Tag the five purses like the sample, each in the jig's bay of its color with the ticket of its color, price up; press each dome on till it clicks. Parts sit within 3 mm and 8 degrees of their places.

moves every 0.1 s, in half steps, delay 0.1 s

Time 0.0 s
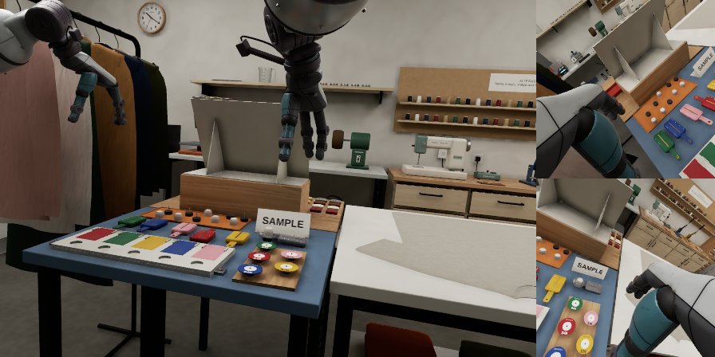C508 R516514436500600500549500587119t521487652i530630654m506630655e510444298 L384505499500600500451500413119t521513652i530370654m506370654e262489478

hold
B500499501
B502496504
B504491508
B506486512
B508482515
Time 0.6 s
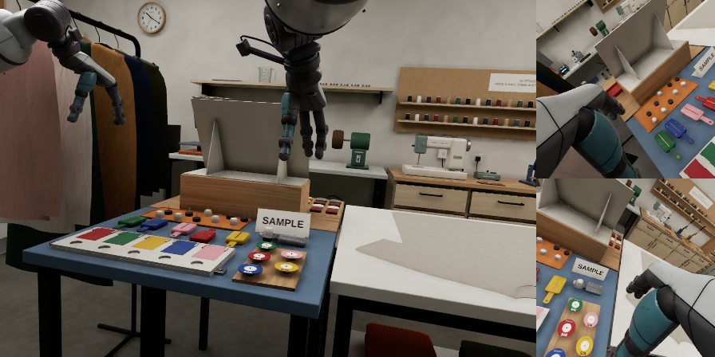C508 R516514437500600500548500588119t521487652i530630654m506630655e512444300 L383505500500600500452500412119t521513652i530370654m506370654e262489477

B509479519
B511475522
B512472525
B514469528
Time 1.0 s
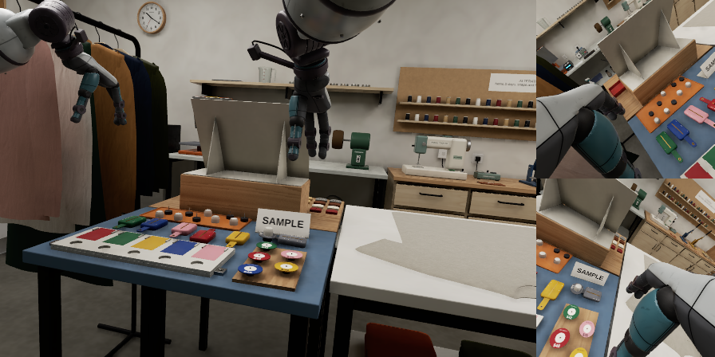C508 R520514446500600500543500590119t521487652i530630654m506630655e523445308 L384505501500600500457500410119t521513652i530370654m506370654e264489472

B515467530
B516465531
B516464532
B517463534
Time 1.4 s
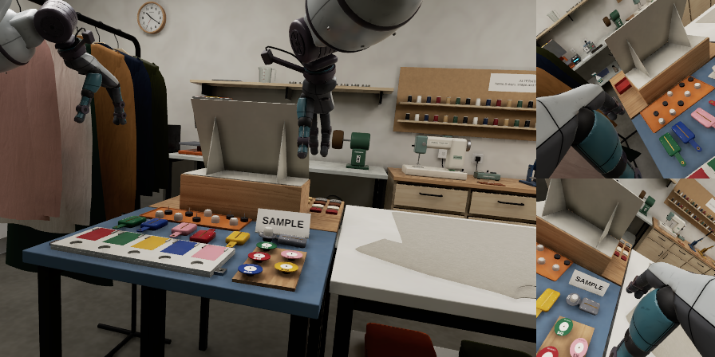C508 R525514460500600500535500594119t521487652i530630654m506630655e540444323 L385505503500600500465500406119t521513652i530370654m506370654e267489463

B517462534
B517462534
B516463533
B516465532
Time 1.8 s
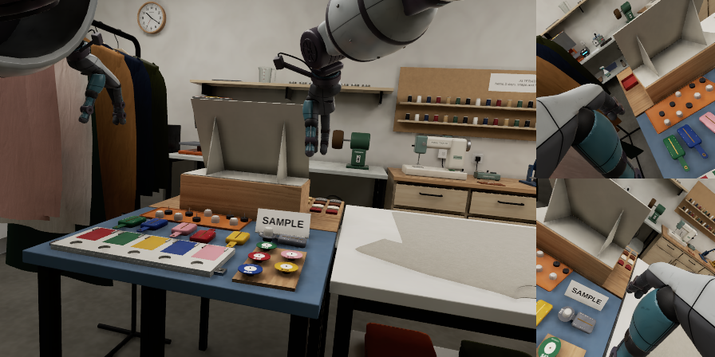C508 R529514477500600500525500597119t521487652i530630654m506630655e558444342 L385505505500600500475500403119t521513652i530370654m506370654e272489453

B515466530
B514468528
B513471526
B512474524
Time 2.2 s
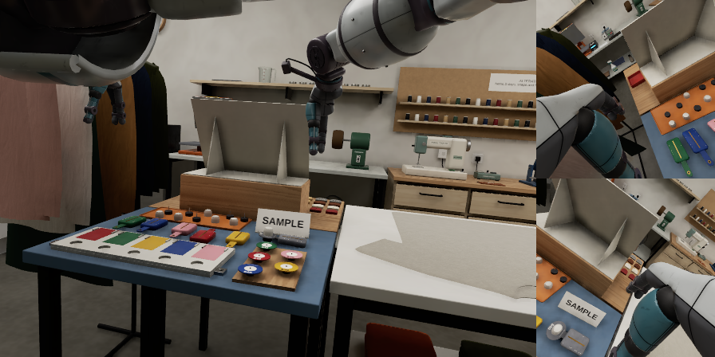C508 R531514492500600500516500599119t521487652i530630654m506630655e572444361 L385505507500600500484500401119t521513652i530370654m506370654e277489445

B510477521
B508481517
B507485513
B505490509
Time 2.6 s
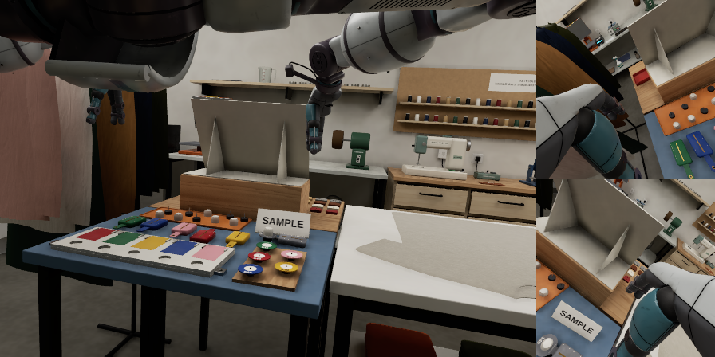C508 R531515503500600500510500600119t521487652i530630654m506630655e581444374 L385505509500600500490500400119t521513652i530370654m506370654e281489440

B503494506
hold
hold
hold
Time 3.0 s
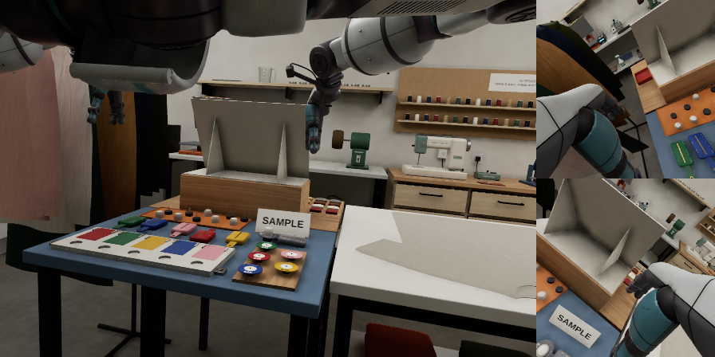C508 R531514507500600500508500600119t521487652i530630654m506630655e583444379 L385505510500600500492500400119t521513652i530370654m506370654e282489439

hold
hold
R493502494
R481504484500498500500
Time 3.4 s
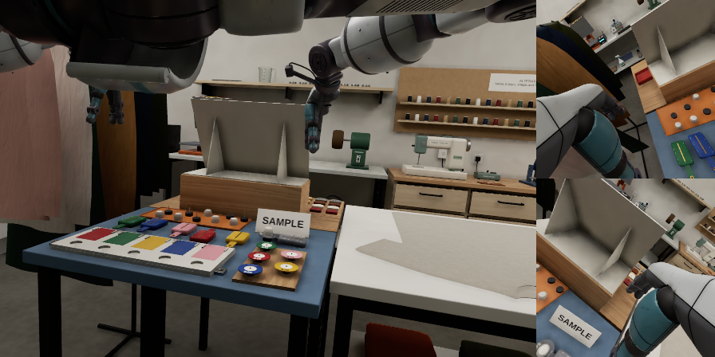C508 R531514506500600500508500600119t521487652i530630654m506630655e583444379 L384505509500600500492500400119t521513652i530370654m506370654e282489439

R466508470500496500500
R450512457500494500500
R438518446500492500500
R428522437500490500500
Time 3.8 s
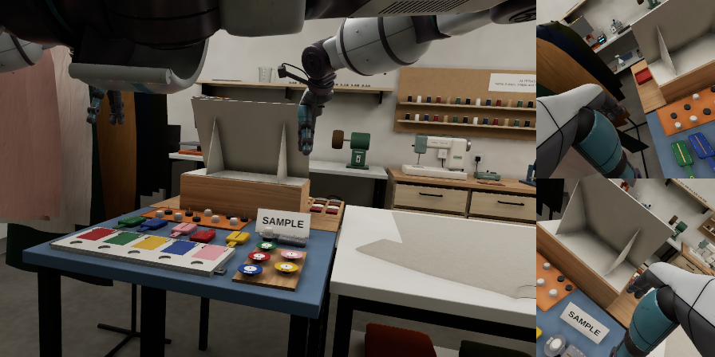C508 R524516500500600500505500600119t521487652i530630654m506630655e584445377 L385505509500600500492500400119t521513652i530370654m506370654e282489439

R424524432498490501500
R421520431498490501500e504510494
R423520435498490501500e504510499
R429524441500490500500
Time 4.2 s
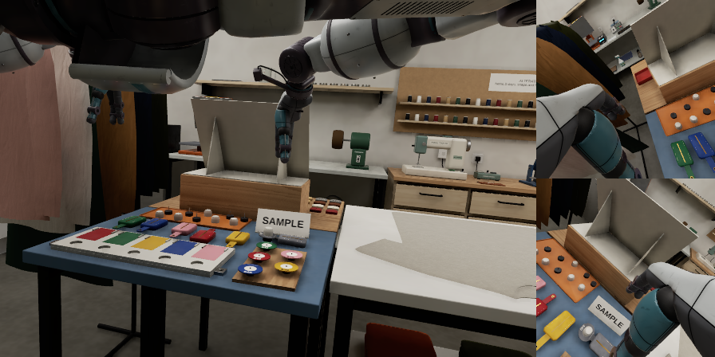C508 R508521486500600500498500600119t521487652i530630654m506630655e585447374 L385505509500600500492500400119t521513652i530370654m506370654e282489439

R440526452498490501500
R453524466499492503500
R472522481
R487520488498498501500
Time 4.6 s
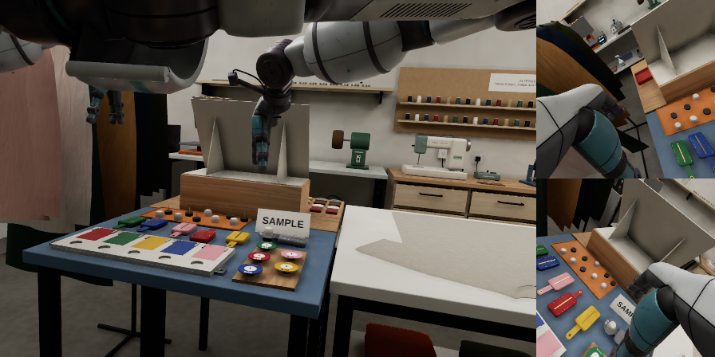C508 R495525476500600500492500600119t521487652i530630654m506630655e584448376 L384505509500600500492500400119t521513652i530370654m506370654e282489439

hold
R499502498
R500500500
hold
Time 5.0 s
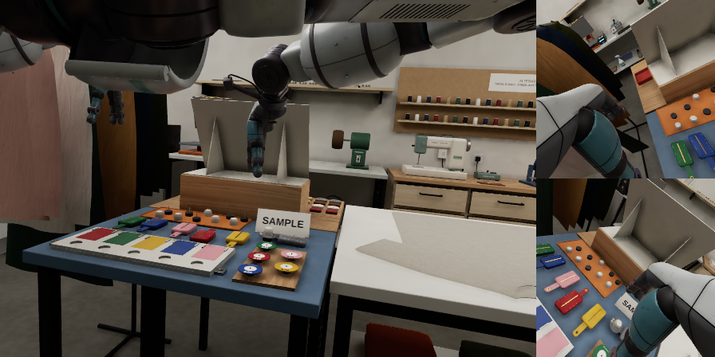C508 R493528474500600500491500600119t521487652i530630654m506630655e584448377 L385505509500600500492500400119t521513652i530370654m506370654e282489439

hold
Ri499500500m500492500
Ri496500500m500468494
Ri493500499m501439471
Ri493500499m502437446
Rm502462453
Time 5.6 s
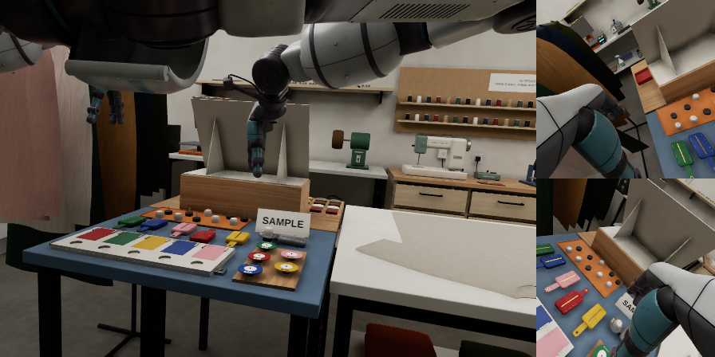C508 R493528474500600500491500600104t521486652i526629653m506593646e584448377 L385505509500600500492500400119t521513652i530370654m506370654e282489439

hold
Rm501497491
Rm501499493
hold
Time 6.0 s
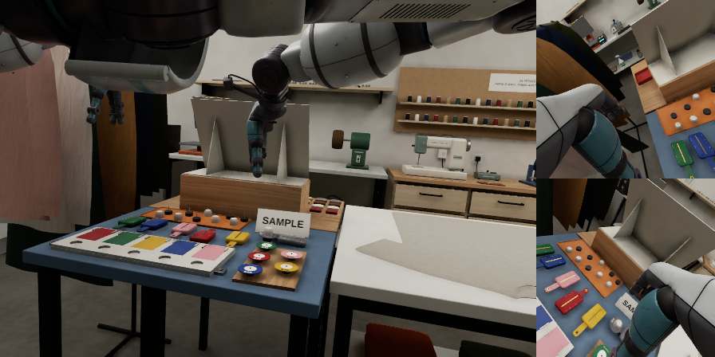C508 R493528474500600500491500600085t521486652i522629653m508555599e584448377 L385505509500600500492500400119t521513652i530370654m506370654e282489439

hold
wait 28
R502500499
R504500500
R508498499
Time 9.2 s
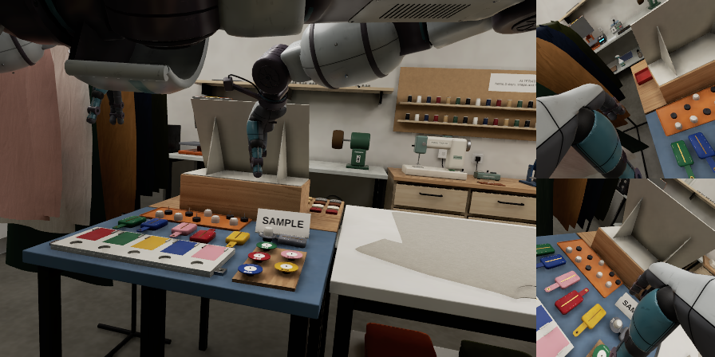C508 R493528474500600500491500600085t521486652i522629653m509555593e584448377 L385505509500600500492500400119t521513652i530370654m506370654e282489439

R511498500
R513500500501502497500
R515500501
R517498500499502498500e505496490
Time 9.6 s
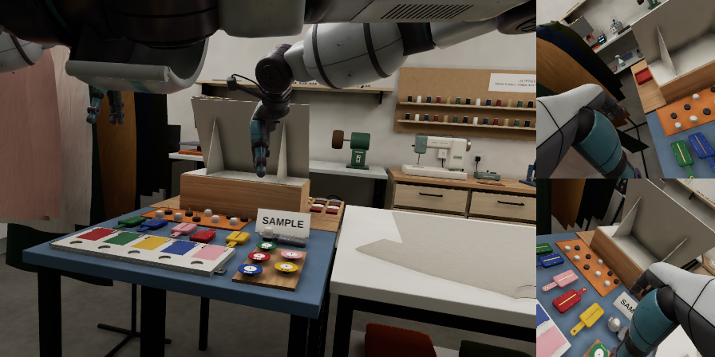C508 R495528474501600500491500600085t521486652i522629653m509555593e585449375 L385505509500600500492500400119t521513652i530370654m506370654e282489439

R521498499499502498500e502494489
R523496500499502498500e503496486
R525498499499502498500e505498483
R527498499499502498500e504498482 Le497498499
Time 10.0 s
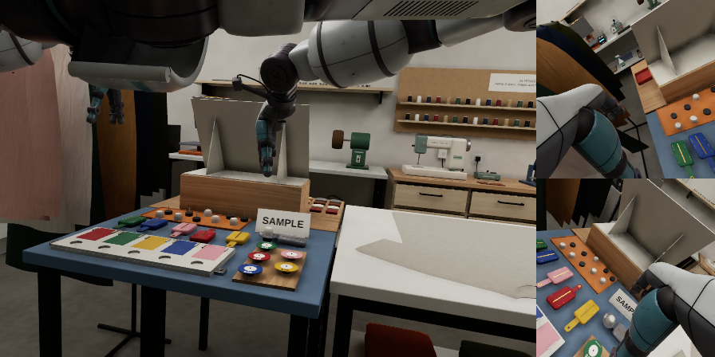C508 R500527474502600500493501600085t521486652i522629653m509555593e585448372 L385505509500600500492500400119t521513652i530370654m506370654e282488438

R527498499499504498500e503496480
R529500498499504498500e505504479
R531496497e504506475
R533496496499502498500e504502475
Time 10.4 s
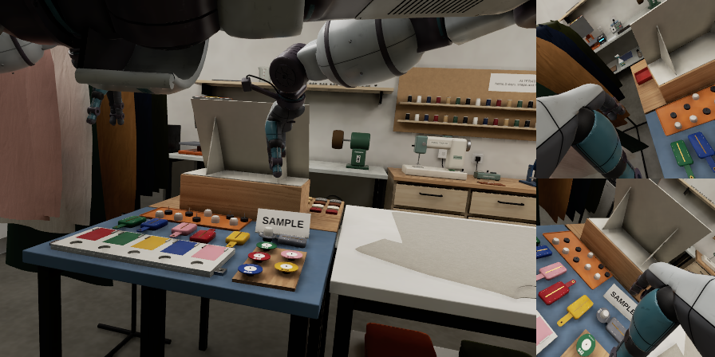C508 R506527474503600499495501600085t521486652i522629653m509555593e586449367 L385505509500600500492500400119t521513652i530370654m506370654e282489439

R533500496499504498500e501498480
R533500496499504498500e506504475
R533498496499504498500e504506475
R534500494e502506476
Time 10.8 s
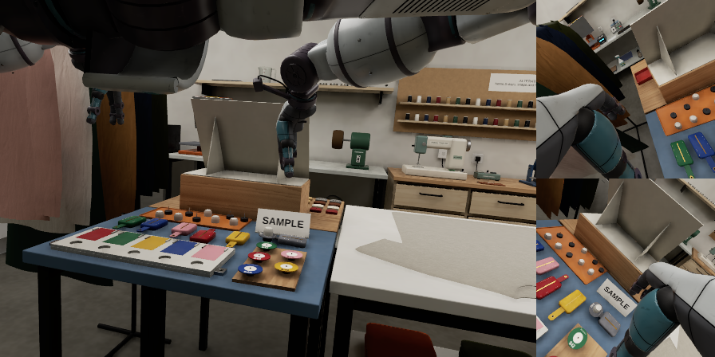C508 R513527473504600499497501600085t521486652i522629653m509555593e587449362 L385505509500600500492500400119t521513652i530370654m506370654e282488439

R534502494499502498500e504512475
R532500495e503514473
R531504493498502501500e504516475
R530504493498504501500e504520475
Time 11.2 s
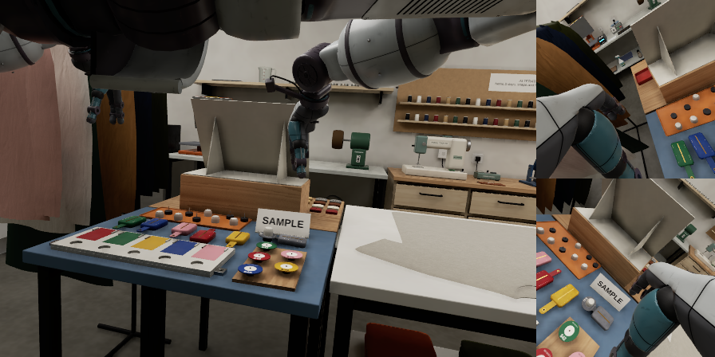C508 R520527472505600498499502600085t521486652i522629653m509555593e588452356 L385505509500600500492500400119t521513652i530370654m506370654e282488439

R528504496e502512476
R526510495498502501500e503518480
R524508495499500503500e500526477
R521506494499500503500e501526478
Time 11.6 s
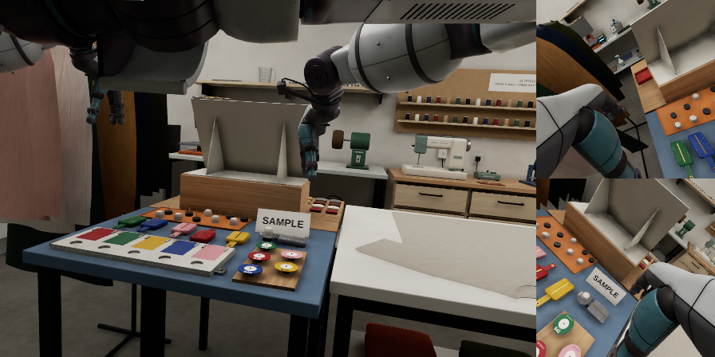C508 R526528470504600497501503600085t521486652i522629653m509555593e589456351 L385505509500600500492500400119t521513652i530370654m506370654e282489439

R519510495499500503500e503526484
R516514496497500503500e502528489
R512512498498498505500e502530489
R506512500500496504500e500532487
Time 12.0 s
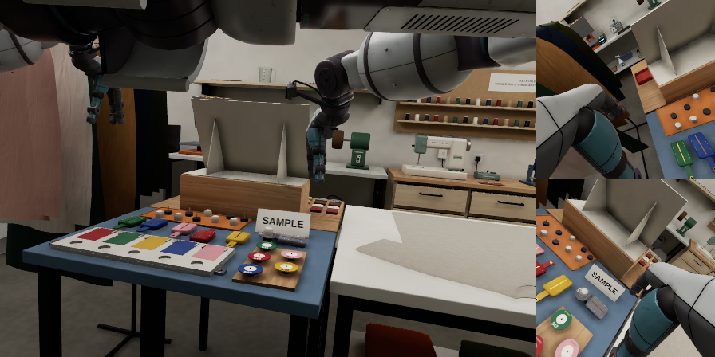C508 R530530469501600496500504600085t521486652i522629653m509555593e590462347 L385505509500600500492500400119t521513652i530370654m506370654e282488438

R504512500501496504500e501532491
R501516502500496504500e500532494
R498514505500496506500e499538498 Le503506503
R494514507500494506500e497542499
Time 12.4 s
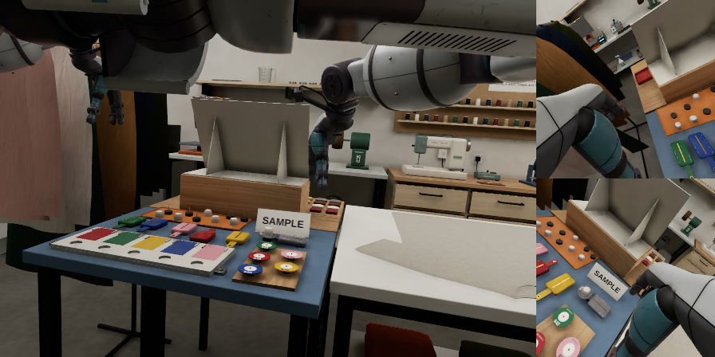C508 R531533469498600496497504600085t521486652i522629653m509555593e590469345 L385505509500600500492500400119t521513652i530370654m506370654e282489439

R486516509500492506500e496540508
R480530509498490507500e497548514
R476526515498488507500e496554518
R475518518500488506500e495542521
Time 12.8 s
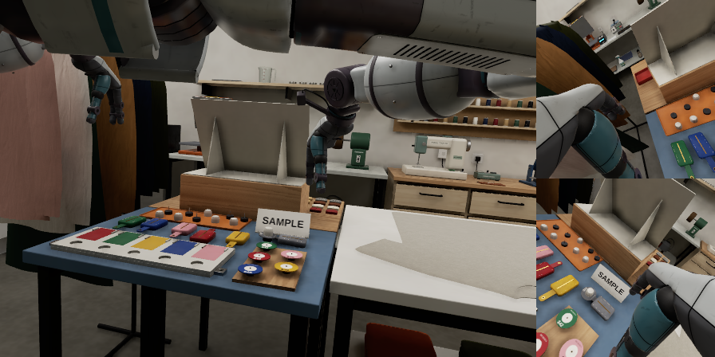C508 R529536470494600496493504600085t521486652i522629653m509555593e589476345 L384505509500600500492500400119t521513652i530370654m506370654e282489439

R474512516500490506500e495532521
R471512513500490506500e495530521
R469510516501488504500e494532524
R468508518501488504500e494528525
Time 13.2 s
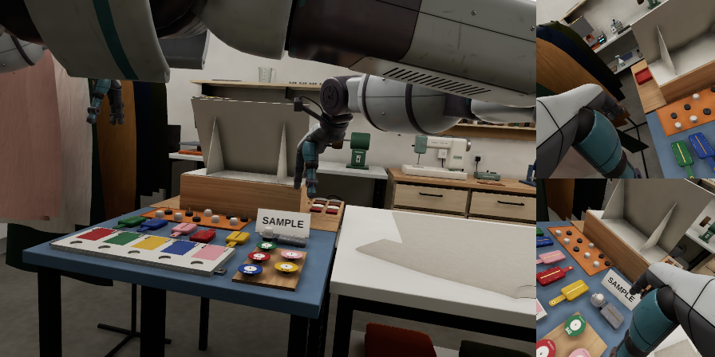C508 R523539474490599495485504599085t521486652i522629653m509555593e588485350 L385505509500600500492500400119t521513652i530370654m506370654e282489439

R465508519501488504500e494524530
R463508520501486504500e494522530
R463502520503486503500e492522531
R463502520503486503500e493518533
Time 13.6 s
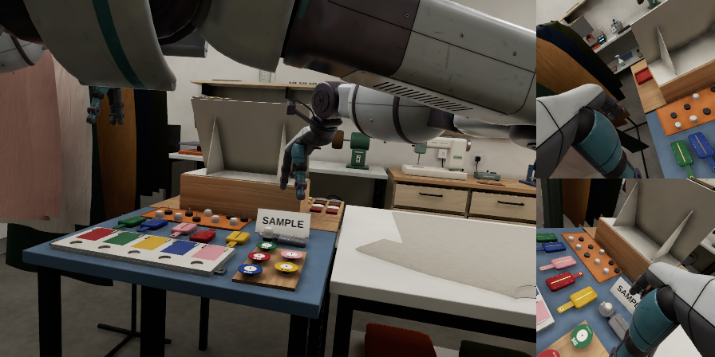C508 R516541478488599494475502597085t521486652i522629653m509555593e587490356 L385505509500600500492500400119t521513652i530370654m506370654e282489439

R460502519501486502500e492514537
R458498520503486501500e492510537
R458498520503486501500e492508537
R460500519503486501500e490510538
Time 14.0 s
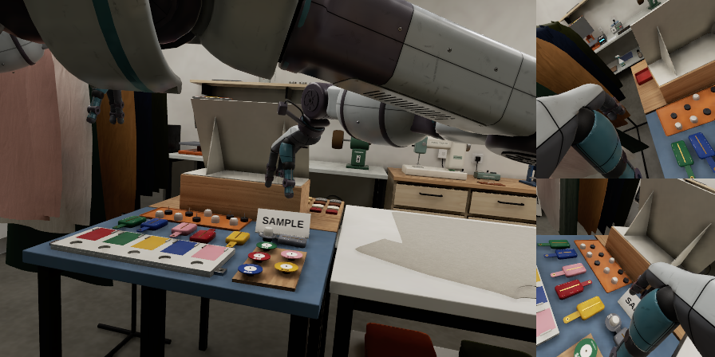C508 R507541482488599495465500594085t521486652i522629653m509555593e585494364 L385504509500600500492500400119t521513652i530370654m506370654e282489439

R461494521503484501500e490506538
R462496518502484499500e491502540
R461496516502486499500e491500540
R463494516504486499500e492498535
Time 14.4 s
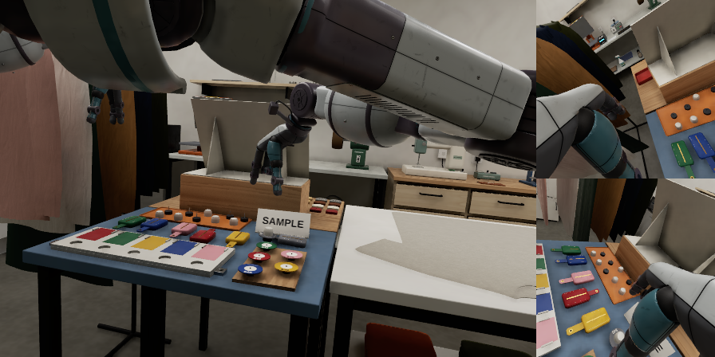C508 R498540486488599495454499589085t521486652i522629653m509555593e583495373 L385505509500600500492500400119t521513652i530370654m506370654e282489439

R463492516504486499500e492494535
R467494514503488497500e490494536
R467492514503488497500e490494536
R469492514503488497500e491492533
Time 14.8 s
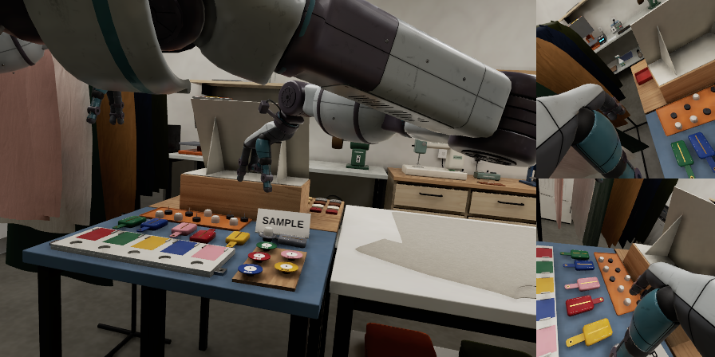C508 R491539490490599496445498584085t521486652i522629653m509555593e581495381 L385505509500600500492500400119t521513652i530370654m506370654e282489439

R473494512501488497500e492490531
R473492512503488497500e491488529
R474492512503490497500e491488529
R477494508501490497500e493490526
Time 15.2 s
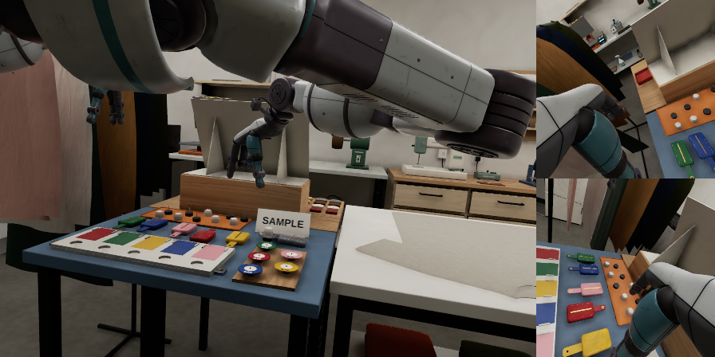C508 R485537493493600497438498578085t521486652i522629653m509555593e579492388 L385505509500600500492500400119t521513652i530370654m506370654e282489439

R479494508501490497500e492490524
R480490509503492497500e493488522
R482492509503492497500e493488522
R485496506501492497500e494490519
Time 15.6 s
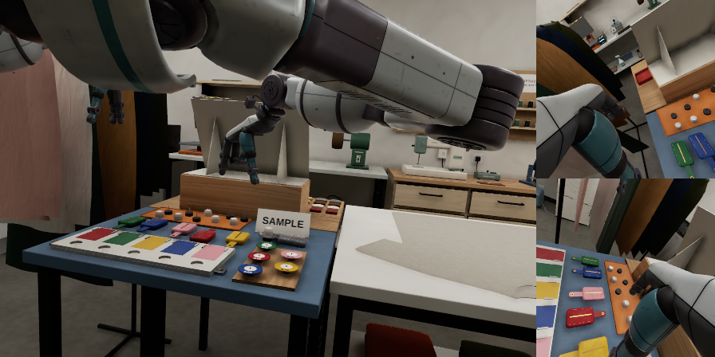C508 R480536495496600498432499574085t521486652i522629653m509555593e577490394 L385505509500600500492500400119t521513652i530370654m506370654e282489439

R487494505501494497500e495488517
R487494505501494497500e495490515
R489496504501494497500e494492513
R491494505e495492510
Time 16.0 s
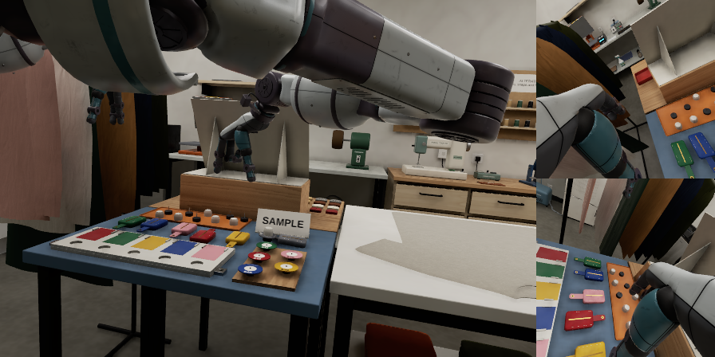C508 R477535496498600499429500570085t521486652i522629653m509555593e576488397 L385505509500600500492500400119t521513652i530370654m506370654e282489439

R494498502501498497500e496494508
R494500502501496497500e498496507
Re500496504
R496498501
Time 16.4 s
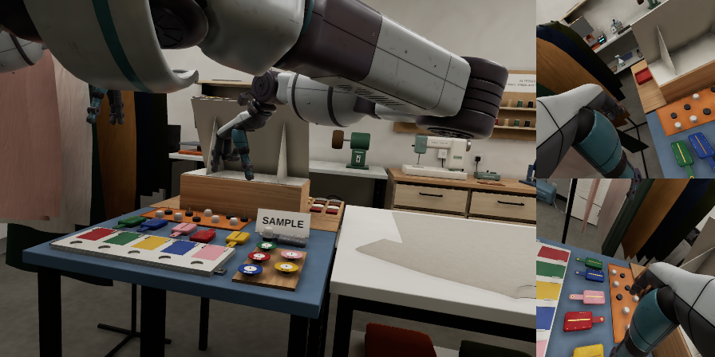C508 R476534497500600500427500568085t521486652i522629653m509555593e575486399 L385505509500600500492500400119t521513652i530370654m506370654e282489439

hold
hold
hold
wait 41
R495502508t500502501i500491502
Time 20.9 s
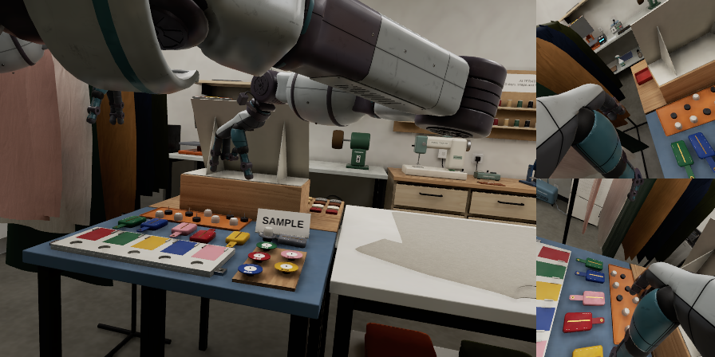C508 R475534497500600500426500568085t521486652i522629653m509555593e575486400 L385505509500600500492500400119t521513652i530370654m506370654e282489439

R487506517500498500500t500506501i500487502
R477514530501496502500t500509501i500486501
R467520542501494502500t500511501i500489500
R455528557501492502500t500511501i500490500
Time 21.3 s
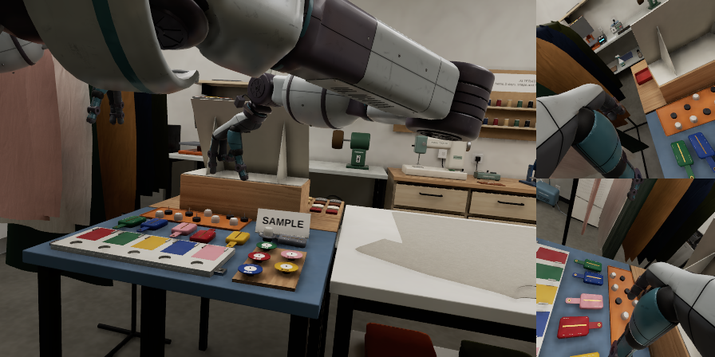C508 R471536501499600500425499566071t522492653i522614654m509555593e573488404 L385505509500600500492500400119t521513652i530370654m506370654e282489439

R447532569503492501500i500490498
R442534575503492501500t500504499i501489492e443522572
R441534577503490501500t500506499i502490486e437520572
R442532579503490501500t500509500i503491484e432522570
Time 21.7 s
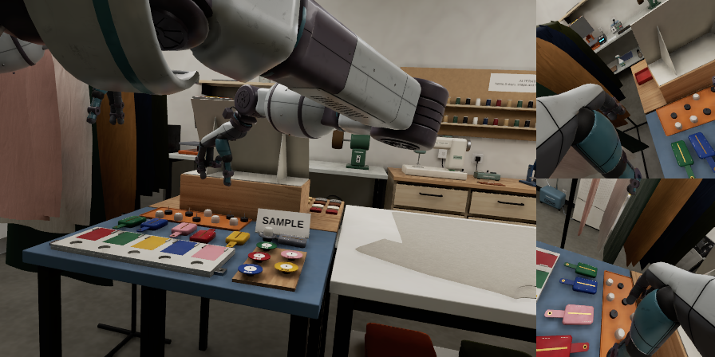C508 R460543516498600500421499561053t522503654i522599649m509555593e562493418 L385505509500600500492500400119t521513652i530370654m506370654e282489439

R441532577503492501500t500509498i502492489e430522564
R441536577503492501500t500509492i501491495e427522561
R442538575505490502500t502511485i500496499
R448546568505492502500t502511482i500496500
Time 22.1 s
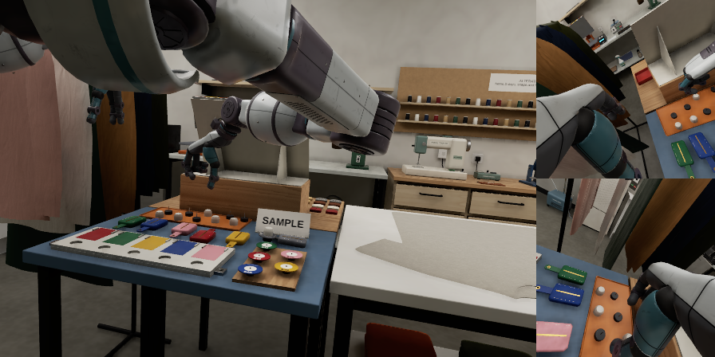C508 R447550533497600500417497555035t522515649i525588635m509555593e546498432 L385505509500600500492500400119t521513652i530370654m506370654e282489439

R457556556503492501500t501510487
R470554541503494501500t500509494
R483548523504496500500t500501502i501495499m500500499
R493538511504496500500t500496501i500499500m499500500
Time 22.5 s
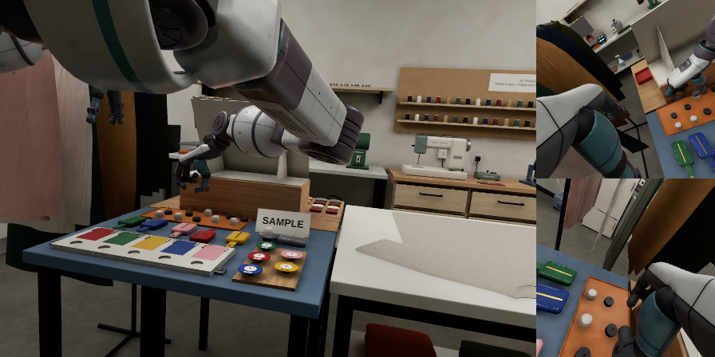C508 R439561544496600501414496551021t524528634i525585635m509555593e532504441 L384505510500600500492500400119t521513652i530370654m506370654e282489439

R498524505t501498499
R501512502t501504498
Rt500503499i500501500
Rt500504500m501500500
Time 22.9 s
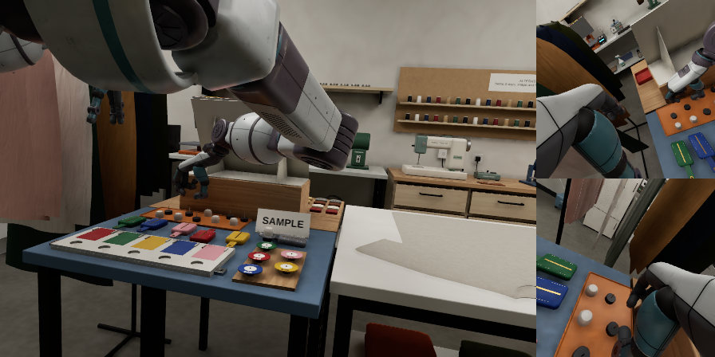C508 R438566545495600503413495549020t524528634i525584635m508555593e529507441 L385505509500600500492500400119t521513652i530370654m506370654e282489439

hold
R502502499
R504510500e503498501
R504520500
R503528501
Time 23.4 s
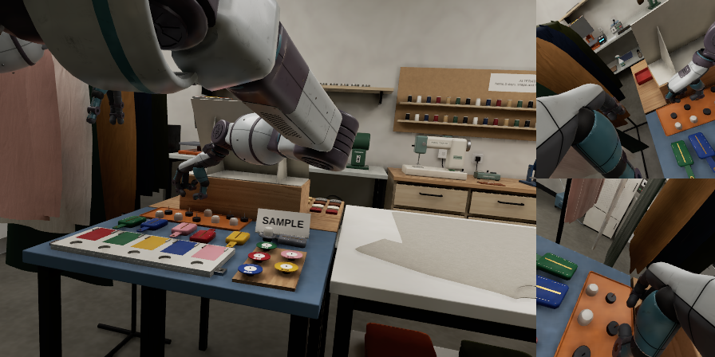C508 R439567545495600503413495549018t524531634i525585635m509555593e530507441 L385505509500600500492500400119t521513652i530370654m506370654e282489439

R499536498
R500544500
R502548499
R502542499
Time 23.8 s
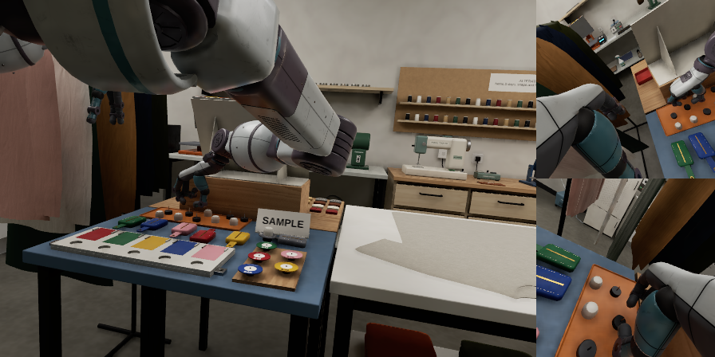C508 R439574545495600503413495549018t524531634i525585635m509555593e528511441 L385505509500600500492500400119t521513652i530370654m506370654e282489439

R500530500
R498518501
R499514498
hold
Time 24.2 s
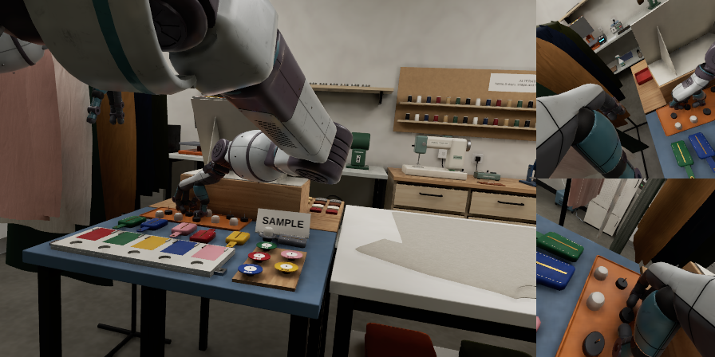C508 R439581545495600503413495549018t524531634i525585635m509555593e527514440 L385505509500600500492500400119t521513652i530370654m506370654e282489439

hold
hold
Ri500498500
Rt500503500i500495500
hold
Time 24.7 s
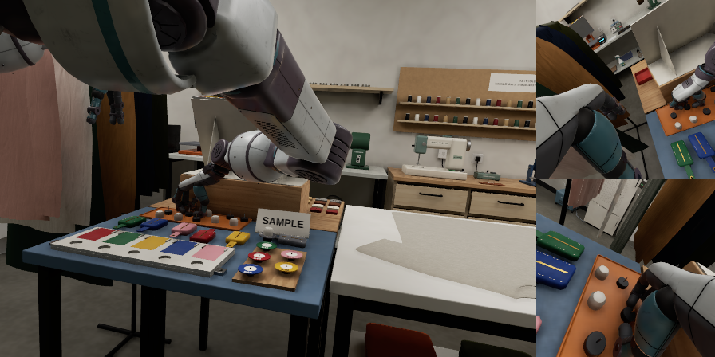C508 R439581545496600503413495549017t524531633i525585635m509555593e527514440 L385505509500600500492500400119t521513652i530370654m506370654e282489439

Rt500504500i501495500
Ri500495500
Rt500503501i500495500
Rt500499500i500499499
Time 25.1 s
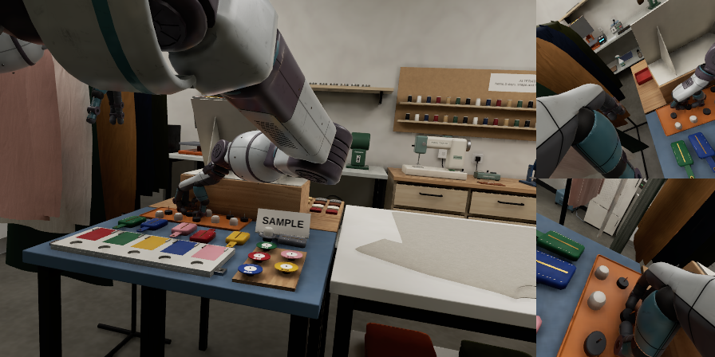C508 R439582545495600503413495549011t524535633i526578635m509555593e527514440 L385505509500600500492500400119t521513652i530370654m506370654e282489439

Rt500501499i500498498m500500498
Rt501503499i501497498m500499496
R501502502
R501498502t501503500i501495499m500500496
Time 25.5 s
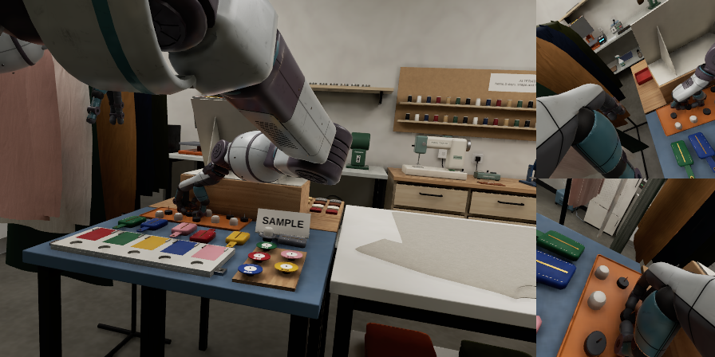C508 R439582545496600503413495549010t524536632i526578635m509554590e527514440 L385505509500600500492500400119t521513652i530370654m506370654e282489439

R500490500m500500496e503488503
R500482500t500503499m500500496
R500474500t500502499i500497499m500500496
R499476498t500501499i500498499m500500497
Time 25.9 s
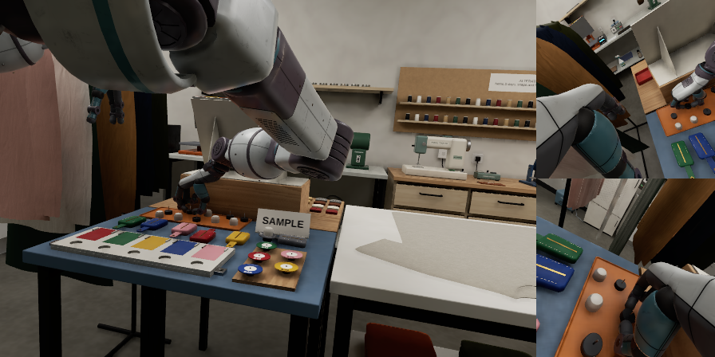C508 R439579545496600503413495549009t525536633i527577635m509554585e527512440 L385505509500600500492500400119t521513652i530370654m506370654e282489439

R500476500m500501498
R501480502498500501500m500501500
R500490500m500500501
hold
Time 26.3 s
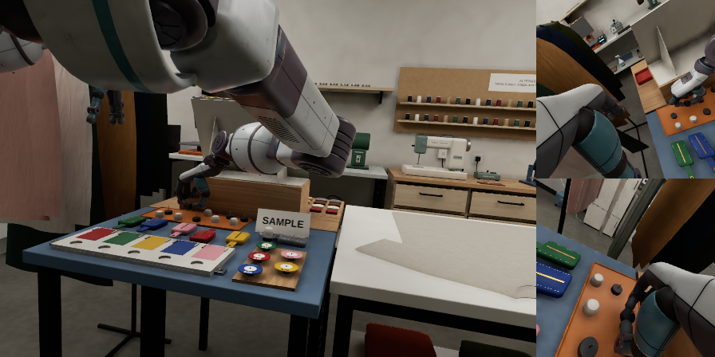C508 R439574545495600502413495549010t525536633i526578635m509555583e528510441 L385505509500600500492500400119t521513652i530370654m506370654e282489439

hold
hold
R495496491
R489492481
R477492461
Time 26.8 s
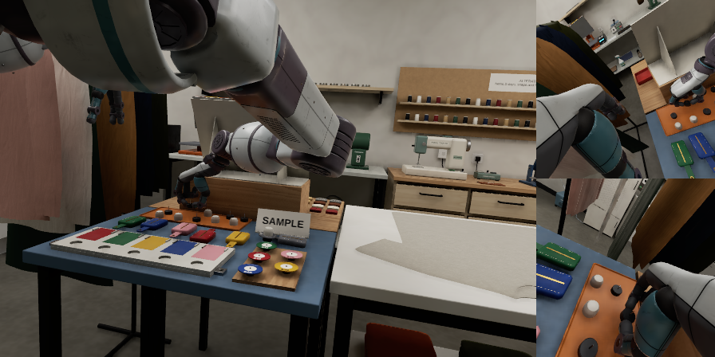C508 R439574544495600502413495549010t525536633i526578635m509554584e529510440 L385505509500600500492500400119t521513652i530370654m506370654e282489439

R468492443500498500500
R457496424500496500500t499501500m500500501e528498483
R450496412500496500500i500496499m500501500e529498481
R449500404500496500500t500502499m500501499e525504480
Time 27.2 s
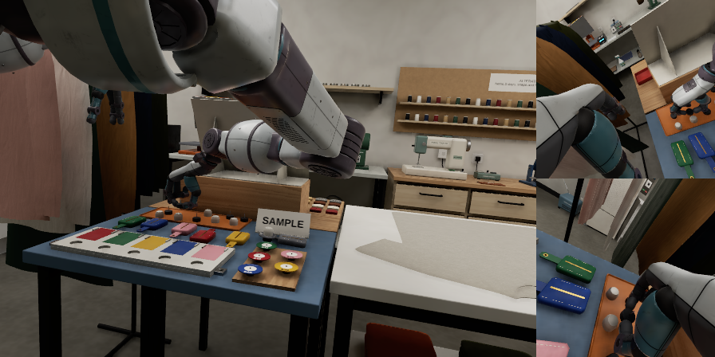C508 R432572533495600502413495548010t524536633i526578635m509554584e533510437 L385505509500600500492500400119t521513652i530370654m506370654e282489439

R447502402498496501500t500503499i501496498m500501497e521508482
R445504403498496501500i501495498m500500497e513510484
R443504404498494501500t500504499m500500497
R443500404m500500497
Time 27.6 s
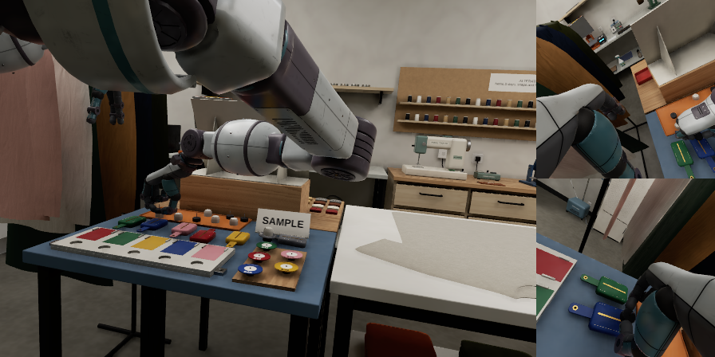C508 R421573512496600503411495546010t524536633i526577635m509555582e538512433 L385505509500600500492500400119t521513652i530370654m506370654e282489439

R447502402498496501500
R448498404500496500500
R448498406500496500500e492516496
R446500405498494501500e487518500
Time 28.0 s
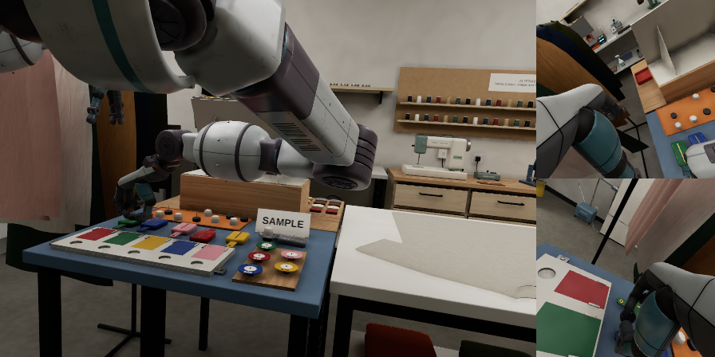C508 R409573491495600503410495543010t524536633i526577635m509555579e538516431 L385505509500600500492500400119t521513652i530370654m506370654e282489439

R446500407e483524500
R447504409498496501500e478530499
R449504414500496500500
R458510428500496500500
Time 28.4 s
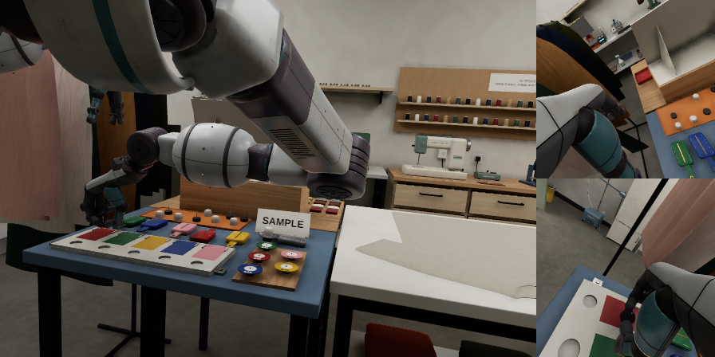C508 R397573471495600502409495540010t524536633i526577635m509555579e535521431 L385505509500600500492500400119t521513652i530370654m506370654e282489439

R467516444
R480520469498498501500
R490520484t500503499i500497499
R498512494t500501499i500498499m500500502
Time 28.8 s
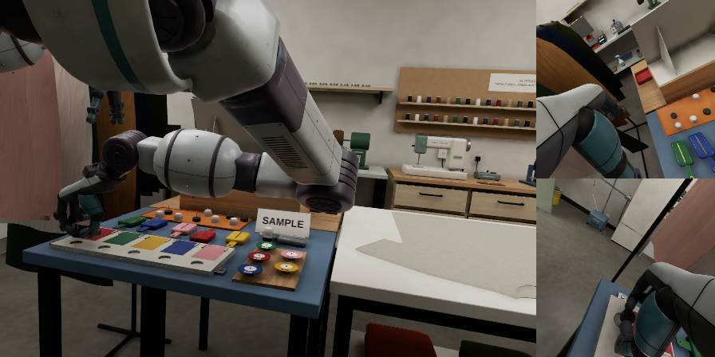C508 R390576459495600502408495539010t524536633i526577635m509555579e530527430 L384505509500600500492500400119t521513652i530370654m506370654e282489439

R499506498m500500503
Rm500499504
R500500500m500499503
hold
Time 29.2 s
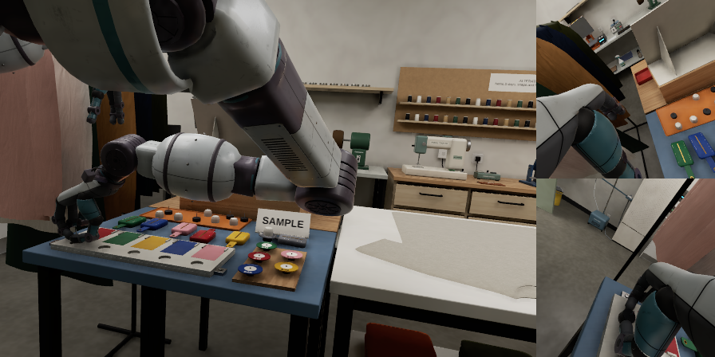C508 R390577458495600501408495538010t524536633i526578636m509555582e530528429 L385505509500600500492500400119t521513652i530370654m506370654e282489439

R499502503
R499506503
R499508503
R500508500
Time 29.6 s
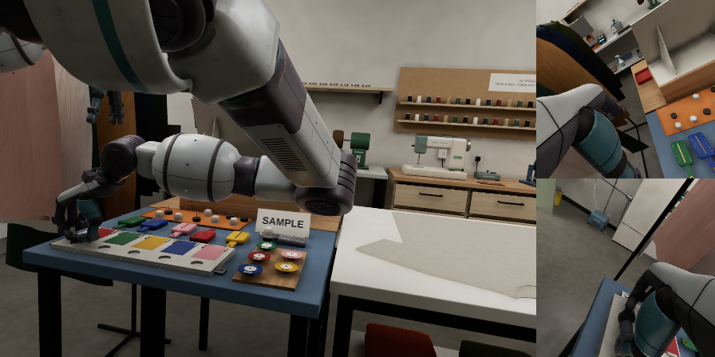C508 R390578458495600501408495538010t524536633i526578636m509554583e530528429 L385505509500600500492500400119t521513652i530370654m506370654e282489439

R500504500502500499500m500500501
hold
hold
hold
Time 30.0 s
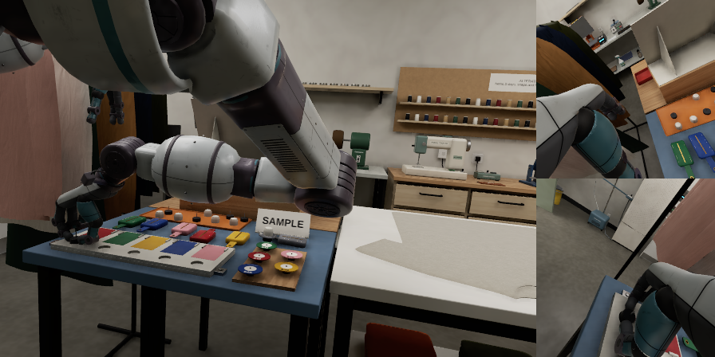C508 R390579459495600502408495538009t524536633i526578636m509554584e530529429 L385505509500600500492500400119t521513652i530370654m506370654e282489439

Ri500499500
R500502500t499500500i500499500
Rt500499500i500501500
hold
Rt500498500i500501500
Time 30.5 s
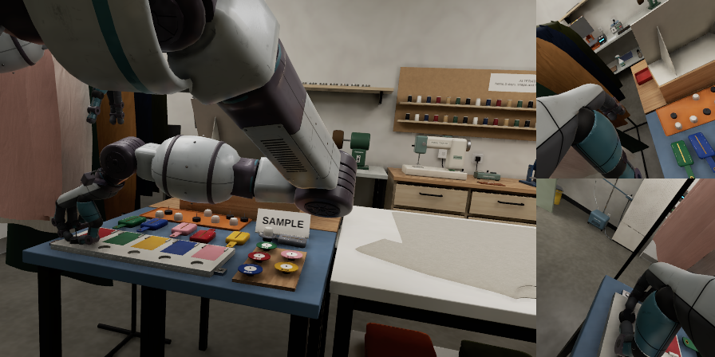C508 R390579459495600502408495538011t524535633i526579636m509554584e530529429 L385505509500600500492500400119t521513652i530370654m506370654e282489439

Ri500502500
Rt500494501i499506500
Rt501494501i499508500m500500504
Rt501494501i499507500m500500506
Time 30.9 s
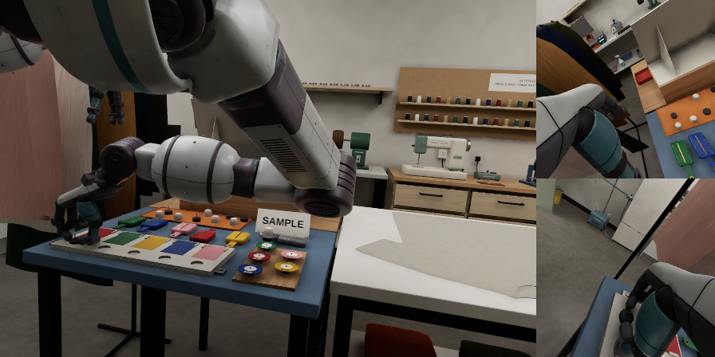C508 R389579459495600502408495538016t524532633i526583635m509554585e530529429 L385505509500600500492500400119t521513652i530370654m506370654e282489439

Rt501496501i500502500m500500506
Ri500499500m500500504
Rm500500503
hold
R500500500
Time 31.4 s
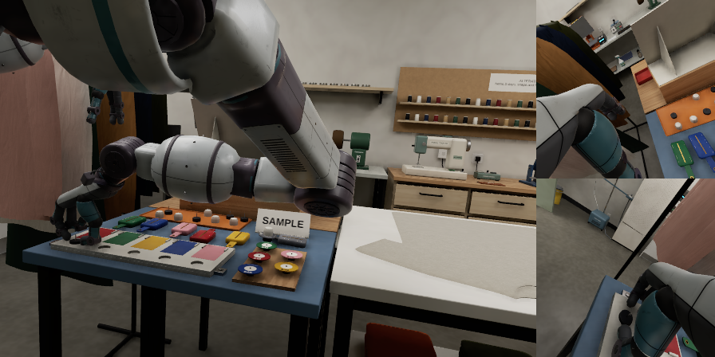C508 R389579459495600502408495538021t524528633i525586635m509554592e529529429 L385505509500600500492500400119t521513652i530370654m506370654e282489439

Rt500499501
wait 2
R501490502t500500501
R501478504
R505464513t500502500
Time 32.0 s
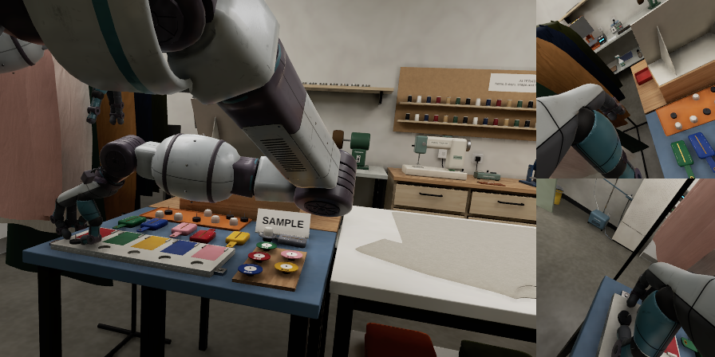C508 R390577459495600502408495538021t524528634i525586635m509554593e529529429 L385505509500600500492500400119t521513652i530370654m506370654e282489439

R510460528500502500500t500503499e506468517
R518466555e511460517
R527478579498504501500
R535488596498504501500
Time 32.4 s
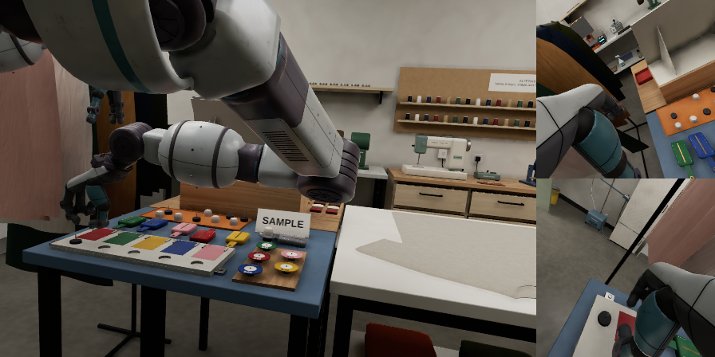C508 R392570467495600502408495539019t525530634i525586635m509554593e531522432 L385505509500600500492500400119t521513652i530370654m506370654e282489439

R539496599500504500500
R541500600500504500500
R541502600500504500500e504474511
R538500603502504499500e497474516
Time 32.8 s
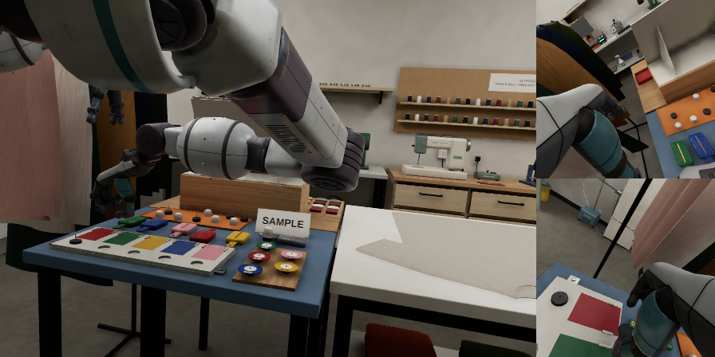C508 R401569489495600501409495542018t524531633i525586635m509554593e533517434 L385505509500600500492500400119t521513652i530370654m506370654e282489439

R536500602502504499500e492480518
R534500603500506500500
R536500604
R536498604502504499500
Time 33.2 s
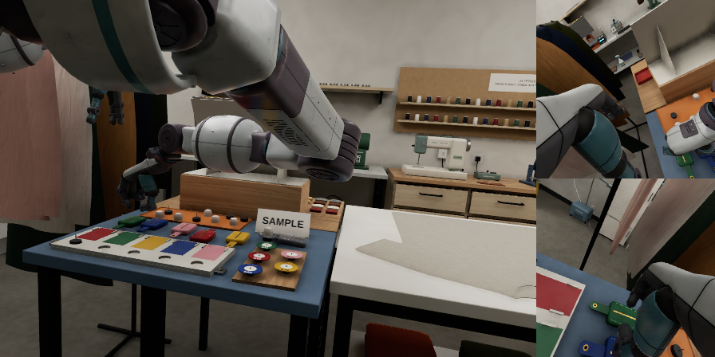C508 R409569511495600501411495545018t524531633i525586635m509554593e531512438 L385505509500600500492500400119t521513652i530370654m506370654e282489439

R538498603502504499500
R539500599502504499500e473486520
R537502593502504499500e470488522
R530504581502504499500e471492519
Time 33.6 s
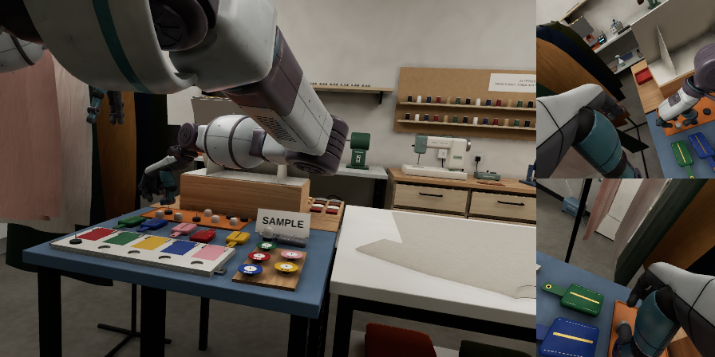C508 R417569533495600501412495547018t524531633i525586635m509554593e525510443 L385505509500600500492500400119t521513652i530370654m506370654e282489439

R522508564502504499500e472498517
R515508546e478500510
R508506527e487500505
hold
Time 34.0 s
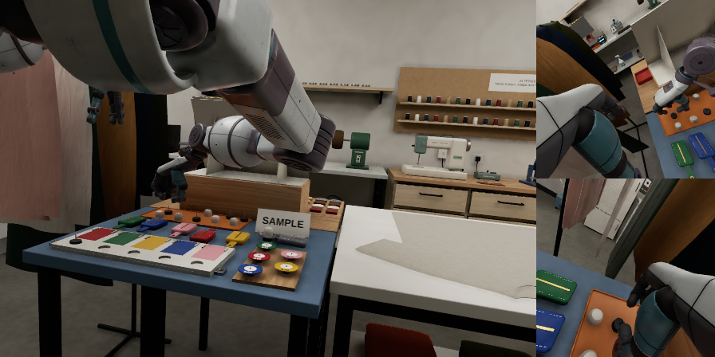C508 R421570546496600502413495549018t524531633i525586635m509554593e519509446 L385505509500600500492500400119t521513652i530370654m506370654e282489439

R501502502
R500500500
hold
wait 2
R498516501501502502500
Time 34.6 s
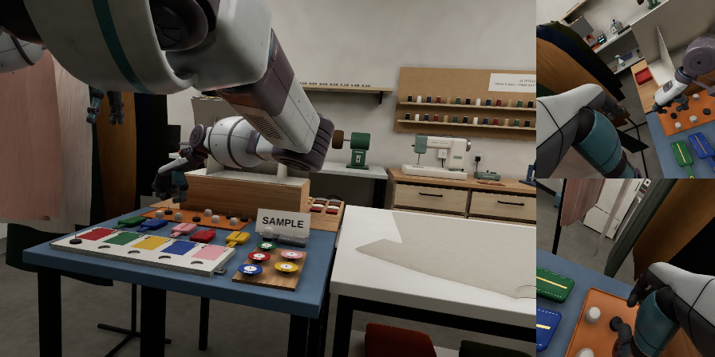C508 R422571546496600502413495549018t524531633i525586635m509554593e518509447 L385505509500600500492500400119t521513652i530370654m506370654e282489439

R498532501
R497542499
R497538499
R497534499
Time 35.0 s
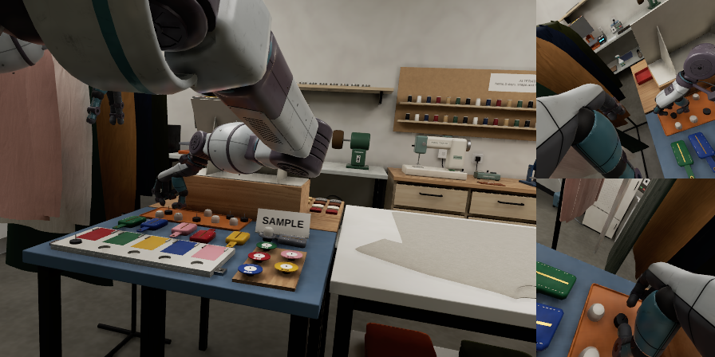C508 R421576546495600502413494550018t524531633i525586635m509554593e517512446 L385505509500600500492500400119t521513652i530370654m506370654e282489439

R499526498
R500514500
R502510499
hold
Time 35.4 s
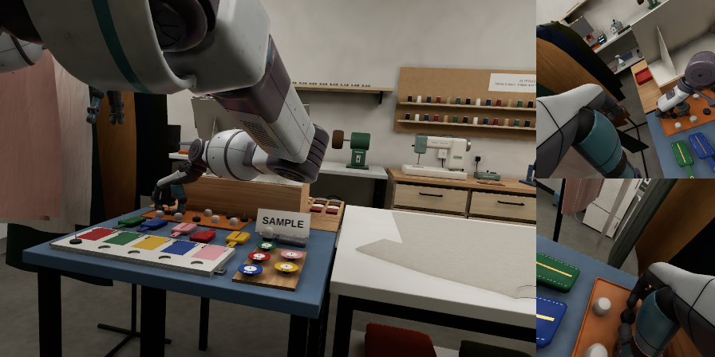C508 R421581546495600503413494550018t524531633i525586635m509554593e516515445 L385505509500600500492500400119t521513652i530370654m506370654e282489439

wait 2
Rt499500501
Ri500498500
Rt500503501i501495500
Rt500504501
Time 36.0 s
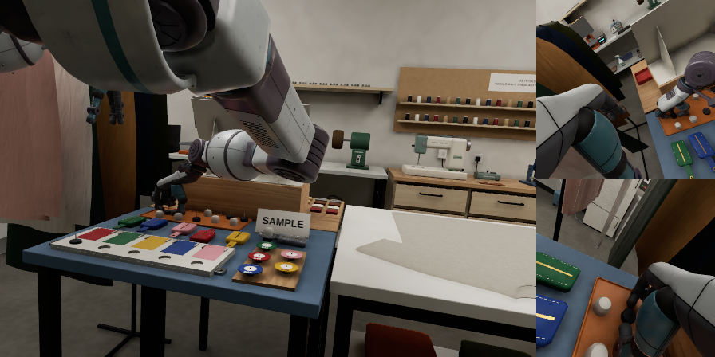C508 R421582546495600503413495550017t524532632i525585635m509554593e515515445 L385505509500600500492500400119t521513652i530370654m506370654e282489439

Ri501495500
Ri500495500
Rt500502501i500495500
Rt500498501i500499500
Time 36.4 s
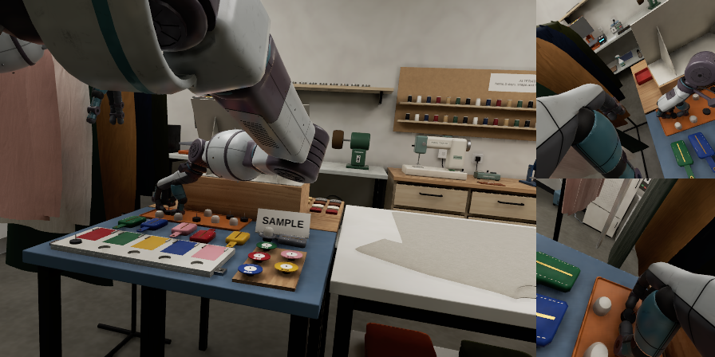C508 R421582546495600503413495550011t524535633i526579635m509554593e516515445 L385505509500600500492500400119t521513652i530370654m506370654e282489439

R500506500t500499500i500499499m500500499
R500502500t500502499i500497498m500499496
R500494500t501503499i501497498
R502484499t501504499i501496499m500500496
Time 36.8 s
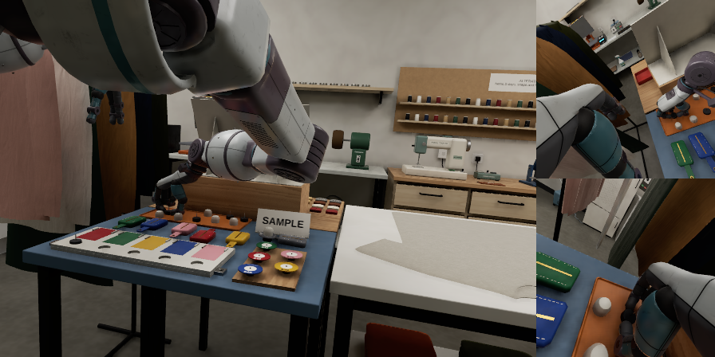C508 R421582546495600503413495550010t524535632i526577635m509554591e515515445 L384505509500600500492500400119t521513652i530370654m506370654e282489439

R502474499t500504499i501495499m500500496e508482504
R500472500m500500496
R498474501m500500496
R497484499m500500496
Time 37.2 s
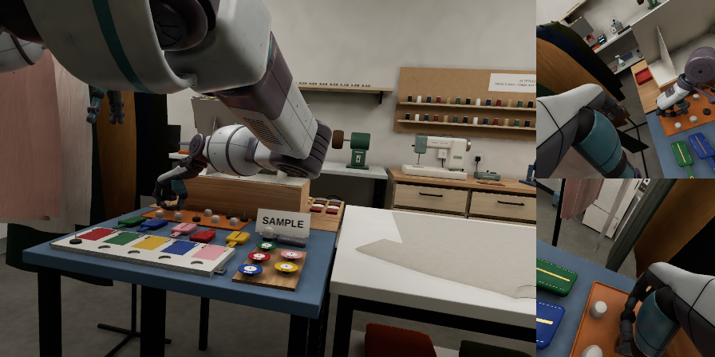C508 R421577546495600503413494550008t524536633i527577635m509554586e517512446 L385504509500600500492500400119t521513652i530370654m506370654e282489439

R498490501
Rm500500496
hold
hold
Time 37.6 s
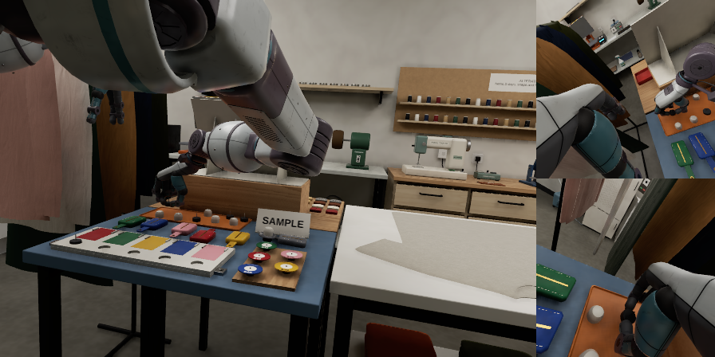C508 R421574546495600503413494550008t524536633i527577635m509554581e517511446 L385505509500600500492500400119t521513652i530370654m506370654e282489439

R499494492m500502499
R498488482
R497486463500498500500
R496488442
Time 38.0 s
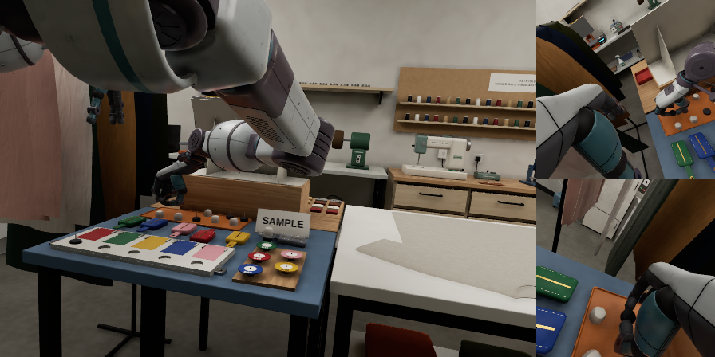C508 R421573544495600503413494550009t524536633i527577635m509555579e519511446 L384505509500600500492500400119t521513652i530370654m506370654e282489439

R493494417500496500500e550498473
R491496401e557498468
R488498393498496501500
R486500392498494501500
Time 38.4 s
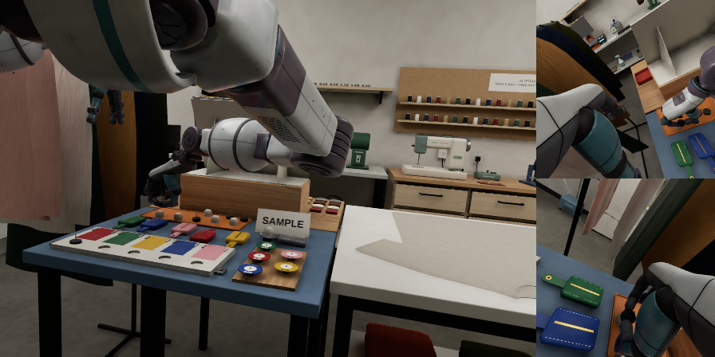C508 R419571528495600504412494548009t524536633i527577635m509556579e529511440 L385505509500600500492500400119t521513652i530370654m506370654e282489439

R484500393
R484500393498496501500e538504469
R487504394497496499500
R486502399497494499500
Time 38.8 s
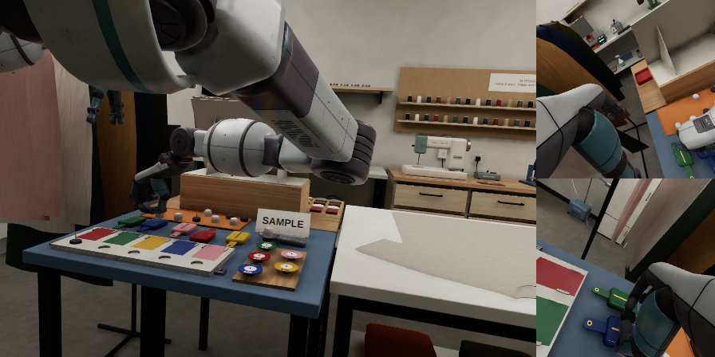C508 R416571504495600503411494545009t524536633i527577635m509556579e539513432 L385505509500600500492500400119t521513652i530370654m506370654e282489439

R486504399
R488504398498496501500
R485504395498496501500e520514473
R483506396498494501500e515514477
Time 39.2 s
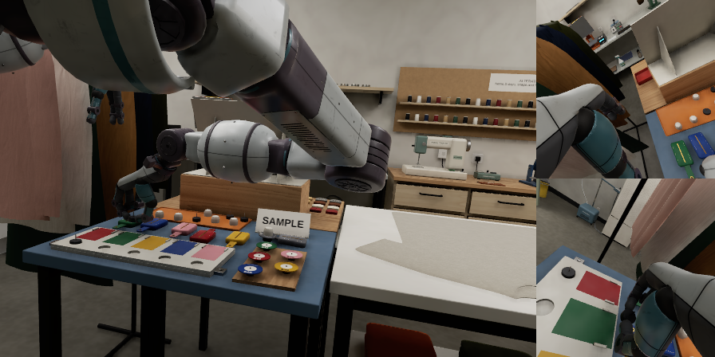C508 R413571483495600503410494543009t524536633i527577635m509556579e544516426 L385505509500600500492500400119t521513652i530370654m506370654e282489439

R483506402e511518477
R485510407497496499500
R488516428
R491522448498496501500
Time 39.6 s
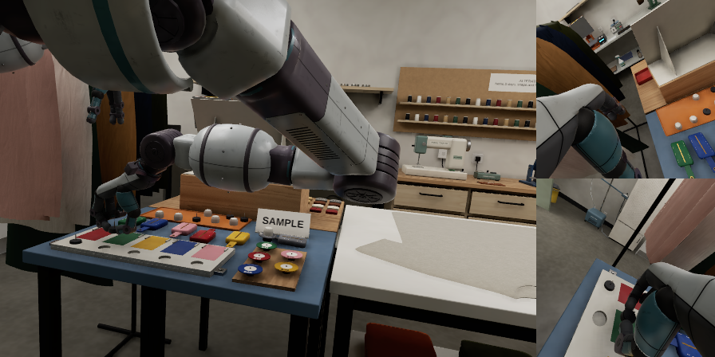C508 R410573461495600503408495540009t524536633i527577635m509556579e547520420 L385505509500600500492500400119t521513652i530370654m506370654e282489439

R496522472
R500518487
R500512496
hold
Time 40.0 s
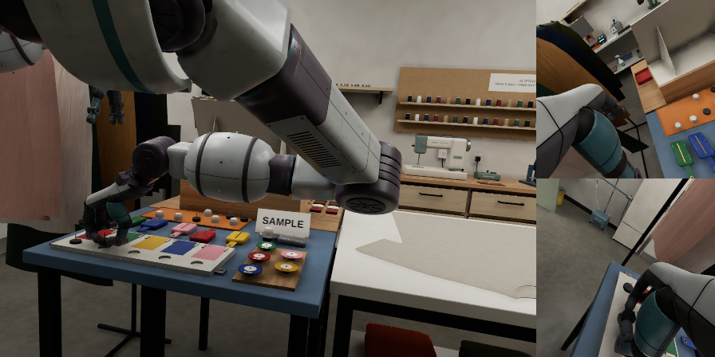C508 R408577453495600502408495538009t524536633i527577635m509556579e547524417 L385505509500600500492500400119t521513652i530370654m506370654e282489439

hold
hold
R499502503
hold
R499504503
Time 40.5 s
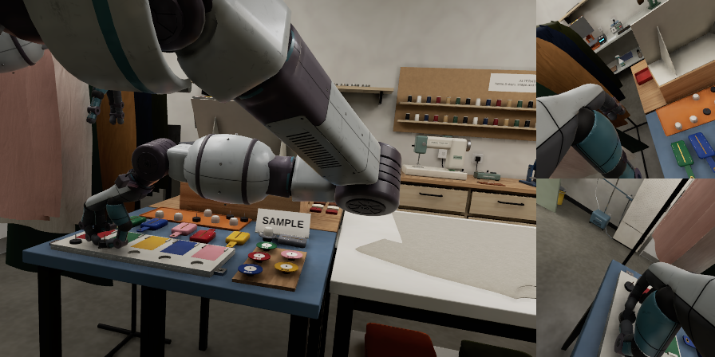C508 R408578453495600502408495538009t524536633i527577635m509556579e547524417 L385505509500600500492500400119t521513652i530370654m506370654e282489439

R500506500
hold
hold
hold
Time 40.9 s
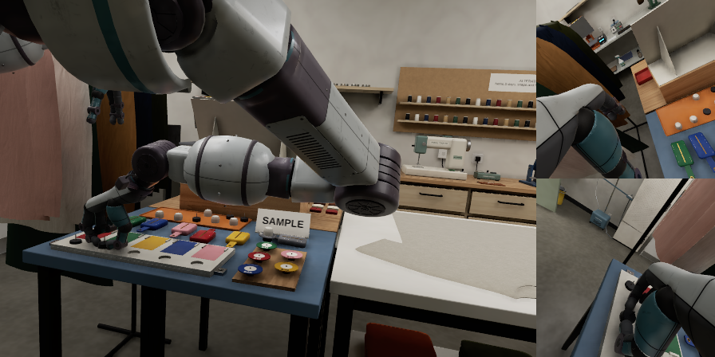C508 R408579453495600502408495538009t524536633i527577635m509556579e547524417 L385505509500600500492500400119t521513652i530370654m506370654e282489439

Rt500502499i500498499
Rt500500499i500499500
Rt500499500i500501500
hold
Rt500499500i500501499
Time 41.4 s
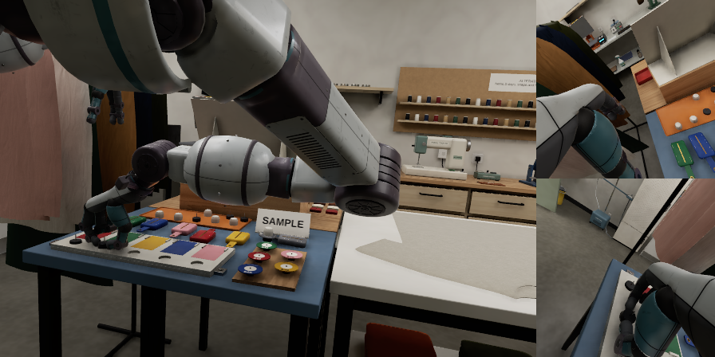C508 R408579453495600502408495538011t524535633i526578636m509556579e547524417 L385505509500600500492500400119t521513652i530370654m506370654e282489439

Rt500498500i500501500
Rt500494502i499505500m500500501
Rt500494501i499507500m500499506
Rt500496500m500500507
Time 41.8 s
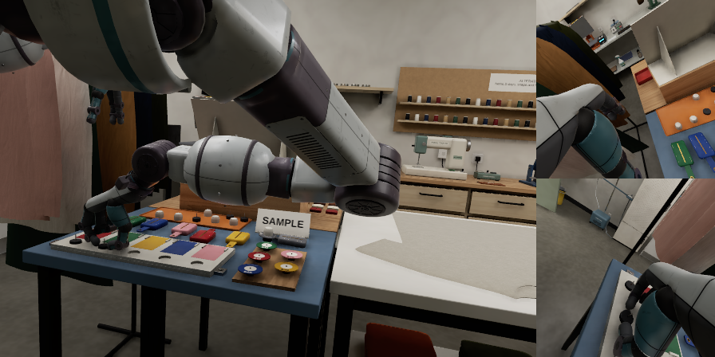C508 R408579453495600502408495538016t524532633i526582636m509556580e547524417 L385505509500600500492500400119t521513652i530370654m506370654e282489439

Ri500502500m500500507
Rm500500507
Rm500499506
hold
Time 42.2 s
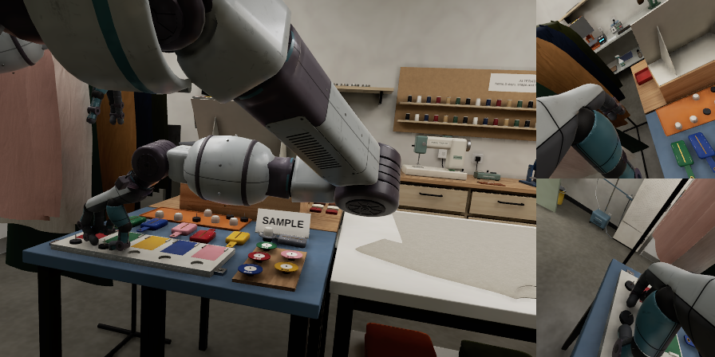C508 R408579453495600502408495538020t524529633i526585635m509555590e547524417 L385505509500600500492500400119t521513652i530370654m506370654e282489439

R498498501m500500502
hold
Rt500500501
Rt500502501
Rt500502500
hold
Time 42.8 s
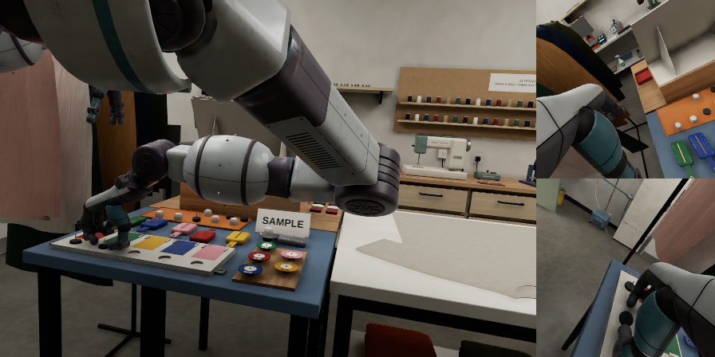C508 R408579453495600502408495538019t524530634i526585635m509555592e547524417 L385505509500600500492500400119t521513652i530370654m506370654e282489439

R500494500
R500486500
R504474505
R507466514500504500500
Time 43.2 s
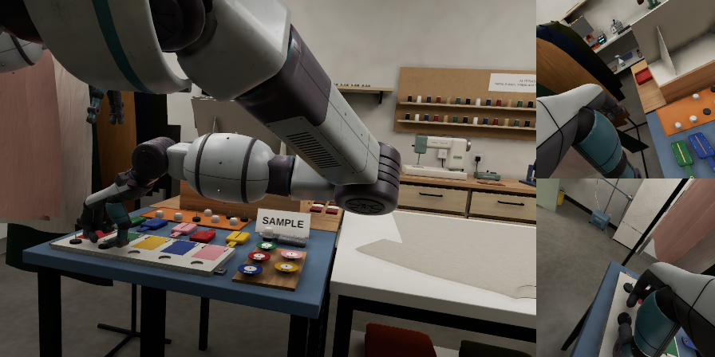C508 R408577453495600502408495538018t524531633i526585635m509555592e547524418 L385505509500600500492500400119t521513652i530370654m506370654e282489439

R516464532502506499500
R527474556500506500500e512466510
R538484575500508500500
R547490587500510500500
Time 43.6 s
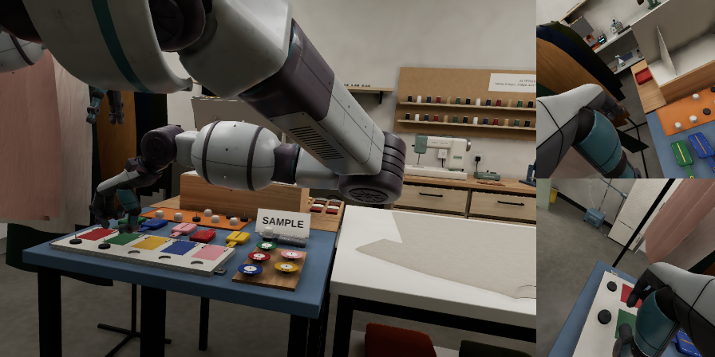C508 R413570463495600502409494542018t524531633i526585635m509555592e549519419 L384505509500600500492500400119t521513652i530370654m506370654e282489439

R550496590500510500500
R549498593500510500500
R547500592500510500500
R548500591500510500500e503478509
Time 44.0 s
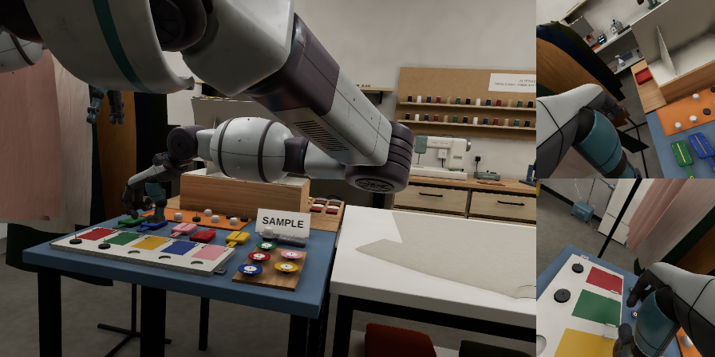C508 R423569482495600502413495549018t524531633i526585635m509555592e552513419 L385505509500600500492500400119t521513652i530370654m506370654e282489439

R548500591502510499500e502478512
R547502592502510499500
R547500592500510500500
R548498591500512500500
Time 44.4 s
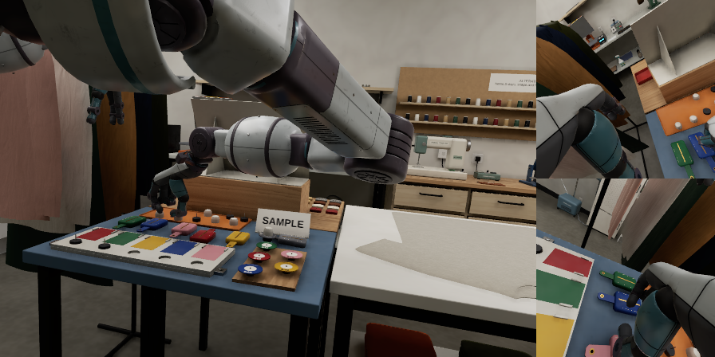C508 R434569502495600502417495555018t524531633i526585635m509555592e552510422 L385505509500600500492500400119t521513652i530370654m506370654e282489439

R547498587502510499500
R544498584502510499500e485490518
R537500578502508499500e484490521
R530504564502506499500e485494516
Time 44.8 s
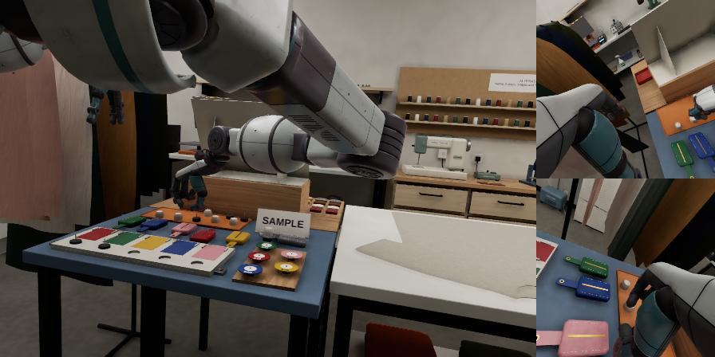C508 R444569521496600503421495561018t524531633i526585635m509555592e549508425 L385505509500600500492500400119t521513652i530370654m506370654e282489439

R523510545502506499500
R516508531
R507510512
R501504504
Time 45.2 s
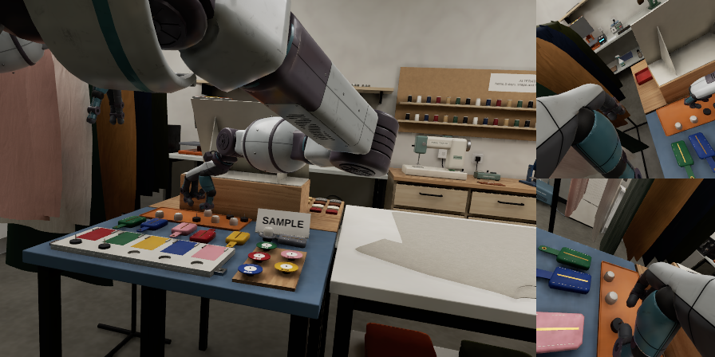C508 R448571530496600503423495563018t524531633i526585635m509555592e546508428 L385505509500600500492500400119t521513652i530370654m506370654e282489439

hold
hold
hold
R500516500500502500500
R500530500
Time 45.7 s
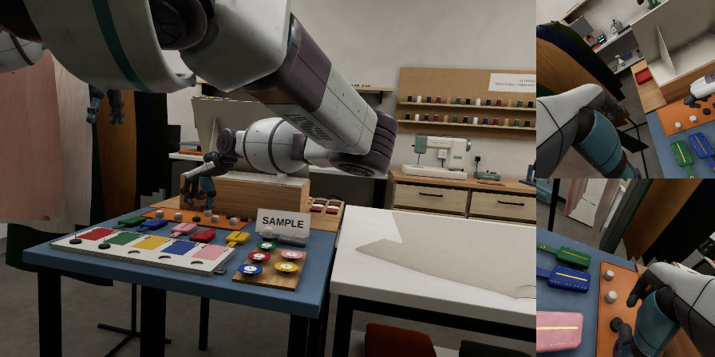C508 R448571530496600504423495563018t524531633i526585635m509555592e546508428 L385505509500600500492500400119t521513652i530370654m506370654e282489439

R502542499
R503540501
R501534502
R500524500
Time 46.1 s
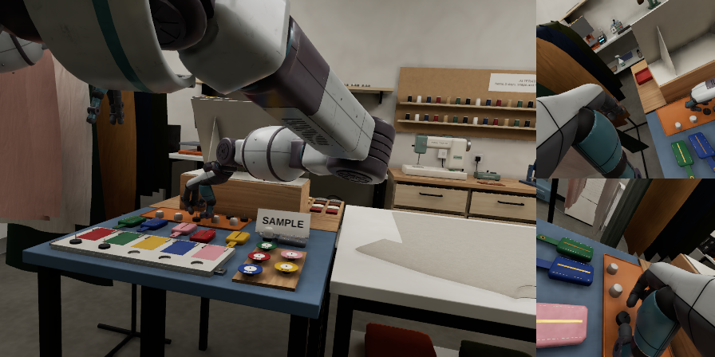C508 R448578530496600503423495564018t524531633i526585635m509555592e545511428 L385505509500600500492500400119t521513652i530370654m506370654e282489439

R500514500
R499508498
hold
R500506500
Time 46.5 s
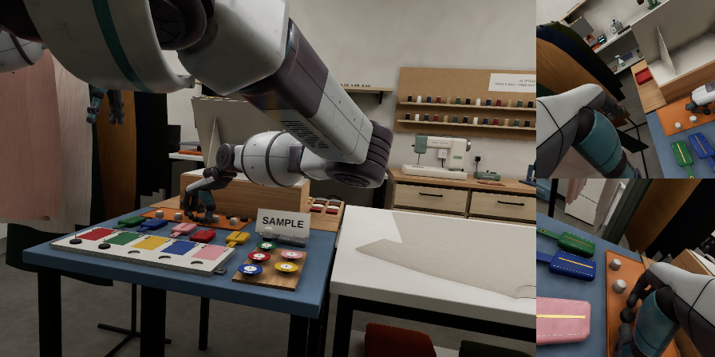C508 R448581530496600504423495564018t524531633i526585635m509555592e544513427 L385505509500600500492500400119t521513652i530370654m506370654e282489439

hold
Rt501500501
Ri500498500
Rt500504501i500495500
Ri500495500
Rt500504501i500495500
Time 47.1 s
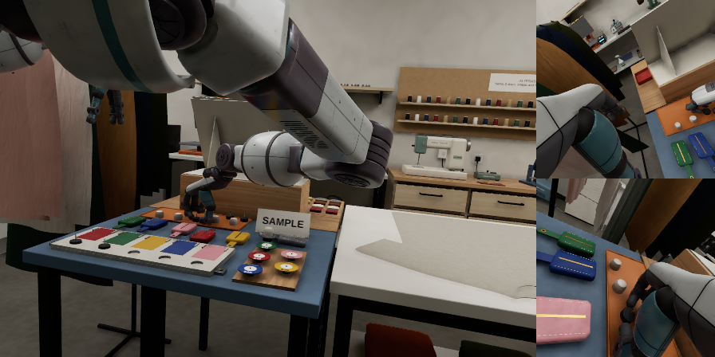C508 R448582530496600503423495564016t524532633i526583635m509555592e544513427 L385505509500600500492500400119t521513652i530370654m506370654e282489439

Ri501495500
Rt501502500i501495500
Rt500499500i500499499
R500504500t501501499i500498498m500500498
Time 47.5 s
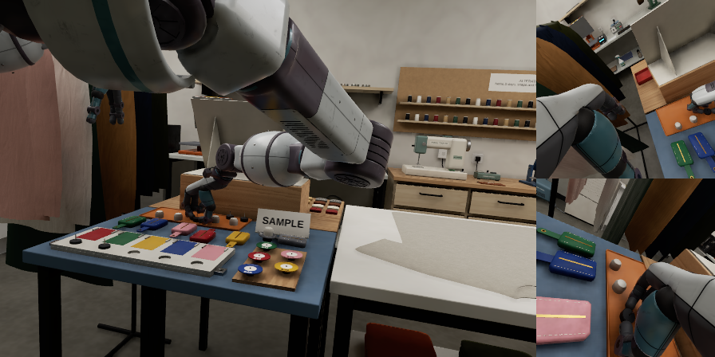C508 R448581530496600504423495564010t524535633i526578636m509555592e544513427 L385505509500600500492500400119t521513652i530370654m506370654e282489439

R500500500t501503499i500497498m500499496
R500492500
R500482500500500500500t501504499i501495499m500500496
R500474500t500504499m500500496
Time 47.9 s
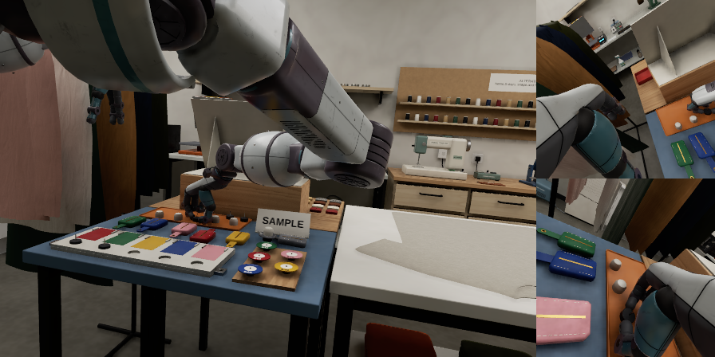C508 R448581530496600503423495564009t524536633i526578635m509554589e544513427 L385505509500600500492500400119t521513652i530370654m506370654e282489439

R500472500m500500496e507482506
R500476500m500500496
R498480501
R498486501m500500496
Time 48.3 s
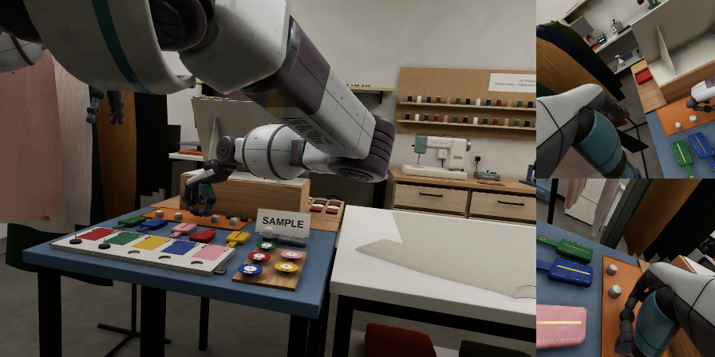C508 R448576530496600504423495564009t524536633i527577635m509554584e545510428 L384505509500600500492500400119t521513652i530370654m506370654e282489439

hold
hold
Rm500501498
R499500498
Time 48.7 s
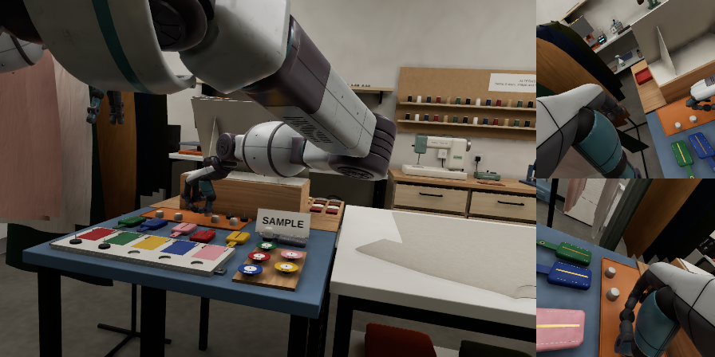C508 R448574530496600503423495564009t524536633i527577635m509554580e546509428 L385505509500600500492500400119t521513652i530370654m506370654e282489439

R497496492
R496490482500498500500
R490488461500496500500
R484488440500494500500
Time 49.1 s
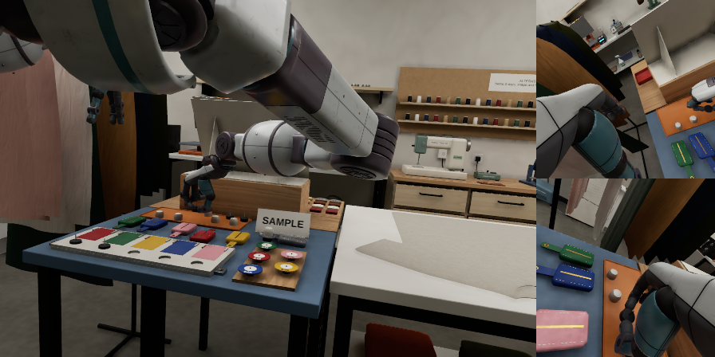C508 R447572527496600504423495563009t524536633i527577635m509555579e546509428 L385505509500600500492500400119t521513652i530370654m506370654e282489439

R479492420498492501500
R477494408498490501500e531494469
R475498398500488500500e532494467
R476498396500488500500e530498466
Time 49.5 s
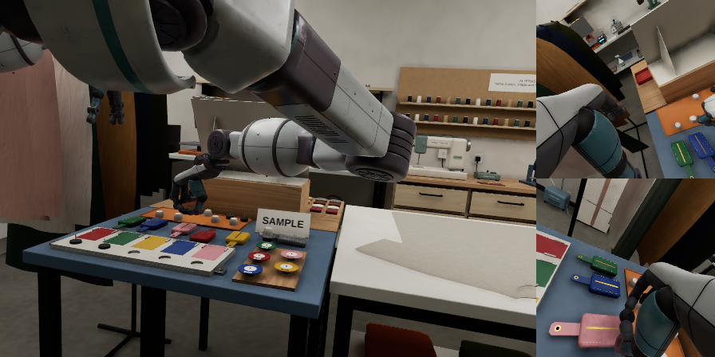C508 R443571509496600503419495558009t524536633i527577635m509555579e552509422 L385505509500600500492500400119t521513652i530370654m506370654e282489439

R476502394498488501500e528504466
R476500396498490501500e524504468
R475502396498490501500e519506472
R473502397498488501500
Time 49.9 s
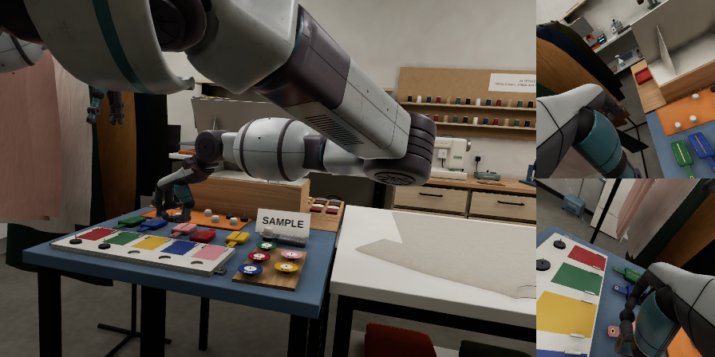C508 R437571487496600504415494552009t524536633i527577635m509555579e559509414 L385505509500600500492500400119t521513652i530370654m506370654e282489439

R470504396497488499500
R471502398497488499500
R471506400498490501500
R476510406498490501500e507512478
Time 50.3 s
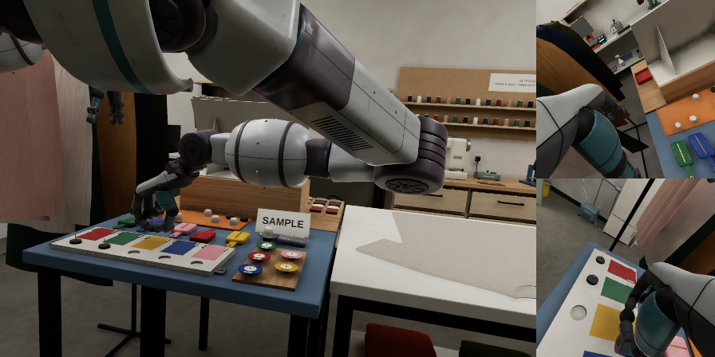C508 R431571465496600503410495544009t524536633i527577635m509555579e562511408 L385505509500600500492500400119t521513652i530370654m506370654e282489439

R480518422498492501500e503512484
R484524444498494501500
R490526467
R496520489498496501500
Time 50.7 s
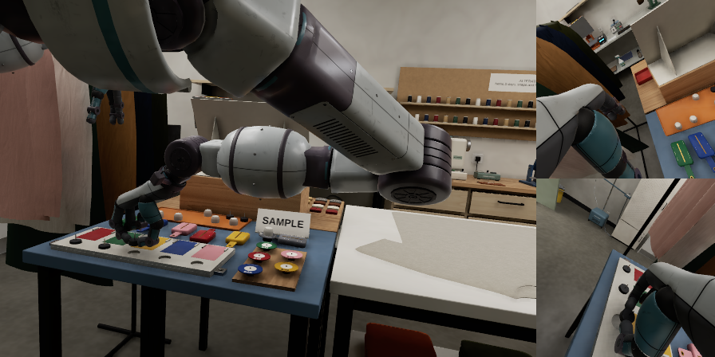C508 R427575449495600502408495540009t524536633i527577635m509555579e562515404 L385505509500600500492500400119t521513652i530370654m506370654e282489439

R499512498
hold
hold
R503502501
R505506502
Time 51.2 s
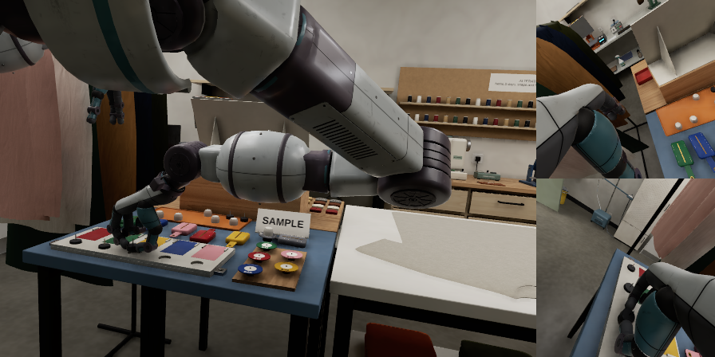C508 R427578449495600502408495538009t524536633i527577635m509555579e562516404 L385505509500600500492500400119t521513652i530370654m506370654e282489439

R505506502
R503506501
R500504500
hold
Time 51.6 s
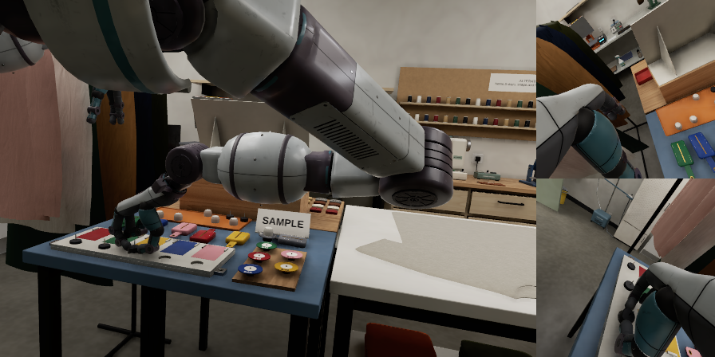C508 R428579449495600501408495538009t524536633i527577635m509555579e563516403 L385505509500600500492500400119t521513652i530370654m506370654e282489439

R500500500502500499500
R500500500
hold
Rt501503499i500496499m500501500
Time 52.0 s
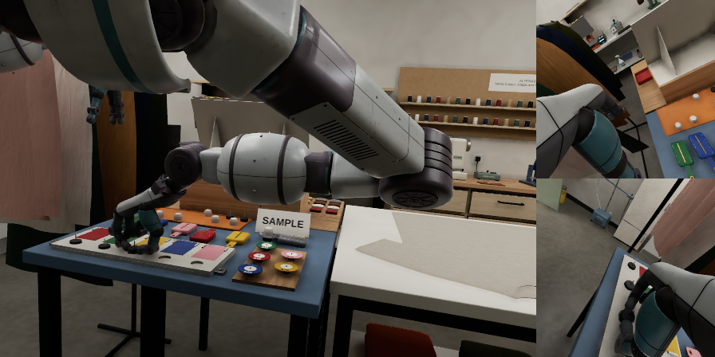C508 R428579449495600502408495538009t524536633i527577635m509555579e562516403 L385505509500600500492500400119t521513652i530370654m506370654e282489439

Rt500501500i500499500m500501500
Rt500499500i500501500m500499500
Rm500499500
Rt500499500
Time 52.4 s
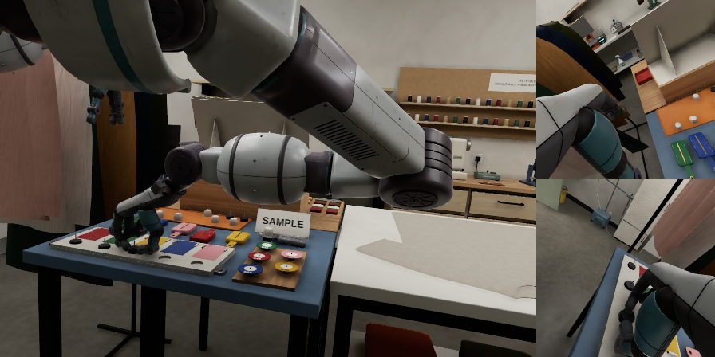C508 R428579449495600502408495538011t524535633i526578636m509555579e562516403 L385505509500600500492500400119t521513652i530370654m506370654e282489439

Rt500499500i500501500
Rt500496500i500503499
Rt500494500i499507499m500500504
Rt500494500m500500507
Rt500495500i499503500m500498509
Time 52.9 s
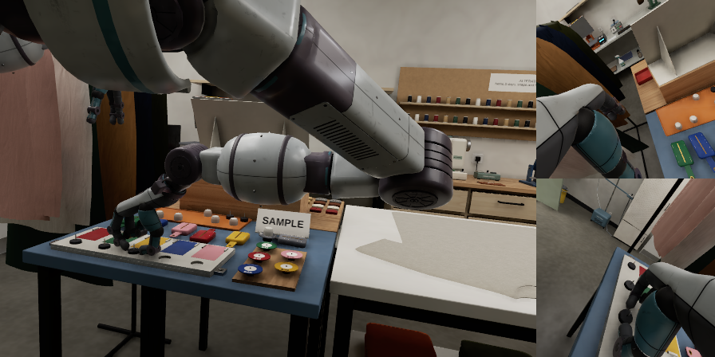C508 R428579449495600502408495538018t524530633i526584635m509555581e562516403 L385505509500600500492500400119t521513652i530370654m506370654e282489439

Rm500500509
Rt500499501
Rt501500500m499501504
Rt501501500
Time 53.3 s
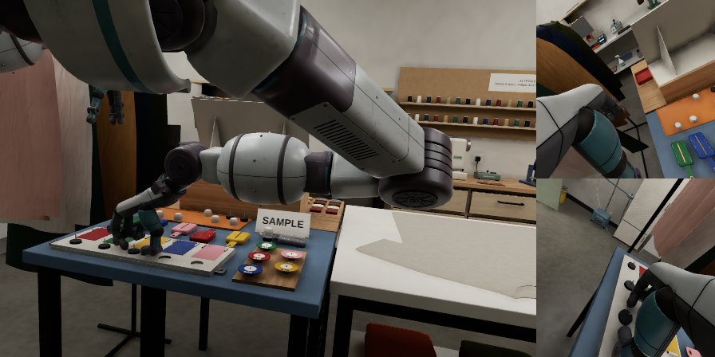C508 R428579449495600502408495538022t524527633i525585635m509554591e562516403 L385505509500600500492500400119t521513652i530370654m506370654e282489439

R500500500t501501500m500500501
Rt500502500
Rt500502501
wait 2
R502490499t499501500
R503478501
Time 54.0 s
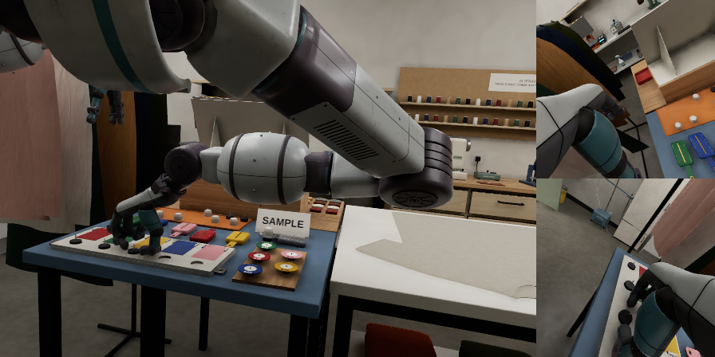C508 R428579449495600502408495538020t525529634i525585635m509554592e562516403 L385505509500600500492500400119t521513652i530370654m506370654e282489439

R507466512500496500500
R514464527500492500500t500501499
R526470552498488501500
R535480577498484501500t500501500
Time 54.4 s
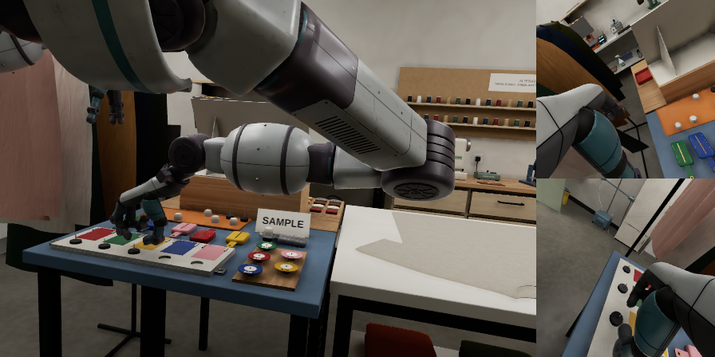C508 R429572452495600503407495536018t524530633i525585635m509554593e564512404 L385505509500600500492500400119t521513652i530370654m506370654e282489439

R541488594500482500500
R545496599500482500500
R545500599500480500500e488480530
R547500598499480498500e483486534
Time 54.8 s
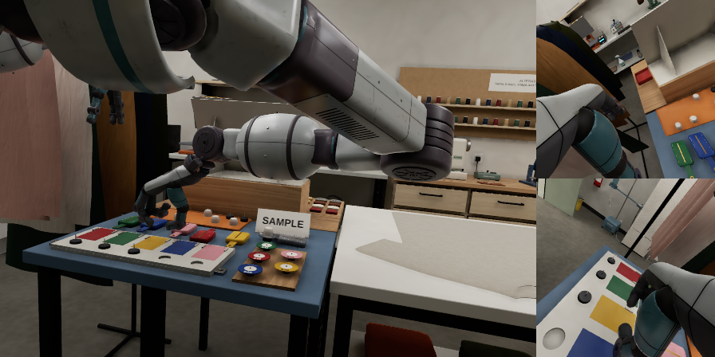C508 R438569470495600502403495523018t524531633i525585635m509554593e564505409 L385505509500600500492500400119t521513652i530370654m506370654e282489439

R547498600499482498500e477494536
R546498600500482500500e470500539
R546498602500480500500e464502541
R546500600499480498500e459502545
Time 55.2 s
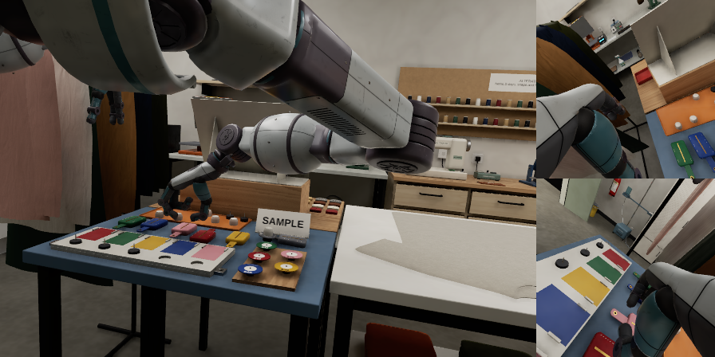C508 R448569491495600500401495509018t524531633i525585635m509554593e559504417 L385505509500600500492500400119t521513652i530370654m506370654e282489439

R545502599501482497500e454502549
R545502599501482497500e449500553
R547500600501482497500e442496558
R547502598501482497500e435494560
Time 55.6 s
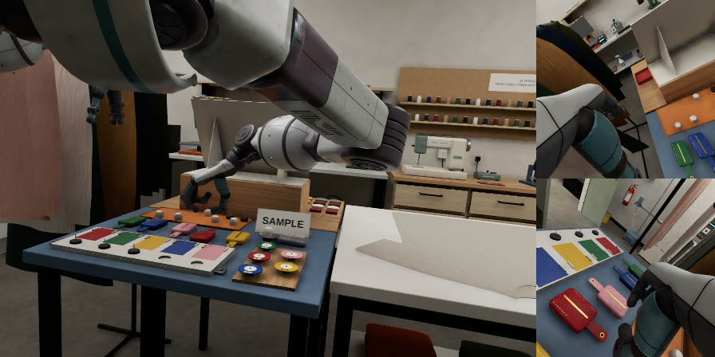C508 R458569513494600499400494494018t524531633i525585635m509554593e549504427 L385505509500600500492500400119t521513652i530370654m506370654e282489439

R546500596501482497500e427488563
R544502590501482497500e421484563
R537504576500484496500
R527506562500488496500
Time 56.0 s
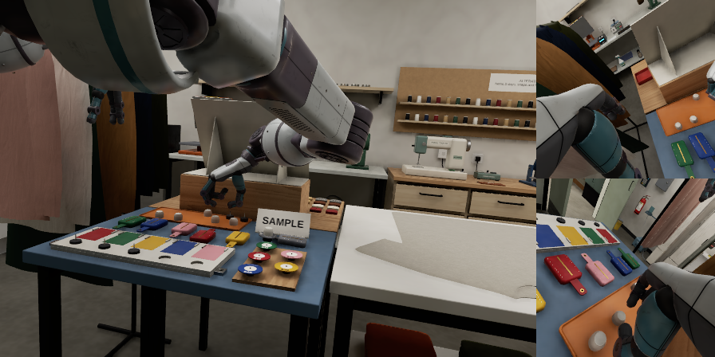C508 R468569533493600499402493481018t524531633i525585635m509554593e534503441 L385505509500600500492500400119t521513652i530370654m506370654e282489439

R518506542502492495500
R512510526
R512510515
Rt495497500
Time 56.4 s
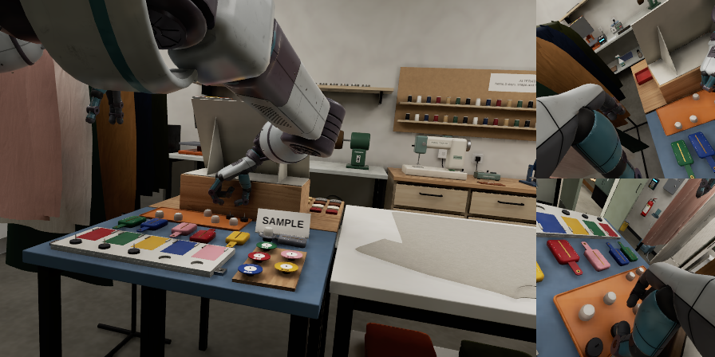C508 R471570542495600500403495475015t528533633i525585635m509554593e523501447 L384505509500600500492500400119t521513652i530370654m506370654e282489439

R509508512t495496500
R509508512494494500500t494496499
Rt493496499
Rt492496499
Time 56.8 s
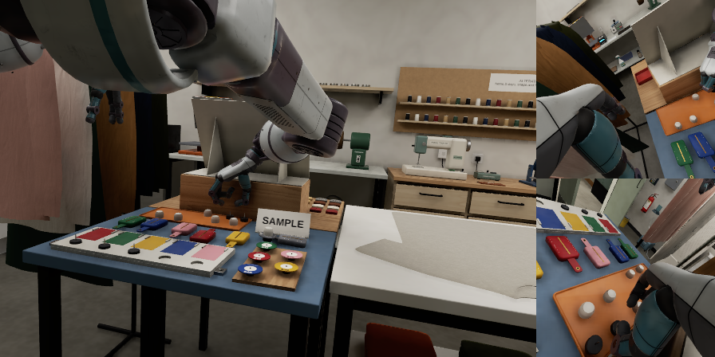C508 R472570542497600503403497476016t528533633i525585635m509554593e525501447 L384505509500600500492500400119t521513652i530370654m506370654e282489439

R509508512t494497500i500499500
R511522519486490503500t496497500
R515538524481488505500t497499500i500497499m500500498
R517558522t496501499i501496499m500499496
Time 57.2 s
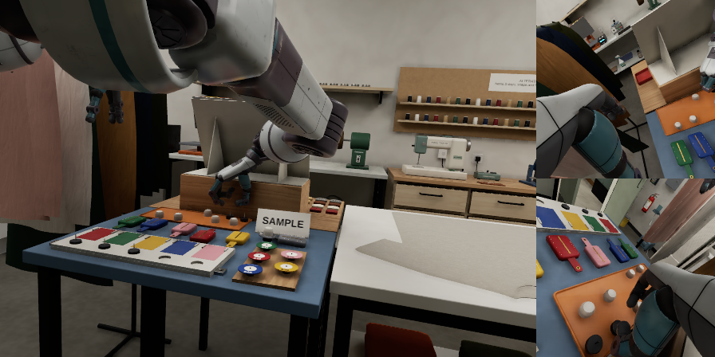C508 R472570543497600503403497476016t529533633i525584635m509554593e524501447 L384504508500600500492500400119t521513652i530370654m506370654e282489439

R489502510497492503500t491496500 L509510518
R469492514t492496500i500499500m500500499
Rt492496501i499503501m500500502 L505502507
Rt492496501i499505501m500501504
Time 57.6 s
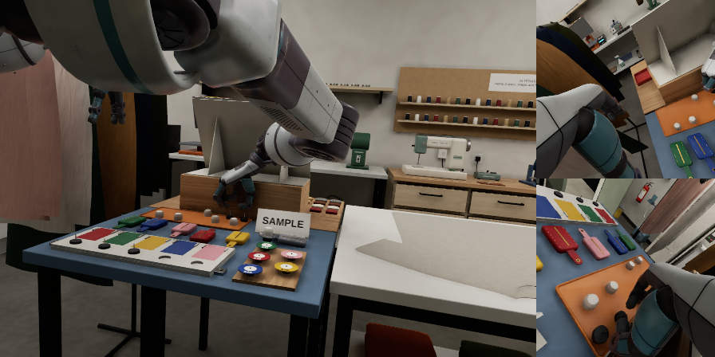C508 R475573544498600507401499484011t532535632i526581634m509554589e529502444 L386505510500600500492500400119t521514652i530370654m506370654e283489439

Rt494495501
Rt494495500
R500502506491494499500t493496500
R499498503490498497500t491497500
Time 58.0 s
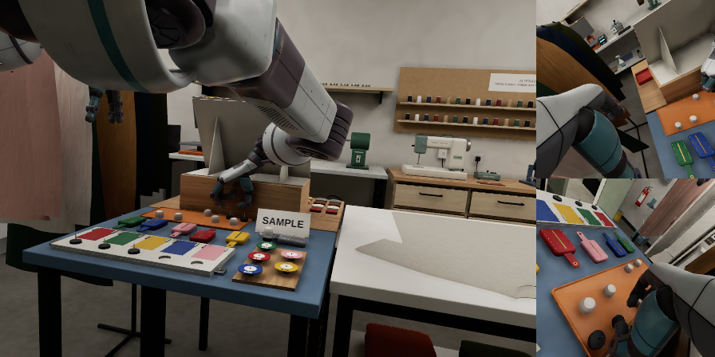C508 R473572544497600506402498483018t531531633i525586635m509555593e527503444 L384504509500600500492500400119t521514652i530370654m506370654e282489439

R496488500490502497500t490498500
R493476498492506496500t491499499
R496472500494506496500
R498474501494506496500
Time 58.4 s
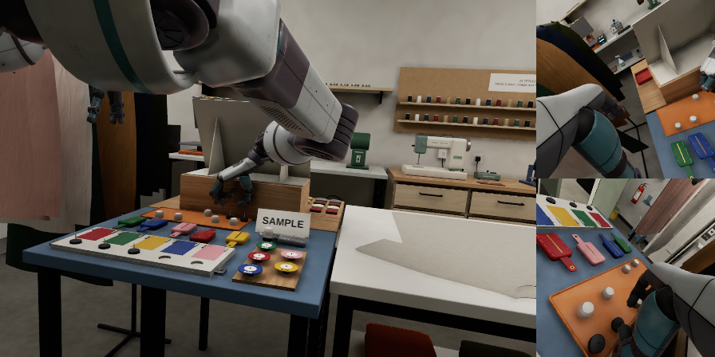C508 R473570543498600504401498488020t522529633i525586635m509555593e530502443 L385505509500600500492500400119t521514652i530370654m506370654e282489439

R498484501495504498500t498500500
Rt500501500
hold
Rt502500500
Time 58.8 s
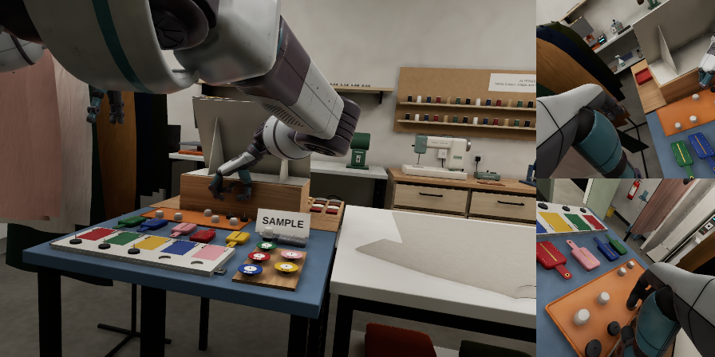C508 R472566543499600502400499491019t520530633i525586635m509555593e530500444 L385505509500600500492500400119t521514652i530370654m506370654e282489439

Rt504500500
Rt504498504i499504506m500500504
Rt503488515i499517516m499501522
Rt502475520i501532518m497525548
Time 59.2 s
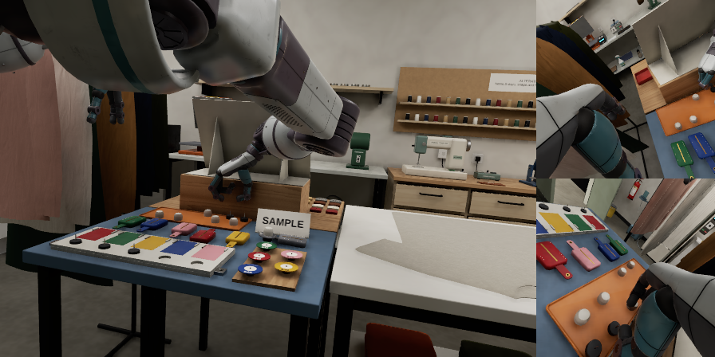C508 R472566543499600501400499491022t524529635i524589639m509554596e530500444 L385505509500600500492500400119t521514652i530370654m506370654e282489439

Rt501466515i505535511m497565554
Rt498470504i506521503m498564535
Rt496483499m500543511
Rt497491498i502503499m501521500
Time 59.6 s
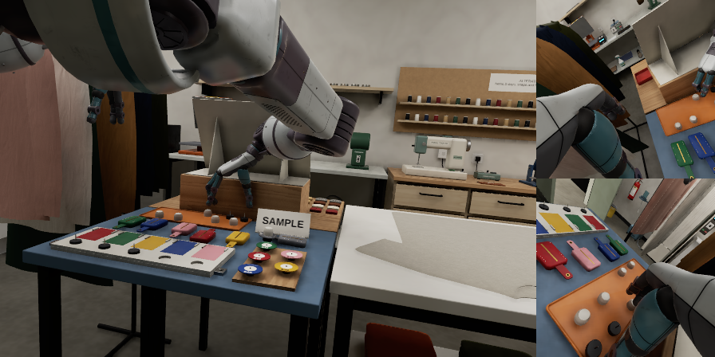C508 R472566543499600501400499491108t524492653i529626655m505615654e530500444 L385505509500600500492500400119t521514652i530370654m506370654e282489439

Rm500511500
Ri500506498m500507500
Rt500503501i500501500m500497500
Rt500507501i500496500m500491500
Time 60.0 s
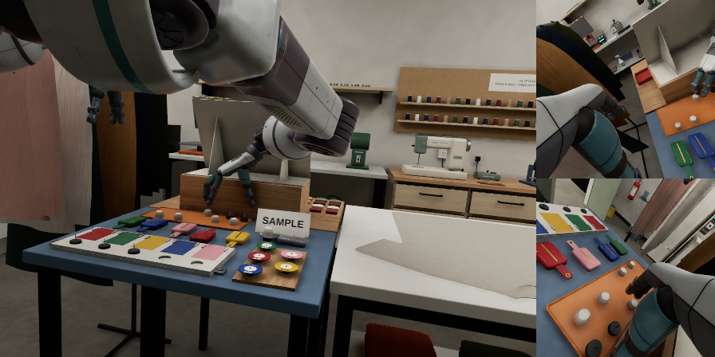C508 R472566543499600501400499491119t522486652i530627655m506630654e530500444 L385505509500600500492500400119t521514652i530370654m506370654e282489439

Rt500510501i500493500m500489500
Rt500510500i500491499m500489500
Rt499510500i500491500m500489500
Rt499510500i500490500m500489500
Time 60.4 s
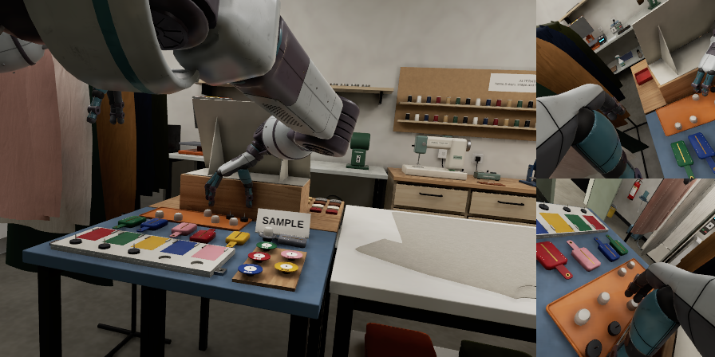C508 R472566543499600501400499491098t522498653i530617654m506616654e530500444 L385505509500600500492500400119t521514652i530370654m506370654e282489439

Rt500511500i500490500m500489500
Rt500511500i500489500m500489500
Rt500511500i500489500m500489500
Rt500511500i500489500m500489500
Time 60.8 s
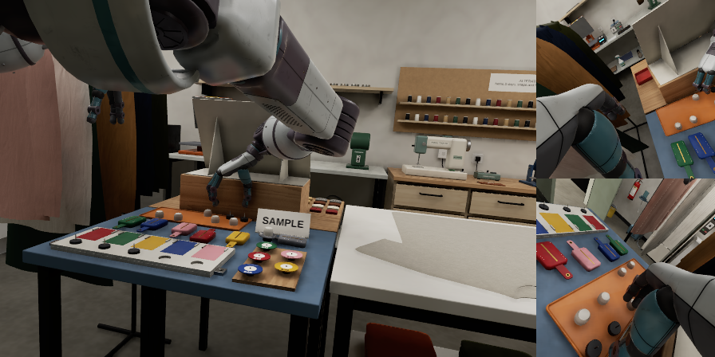C508 R472566543499600501400499491071t521511653i530604655m506602654e530500444 L385505509500600500492500400119t521514652i530370654m506370654e282489439

Rt500510500i500489500m500489500
Rt500509500i500489500m500489500
Rt500509500i500489500m500489500
Rt500509500i500495500m500495500
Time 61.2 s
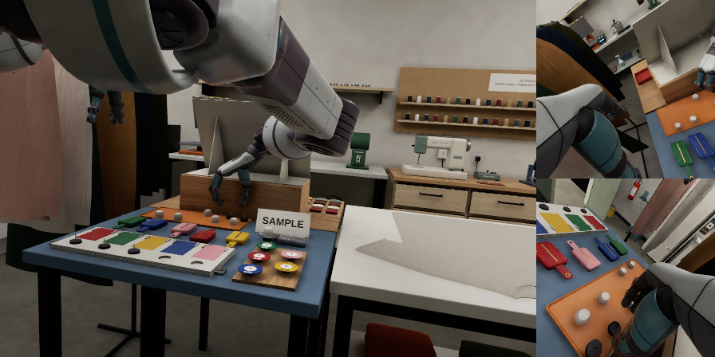C508 R472566543499600501400499491045t521523653i530590655m506588654e530500444 L385505509500600500492500400119t521514652i530370654m506370654e282489439

Rt500509500i500495500m500496500
Rt500501500
Rt500503499i500493499m500496499
Rt500501500i500498500m500499500
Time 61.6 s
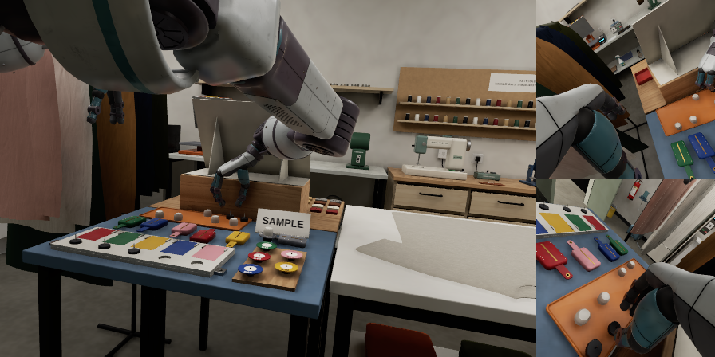C508 R472566543499600501400499491031t521531653i530583655m506582654e530500444 L385505509500600500492500400119t521514652i530370654m506370654e282489439

Rt500502500i500499500
Rt501506499i500498499m500499500
Rt500501500i500501500m500501500
hold
hold
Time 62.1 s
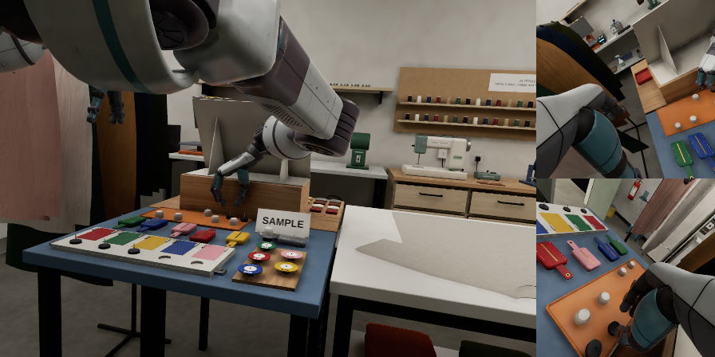C508 R472566543499600501400499491025t522535653i530581654m506581654e530500444 L385505509500600500492500400119t521514652i530370654m506370654e282489439

hold
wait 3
R504508499506506500500
R505516496511510500500e534504477
R504524494
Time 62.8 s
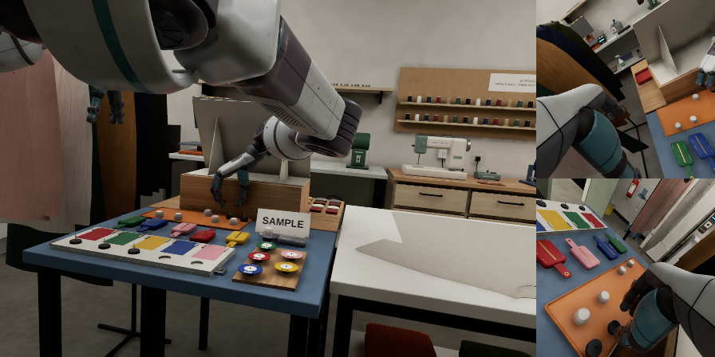C508 R473568543500600504400500494027t522534653i530582654m506582654e531500443 L385505509500600500492500400119t521514652i530370654m506370654e282489439

R501526497504502500500
R498530501
R498528501500500500500
R500522500
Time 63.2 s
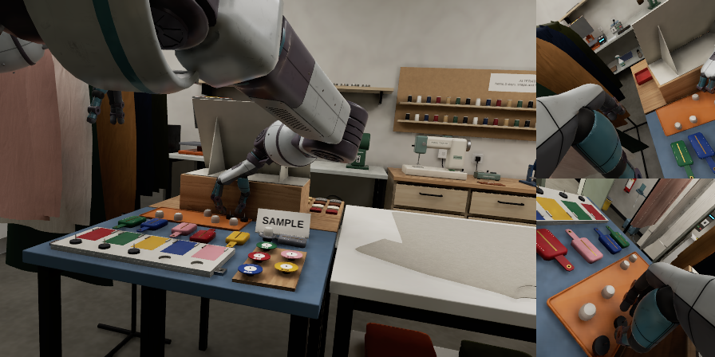C508 R473573543500600506400500496028t522534653i530582654m506582654e534503440 L385505509500600500492500400119t521514652i530370654m506370654e282489439

R501516497
R502508499
R500504500
hold
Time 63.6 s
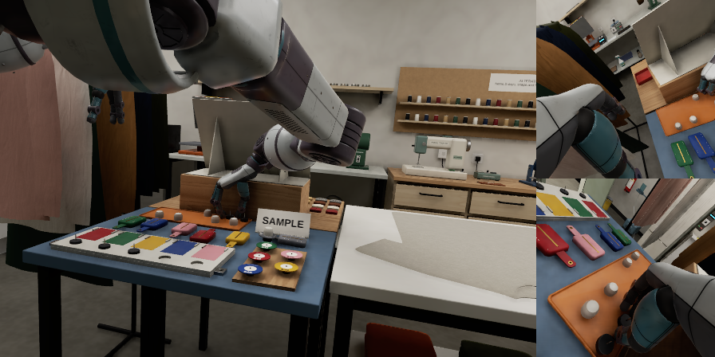C508 R473576542500600506400500496028t522534653i530582654m506582654e533504440 L385504509500600500492500400119t521514652i530370654m506370654e282489439

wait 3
R500504500t500503500i500498500m500497500
Rt500504500i500496500m500495500
Rt500504500
R502506499t500504500i500496500m500495500
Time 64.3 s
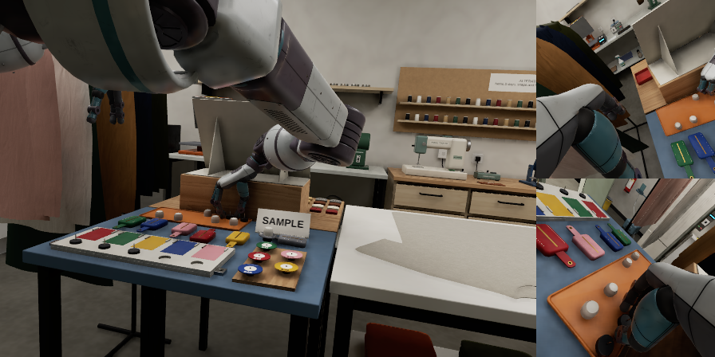C508 R473576542499600506400500496024t522536653i530580654m506580654e532505440 L385505509500600500492500400119t521514652i530370654m506370654e282489439

Rt500504500i500495500m500496500
R502506499t500499500m499500500
R499506496t500503499i500499499m500499499
R495504493t500506498i500499499
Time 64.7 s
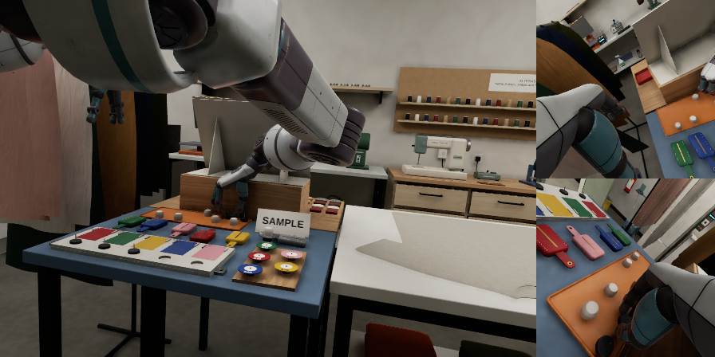C508 R472576542499600506400499496018t522537653i530577655m506577655e532505440 L385505509500600500492500400119t521514652i530370654m506370654e282489439

R491504488
R483504483i500498500m500497499
R476502481
R473502480
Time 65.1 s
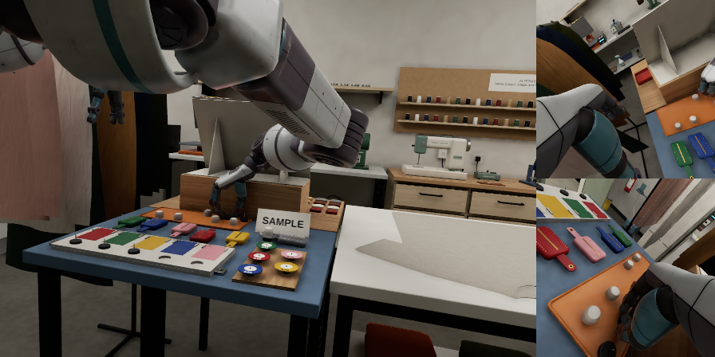C508 R471576540500600506400500496017t521538653i530576654m506577654e534505439 L385505509500600500492500400119t521514652i530370654m506370654e282489439

R471502485
R472504489t501505499e500498500
R476504492
R481504494
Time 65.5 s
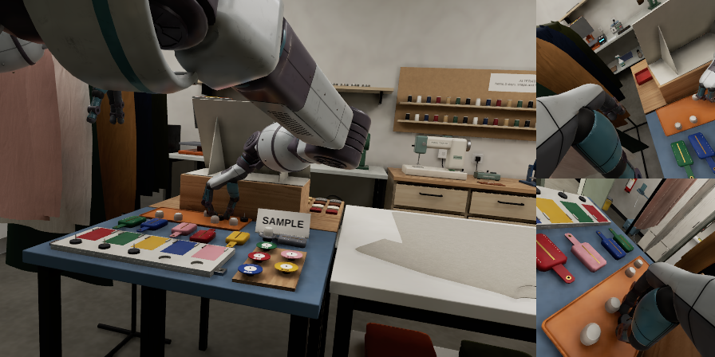C508 R465576537500600506400500496017t521538653i530575654m505576654e535505438 L385505509500600500492500400119t521514652i530370654m506370654e282489439

R490504495
Rt500506499
hold
hold
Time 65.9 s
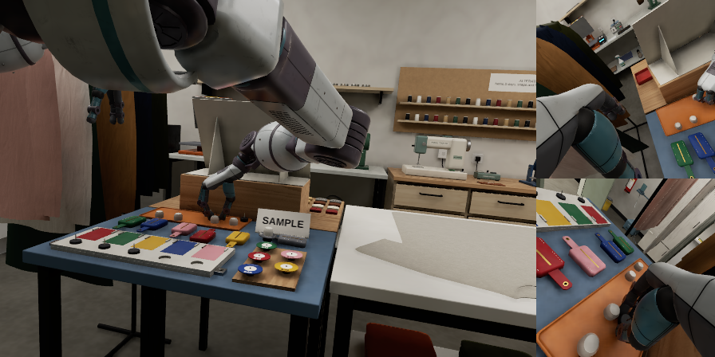C508 R462576536500600506400500496017t522538653i530575654m505576654e535505438 L385505509500600500492500400119t521514652i530370654m506370654e282489439

Rt500503500i500499500m500499500
Rt500499500i500499500m500499500
Ri500501500m500501500
hold
Rt500499500i500502500m500502500
Rt500498500i500502500m500502500
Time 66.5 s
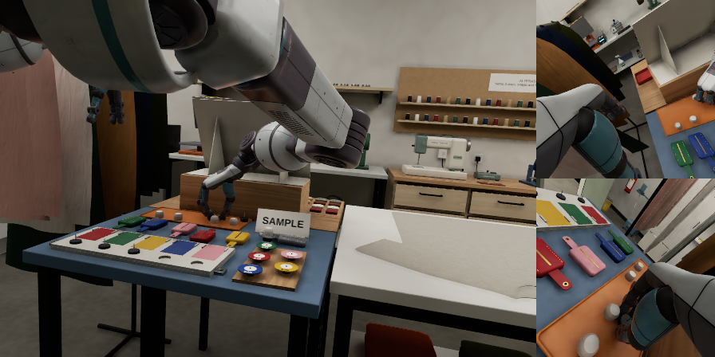C508 R462576536500600506400500496019t521537653i530576654m505578654e535505438 L385505509500600500492500400119t521514652i530370654m506370654e282489439

Rt500495500i500505500m500504500
Ri500506500
Rt501495500
Rt501496500i500504501
R500502500
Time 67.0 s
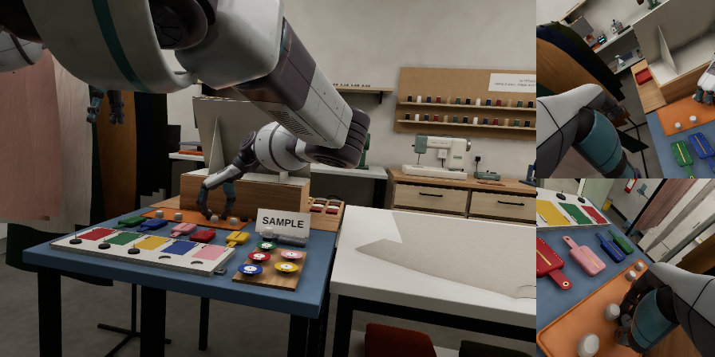C508 R462576536500600506400500496028t521533653i530581654m505581654e535505438 L385505509500600500492500400119t521514652i530370654m506370654e282489439

hold
Rt500501500
Rt500503500
hold
R501502502i500501500
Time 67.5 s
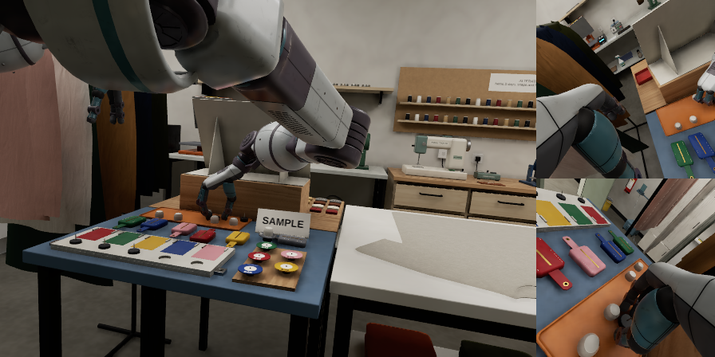C508 R462576536500600506400500496028t522532653i530581654m505581654e535505438 L385505509500600500492500400119t521514652i530370654m506370654e282489439

hold
R500496500
R498486501
R499468503m500501500
R501452502t499500500
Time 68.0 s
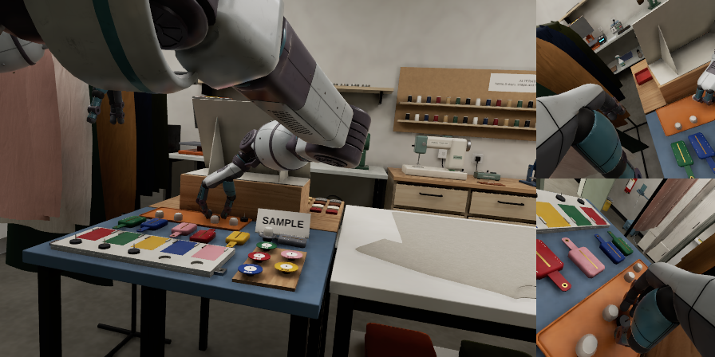C508 R462574536500600506400500496027t522534653i530582654m505581654e535505438 L385505509500600500492500400119t521514652i530370654m506370654e282489439

R501450502
R503460501
R501476502e505482502
hold
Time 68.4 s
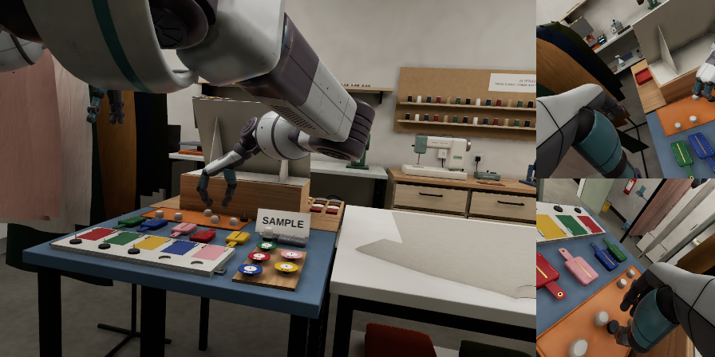C508 R462565536500600506400500496028t521534653i530582654m505582654e537501439 L385505509500600500492500400119t521514652i530370654m506370654e282489439

hold
hold
hold
Rt500498501i500503501 L500500500
Rt500489502i499514503m501490493
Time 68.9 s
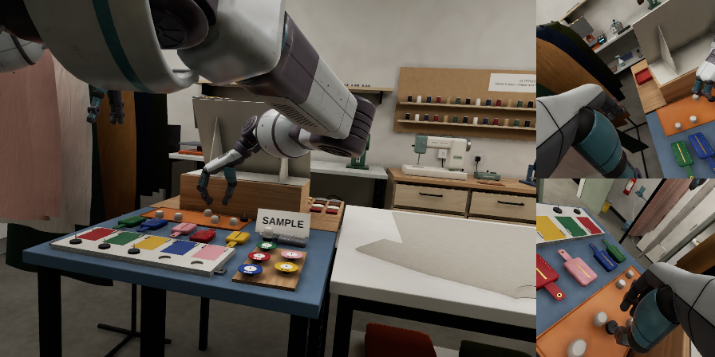C508 R462564537500600506400500496028t521534653i530582654m505582654e537500439 L385505509500600500492500400119t521514652i530370654m506370654e282489439

Rt500473503i496531503m502475471
Rt500463500i494535499m502473452
Rt500465497i493531495m502485452
Rt500478496m501497470
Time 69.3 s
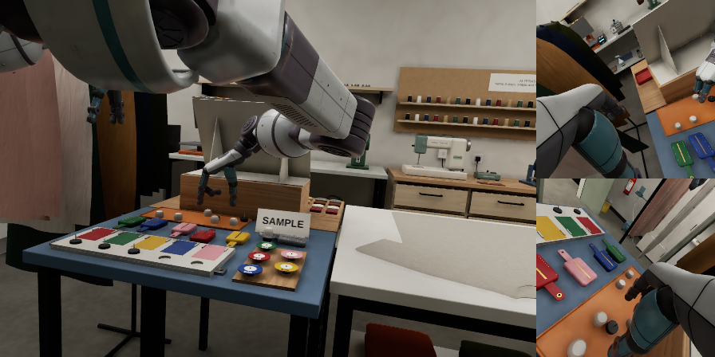C508 R462564537500600506400500496063t521502655i525617656m508554614e537500439 L385505509500600500492500400119t521514652i530370654m506370654e282489439

hold
Rm500500496
Rm500500498
R499502503496502501500t500504501i500497501
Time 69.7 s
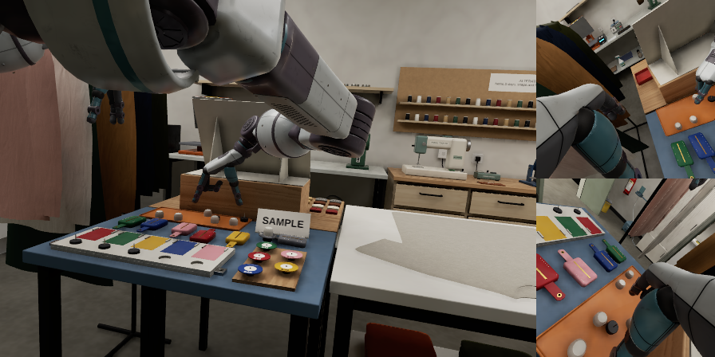C508 R462564537500600506400500496084t521487652i521628653m508554594e537500439 L385505509500600500492500400119t521514652i530370654m506370654e282489439

R497502510491504503500t500508501i500493501
R496506512488504507500t500511501i500490501
R497510510488504507500t500511500i500490500
R500512504491504505500t500510500i500491500
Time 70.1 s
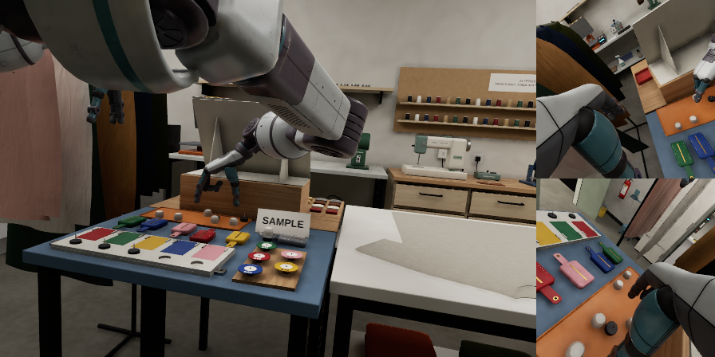C508 R462565538496600499400496498069t521496653i522618655m508554593e534500441 L385505509500600500492500400119t521514652i530370654m506370654e282489439

R501504502t500510500i500490500
Rt500510500i500490499
Rt500510496i500489493
Rt501511490i501490488
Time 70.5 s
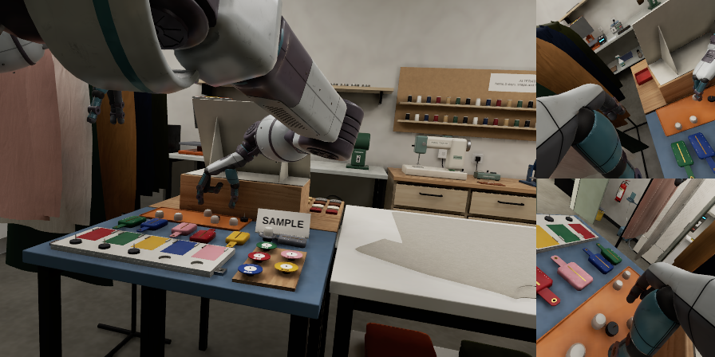C508 R461566538494600497400494500050t521509653i522605654m508554593e532502442 L385505509500600500492500400119t521514652i530370654m506370654e282489439

Rt502510484i502491484
Rt502507486i503491487
Rt501506490i502491493
Rt501506495i501496498
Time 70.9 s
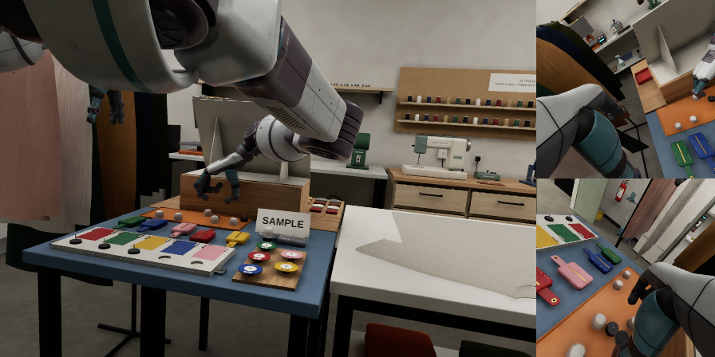C508 R461566538495600497400495500030t524522637i524591636m508554593e532502442 L385505509500600500492500400119t521514652i530370654m506370654e282489439

R500502500i500497500
R503510497504504499500t500502499i500497500
R505520496506506498500t500501500
R505530496504504499500t500503500
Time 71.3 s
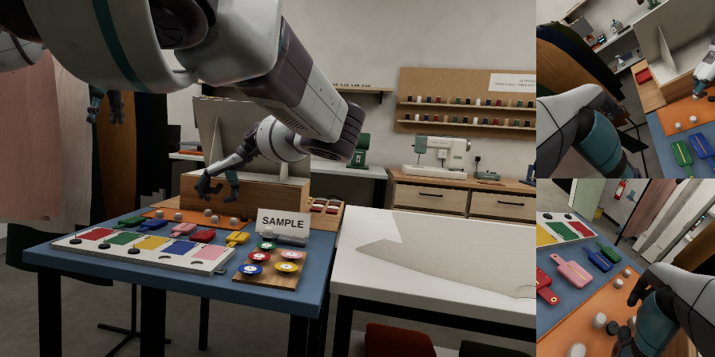C508 R462567538495600499400495502022t524527633i525586635m508554593e533502441 L385505509500600500492500400119t521514652i530370654m506370654e282489439

R502536499t500501500i500499500
R500544500t500505499i501495499m500500497
R497548499t500502500i500499500m501500500
R497544499t500502499i500498499m501500500e493514498
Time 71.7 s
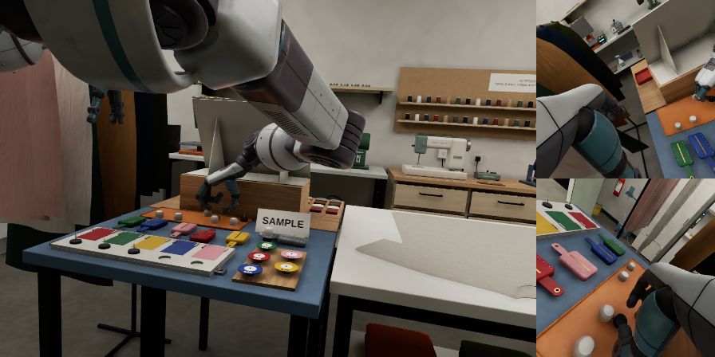C508 R462576538495600500400495502017t524530633i526583635m508554591e532506440 L385505509500600500492500400119t521514652i530370654m506370654e282489439

R499534498t500500501i500503500m500500502
R502518499
R501510497
hold
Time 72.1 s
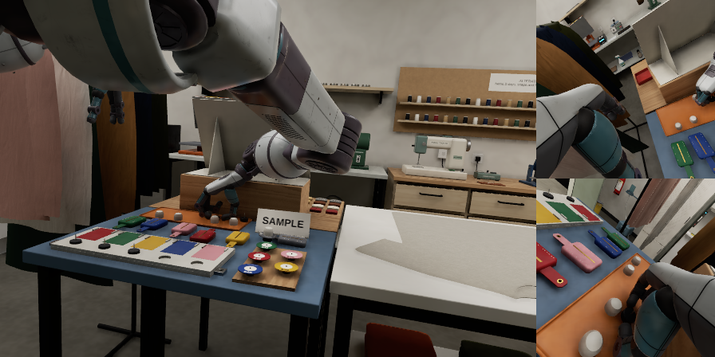C508 R462581537496600500400496502017t524532633i526585635m509554593e531508440 L385504509500600500492500400119t521514652i530370654m506370654e282489439

Rt500499500
hold
hold
Rt501501501i500499500
Rt500504501i500496501
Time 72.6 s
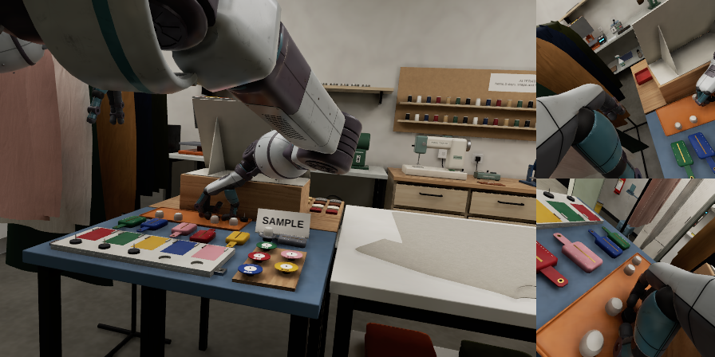C508 R462582537496600500400496502017t524532632i526585635m508554593e531509440 L385505509500600500492500400119t521514652i530370654m506370654e282489439

hold
Ri500495501
Rt500502500i500495500
Ri500495500
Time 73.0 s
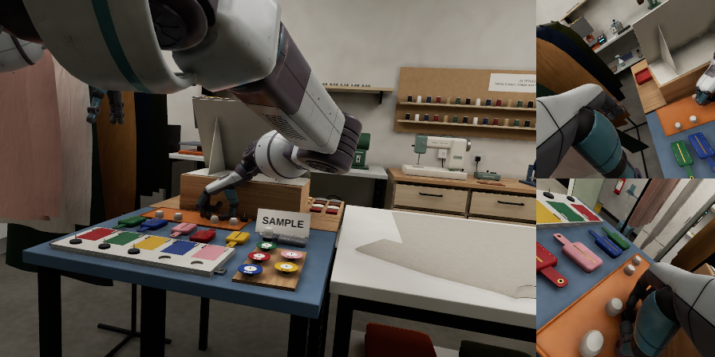C508 R462582537496600500400496502011t524535633i526581635m508554593e531509440 L385505509500600500492500400119t521514652i530370654m506370654e282489439

Rt500500501i500498500
R500502500t500499500i500499499m500500499
R501498502t501502499i501497498m500500496
R501492502i501496498
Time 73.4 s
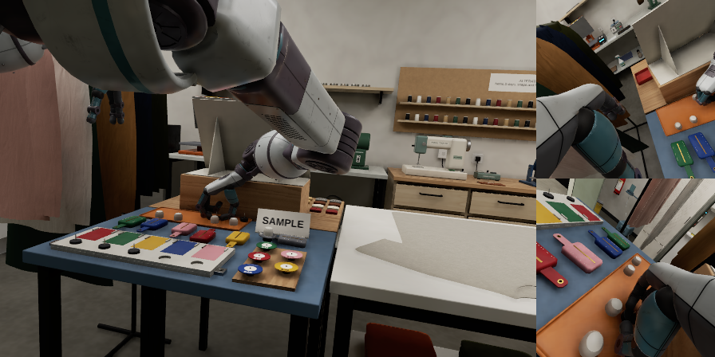C508 R462582537496600500400496502010t524535633i526578635m508554593e531509440 L385505509500600500492500400119t521514652i530370654m506370654e282489439

R498482501t501504499i501496499m500500496
R497474499t500504499i500496499m500500496
R497474499m500500496
R500476500t500504499i500496499m500500496
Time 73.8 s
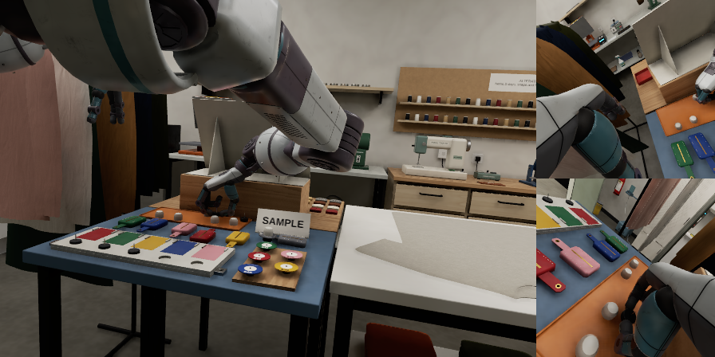C508 R462577537496600500400496502009t524536633i526577635m509554587e532507440 L385505509500600500492500400119t521514652i530370654m506370654e282489439

R502482499i501495499m500500496
R503490501
R500498500t501505498m500500496
hold
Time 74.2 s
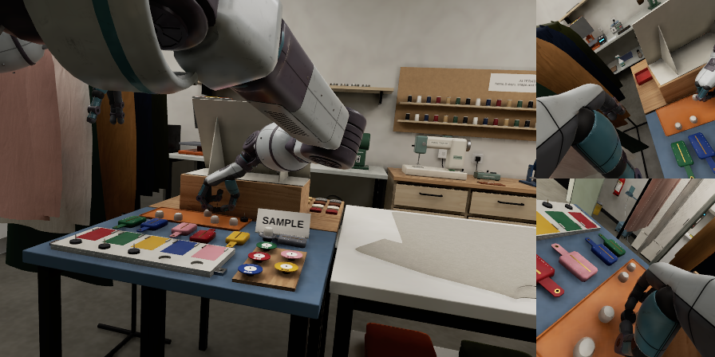C508 R462574537496600500400496502009t524536633i527577635m509554582e533506440 L385505509500600500492500400119t521514652i530370654m506370654e282489439

hold
R499494492m500501498
R499488481
R496488461500502500500e536492476
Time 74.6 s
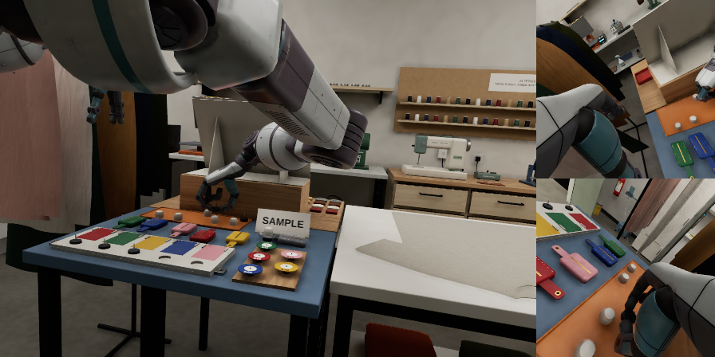C508 R462573536496600500400496503009t524536633i527577635m509555579e534506439 L385505509500600500492500400119t521514652i530370654m506370654e282489439

R490490440e549492465
R489490419e561496452
R487492402499502503500e565500444
R487494396e563498440
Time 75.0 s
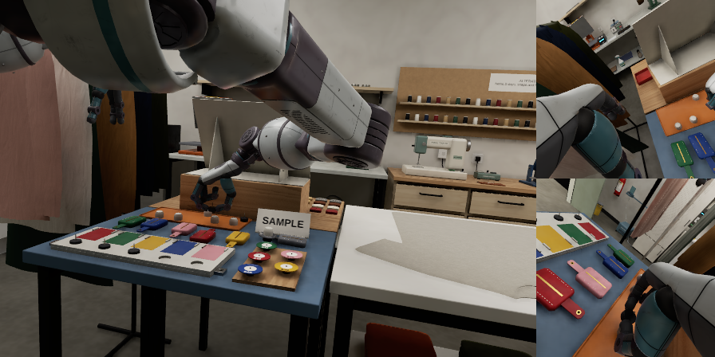C508 R460571522496600500400496504009t524536633i527577635m509555579e544504432 L385505509500600500492500400119t521514652i530370654m506370654e282489439

R487494396498502501500e558496442
R484498393496502501500e553496446
R482498394e548496446
R483496396499502503500e545494447
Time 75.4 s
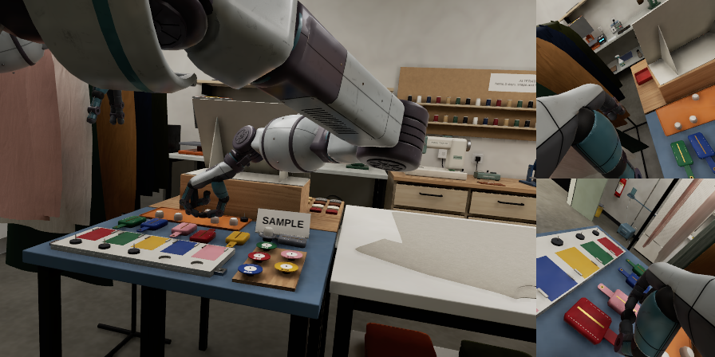C508 R456570499496600500400496506009t524536633i527577635m509555579e556503420 L385505509500600500492500400119t521514652i530370654m506370654e282489439

R483498396e541494449
R482500394496502501500e538494452
R483498396e534492453
R485500395
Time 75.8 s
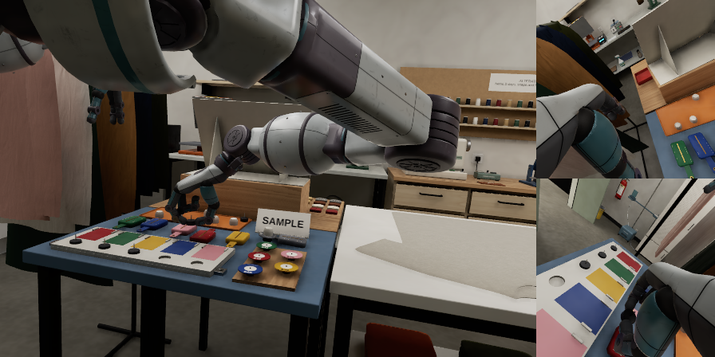C508 R452570477495600499400495507009t524536633i527577635m509555579e566502409 L385505509500600500492500400119t521514652i530370654m506370654e282489439

R485502397498502501500
R486504399
R488508404498502501500
R490516421e517498466
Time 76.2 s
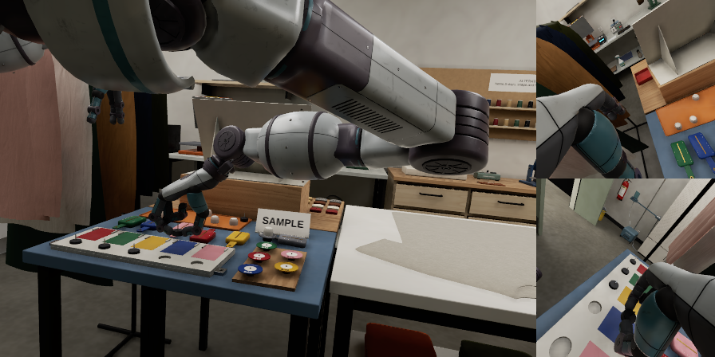C508 R449570454496600499400496509009t524536633i527577635m509555579e572501398 L385505509500600500492500400119t521514652i530370654m506370654e282489439

R489520440e509500479
R494522466
R498522484
R501512497498500501500
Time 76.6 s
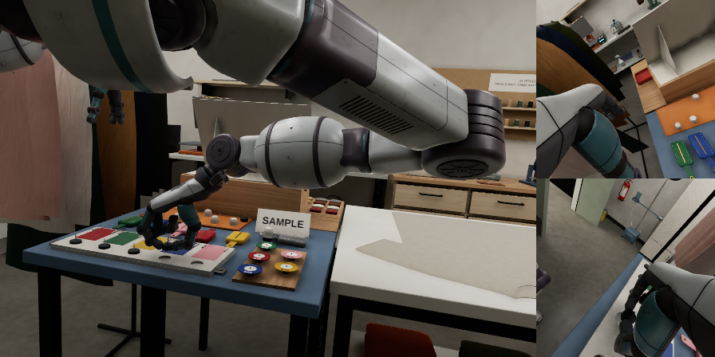C508 R448575443495600499401496509009t525536633i527577635m509555579e574501393 L385505509500600500492500400119t521514652i530370654m506370654e282489439

hold
hold
R494506500
R487512500
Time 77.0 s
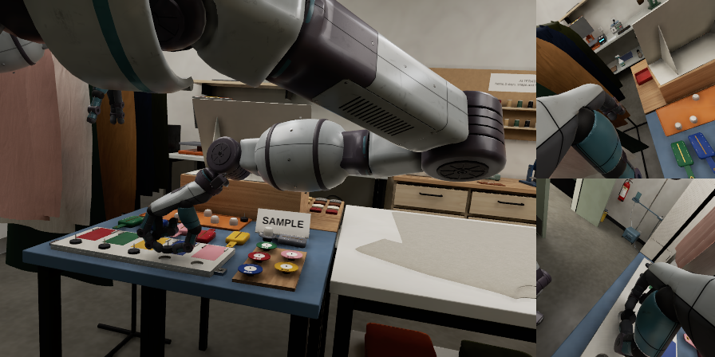C508 R448576443495600498401495509009t524536633i527577635m509555579e574502392 L385505509500600500492500400119t521514652i530370654m506370654e282489439

R490512502
R496508501
R500504500
hold
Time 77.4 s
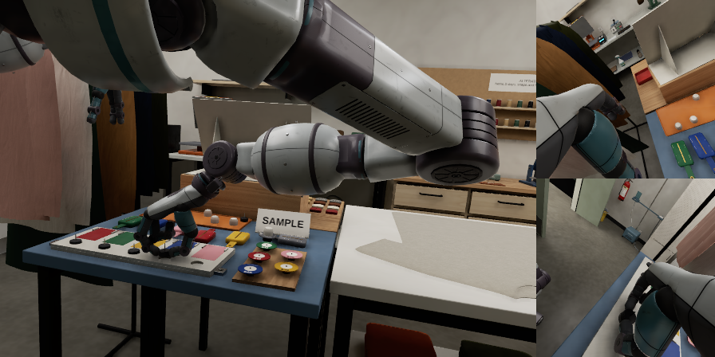C508 R446578443495600498401495509009t524536633i527577635m509555579e573504394 L385505509500600500492500400119t521514652i530370654m506370654e282489439

R500500500
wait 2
R500502500
R500504500
R500506500
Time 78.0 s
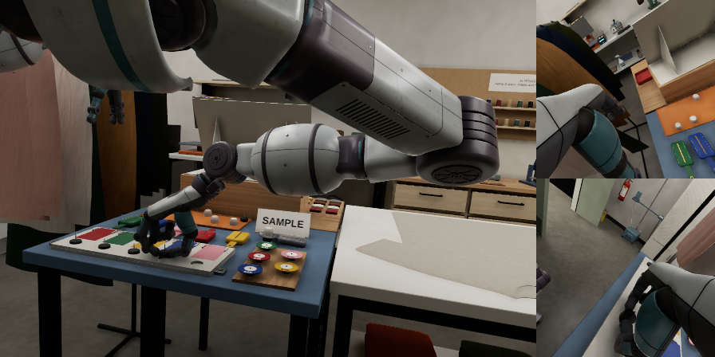C508 R446578443495600498401495509009t524536633i527577635m509555579e573504394 L385505509500600500492500400119t521514652i530370654m506370654e282489439

R500506500
Rt500504499
hold
hold
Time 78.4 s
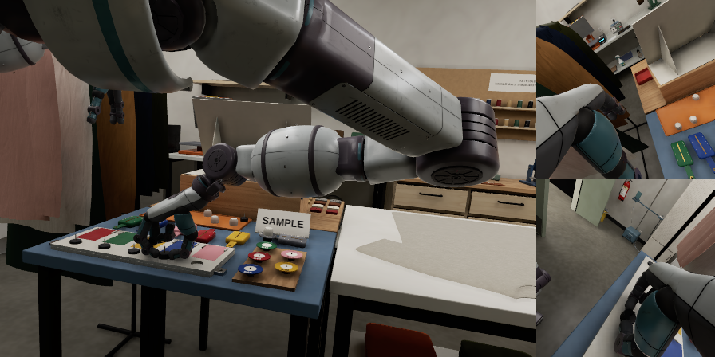C508 R446579443495600498401495509009t524536633i527577635m509555579e573504394 L385505509500600500492500400119t521514652i530370654m506370654e282489439

Rt500502500i500497499
R500502500t501500500i500499500
Rt500499500i500501500
hold
Rt500499500i500501500
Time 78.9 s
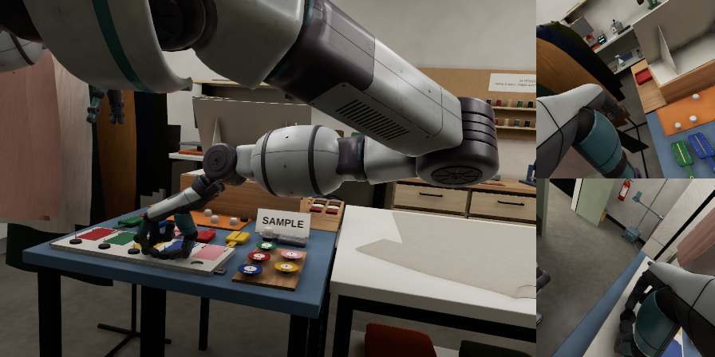C508 R446579443495600498401495509010t525536633i526578636m509555579e573504394 L385505509500600500492500400119t521514652i530370654m506370654e282489439

Rt500498500i500502500
Rt500494502i499506500m500500501
Rt500492502i499508500m500499507
Rt500493501i499508500
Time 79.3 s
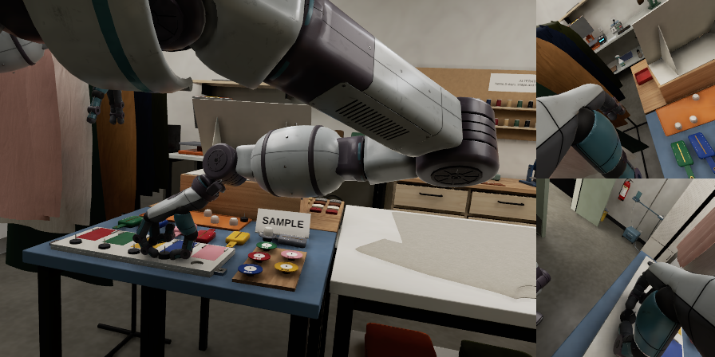C508 R446579443495600498401495509013t524534633i526580635m509555579e573504394 L385505509500600500492500400119t521514652i530370654m506370654e282489439

Rt500494500i500502500m500500507
Ri500499500m500500507
Rt499497501m500500507
hold
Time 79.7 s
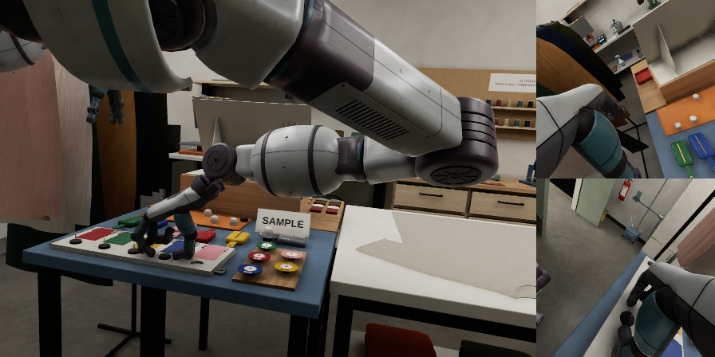C508 R446579443495600498401496509022t524528632i526586635m509554588e573504394 L385505509500600500492500400119t521514652i530370654m506370654e282489439

R500500500t500503501
R501500502t500500501i500498499
Rt500504499i500495498m500500498
Rt500507498i501493497m500499496
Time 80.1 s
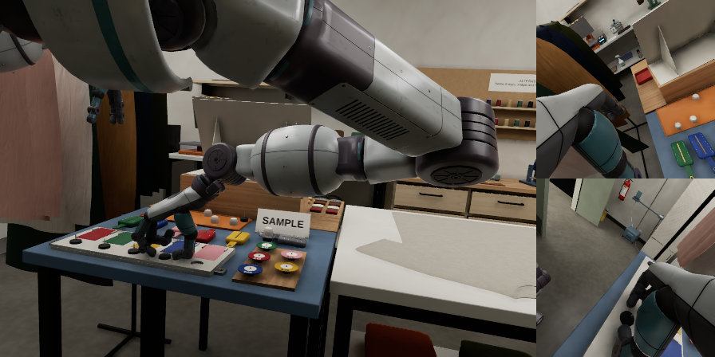C508 R446579443495600498401496509020t524529633i525584635m509554593e573504394 L385505509500600500492500400119t521514652i530370654m506370654e282489439

Ri501494498
Rt500500501i499504502m500500502
R500494500
R498484501i499506502
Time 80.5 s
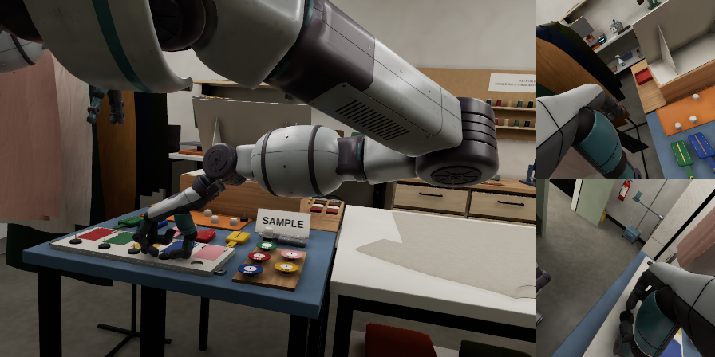C508 R446579443495600498401495509013t524534632i526581634m509554591e573504394 L385505509500600500492500400119t521514652i530370654m506370654e282489439

R500470506
R504458516502500499500
R514456538
R528466564504500500500
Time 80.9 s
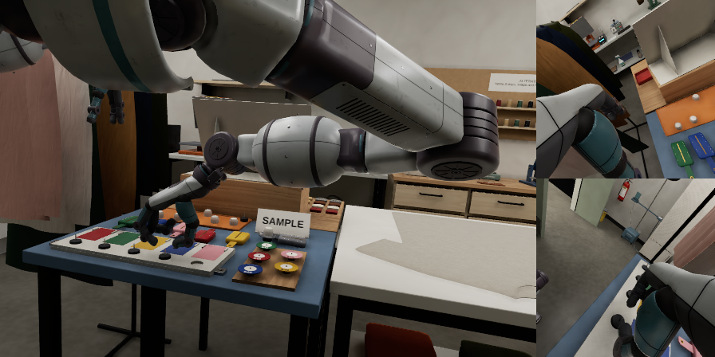C508 R446572446495600499401495509017t524532633i525585635m509554592e573502394 L385505509500600500492500400119t521514652i530370654m506370654e282489439

R536478587e497482516
R540492596504500499500e494488524
R541498600504500499500e490494525
R543502599504502499500e487502524
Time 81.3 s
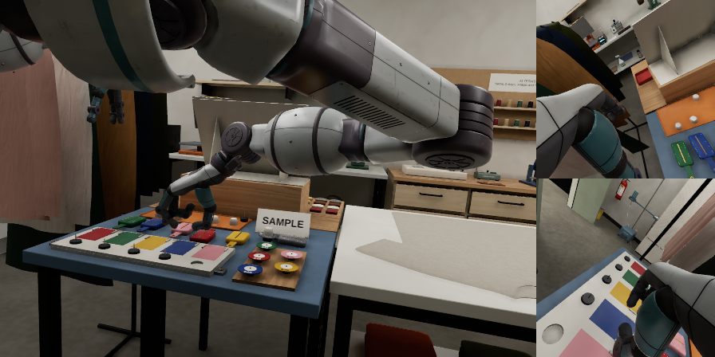C508 R454568464495600502401495509017t524532633i525585635m509554592e573498398 L385505509500600500492500400119t521514652i530370654m506370654e282489439

R543498604506502500500e484500527
R541502600e480504533
R539502601506500498500e477506536
R538502603506500498500e475506537
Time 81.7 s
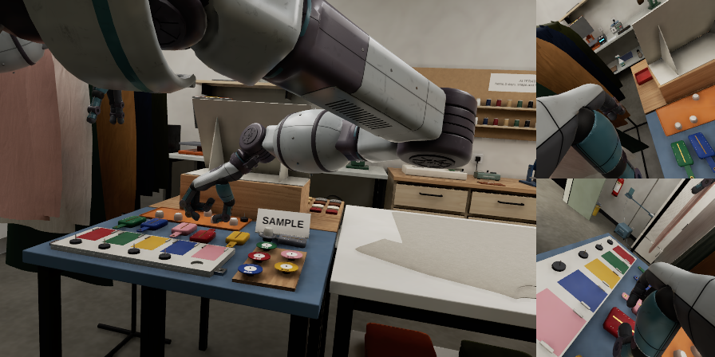C508 R463568486495600504401495509017t524532633i525585635m509554592e569499404 L385505509500600500492500400119t521514652i530370654m506370654e282489439

R537502601506500498500e472506540
R539502601506500498500e470506541
R541502600506502498500e468504542
R540500603506502498500e463504545
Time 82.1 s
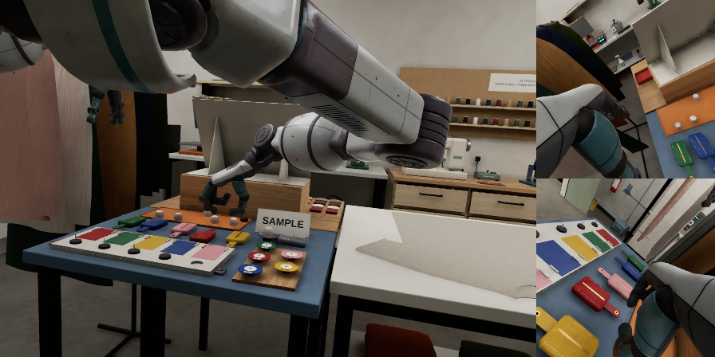C508 R472568509495600507401495509017t524532633i525585635m509554592e563501413 L385505509500600500492500400119t521514652i530370654m506370654e282489439

R539502601506500498500e460504547
R535508596506500498500e455506546
R531508584506502498500e458504543
R527508569506502498500e463502537
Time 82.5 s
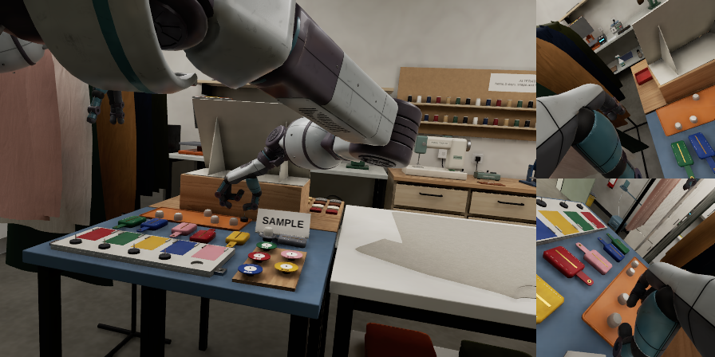C508 R480569530495599511401494509017t524532633i525585635m509554592e554502423 L385505509500600500492500400119t521514652i530370654m506370654e282489439

R522508549
R514506533
R508508516
hold
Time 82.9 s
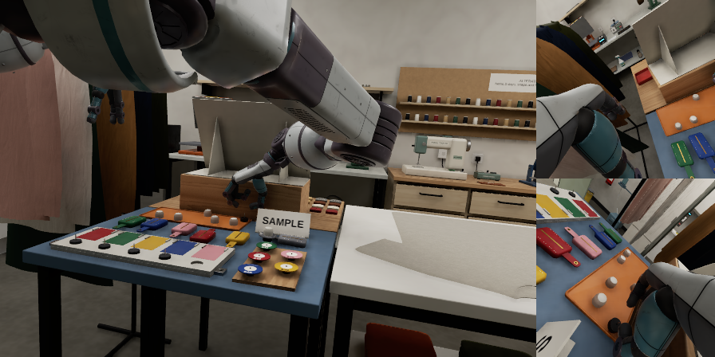C508 R484571540496599512401495510017t524532633i525585635m509554592e547503430 L385505509500600500492500400119t521514652i530370654m506370654e282489439

hold
R498500501502500499500
hold
R500508500502500499500
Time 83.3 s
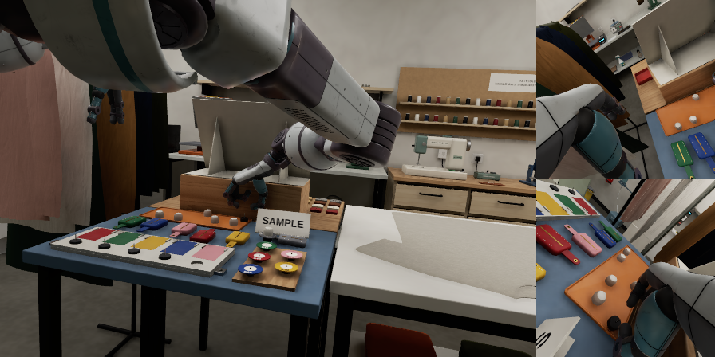C508 R485571540496599513401495510017t524532633i525585635m509554592e547503430 L385505509500600500492500400119t521514652i530370654m506370654e282489439

R499522498504502499500
R501534497
R501536497
R502532499
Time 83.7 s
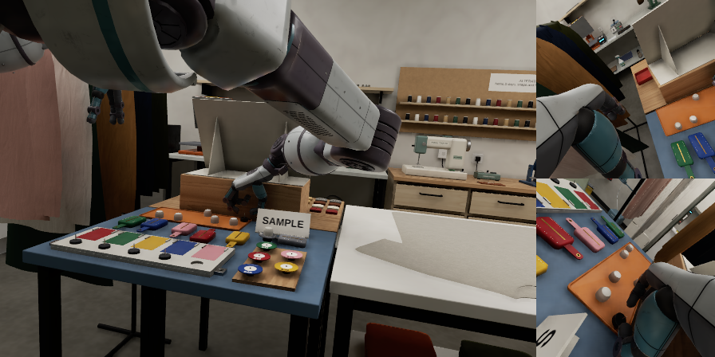C508 R485576540497599515401495510017t524532633i525585635m509554592e547505429 L385505509500600500492500400119t521514652i530370654m506370654e282489439

R500524500
R494514502
R485506501
R479502501e496496506
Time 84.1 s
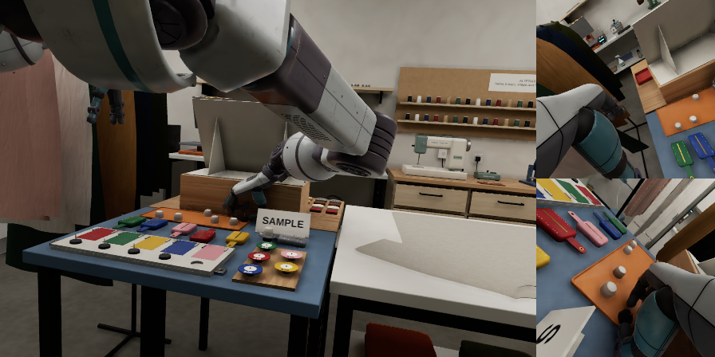C508 R484580540497599515401495511017t524532633i525585635m509554592e545508429 L385505509500600500492500400119t521514652i530370654m506370654e282489439

R479502501
R480502503
R480500503
R486500503
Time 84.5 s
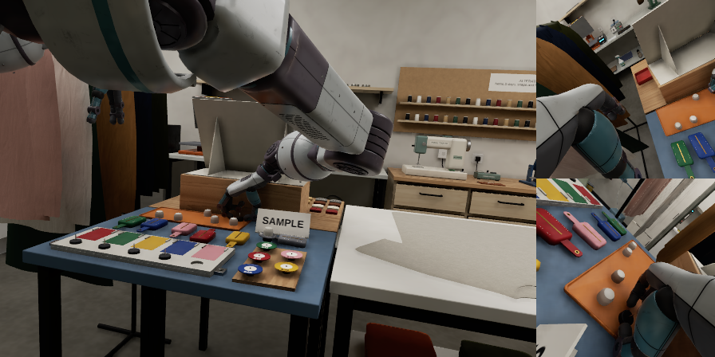C508 R479581540497599514401496511017t524532633i525585635m509554592e544508430 L385505509500600500492500400119t521514652i530370654m506370654e282489439

R498502501
R506506500
R506508500
R504508500
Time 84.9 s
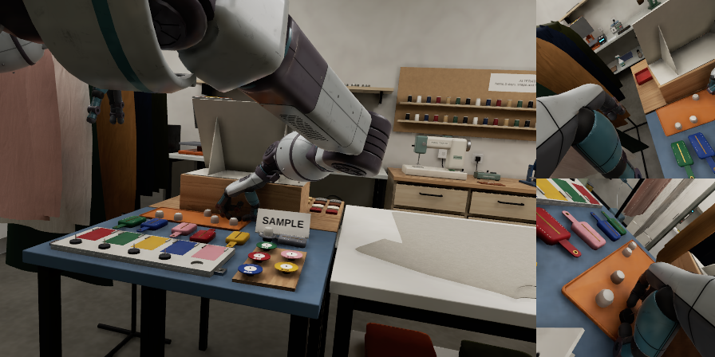C508 R479581540497599515401495511017t524532633i525585635m509554592e543508431 L385505509500600500492500400119t521514652i530370654m506370654e282489439

hold
R502506499501500502500t500498501
hold
hold
Rt500502501i500496500
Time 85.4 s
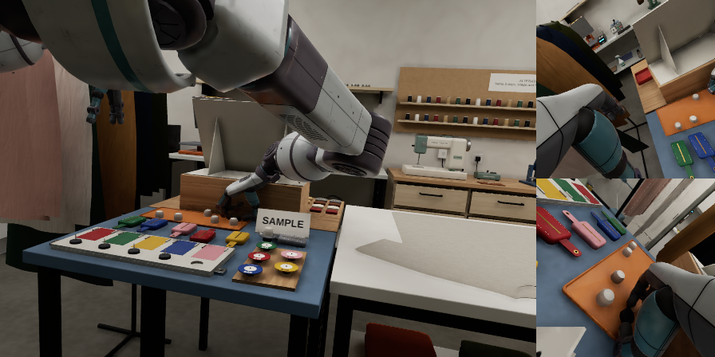C508 R479581540497599515401495511016t524532633i525585635m509554592e543508430 L385505509500600500492500400119t521514652i530370654m506370654e282489439

Rt500504501i501495500
Ri501495500
Ri500495500
Rt500502500i500495500
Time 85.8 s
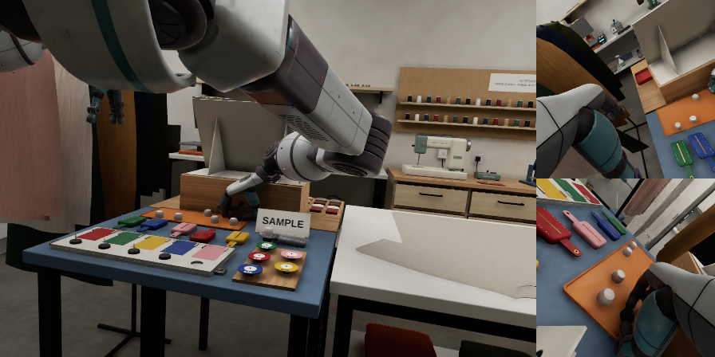C508 R479581540497599515401495511011t524535633i526581635m509554592e544508430 L385505509500600500492500400119t521514652i530370654m506370654e282489439

Rt500498500i500499500
Rt501500499i501499499m500500499
Rt501502498i501497498m500499496
hold
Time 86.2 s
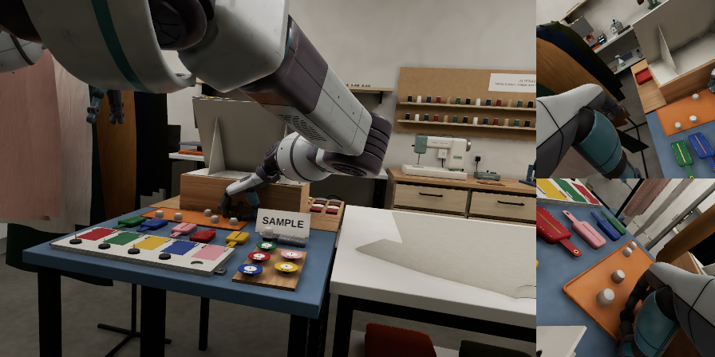C508 R479581540497599515401495511010t524535633i526578635m509554592e543508430 L385505509500600500492500400119t521514652i530370654m506370654e282489439

Rt501504499i500496499m500500496
Rm500500496
Ri500496499m500500496
Ri501496499m500500496
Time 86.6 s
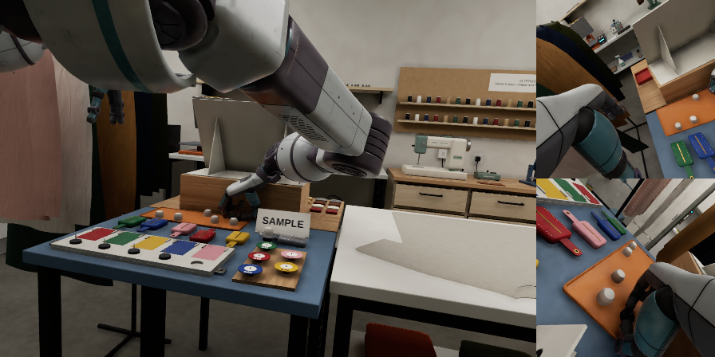C508 R479581540497599515401495510009t524536632i526578634m509554587e543508430 L385505509500600500492500400119t521514652i530370654m506370654e282489439

R500500500500500500500
R500494500t501504499m500500496
R502486499t500503499
R502478499t500502500i500498500m500501498
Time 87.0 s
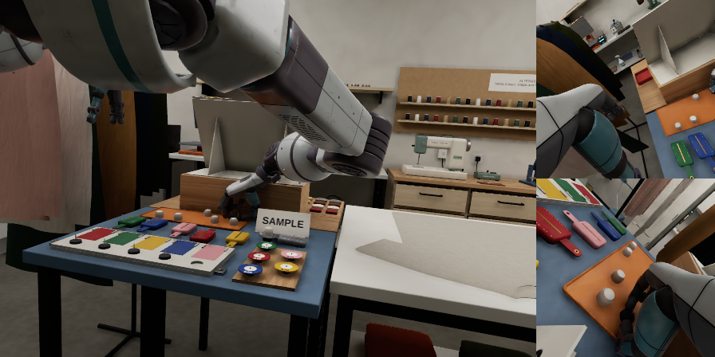C508 R479581540497599515401495510009t524536633i527578635m509554582e544508430 L385505509500600500492500400119t521514652i530370654m506370654e282489439

R500474500t500501500m500501501
R500474500m500501502
R501476502m500500503
R501484502e503486503
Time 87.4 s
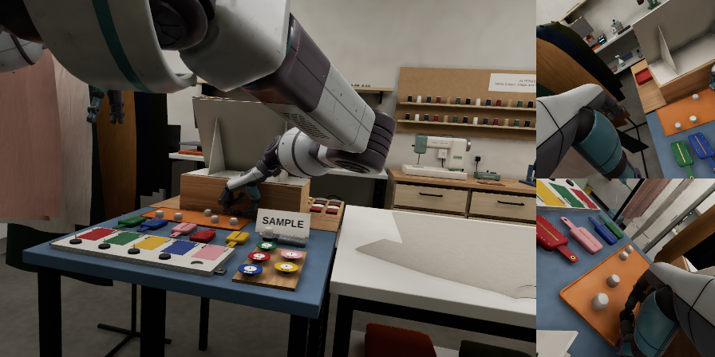C508 R479576540497599515401495510010t524536633i526578636m509555582e545506430 L385505509500600500492500400119t521514652i530370654m506370654e282489439

hold
hold
hold
hold
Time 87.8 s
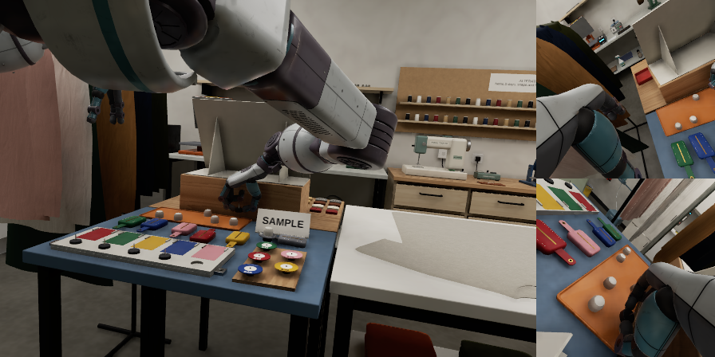C508 R480574541497599515401495510010t524536633i526578635m509554584e545504430 L385505509500600500492500400119t521514652i530370654m506370654e282489439

R499494492
R498490482
R494488462
R492492443
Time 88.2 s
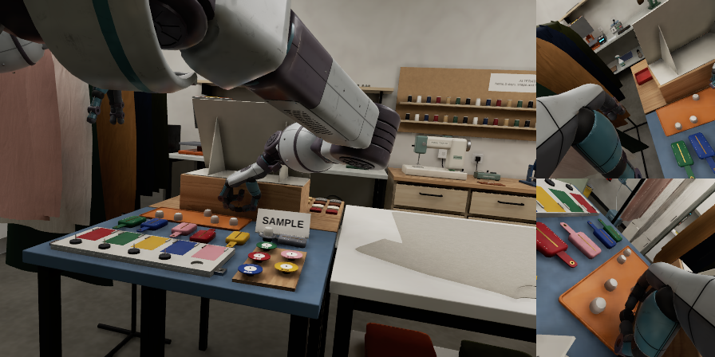C508 R479573539497599515401495510010t524536633i526578635m509554584e547504429 L385505509500600500492500400119t521514652i530370654m506370654e282489439

R491494424m500500501e550492452
R488496409t500503499i500497499e556490443
R487498400m500500499e554490439
R485502397t501504499i501496498m500501497e550492439
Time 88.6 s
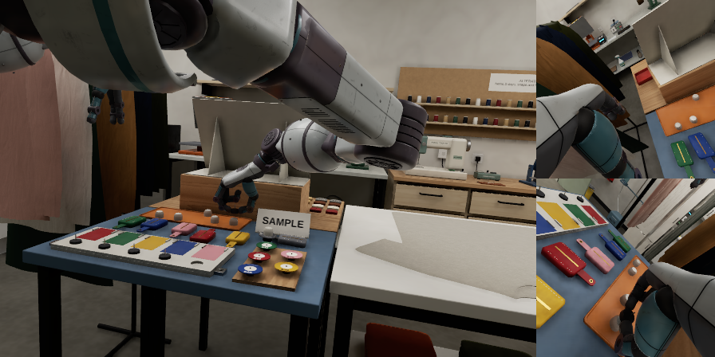C508 R477571524497599516401495511010t524536633i526578635m509554584e557502419 L385505509500600500492500400119t521514652i530370654m506370654e282489439

R483500397m500500497e546492440
R483502396496498501500i501496498m500501497e542492442
R485500397m500501497e539488443
R486498399t500505498i500495498e536486442
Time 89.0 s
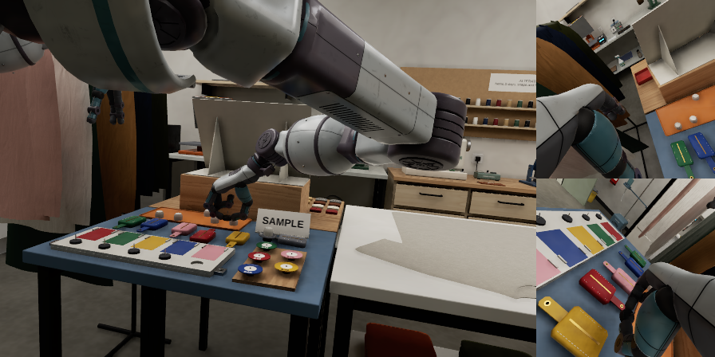C508 R474571501497599515401496510009t524536633i527577635m509555581e568500406 L385505509500600500492500400119t521514652i530370654m506370654e282489439

R485500397e534486443
R485500397e532486443
R488498398e530484444
R489496400e529482445
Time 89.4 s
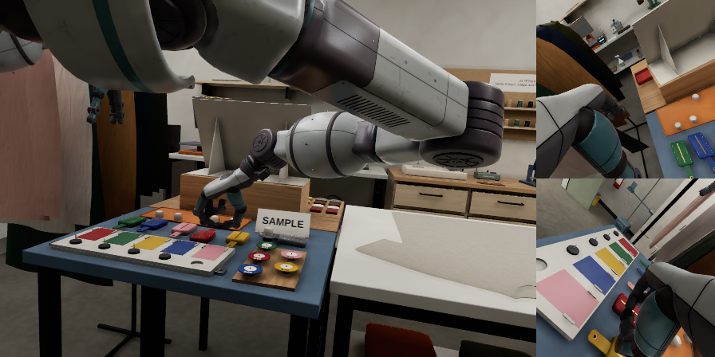C508 R470571479497599515401495510009t524536633i526577635m509556579e576497393 L385505509500600500492500400119t521514652i530370654m506370654e282489439

R489498400e523484447
R489502400e522484445
R487506402e518486451
R486510409
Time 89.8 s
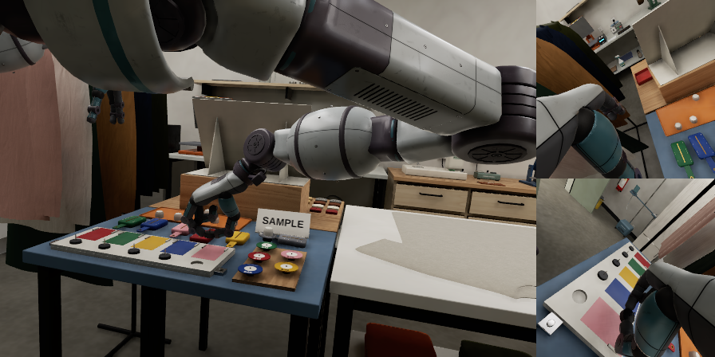C508 R468571457497599515401495510009t524536633i526577635m509556579e581493381 L385504509500600500492500400119t521514652i530370654m506370654e282489439

R488516428
R493522447
R497524469
R500520487498498501500t501503499i500497499
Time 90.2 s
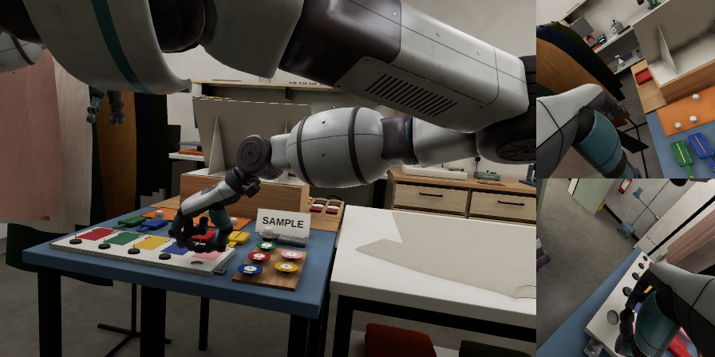C508 R465574441497599515401495510009t524536633i526577635m509556579e584492373 L385505509500600500492500400119t521514652i530370654m506370654e282489439

R499512498t501502500i500498500m500499502
R498506501498500501500m500499503
Rm500499504
Rm500500503
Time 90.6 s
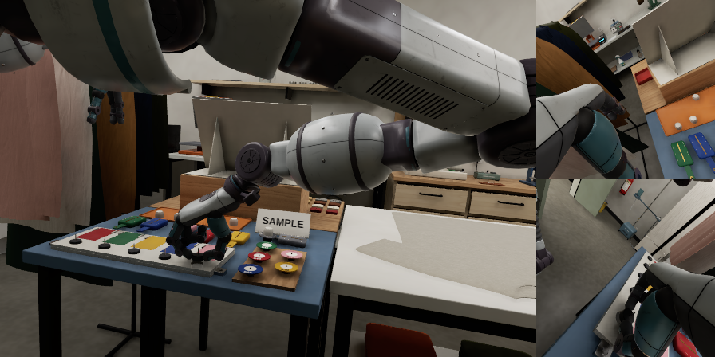C508 R465577439496599514401495510010t524536633i526578636m509555581e584493372 L385505509500600500492500400119t521514652i530370654m506370654e282489439

hold
R500504500
R500510500
R498510501m500499501
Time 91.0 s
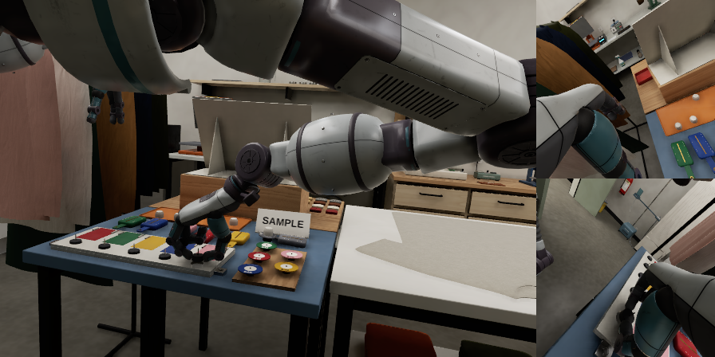C508 R465577439496599514401495510010t524536634i526578636m509555583e584493372 L385505509500600500492500400119t521514652i530370654m506370654e282489439

R498506501
hold
hold
hold
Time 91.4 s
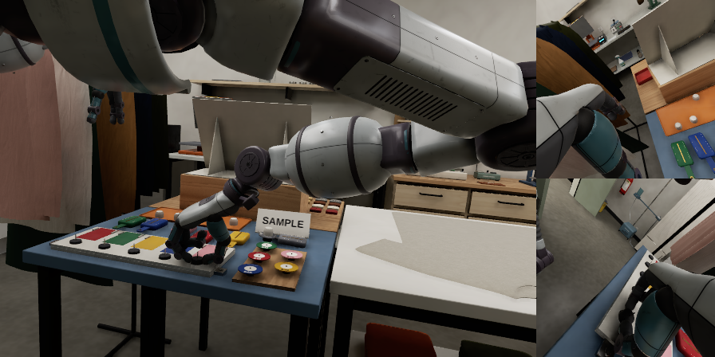C508 R465579439496599514401495510009t524536634i526578636m509554584e583494373 L385505509500600500492500400119t521514652i530370654m506370654e282489439

Rt500501499i500499499
Rt500500499i500499500
R500502500t500499500i500501500
hold
Rt500498500i500502500
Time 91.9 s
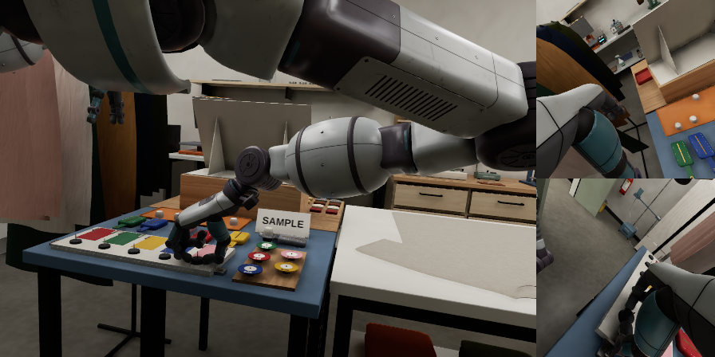C508 R465579439496599514401495510011t524535633i526578636m509554584e583494373 L385505509500600500492500400119t521514652i530370654m506370654e282489439

Rt500498500
Rt500494500i499506500
R500500500i499508500m500500504
Ri499508499m500500506
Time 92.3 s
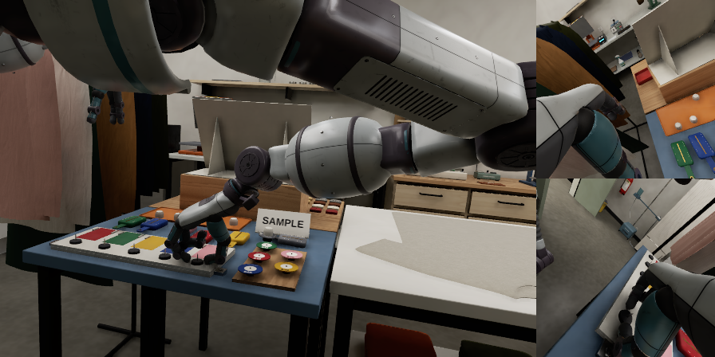C508 R465579439496599514401495510017t524531633i526582635m509554585e583494373 L385505509500600500492500400119t521514652i530370654m506370654e282489439

Ri499503499m500500506
Ri500499500m500500504
Rm500500503
Rt500501500
R500498500i500499500
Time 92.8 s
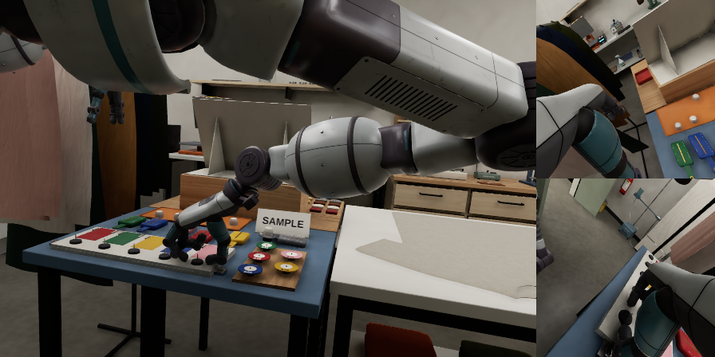C508 R465579439496599514401495510020t524529633i525586635m509554592e583494373 L385505509500600500492500400119t521514652i530370654m506370654e282489439

hold
Rt500501500
Rt500502500
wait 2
R502490499
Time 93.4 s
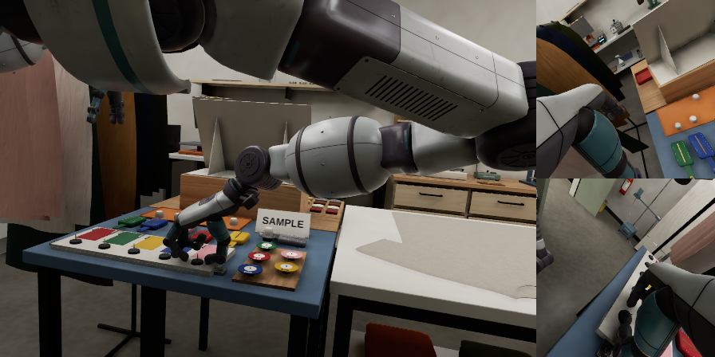C508 R465578439496599514401495510018t524531633i525585635m509554593e583494373 L385505509500600500492500400119t521514652i530370654m506370654e282489439

R502476499
R500456500
R497444503
R494446519497502499500
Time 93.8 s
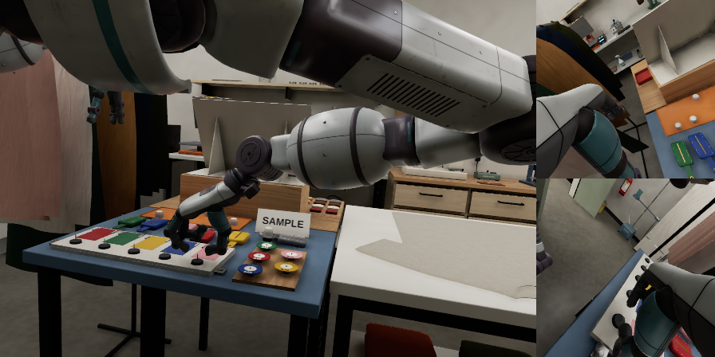C508 R465572439496599514401495510018t524531633i525585635m509554593e584492372 L385505509500600500492500400119t521514652i530370654m506370654e282489439

R488456536496502500500
R480472556496502500500e482508556
R477488566496502500500e477514564
R482498556497502499500
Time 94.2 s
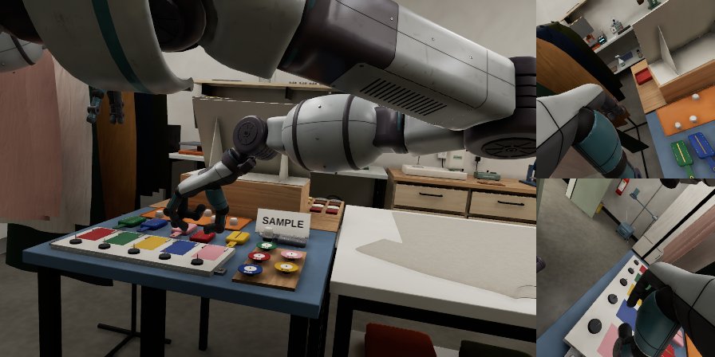C508 R462563448497599511401496511018t524531633i525585635m509554593e583491378 L385505509500600500492500400119t521514652i530370654m506370654e282489439

R488502536499502498500
R495502515
R499500503
hold
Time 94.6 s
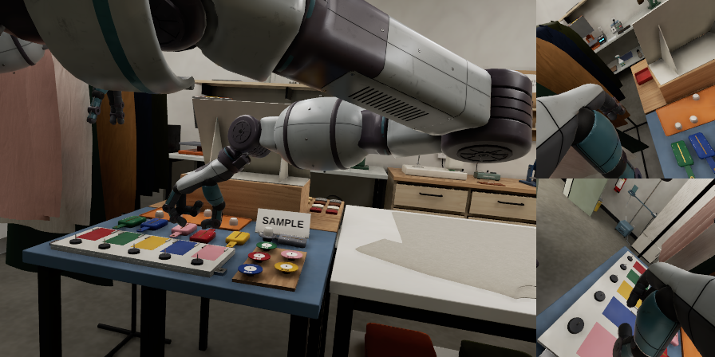C508 R460564455498599510401497512018t524531633i525585635m509554593e579494386 L385505509500600500492500400119t521514652i530370654m506370654e282489439

hold
hold
Rt500497504i499505507m500500505
Rt500486515i500518517m499504524
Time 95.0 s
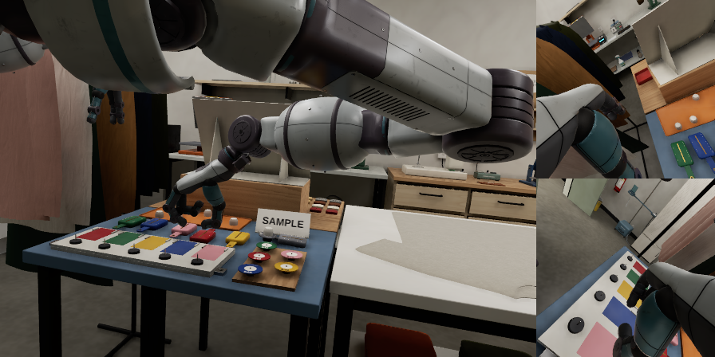C508 R460564455498599510401497512018t524531633i525585635m509554593e579494386 L385505509500600500492500400119t521514652i530370654m506370654e282489439

Rt500472520i501534518m497529550
Rt501463514i504536509m497566553
Rt499470503i505523501m499563533
Rt497483498m500541509
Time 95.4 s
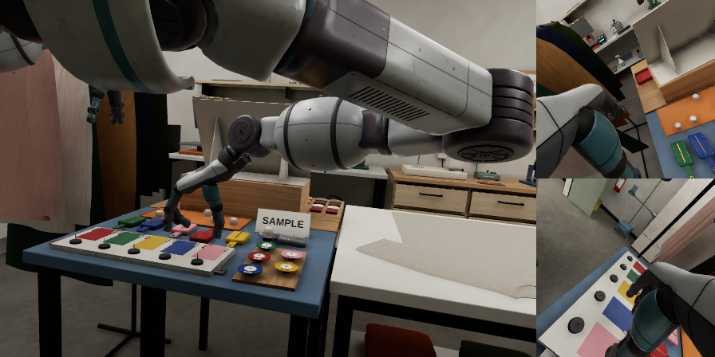C508 R460564455498599510401497512094t524497654i527625654m505598652e579494386 L385505509500600500492500400119t521514652i530370654m506370654e282489439

Rm500520500
Ri501501500
Rm500506500
hold
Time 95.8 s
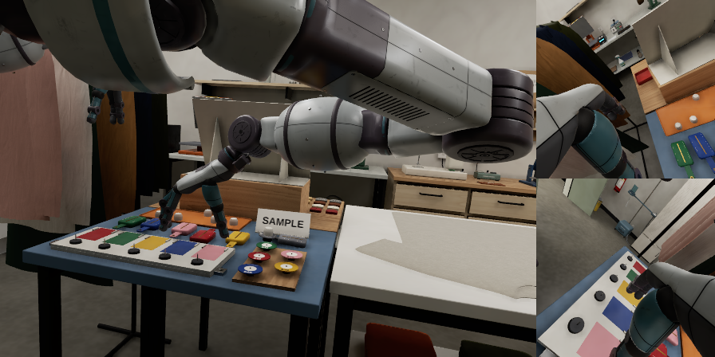C508 R460564455498599510401497512119t521486652i530630653m505629654e579494386 L385505509500600500492500400119t521514652i530370654m506370654e282489439

R499500503t500507501i500495501m500497500
R494500513498500501500t500510501i500491501m500493500
R491502527498502501500t500512501i500490501m500490500
R485502546497502499500t500511500i500490500m500489500
R479502563496502500500t500511500i500490500m500489500
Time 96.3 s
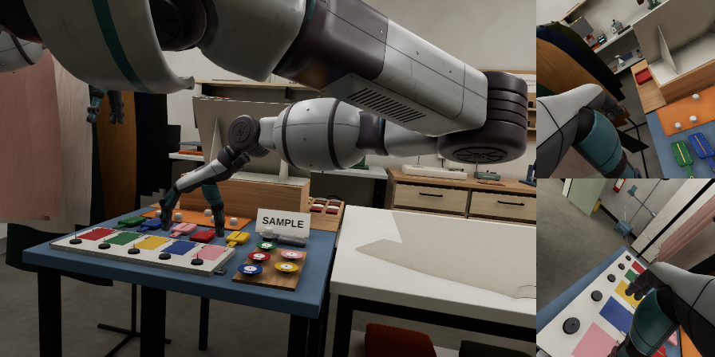C508 R459564457498600510401496513105t521496653i530621655m506623654e578495389 L385505509500600500492500400119t521514652i530370654m506370654e282489439

R470502581496504500500t500511500i500490500m500489500
R466502593495504498500t500511500i500490500m500489500e453516579
R466504600495504498500t500511500i500489500m500489500e446512584
R467504602495504498500t500511500i500489500m500489500e444512580
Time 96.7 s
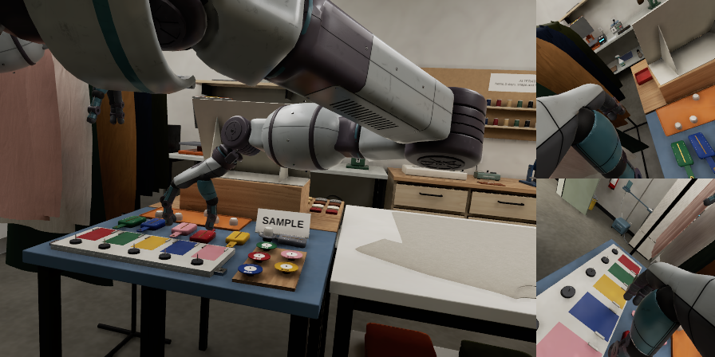C508 R453564474499600506401498515078t522510653i530608655m506609654e570499403 L385505509500600500492500400119t521514652i530370654m506370654e282489439

R468510597495506498500t500509500i500490500m500489500e443516572
R471510588497504499500t500502500i500495500m500495500e444514563
R476510573497504499500t500501500i500496500m500496500e452510550
R481514554t500501500i500497500m500499500e464510537
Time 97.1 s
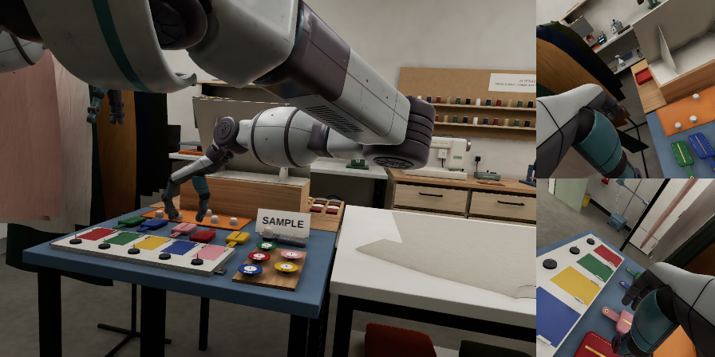C508 R446566494500600501402500518054t521521653i530596655m506596654e557502419 L385505509500600500492500400119t521514652i530370654m506370654e282489439

R490516531500502500500t500499500i500499500m500500501
R497516514t500502500m500499500
Rt500501500m500499500
hold
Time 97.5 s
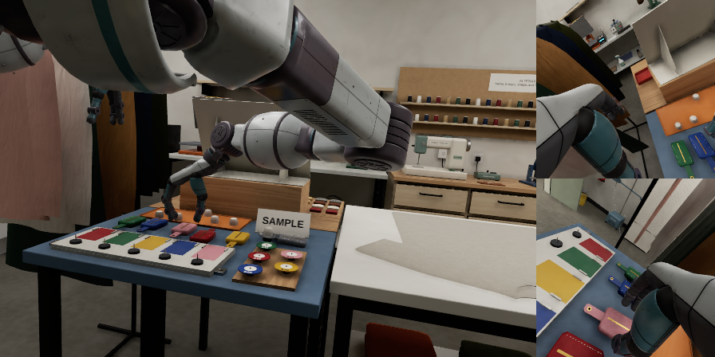C508 R444569503500600499402500520053t521520653i530594655m506595655e552504425 L385505509500600500492500400119t521514652i530370654m506370654e282489439

hold
hold
R500510500500502500500
R501520502
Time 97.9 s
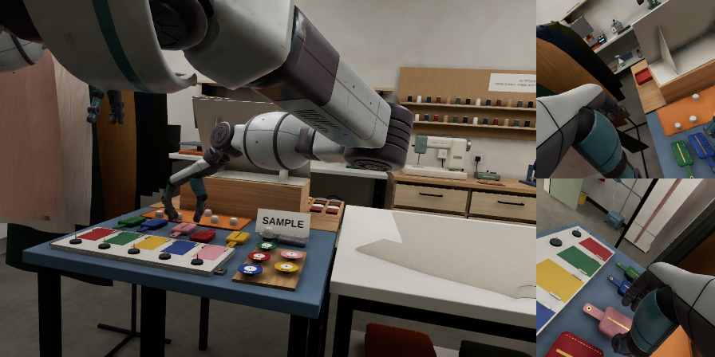C508 R444569503500600500402500520052t522521653i530594655m506595655e552504424 L385505509500600500492500400119t521514652i530370654m506370654e282489439

R501526502
R501524502
R500520500
R500516500
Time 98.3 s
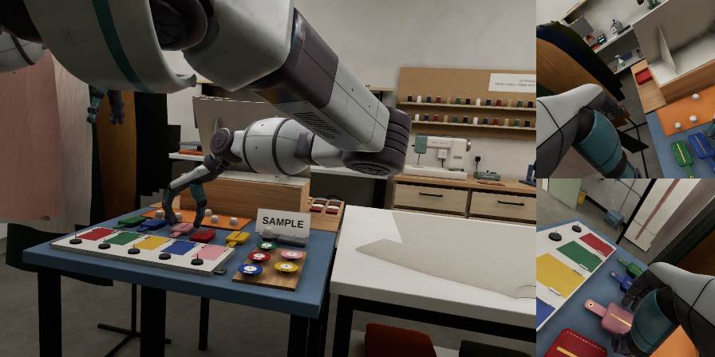C508 R444574503500600500402500521052t522521653i530594655m506595655e551507424 L385505509500600500492500400119t521514652i530370654m506370654e282489439

R500510500
R500506500
hold
hold
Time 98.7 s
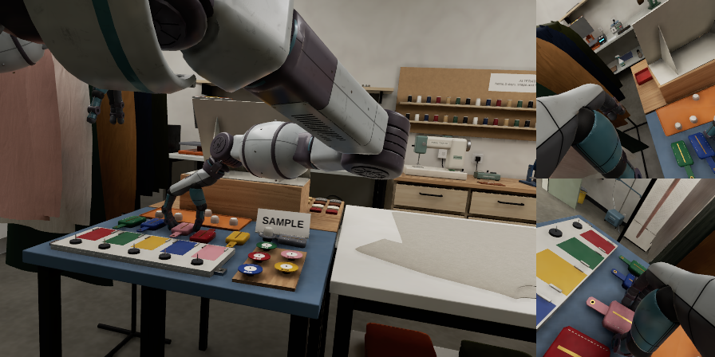C508 R444577503500600500402500521052t522521653i530594655m506595655e551508424 L385505509500600500492500400119t521514652i530370654m506370654e282489439

hold
Rt500503500i500496500m500496500
Rt500505500i500494500m500495500
Rm500495500
Rt500501500i500499500m500499500
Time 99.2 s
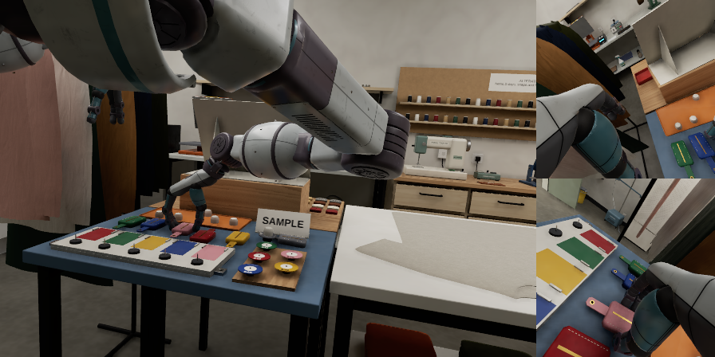C508 R444577503500600500402500521047t522523653i530591655m506591655e551508424 L385505509500600500492500400119t521514652i530370654m506370654e282489439

Rt500506499i500496499m500499499
Rt501511498i500493498m500497499
Rt501515498i500491498m500496499
Rt501514498
R500498500t501514498i500490499m500495499
R500496500
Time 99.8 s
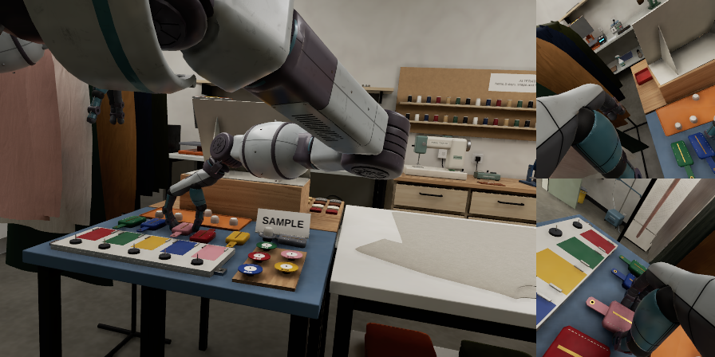C508 R444577503500600500402500521045t522525653i530590654m506591654e551508424 L385505509500600500492500400119t521514652i530370654m506370654e282489439

R500488500
R500480500
R500476500
R498476501
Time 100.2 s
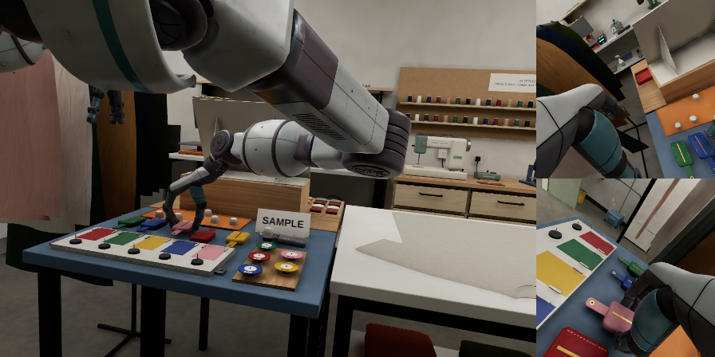C508 R444574503500600500402500521045t522525653i530590655m506590654e551507424 L385505509500600500492500400119t521514652i530370654m506370654e282489439

R498480501
R500486500
R500492500
R500496500
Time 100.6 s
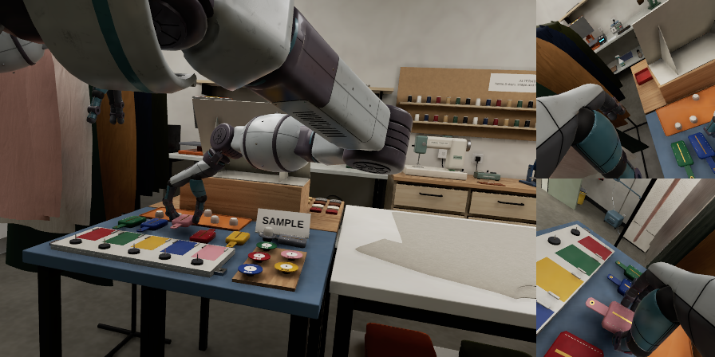C508 R444570503500600500402500521045t522525653i530590655m506590654e551506424 L385505509500600500492500400119t521514652i530370654m506370654e282489439

hold
hold
R502492495e504488500
R505484490499502498500
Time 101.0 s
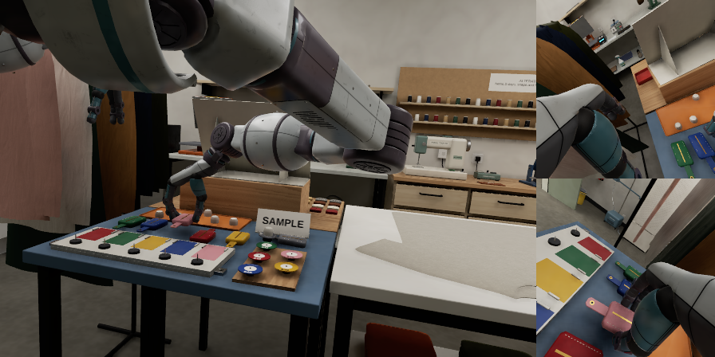C508 R444570503500600500402500521045t522525653i530590655m506590654e551505424 L385505509500600500492500400119t521514652i530370654m506370654e282489439

R514478474
R523484453
R535490438500502500500
R541494425
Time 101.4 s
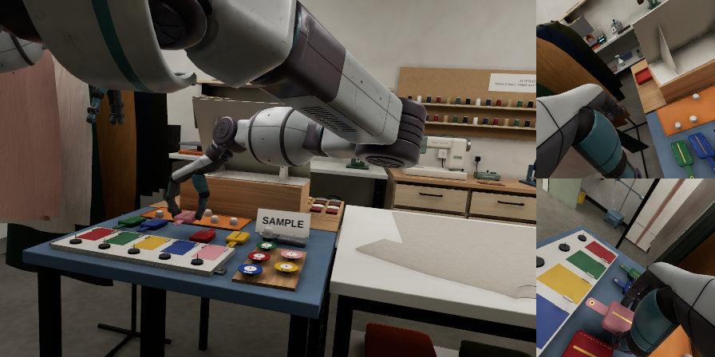C508 R447566496501600500402501522045t522525653i530590655m506590654e556502421 L385505509500600500492500400119t521514652i530370654m506370654e282489439

R546496417499502503500
R550494416499504503500e560476425
R548498412
R546498411499502498500
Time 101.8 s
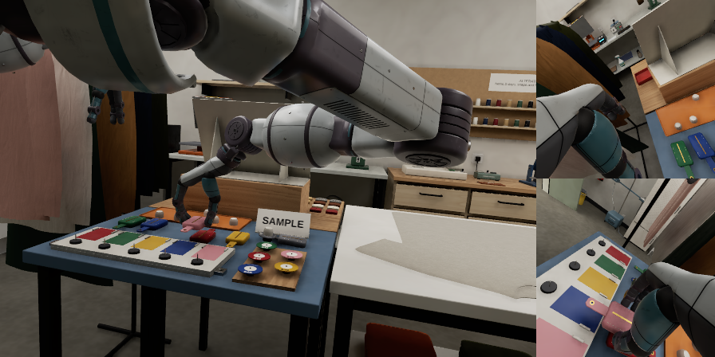C508 R458565478500600500403500524045t522524653i530590655m506590654e568499406 L385505509500600500492500400119t521514652i530370654m506370654e282489439

R543502414497502499500
R538502424498502501500
R532504437
R526506454
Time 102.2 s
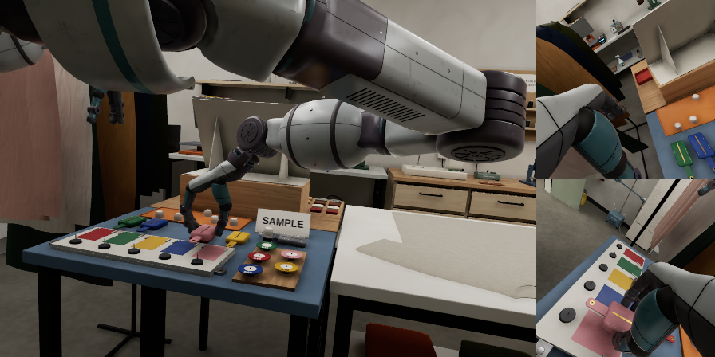C508 R466565460500600500403500526045t522525653i530590655m506590654e578494389 L385505509500600500492500400119t521514652i530370654m506370654e282489439

R517510472498502501500
R508512486
R502510495
hold
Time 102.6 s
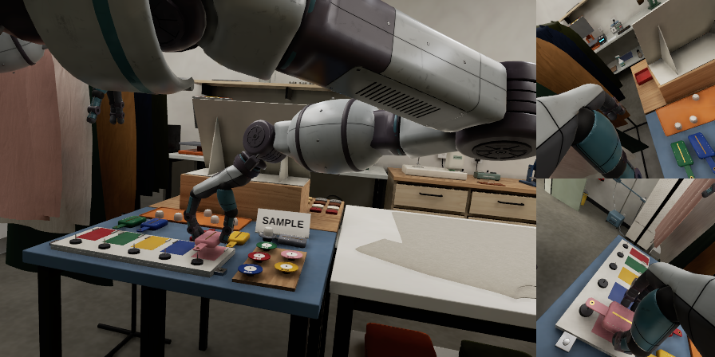C508 R469567455500600500404500527045t522525653i530590655m506590654e581492381 L385505509500600500492500400119t521514652i530370654m506370654e282489439

hold
hold
R500502500
R500508500
R500512500
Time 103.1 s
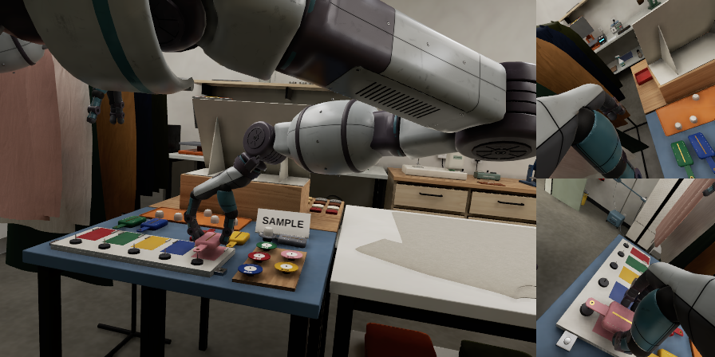C508 R470568455500600500404500526045t522525653i530590655m506590654e581492381 L385505509500600500492500400119t521514652i530370654m506370654e282489439

R501512502
R501514502
R500516500
R499516498e499498503
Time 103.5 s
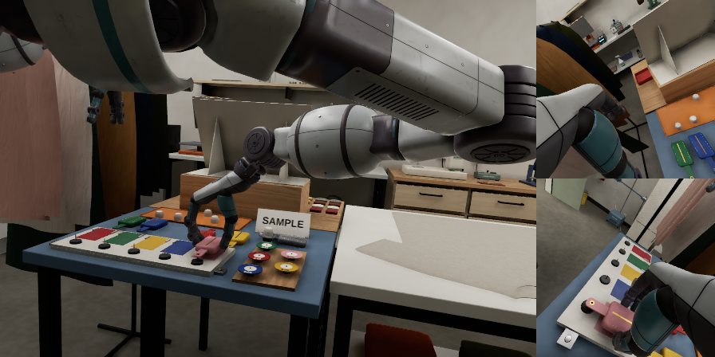C508 R470571455500600500404500526045t522525653i530590655m506590654e581494381 L385505509500600500492500400119t521514652i530370654m506370654e282489439

R501512497
R502506499
R500504500
hold
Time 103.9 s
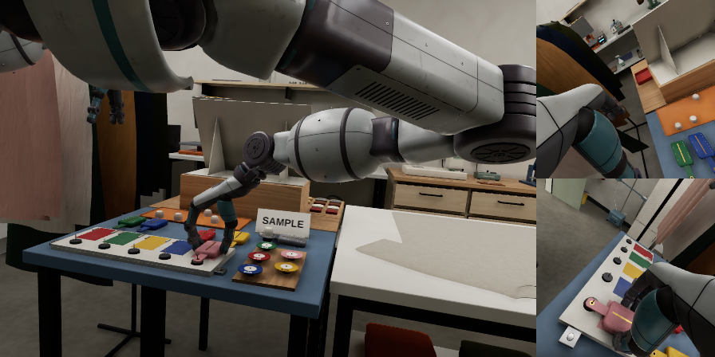C508 R470573454500600500404500526045t521525653i530590655m506590654e581493381 L385505509500600500492500400119t521514652i530370654m506370654e282489439

hold
Rt501511498i499493498m500496499
Rt500504500i500497500m500499500
Rt500499500i500501500m500501500
hold
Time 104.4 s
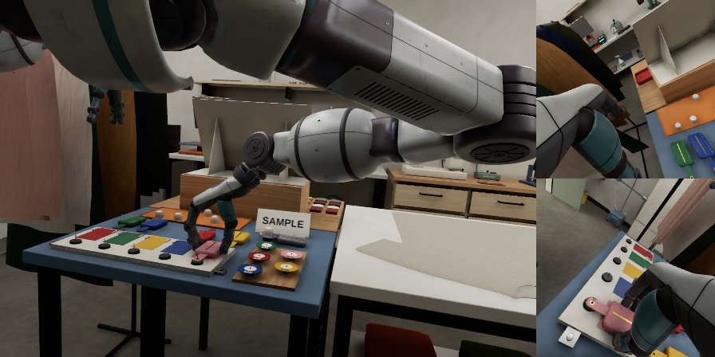C508 R470573455500600500404500526046t521524653i530590655m506591655e581494382 L385505509500600500492500400119t521514652i530370654m506370654e282489439

Ri500501500m500501500
Rt500499500i500501500m500501500
Rt500498500i500503500m500503500
Rt500497500m500503500
Rt500499500m500503500
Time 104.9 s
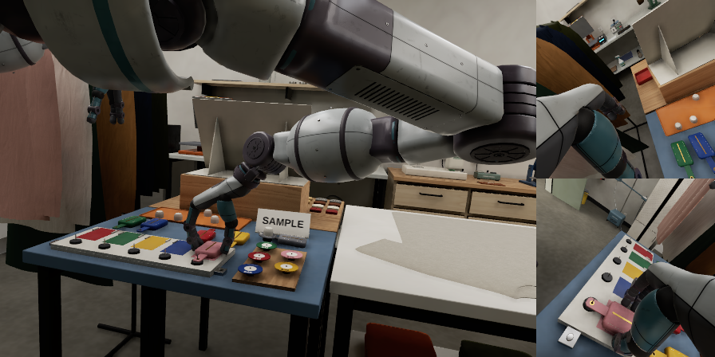C508 R470573455500600500404500526050t521522653i530592655m506593655e581494382 L385505509500600500492500400119t521514652i530370654m506370654e282489439

Ri500502500m500501500
Rt500501500i500501500m500499500
Ri500500499
R500498500t500501500
R500490500i500499500
R500482500
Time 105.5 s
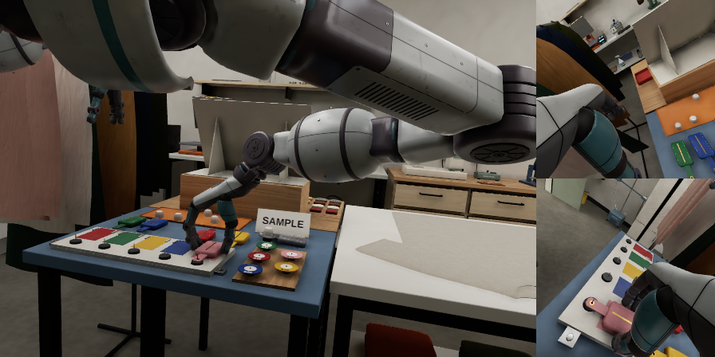C508 R470573455500600500404500526052t521521653i530594654m506594655e581494382 L385505509500600500492500400119t521514652i530370654m506370654e282489439

R503474509
R509470524500498500500
R519476546
R526486565500498500500
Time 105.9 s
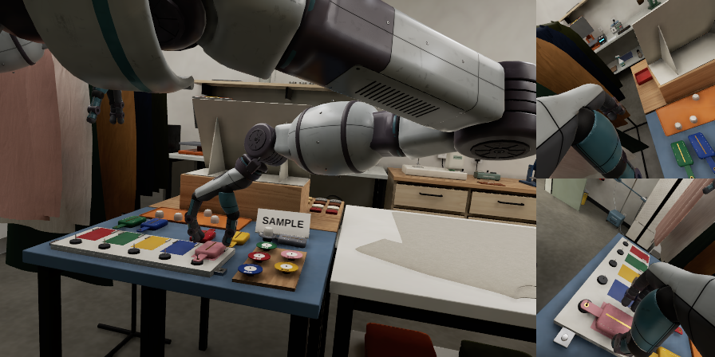C508 R471568457500600500403500526052t521521653i530594655m506594655e581492382 L385505509500600500492500400119t521514652i530370654m506370654e282489439

R532494582500496500500
R536498591
R533502588499498498500e481506546
R530502581499498498500e481504546
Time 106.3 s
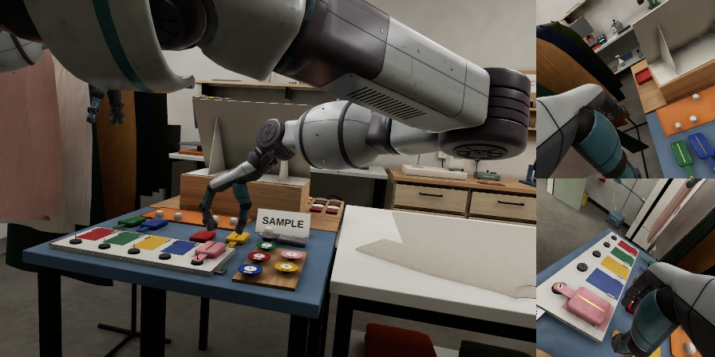C508 R477566473500600500403500524052t521521653i530594655m506594655e578494389 L385505509500600500492500400119t521514652i530370654m506370654e282489439

R523506568e482508537
R517512551502498499500e484510527
R512512532
R507514514
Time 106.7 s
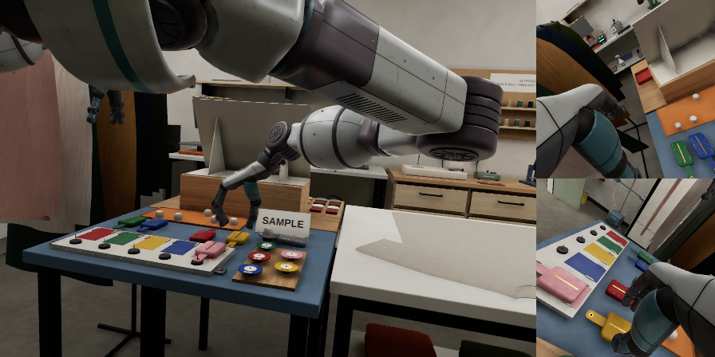C508 R482567488500600499403500522052t521521653i530594655m506594655e574495397 L385505509500600500492500400119t521514652i530370654m506370654e282489439

hold
R502502499
hold
hold
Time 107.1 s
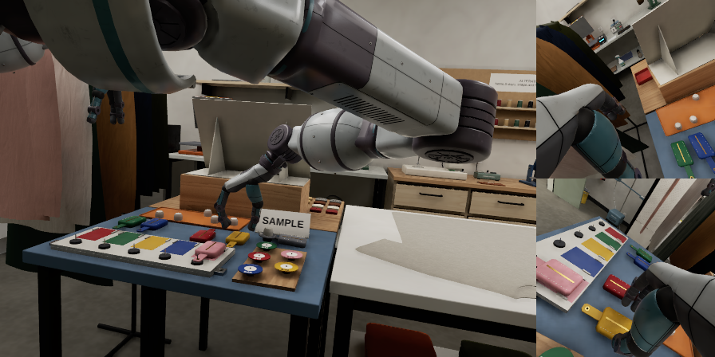C508 R483569490500600500402500522052t521521653i530594655m506594655e573496398 L385505509500600500492500400119t521514652i530370654m506370654e282489439

R499512498
R501522497
R500528496
R500528496
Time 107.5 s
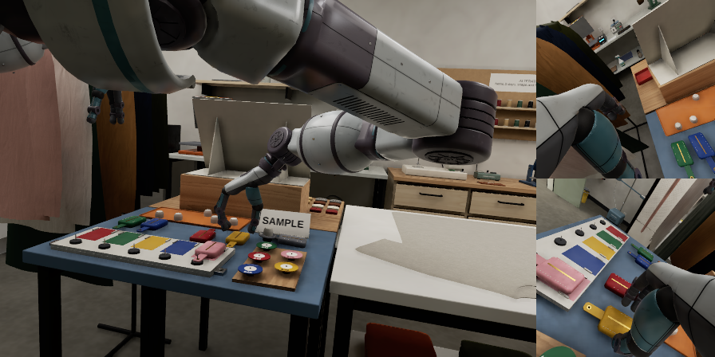C508 R484571490500600500402500522052t521521653i530594655m506594655e573497398 L385505509500600500492500400119t521514652i530370654m506370654e282489439

R499524498
R500516500
R500508500
R500504500
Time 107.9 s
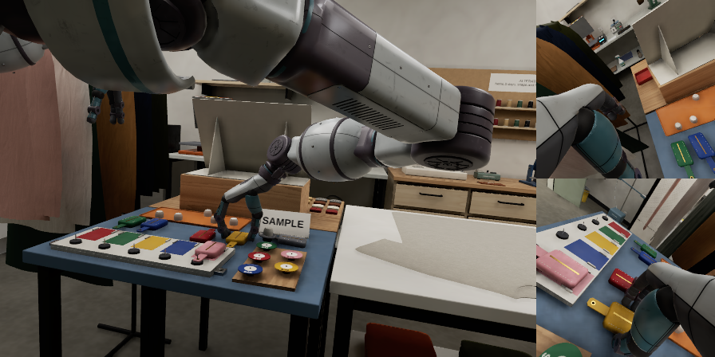C508 R484576489500600500402500522052t521521653i530594655m506594655e573499398 L385505509500600500492500400119t521514652i530370654m506370654e282489439

R500502500
hold
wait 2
R501498502
R501496504
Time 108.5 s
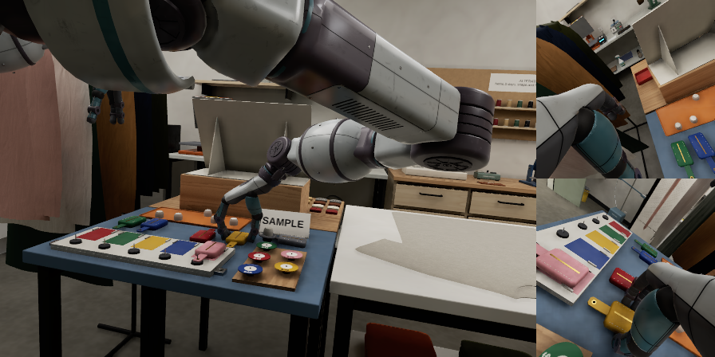C508 R484577489500600500402500522052t521521653i530594655m506594655e573499398 L385505509500600500492500400119t521514652i530370654m506370654e282489439

hold
hold
hold
Rt500504500i500496500m500496500
Rt500505500i500494500m500495500
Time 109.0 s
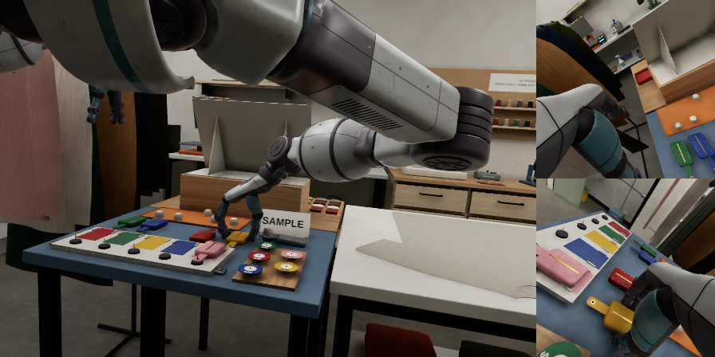C508 R484576490500600500402500522051t521522653i530594655m506594655e573499398 L385505509500600500492500400119t521514652i530370654m506370654e282489439

Rt500505500i500494500m500495500
Rt500503499i500498499m500499499
Rt500508499i500495499m500498499
Rt501514497i500492498m500497498
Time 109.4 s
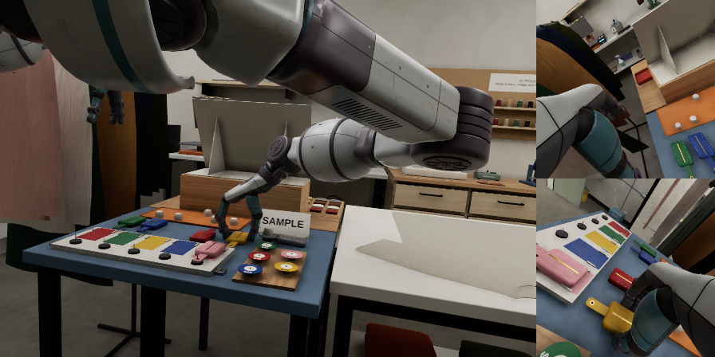C508 R484576490500600500402500522047t521523653i530590655m506591654e573499398 L385505509500600500492500400119t521514652i530370654m506370654e282489439

R500498500t501515497i500491498m500496499
R500496500t501515497i500490498m500495499
R500490500t501514498
R500482500
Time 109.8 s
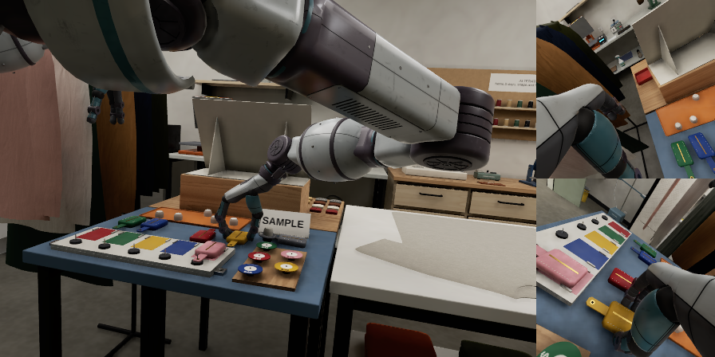C508 R484576490500600500402500522045t521525653i530590654m506591654e573499398 L385505509500600500492500400119t521514652i530370654m506370654e282489439

R500476500
R500474500
R500480500
R501486502
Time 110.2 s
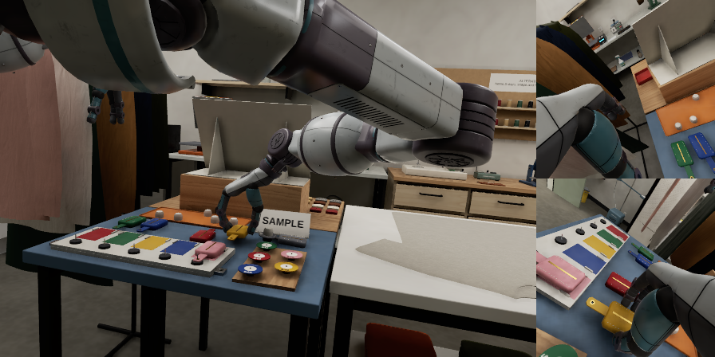C508 R484571490500600500402500522045t521525653i530590654m506591654e573498397 L385505509500600500492500400119t521514652i530370654m506370654e282489439

R500492500
hold
R502500499
hold
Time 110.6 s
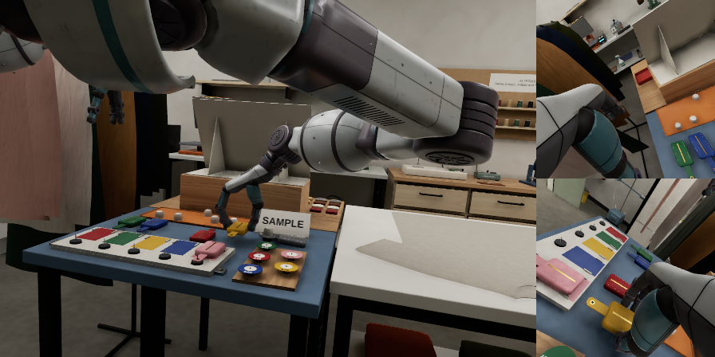C508 R484569490500600500402500522045t521525653i530590654m506591654e574497397 L385505509500600500492500400119t521514652i530370654m506370654e282489439

hold
R495492498
R487484494
R469480486500502500500e500488504
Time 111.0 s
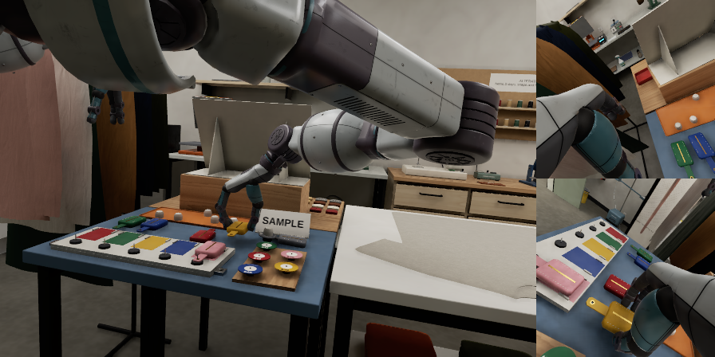C508 R483568489500600500402500522045t521525653i530590654m506590654e574497397 L385505509500600500492500400119t521514652i530370654m506370654e282489439

R451484478e499490509
R432490465
R416498458
R408498457
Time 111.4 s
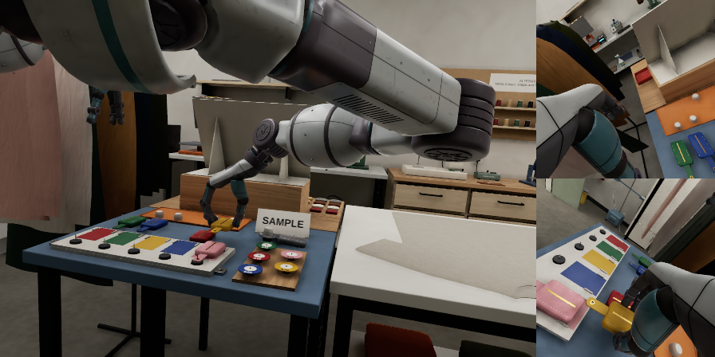C508 R472566483501600500403501523045t521525653i530590654m506590654e573496399 L385505509500600500492500400119t521514652i530370654m506370654e282489439

R404498454
R405498452500502500500e477512530
R405498452e476512532
R413500455e474516533
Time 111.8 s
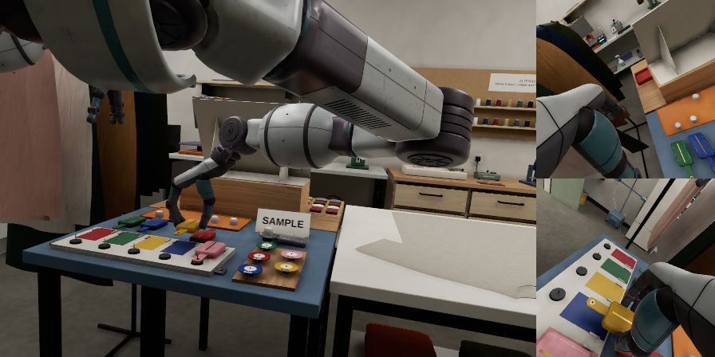C508 R451565474501600500403501524045t521525653i530590654m506590654e569499405 L385505509500600500492500400119t521514652i530370654m506370654e282489439

R421504459e473522531
R434502467e476520526
R449504472501500502500e480518520
R470508481e487514511
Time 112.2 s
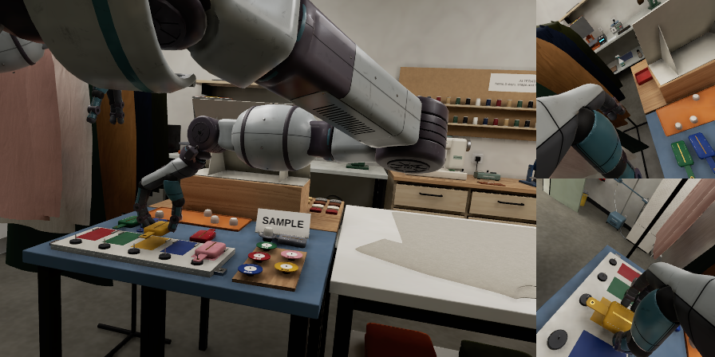C508 R435566466501600500403501524045t521525653i530590654m506590654e563503412 L385505509500600500492500400119t521514652i530370654m506370654e282489439

R484510491
R493506498
hold
hold
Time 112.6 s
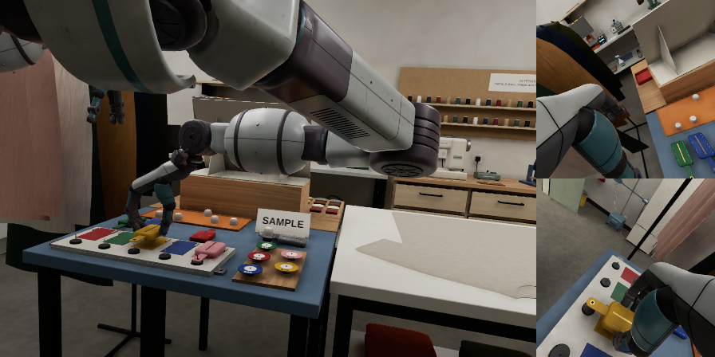C508 R432568464500600500403500524045t521525653i530590654m506590654e561505414 L385505509500600500492500400119t521514652i530370654m506370654e282489439

hold
R501502502500502500500
R501504502500504500500
R501508502
R502510499
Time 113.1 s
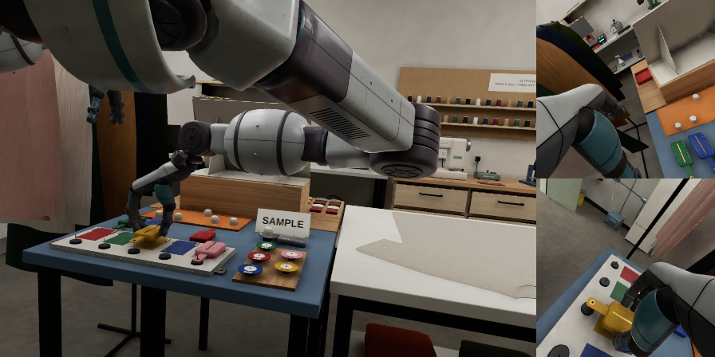C508 R432568464500600500403500526045t521525653i530590654m506590654e561505414 L385505509500600500492500400119t521514652i530370654m506370654e282489439

R502514499
R500516500
R500516500
R500512500
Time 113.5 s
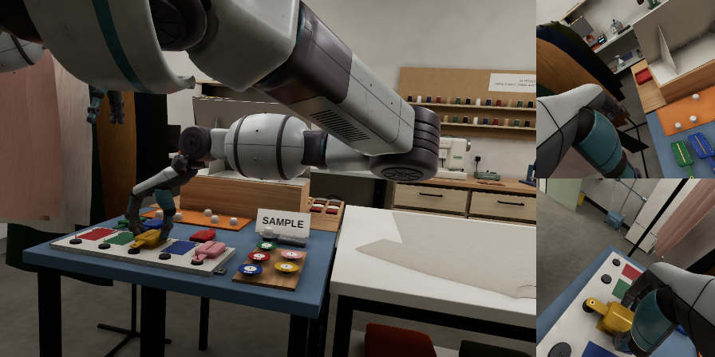C508 R432571464500600500403500526045t521525653i530590654m506590654e560507413 L385505509500600500492500400119t521514652i530370654m506370654e282489439

hold
hold
hold
R498506501
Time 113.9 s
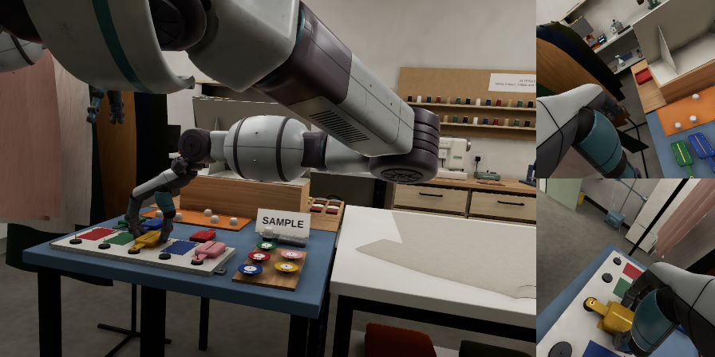C508 R432572464500600500403500526045t521525653i530590654m506590654e560507413 L385505509500600500492500400119t521514652i530370654m506370654e282489439

R496506501
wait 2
R500502500
hold
Rt502511498i499493499m500496499
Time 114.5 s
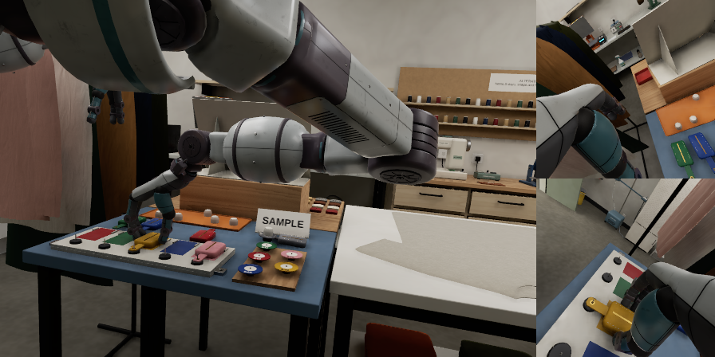C508 R432573464500600500403500526045t521525653i530590654m506590654e560508413 L385505509500600500492500400119t521514652i530370654m506370654e282489439

Rt501504500i500498500m500499500
R500504500t500499500i500501500m500501500
hold
Rt500499500i500501500m500501500
Ri500501500m500501500
Rt500498500i500502500m500502500
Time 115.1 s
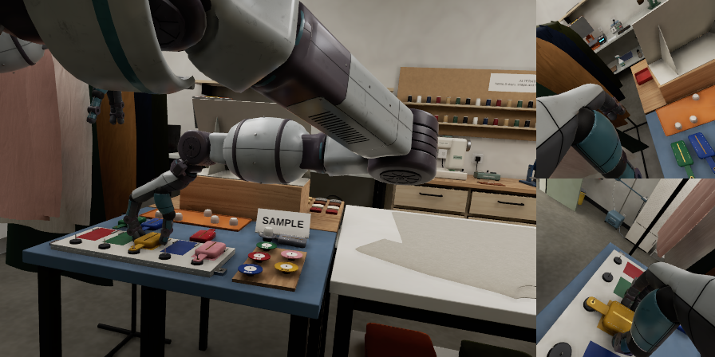C508 R432574464500600500403500526049t521522653i530592655m506592654e560508413 L385505509500600500492500400119t521514652i530370654m506370654e282489439

R500498500
Rt500499500
hold
Rt500501500
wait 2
R500488500
R500478500500502500500
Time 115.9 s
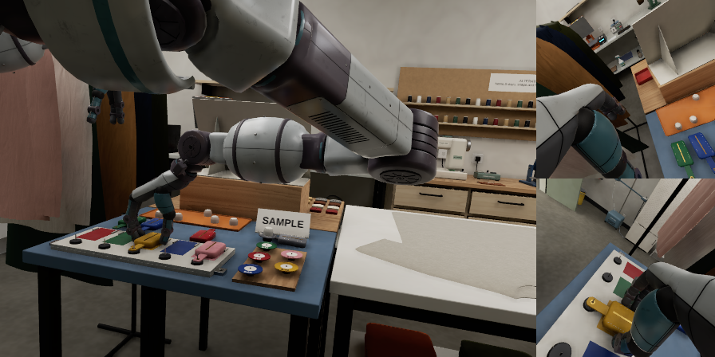C508 R432573464500600500403500526051t521522653i530593655m506594654e560508413 L385505509500600500492500400119t521514652i530370654m506370654e282489439

R501476502500512500500
R503480501500524500500
R506486504500532500500
R510490509500536500500
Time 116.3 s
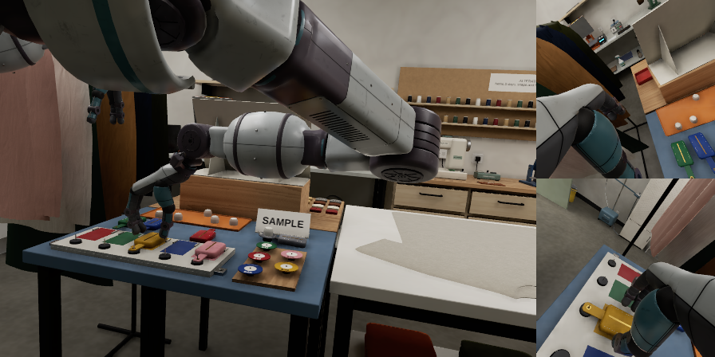C508 R432569464500600500406500534051t521522653i530594655m506594654e561507412 L385505509500600500492500400119t521514652i530370654m506370654e282489439

R512494510500538500500e506506487
R512494510500538500500
R512494510502538499500
R512496510502538499500
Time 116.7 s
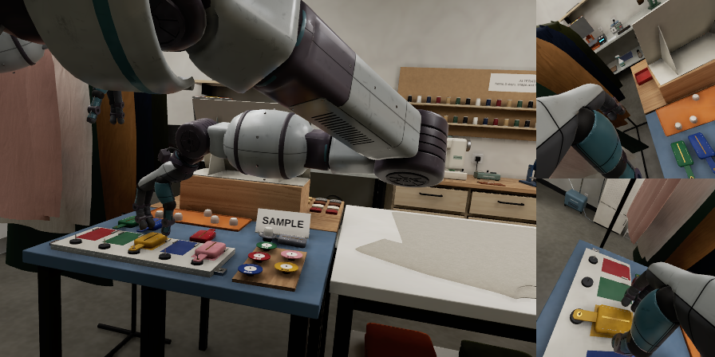C508 R434567467500600499419500559051t521522653i530594655m506594654e562509409 L385505509500600500492500400119t521514652i530370654m506370654e282489439

R512496510502538499500
R512498510499538498500
R512500510499536498500
R513500512502536499500
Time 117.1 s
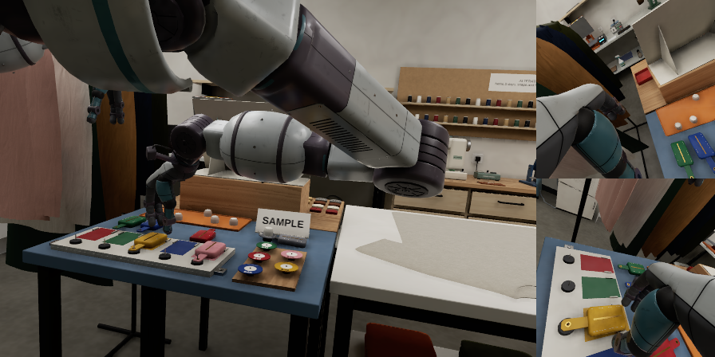C508 R437566469500600499440501580051t521522653i530594655m506594654e561513407 L385505509500600500492500400119t521514652i530370654m506370654e282489439

R513500512502538499500e488518502
R512500510501538497500e486516507
R512502510501538497500
R512502510499538498500
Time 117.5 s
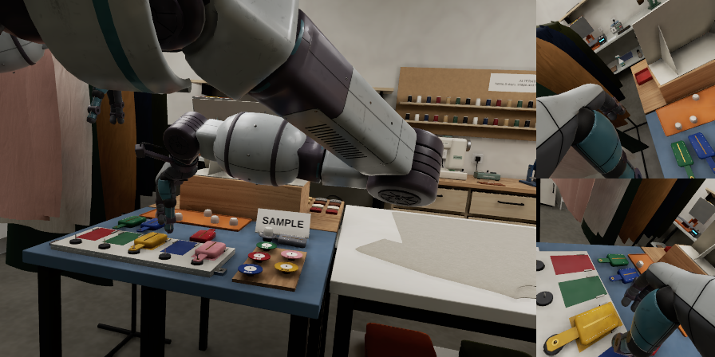C508 R440566472500600499464500593051t521522653i530594655m506594654e559517408 L385505509500600500492500400119t521514652i530370654m506370654e282489439

R512500510499536498500
R512498510501536497500
R512500510501538497500
R512502510499538498500e473518519
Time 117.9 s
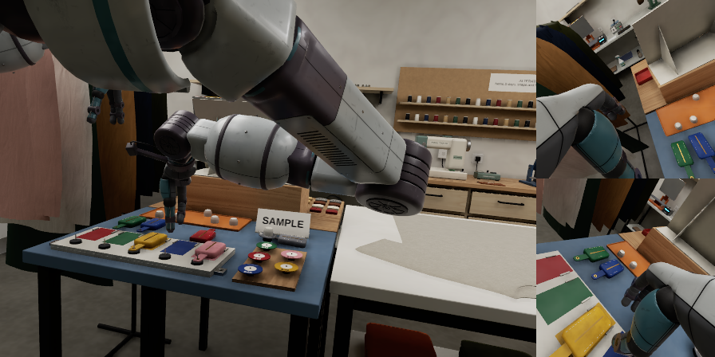C508 R443566474499600500492500600051t521522653i530594655m506594654e555522409 L385505509500600500492500400119t521514652i530370654m506370654e282489439

R510502511499538498500e472518521
R510500511501538497500e469520520
R512500510499536498500e468522518
R512500510499536498500e468520518
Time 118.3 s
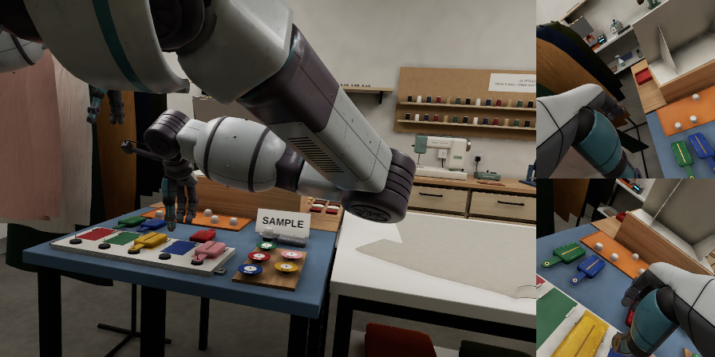C508 R446566476499600500521500598051t521522653i530594655m506594654e549526412 L385505509500600500492500400119t521514652i530370654m506370654e282489439

R512502510499538496500e466520519
R513500512499538496500e464520518
R512502510499538498500e466520517
R512504508499536498500e469514520
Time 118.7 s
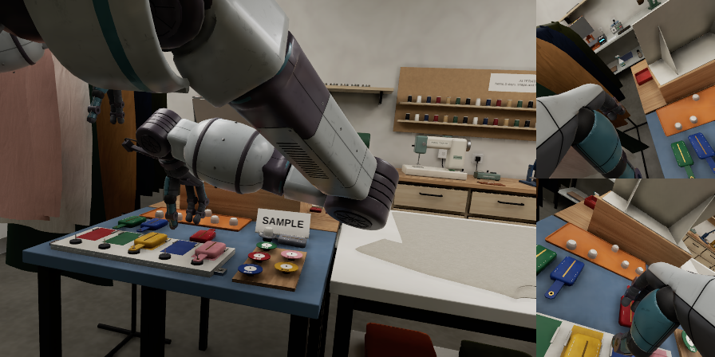C508 R449565479499600500547500588051t521522653i530594655m506594654e543530415 L385504509500600500492500400119t521514652i530370654m506370654e282488439

R510502509499534498500e485474540
R508500510499530498500e501422561
R510500511499532498500e505392573
R512500510497534499500e498390569
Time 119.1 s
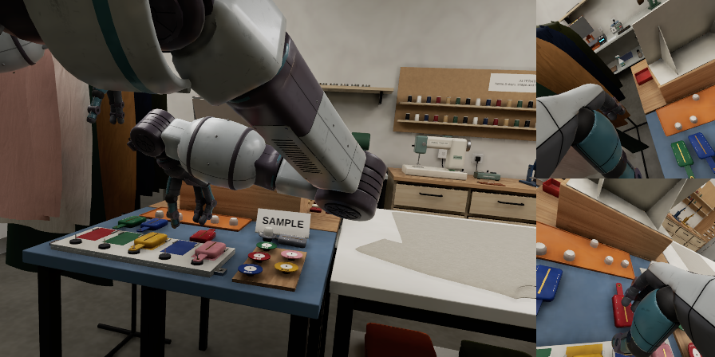C508 R451566481499600501568500573051t521522653i530594655m506594654e540525423 L385504509500600500492500400119t521514652i530370654m506370654e282489439

R515500512497536499500e491402561
R515500512497538499500e485416552
R515502512497538499500e482432543
R513500512497538499500e479442535
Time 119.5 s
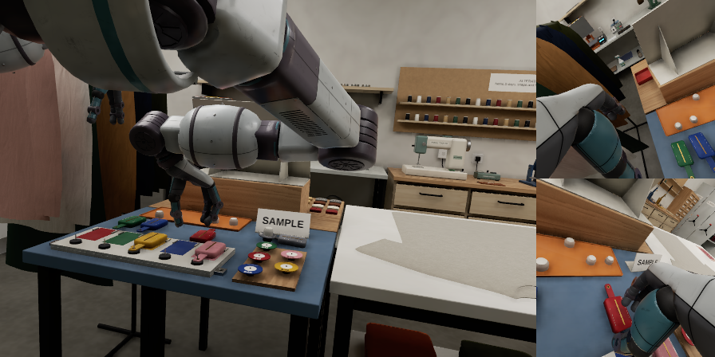C508 R454566483500600501585500552051t521522653i530594655m506594654e539504436 L385505509500600500492500400119t521514652i530370654m506370654e282489439

R512502510497538499500e479452531
R510502509498538501500e480462527
R510504511498536501500e482472521
R513502512497536499500e483476517
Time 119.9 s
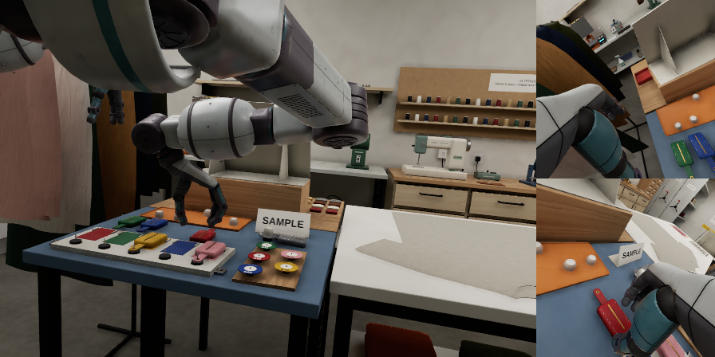C508 R457567485500600501597500526051t521522653i530594655m506594654e535494442 L385505509500600500492500400119t521514652i530370654m506370654e282489439

R512506510497538499500e482482515
R512508510500538500500e485488512
R510510509500536500500e486494509
R507510508500534500500e486500509
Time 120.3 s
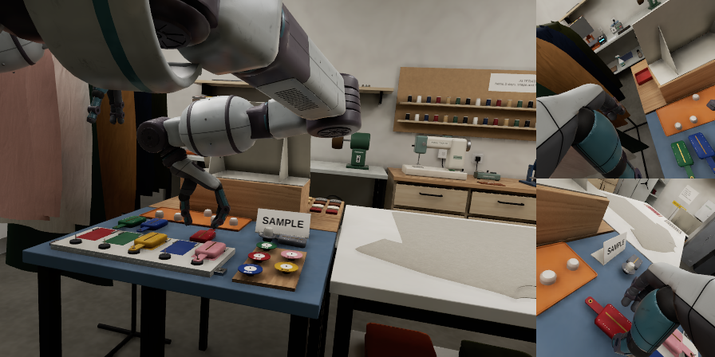C508 R459568488500600500600500498051t521522653i530594655m506594654e532490445 L385505509500600500492500400119t521514652i530370654m506370654e282489439

R502508506500524500500e488502507
R500506500497512499500e493502505
hold
R502500499500500500500
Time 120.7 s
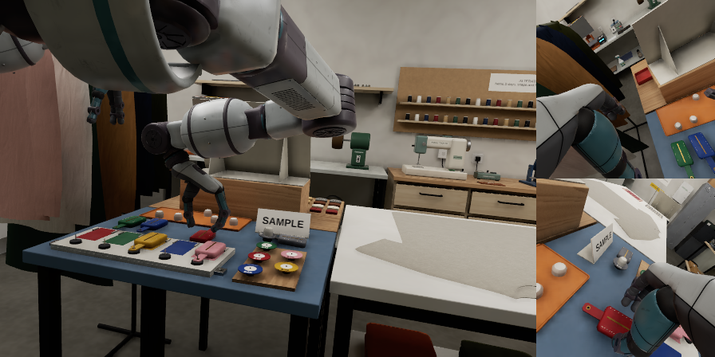C508 R460570489500600500598500479051t521522653i530594655m506594654e530490447 L385505509500600500492500400119t521514652i530370654m506370654e282489439

R500500500
R500504500
R501514502501498502500e499494503
R501520502e497488503
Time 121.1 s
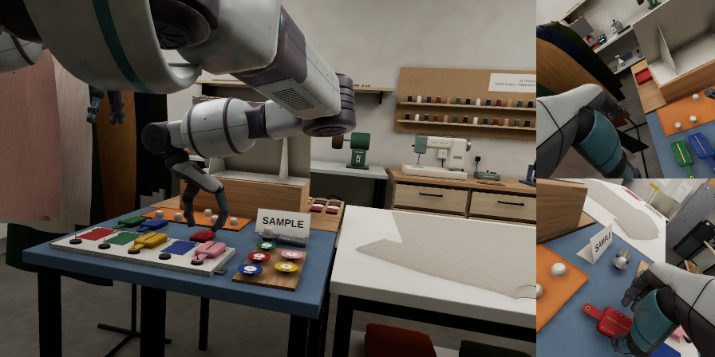C508 R460570489500600500598500479051t521522653i530594655m506594654e530490447 L385505509500600500492500400119t521514652i530370654m506370654e282489439

R501522502e495490504
R501520502e495496504
R500518500
R500510500
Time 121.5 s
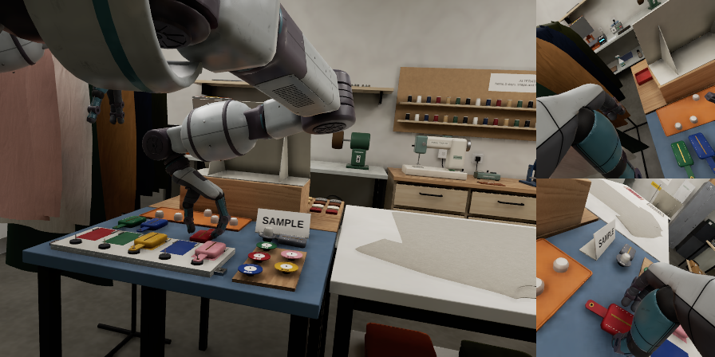C508 R460575489499600500598501480051t521522653i530594655m506594654e529489448 L385505509500600500492500400119t521514652i530370654m506370654e282489439

R499506498
hold
hold
R500500500
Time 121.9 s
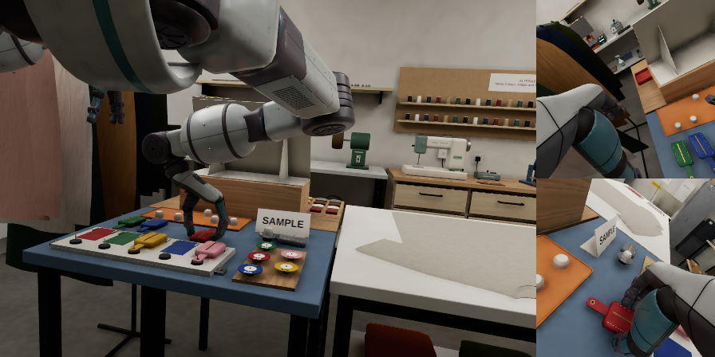C508 R460577489499600500598501480051t521522653i530594655m506594654e529489448 L385505509500600500492500400119t521514652i530370654m506370654e282489439

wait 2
Rt500504500i500497500m500497500
Rt500505500i500495500m500495500
Rt500505500i500495500m500495500
Rt500502500i500499500m500499500
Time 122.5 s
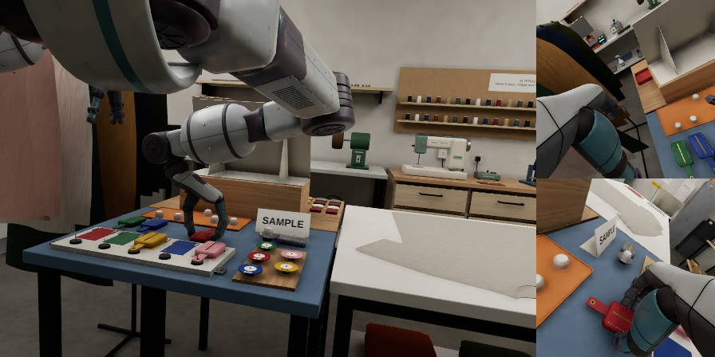C508 R460577489499600500598501480047t521524654i530591655m506591655e529489448 L385505509500600500492500400119t521514652i530370654m506370654e282489439

Rt500508499i500496499m500499499
Rt501514498i500493499m500497499
R500498500t501515497i499492498
R500496500t501515497i499490498m500494499
R500490500
R502482499
R502476499
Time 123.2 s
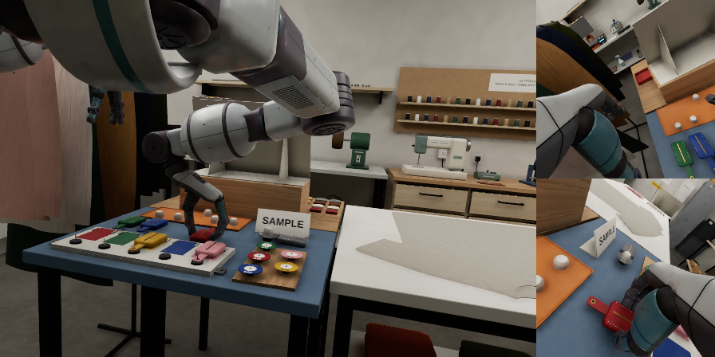C508 R460576489499600500598501480045t522526653i529591654m505591655e529489448 L385505509500600500492500400119t521514652i530370654m506370654e282489439

R500476500
R498480501
R498486501
R500492500
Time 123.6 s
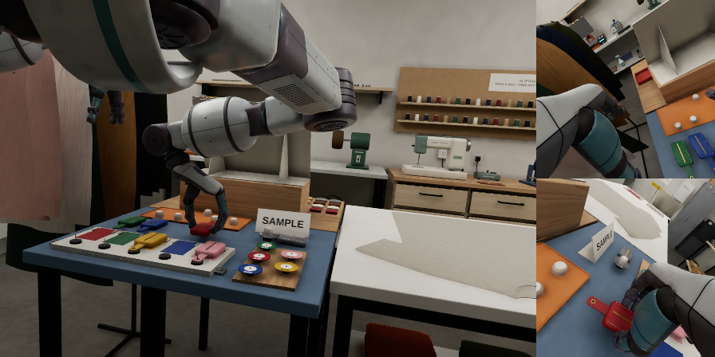C508 R460571489499600500598501480045t521526653i529591654m505591655e530487447 L385505509500600500492500400119t521514652i530370654m506370654e282489439

hold
R501498502
hold
hold
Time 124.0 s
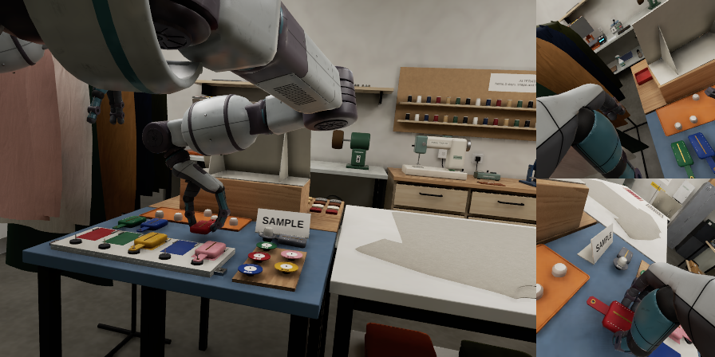C508 R460570489499600500598501480045t521526653i529591654m505591655e530487447 L385505509500600500492500400119t521514652i530370654m506370654e282489439

R497492499500488500500e500476504
R492484496500476500500e500466506
R483480495500468500500e500470504
R476488492500464500500e495480504
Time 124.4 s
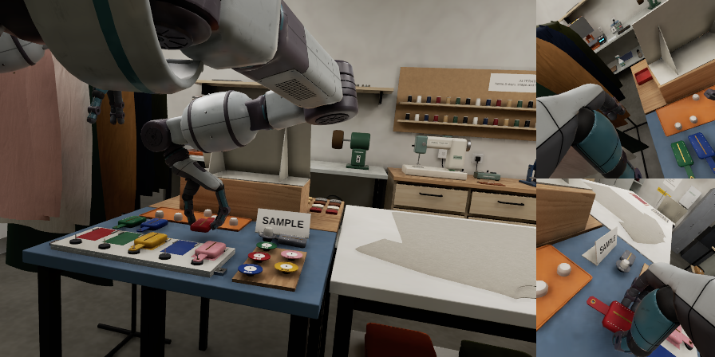C508 R460568489499600500599501489045t522526653i529591654m505591655e530482448 L385505509500600500492500400119t521514652i530370654m506370654e282489439

R472490493500462500500e493482505
R471494491500464500500e496484506
R471496491500464500500e496484506
R472496493500462500500e497484503
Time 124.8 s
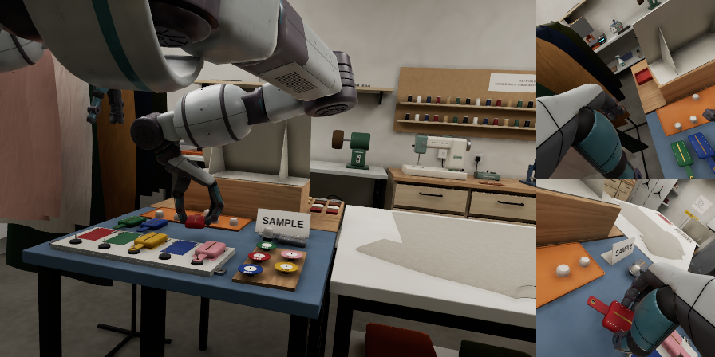C508 R454566487500600500599500516045t522526653i529591654m505591655e529479449 L385505509500600500492500400119t521514652i530370654m506370654e282489439

R473496495501462502500e497484503
R472498493501464502500e497484503
R472500493500464500500
R473498495500464500500
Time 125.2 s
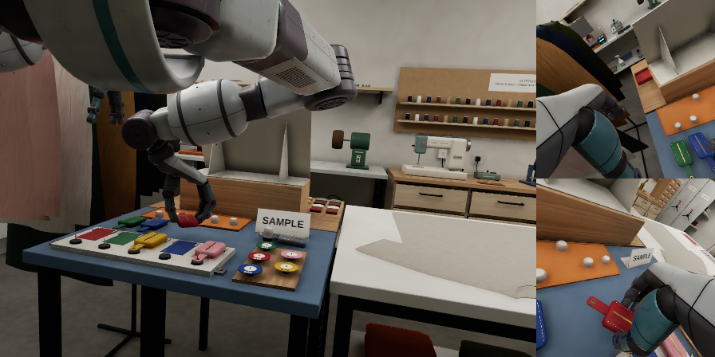C508 R448565486500600500590500543045t521526653i529591654m505591655e528475450 L385505509500600500492500400119t521514652i530370654m506370654e282489439

R473502491501464502500
R473500491501462502500e502484499
R473498491501462502500e500480500
R471500491501464502500t500514497m501494498
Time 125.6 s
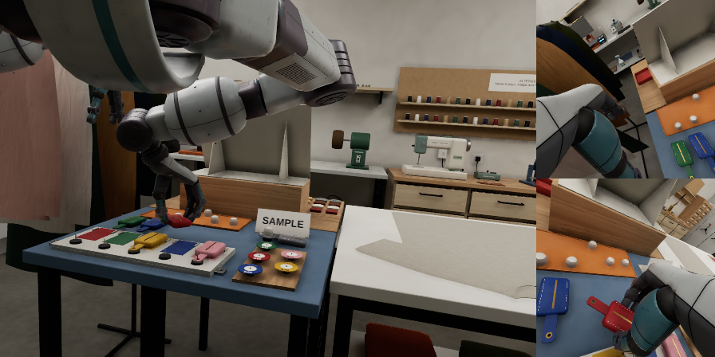C508 R442565485500600500575500566045t521526653i529591654m505591655e527472451 L385505509500600500492500400119t521514652i530370654m506370654e282489439

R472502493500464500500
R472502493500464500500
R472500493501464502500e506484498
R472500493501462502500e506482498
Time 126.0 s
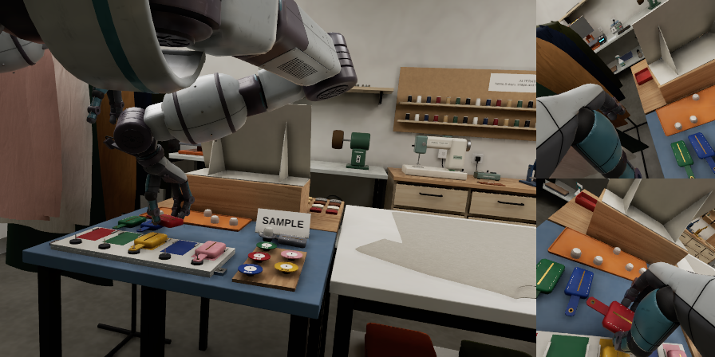C508 R436565483500600500554500584045t521525653i529590654m506591654e527470451 L385505509500600500492500400119t521514652i530370654m506370654e282489439

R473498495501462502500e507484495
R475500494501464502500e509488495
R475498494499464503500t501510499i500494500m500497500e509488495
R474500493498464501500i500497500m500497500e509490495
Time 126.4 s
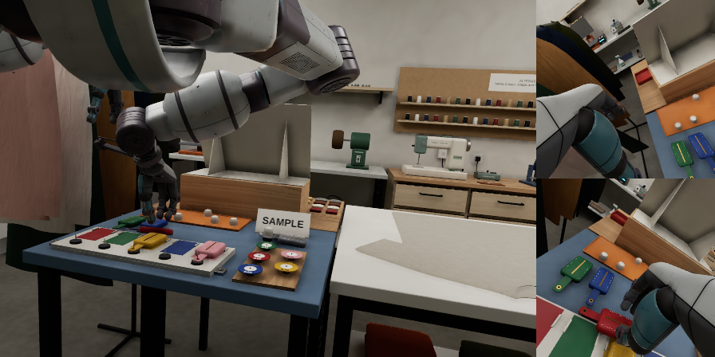C508 R429565482500600500528500596025t521537651i529582653m506586653e528466450 L385504509500600500492500400119t521514652i530370654m506370654e282489439

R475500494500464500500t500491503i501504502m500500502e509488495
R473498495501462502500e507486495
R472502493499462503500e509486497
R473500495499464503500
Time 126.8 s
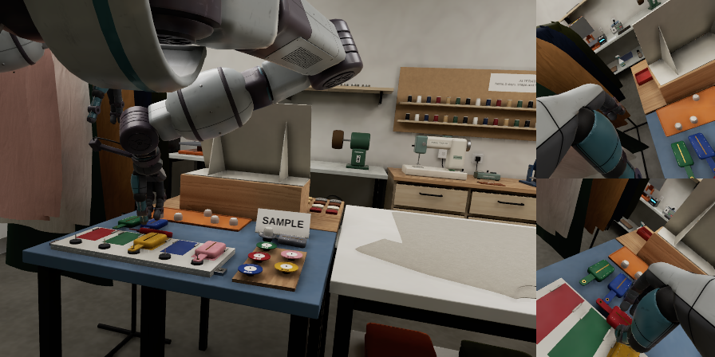C508 R424565480501600500501500600030t522534653i530584655m506585655e529463450 L385505509500600500492500400119t521514652i530370654m506370654e282489439

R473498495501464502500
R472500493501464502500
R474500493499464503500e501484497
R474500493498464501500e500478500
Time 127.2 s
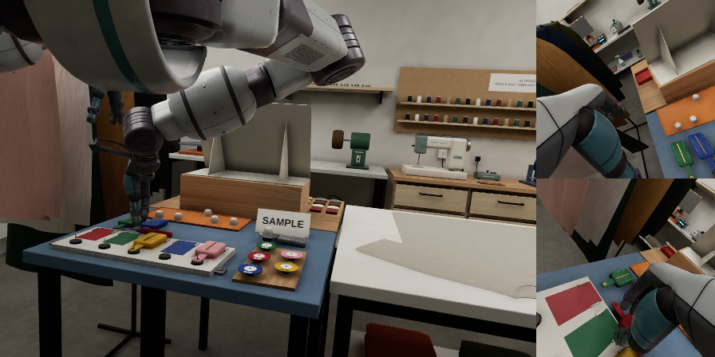C508 R418565479500600500473500596033t522531653i530585655m506585655e530461450 L385505509500600500492500400119t521514652i530370654m506370654e282489439

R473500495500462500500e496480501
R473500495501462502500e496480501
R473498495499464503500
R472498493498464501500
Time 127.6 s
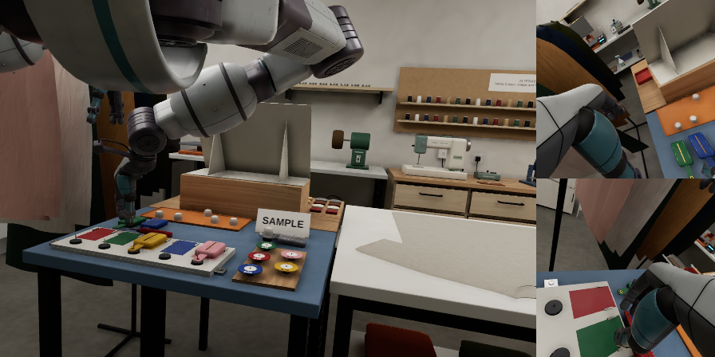C508 R412565478501600501447500585034t522531653i530585655m506585655e528456450 L385505509500600500492500400119t521514652i530370654m506370654e282489439

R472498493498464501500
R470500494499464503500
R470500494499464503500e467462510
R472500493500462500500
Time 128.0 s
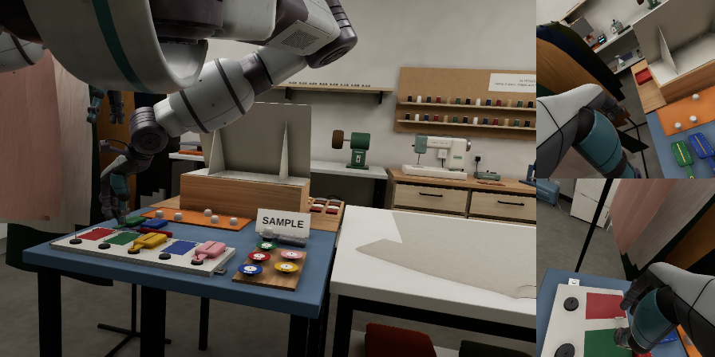C508 R405565476500600500426500568034t522531653i530585655m506585655e524451452 L385505509500600500492500400119t521514652i530370654m506370654e282489439

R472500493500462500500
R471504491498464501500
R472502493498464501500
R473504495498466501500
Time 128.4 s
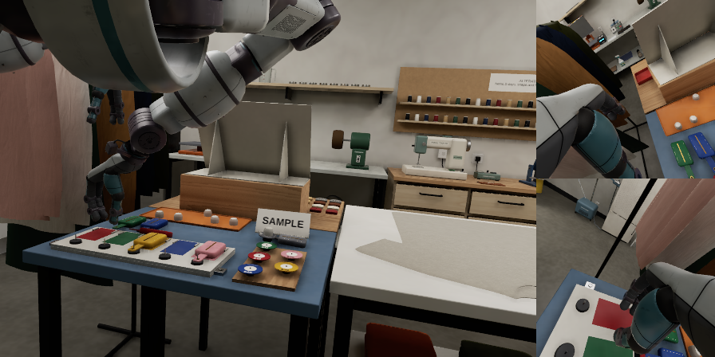C508 R399566474500600500410500544034t522531653i530585655m506585655e513441454 L385505509500600500492500400119t521514652i530370654m506370654e282489439

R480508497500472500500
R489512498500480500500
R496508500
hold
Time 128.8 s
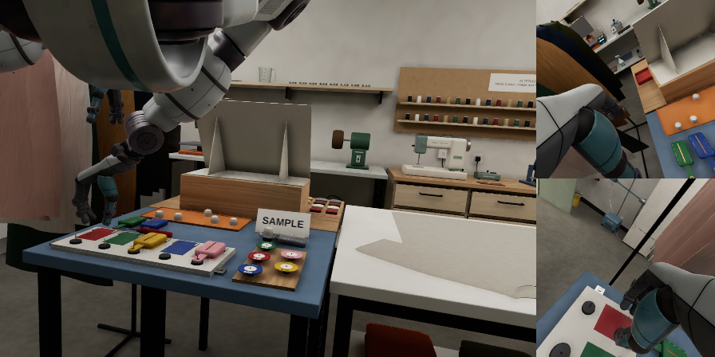C508 R395567473500600501403500524034t522531653i530585655m506585655e499431457 L384505509500600500492500400119t521514652i530370654m506370654e282489439

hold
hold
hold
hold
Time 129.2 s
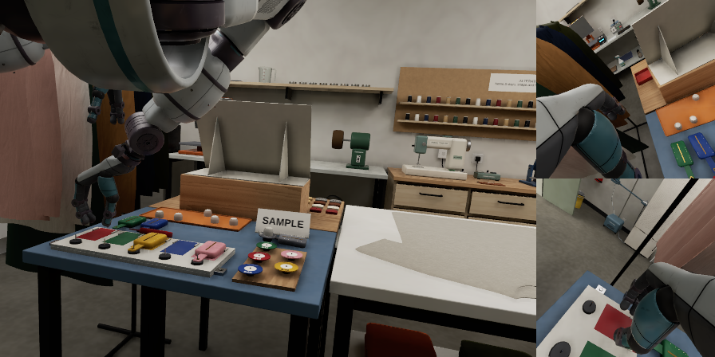C508 R395567473500600500403500524034t522531653i530585655m506585655e498431457 L385505509500600500492500400119t521514652i530370654m506370654e282489439

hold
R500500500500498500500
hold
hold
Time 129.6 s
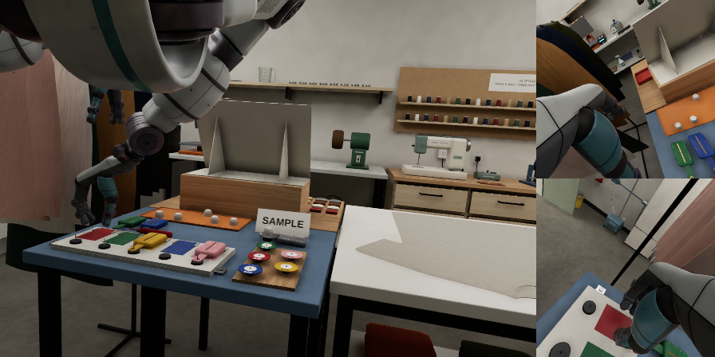C508 R395567473500600500403500523034t522531653i530585655m506585655e498431457 L385505509500600500492500400119t521514652i530370654m506370654e282489439

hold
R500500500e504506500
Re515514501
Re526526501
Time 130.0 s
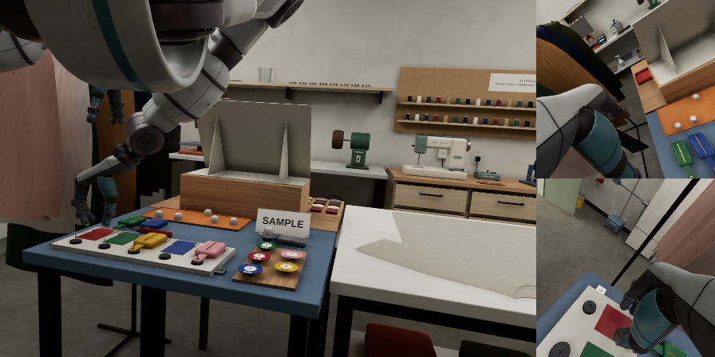C508 R394567473500600500403500523034t522531653i530585655m506585655e498431457 L385505509500600500492500400119t521514652i530370654m506370654e282489439

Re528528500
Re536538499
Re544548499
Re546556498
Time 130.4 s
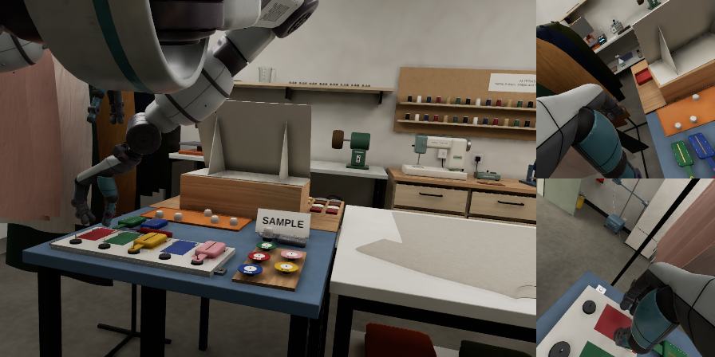C508 R394567473500600500403500523034t522531653i530585655m506585655e504437457 L385504509500600500492500400119t521514652i530370654m506370654e282489439

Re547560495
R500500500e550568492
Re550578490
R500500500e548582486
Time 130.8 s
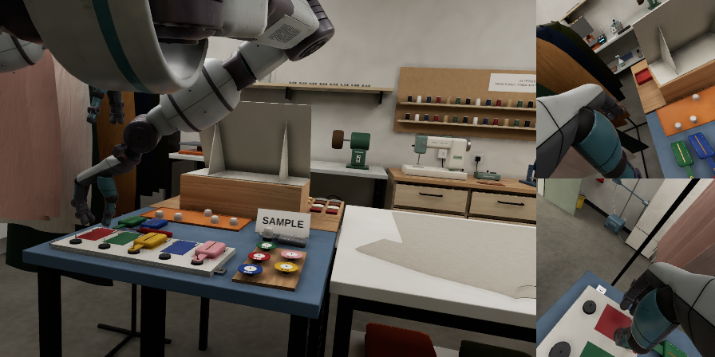C508 R394567473500600500403500523034t522531653i530585655m506585655e514450456 L385505509500600500492500400119t521514652i530370654m506370654e282489439

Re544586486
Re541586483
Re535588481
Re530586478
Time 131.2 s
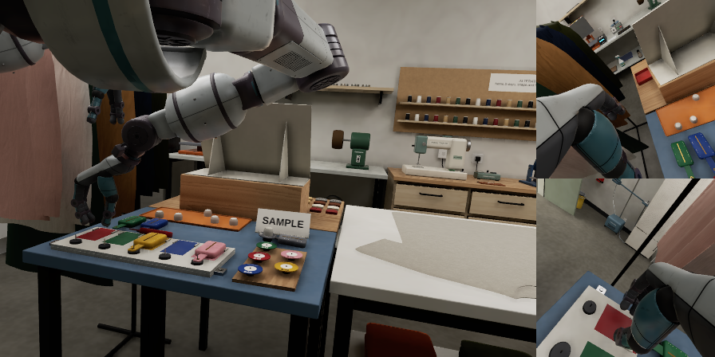C508 R395568473500600500403500523034t522531653i530585655m506585655e524468453 L385505509500600500492500400119t521514652i530370654m506370654e282489439

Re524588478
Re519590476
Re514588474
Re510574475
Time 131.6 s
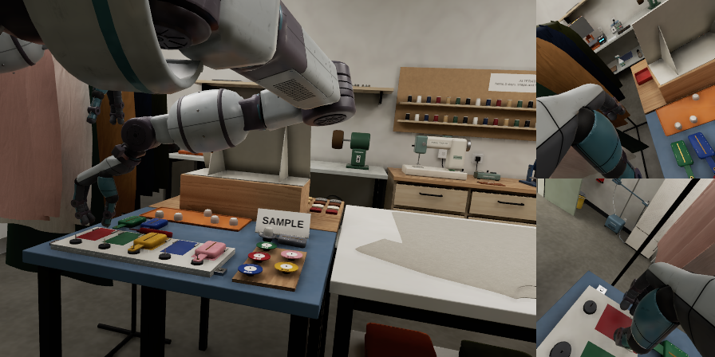C508 R395568473500600500403500523034t522531653i530585655m506585655e529486448 L385505509500600500492500400119t521514652i530370654m506370654e282489439

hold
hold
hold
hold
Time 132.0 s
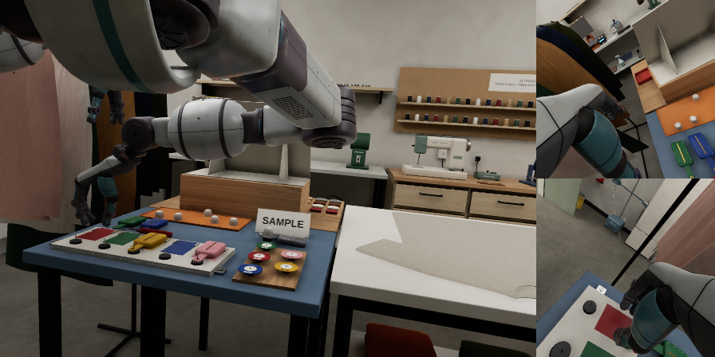C508 R395567473500600500403500523034t522531653i530585655m506585655e530496445 L385505509500600500492500400119t521514652i530370654m506370654e282489439

hold
R508494504497512499500t500499500i500502500m500501500
R514490508494524496500t500496500i500505500m500505500
R521492509492532496500t500492500i500508500m500508500
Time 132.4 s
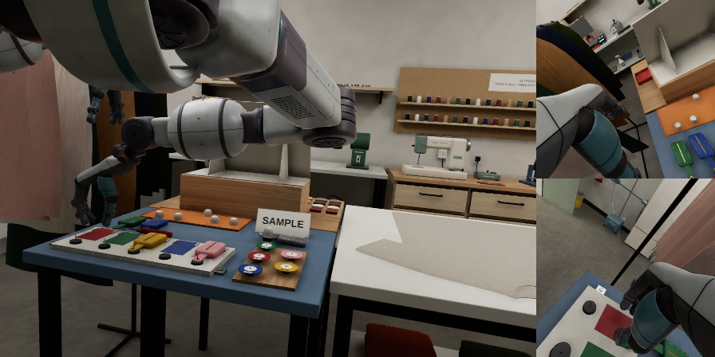C508 R395567474500600499403500526034t522530653i530585655m506585655e531496445 L385505509500600500492500400119t521514652i530370654m506370654e282489439

R523494511492534496500t500491500i500509500m500509500
R526496514493536494500t500493500
R530496517493536494500
R529498515492536495500
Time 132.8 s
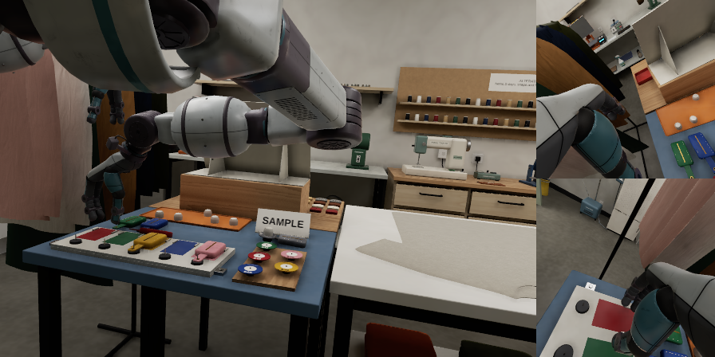C508 R400566476503600493413506549052t521522653i530595655m506595655e533497443 L385505509500600500492500400119t521514652i530370654m506370654e282489439

R528498513492536495500
R528498513493536494500
R528500513493536494500
R527502516493536494500
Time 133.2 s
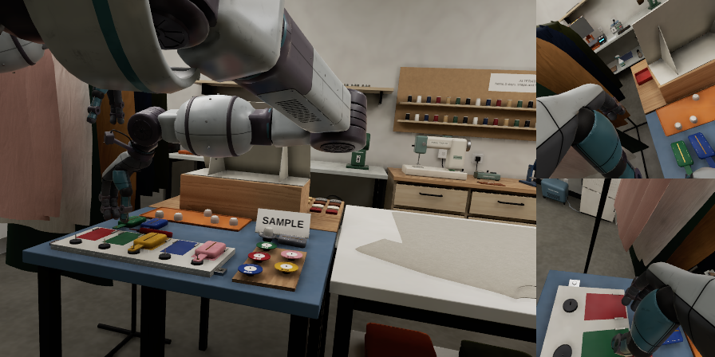C508 R407565479503599486430512570055t521520653i530596655m506596655e535498441 L385505509500600500492500400119t521514652i530370654m506370654e282489439

R527502516493536494500e502498499
R528502513493536494500e502496499
R528500513492536495500e502498499
R528500513492536495500
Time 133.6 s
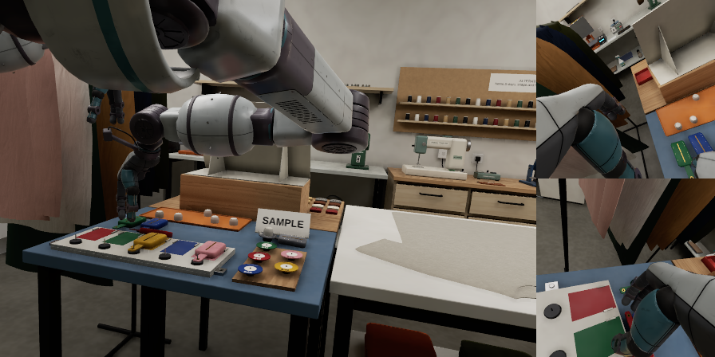C508 R412565481502598480452519586055t521520653i530596655m506596655e536498440 L385505509500600500492500400119t521514652i530370654m506370654e282489439

R528500513493536494500
R528500513493536494500
R530500512493536494500
R530502512492536495500e499496503
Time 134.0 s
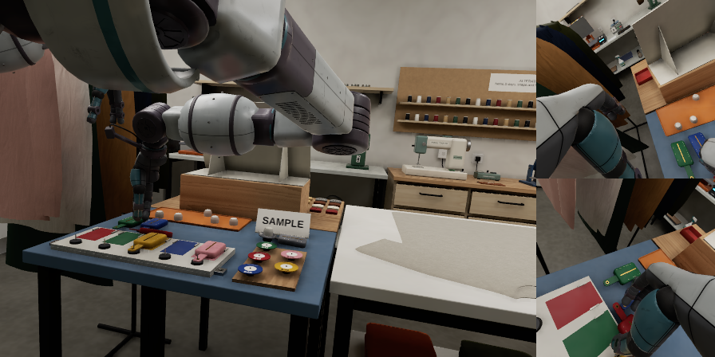C508 R419565484499596474478526594055t521520653i530596655m506596655e537499440 L385505509500600500492500400119t521514652i530370654m506370654e282489439

R530504512492536495500
R529506515493536494500
R526510514493534494500
R521512509493530494500
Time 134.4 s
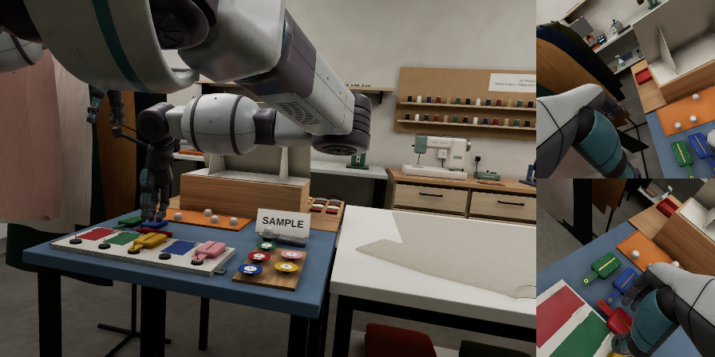C508 R425566487494595469505531595055t521520653i530596655m506596655e537499440 L385505509500600500492500400119t521514652i530370654m506370654e282489439

R515512507494524496500
R510508503497514497500
hold
hold
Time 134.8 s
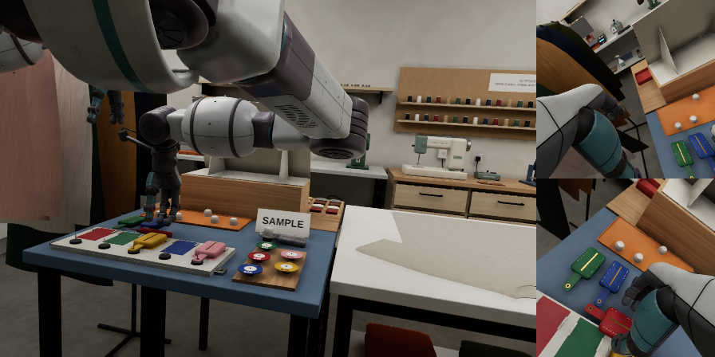C508 R429568488491594466523535591055t521520653i530596655m506596655e536501440 L385505509500600500492500400119t521514652i530370654m506370654e282489439

hold
R497508499
R495516498e493502505
R494522496e494504502
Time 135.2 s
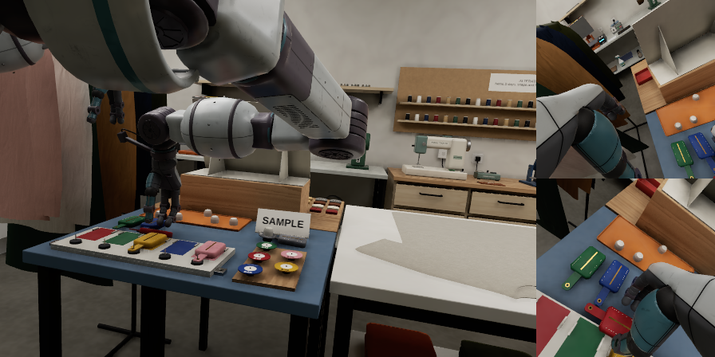C508 R428569488491594466523535591055t521520653i530596655m506596655e535501440 L385505509500600500492500400119t521514652i530370654m506370654e282489439

R496522495500502500500
R500520494
R500516494
R501508497
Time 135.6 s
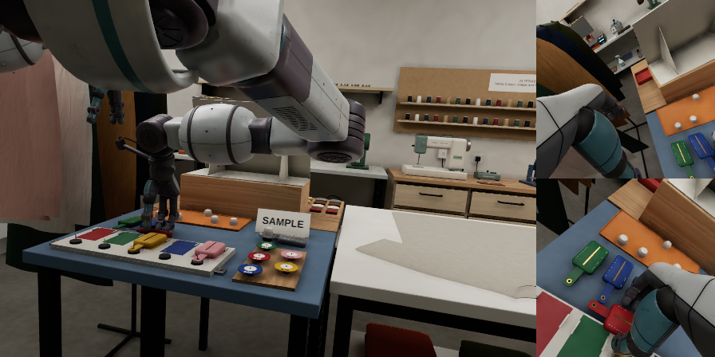C508 R428574487491594466524535591055t521520653i530596655m506596655e534503440 L385505509500600500492500400119t521514652i530370654m506370654e282489439

hold
R500504500
hold
Ri499501500
hold
Rt500504500i500498500m500497500
Rt500506500i500495500m500494500
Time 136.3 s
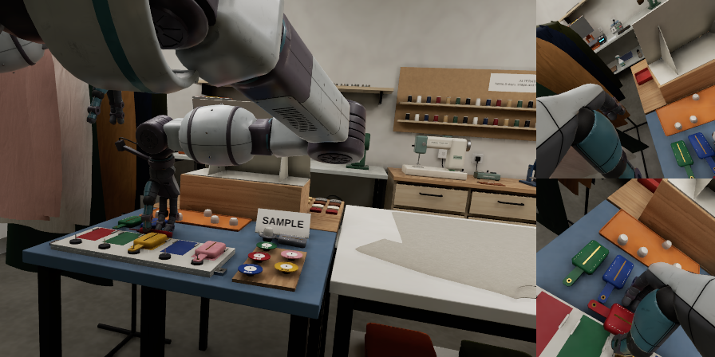C508 R428574487491594467524535591054t521520653i530595655m506596655e535504439 L385505509500600500492500400119t521514652i530370654m506370654e282489439

hold
Rt500505500i500495500m500494500
Rt500503499i500498499m500499499
Rt500509498i500496499m500498498
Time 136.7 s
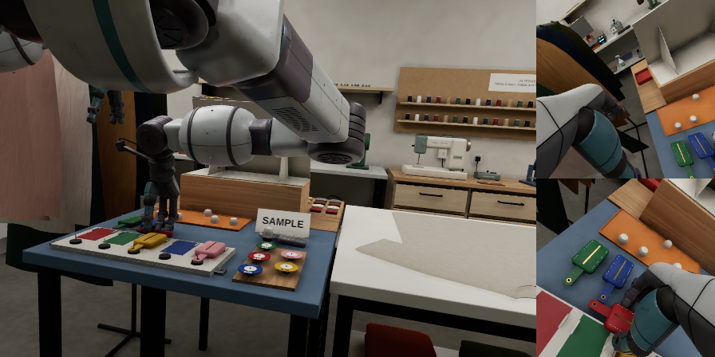C508 R428575487491594466524535591047t522524653i530591654m506591655e535504439 L385505509500600500492500400119t521514652i530370654m506370654e282489439

Rt501514497i500493498m500496498
Rt501514498i500492499
Ri500491499m500494499
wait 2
Rt501514498m500495499
hold
R500498500
R500492500
R499484498508500497500
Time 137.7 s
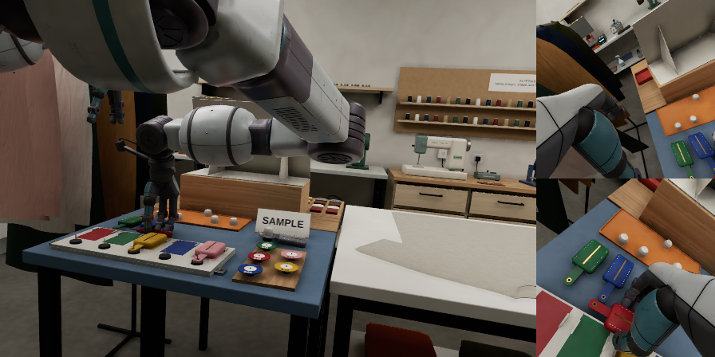C508 R428574487491594466524535591045t521525653i530590655m506591655e535504439 L385505509500600500492500400119t521514652i530370654m506370654e282489439

R499478496516500496500
R500476494523500494500
R500474496529500491500
R498478494531500491500e500490504
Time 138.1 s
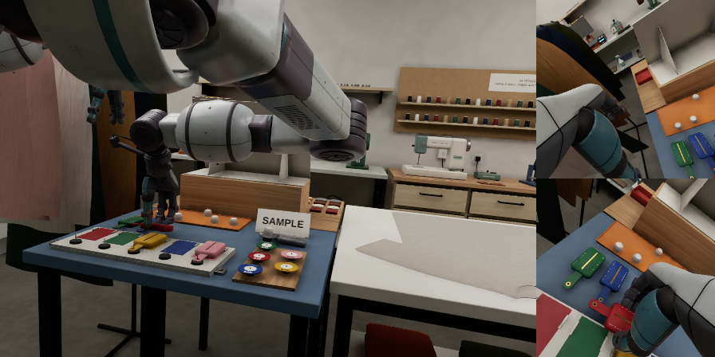C508 R428570486494598479525522594045t521525653i530590655m506591655e535502439 L385505509500600500492500400119t521514652i530370654m506370654e282489439

R497482492530500493500e498492505
R498488494523500494500
R499494498513500495500
R498494501506500498500
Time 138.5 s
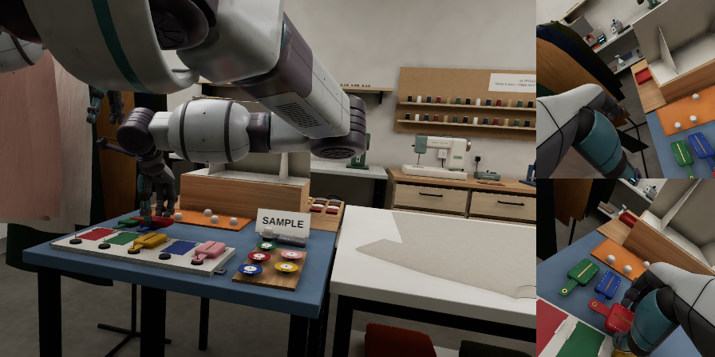C508 R428566486499600498526502597045t521525653i530590655m506591655e535501440 L385505509500600500492500400119t521514652i530370654m506370654e282489439

R500498500
hold
hold
R492498496500488500500
R483496494500476500500
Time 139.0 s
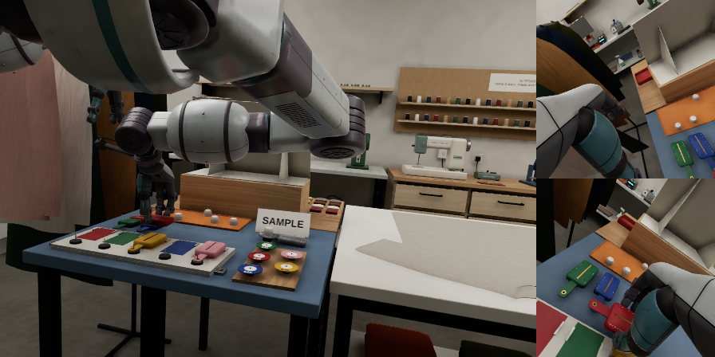C508 R428566486500600500526500597045t521525653i530590655m506591655e535501440 L385505509500600500492500400119t521514652i530370654m506370654e282489439

R477496489500468500500
R474498488500464500500e510482498
R472498487500464500500e510482498
R470498488501462502500e510484498
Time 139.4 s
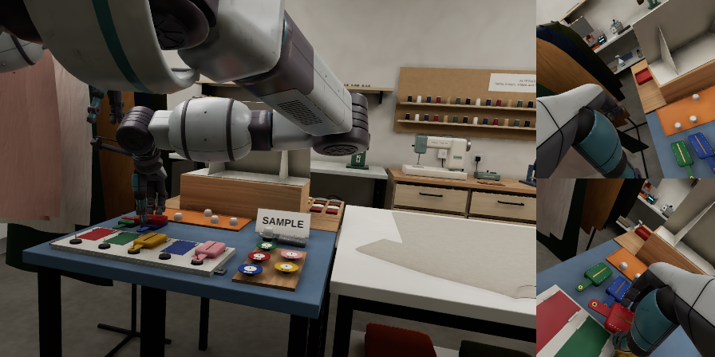C508 R423565484501600500504500600045t521525653i530590655m506591655e536498440 L385505509500600500492500400119t521514652i530370654m506370654e282489439

R470498488499462503500e510486498
R472498489499464503500e508486499
R473496491501464502500
R472500489500462500500
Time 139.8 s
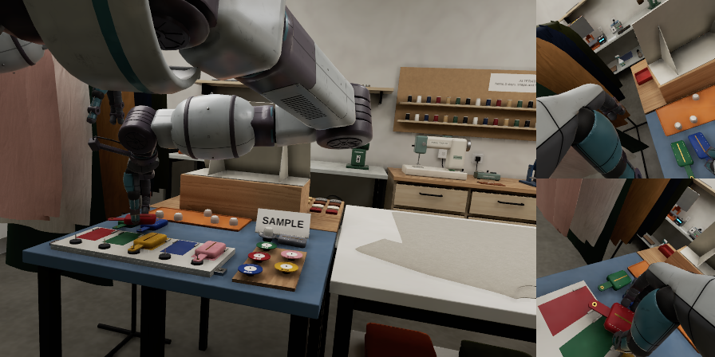C508 R417565482501600500476500597045t521525653i530590655m506591655e537495440 L385505509500600500492500400119t521514652i530370654m506370654e282489439

R472500489498462501500
R472500489499462503500
R472500489499462503500e501480504
R471500490499462503500e496476508
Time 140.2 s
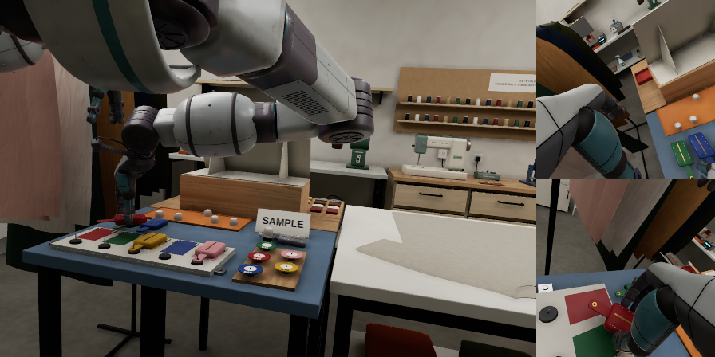C508 R411565479501600500450500587045t521525653i530590655m506591655e538492441 L385505509500600500492500400119t521514652i530370654m506370654e282489439

R471498490499464503500e493476509
R472502489498464501500
R473502491500462500500
R472502489501462502500
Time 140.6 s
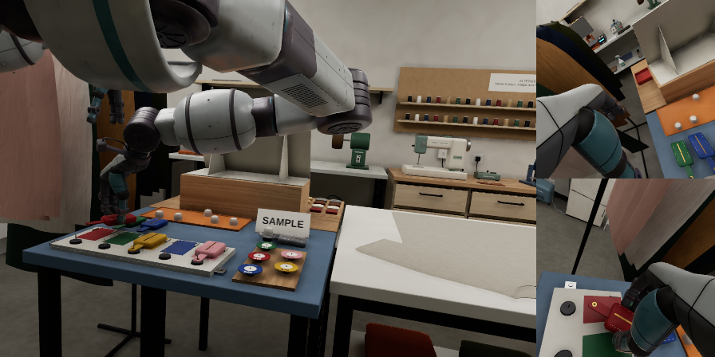C508 R405565477501600500428501570045t521525653i530590655m506591655e536487443 L385505509500600500492500400119t521514652i530370654m506370654e282489439

R472500487499464503500
R472500487498464501500
R470500488498462501500e472462523
R472504489498464501500e470464524
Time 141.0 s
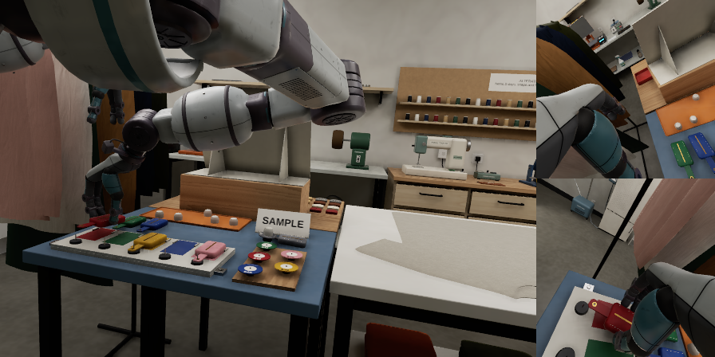C508 R399565474500600500412500547045t521525653i530590655m506591655e532483447 L385505509500600500492500400119t521514652i530370654m506370654e282489439

R478508491498472501500e475476518
R487512494500480500500
R493504498500490500500
hold
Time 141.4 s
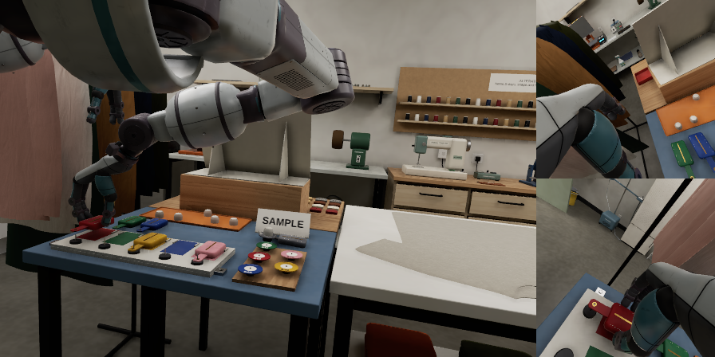C508 R394567472500600500404500527045t521525653i530590655m506591655e527477451 L385505509500600500492500400119t521514652i530370654m506370654e282489439

hold
hold
R501504502
R501508502
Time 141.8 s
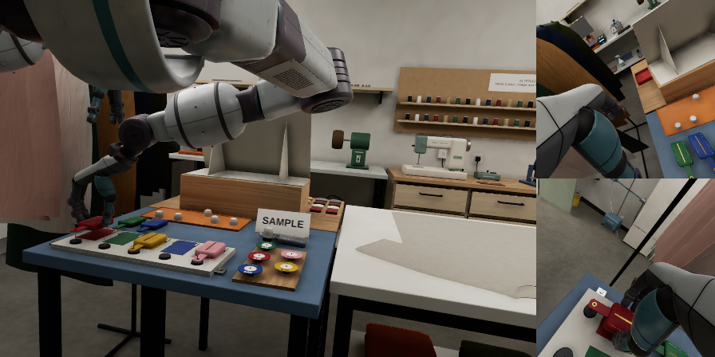C508 R394567472500600500403500526045t521525653i530590655m506591655e526477451 L385505509500600500492500400119t521514652i530370654m506370654e282489439

R501510502
R500512500
R499516498
R499518498
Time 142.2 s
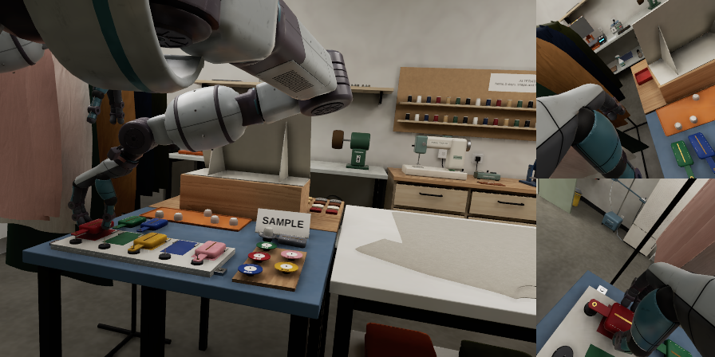C508 R394570472500600500403501526045t521525653i530590655m506591655e526478451 L385505509500600500492500400119t521514652i530370654m506370654e282489439

R500516500
R501512502
hold
hold
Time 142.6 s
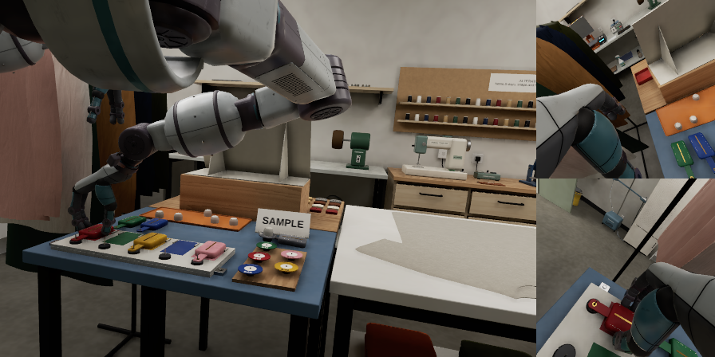C508 R394573472500600500403500526045t521525653i530590655m506591655e526481451 L385505509500600500492500400119t521514652i530370654m506370654e282489439

hold
R499502503t501507499i500496499m500498499
Rt501500500i500499500m500499500
R500502500t500499500i500501500m500501500
hold
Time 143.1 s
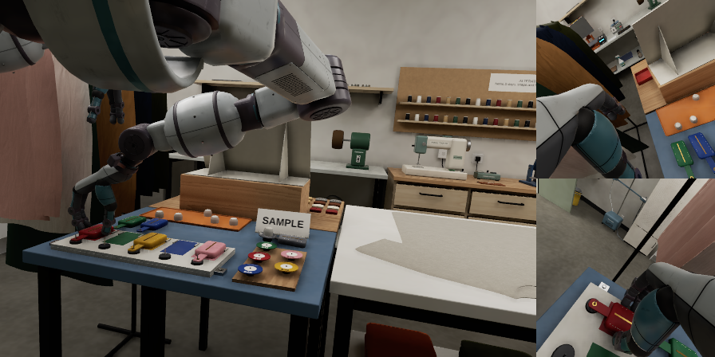C508 R394573473501600500403501526047t522524653i530591655m506591655e526481451 L385505509500600500492500400119t521514652i530370654m506370654e282489439

Rt500499500i500501500m500501500
R500500500i500501500m500502500
Rt500498500i500502500m500502500
R500498500
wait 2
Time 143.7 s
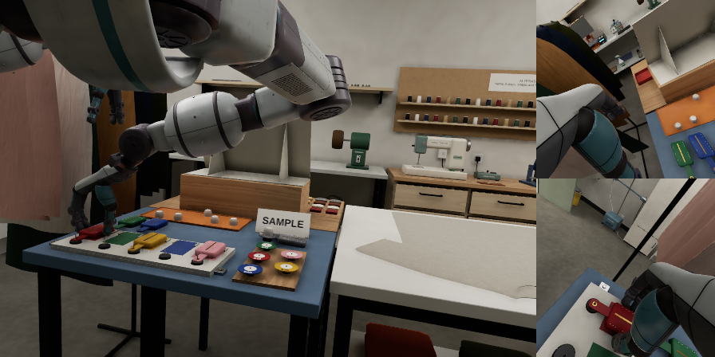C508 R394573473500600500403500526052t522521653i530594655m506594655e526481451 L385505509500600500492500400119t521514652i530370654m506370654e282489439

Rt500501500
hold
R500498500
R500488500
R503478503
R510474516e508472499
R521476528e512468498
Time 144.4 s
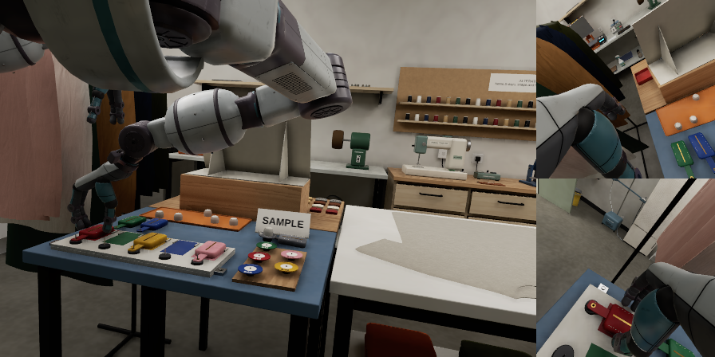C508 R394570473500600500403500526051t522522653i530594655m506594655e526480451 L385505509500600500492500400119t521514652i530370654m506370654e282489439

R538484550
R552492570
R559496585
R563498590e522496485
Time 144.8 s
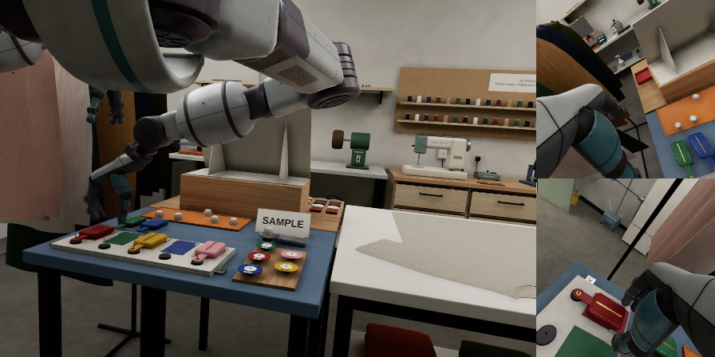C508 R401567483501600500403500526051t522522653i530594655m506594655e530474449 L385505509500600500492500400119t521514652i530370654m506370654e282489439

R563500585e520506486
R559502578e517512489
R551512564e512520491
R539512554e506518493
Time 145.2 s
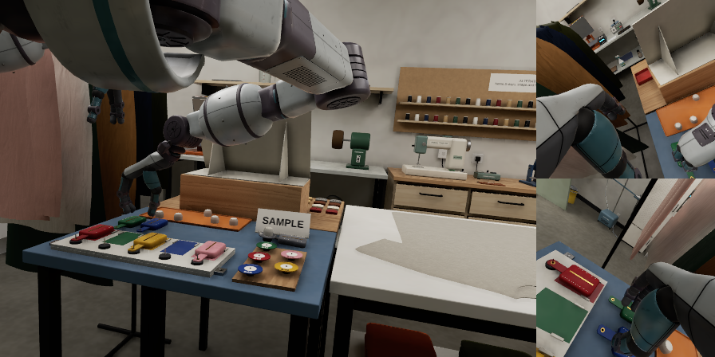C508 R415567501500600500403500526051t522522653i530594655m506594655e535475446 L385505509500600500492500400119t521514652i530370654m506370654e282489439

R524514536e501512497
R513518517500502500500e500512500
R504512505
hold
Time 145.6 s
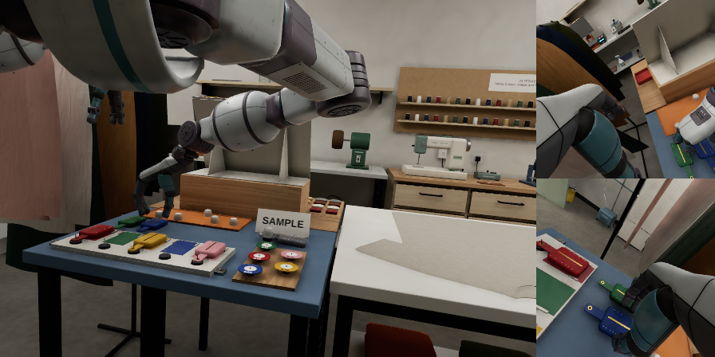C508 R421570509500600499403500526051t522522653i530594655m506594655e535479445 L385505509500600500492500400119t521514652i530370654m506370654e282489439

R500500500
hold
hold
hold
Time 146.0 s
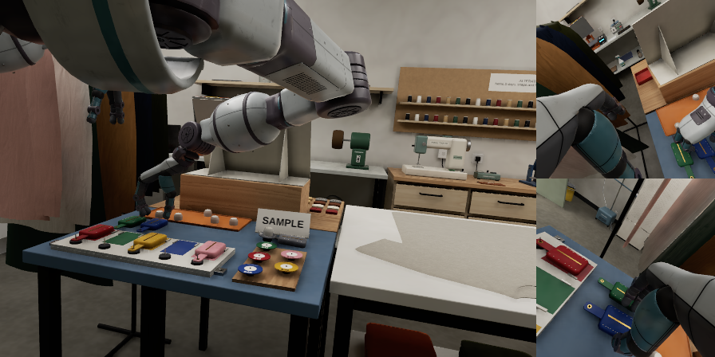C508 R421570510500600500404500527051t522522653i530594655m506594655e535479445 L385505509500600500492500400119t521514652i530370654m506370654e282489439

R500510500
R498520501
R498524501
R501520502
R504512500
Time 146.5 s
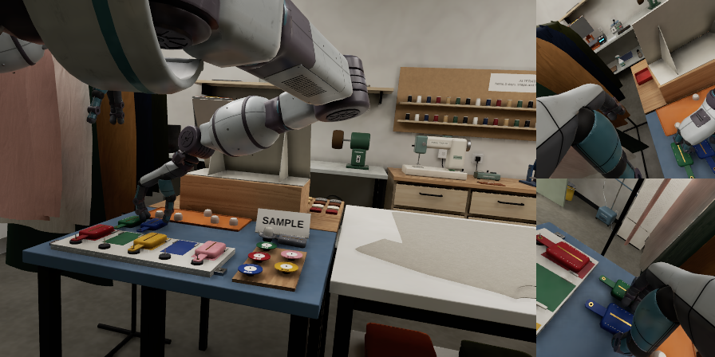C508 R421573510500600500404500527051t522522653i530594655m506594655e534482446 L385505509500600500492500400119t521514652i530370654m506370654e282489439

R506504500
R510500498
R511502496
R506504498
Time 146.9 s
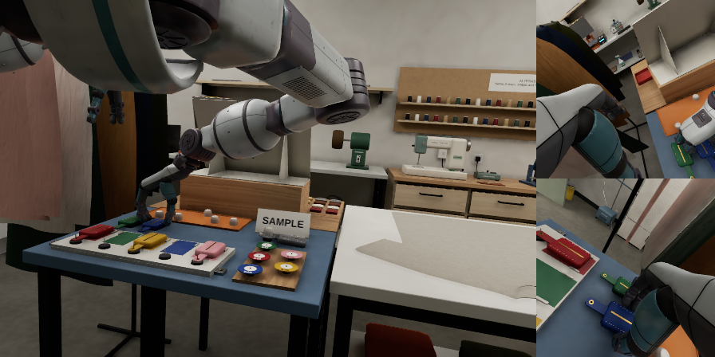C508 R422575510500600500404500527051t522522653i530594655m506594655e535483445 L385505509500600500492500400119t521514652i530370654m506370654e282489439

R501504502
R499504503
R498504501
hold
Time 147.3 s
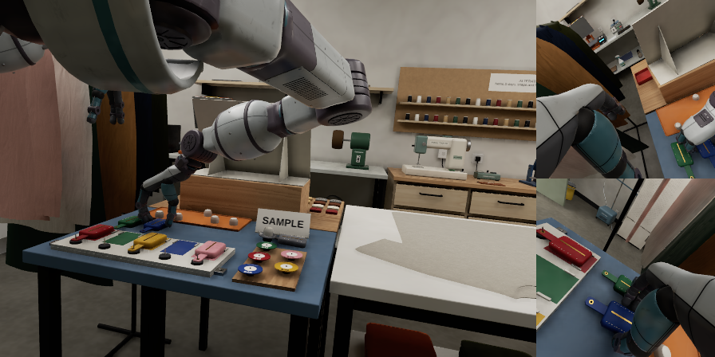C508 R423576510500600500404500527051t522522653i530594655m506594655e536483445 L385505509500600500492500400119t521514652i530370654m506370654e282489439

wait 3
Rt500502500i500498500m500498500
Rt500505500i500495500m500495500
Ri500495500m500495500
Rt499500500i500499500m500499500
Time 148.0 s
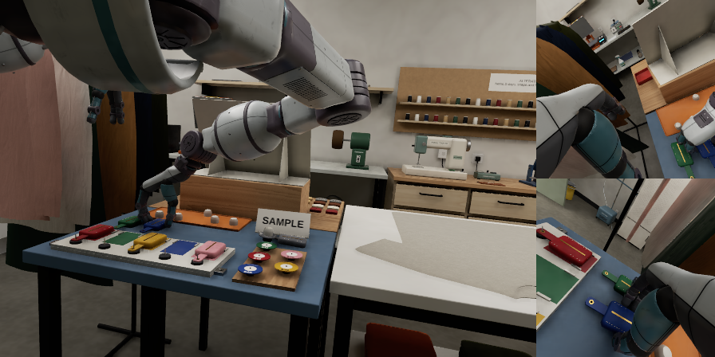C508 R423576509500600500404500527048t522524653i530592655m506592655e535483445 L385505509500600500492500400119t521514652i530370654m506370654e282489439

Rt500505499i500497499m500499499
Rt500511498i500494499m500497499
Rt501515497i500491498m500495498
R500496500
R500492500t501514498i499491499m500494499
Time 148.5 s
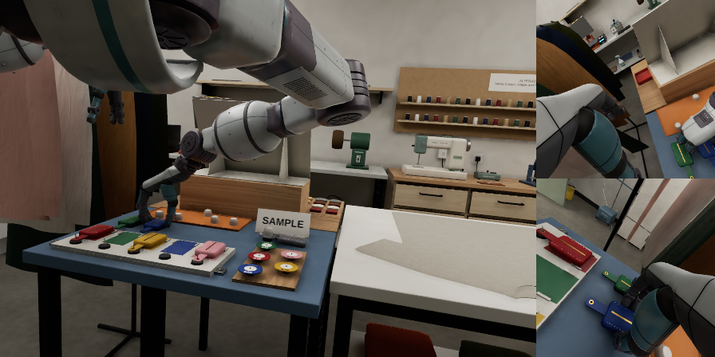C508 R423576509500600500404500527045t522525653i530591654m506591655e535483445 L385505509500600500492500400119t521514652i530370654m506370654e282489439

R500484500e501484502
R499480498m500495499
R499476498i500491498
R499480498
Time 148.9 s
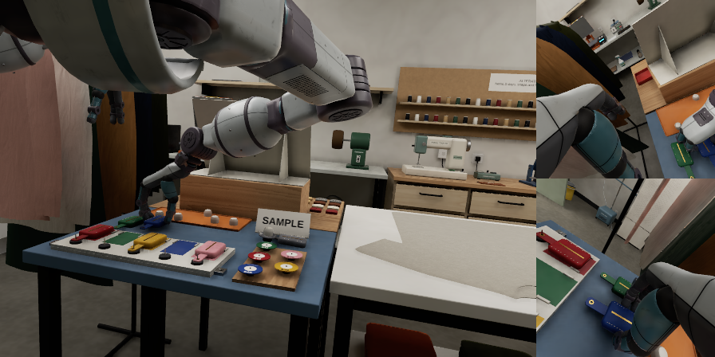C508 R422573510500600500404500527045t522525653i529591655m506591655e536481445 L385505509500600500492500400119t521514652i530370654m506370654e282489439

R500482500
R500486500
hold
hold
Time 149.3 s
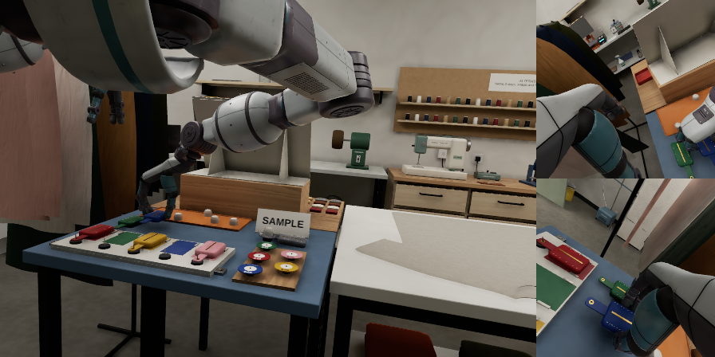C508 R422569509500600500404500527045t522525653i530590654m506591655e537479444 L385505509500600500492500400119t521514652i530370654m506370654e282489439

hold
hold
R503492497
R508484488
R517480472
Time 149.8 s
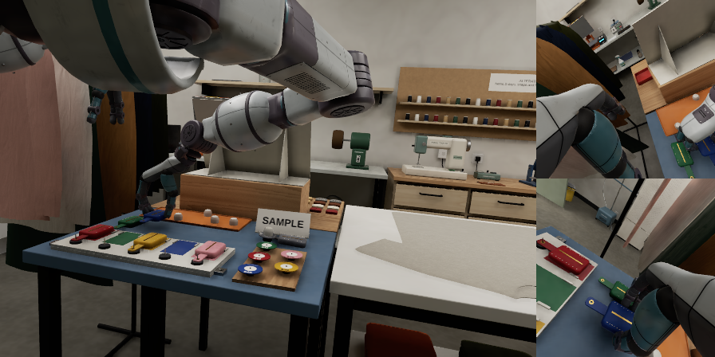C508 R423569509500600500404500527045t522525653i530590654m506591655e537479444 L385505509500600500492500400119t521514652i530370654m506370654e282489439

R527484452500498500500e537478474
R540488434e552478462
R546492421e561482452
R550502411e562490447
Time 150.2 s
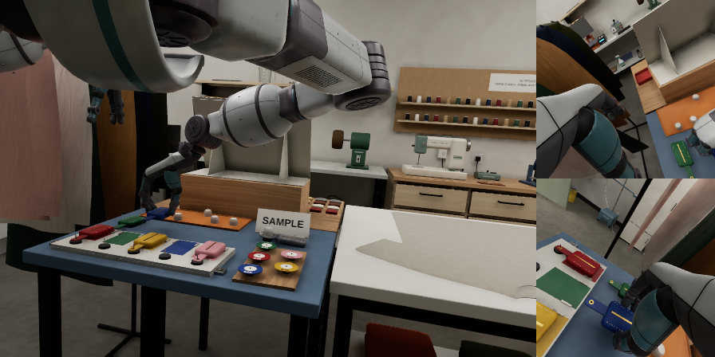C508 R428565500500600501403500526045t522525653i530590654m506591655e545474439 L385504509500600500492500400119t521514652i530370654m506370654e282488439

R550500411e563490440
R551500413e562492437
R549500414e557494436
R546502417e555498435
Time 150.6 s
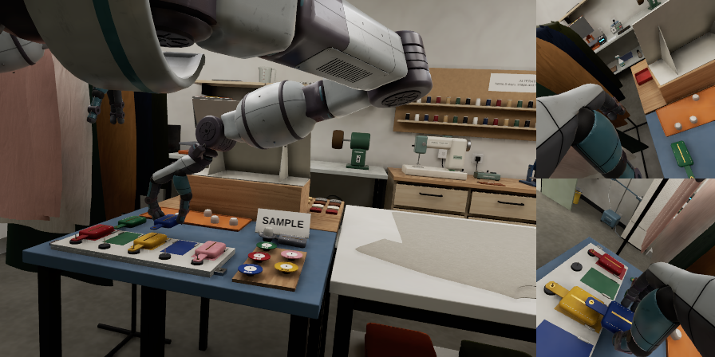C508 R439565481500600501403500526045t522525653i530590654m506591654e559472426 L385505509500600500492500400119t521514652i530370654m506370654e282489439

R544502424e547498438
R536504436498498501500e538498448
R528506449
R518510468
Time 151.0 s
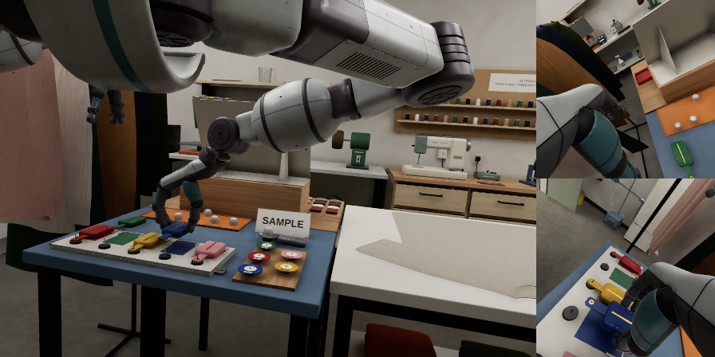C508 R448565464499600501403499526045t522525653i530590654m506591654e569472412 L385505509500600500492500400119t521514652i530370654m506370654e282489439

R510510486
R503508497
R500504500
R500500500499500498500
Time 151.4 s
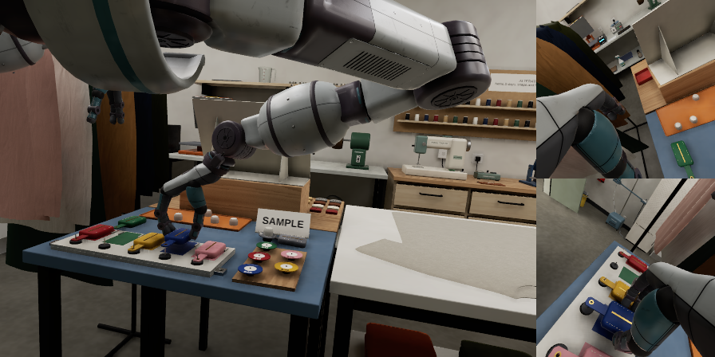C508 R451567460499600500403499525045t522525653i530590654m506591654e572473408 L385505509500600500492500400119t521514652i530370654m506370654e282489439

R500500500
hold
hold
R498502501
R496504501
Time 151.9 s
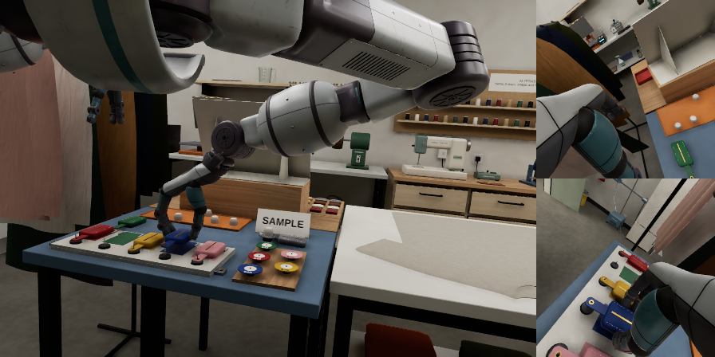C508 R451568460500600500403500525045t522525653i530590654m506591654e572473409 L385505509500600500492500400119t521514652i530370654m506370654e282489439

R498508501
R500510500
R500514500
R501516502
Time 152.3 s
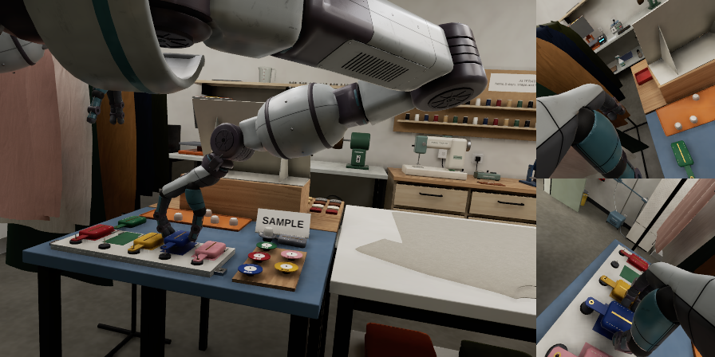C508 R451569460500600500403500525045t522525653i530590654m506591654e571474409 L385505509500600500492500400119t521514652i530370654m506370654e282489439

R500516500
R500512500
R500506500
hold
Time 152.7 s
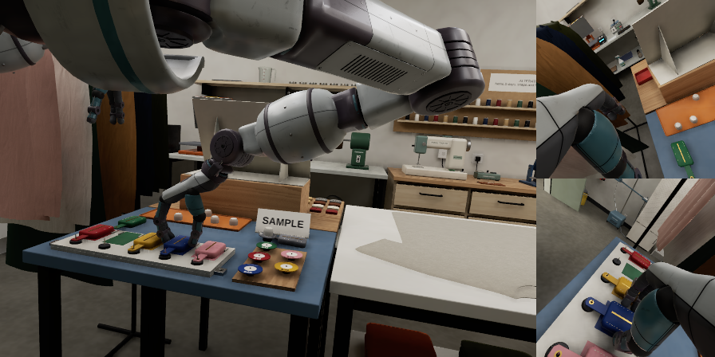C508 R451572460500600500403500525045t522525653i530590654m506591654e571475410 L385505509500600500492500400119t521514652i530370654m506370654e282489439

R499500498
hold
hold
hold
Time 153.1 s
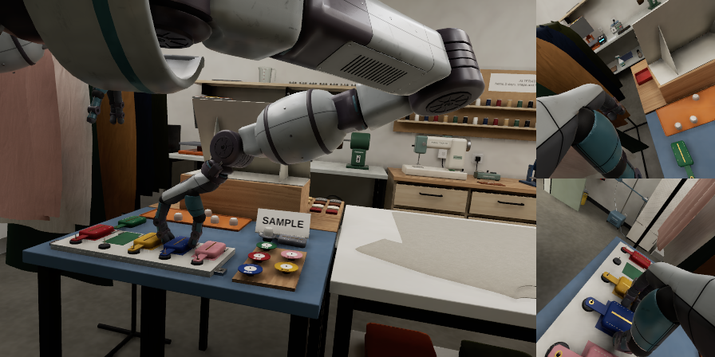C508 R451573460500600500403500525045t522525653i530590654m506591654e571475410 L385505509500600500492500400119t521514652i530370654m506370654e282489439

R501500497
hold
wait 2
Rt500508499i500496500m500498500
R500502500t500499500i500499500m500499500
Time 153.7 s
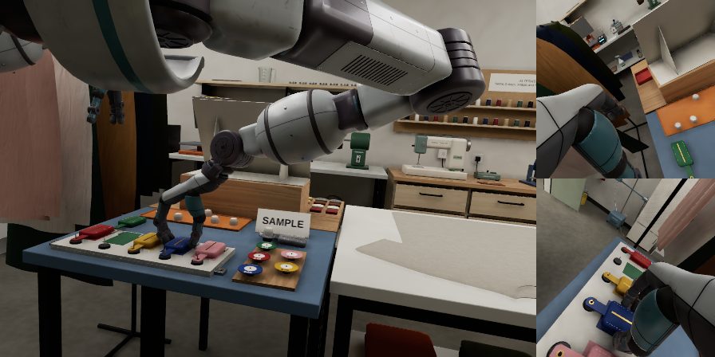C508 R451573459500600500403500525045t522525653i530590654m506591654e571475410 L385505509500600500492500400119t521514652i530370654m506370654e282489439

Ri500501500m500501500
hold
Rt500499500i500501500m500501500
Ri500501500m500502500
R500500500t500498500i500502500m500502500
R500498500
Ri500501500
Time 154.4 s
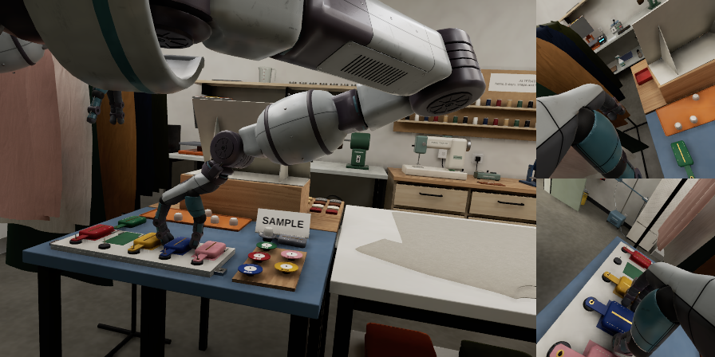C508 R451573459500600500403500525050t521522653i530593655m506594655e571476410 L385505509500600500492500400119t521514652i530370654m506370654e282489439

hold
Rt500501500
hold
R501498502
R501490502
R499482503
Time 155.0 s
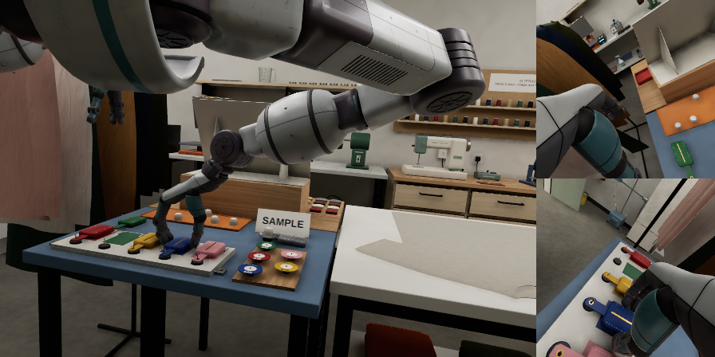C508 R451572460500600500403500525051t521522653i530594655m506594655e571475410 L385505509500600500492500400119t521514652i530370654m506370654e282489439

R490476508
R481474518e487484522
R467480538e476488539
R454486555500502500500e461494555
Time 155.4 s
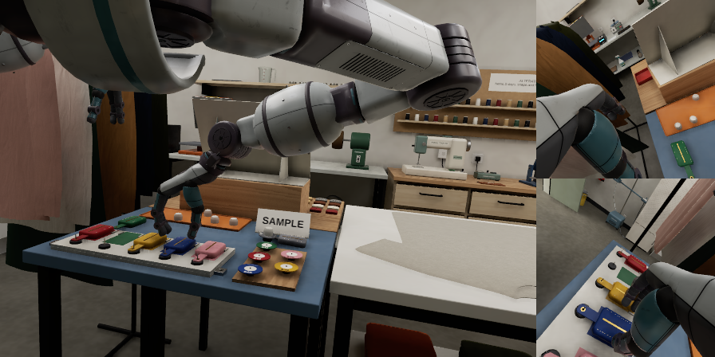C508 R448567462500600500403500525051t521522653i530594655m506594655e570473411 L385505509500600500492500400119t521514652i530370654m506370654e282489439

R443494566e450500566
R438498570e443502570
R435500571e438504570
R432500576503502501500e433506567
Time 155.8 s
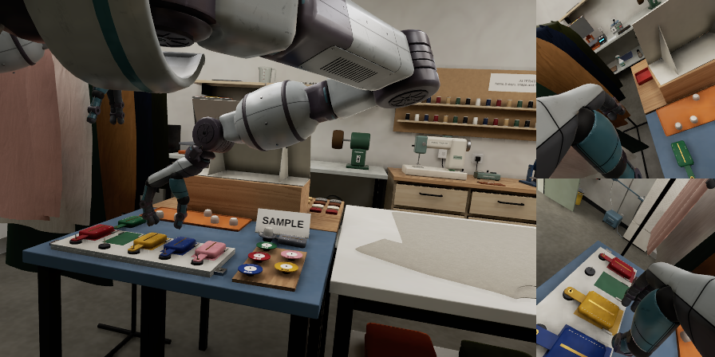C508 R436566477500600499403501526051t521522653i530594655m506594655e559473425 L385505509500600500492500400119t521514652i530370654m506370654e282489439

R428498578e430506564
R428502576e425510564
R428502576500502500500e423510558
R430500577e424510554
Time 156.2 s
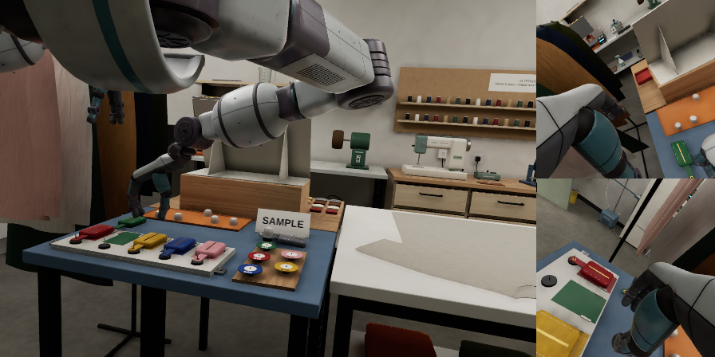C508 R420566493500600499404500527051t521522653i530594655m506594655e544474440 L385505509500600500492500400119t521514652i530370654m506370654e283489439

R433498574503502501500
R440506563503502501500
R454508553
R466512540
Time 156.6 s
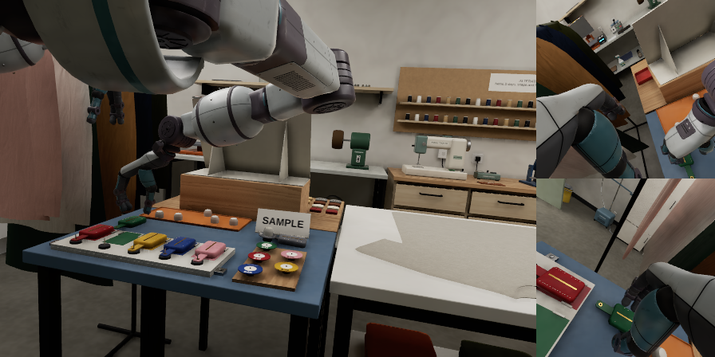C508 R406566508500600499404500528051t521522653i530594655m506594655e528477450 L385505509500600500492500400119t521514652i530370654m506370654e283489439

R480518522502502499500
R492516512
R498508505
hold
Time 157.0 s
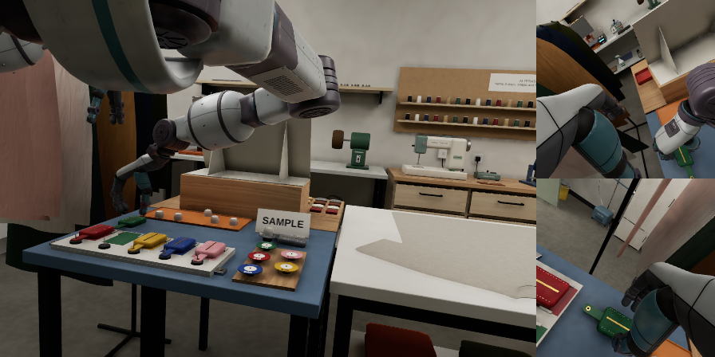C508 R403570513500600499404501529051t521522653i530594655m506594655e521481453 L385505509500600500492500400119t521514652i530370654m506370654e282489439

hold
hold
R503510501e498498501
R503520501
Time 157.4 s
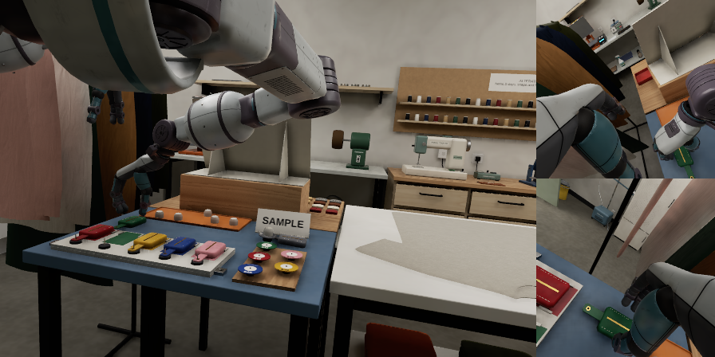C508 R403570513500600500404500529051t521522653i530594655m506594655e521481453 L385505509500600500492500400119t521514652i530370654m506370654e282489439

R500524500
R500524500
R500518500
R500514500
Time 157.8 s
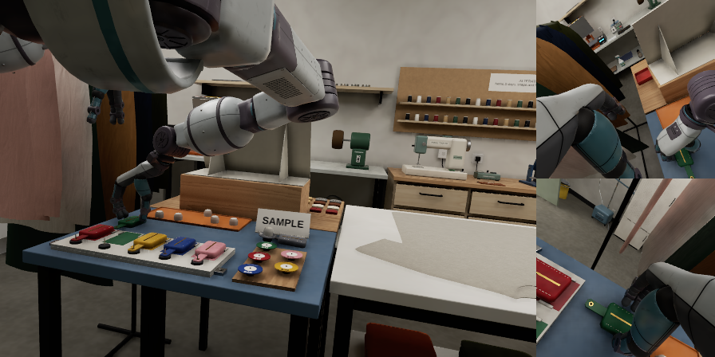C508 R403575513500600500404500529051t521522653i530594655m506594655e520483453 L385505509500600500492500400119t521514652i530370654m506370654e282489439

R500508500
R500504500
R500502500
hold
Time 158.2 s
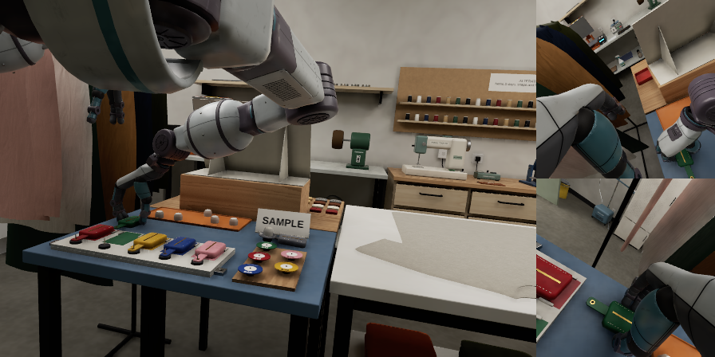C508 R403576513500600500404500529051t521522653i530594655m506594655e520484453 L385505509500600500492500400119t521514652i530370654m506370654e282489439

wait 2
Rt500504500i500496500m500496500
Rt500505500i500495500m500494500
Rt500505500i500495500
Rt500503499i500498499m500499499
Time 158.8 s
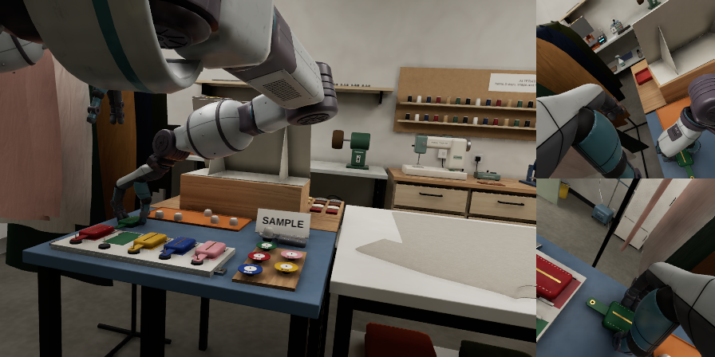C508 R403576513500600500404500529047t521524653i530591655m506592655e520484453 L385505509500600500492500400119t521514652i530370654m506370654e282489439

Rt500509499i500496499m500498499
Rt501514497i500493498m500497498
R500498500t501515498i500491499m500496499
R500494500m500495499
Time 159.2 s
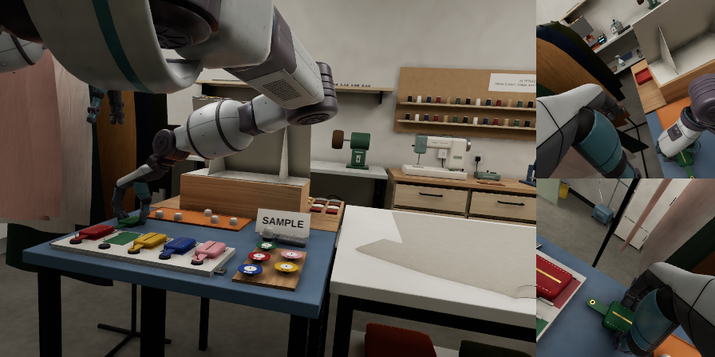C508 R403577513500600500404500529045t521525653i530591654m506591655e520484453 L385505509500600500492500400119t521514652i530370654m506370654e282489439

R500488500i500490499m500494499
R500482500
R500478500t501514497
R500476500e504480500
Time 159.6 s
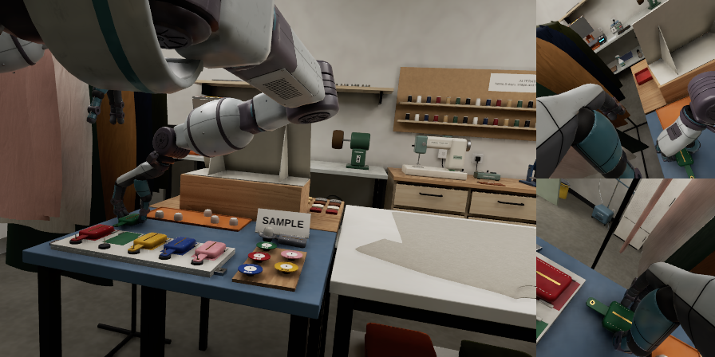C508 R403574513500600500404500529045t521525653i530590655m506591655e520483453 L385505509500600500492500400119t521514652i530370654m506370654e282489439

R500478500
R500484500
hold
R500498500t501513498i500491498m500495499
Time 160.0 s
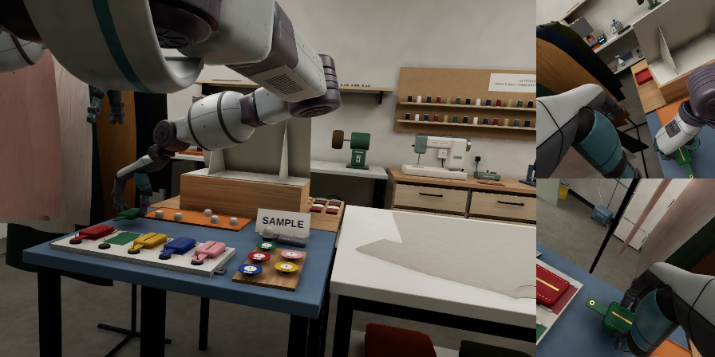C508 R403570513500600500404500529040t522528653i530588655m505589654e521480453 L385505509500600500492500400119t521514652i530370654m506370654e282489439

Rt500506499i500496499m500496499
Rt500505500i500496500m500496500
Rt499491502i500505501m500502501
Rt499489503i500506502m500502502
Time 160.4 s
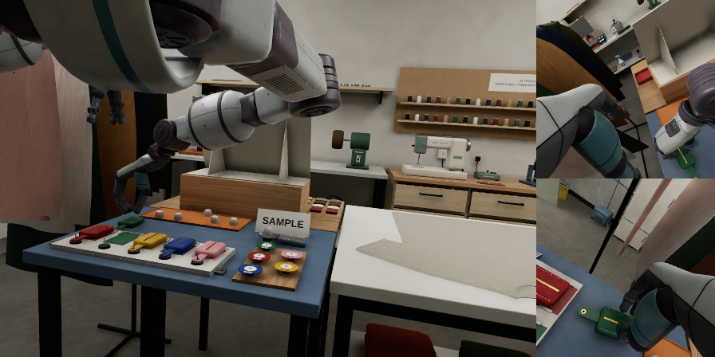C508 R403569513500600500404500529018t523542650i530578653m506583653e521480453 L385505509500600500492500400119t521514652i530370654m506370654e282489439

Rt499487502i500509501m500505501
Rt500489501i500509501m500507500
Rt500491500i500509500m500508500
Rm500506500
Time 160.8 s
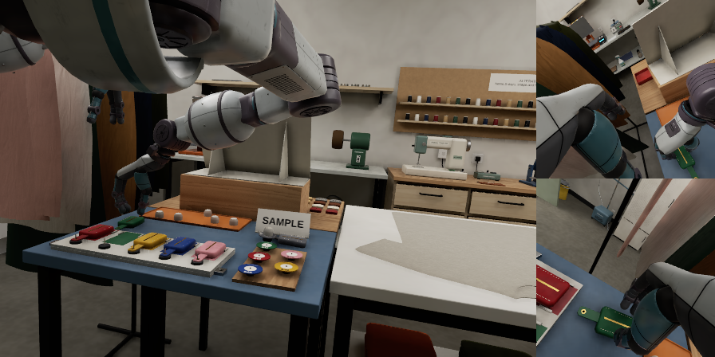C508 R403569513500600500404500529039t521528653i530588655m506588654e521480453 L385505509500600500492500400119t521514652i530370654m506370654e282489439

Rt500497500
hold
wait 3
R498500501
R498502501
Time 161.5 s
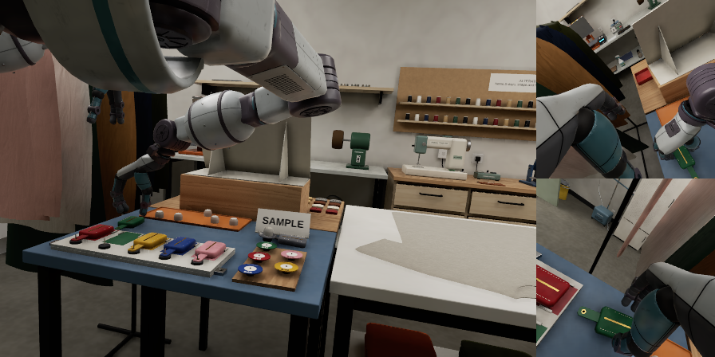C508 R403569513500600500404500529051t521522653i530594655m506594655e521480453 L385505509500600500492500400119t521514652i530370654m506370654e282489439

hold
hold
hold
R499500498500492500500
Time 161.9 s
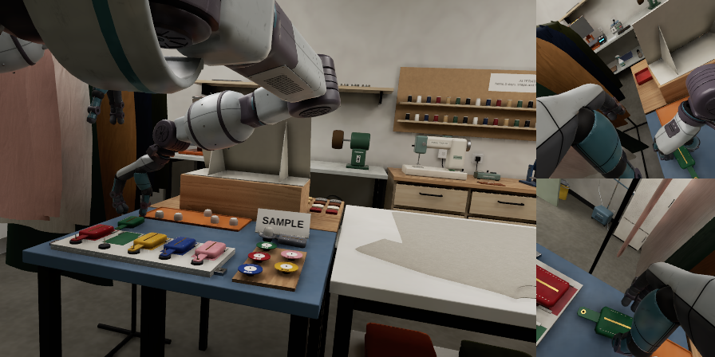C508 R403570513500600500404500529051t521522653i530594655m506594655e521480453 L385505509500600500492500400119t521514652i530370654m506370654e282489439

R500500496500484500500
R500500494500480500500
R499500496500482500500
R499500498500488500500
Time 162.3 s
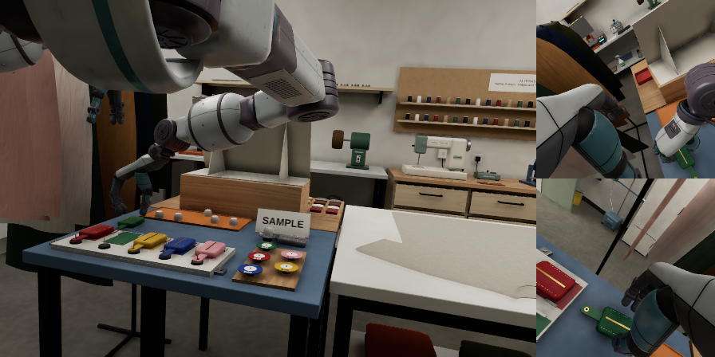C508 R403570512500600500402500518051t521522653i530594655m506594655e521483453 L385505509500600500492500400119t521514652i530370654m506370654e282489439

hold
R500500500
hold
hold
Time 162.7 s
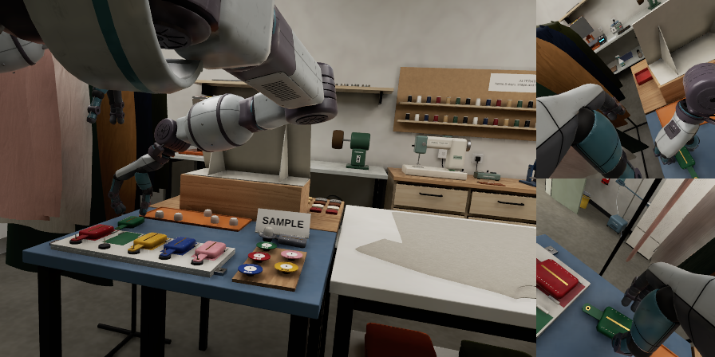C508 R402570512500600500401500514051t521522653i530594655m506594655e520484453 L385505509500600500492500400119t521514652i530370654m506370654e282489439

hold
R500508500
R500516500
R500524500498500501500e494510500
R501526502
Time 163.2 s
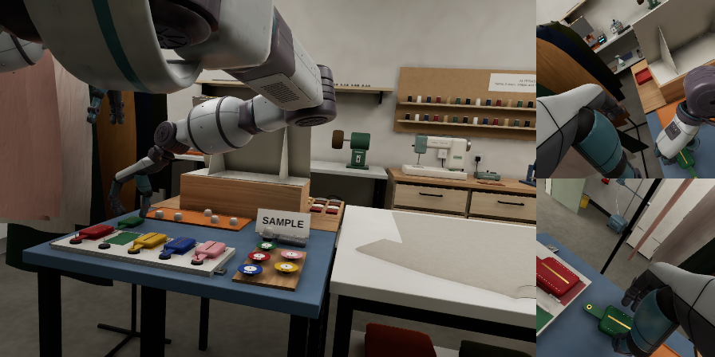C508 R402572512500600500401500514051t521522653i530594655m506594655e520485453 L385505509500600500492500400119t521514652i530370654m506370654e282489439

R501520502
R499514498
R498506501
hold
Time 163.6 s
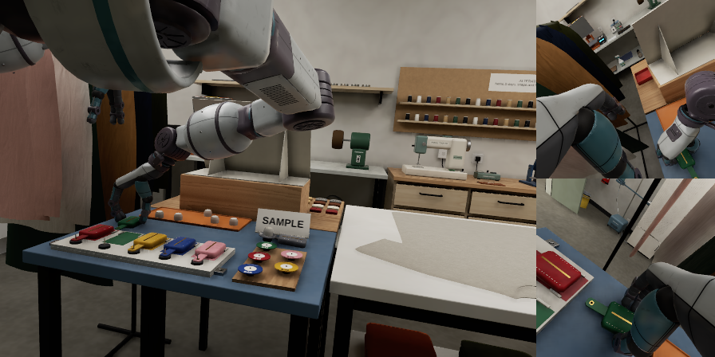C508 R402576512500600499401500514051t521522653i530594655m506594655e519488453 L385505509500600500492500400119t521514652i530370654m506370654e282489439

R500502500
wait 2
Rt500504500i500497500m500496500
Rt500506500i500495500m500495500
Rm500495500
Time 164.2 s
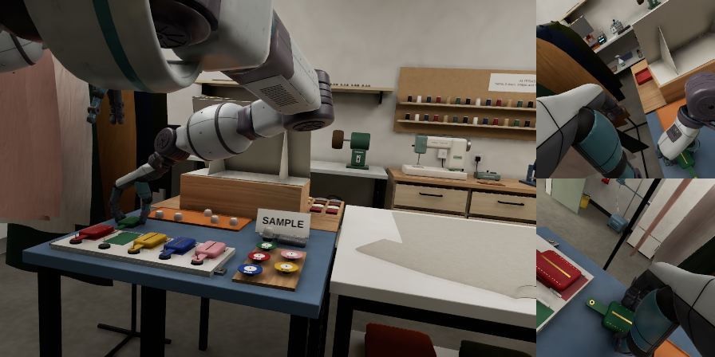C508 R402576512500600499401500514048t521524653i530592655m506592655e519488453 L385505509500600500492500400119t521514652i530370654m506370654e282489439

Rt500503500i500499500m500499500
Rt500508499i500496499m500498499
Rt501514498i500493499m500496499
R500498500t501515497i500492498m500495498
R500496500t501515497i500491498m501494498
R500490500
R500480500
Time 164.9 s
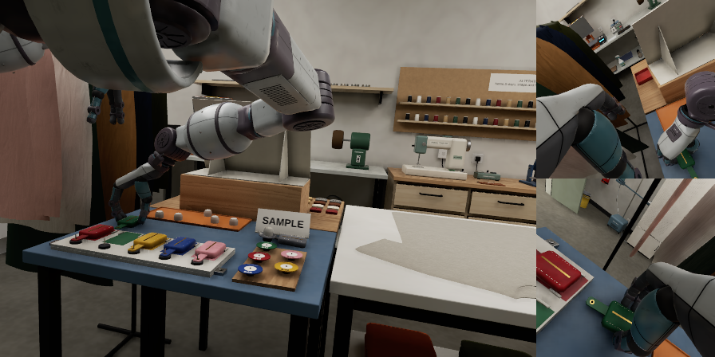C508 R402576512500600499401500514045t522525653i530591654m506591654e519488453 L385505509500600500492500400119t521514652i530370654m506370654e282489439

R503474501m500494499
R502474499
R500480500
R500486500
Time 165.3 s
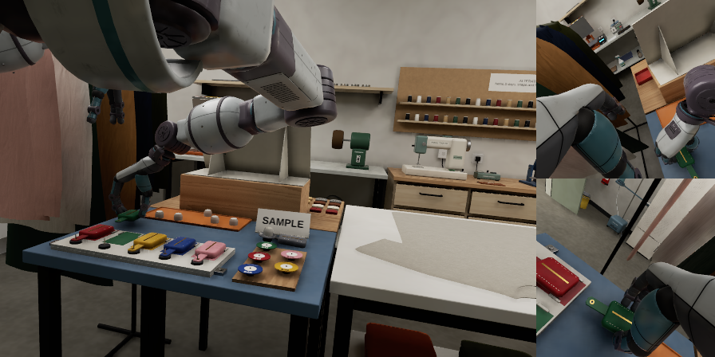C508 R403571512500600500401500514045t522525653i530591654m506591655e520485453 L385505509500600500492500400119t521514652i530370654m506370654e282489439

hold
hold
R500500500
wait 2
R500492496e503486501
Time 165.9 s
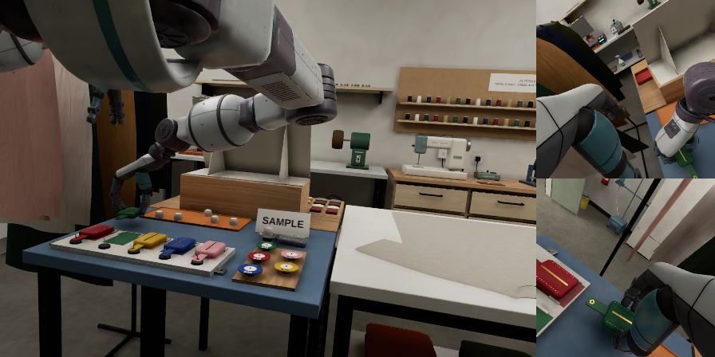C508 R403569512500600499401500514045t522525653i530591654m506591655e520485453 L385505509500600500492500400119t521514652i530370654m506370654e282489439

R502484489500502500500
R507478472
R510482452500504500500
R517490432500506500500
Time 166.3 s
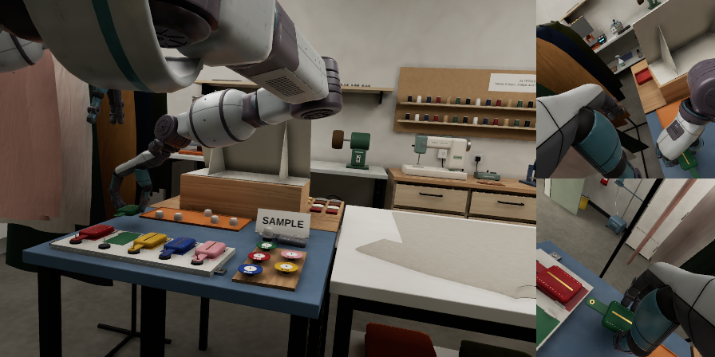C508 R403566508500600500401500516045t522525653i530591654m506591655e523481452 L385505509500600500492500400119t521514652i530370654m506370654e282489439

R523494419500506500500e549470478
R524498410500504500500e550470475
R524500404500504500500e547478472
R523502406498506501500e547488470
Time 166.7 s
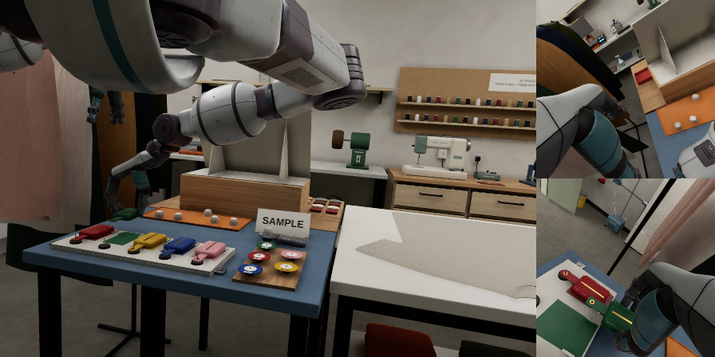C508 R408565490500600501402500520045t522525653i530591654m506591655e533475447 L385505509500600500492500400119t521514652i530370654m506370654e282489439

R522502415498506501500e541494472
R517504432497504499500
R513502448497502499500
R507508467498502501500
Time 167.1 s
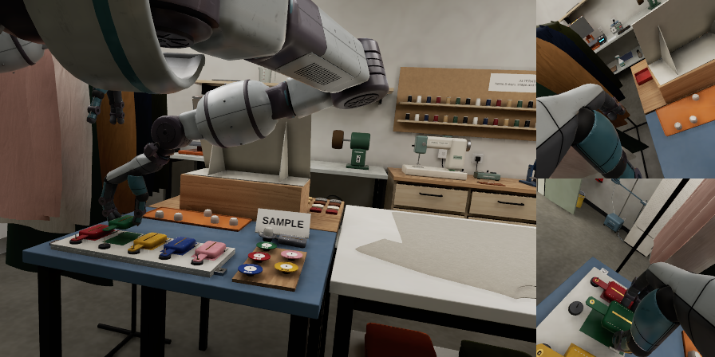C508 R412565473500600500403500524045t522525653i530591654m506591655e542474441 L385505509500600500492500400119t521514652i530370654m506370654e282489439

R503512484
R500508494
hold
R500500500499500498500
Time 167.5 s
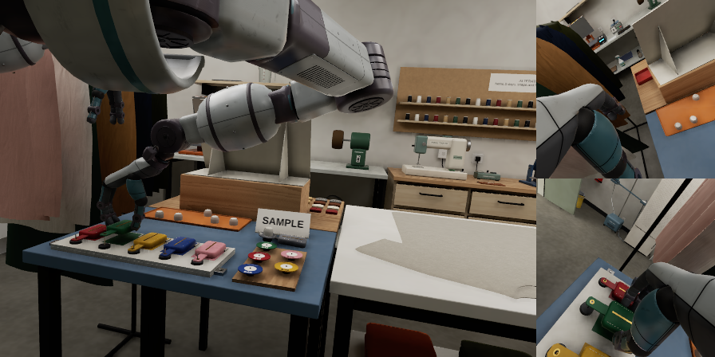C508 R413567469499600500403499525045t522525653i530591654m506591655e544476440 L385505509500600500492500400119t521514652i530370654m506370654e282489439

hold
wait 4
R503500501
hold
R500500500
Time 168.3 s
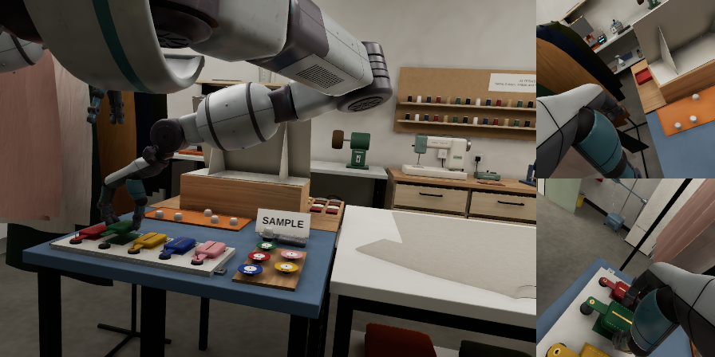C508 R413567470500600500403500525045t522525653i530591654m506591655e543475440 L385505509500600500492500400119t521514652i530370654m506370654e282489439

hold
hold
R499504498
R497508497
R497510499
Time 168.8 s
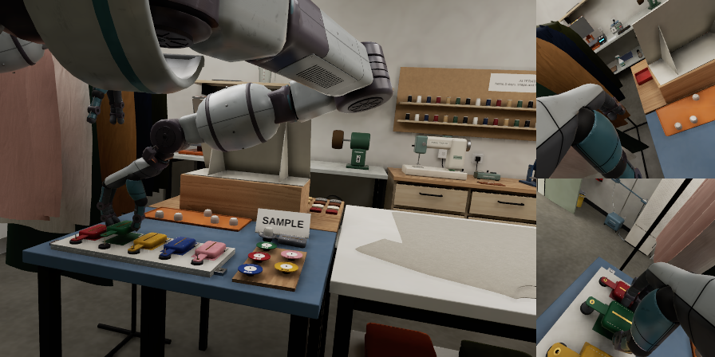C508 R413568469500600500403500525045t522525653i530591654m506591655e543476440 L385505509500600500492500400119t521514652i530370654m506370654e282489439

R500510500
R501514502
R501516502
R500516500
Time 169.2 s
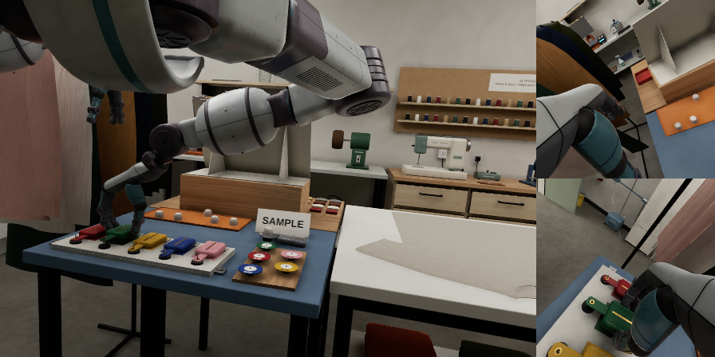C508 R413571469500600499403500525045t522525653i530591654m506591655e543478440 L385505509500600500492500400119t521514652i530370654m506370654e282489439

R499512498
hold
hold
R500500500
Re498494501
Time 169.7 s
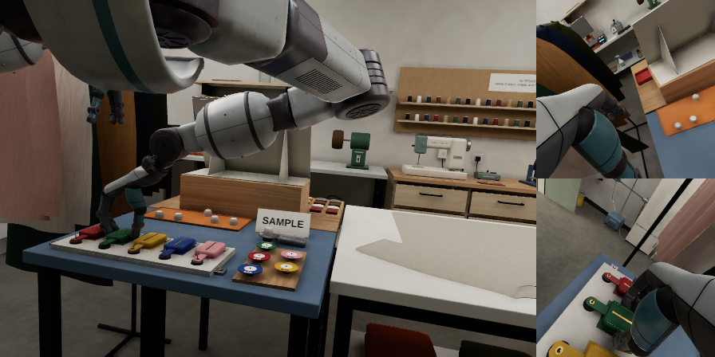C508 R413573469500600500403500525045t522525653i530591654m506591655e543479440 L385505509500600500492500400119t521514652i530370654m506370654e282489439

hold
hold
Rt501511498i499493499m500495499
R500502500t500504500i500498500m500498500
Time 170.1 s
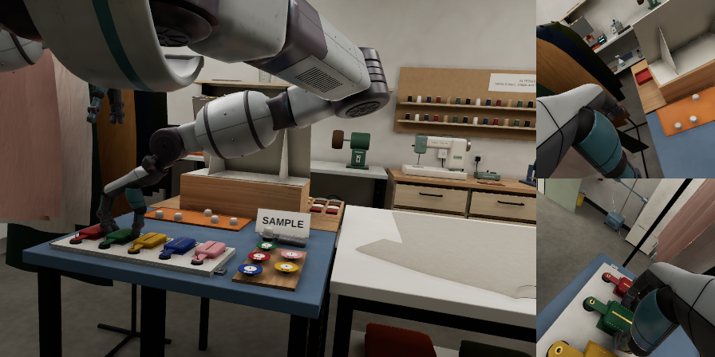C508 R413573469500600500403500525045t522525653i530591654m506591655e542478440 L385505509500600500492500400119t521514652i530370654m506370654e282489439

Rt500499500i500501500m500501500
hold
Ri500501500m500501500
Rt500499500i500501500m500501500
R501500502i500502500m500502500
Rt500499500m500502500
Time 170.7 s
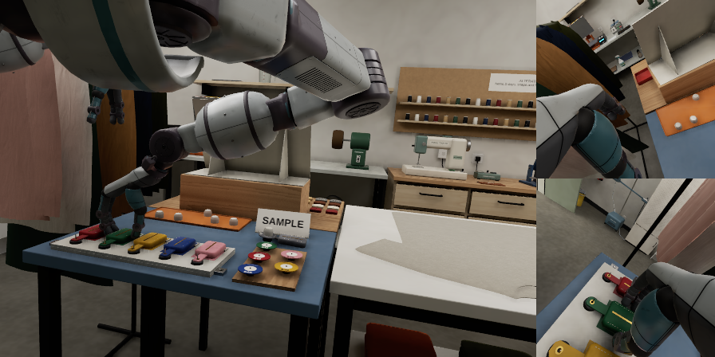C508 R413573469500600500403500525049t522523653i530593654m506592655e542479440 L385505509500600500492500400119t521514652i530370654m506370654e282489439

Ri500501500m500502500
Ri500499500m500501500
hold
hold
R500490500
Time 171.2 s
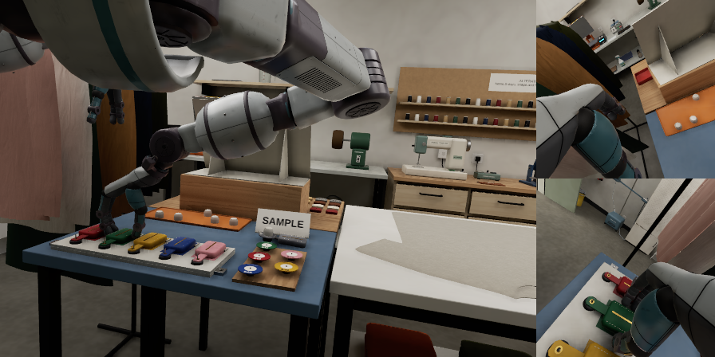C508 R413573469500600500403500525051t522523653i530593654m506595655e542479440 L385505509500600500492500400119t521514652i530370654m506370654e282489439

R502478499
R502466499
R505462496m500499500
R523472494500502500500i500501500
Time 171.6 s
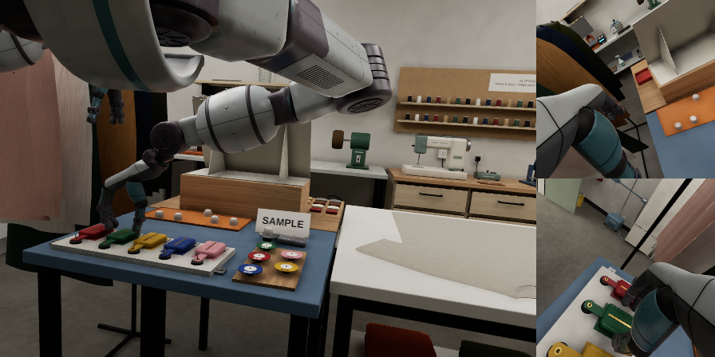C508 R413568469500600500403500525051t522522653i530593654m506595655e543476440 L385505509500600500492500400119t521514652i530370654m506370654e282489439

R547488489e541484468
R570498487501504502500e557486451
R584498484501506502500e568488436
R593496481501506502500e573488426
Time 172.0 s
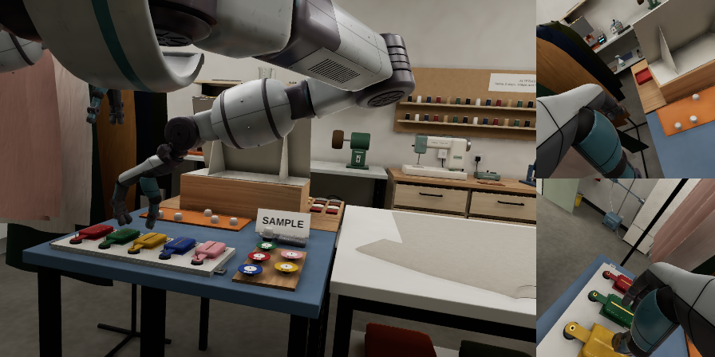C508 R425565467499600500404499527051t522522653i530594654m506594655e552473433 L385505509500600500492500400119t521514652i530370654m506370654e282489439

R596496477498504501500
R587498481498504501500
R572498486500504500500
R552500490
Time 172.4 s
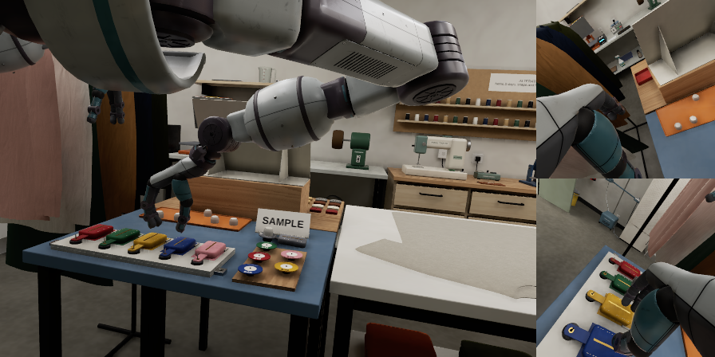C508 R444564463498600501405498530051t522522653i530594654m506594655e567471416 L385504509500600500492500400119t521514652i530370654m506370654e282489439

R531500493499502498500
R515500499
hold
hold
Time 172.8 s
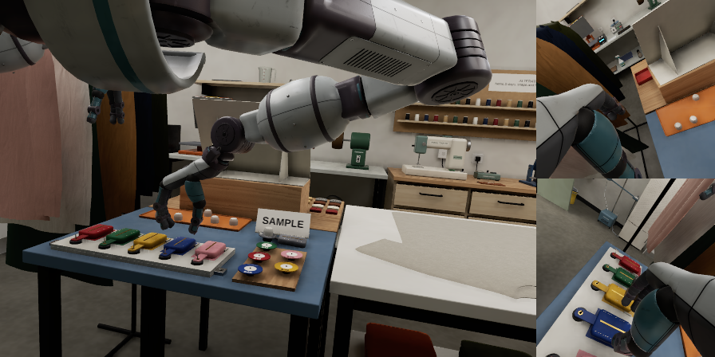C508 R450564461499600501405498532051t522522653i530594654m506594655e572471408 L385505509500600500492500400119t521514652i530370654m506370654e282489439

hold
hold
Rt500496501i499505502m500495497
Rt499485502i496516503m501479485
Rt500473500i494528500m502464461
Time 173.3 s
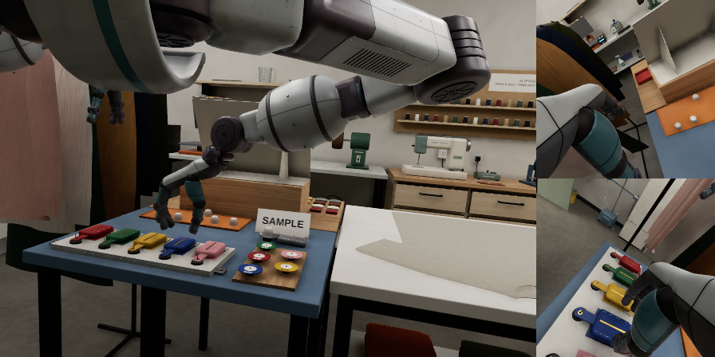C508 R450564461499600501405499532053t521520654i530598656m506590653e572471409 L385505509500600500492500400119t521514652i530370654m506370654e282489439

Rt500470498i493526497m502469450
Rt500479497i495518496m502484462
Rt500489498
Rm500498492
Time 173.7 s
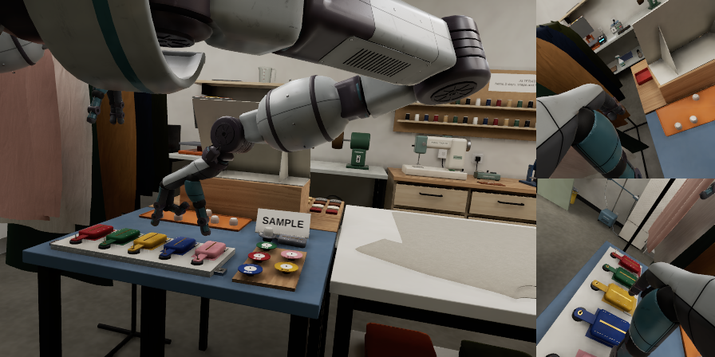C508 R450564461499600501405499532082t521488652i522627654m508554600e572471409 L385505509500600500492500400119t521514652i530370654m506370654e282489439

Rm500500494
R502500499t500503501i499498500
R512502498t500507501i500495501
R524502495t500510501i500493501e512492481
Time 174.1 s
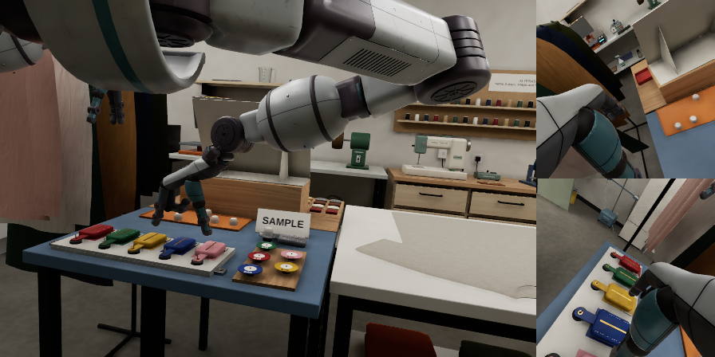C508 R450564461499600501405499532080t521488652i521624655m508554593e572471408 L385505509500600500492500400119t521514652i530370654m506370654e282489439

R542502493501502502500t500510500i500494499e520492463
R559500491501504502500t500510500i500495498
R577502484498506501500t500510500i500496498
R592502479498506501500t500511500i500495499
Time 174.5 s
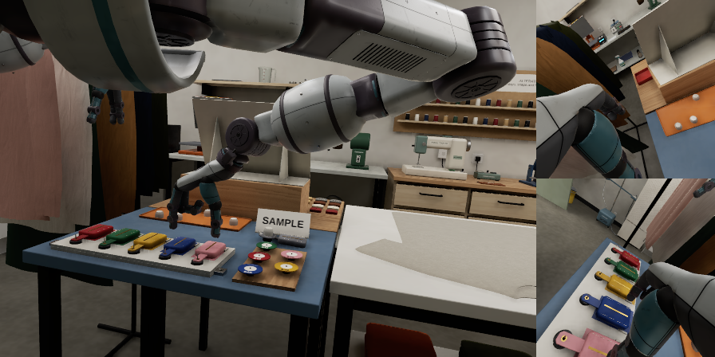C508 R460564460498600501406498533061t521501653i522613655m508554593e576470400 L385505509500600500492500400119t521514652i530370654m506370654e282489439

R602502477500506500500t500510499i499493500
R604504476500506500500t501510493i500490496e536496395
R601508478500506500500t501509490i501490490e528496402
R592512479500504500500t500503494i500495494e521502411
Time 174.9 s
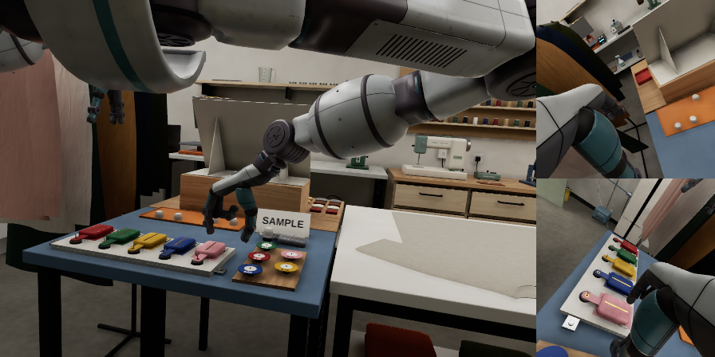C508 R482565455497600502407497538042t522515649i521602652m508554593e585470378 L385505509500600500492500400119t521514652i530370654m506370654e282489439

R577516482498504501500i501497493e516502428
R559518487t501502497i501498496
R538518492t501506496i501495496m500500498
R518516498499502498500t499501497i500500499m500500499
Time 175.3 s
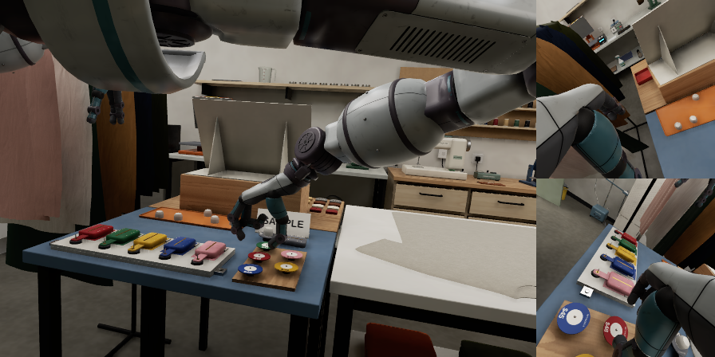C508 R498568451496600501408496540036t523519644i523597643m508554593e588470362 L385505509500600500492500400119t521514652i530370654m506370654e282489439

R506510500t500499499
R503504501i500502501m500500501
hold
hold
R500510500
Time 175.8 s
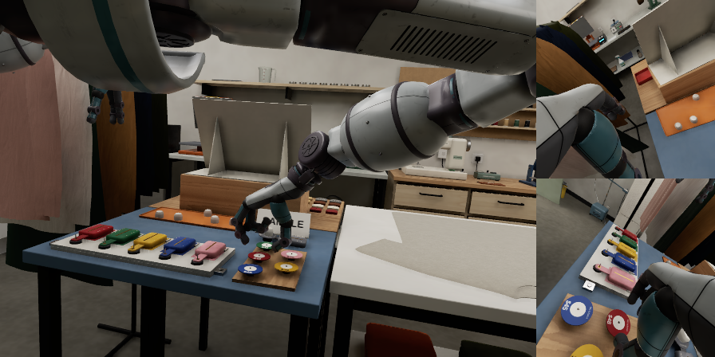C508 R499570451497600501409497541036t523519642i523597643m508554593e589471361 L385505509500600500492500400119t521514652i530370654m506370654e282489439

R500520500
R498526501
R499526503
R499522503
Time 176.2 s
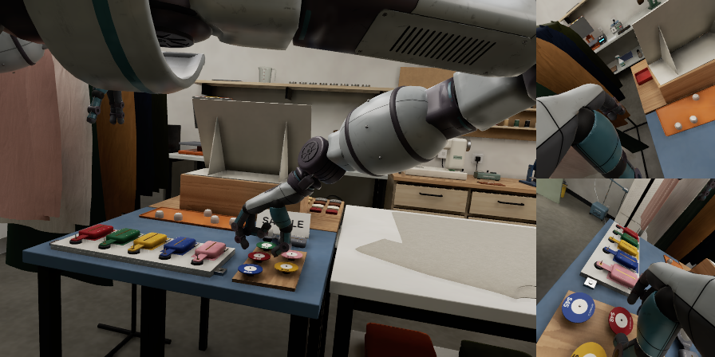C508 R499574451497600501409497541036t523519642i523597643m508554593e588471363 L385505509500600500492500400119t521514652i530370654m506370654e282489439

R500514500
R501510497
hold
R500502500
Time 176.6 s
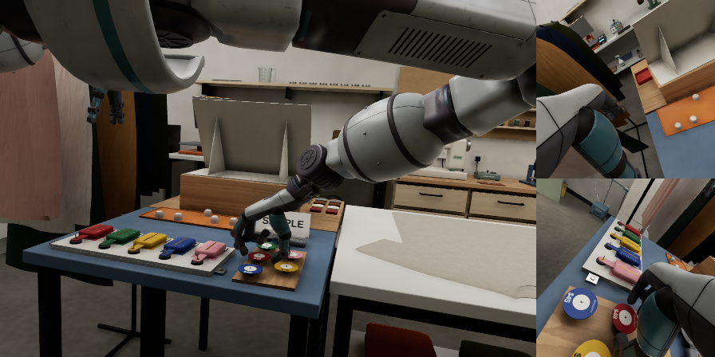C508 R499577451497600501409497541036t523519642i523597643m508554593e588472364 L385505509500600500492500400119t521514652i530370654m506370654e282489439

hold
hold
Rt501504493i501497494
Rt501507492i502494492
Rt501510493i502491493
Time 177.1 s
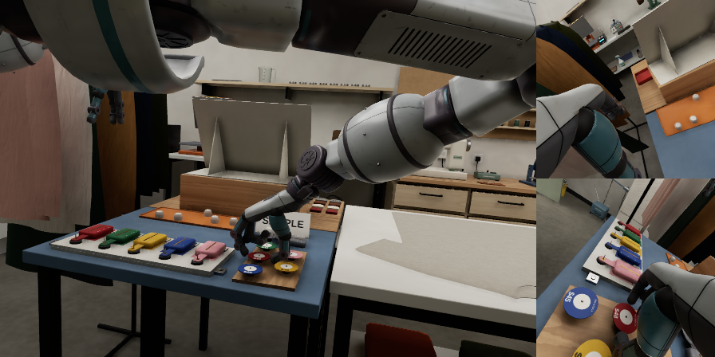C508 R499578451497600501409497541032t523522638i524595640m508554593e588472365 L385505509500600500492500400119t521514652i530370654m506370654e282489439

Rt500503500i500501500
Rt500499502i499500501m500500499
R500502500t500500501i500499500m500500496
hold
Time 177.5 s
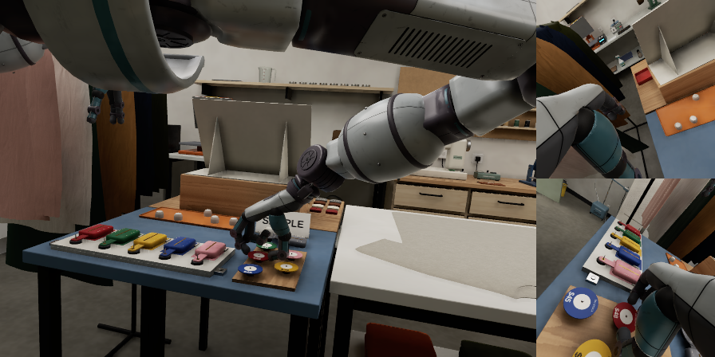C508 R499578451497600501409497541027t524525636i524592637m508554592e588472364 L385505509500600500492500400119t521514652i530370654m506370654e282489439

Rm500500496
Rm500500496
Rt501503497i501497498m500500496
hold
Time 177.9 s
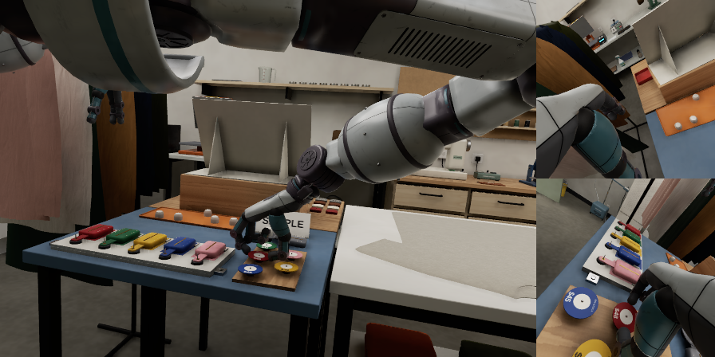C508 R499578451497600501409497541026t524526635i525591636m508554587e588472365 L385505509500600500492500400119t521514652i530370654m506370654e282489439

Rt500505497i500495498
Rt500505499i500496499m500500499
hold
hold
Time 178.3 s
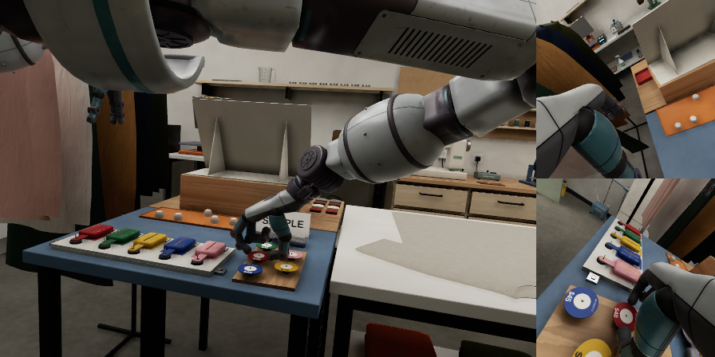C508 R499578451497600501409497541025t524526633i525590635m508554585e588472365 L385505509500600500492500400119t521514652i530370654m506370654e282489439

hold
hold
R500492500
R498484501
R490474502
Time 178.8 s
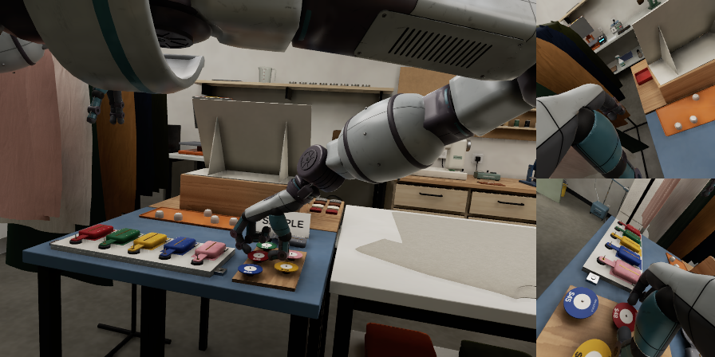C508 R499577451497600501409497541024t524527634i525589635m508554584e588472364 L385505509500600500492500400119t521514652i530370654m506370654e282489439

R479470501i500498500
R460474502t500502500
R439484503t500502500i500498500m500500499e494492541
R421492506t500499501i500500501m500500509
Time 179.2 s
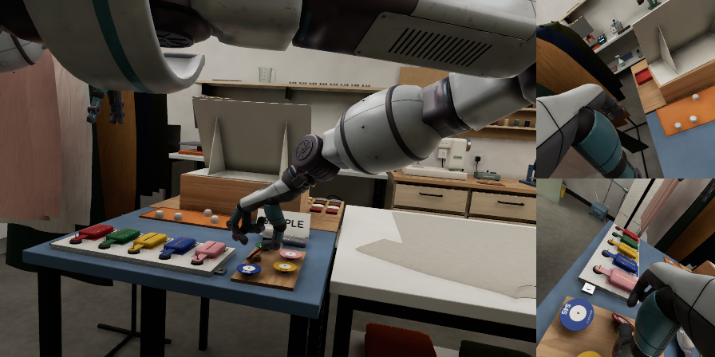C508 R494571451497600501409497541018t524531633i525585634m508554584e588472365 L385505509500600500492500400119t521514652i530370654m506370654e282489439

R408496506t500499500m500500509
R400500505
R394500507503502501500e470508592
R391500506e464512594
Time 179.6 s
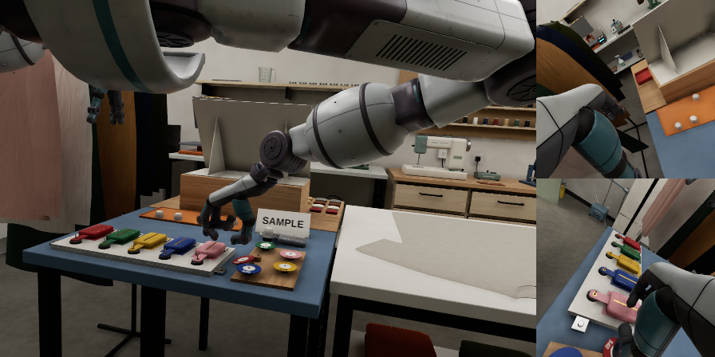C508 R476570453497600501409497541018t524531633i525585635m508554593e584472381 L385505509500600500492500400119t521514652i530370654m506370654e282489439

R391498506e460520594
R393498505e454530589
R393502505e450534589
R393500510501502502500e443536587
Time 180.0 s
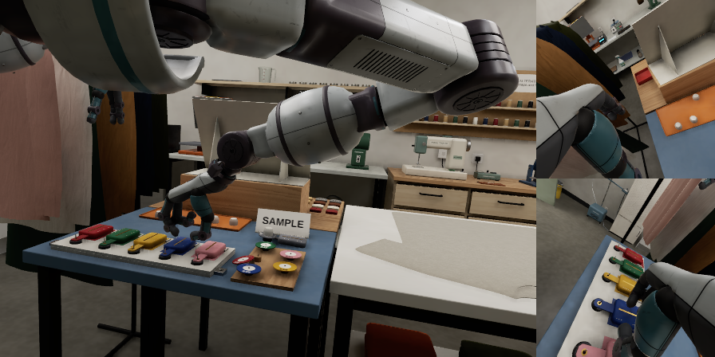C508 R452570454497600501409497542018t524531633i525585635m508554593e575476402 L385505509500600500492500400119t521514652i530370654m506370654e283489439

R390500509e436540587
R390500509e431542583
R392500508e425542581
R393500510503502501500e420540577
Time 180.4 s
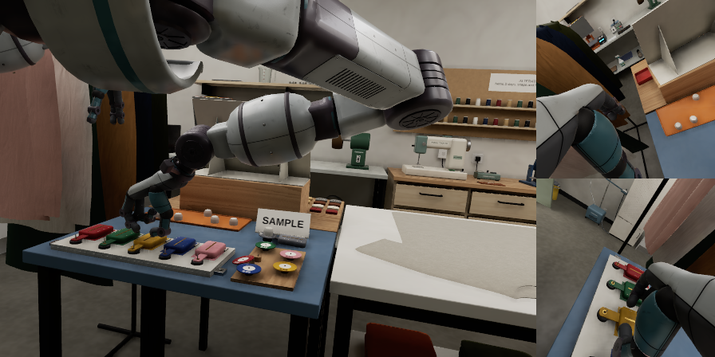C508 R429570456497600501410497543018t524531633i525585635m508554593e561484421 L385505509500600500492500400119t521514652i530370654m506370654e283489439

R392502508
R396498506
R403498504
R420502504e429526543
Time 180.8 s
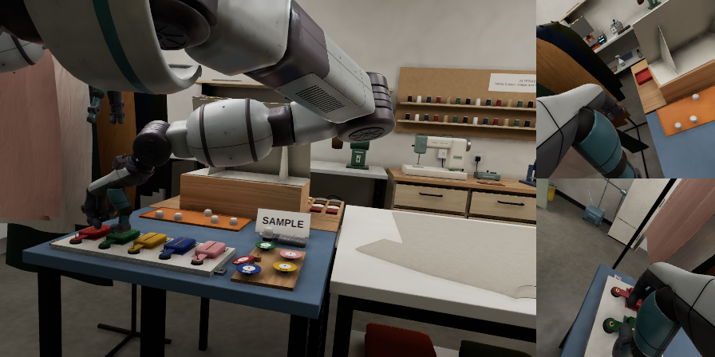C508 R405570458497600501410497543018t524531633i525585635m508554593e543492437 L385505509500600500492500400119t521514652i530370654m506370654e283489439

R437506504e442518532
R462510501
R481512501500502500500
R494508500
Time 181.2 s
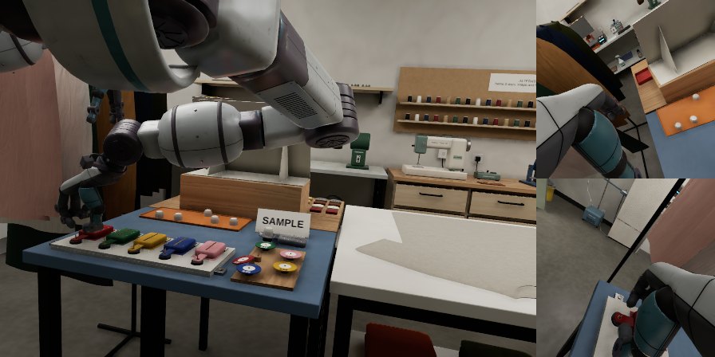C508 R391571458497600501410497543018t524531633i525585635m508554593e530496445 L384505509500600500492500400119t521514652i530370654m506370654e282489439

hold
hold
hold
R504490499t500497500i500504500
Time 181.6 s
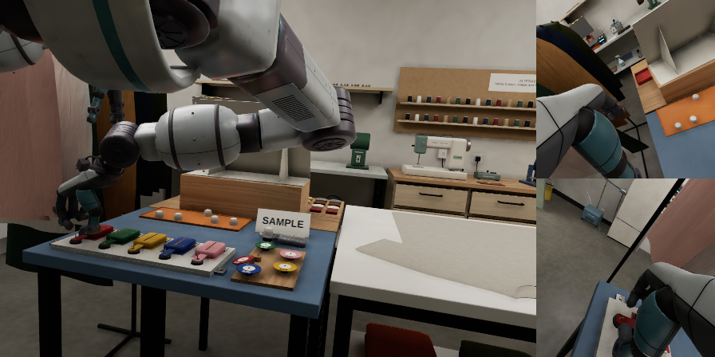C508 R390572458497600501410497544018t524531633i525585635m508554593e529497445 L385505509500600500492500400119t521514652i530370654m506370654e282489439

R511482496t500493501i499507500
R533480492t498490506i498510505
R557484487500498500500t497492507i498507507
R580490481i498505507e575472455
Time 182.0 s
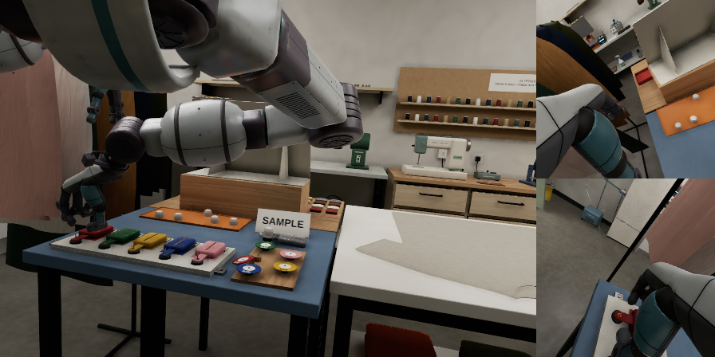C508 R395569457497600502410497544030t524523637i524594638m508554593e533495443 L384505509500600500492500400119t521514652i530370654m506370654e282489439

R595496475t499498503i499502503e587470442
R603500473e591472430
R604500475t500499502e591470422
R604500475500498500500t501499501e585464418
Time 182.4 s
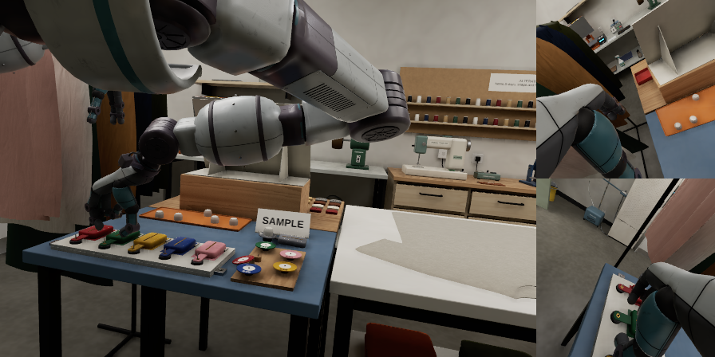C508 R416568452497600502410496543035t522519641i523597643m508554593e551490431 L385505509500600500492500400119t521514652i530370654m506370654e282489439

R604502475
R604500475497498499500
R602496477
R602498475497498499500
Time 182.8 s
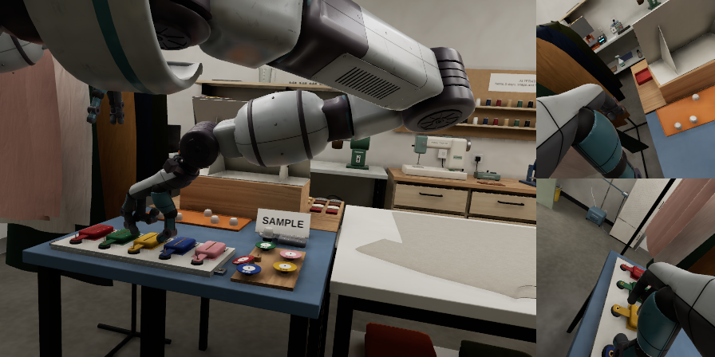C508 R438568446496600502409496542036t523519642i523597643m508554593e569483411 L385505509500600500492500400119t521514652i530370654m506370654e282489439

R604502475e556456398
R604502475
R604502475
R604504475497498499500
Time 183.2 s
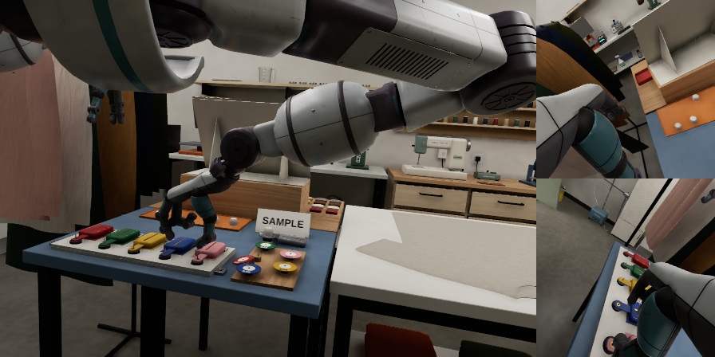C508 R460568441496600502409496541036t523519642i523597643m508554593e582474388 L385505509500600500492500400119t521514652i530370654m506370654e282489439

R602504477
R599504479
R594504476499498498500
R580504479
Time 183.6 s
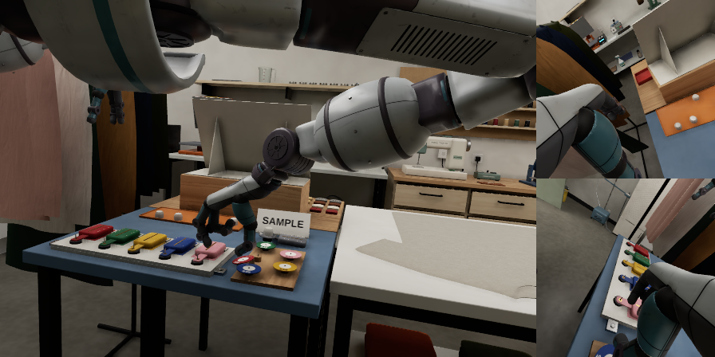C508 R482568435496600502409495541036t523519642i523597643m508554593e588472362 L385505509500600500492500400119t521514652i530370654m506370654e282489439

R562506483
R541510491
R526510495
hold
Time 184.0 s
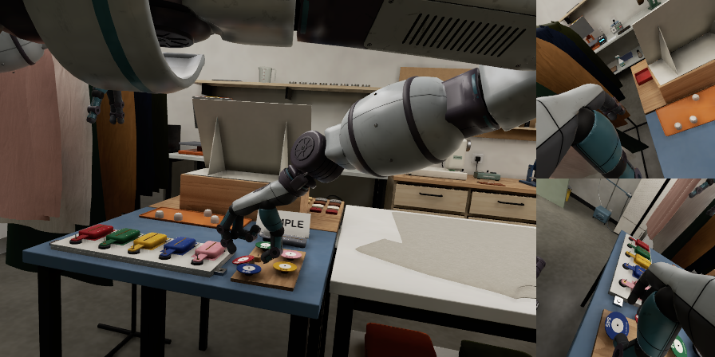C508 R494570432496600502408496540036t523518642i523597643m508554593e590471347 L385505509500600500492500400119t521514652i530370654m506370654e282489439

hold
R501500502
hold
R500502500
R497510499
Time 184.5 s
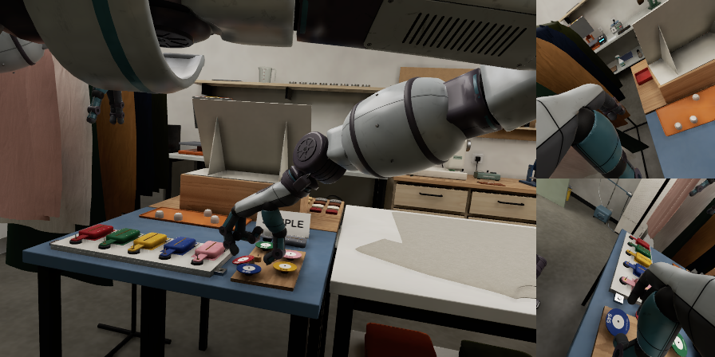C508 R494570432497600502408496540036t523518642i523597643m508554593e590471346 L385505509500600500492500400119t521514652i530370654m506370654e282489439

R496520500497500499500
R496526501
R498526501
R500522500
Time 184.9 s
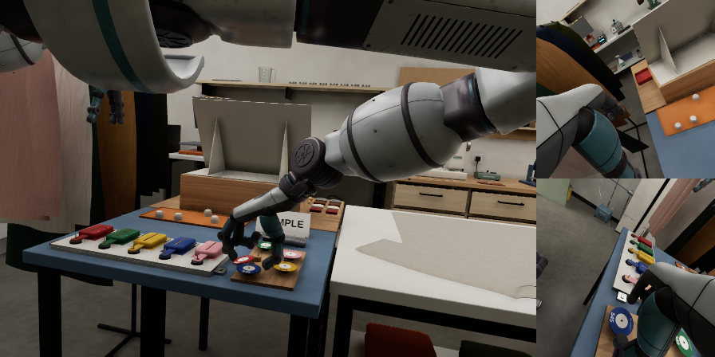C508 R494574432497600501408497540036t523518642i523597643m508554593e590472349 L385505509500600500492500400119t521514652i530370654m506370654e282489439

R499516498
R499508498
R500504500
hold
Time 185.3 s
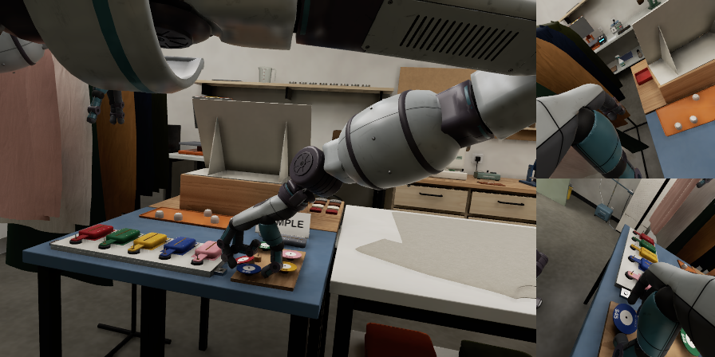C508 R494577432497600501408497540036t523518642i523597643m508554593e589472351 L385505509500600500492500400119t521514652i530370654m506370654e282489439

hold
hold
Rt501504494i501497494
Rt501507491i502493492
Rt501510493i502491494
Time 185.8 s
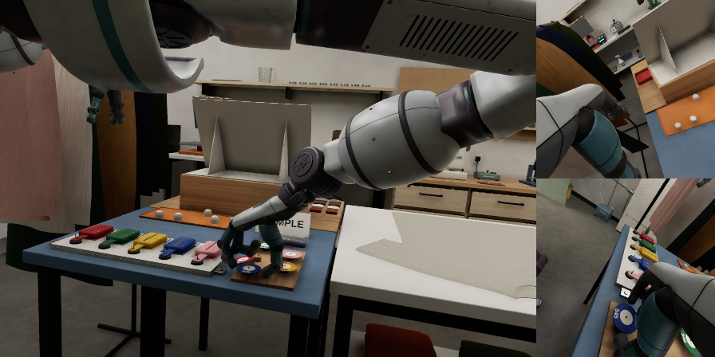C508 R494578432497600501408497540035t523520640i523596642m508554593e589472351 L385505509500600500492500400119t521514652i530370654m506370654e282489439

Rt500501500i500501500
Rt501502499i501499499m500500498
Rt501502498i501498498m500499496
hold
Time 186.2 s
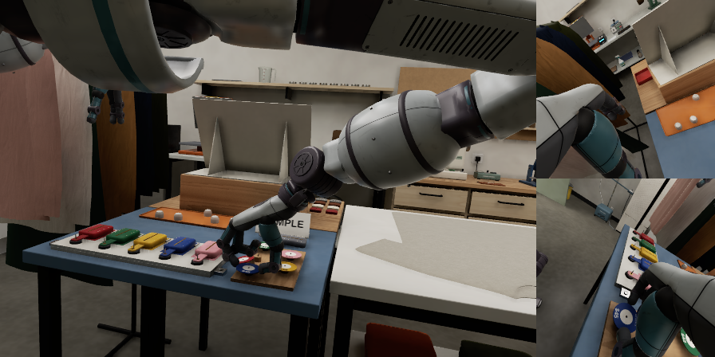C508 R494577432497600501408497540027t524525635i525591637m508554593e589472351 L385505509500600500492500400119t521514652i530370654m506370654e282489439

Rt500504499i500496499m500500496
Rm500500496
hold
Rm500501497
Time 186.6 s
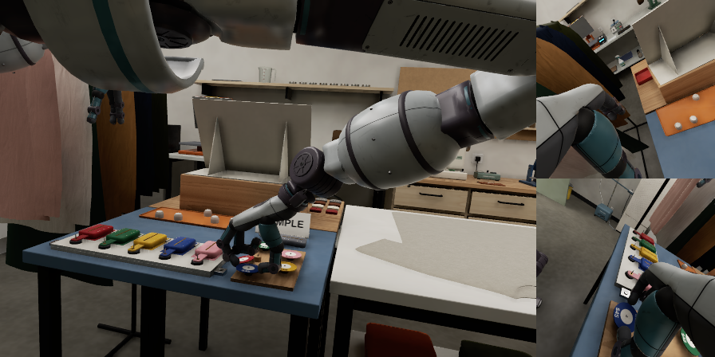C508 R494578432497600501408497540025t524526633i525590635m508554587e589472351 L385505509500600500492500400119t521514652i530370654m506370654e282489439

R500496500
R500488500
R496478500
R488470502
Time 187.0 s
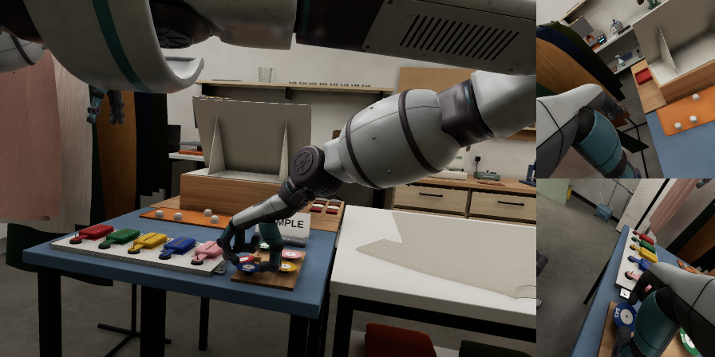C508 R494576432497600501408497540025t524526634i525590635m508555584e589472350 L385505509500600500492500400119t521514652i530370654m506370654e282489439

R475470507
R456478514e499492543
R435488520e495496572
R419492523500502500500e489500591
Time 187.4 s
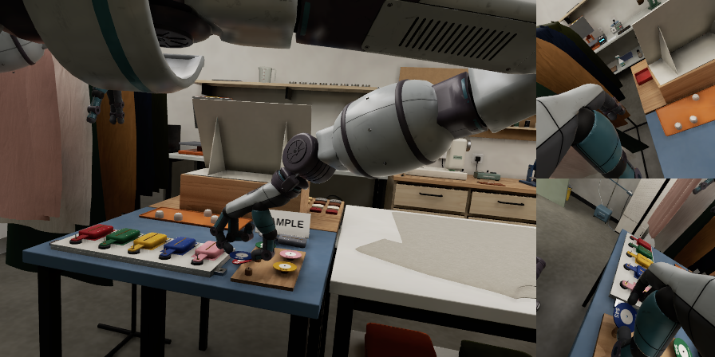C508 R488571433497600501408497540025t524526634i525590635m508555584e589471354 L385505509500600500492500400119t521514652i530370654m506370654e282489439

R406500522
R398498525503502501500
R400500524
R406498522
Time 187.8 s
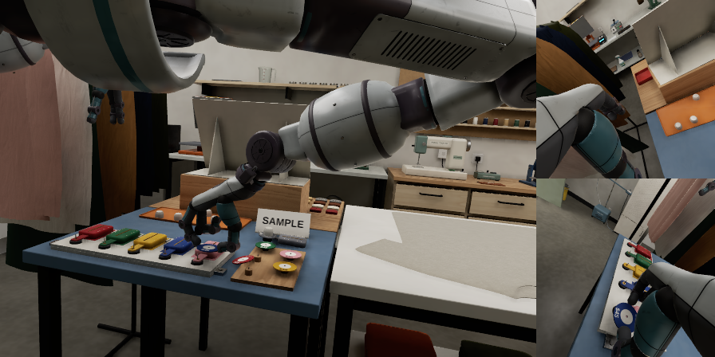C508 R469570438498600500409498541025t524526634i525590635m508555584e585472377 L385505509500600500492500400119t521514652i530370654m506370654e282489439

R417500518e465522590
R433504514501502502500e467520572
R453508511
R473510508
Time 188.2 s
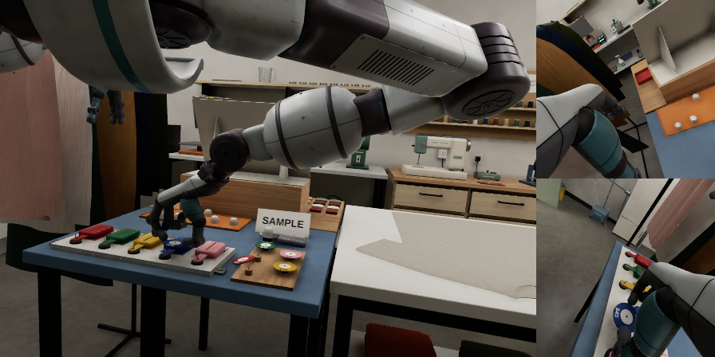C508 R451570442497600500409497542025t524526634i525590635m508555584e578477397 L385505509500600500492500400119t521514652i530370654m506370654e283489439

R488512502
hold
hold
hold
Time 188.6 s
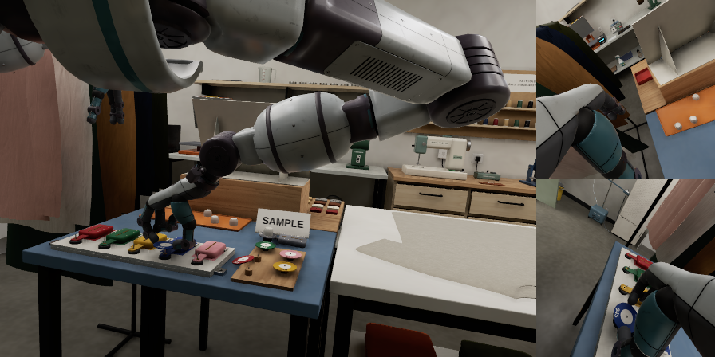C508 R447572443497600501409497542025t524526634i525590635m508555584e575480401 L385505509500600500492500400119t521514652i530370654m506370654e282489439

hold
R499504503
R499508503
hold
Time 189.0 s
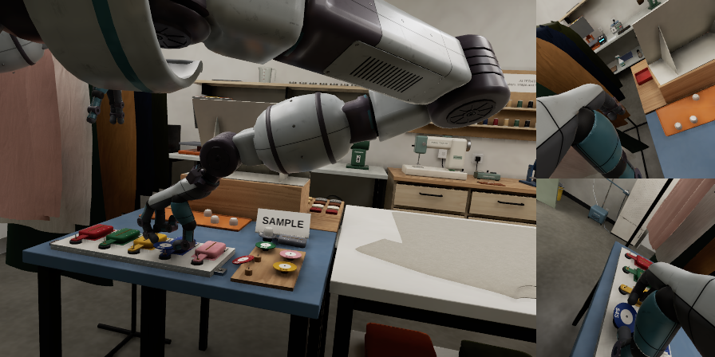C508 R447573444497600501409497542025t524526634i525590635m508555584e575480401 L385505509500600500492500400119t521514652i530370654m506370654e282489439

R500504500
R498504501
R498508501
hold
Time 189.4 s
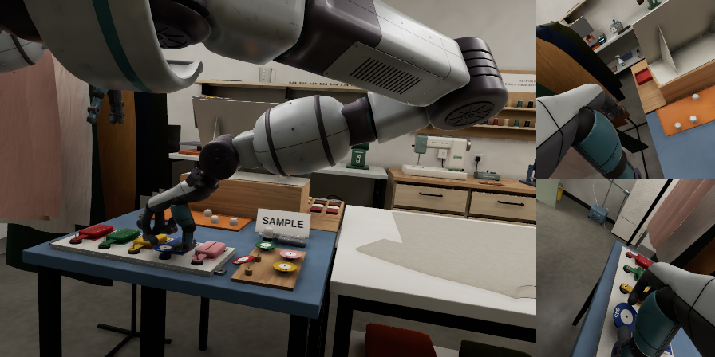C508 R447574444497600501409496542025t524526634i525590635m508555584e575481401 L385505509500600500492500400119t521514652i530370654m506370654e282489439

hold
hold
R500504500
R500508500
R500510500
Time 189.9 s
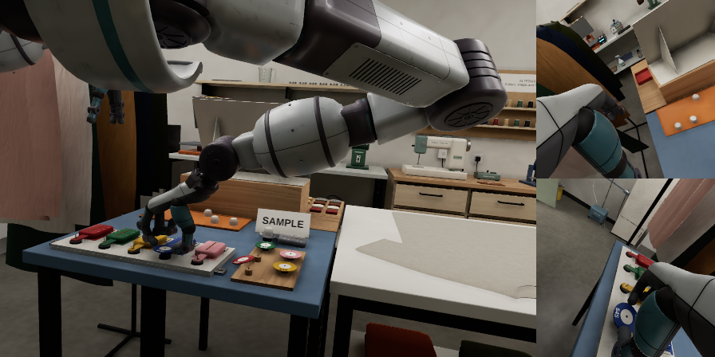C508 R447575444497600501409497542025t524526634i525590635m508555584e575481401 L385505509500600500492500400119t521514652i530370654m506370654e282489439

R500508500
hold
hold
R500500500
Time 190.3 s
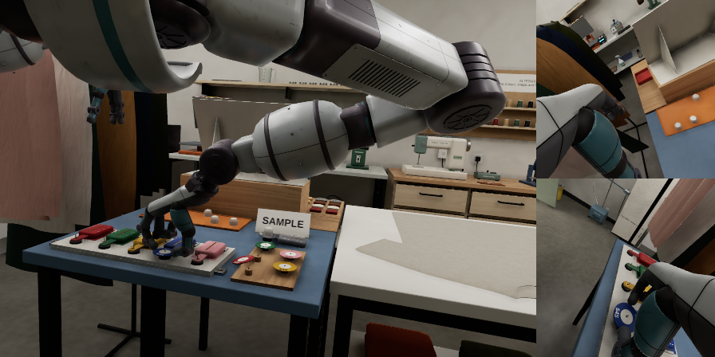C508 R447576444497600501409497542025t524526634i525590635m508555584e575482402 L385505509500600500492500400119t521514652i530370654m506370654e282489439

hold
Rt499502499
Rt500501500i500499500
Rt500499500i500501500
hold
Rt500498500i500502500
Rt500497501i499503501m500500503
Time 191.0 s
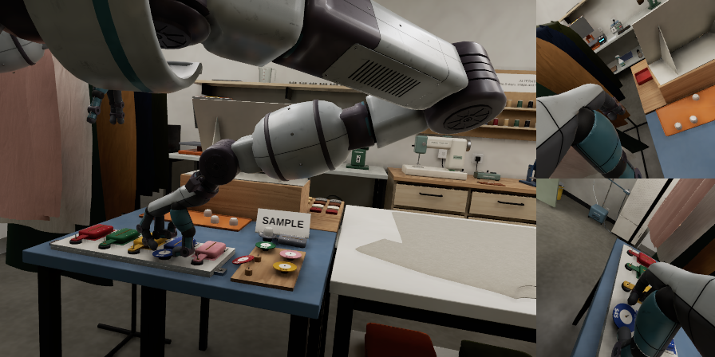C508 R447576444497600501409497542026t524526634i525591635m508555584e575482402 L385505509500600500492500400119t521514652i530370654m506370654e282489439

Rt498496504i499505505m500499505
Ri499504505m500499506
Rt497498503m500500505
Rt499499502
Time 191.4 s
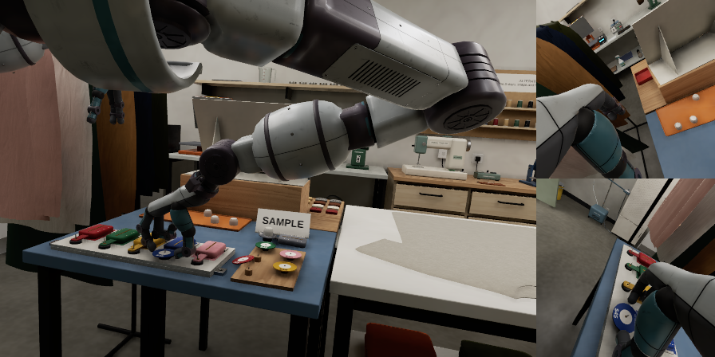C508 R447576444497600501409497542033t522521637i524596640m508554590e575482402 L385505509500600500492500400119t521514652i530370654m506370654e282489439

Rm500500502
Rt501499501m500500501
Rt502500500
Rt501500500
hold
R500498500t500499502i500501502
R500490500
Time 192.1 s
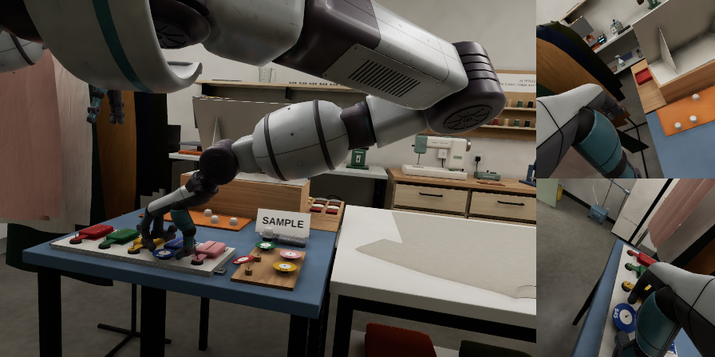C508 R447576444497600501409497542034t523521639i523596640m508554593e575482402 L385505509500600500492500400119t521514652i530370654m506370654e282489439

R503480501502502499500
R508466504501510497500
R516458503502520493500
R531464503501528491500e516488473
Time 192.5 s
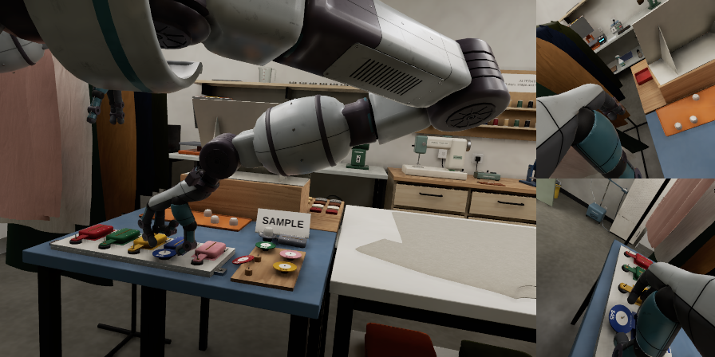C508 R447572444497600502411497545035t523520641i523597642m508554593e576481400 L385505509500600500492500400119t521514652i530370654m506370654e282489439

R545476507502532489500
R552486508502534489500
R555490510502534489500
R555496512502534489500
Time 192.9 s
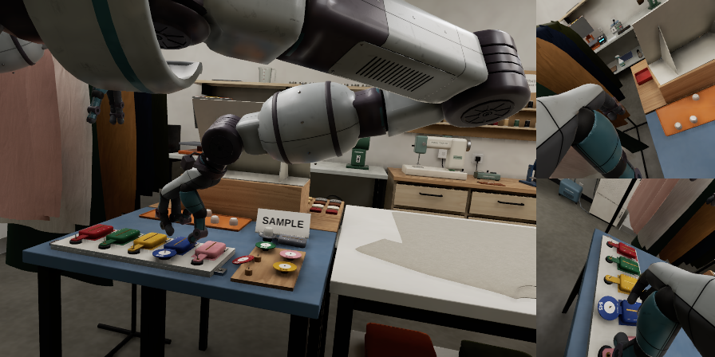C508 R456566446505600502423502564035t523520641i523597642m508554593e579480393 L385505509500600500492500400119t521514652i530370654m506370654e282489439

R554500512502534489500
R554502512504534488500
R555502510504534488500
R557504509502534489500e506496487
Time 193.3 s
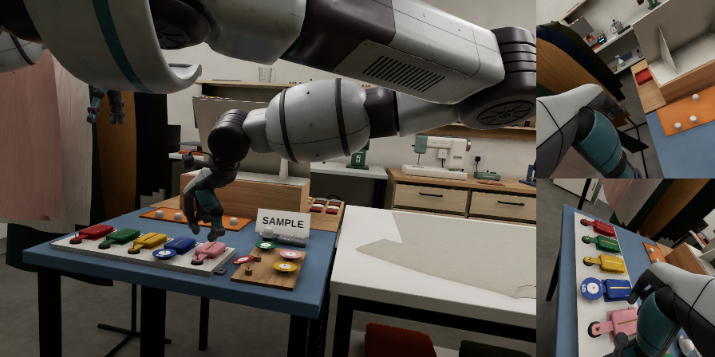C508 R469566448513599502443506582035t523520641i523597642m508554593e582480386 L385505509500600500492500400119t521514652i530370654m506370654e282489439

R557508511502534489500
R554512514502534489500
R550518514501532487500
R542526510501532487500
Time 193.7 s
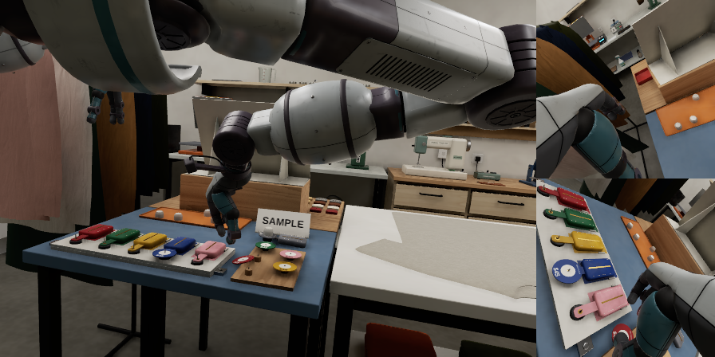C508 R481567450520598499466508594035t523520641i523597642m508554593e583480383 L385505509500600500492500400119t521514652i530370654m506370654e282489439

R533532507502528489500
R518530504502518493500
R505522502500508496500
R500512500
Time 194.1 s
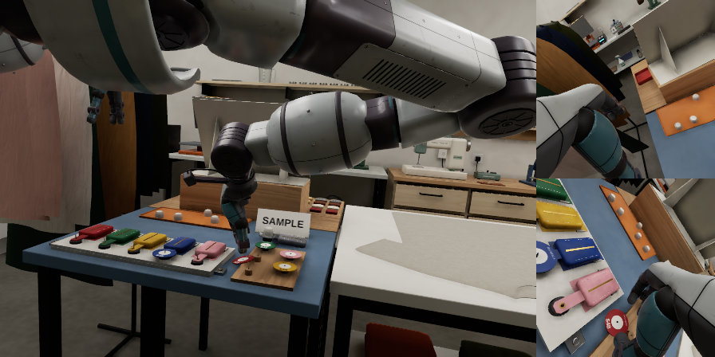C508 R489573452526596495486509599035t523520641i523597642m508554593e581484386 L385505509500600500492500400119t521514652i530370654m506370654e282489439

hold
hold
hold
R503508501500502500500
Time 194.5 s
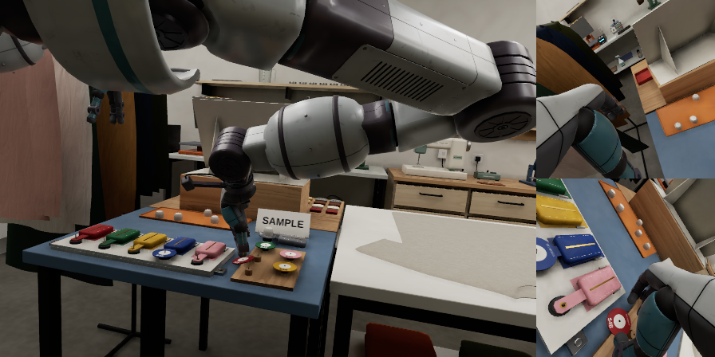C508 R489574452527596495487509599035t523520641i523597642m508554593e581485387 L385505509500600500492500400119t521514652i530370654m506370654e282489439

R505516502499502503500
R505518502e500496500
R504514500e498498501
hold
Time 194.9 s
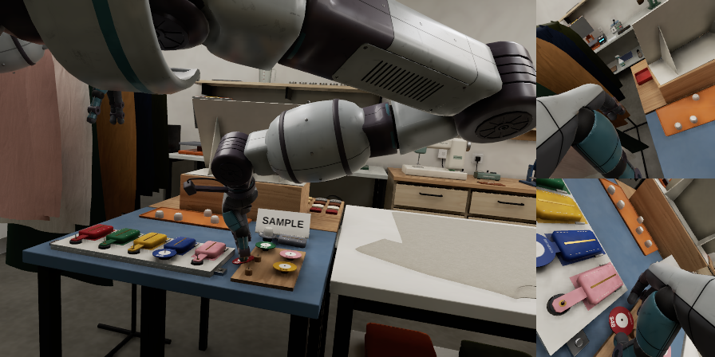C508 R490577452526596494487509599035t523520641i523597642m508554593e581485387 L385505509500600500492500400119t521514652i530370654m506370654e282489439

hold
hold
R499504498
R501508497
R504510499
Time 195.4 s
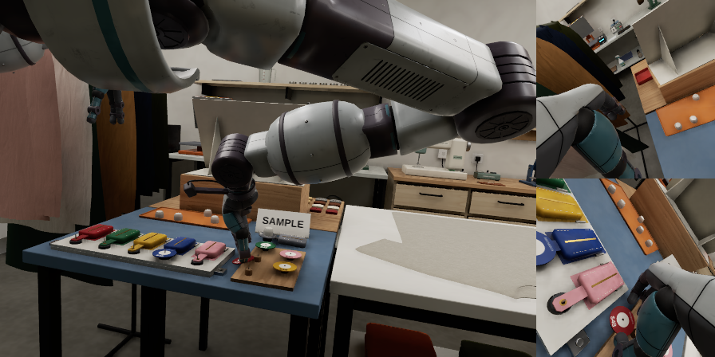C508 R490578452526596494487509599035t523520641i523597642m508554593e581485387 L385505509500600500492500400119t521514652i530370654m506370654e282489439

R504510499
R502510499i499500500
R502512499
R504512500
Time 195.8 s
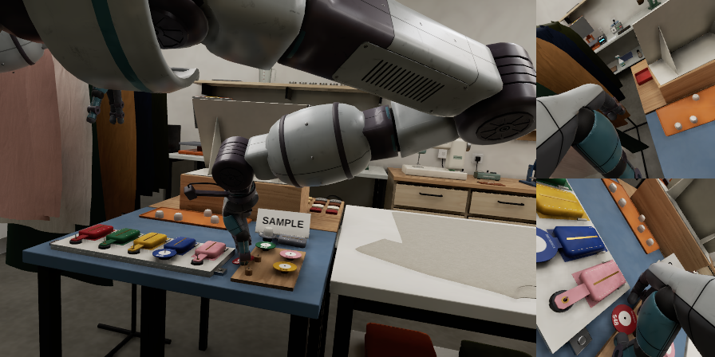C508 R490579452526596494487509599035t523520640i523597642m508554593e581486387 L385505509500600500492500400119t521514652i530370654m506370654e282489439

hold
Rt501499501
hold
Rt501501497i500498497
Rt502505493i502495493
Rt502509494i502491494
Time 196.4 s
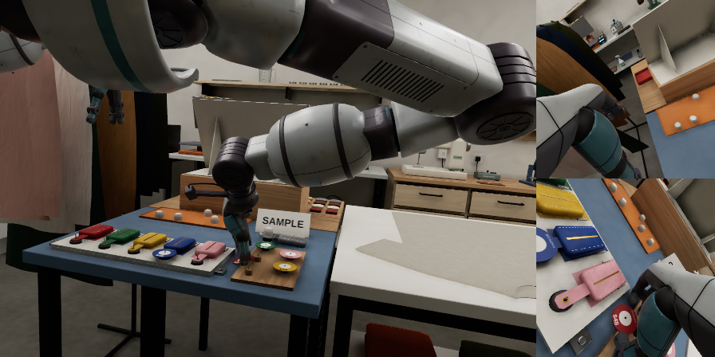C508 R490580452526596494487510599034t523520638i523596640m508554593e581486386 L385505509500600500492500400119t521514652i530370654m506370654e282489439

Rt501510496i501495496
Rt500502499i500497499
Rt499496503
Rt500498503i501495499m500500498
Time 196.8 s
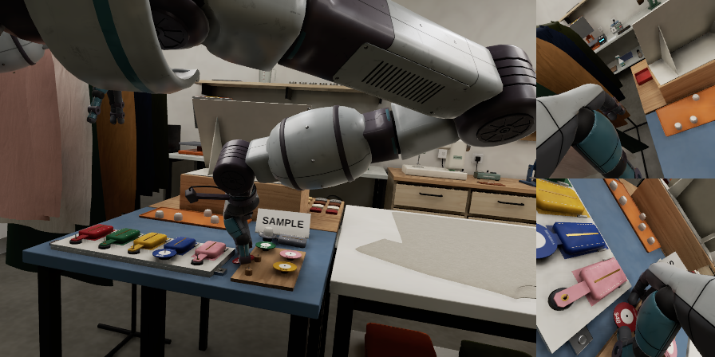C508 R490581452526596494487510599025t524526634i525591635m508554593e581486386 L385505509500600500492500400119t521514652i530370654m506370654e282489439

Rt500500502m500499496
Rt501502499i501496499
Rm500500496
Ri500497499m500500496
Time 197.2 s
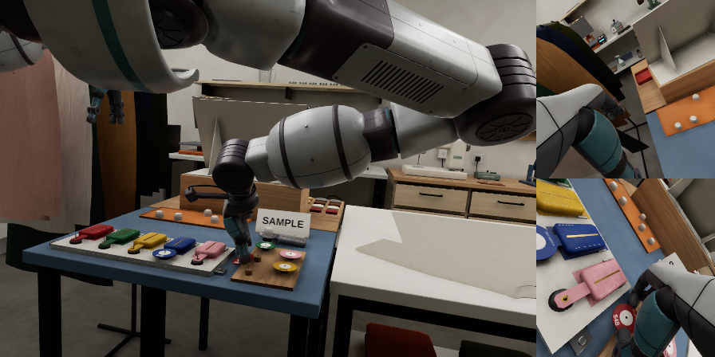C508 R490580452526596494487510599025t524525635i525588635m508553589e581486387 L385505509500600500492500400119t521514652i530370654m506370654e282489439

Rm500500496
Rm500500496
R500500500
R499494498m500501498
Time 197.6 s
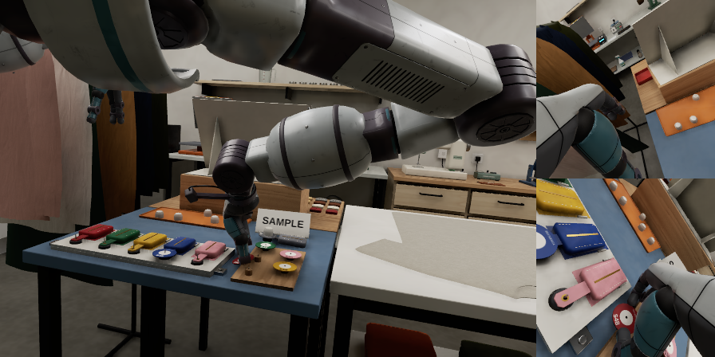C508 R490580452526596494487510599025t524525635i525588635m508554584e581486386 L385505509500600500492500400119t521514652i530370654m506370654e282489439

R499486498m500501500
R500482500t500504497i501495499
R500482500
R500482500m500500501
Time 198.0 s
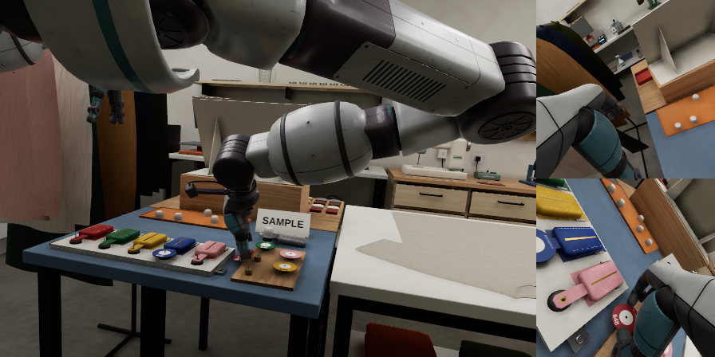C508 R490577452526596494487509599026t524525634i525588635m508555583e581485386 L385505509500600500492500400119t521514652i530370654m506370654e282489439

R500482500
R500488500
hold
hold
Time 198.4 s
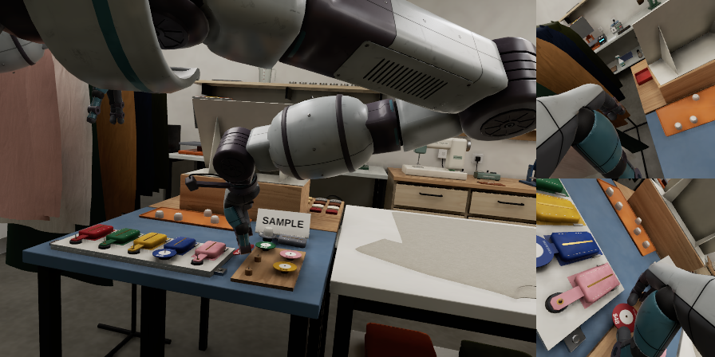C508 R490574452526596494487509599025t525526634i525589636m508555584e582484385 L385505509500600500492500400119t521514652i530370654m506370654e282489439

R500492500
R496484501
R484482502499496503500
R465486502500494504500e496494523
R444490504498492507500e486502542
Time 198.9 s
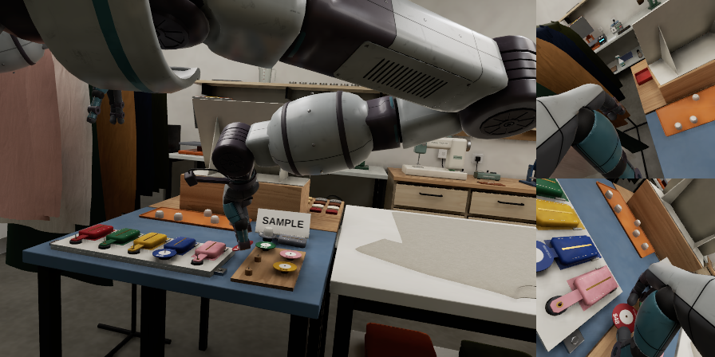C508 R489572452526597494486510599025t525526634i525589636m508555584e582483385 L385505509500600500492500400119t521514652i530370654m506370654e282489439

R427494505499490509500e477510553
R415496506498488511500e469518560
R404496506498486511500e464520569
R400500505499484513500e457524569
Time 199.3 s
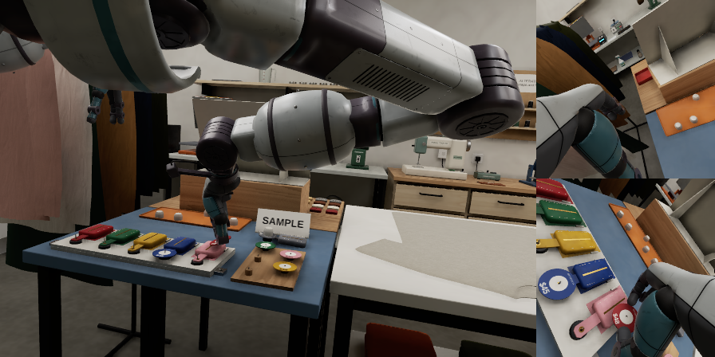C508 R474570453520598495479509597025t525526634i525589636m508555584e577485396 L385505509500600500492500400119t521514652i530370654m506370654e282489439

R398502508499484513500e455524568
R396502506499486513500e451528569
R396500506499486515500e448526566
R395498505499484515500e446524562
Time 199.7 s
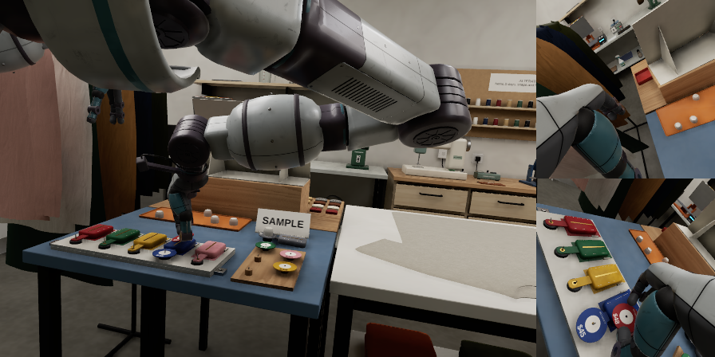C508 R451570454512599495467508594025t525526634i525589636m508555584e567491412 L385505509500600500492500400119t521514652i530370654m506370654e282489439

R395496505499484515500e443522559
R396498506499486513500e440524558
R396500508499486513500t499503499i501493498e437526555
R395500509499484515500e438526551
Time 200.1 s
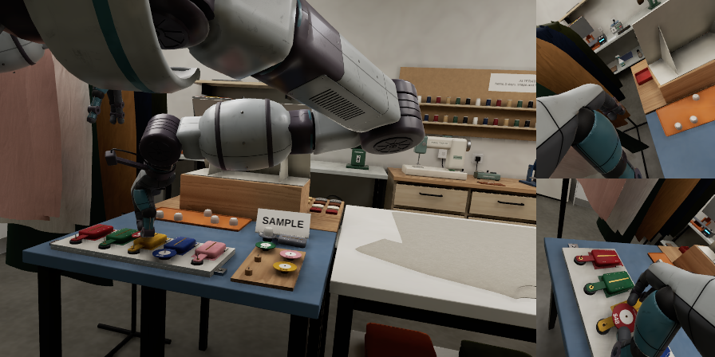C508 R428570455502600495456505590025t525526634i525589636m508555584e554496426 L385505509500600500492500400119t521514652i530370654m506370654e282489439

R396502508499484515500e436526547
R399502510499486513500e437526543
R405502509499488513500e439524537
R419502506499488513500e448520528
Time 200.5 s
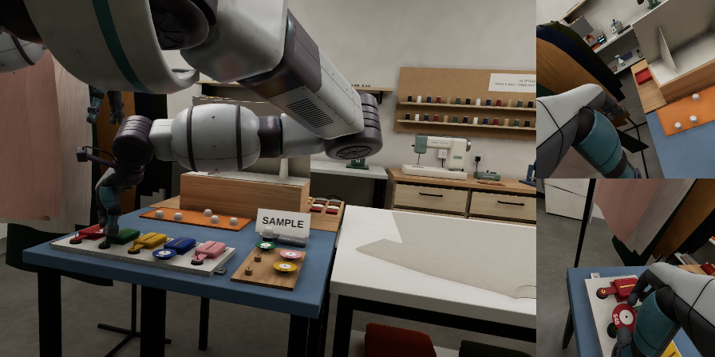C508 R405570457494600493446502584025t524526634i525588636m508555584e539501437 L385505509500600500492500400119t521514652i530370654m506370654e282489439

R437508504500490511500e462520518
R463510503
R481512501500498504500
R494508500
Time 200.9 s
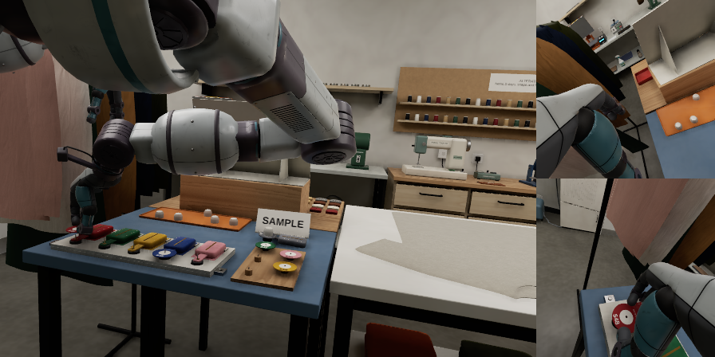C508 R391571458488599492440499580025t524525634i525588636m508555584e529504442 L385505509500600500492500400119t521514652i530370654m506370654e282489439

hold
hold
hold
R500502500500516500500
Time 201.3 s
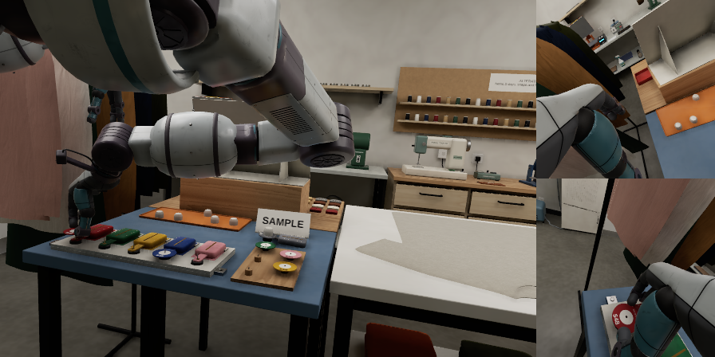C508 R390572458487599492440499580025t524526634i525588636m508555584e529506442 L385505509500600500492500400119t521514652i530370654m506370654e282489439

R501502497500528500500
R500502496502522499500
R499500498502508499500
hold
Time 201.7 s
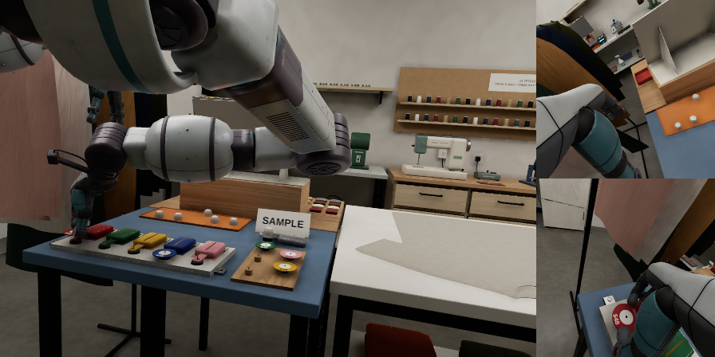C508 R390573458485599494451498587025t524525634i525588636m508555584e528510441 L385505509500600500492500400119t521514652i530370654m506370654e282489439

hold
R500500500
hold
R500500500500504500500
R499500498500512500500
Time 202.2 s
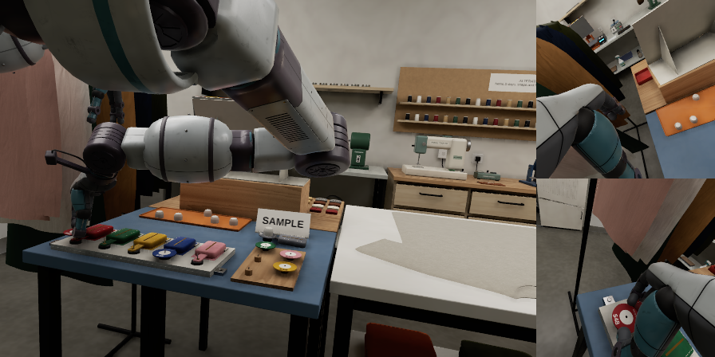C508 R390573458486599494451498587025t524525634i525588636m508555584e527511441 L385505509500600500492500400119t521514652i530370654m506370654e282489439

R499502498500512500500
hold
R500504500e497496503
R500506500
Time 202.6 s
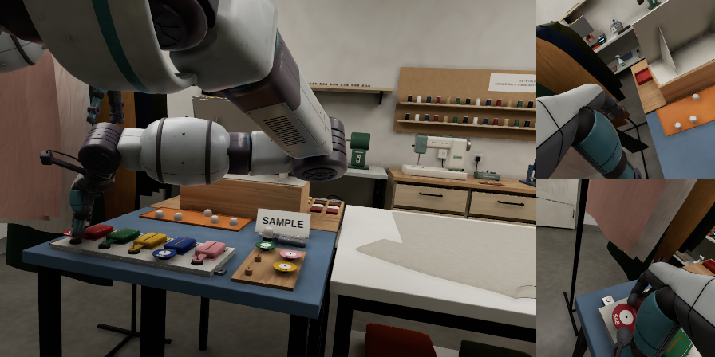C508 R390573458485599495457498590025t524525634i525588636m508555584e526513441 L385505509500600500492500400119t521514652i530370654m506370654e282489439

R500506500
hold
hold
hold
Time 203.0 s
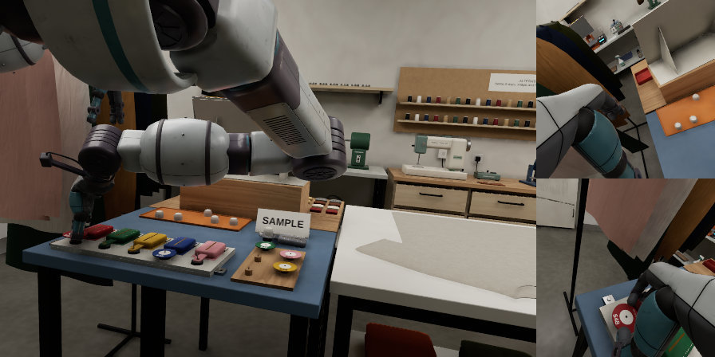C508 R390574458485599495457498590025t524525634i525588636m508555584e526513441 L385505509500600500492500400119t521514652i530370654m506370654e282489439

R503504501
R503508501
R500510500
R500510500
hold
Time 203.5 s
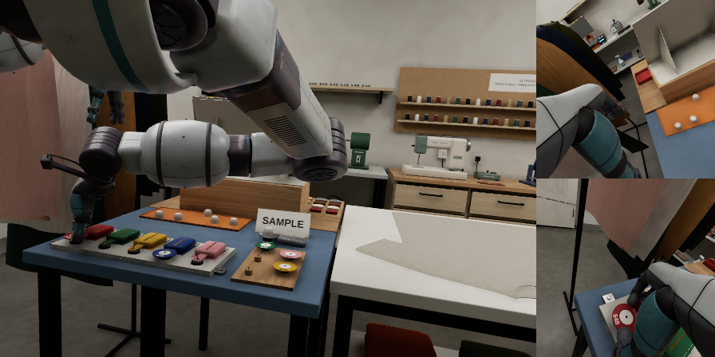C508 R390575458485599495457498590025t524525634i525588636m508555584e526513441 L385505509500600500492500400119t521514652i530370654m506370654e282489439

R500502500
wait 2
Rt500502499i500497499
Rt500501500i500499500
Rt500499500i500501500
hold
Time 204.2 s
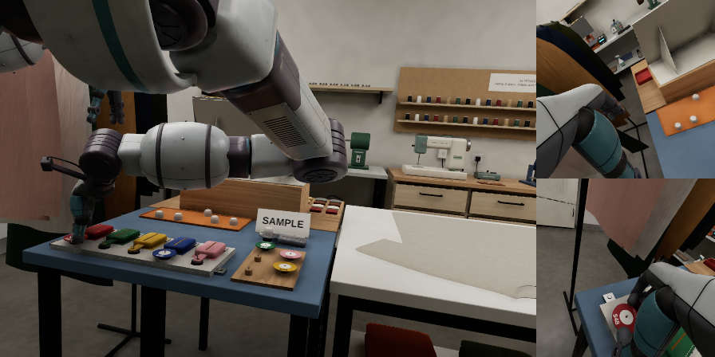C508 R390576458485599495457498590025t524525634i525589636m508555584e526514440 L385505509500600500492500400119t521514652i530370654m506370654e282489439

Rt500498500i500502500
Rt500498500i500502500
Rt498495505i499506503
Rt498496505i498506506m500500504
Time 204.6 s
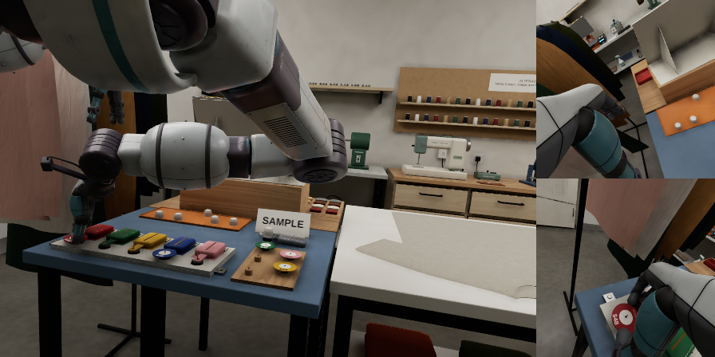C508 R390576458485599495457498590029t524523634i525591636m508555584e526514440 L385505509500600500492500400119t521514652i530370654m506370654e282489439

Rt499498503i498506505m500499507
Rt500500501i498505504m500500507
Ri498505502
Ri499505502m500500502
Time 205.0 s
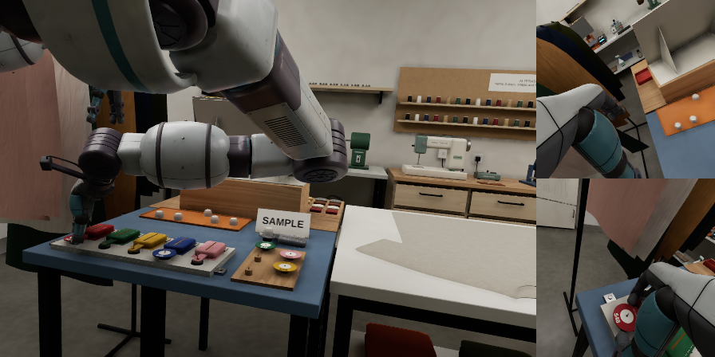C508 R390575457485599495457498590033t522520639i523594641m508554591e526514440 L385505509500600500492500400119t521514652i530370654m506370654e282489439

Rt501500500i499506501
Rm500500501
Ri499506501
Ri499505501
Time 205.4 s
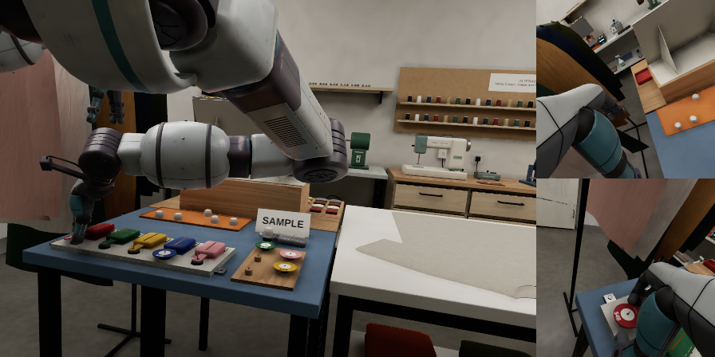C508 R390575458485599496457497590034t523520639i523596641m508554592e526514440 L385505509500600500492500400119t521514652i530370654m506370654e282489439

hold
Ri500499500
Ri501497499
Ri501496499
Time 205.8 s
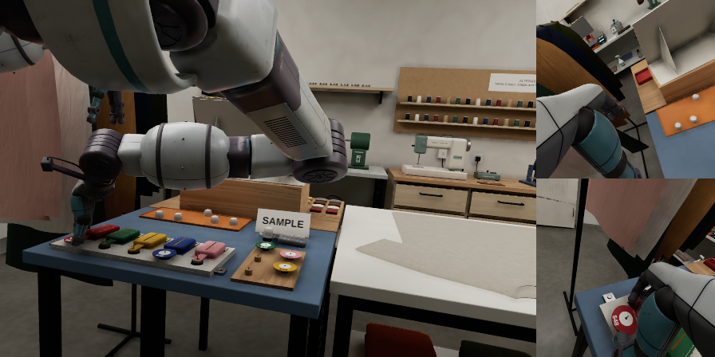C508 R390576458485599495457498590036t524520639i523599642m508554593e526514440 L385505509500600500492500400119t521514652i530370654m506370654e282489439

R500496500
R500484500
R500470500
R500452500e499472513
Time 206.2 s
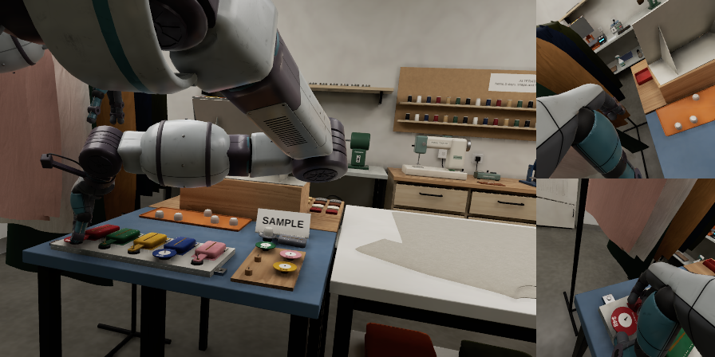C508 R390574458485599495457498590034t524520639i523596641m508554593e526513441 L385505509500600500492500400119t521514652i530370654m506370654e282489439

R500448500e497466516
R498458501
R500476500
hold
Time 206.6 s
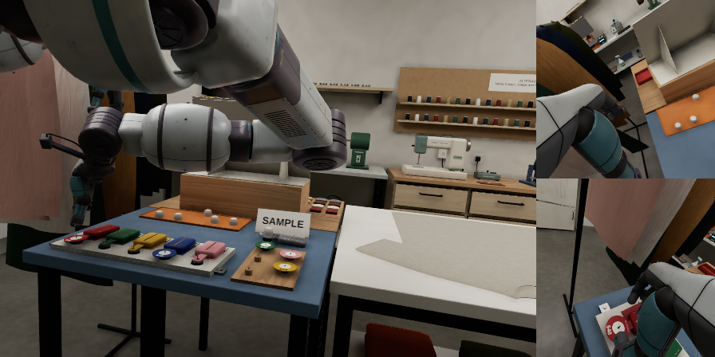C508 R390564458485599495457498590034t523520639i523596641m508554593e526508443 L385505509500600500492500400119t521514652i530370654m506370654e282489439

R500498500
R500500500
hold
Ri500501501
Rt500495505i500507506m500501509
Rt501485512i502519512m499507532
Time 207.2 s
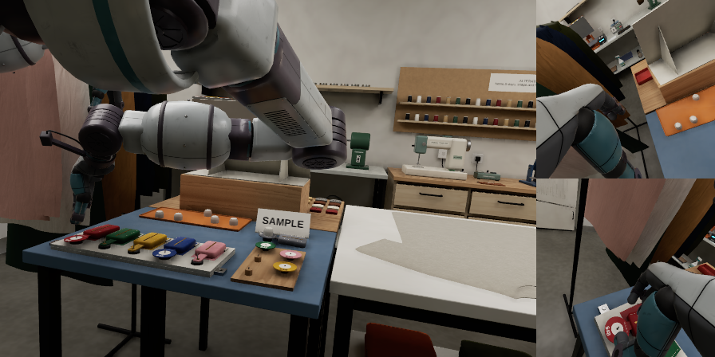C508 R390564458485599495457498590034t523520639i523596641m508554593e526507443 L385505509500600500492500400119t521514652i530370654m506370654e282489439

Rt499475513i504525512m497537555
Rt497474507i506524505m499564549
Rt499482501i502507501m500558527
Rt499492499i502504499m498540506
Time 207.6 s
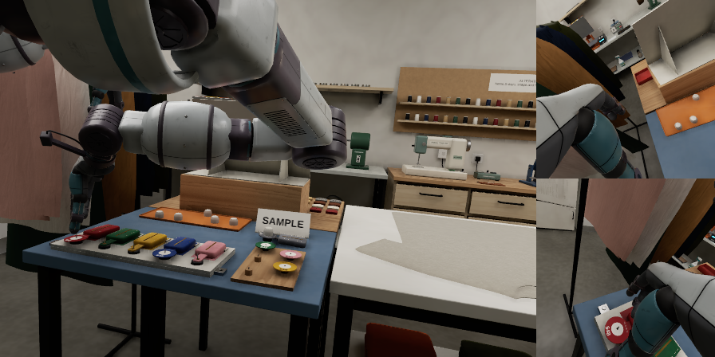C508 R390564458485599495457498590091t523495653i528626655m507588649e526507443 L385505509500600500492500400119t521514652i530370654m506370654e282489439

Rt500497499m499519500
hold
hold
Rt500502501
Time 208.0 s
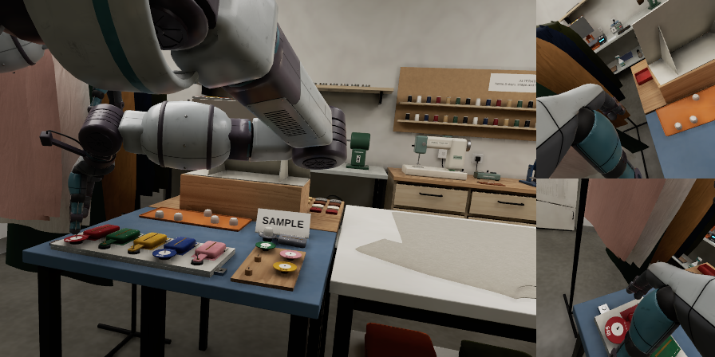C508 R390564458485599495457498590119t522487652i529629654m506629655e526507443 L385505509500600500492500400119t521514652i530370654m506370654e282489439

R499502498501488497500t500509502i500496501m500496500
R499504496505476496500t500512501i500493501m500493500
R499506498504468494500t500513501i500490501m500490500
R500508500504466494500t500510500i500490500m500489500e509464507
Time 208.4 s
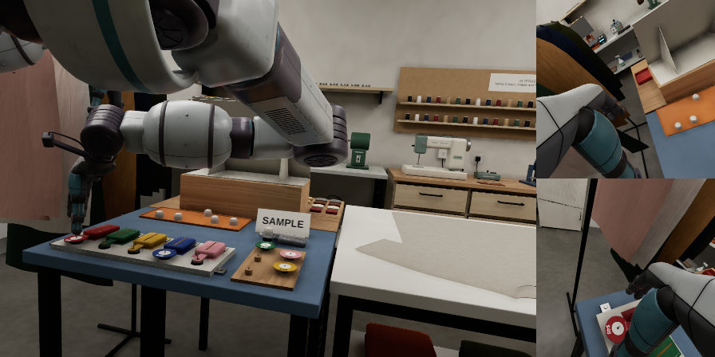C508 R390564457487599495449498586109t522495654i529625655m506626655e527506444 L385505509500600500492500400119t521514652i530370654m506370654e282489439

R499506503504466494500t499510500i500490500m500489500
R498506501505466496500t500511500i500490500m500489500
R498508501505468496500t500511500i500490500m500489500
R500508500504468494500t500510500i500490500m500489500
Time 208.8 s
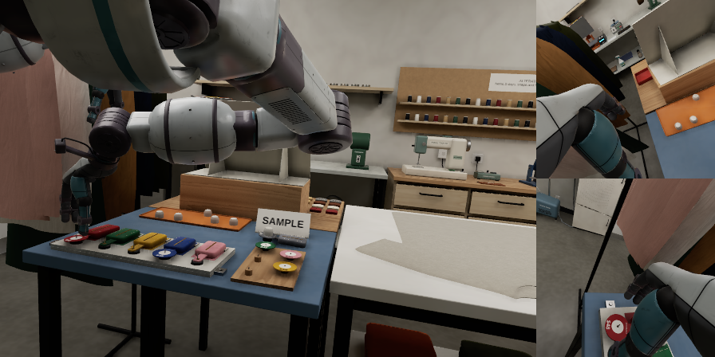C508 R390566458493600497429497570083t521508654i529611655m506612655e528498445 L385505509500600500492500400119t521514652i530370654m506370654e282489439

R499508498502466495500t500509500i501490500m500489500e497458514
R499508498502466495500t500497500i501495500m500499500
R500508500502468495500t500505499i500496499m500498499
R498506501503472497500t500498500i500499500m500498500
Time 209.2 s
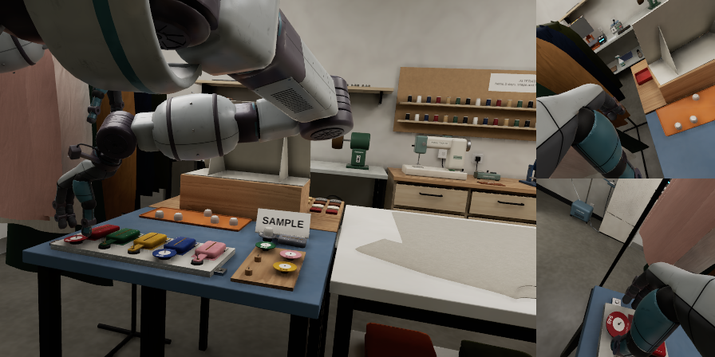C508 R390568457498600499414499551061t521518654i530600655m506600655e528491448 L385505509500600500492500400119t521514652i530370654m506370654e282489439

R498502501501484497500t500503500i500496500m500495500
R500500500t500502500m500495500
R502500499500500500500t501512498i500492499m500498499
Rt500501500i500499500m500499500
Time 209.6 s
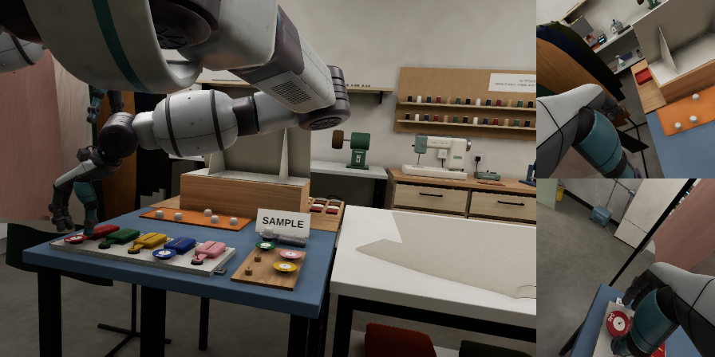C508 R390568457500600500408500539057t521519653i530596655m506597654e526486450 L385505509500600500492500400119t521514652i530370654m506370654e282489439

R500500500t500499500
R500502500
R499510498
R501518497
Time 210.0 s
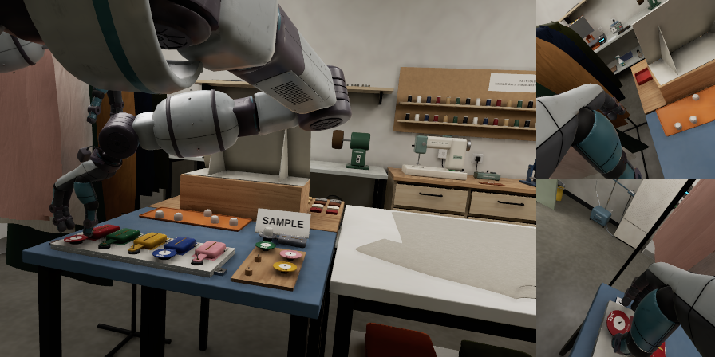C508 R390569457500600500408500539053t521521653i530595655m506596654e526487449 L385505509500600500492500400119t521514652i530370654m506370654e282489439

R503520497
R504518499
R502514499
R500508500
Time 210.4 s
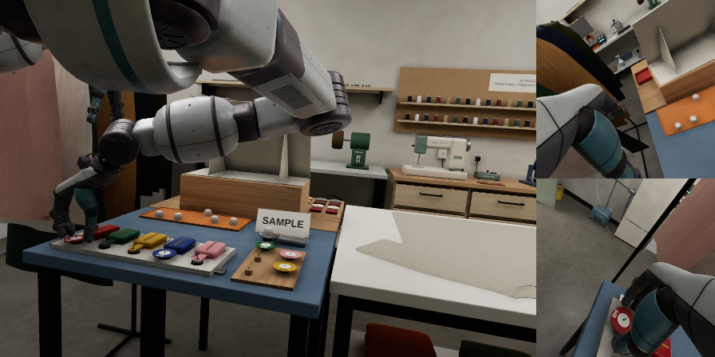C508 R391572457500600500408500539053t521521653i530595655m506596654e527490449 L385505509500600500492500400119t521514652i530370654m506370654e282489439

hold
hold
Rt500501500i500498500m500498500
Rt500505500i500495500m500495500
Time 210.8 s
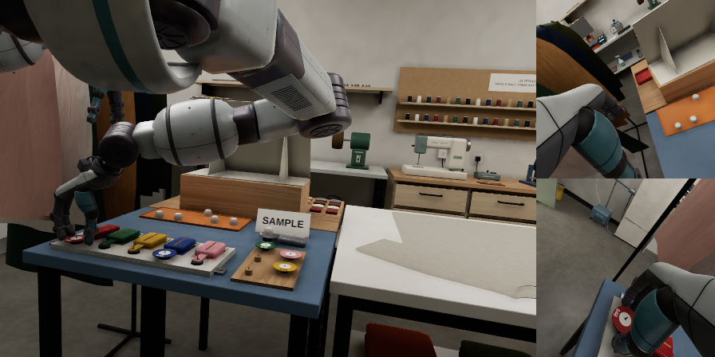C508 R391573457500600500408500539053t521521653i530595655m506596654e527490449 L385505509500600500492500400119t521514652i530370654m506370654e282489439

Ri500495500
Rt500504500i500499500m500495500
Rt500499500i500498500m500501500
Rt500501500i500497500m500501500
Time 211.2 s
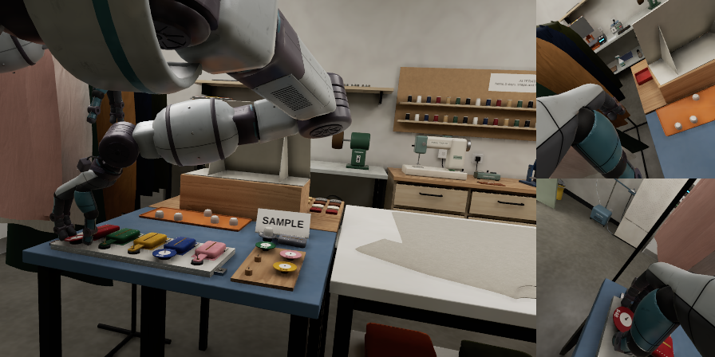C508 R390573457500600500408500539046t522524653i530592655m506591654e527490449 L385505509500600500492500400119t521514652i530370654m506370654e282489439

hold
Rt500503500i500497499m500498500
R500502500i500497499
Rt500502500i500498500m500498500
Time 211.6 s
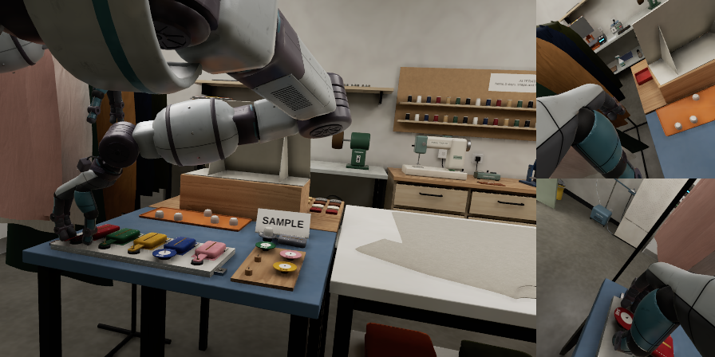C508 R391573457500600500408500539044t522525653i530589655m506592654e527490449 L385505509500600500492500400119t521514652i530370654m506370654e282489439

Ri500500501
Ri499500500
Rt500503500i500499500m500498500
R500500500500496500500e497488503
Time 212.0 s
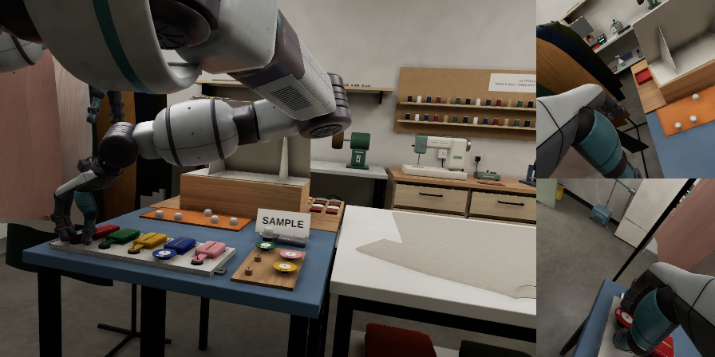C508 R390574457500600500408500539041t522527653i530588655m506590654e527490449 L385505509500600500492500400119t521514652i530370654m506370654e282489439

R500500500500484500500i500498500e493468511
R500498500500470500500t500499500i500501500
R500500500500464500500i500501500
R499498503500466500500
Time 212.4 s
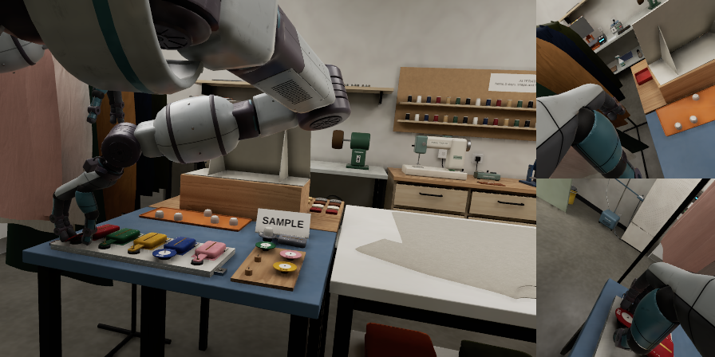C508 R391574457500600500404500528037t522529653i530587655m506588654e525485450 L385505509500600500492500400119t521514652i530370654m506370654e282489439

R501500502498478501500
R500500500
hold
hold
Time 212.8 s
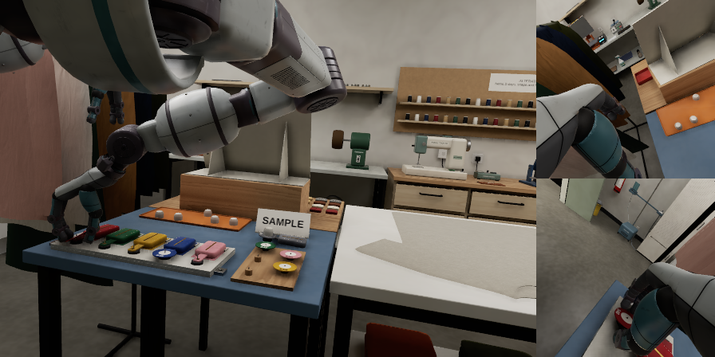C508 R390574457500600500401500511039t522528653i530588655m506588654e523477453 L385505509500600500492500400119t521514652i530370654m506370654e282489439

Rt500498500i500502500m500502500
Rt500495500i500505500m500505500
Rt500493500i500507500m500507500
hold
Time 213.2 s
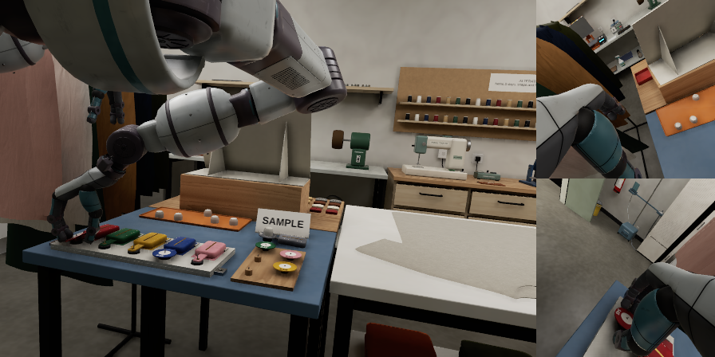C508 R390573457500600500401500512043t522526653i530590655m506590654e523477453 L385505509500600500492500400119t521514652i530370654m506370654e282489439

hold
hold
hold
hold
R500488500t500501500i500499500m500499500
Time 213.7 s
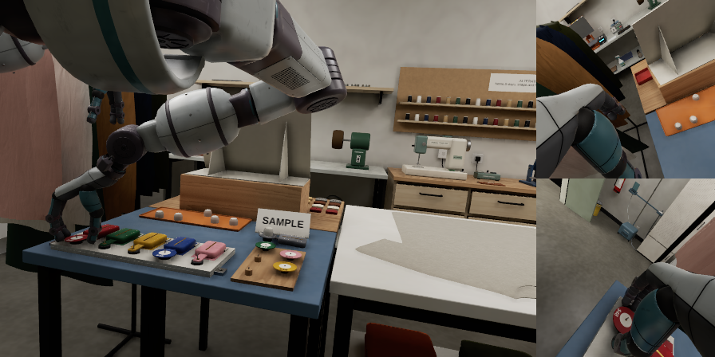C508 R390573457500600500401500512054t521521653i530595655m506595654e523477453 L385505509500600500492500400119t521514652i530370654m506370654e282489439

R501476502500502500500
R506468515500514500500
R510470528500528500500
R517480541500534500500e522512485
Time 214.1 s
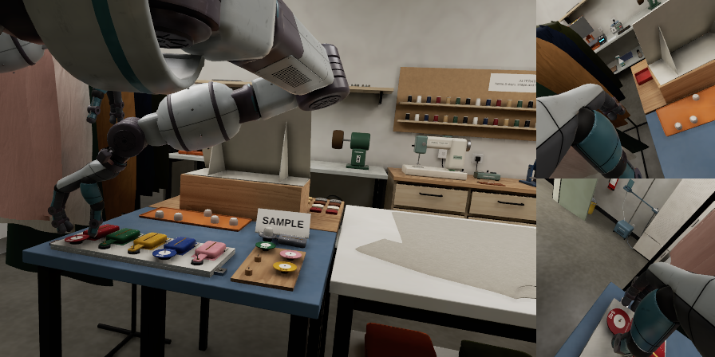C508 R391568459500600500402500519052t521522653i530594655m506594654e524475452 L385505509500600500492500400119t521514652i530370654m506370654e282489439

R518494544500536500500e519518487
R515500539502530499500e513520489
R508504527502520499500e508520493
R503500514502510499500e503510497
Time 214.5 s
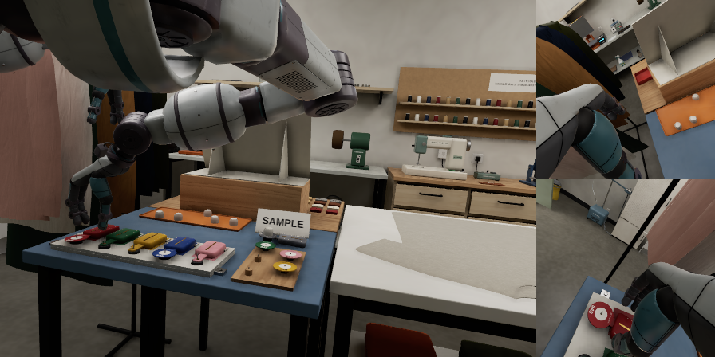C508 R394567468500600500409500541052t521522653i530594655m506594654e528479449 L385505509500600500492500400119t521514652i530370654m506370654e282489439

Re502506499
hold
hold
R502508499500500500500
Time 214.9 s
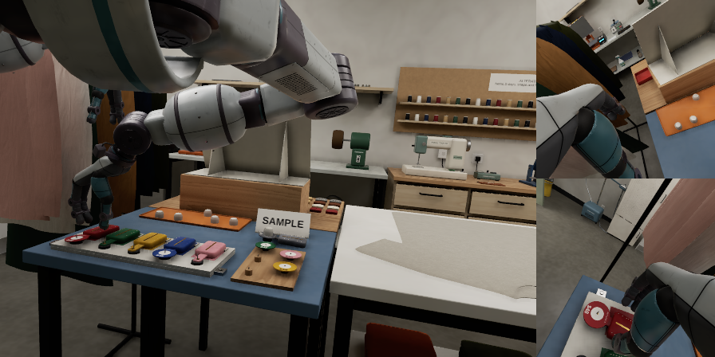C508 R395567469500600500410500544052t521522653i530594655m506594654e529480449 L385505509500600500492500400119t521514652i530370654m506370654e282489439

R504518499498502501500
R504522499
R502520499
R500516500
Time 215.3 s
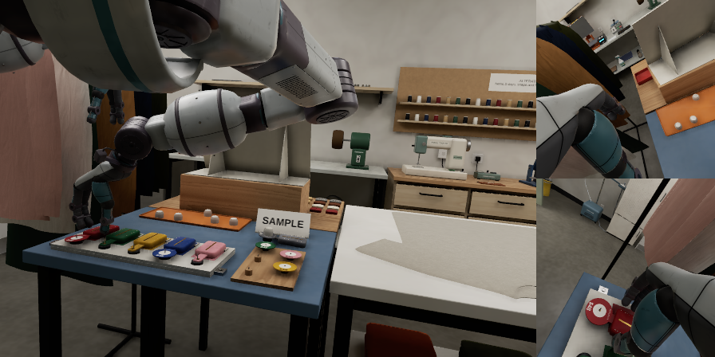C508 R395570468500600500410500544052t521522653i530594655m506594654e529482448 L385505509500600500492500400119t521514652i530370654m506370654e282489439

R498510501
R500506500
hold
hold
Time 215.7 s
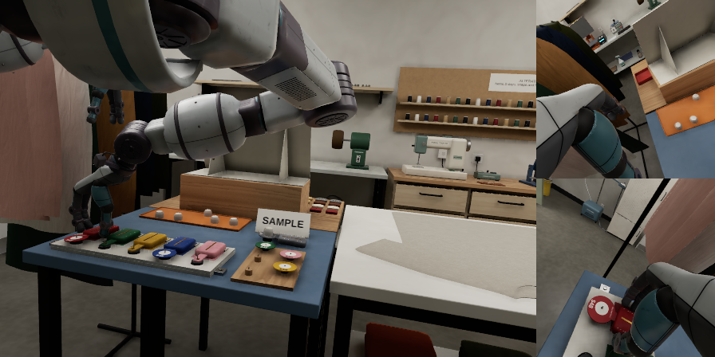C508 R395572468500600500410500544050t522523653i530594655m506594654e529484448 L385505509500600500492500400119t521514652i530370654m506370654e282489439

Rt499498500
Rt499500500i500498500m500498500
Rt500504500i500494500m500495500
Rm500495500
Rt500499500i500499500m499500500
Rt500504499i500498499m500500499
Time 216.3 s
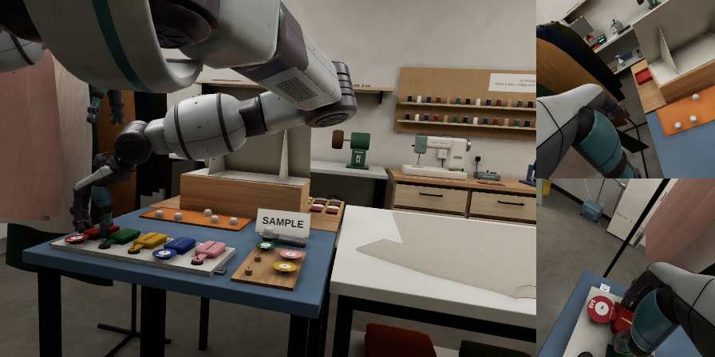C508 R395572468500600500410500544047t522524653i530591655m506591655e529484448 L385505509500600500492500400119t521514652i530370654m506370654e282489439

Rt500506499i500497499
hold
Ri500496500m500498500
hold
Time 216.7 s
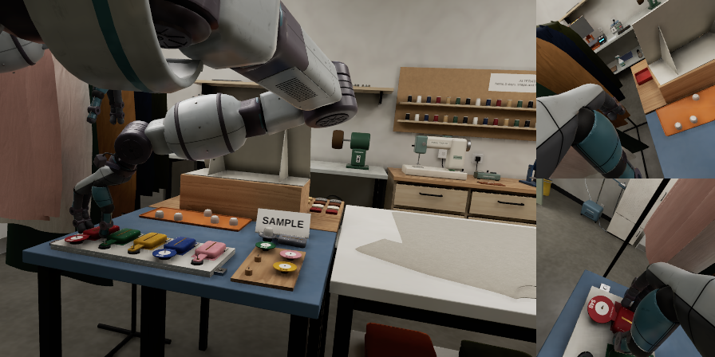C508 R395572468500600500410500544046t521524653i530591654m506592654e529484448 L385505509500600500492500400119t521514652i530370654m506370654e282489439

R498498501500496500500
R494498502500490500500
R492500501502486499500
R492502501500484500500
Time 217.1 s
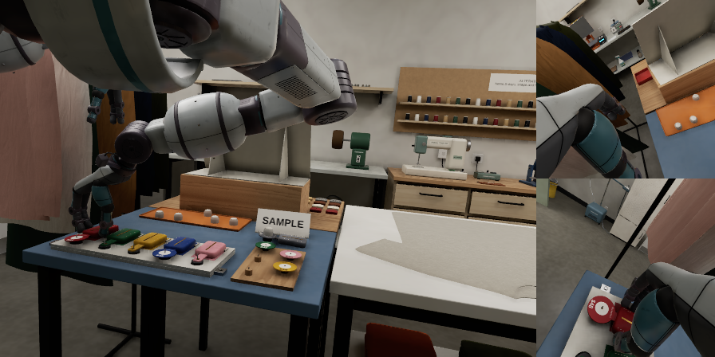C508 R395572469500600500408500540046t521524653i530591655m506592654e528483449 L385505509500600500492500400119t521514652i530370654m506370654e282489439

R491502499500482500500
R492500503500482500500e480466514
R494502502500486500500e483472513
R496502501500492500500
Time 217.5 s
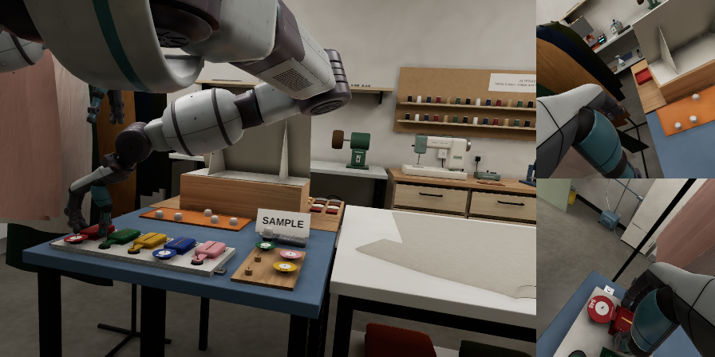C508 R393572469500600501404500528046t521524653i530591655m506592654e525478451 L385505509500600500492500400119t521514652i530370654m506370654e282489439

hold
hold
hold
hold
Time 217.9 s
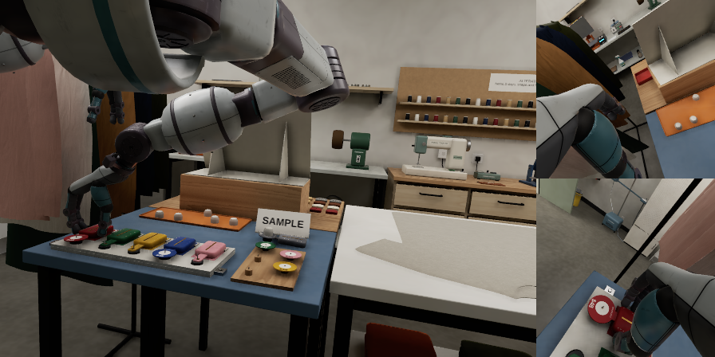C508 R393573469500600500403500526046t521524653i530591655m506592654e524476452 L385505509500600500492500400119t521514652i530370654m506370654e282489439

Rt500504500i500497500
Rt500501500i500499500m500499500
Rt500499500i500501500m500501500
hold
Rt500499500i500501500m500502500
Ri500501500
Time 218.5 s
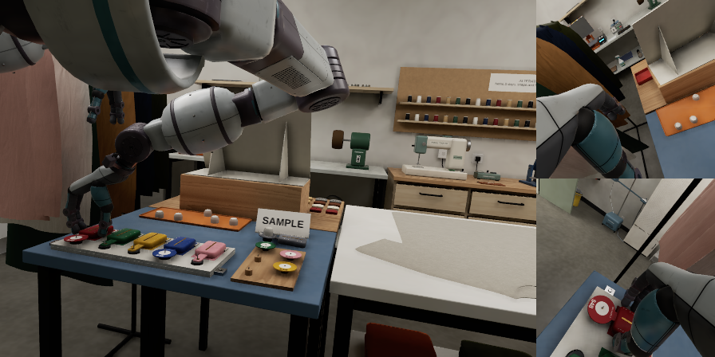C508 R393573469500600500403500526049t521523653i530592655m506593654e524476452 L385505509500600500492500400119t521514652i530370654m506370654e282489439

Rt500499500i500501500
Ri500501500
Ri500502500
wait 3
R500490500t500499500m500501500
R497480499
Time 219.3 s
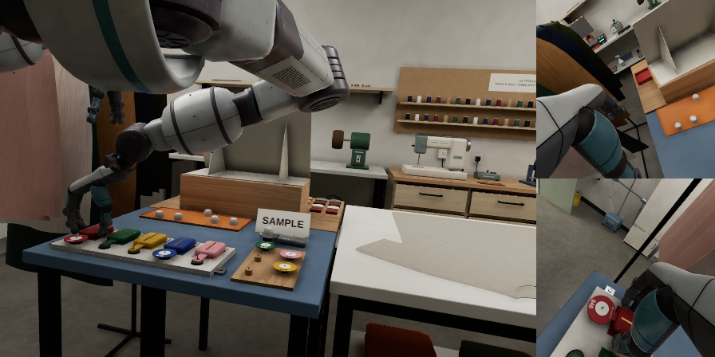C508 R393573469500600500403500526052t521522653i530595655m506594654e524476452 L385505509500600500492500400119t521514652i530370654m506370654e282489439

R495478487m500501500
R493484470
R490492457500498500500
R489498453
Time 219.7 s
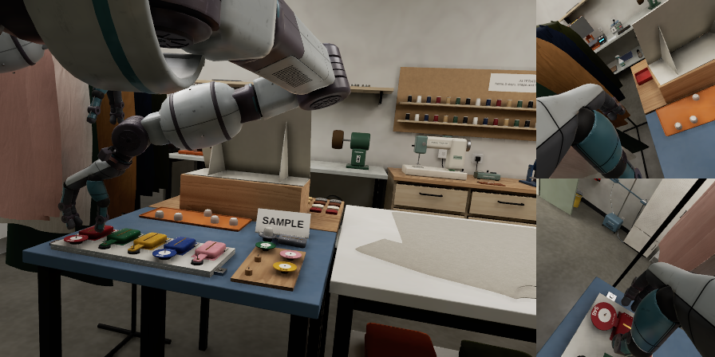C508 R392568465500600501403500526053t521521653i530595655m506595655e525475452 L385505509500600500492500400119t521514652i530370654m506370654e282489439

R492500462
R495500476
R498500488
hold
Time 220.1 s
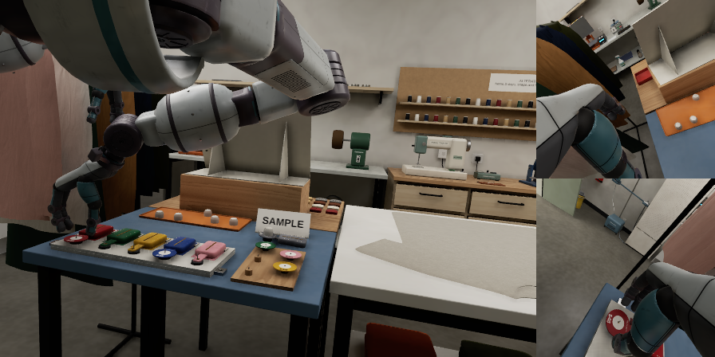C508 R390568458500600501403500525053t521521653i530595655m506595655e525478452 L385505509500600500492500400119t521514652i530370654m506370654e282489439

hold
hold
R501510502e494498502
R501520502
R499520503
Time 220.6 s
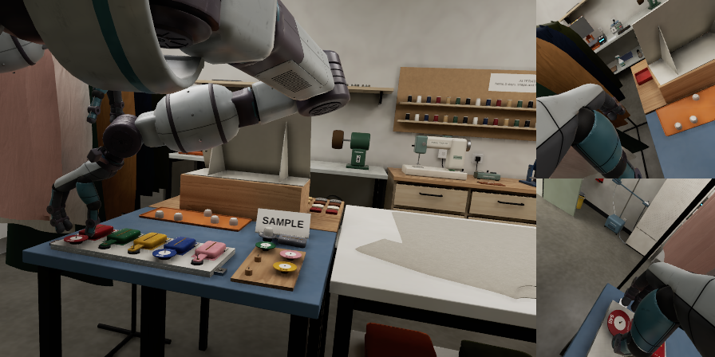C508 R390569457500600500403500525053t521521653i530595655m506595655e524478452 L385505509500600500492500400119t521514652i530370654m506370654e282489439

R501516502
R501512502
R500508500
R500504500
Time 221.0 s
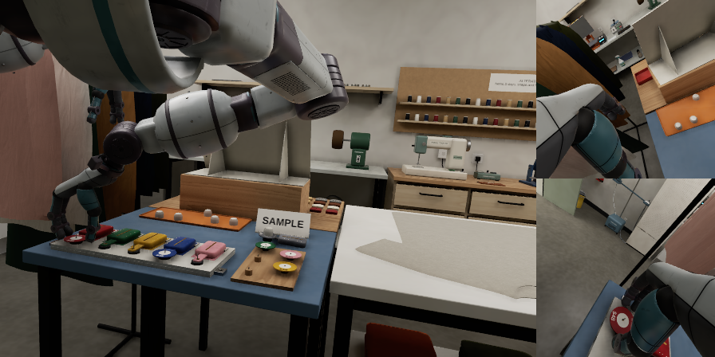C508 R390573458500600500403500525053t521521653i530595655m506595655e524481452 L385505509500600500492500400119t521514652i530370654m506370654e282489439

hold
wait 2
Rt500504500i500495499m500496500
Rt500505500i500493499m500495500
Rt500505500i500494500m500495500
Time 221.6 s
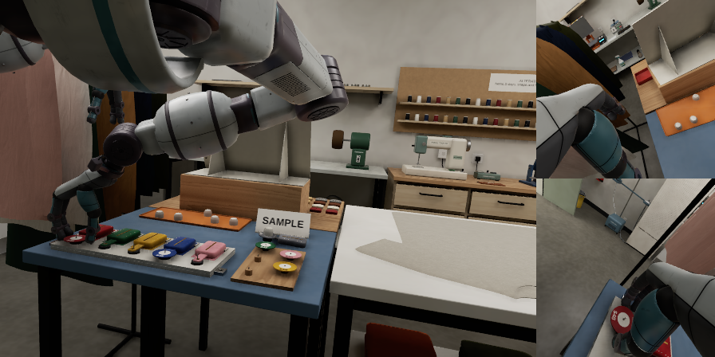C508 R390573458500600500403500525049t521523653i530592655m506593655e524481452 L385505509500600500492500400119t521514652i530370654m506370654e282489439

Rt500501500i499500500m500501500
Rt501502500i500499500m500501500
Rt501504500i500497500m500499500
hold
hold
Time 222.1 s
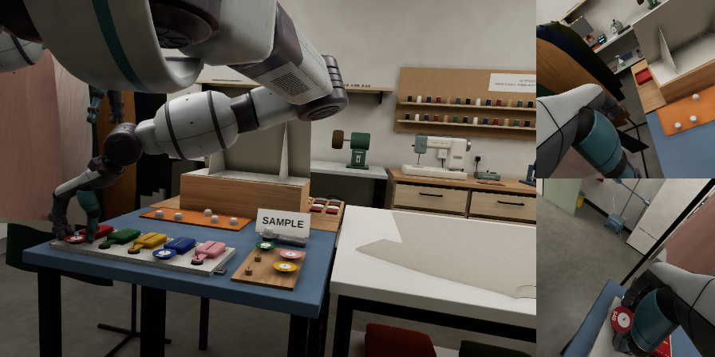C508 R390573458500600500403500525046t521524653i530591655m506591655e524481452 L385505509500600500492500400119t521514652i530370654m506370654e282489439

Ri500497499
hold
hold
R499500498500514500500
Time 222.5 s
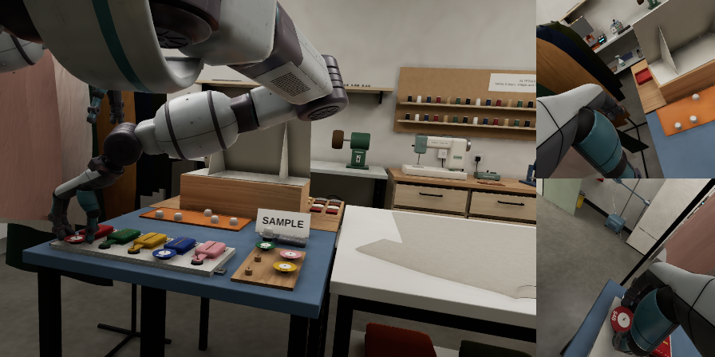C508 R390573458500600500403500525045t521524654i530591655m506589654e524481452 L385505509500600500492500400119t521514652i530370654m506370654e282489439

R499500498500526500500
R500500500500520500500
R500500500500508500500
R500500500
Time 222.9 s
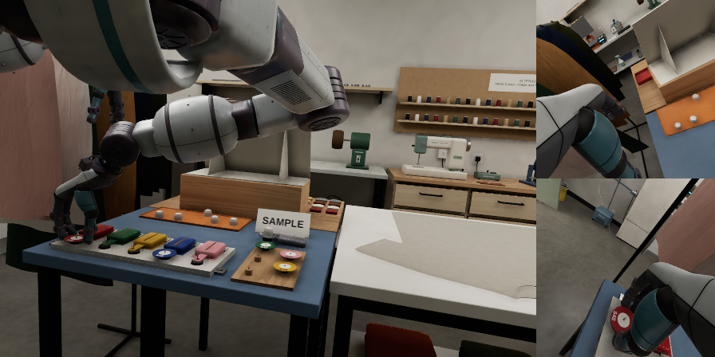C508 R390573458500600500407500537045t521525654i530591655m506589655e525487450 L385505509500600500492500400119t521514652i530370654m506370654e282489439

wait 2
Rt500501500i500499500
Rt500499500i500501500
Rm500501500
Rt500499500i500501500m500502500
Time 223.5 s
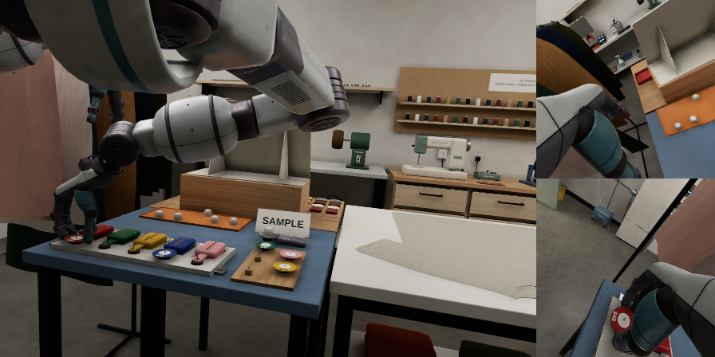C508 R390573458500600500407500538046t521524654i530592655m506589655e525487450 L385505509500600500492500400119t521514652i530370654m506370654e282489439

Rt500499500i500501500
Rt500497500i500503500m500504500
Rt500496500i500504500
Rt500497500i500502500m500503500
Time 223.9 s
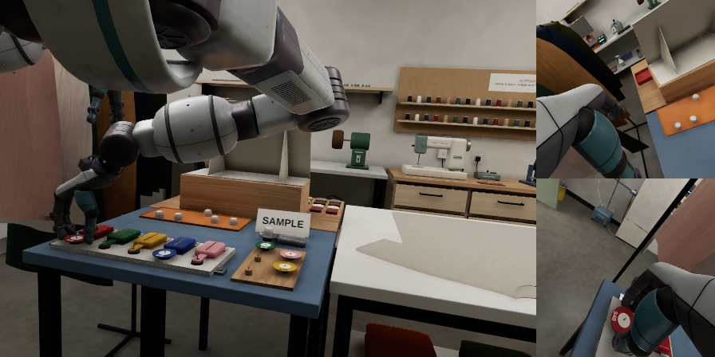C508 R390573458500600500407500537050t521522654i530594655m506593655e525487450 L385505509500600500492500400119t521514652i530370654m506370654e282489439

Rt500499500m500502500
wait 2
R499490498
R499478498
R503466501
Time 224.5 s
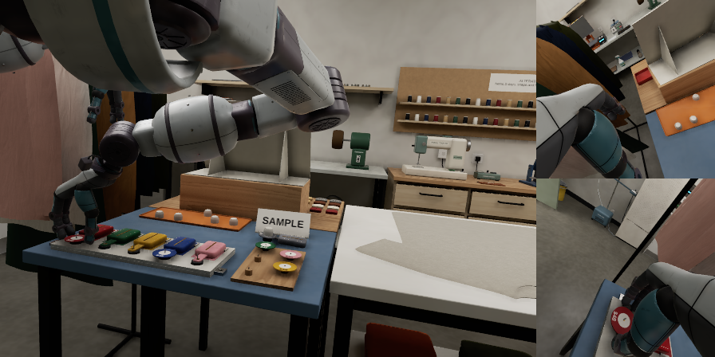C508 R390572458500600500407500537054t521520654i530595655m506595655e525487450 L385505509500600500492500400119t521514652i530370654m506370654e282489439

R509462501e511464500
R529470504
R552482508
R574494511
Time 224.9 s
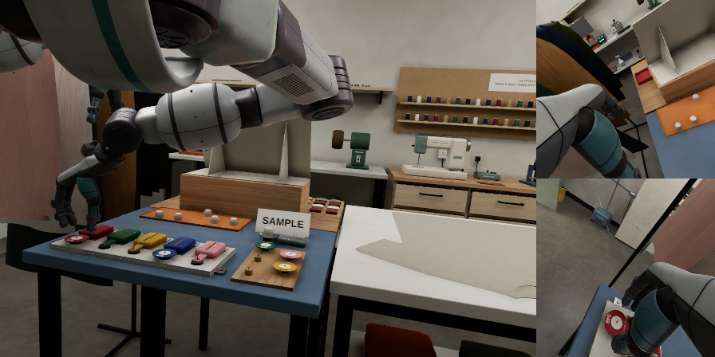C508 R393565458500600500407500537054t521520654i530595655m506595655e528480449 L384505509500600500492500400119t521514652i530370654m506370654e282489439

R590498512e576474453
R596502512501502502500e580472445
R598500513
R600502512
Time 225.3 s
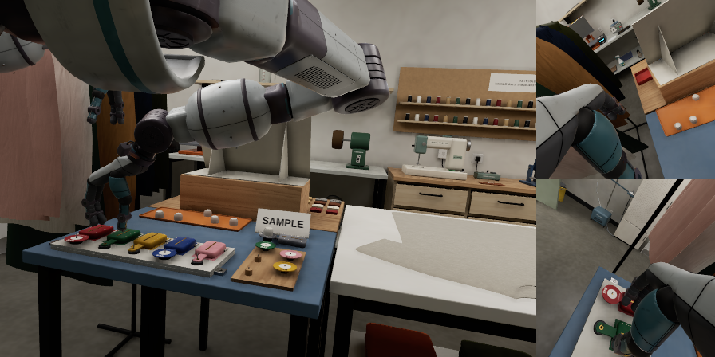C508 R411565460499600501408499538054t521520654i530595655m506595655e544475439 L385505509500600500492500400119t521514652i530370654m506370654e282489439

R600502512
R592500513e559466440
R581498511e547466449
R558498508e533476462
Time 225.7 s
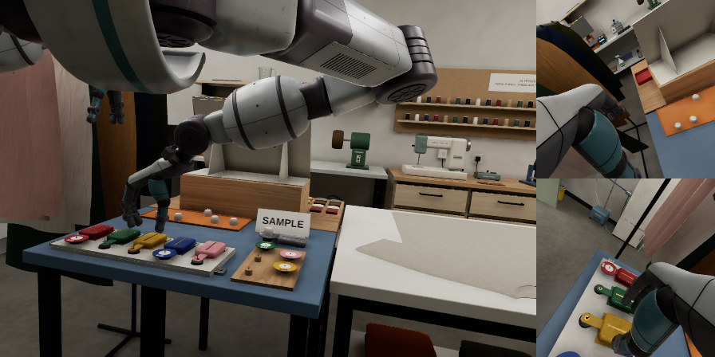C508 R432565463499600501408498538054t521520654i530595655m506595655e560469425 L385505509500600500492500400119t521514652i530370654m506370654e282489439

R536500504e521490475
R513498501e509492490
R503500501500500500500e500494500
hold
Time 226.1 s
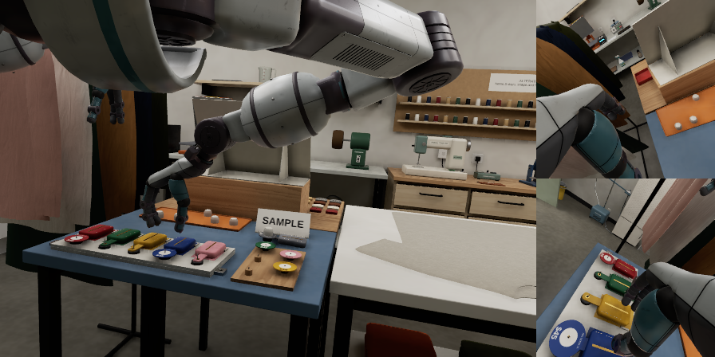C508 R441564464499600501408498538054t521520654i530595655m506595655e565466419 L385504509500600500492500400119t521514652i530370654m506370654e282489439

hold
hold
R502500499t500497500i498505501m500494498
Rt500487501i496516502m501476484
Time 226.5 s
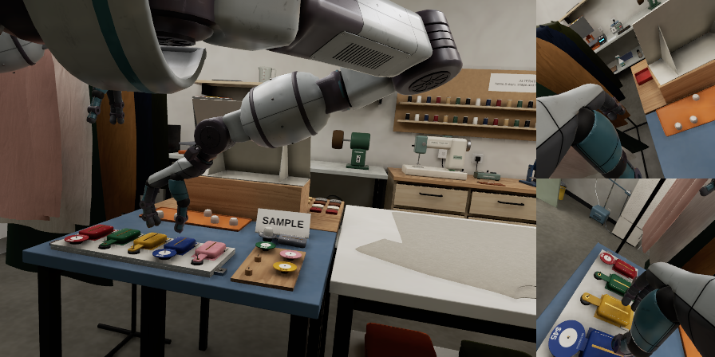C508 R441564464499600501408498538054t521520654i530595655m506595655e565466419 L385505509500600500492500400119t521514652i530370654m506370654e282489439

R500500500t501477500i494525500m502466465
Rt501473499i494524498m502468450
Rt500479498i495518497m502484458
Rt500488497m501497479
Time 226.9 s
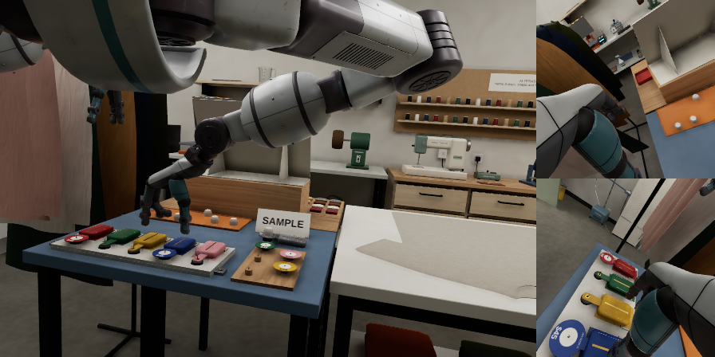C508 R441564464499600501408498538071t522498654i524620655m508560618e565466419 L385505509500600500492500400119t521514652i530370654m506370654e282489439

Rt500495499m500498492
Rm500499496
hold
hold
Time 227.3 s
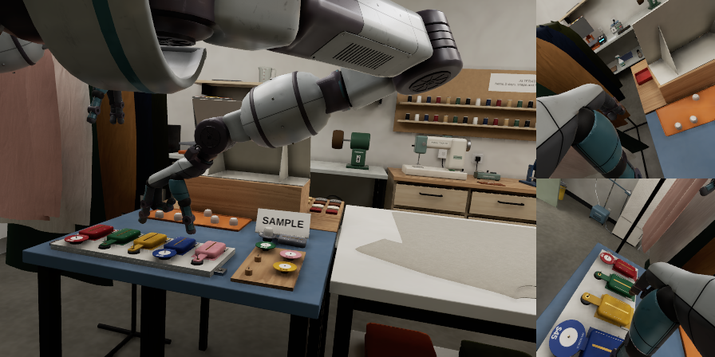C508 R441564464499600501408498538084t521486652i522628653m508554595e565466419 L385505509500600500492500400119t521514652i530370654m506370654e282489439

R511500500t500508502i500498501
R523500500t500512502i500494501
R544500503t500514501i500491501
R562502507t500512500i500490500
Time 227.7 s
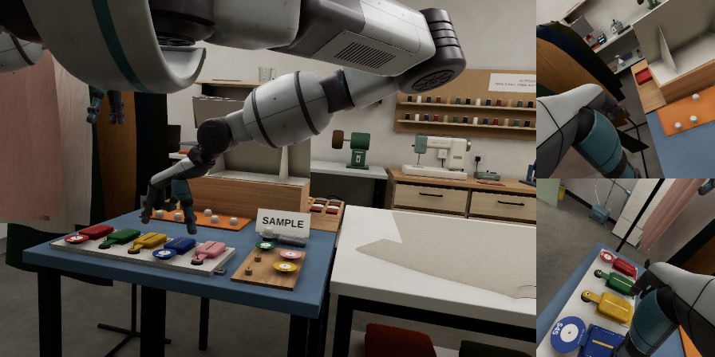C508 R443564464499600501408498538076t522493653i522625654m508554593e566465417 L385505509500600500492500400119t521514652i530370654m506370654e282489439

R583502510501502502500t500510500i500490500
R598500511t500510500i500490500e543490426
R605502512t500509498i500490500e543488425
R603500513t501510491i500490495
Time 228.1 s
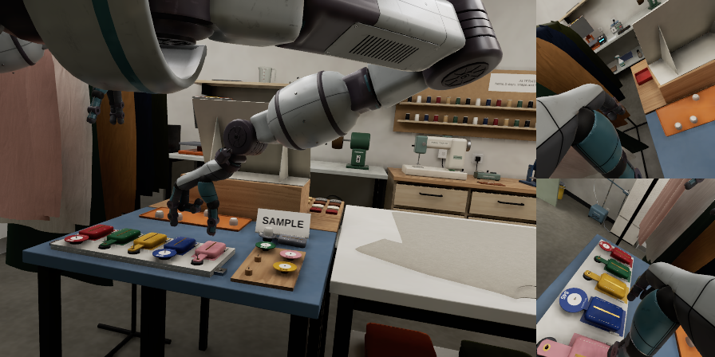C508 R460565466498600502408497539055t522507653i522611655m508554593e575464404 L385505509500600500492500400119t521514652i530370654m506370654e282489439

R604502511t501507491i501490489
R609502511t500503495i500495493
R607506512498502501500t500501496i501498494e523510436
R597510513t500503497i500499500
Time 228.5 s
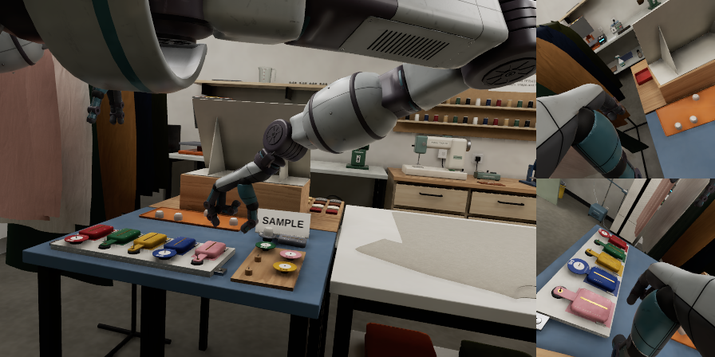C508 R483565468498600502408497539038t523518645i522598646m508554593e582465387 L385505509500600500492500400119t521514652i530370654m506370654e282489439

R577514512t500506497i500496501m500500497
R558518508t500500499i500500499m501500500
R537516508m500500501
R520516503
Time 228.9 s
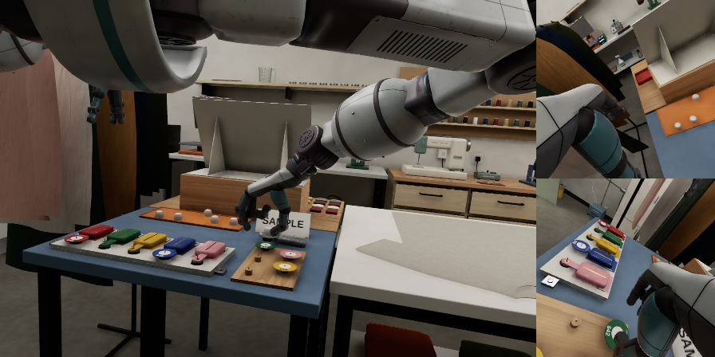C508 R500568470497600501408496540033t523522642i523596645m508554591e585468378 L385505509500600500492500400119t521514652i530370654m506370654e282489439

R509510501
R503504501
hold
hold
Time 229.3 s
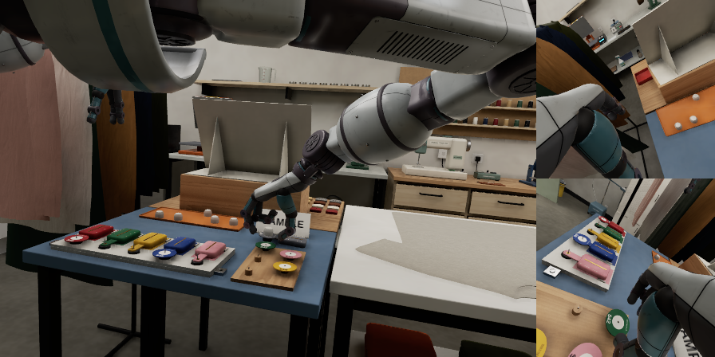C508 R503570471497600501408497540036t523519642i523597643m508554593e585469378 L385505509500600500492500400119t521514652i530370654m506370654e282489439

R497510499503502501500
R496520500
R497528499500502500500
R498530501e495500517
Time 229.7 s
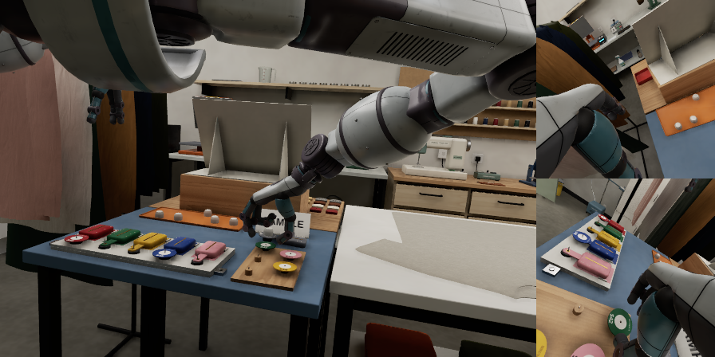C508 R502573471497600502409496541036t523519642i523597643m508554593e585469378 L385505509500600500492500400119t521514652i530370654m506370654e282489439

R498524501
R498516501
R499510498
R501506497
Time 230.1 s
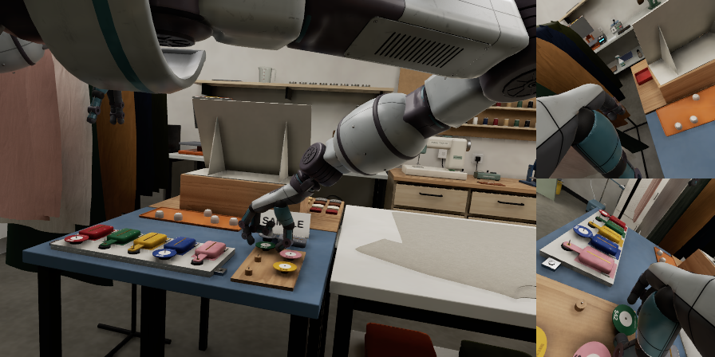C508 R502577471497600501409496541036t523519642i523597643m508554593e584470381 L385505509500600500492500400119t521514652i530370654m506370654e282489439

hold
hold
hold
Rt501502494i501497494
Rt502506492i502493492
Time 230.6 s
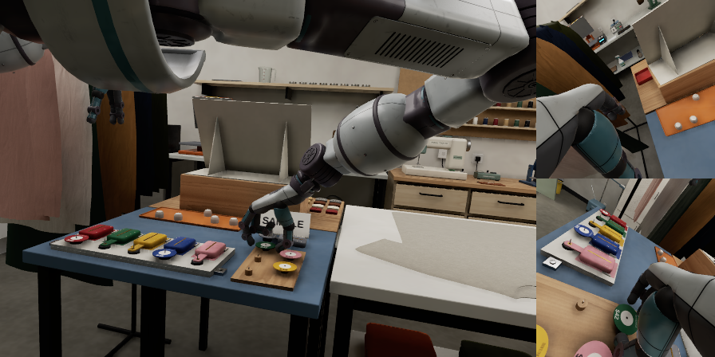C508 R502578471497600502409497541036t522519642i523597643m508554593e584470381 L385505509500600500492500400119t521514652i530370654m506370654e282489439

Rt502509492i502491493
Rt500503500i500501500
Rt500499503i500501502m500500498
Rt500499503i500500501m500500496
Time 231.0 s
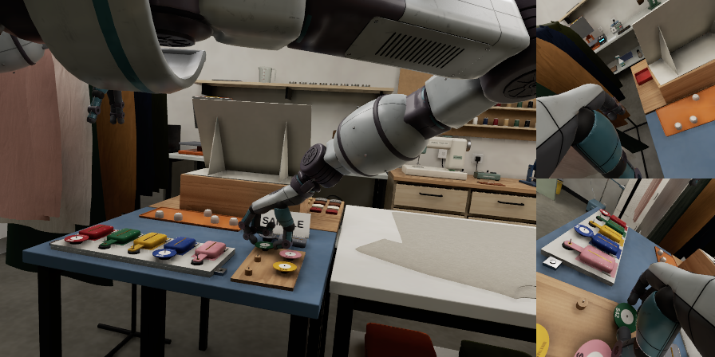C508 R502578471497600502409496541027t524526635i524592637m508554593e584470381 L385505509500600500492500400119t521514652i530370654m506370654e282489439

Rt500501500i500497499
Rm500500496
Rt500502499i500498499m500500496
Rt500503499i500498499m501500496
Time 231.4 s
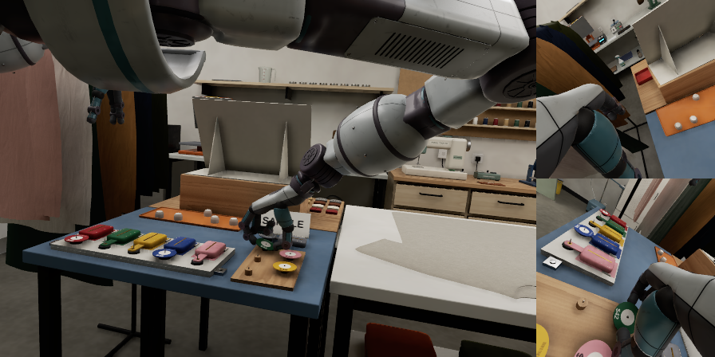C508 R502578471497600502409496541026t524526636i524590637m508554588e584470381 L385505509500600500492500400119t521514652i530370654m506370654e282489439

Rt500500497i500501499m500500506
R500496500t500501497i500498499
R500488500i500496499
R500478500t500504500
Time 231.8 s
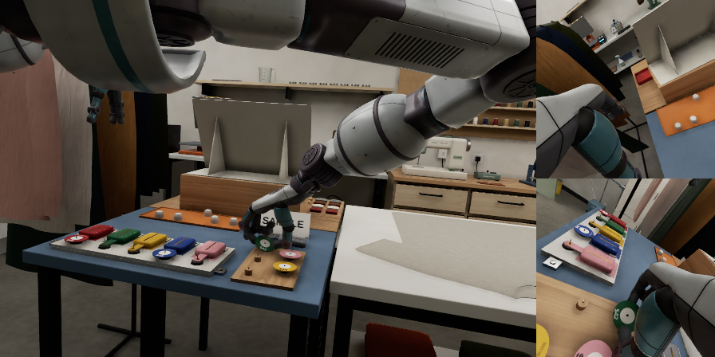C508 R502577471497600502409496541023t524527633i525588635m508554592e584470381 L385505509500600500492500400119t521514652i530370654m506370654e282489439

R500468500t500502500i500498500m500500499
R490468497t500501500m501500500
R475478494t500499500m501500500
R455490493499500498500t500501499i500497499m500500499
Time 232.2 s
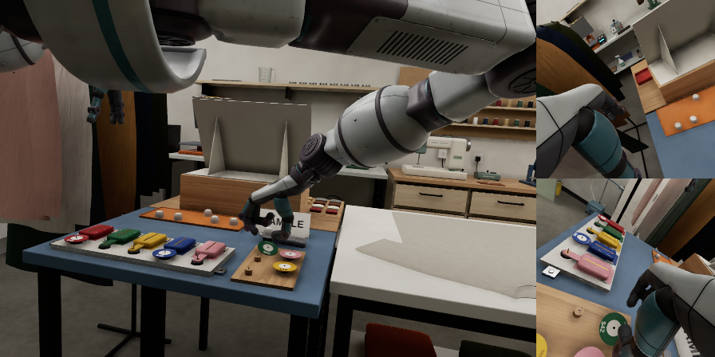C508 R501571470497600502409496541020t524529633i525586635m509554593e585469378 L385505509500600500492500400119t521514652i530370654m506370654e282489439

R439496491499500496500t500501500i500499500m499500500e488490536
R425498487i500499500e482486549
R410500482497500497500t500501500i500501500e481492554
R403500480497500497500t500501500i500501500e478508557
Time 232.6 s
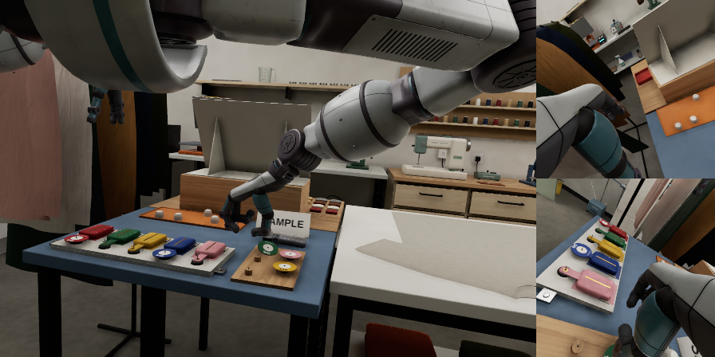C508 R487570468499600501409499541018t524530633i525584635m508554593e583466385 L385505509500600500492500400119t521514652i530370654m506370654e282489439

R399500482499500496500
R398500482499500496500
R398500482
R399502480497500499500e456508576
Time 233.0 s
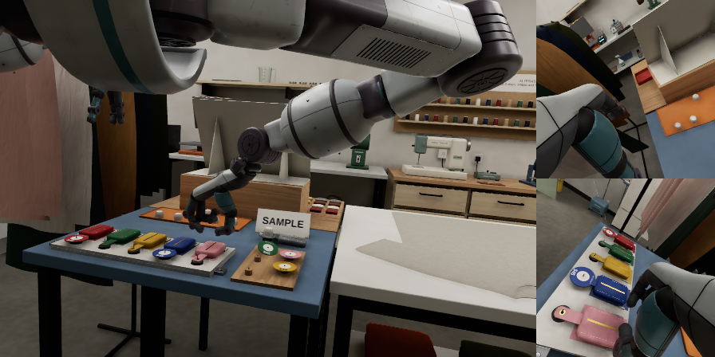C508 R465570464502600499409503541018t524531633i525585635m508554593e577467399 L385505509500600500492500400119t521514652i530370654m506370654e283489439

R398502478497500497500e450512578
R399500480e446516578
R399500480499498498500e444526574
R399498482499498496500e438528574
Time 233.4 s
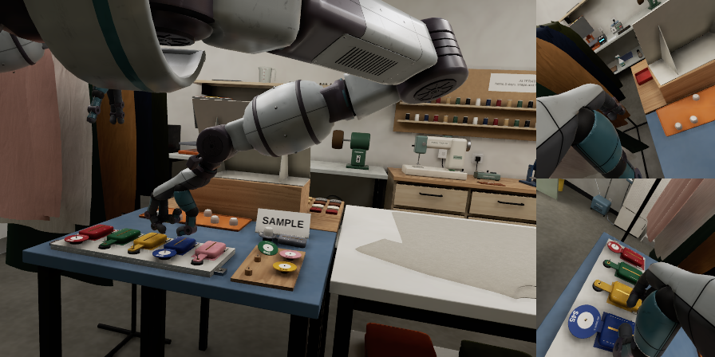C508 R443571459505600497409505541018t524531633i525585635m508554593e566470416 L385505509500600500492500400119t521514652i530370654m506370654e282489439

R400496484499500496500e431526574
R404498482e429524569
R410500482499500498500
R420500487499500498500
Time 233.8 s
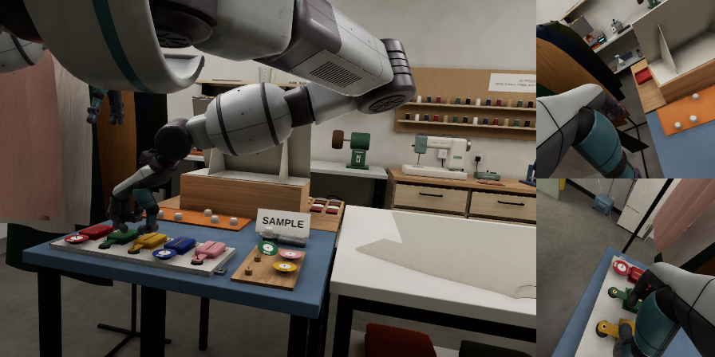C508 R422570456507600495409509541018t524531633i525585635m508554593e552475433 L385505509500600500492500400119t521514652i530370654m506370654e283489439

R434504488499500498500
R454508491
R475512496500500500500
R491512499
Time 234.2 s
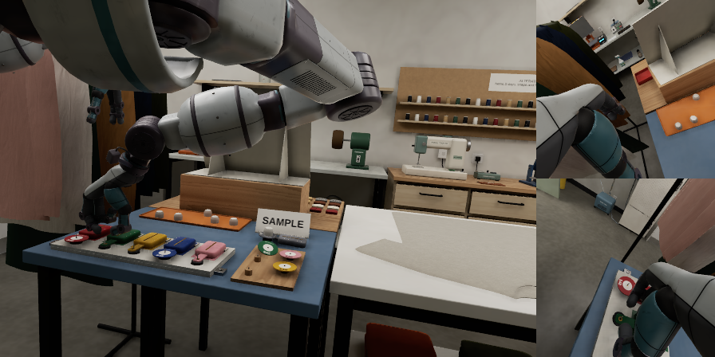C508 R409571453509599494409510541018t524531633i525585635m508554593e539480442 L385505509500600500492500400119t521514652i530370654m506370654e282489439

R497506499
hold
hold
hold
R500490500500498500500t500496500i499504500e501486502
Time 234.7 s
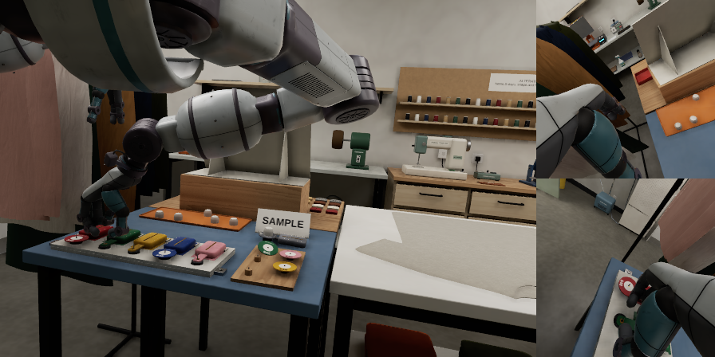C508 R409573453509599494409510541018t524531633i525585635m508554593e538482443 L385505509500600500492500400119t521514652i530370654m506370654e282489439

R504480499503496501500t500493501i499507500e506478500
R520472501505494502500t498490505i498510505
R542470504506492504500t498492507i498507507
R569474509508488505500i498505506
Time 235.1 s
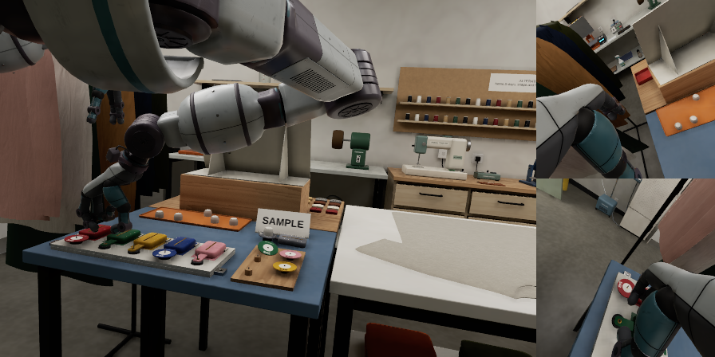C508 R410569453508600496408509538028t524525635i524592636m508554593e540478442 L384505509500600500492500400119t521514652i530370654m506370654e282489439

R591484509510484505500e579460432
R600494510512482504500t500499502i500501501e583458425
R600496510513482506500
R602504509511482507500
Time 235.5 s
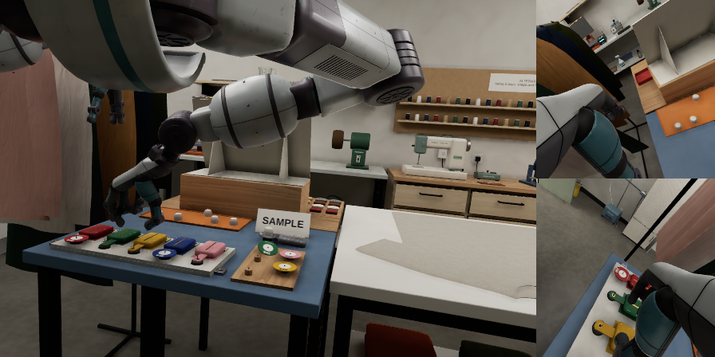C508 R428565456504600506404502528035t522519641i523597642m508554593e556470428 L385504509500600500492500400119t521514652i530370654m506370654e282489439

R603502513510482505500t501500500
R602502516512482504500e557472417
R600502516512482504500e558496408
R598502513510482505500e555520401
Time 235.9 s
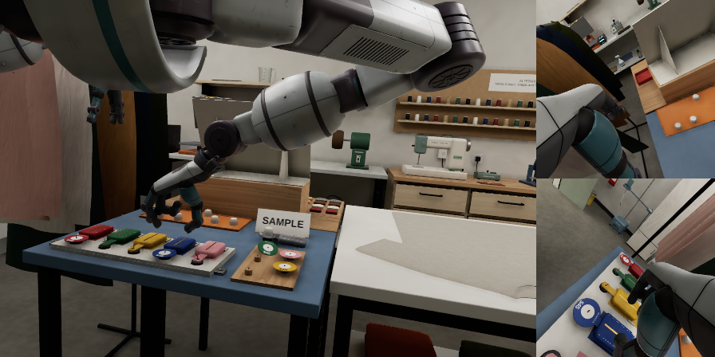C508 R449565459498599515401496515036t523519641i523597643m508554593e571464409 L385505509500600500492500400119t521514652i530370654m506370654e282489439

R600502510510482505500e551532396
R602504509512482504500e542528401
R603504509512482504500e533522409
R604502511513482506500e523518419
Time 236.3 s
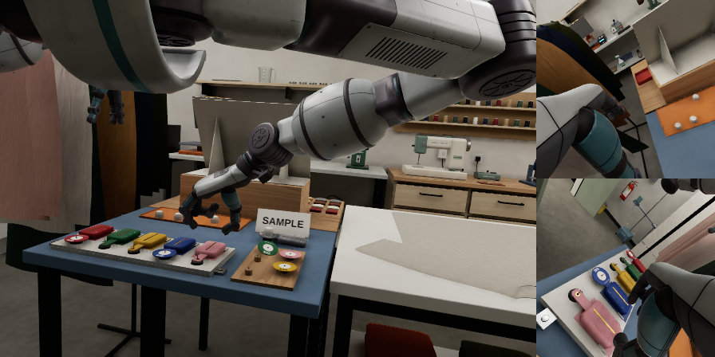C508 R471566461491597523400491501036t523519641i523597643m508554593e582470387 L385505509500600500492500400119t521514652i530370654m506370654e282489439

R602504511513482506500e517512432
R598508513510482505500e513506448
R590508512510484503500
R572514510510486503500
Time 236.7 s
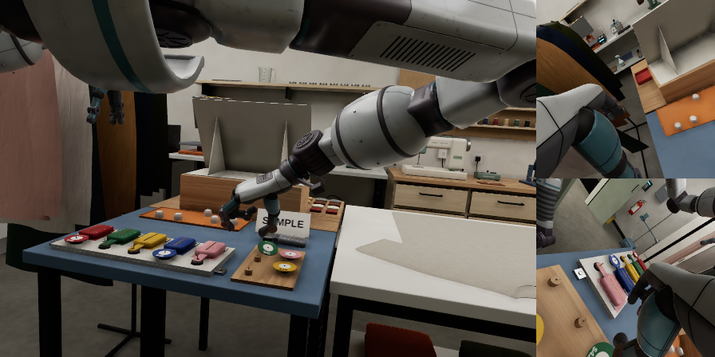C508 R492566463483594531402487487036t523519641i523597643m508554593e587472371 L385505509500600500492500400119t521514652i530370654m506370654e282489439

R553522506507488502500
R531522503504494500500
R513520501502496499500
R502514499
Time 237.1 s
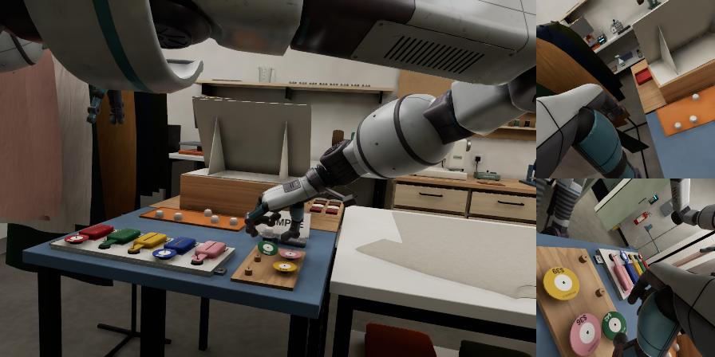C508 R504570465478591535404485478036t523519641i523597643m508554593e588474367 L385505509500600500492500400119t521514652i530370654m506370654e282489439

hold
hold
R499508503500502500500
R498516507
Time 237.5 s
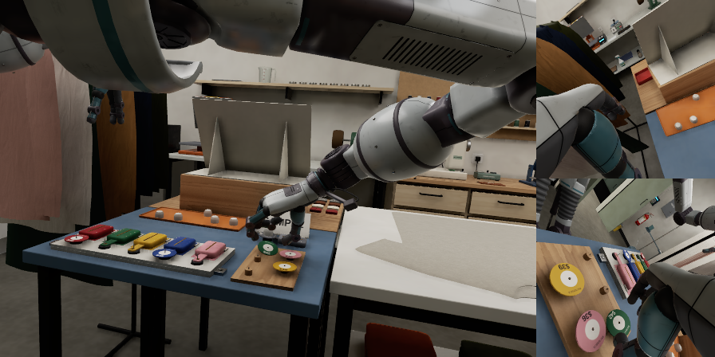C508 R505571465478591534404486477036t523519641i523597643m508554593e587474368 L385505509500600500492500400119t521514652i530370654m506370654e282489439

R499520509
R498520507
R498516505
R497508503
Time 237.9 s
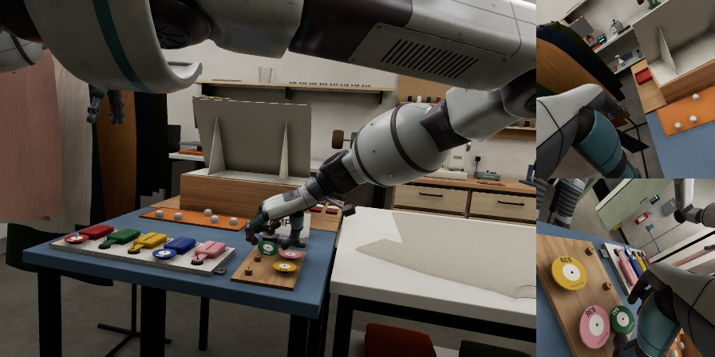C508 R504575466478591534404485478036t523519641i523597643m508554593e587476370 L385505509500600500492500400119t521514652i530370654m506370654e282489439

hold
R500502500
hold
hold
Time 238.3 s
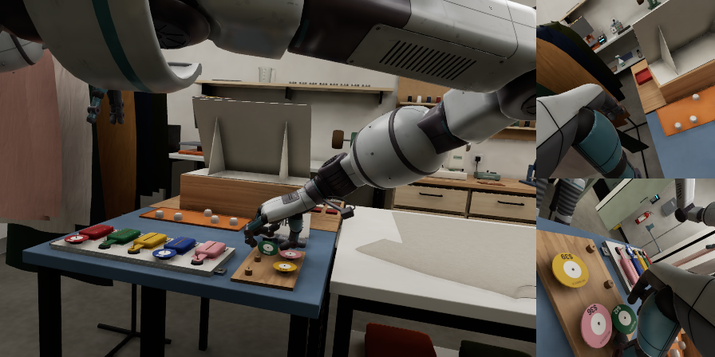C508 R504576467478591535404486478036t523519641i523597643m508554593e586476371 L385505509500600500492500400119t521514652i530370654m506370654e282489439

R499506503
R498510505
R497510503
Rt500498501
hold
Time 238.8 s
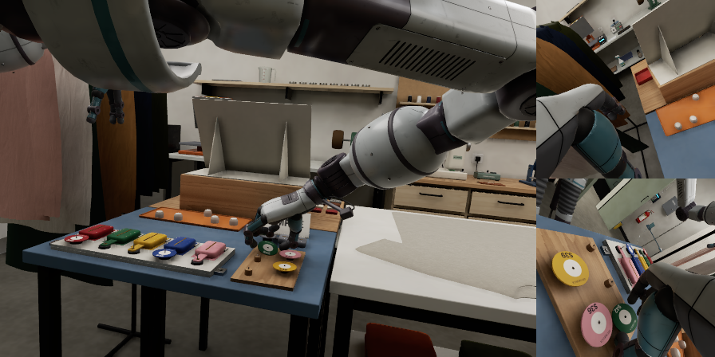C508 R504577467479591535403487478035t522520640i523597643m508554593e586477372 L385505509500600500492500400119t521514652i530370654m506370654e282489439

R498508501501500502500
hold
R499508503t500497502
Rt501501498i500498497
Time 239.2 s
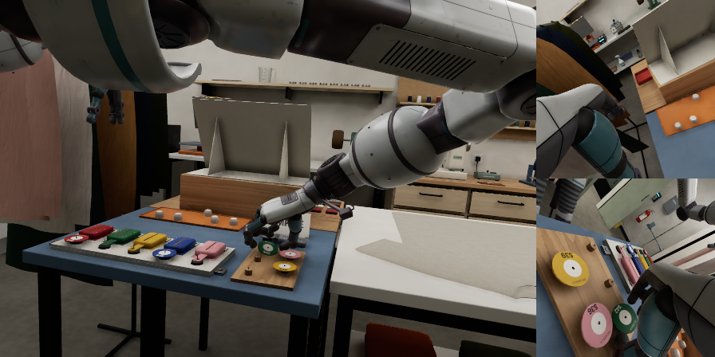C508 R504577467480591535403487478035t522520640i523597643m508554593e586476371 L385505509500600500492500400119t521514652i530370654m506370654e282489439

Rt502505493i502495492
Rt502508493i502492493
Rt501510495
Rt500502498
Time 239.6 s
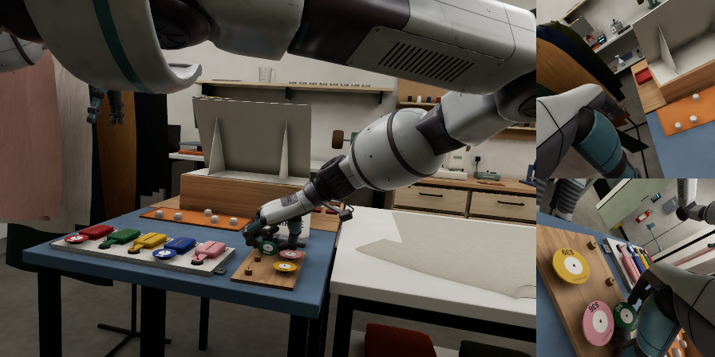C508 R504578468479591535403486478026t524526634i525591635m508554593e586477372 L385505510500600500492500400119t521514652i530370654m506370654e282489439

Rt499497503
Rt500498503i501496499m500500497
Ri500497499m501499496
Rt501503498i500497499
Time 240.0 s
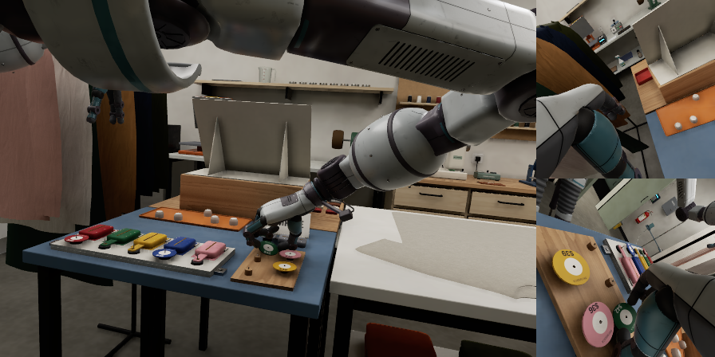C508 R504578467479591535403486478026t524524636i525589635m508554591e586477372 L385505509500600500492500400119t521514652i530370654m506370654e282489439

Rm500500496
Rm500500496
Rt500504498i500495500m500500496
Rm500500496
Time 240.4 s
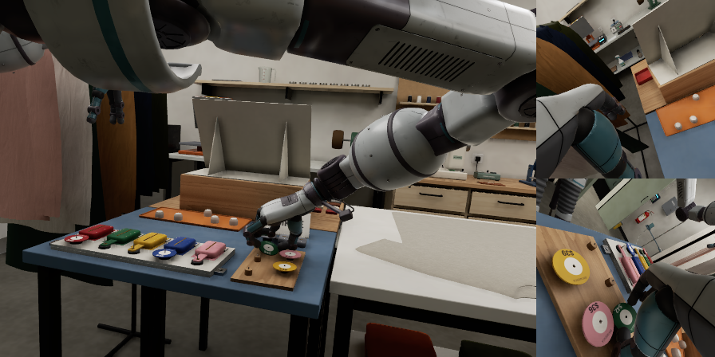C508 R504578467479591535403486478025t524525634i525589635m509554586e586477372 L385505509500600500492500400119t521514652i530370654m506370654e282489439

hold
R500498500m500501498
R498494501i501495498m500501500
R498490501t500503499
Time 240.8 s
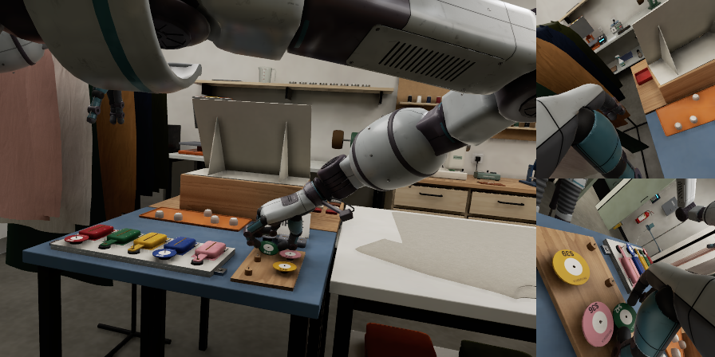C508 R504577467479591535403486478025t524526634i525589636m509554582e586477372 L385505509500600500492500400119t521514652i530370654m506370654e282489439

R500486500m500500501
R502478499
R503476501m500500501
R501484502
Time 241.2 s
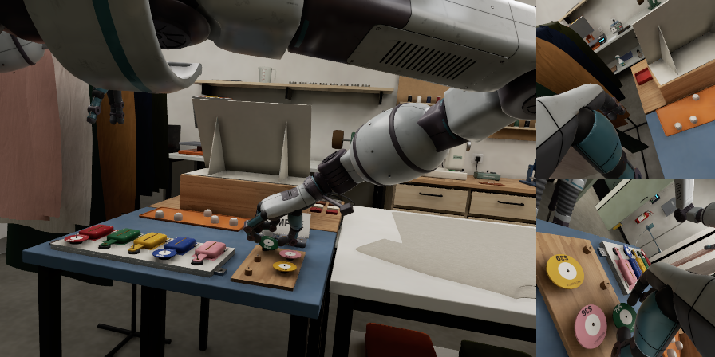C508 R504573467479591535403486478025t524526634i525589636m509555583e587476371 L385505509500600500492500400119t521514652i530370654m506370654e282489439

hold
hold
hold
R497494499e500492504
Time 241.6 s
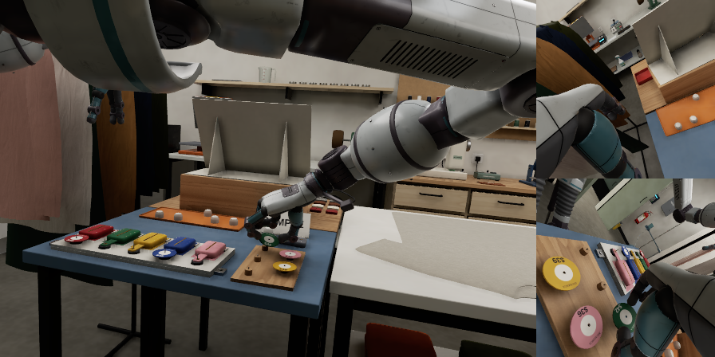C508 R504572468479591535403486478025t524526634i525589636m509555584e587476370 L385505509500600500492500400119t521514652i530370654m506370654e282489439

R490490497497500499500
R475488496
R460492496495500498500
R445496497494502496500
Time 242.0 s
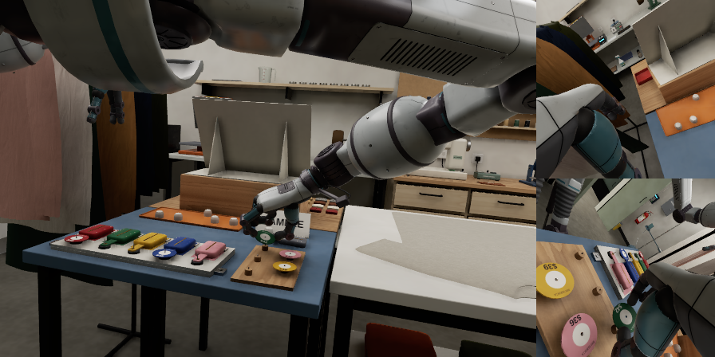C508 R500570467479592534403486478025t524526634i525589636m509555584e587474371 L385505509500600500492500400119t521514652i530370654m506370654e282489439

R431498493492502496500
R417500490490502497500e486496550
R407500485490502495500e480492563
R399498486490502495500e476490573
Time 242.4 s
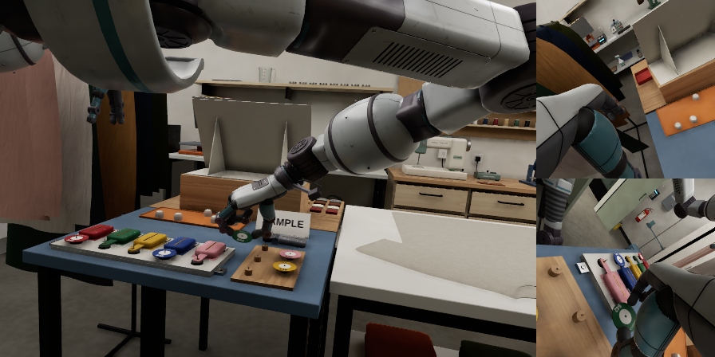C508 R485570465483594528403488481025t524526634i525589636m509555584e585474379 L385505509500600500492500400119t521514652i530370654m506370654e282489439

R395500486490502495500e470490581
R395498486490500495500e464486588
R396498485488500496500e459484590
R401500485488502496500e449482593
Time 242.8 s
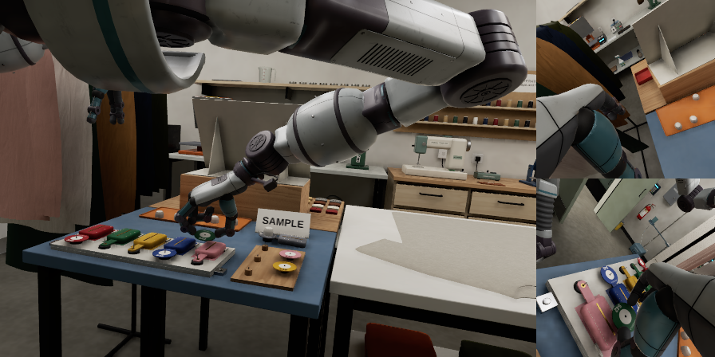C508 R462570462487597520402491482025t524526634i525589636m509555584e578472397 L385505509500600500492500400119t521514652i530370654m506370654e282489439

R401500485490502495500e443478594
R398502484490502495500e433478597
R395500488490502495500e423478599
R395498488488502496500e416478597
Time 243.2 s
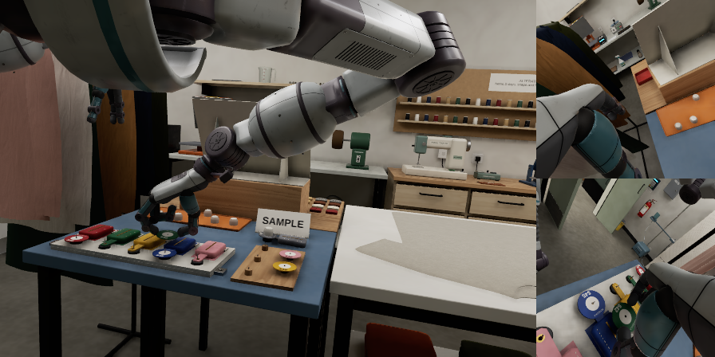C508 R441571458491599512401493485025t524526634i525589636m509555584e565467418 L385505509500600500492500400119t521514652i530370654m506370654e283489439

R397496487488502496500e412476590
R403500487490502497500e412484579
R411500490492502496500e418488567
R428504490492502496500e430496552
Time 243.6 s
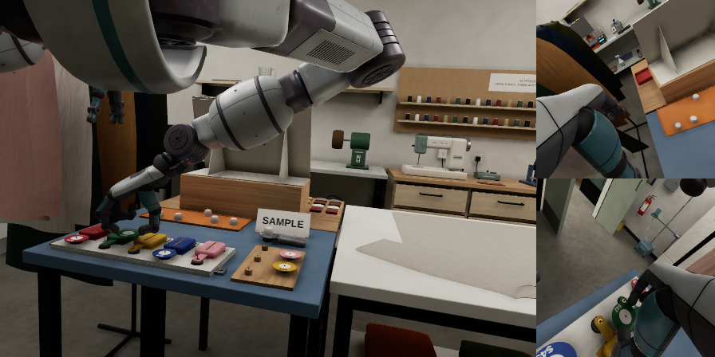C508 R419570455495600504401496487025t524526634i525589636m509555584e546462438 L385505509500600500492500400119t521514652i530370654m506370654e283489439

R443504491493500498500e445500537
R466508494e466504523
R484510497e483506513
R496506501500502500500e495506504
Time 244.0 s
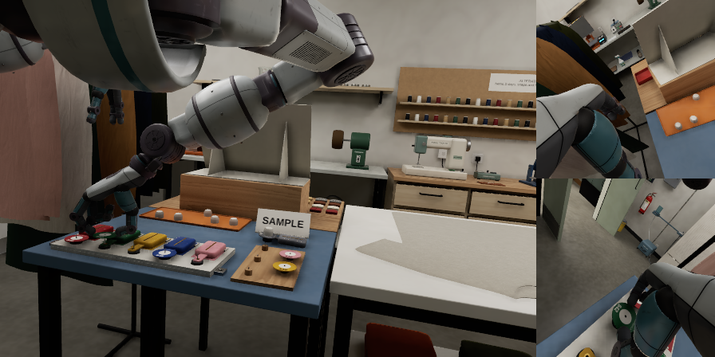C508 R409572454497600500401497487025t524526634i525589636m509555584e533461447 L384505509500600500492500400119t521514652i530370654m506370654e282489439

Re500502500
R500500500
hold
hold
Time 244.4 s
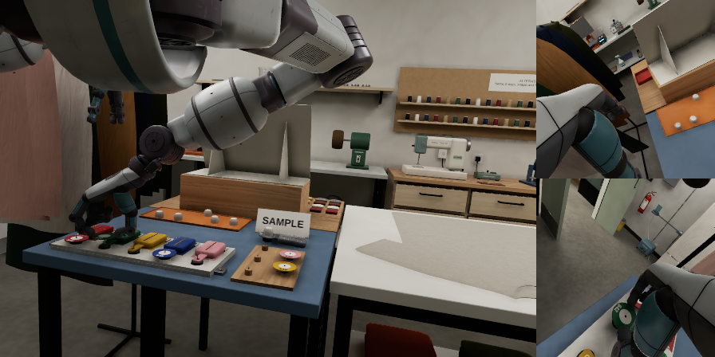C508 R408573454497600500401497488025t524526634i525589636m509555584e533462448 L385505509500600500492500400119t521514652i530370654m506370654e282489439

hold
R502500499500506500500e505502496
R503500501500512500500e511504494
R502502499501510502500e512512493
Re511518494
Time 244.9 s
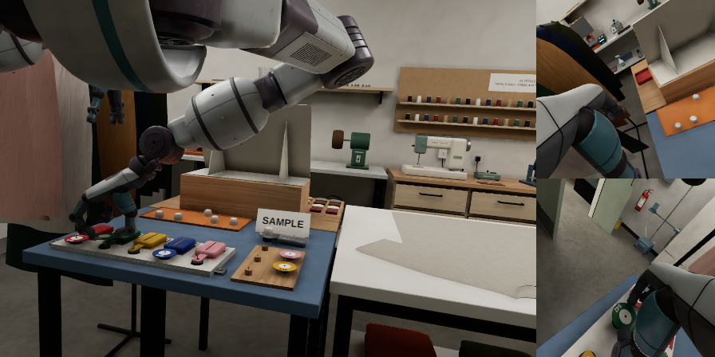C508 R408572454497600500400497492025t524526634i525589636m509555584e534463447 L385505509500600500492500400119t521514652i530370654m506370654e282489439

R501504502
R501506502
hold
R500502500
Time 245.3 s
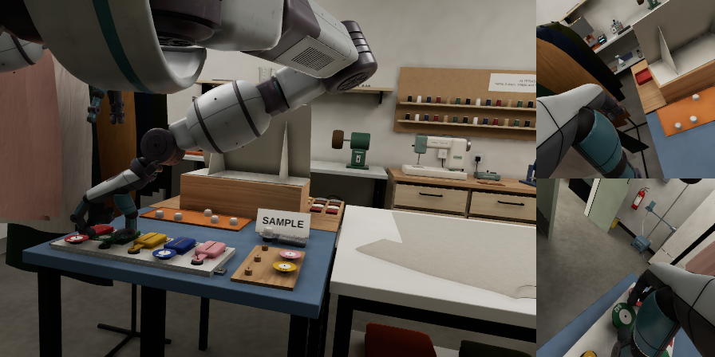C508 R409573454496600500400496494025t524526634i525589636m509555584e535465446 L385505509500600500492500400119t521514652i530370654m506370654e282489439

hold
hold
R500506500
R500510500
R502510499
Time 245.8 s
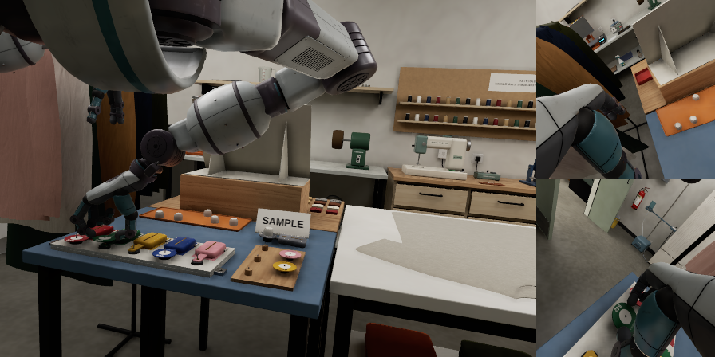C508 R409574454496600500400496494025t524526634i525589636m509555584e535466446 L385505509500600500492500400119t521514652i530370654m506370654e282489439

R502508499
hold
hold
hold
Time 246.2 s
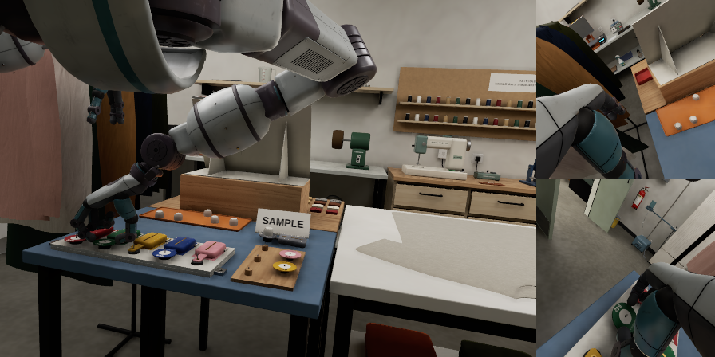C508 R409576454496600500400496494025t524526634i525589636m509555584e535467446 L385505509500600500492500400119t521514652i530370654m506370654e282489439

Rt500501499i500497499
Rt500499500i500499500
Ri500501500
Rt500499500
Rt500499500i500502500
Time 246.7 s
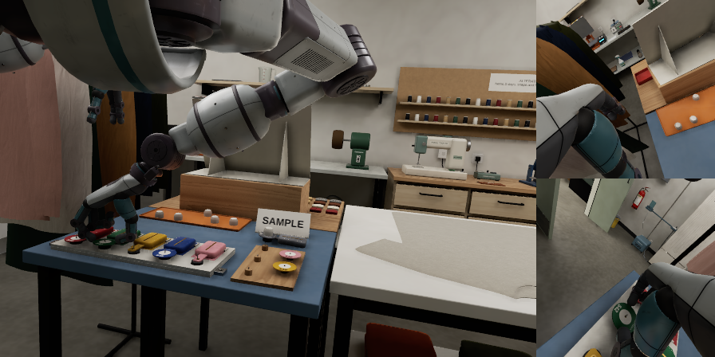C508 R409576454496600500400496494026t525525634i525589636m509555584e535467446 L385505509500600500492500400119t521514652i530370654m506370654e282489439

Rt500498500i500502500
Rt498495505i499506503m500500503
Rt497496505i498506505m500499506
Rt498498503m500500507
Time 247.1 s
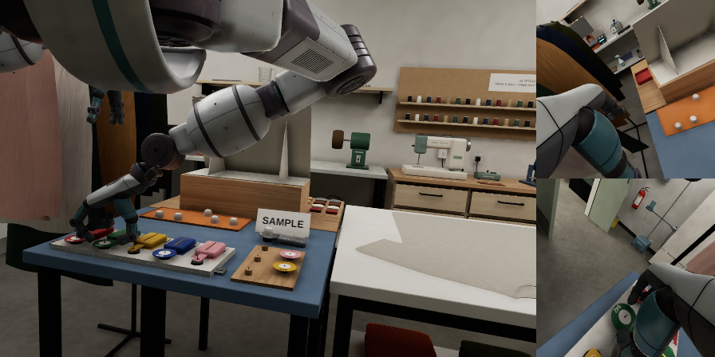C508 R409576454496600500400496494032t524521637i524594638m509555586e535467446 L385505509500600500492500400119t521514652i530370654m506370654e282489439

Rt500500502m500500505
Rm500500503
Rt501500501
Rm500500501
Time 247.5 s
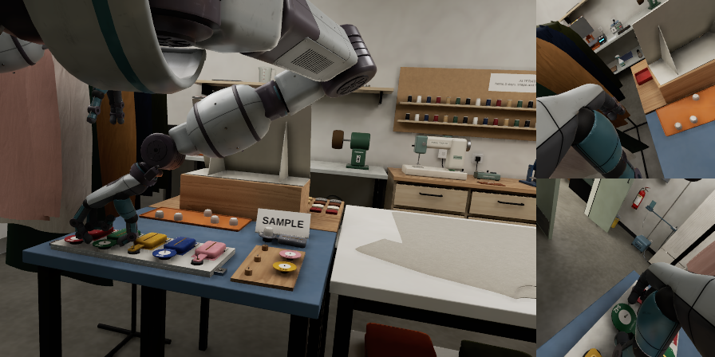C508 R409576454496600500400496494034t523521640i523596641m509554592e535467446 L385505509500600500492500400119t521514652i530370654m506370654e282489439

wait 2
R500490500t499498502i499501502
R502480499
R508466499499502498500i500500501
R520460497499506498500
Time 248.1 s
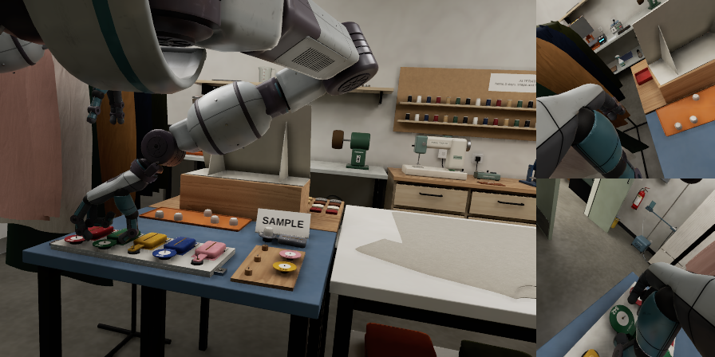C508 R409573454496600500400496494036t523519641i523598643m509554593e536466446 L385505509500600500492500400119t521514652i530370654m506370654e282489439

R544464492500508500500
R571476489500510500500e568480447
R589486488500512500500e579484432
R600494489498512501500e584490422
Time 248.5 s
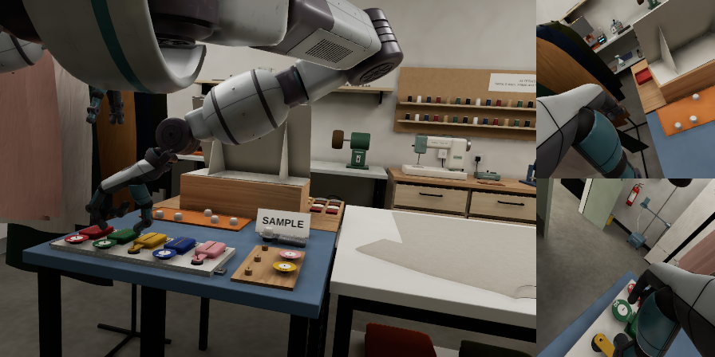C508 R420566452497600501400497501036t522519642i523597642m509554593e545461439 L385505509500600500492500400119t521514652i530370654m506370654e282489439

R602498488498512501500e593512406
R603500483500512500500e595528393
R603498483499512498500
R603500483499514498500
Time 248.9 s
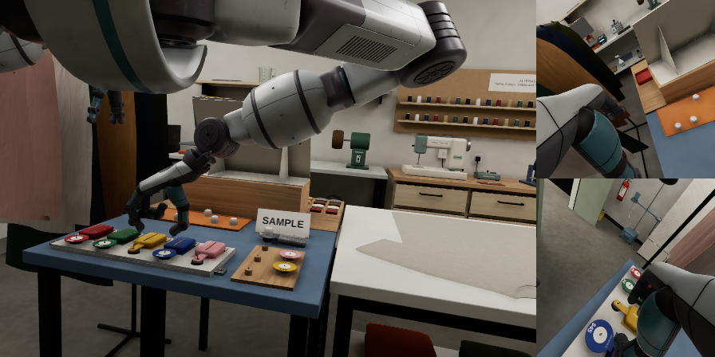C508 R443566449496600501401496510036t522519642i523597642m509554593e565463418 L385505509500600500492500400119t521514652i530370654m506370654e282489439

R601500484499514498500e570524378
R602504482497512499500
R603504485497512499500
R603500490500512500500
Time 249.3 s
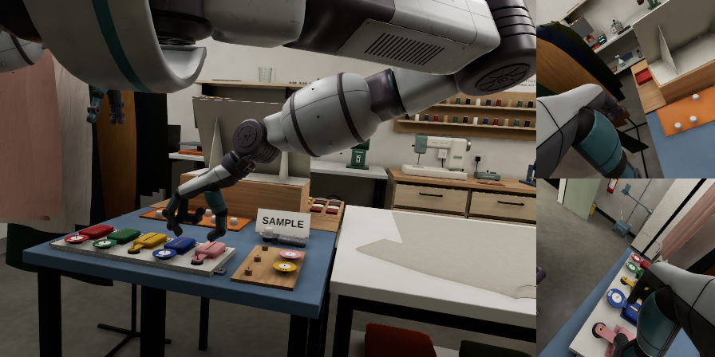C508 R465566445496600501402496520036t522519642i523597642m509554593e580467392 L385505509500600500492500400119t521514652i530370654m506370654e282489439

R602500488499514498500
R603502485499514498500
R601500484499512498500
R599500485500512500500
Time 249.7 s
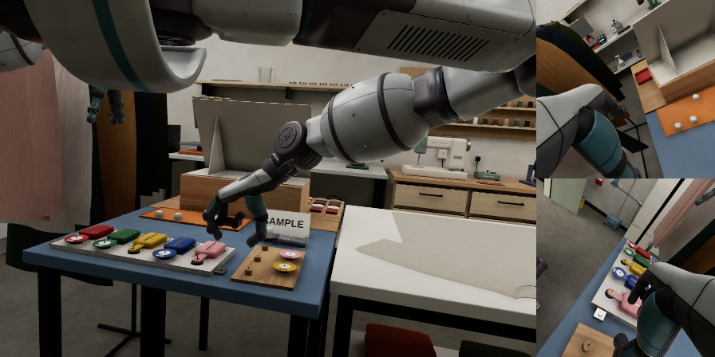C508 R487566442496600501405496530036t522519642i523597642m509554593e588469366 L385505509500600500492500400119t521514652i530370654m506370654e282489439

R594502484499512498500
R589508486499512498500
R573512490499510498500
R557516492499508498500
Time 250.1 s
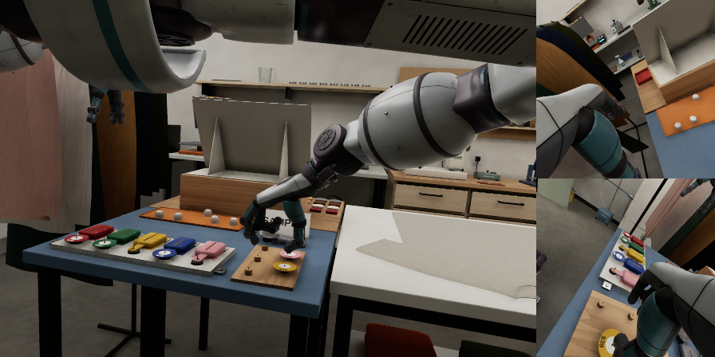C508 R507567439496600502408496538036t522519642i523597642m509554593e590470345 L385505509500600500492500400119t521514652i530370654m506370654e282489439

R533520496
R513520500
R503512501
hold
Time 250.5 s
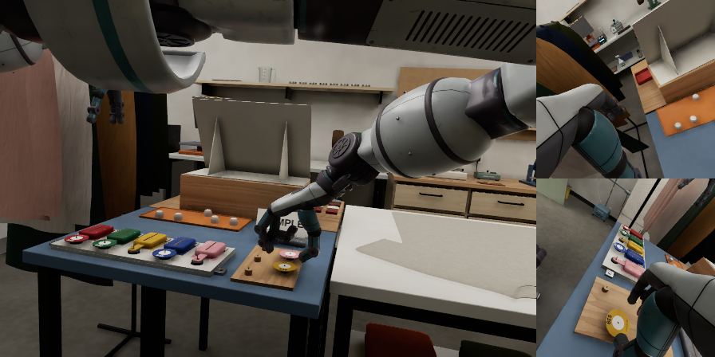C508 R513571438497600502409496540036t522519642i523597642m509554593e590470340 L385505509500600500492500400119t521514652i530370654m506370654e282489439

R500500500500502500500
hold
R500502500
R500510500
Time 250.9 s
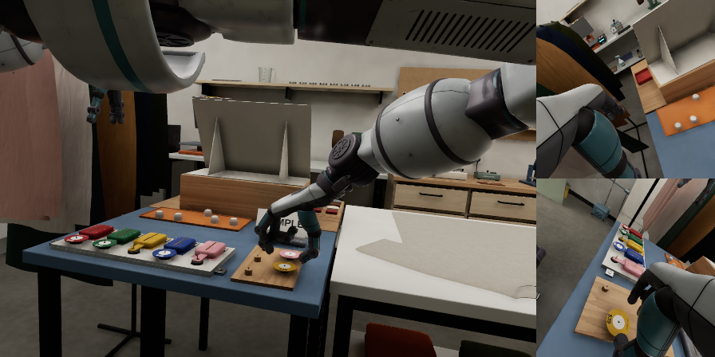C508 R513571438497600502409497541036t522519642i523597642m509554593e590470340 L385505509500600500492500400119t521514652i530370654m506370654e282489439

R500520500
R499524498
R499520498
R502514499
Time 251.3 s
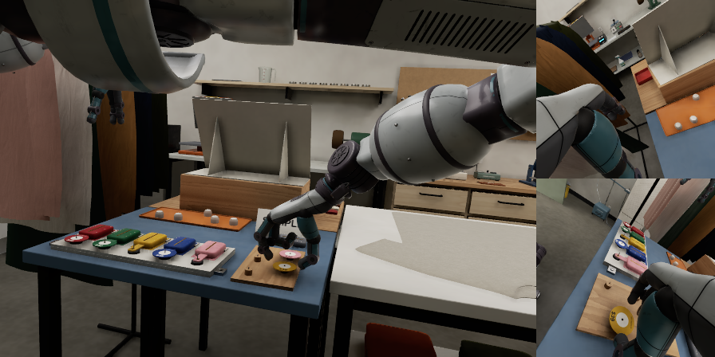C508 R513575438497600501409497541036t522519642i523597642m509554593e590471342 L385505509500600500492500400119t521514652i530370654m506370654e282489439

R502510499
hold
hold
hold
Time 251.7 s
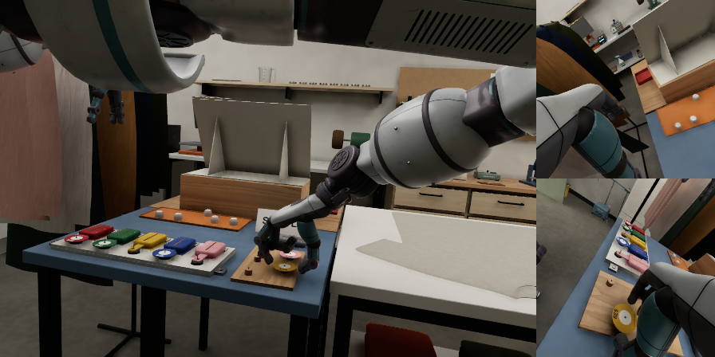C508 R513576438497600502409497541036t522519642i523597642m509554593e590471343 L385505509500600500492500400119t521514652i530370654m506370654e282489439

R498504501
R498508501
hold
R500502500
hold
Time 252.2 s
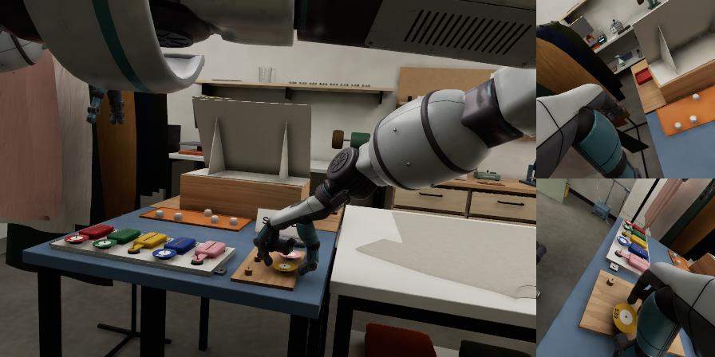C508 R513577438497600502409497541036t522519642i523597642m509554593e590471344 L385505509500600500492500400119t521514652i530370654m506370654e282489439

hold
Rt501504493i501496494
Rt502508492i502493493
Rt501510493i502491494
Rt500500501i500501500
Rt500501499i500499499m500500498
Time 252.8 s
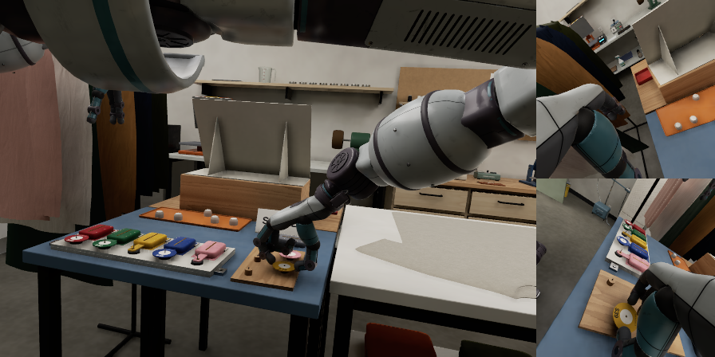C508 R513577438497600502409497541025t524527634i525590636m509554593e590471344 L385505509500600500492500400119t521514652i530370654m506370654e282489439

Ri500498498m500499496
Rt501503497
Rt501504498i501496499m500500496
Rt500504499m500500496
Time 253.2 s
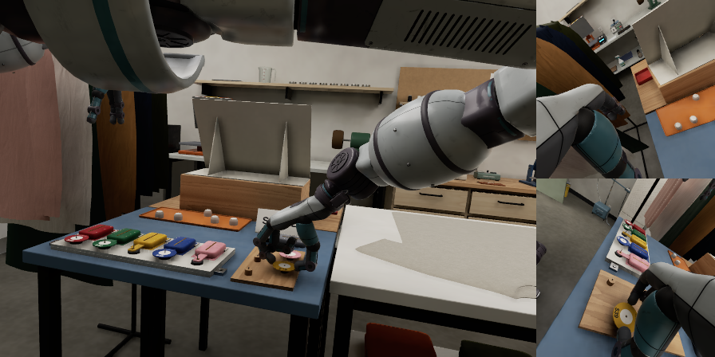C508 R513577438497600502409497541025t524526633i525590635m509553589e590471344 L385505509500600500492500400119t521514652i530370654m506370654e282489439

Rm500500496
Rm500500496
hold
R500496500m500501498
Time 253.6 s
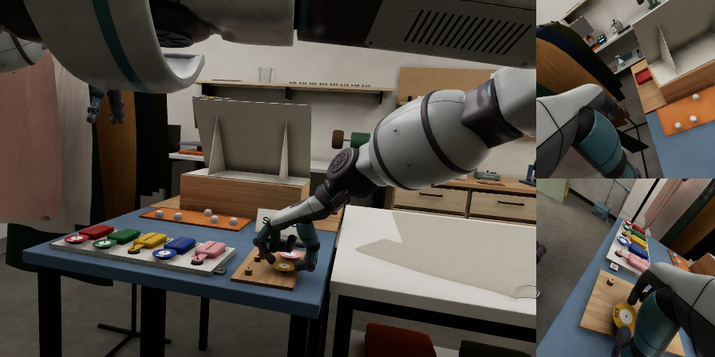C508 R513577438497600502409497541025t524526633i525590635m509554584e590471344 L385505509500600500492500400119t521514652i530370654m506370654e282489439

R500492500m500501500
R500488500
R500482500
R500474500m500500501
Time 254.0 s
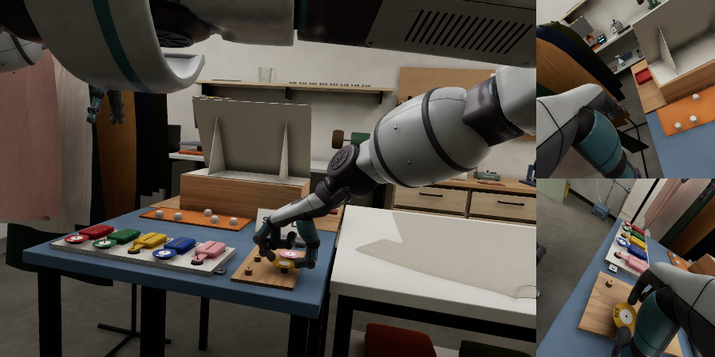C508 R513576438497600502409497541025t524526633i525590635m509555583e590471343 L385505509500600500492500400119t521514652i530370654m506370654e282489439

R500478500
R498490501498500501500
hold
R500500500
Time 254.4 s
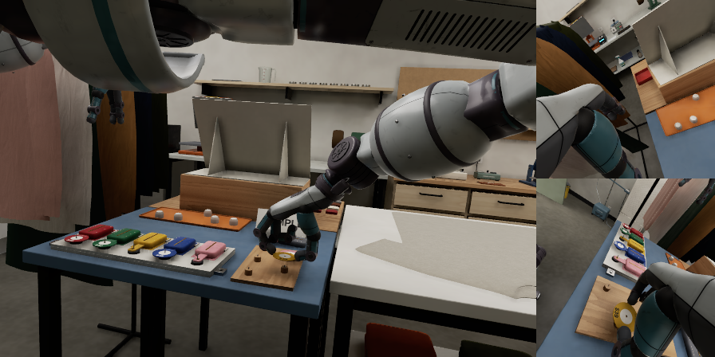C508 R513572438497600501409497541025t524526633i525590635m509555584e590471341 L385505509500600500492500400119t521514652i530370654m506370654e282489439

hold
R497496499
R496492500
R485490501
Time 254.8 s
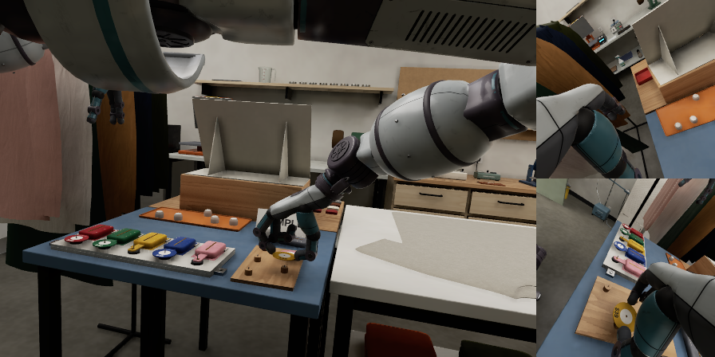C508 R512571438497600501409497541025t524526633i525590635m509555584e590471341 L385505509500600500492500400119t521514652i530370654m506370654e282489439

R470492505
R453496507
R441498509
R427498510
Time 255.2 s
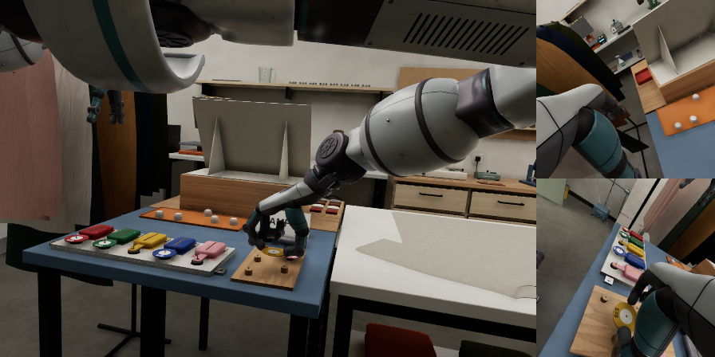C508 R505570439497600501409497541025t524526633i525590635m509555584e590471345 L385505509500600500492500400119t521514652i530370654m506370654e282489439

R414498510e499500566
R405498509e494498581
R403498514503502501500e487498592
R400500513
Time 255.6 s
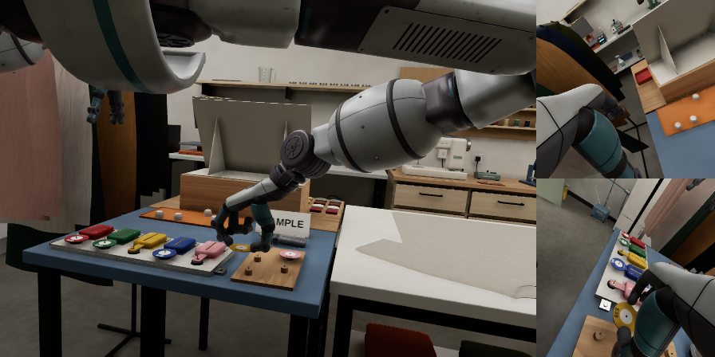C508 R486570441497600501409497541025t524526633i525590635m509555584e589471360 L385505509500600500492500400119t521514652i530370654m506370654e282489439

R396500513
R394502513500500500500
R392502514
R394500513
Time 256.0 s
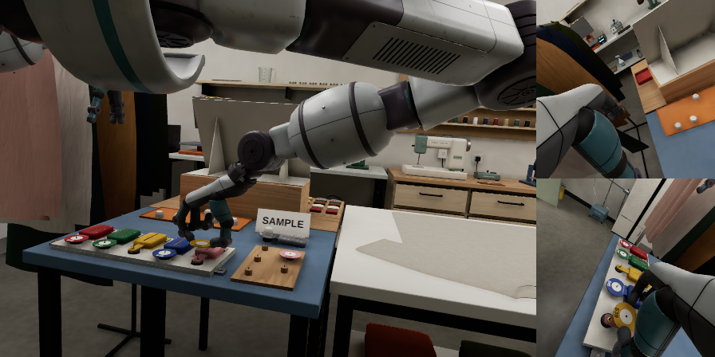C508 R464570444497600501409497542025t524526633i525590635m509555584e584473382 L385505509500600500492500400119t521514652i530370654m506370654e283489439

R396498513e453530598
R400498513503502501500e449532593
R406500511e446534586
R418504509
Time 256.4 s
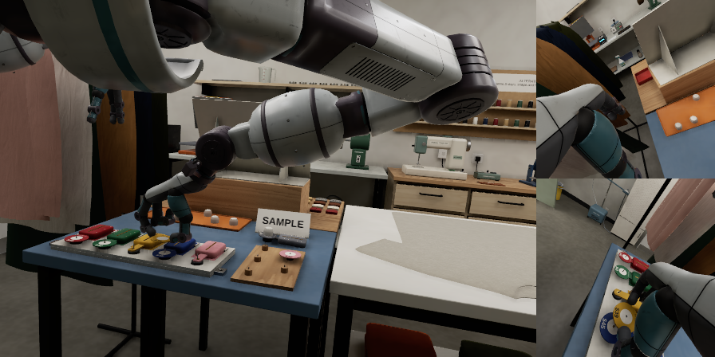C508 R442570447497600501410497543025t524526633i525590635m509555584e573479405 L385505509500600500492500400119t521514652i530370654m506370654e283489439

R433504508
R453508507
R474512503
R487510500
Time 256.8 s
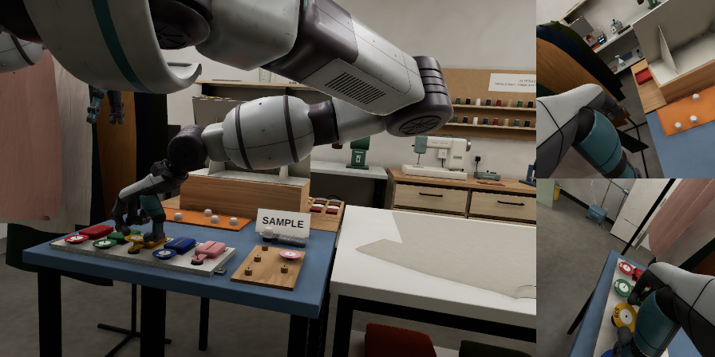C508 R429571449497600501410497543025t524526633i525590635m509555584e564485418 L385505509500600500492500400119t521514652i530370654m506370654e282489439

hold
hold
hold
R500504500
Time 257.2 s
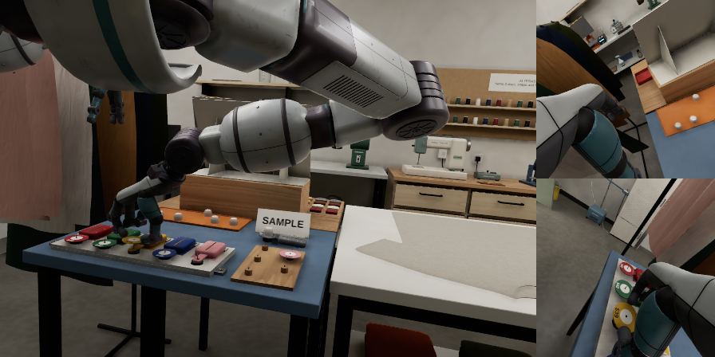C508 R428572449497600502410497543025t524526633i525590635m509555584e562487419 L385505509500600500492500400119t521514652i530370654m506370654e282489439

R500508500
hold
hold
R500502500
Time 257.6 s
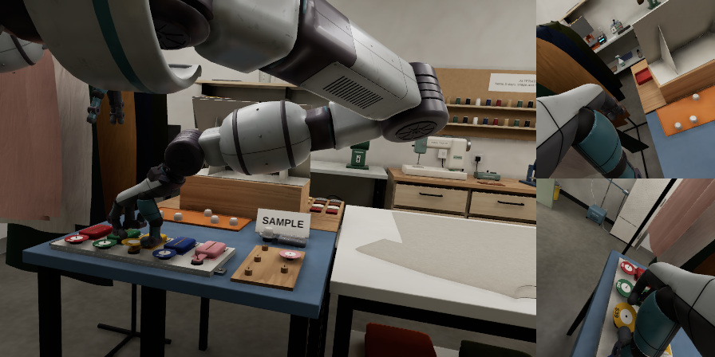C508 R428573449497600502410497543025t524526633i525590635m509555584e562488419 L385505509500600500492500400119t521514652i530370654m506370654e282489439

R500506500
hold
hold
hold
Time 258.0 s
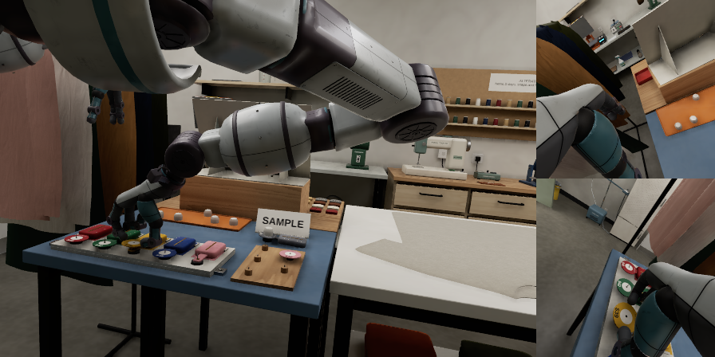C508 R428574449497600502410496543025t524526633i525590635m509555584e562489419 L385505509500600500492500400119t521514652i530370654m506370654e282489439

R500506500
R500510500
R498512501
R498510501
R500506500
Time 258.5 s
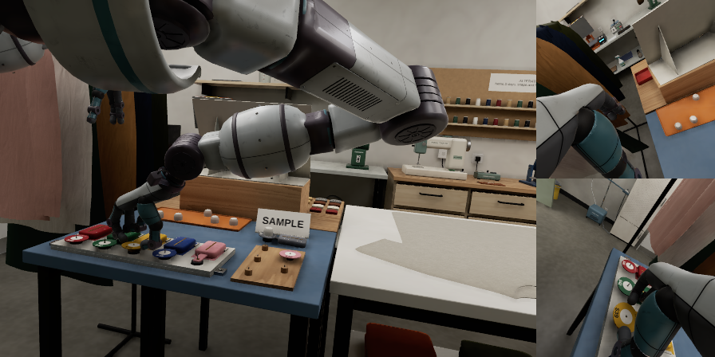C508 R428576449497600502410496543025t524526633i525590635m509555584e562490419 L385505509500600500492500400119t521514652i530370654m506370654e282489439

hold
hold
hold
Rt500502500i500498499
Rt499500500i500499500
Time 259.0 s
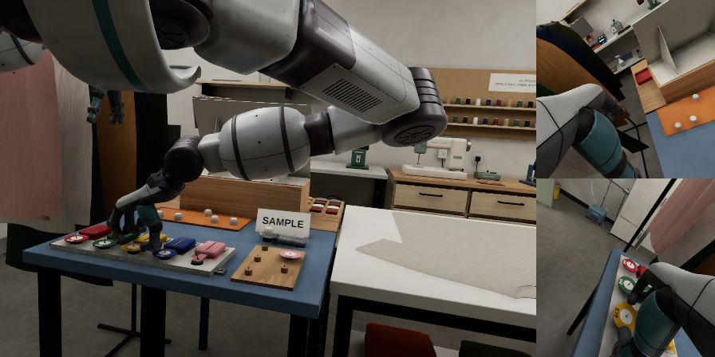C508 R428576449497600502410496543025t524526633i525590635m509555584e562490419 L385505509500600500492500400119t521514652i530370654m506370654e282489439

Rt500499500i500501500
hold
Rt500498500i500502500
Rt500496502i499504502m500500503
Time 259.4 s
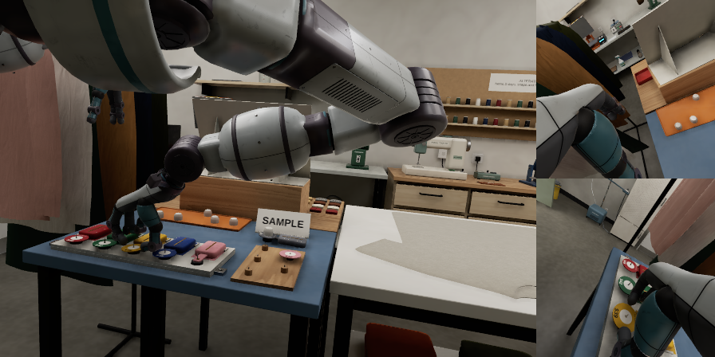C508 R428576449497600502410496543026t524526634i525591635m509555584e562490419 L385505509500600500492500400119t521514652i530370654m506370654e282489439

Rt499495505i498505506m500500506
Rt498497505m500500506
Rm500500505
Rt499500501m500500503
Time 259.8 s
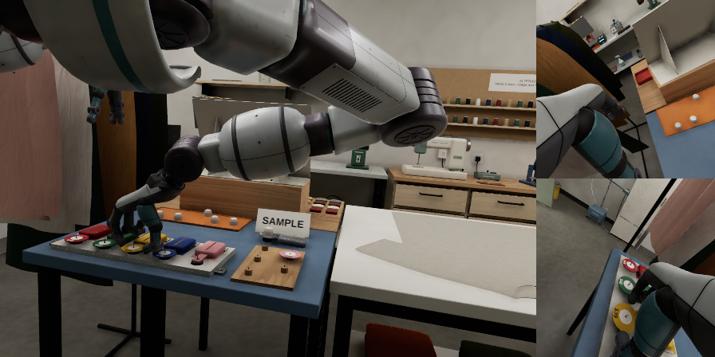C508 R428576449497600502410496543034t523521638i523596641m509555590e562490419 L385505509500600500492500400119t521514652i530370654m506370654e282489439

Rm500500502
Rt501499500
hold
hold
R500490500t500499502i500501502
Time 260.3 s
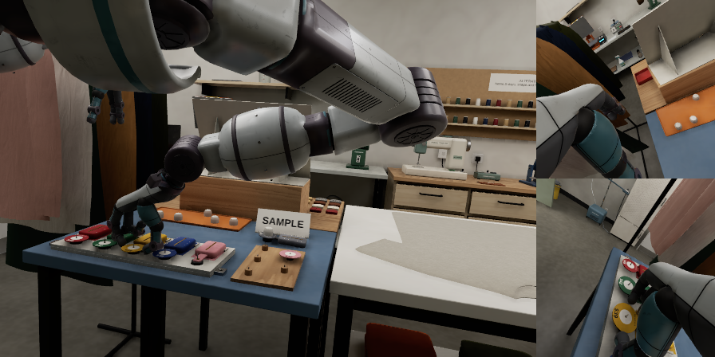C508 R428576449497600502410496543034t523520639i523596641m509554592e562490419 L385505509500600500492500400119t521514652i530370654m506370654e282489439

R503476501
R511464502e511466496
R525458504
R553460504
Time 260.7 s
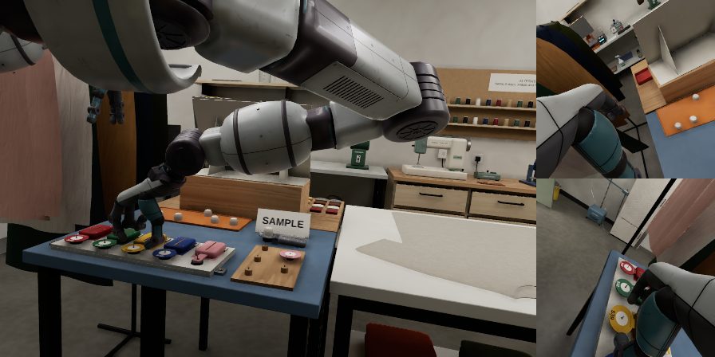C508 R429572449497600502410496543036t523519641i523597643m509555593e563487418 L385505509500600500492500400119t521514652i530370654m506370654e282489439

R581472504
R601484508
R612494510e554454410
R614498513e548458410
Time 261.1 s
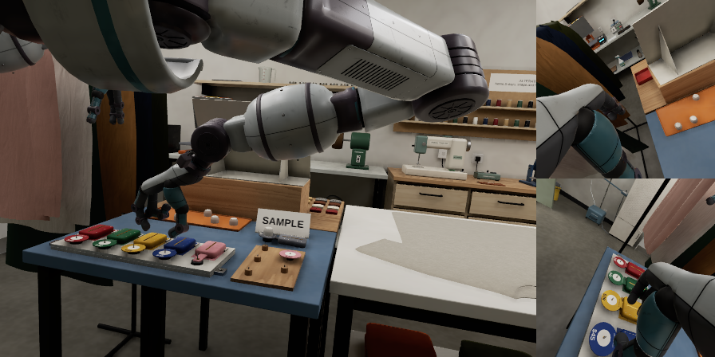C508 R444565450497600502410496543036t523519641i523597643m509555593e573477405 L385505509500600500492500400119t521514652i530370654m506370654e282489439

R610500515497498499500e541466415
R607502514e533478417
R607500512e529486417
R608502509e525494418
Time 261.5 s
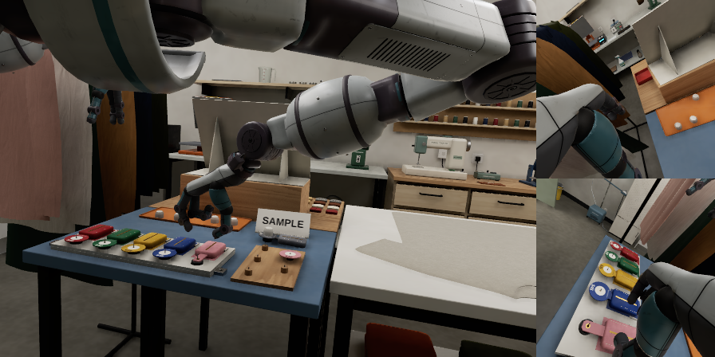C508 R468565453497600502409496542036t523519641i523597643m509555593e583470385 L385505509500600500492500400119t521514652i530370654m506370654e282489439

R608504509e522498421
R609504511e518498427
R609502513
R605504512499498498500
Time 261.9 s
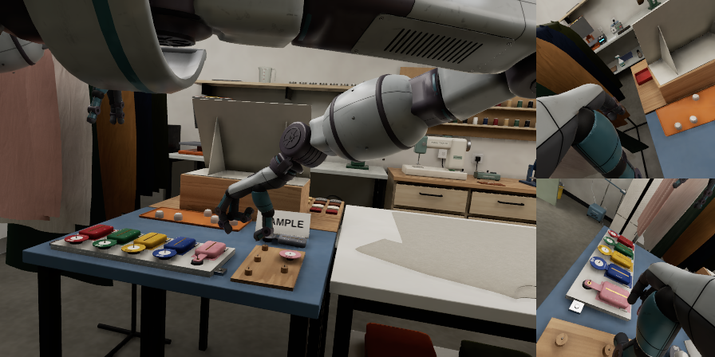C508 R491566455496600502409496542036t523519641i523597643m509555593e588469368 L385504509500600500492500400119t521514652i530370654m506370654e282489439

R598506513
R584514507
R566518505
R537520503
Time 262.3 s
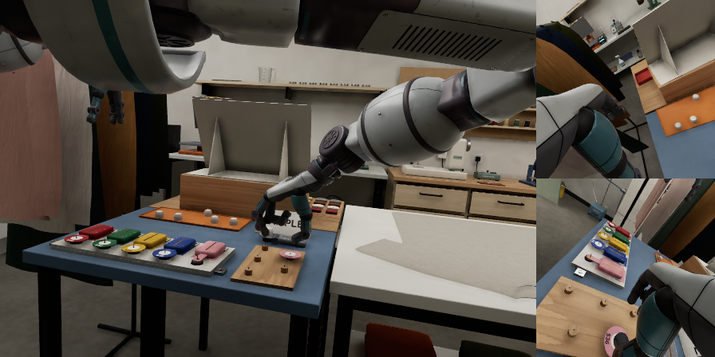C508 R512567457496600502409496541036t523519641i523597643m509555593e589470358 L385505509500600500492500400119t521514652i530370654m506370654e282489439

R516520503
R503512501500500500500
R500504500
hold
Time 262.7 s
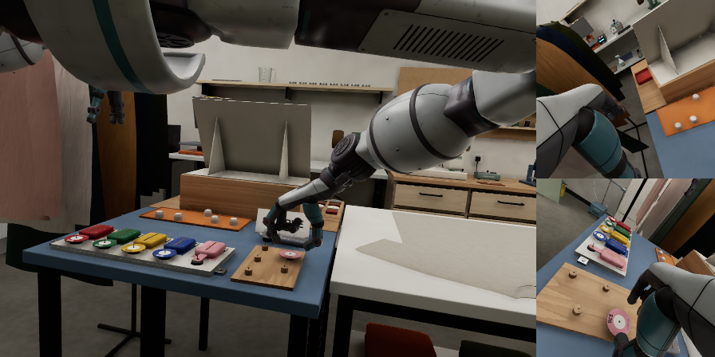C508 R518571457496600501409496541036t523519641i523597643m509555593e589471357 L385505509500600500492500400119t521514652i530370654m506370654e282489439

hold
R500510500499500498500
R498520501
R498524501
R498520501
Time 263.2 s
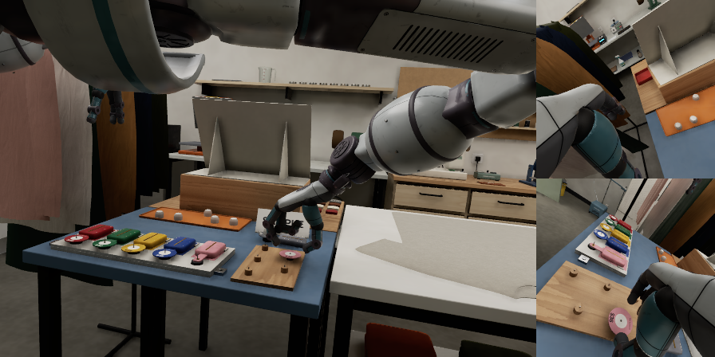C508 R517573457497600501409497541036t523519641i523597643m509555593e589471358 L385505509500600500492500400119t521514652i530370654m506370654e282489439

R498514501
R500510500
hold
hold
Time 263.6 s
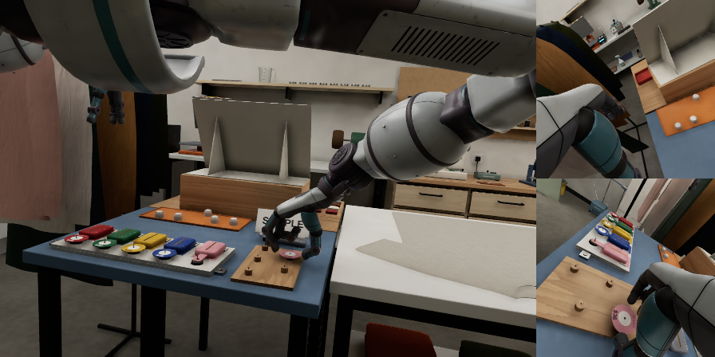C508 R517576457497600501409497541036t523519641i523597643m509555593e589472360 L385505509500600500492500400119t521514652i530370654m506370654e282489439

hold
R500504500
R501508502
R501508502
hold
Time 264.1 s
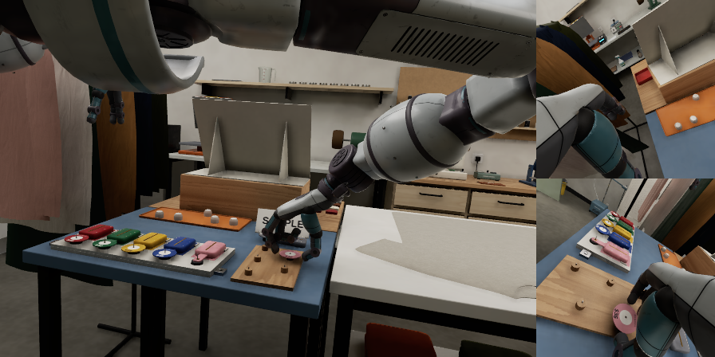C508 R517577457497600501409497541036t523519641i523597643m509555593e589472360 L385505509500600500492500400119t521514652i530370654m506370654e282489439

R500500500
hold
hold
R500498500
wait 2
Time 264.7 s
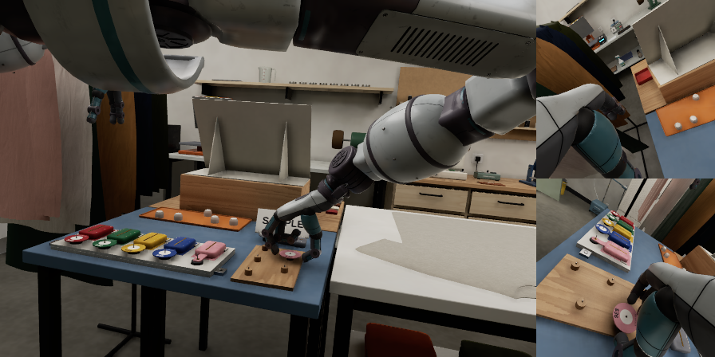C508 R517578457497600501409497541036t523519641i523597643m509555593e589472361 L385505509500600500492500400119t521514652i530370654m506370654e282489439

hold
Rt501504493i501497494
Rt501508492i501493492
Rt501510494i502491494
Rt500500501i500501500
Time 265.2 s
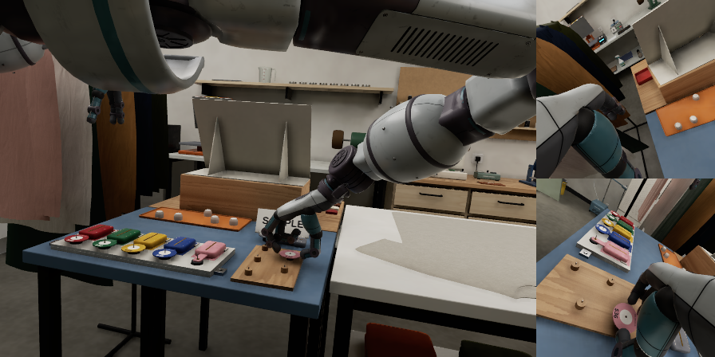C508 R517577457497600501409497541027t524525634i524591636m509555593e589472360 L385505509500600500492500400119t521514652i530370654m506370654e282489439

Rt500500499i500499499m500500498
R499500498t500501498i500498498m500499496
hold
Rt501504499i501496499m500500496
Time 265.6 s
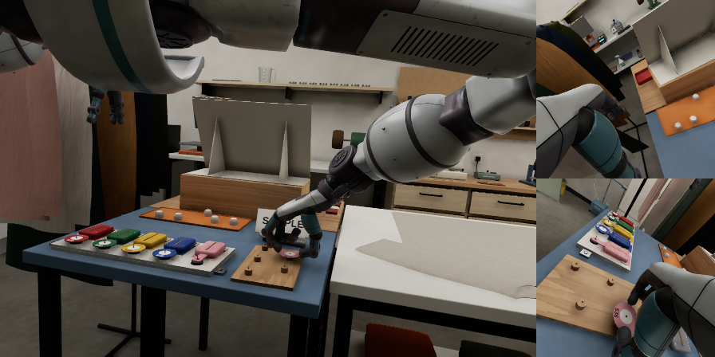C508 R517577457497600501409497541025t524526633i525590635m509554590e589472360 L385505509500600500492500400119t521514652i530370654m506370654e282489439

Rm500500496
Rm500500496
Rt500504499m500500496
R500498500t500505499i501494499m500500496
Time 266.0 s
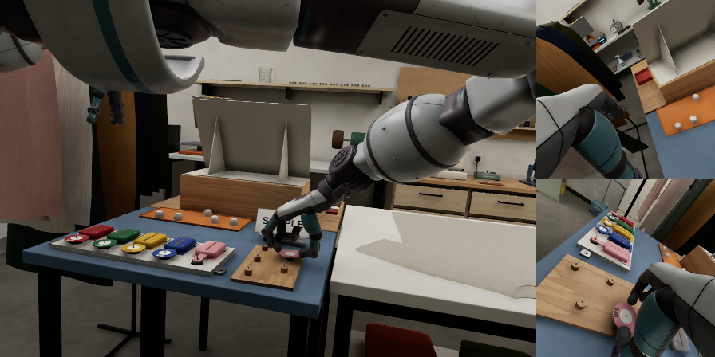C508 R517577457497600501409497541025t525527633i525590635m509554585e589472360 L385505509500600500492500400119t521514652i530370654m506370654e282489439

R500494500t500506499i501494498m500500496
R500490500m500501497
R500486500m500501498
R500482500m500501498
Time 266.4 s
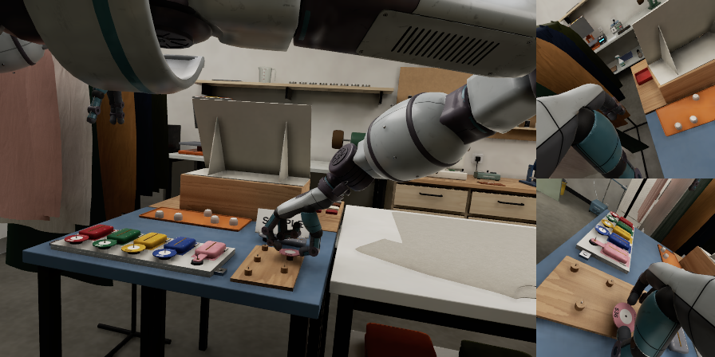C508 R517576457497600501409497541025t525527634i525590635m509555580e589472360 L385505509500600500492500400119t521514652i530370654m506370654e282489439

R500476500
R500480500m500501499
R500490500
hold
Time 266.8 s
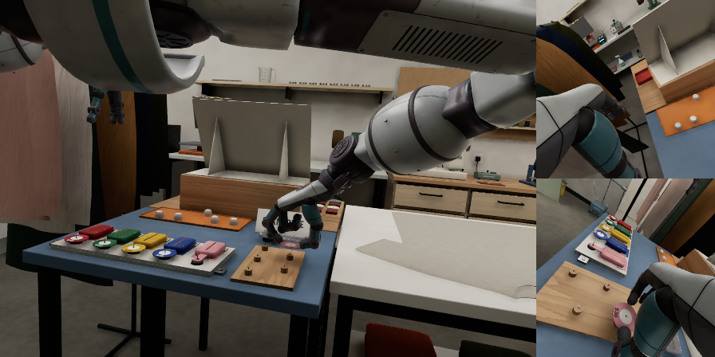C508 R517572457497600501409497541025t525527634i525590635m509556579e589471358 L385505509500600500492500400119t521514652i530370654m506370654e282489439

hold
R497494499
R492488496
R476490492e500492504
R459496487
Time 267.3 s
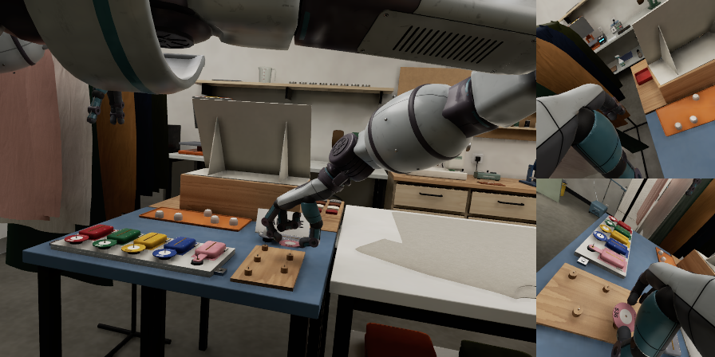C508 R517570457497600501409497541026t525527634i525590635m509556578e589471357 L385505509500600500492500400119t521514652i530370654m506370654e282489439

R444498482
R433500476
R419498472500502500500
R407500468
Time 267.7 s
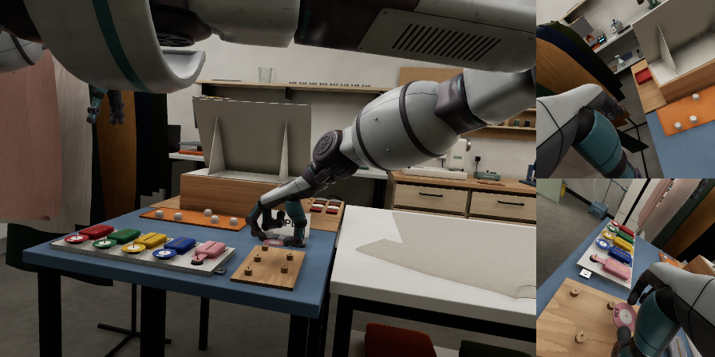C508 R505570453497600501409497541026t525527634i525590635m509556578e589470360 L385505509500600500492500400119t521514652i530370654m506370654e282489439

R401502462501502502500e494500536
R399500463e493496545
R400496466e490502553
R407498468
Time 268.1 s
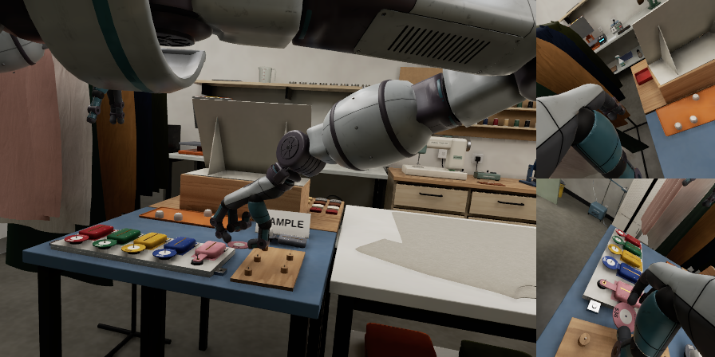C508 R485570446497600501410497543026t525527634i525590635m509556578e588470368 L385505509500600500492500400119t521514652i530370654m506370654e282489439

R424504473501502502500
R441506479
R463510486
R480512492
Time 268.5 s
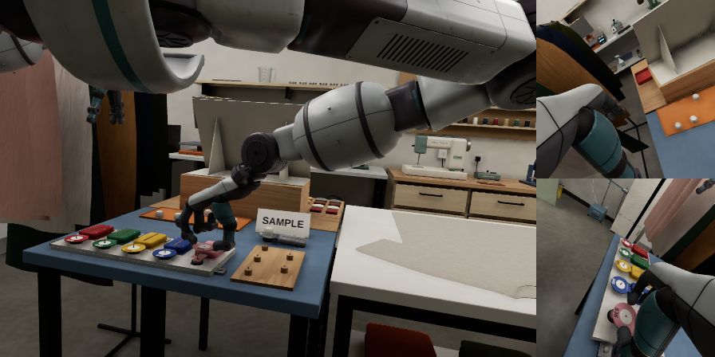C508 R468570440497600501410497543026t525527634i525590635m509556578e585473378 L385505509500600500492500400119t521514652i530370654m506370654e282489439

R493508498
hold
R500500500
hold
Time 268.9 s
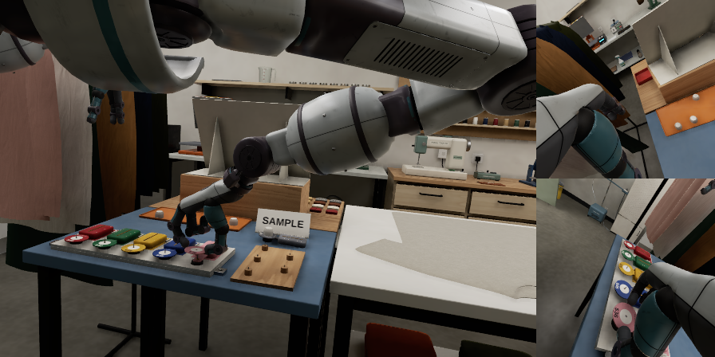C508 R465572439497600502410496543026t525527634i525590635m509556578e584474381 L385505509500600500492500400119t521514652i530370654m506370654e282489439

R500502500
R504504499
R506504500
R504504500
hold
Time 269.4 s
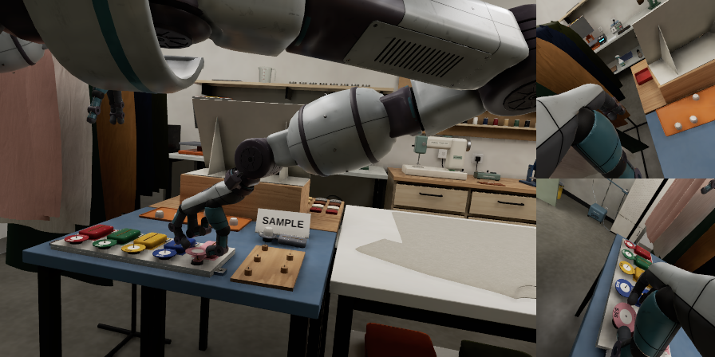C508 R466573439497600502410496543026t525527634i525590635m509556578e584475380 L385505509500600500492500400119t521514652i530370654m506370654e282489439

hold
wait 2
R498502501
R500506500
R500508500
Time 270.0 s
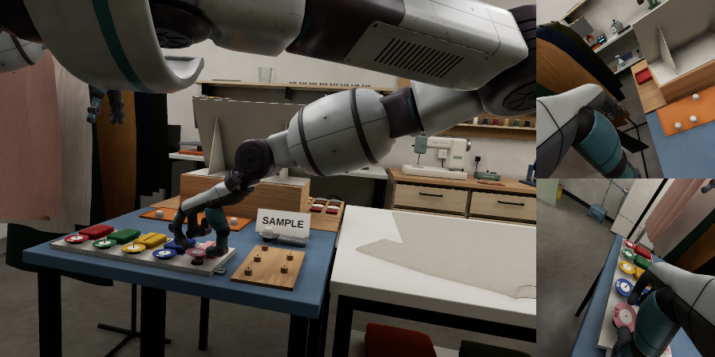C508 R466573439497600502410496543026t525527634i525590635m509556578e584475380 L385505509500600500492500400119t521514652i530370654m506370654e282489439

hold
hold
hold
R499504498
R500508500
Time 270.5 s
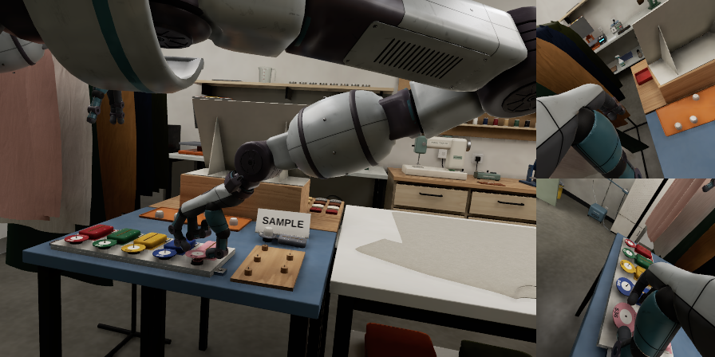C508 R466574439497600502410496543026t525527634i525590635m509556578e584475380 L385505509500600500492500400119t521514652i530370654m506370654e282489439

R502510499
R502508499
hold
R500502500
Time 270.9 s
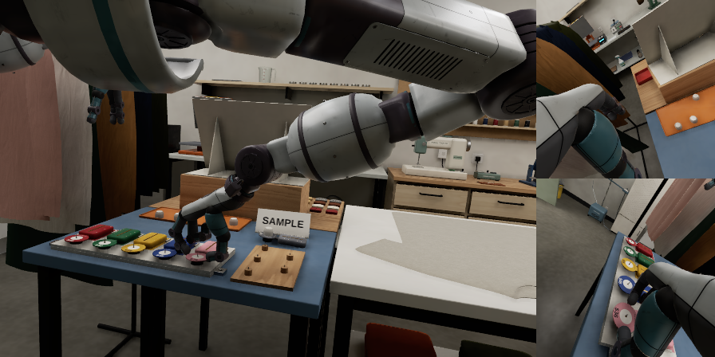C508 R466576439497600502410496543026t525527634i525590635m509556578e584476381 L385505509500600500492500400119t521514652i530370654m506370654e282489439

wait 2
Rt500505499i500495499
Rt500502500i500498500
Rt500499500i500501500
hold
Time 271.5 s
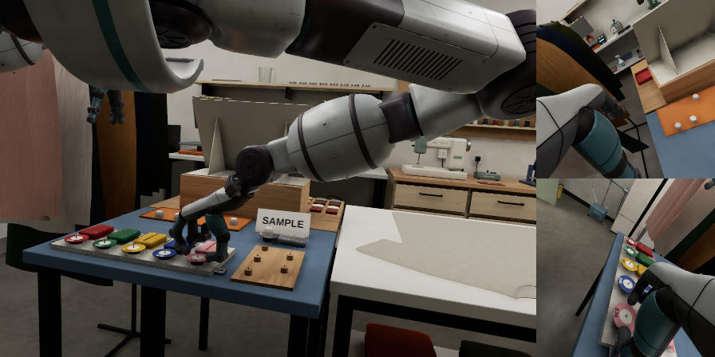C508 R466576439497600502410496543025t525527634i525590636m509556578e584476381 L385505509500600500492500400119t521514652i530370654m506370654e282489439

Rt500498500i500502500
Rt500497500i500503500m500499503
Rt498494505i498505505m500498508
Rt497496505m500498509
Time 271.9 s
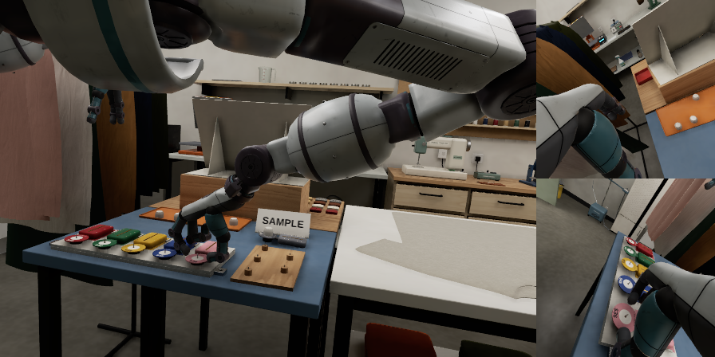C508 R466576439497600502410496543029t524524634i525592636m509555580e584476381 L385505509500600500492500400119t521514652i530370654m506370654e282489439

Rm500499509
Rt499499502m500500506
Rt500500501m500501504
Rm500501502
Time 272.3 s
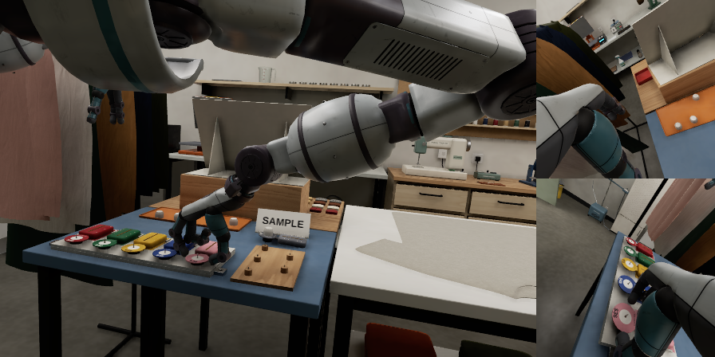C508 R466576439497600502410496543034t522520639i523596640m509554591e584476381 L385505509500600500492500400119t521514652i530370654m506370654e282489439

Rt501500500
Rm500500501
hold
R500498500
R500490500
R500480500
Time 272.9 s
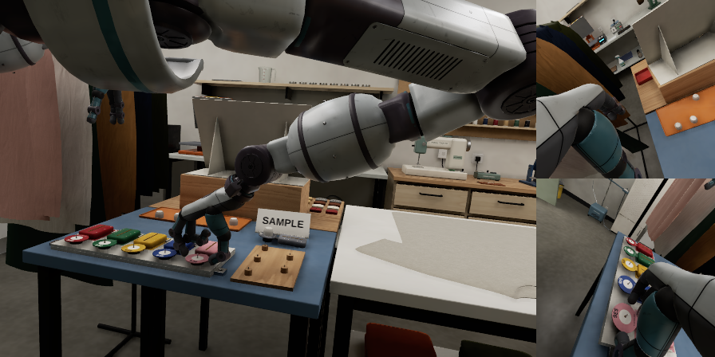C508 R466576439497600502410496543034t523520639i523596640m509554593e584476381 L385505509500600500492500400119t521514652i530370654m506370654e282489439

R499464503e502482495
R499454509e500474500
R497460527499502498500e497480514
R496474548
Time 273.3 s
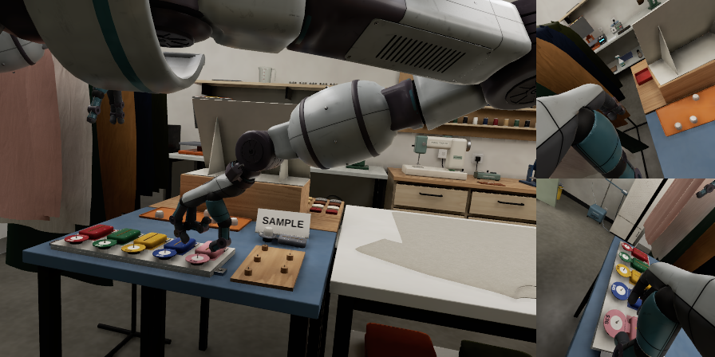C508 R466568440497600502410496544034t523520639i523596640m509554593e585472380 L385505509500600500492500400119t521514652i530370654m506370654e282489439

R497484572
R499490590
R498494599499502498500
R497498601499504498500e469488571
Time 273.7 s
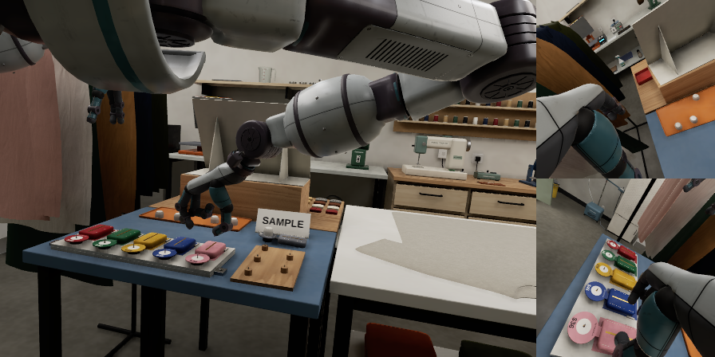C508 R465565457497600501410497544034t523520639i523596640m509554593e582470389 L385505509500600500492500400119t521514652i530370654m506370654e282489439

R496498593e469488565
R497500580e473492553
R497500556
R498500535500502500500
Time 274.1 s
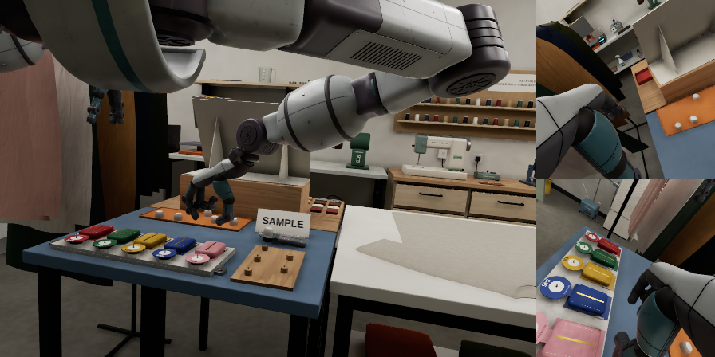C508 R465564475498600500411498545034t523520639i523596640m509554593e575468403 L385505509500600500492500400119t521514652i530370654m506370654e282489439

R500500517
hold
R500500500502500499500
hold
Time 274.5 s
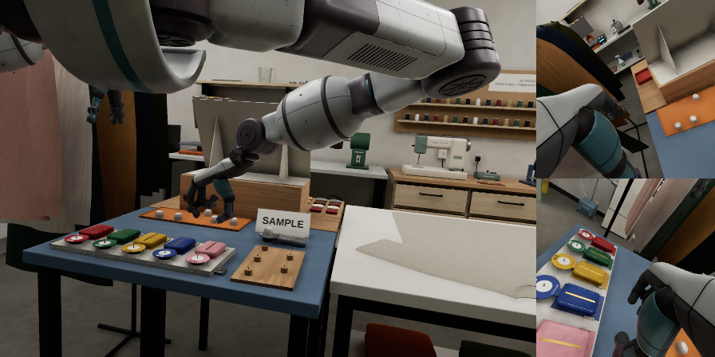C508 R464564479498600500411498546034t523520639i523596640m509554593e574468406 L385505509500600500492500400119t521514652i530370654m506370654e282489439

hold
Ri500500501
Rt501497503i500504505m500500505
Rt502488511i501515512m499504525
Rt498476513i503526512m497530550
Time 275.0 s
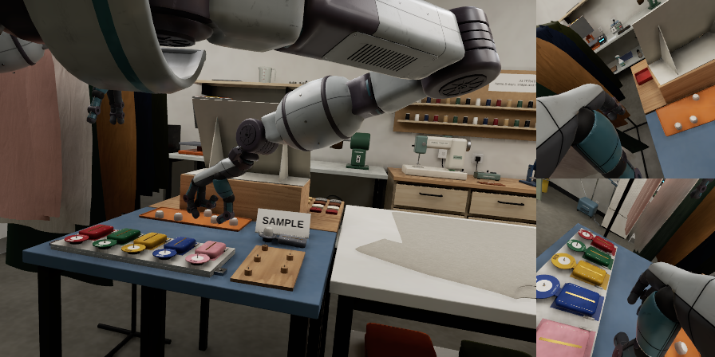C508 R464564479498600501411498546037t523518641i523599644m509554596e574468406 L385505509500600500492500400119t521514652i530370654m506370654e282489439

Rt496472508i505526506m497558552
Rt499481502i506513502m499568533
Rt501490499i504504500
Rt501496500i502502500m500523501
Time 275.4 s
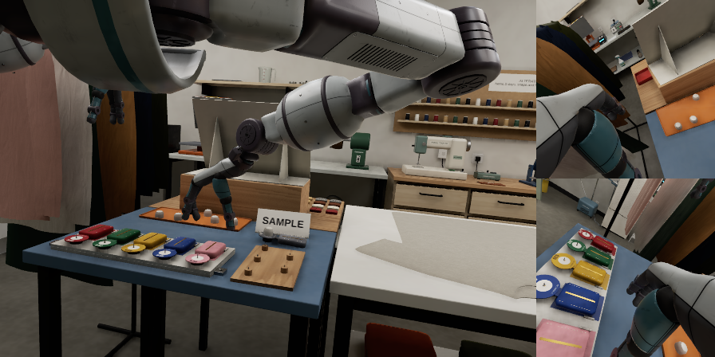C508 R464564479498600501411498546112t522489652i529628654m506617655e574468406 L385505509500600500492500400119t521514652i530370654m506370654e282489439

hold
Rt499499500
R501498502t499506501i500499500m500498499
R500496511t499509502i500494501m500494500
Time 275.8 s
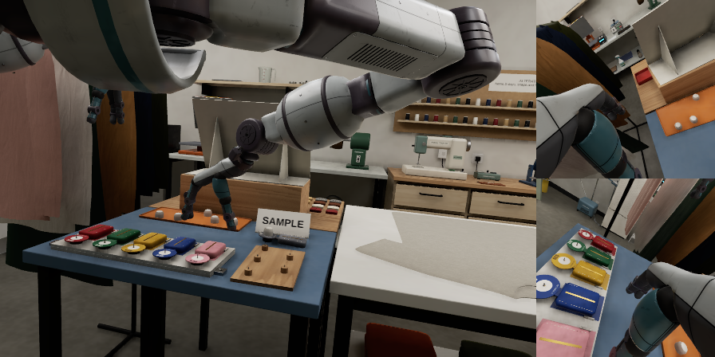C508 R464564479498600501411498546119t522486652i530629654m506630655e574468406 L385505509500600500492500400119t521514652i530370654m506370654e282489439

R499496522t500512501i500491500m500491500
R498498541t500511500i500493499m500490500
R496498559500502500500m500490500
R496498581i500495499m500490500e469498548
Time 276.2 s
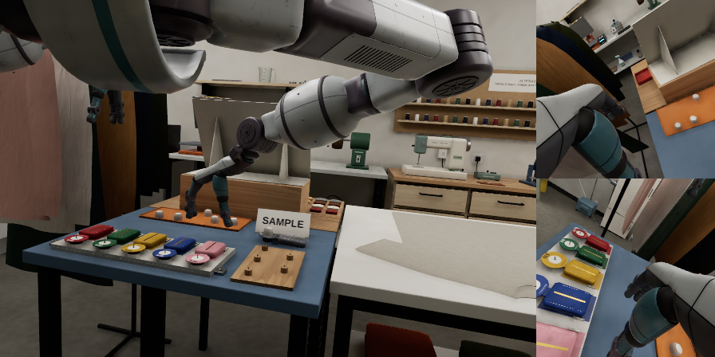C508 R464564485498600501411498546096t521501656i530616655m506619654e572468408 L385505509500600500492500400119t521514652i530370654m506370654e282489439

R495498596499502498500t500502498i500493500m500489500e459498558
R493496603t500505500i500491500m500489500e456504559
R493500603501502497500t500508500i500490500m500489500e455512557
R496504599501504497500t500510500i500489500m500489500e454516553
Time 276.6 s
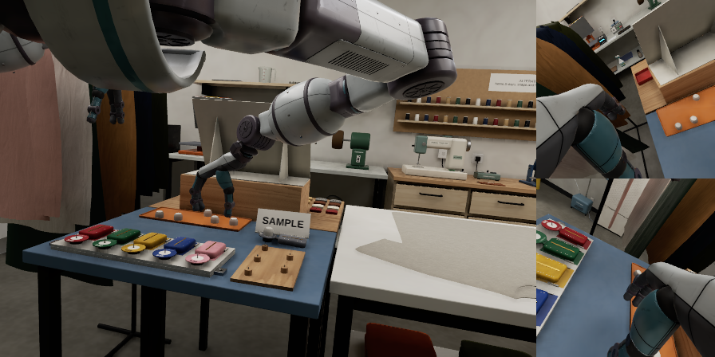C508 R463563506499600499412499547080t521505653i529607655m506606655e564469420 L385505509500600500492500400119t521514652i530370654m506370654e282489439

R497502595t500511500i500489500m500489500e454516549
R497500580502502499500t500511500i500489500m500489500e460512541
R498510558t500510500i500489500m500489500e468514533
R497510539502502499500t500510500i500489500m500495500
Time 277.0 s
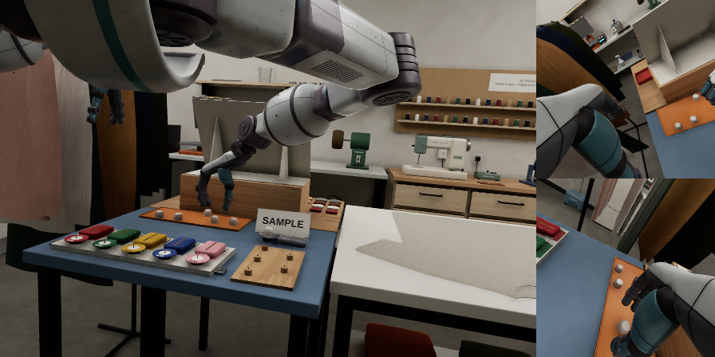C508 R462564524500600499413500549053t521519653i529593655m506592655e554472431 L385505509500600500492500400119t521514652i530370654m506370654e282489439

R498508524t500510500i500495500m500495500
Rt500501500m500499500
Rt501506499i500494499m500494499
Rt500501500i500498500m500498500
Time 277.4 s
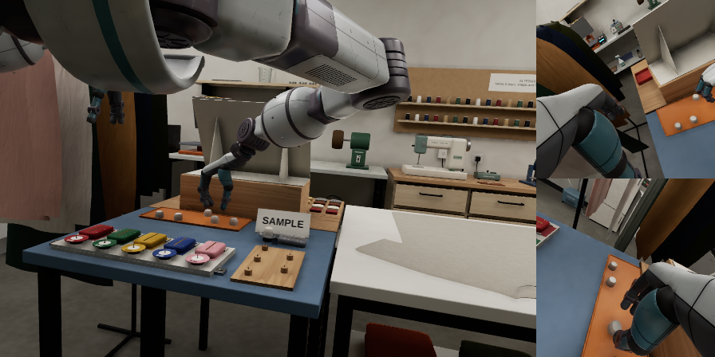C508 R462565529500600499413500549039t521527653i529586655m506586655e551474434 L385505509500600500492500400119t521514652i530370654m506370654e282489439

R500500500t500504500
R500504500t500504500i500498500m500499500
R500516500t501514497i500491497m500496498
R499530498t500501500i500501500m500501500
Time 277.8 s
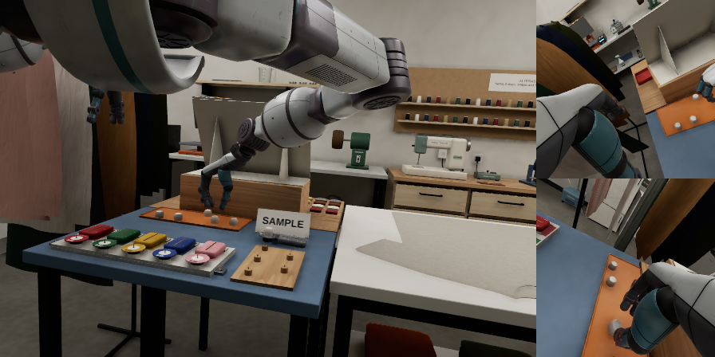C508 R462566529500600500413500550030t522532653i529582654m506583654e551474434 L385505509500600500492500400119t521514652i530370654m506370654e282489439

R499538498
R499538498
R500530500
R498522501e493506505
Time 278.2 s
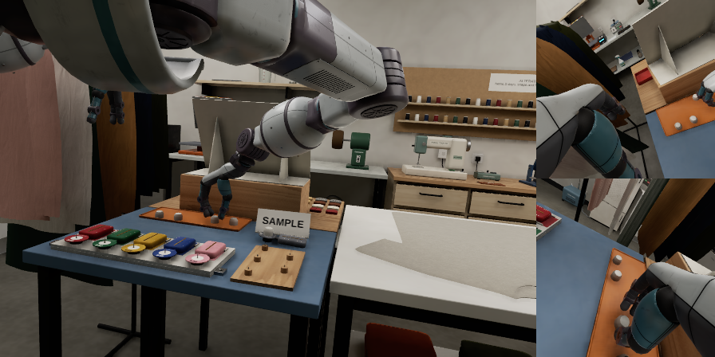C508 R462574528500600499413500549031t522532653i529584655m506584654e550479434 L385505509500600500492500400119t521514652i530370654m506370654e282489439

R498510501
R500506500
hold
hold
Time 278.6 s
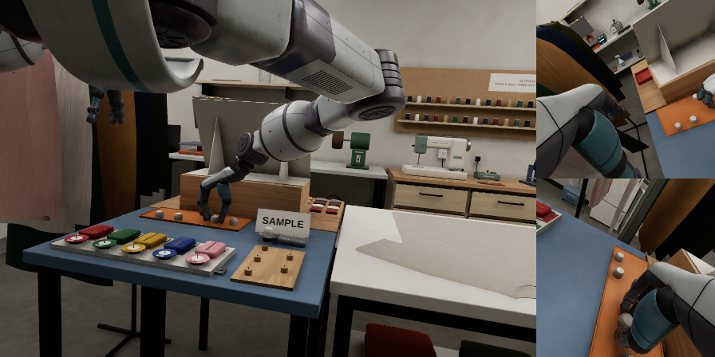C508 R462576528500600500413500550031t521532653i529584655m506584654e549480435 L385505509500600500492500400119t521514652i530370654m506370654e282489439

hold
hold
R502498499
R502496499
hold
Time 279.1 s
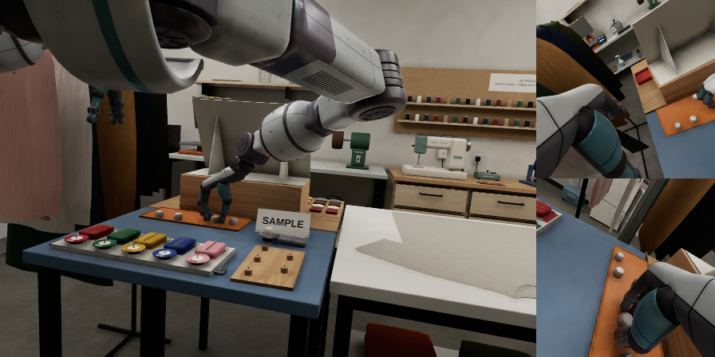C508 R462576528500600500413500550031t521532653i529584655m506584654e549480435 L385505509500600500492500400119t521514652i530370654m506370654e282489439

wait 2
Rt500502500i500497500m500497500
Rt500506500i500493500m500493500
Rt500509500i500490500m500490500
Rt500509500i500495500m500495500
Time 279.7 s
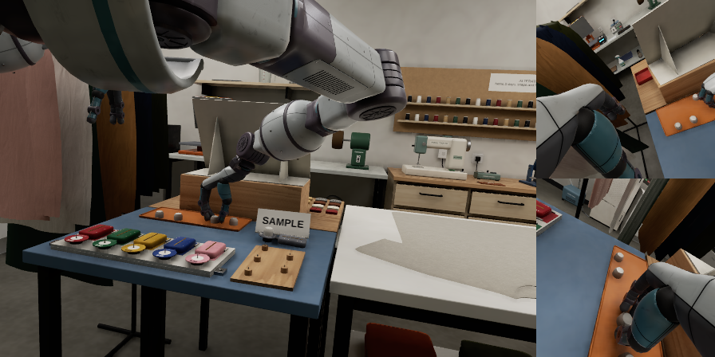C508 R462576528500600500413500550023t522536653i529579655m506580655e549480434 L385505509500600500492500400119t521514652i530370654m506370654e282489439

Rt500498500i501500500
Rt500505498i500495498m500498499
Rt501512496i500490497m500496498
Rt502519494i499488496m500494497
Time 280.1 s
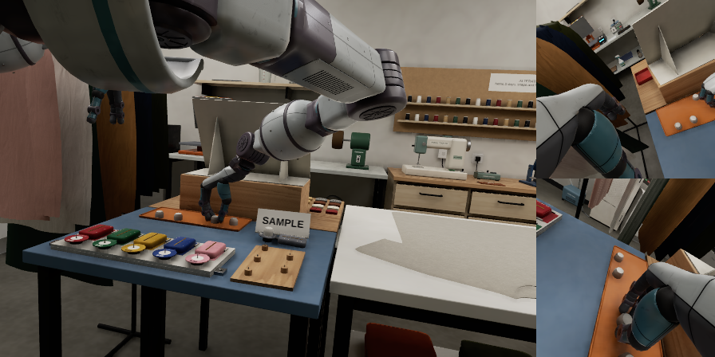C508 R462576528500600500413500550019t522537653i530577654m506577655e549480434 L385505509500600500492500400119t521514652i530370654m506370654e282489439

hold
R500498500i500488496m501494498
R500490500t501517495
R500480500
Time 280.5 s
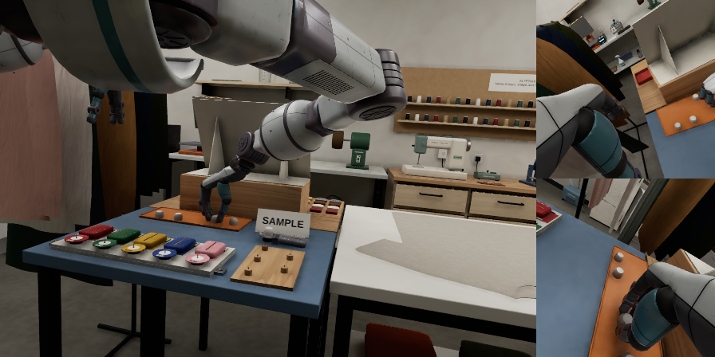C508 R462575528500600500413500550017t522539652i530576654m506576654e549480434 L385505509500600500492500400119t521514652i530370654m506370654e282489439

R500474500
R500472500
R501476502
R501482502
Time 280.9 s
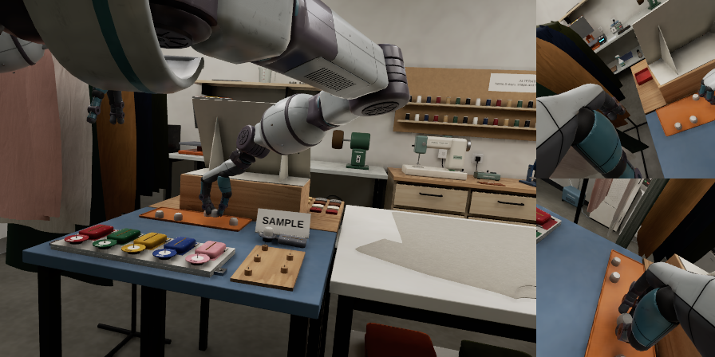C508 R462570528500600500413500549017t522539653i531575654m506576654e550477434 L385505509500600500492500400119t521514652i530370654m506370654e282489439

R500490500
hold
hold
hold
R496492495
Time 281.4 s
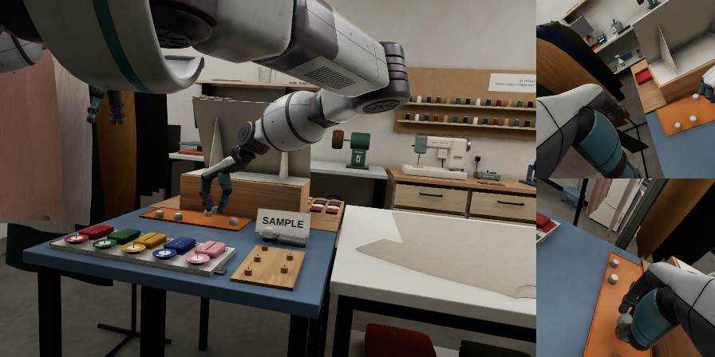C508 R462568528500600500413500550017t522539653i531575654m506576654e551476434 L385505509500600500492500400119t521514652i530370654m506370654e282489439

R490484489e502482499
R476482477500498500500e502476499
R462486461
R446494445500496500500
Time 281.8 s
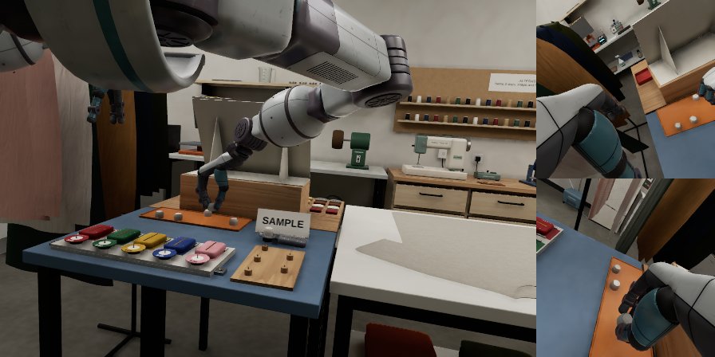C508 R459565525500600500413500549017t522539653i531575654m506576654e551473433 L385505509500600500492500400119t521514652i530370654m506370654e282489439

R436496436500496500500
R429500430e491474510
R427498429500496500500e486472514
R427498429e484478514
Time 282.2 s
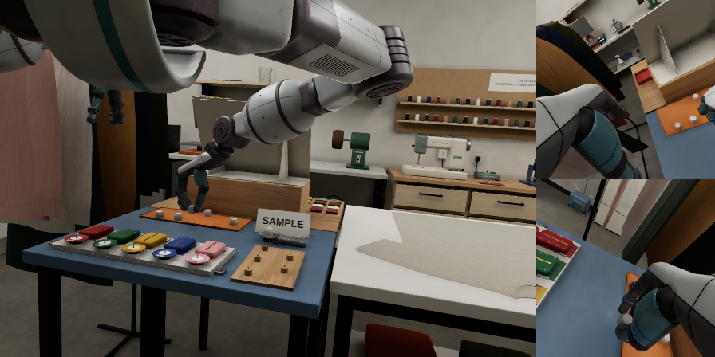C508 R445564511500600500412500547017t522539653i531575654m506576654e551469434 L385505509500600500492500400119t521514652i530370654m506370654e282489439

R429502428498496501500e482486515
R429504428498496501500e479492518
R429502428498496501500e477498519
R427502429498496501500e475506520
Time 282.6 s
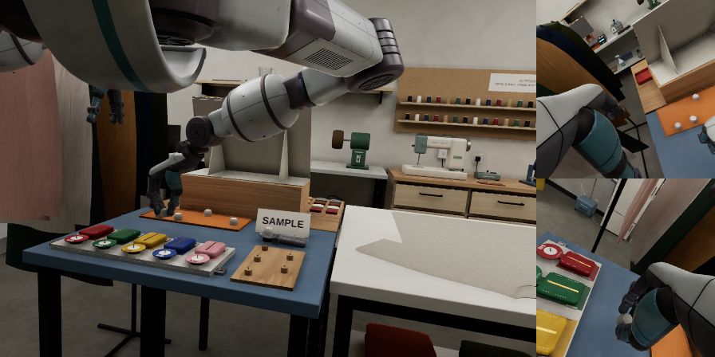C508 R429565496500600500410500544017t522539653i531575654m506576654e547465438 L385505509500600500492500400119t521514652i530370654m506370654e282489439

R428498431500496500500e473512520
R424500428500496500500e470518524
R424500426501496502500e466528523
R424496426501496502500t502517495e464526524
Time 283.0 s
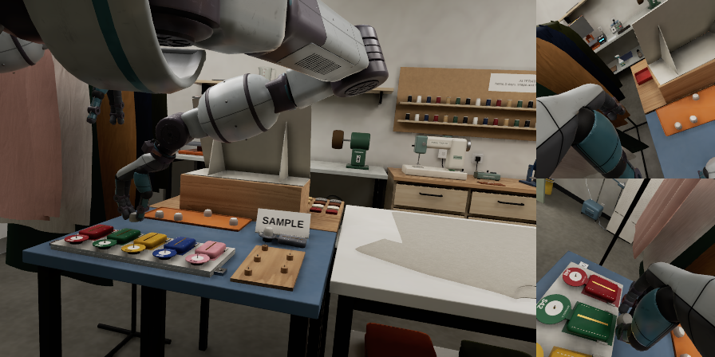C508 R413565480500600500409501542017t522539653i531575654m506576654e541467442 L385505509500600500492500400119t521514652i530370654m506370654e282489439

R429496428500496500500
R434502431
R439502437500496500500
R448504447
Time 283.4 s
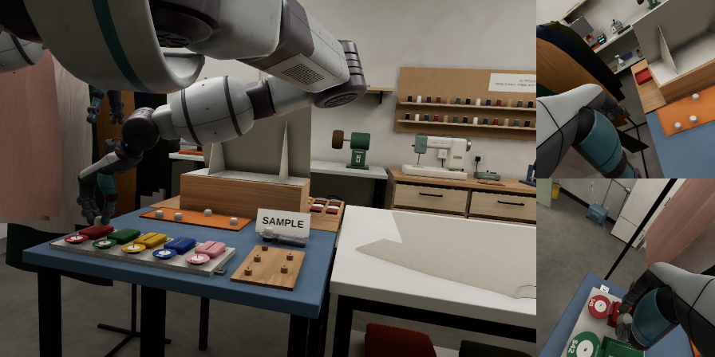C508 R398564465501600500408501540016t522539653i531575654m506576654e532474448 L385505509500600500492500400119t521514652i530370654m506370654e282489439

R459506458
R475510473e478516510
R489510487
R496508495
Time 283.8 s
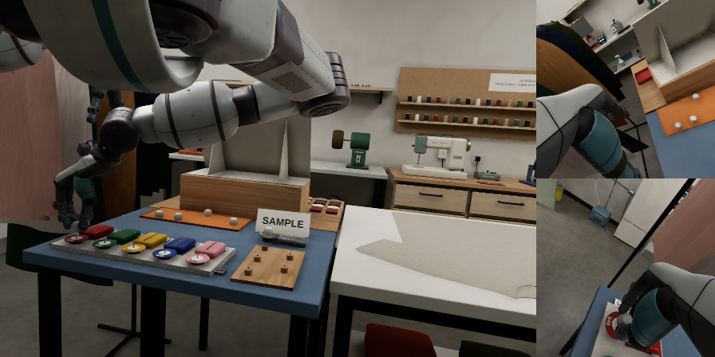C508 R390566457501600500408501539016t522539653i531575654m506576654e525479451 L385505509500600500492500400119t521514652i530370654m506370654e282489439

hold
hold
hold
R501502502
R501504502
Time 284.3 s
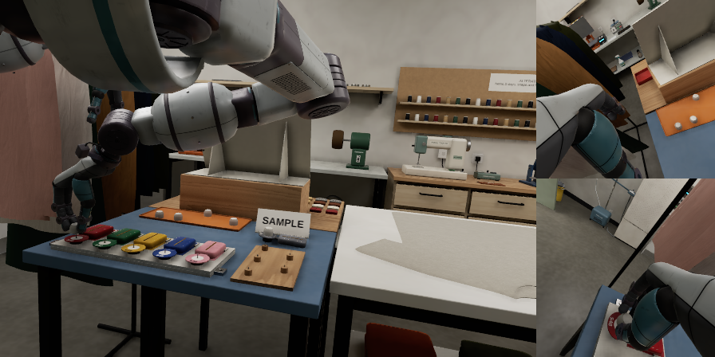C508 R390567457500600500408500539016t522539653i531575654m506576654e525480451 L385505509500600500492500400119t521514652i530370654m506370654e282489439

R501506502
R500506500
hold
hold
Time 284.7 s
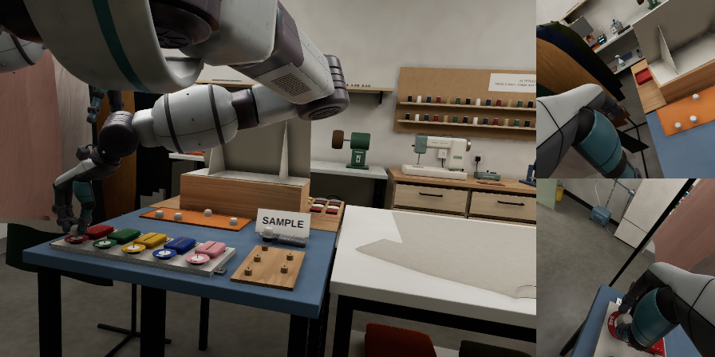C508 R390568457500600500408500539016t522539653i531575654m506576654e525481451 L385505509500600500492500400119t521514652i530370654m506370654e282489439

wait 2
R500508500
R500514500
R500516500
R500512500
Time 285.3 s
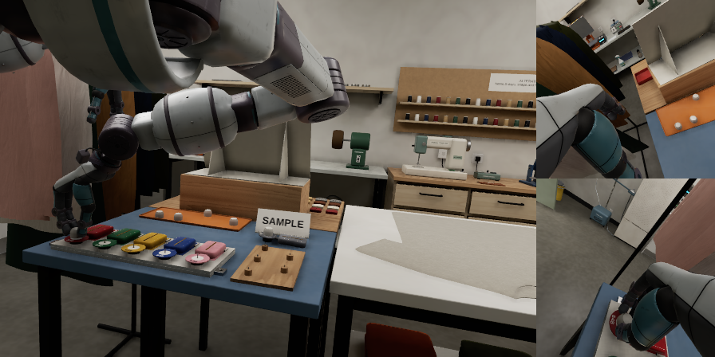C508 R390570457500600500408500539016t522539653i531575654m506576654e525482451 L385505509500600500492500400119t521514652i530370654m506370654e282489439

R501512497
R501514497
R502514499
hold
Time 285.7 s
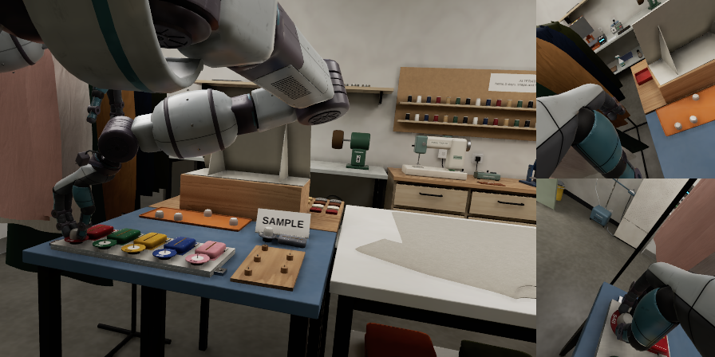C508 R390571457500600500408500539016t522538653i531575654m506576654e525483451 L385505509500600500492500400119t521514652i530370654m506370654e282489439

hold
hold
R502506499
R502500499
R500496500
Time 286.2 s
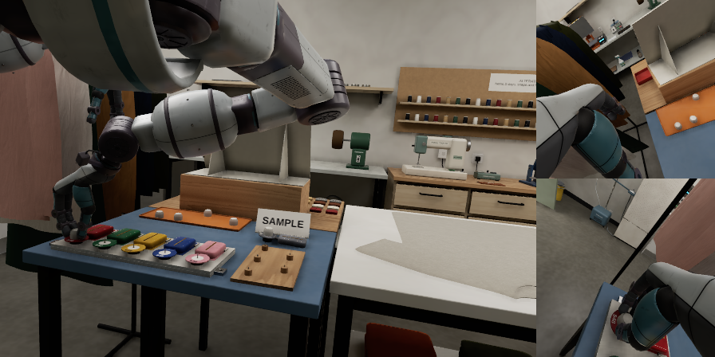C508 R390570457500600500408500539016t522539653i531575654m506576654e525483451 L385505509500600500492500400119t521514652i530370654m506370654e282489439

R500492500
R500492500
hold
Rt503517495i499490497m500493497
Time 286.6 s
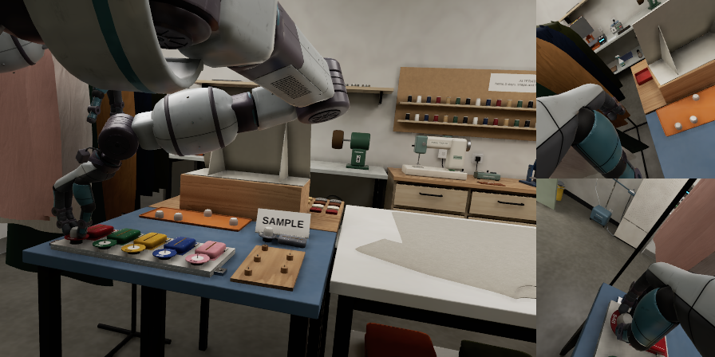C508 R390569457500600500408500539016t522538653i531575654m506576654e525483451 L385505509500600500492500400119t521514652i530370654m506370654e282489439

hold
Rt502513497i499492498m500495498
R500504500t500504499i500497499m500499499
R498506501t499500500i501500500m500501500
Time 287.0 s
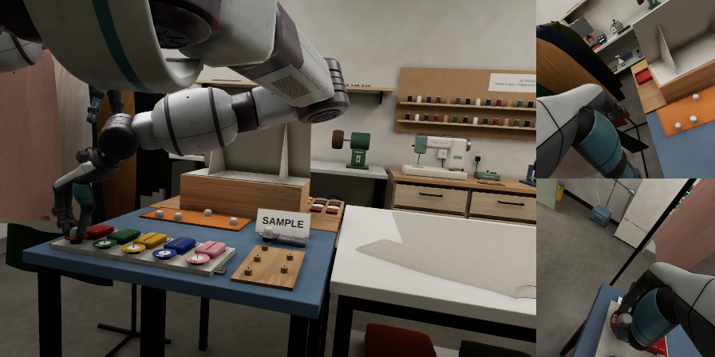C508 R390569457500600500408500539017t523538653i530576654m506576654e525482451 L385505509500600500492500400119t521514652i530370654m506370654e282489439

Rt499499500
R500502500i500500499m501501500
R500500500t500499499i499501499m501501500
R499498498t500498500i499503500m500503500
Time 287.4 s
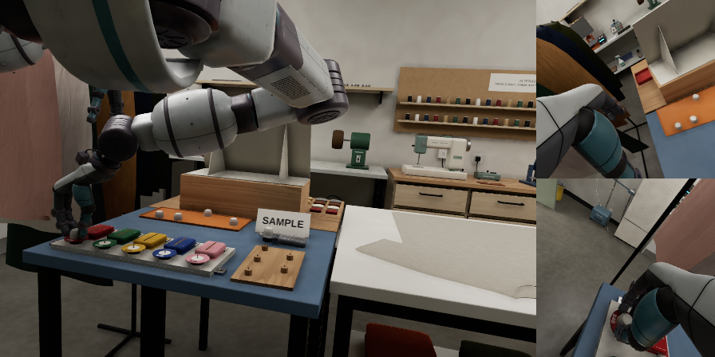C508 R390570457500600500408500539020t522536653i531577654m506578654e525483451 L385505509500600500492500400119t521514652i530370654m506370654e282489439

Rt500497500i500503500m500503500
Rt500498500i500503500m500503500
Ri500502500m500502500
Ri500502500
R501498502t500498500i500503500m500503500
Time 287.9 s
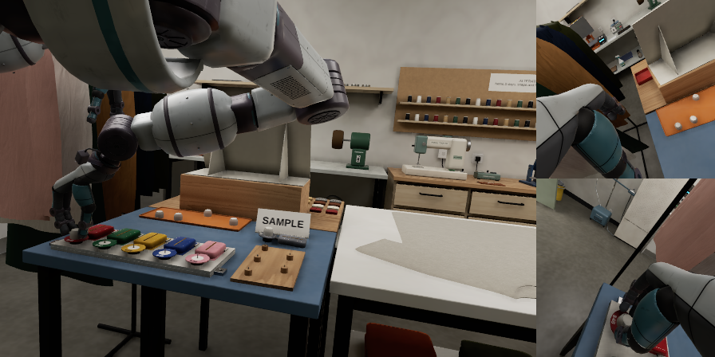C508 R390570457500600500408500539027t522534653i530581654m506582654e525483451 L385505509500600500492500400119t521514652i530370654m506370654e282489439

R501488502i500503501
R501478502e501476502
R505474513
R510476528
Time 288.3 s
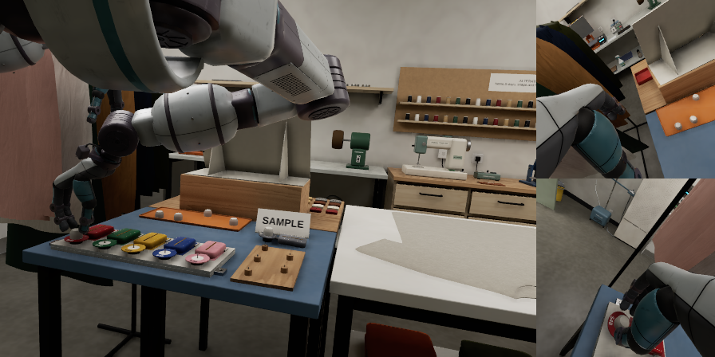C508 R390566457500600500408500539031t522532653i530584655m506584654e525481451 L385505509500600500492500400119t521514652i530370654m506370654e282489439

R519484553
R528492575
R535496594e512460498
R537498601500502500500e508460499
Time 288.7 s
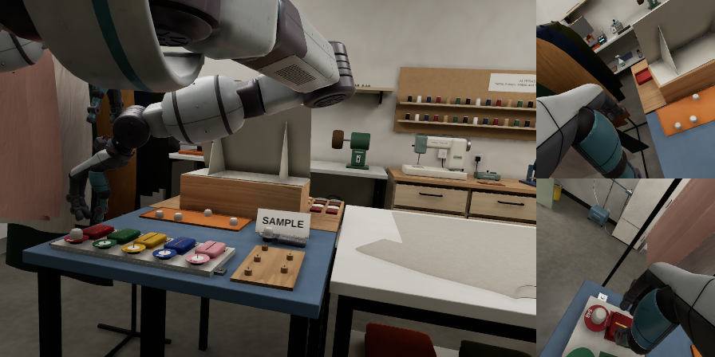C508 R395564470500600500408500539031t522532653i530584655m506584654e527474450 L385505509500600500492500400119t521514652i530370654m506370654e282489439

R537498606e502468499
R534498605500502500500e498476501
R536502604e496486501
R538502603e497500503
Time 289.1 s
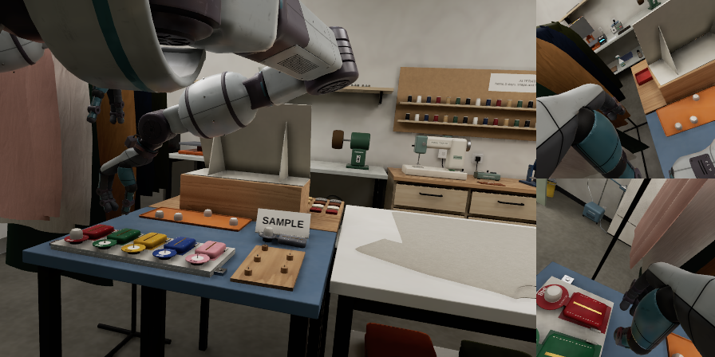C508 R402563492500600499408501540031t522532653i530584655m506584654e528467451 L385505509500600500492500400119t521514652i530370654m506370654e282488439

R539500605500502500500e495510504
R536502604e491520505
R533502601503502501500e489524504
R530504593e485530506
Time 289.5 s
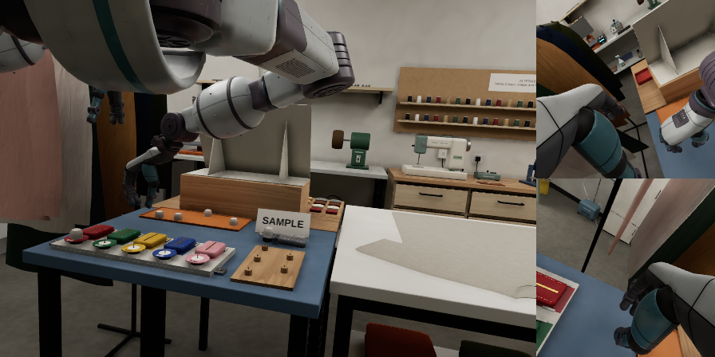C508 R410563515500600499409500540031t522532653i530584655m506584654e526469451 L385505509500600500492500400119t521514652i530370654m506370654e282489439

R527506578502502499500
R522504564
R516506543
R512510526
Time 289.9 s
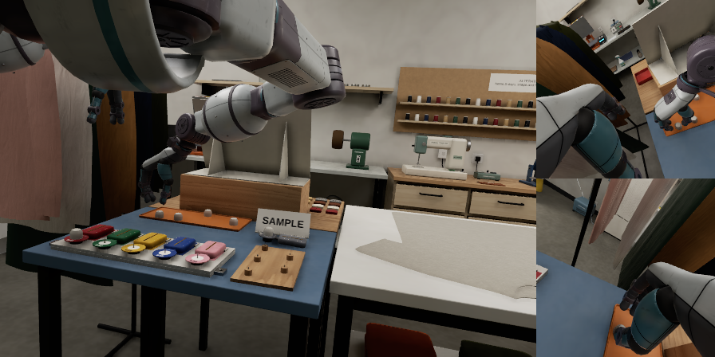C508 R416564531500600499409500541031t522532653i530584655m506584654e523475453 L385505509500600500492500400119t521514652i530370654m506370654e282489439

hold
hold
R500500500
hold
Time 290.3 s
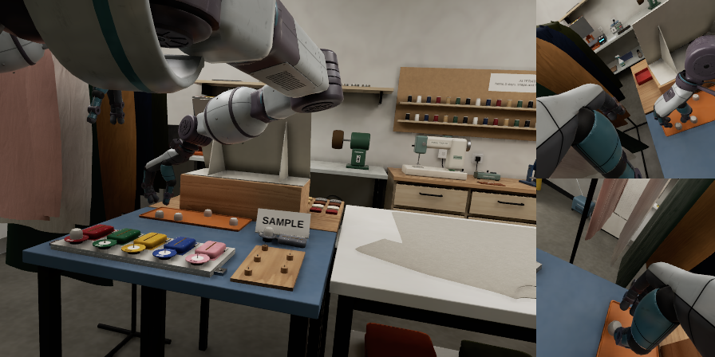C508 R417565533500600500409500541031t522532653i530584655m506584654e522477453 L385505509500600500492500400119t521514652i530370654m506370654e282489439

R500502500
R502514499
R502526499e494508502
R500536500
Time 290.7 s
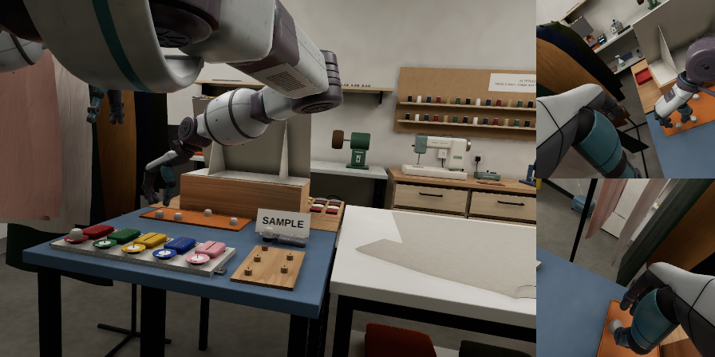C508 R417567533500600500409500541031t522532653i530584655m506584654e522478453 L385505509500600500492500400119t521514652i530370654m506370654e282489439

R498536501
R499532498
R499520498
R502510499
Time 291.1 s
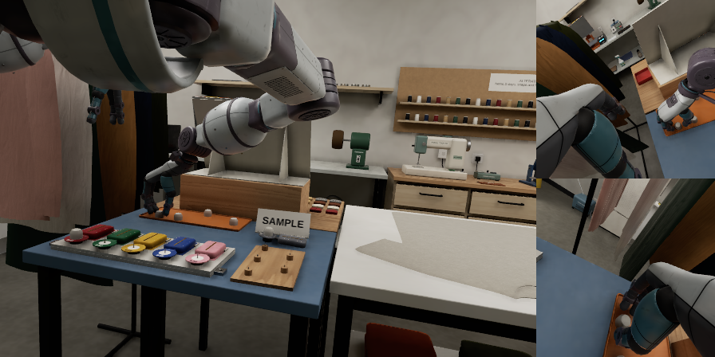C508 R417574533500600500409500541031t522532653i530584655m506584654e521482453 L385505509500600500492500400119t521514652i530370654m506370654e282489439

R502508499
hold
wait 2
Rt500502501i499495500m500497500
Rt500506501i499494500m500493500
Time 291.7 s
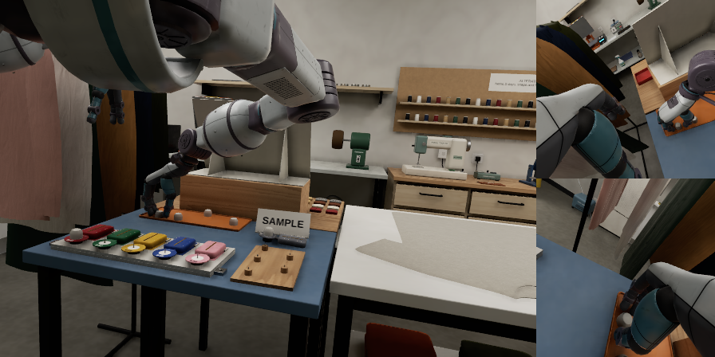C508 R417576533500600500409500541031t522532653i530584655m506584654e521483453 L385505509500600500492500400119t521514652i530370654m506370654e282489439

Rt500509500i500493499m500490500
Rt499505500i500493500m500495500
Rt499500500i500499500
Rt500507498i500496499m500499499
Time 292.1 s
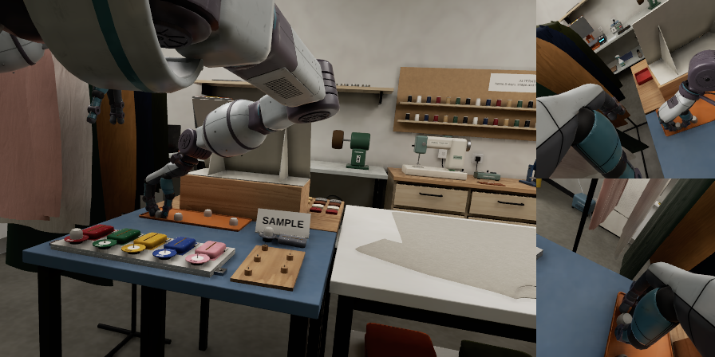C508 R417576533500600500409500541019t522537654i530577655m506577655e521483453 L385505509500600500492500400119t521514652i530370654m506370654e282489439

Rt501515496i500492497m500496498
Rt502520494i500488496m500494498
Rm500494498
R500496500i499487496m500493498
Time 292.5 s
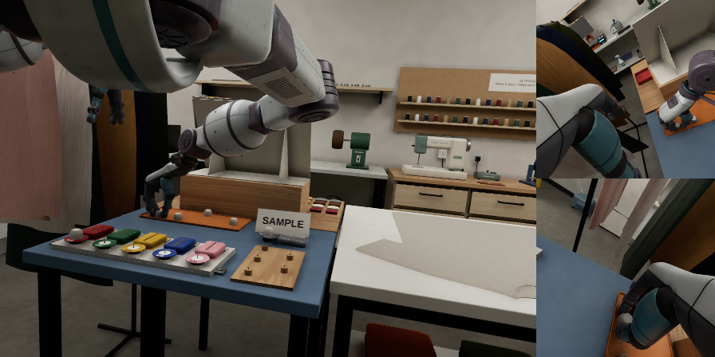C508 R417576533500600500409500541017t522539653i530576655m506577654e521483453 L385505509500600500492500400119t521514652i530370654m506370654e282489439

R500490500m500493497
R500482500
R500476500
R500474500e503478503
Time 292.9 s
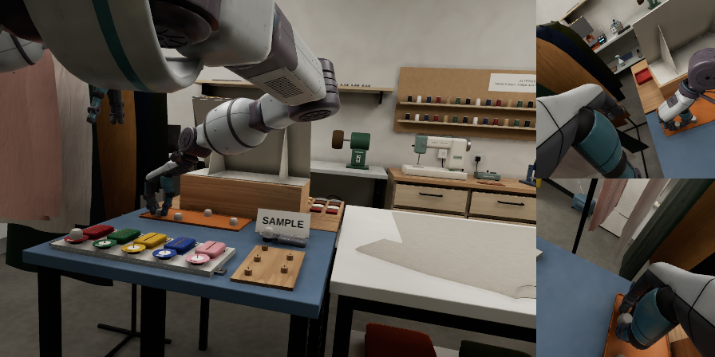C508 R417574533500600500409500541016t522539653i530576655m505576654e521482453 L385505509500600500492500400119t521514652i530370654m506370654e282489439

R500476500e500478504
R499480498e503486501
R499488498e502492499
R500498500e500498500
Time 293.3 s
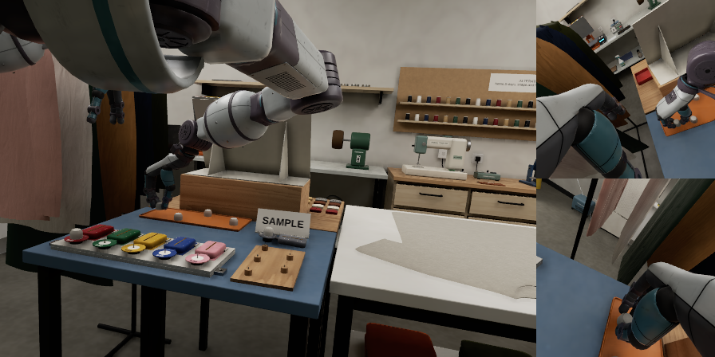C508 R417568533500600500409500541016t522539653i530576655m505576654e522478453 L385505509500600500492500400119t521514652i530370654m506370654e282489439

Re498500501
hold
hold
R500490494
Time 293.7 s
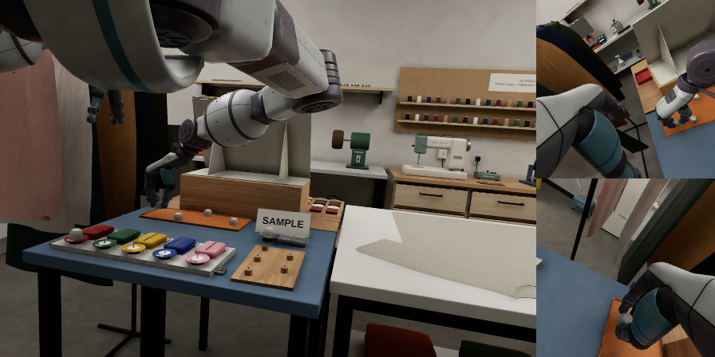C508 R417568533500600500409500541016t522539653i530576655m505576654e522478453 L385505509500600500492500400119t521514652i530370654m506370654e282489439

R499482485
R497478469
R494482444
R492488422
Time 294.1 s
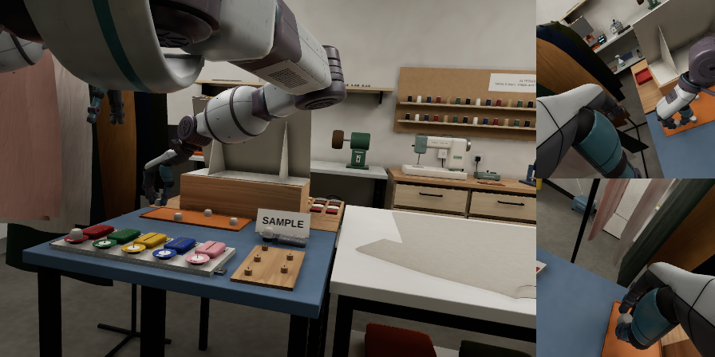C508 R417565529500600500409500541016t522539653i530576655m505576654e524475452 L385505509500600500492500400119t521514652i530370654m506370654e282489439

R491494405e532464484
R492498398498498501500e531462484
R489500395
R489504395497498499500
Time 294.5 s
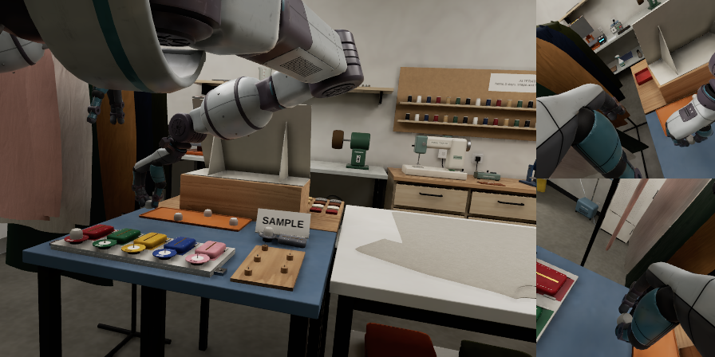C508 R415563510500600501409500541016t522539653i530576655m505576654e531467449 L385505509500600500492500400119t521514652i530370654m506370654e282489439

R488502398
R490502397e524498485
R489500395498498501500e522504485
R487496396e522514483
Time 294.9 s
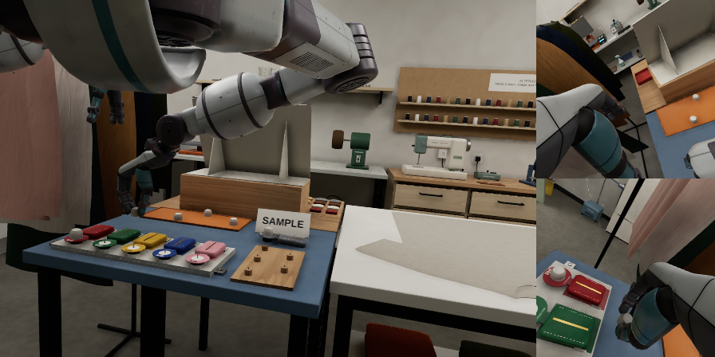C508 R413564488500600500409500541016t522539653i530576655m505576654e537466445 L385505509500600500492500400119t521514652i530370654m506370654e282489439

R487498396e520522484
R489500400500498500500
R493504407
R493504424498498501500
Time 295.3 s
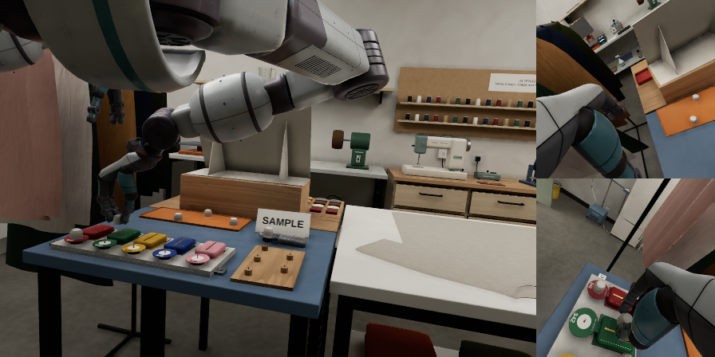C508 R410563466500600500408500540016t522539653i530576655m505576654e542470441 L385505509500600500492500400119t521514652i530370654m506370654e282489439

R495508440
R497514463e497518499
R498516482
R498510494
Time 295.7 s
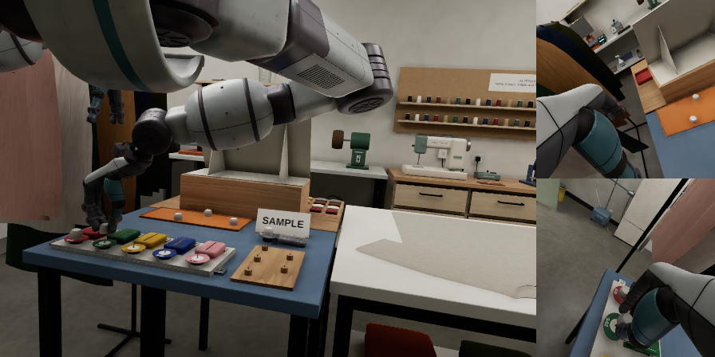C508 R409565452500600500408500539016t522539653i530576655m505576654e543477440 L385505509500600500492500400119t521514652i530370654m506370654e282489439

hold
hold
hold
R498502501
R499506503
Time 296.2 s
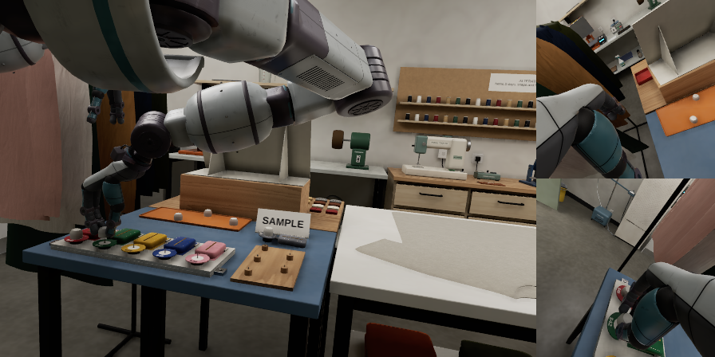C508 R409566452500600500408500539016t522539653i530576655m505576654e543477440 L385505509500600500492500400119t521514652i530370654m506370654e282489439

R499506503
R501504502
R501504502
R502508499
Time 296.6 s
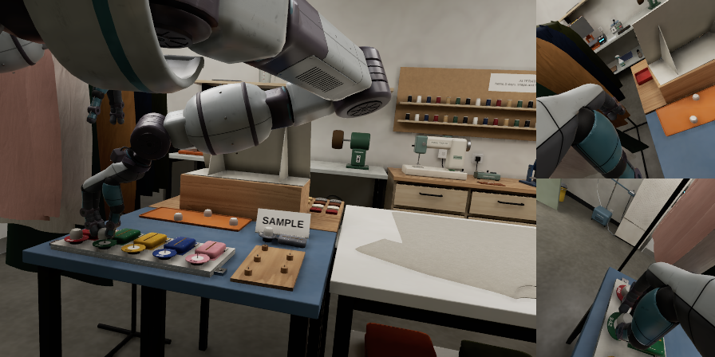C508 R408567452500600500408500539016t522539653i530576655m505576654e543478440 L385505509500600500492500400119t521514652i530370654m506370654e282489439

hold
R500502500
hold
hold
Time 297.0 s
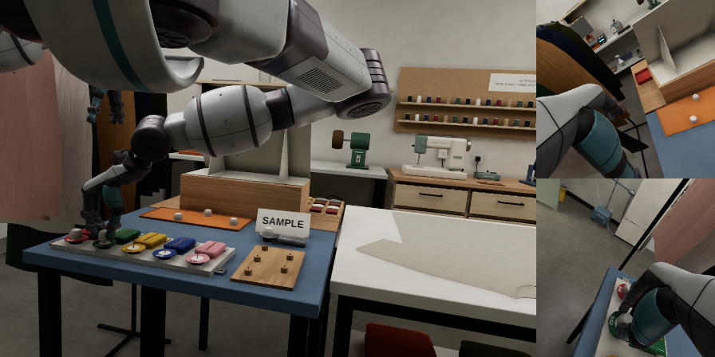C508 R409568452500600500408500539016t522539653i530576655m505576654e543479440 L385505509500600500492500400119t521514652i530370654m506370654e282489439

R500506500
R500512500
R500514500
R500512500
R500512500
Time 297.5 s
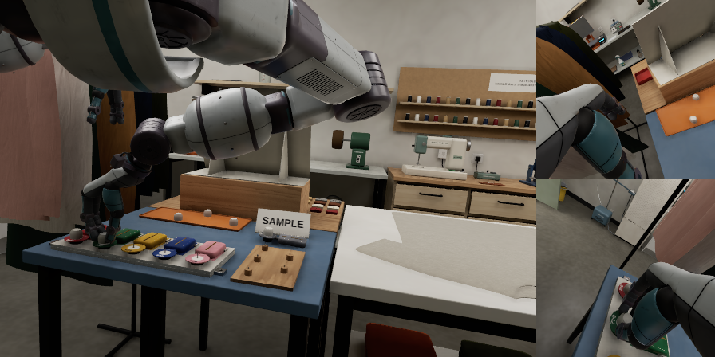C508 R409570452500600499408500539016t522539653i530576655m505576654e543480440 L385505509500600500492500400119t521514652i530370654m506370654e282489439

R500514500
hold
hold
hold
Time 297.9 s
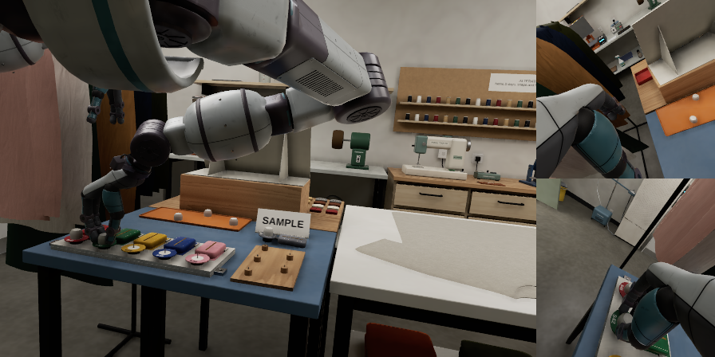C508 R408571452499600500408499539016t522539653i530575655m505575654e543481440 L385505509500600500492500400119t521514652i530370654m506370654e282489439

hold
R502508499
R502502499
R500498500
R500496500
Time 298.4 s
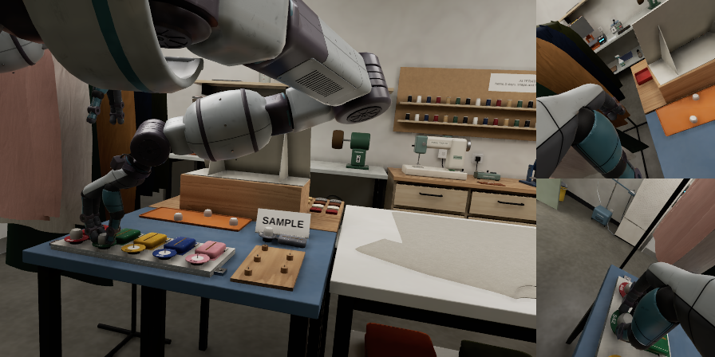C508 R409571452499600500408500539016t522539653i530575655m505575654e543481440 L385505509500600500492500400119t521514652i530370654m506370654e282489439

R500496500
hold
hold
hold
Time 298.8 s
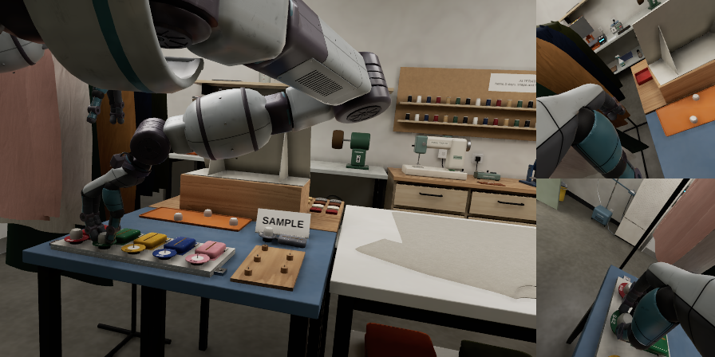C508 R409570452500600500408500539016t522539653i530576655m505576654e543481440 L385505509500600500492500400119t521514652i530370654m506370654e282489439

Rt501514496i500491497m501496499
R500504500t500505499i500497499m500499500
Rt500499500i500501500m500500499
R500502500m500500499
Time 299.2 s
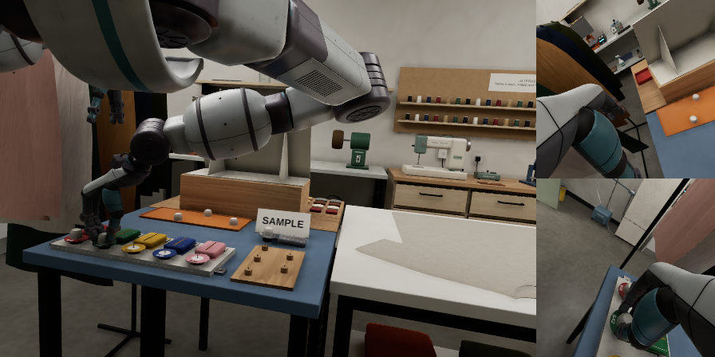C508 R408570452500600500408500539018t521538653i530576655m505576654e543481440 L385505509500600500492500400119t521514652i530370654m506370654e282489439

Rt500499500i500501500m500501500
R500498500i500501500m500501500
Rt500498500i500503500m500503500
Rt500496500i500504500m500505500
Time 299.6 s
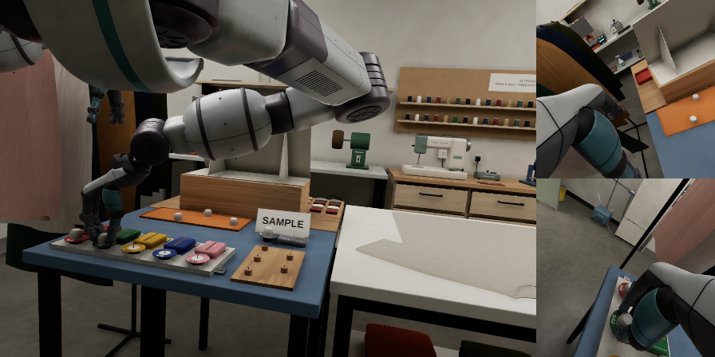C508 R408570452500600500408500539021t521536653i530578655m505578654e543481440 L385505509500600500492500400119t521514652i530370654m506370654e282489439

Rm500503500
Rt500499500i500502500m500502500
R501498502i500502500m500501500
R499490503t500499500i500503500m500503501
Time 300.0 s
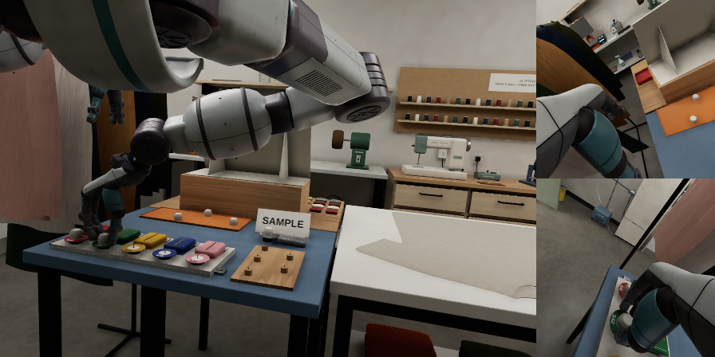C508 R409570452500600500408500539028t521533653i530582655m505581654e543481440 L385505509500600500492500400119t521514652i530370654m506370654e282489439

R499480503e498478505
R503474508
R506474517
R512480538500502500500
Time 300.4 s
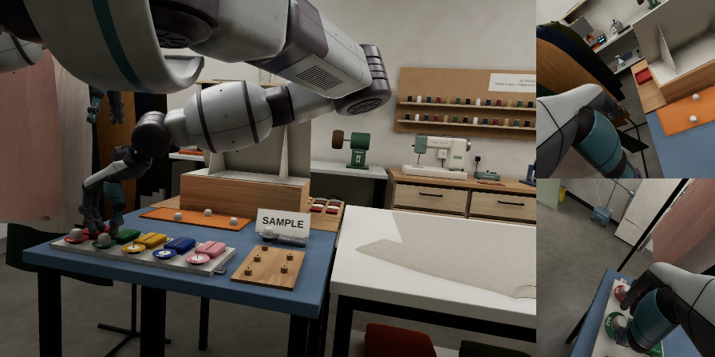C508 R409566453500600500408500539031t521532653i530584655m505584655e543477440 L385505509500600500492500400119t521514652i530370654m506370654e282489439

R518490560
R523496579500504500500e501464502
R527496590e497462503
R528496594500504500500e495466504
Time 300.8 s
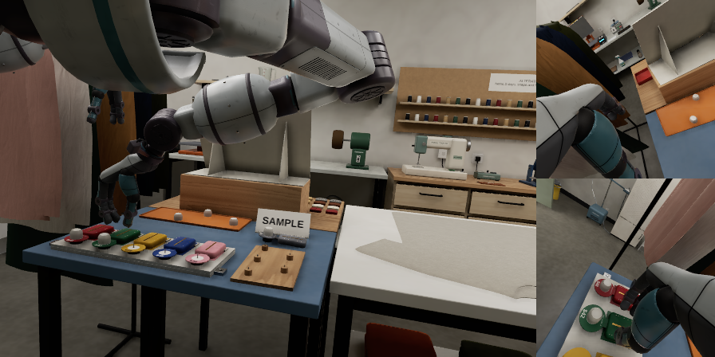C508 R413563467500600500409500541032t521532653i530584655m505584655e544470440 L385505509500600500492500400119t521514652i530370654m506370654e282489439

R530498593499504498500
R531498595500504500500
R532500599502506499500
R532502599502506499500e488492509
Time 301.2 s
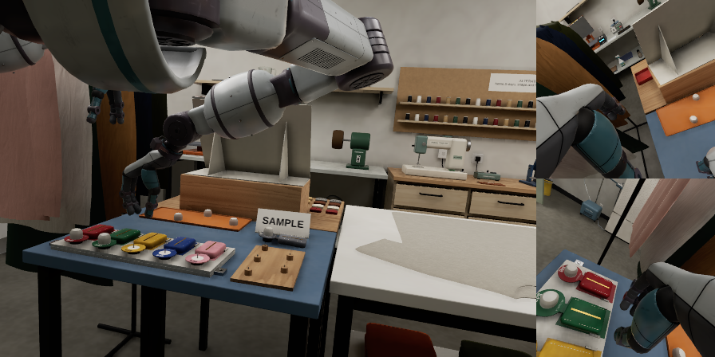C508 R420563488500600499410500543032t521532653i530584655m505584655e542464441 L385505509500600500492500400119t521514652i530370654m506370654e282489439

R530500600500504500500e484496510
R529500600500504500500e483506513
R526502599502504499500e481518513
R528506592502504499500e483524513
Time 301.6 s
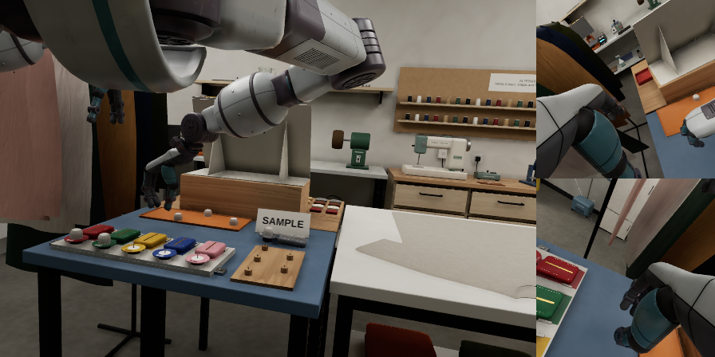C508 R426563509500600499411500546032t521532653i530584655m505584655e539464443 L385505509500600500492500400119t521514652i530370654m506370654e282489439

R527498586502504499500e483520511
R525506568502504499500e484522510
R518506555502504499500e489518506
R511508534e489514506
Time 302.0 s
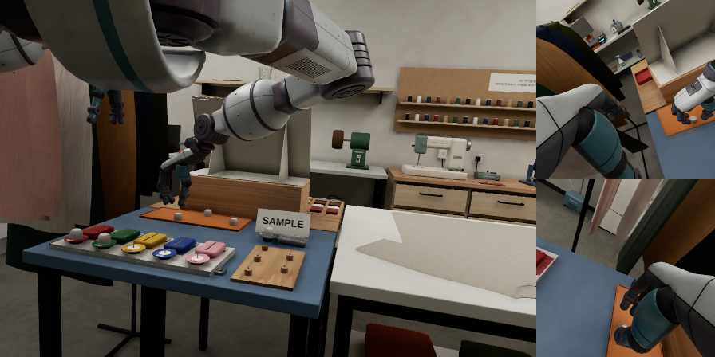C508 R431564526500600499413500549032t521532653i530584655m505584655e535469446 L385505509500600500492500400119t521514652i530370654m506370654e282489439

R505508519e493508505
R503502509e498502501
hold
R501498502
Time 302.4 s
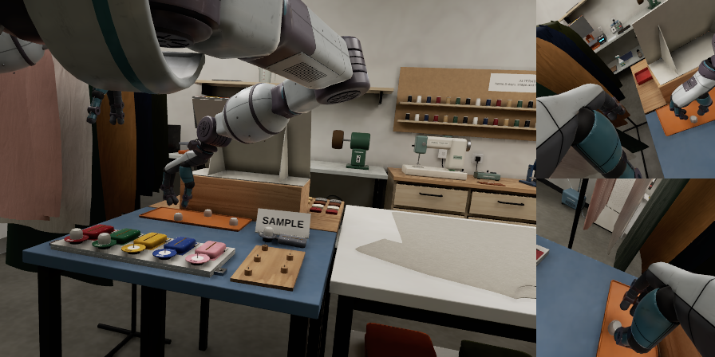C508 R433565530501600499413501549032t521532653i530584655m505584655e534472447 L385505509500600500492500400119t521514652i530370654m506370654e282489439

hold
hold
hold
R499514498
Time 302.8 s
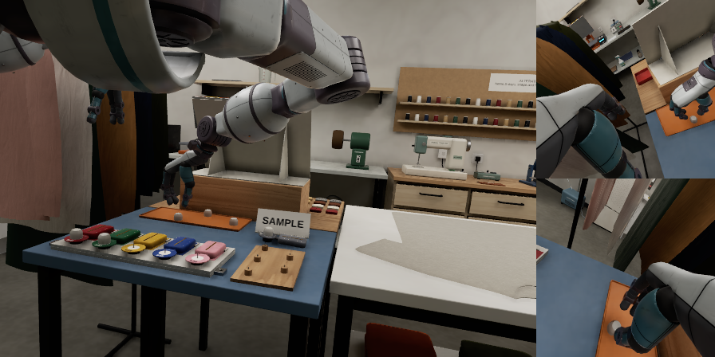C508 R433565530500600500413501549032t521532653i530584655m505584655e534472447 L385505509500600500492500400119t521514652i530370654m506370654e282489439

R499528496501502502500
R499538496
R501538497
R499532498e494512502
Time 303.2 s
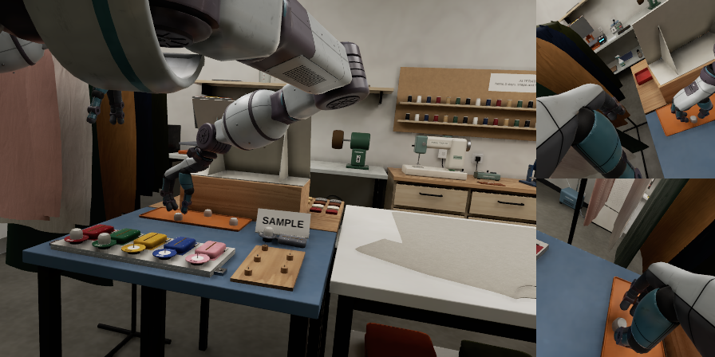C508 R432571530500600500413500550032t521532653i530584655m505584655e533475447 L385505509500600500492500400119t521514652i530370654m506370654e282489439

R500524500
R501512502
R500508500
R500502500
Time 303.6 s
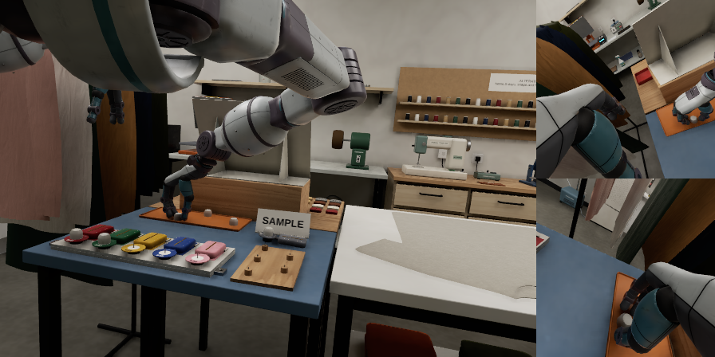C508 R433576529500600500413500550032t521532653i530584655m505584655e532477447 L385505509500600500492500400119t521514652i530370654m506370654e282489439

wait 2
Rt500505500i500496500m501495500
Rt500506500i500492500m501494500
Rt500506500i500494500m500494500
Rt500505500i500494500m500494500
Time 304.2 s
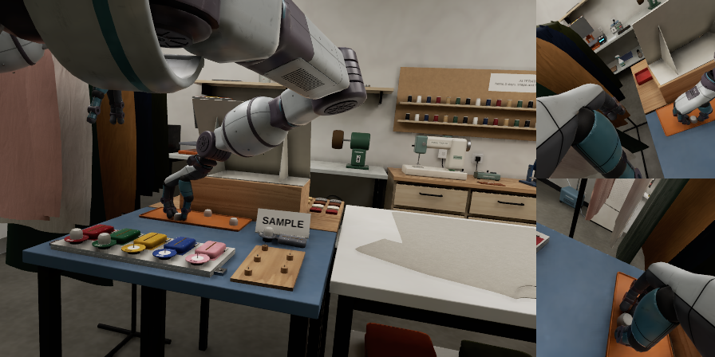C508 R433576530500600500413500550024t521535653i530581655m506580655e532478447 L385505509500600500492500400119t521514652i530370654m506370654e282489439

Rt500502499i500497499m500498499
Rt501509497i499493498m500497498
Rt501517495i499490496m500495497
Rt502519494i499489496
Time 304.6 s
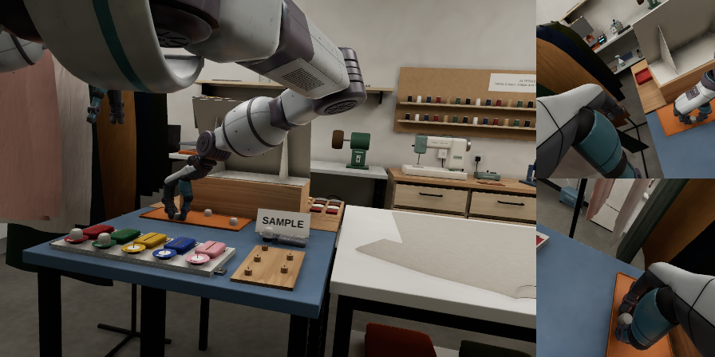C508 R433576530500600500413500550019t521537653i530576655m506577655e532477447 L385505509500600500492500400119t521514652i530370654m506370654e282489439

Rt501512497i500493498m500496499
R500498500
R500490500
R500480500t501511497m501496498
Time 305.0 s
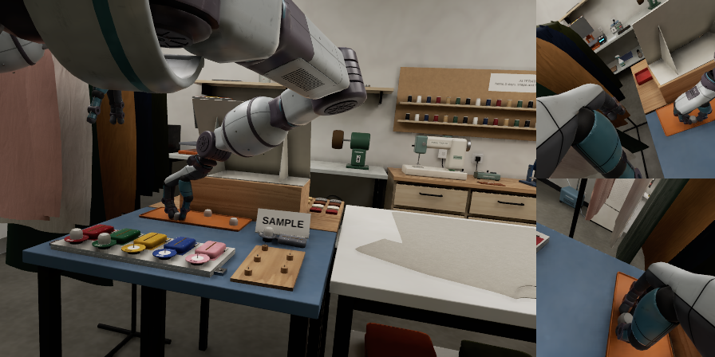C508 R433576530500600500413500550017t521539653i530576654m505578655e532477447 L385505509500600500492500400119t521514652i530370654m506370654e282489439

R500474500
R502474499
R502478499
R500482500
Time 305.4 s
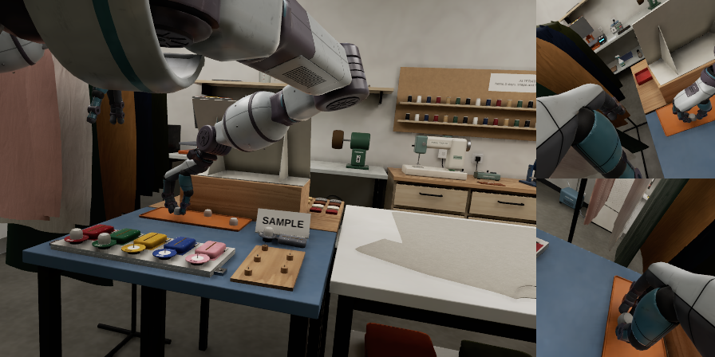C508 R433571529500600500413500550017t521539653i530576654m506578654e534475447 L385505509500600500492500400119t521514652i530370654m506370654e282489439

R498488501e502488499
R500494500e499490503
hold
hold
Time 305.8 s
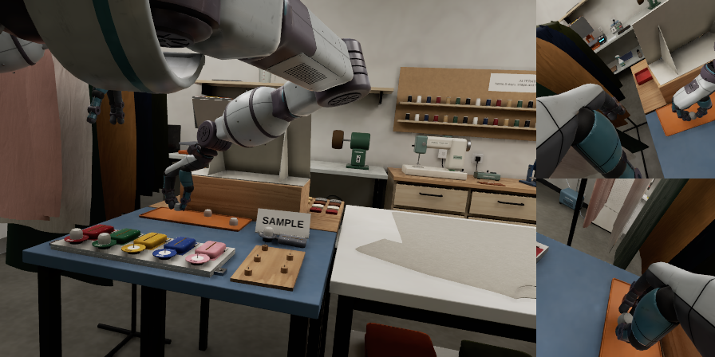C508 R433568529500600500413500550017t521539653i530576654m506578654e534473447 L385505509500600500492500400119t521514652i530370654m506370654e282489439

R500500500
R499494498
R499486492500498500500
R498480477
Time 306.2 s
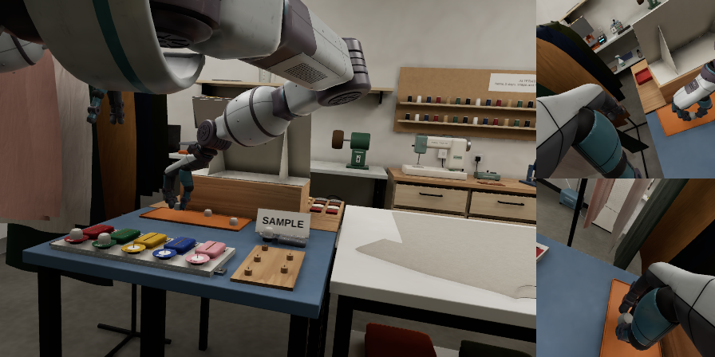C508 R433567529500600500413500550017t521539653i530576654m506578654e534473447 L385505509500600500492500400119t521514652i530370654m506370654e282489439

R497480456500498500500
R497484433500498500500e527470481
R495490410500496500500i500492497m500495498e534466477
R494494398t501514496i500491497e535470474
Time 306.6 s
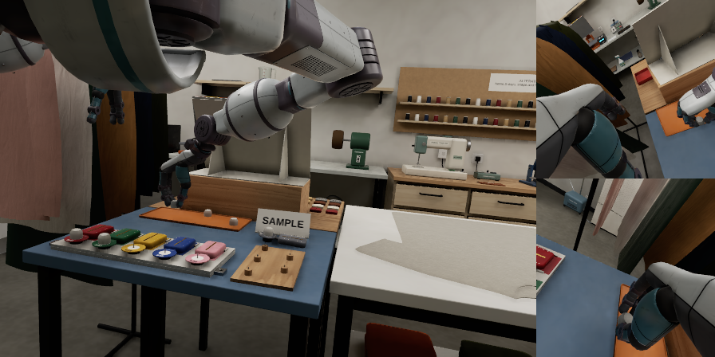C508 R432563518500600501412500548017t521539653i530576654m506578654e539468444 L385505509500600500492500400119t521514652i530370654m506370654e282489439

R495500395498496501500t501516496i499490497m500494498e536478472
R497498399498494501500t501517495i499490497e535482472
R495504395497494499500i499489497m500493498e533492473
R494504391497496499500e531502474
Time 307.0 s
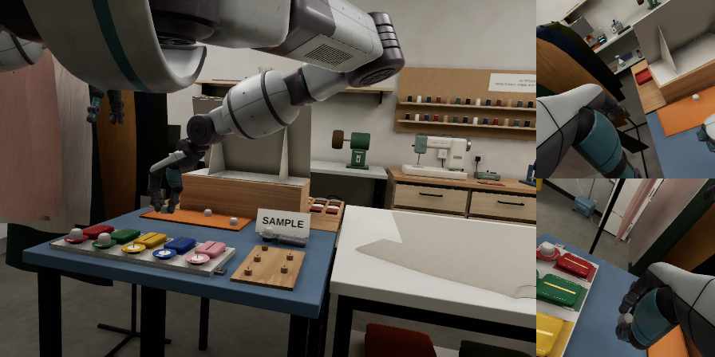C508 R431563496500600501411499545017t521539653i530576654m506578655e546462438 L385505509500600500492500400119t521514652i530370654m506370654e282489439

R490500393498496501500e532506471
R490502393498494501500e529514474
R492498396e525518476
R492500398497496499500e523522476
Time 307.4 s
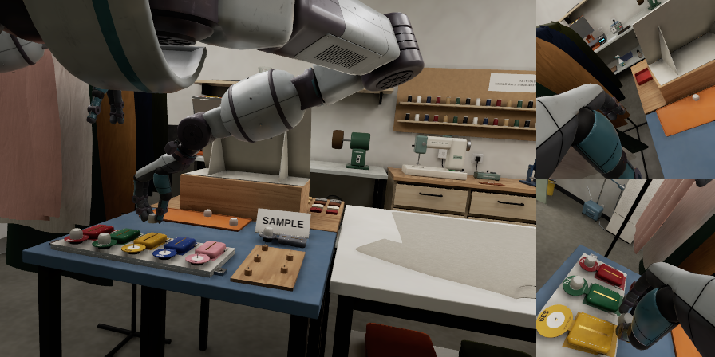C508 R429563472500600501409499542017t521539653i530576655m505577655e553464432 L385505509500600500492500400119t521514652i530370654m506370654e282489439

R494500402497494499500e521522477
R493504411e516524481
R495510427498496501500e513526484
R497512450e507520491
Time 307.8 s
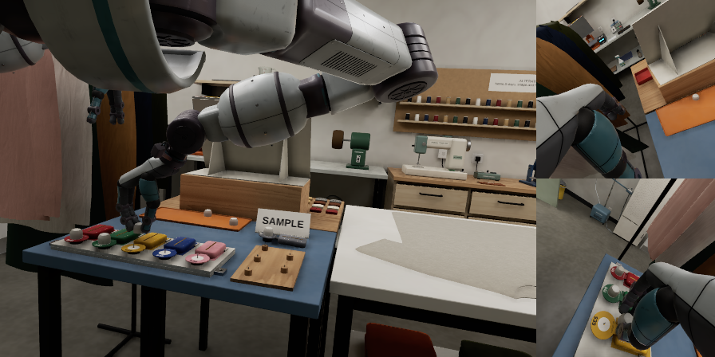C508 R428564452500600500408500540016t521539653i530576655m505577655e558470427 L385505509500600500492500400119t521514652i530370654m506370654e282489439

R499518473t501514496i500490497e503518497
R498514488t501511497i500492498m501495498e500512500
R499506498
hold
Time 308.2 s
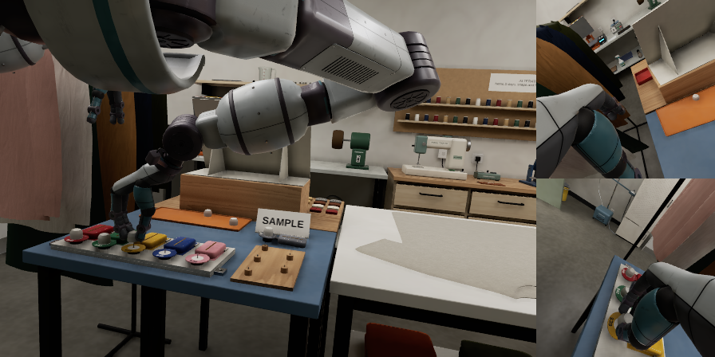C508 R427567447500600500408500539017t521539653i530576655m506577655e559474425 L385505509500600500492500400119t521514652i530370654m506370654e282489439

hold
R500500500
hold
R500502500
R500504500
hold
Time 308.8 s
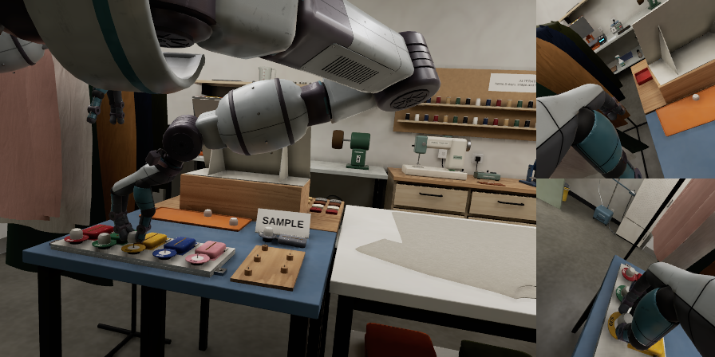C508 R427567447500600499408500539017t521539653i530576655m506577655e559474425 L385505509500600500492500400119t521514652i530370654m506370654e282489439

R499502498
R499504498
R499506498
hold
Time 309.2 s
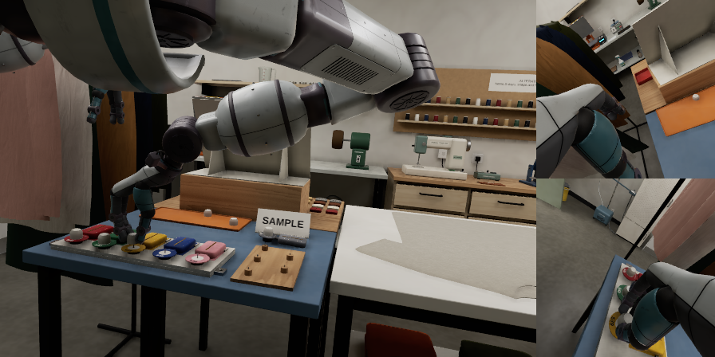C508 R427568446500600499408500539017t521539653i530576655m506577655e559474425 L385505509500600500492500400119t521514652i530370654m506370654e282489439

hold
hold
R500508500
R501514502
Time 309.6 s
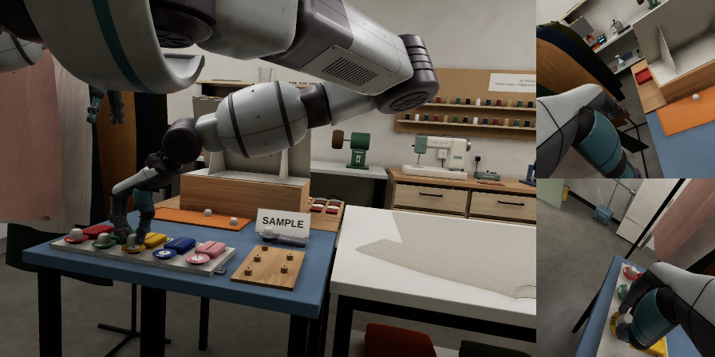C508 R427568446500600499408500539017t521539653i530576655m506577655e559475425 L385505509500600500492500400119t521514652i530370654m506370654e282489439

R501516502
R501512502
R500512500502500499500
R502514499t501514496i499492497m500495498
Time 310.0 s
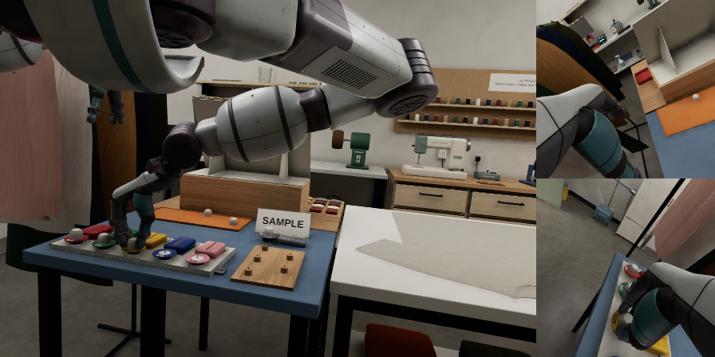C508 R427571447500600500408500539017t521539653i530575655m506577654e559477425 L385505509500600500492500400119t521514652i530370654m506370654e282489439

Rt501516496i499491497m500494498
Rt501518495i499490496
hold
hold
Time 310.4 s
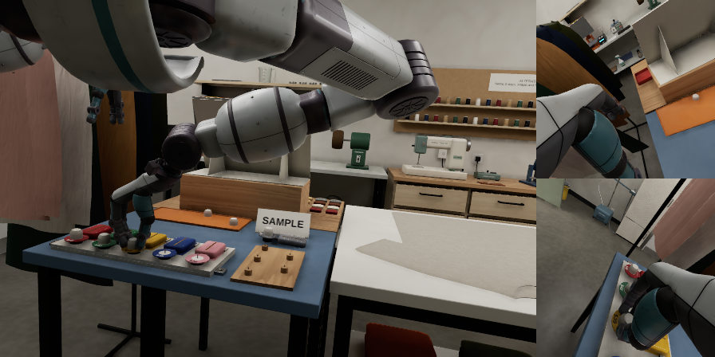C508 R427571447500600501408500539016t521539653i530575654m505577654e559477425 L385505509500600500492500400119t521514652i530370654m506370654e282489439

R503506501
R503500501
R500496500
R500494500
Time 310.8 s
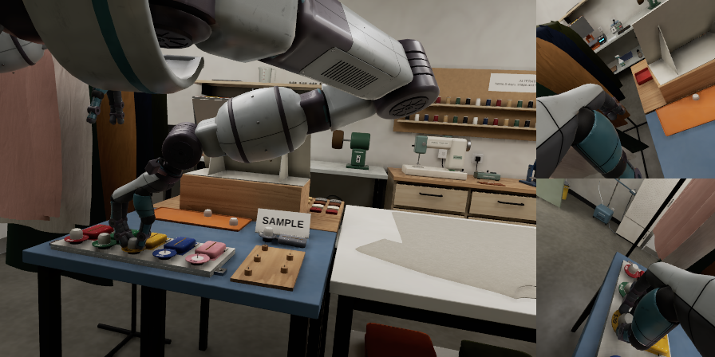C508 R427571447500600500408500539016t521539653i530575654m505577654e559477425 L385505509500600500492500400119t521514652i530370654m506370654e282489439

R500494500t502515496i500492498m501494498
Rt501512497i500493498m501495498
hold
hold
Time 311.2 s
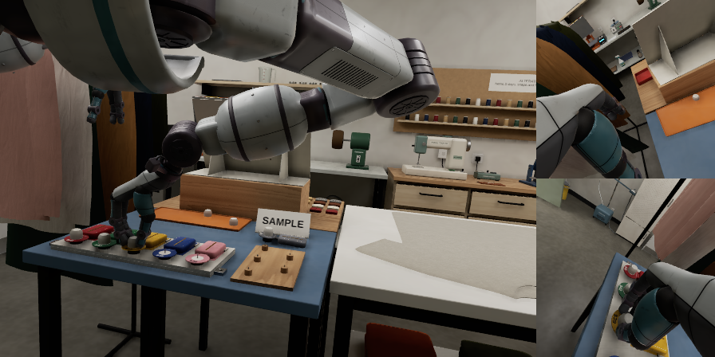C508 R427570447500600500408500539017t521539653i530575654m506577655e559477425 L385505509500600500492500400119t521514652i530370654m506370654e282489439

R500504500t501509498i500495499m500496499
R500506500t500503499i500498499m500499499
Rt500499500i500501500m500501500
hold
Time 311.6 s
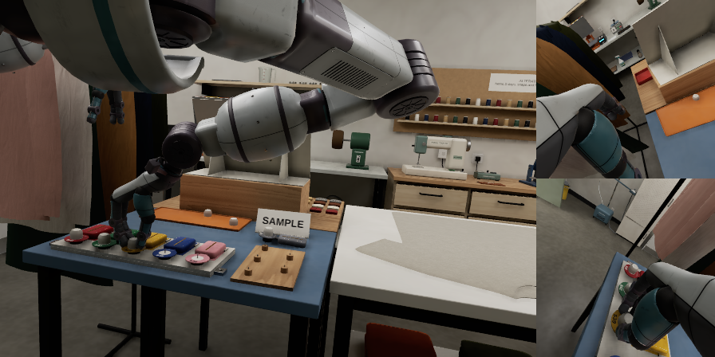C508 R427571447500600500408500539018t521538653i530576654m506578655e559477425 L385505509500600500492500400119t521514652i530370654m506370654e282489439

Ri500501500m500501500
R500500500t500499500i500501500m500501500
R500498500t500497500i500503500m500503500
Rt500496500i500504500m500504500
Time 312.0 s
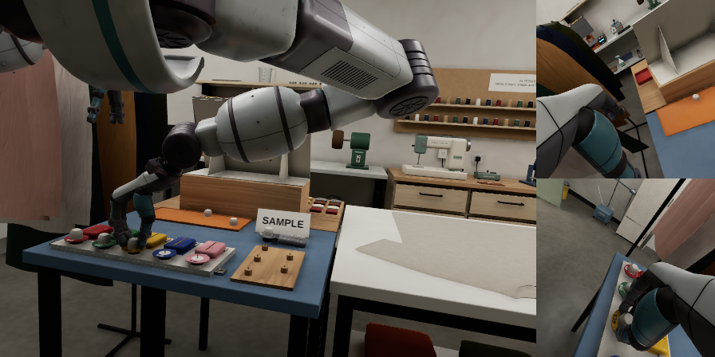C508 R427570447500600500408500539021t521536653i530578654m506580655e559477425 L385505509500600500492500400119t521514652i530370654m506370654e282489439

Rt500498500
Rt501499500m500501500
Rt501499500i500502500m500501500
R500492500t501498500i500503500m500501500
R503480501e501478502
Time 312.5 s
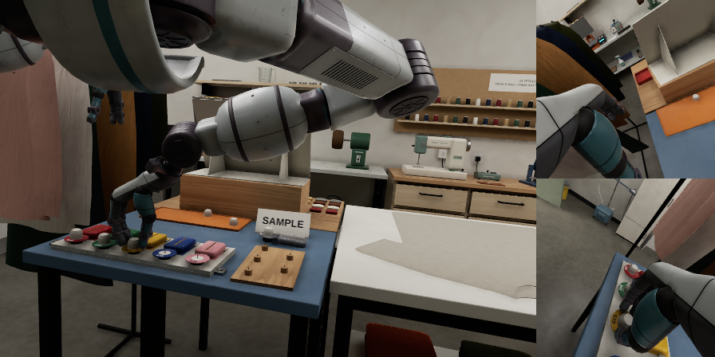C508 R427570447500600500408500539028t521533653i530581654m506583655e559477425 L385505509500600500492500400119t521514652i530370654m506370654e282489439

R505472507
R510472516498502501500
R520478537500506500500
R532488557500508500500
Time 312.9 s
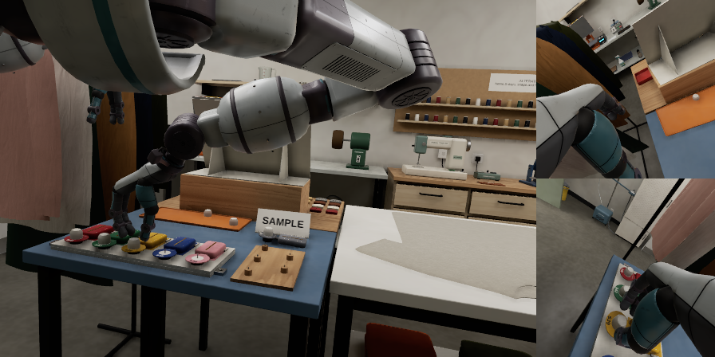C508 R428565448500600500408500539031t521532653i530584654m506584655e560472425 L385505509500600500492500400119t521514652i530370654m506370654e282489439

R543496571500510500500
R552500583500512500500e512472485
R556500588500512500500e508470488
R556500588500512500500e505476492
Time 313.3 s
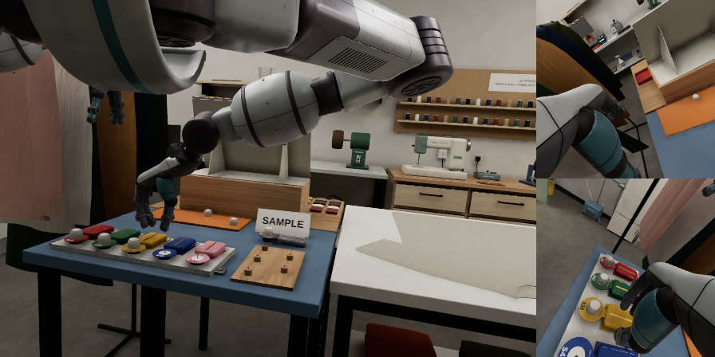C508 R437564463500600500411500546031t521532653i530584654m506584655e563467421 L385505509500600500492500400119t521514652i530370654m506370654e282489439

R555502586500512500500e504484494
R553498587500512500500e501484497
R553498587501512497500e500488500
R555498584501512497500e497492503
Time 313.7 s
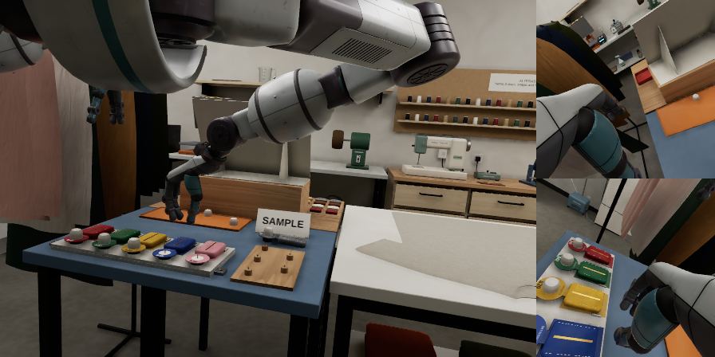C508 R449563482499600499415500553031t521532653i530584654m506584655e564462420 L385505509500600500492500400119t521514652i530370654m506370654e282489439

R555498586500512500500e497496503
R554496589502512499500e494498507
R552498589502512499500e493502509
R551502586502512499500e492506512
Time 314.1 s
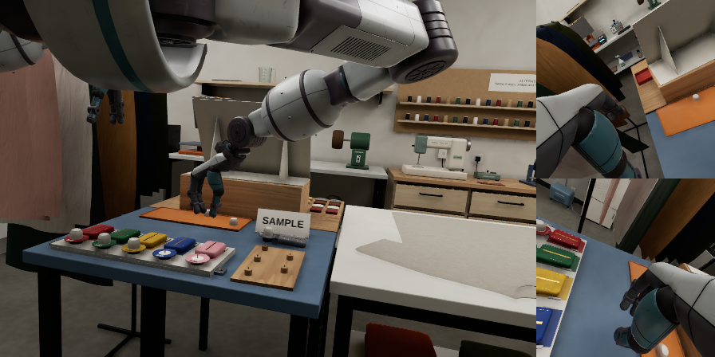C508 R461563501500600500421500561031t521532653i530584654m506584655e563461421 L385504509500600500492500400119t521514652i530370654m506370654e282489439

R551502581502512499500e488510515
R549502576502510499500e490512512
R541506564502508499500e490512512
R533508550500508500500
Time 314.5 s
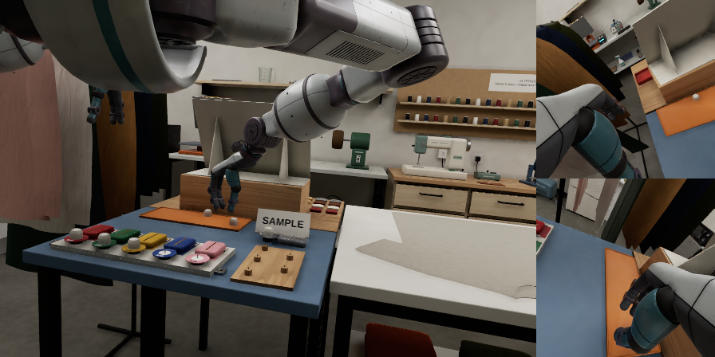C508 R472563518500600500426500567031t521532653i530584654m506584655e561463424 L385505509500600500492500400119t521514652i530370654m506370654e282489439

R521508533500506500500
R511506519502504499500
R505506507
hold
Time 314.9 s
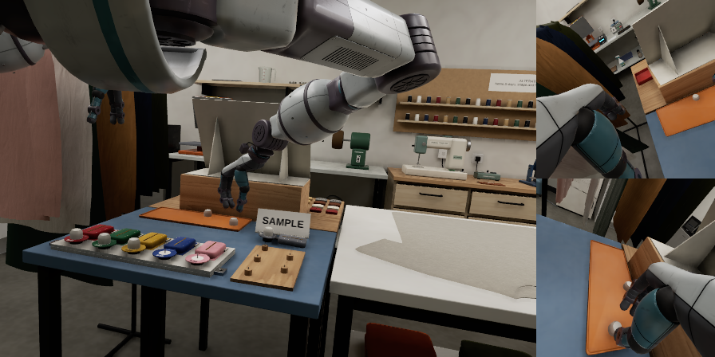C508 R477565526500600499429500570031t521532653i530584654m506584655e559466426 L385505509500600500492500400119t521514652i530370654m506370654e282489439

hold
hold
R497514499
R497528499
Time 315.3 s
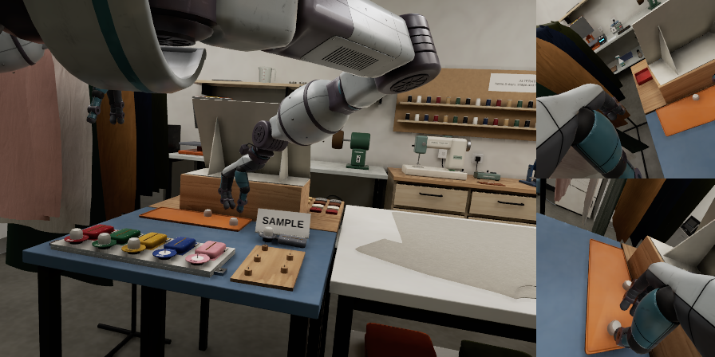C508 R477565526500600500429500570031t521532653i530584654m506584655e559466426 L385505509500600500492500400119t521514652i530370654m506370654e282489439

R499538498
R500538500e492512507
R502532499
R502520499
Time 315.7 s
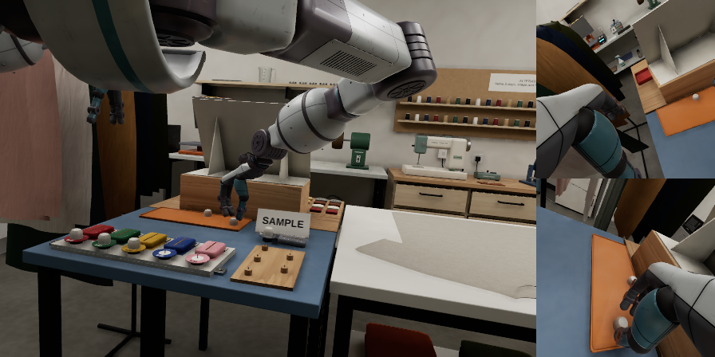C508 R477572526500600500429500570031t521532653i530584654m506584655e558469427 L385505509500600500492500400119t521514652i530370654m506370654e282489439

R501514497
R500508500
hold
hold
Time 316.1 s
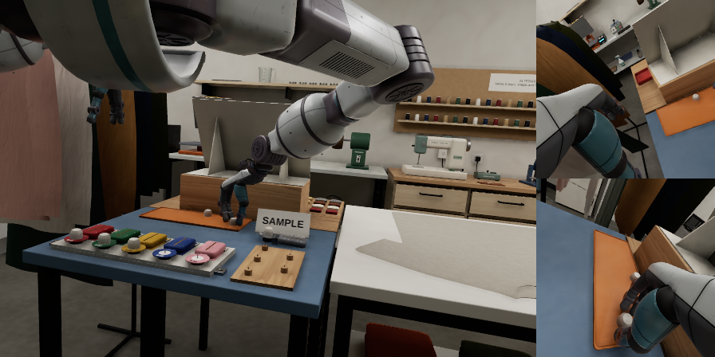C508 R477576526500600500429500570031t521532653i530584654m506584655e557471428 L385505509500600500492500400119t521514652i530370654m506370654e282489439

hold
Rt500502500i499499500m500498500
Rt500506500i499495500m500494500
Rt500509500i500492500
Rt500504500i500495500m500494500
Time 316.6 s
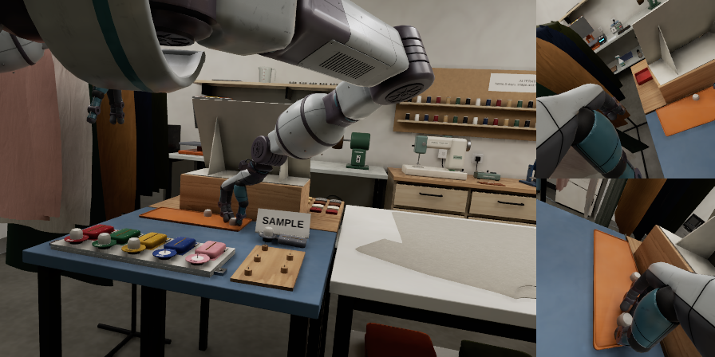C508 R477576526500600500429500570025t521535653i530581655m506580655e557471428 L385505509500600500492500400119t521514652i530370654m506370654e282489439

Ri500495500m500494500
Rt500504499i500497499m500498499
Rt501511497i500494498m500498498
Rt501515496i500494498m500498498
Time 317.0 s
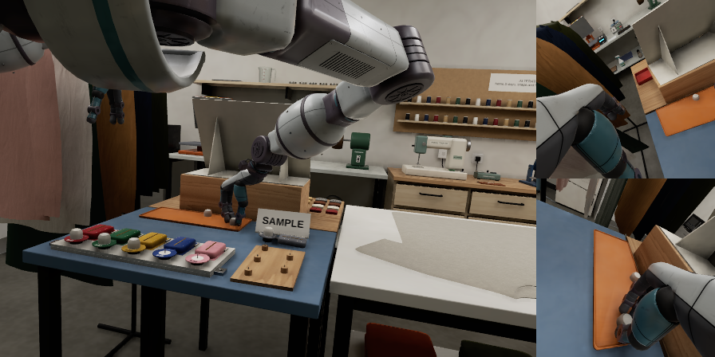C508 R477576526500600500429500570019t521537653i530577655m506577655e557471428 L385505509500600500492500400119t521514652i530370654m506370654e282489439

Rt501513496
R500498500t501513497i500492498m501495499
R499494498t501511497m501494498
R499484498
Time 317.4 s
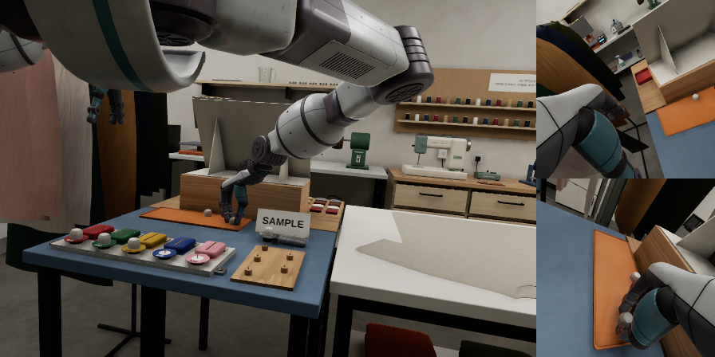C508 R477576526500600500429500570016t522540653i530576654m506578655e557471428 L385505509500600500492500400119t521514652i530370654m506370654e282489439

R497478499
R497472499
R497472499i499496498
R498478501
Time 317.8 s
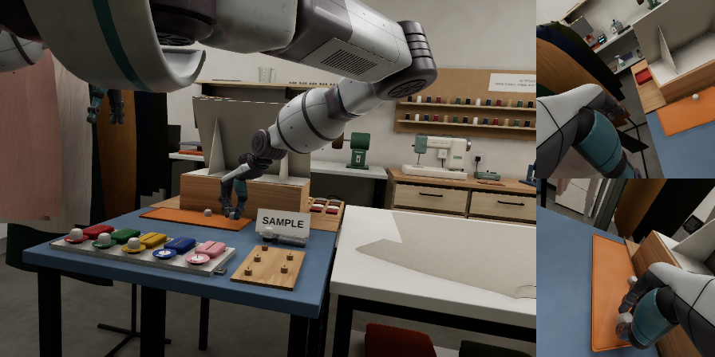C508 R477570526500600500429500570015t522540653i530574654m506578655e558469427 L385505509500600500492500400119t521514652i530370654m506370654e282489439

R500486500
R500494500
hold
R500500500
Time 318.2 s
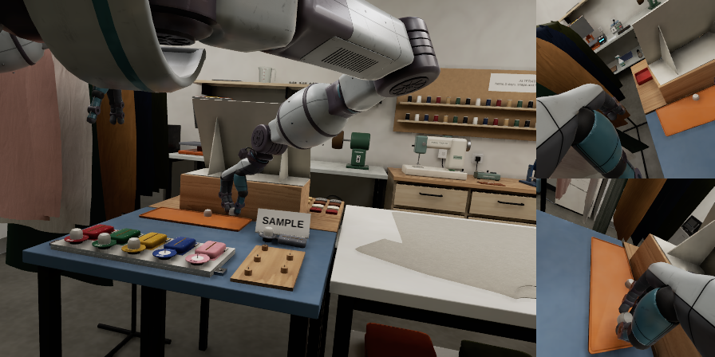C508 R476568526500600500429500570015t522540653i530575654m506578655e559467426 L385505509500600500492500400119t521514652i530370654m506370654e282489439

hold
R500498500
R499492496500498500500
R496486489e503484497
R490480472500496500500
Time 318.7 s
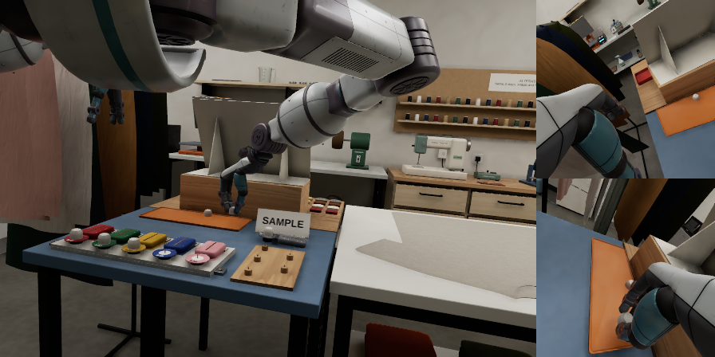C508 R476567525500600500428500570016t522540653i530576654m506578655e559467426 L385505509500600500492500400119t521514652i530370654m506370654e282489439

R485480452500492500500
R476486430500490500500
R471494417500490500500t501512497i499493498m501493497e522484473
R469498409498488501500e522484473
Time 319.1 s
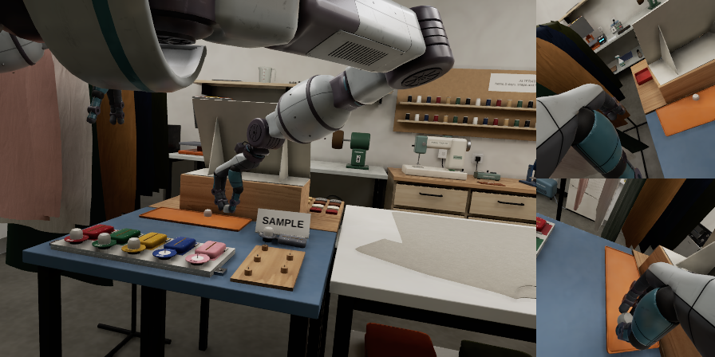C508 R472563513500600501424500566016t521540653i530576654m506578655e562464422 L385505509500600500492500400119t521514652i530370654m506370654e282489439

R467498404498488501500t502514496i499492498e523490470
R468502401497488499500t502516495i499491497m500492497e523496470
R468498403498488501500t501517495e519498472
R468502403498488501500e519502472
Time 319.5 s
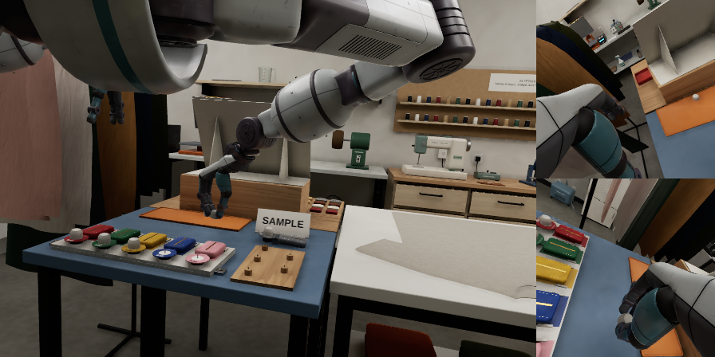C508 R465563493500600501419500559016t522540653i530575654m505577655e567461415 L385505509500600500492500400119t521514652i530370654m506370654e282489439

R467502405498486501500m501492497e518504474
R467506405497486499500e514508480
R465506406498488501500e511510483
R462502408498488501500e510510486
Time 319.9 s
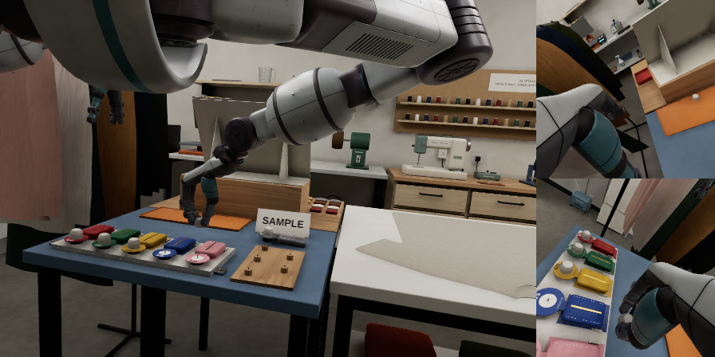C508 R458564472501600501414500551016t522540653i529575654m505577654e571462410 L385505509500600500492500400119t521514652i530370654m506370654e282489439

R461500406498488501500e507512489
R465500411500488500500
R469506416498488501500
R472508429498490501500
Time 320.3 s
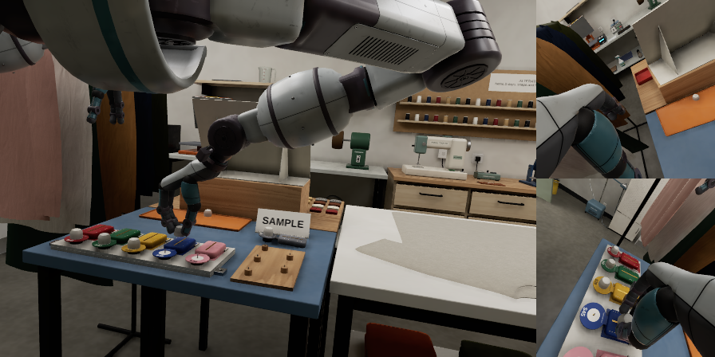C508 R450564452500600501410500543016t522540653i529575654m505577654e573465406 L385505509500600500492500400119t521514652i530370654m506370654e282489439

R476508447498494501500
R486512467498496501500t499511497i500495499m501494498
R494514485
hold
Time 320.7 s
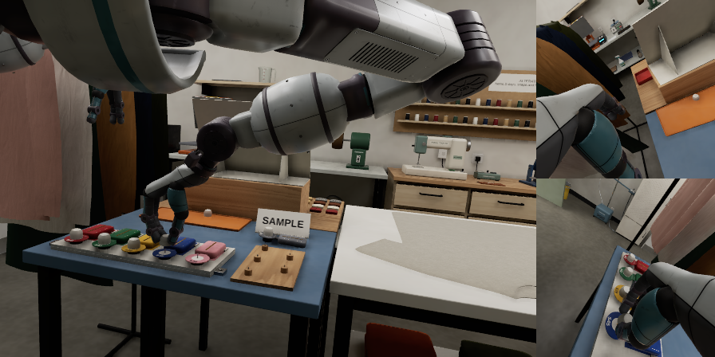C508 R446566442500600500408500539016t522540653i530576654m505577655e573469406 L385505509500600500492500400119t521514652i530370654m506370654e282489439

hold
R500500500
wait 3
R500502500
R502502499
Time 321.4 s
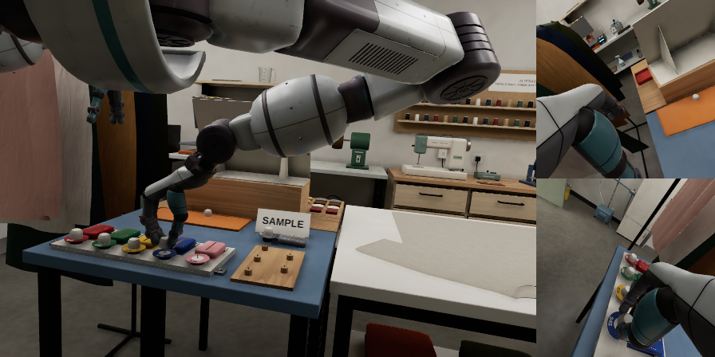C508 R446567442500600500408500539016t522539653i530575654m506578655e573470406 L385505509500600500492500400119t521514652i530370654m506370654e282489439

R501502497
R501504497e499496503
R500506500
R501504502
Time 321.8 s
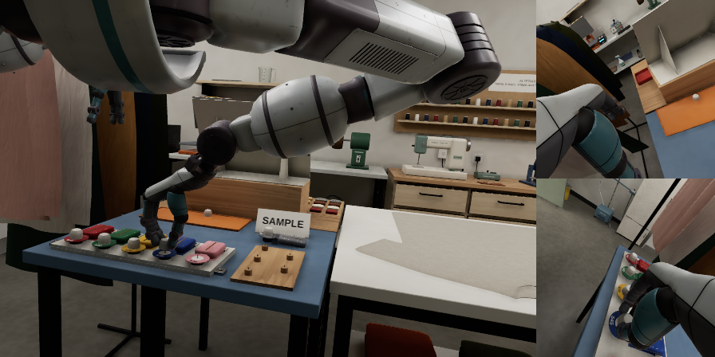C508 R447568442500600500408500539016t522539653i530575654m506578655e573470406 L385505509500600500492500400119t521514652i530370654m506370654e282489439

hold
R500500500
hold
R500502500
R500506500
R500512500
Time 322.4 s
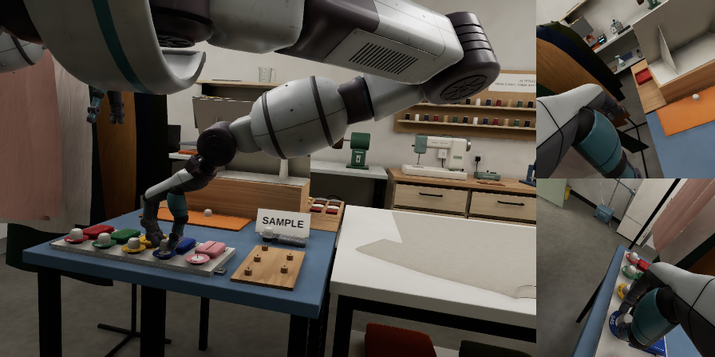C508 R446568442500600500408500539016t522539653i530575654m506578655e573470406 L385505509500600500492500400119t521514652i530370654m506370654e282489439

R500514500
R500514500
R500514500t500512497m501493497
R502514499t500514496i500494498m501492497
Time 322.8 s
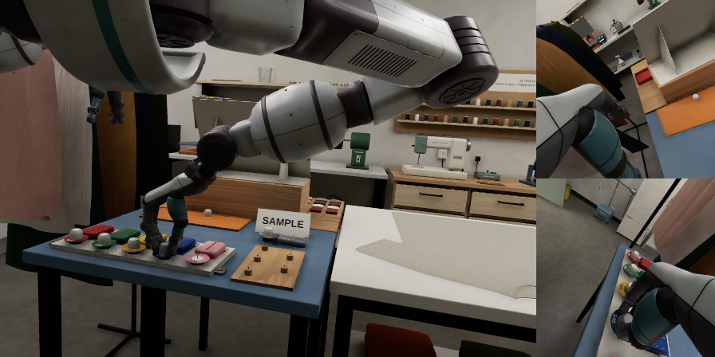C508 R446570442500600500408500539016t522540653i530575654m506577655e573472407 L385505509500600500492500400119t521514652i530370654m506370654e282489439

R503514501t500516495i500492498
Rt500517495
Rm500492497
hold
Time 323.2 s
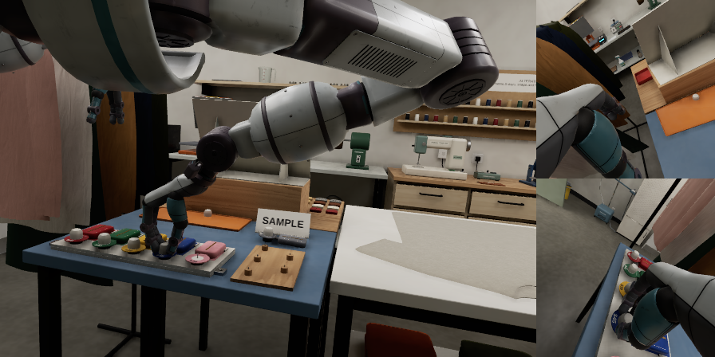C508 R446571442500600500408500539015t522540653i530575654m506577654e573472407 L385505509500600500492500400119t521514652i530370654m506370654e282489439

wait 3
R503506501
R503500501
R503496501
R503492501
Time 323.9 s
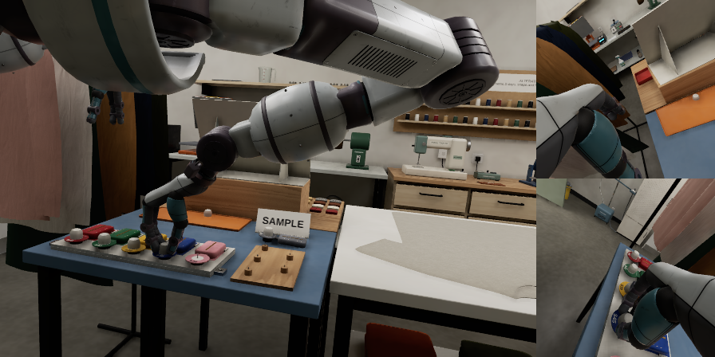C508 R446570442500600500408500539015t522540653i530575654m505577654e573472407 L385505509500600500492500400119t521514652i530370654m506370654e282489439

R501492502t500514496i499494498
Rt500511497i499496498m501493497
hold
hold
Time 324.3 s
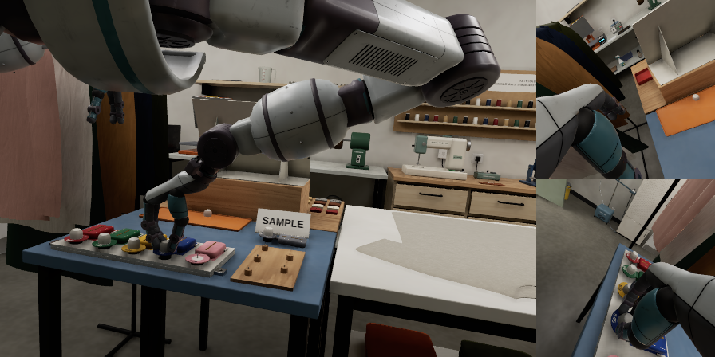C508 R447569442500600500408500539016t522540653i530575654m505578655e573471406 L385504509500600500492500400119t521514652i530370654m506370654e282489439

hold
hold
hold
R500504500t500508498i500497499m501495498
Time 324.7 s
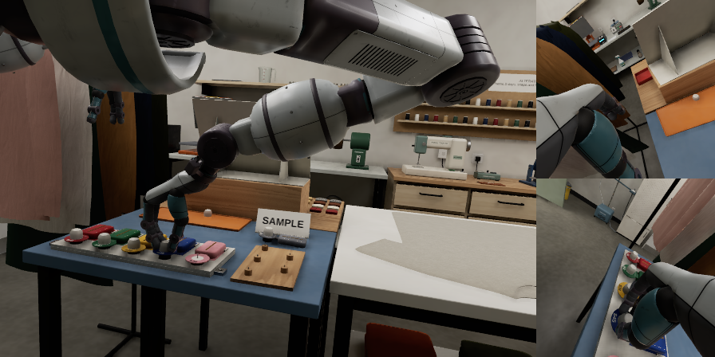C508 R447569442500600500408500539016t522540653i530575654m505578654e573471406 L385505509500600500492500400119t521514652i530370654m506370654e282489439

R500508500t500502500i500499500m500498500
Rt500499500i500501500m500501500
hold
Rt500499500i500501500m500501500
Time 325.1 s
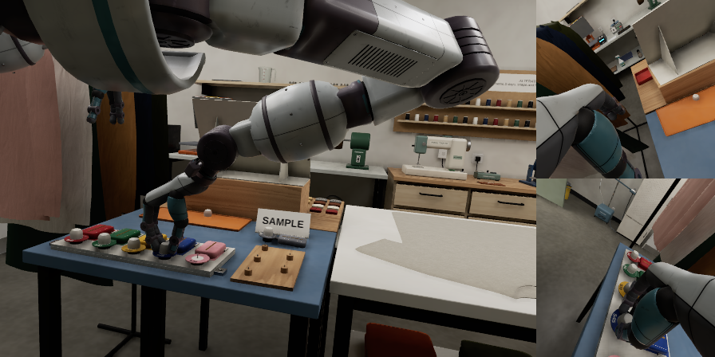C508 R447570442500600500408500539018t522538653i530576654m505578655e573472406 L385505509500600500492500400119t521514652i530370654m506370654e282489439

R500500500i500501500m500501500
Rt500497500i500503500m500503500
Ri500504500m500504500
Rm500502500
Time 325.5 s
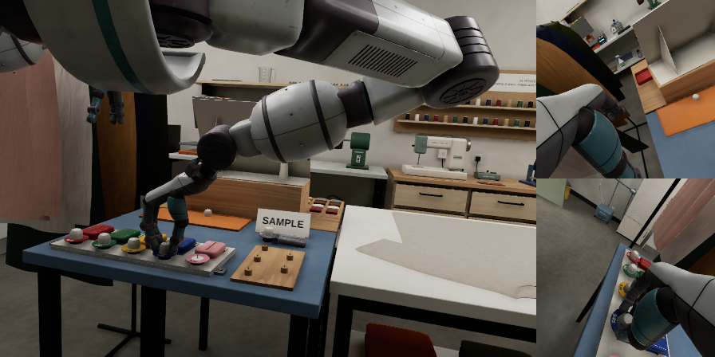C508 R447570442500600500408500539022t522537653i530578654m505580655e573472406 L385505509500600500492500400119t521514652i530370654m506370654e282489439

Ri500501500
R500498500t500498500i500501501m500501500
R501490497t500497500i500502501m501502500
R500482500i500503500
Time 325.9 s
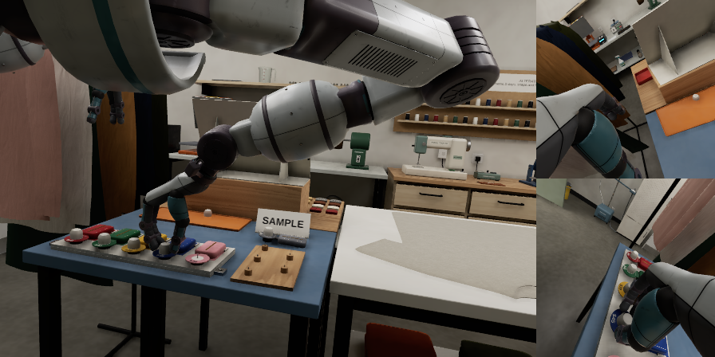C508 R447570442500600500408500539027t522534653i530582655m505583655e573471406 L385505509500600500492500400119t521514652i530370654m506370654e282489439

R501474508500498500500
R501472521500496500500e495466508
R503478544502494499500e488462519
R505488564502494499500e481464530
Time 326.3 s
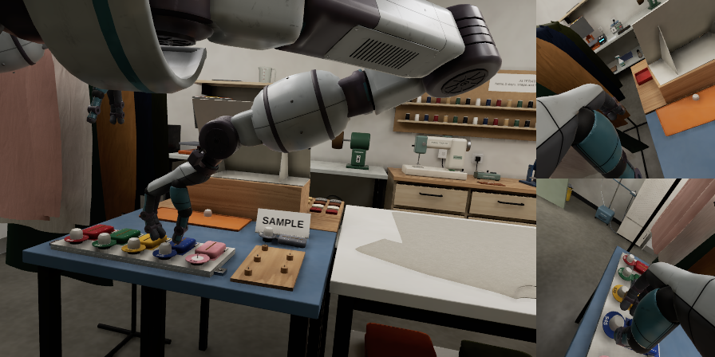C508 R447564445500600500407500537031t522532653i530584654m506584655e573467406 L385504509500600500492500400119t521514652i530370654m506370654e282489439

R507498583499492498500
R508498597500490500500
R506500604500490500500
R506504602500490500500
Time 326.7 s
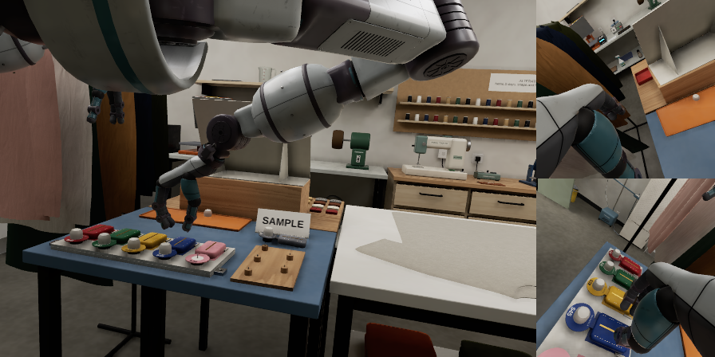C508 R449563464500600501405500531031t522532653i530584654m506584655e568460414 L385505509500600500492500400119t521514652i530370654m506370654e282489439

R506500602502490499500e468506540
R506498602502490499500e471514536
R506496604502490499500e469522537
R508502602502490499500e469532537
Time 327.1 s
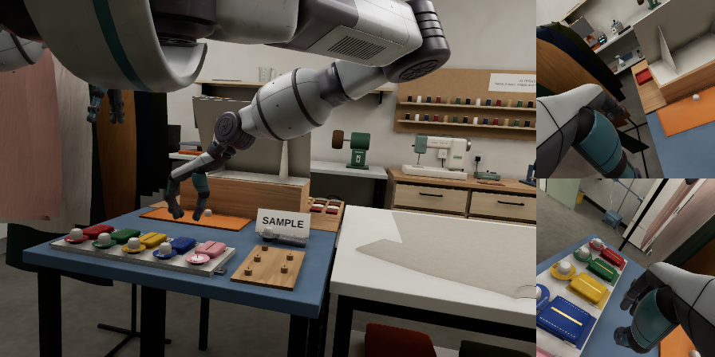C508 R450563486500600501403500523031t522532653i530584654m506584655e561460423 L385504509500600500492500400119t521514652i530370654m506370654e282488439

R506498604503492501500e466530536
R503500601502492499500e461530540
R504498603504490499500e454530543
R506500602504490499500e450530544
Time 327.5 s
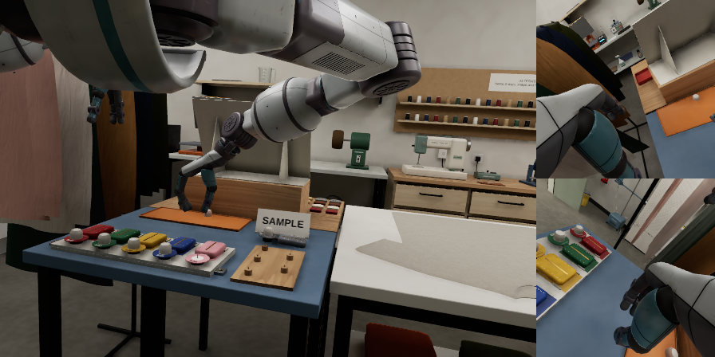C508 R451563508500600501401500516031t522532653i530584654m506585655e553467432 L385505509500600500492500400119t521514652i530370654m506370654e282489439

R506496602502490499500e446526543
R506502596502490499500e440528546
R505502594504492499500e438526544
R505502588504492499500e436522541
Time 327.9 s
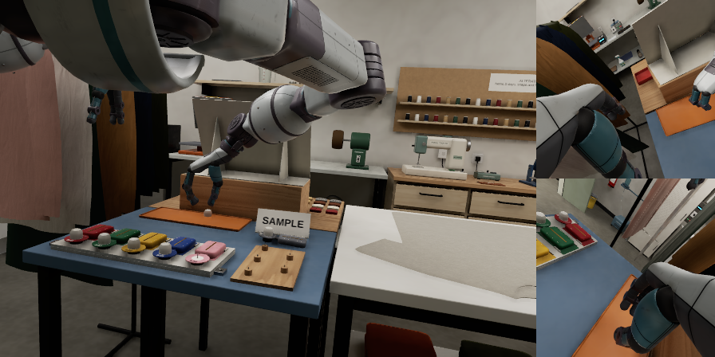C508 R452563530500600502400499508031t522532653i530584654m506584655e541474442 L385505509500600500492500400119t521514652i530370654m506370654e282489439

R505508571502492499500e441522537
R504506556
R503508537501498497500
R503506525
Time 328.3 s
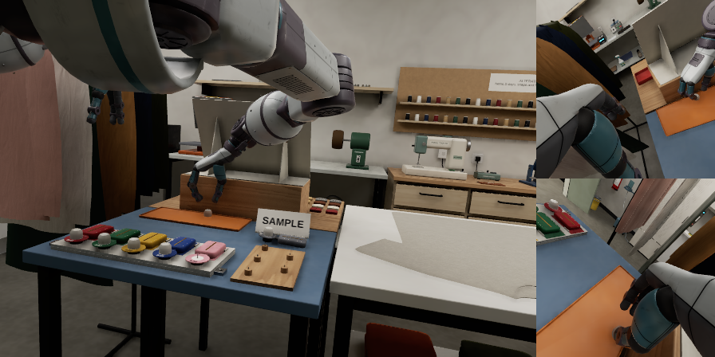C508 R453564544499600503400499504031t522532653i530584654m506584655e529480449 L385505509500600500492500400119t521514652i530370654m506370654e282489439

R502506510
R501504502502498499500
R500500500
R500500500
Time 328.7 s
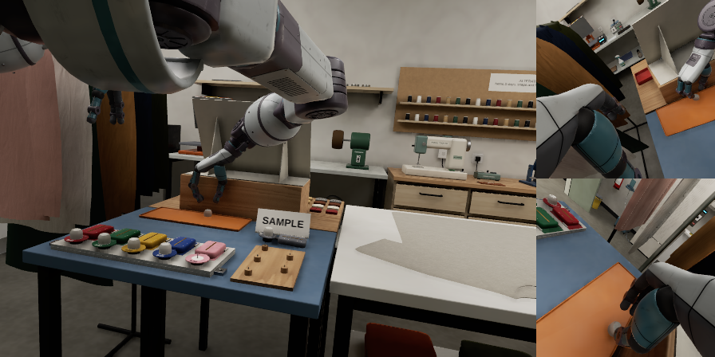C508 R453565547500600504400500502031t522532653i530584654m506584655e525481451 L385505509500600500492500400119t521514652i530370654m506370654e282489439

R500504500
R501516502499502498500
R503528503
R501538504
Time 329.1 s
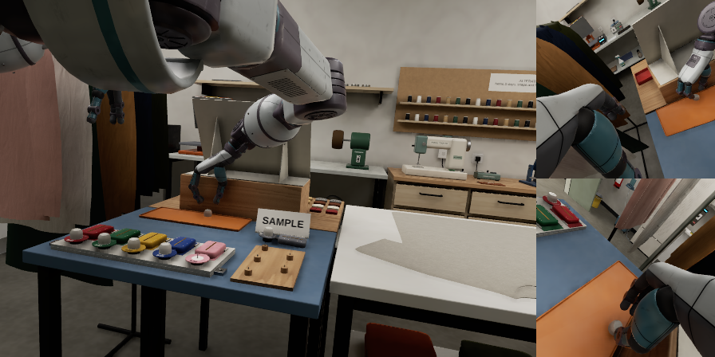C508 R454567547501600503400501503031t522532653i530584654m506584655e525482451 L385505509500600500492500400119t521514652i530370654m506370654e282489439

R501540502e488518502
R500532500
R501522502
R500516500
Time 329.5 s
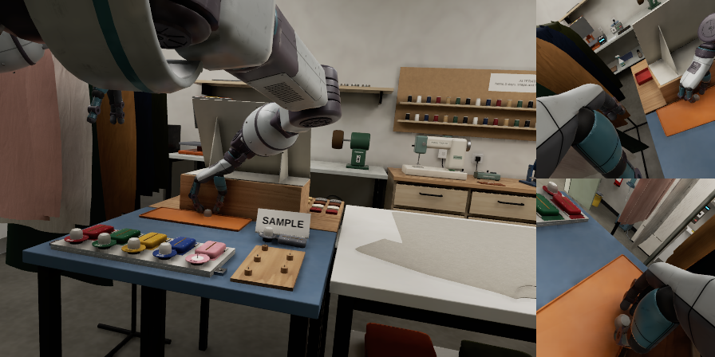C508 R454574547501600503400501503031t522532653i530584654m506584655e522486452 L385505509500600500492500400119t521514652i530370654m506370654e282489439

R500510500
hold
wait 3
R498498501
Ri500500501
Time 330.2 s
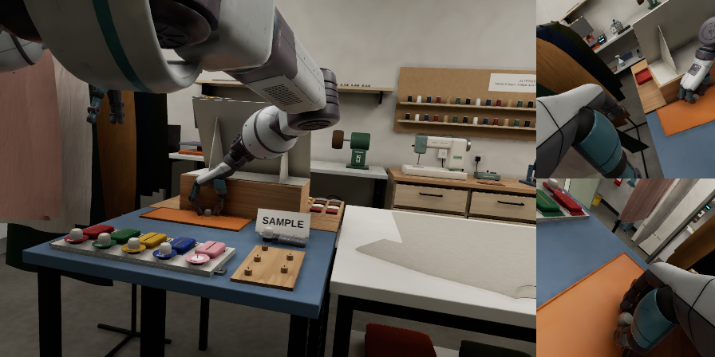C508 R454576547501600503400501503031t522532653i530584654m506584655e522487452 L385505509500600500492500400119t521514652i530370654m506370654e282489439

hold
hold
Rt500504500i500497500m500496500
Rt500507500i500493499m500492499
Rt500510500i500493499m500494499
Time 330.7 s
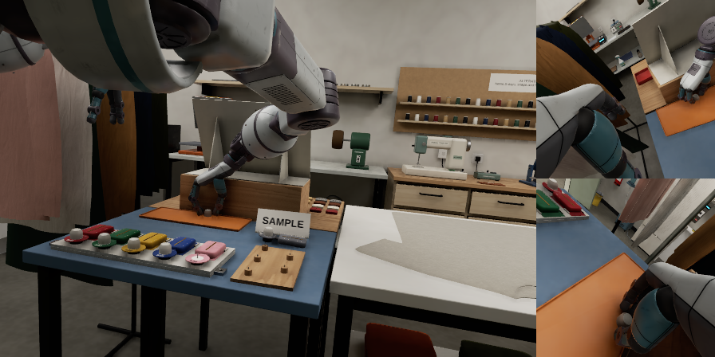C508 R454576547501600503400501503030t522533653i530584655m506584655e522487452 L385505509500600500492500400119t521514652i530370654m506370654e282489439

Rt500504500i500494500m500494500
Rt500499500i499500500m499500500
Rt500506498i500496499m500498499
Rt501514496i500492497m500497498
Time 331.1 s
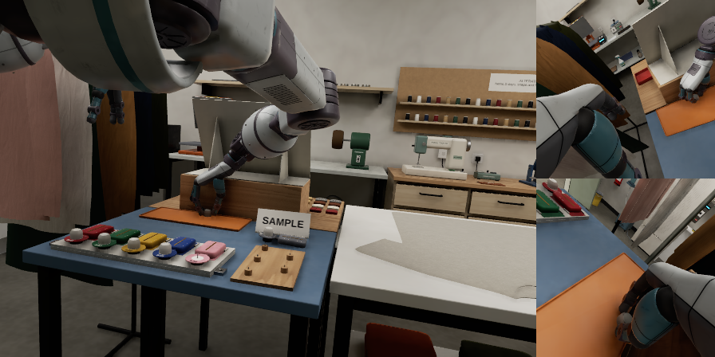C508 R454576547501600503400501503020t522537654i530578655m506577655e522487452 L385505509500600500492500400119t521514652i530370654m506370654e282489439

Rt502519494i500489496m501495498
R500498500
R502496499i499489497m500494498
R502490499m500493498
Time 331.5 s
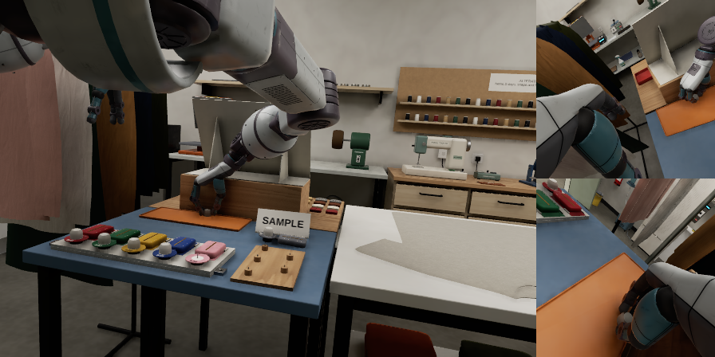C508 R454576547501600503400501503017t522540653i530577654m506577654e522487452 L385505509500600500492500400119t521514652i530370654m506370654e282489439

R500482500
R500474500i500488496
R500472500
R500474500
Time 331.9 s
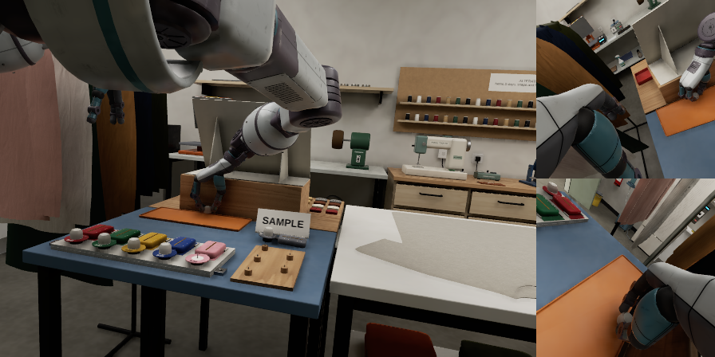C508 R454572547501600504400501503016t522540653i530577655m506577654e523485451 L385505509500600500492500400119t521514652i530370654m506370654e282489439

R500482500e503484501
R500488500
hold
hold
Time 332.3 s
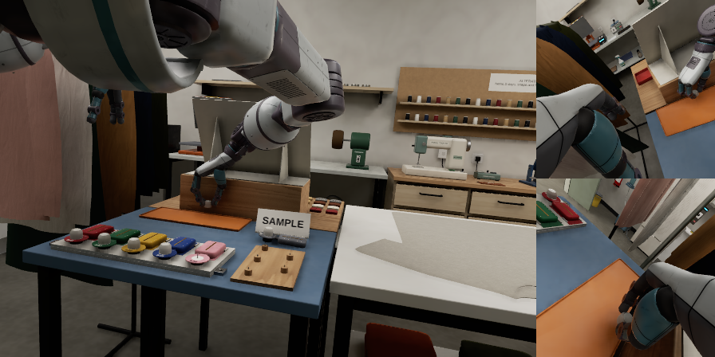C508 R454568547501600504400501503016t522540653i530577654m506577654e524482451 L385505509500600500492500400119t521514652i530370654m506370654e282489439

hold
hold
R500490496
R501480487
R505476466
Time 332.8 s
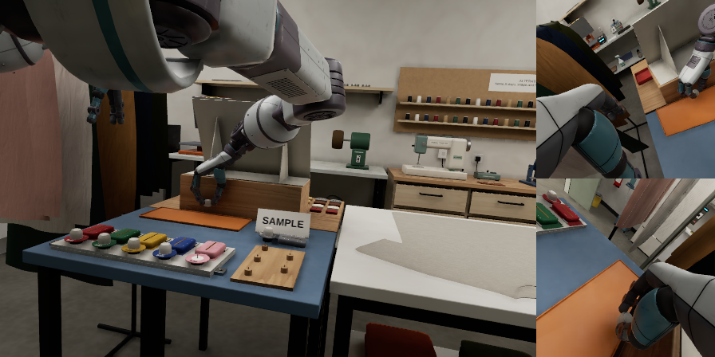C508 R454567547501600503400501503016t522540653i530577654m506577654e524482451 L385505509500600500492500400119t521514652i530370654m506370654e282489439

R506480440498502501500e559474470
R510486417e576472457
R511490402e579474449
R512498393499502503500e579478443
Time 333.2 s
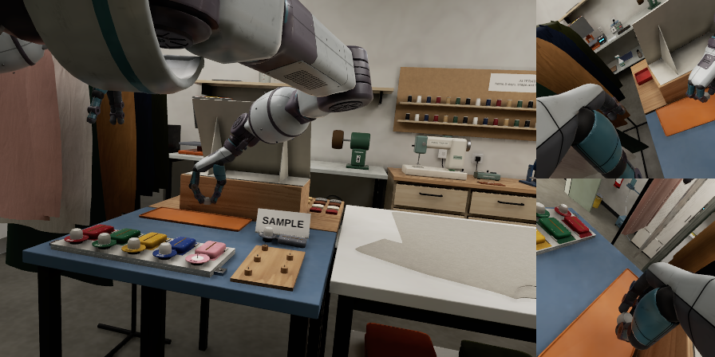C508 R455563533501600503400501504016t522540653i530577654m506577654e536476445 L385505509500600500492500400119t521514652i530370654m506370654e282489439

R511498391e574478441
R512502389496502501500e568482441
R510500390496502501500e563482440
R510502390496502501500e558484442
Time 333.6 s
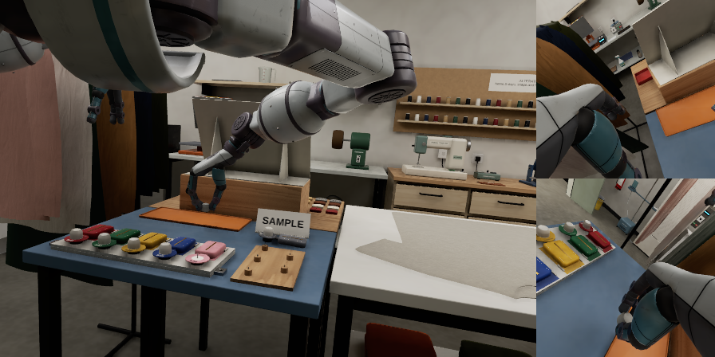C508 R458563509501600503400501506016t522540653i530577654m506577654e552471433 L385505509500600500492500400119t521514652i530370654m506370654e282489439

R513504391498502501500e553484442
R513500391498502501500e552486438
R514500388496502501500e549488437
R515502390496502501500e547490436
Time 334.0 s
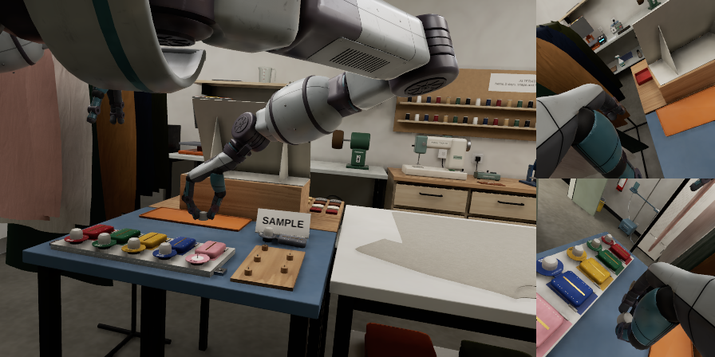C508 R460563485501600503400500508016t522540653i531577654m506577654e564467419 L385505509500600500492500400119t521514652i530370654m506370654e282489439

R516504392e544494435
R514500395497502499500e540494434
R514504393496502500500e539498432
R511502396496502501500e536502431
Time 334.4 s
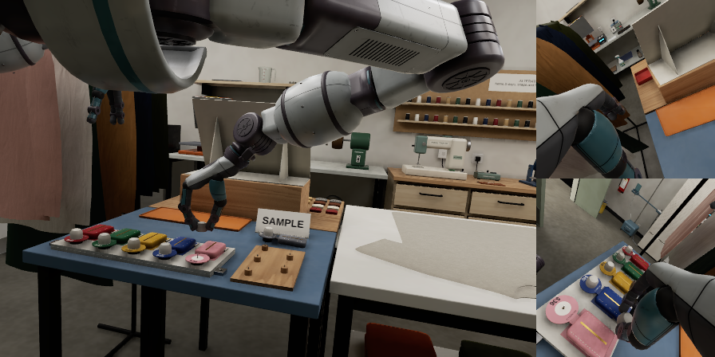C508 R463563462501600502400501510016t522540653i531577654m506577654e574466405 L385505509500600500492500400119t521514652i530370654m506370654e282489439

R509504398498502501500e533504433
R510504417e527502441
R509508437497502499500
R504514460
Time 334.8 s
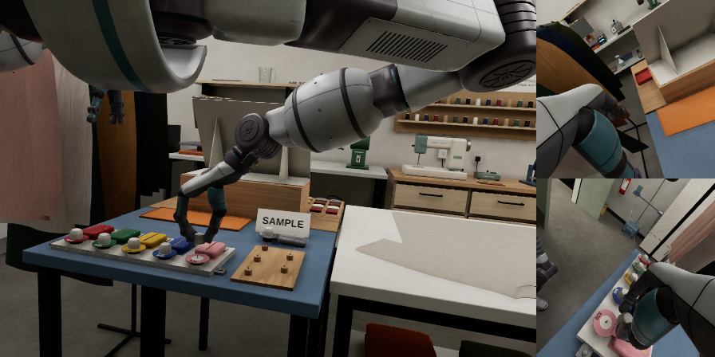C508 R466564442500600501401500511016t522540653i531577654m506577654e581466390 L385505509500600500492500400119t521514652i530370654m506370654e282489439

R501514480498500501500
R500510494
hold
hold
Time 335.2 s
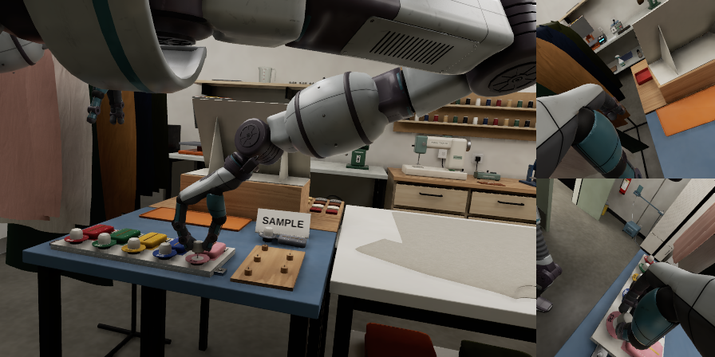C508 R466567438500600500401500512016t522540653i531577654m506577654e582467387 L385505509500600500492500400119t521514652i530370654m506370654e282489439

hold
R500502500
R499504498
hold
R499502498
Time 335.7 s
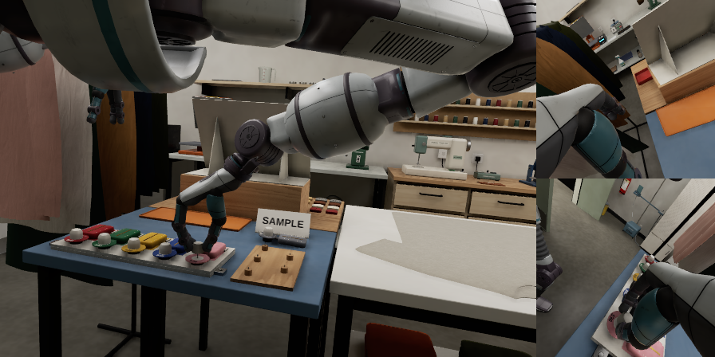C508 R466567438500600500401500511016t522540653i531577654m506577654e582468387 L385505509500600500492500400119t521514652i530370654m506370654e282489439

R498504501
R498508501
hold
hold
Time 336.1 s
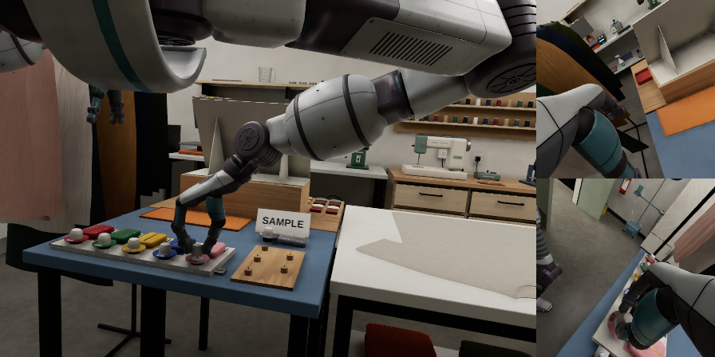C508 R466568438500600500401500511016t522540653i531577654m506577654e582468388 L385505509500600500492500400119t521514652i530370654m506370654e282489439

hold
R502506499
R502512499
R500514500t501516495m501493496
R500514500
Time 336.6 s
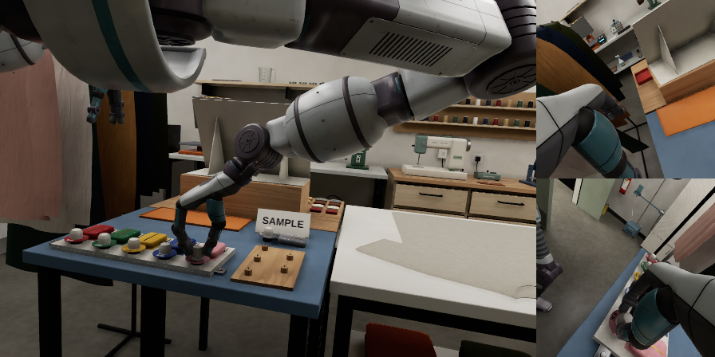C508 R466570437500600500401500512016t522540653i531577654m506577654e582469388 L385505509500600500492500400119t521514652i530370654m506370654e282489439

R499512498
R500514500
hold
Ri499490497m500495498
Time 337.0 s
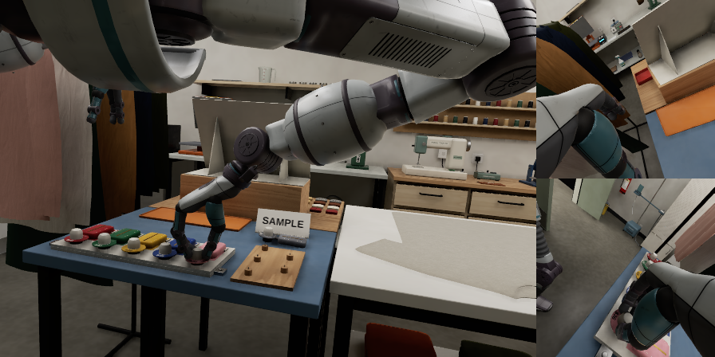C508 R466571437500600500401500512016t522539653i530576654m506576653e582469388 L385505509500600500492500400119t521514652i530370654m506370654e282489439

hold
hold
hold
R502504499
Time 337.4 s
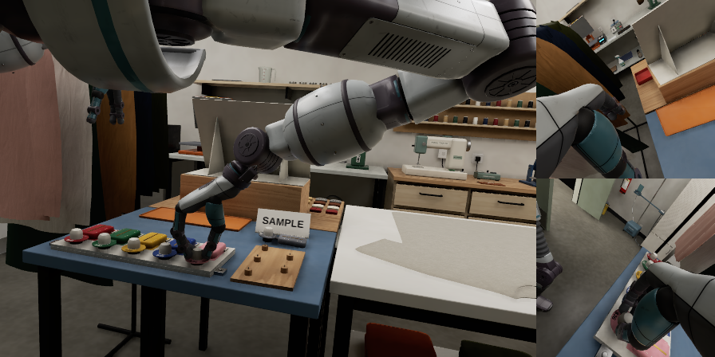C508 R465571437500600500401500511016t522539653i530576654m506576653e582469389 L385505509500600500492500400119t521514652i530370654m506370654e282489439

R502498499
R502494499
R501490502
R500492500
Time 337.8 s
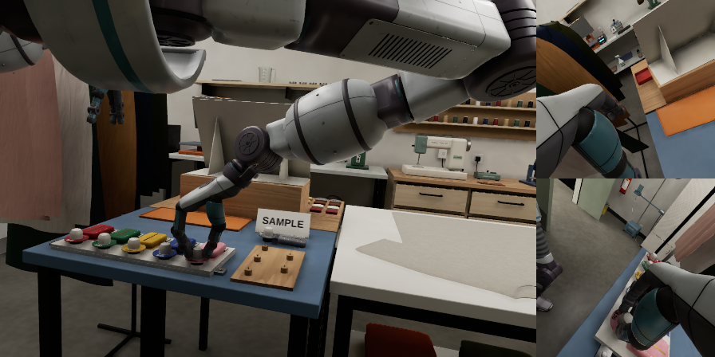C508 R466570437500600500401500512016t522539653i530576654m506577653e582469388 L385505509500600500492500400119t521514652i530370654m506370654e282489439

hold
hold
hold
R500504500t501513497i499492498m500495499
R500506500t500504499i500497499m500498500e498498505
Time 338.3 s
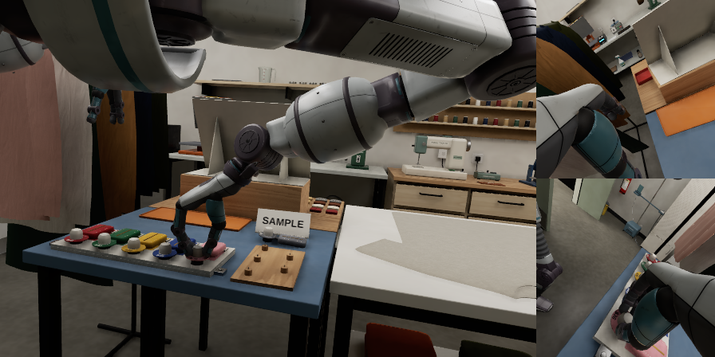C508 R466569437500600500401500511016t522539653i530576654m506577653e582469387 L385505509500600500492500400119t521514652i530370654m506370654e282489439

Rt500499500i501500500m500500499e498496505
Ri500501500m500501500
Rt500499500m500501500
Ri500501500m500501500
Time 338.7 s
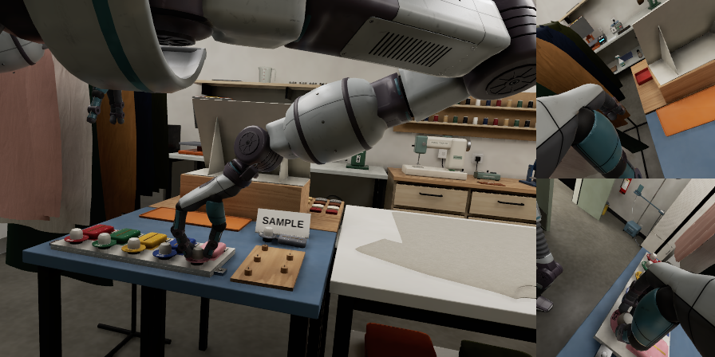C508 R466570437500600500401500511020t521537653i531577654m506578653e582469388 L385505509500600500492500400119t521514652i530370654m506370654e282489439

Rt500498500i500502500m500502500
Rm500503499
Rm500502500
Rt500499500i500502500
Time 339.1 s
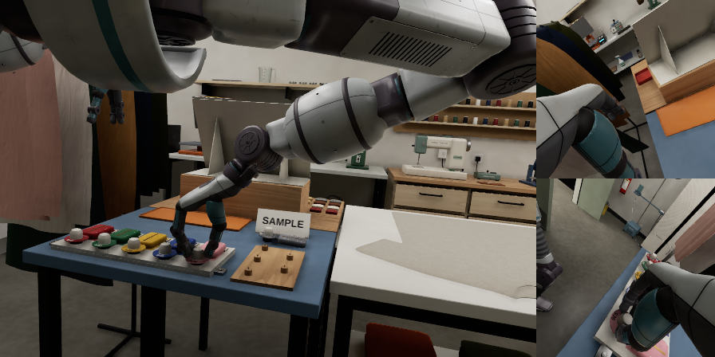C508 R466570437500600500401500511023t521536653i530579654m506580653e582469388 L385505509500600500492500400119t521514652i530370654m506370654e282489439

R500498500t500498500i500503500m500502501
R500488500t500494500i500506500m500505501
R500476500t500491500i500509500m500509501
R500458500t500489500i500511500m500511500
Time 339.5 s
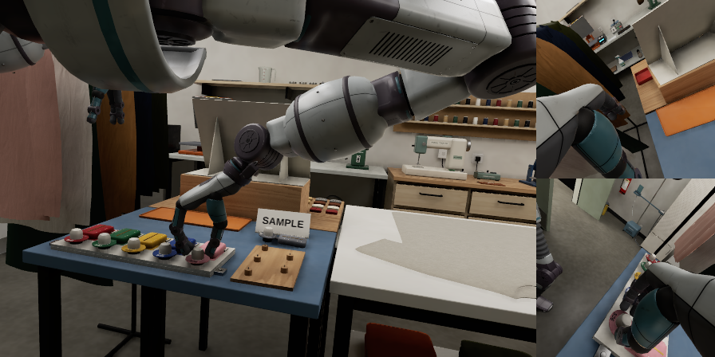C508 R466568437500600500401500511032t521531653i530584654m506584654e582468388 L385505509500600500492500400119t521514652i530370654m506370654e282489439

R501440497t500489500i500511500m500511500
R508422499t500491500i500508500m500509500e512470468
R515408501
R534412505
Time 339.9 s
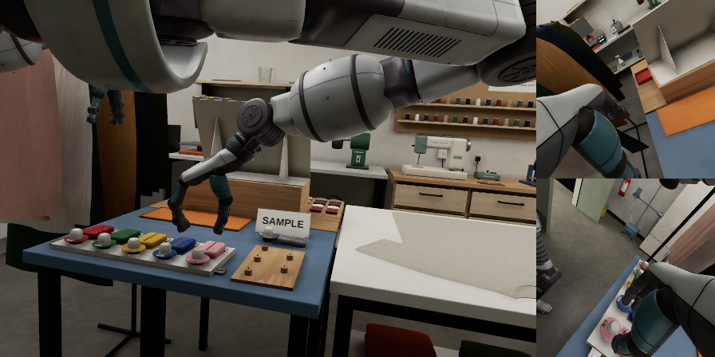C508 R467554437500600501401500512057t521519653i530597654m506597654e584464383 L385505509500600500492500400119t521514652i530370654m506370654e282489439

R551428507
R572452510
R586476513
R591492515
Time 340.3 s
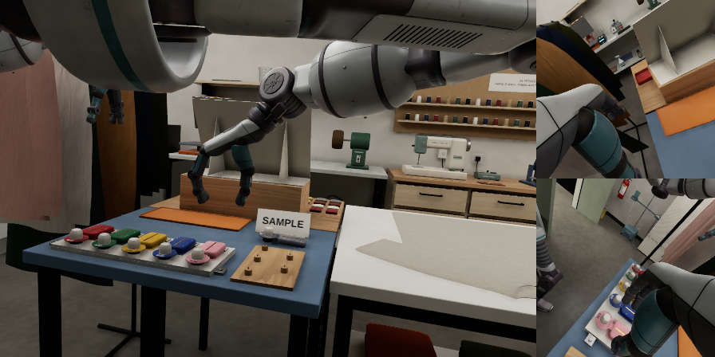C508 R479540439500600501401500511060t521518653i530598654m506598654e587463368 L385505509500600500492500400119t521514652i530370654m506370654e282489439

R586498513
R565502510
R541504506
R518502504
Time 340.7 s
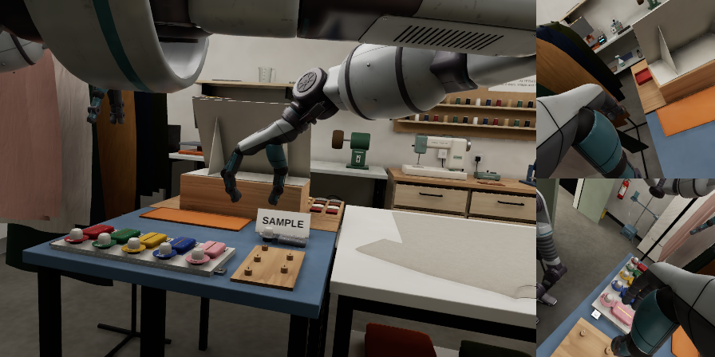C508 R495540441499600501401499511060t521518653i530598654m506598654e589466355 L385505509500600500492500400119t521514652i530370654m506370654e282489439

hold
R500500500
hold
hold
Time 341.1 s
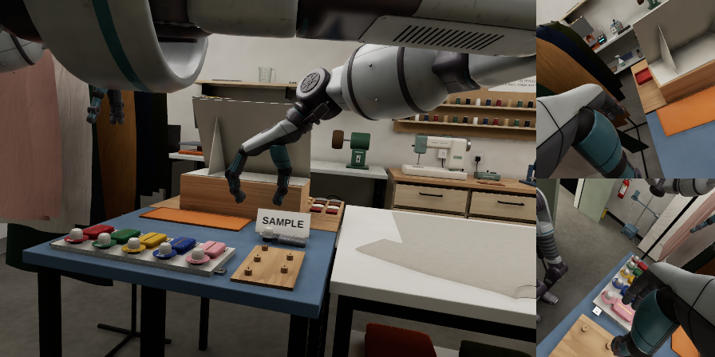C508 R496540441500600500401500511060t521518653i530598654m506598654e589466354 L385505509500600500492500400119t521514652i530370654m506370654e282489439

hold
hold
hold
hold
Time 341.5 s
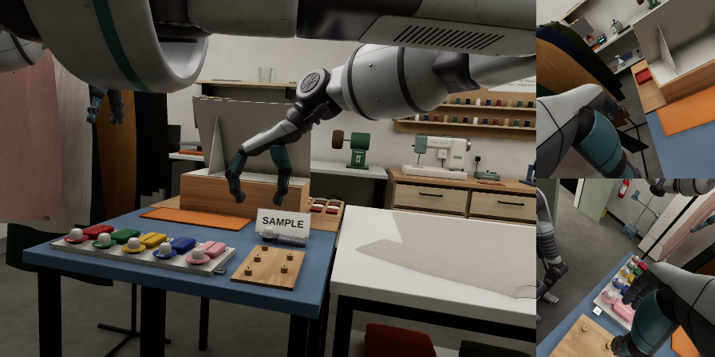C508 R496540441500600500401500511060t521518653i530598654m506598654e589466355 L385505509500600500492500400119t521514652i530370654m506370654e282489439

hold
hold
hold
hold
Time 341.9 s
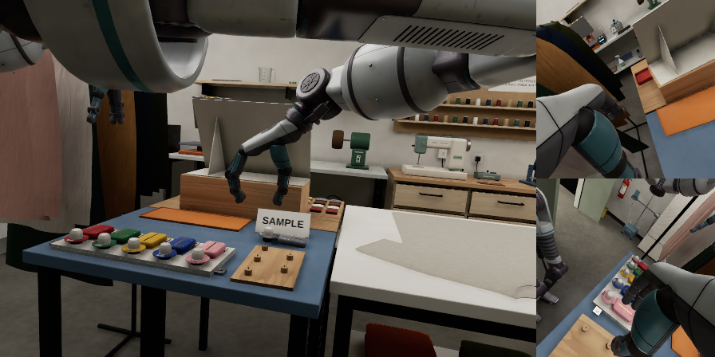C508 R496540441500600500401500511060t521518653i530598654m506598654e589466355 L385505509500600500492500400119t521514652i530370654m506370654e282489439

done
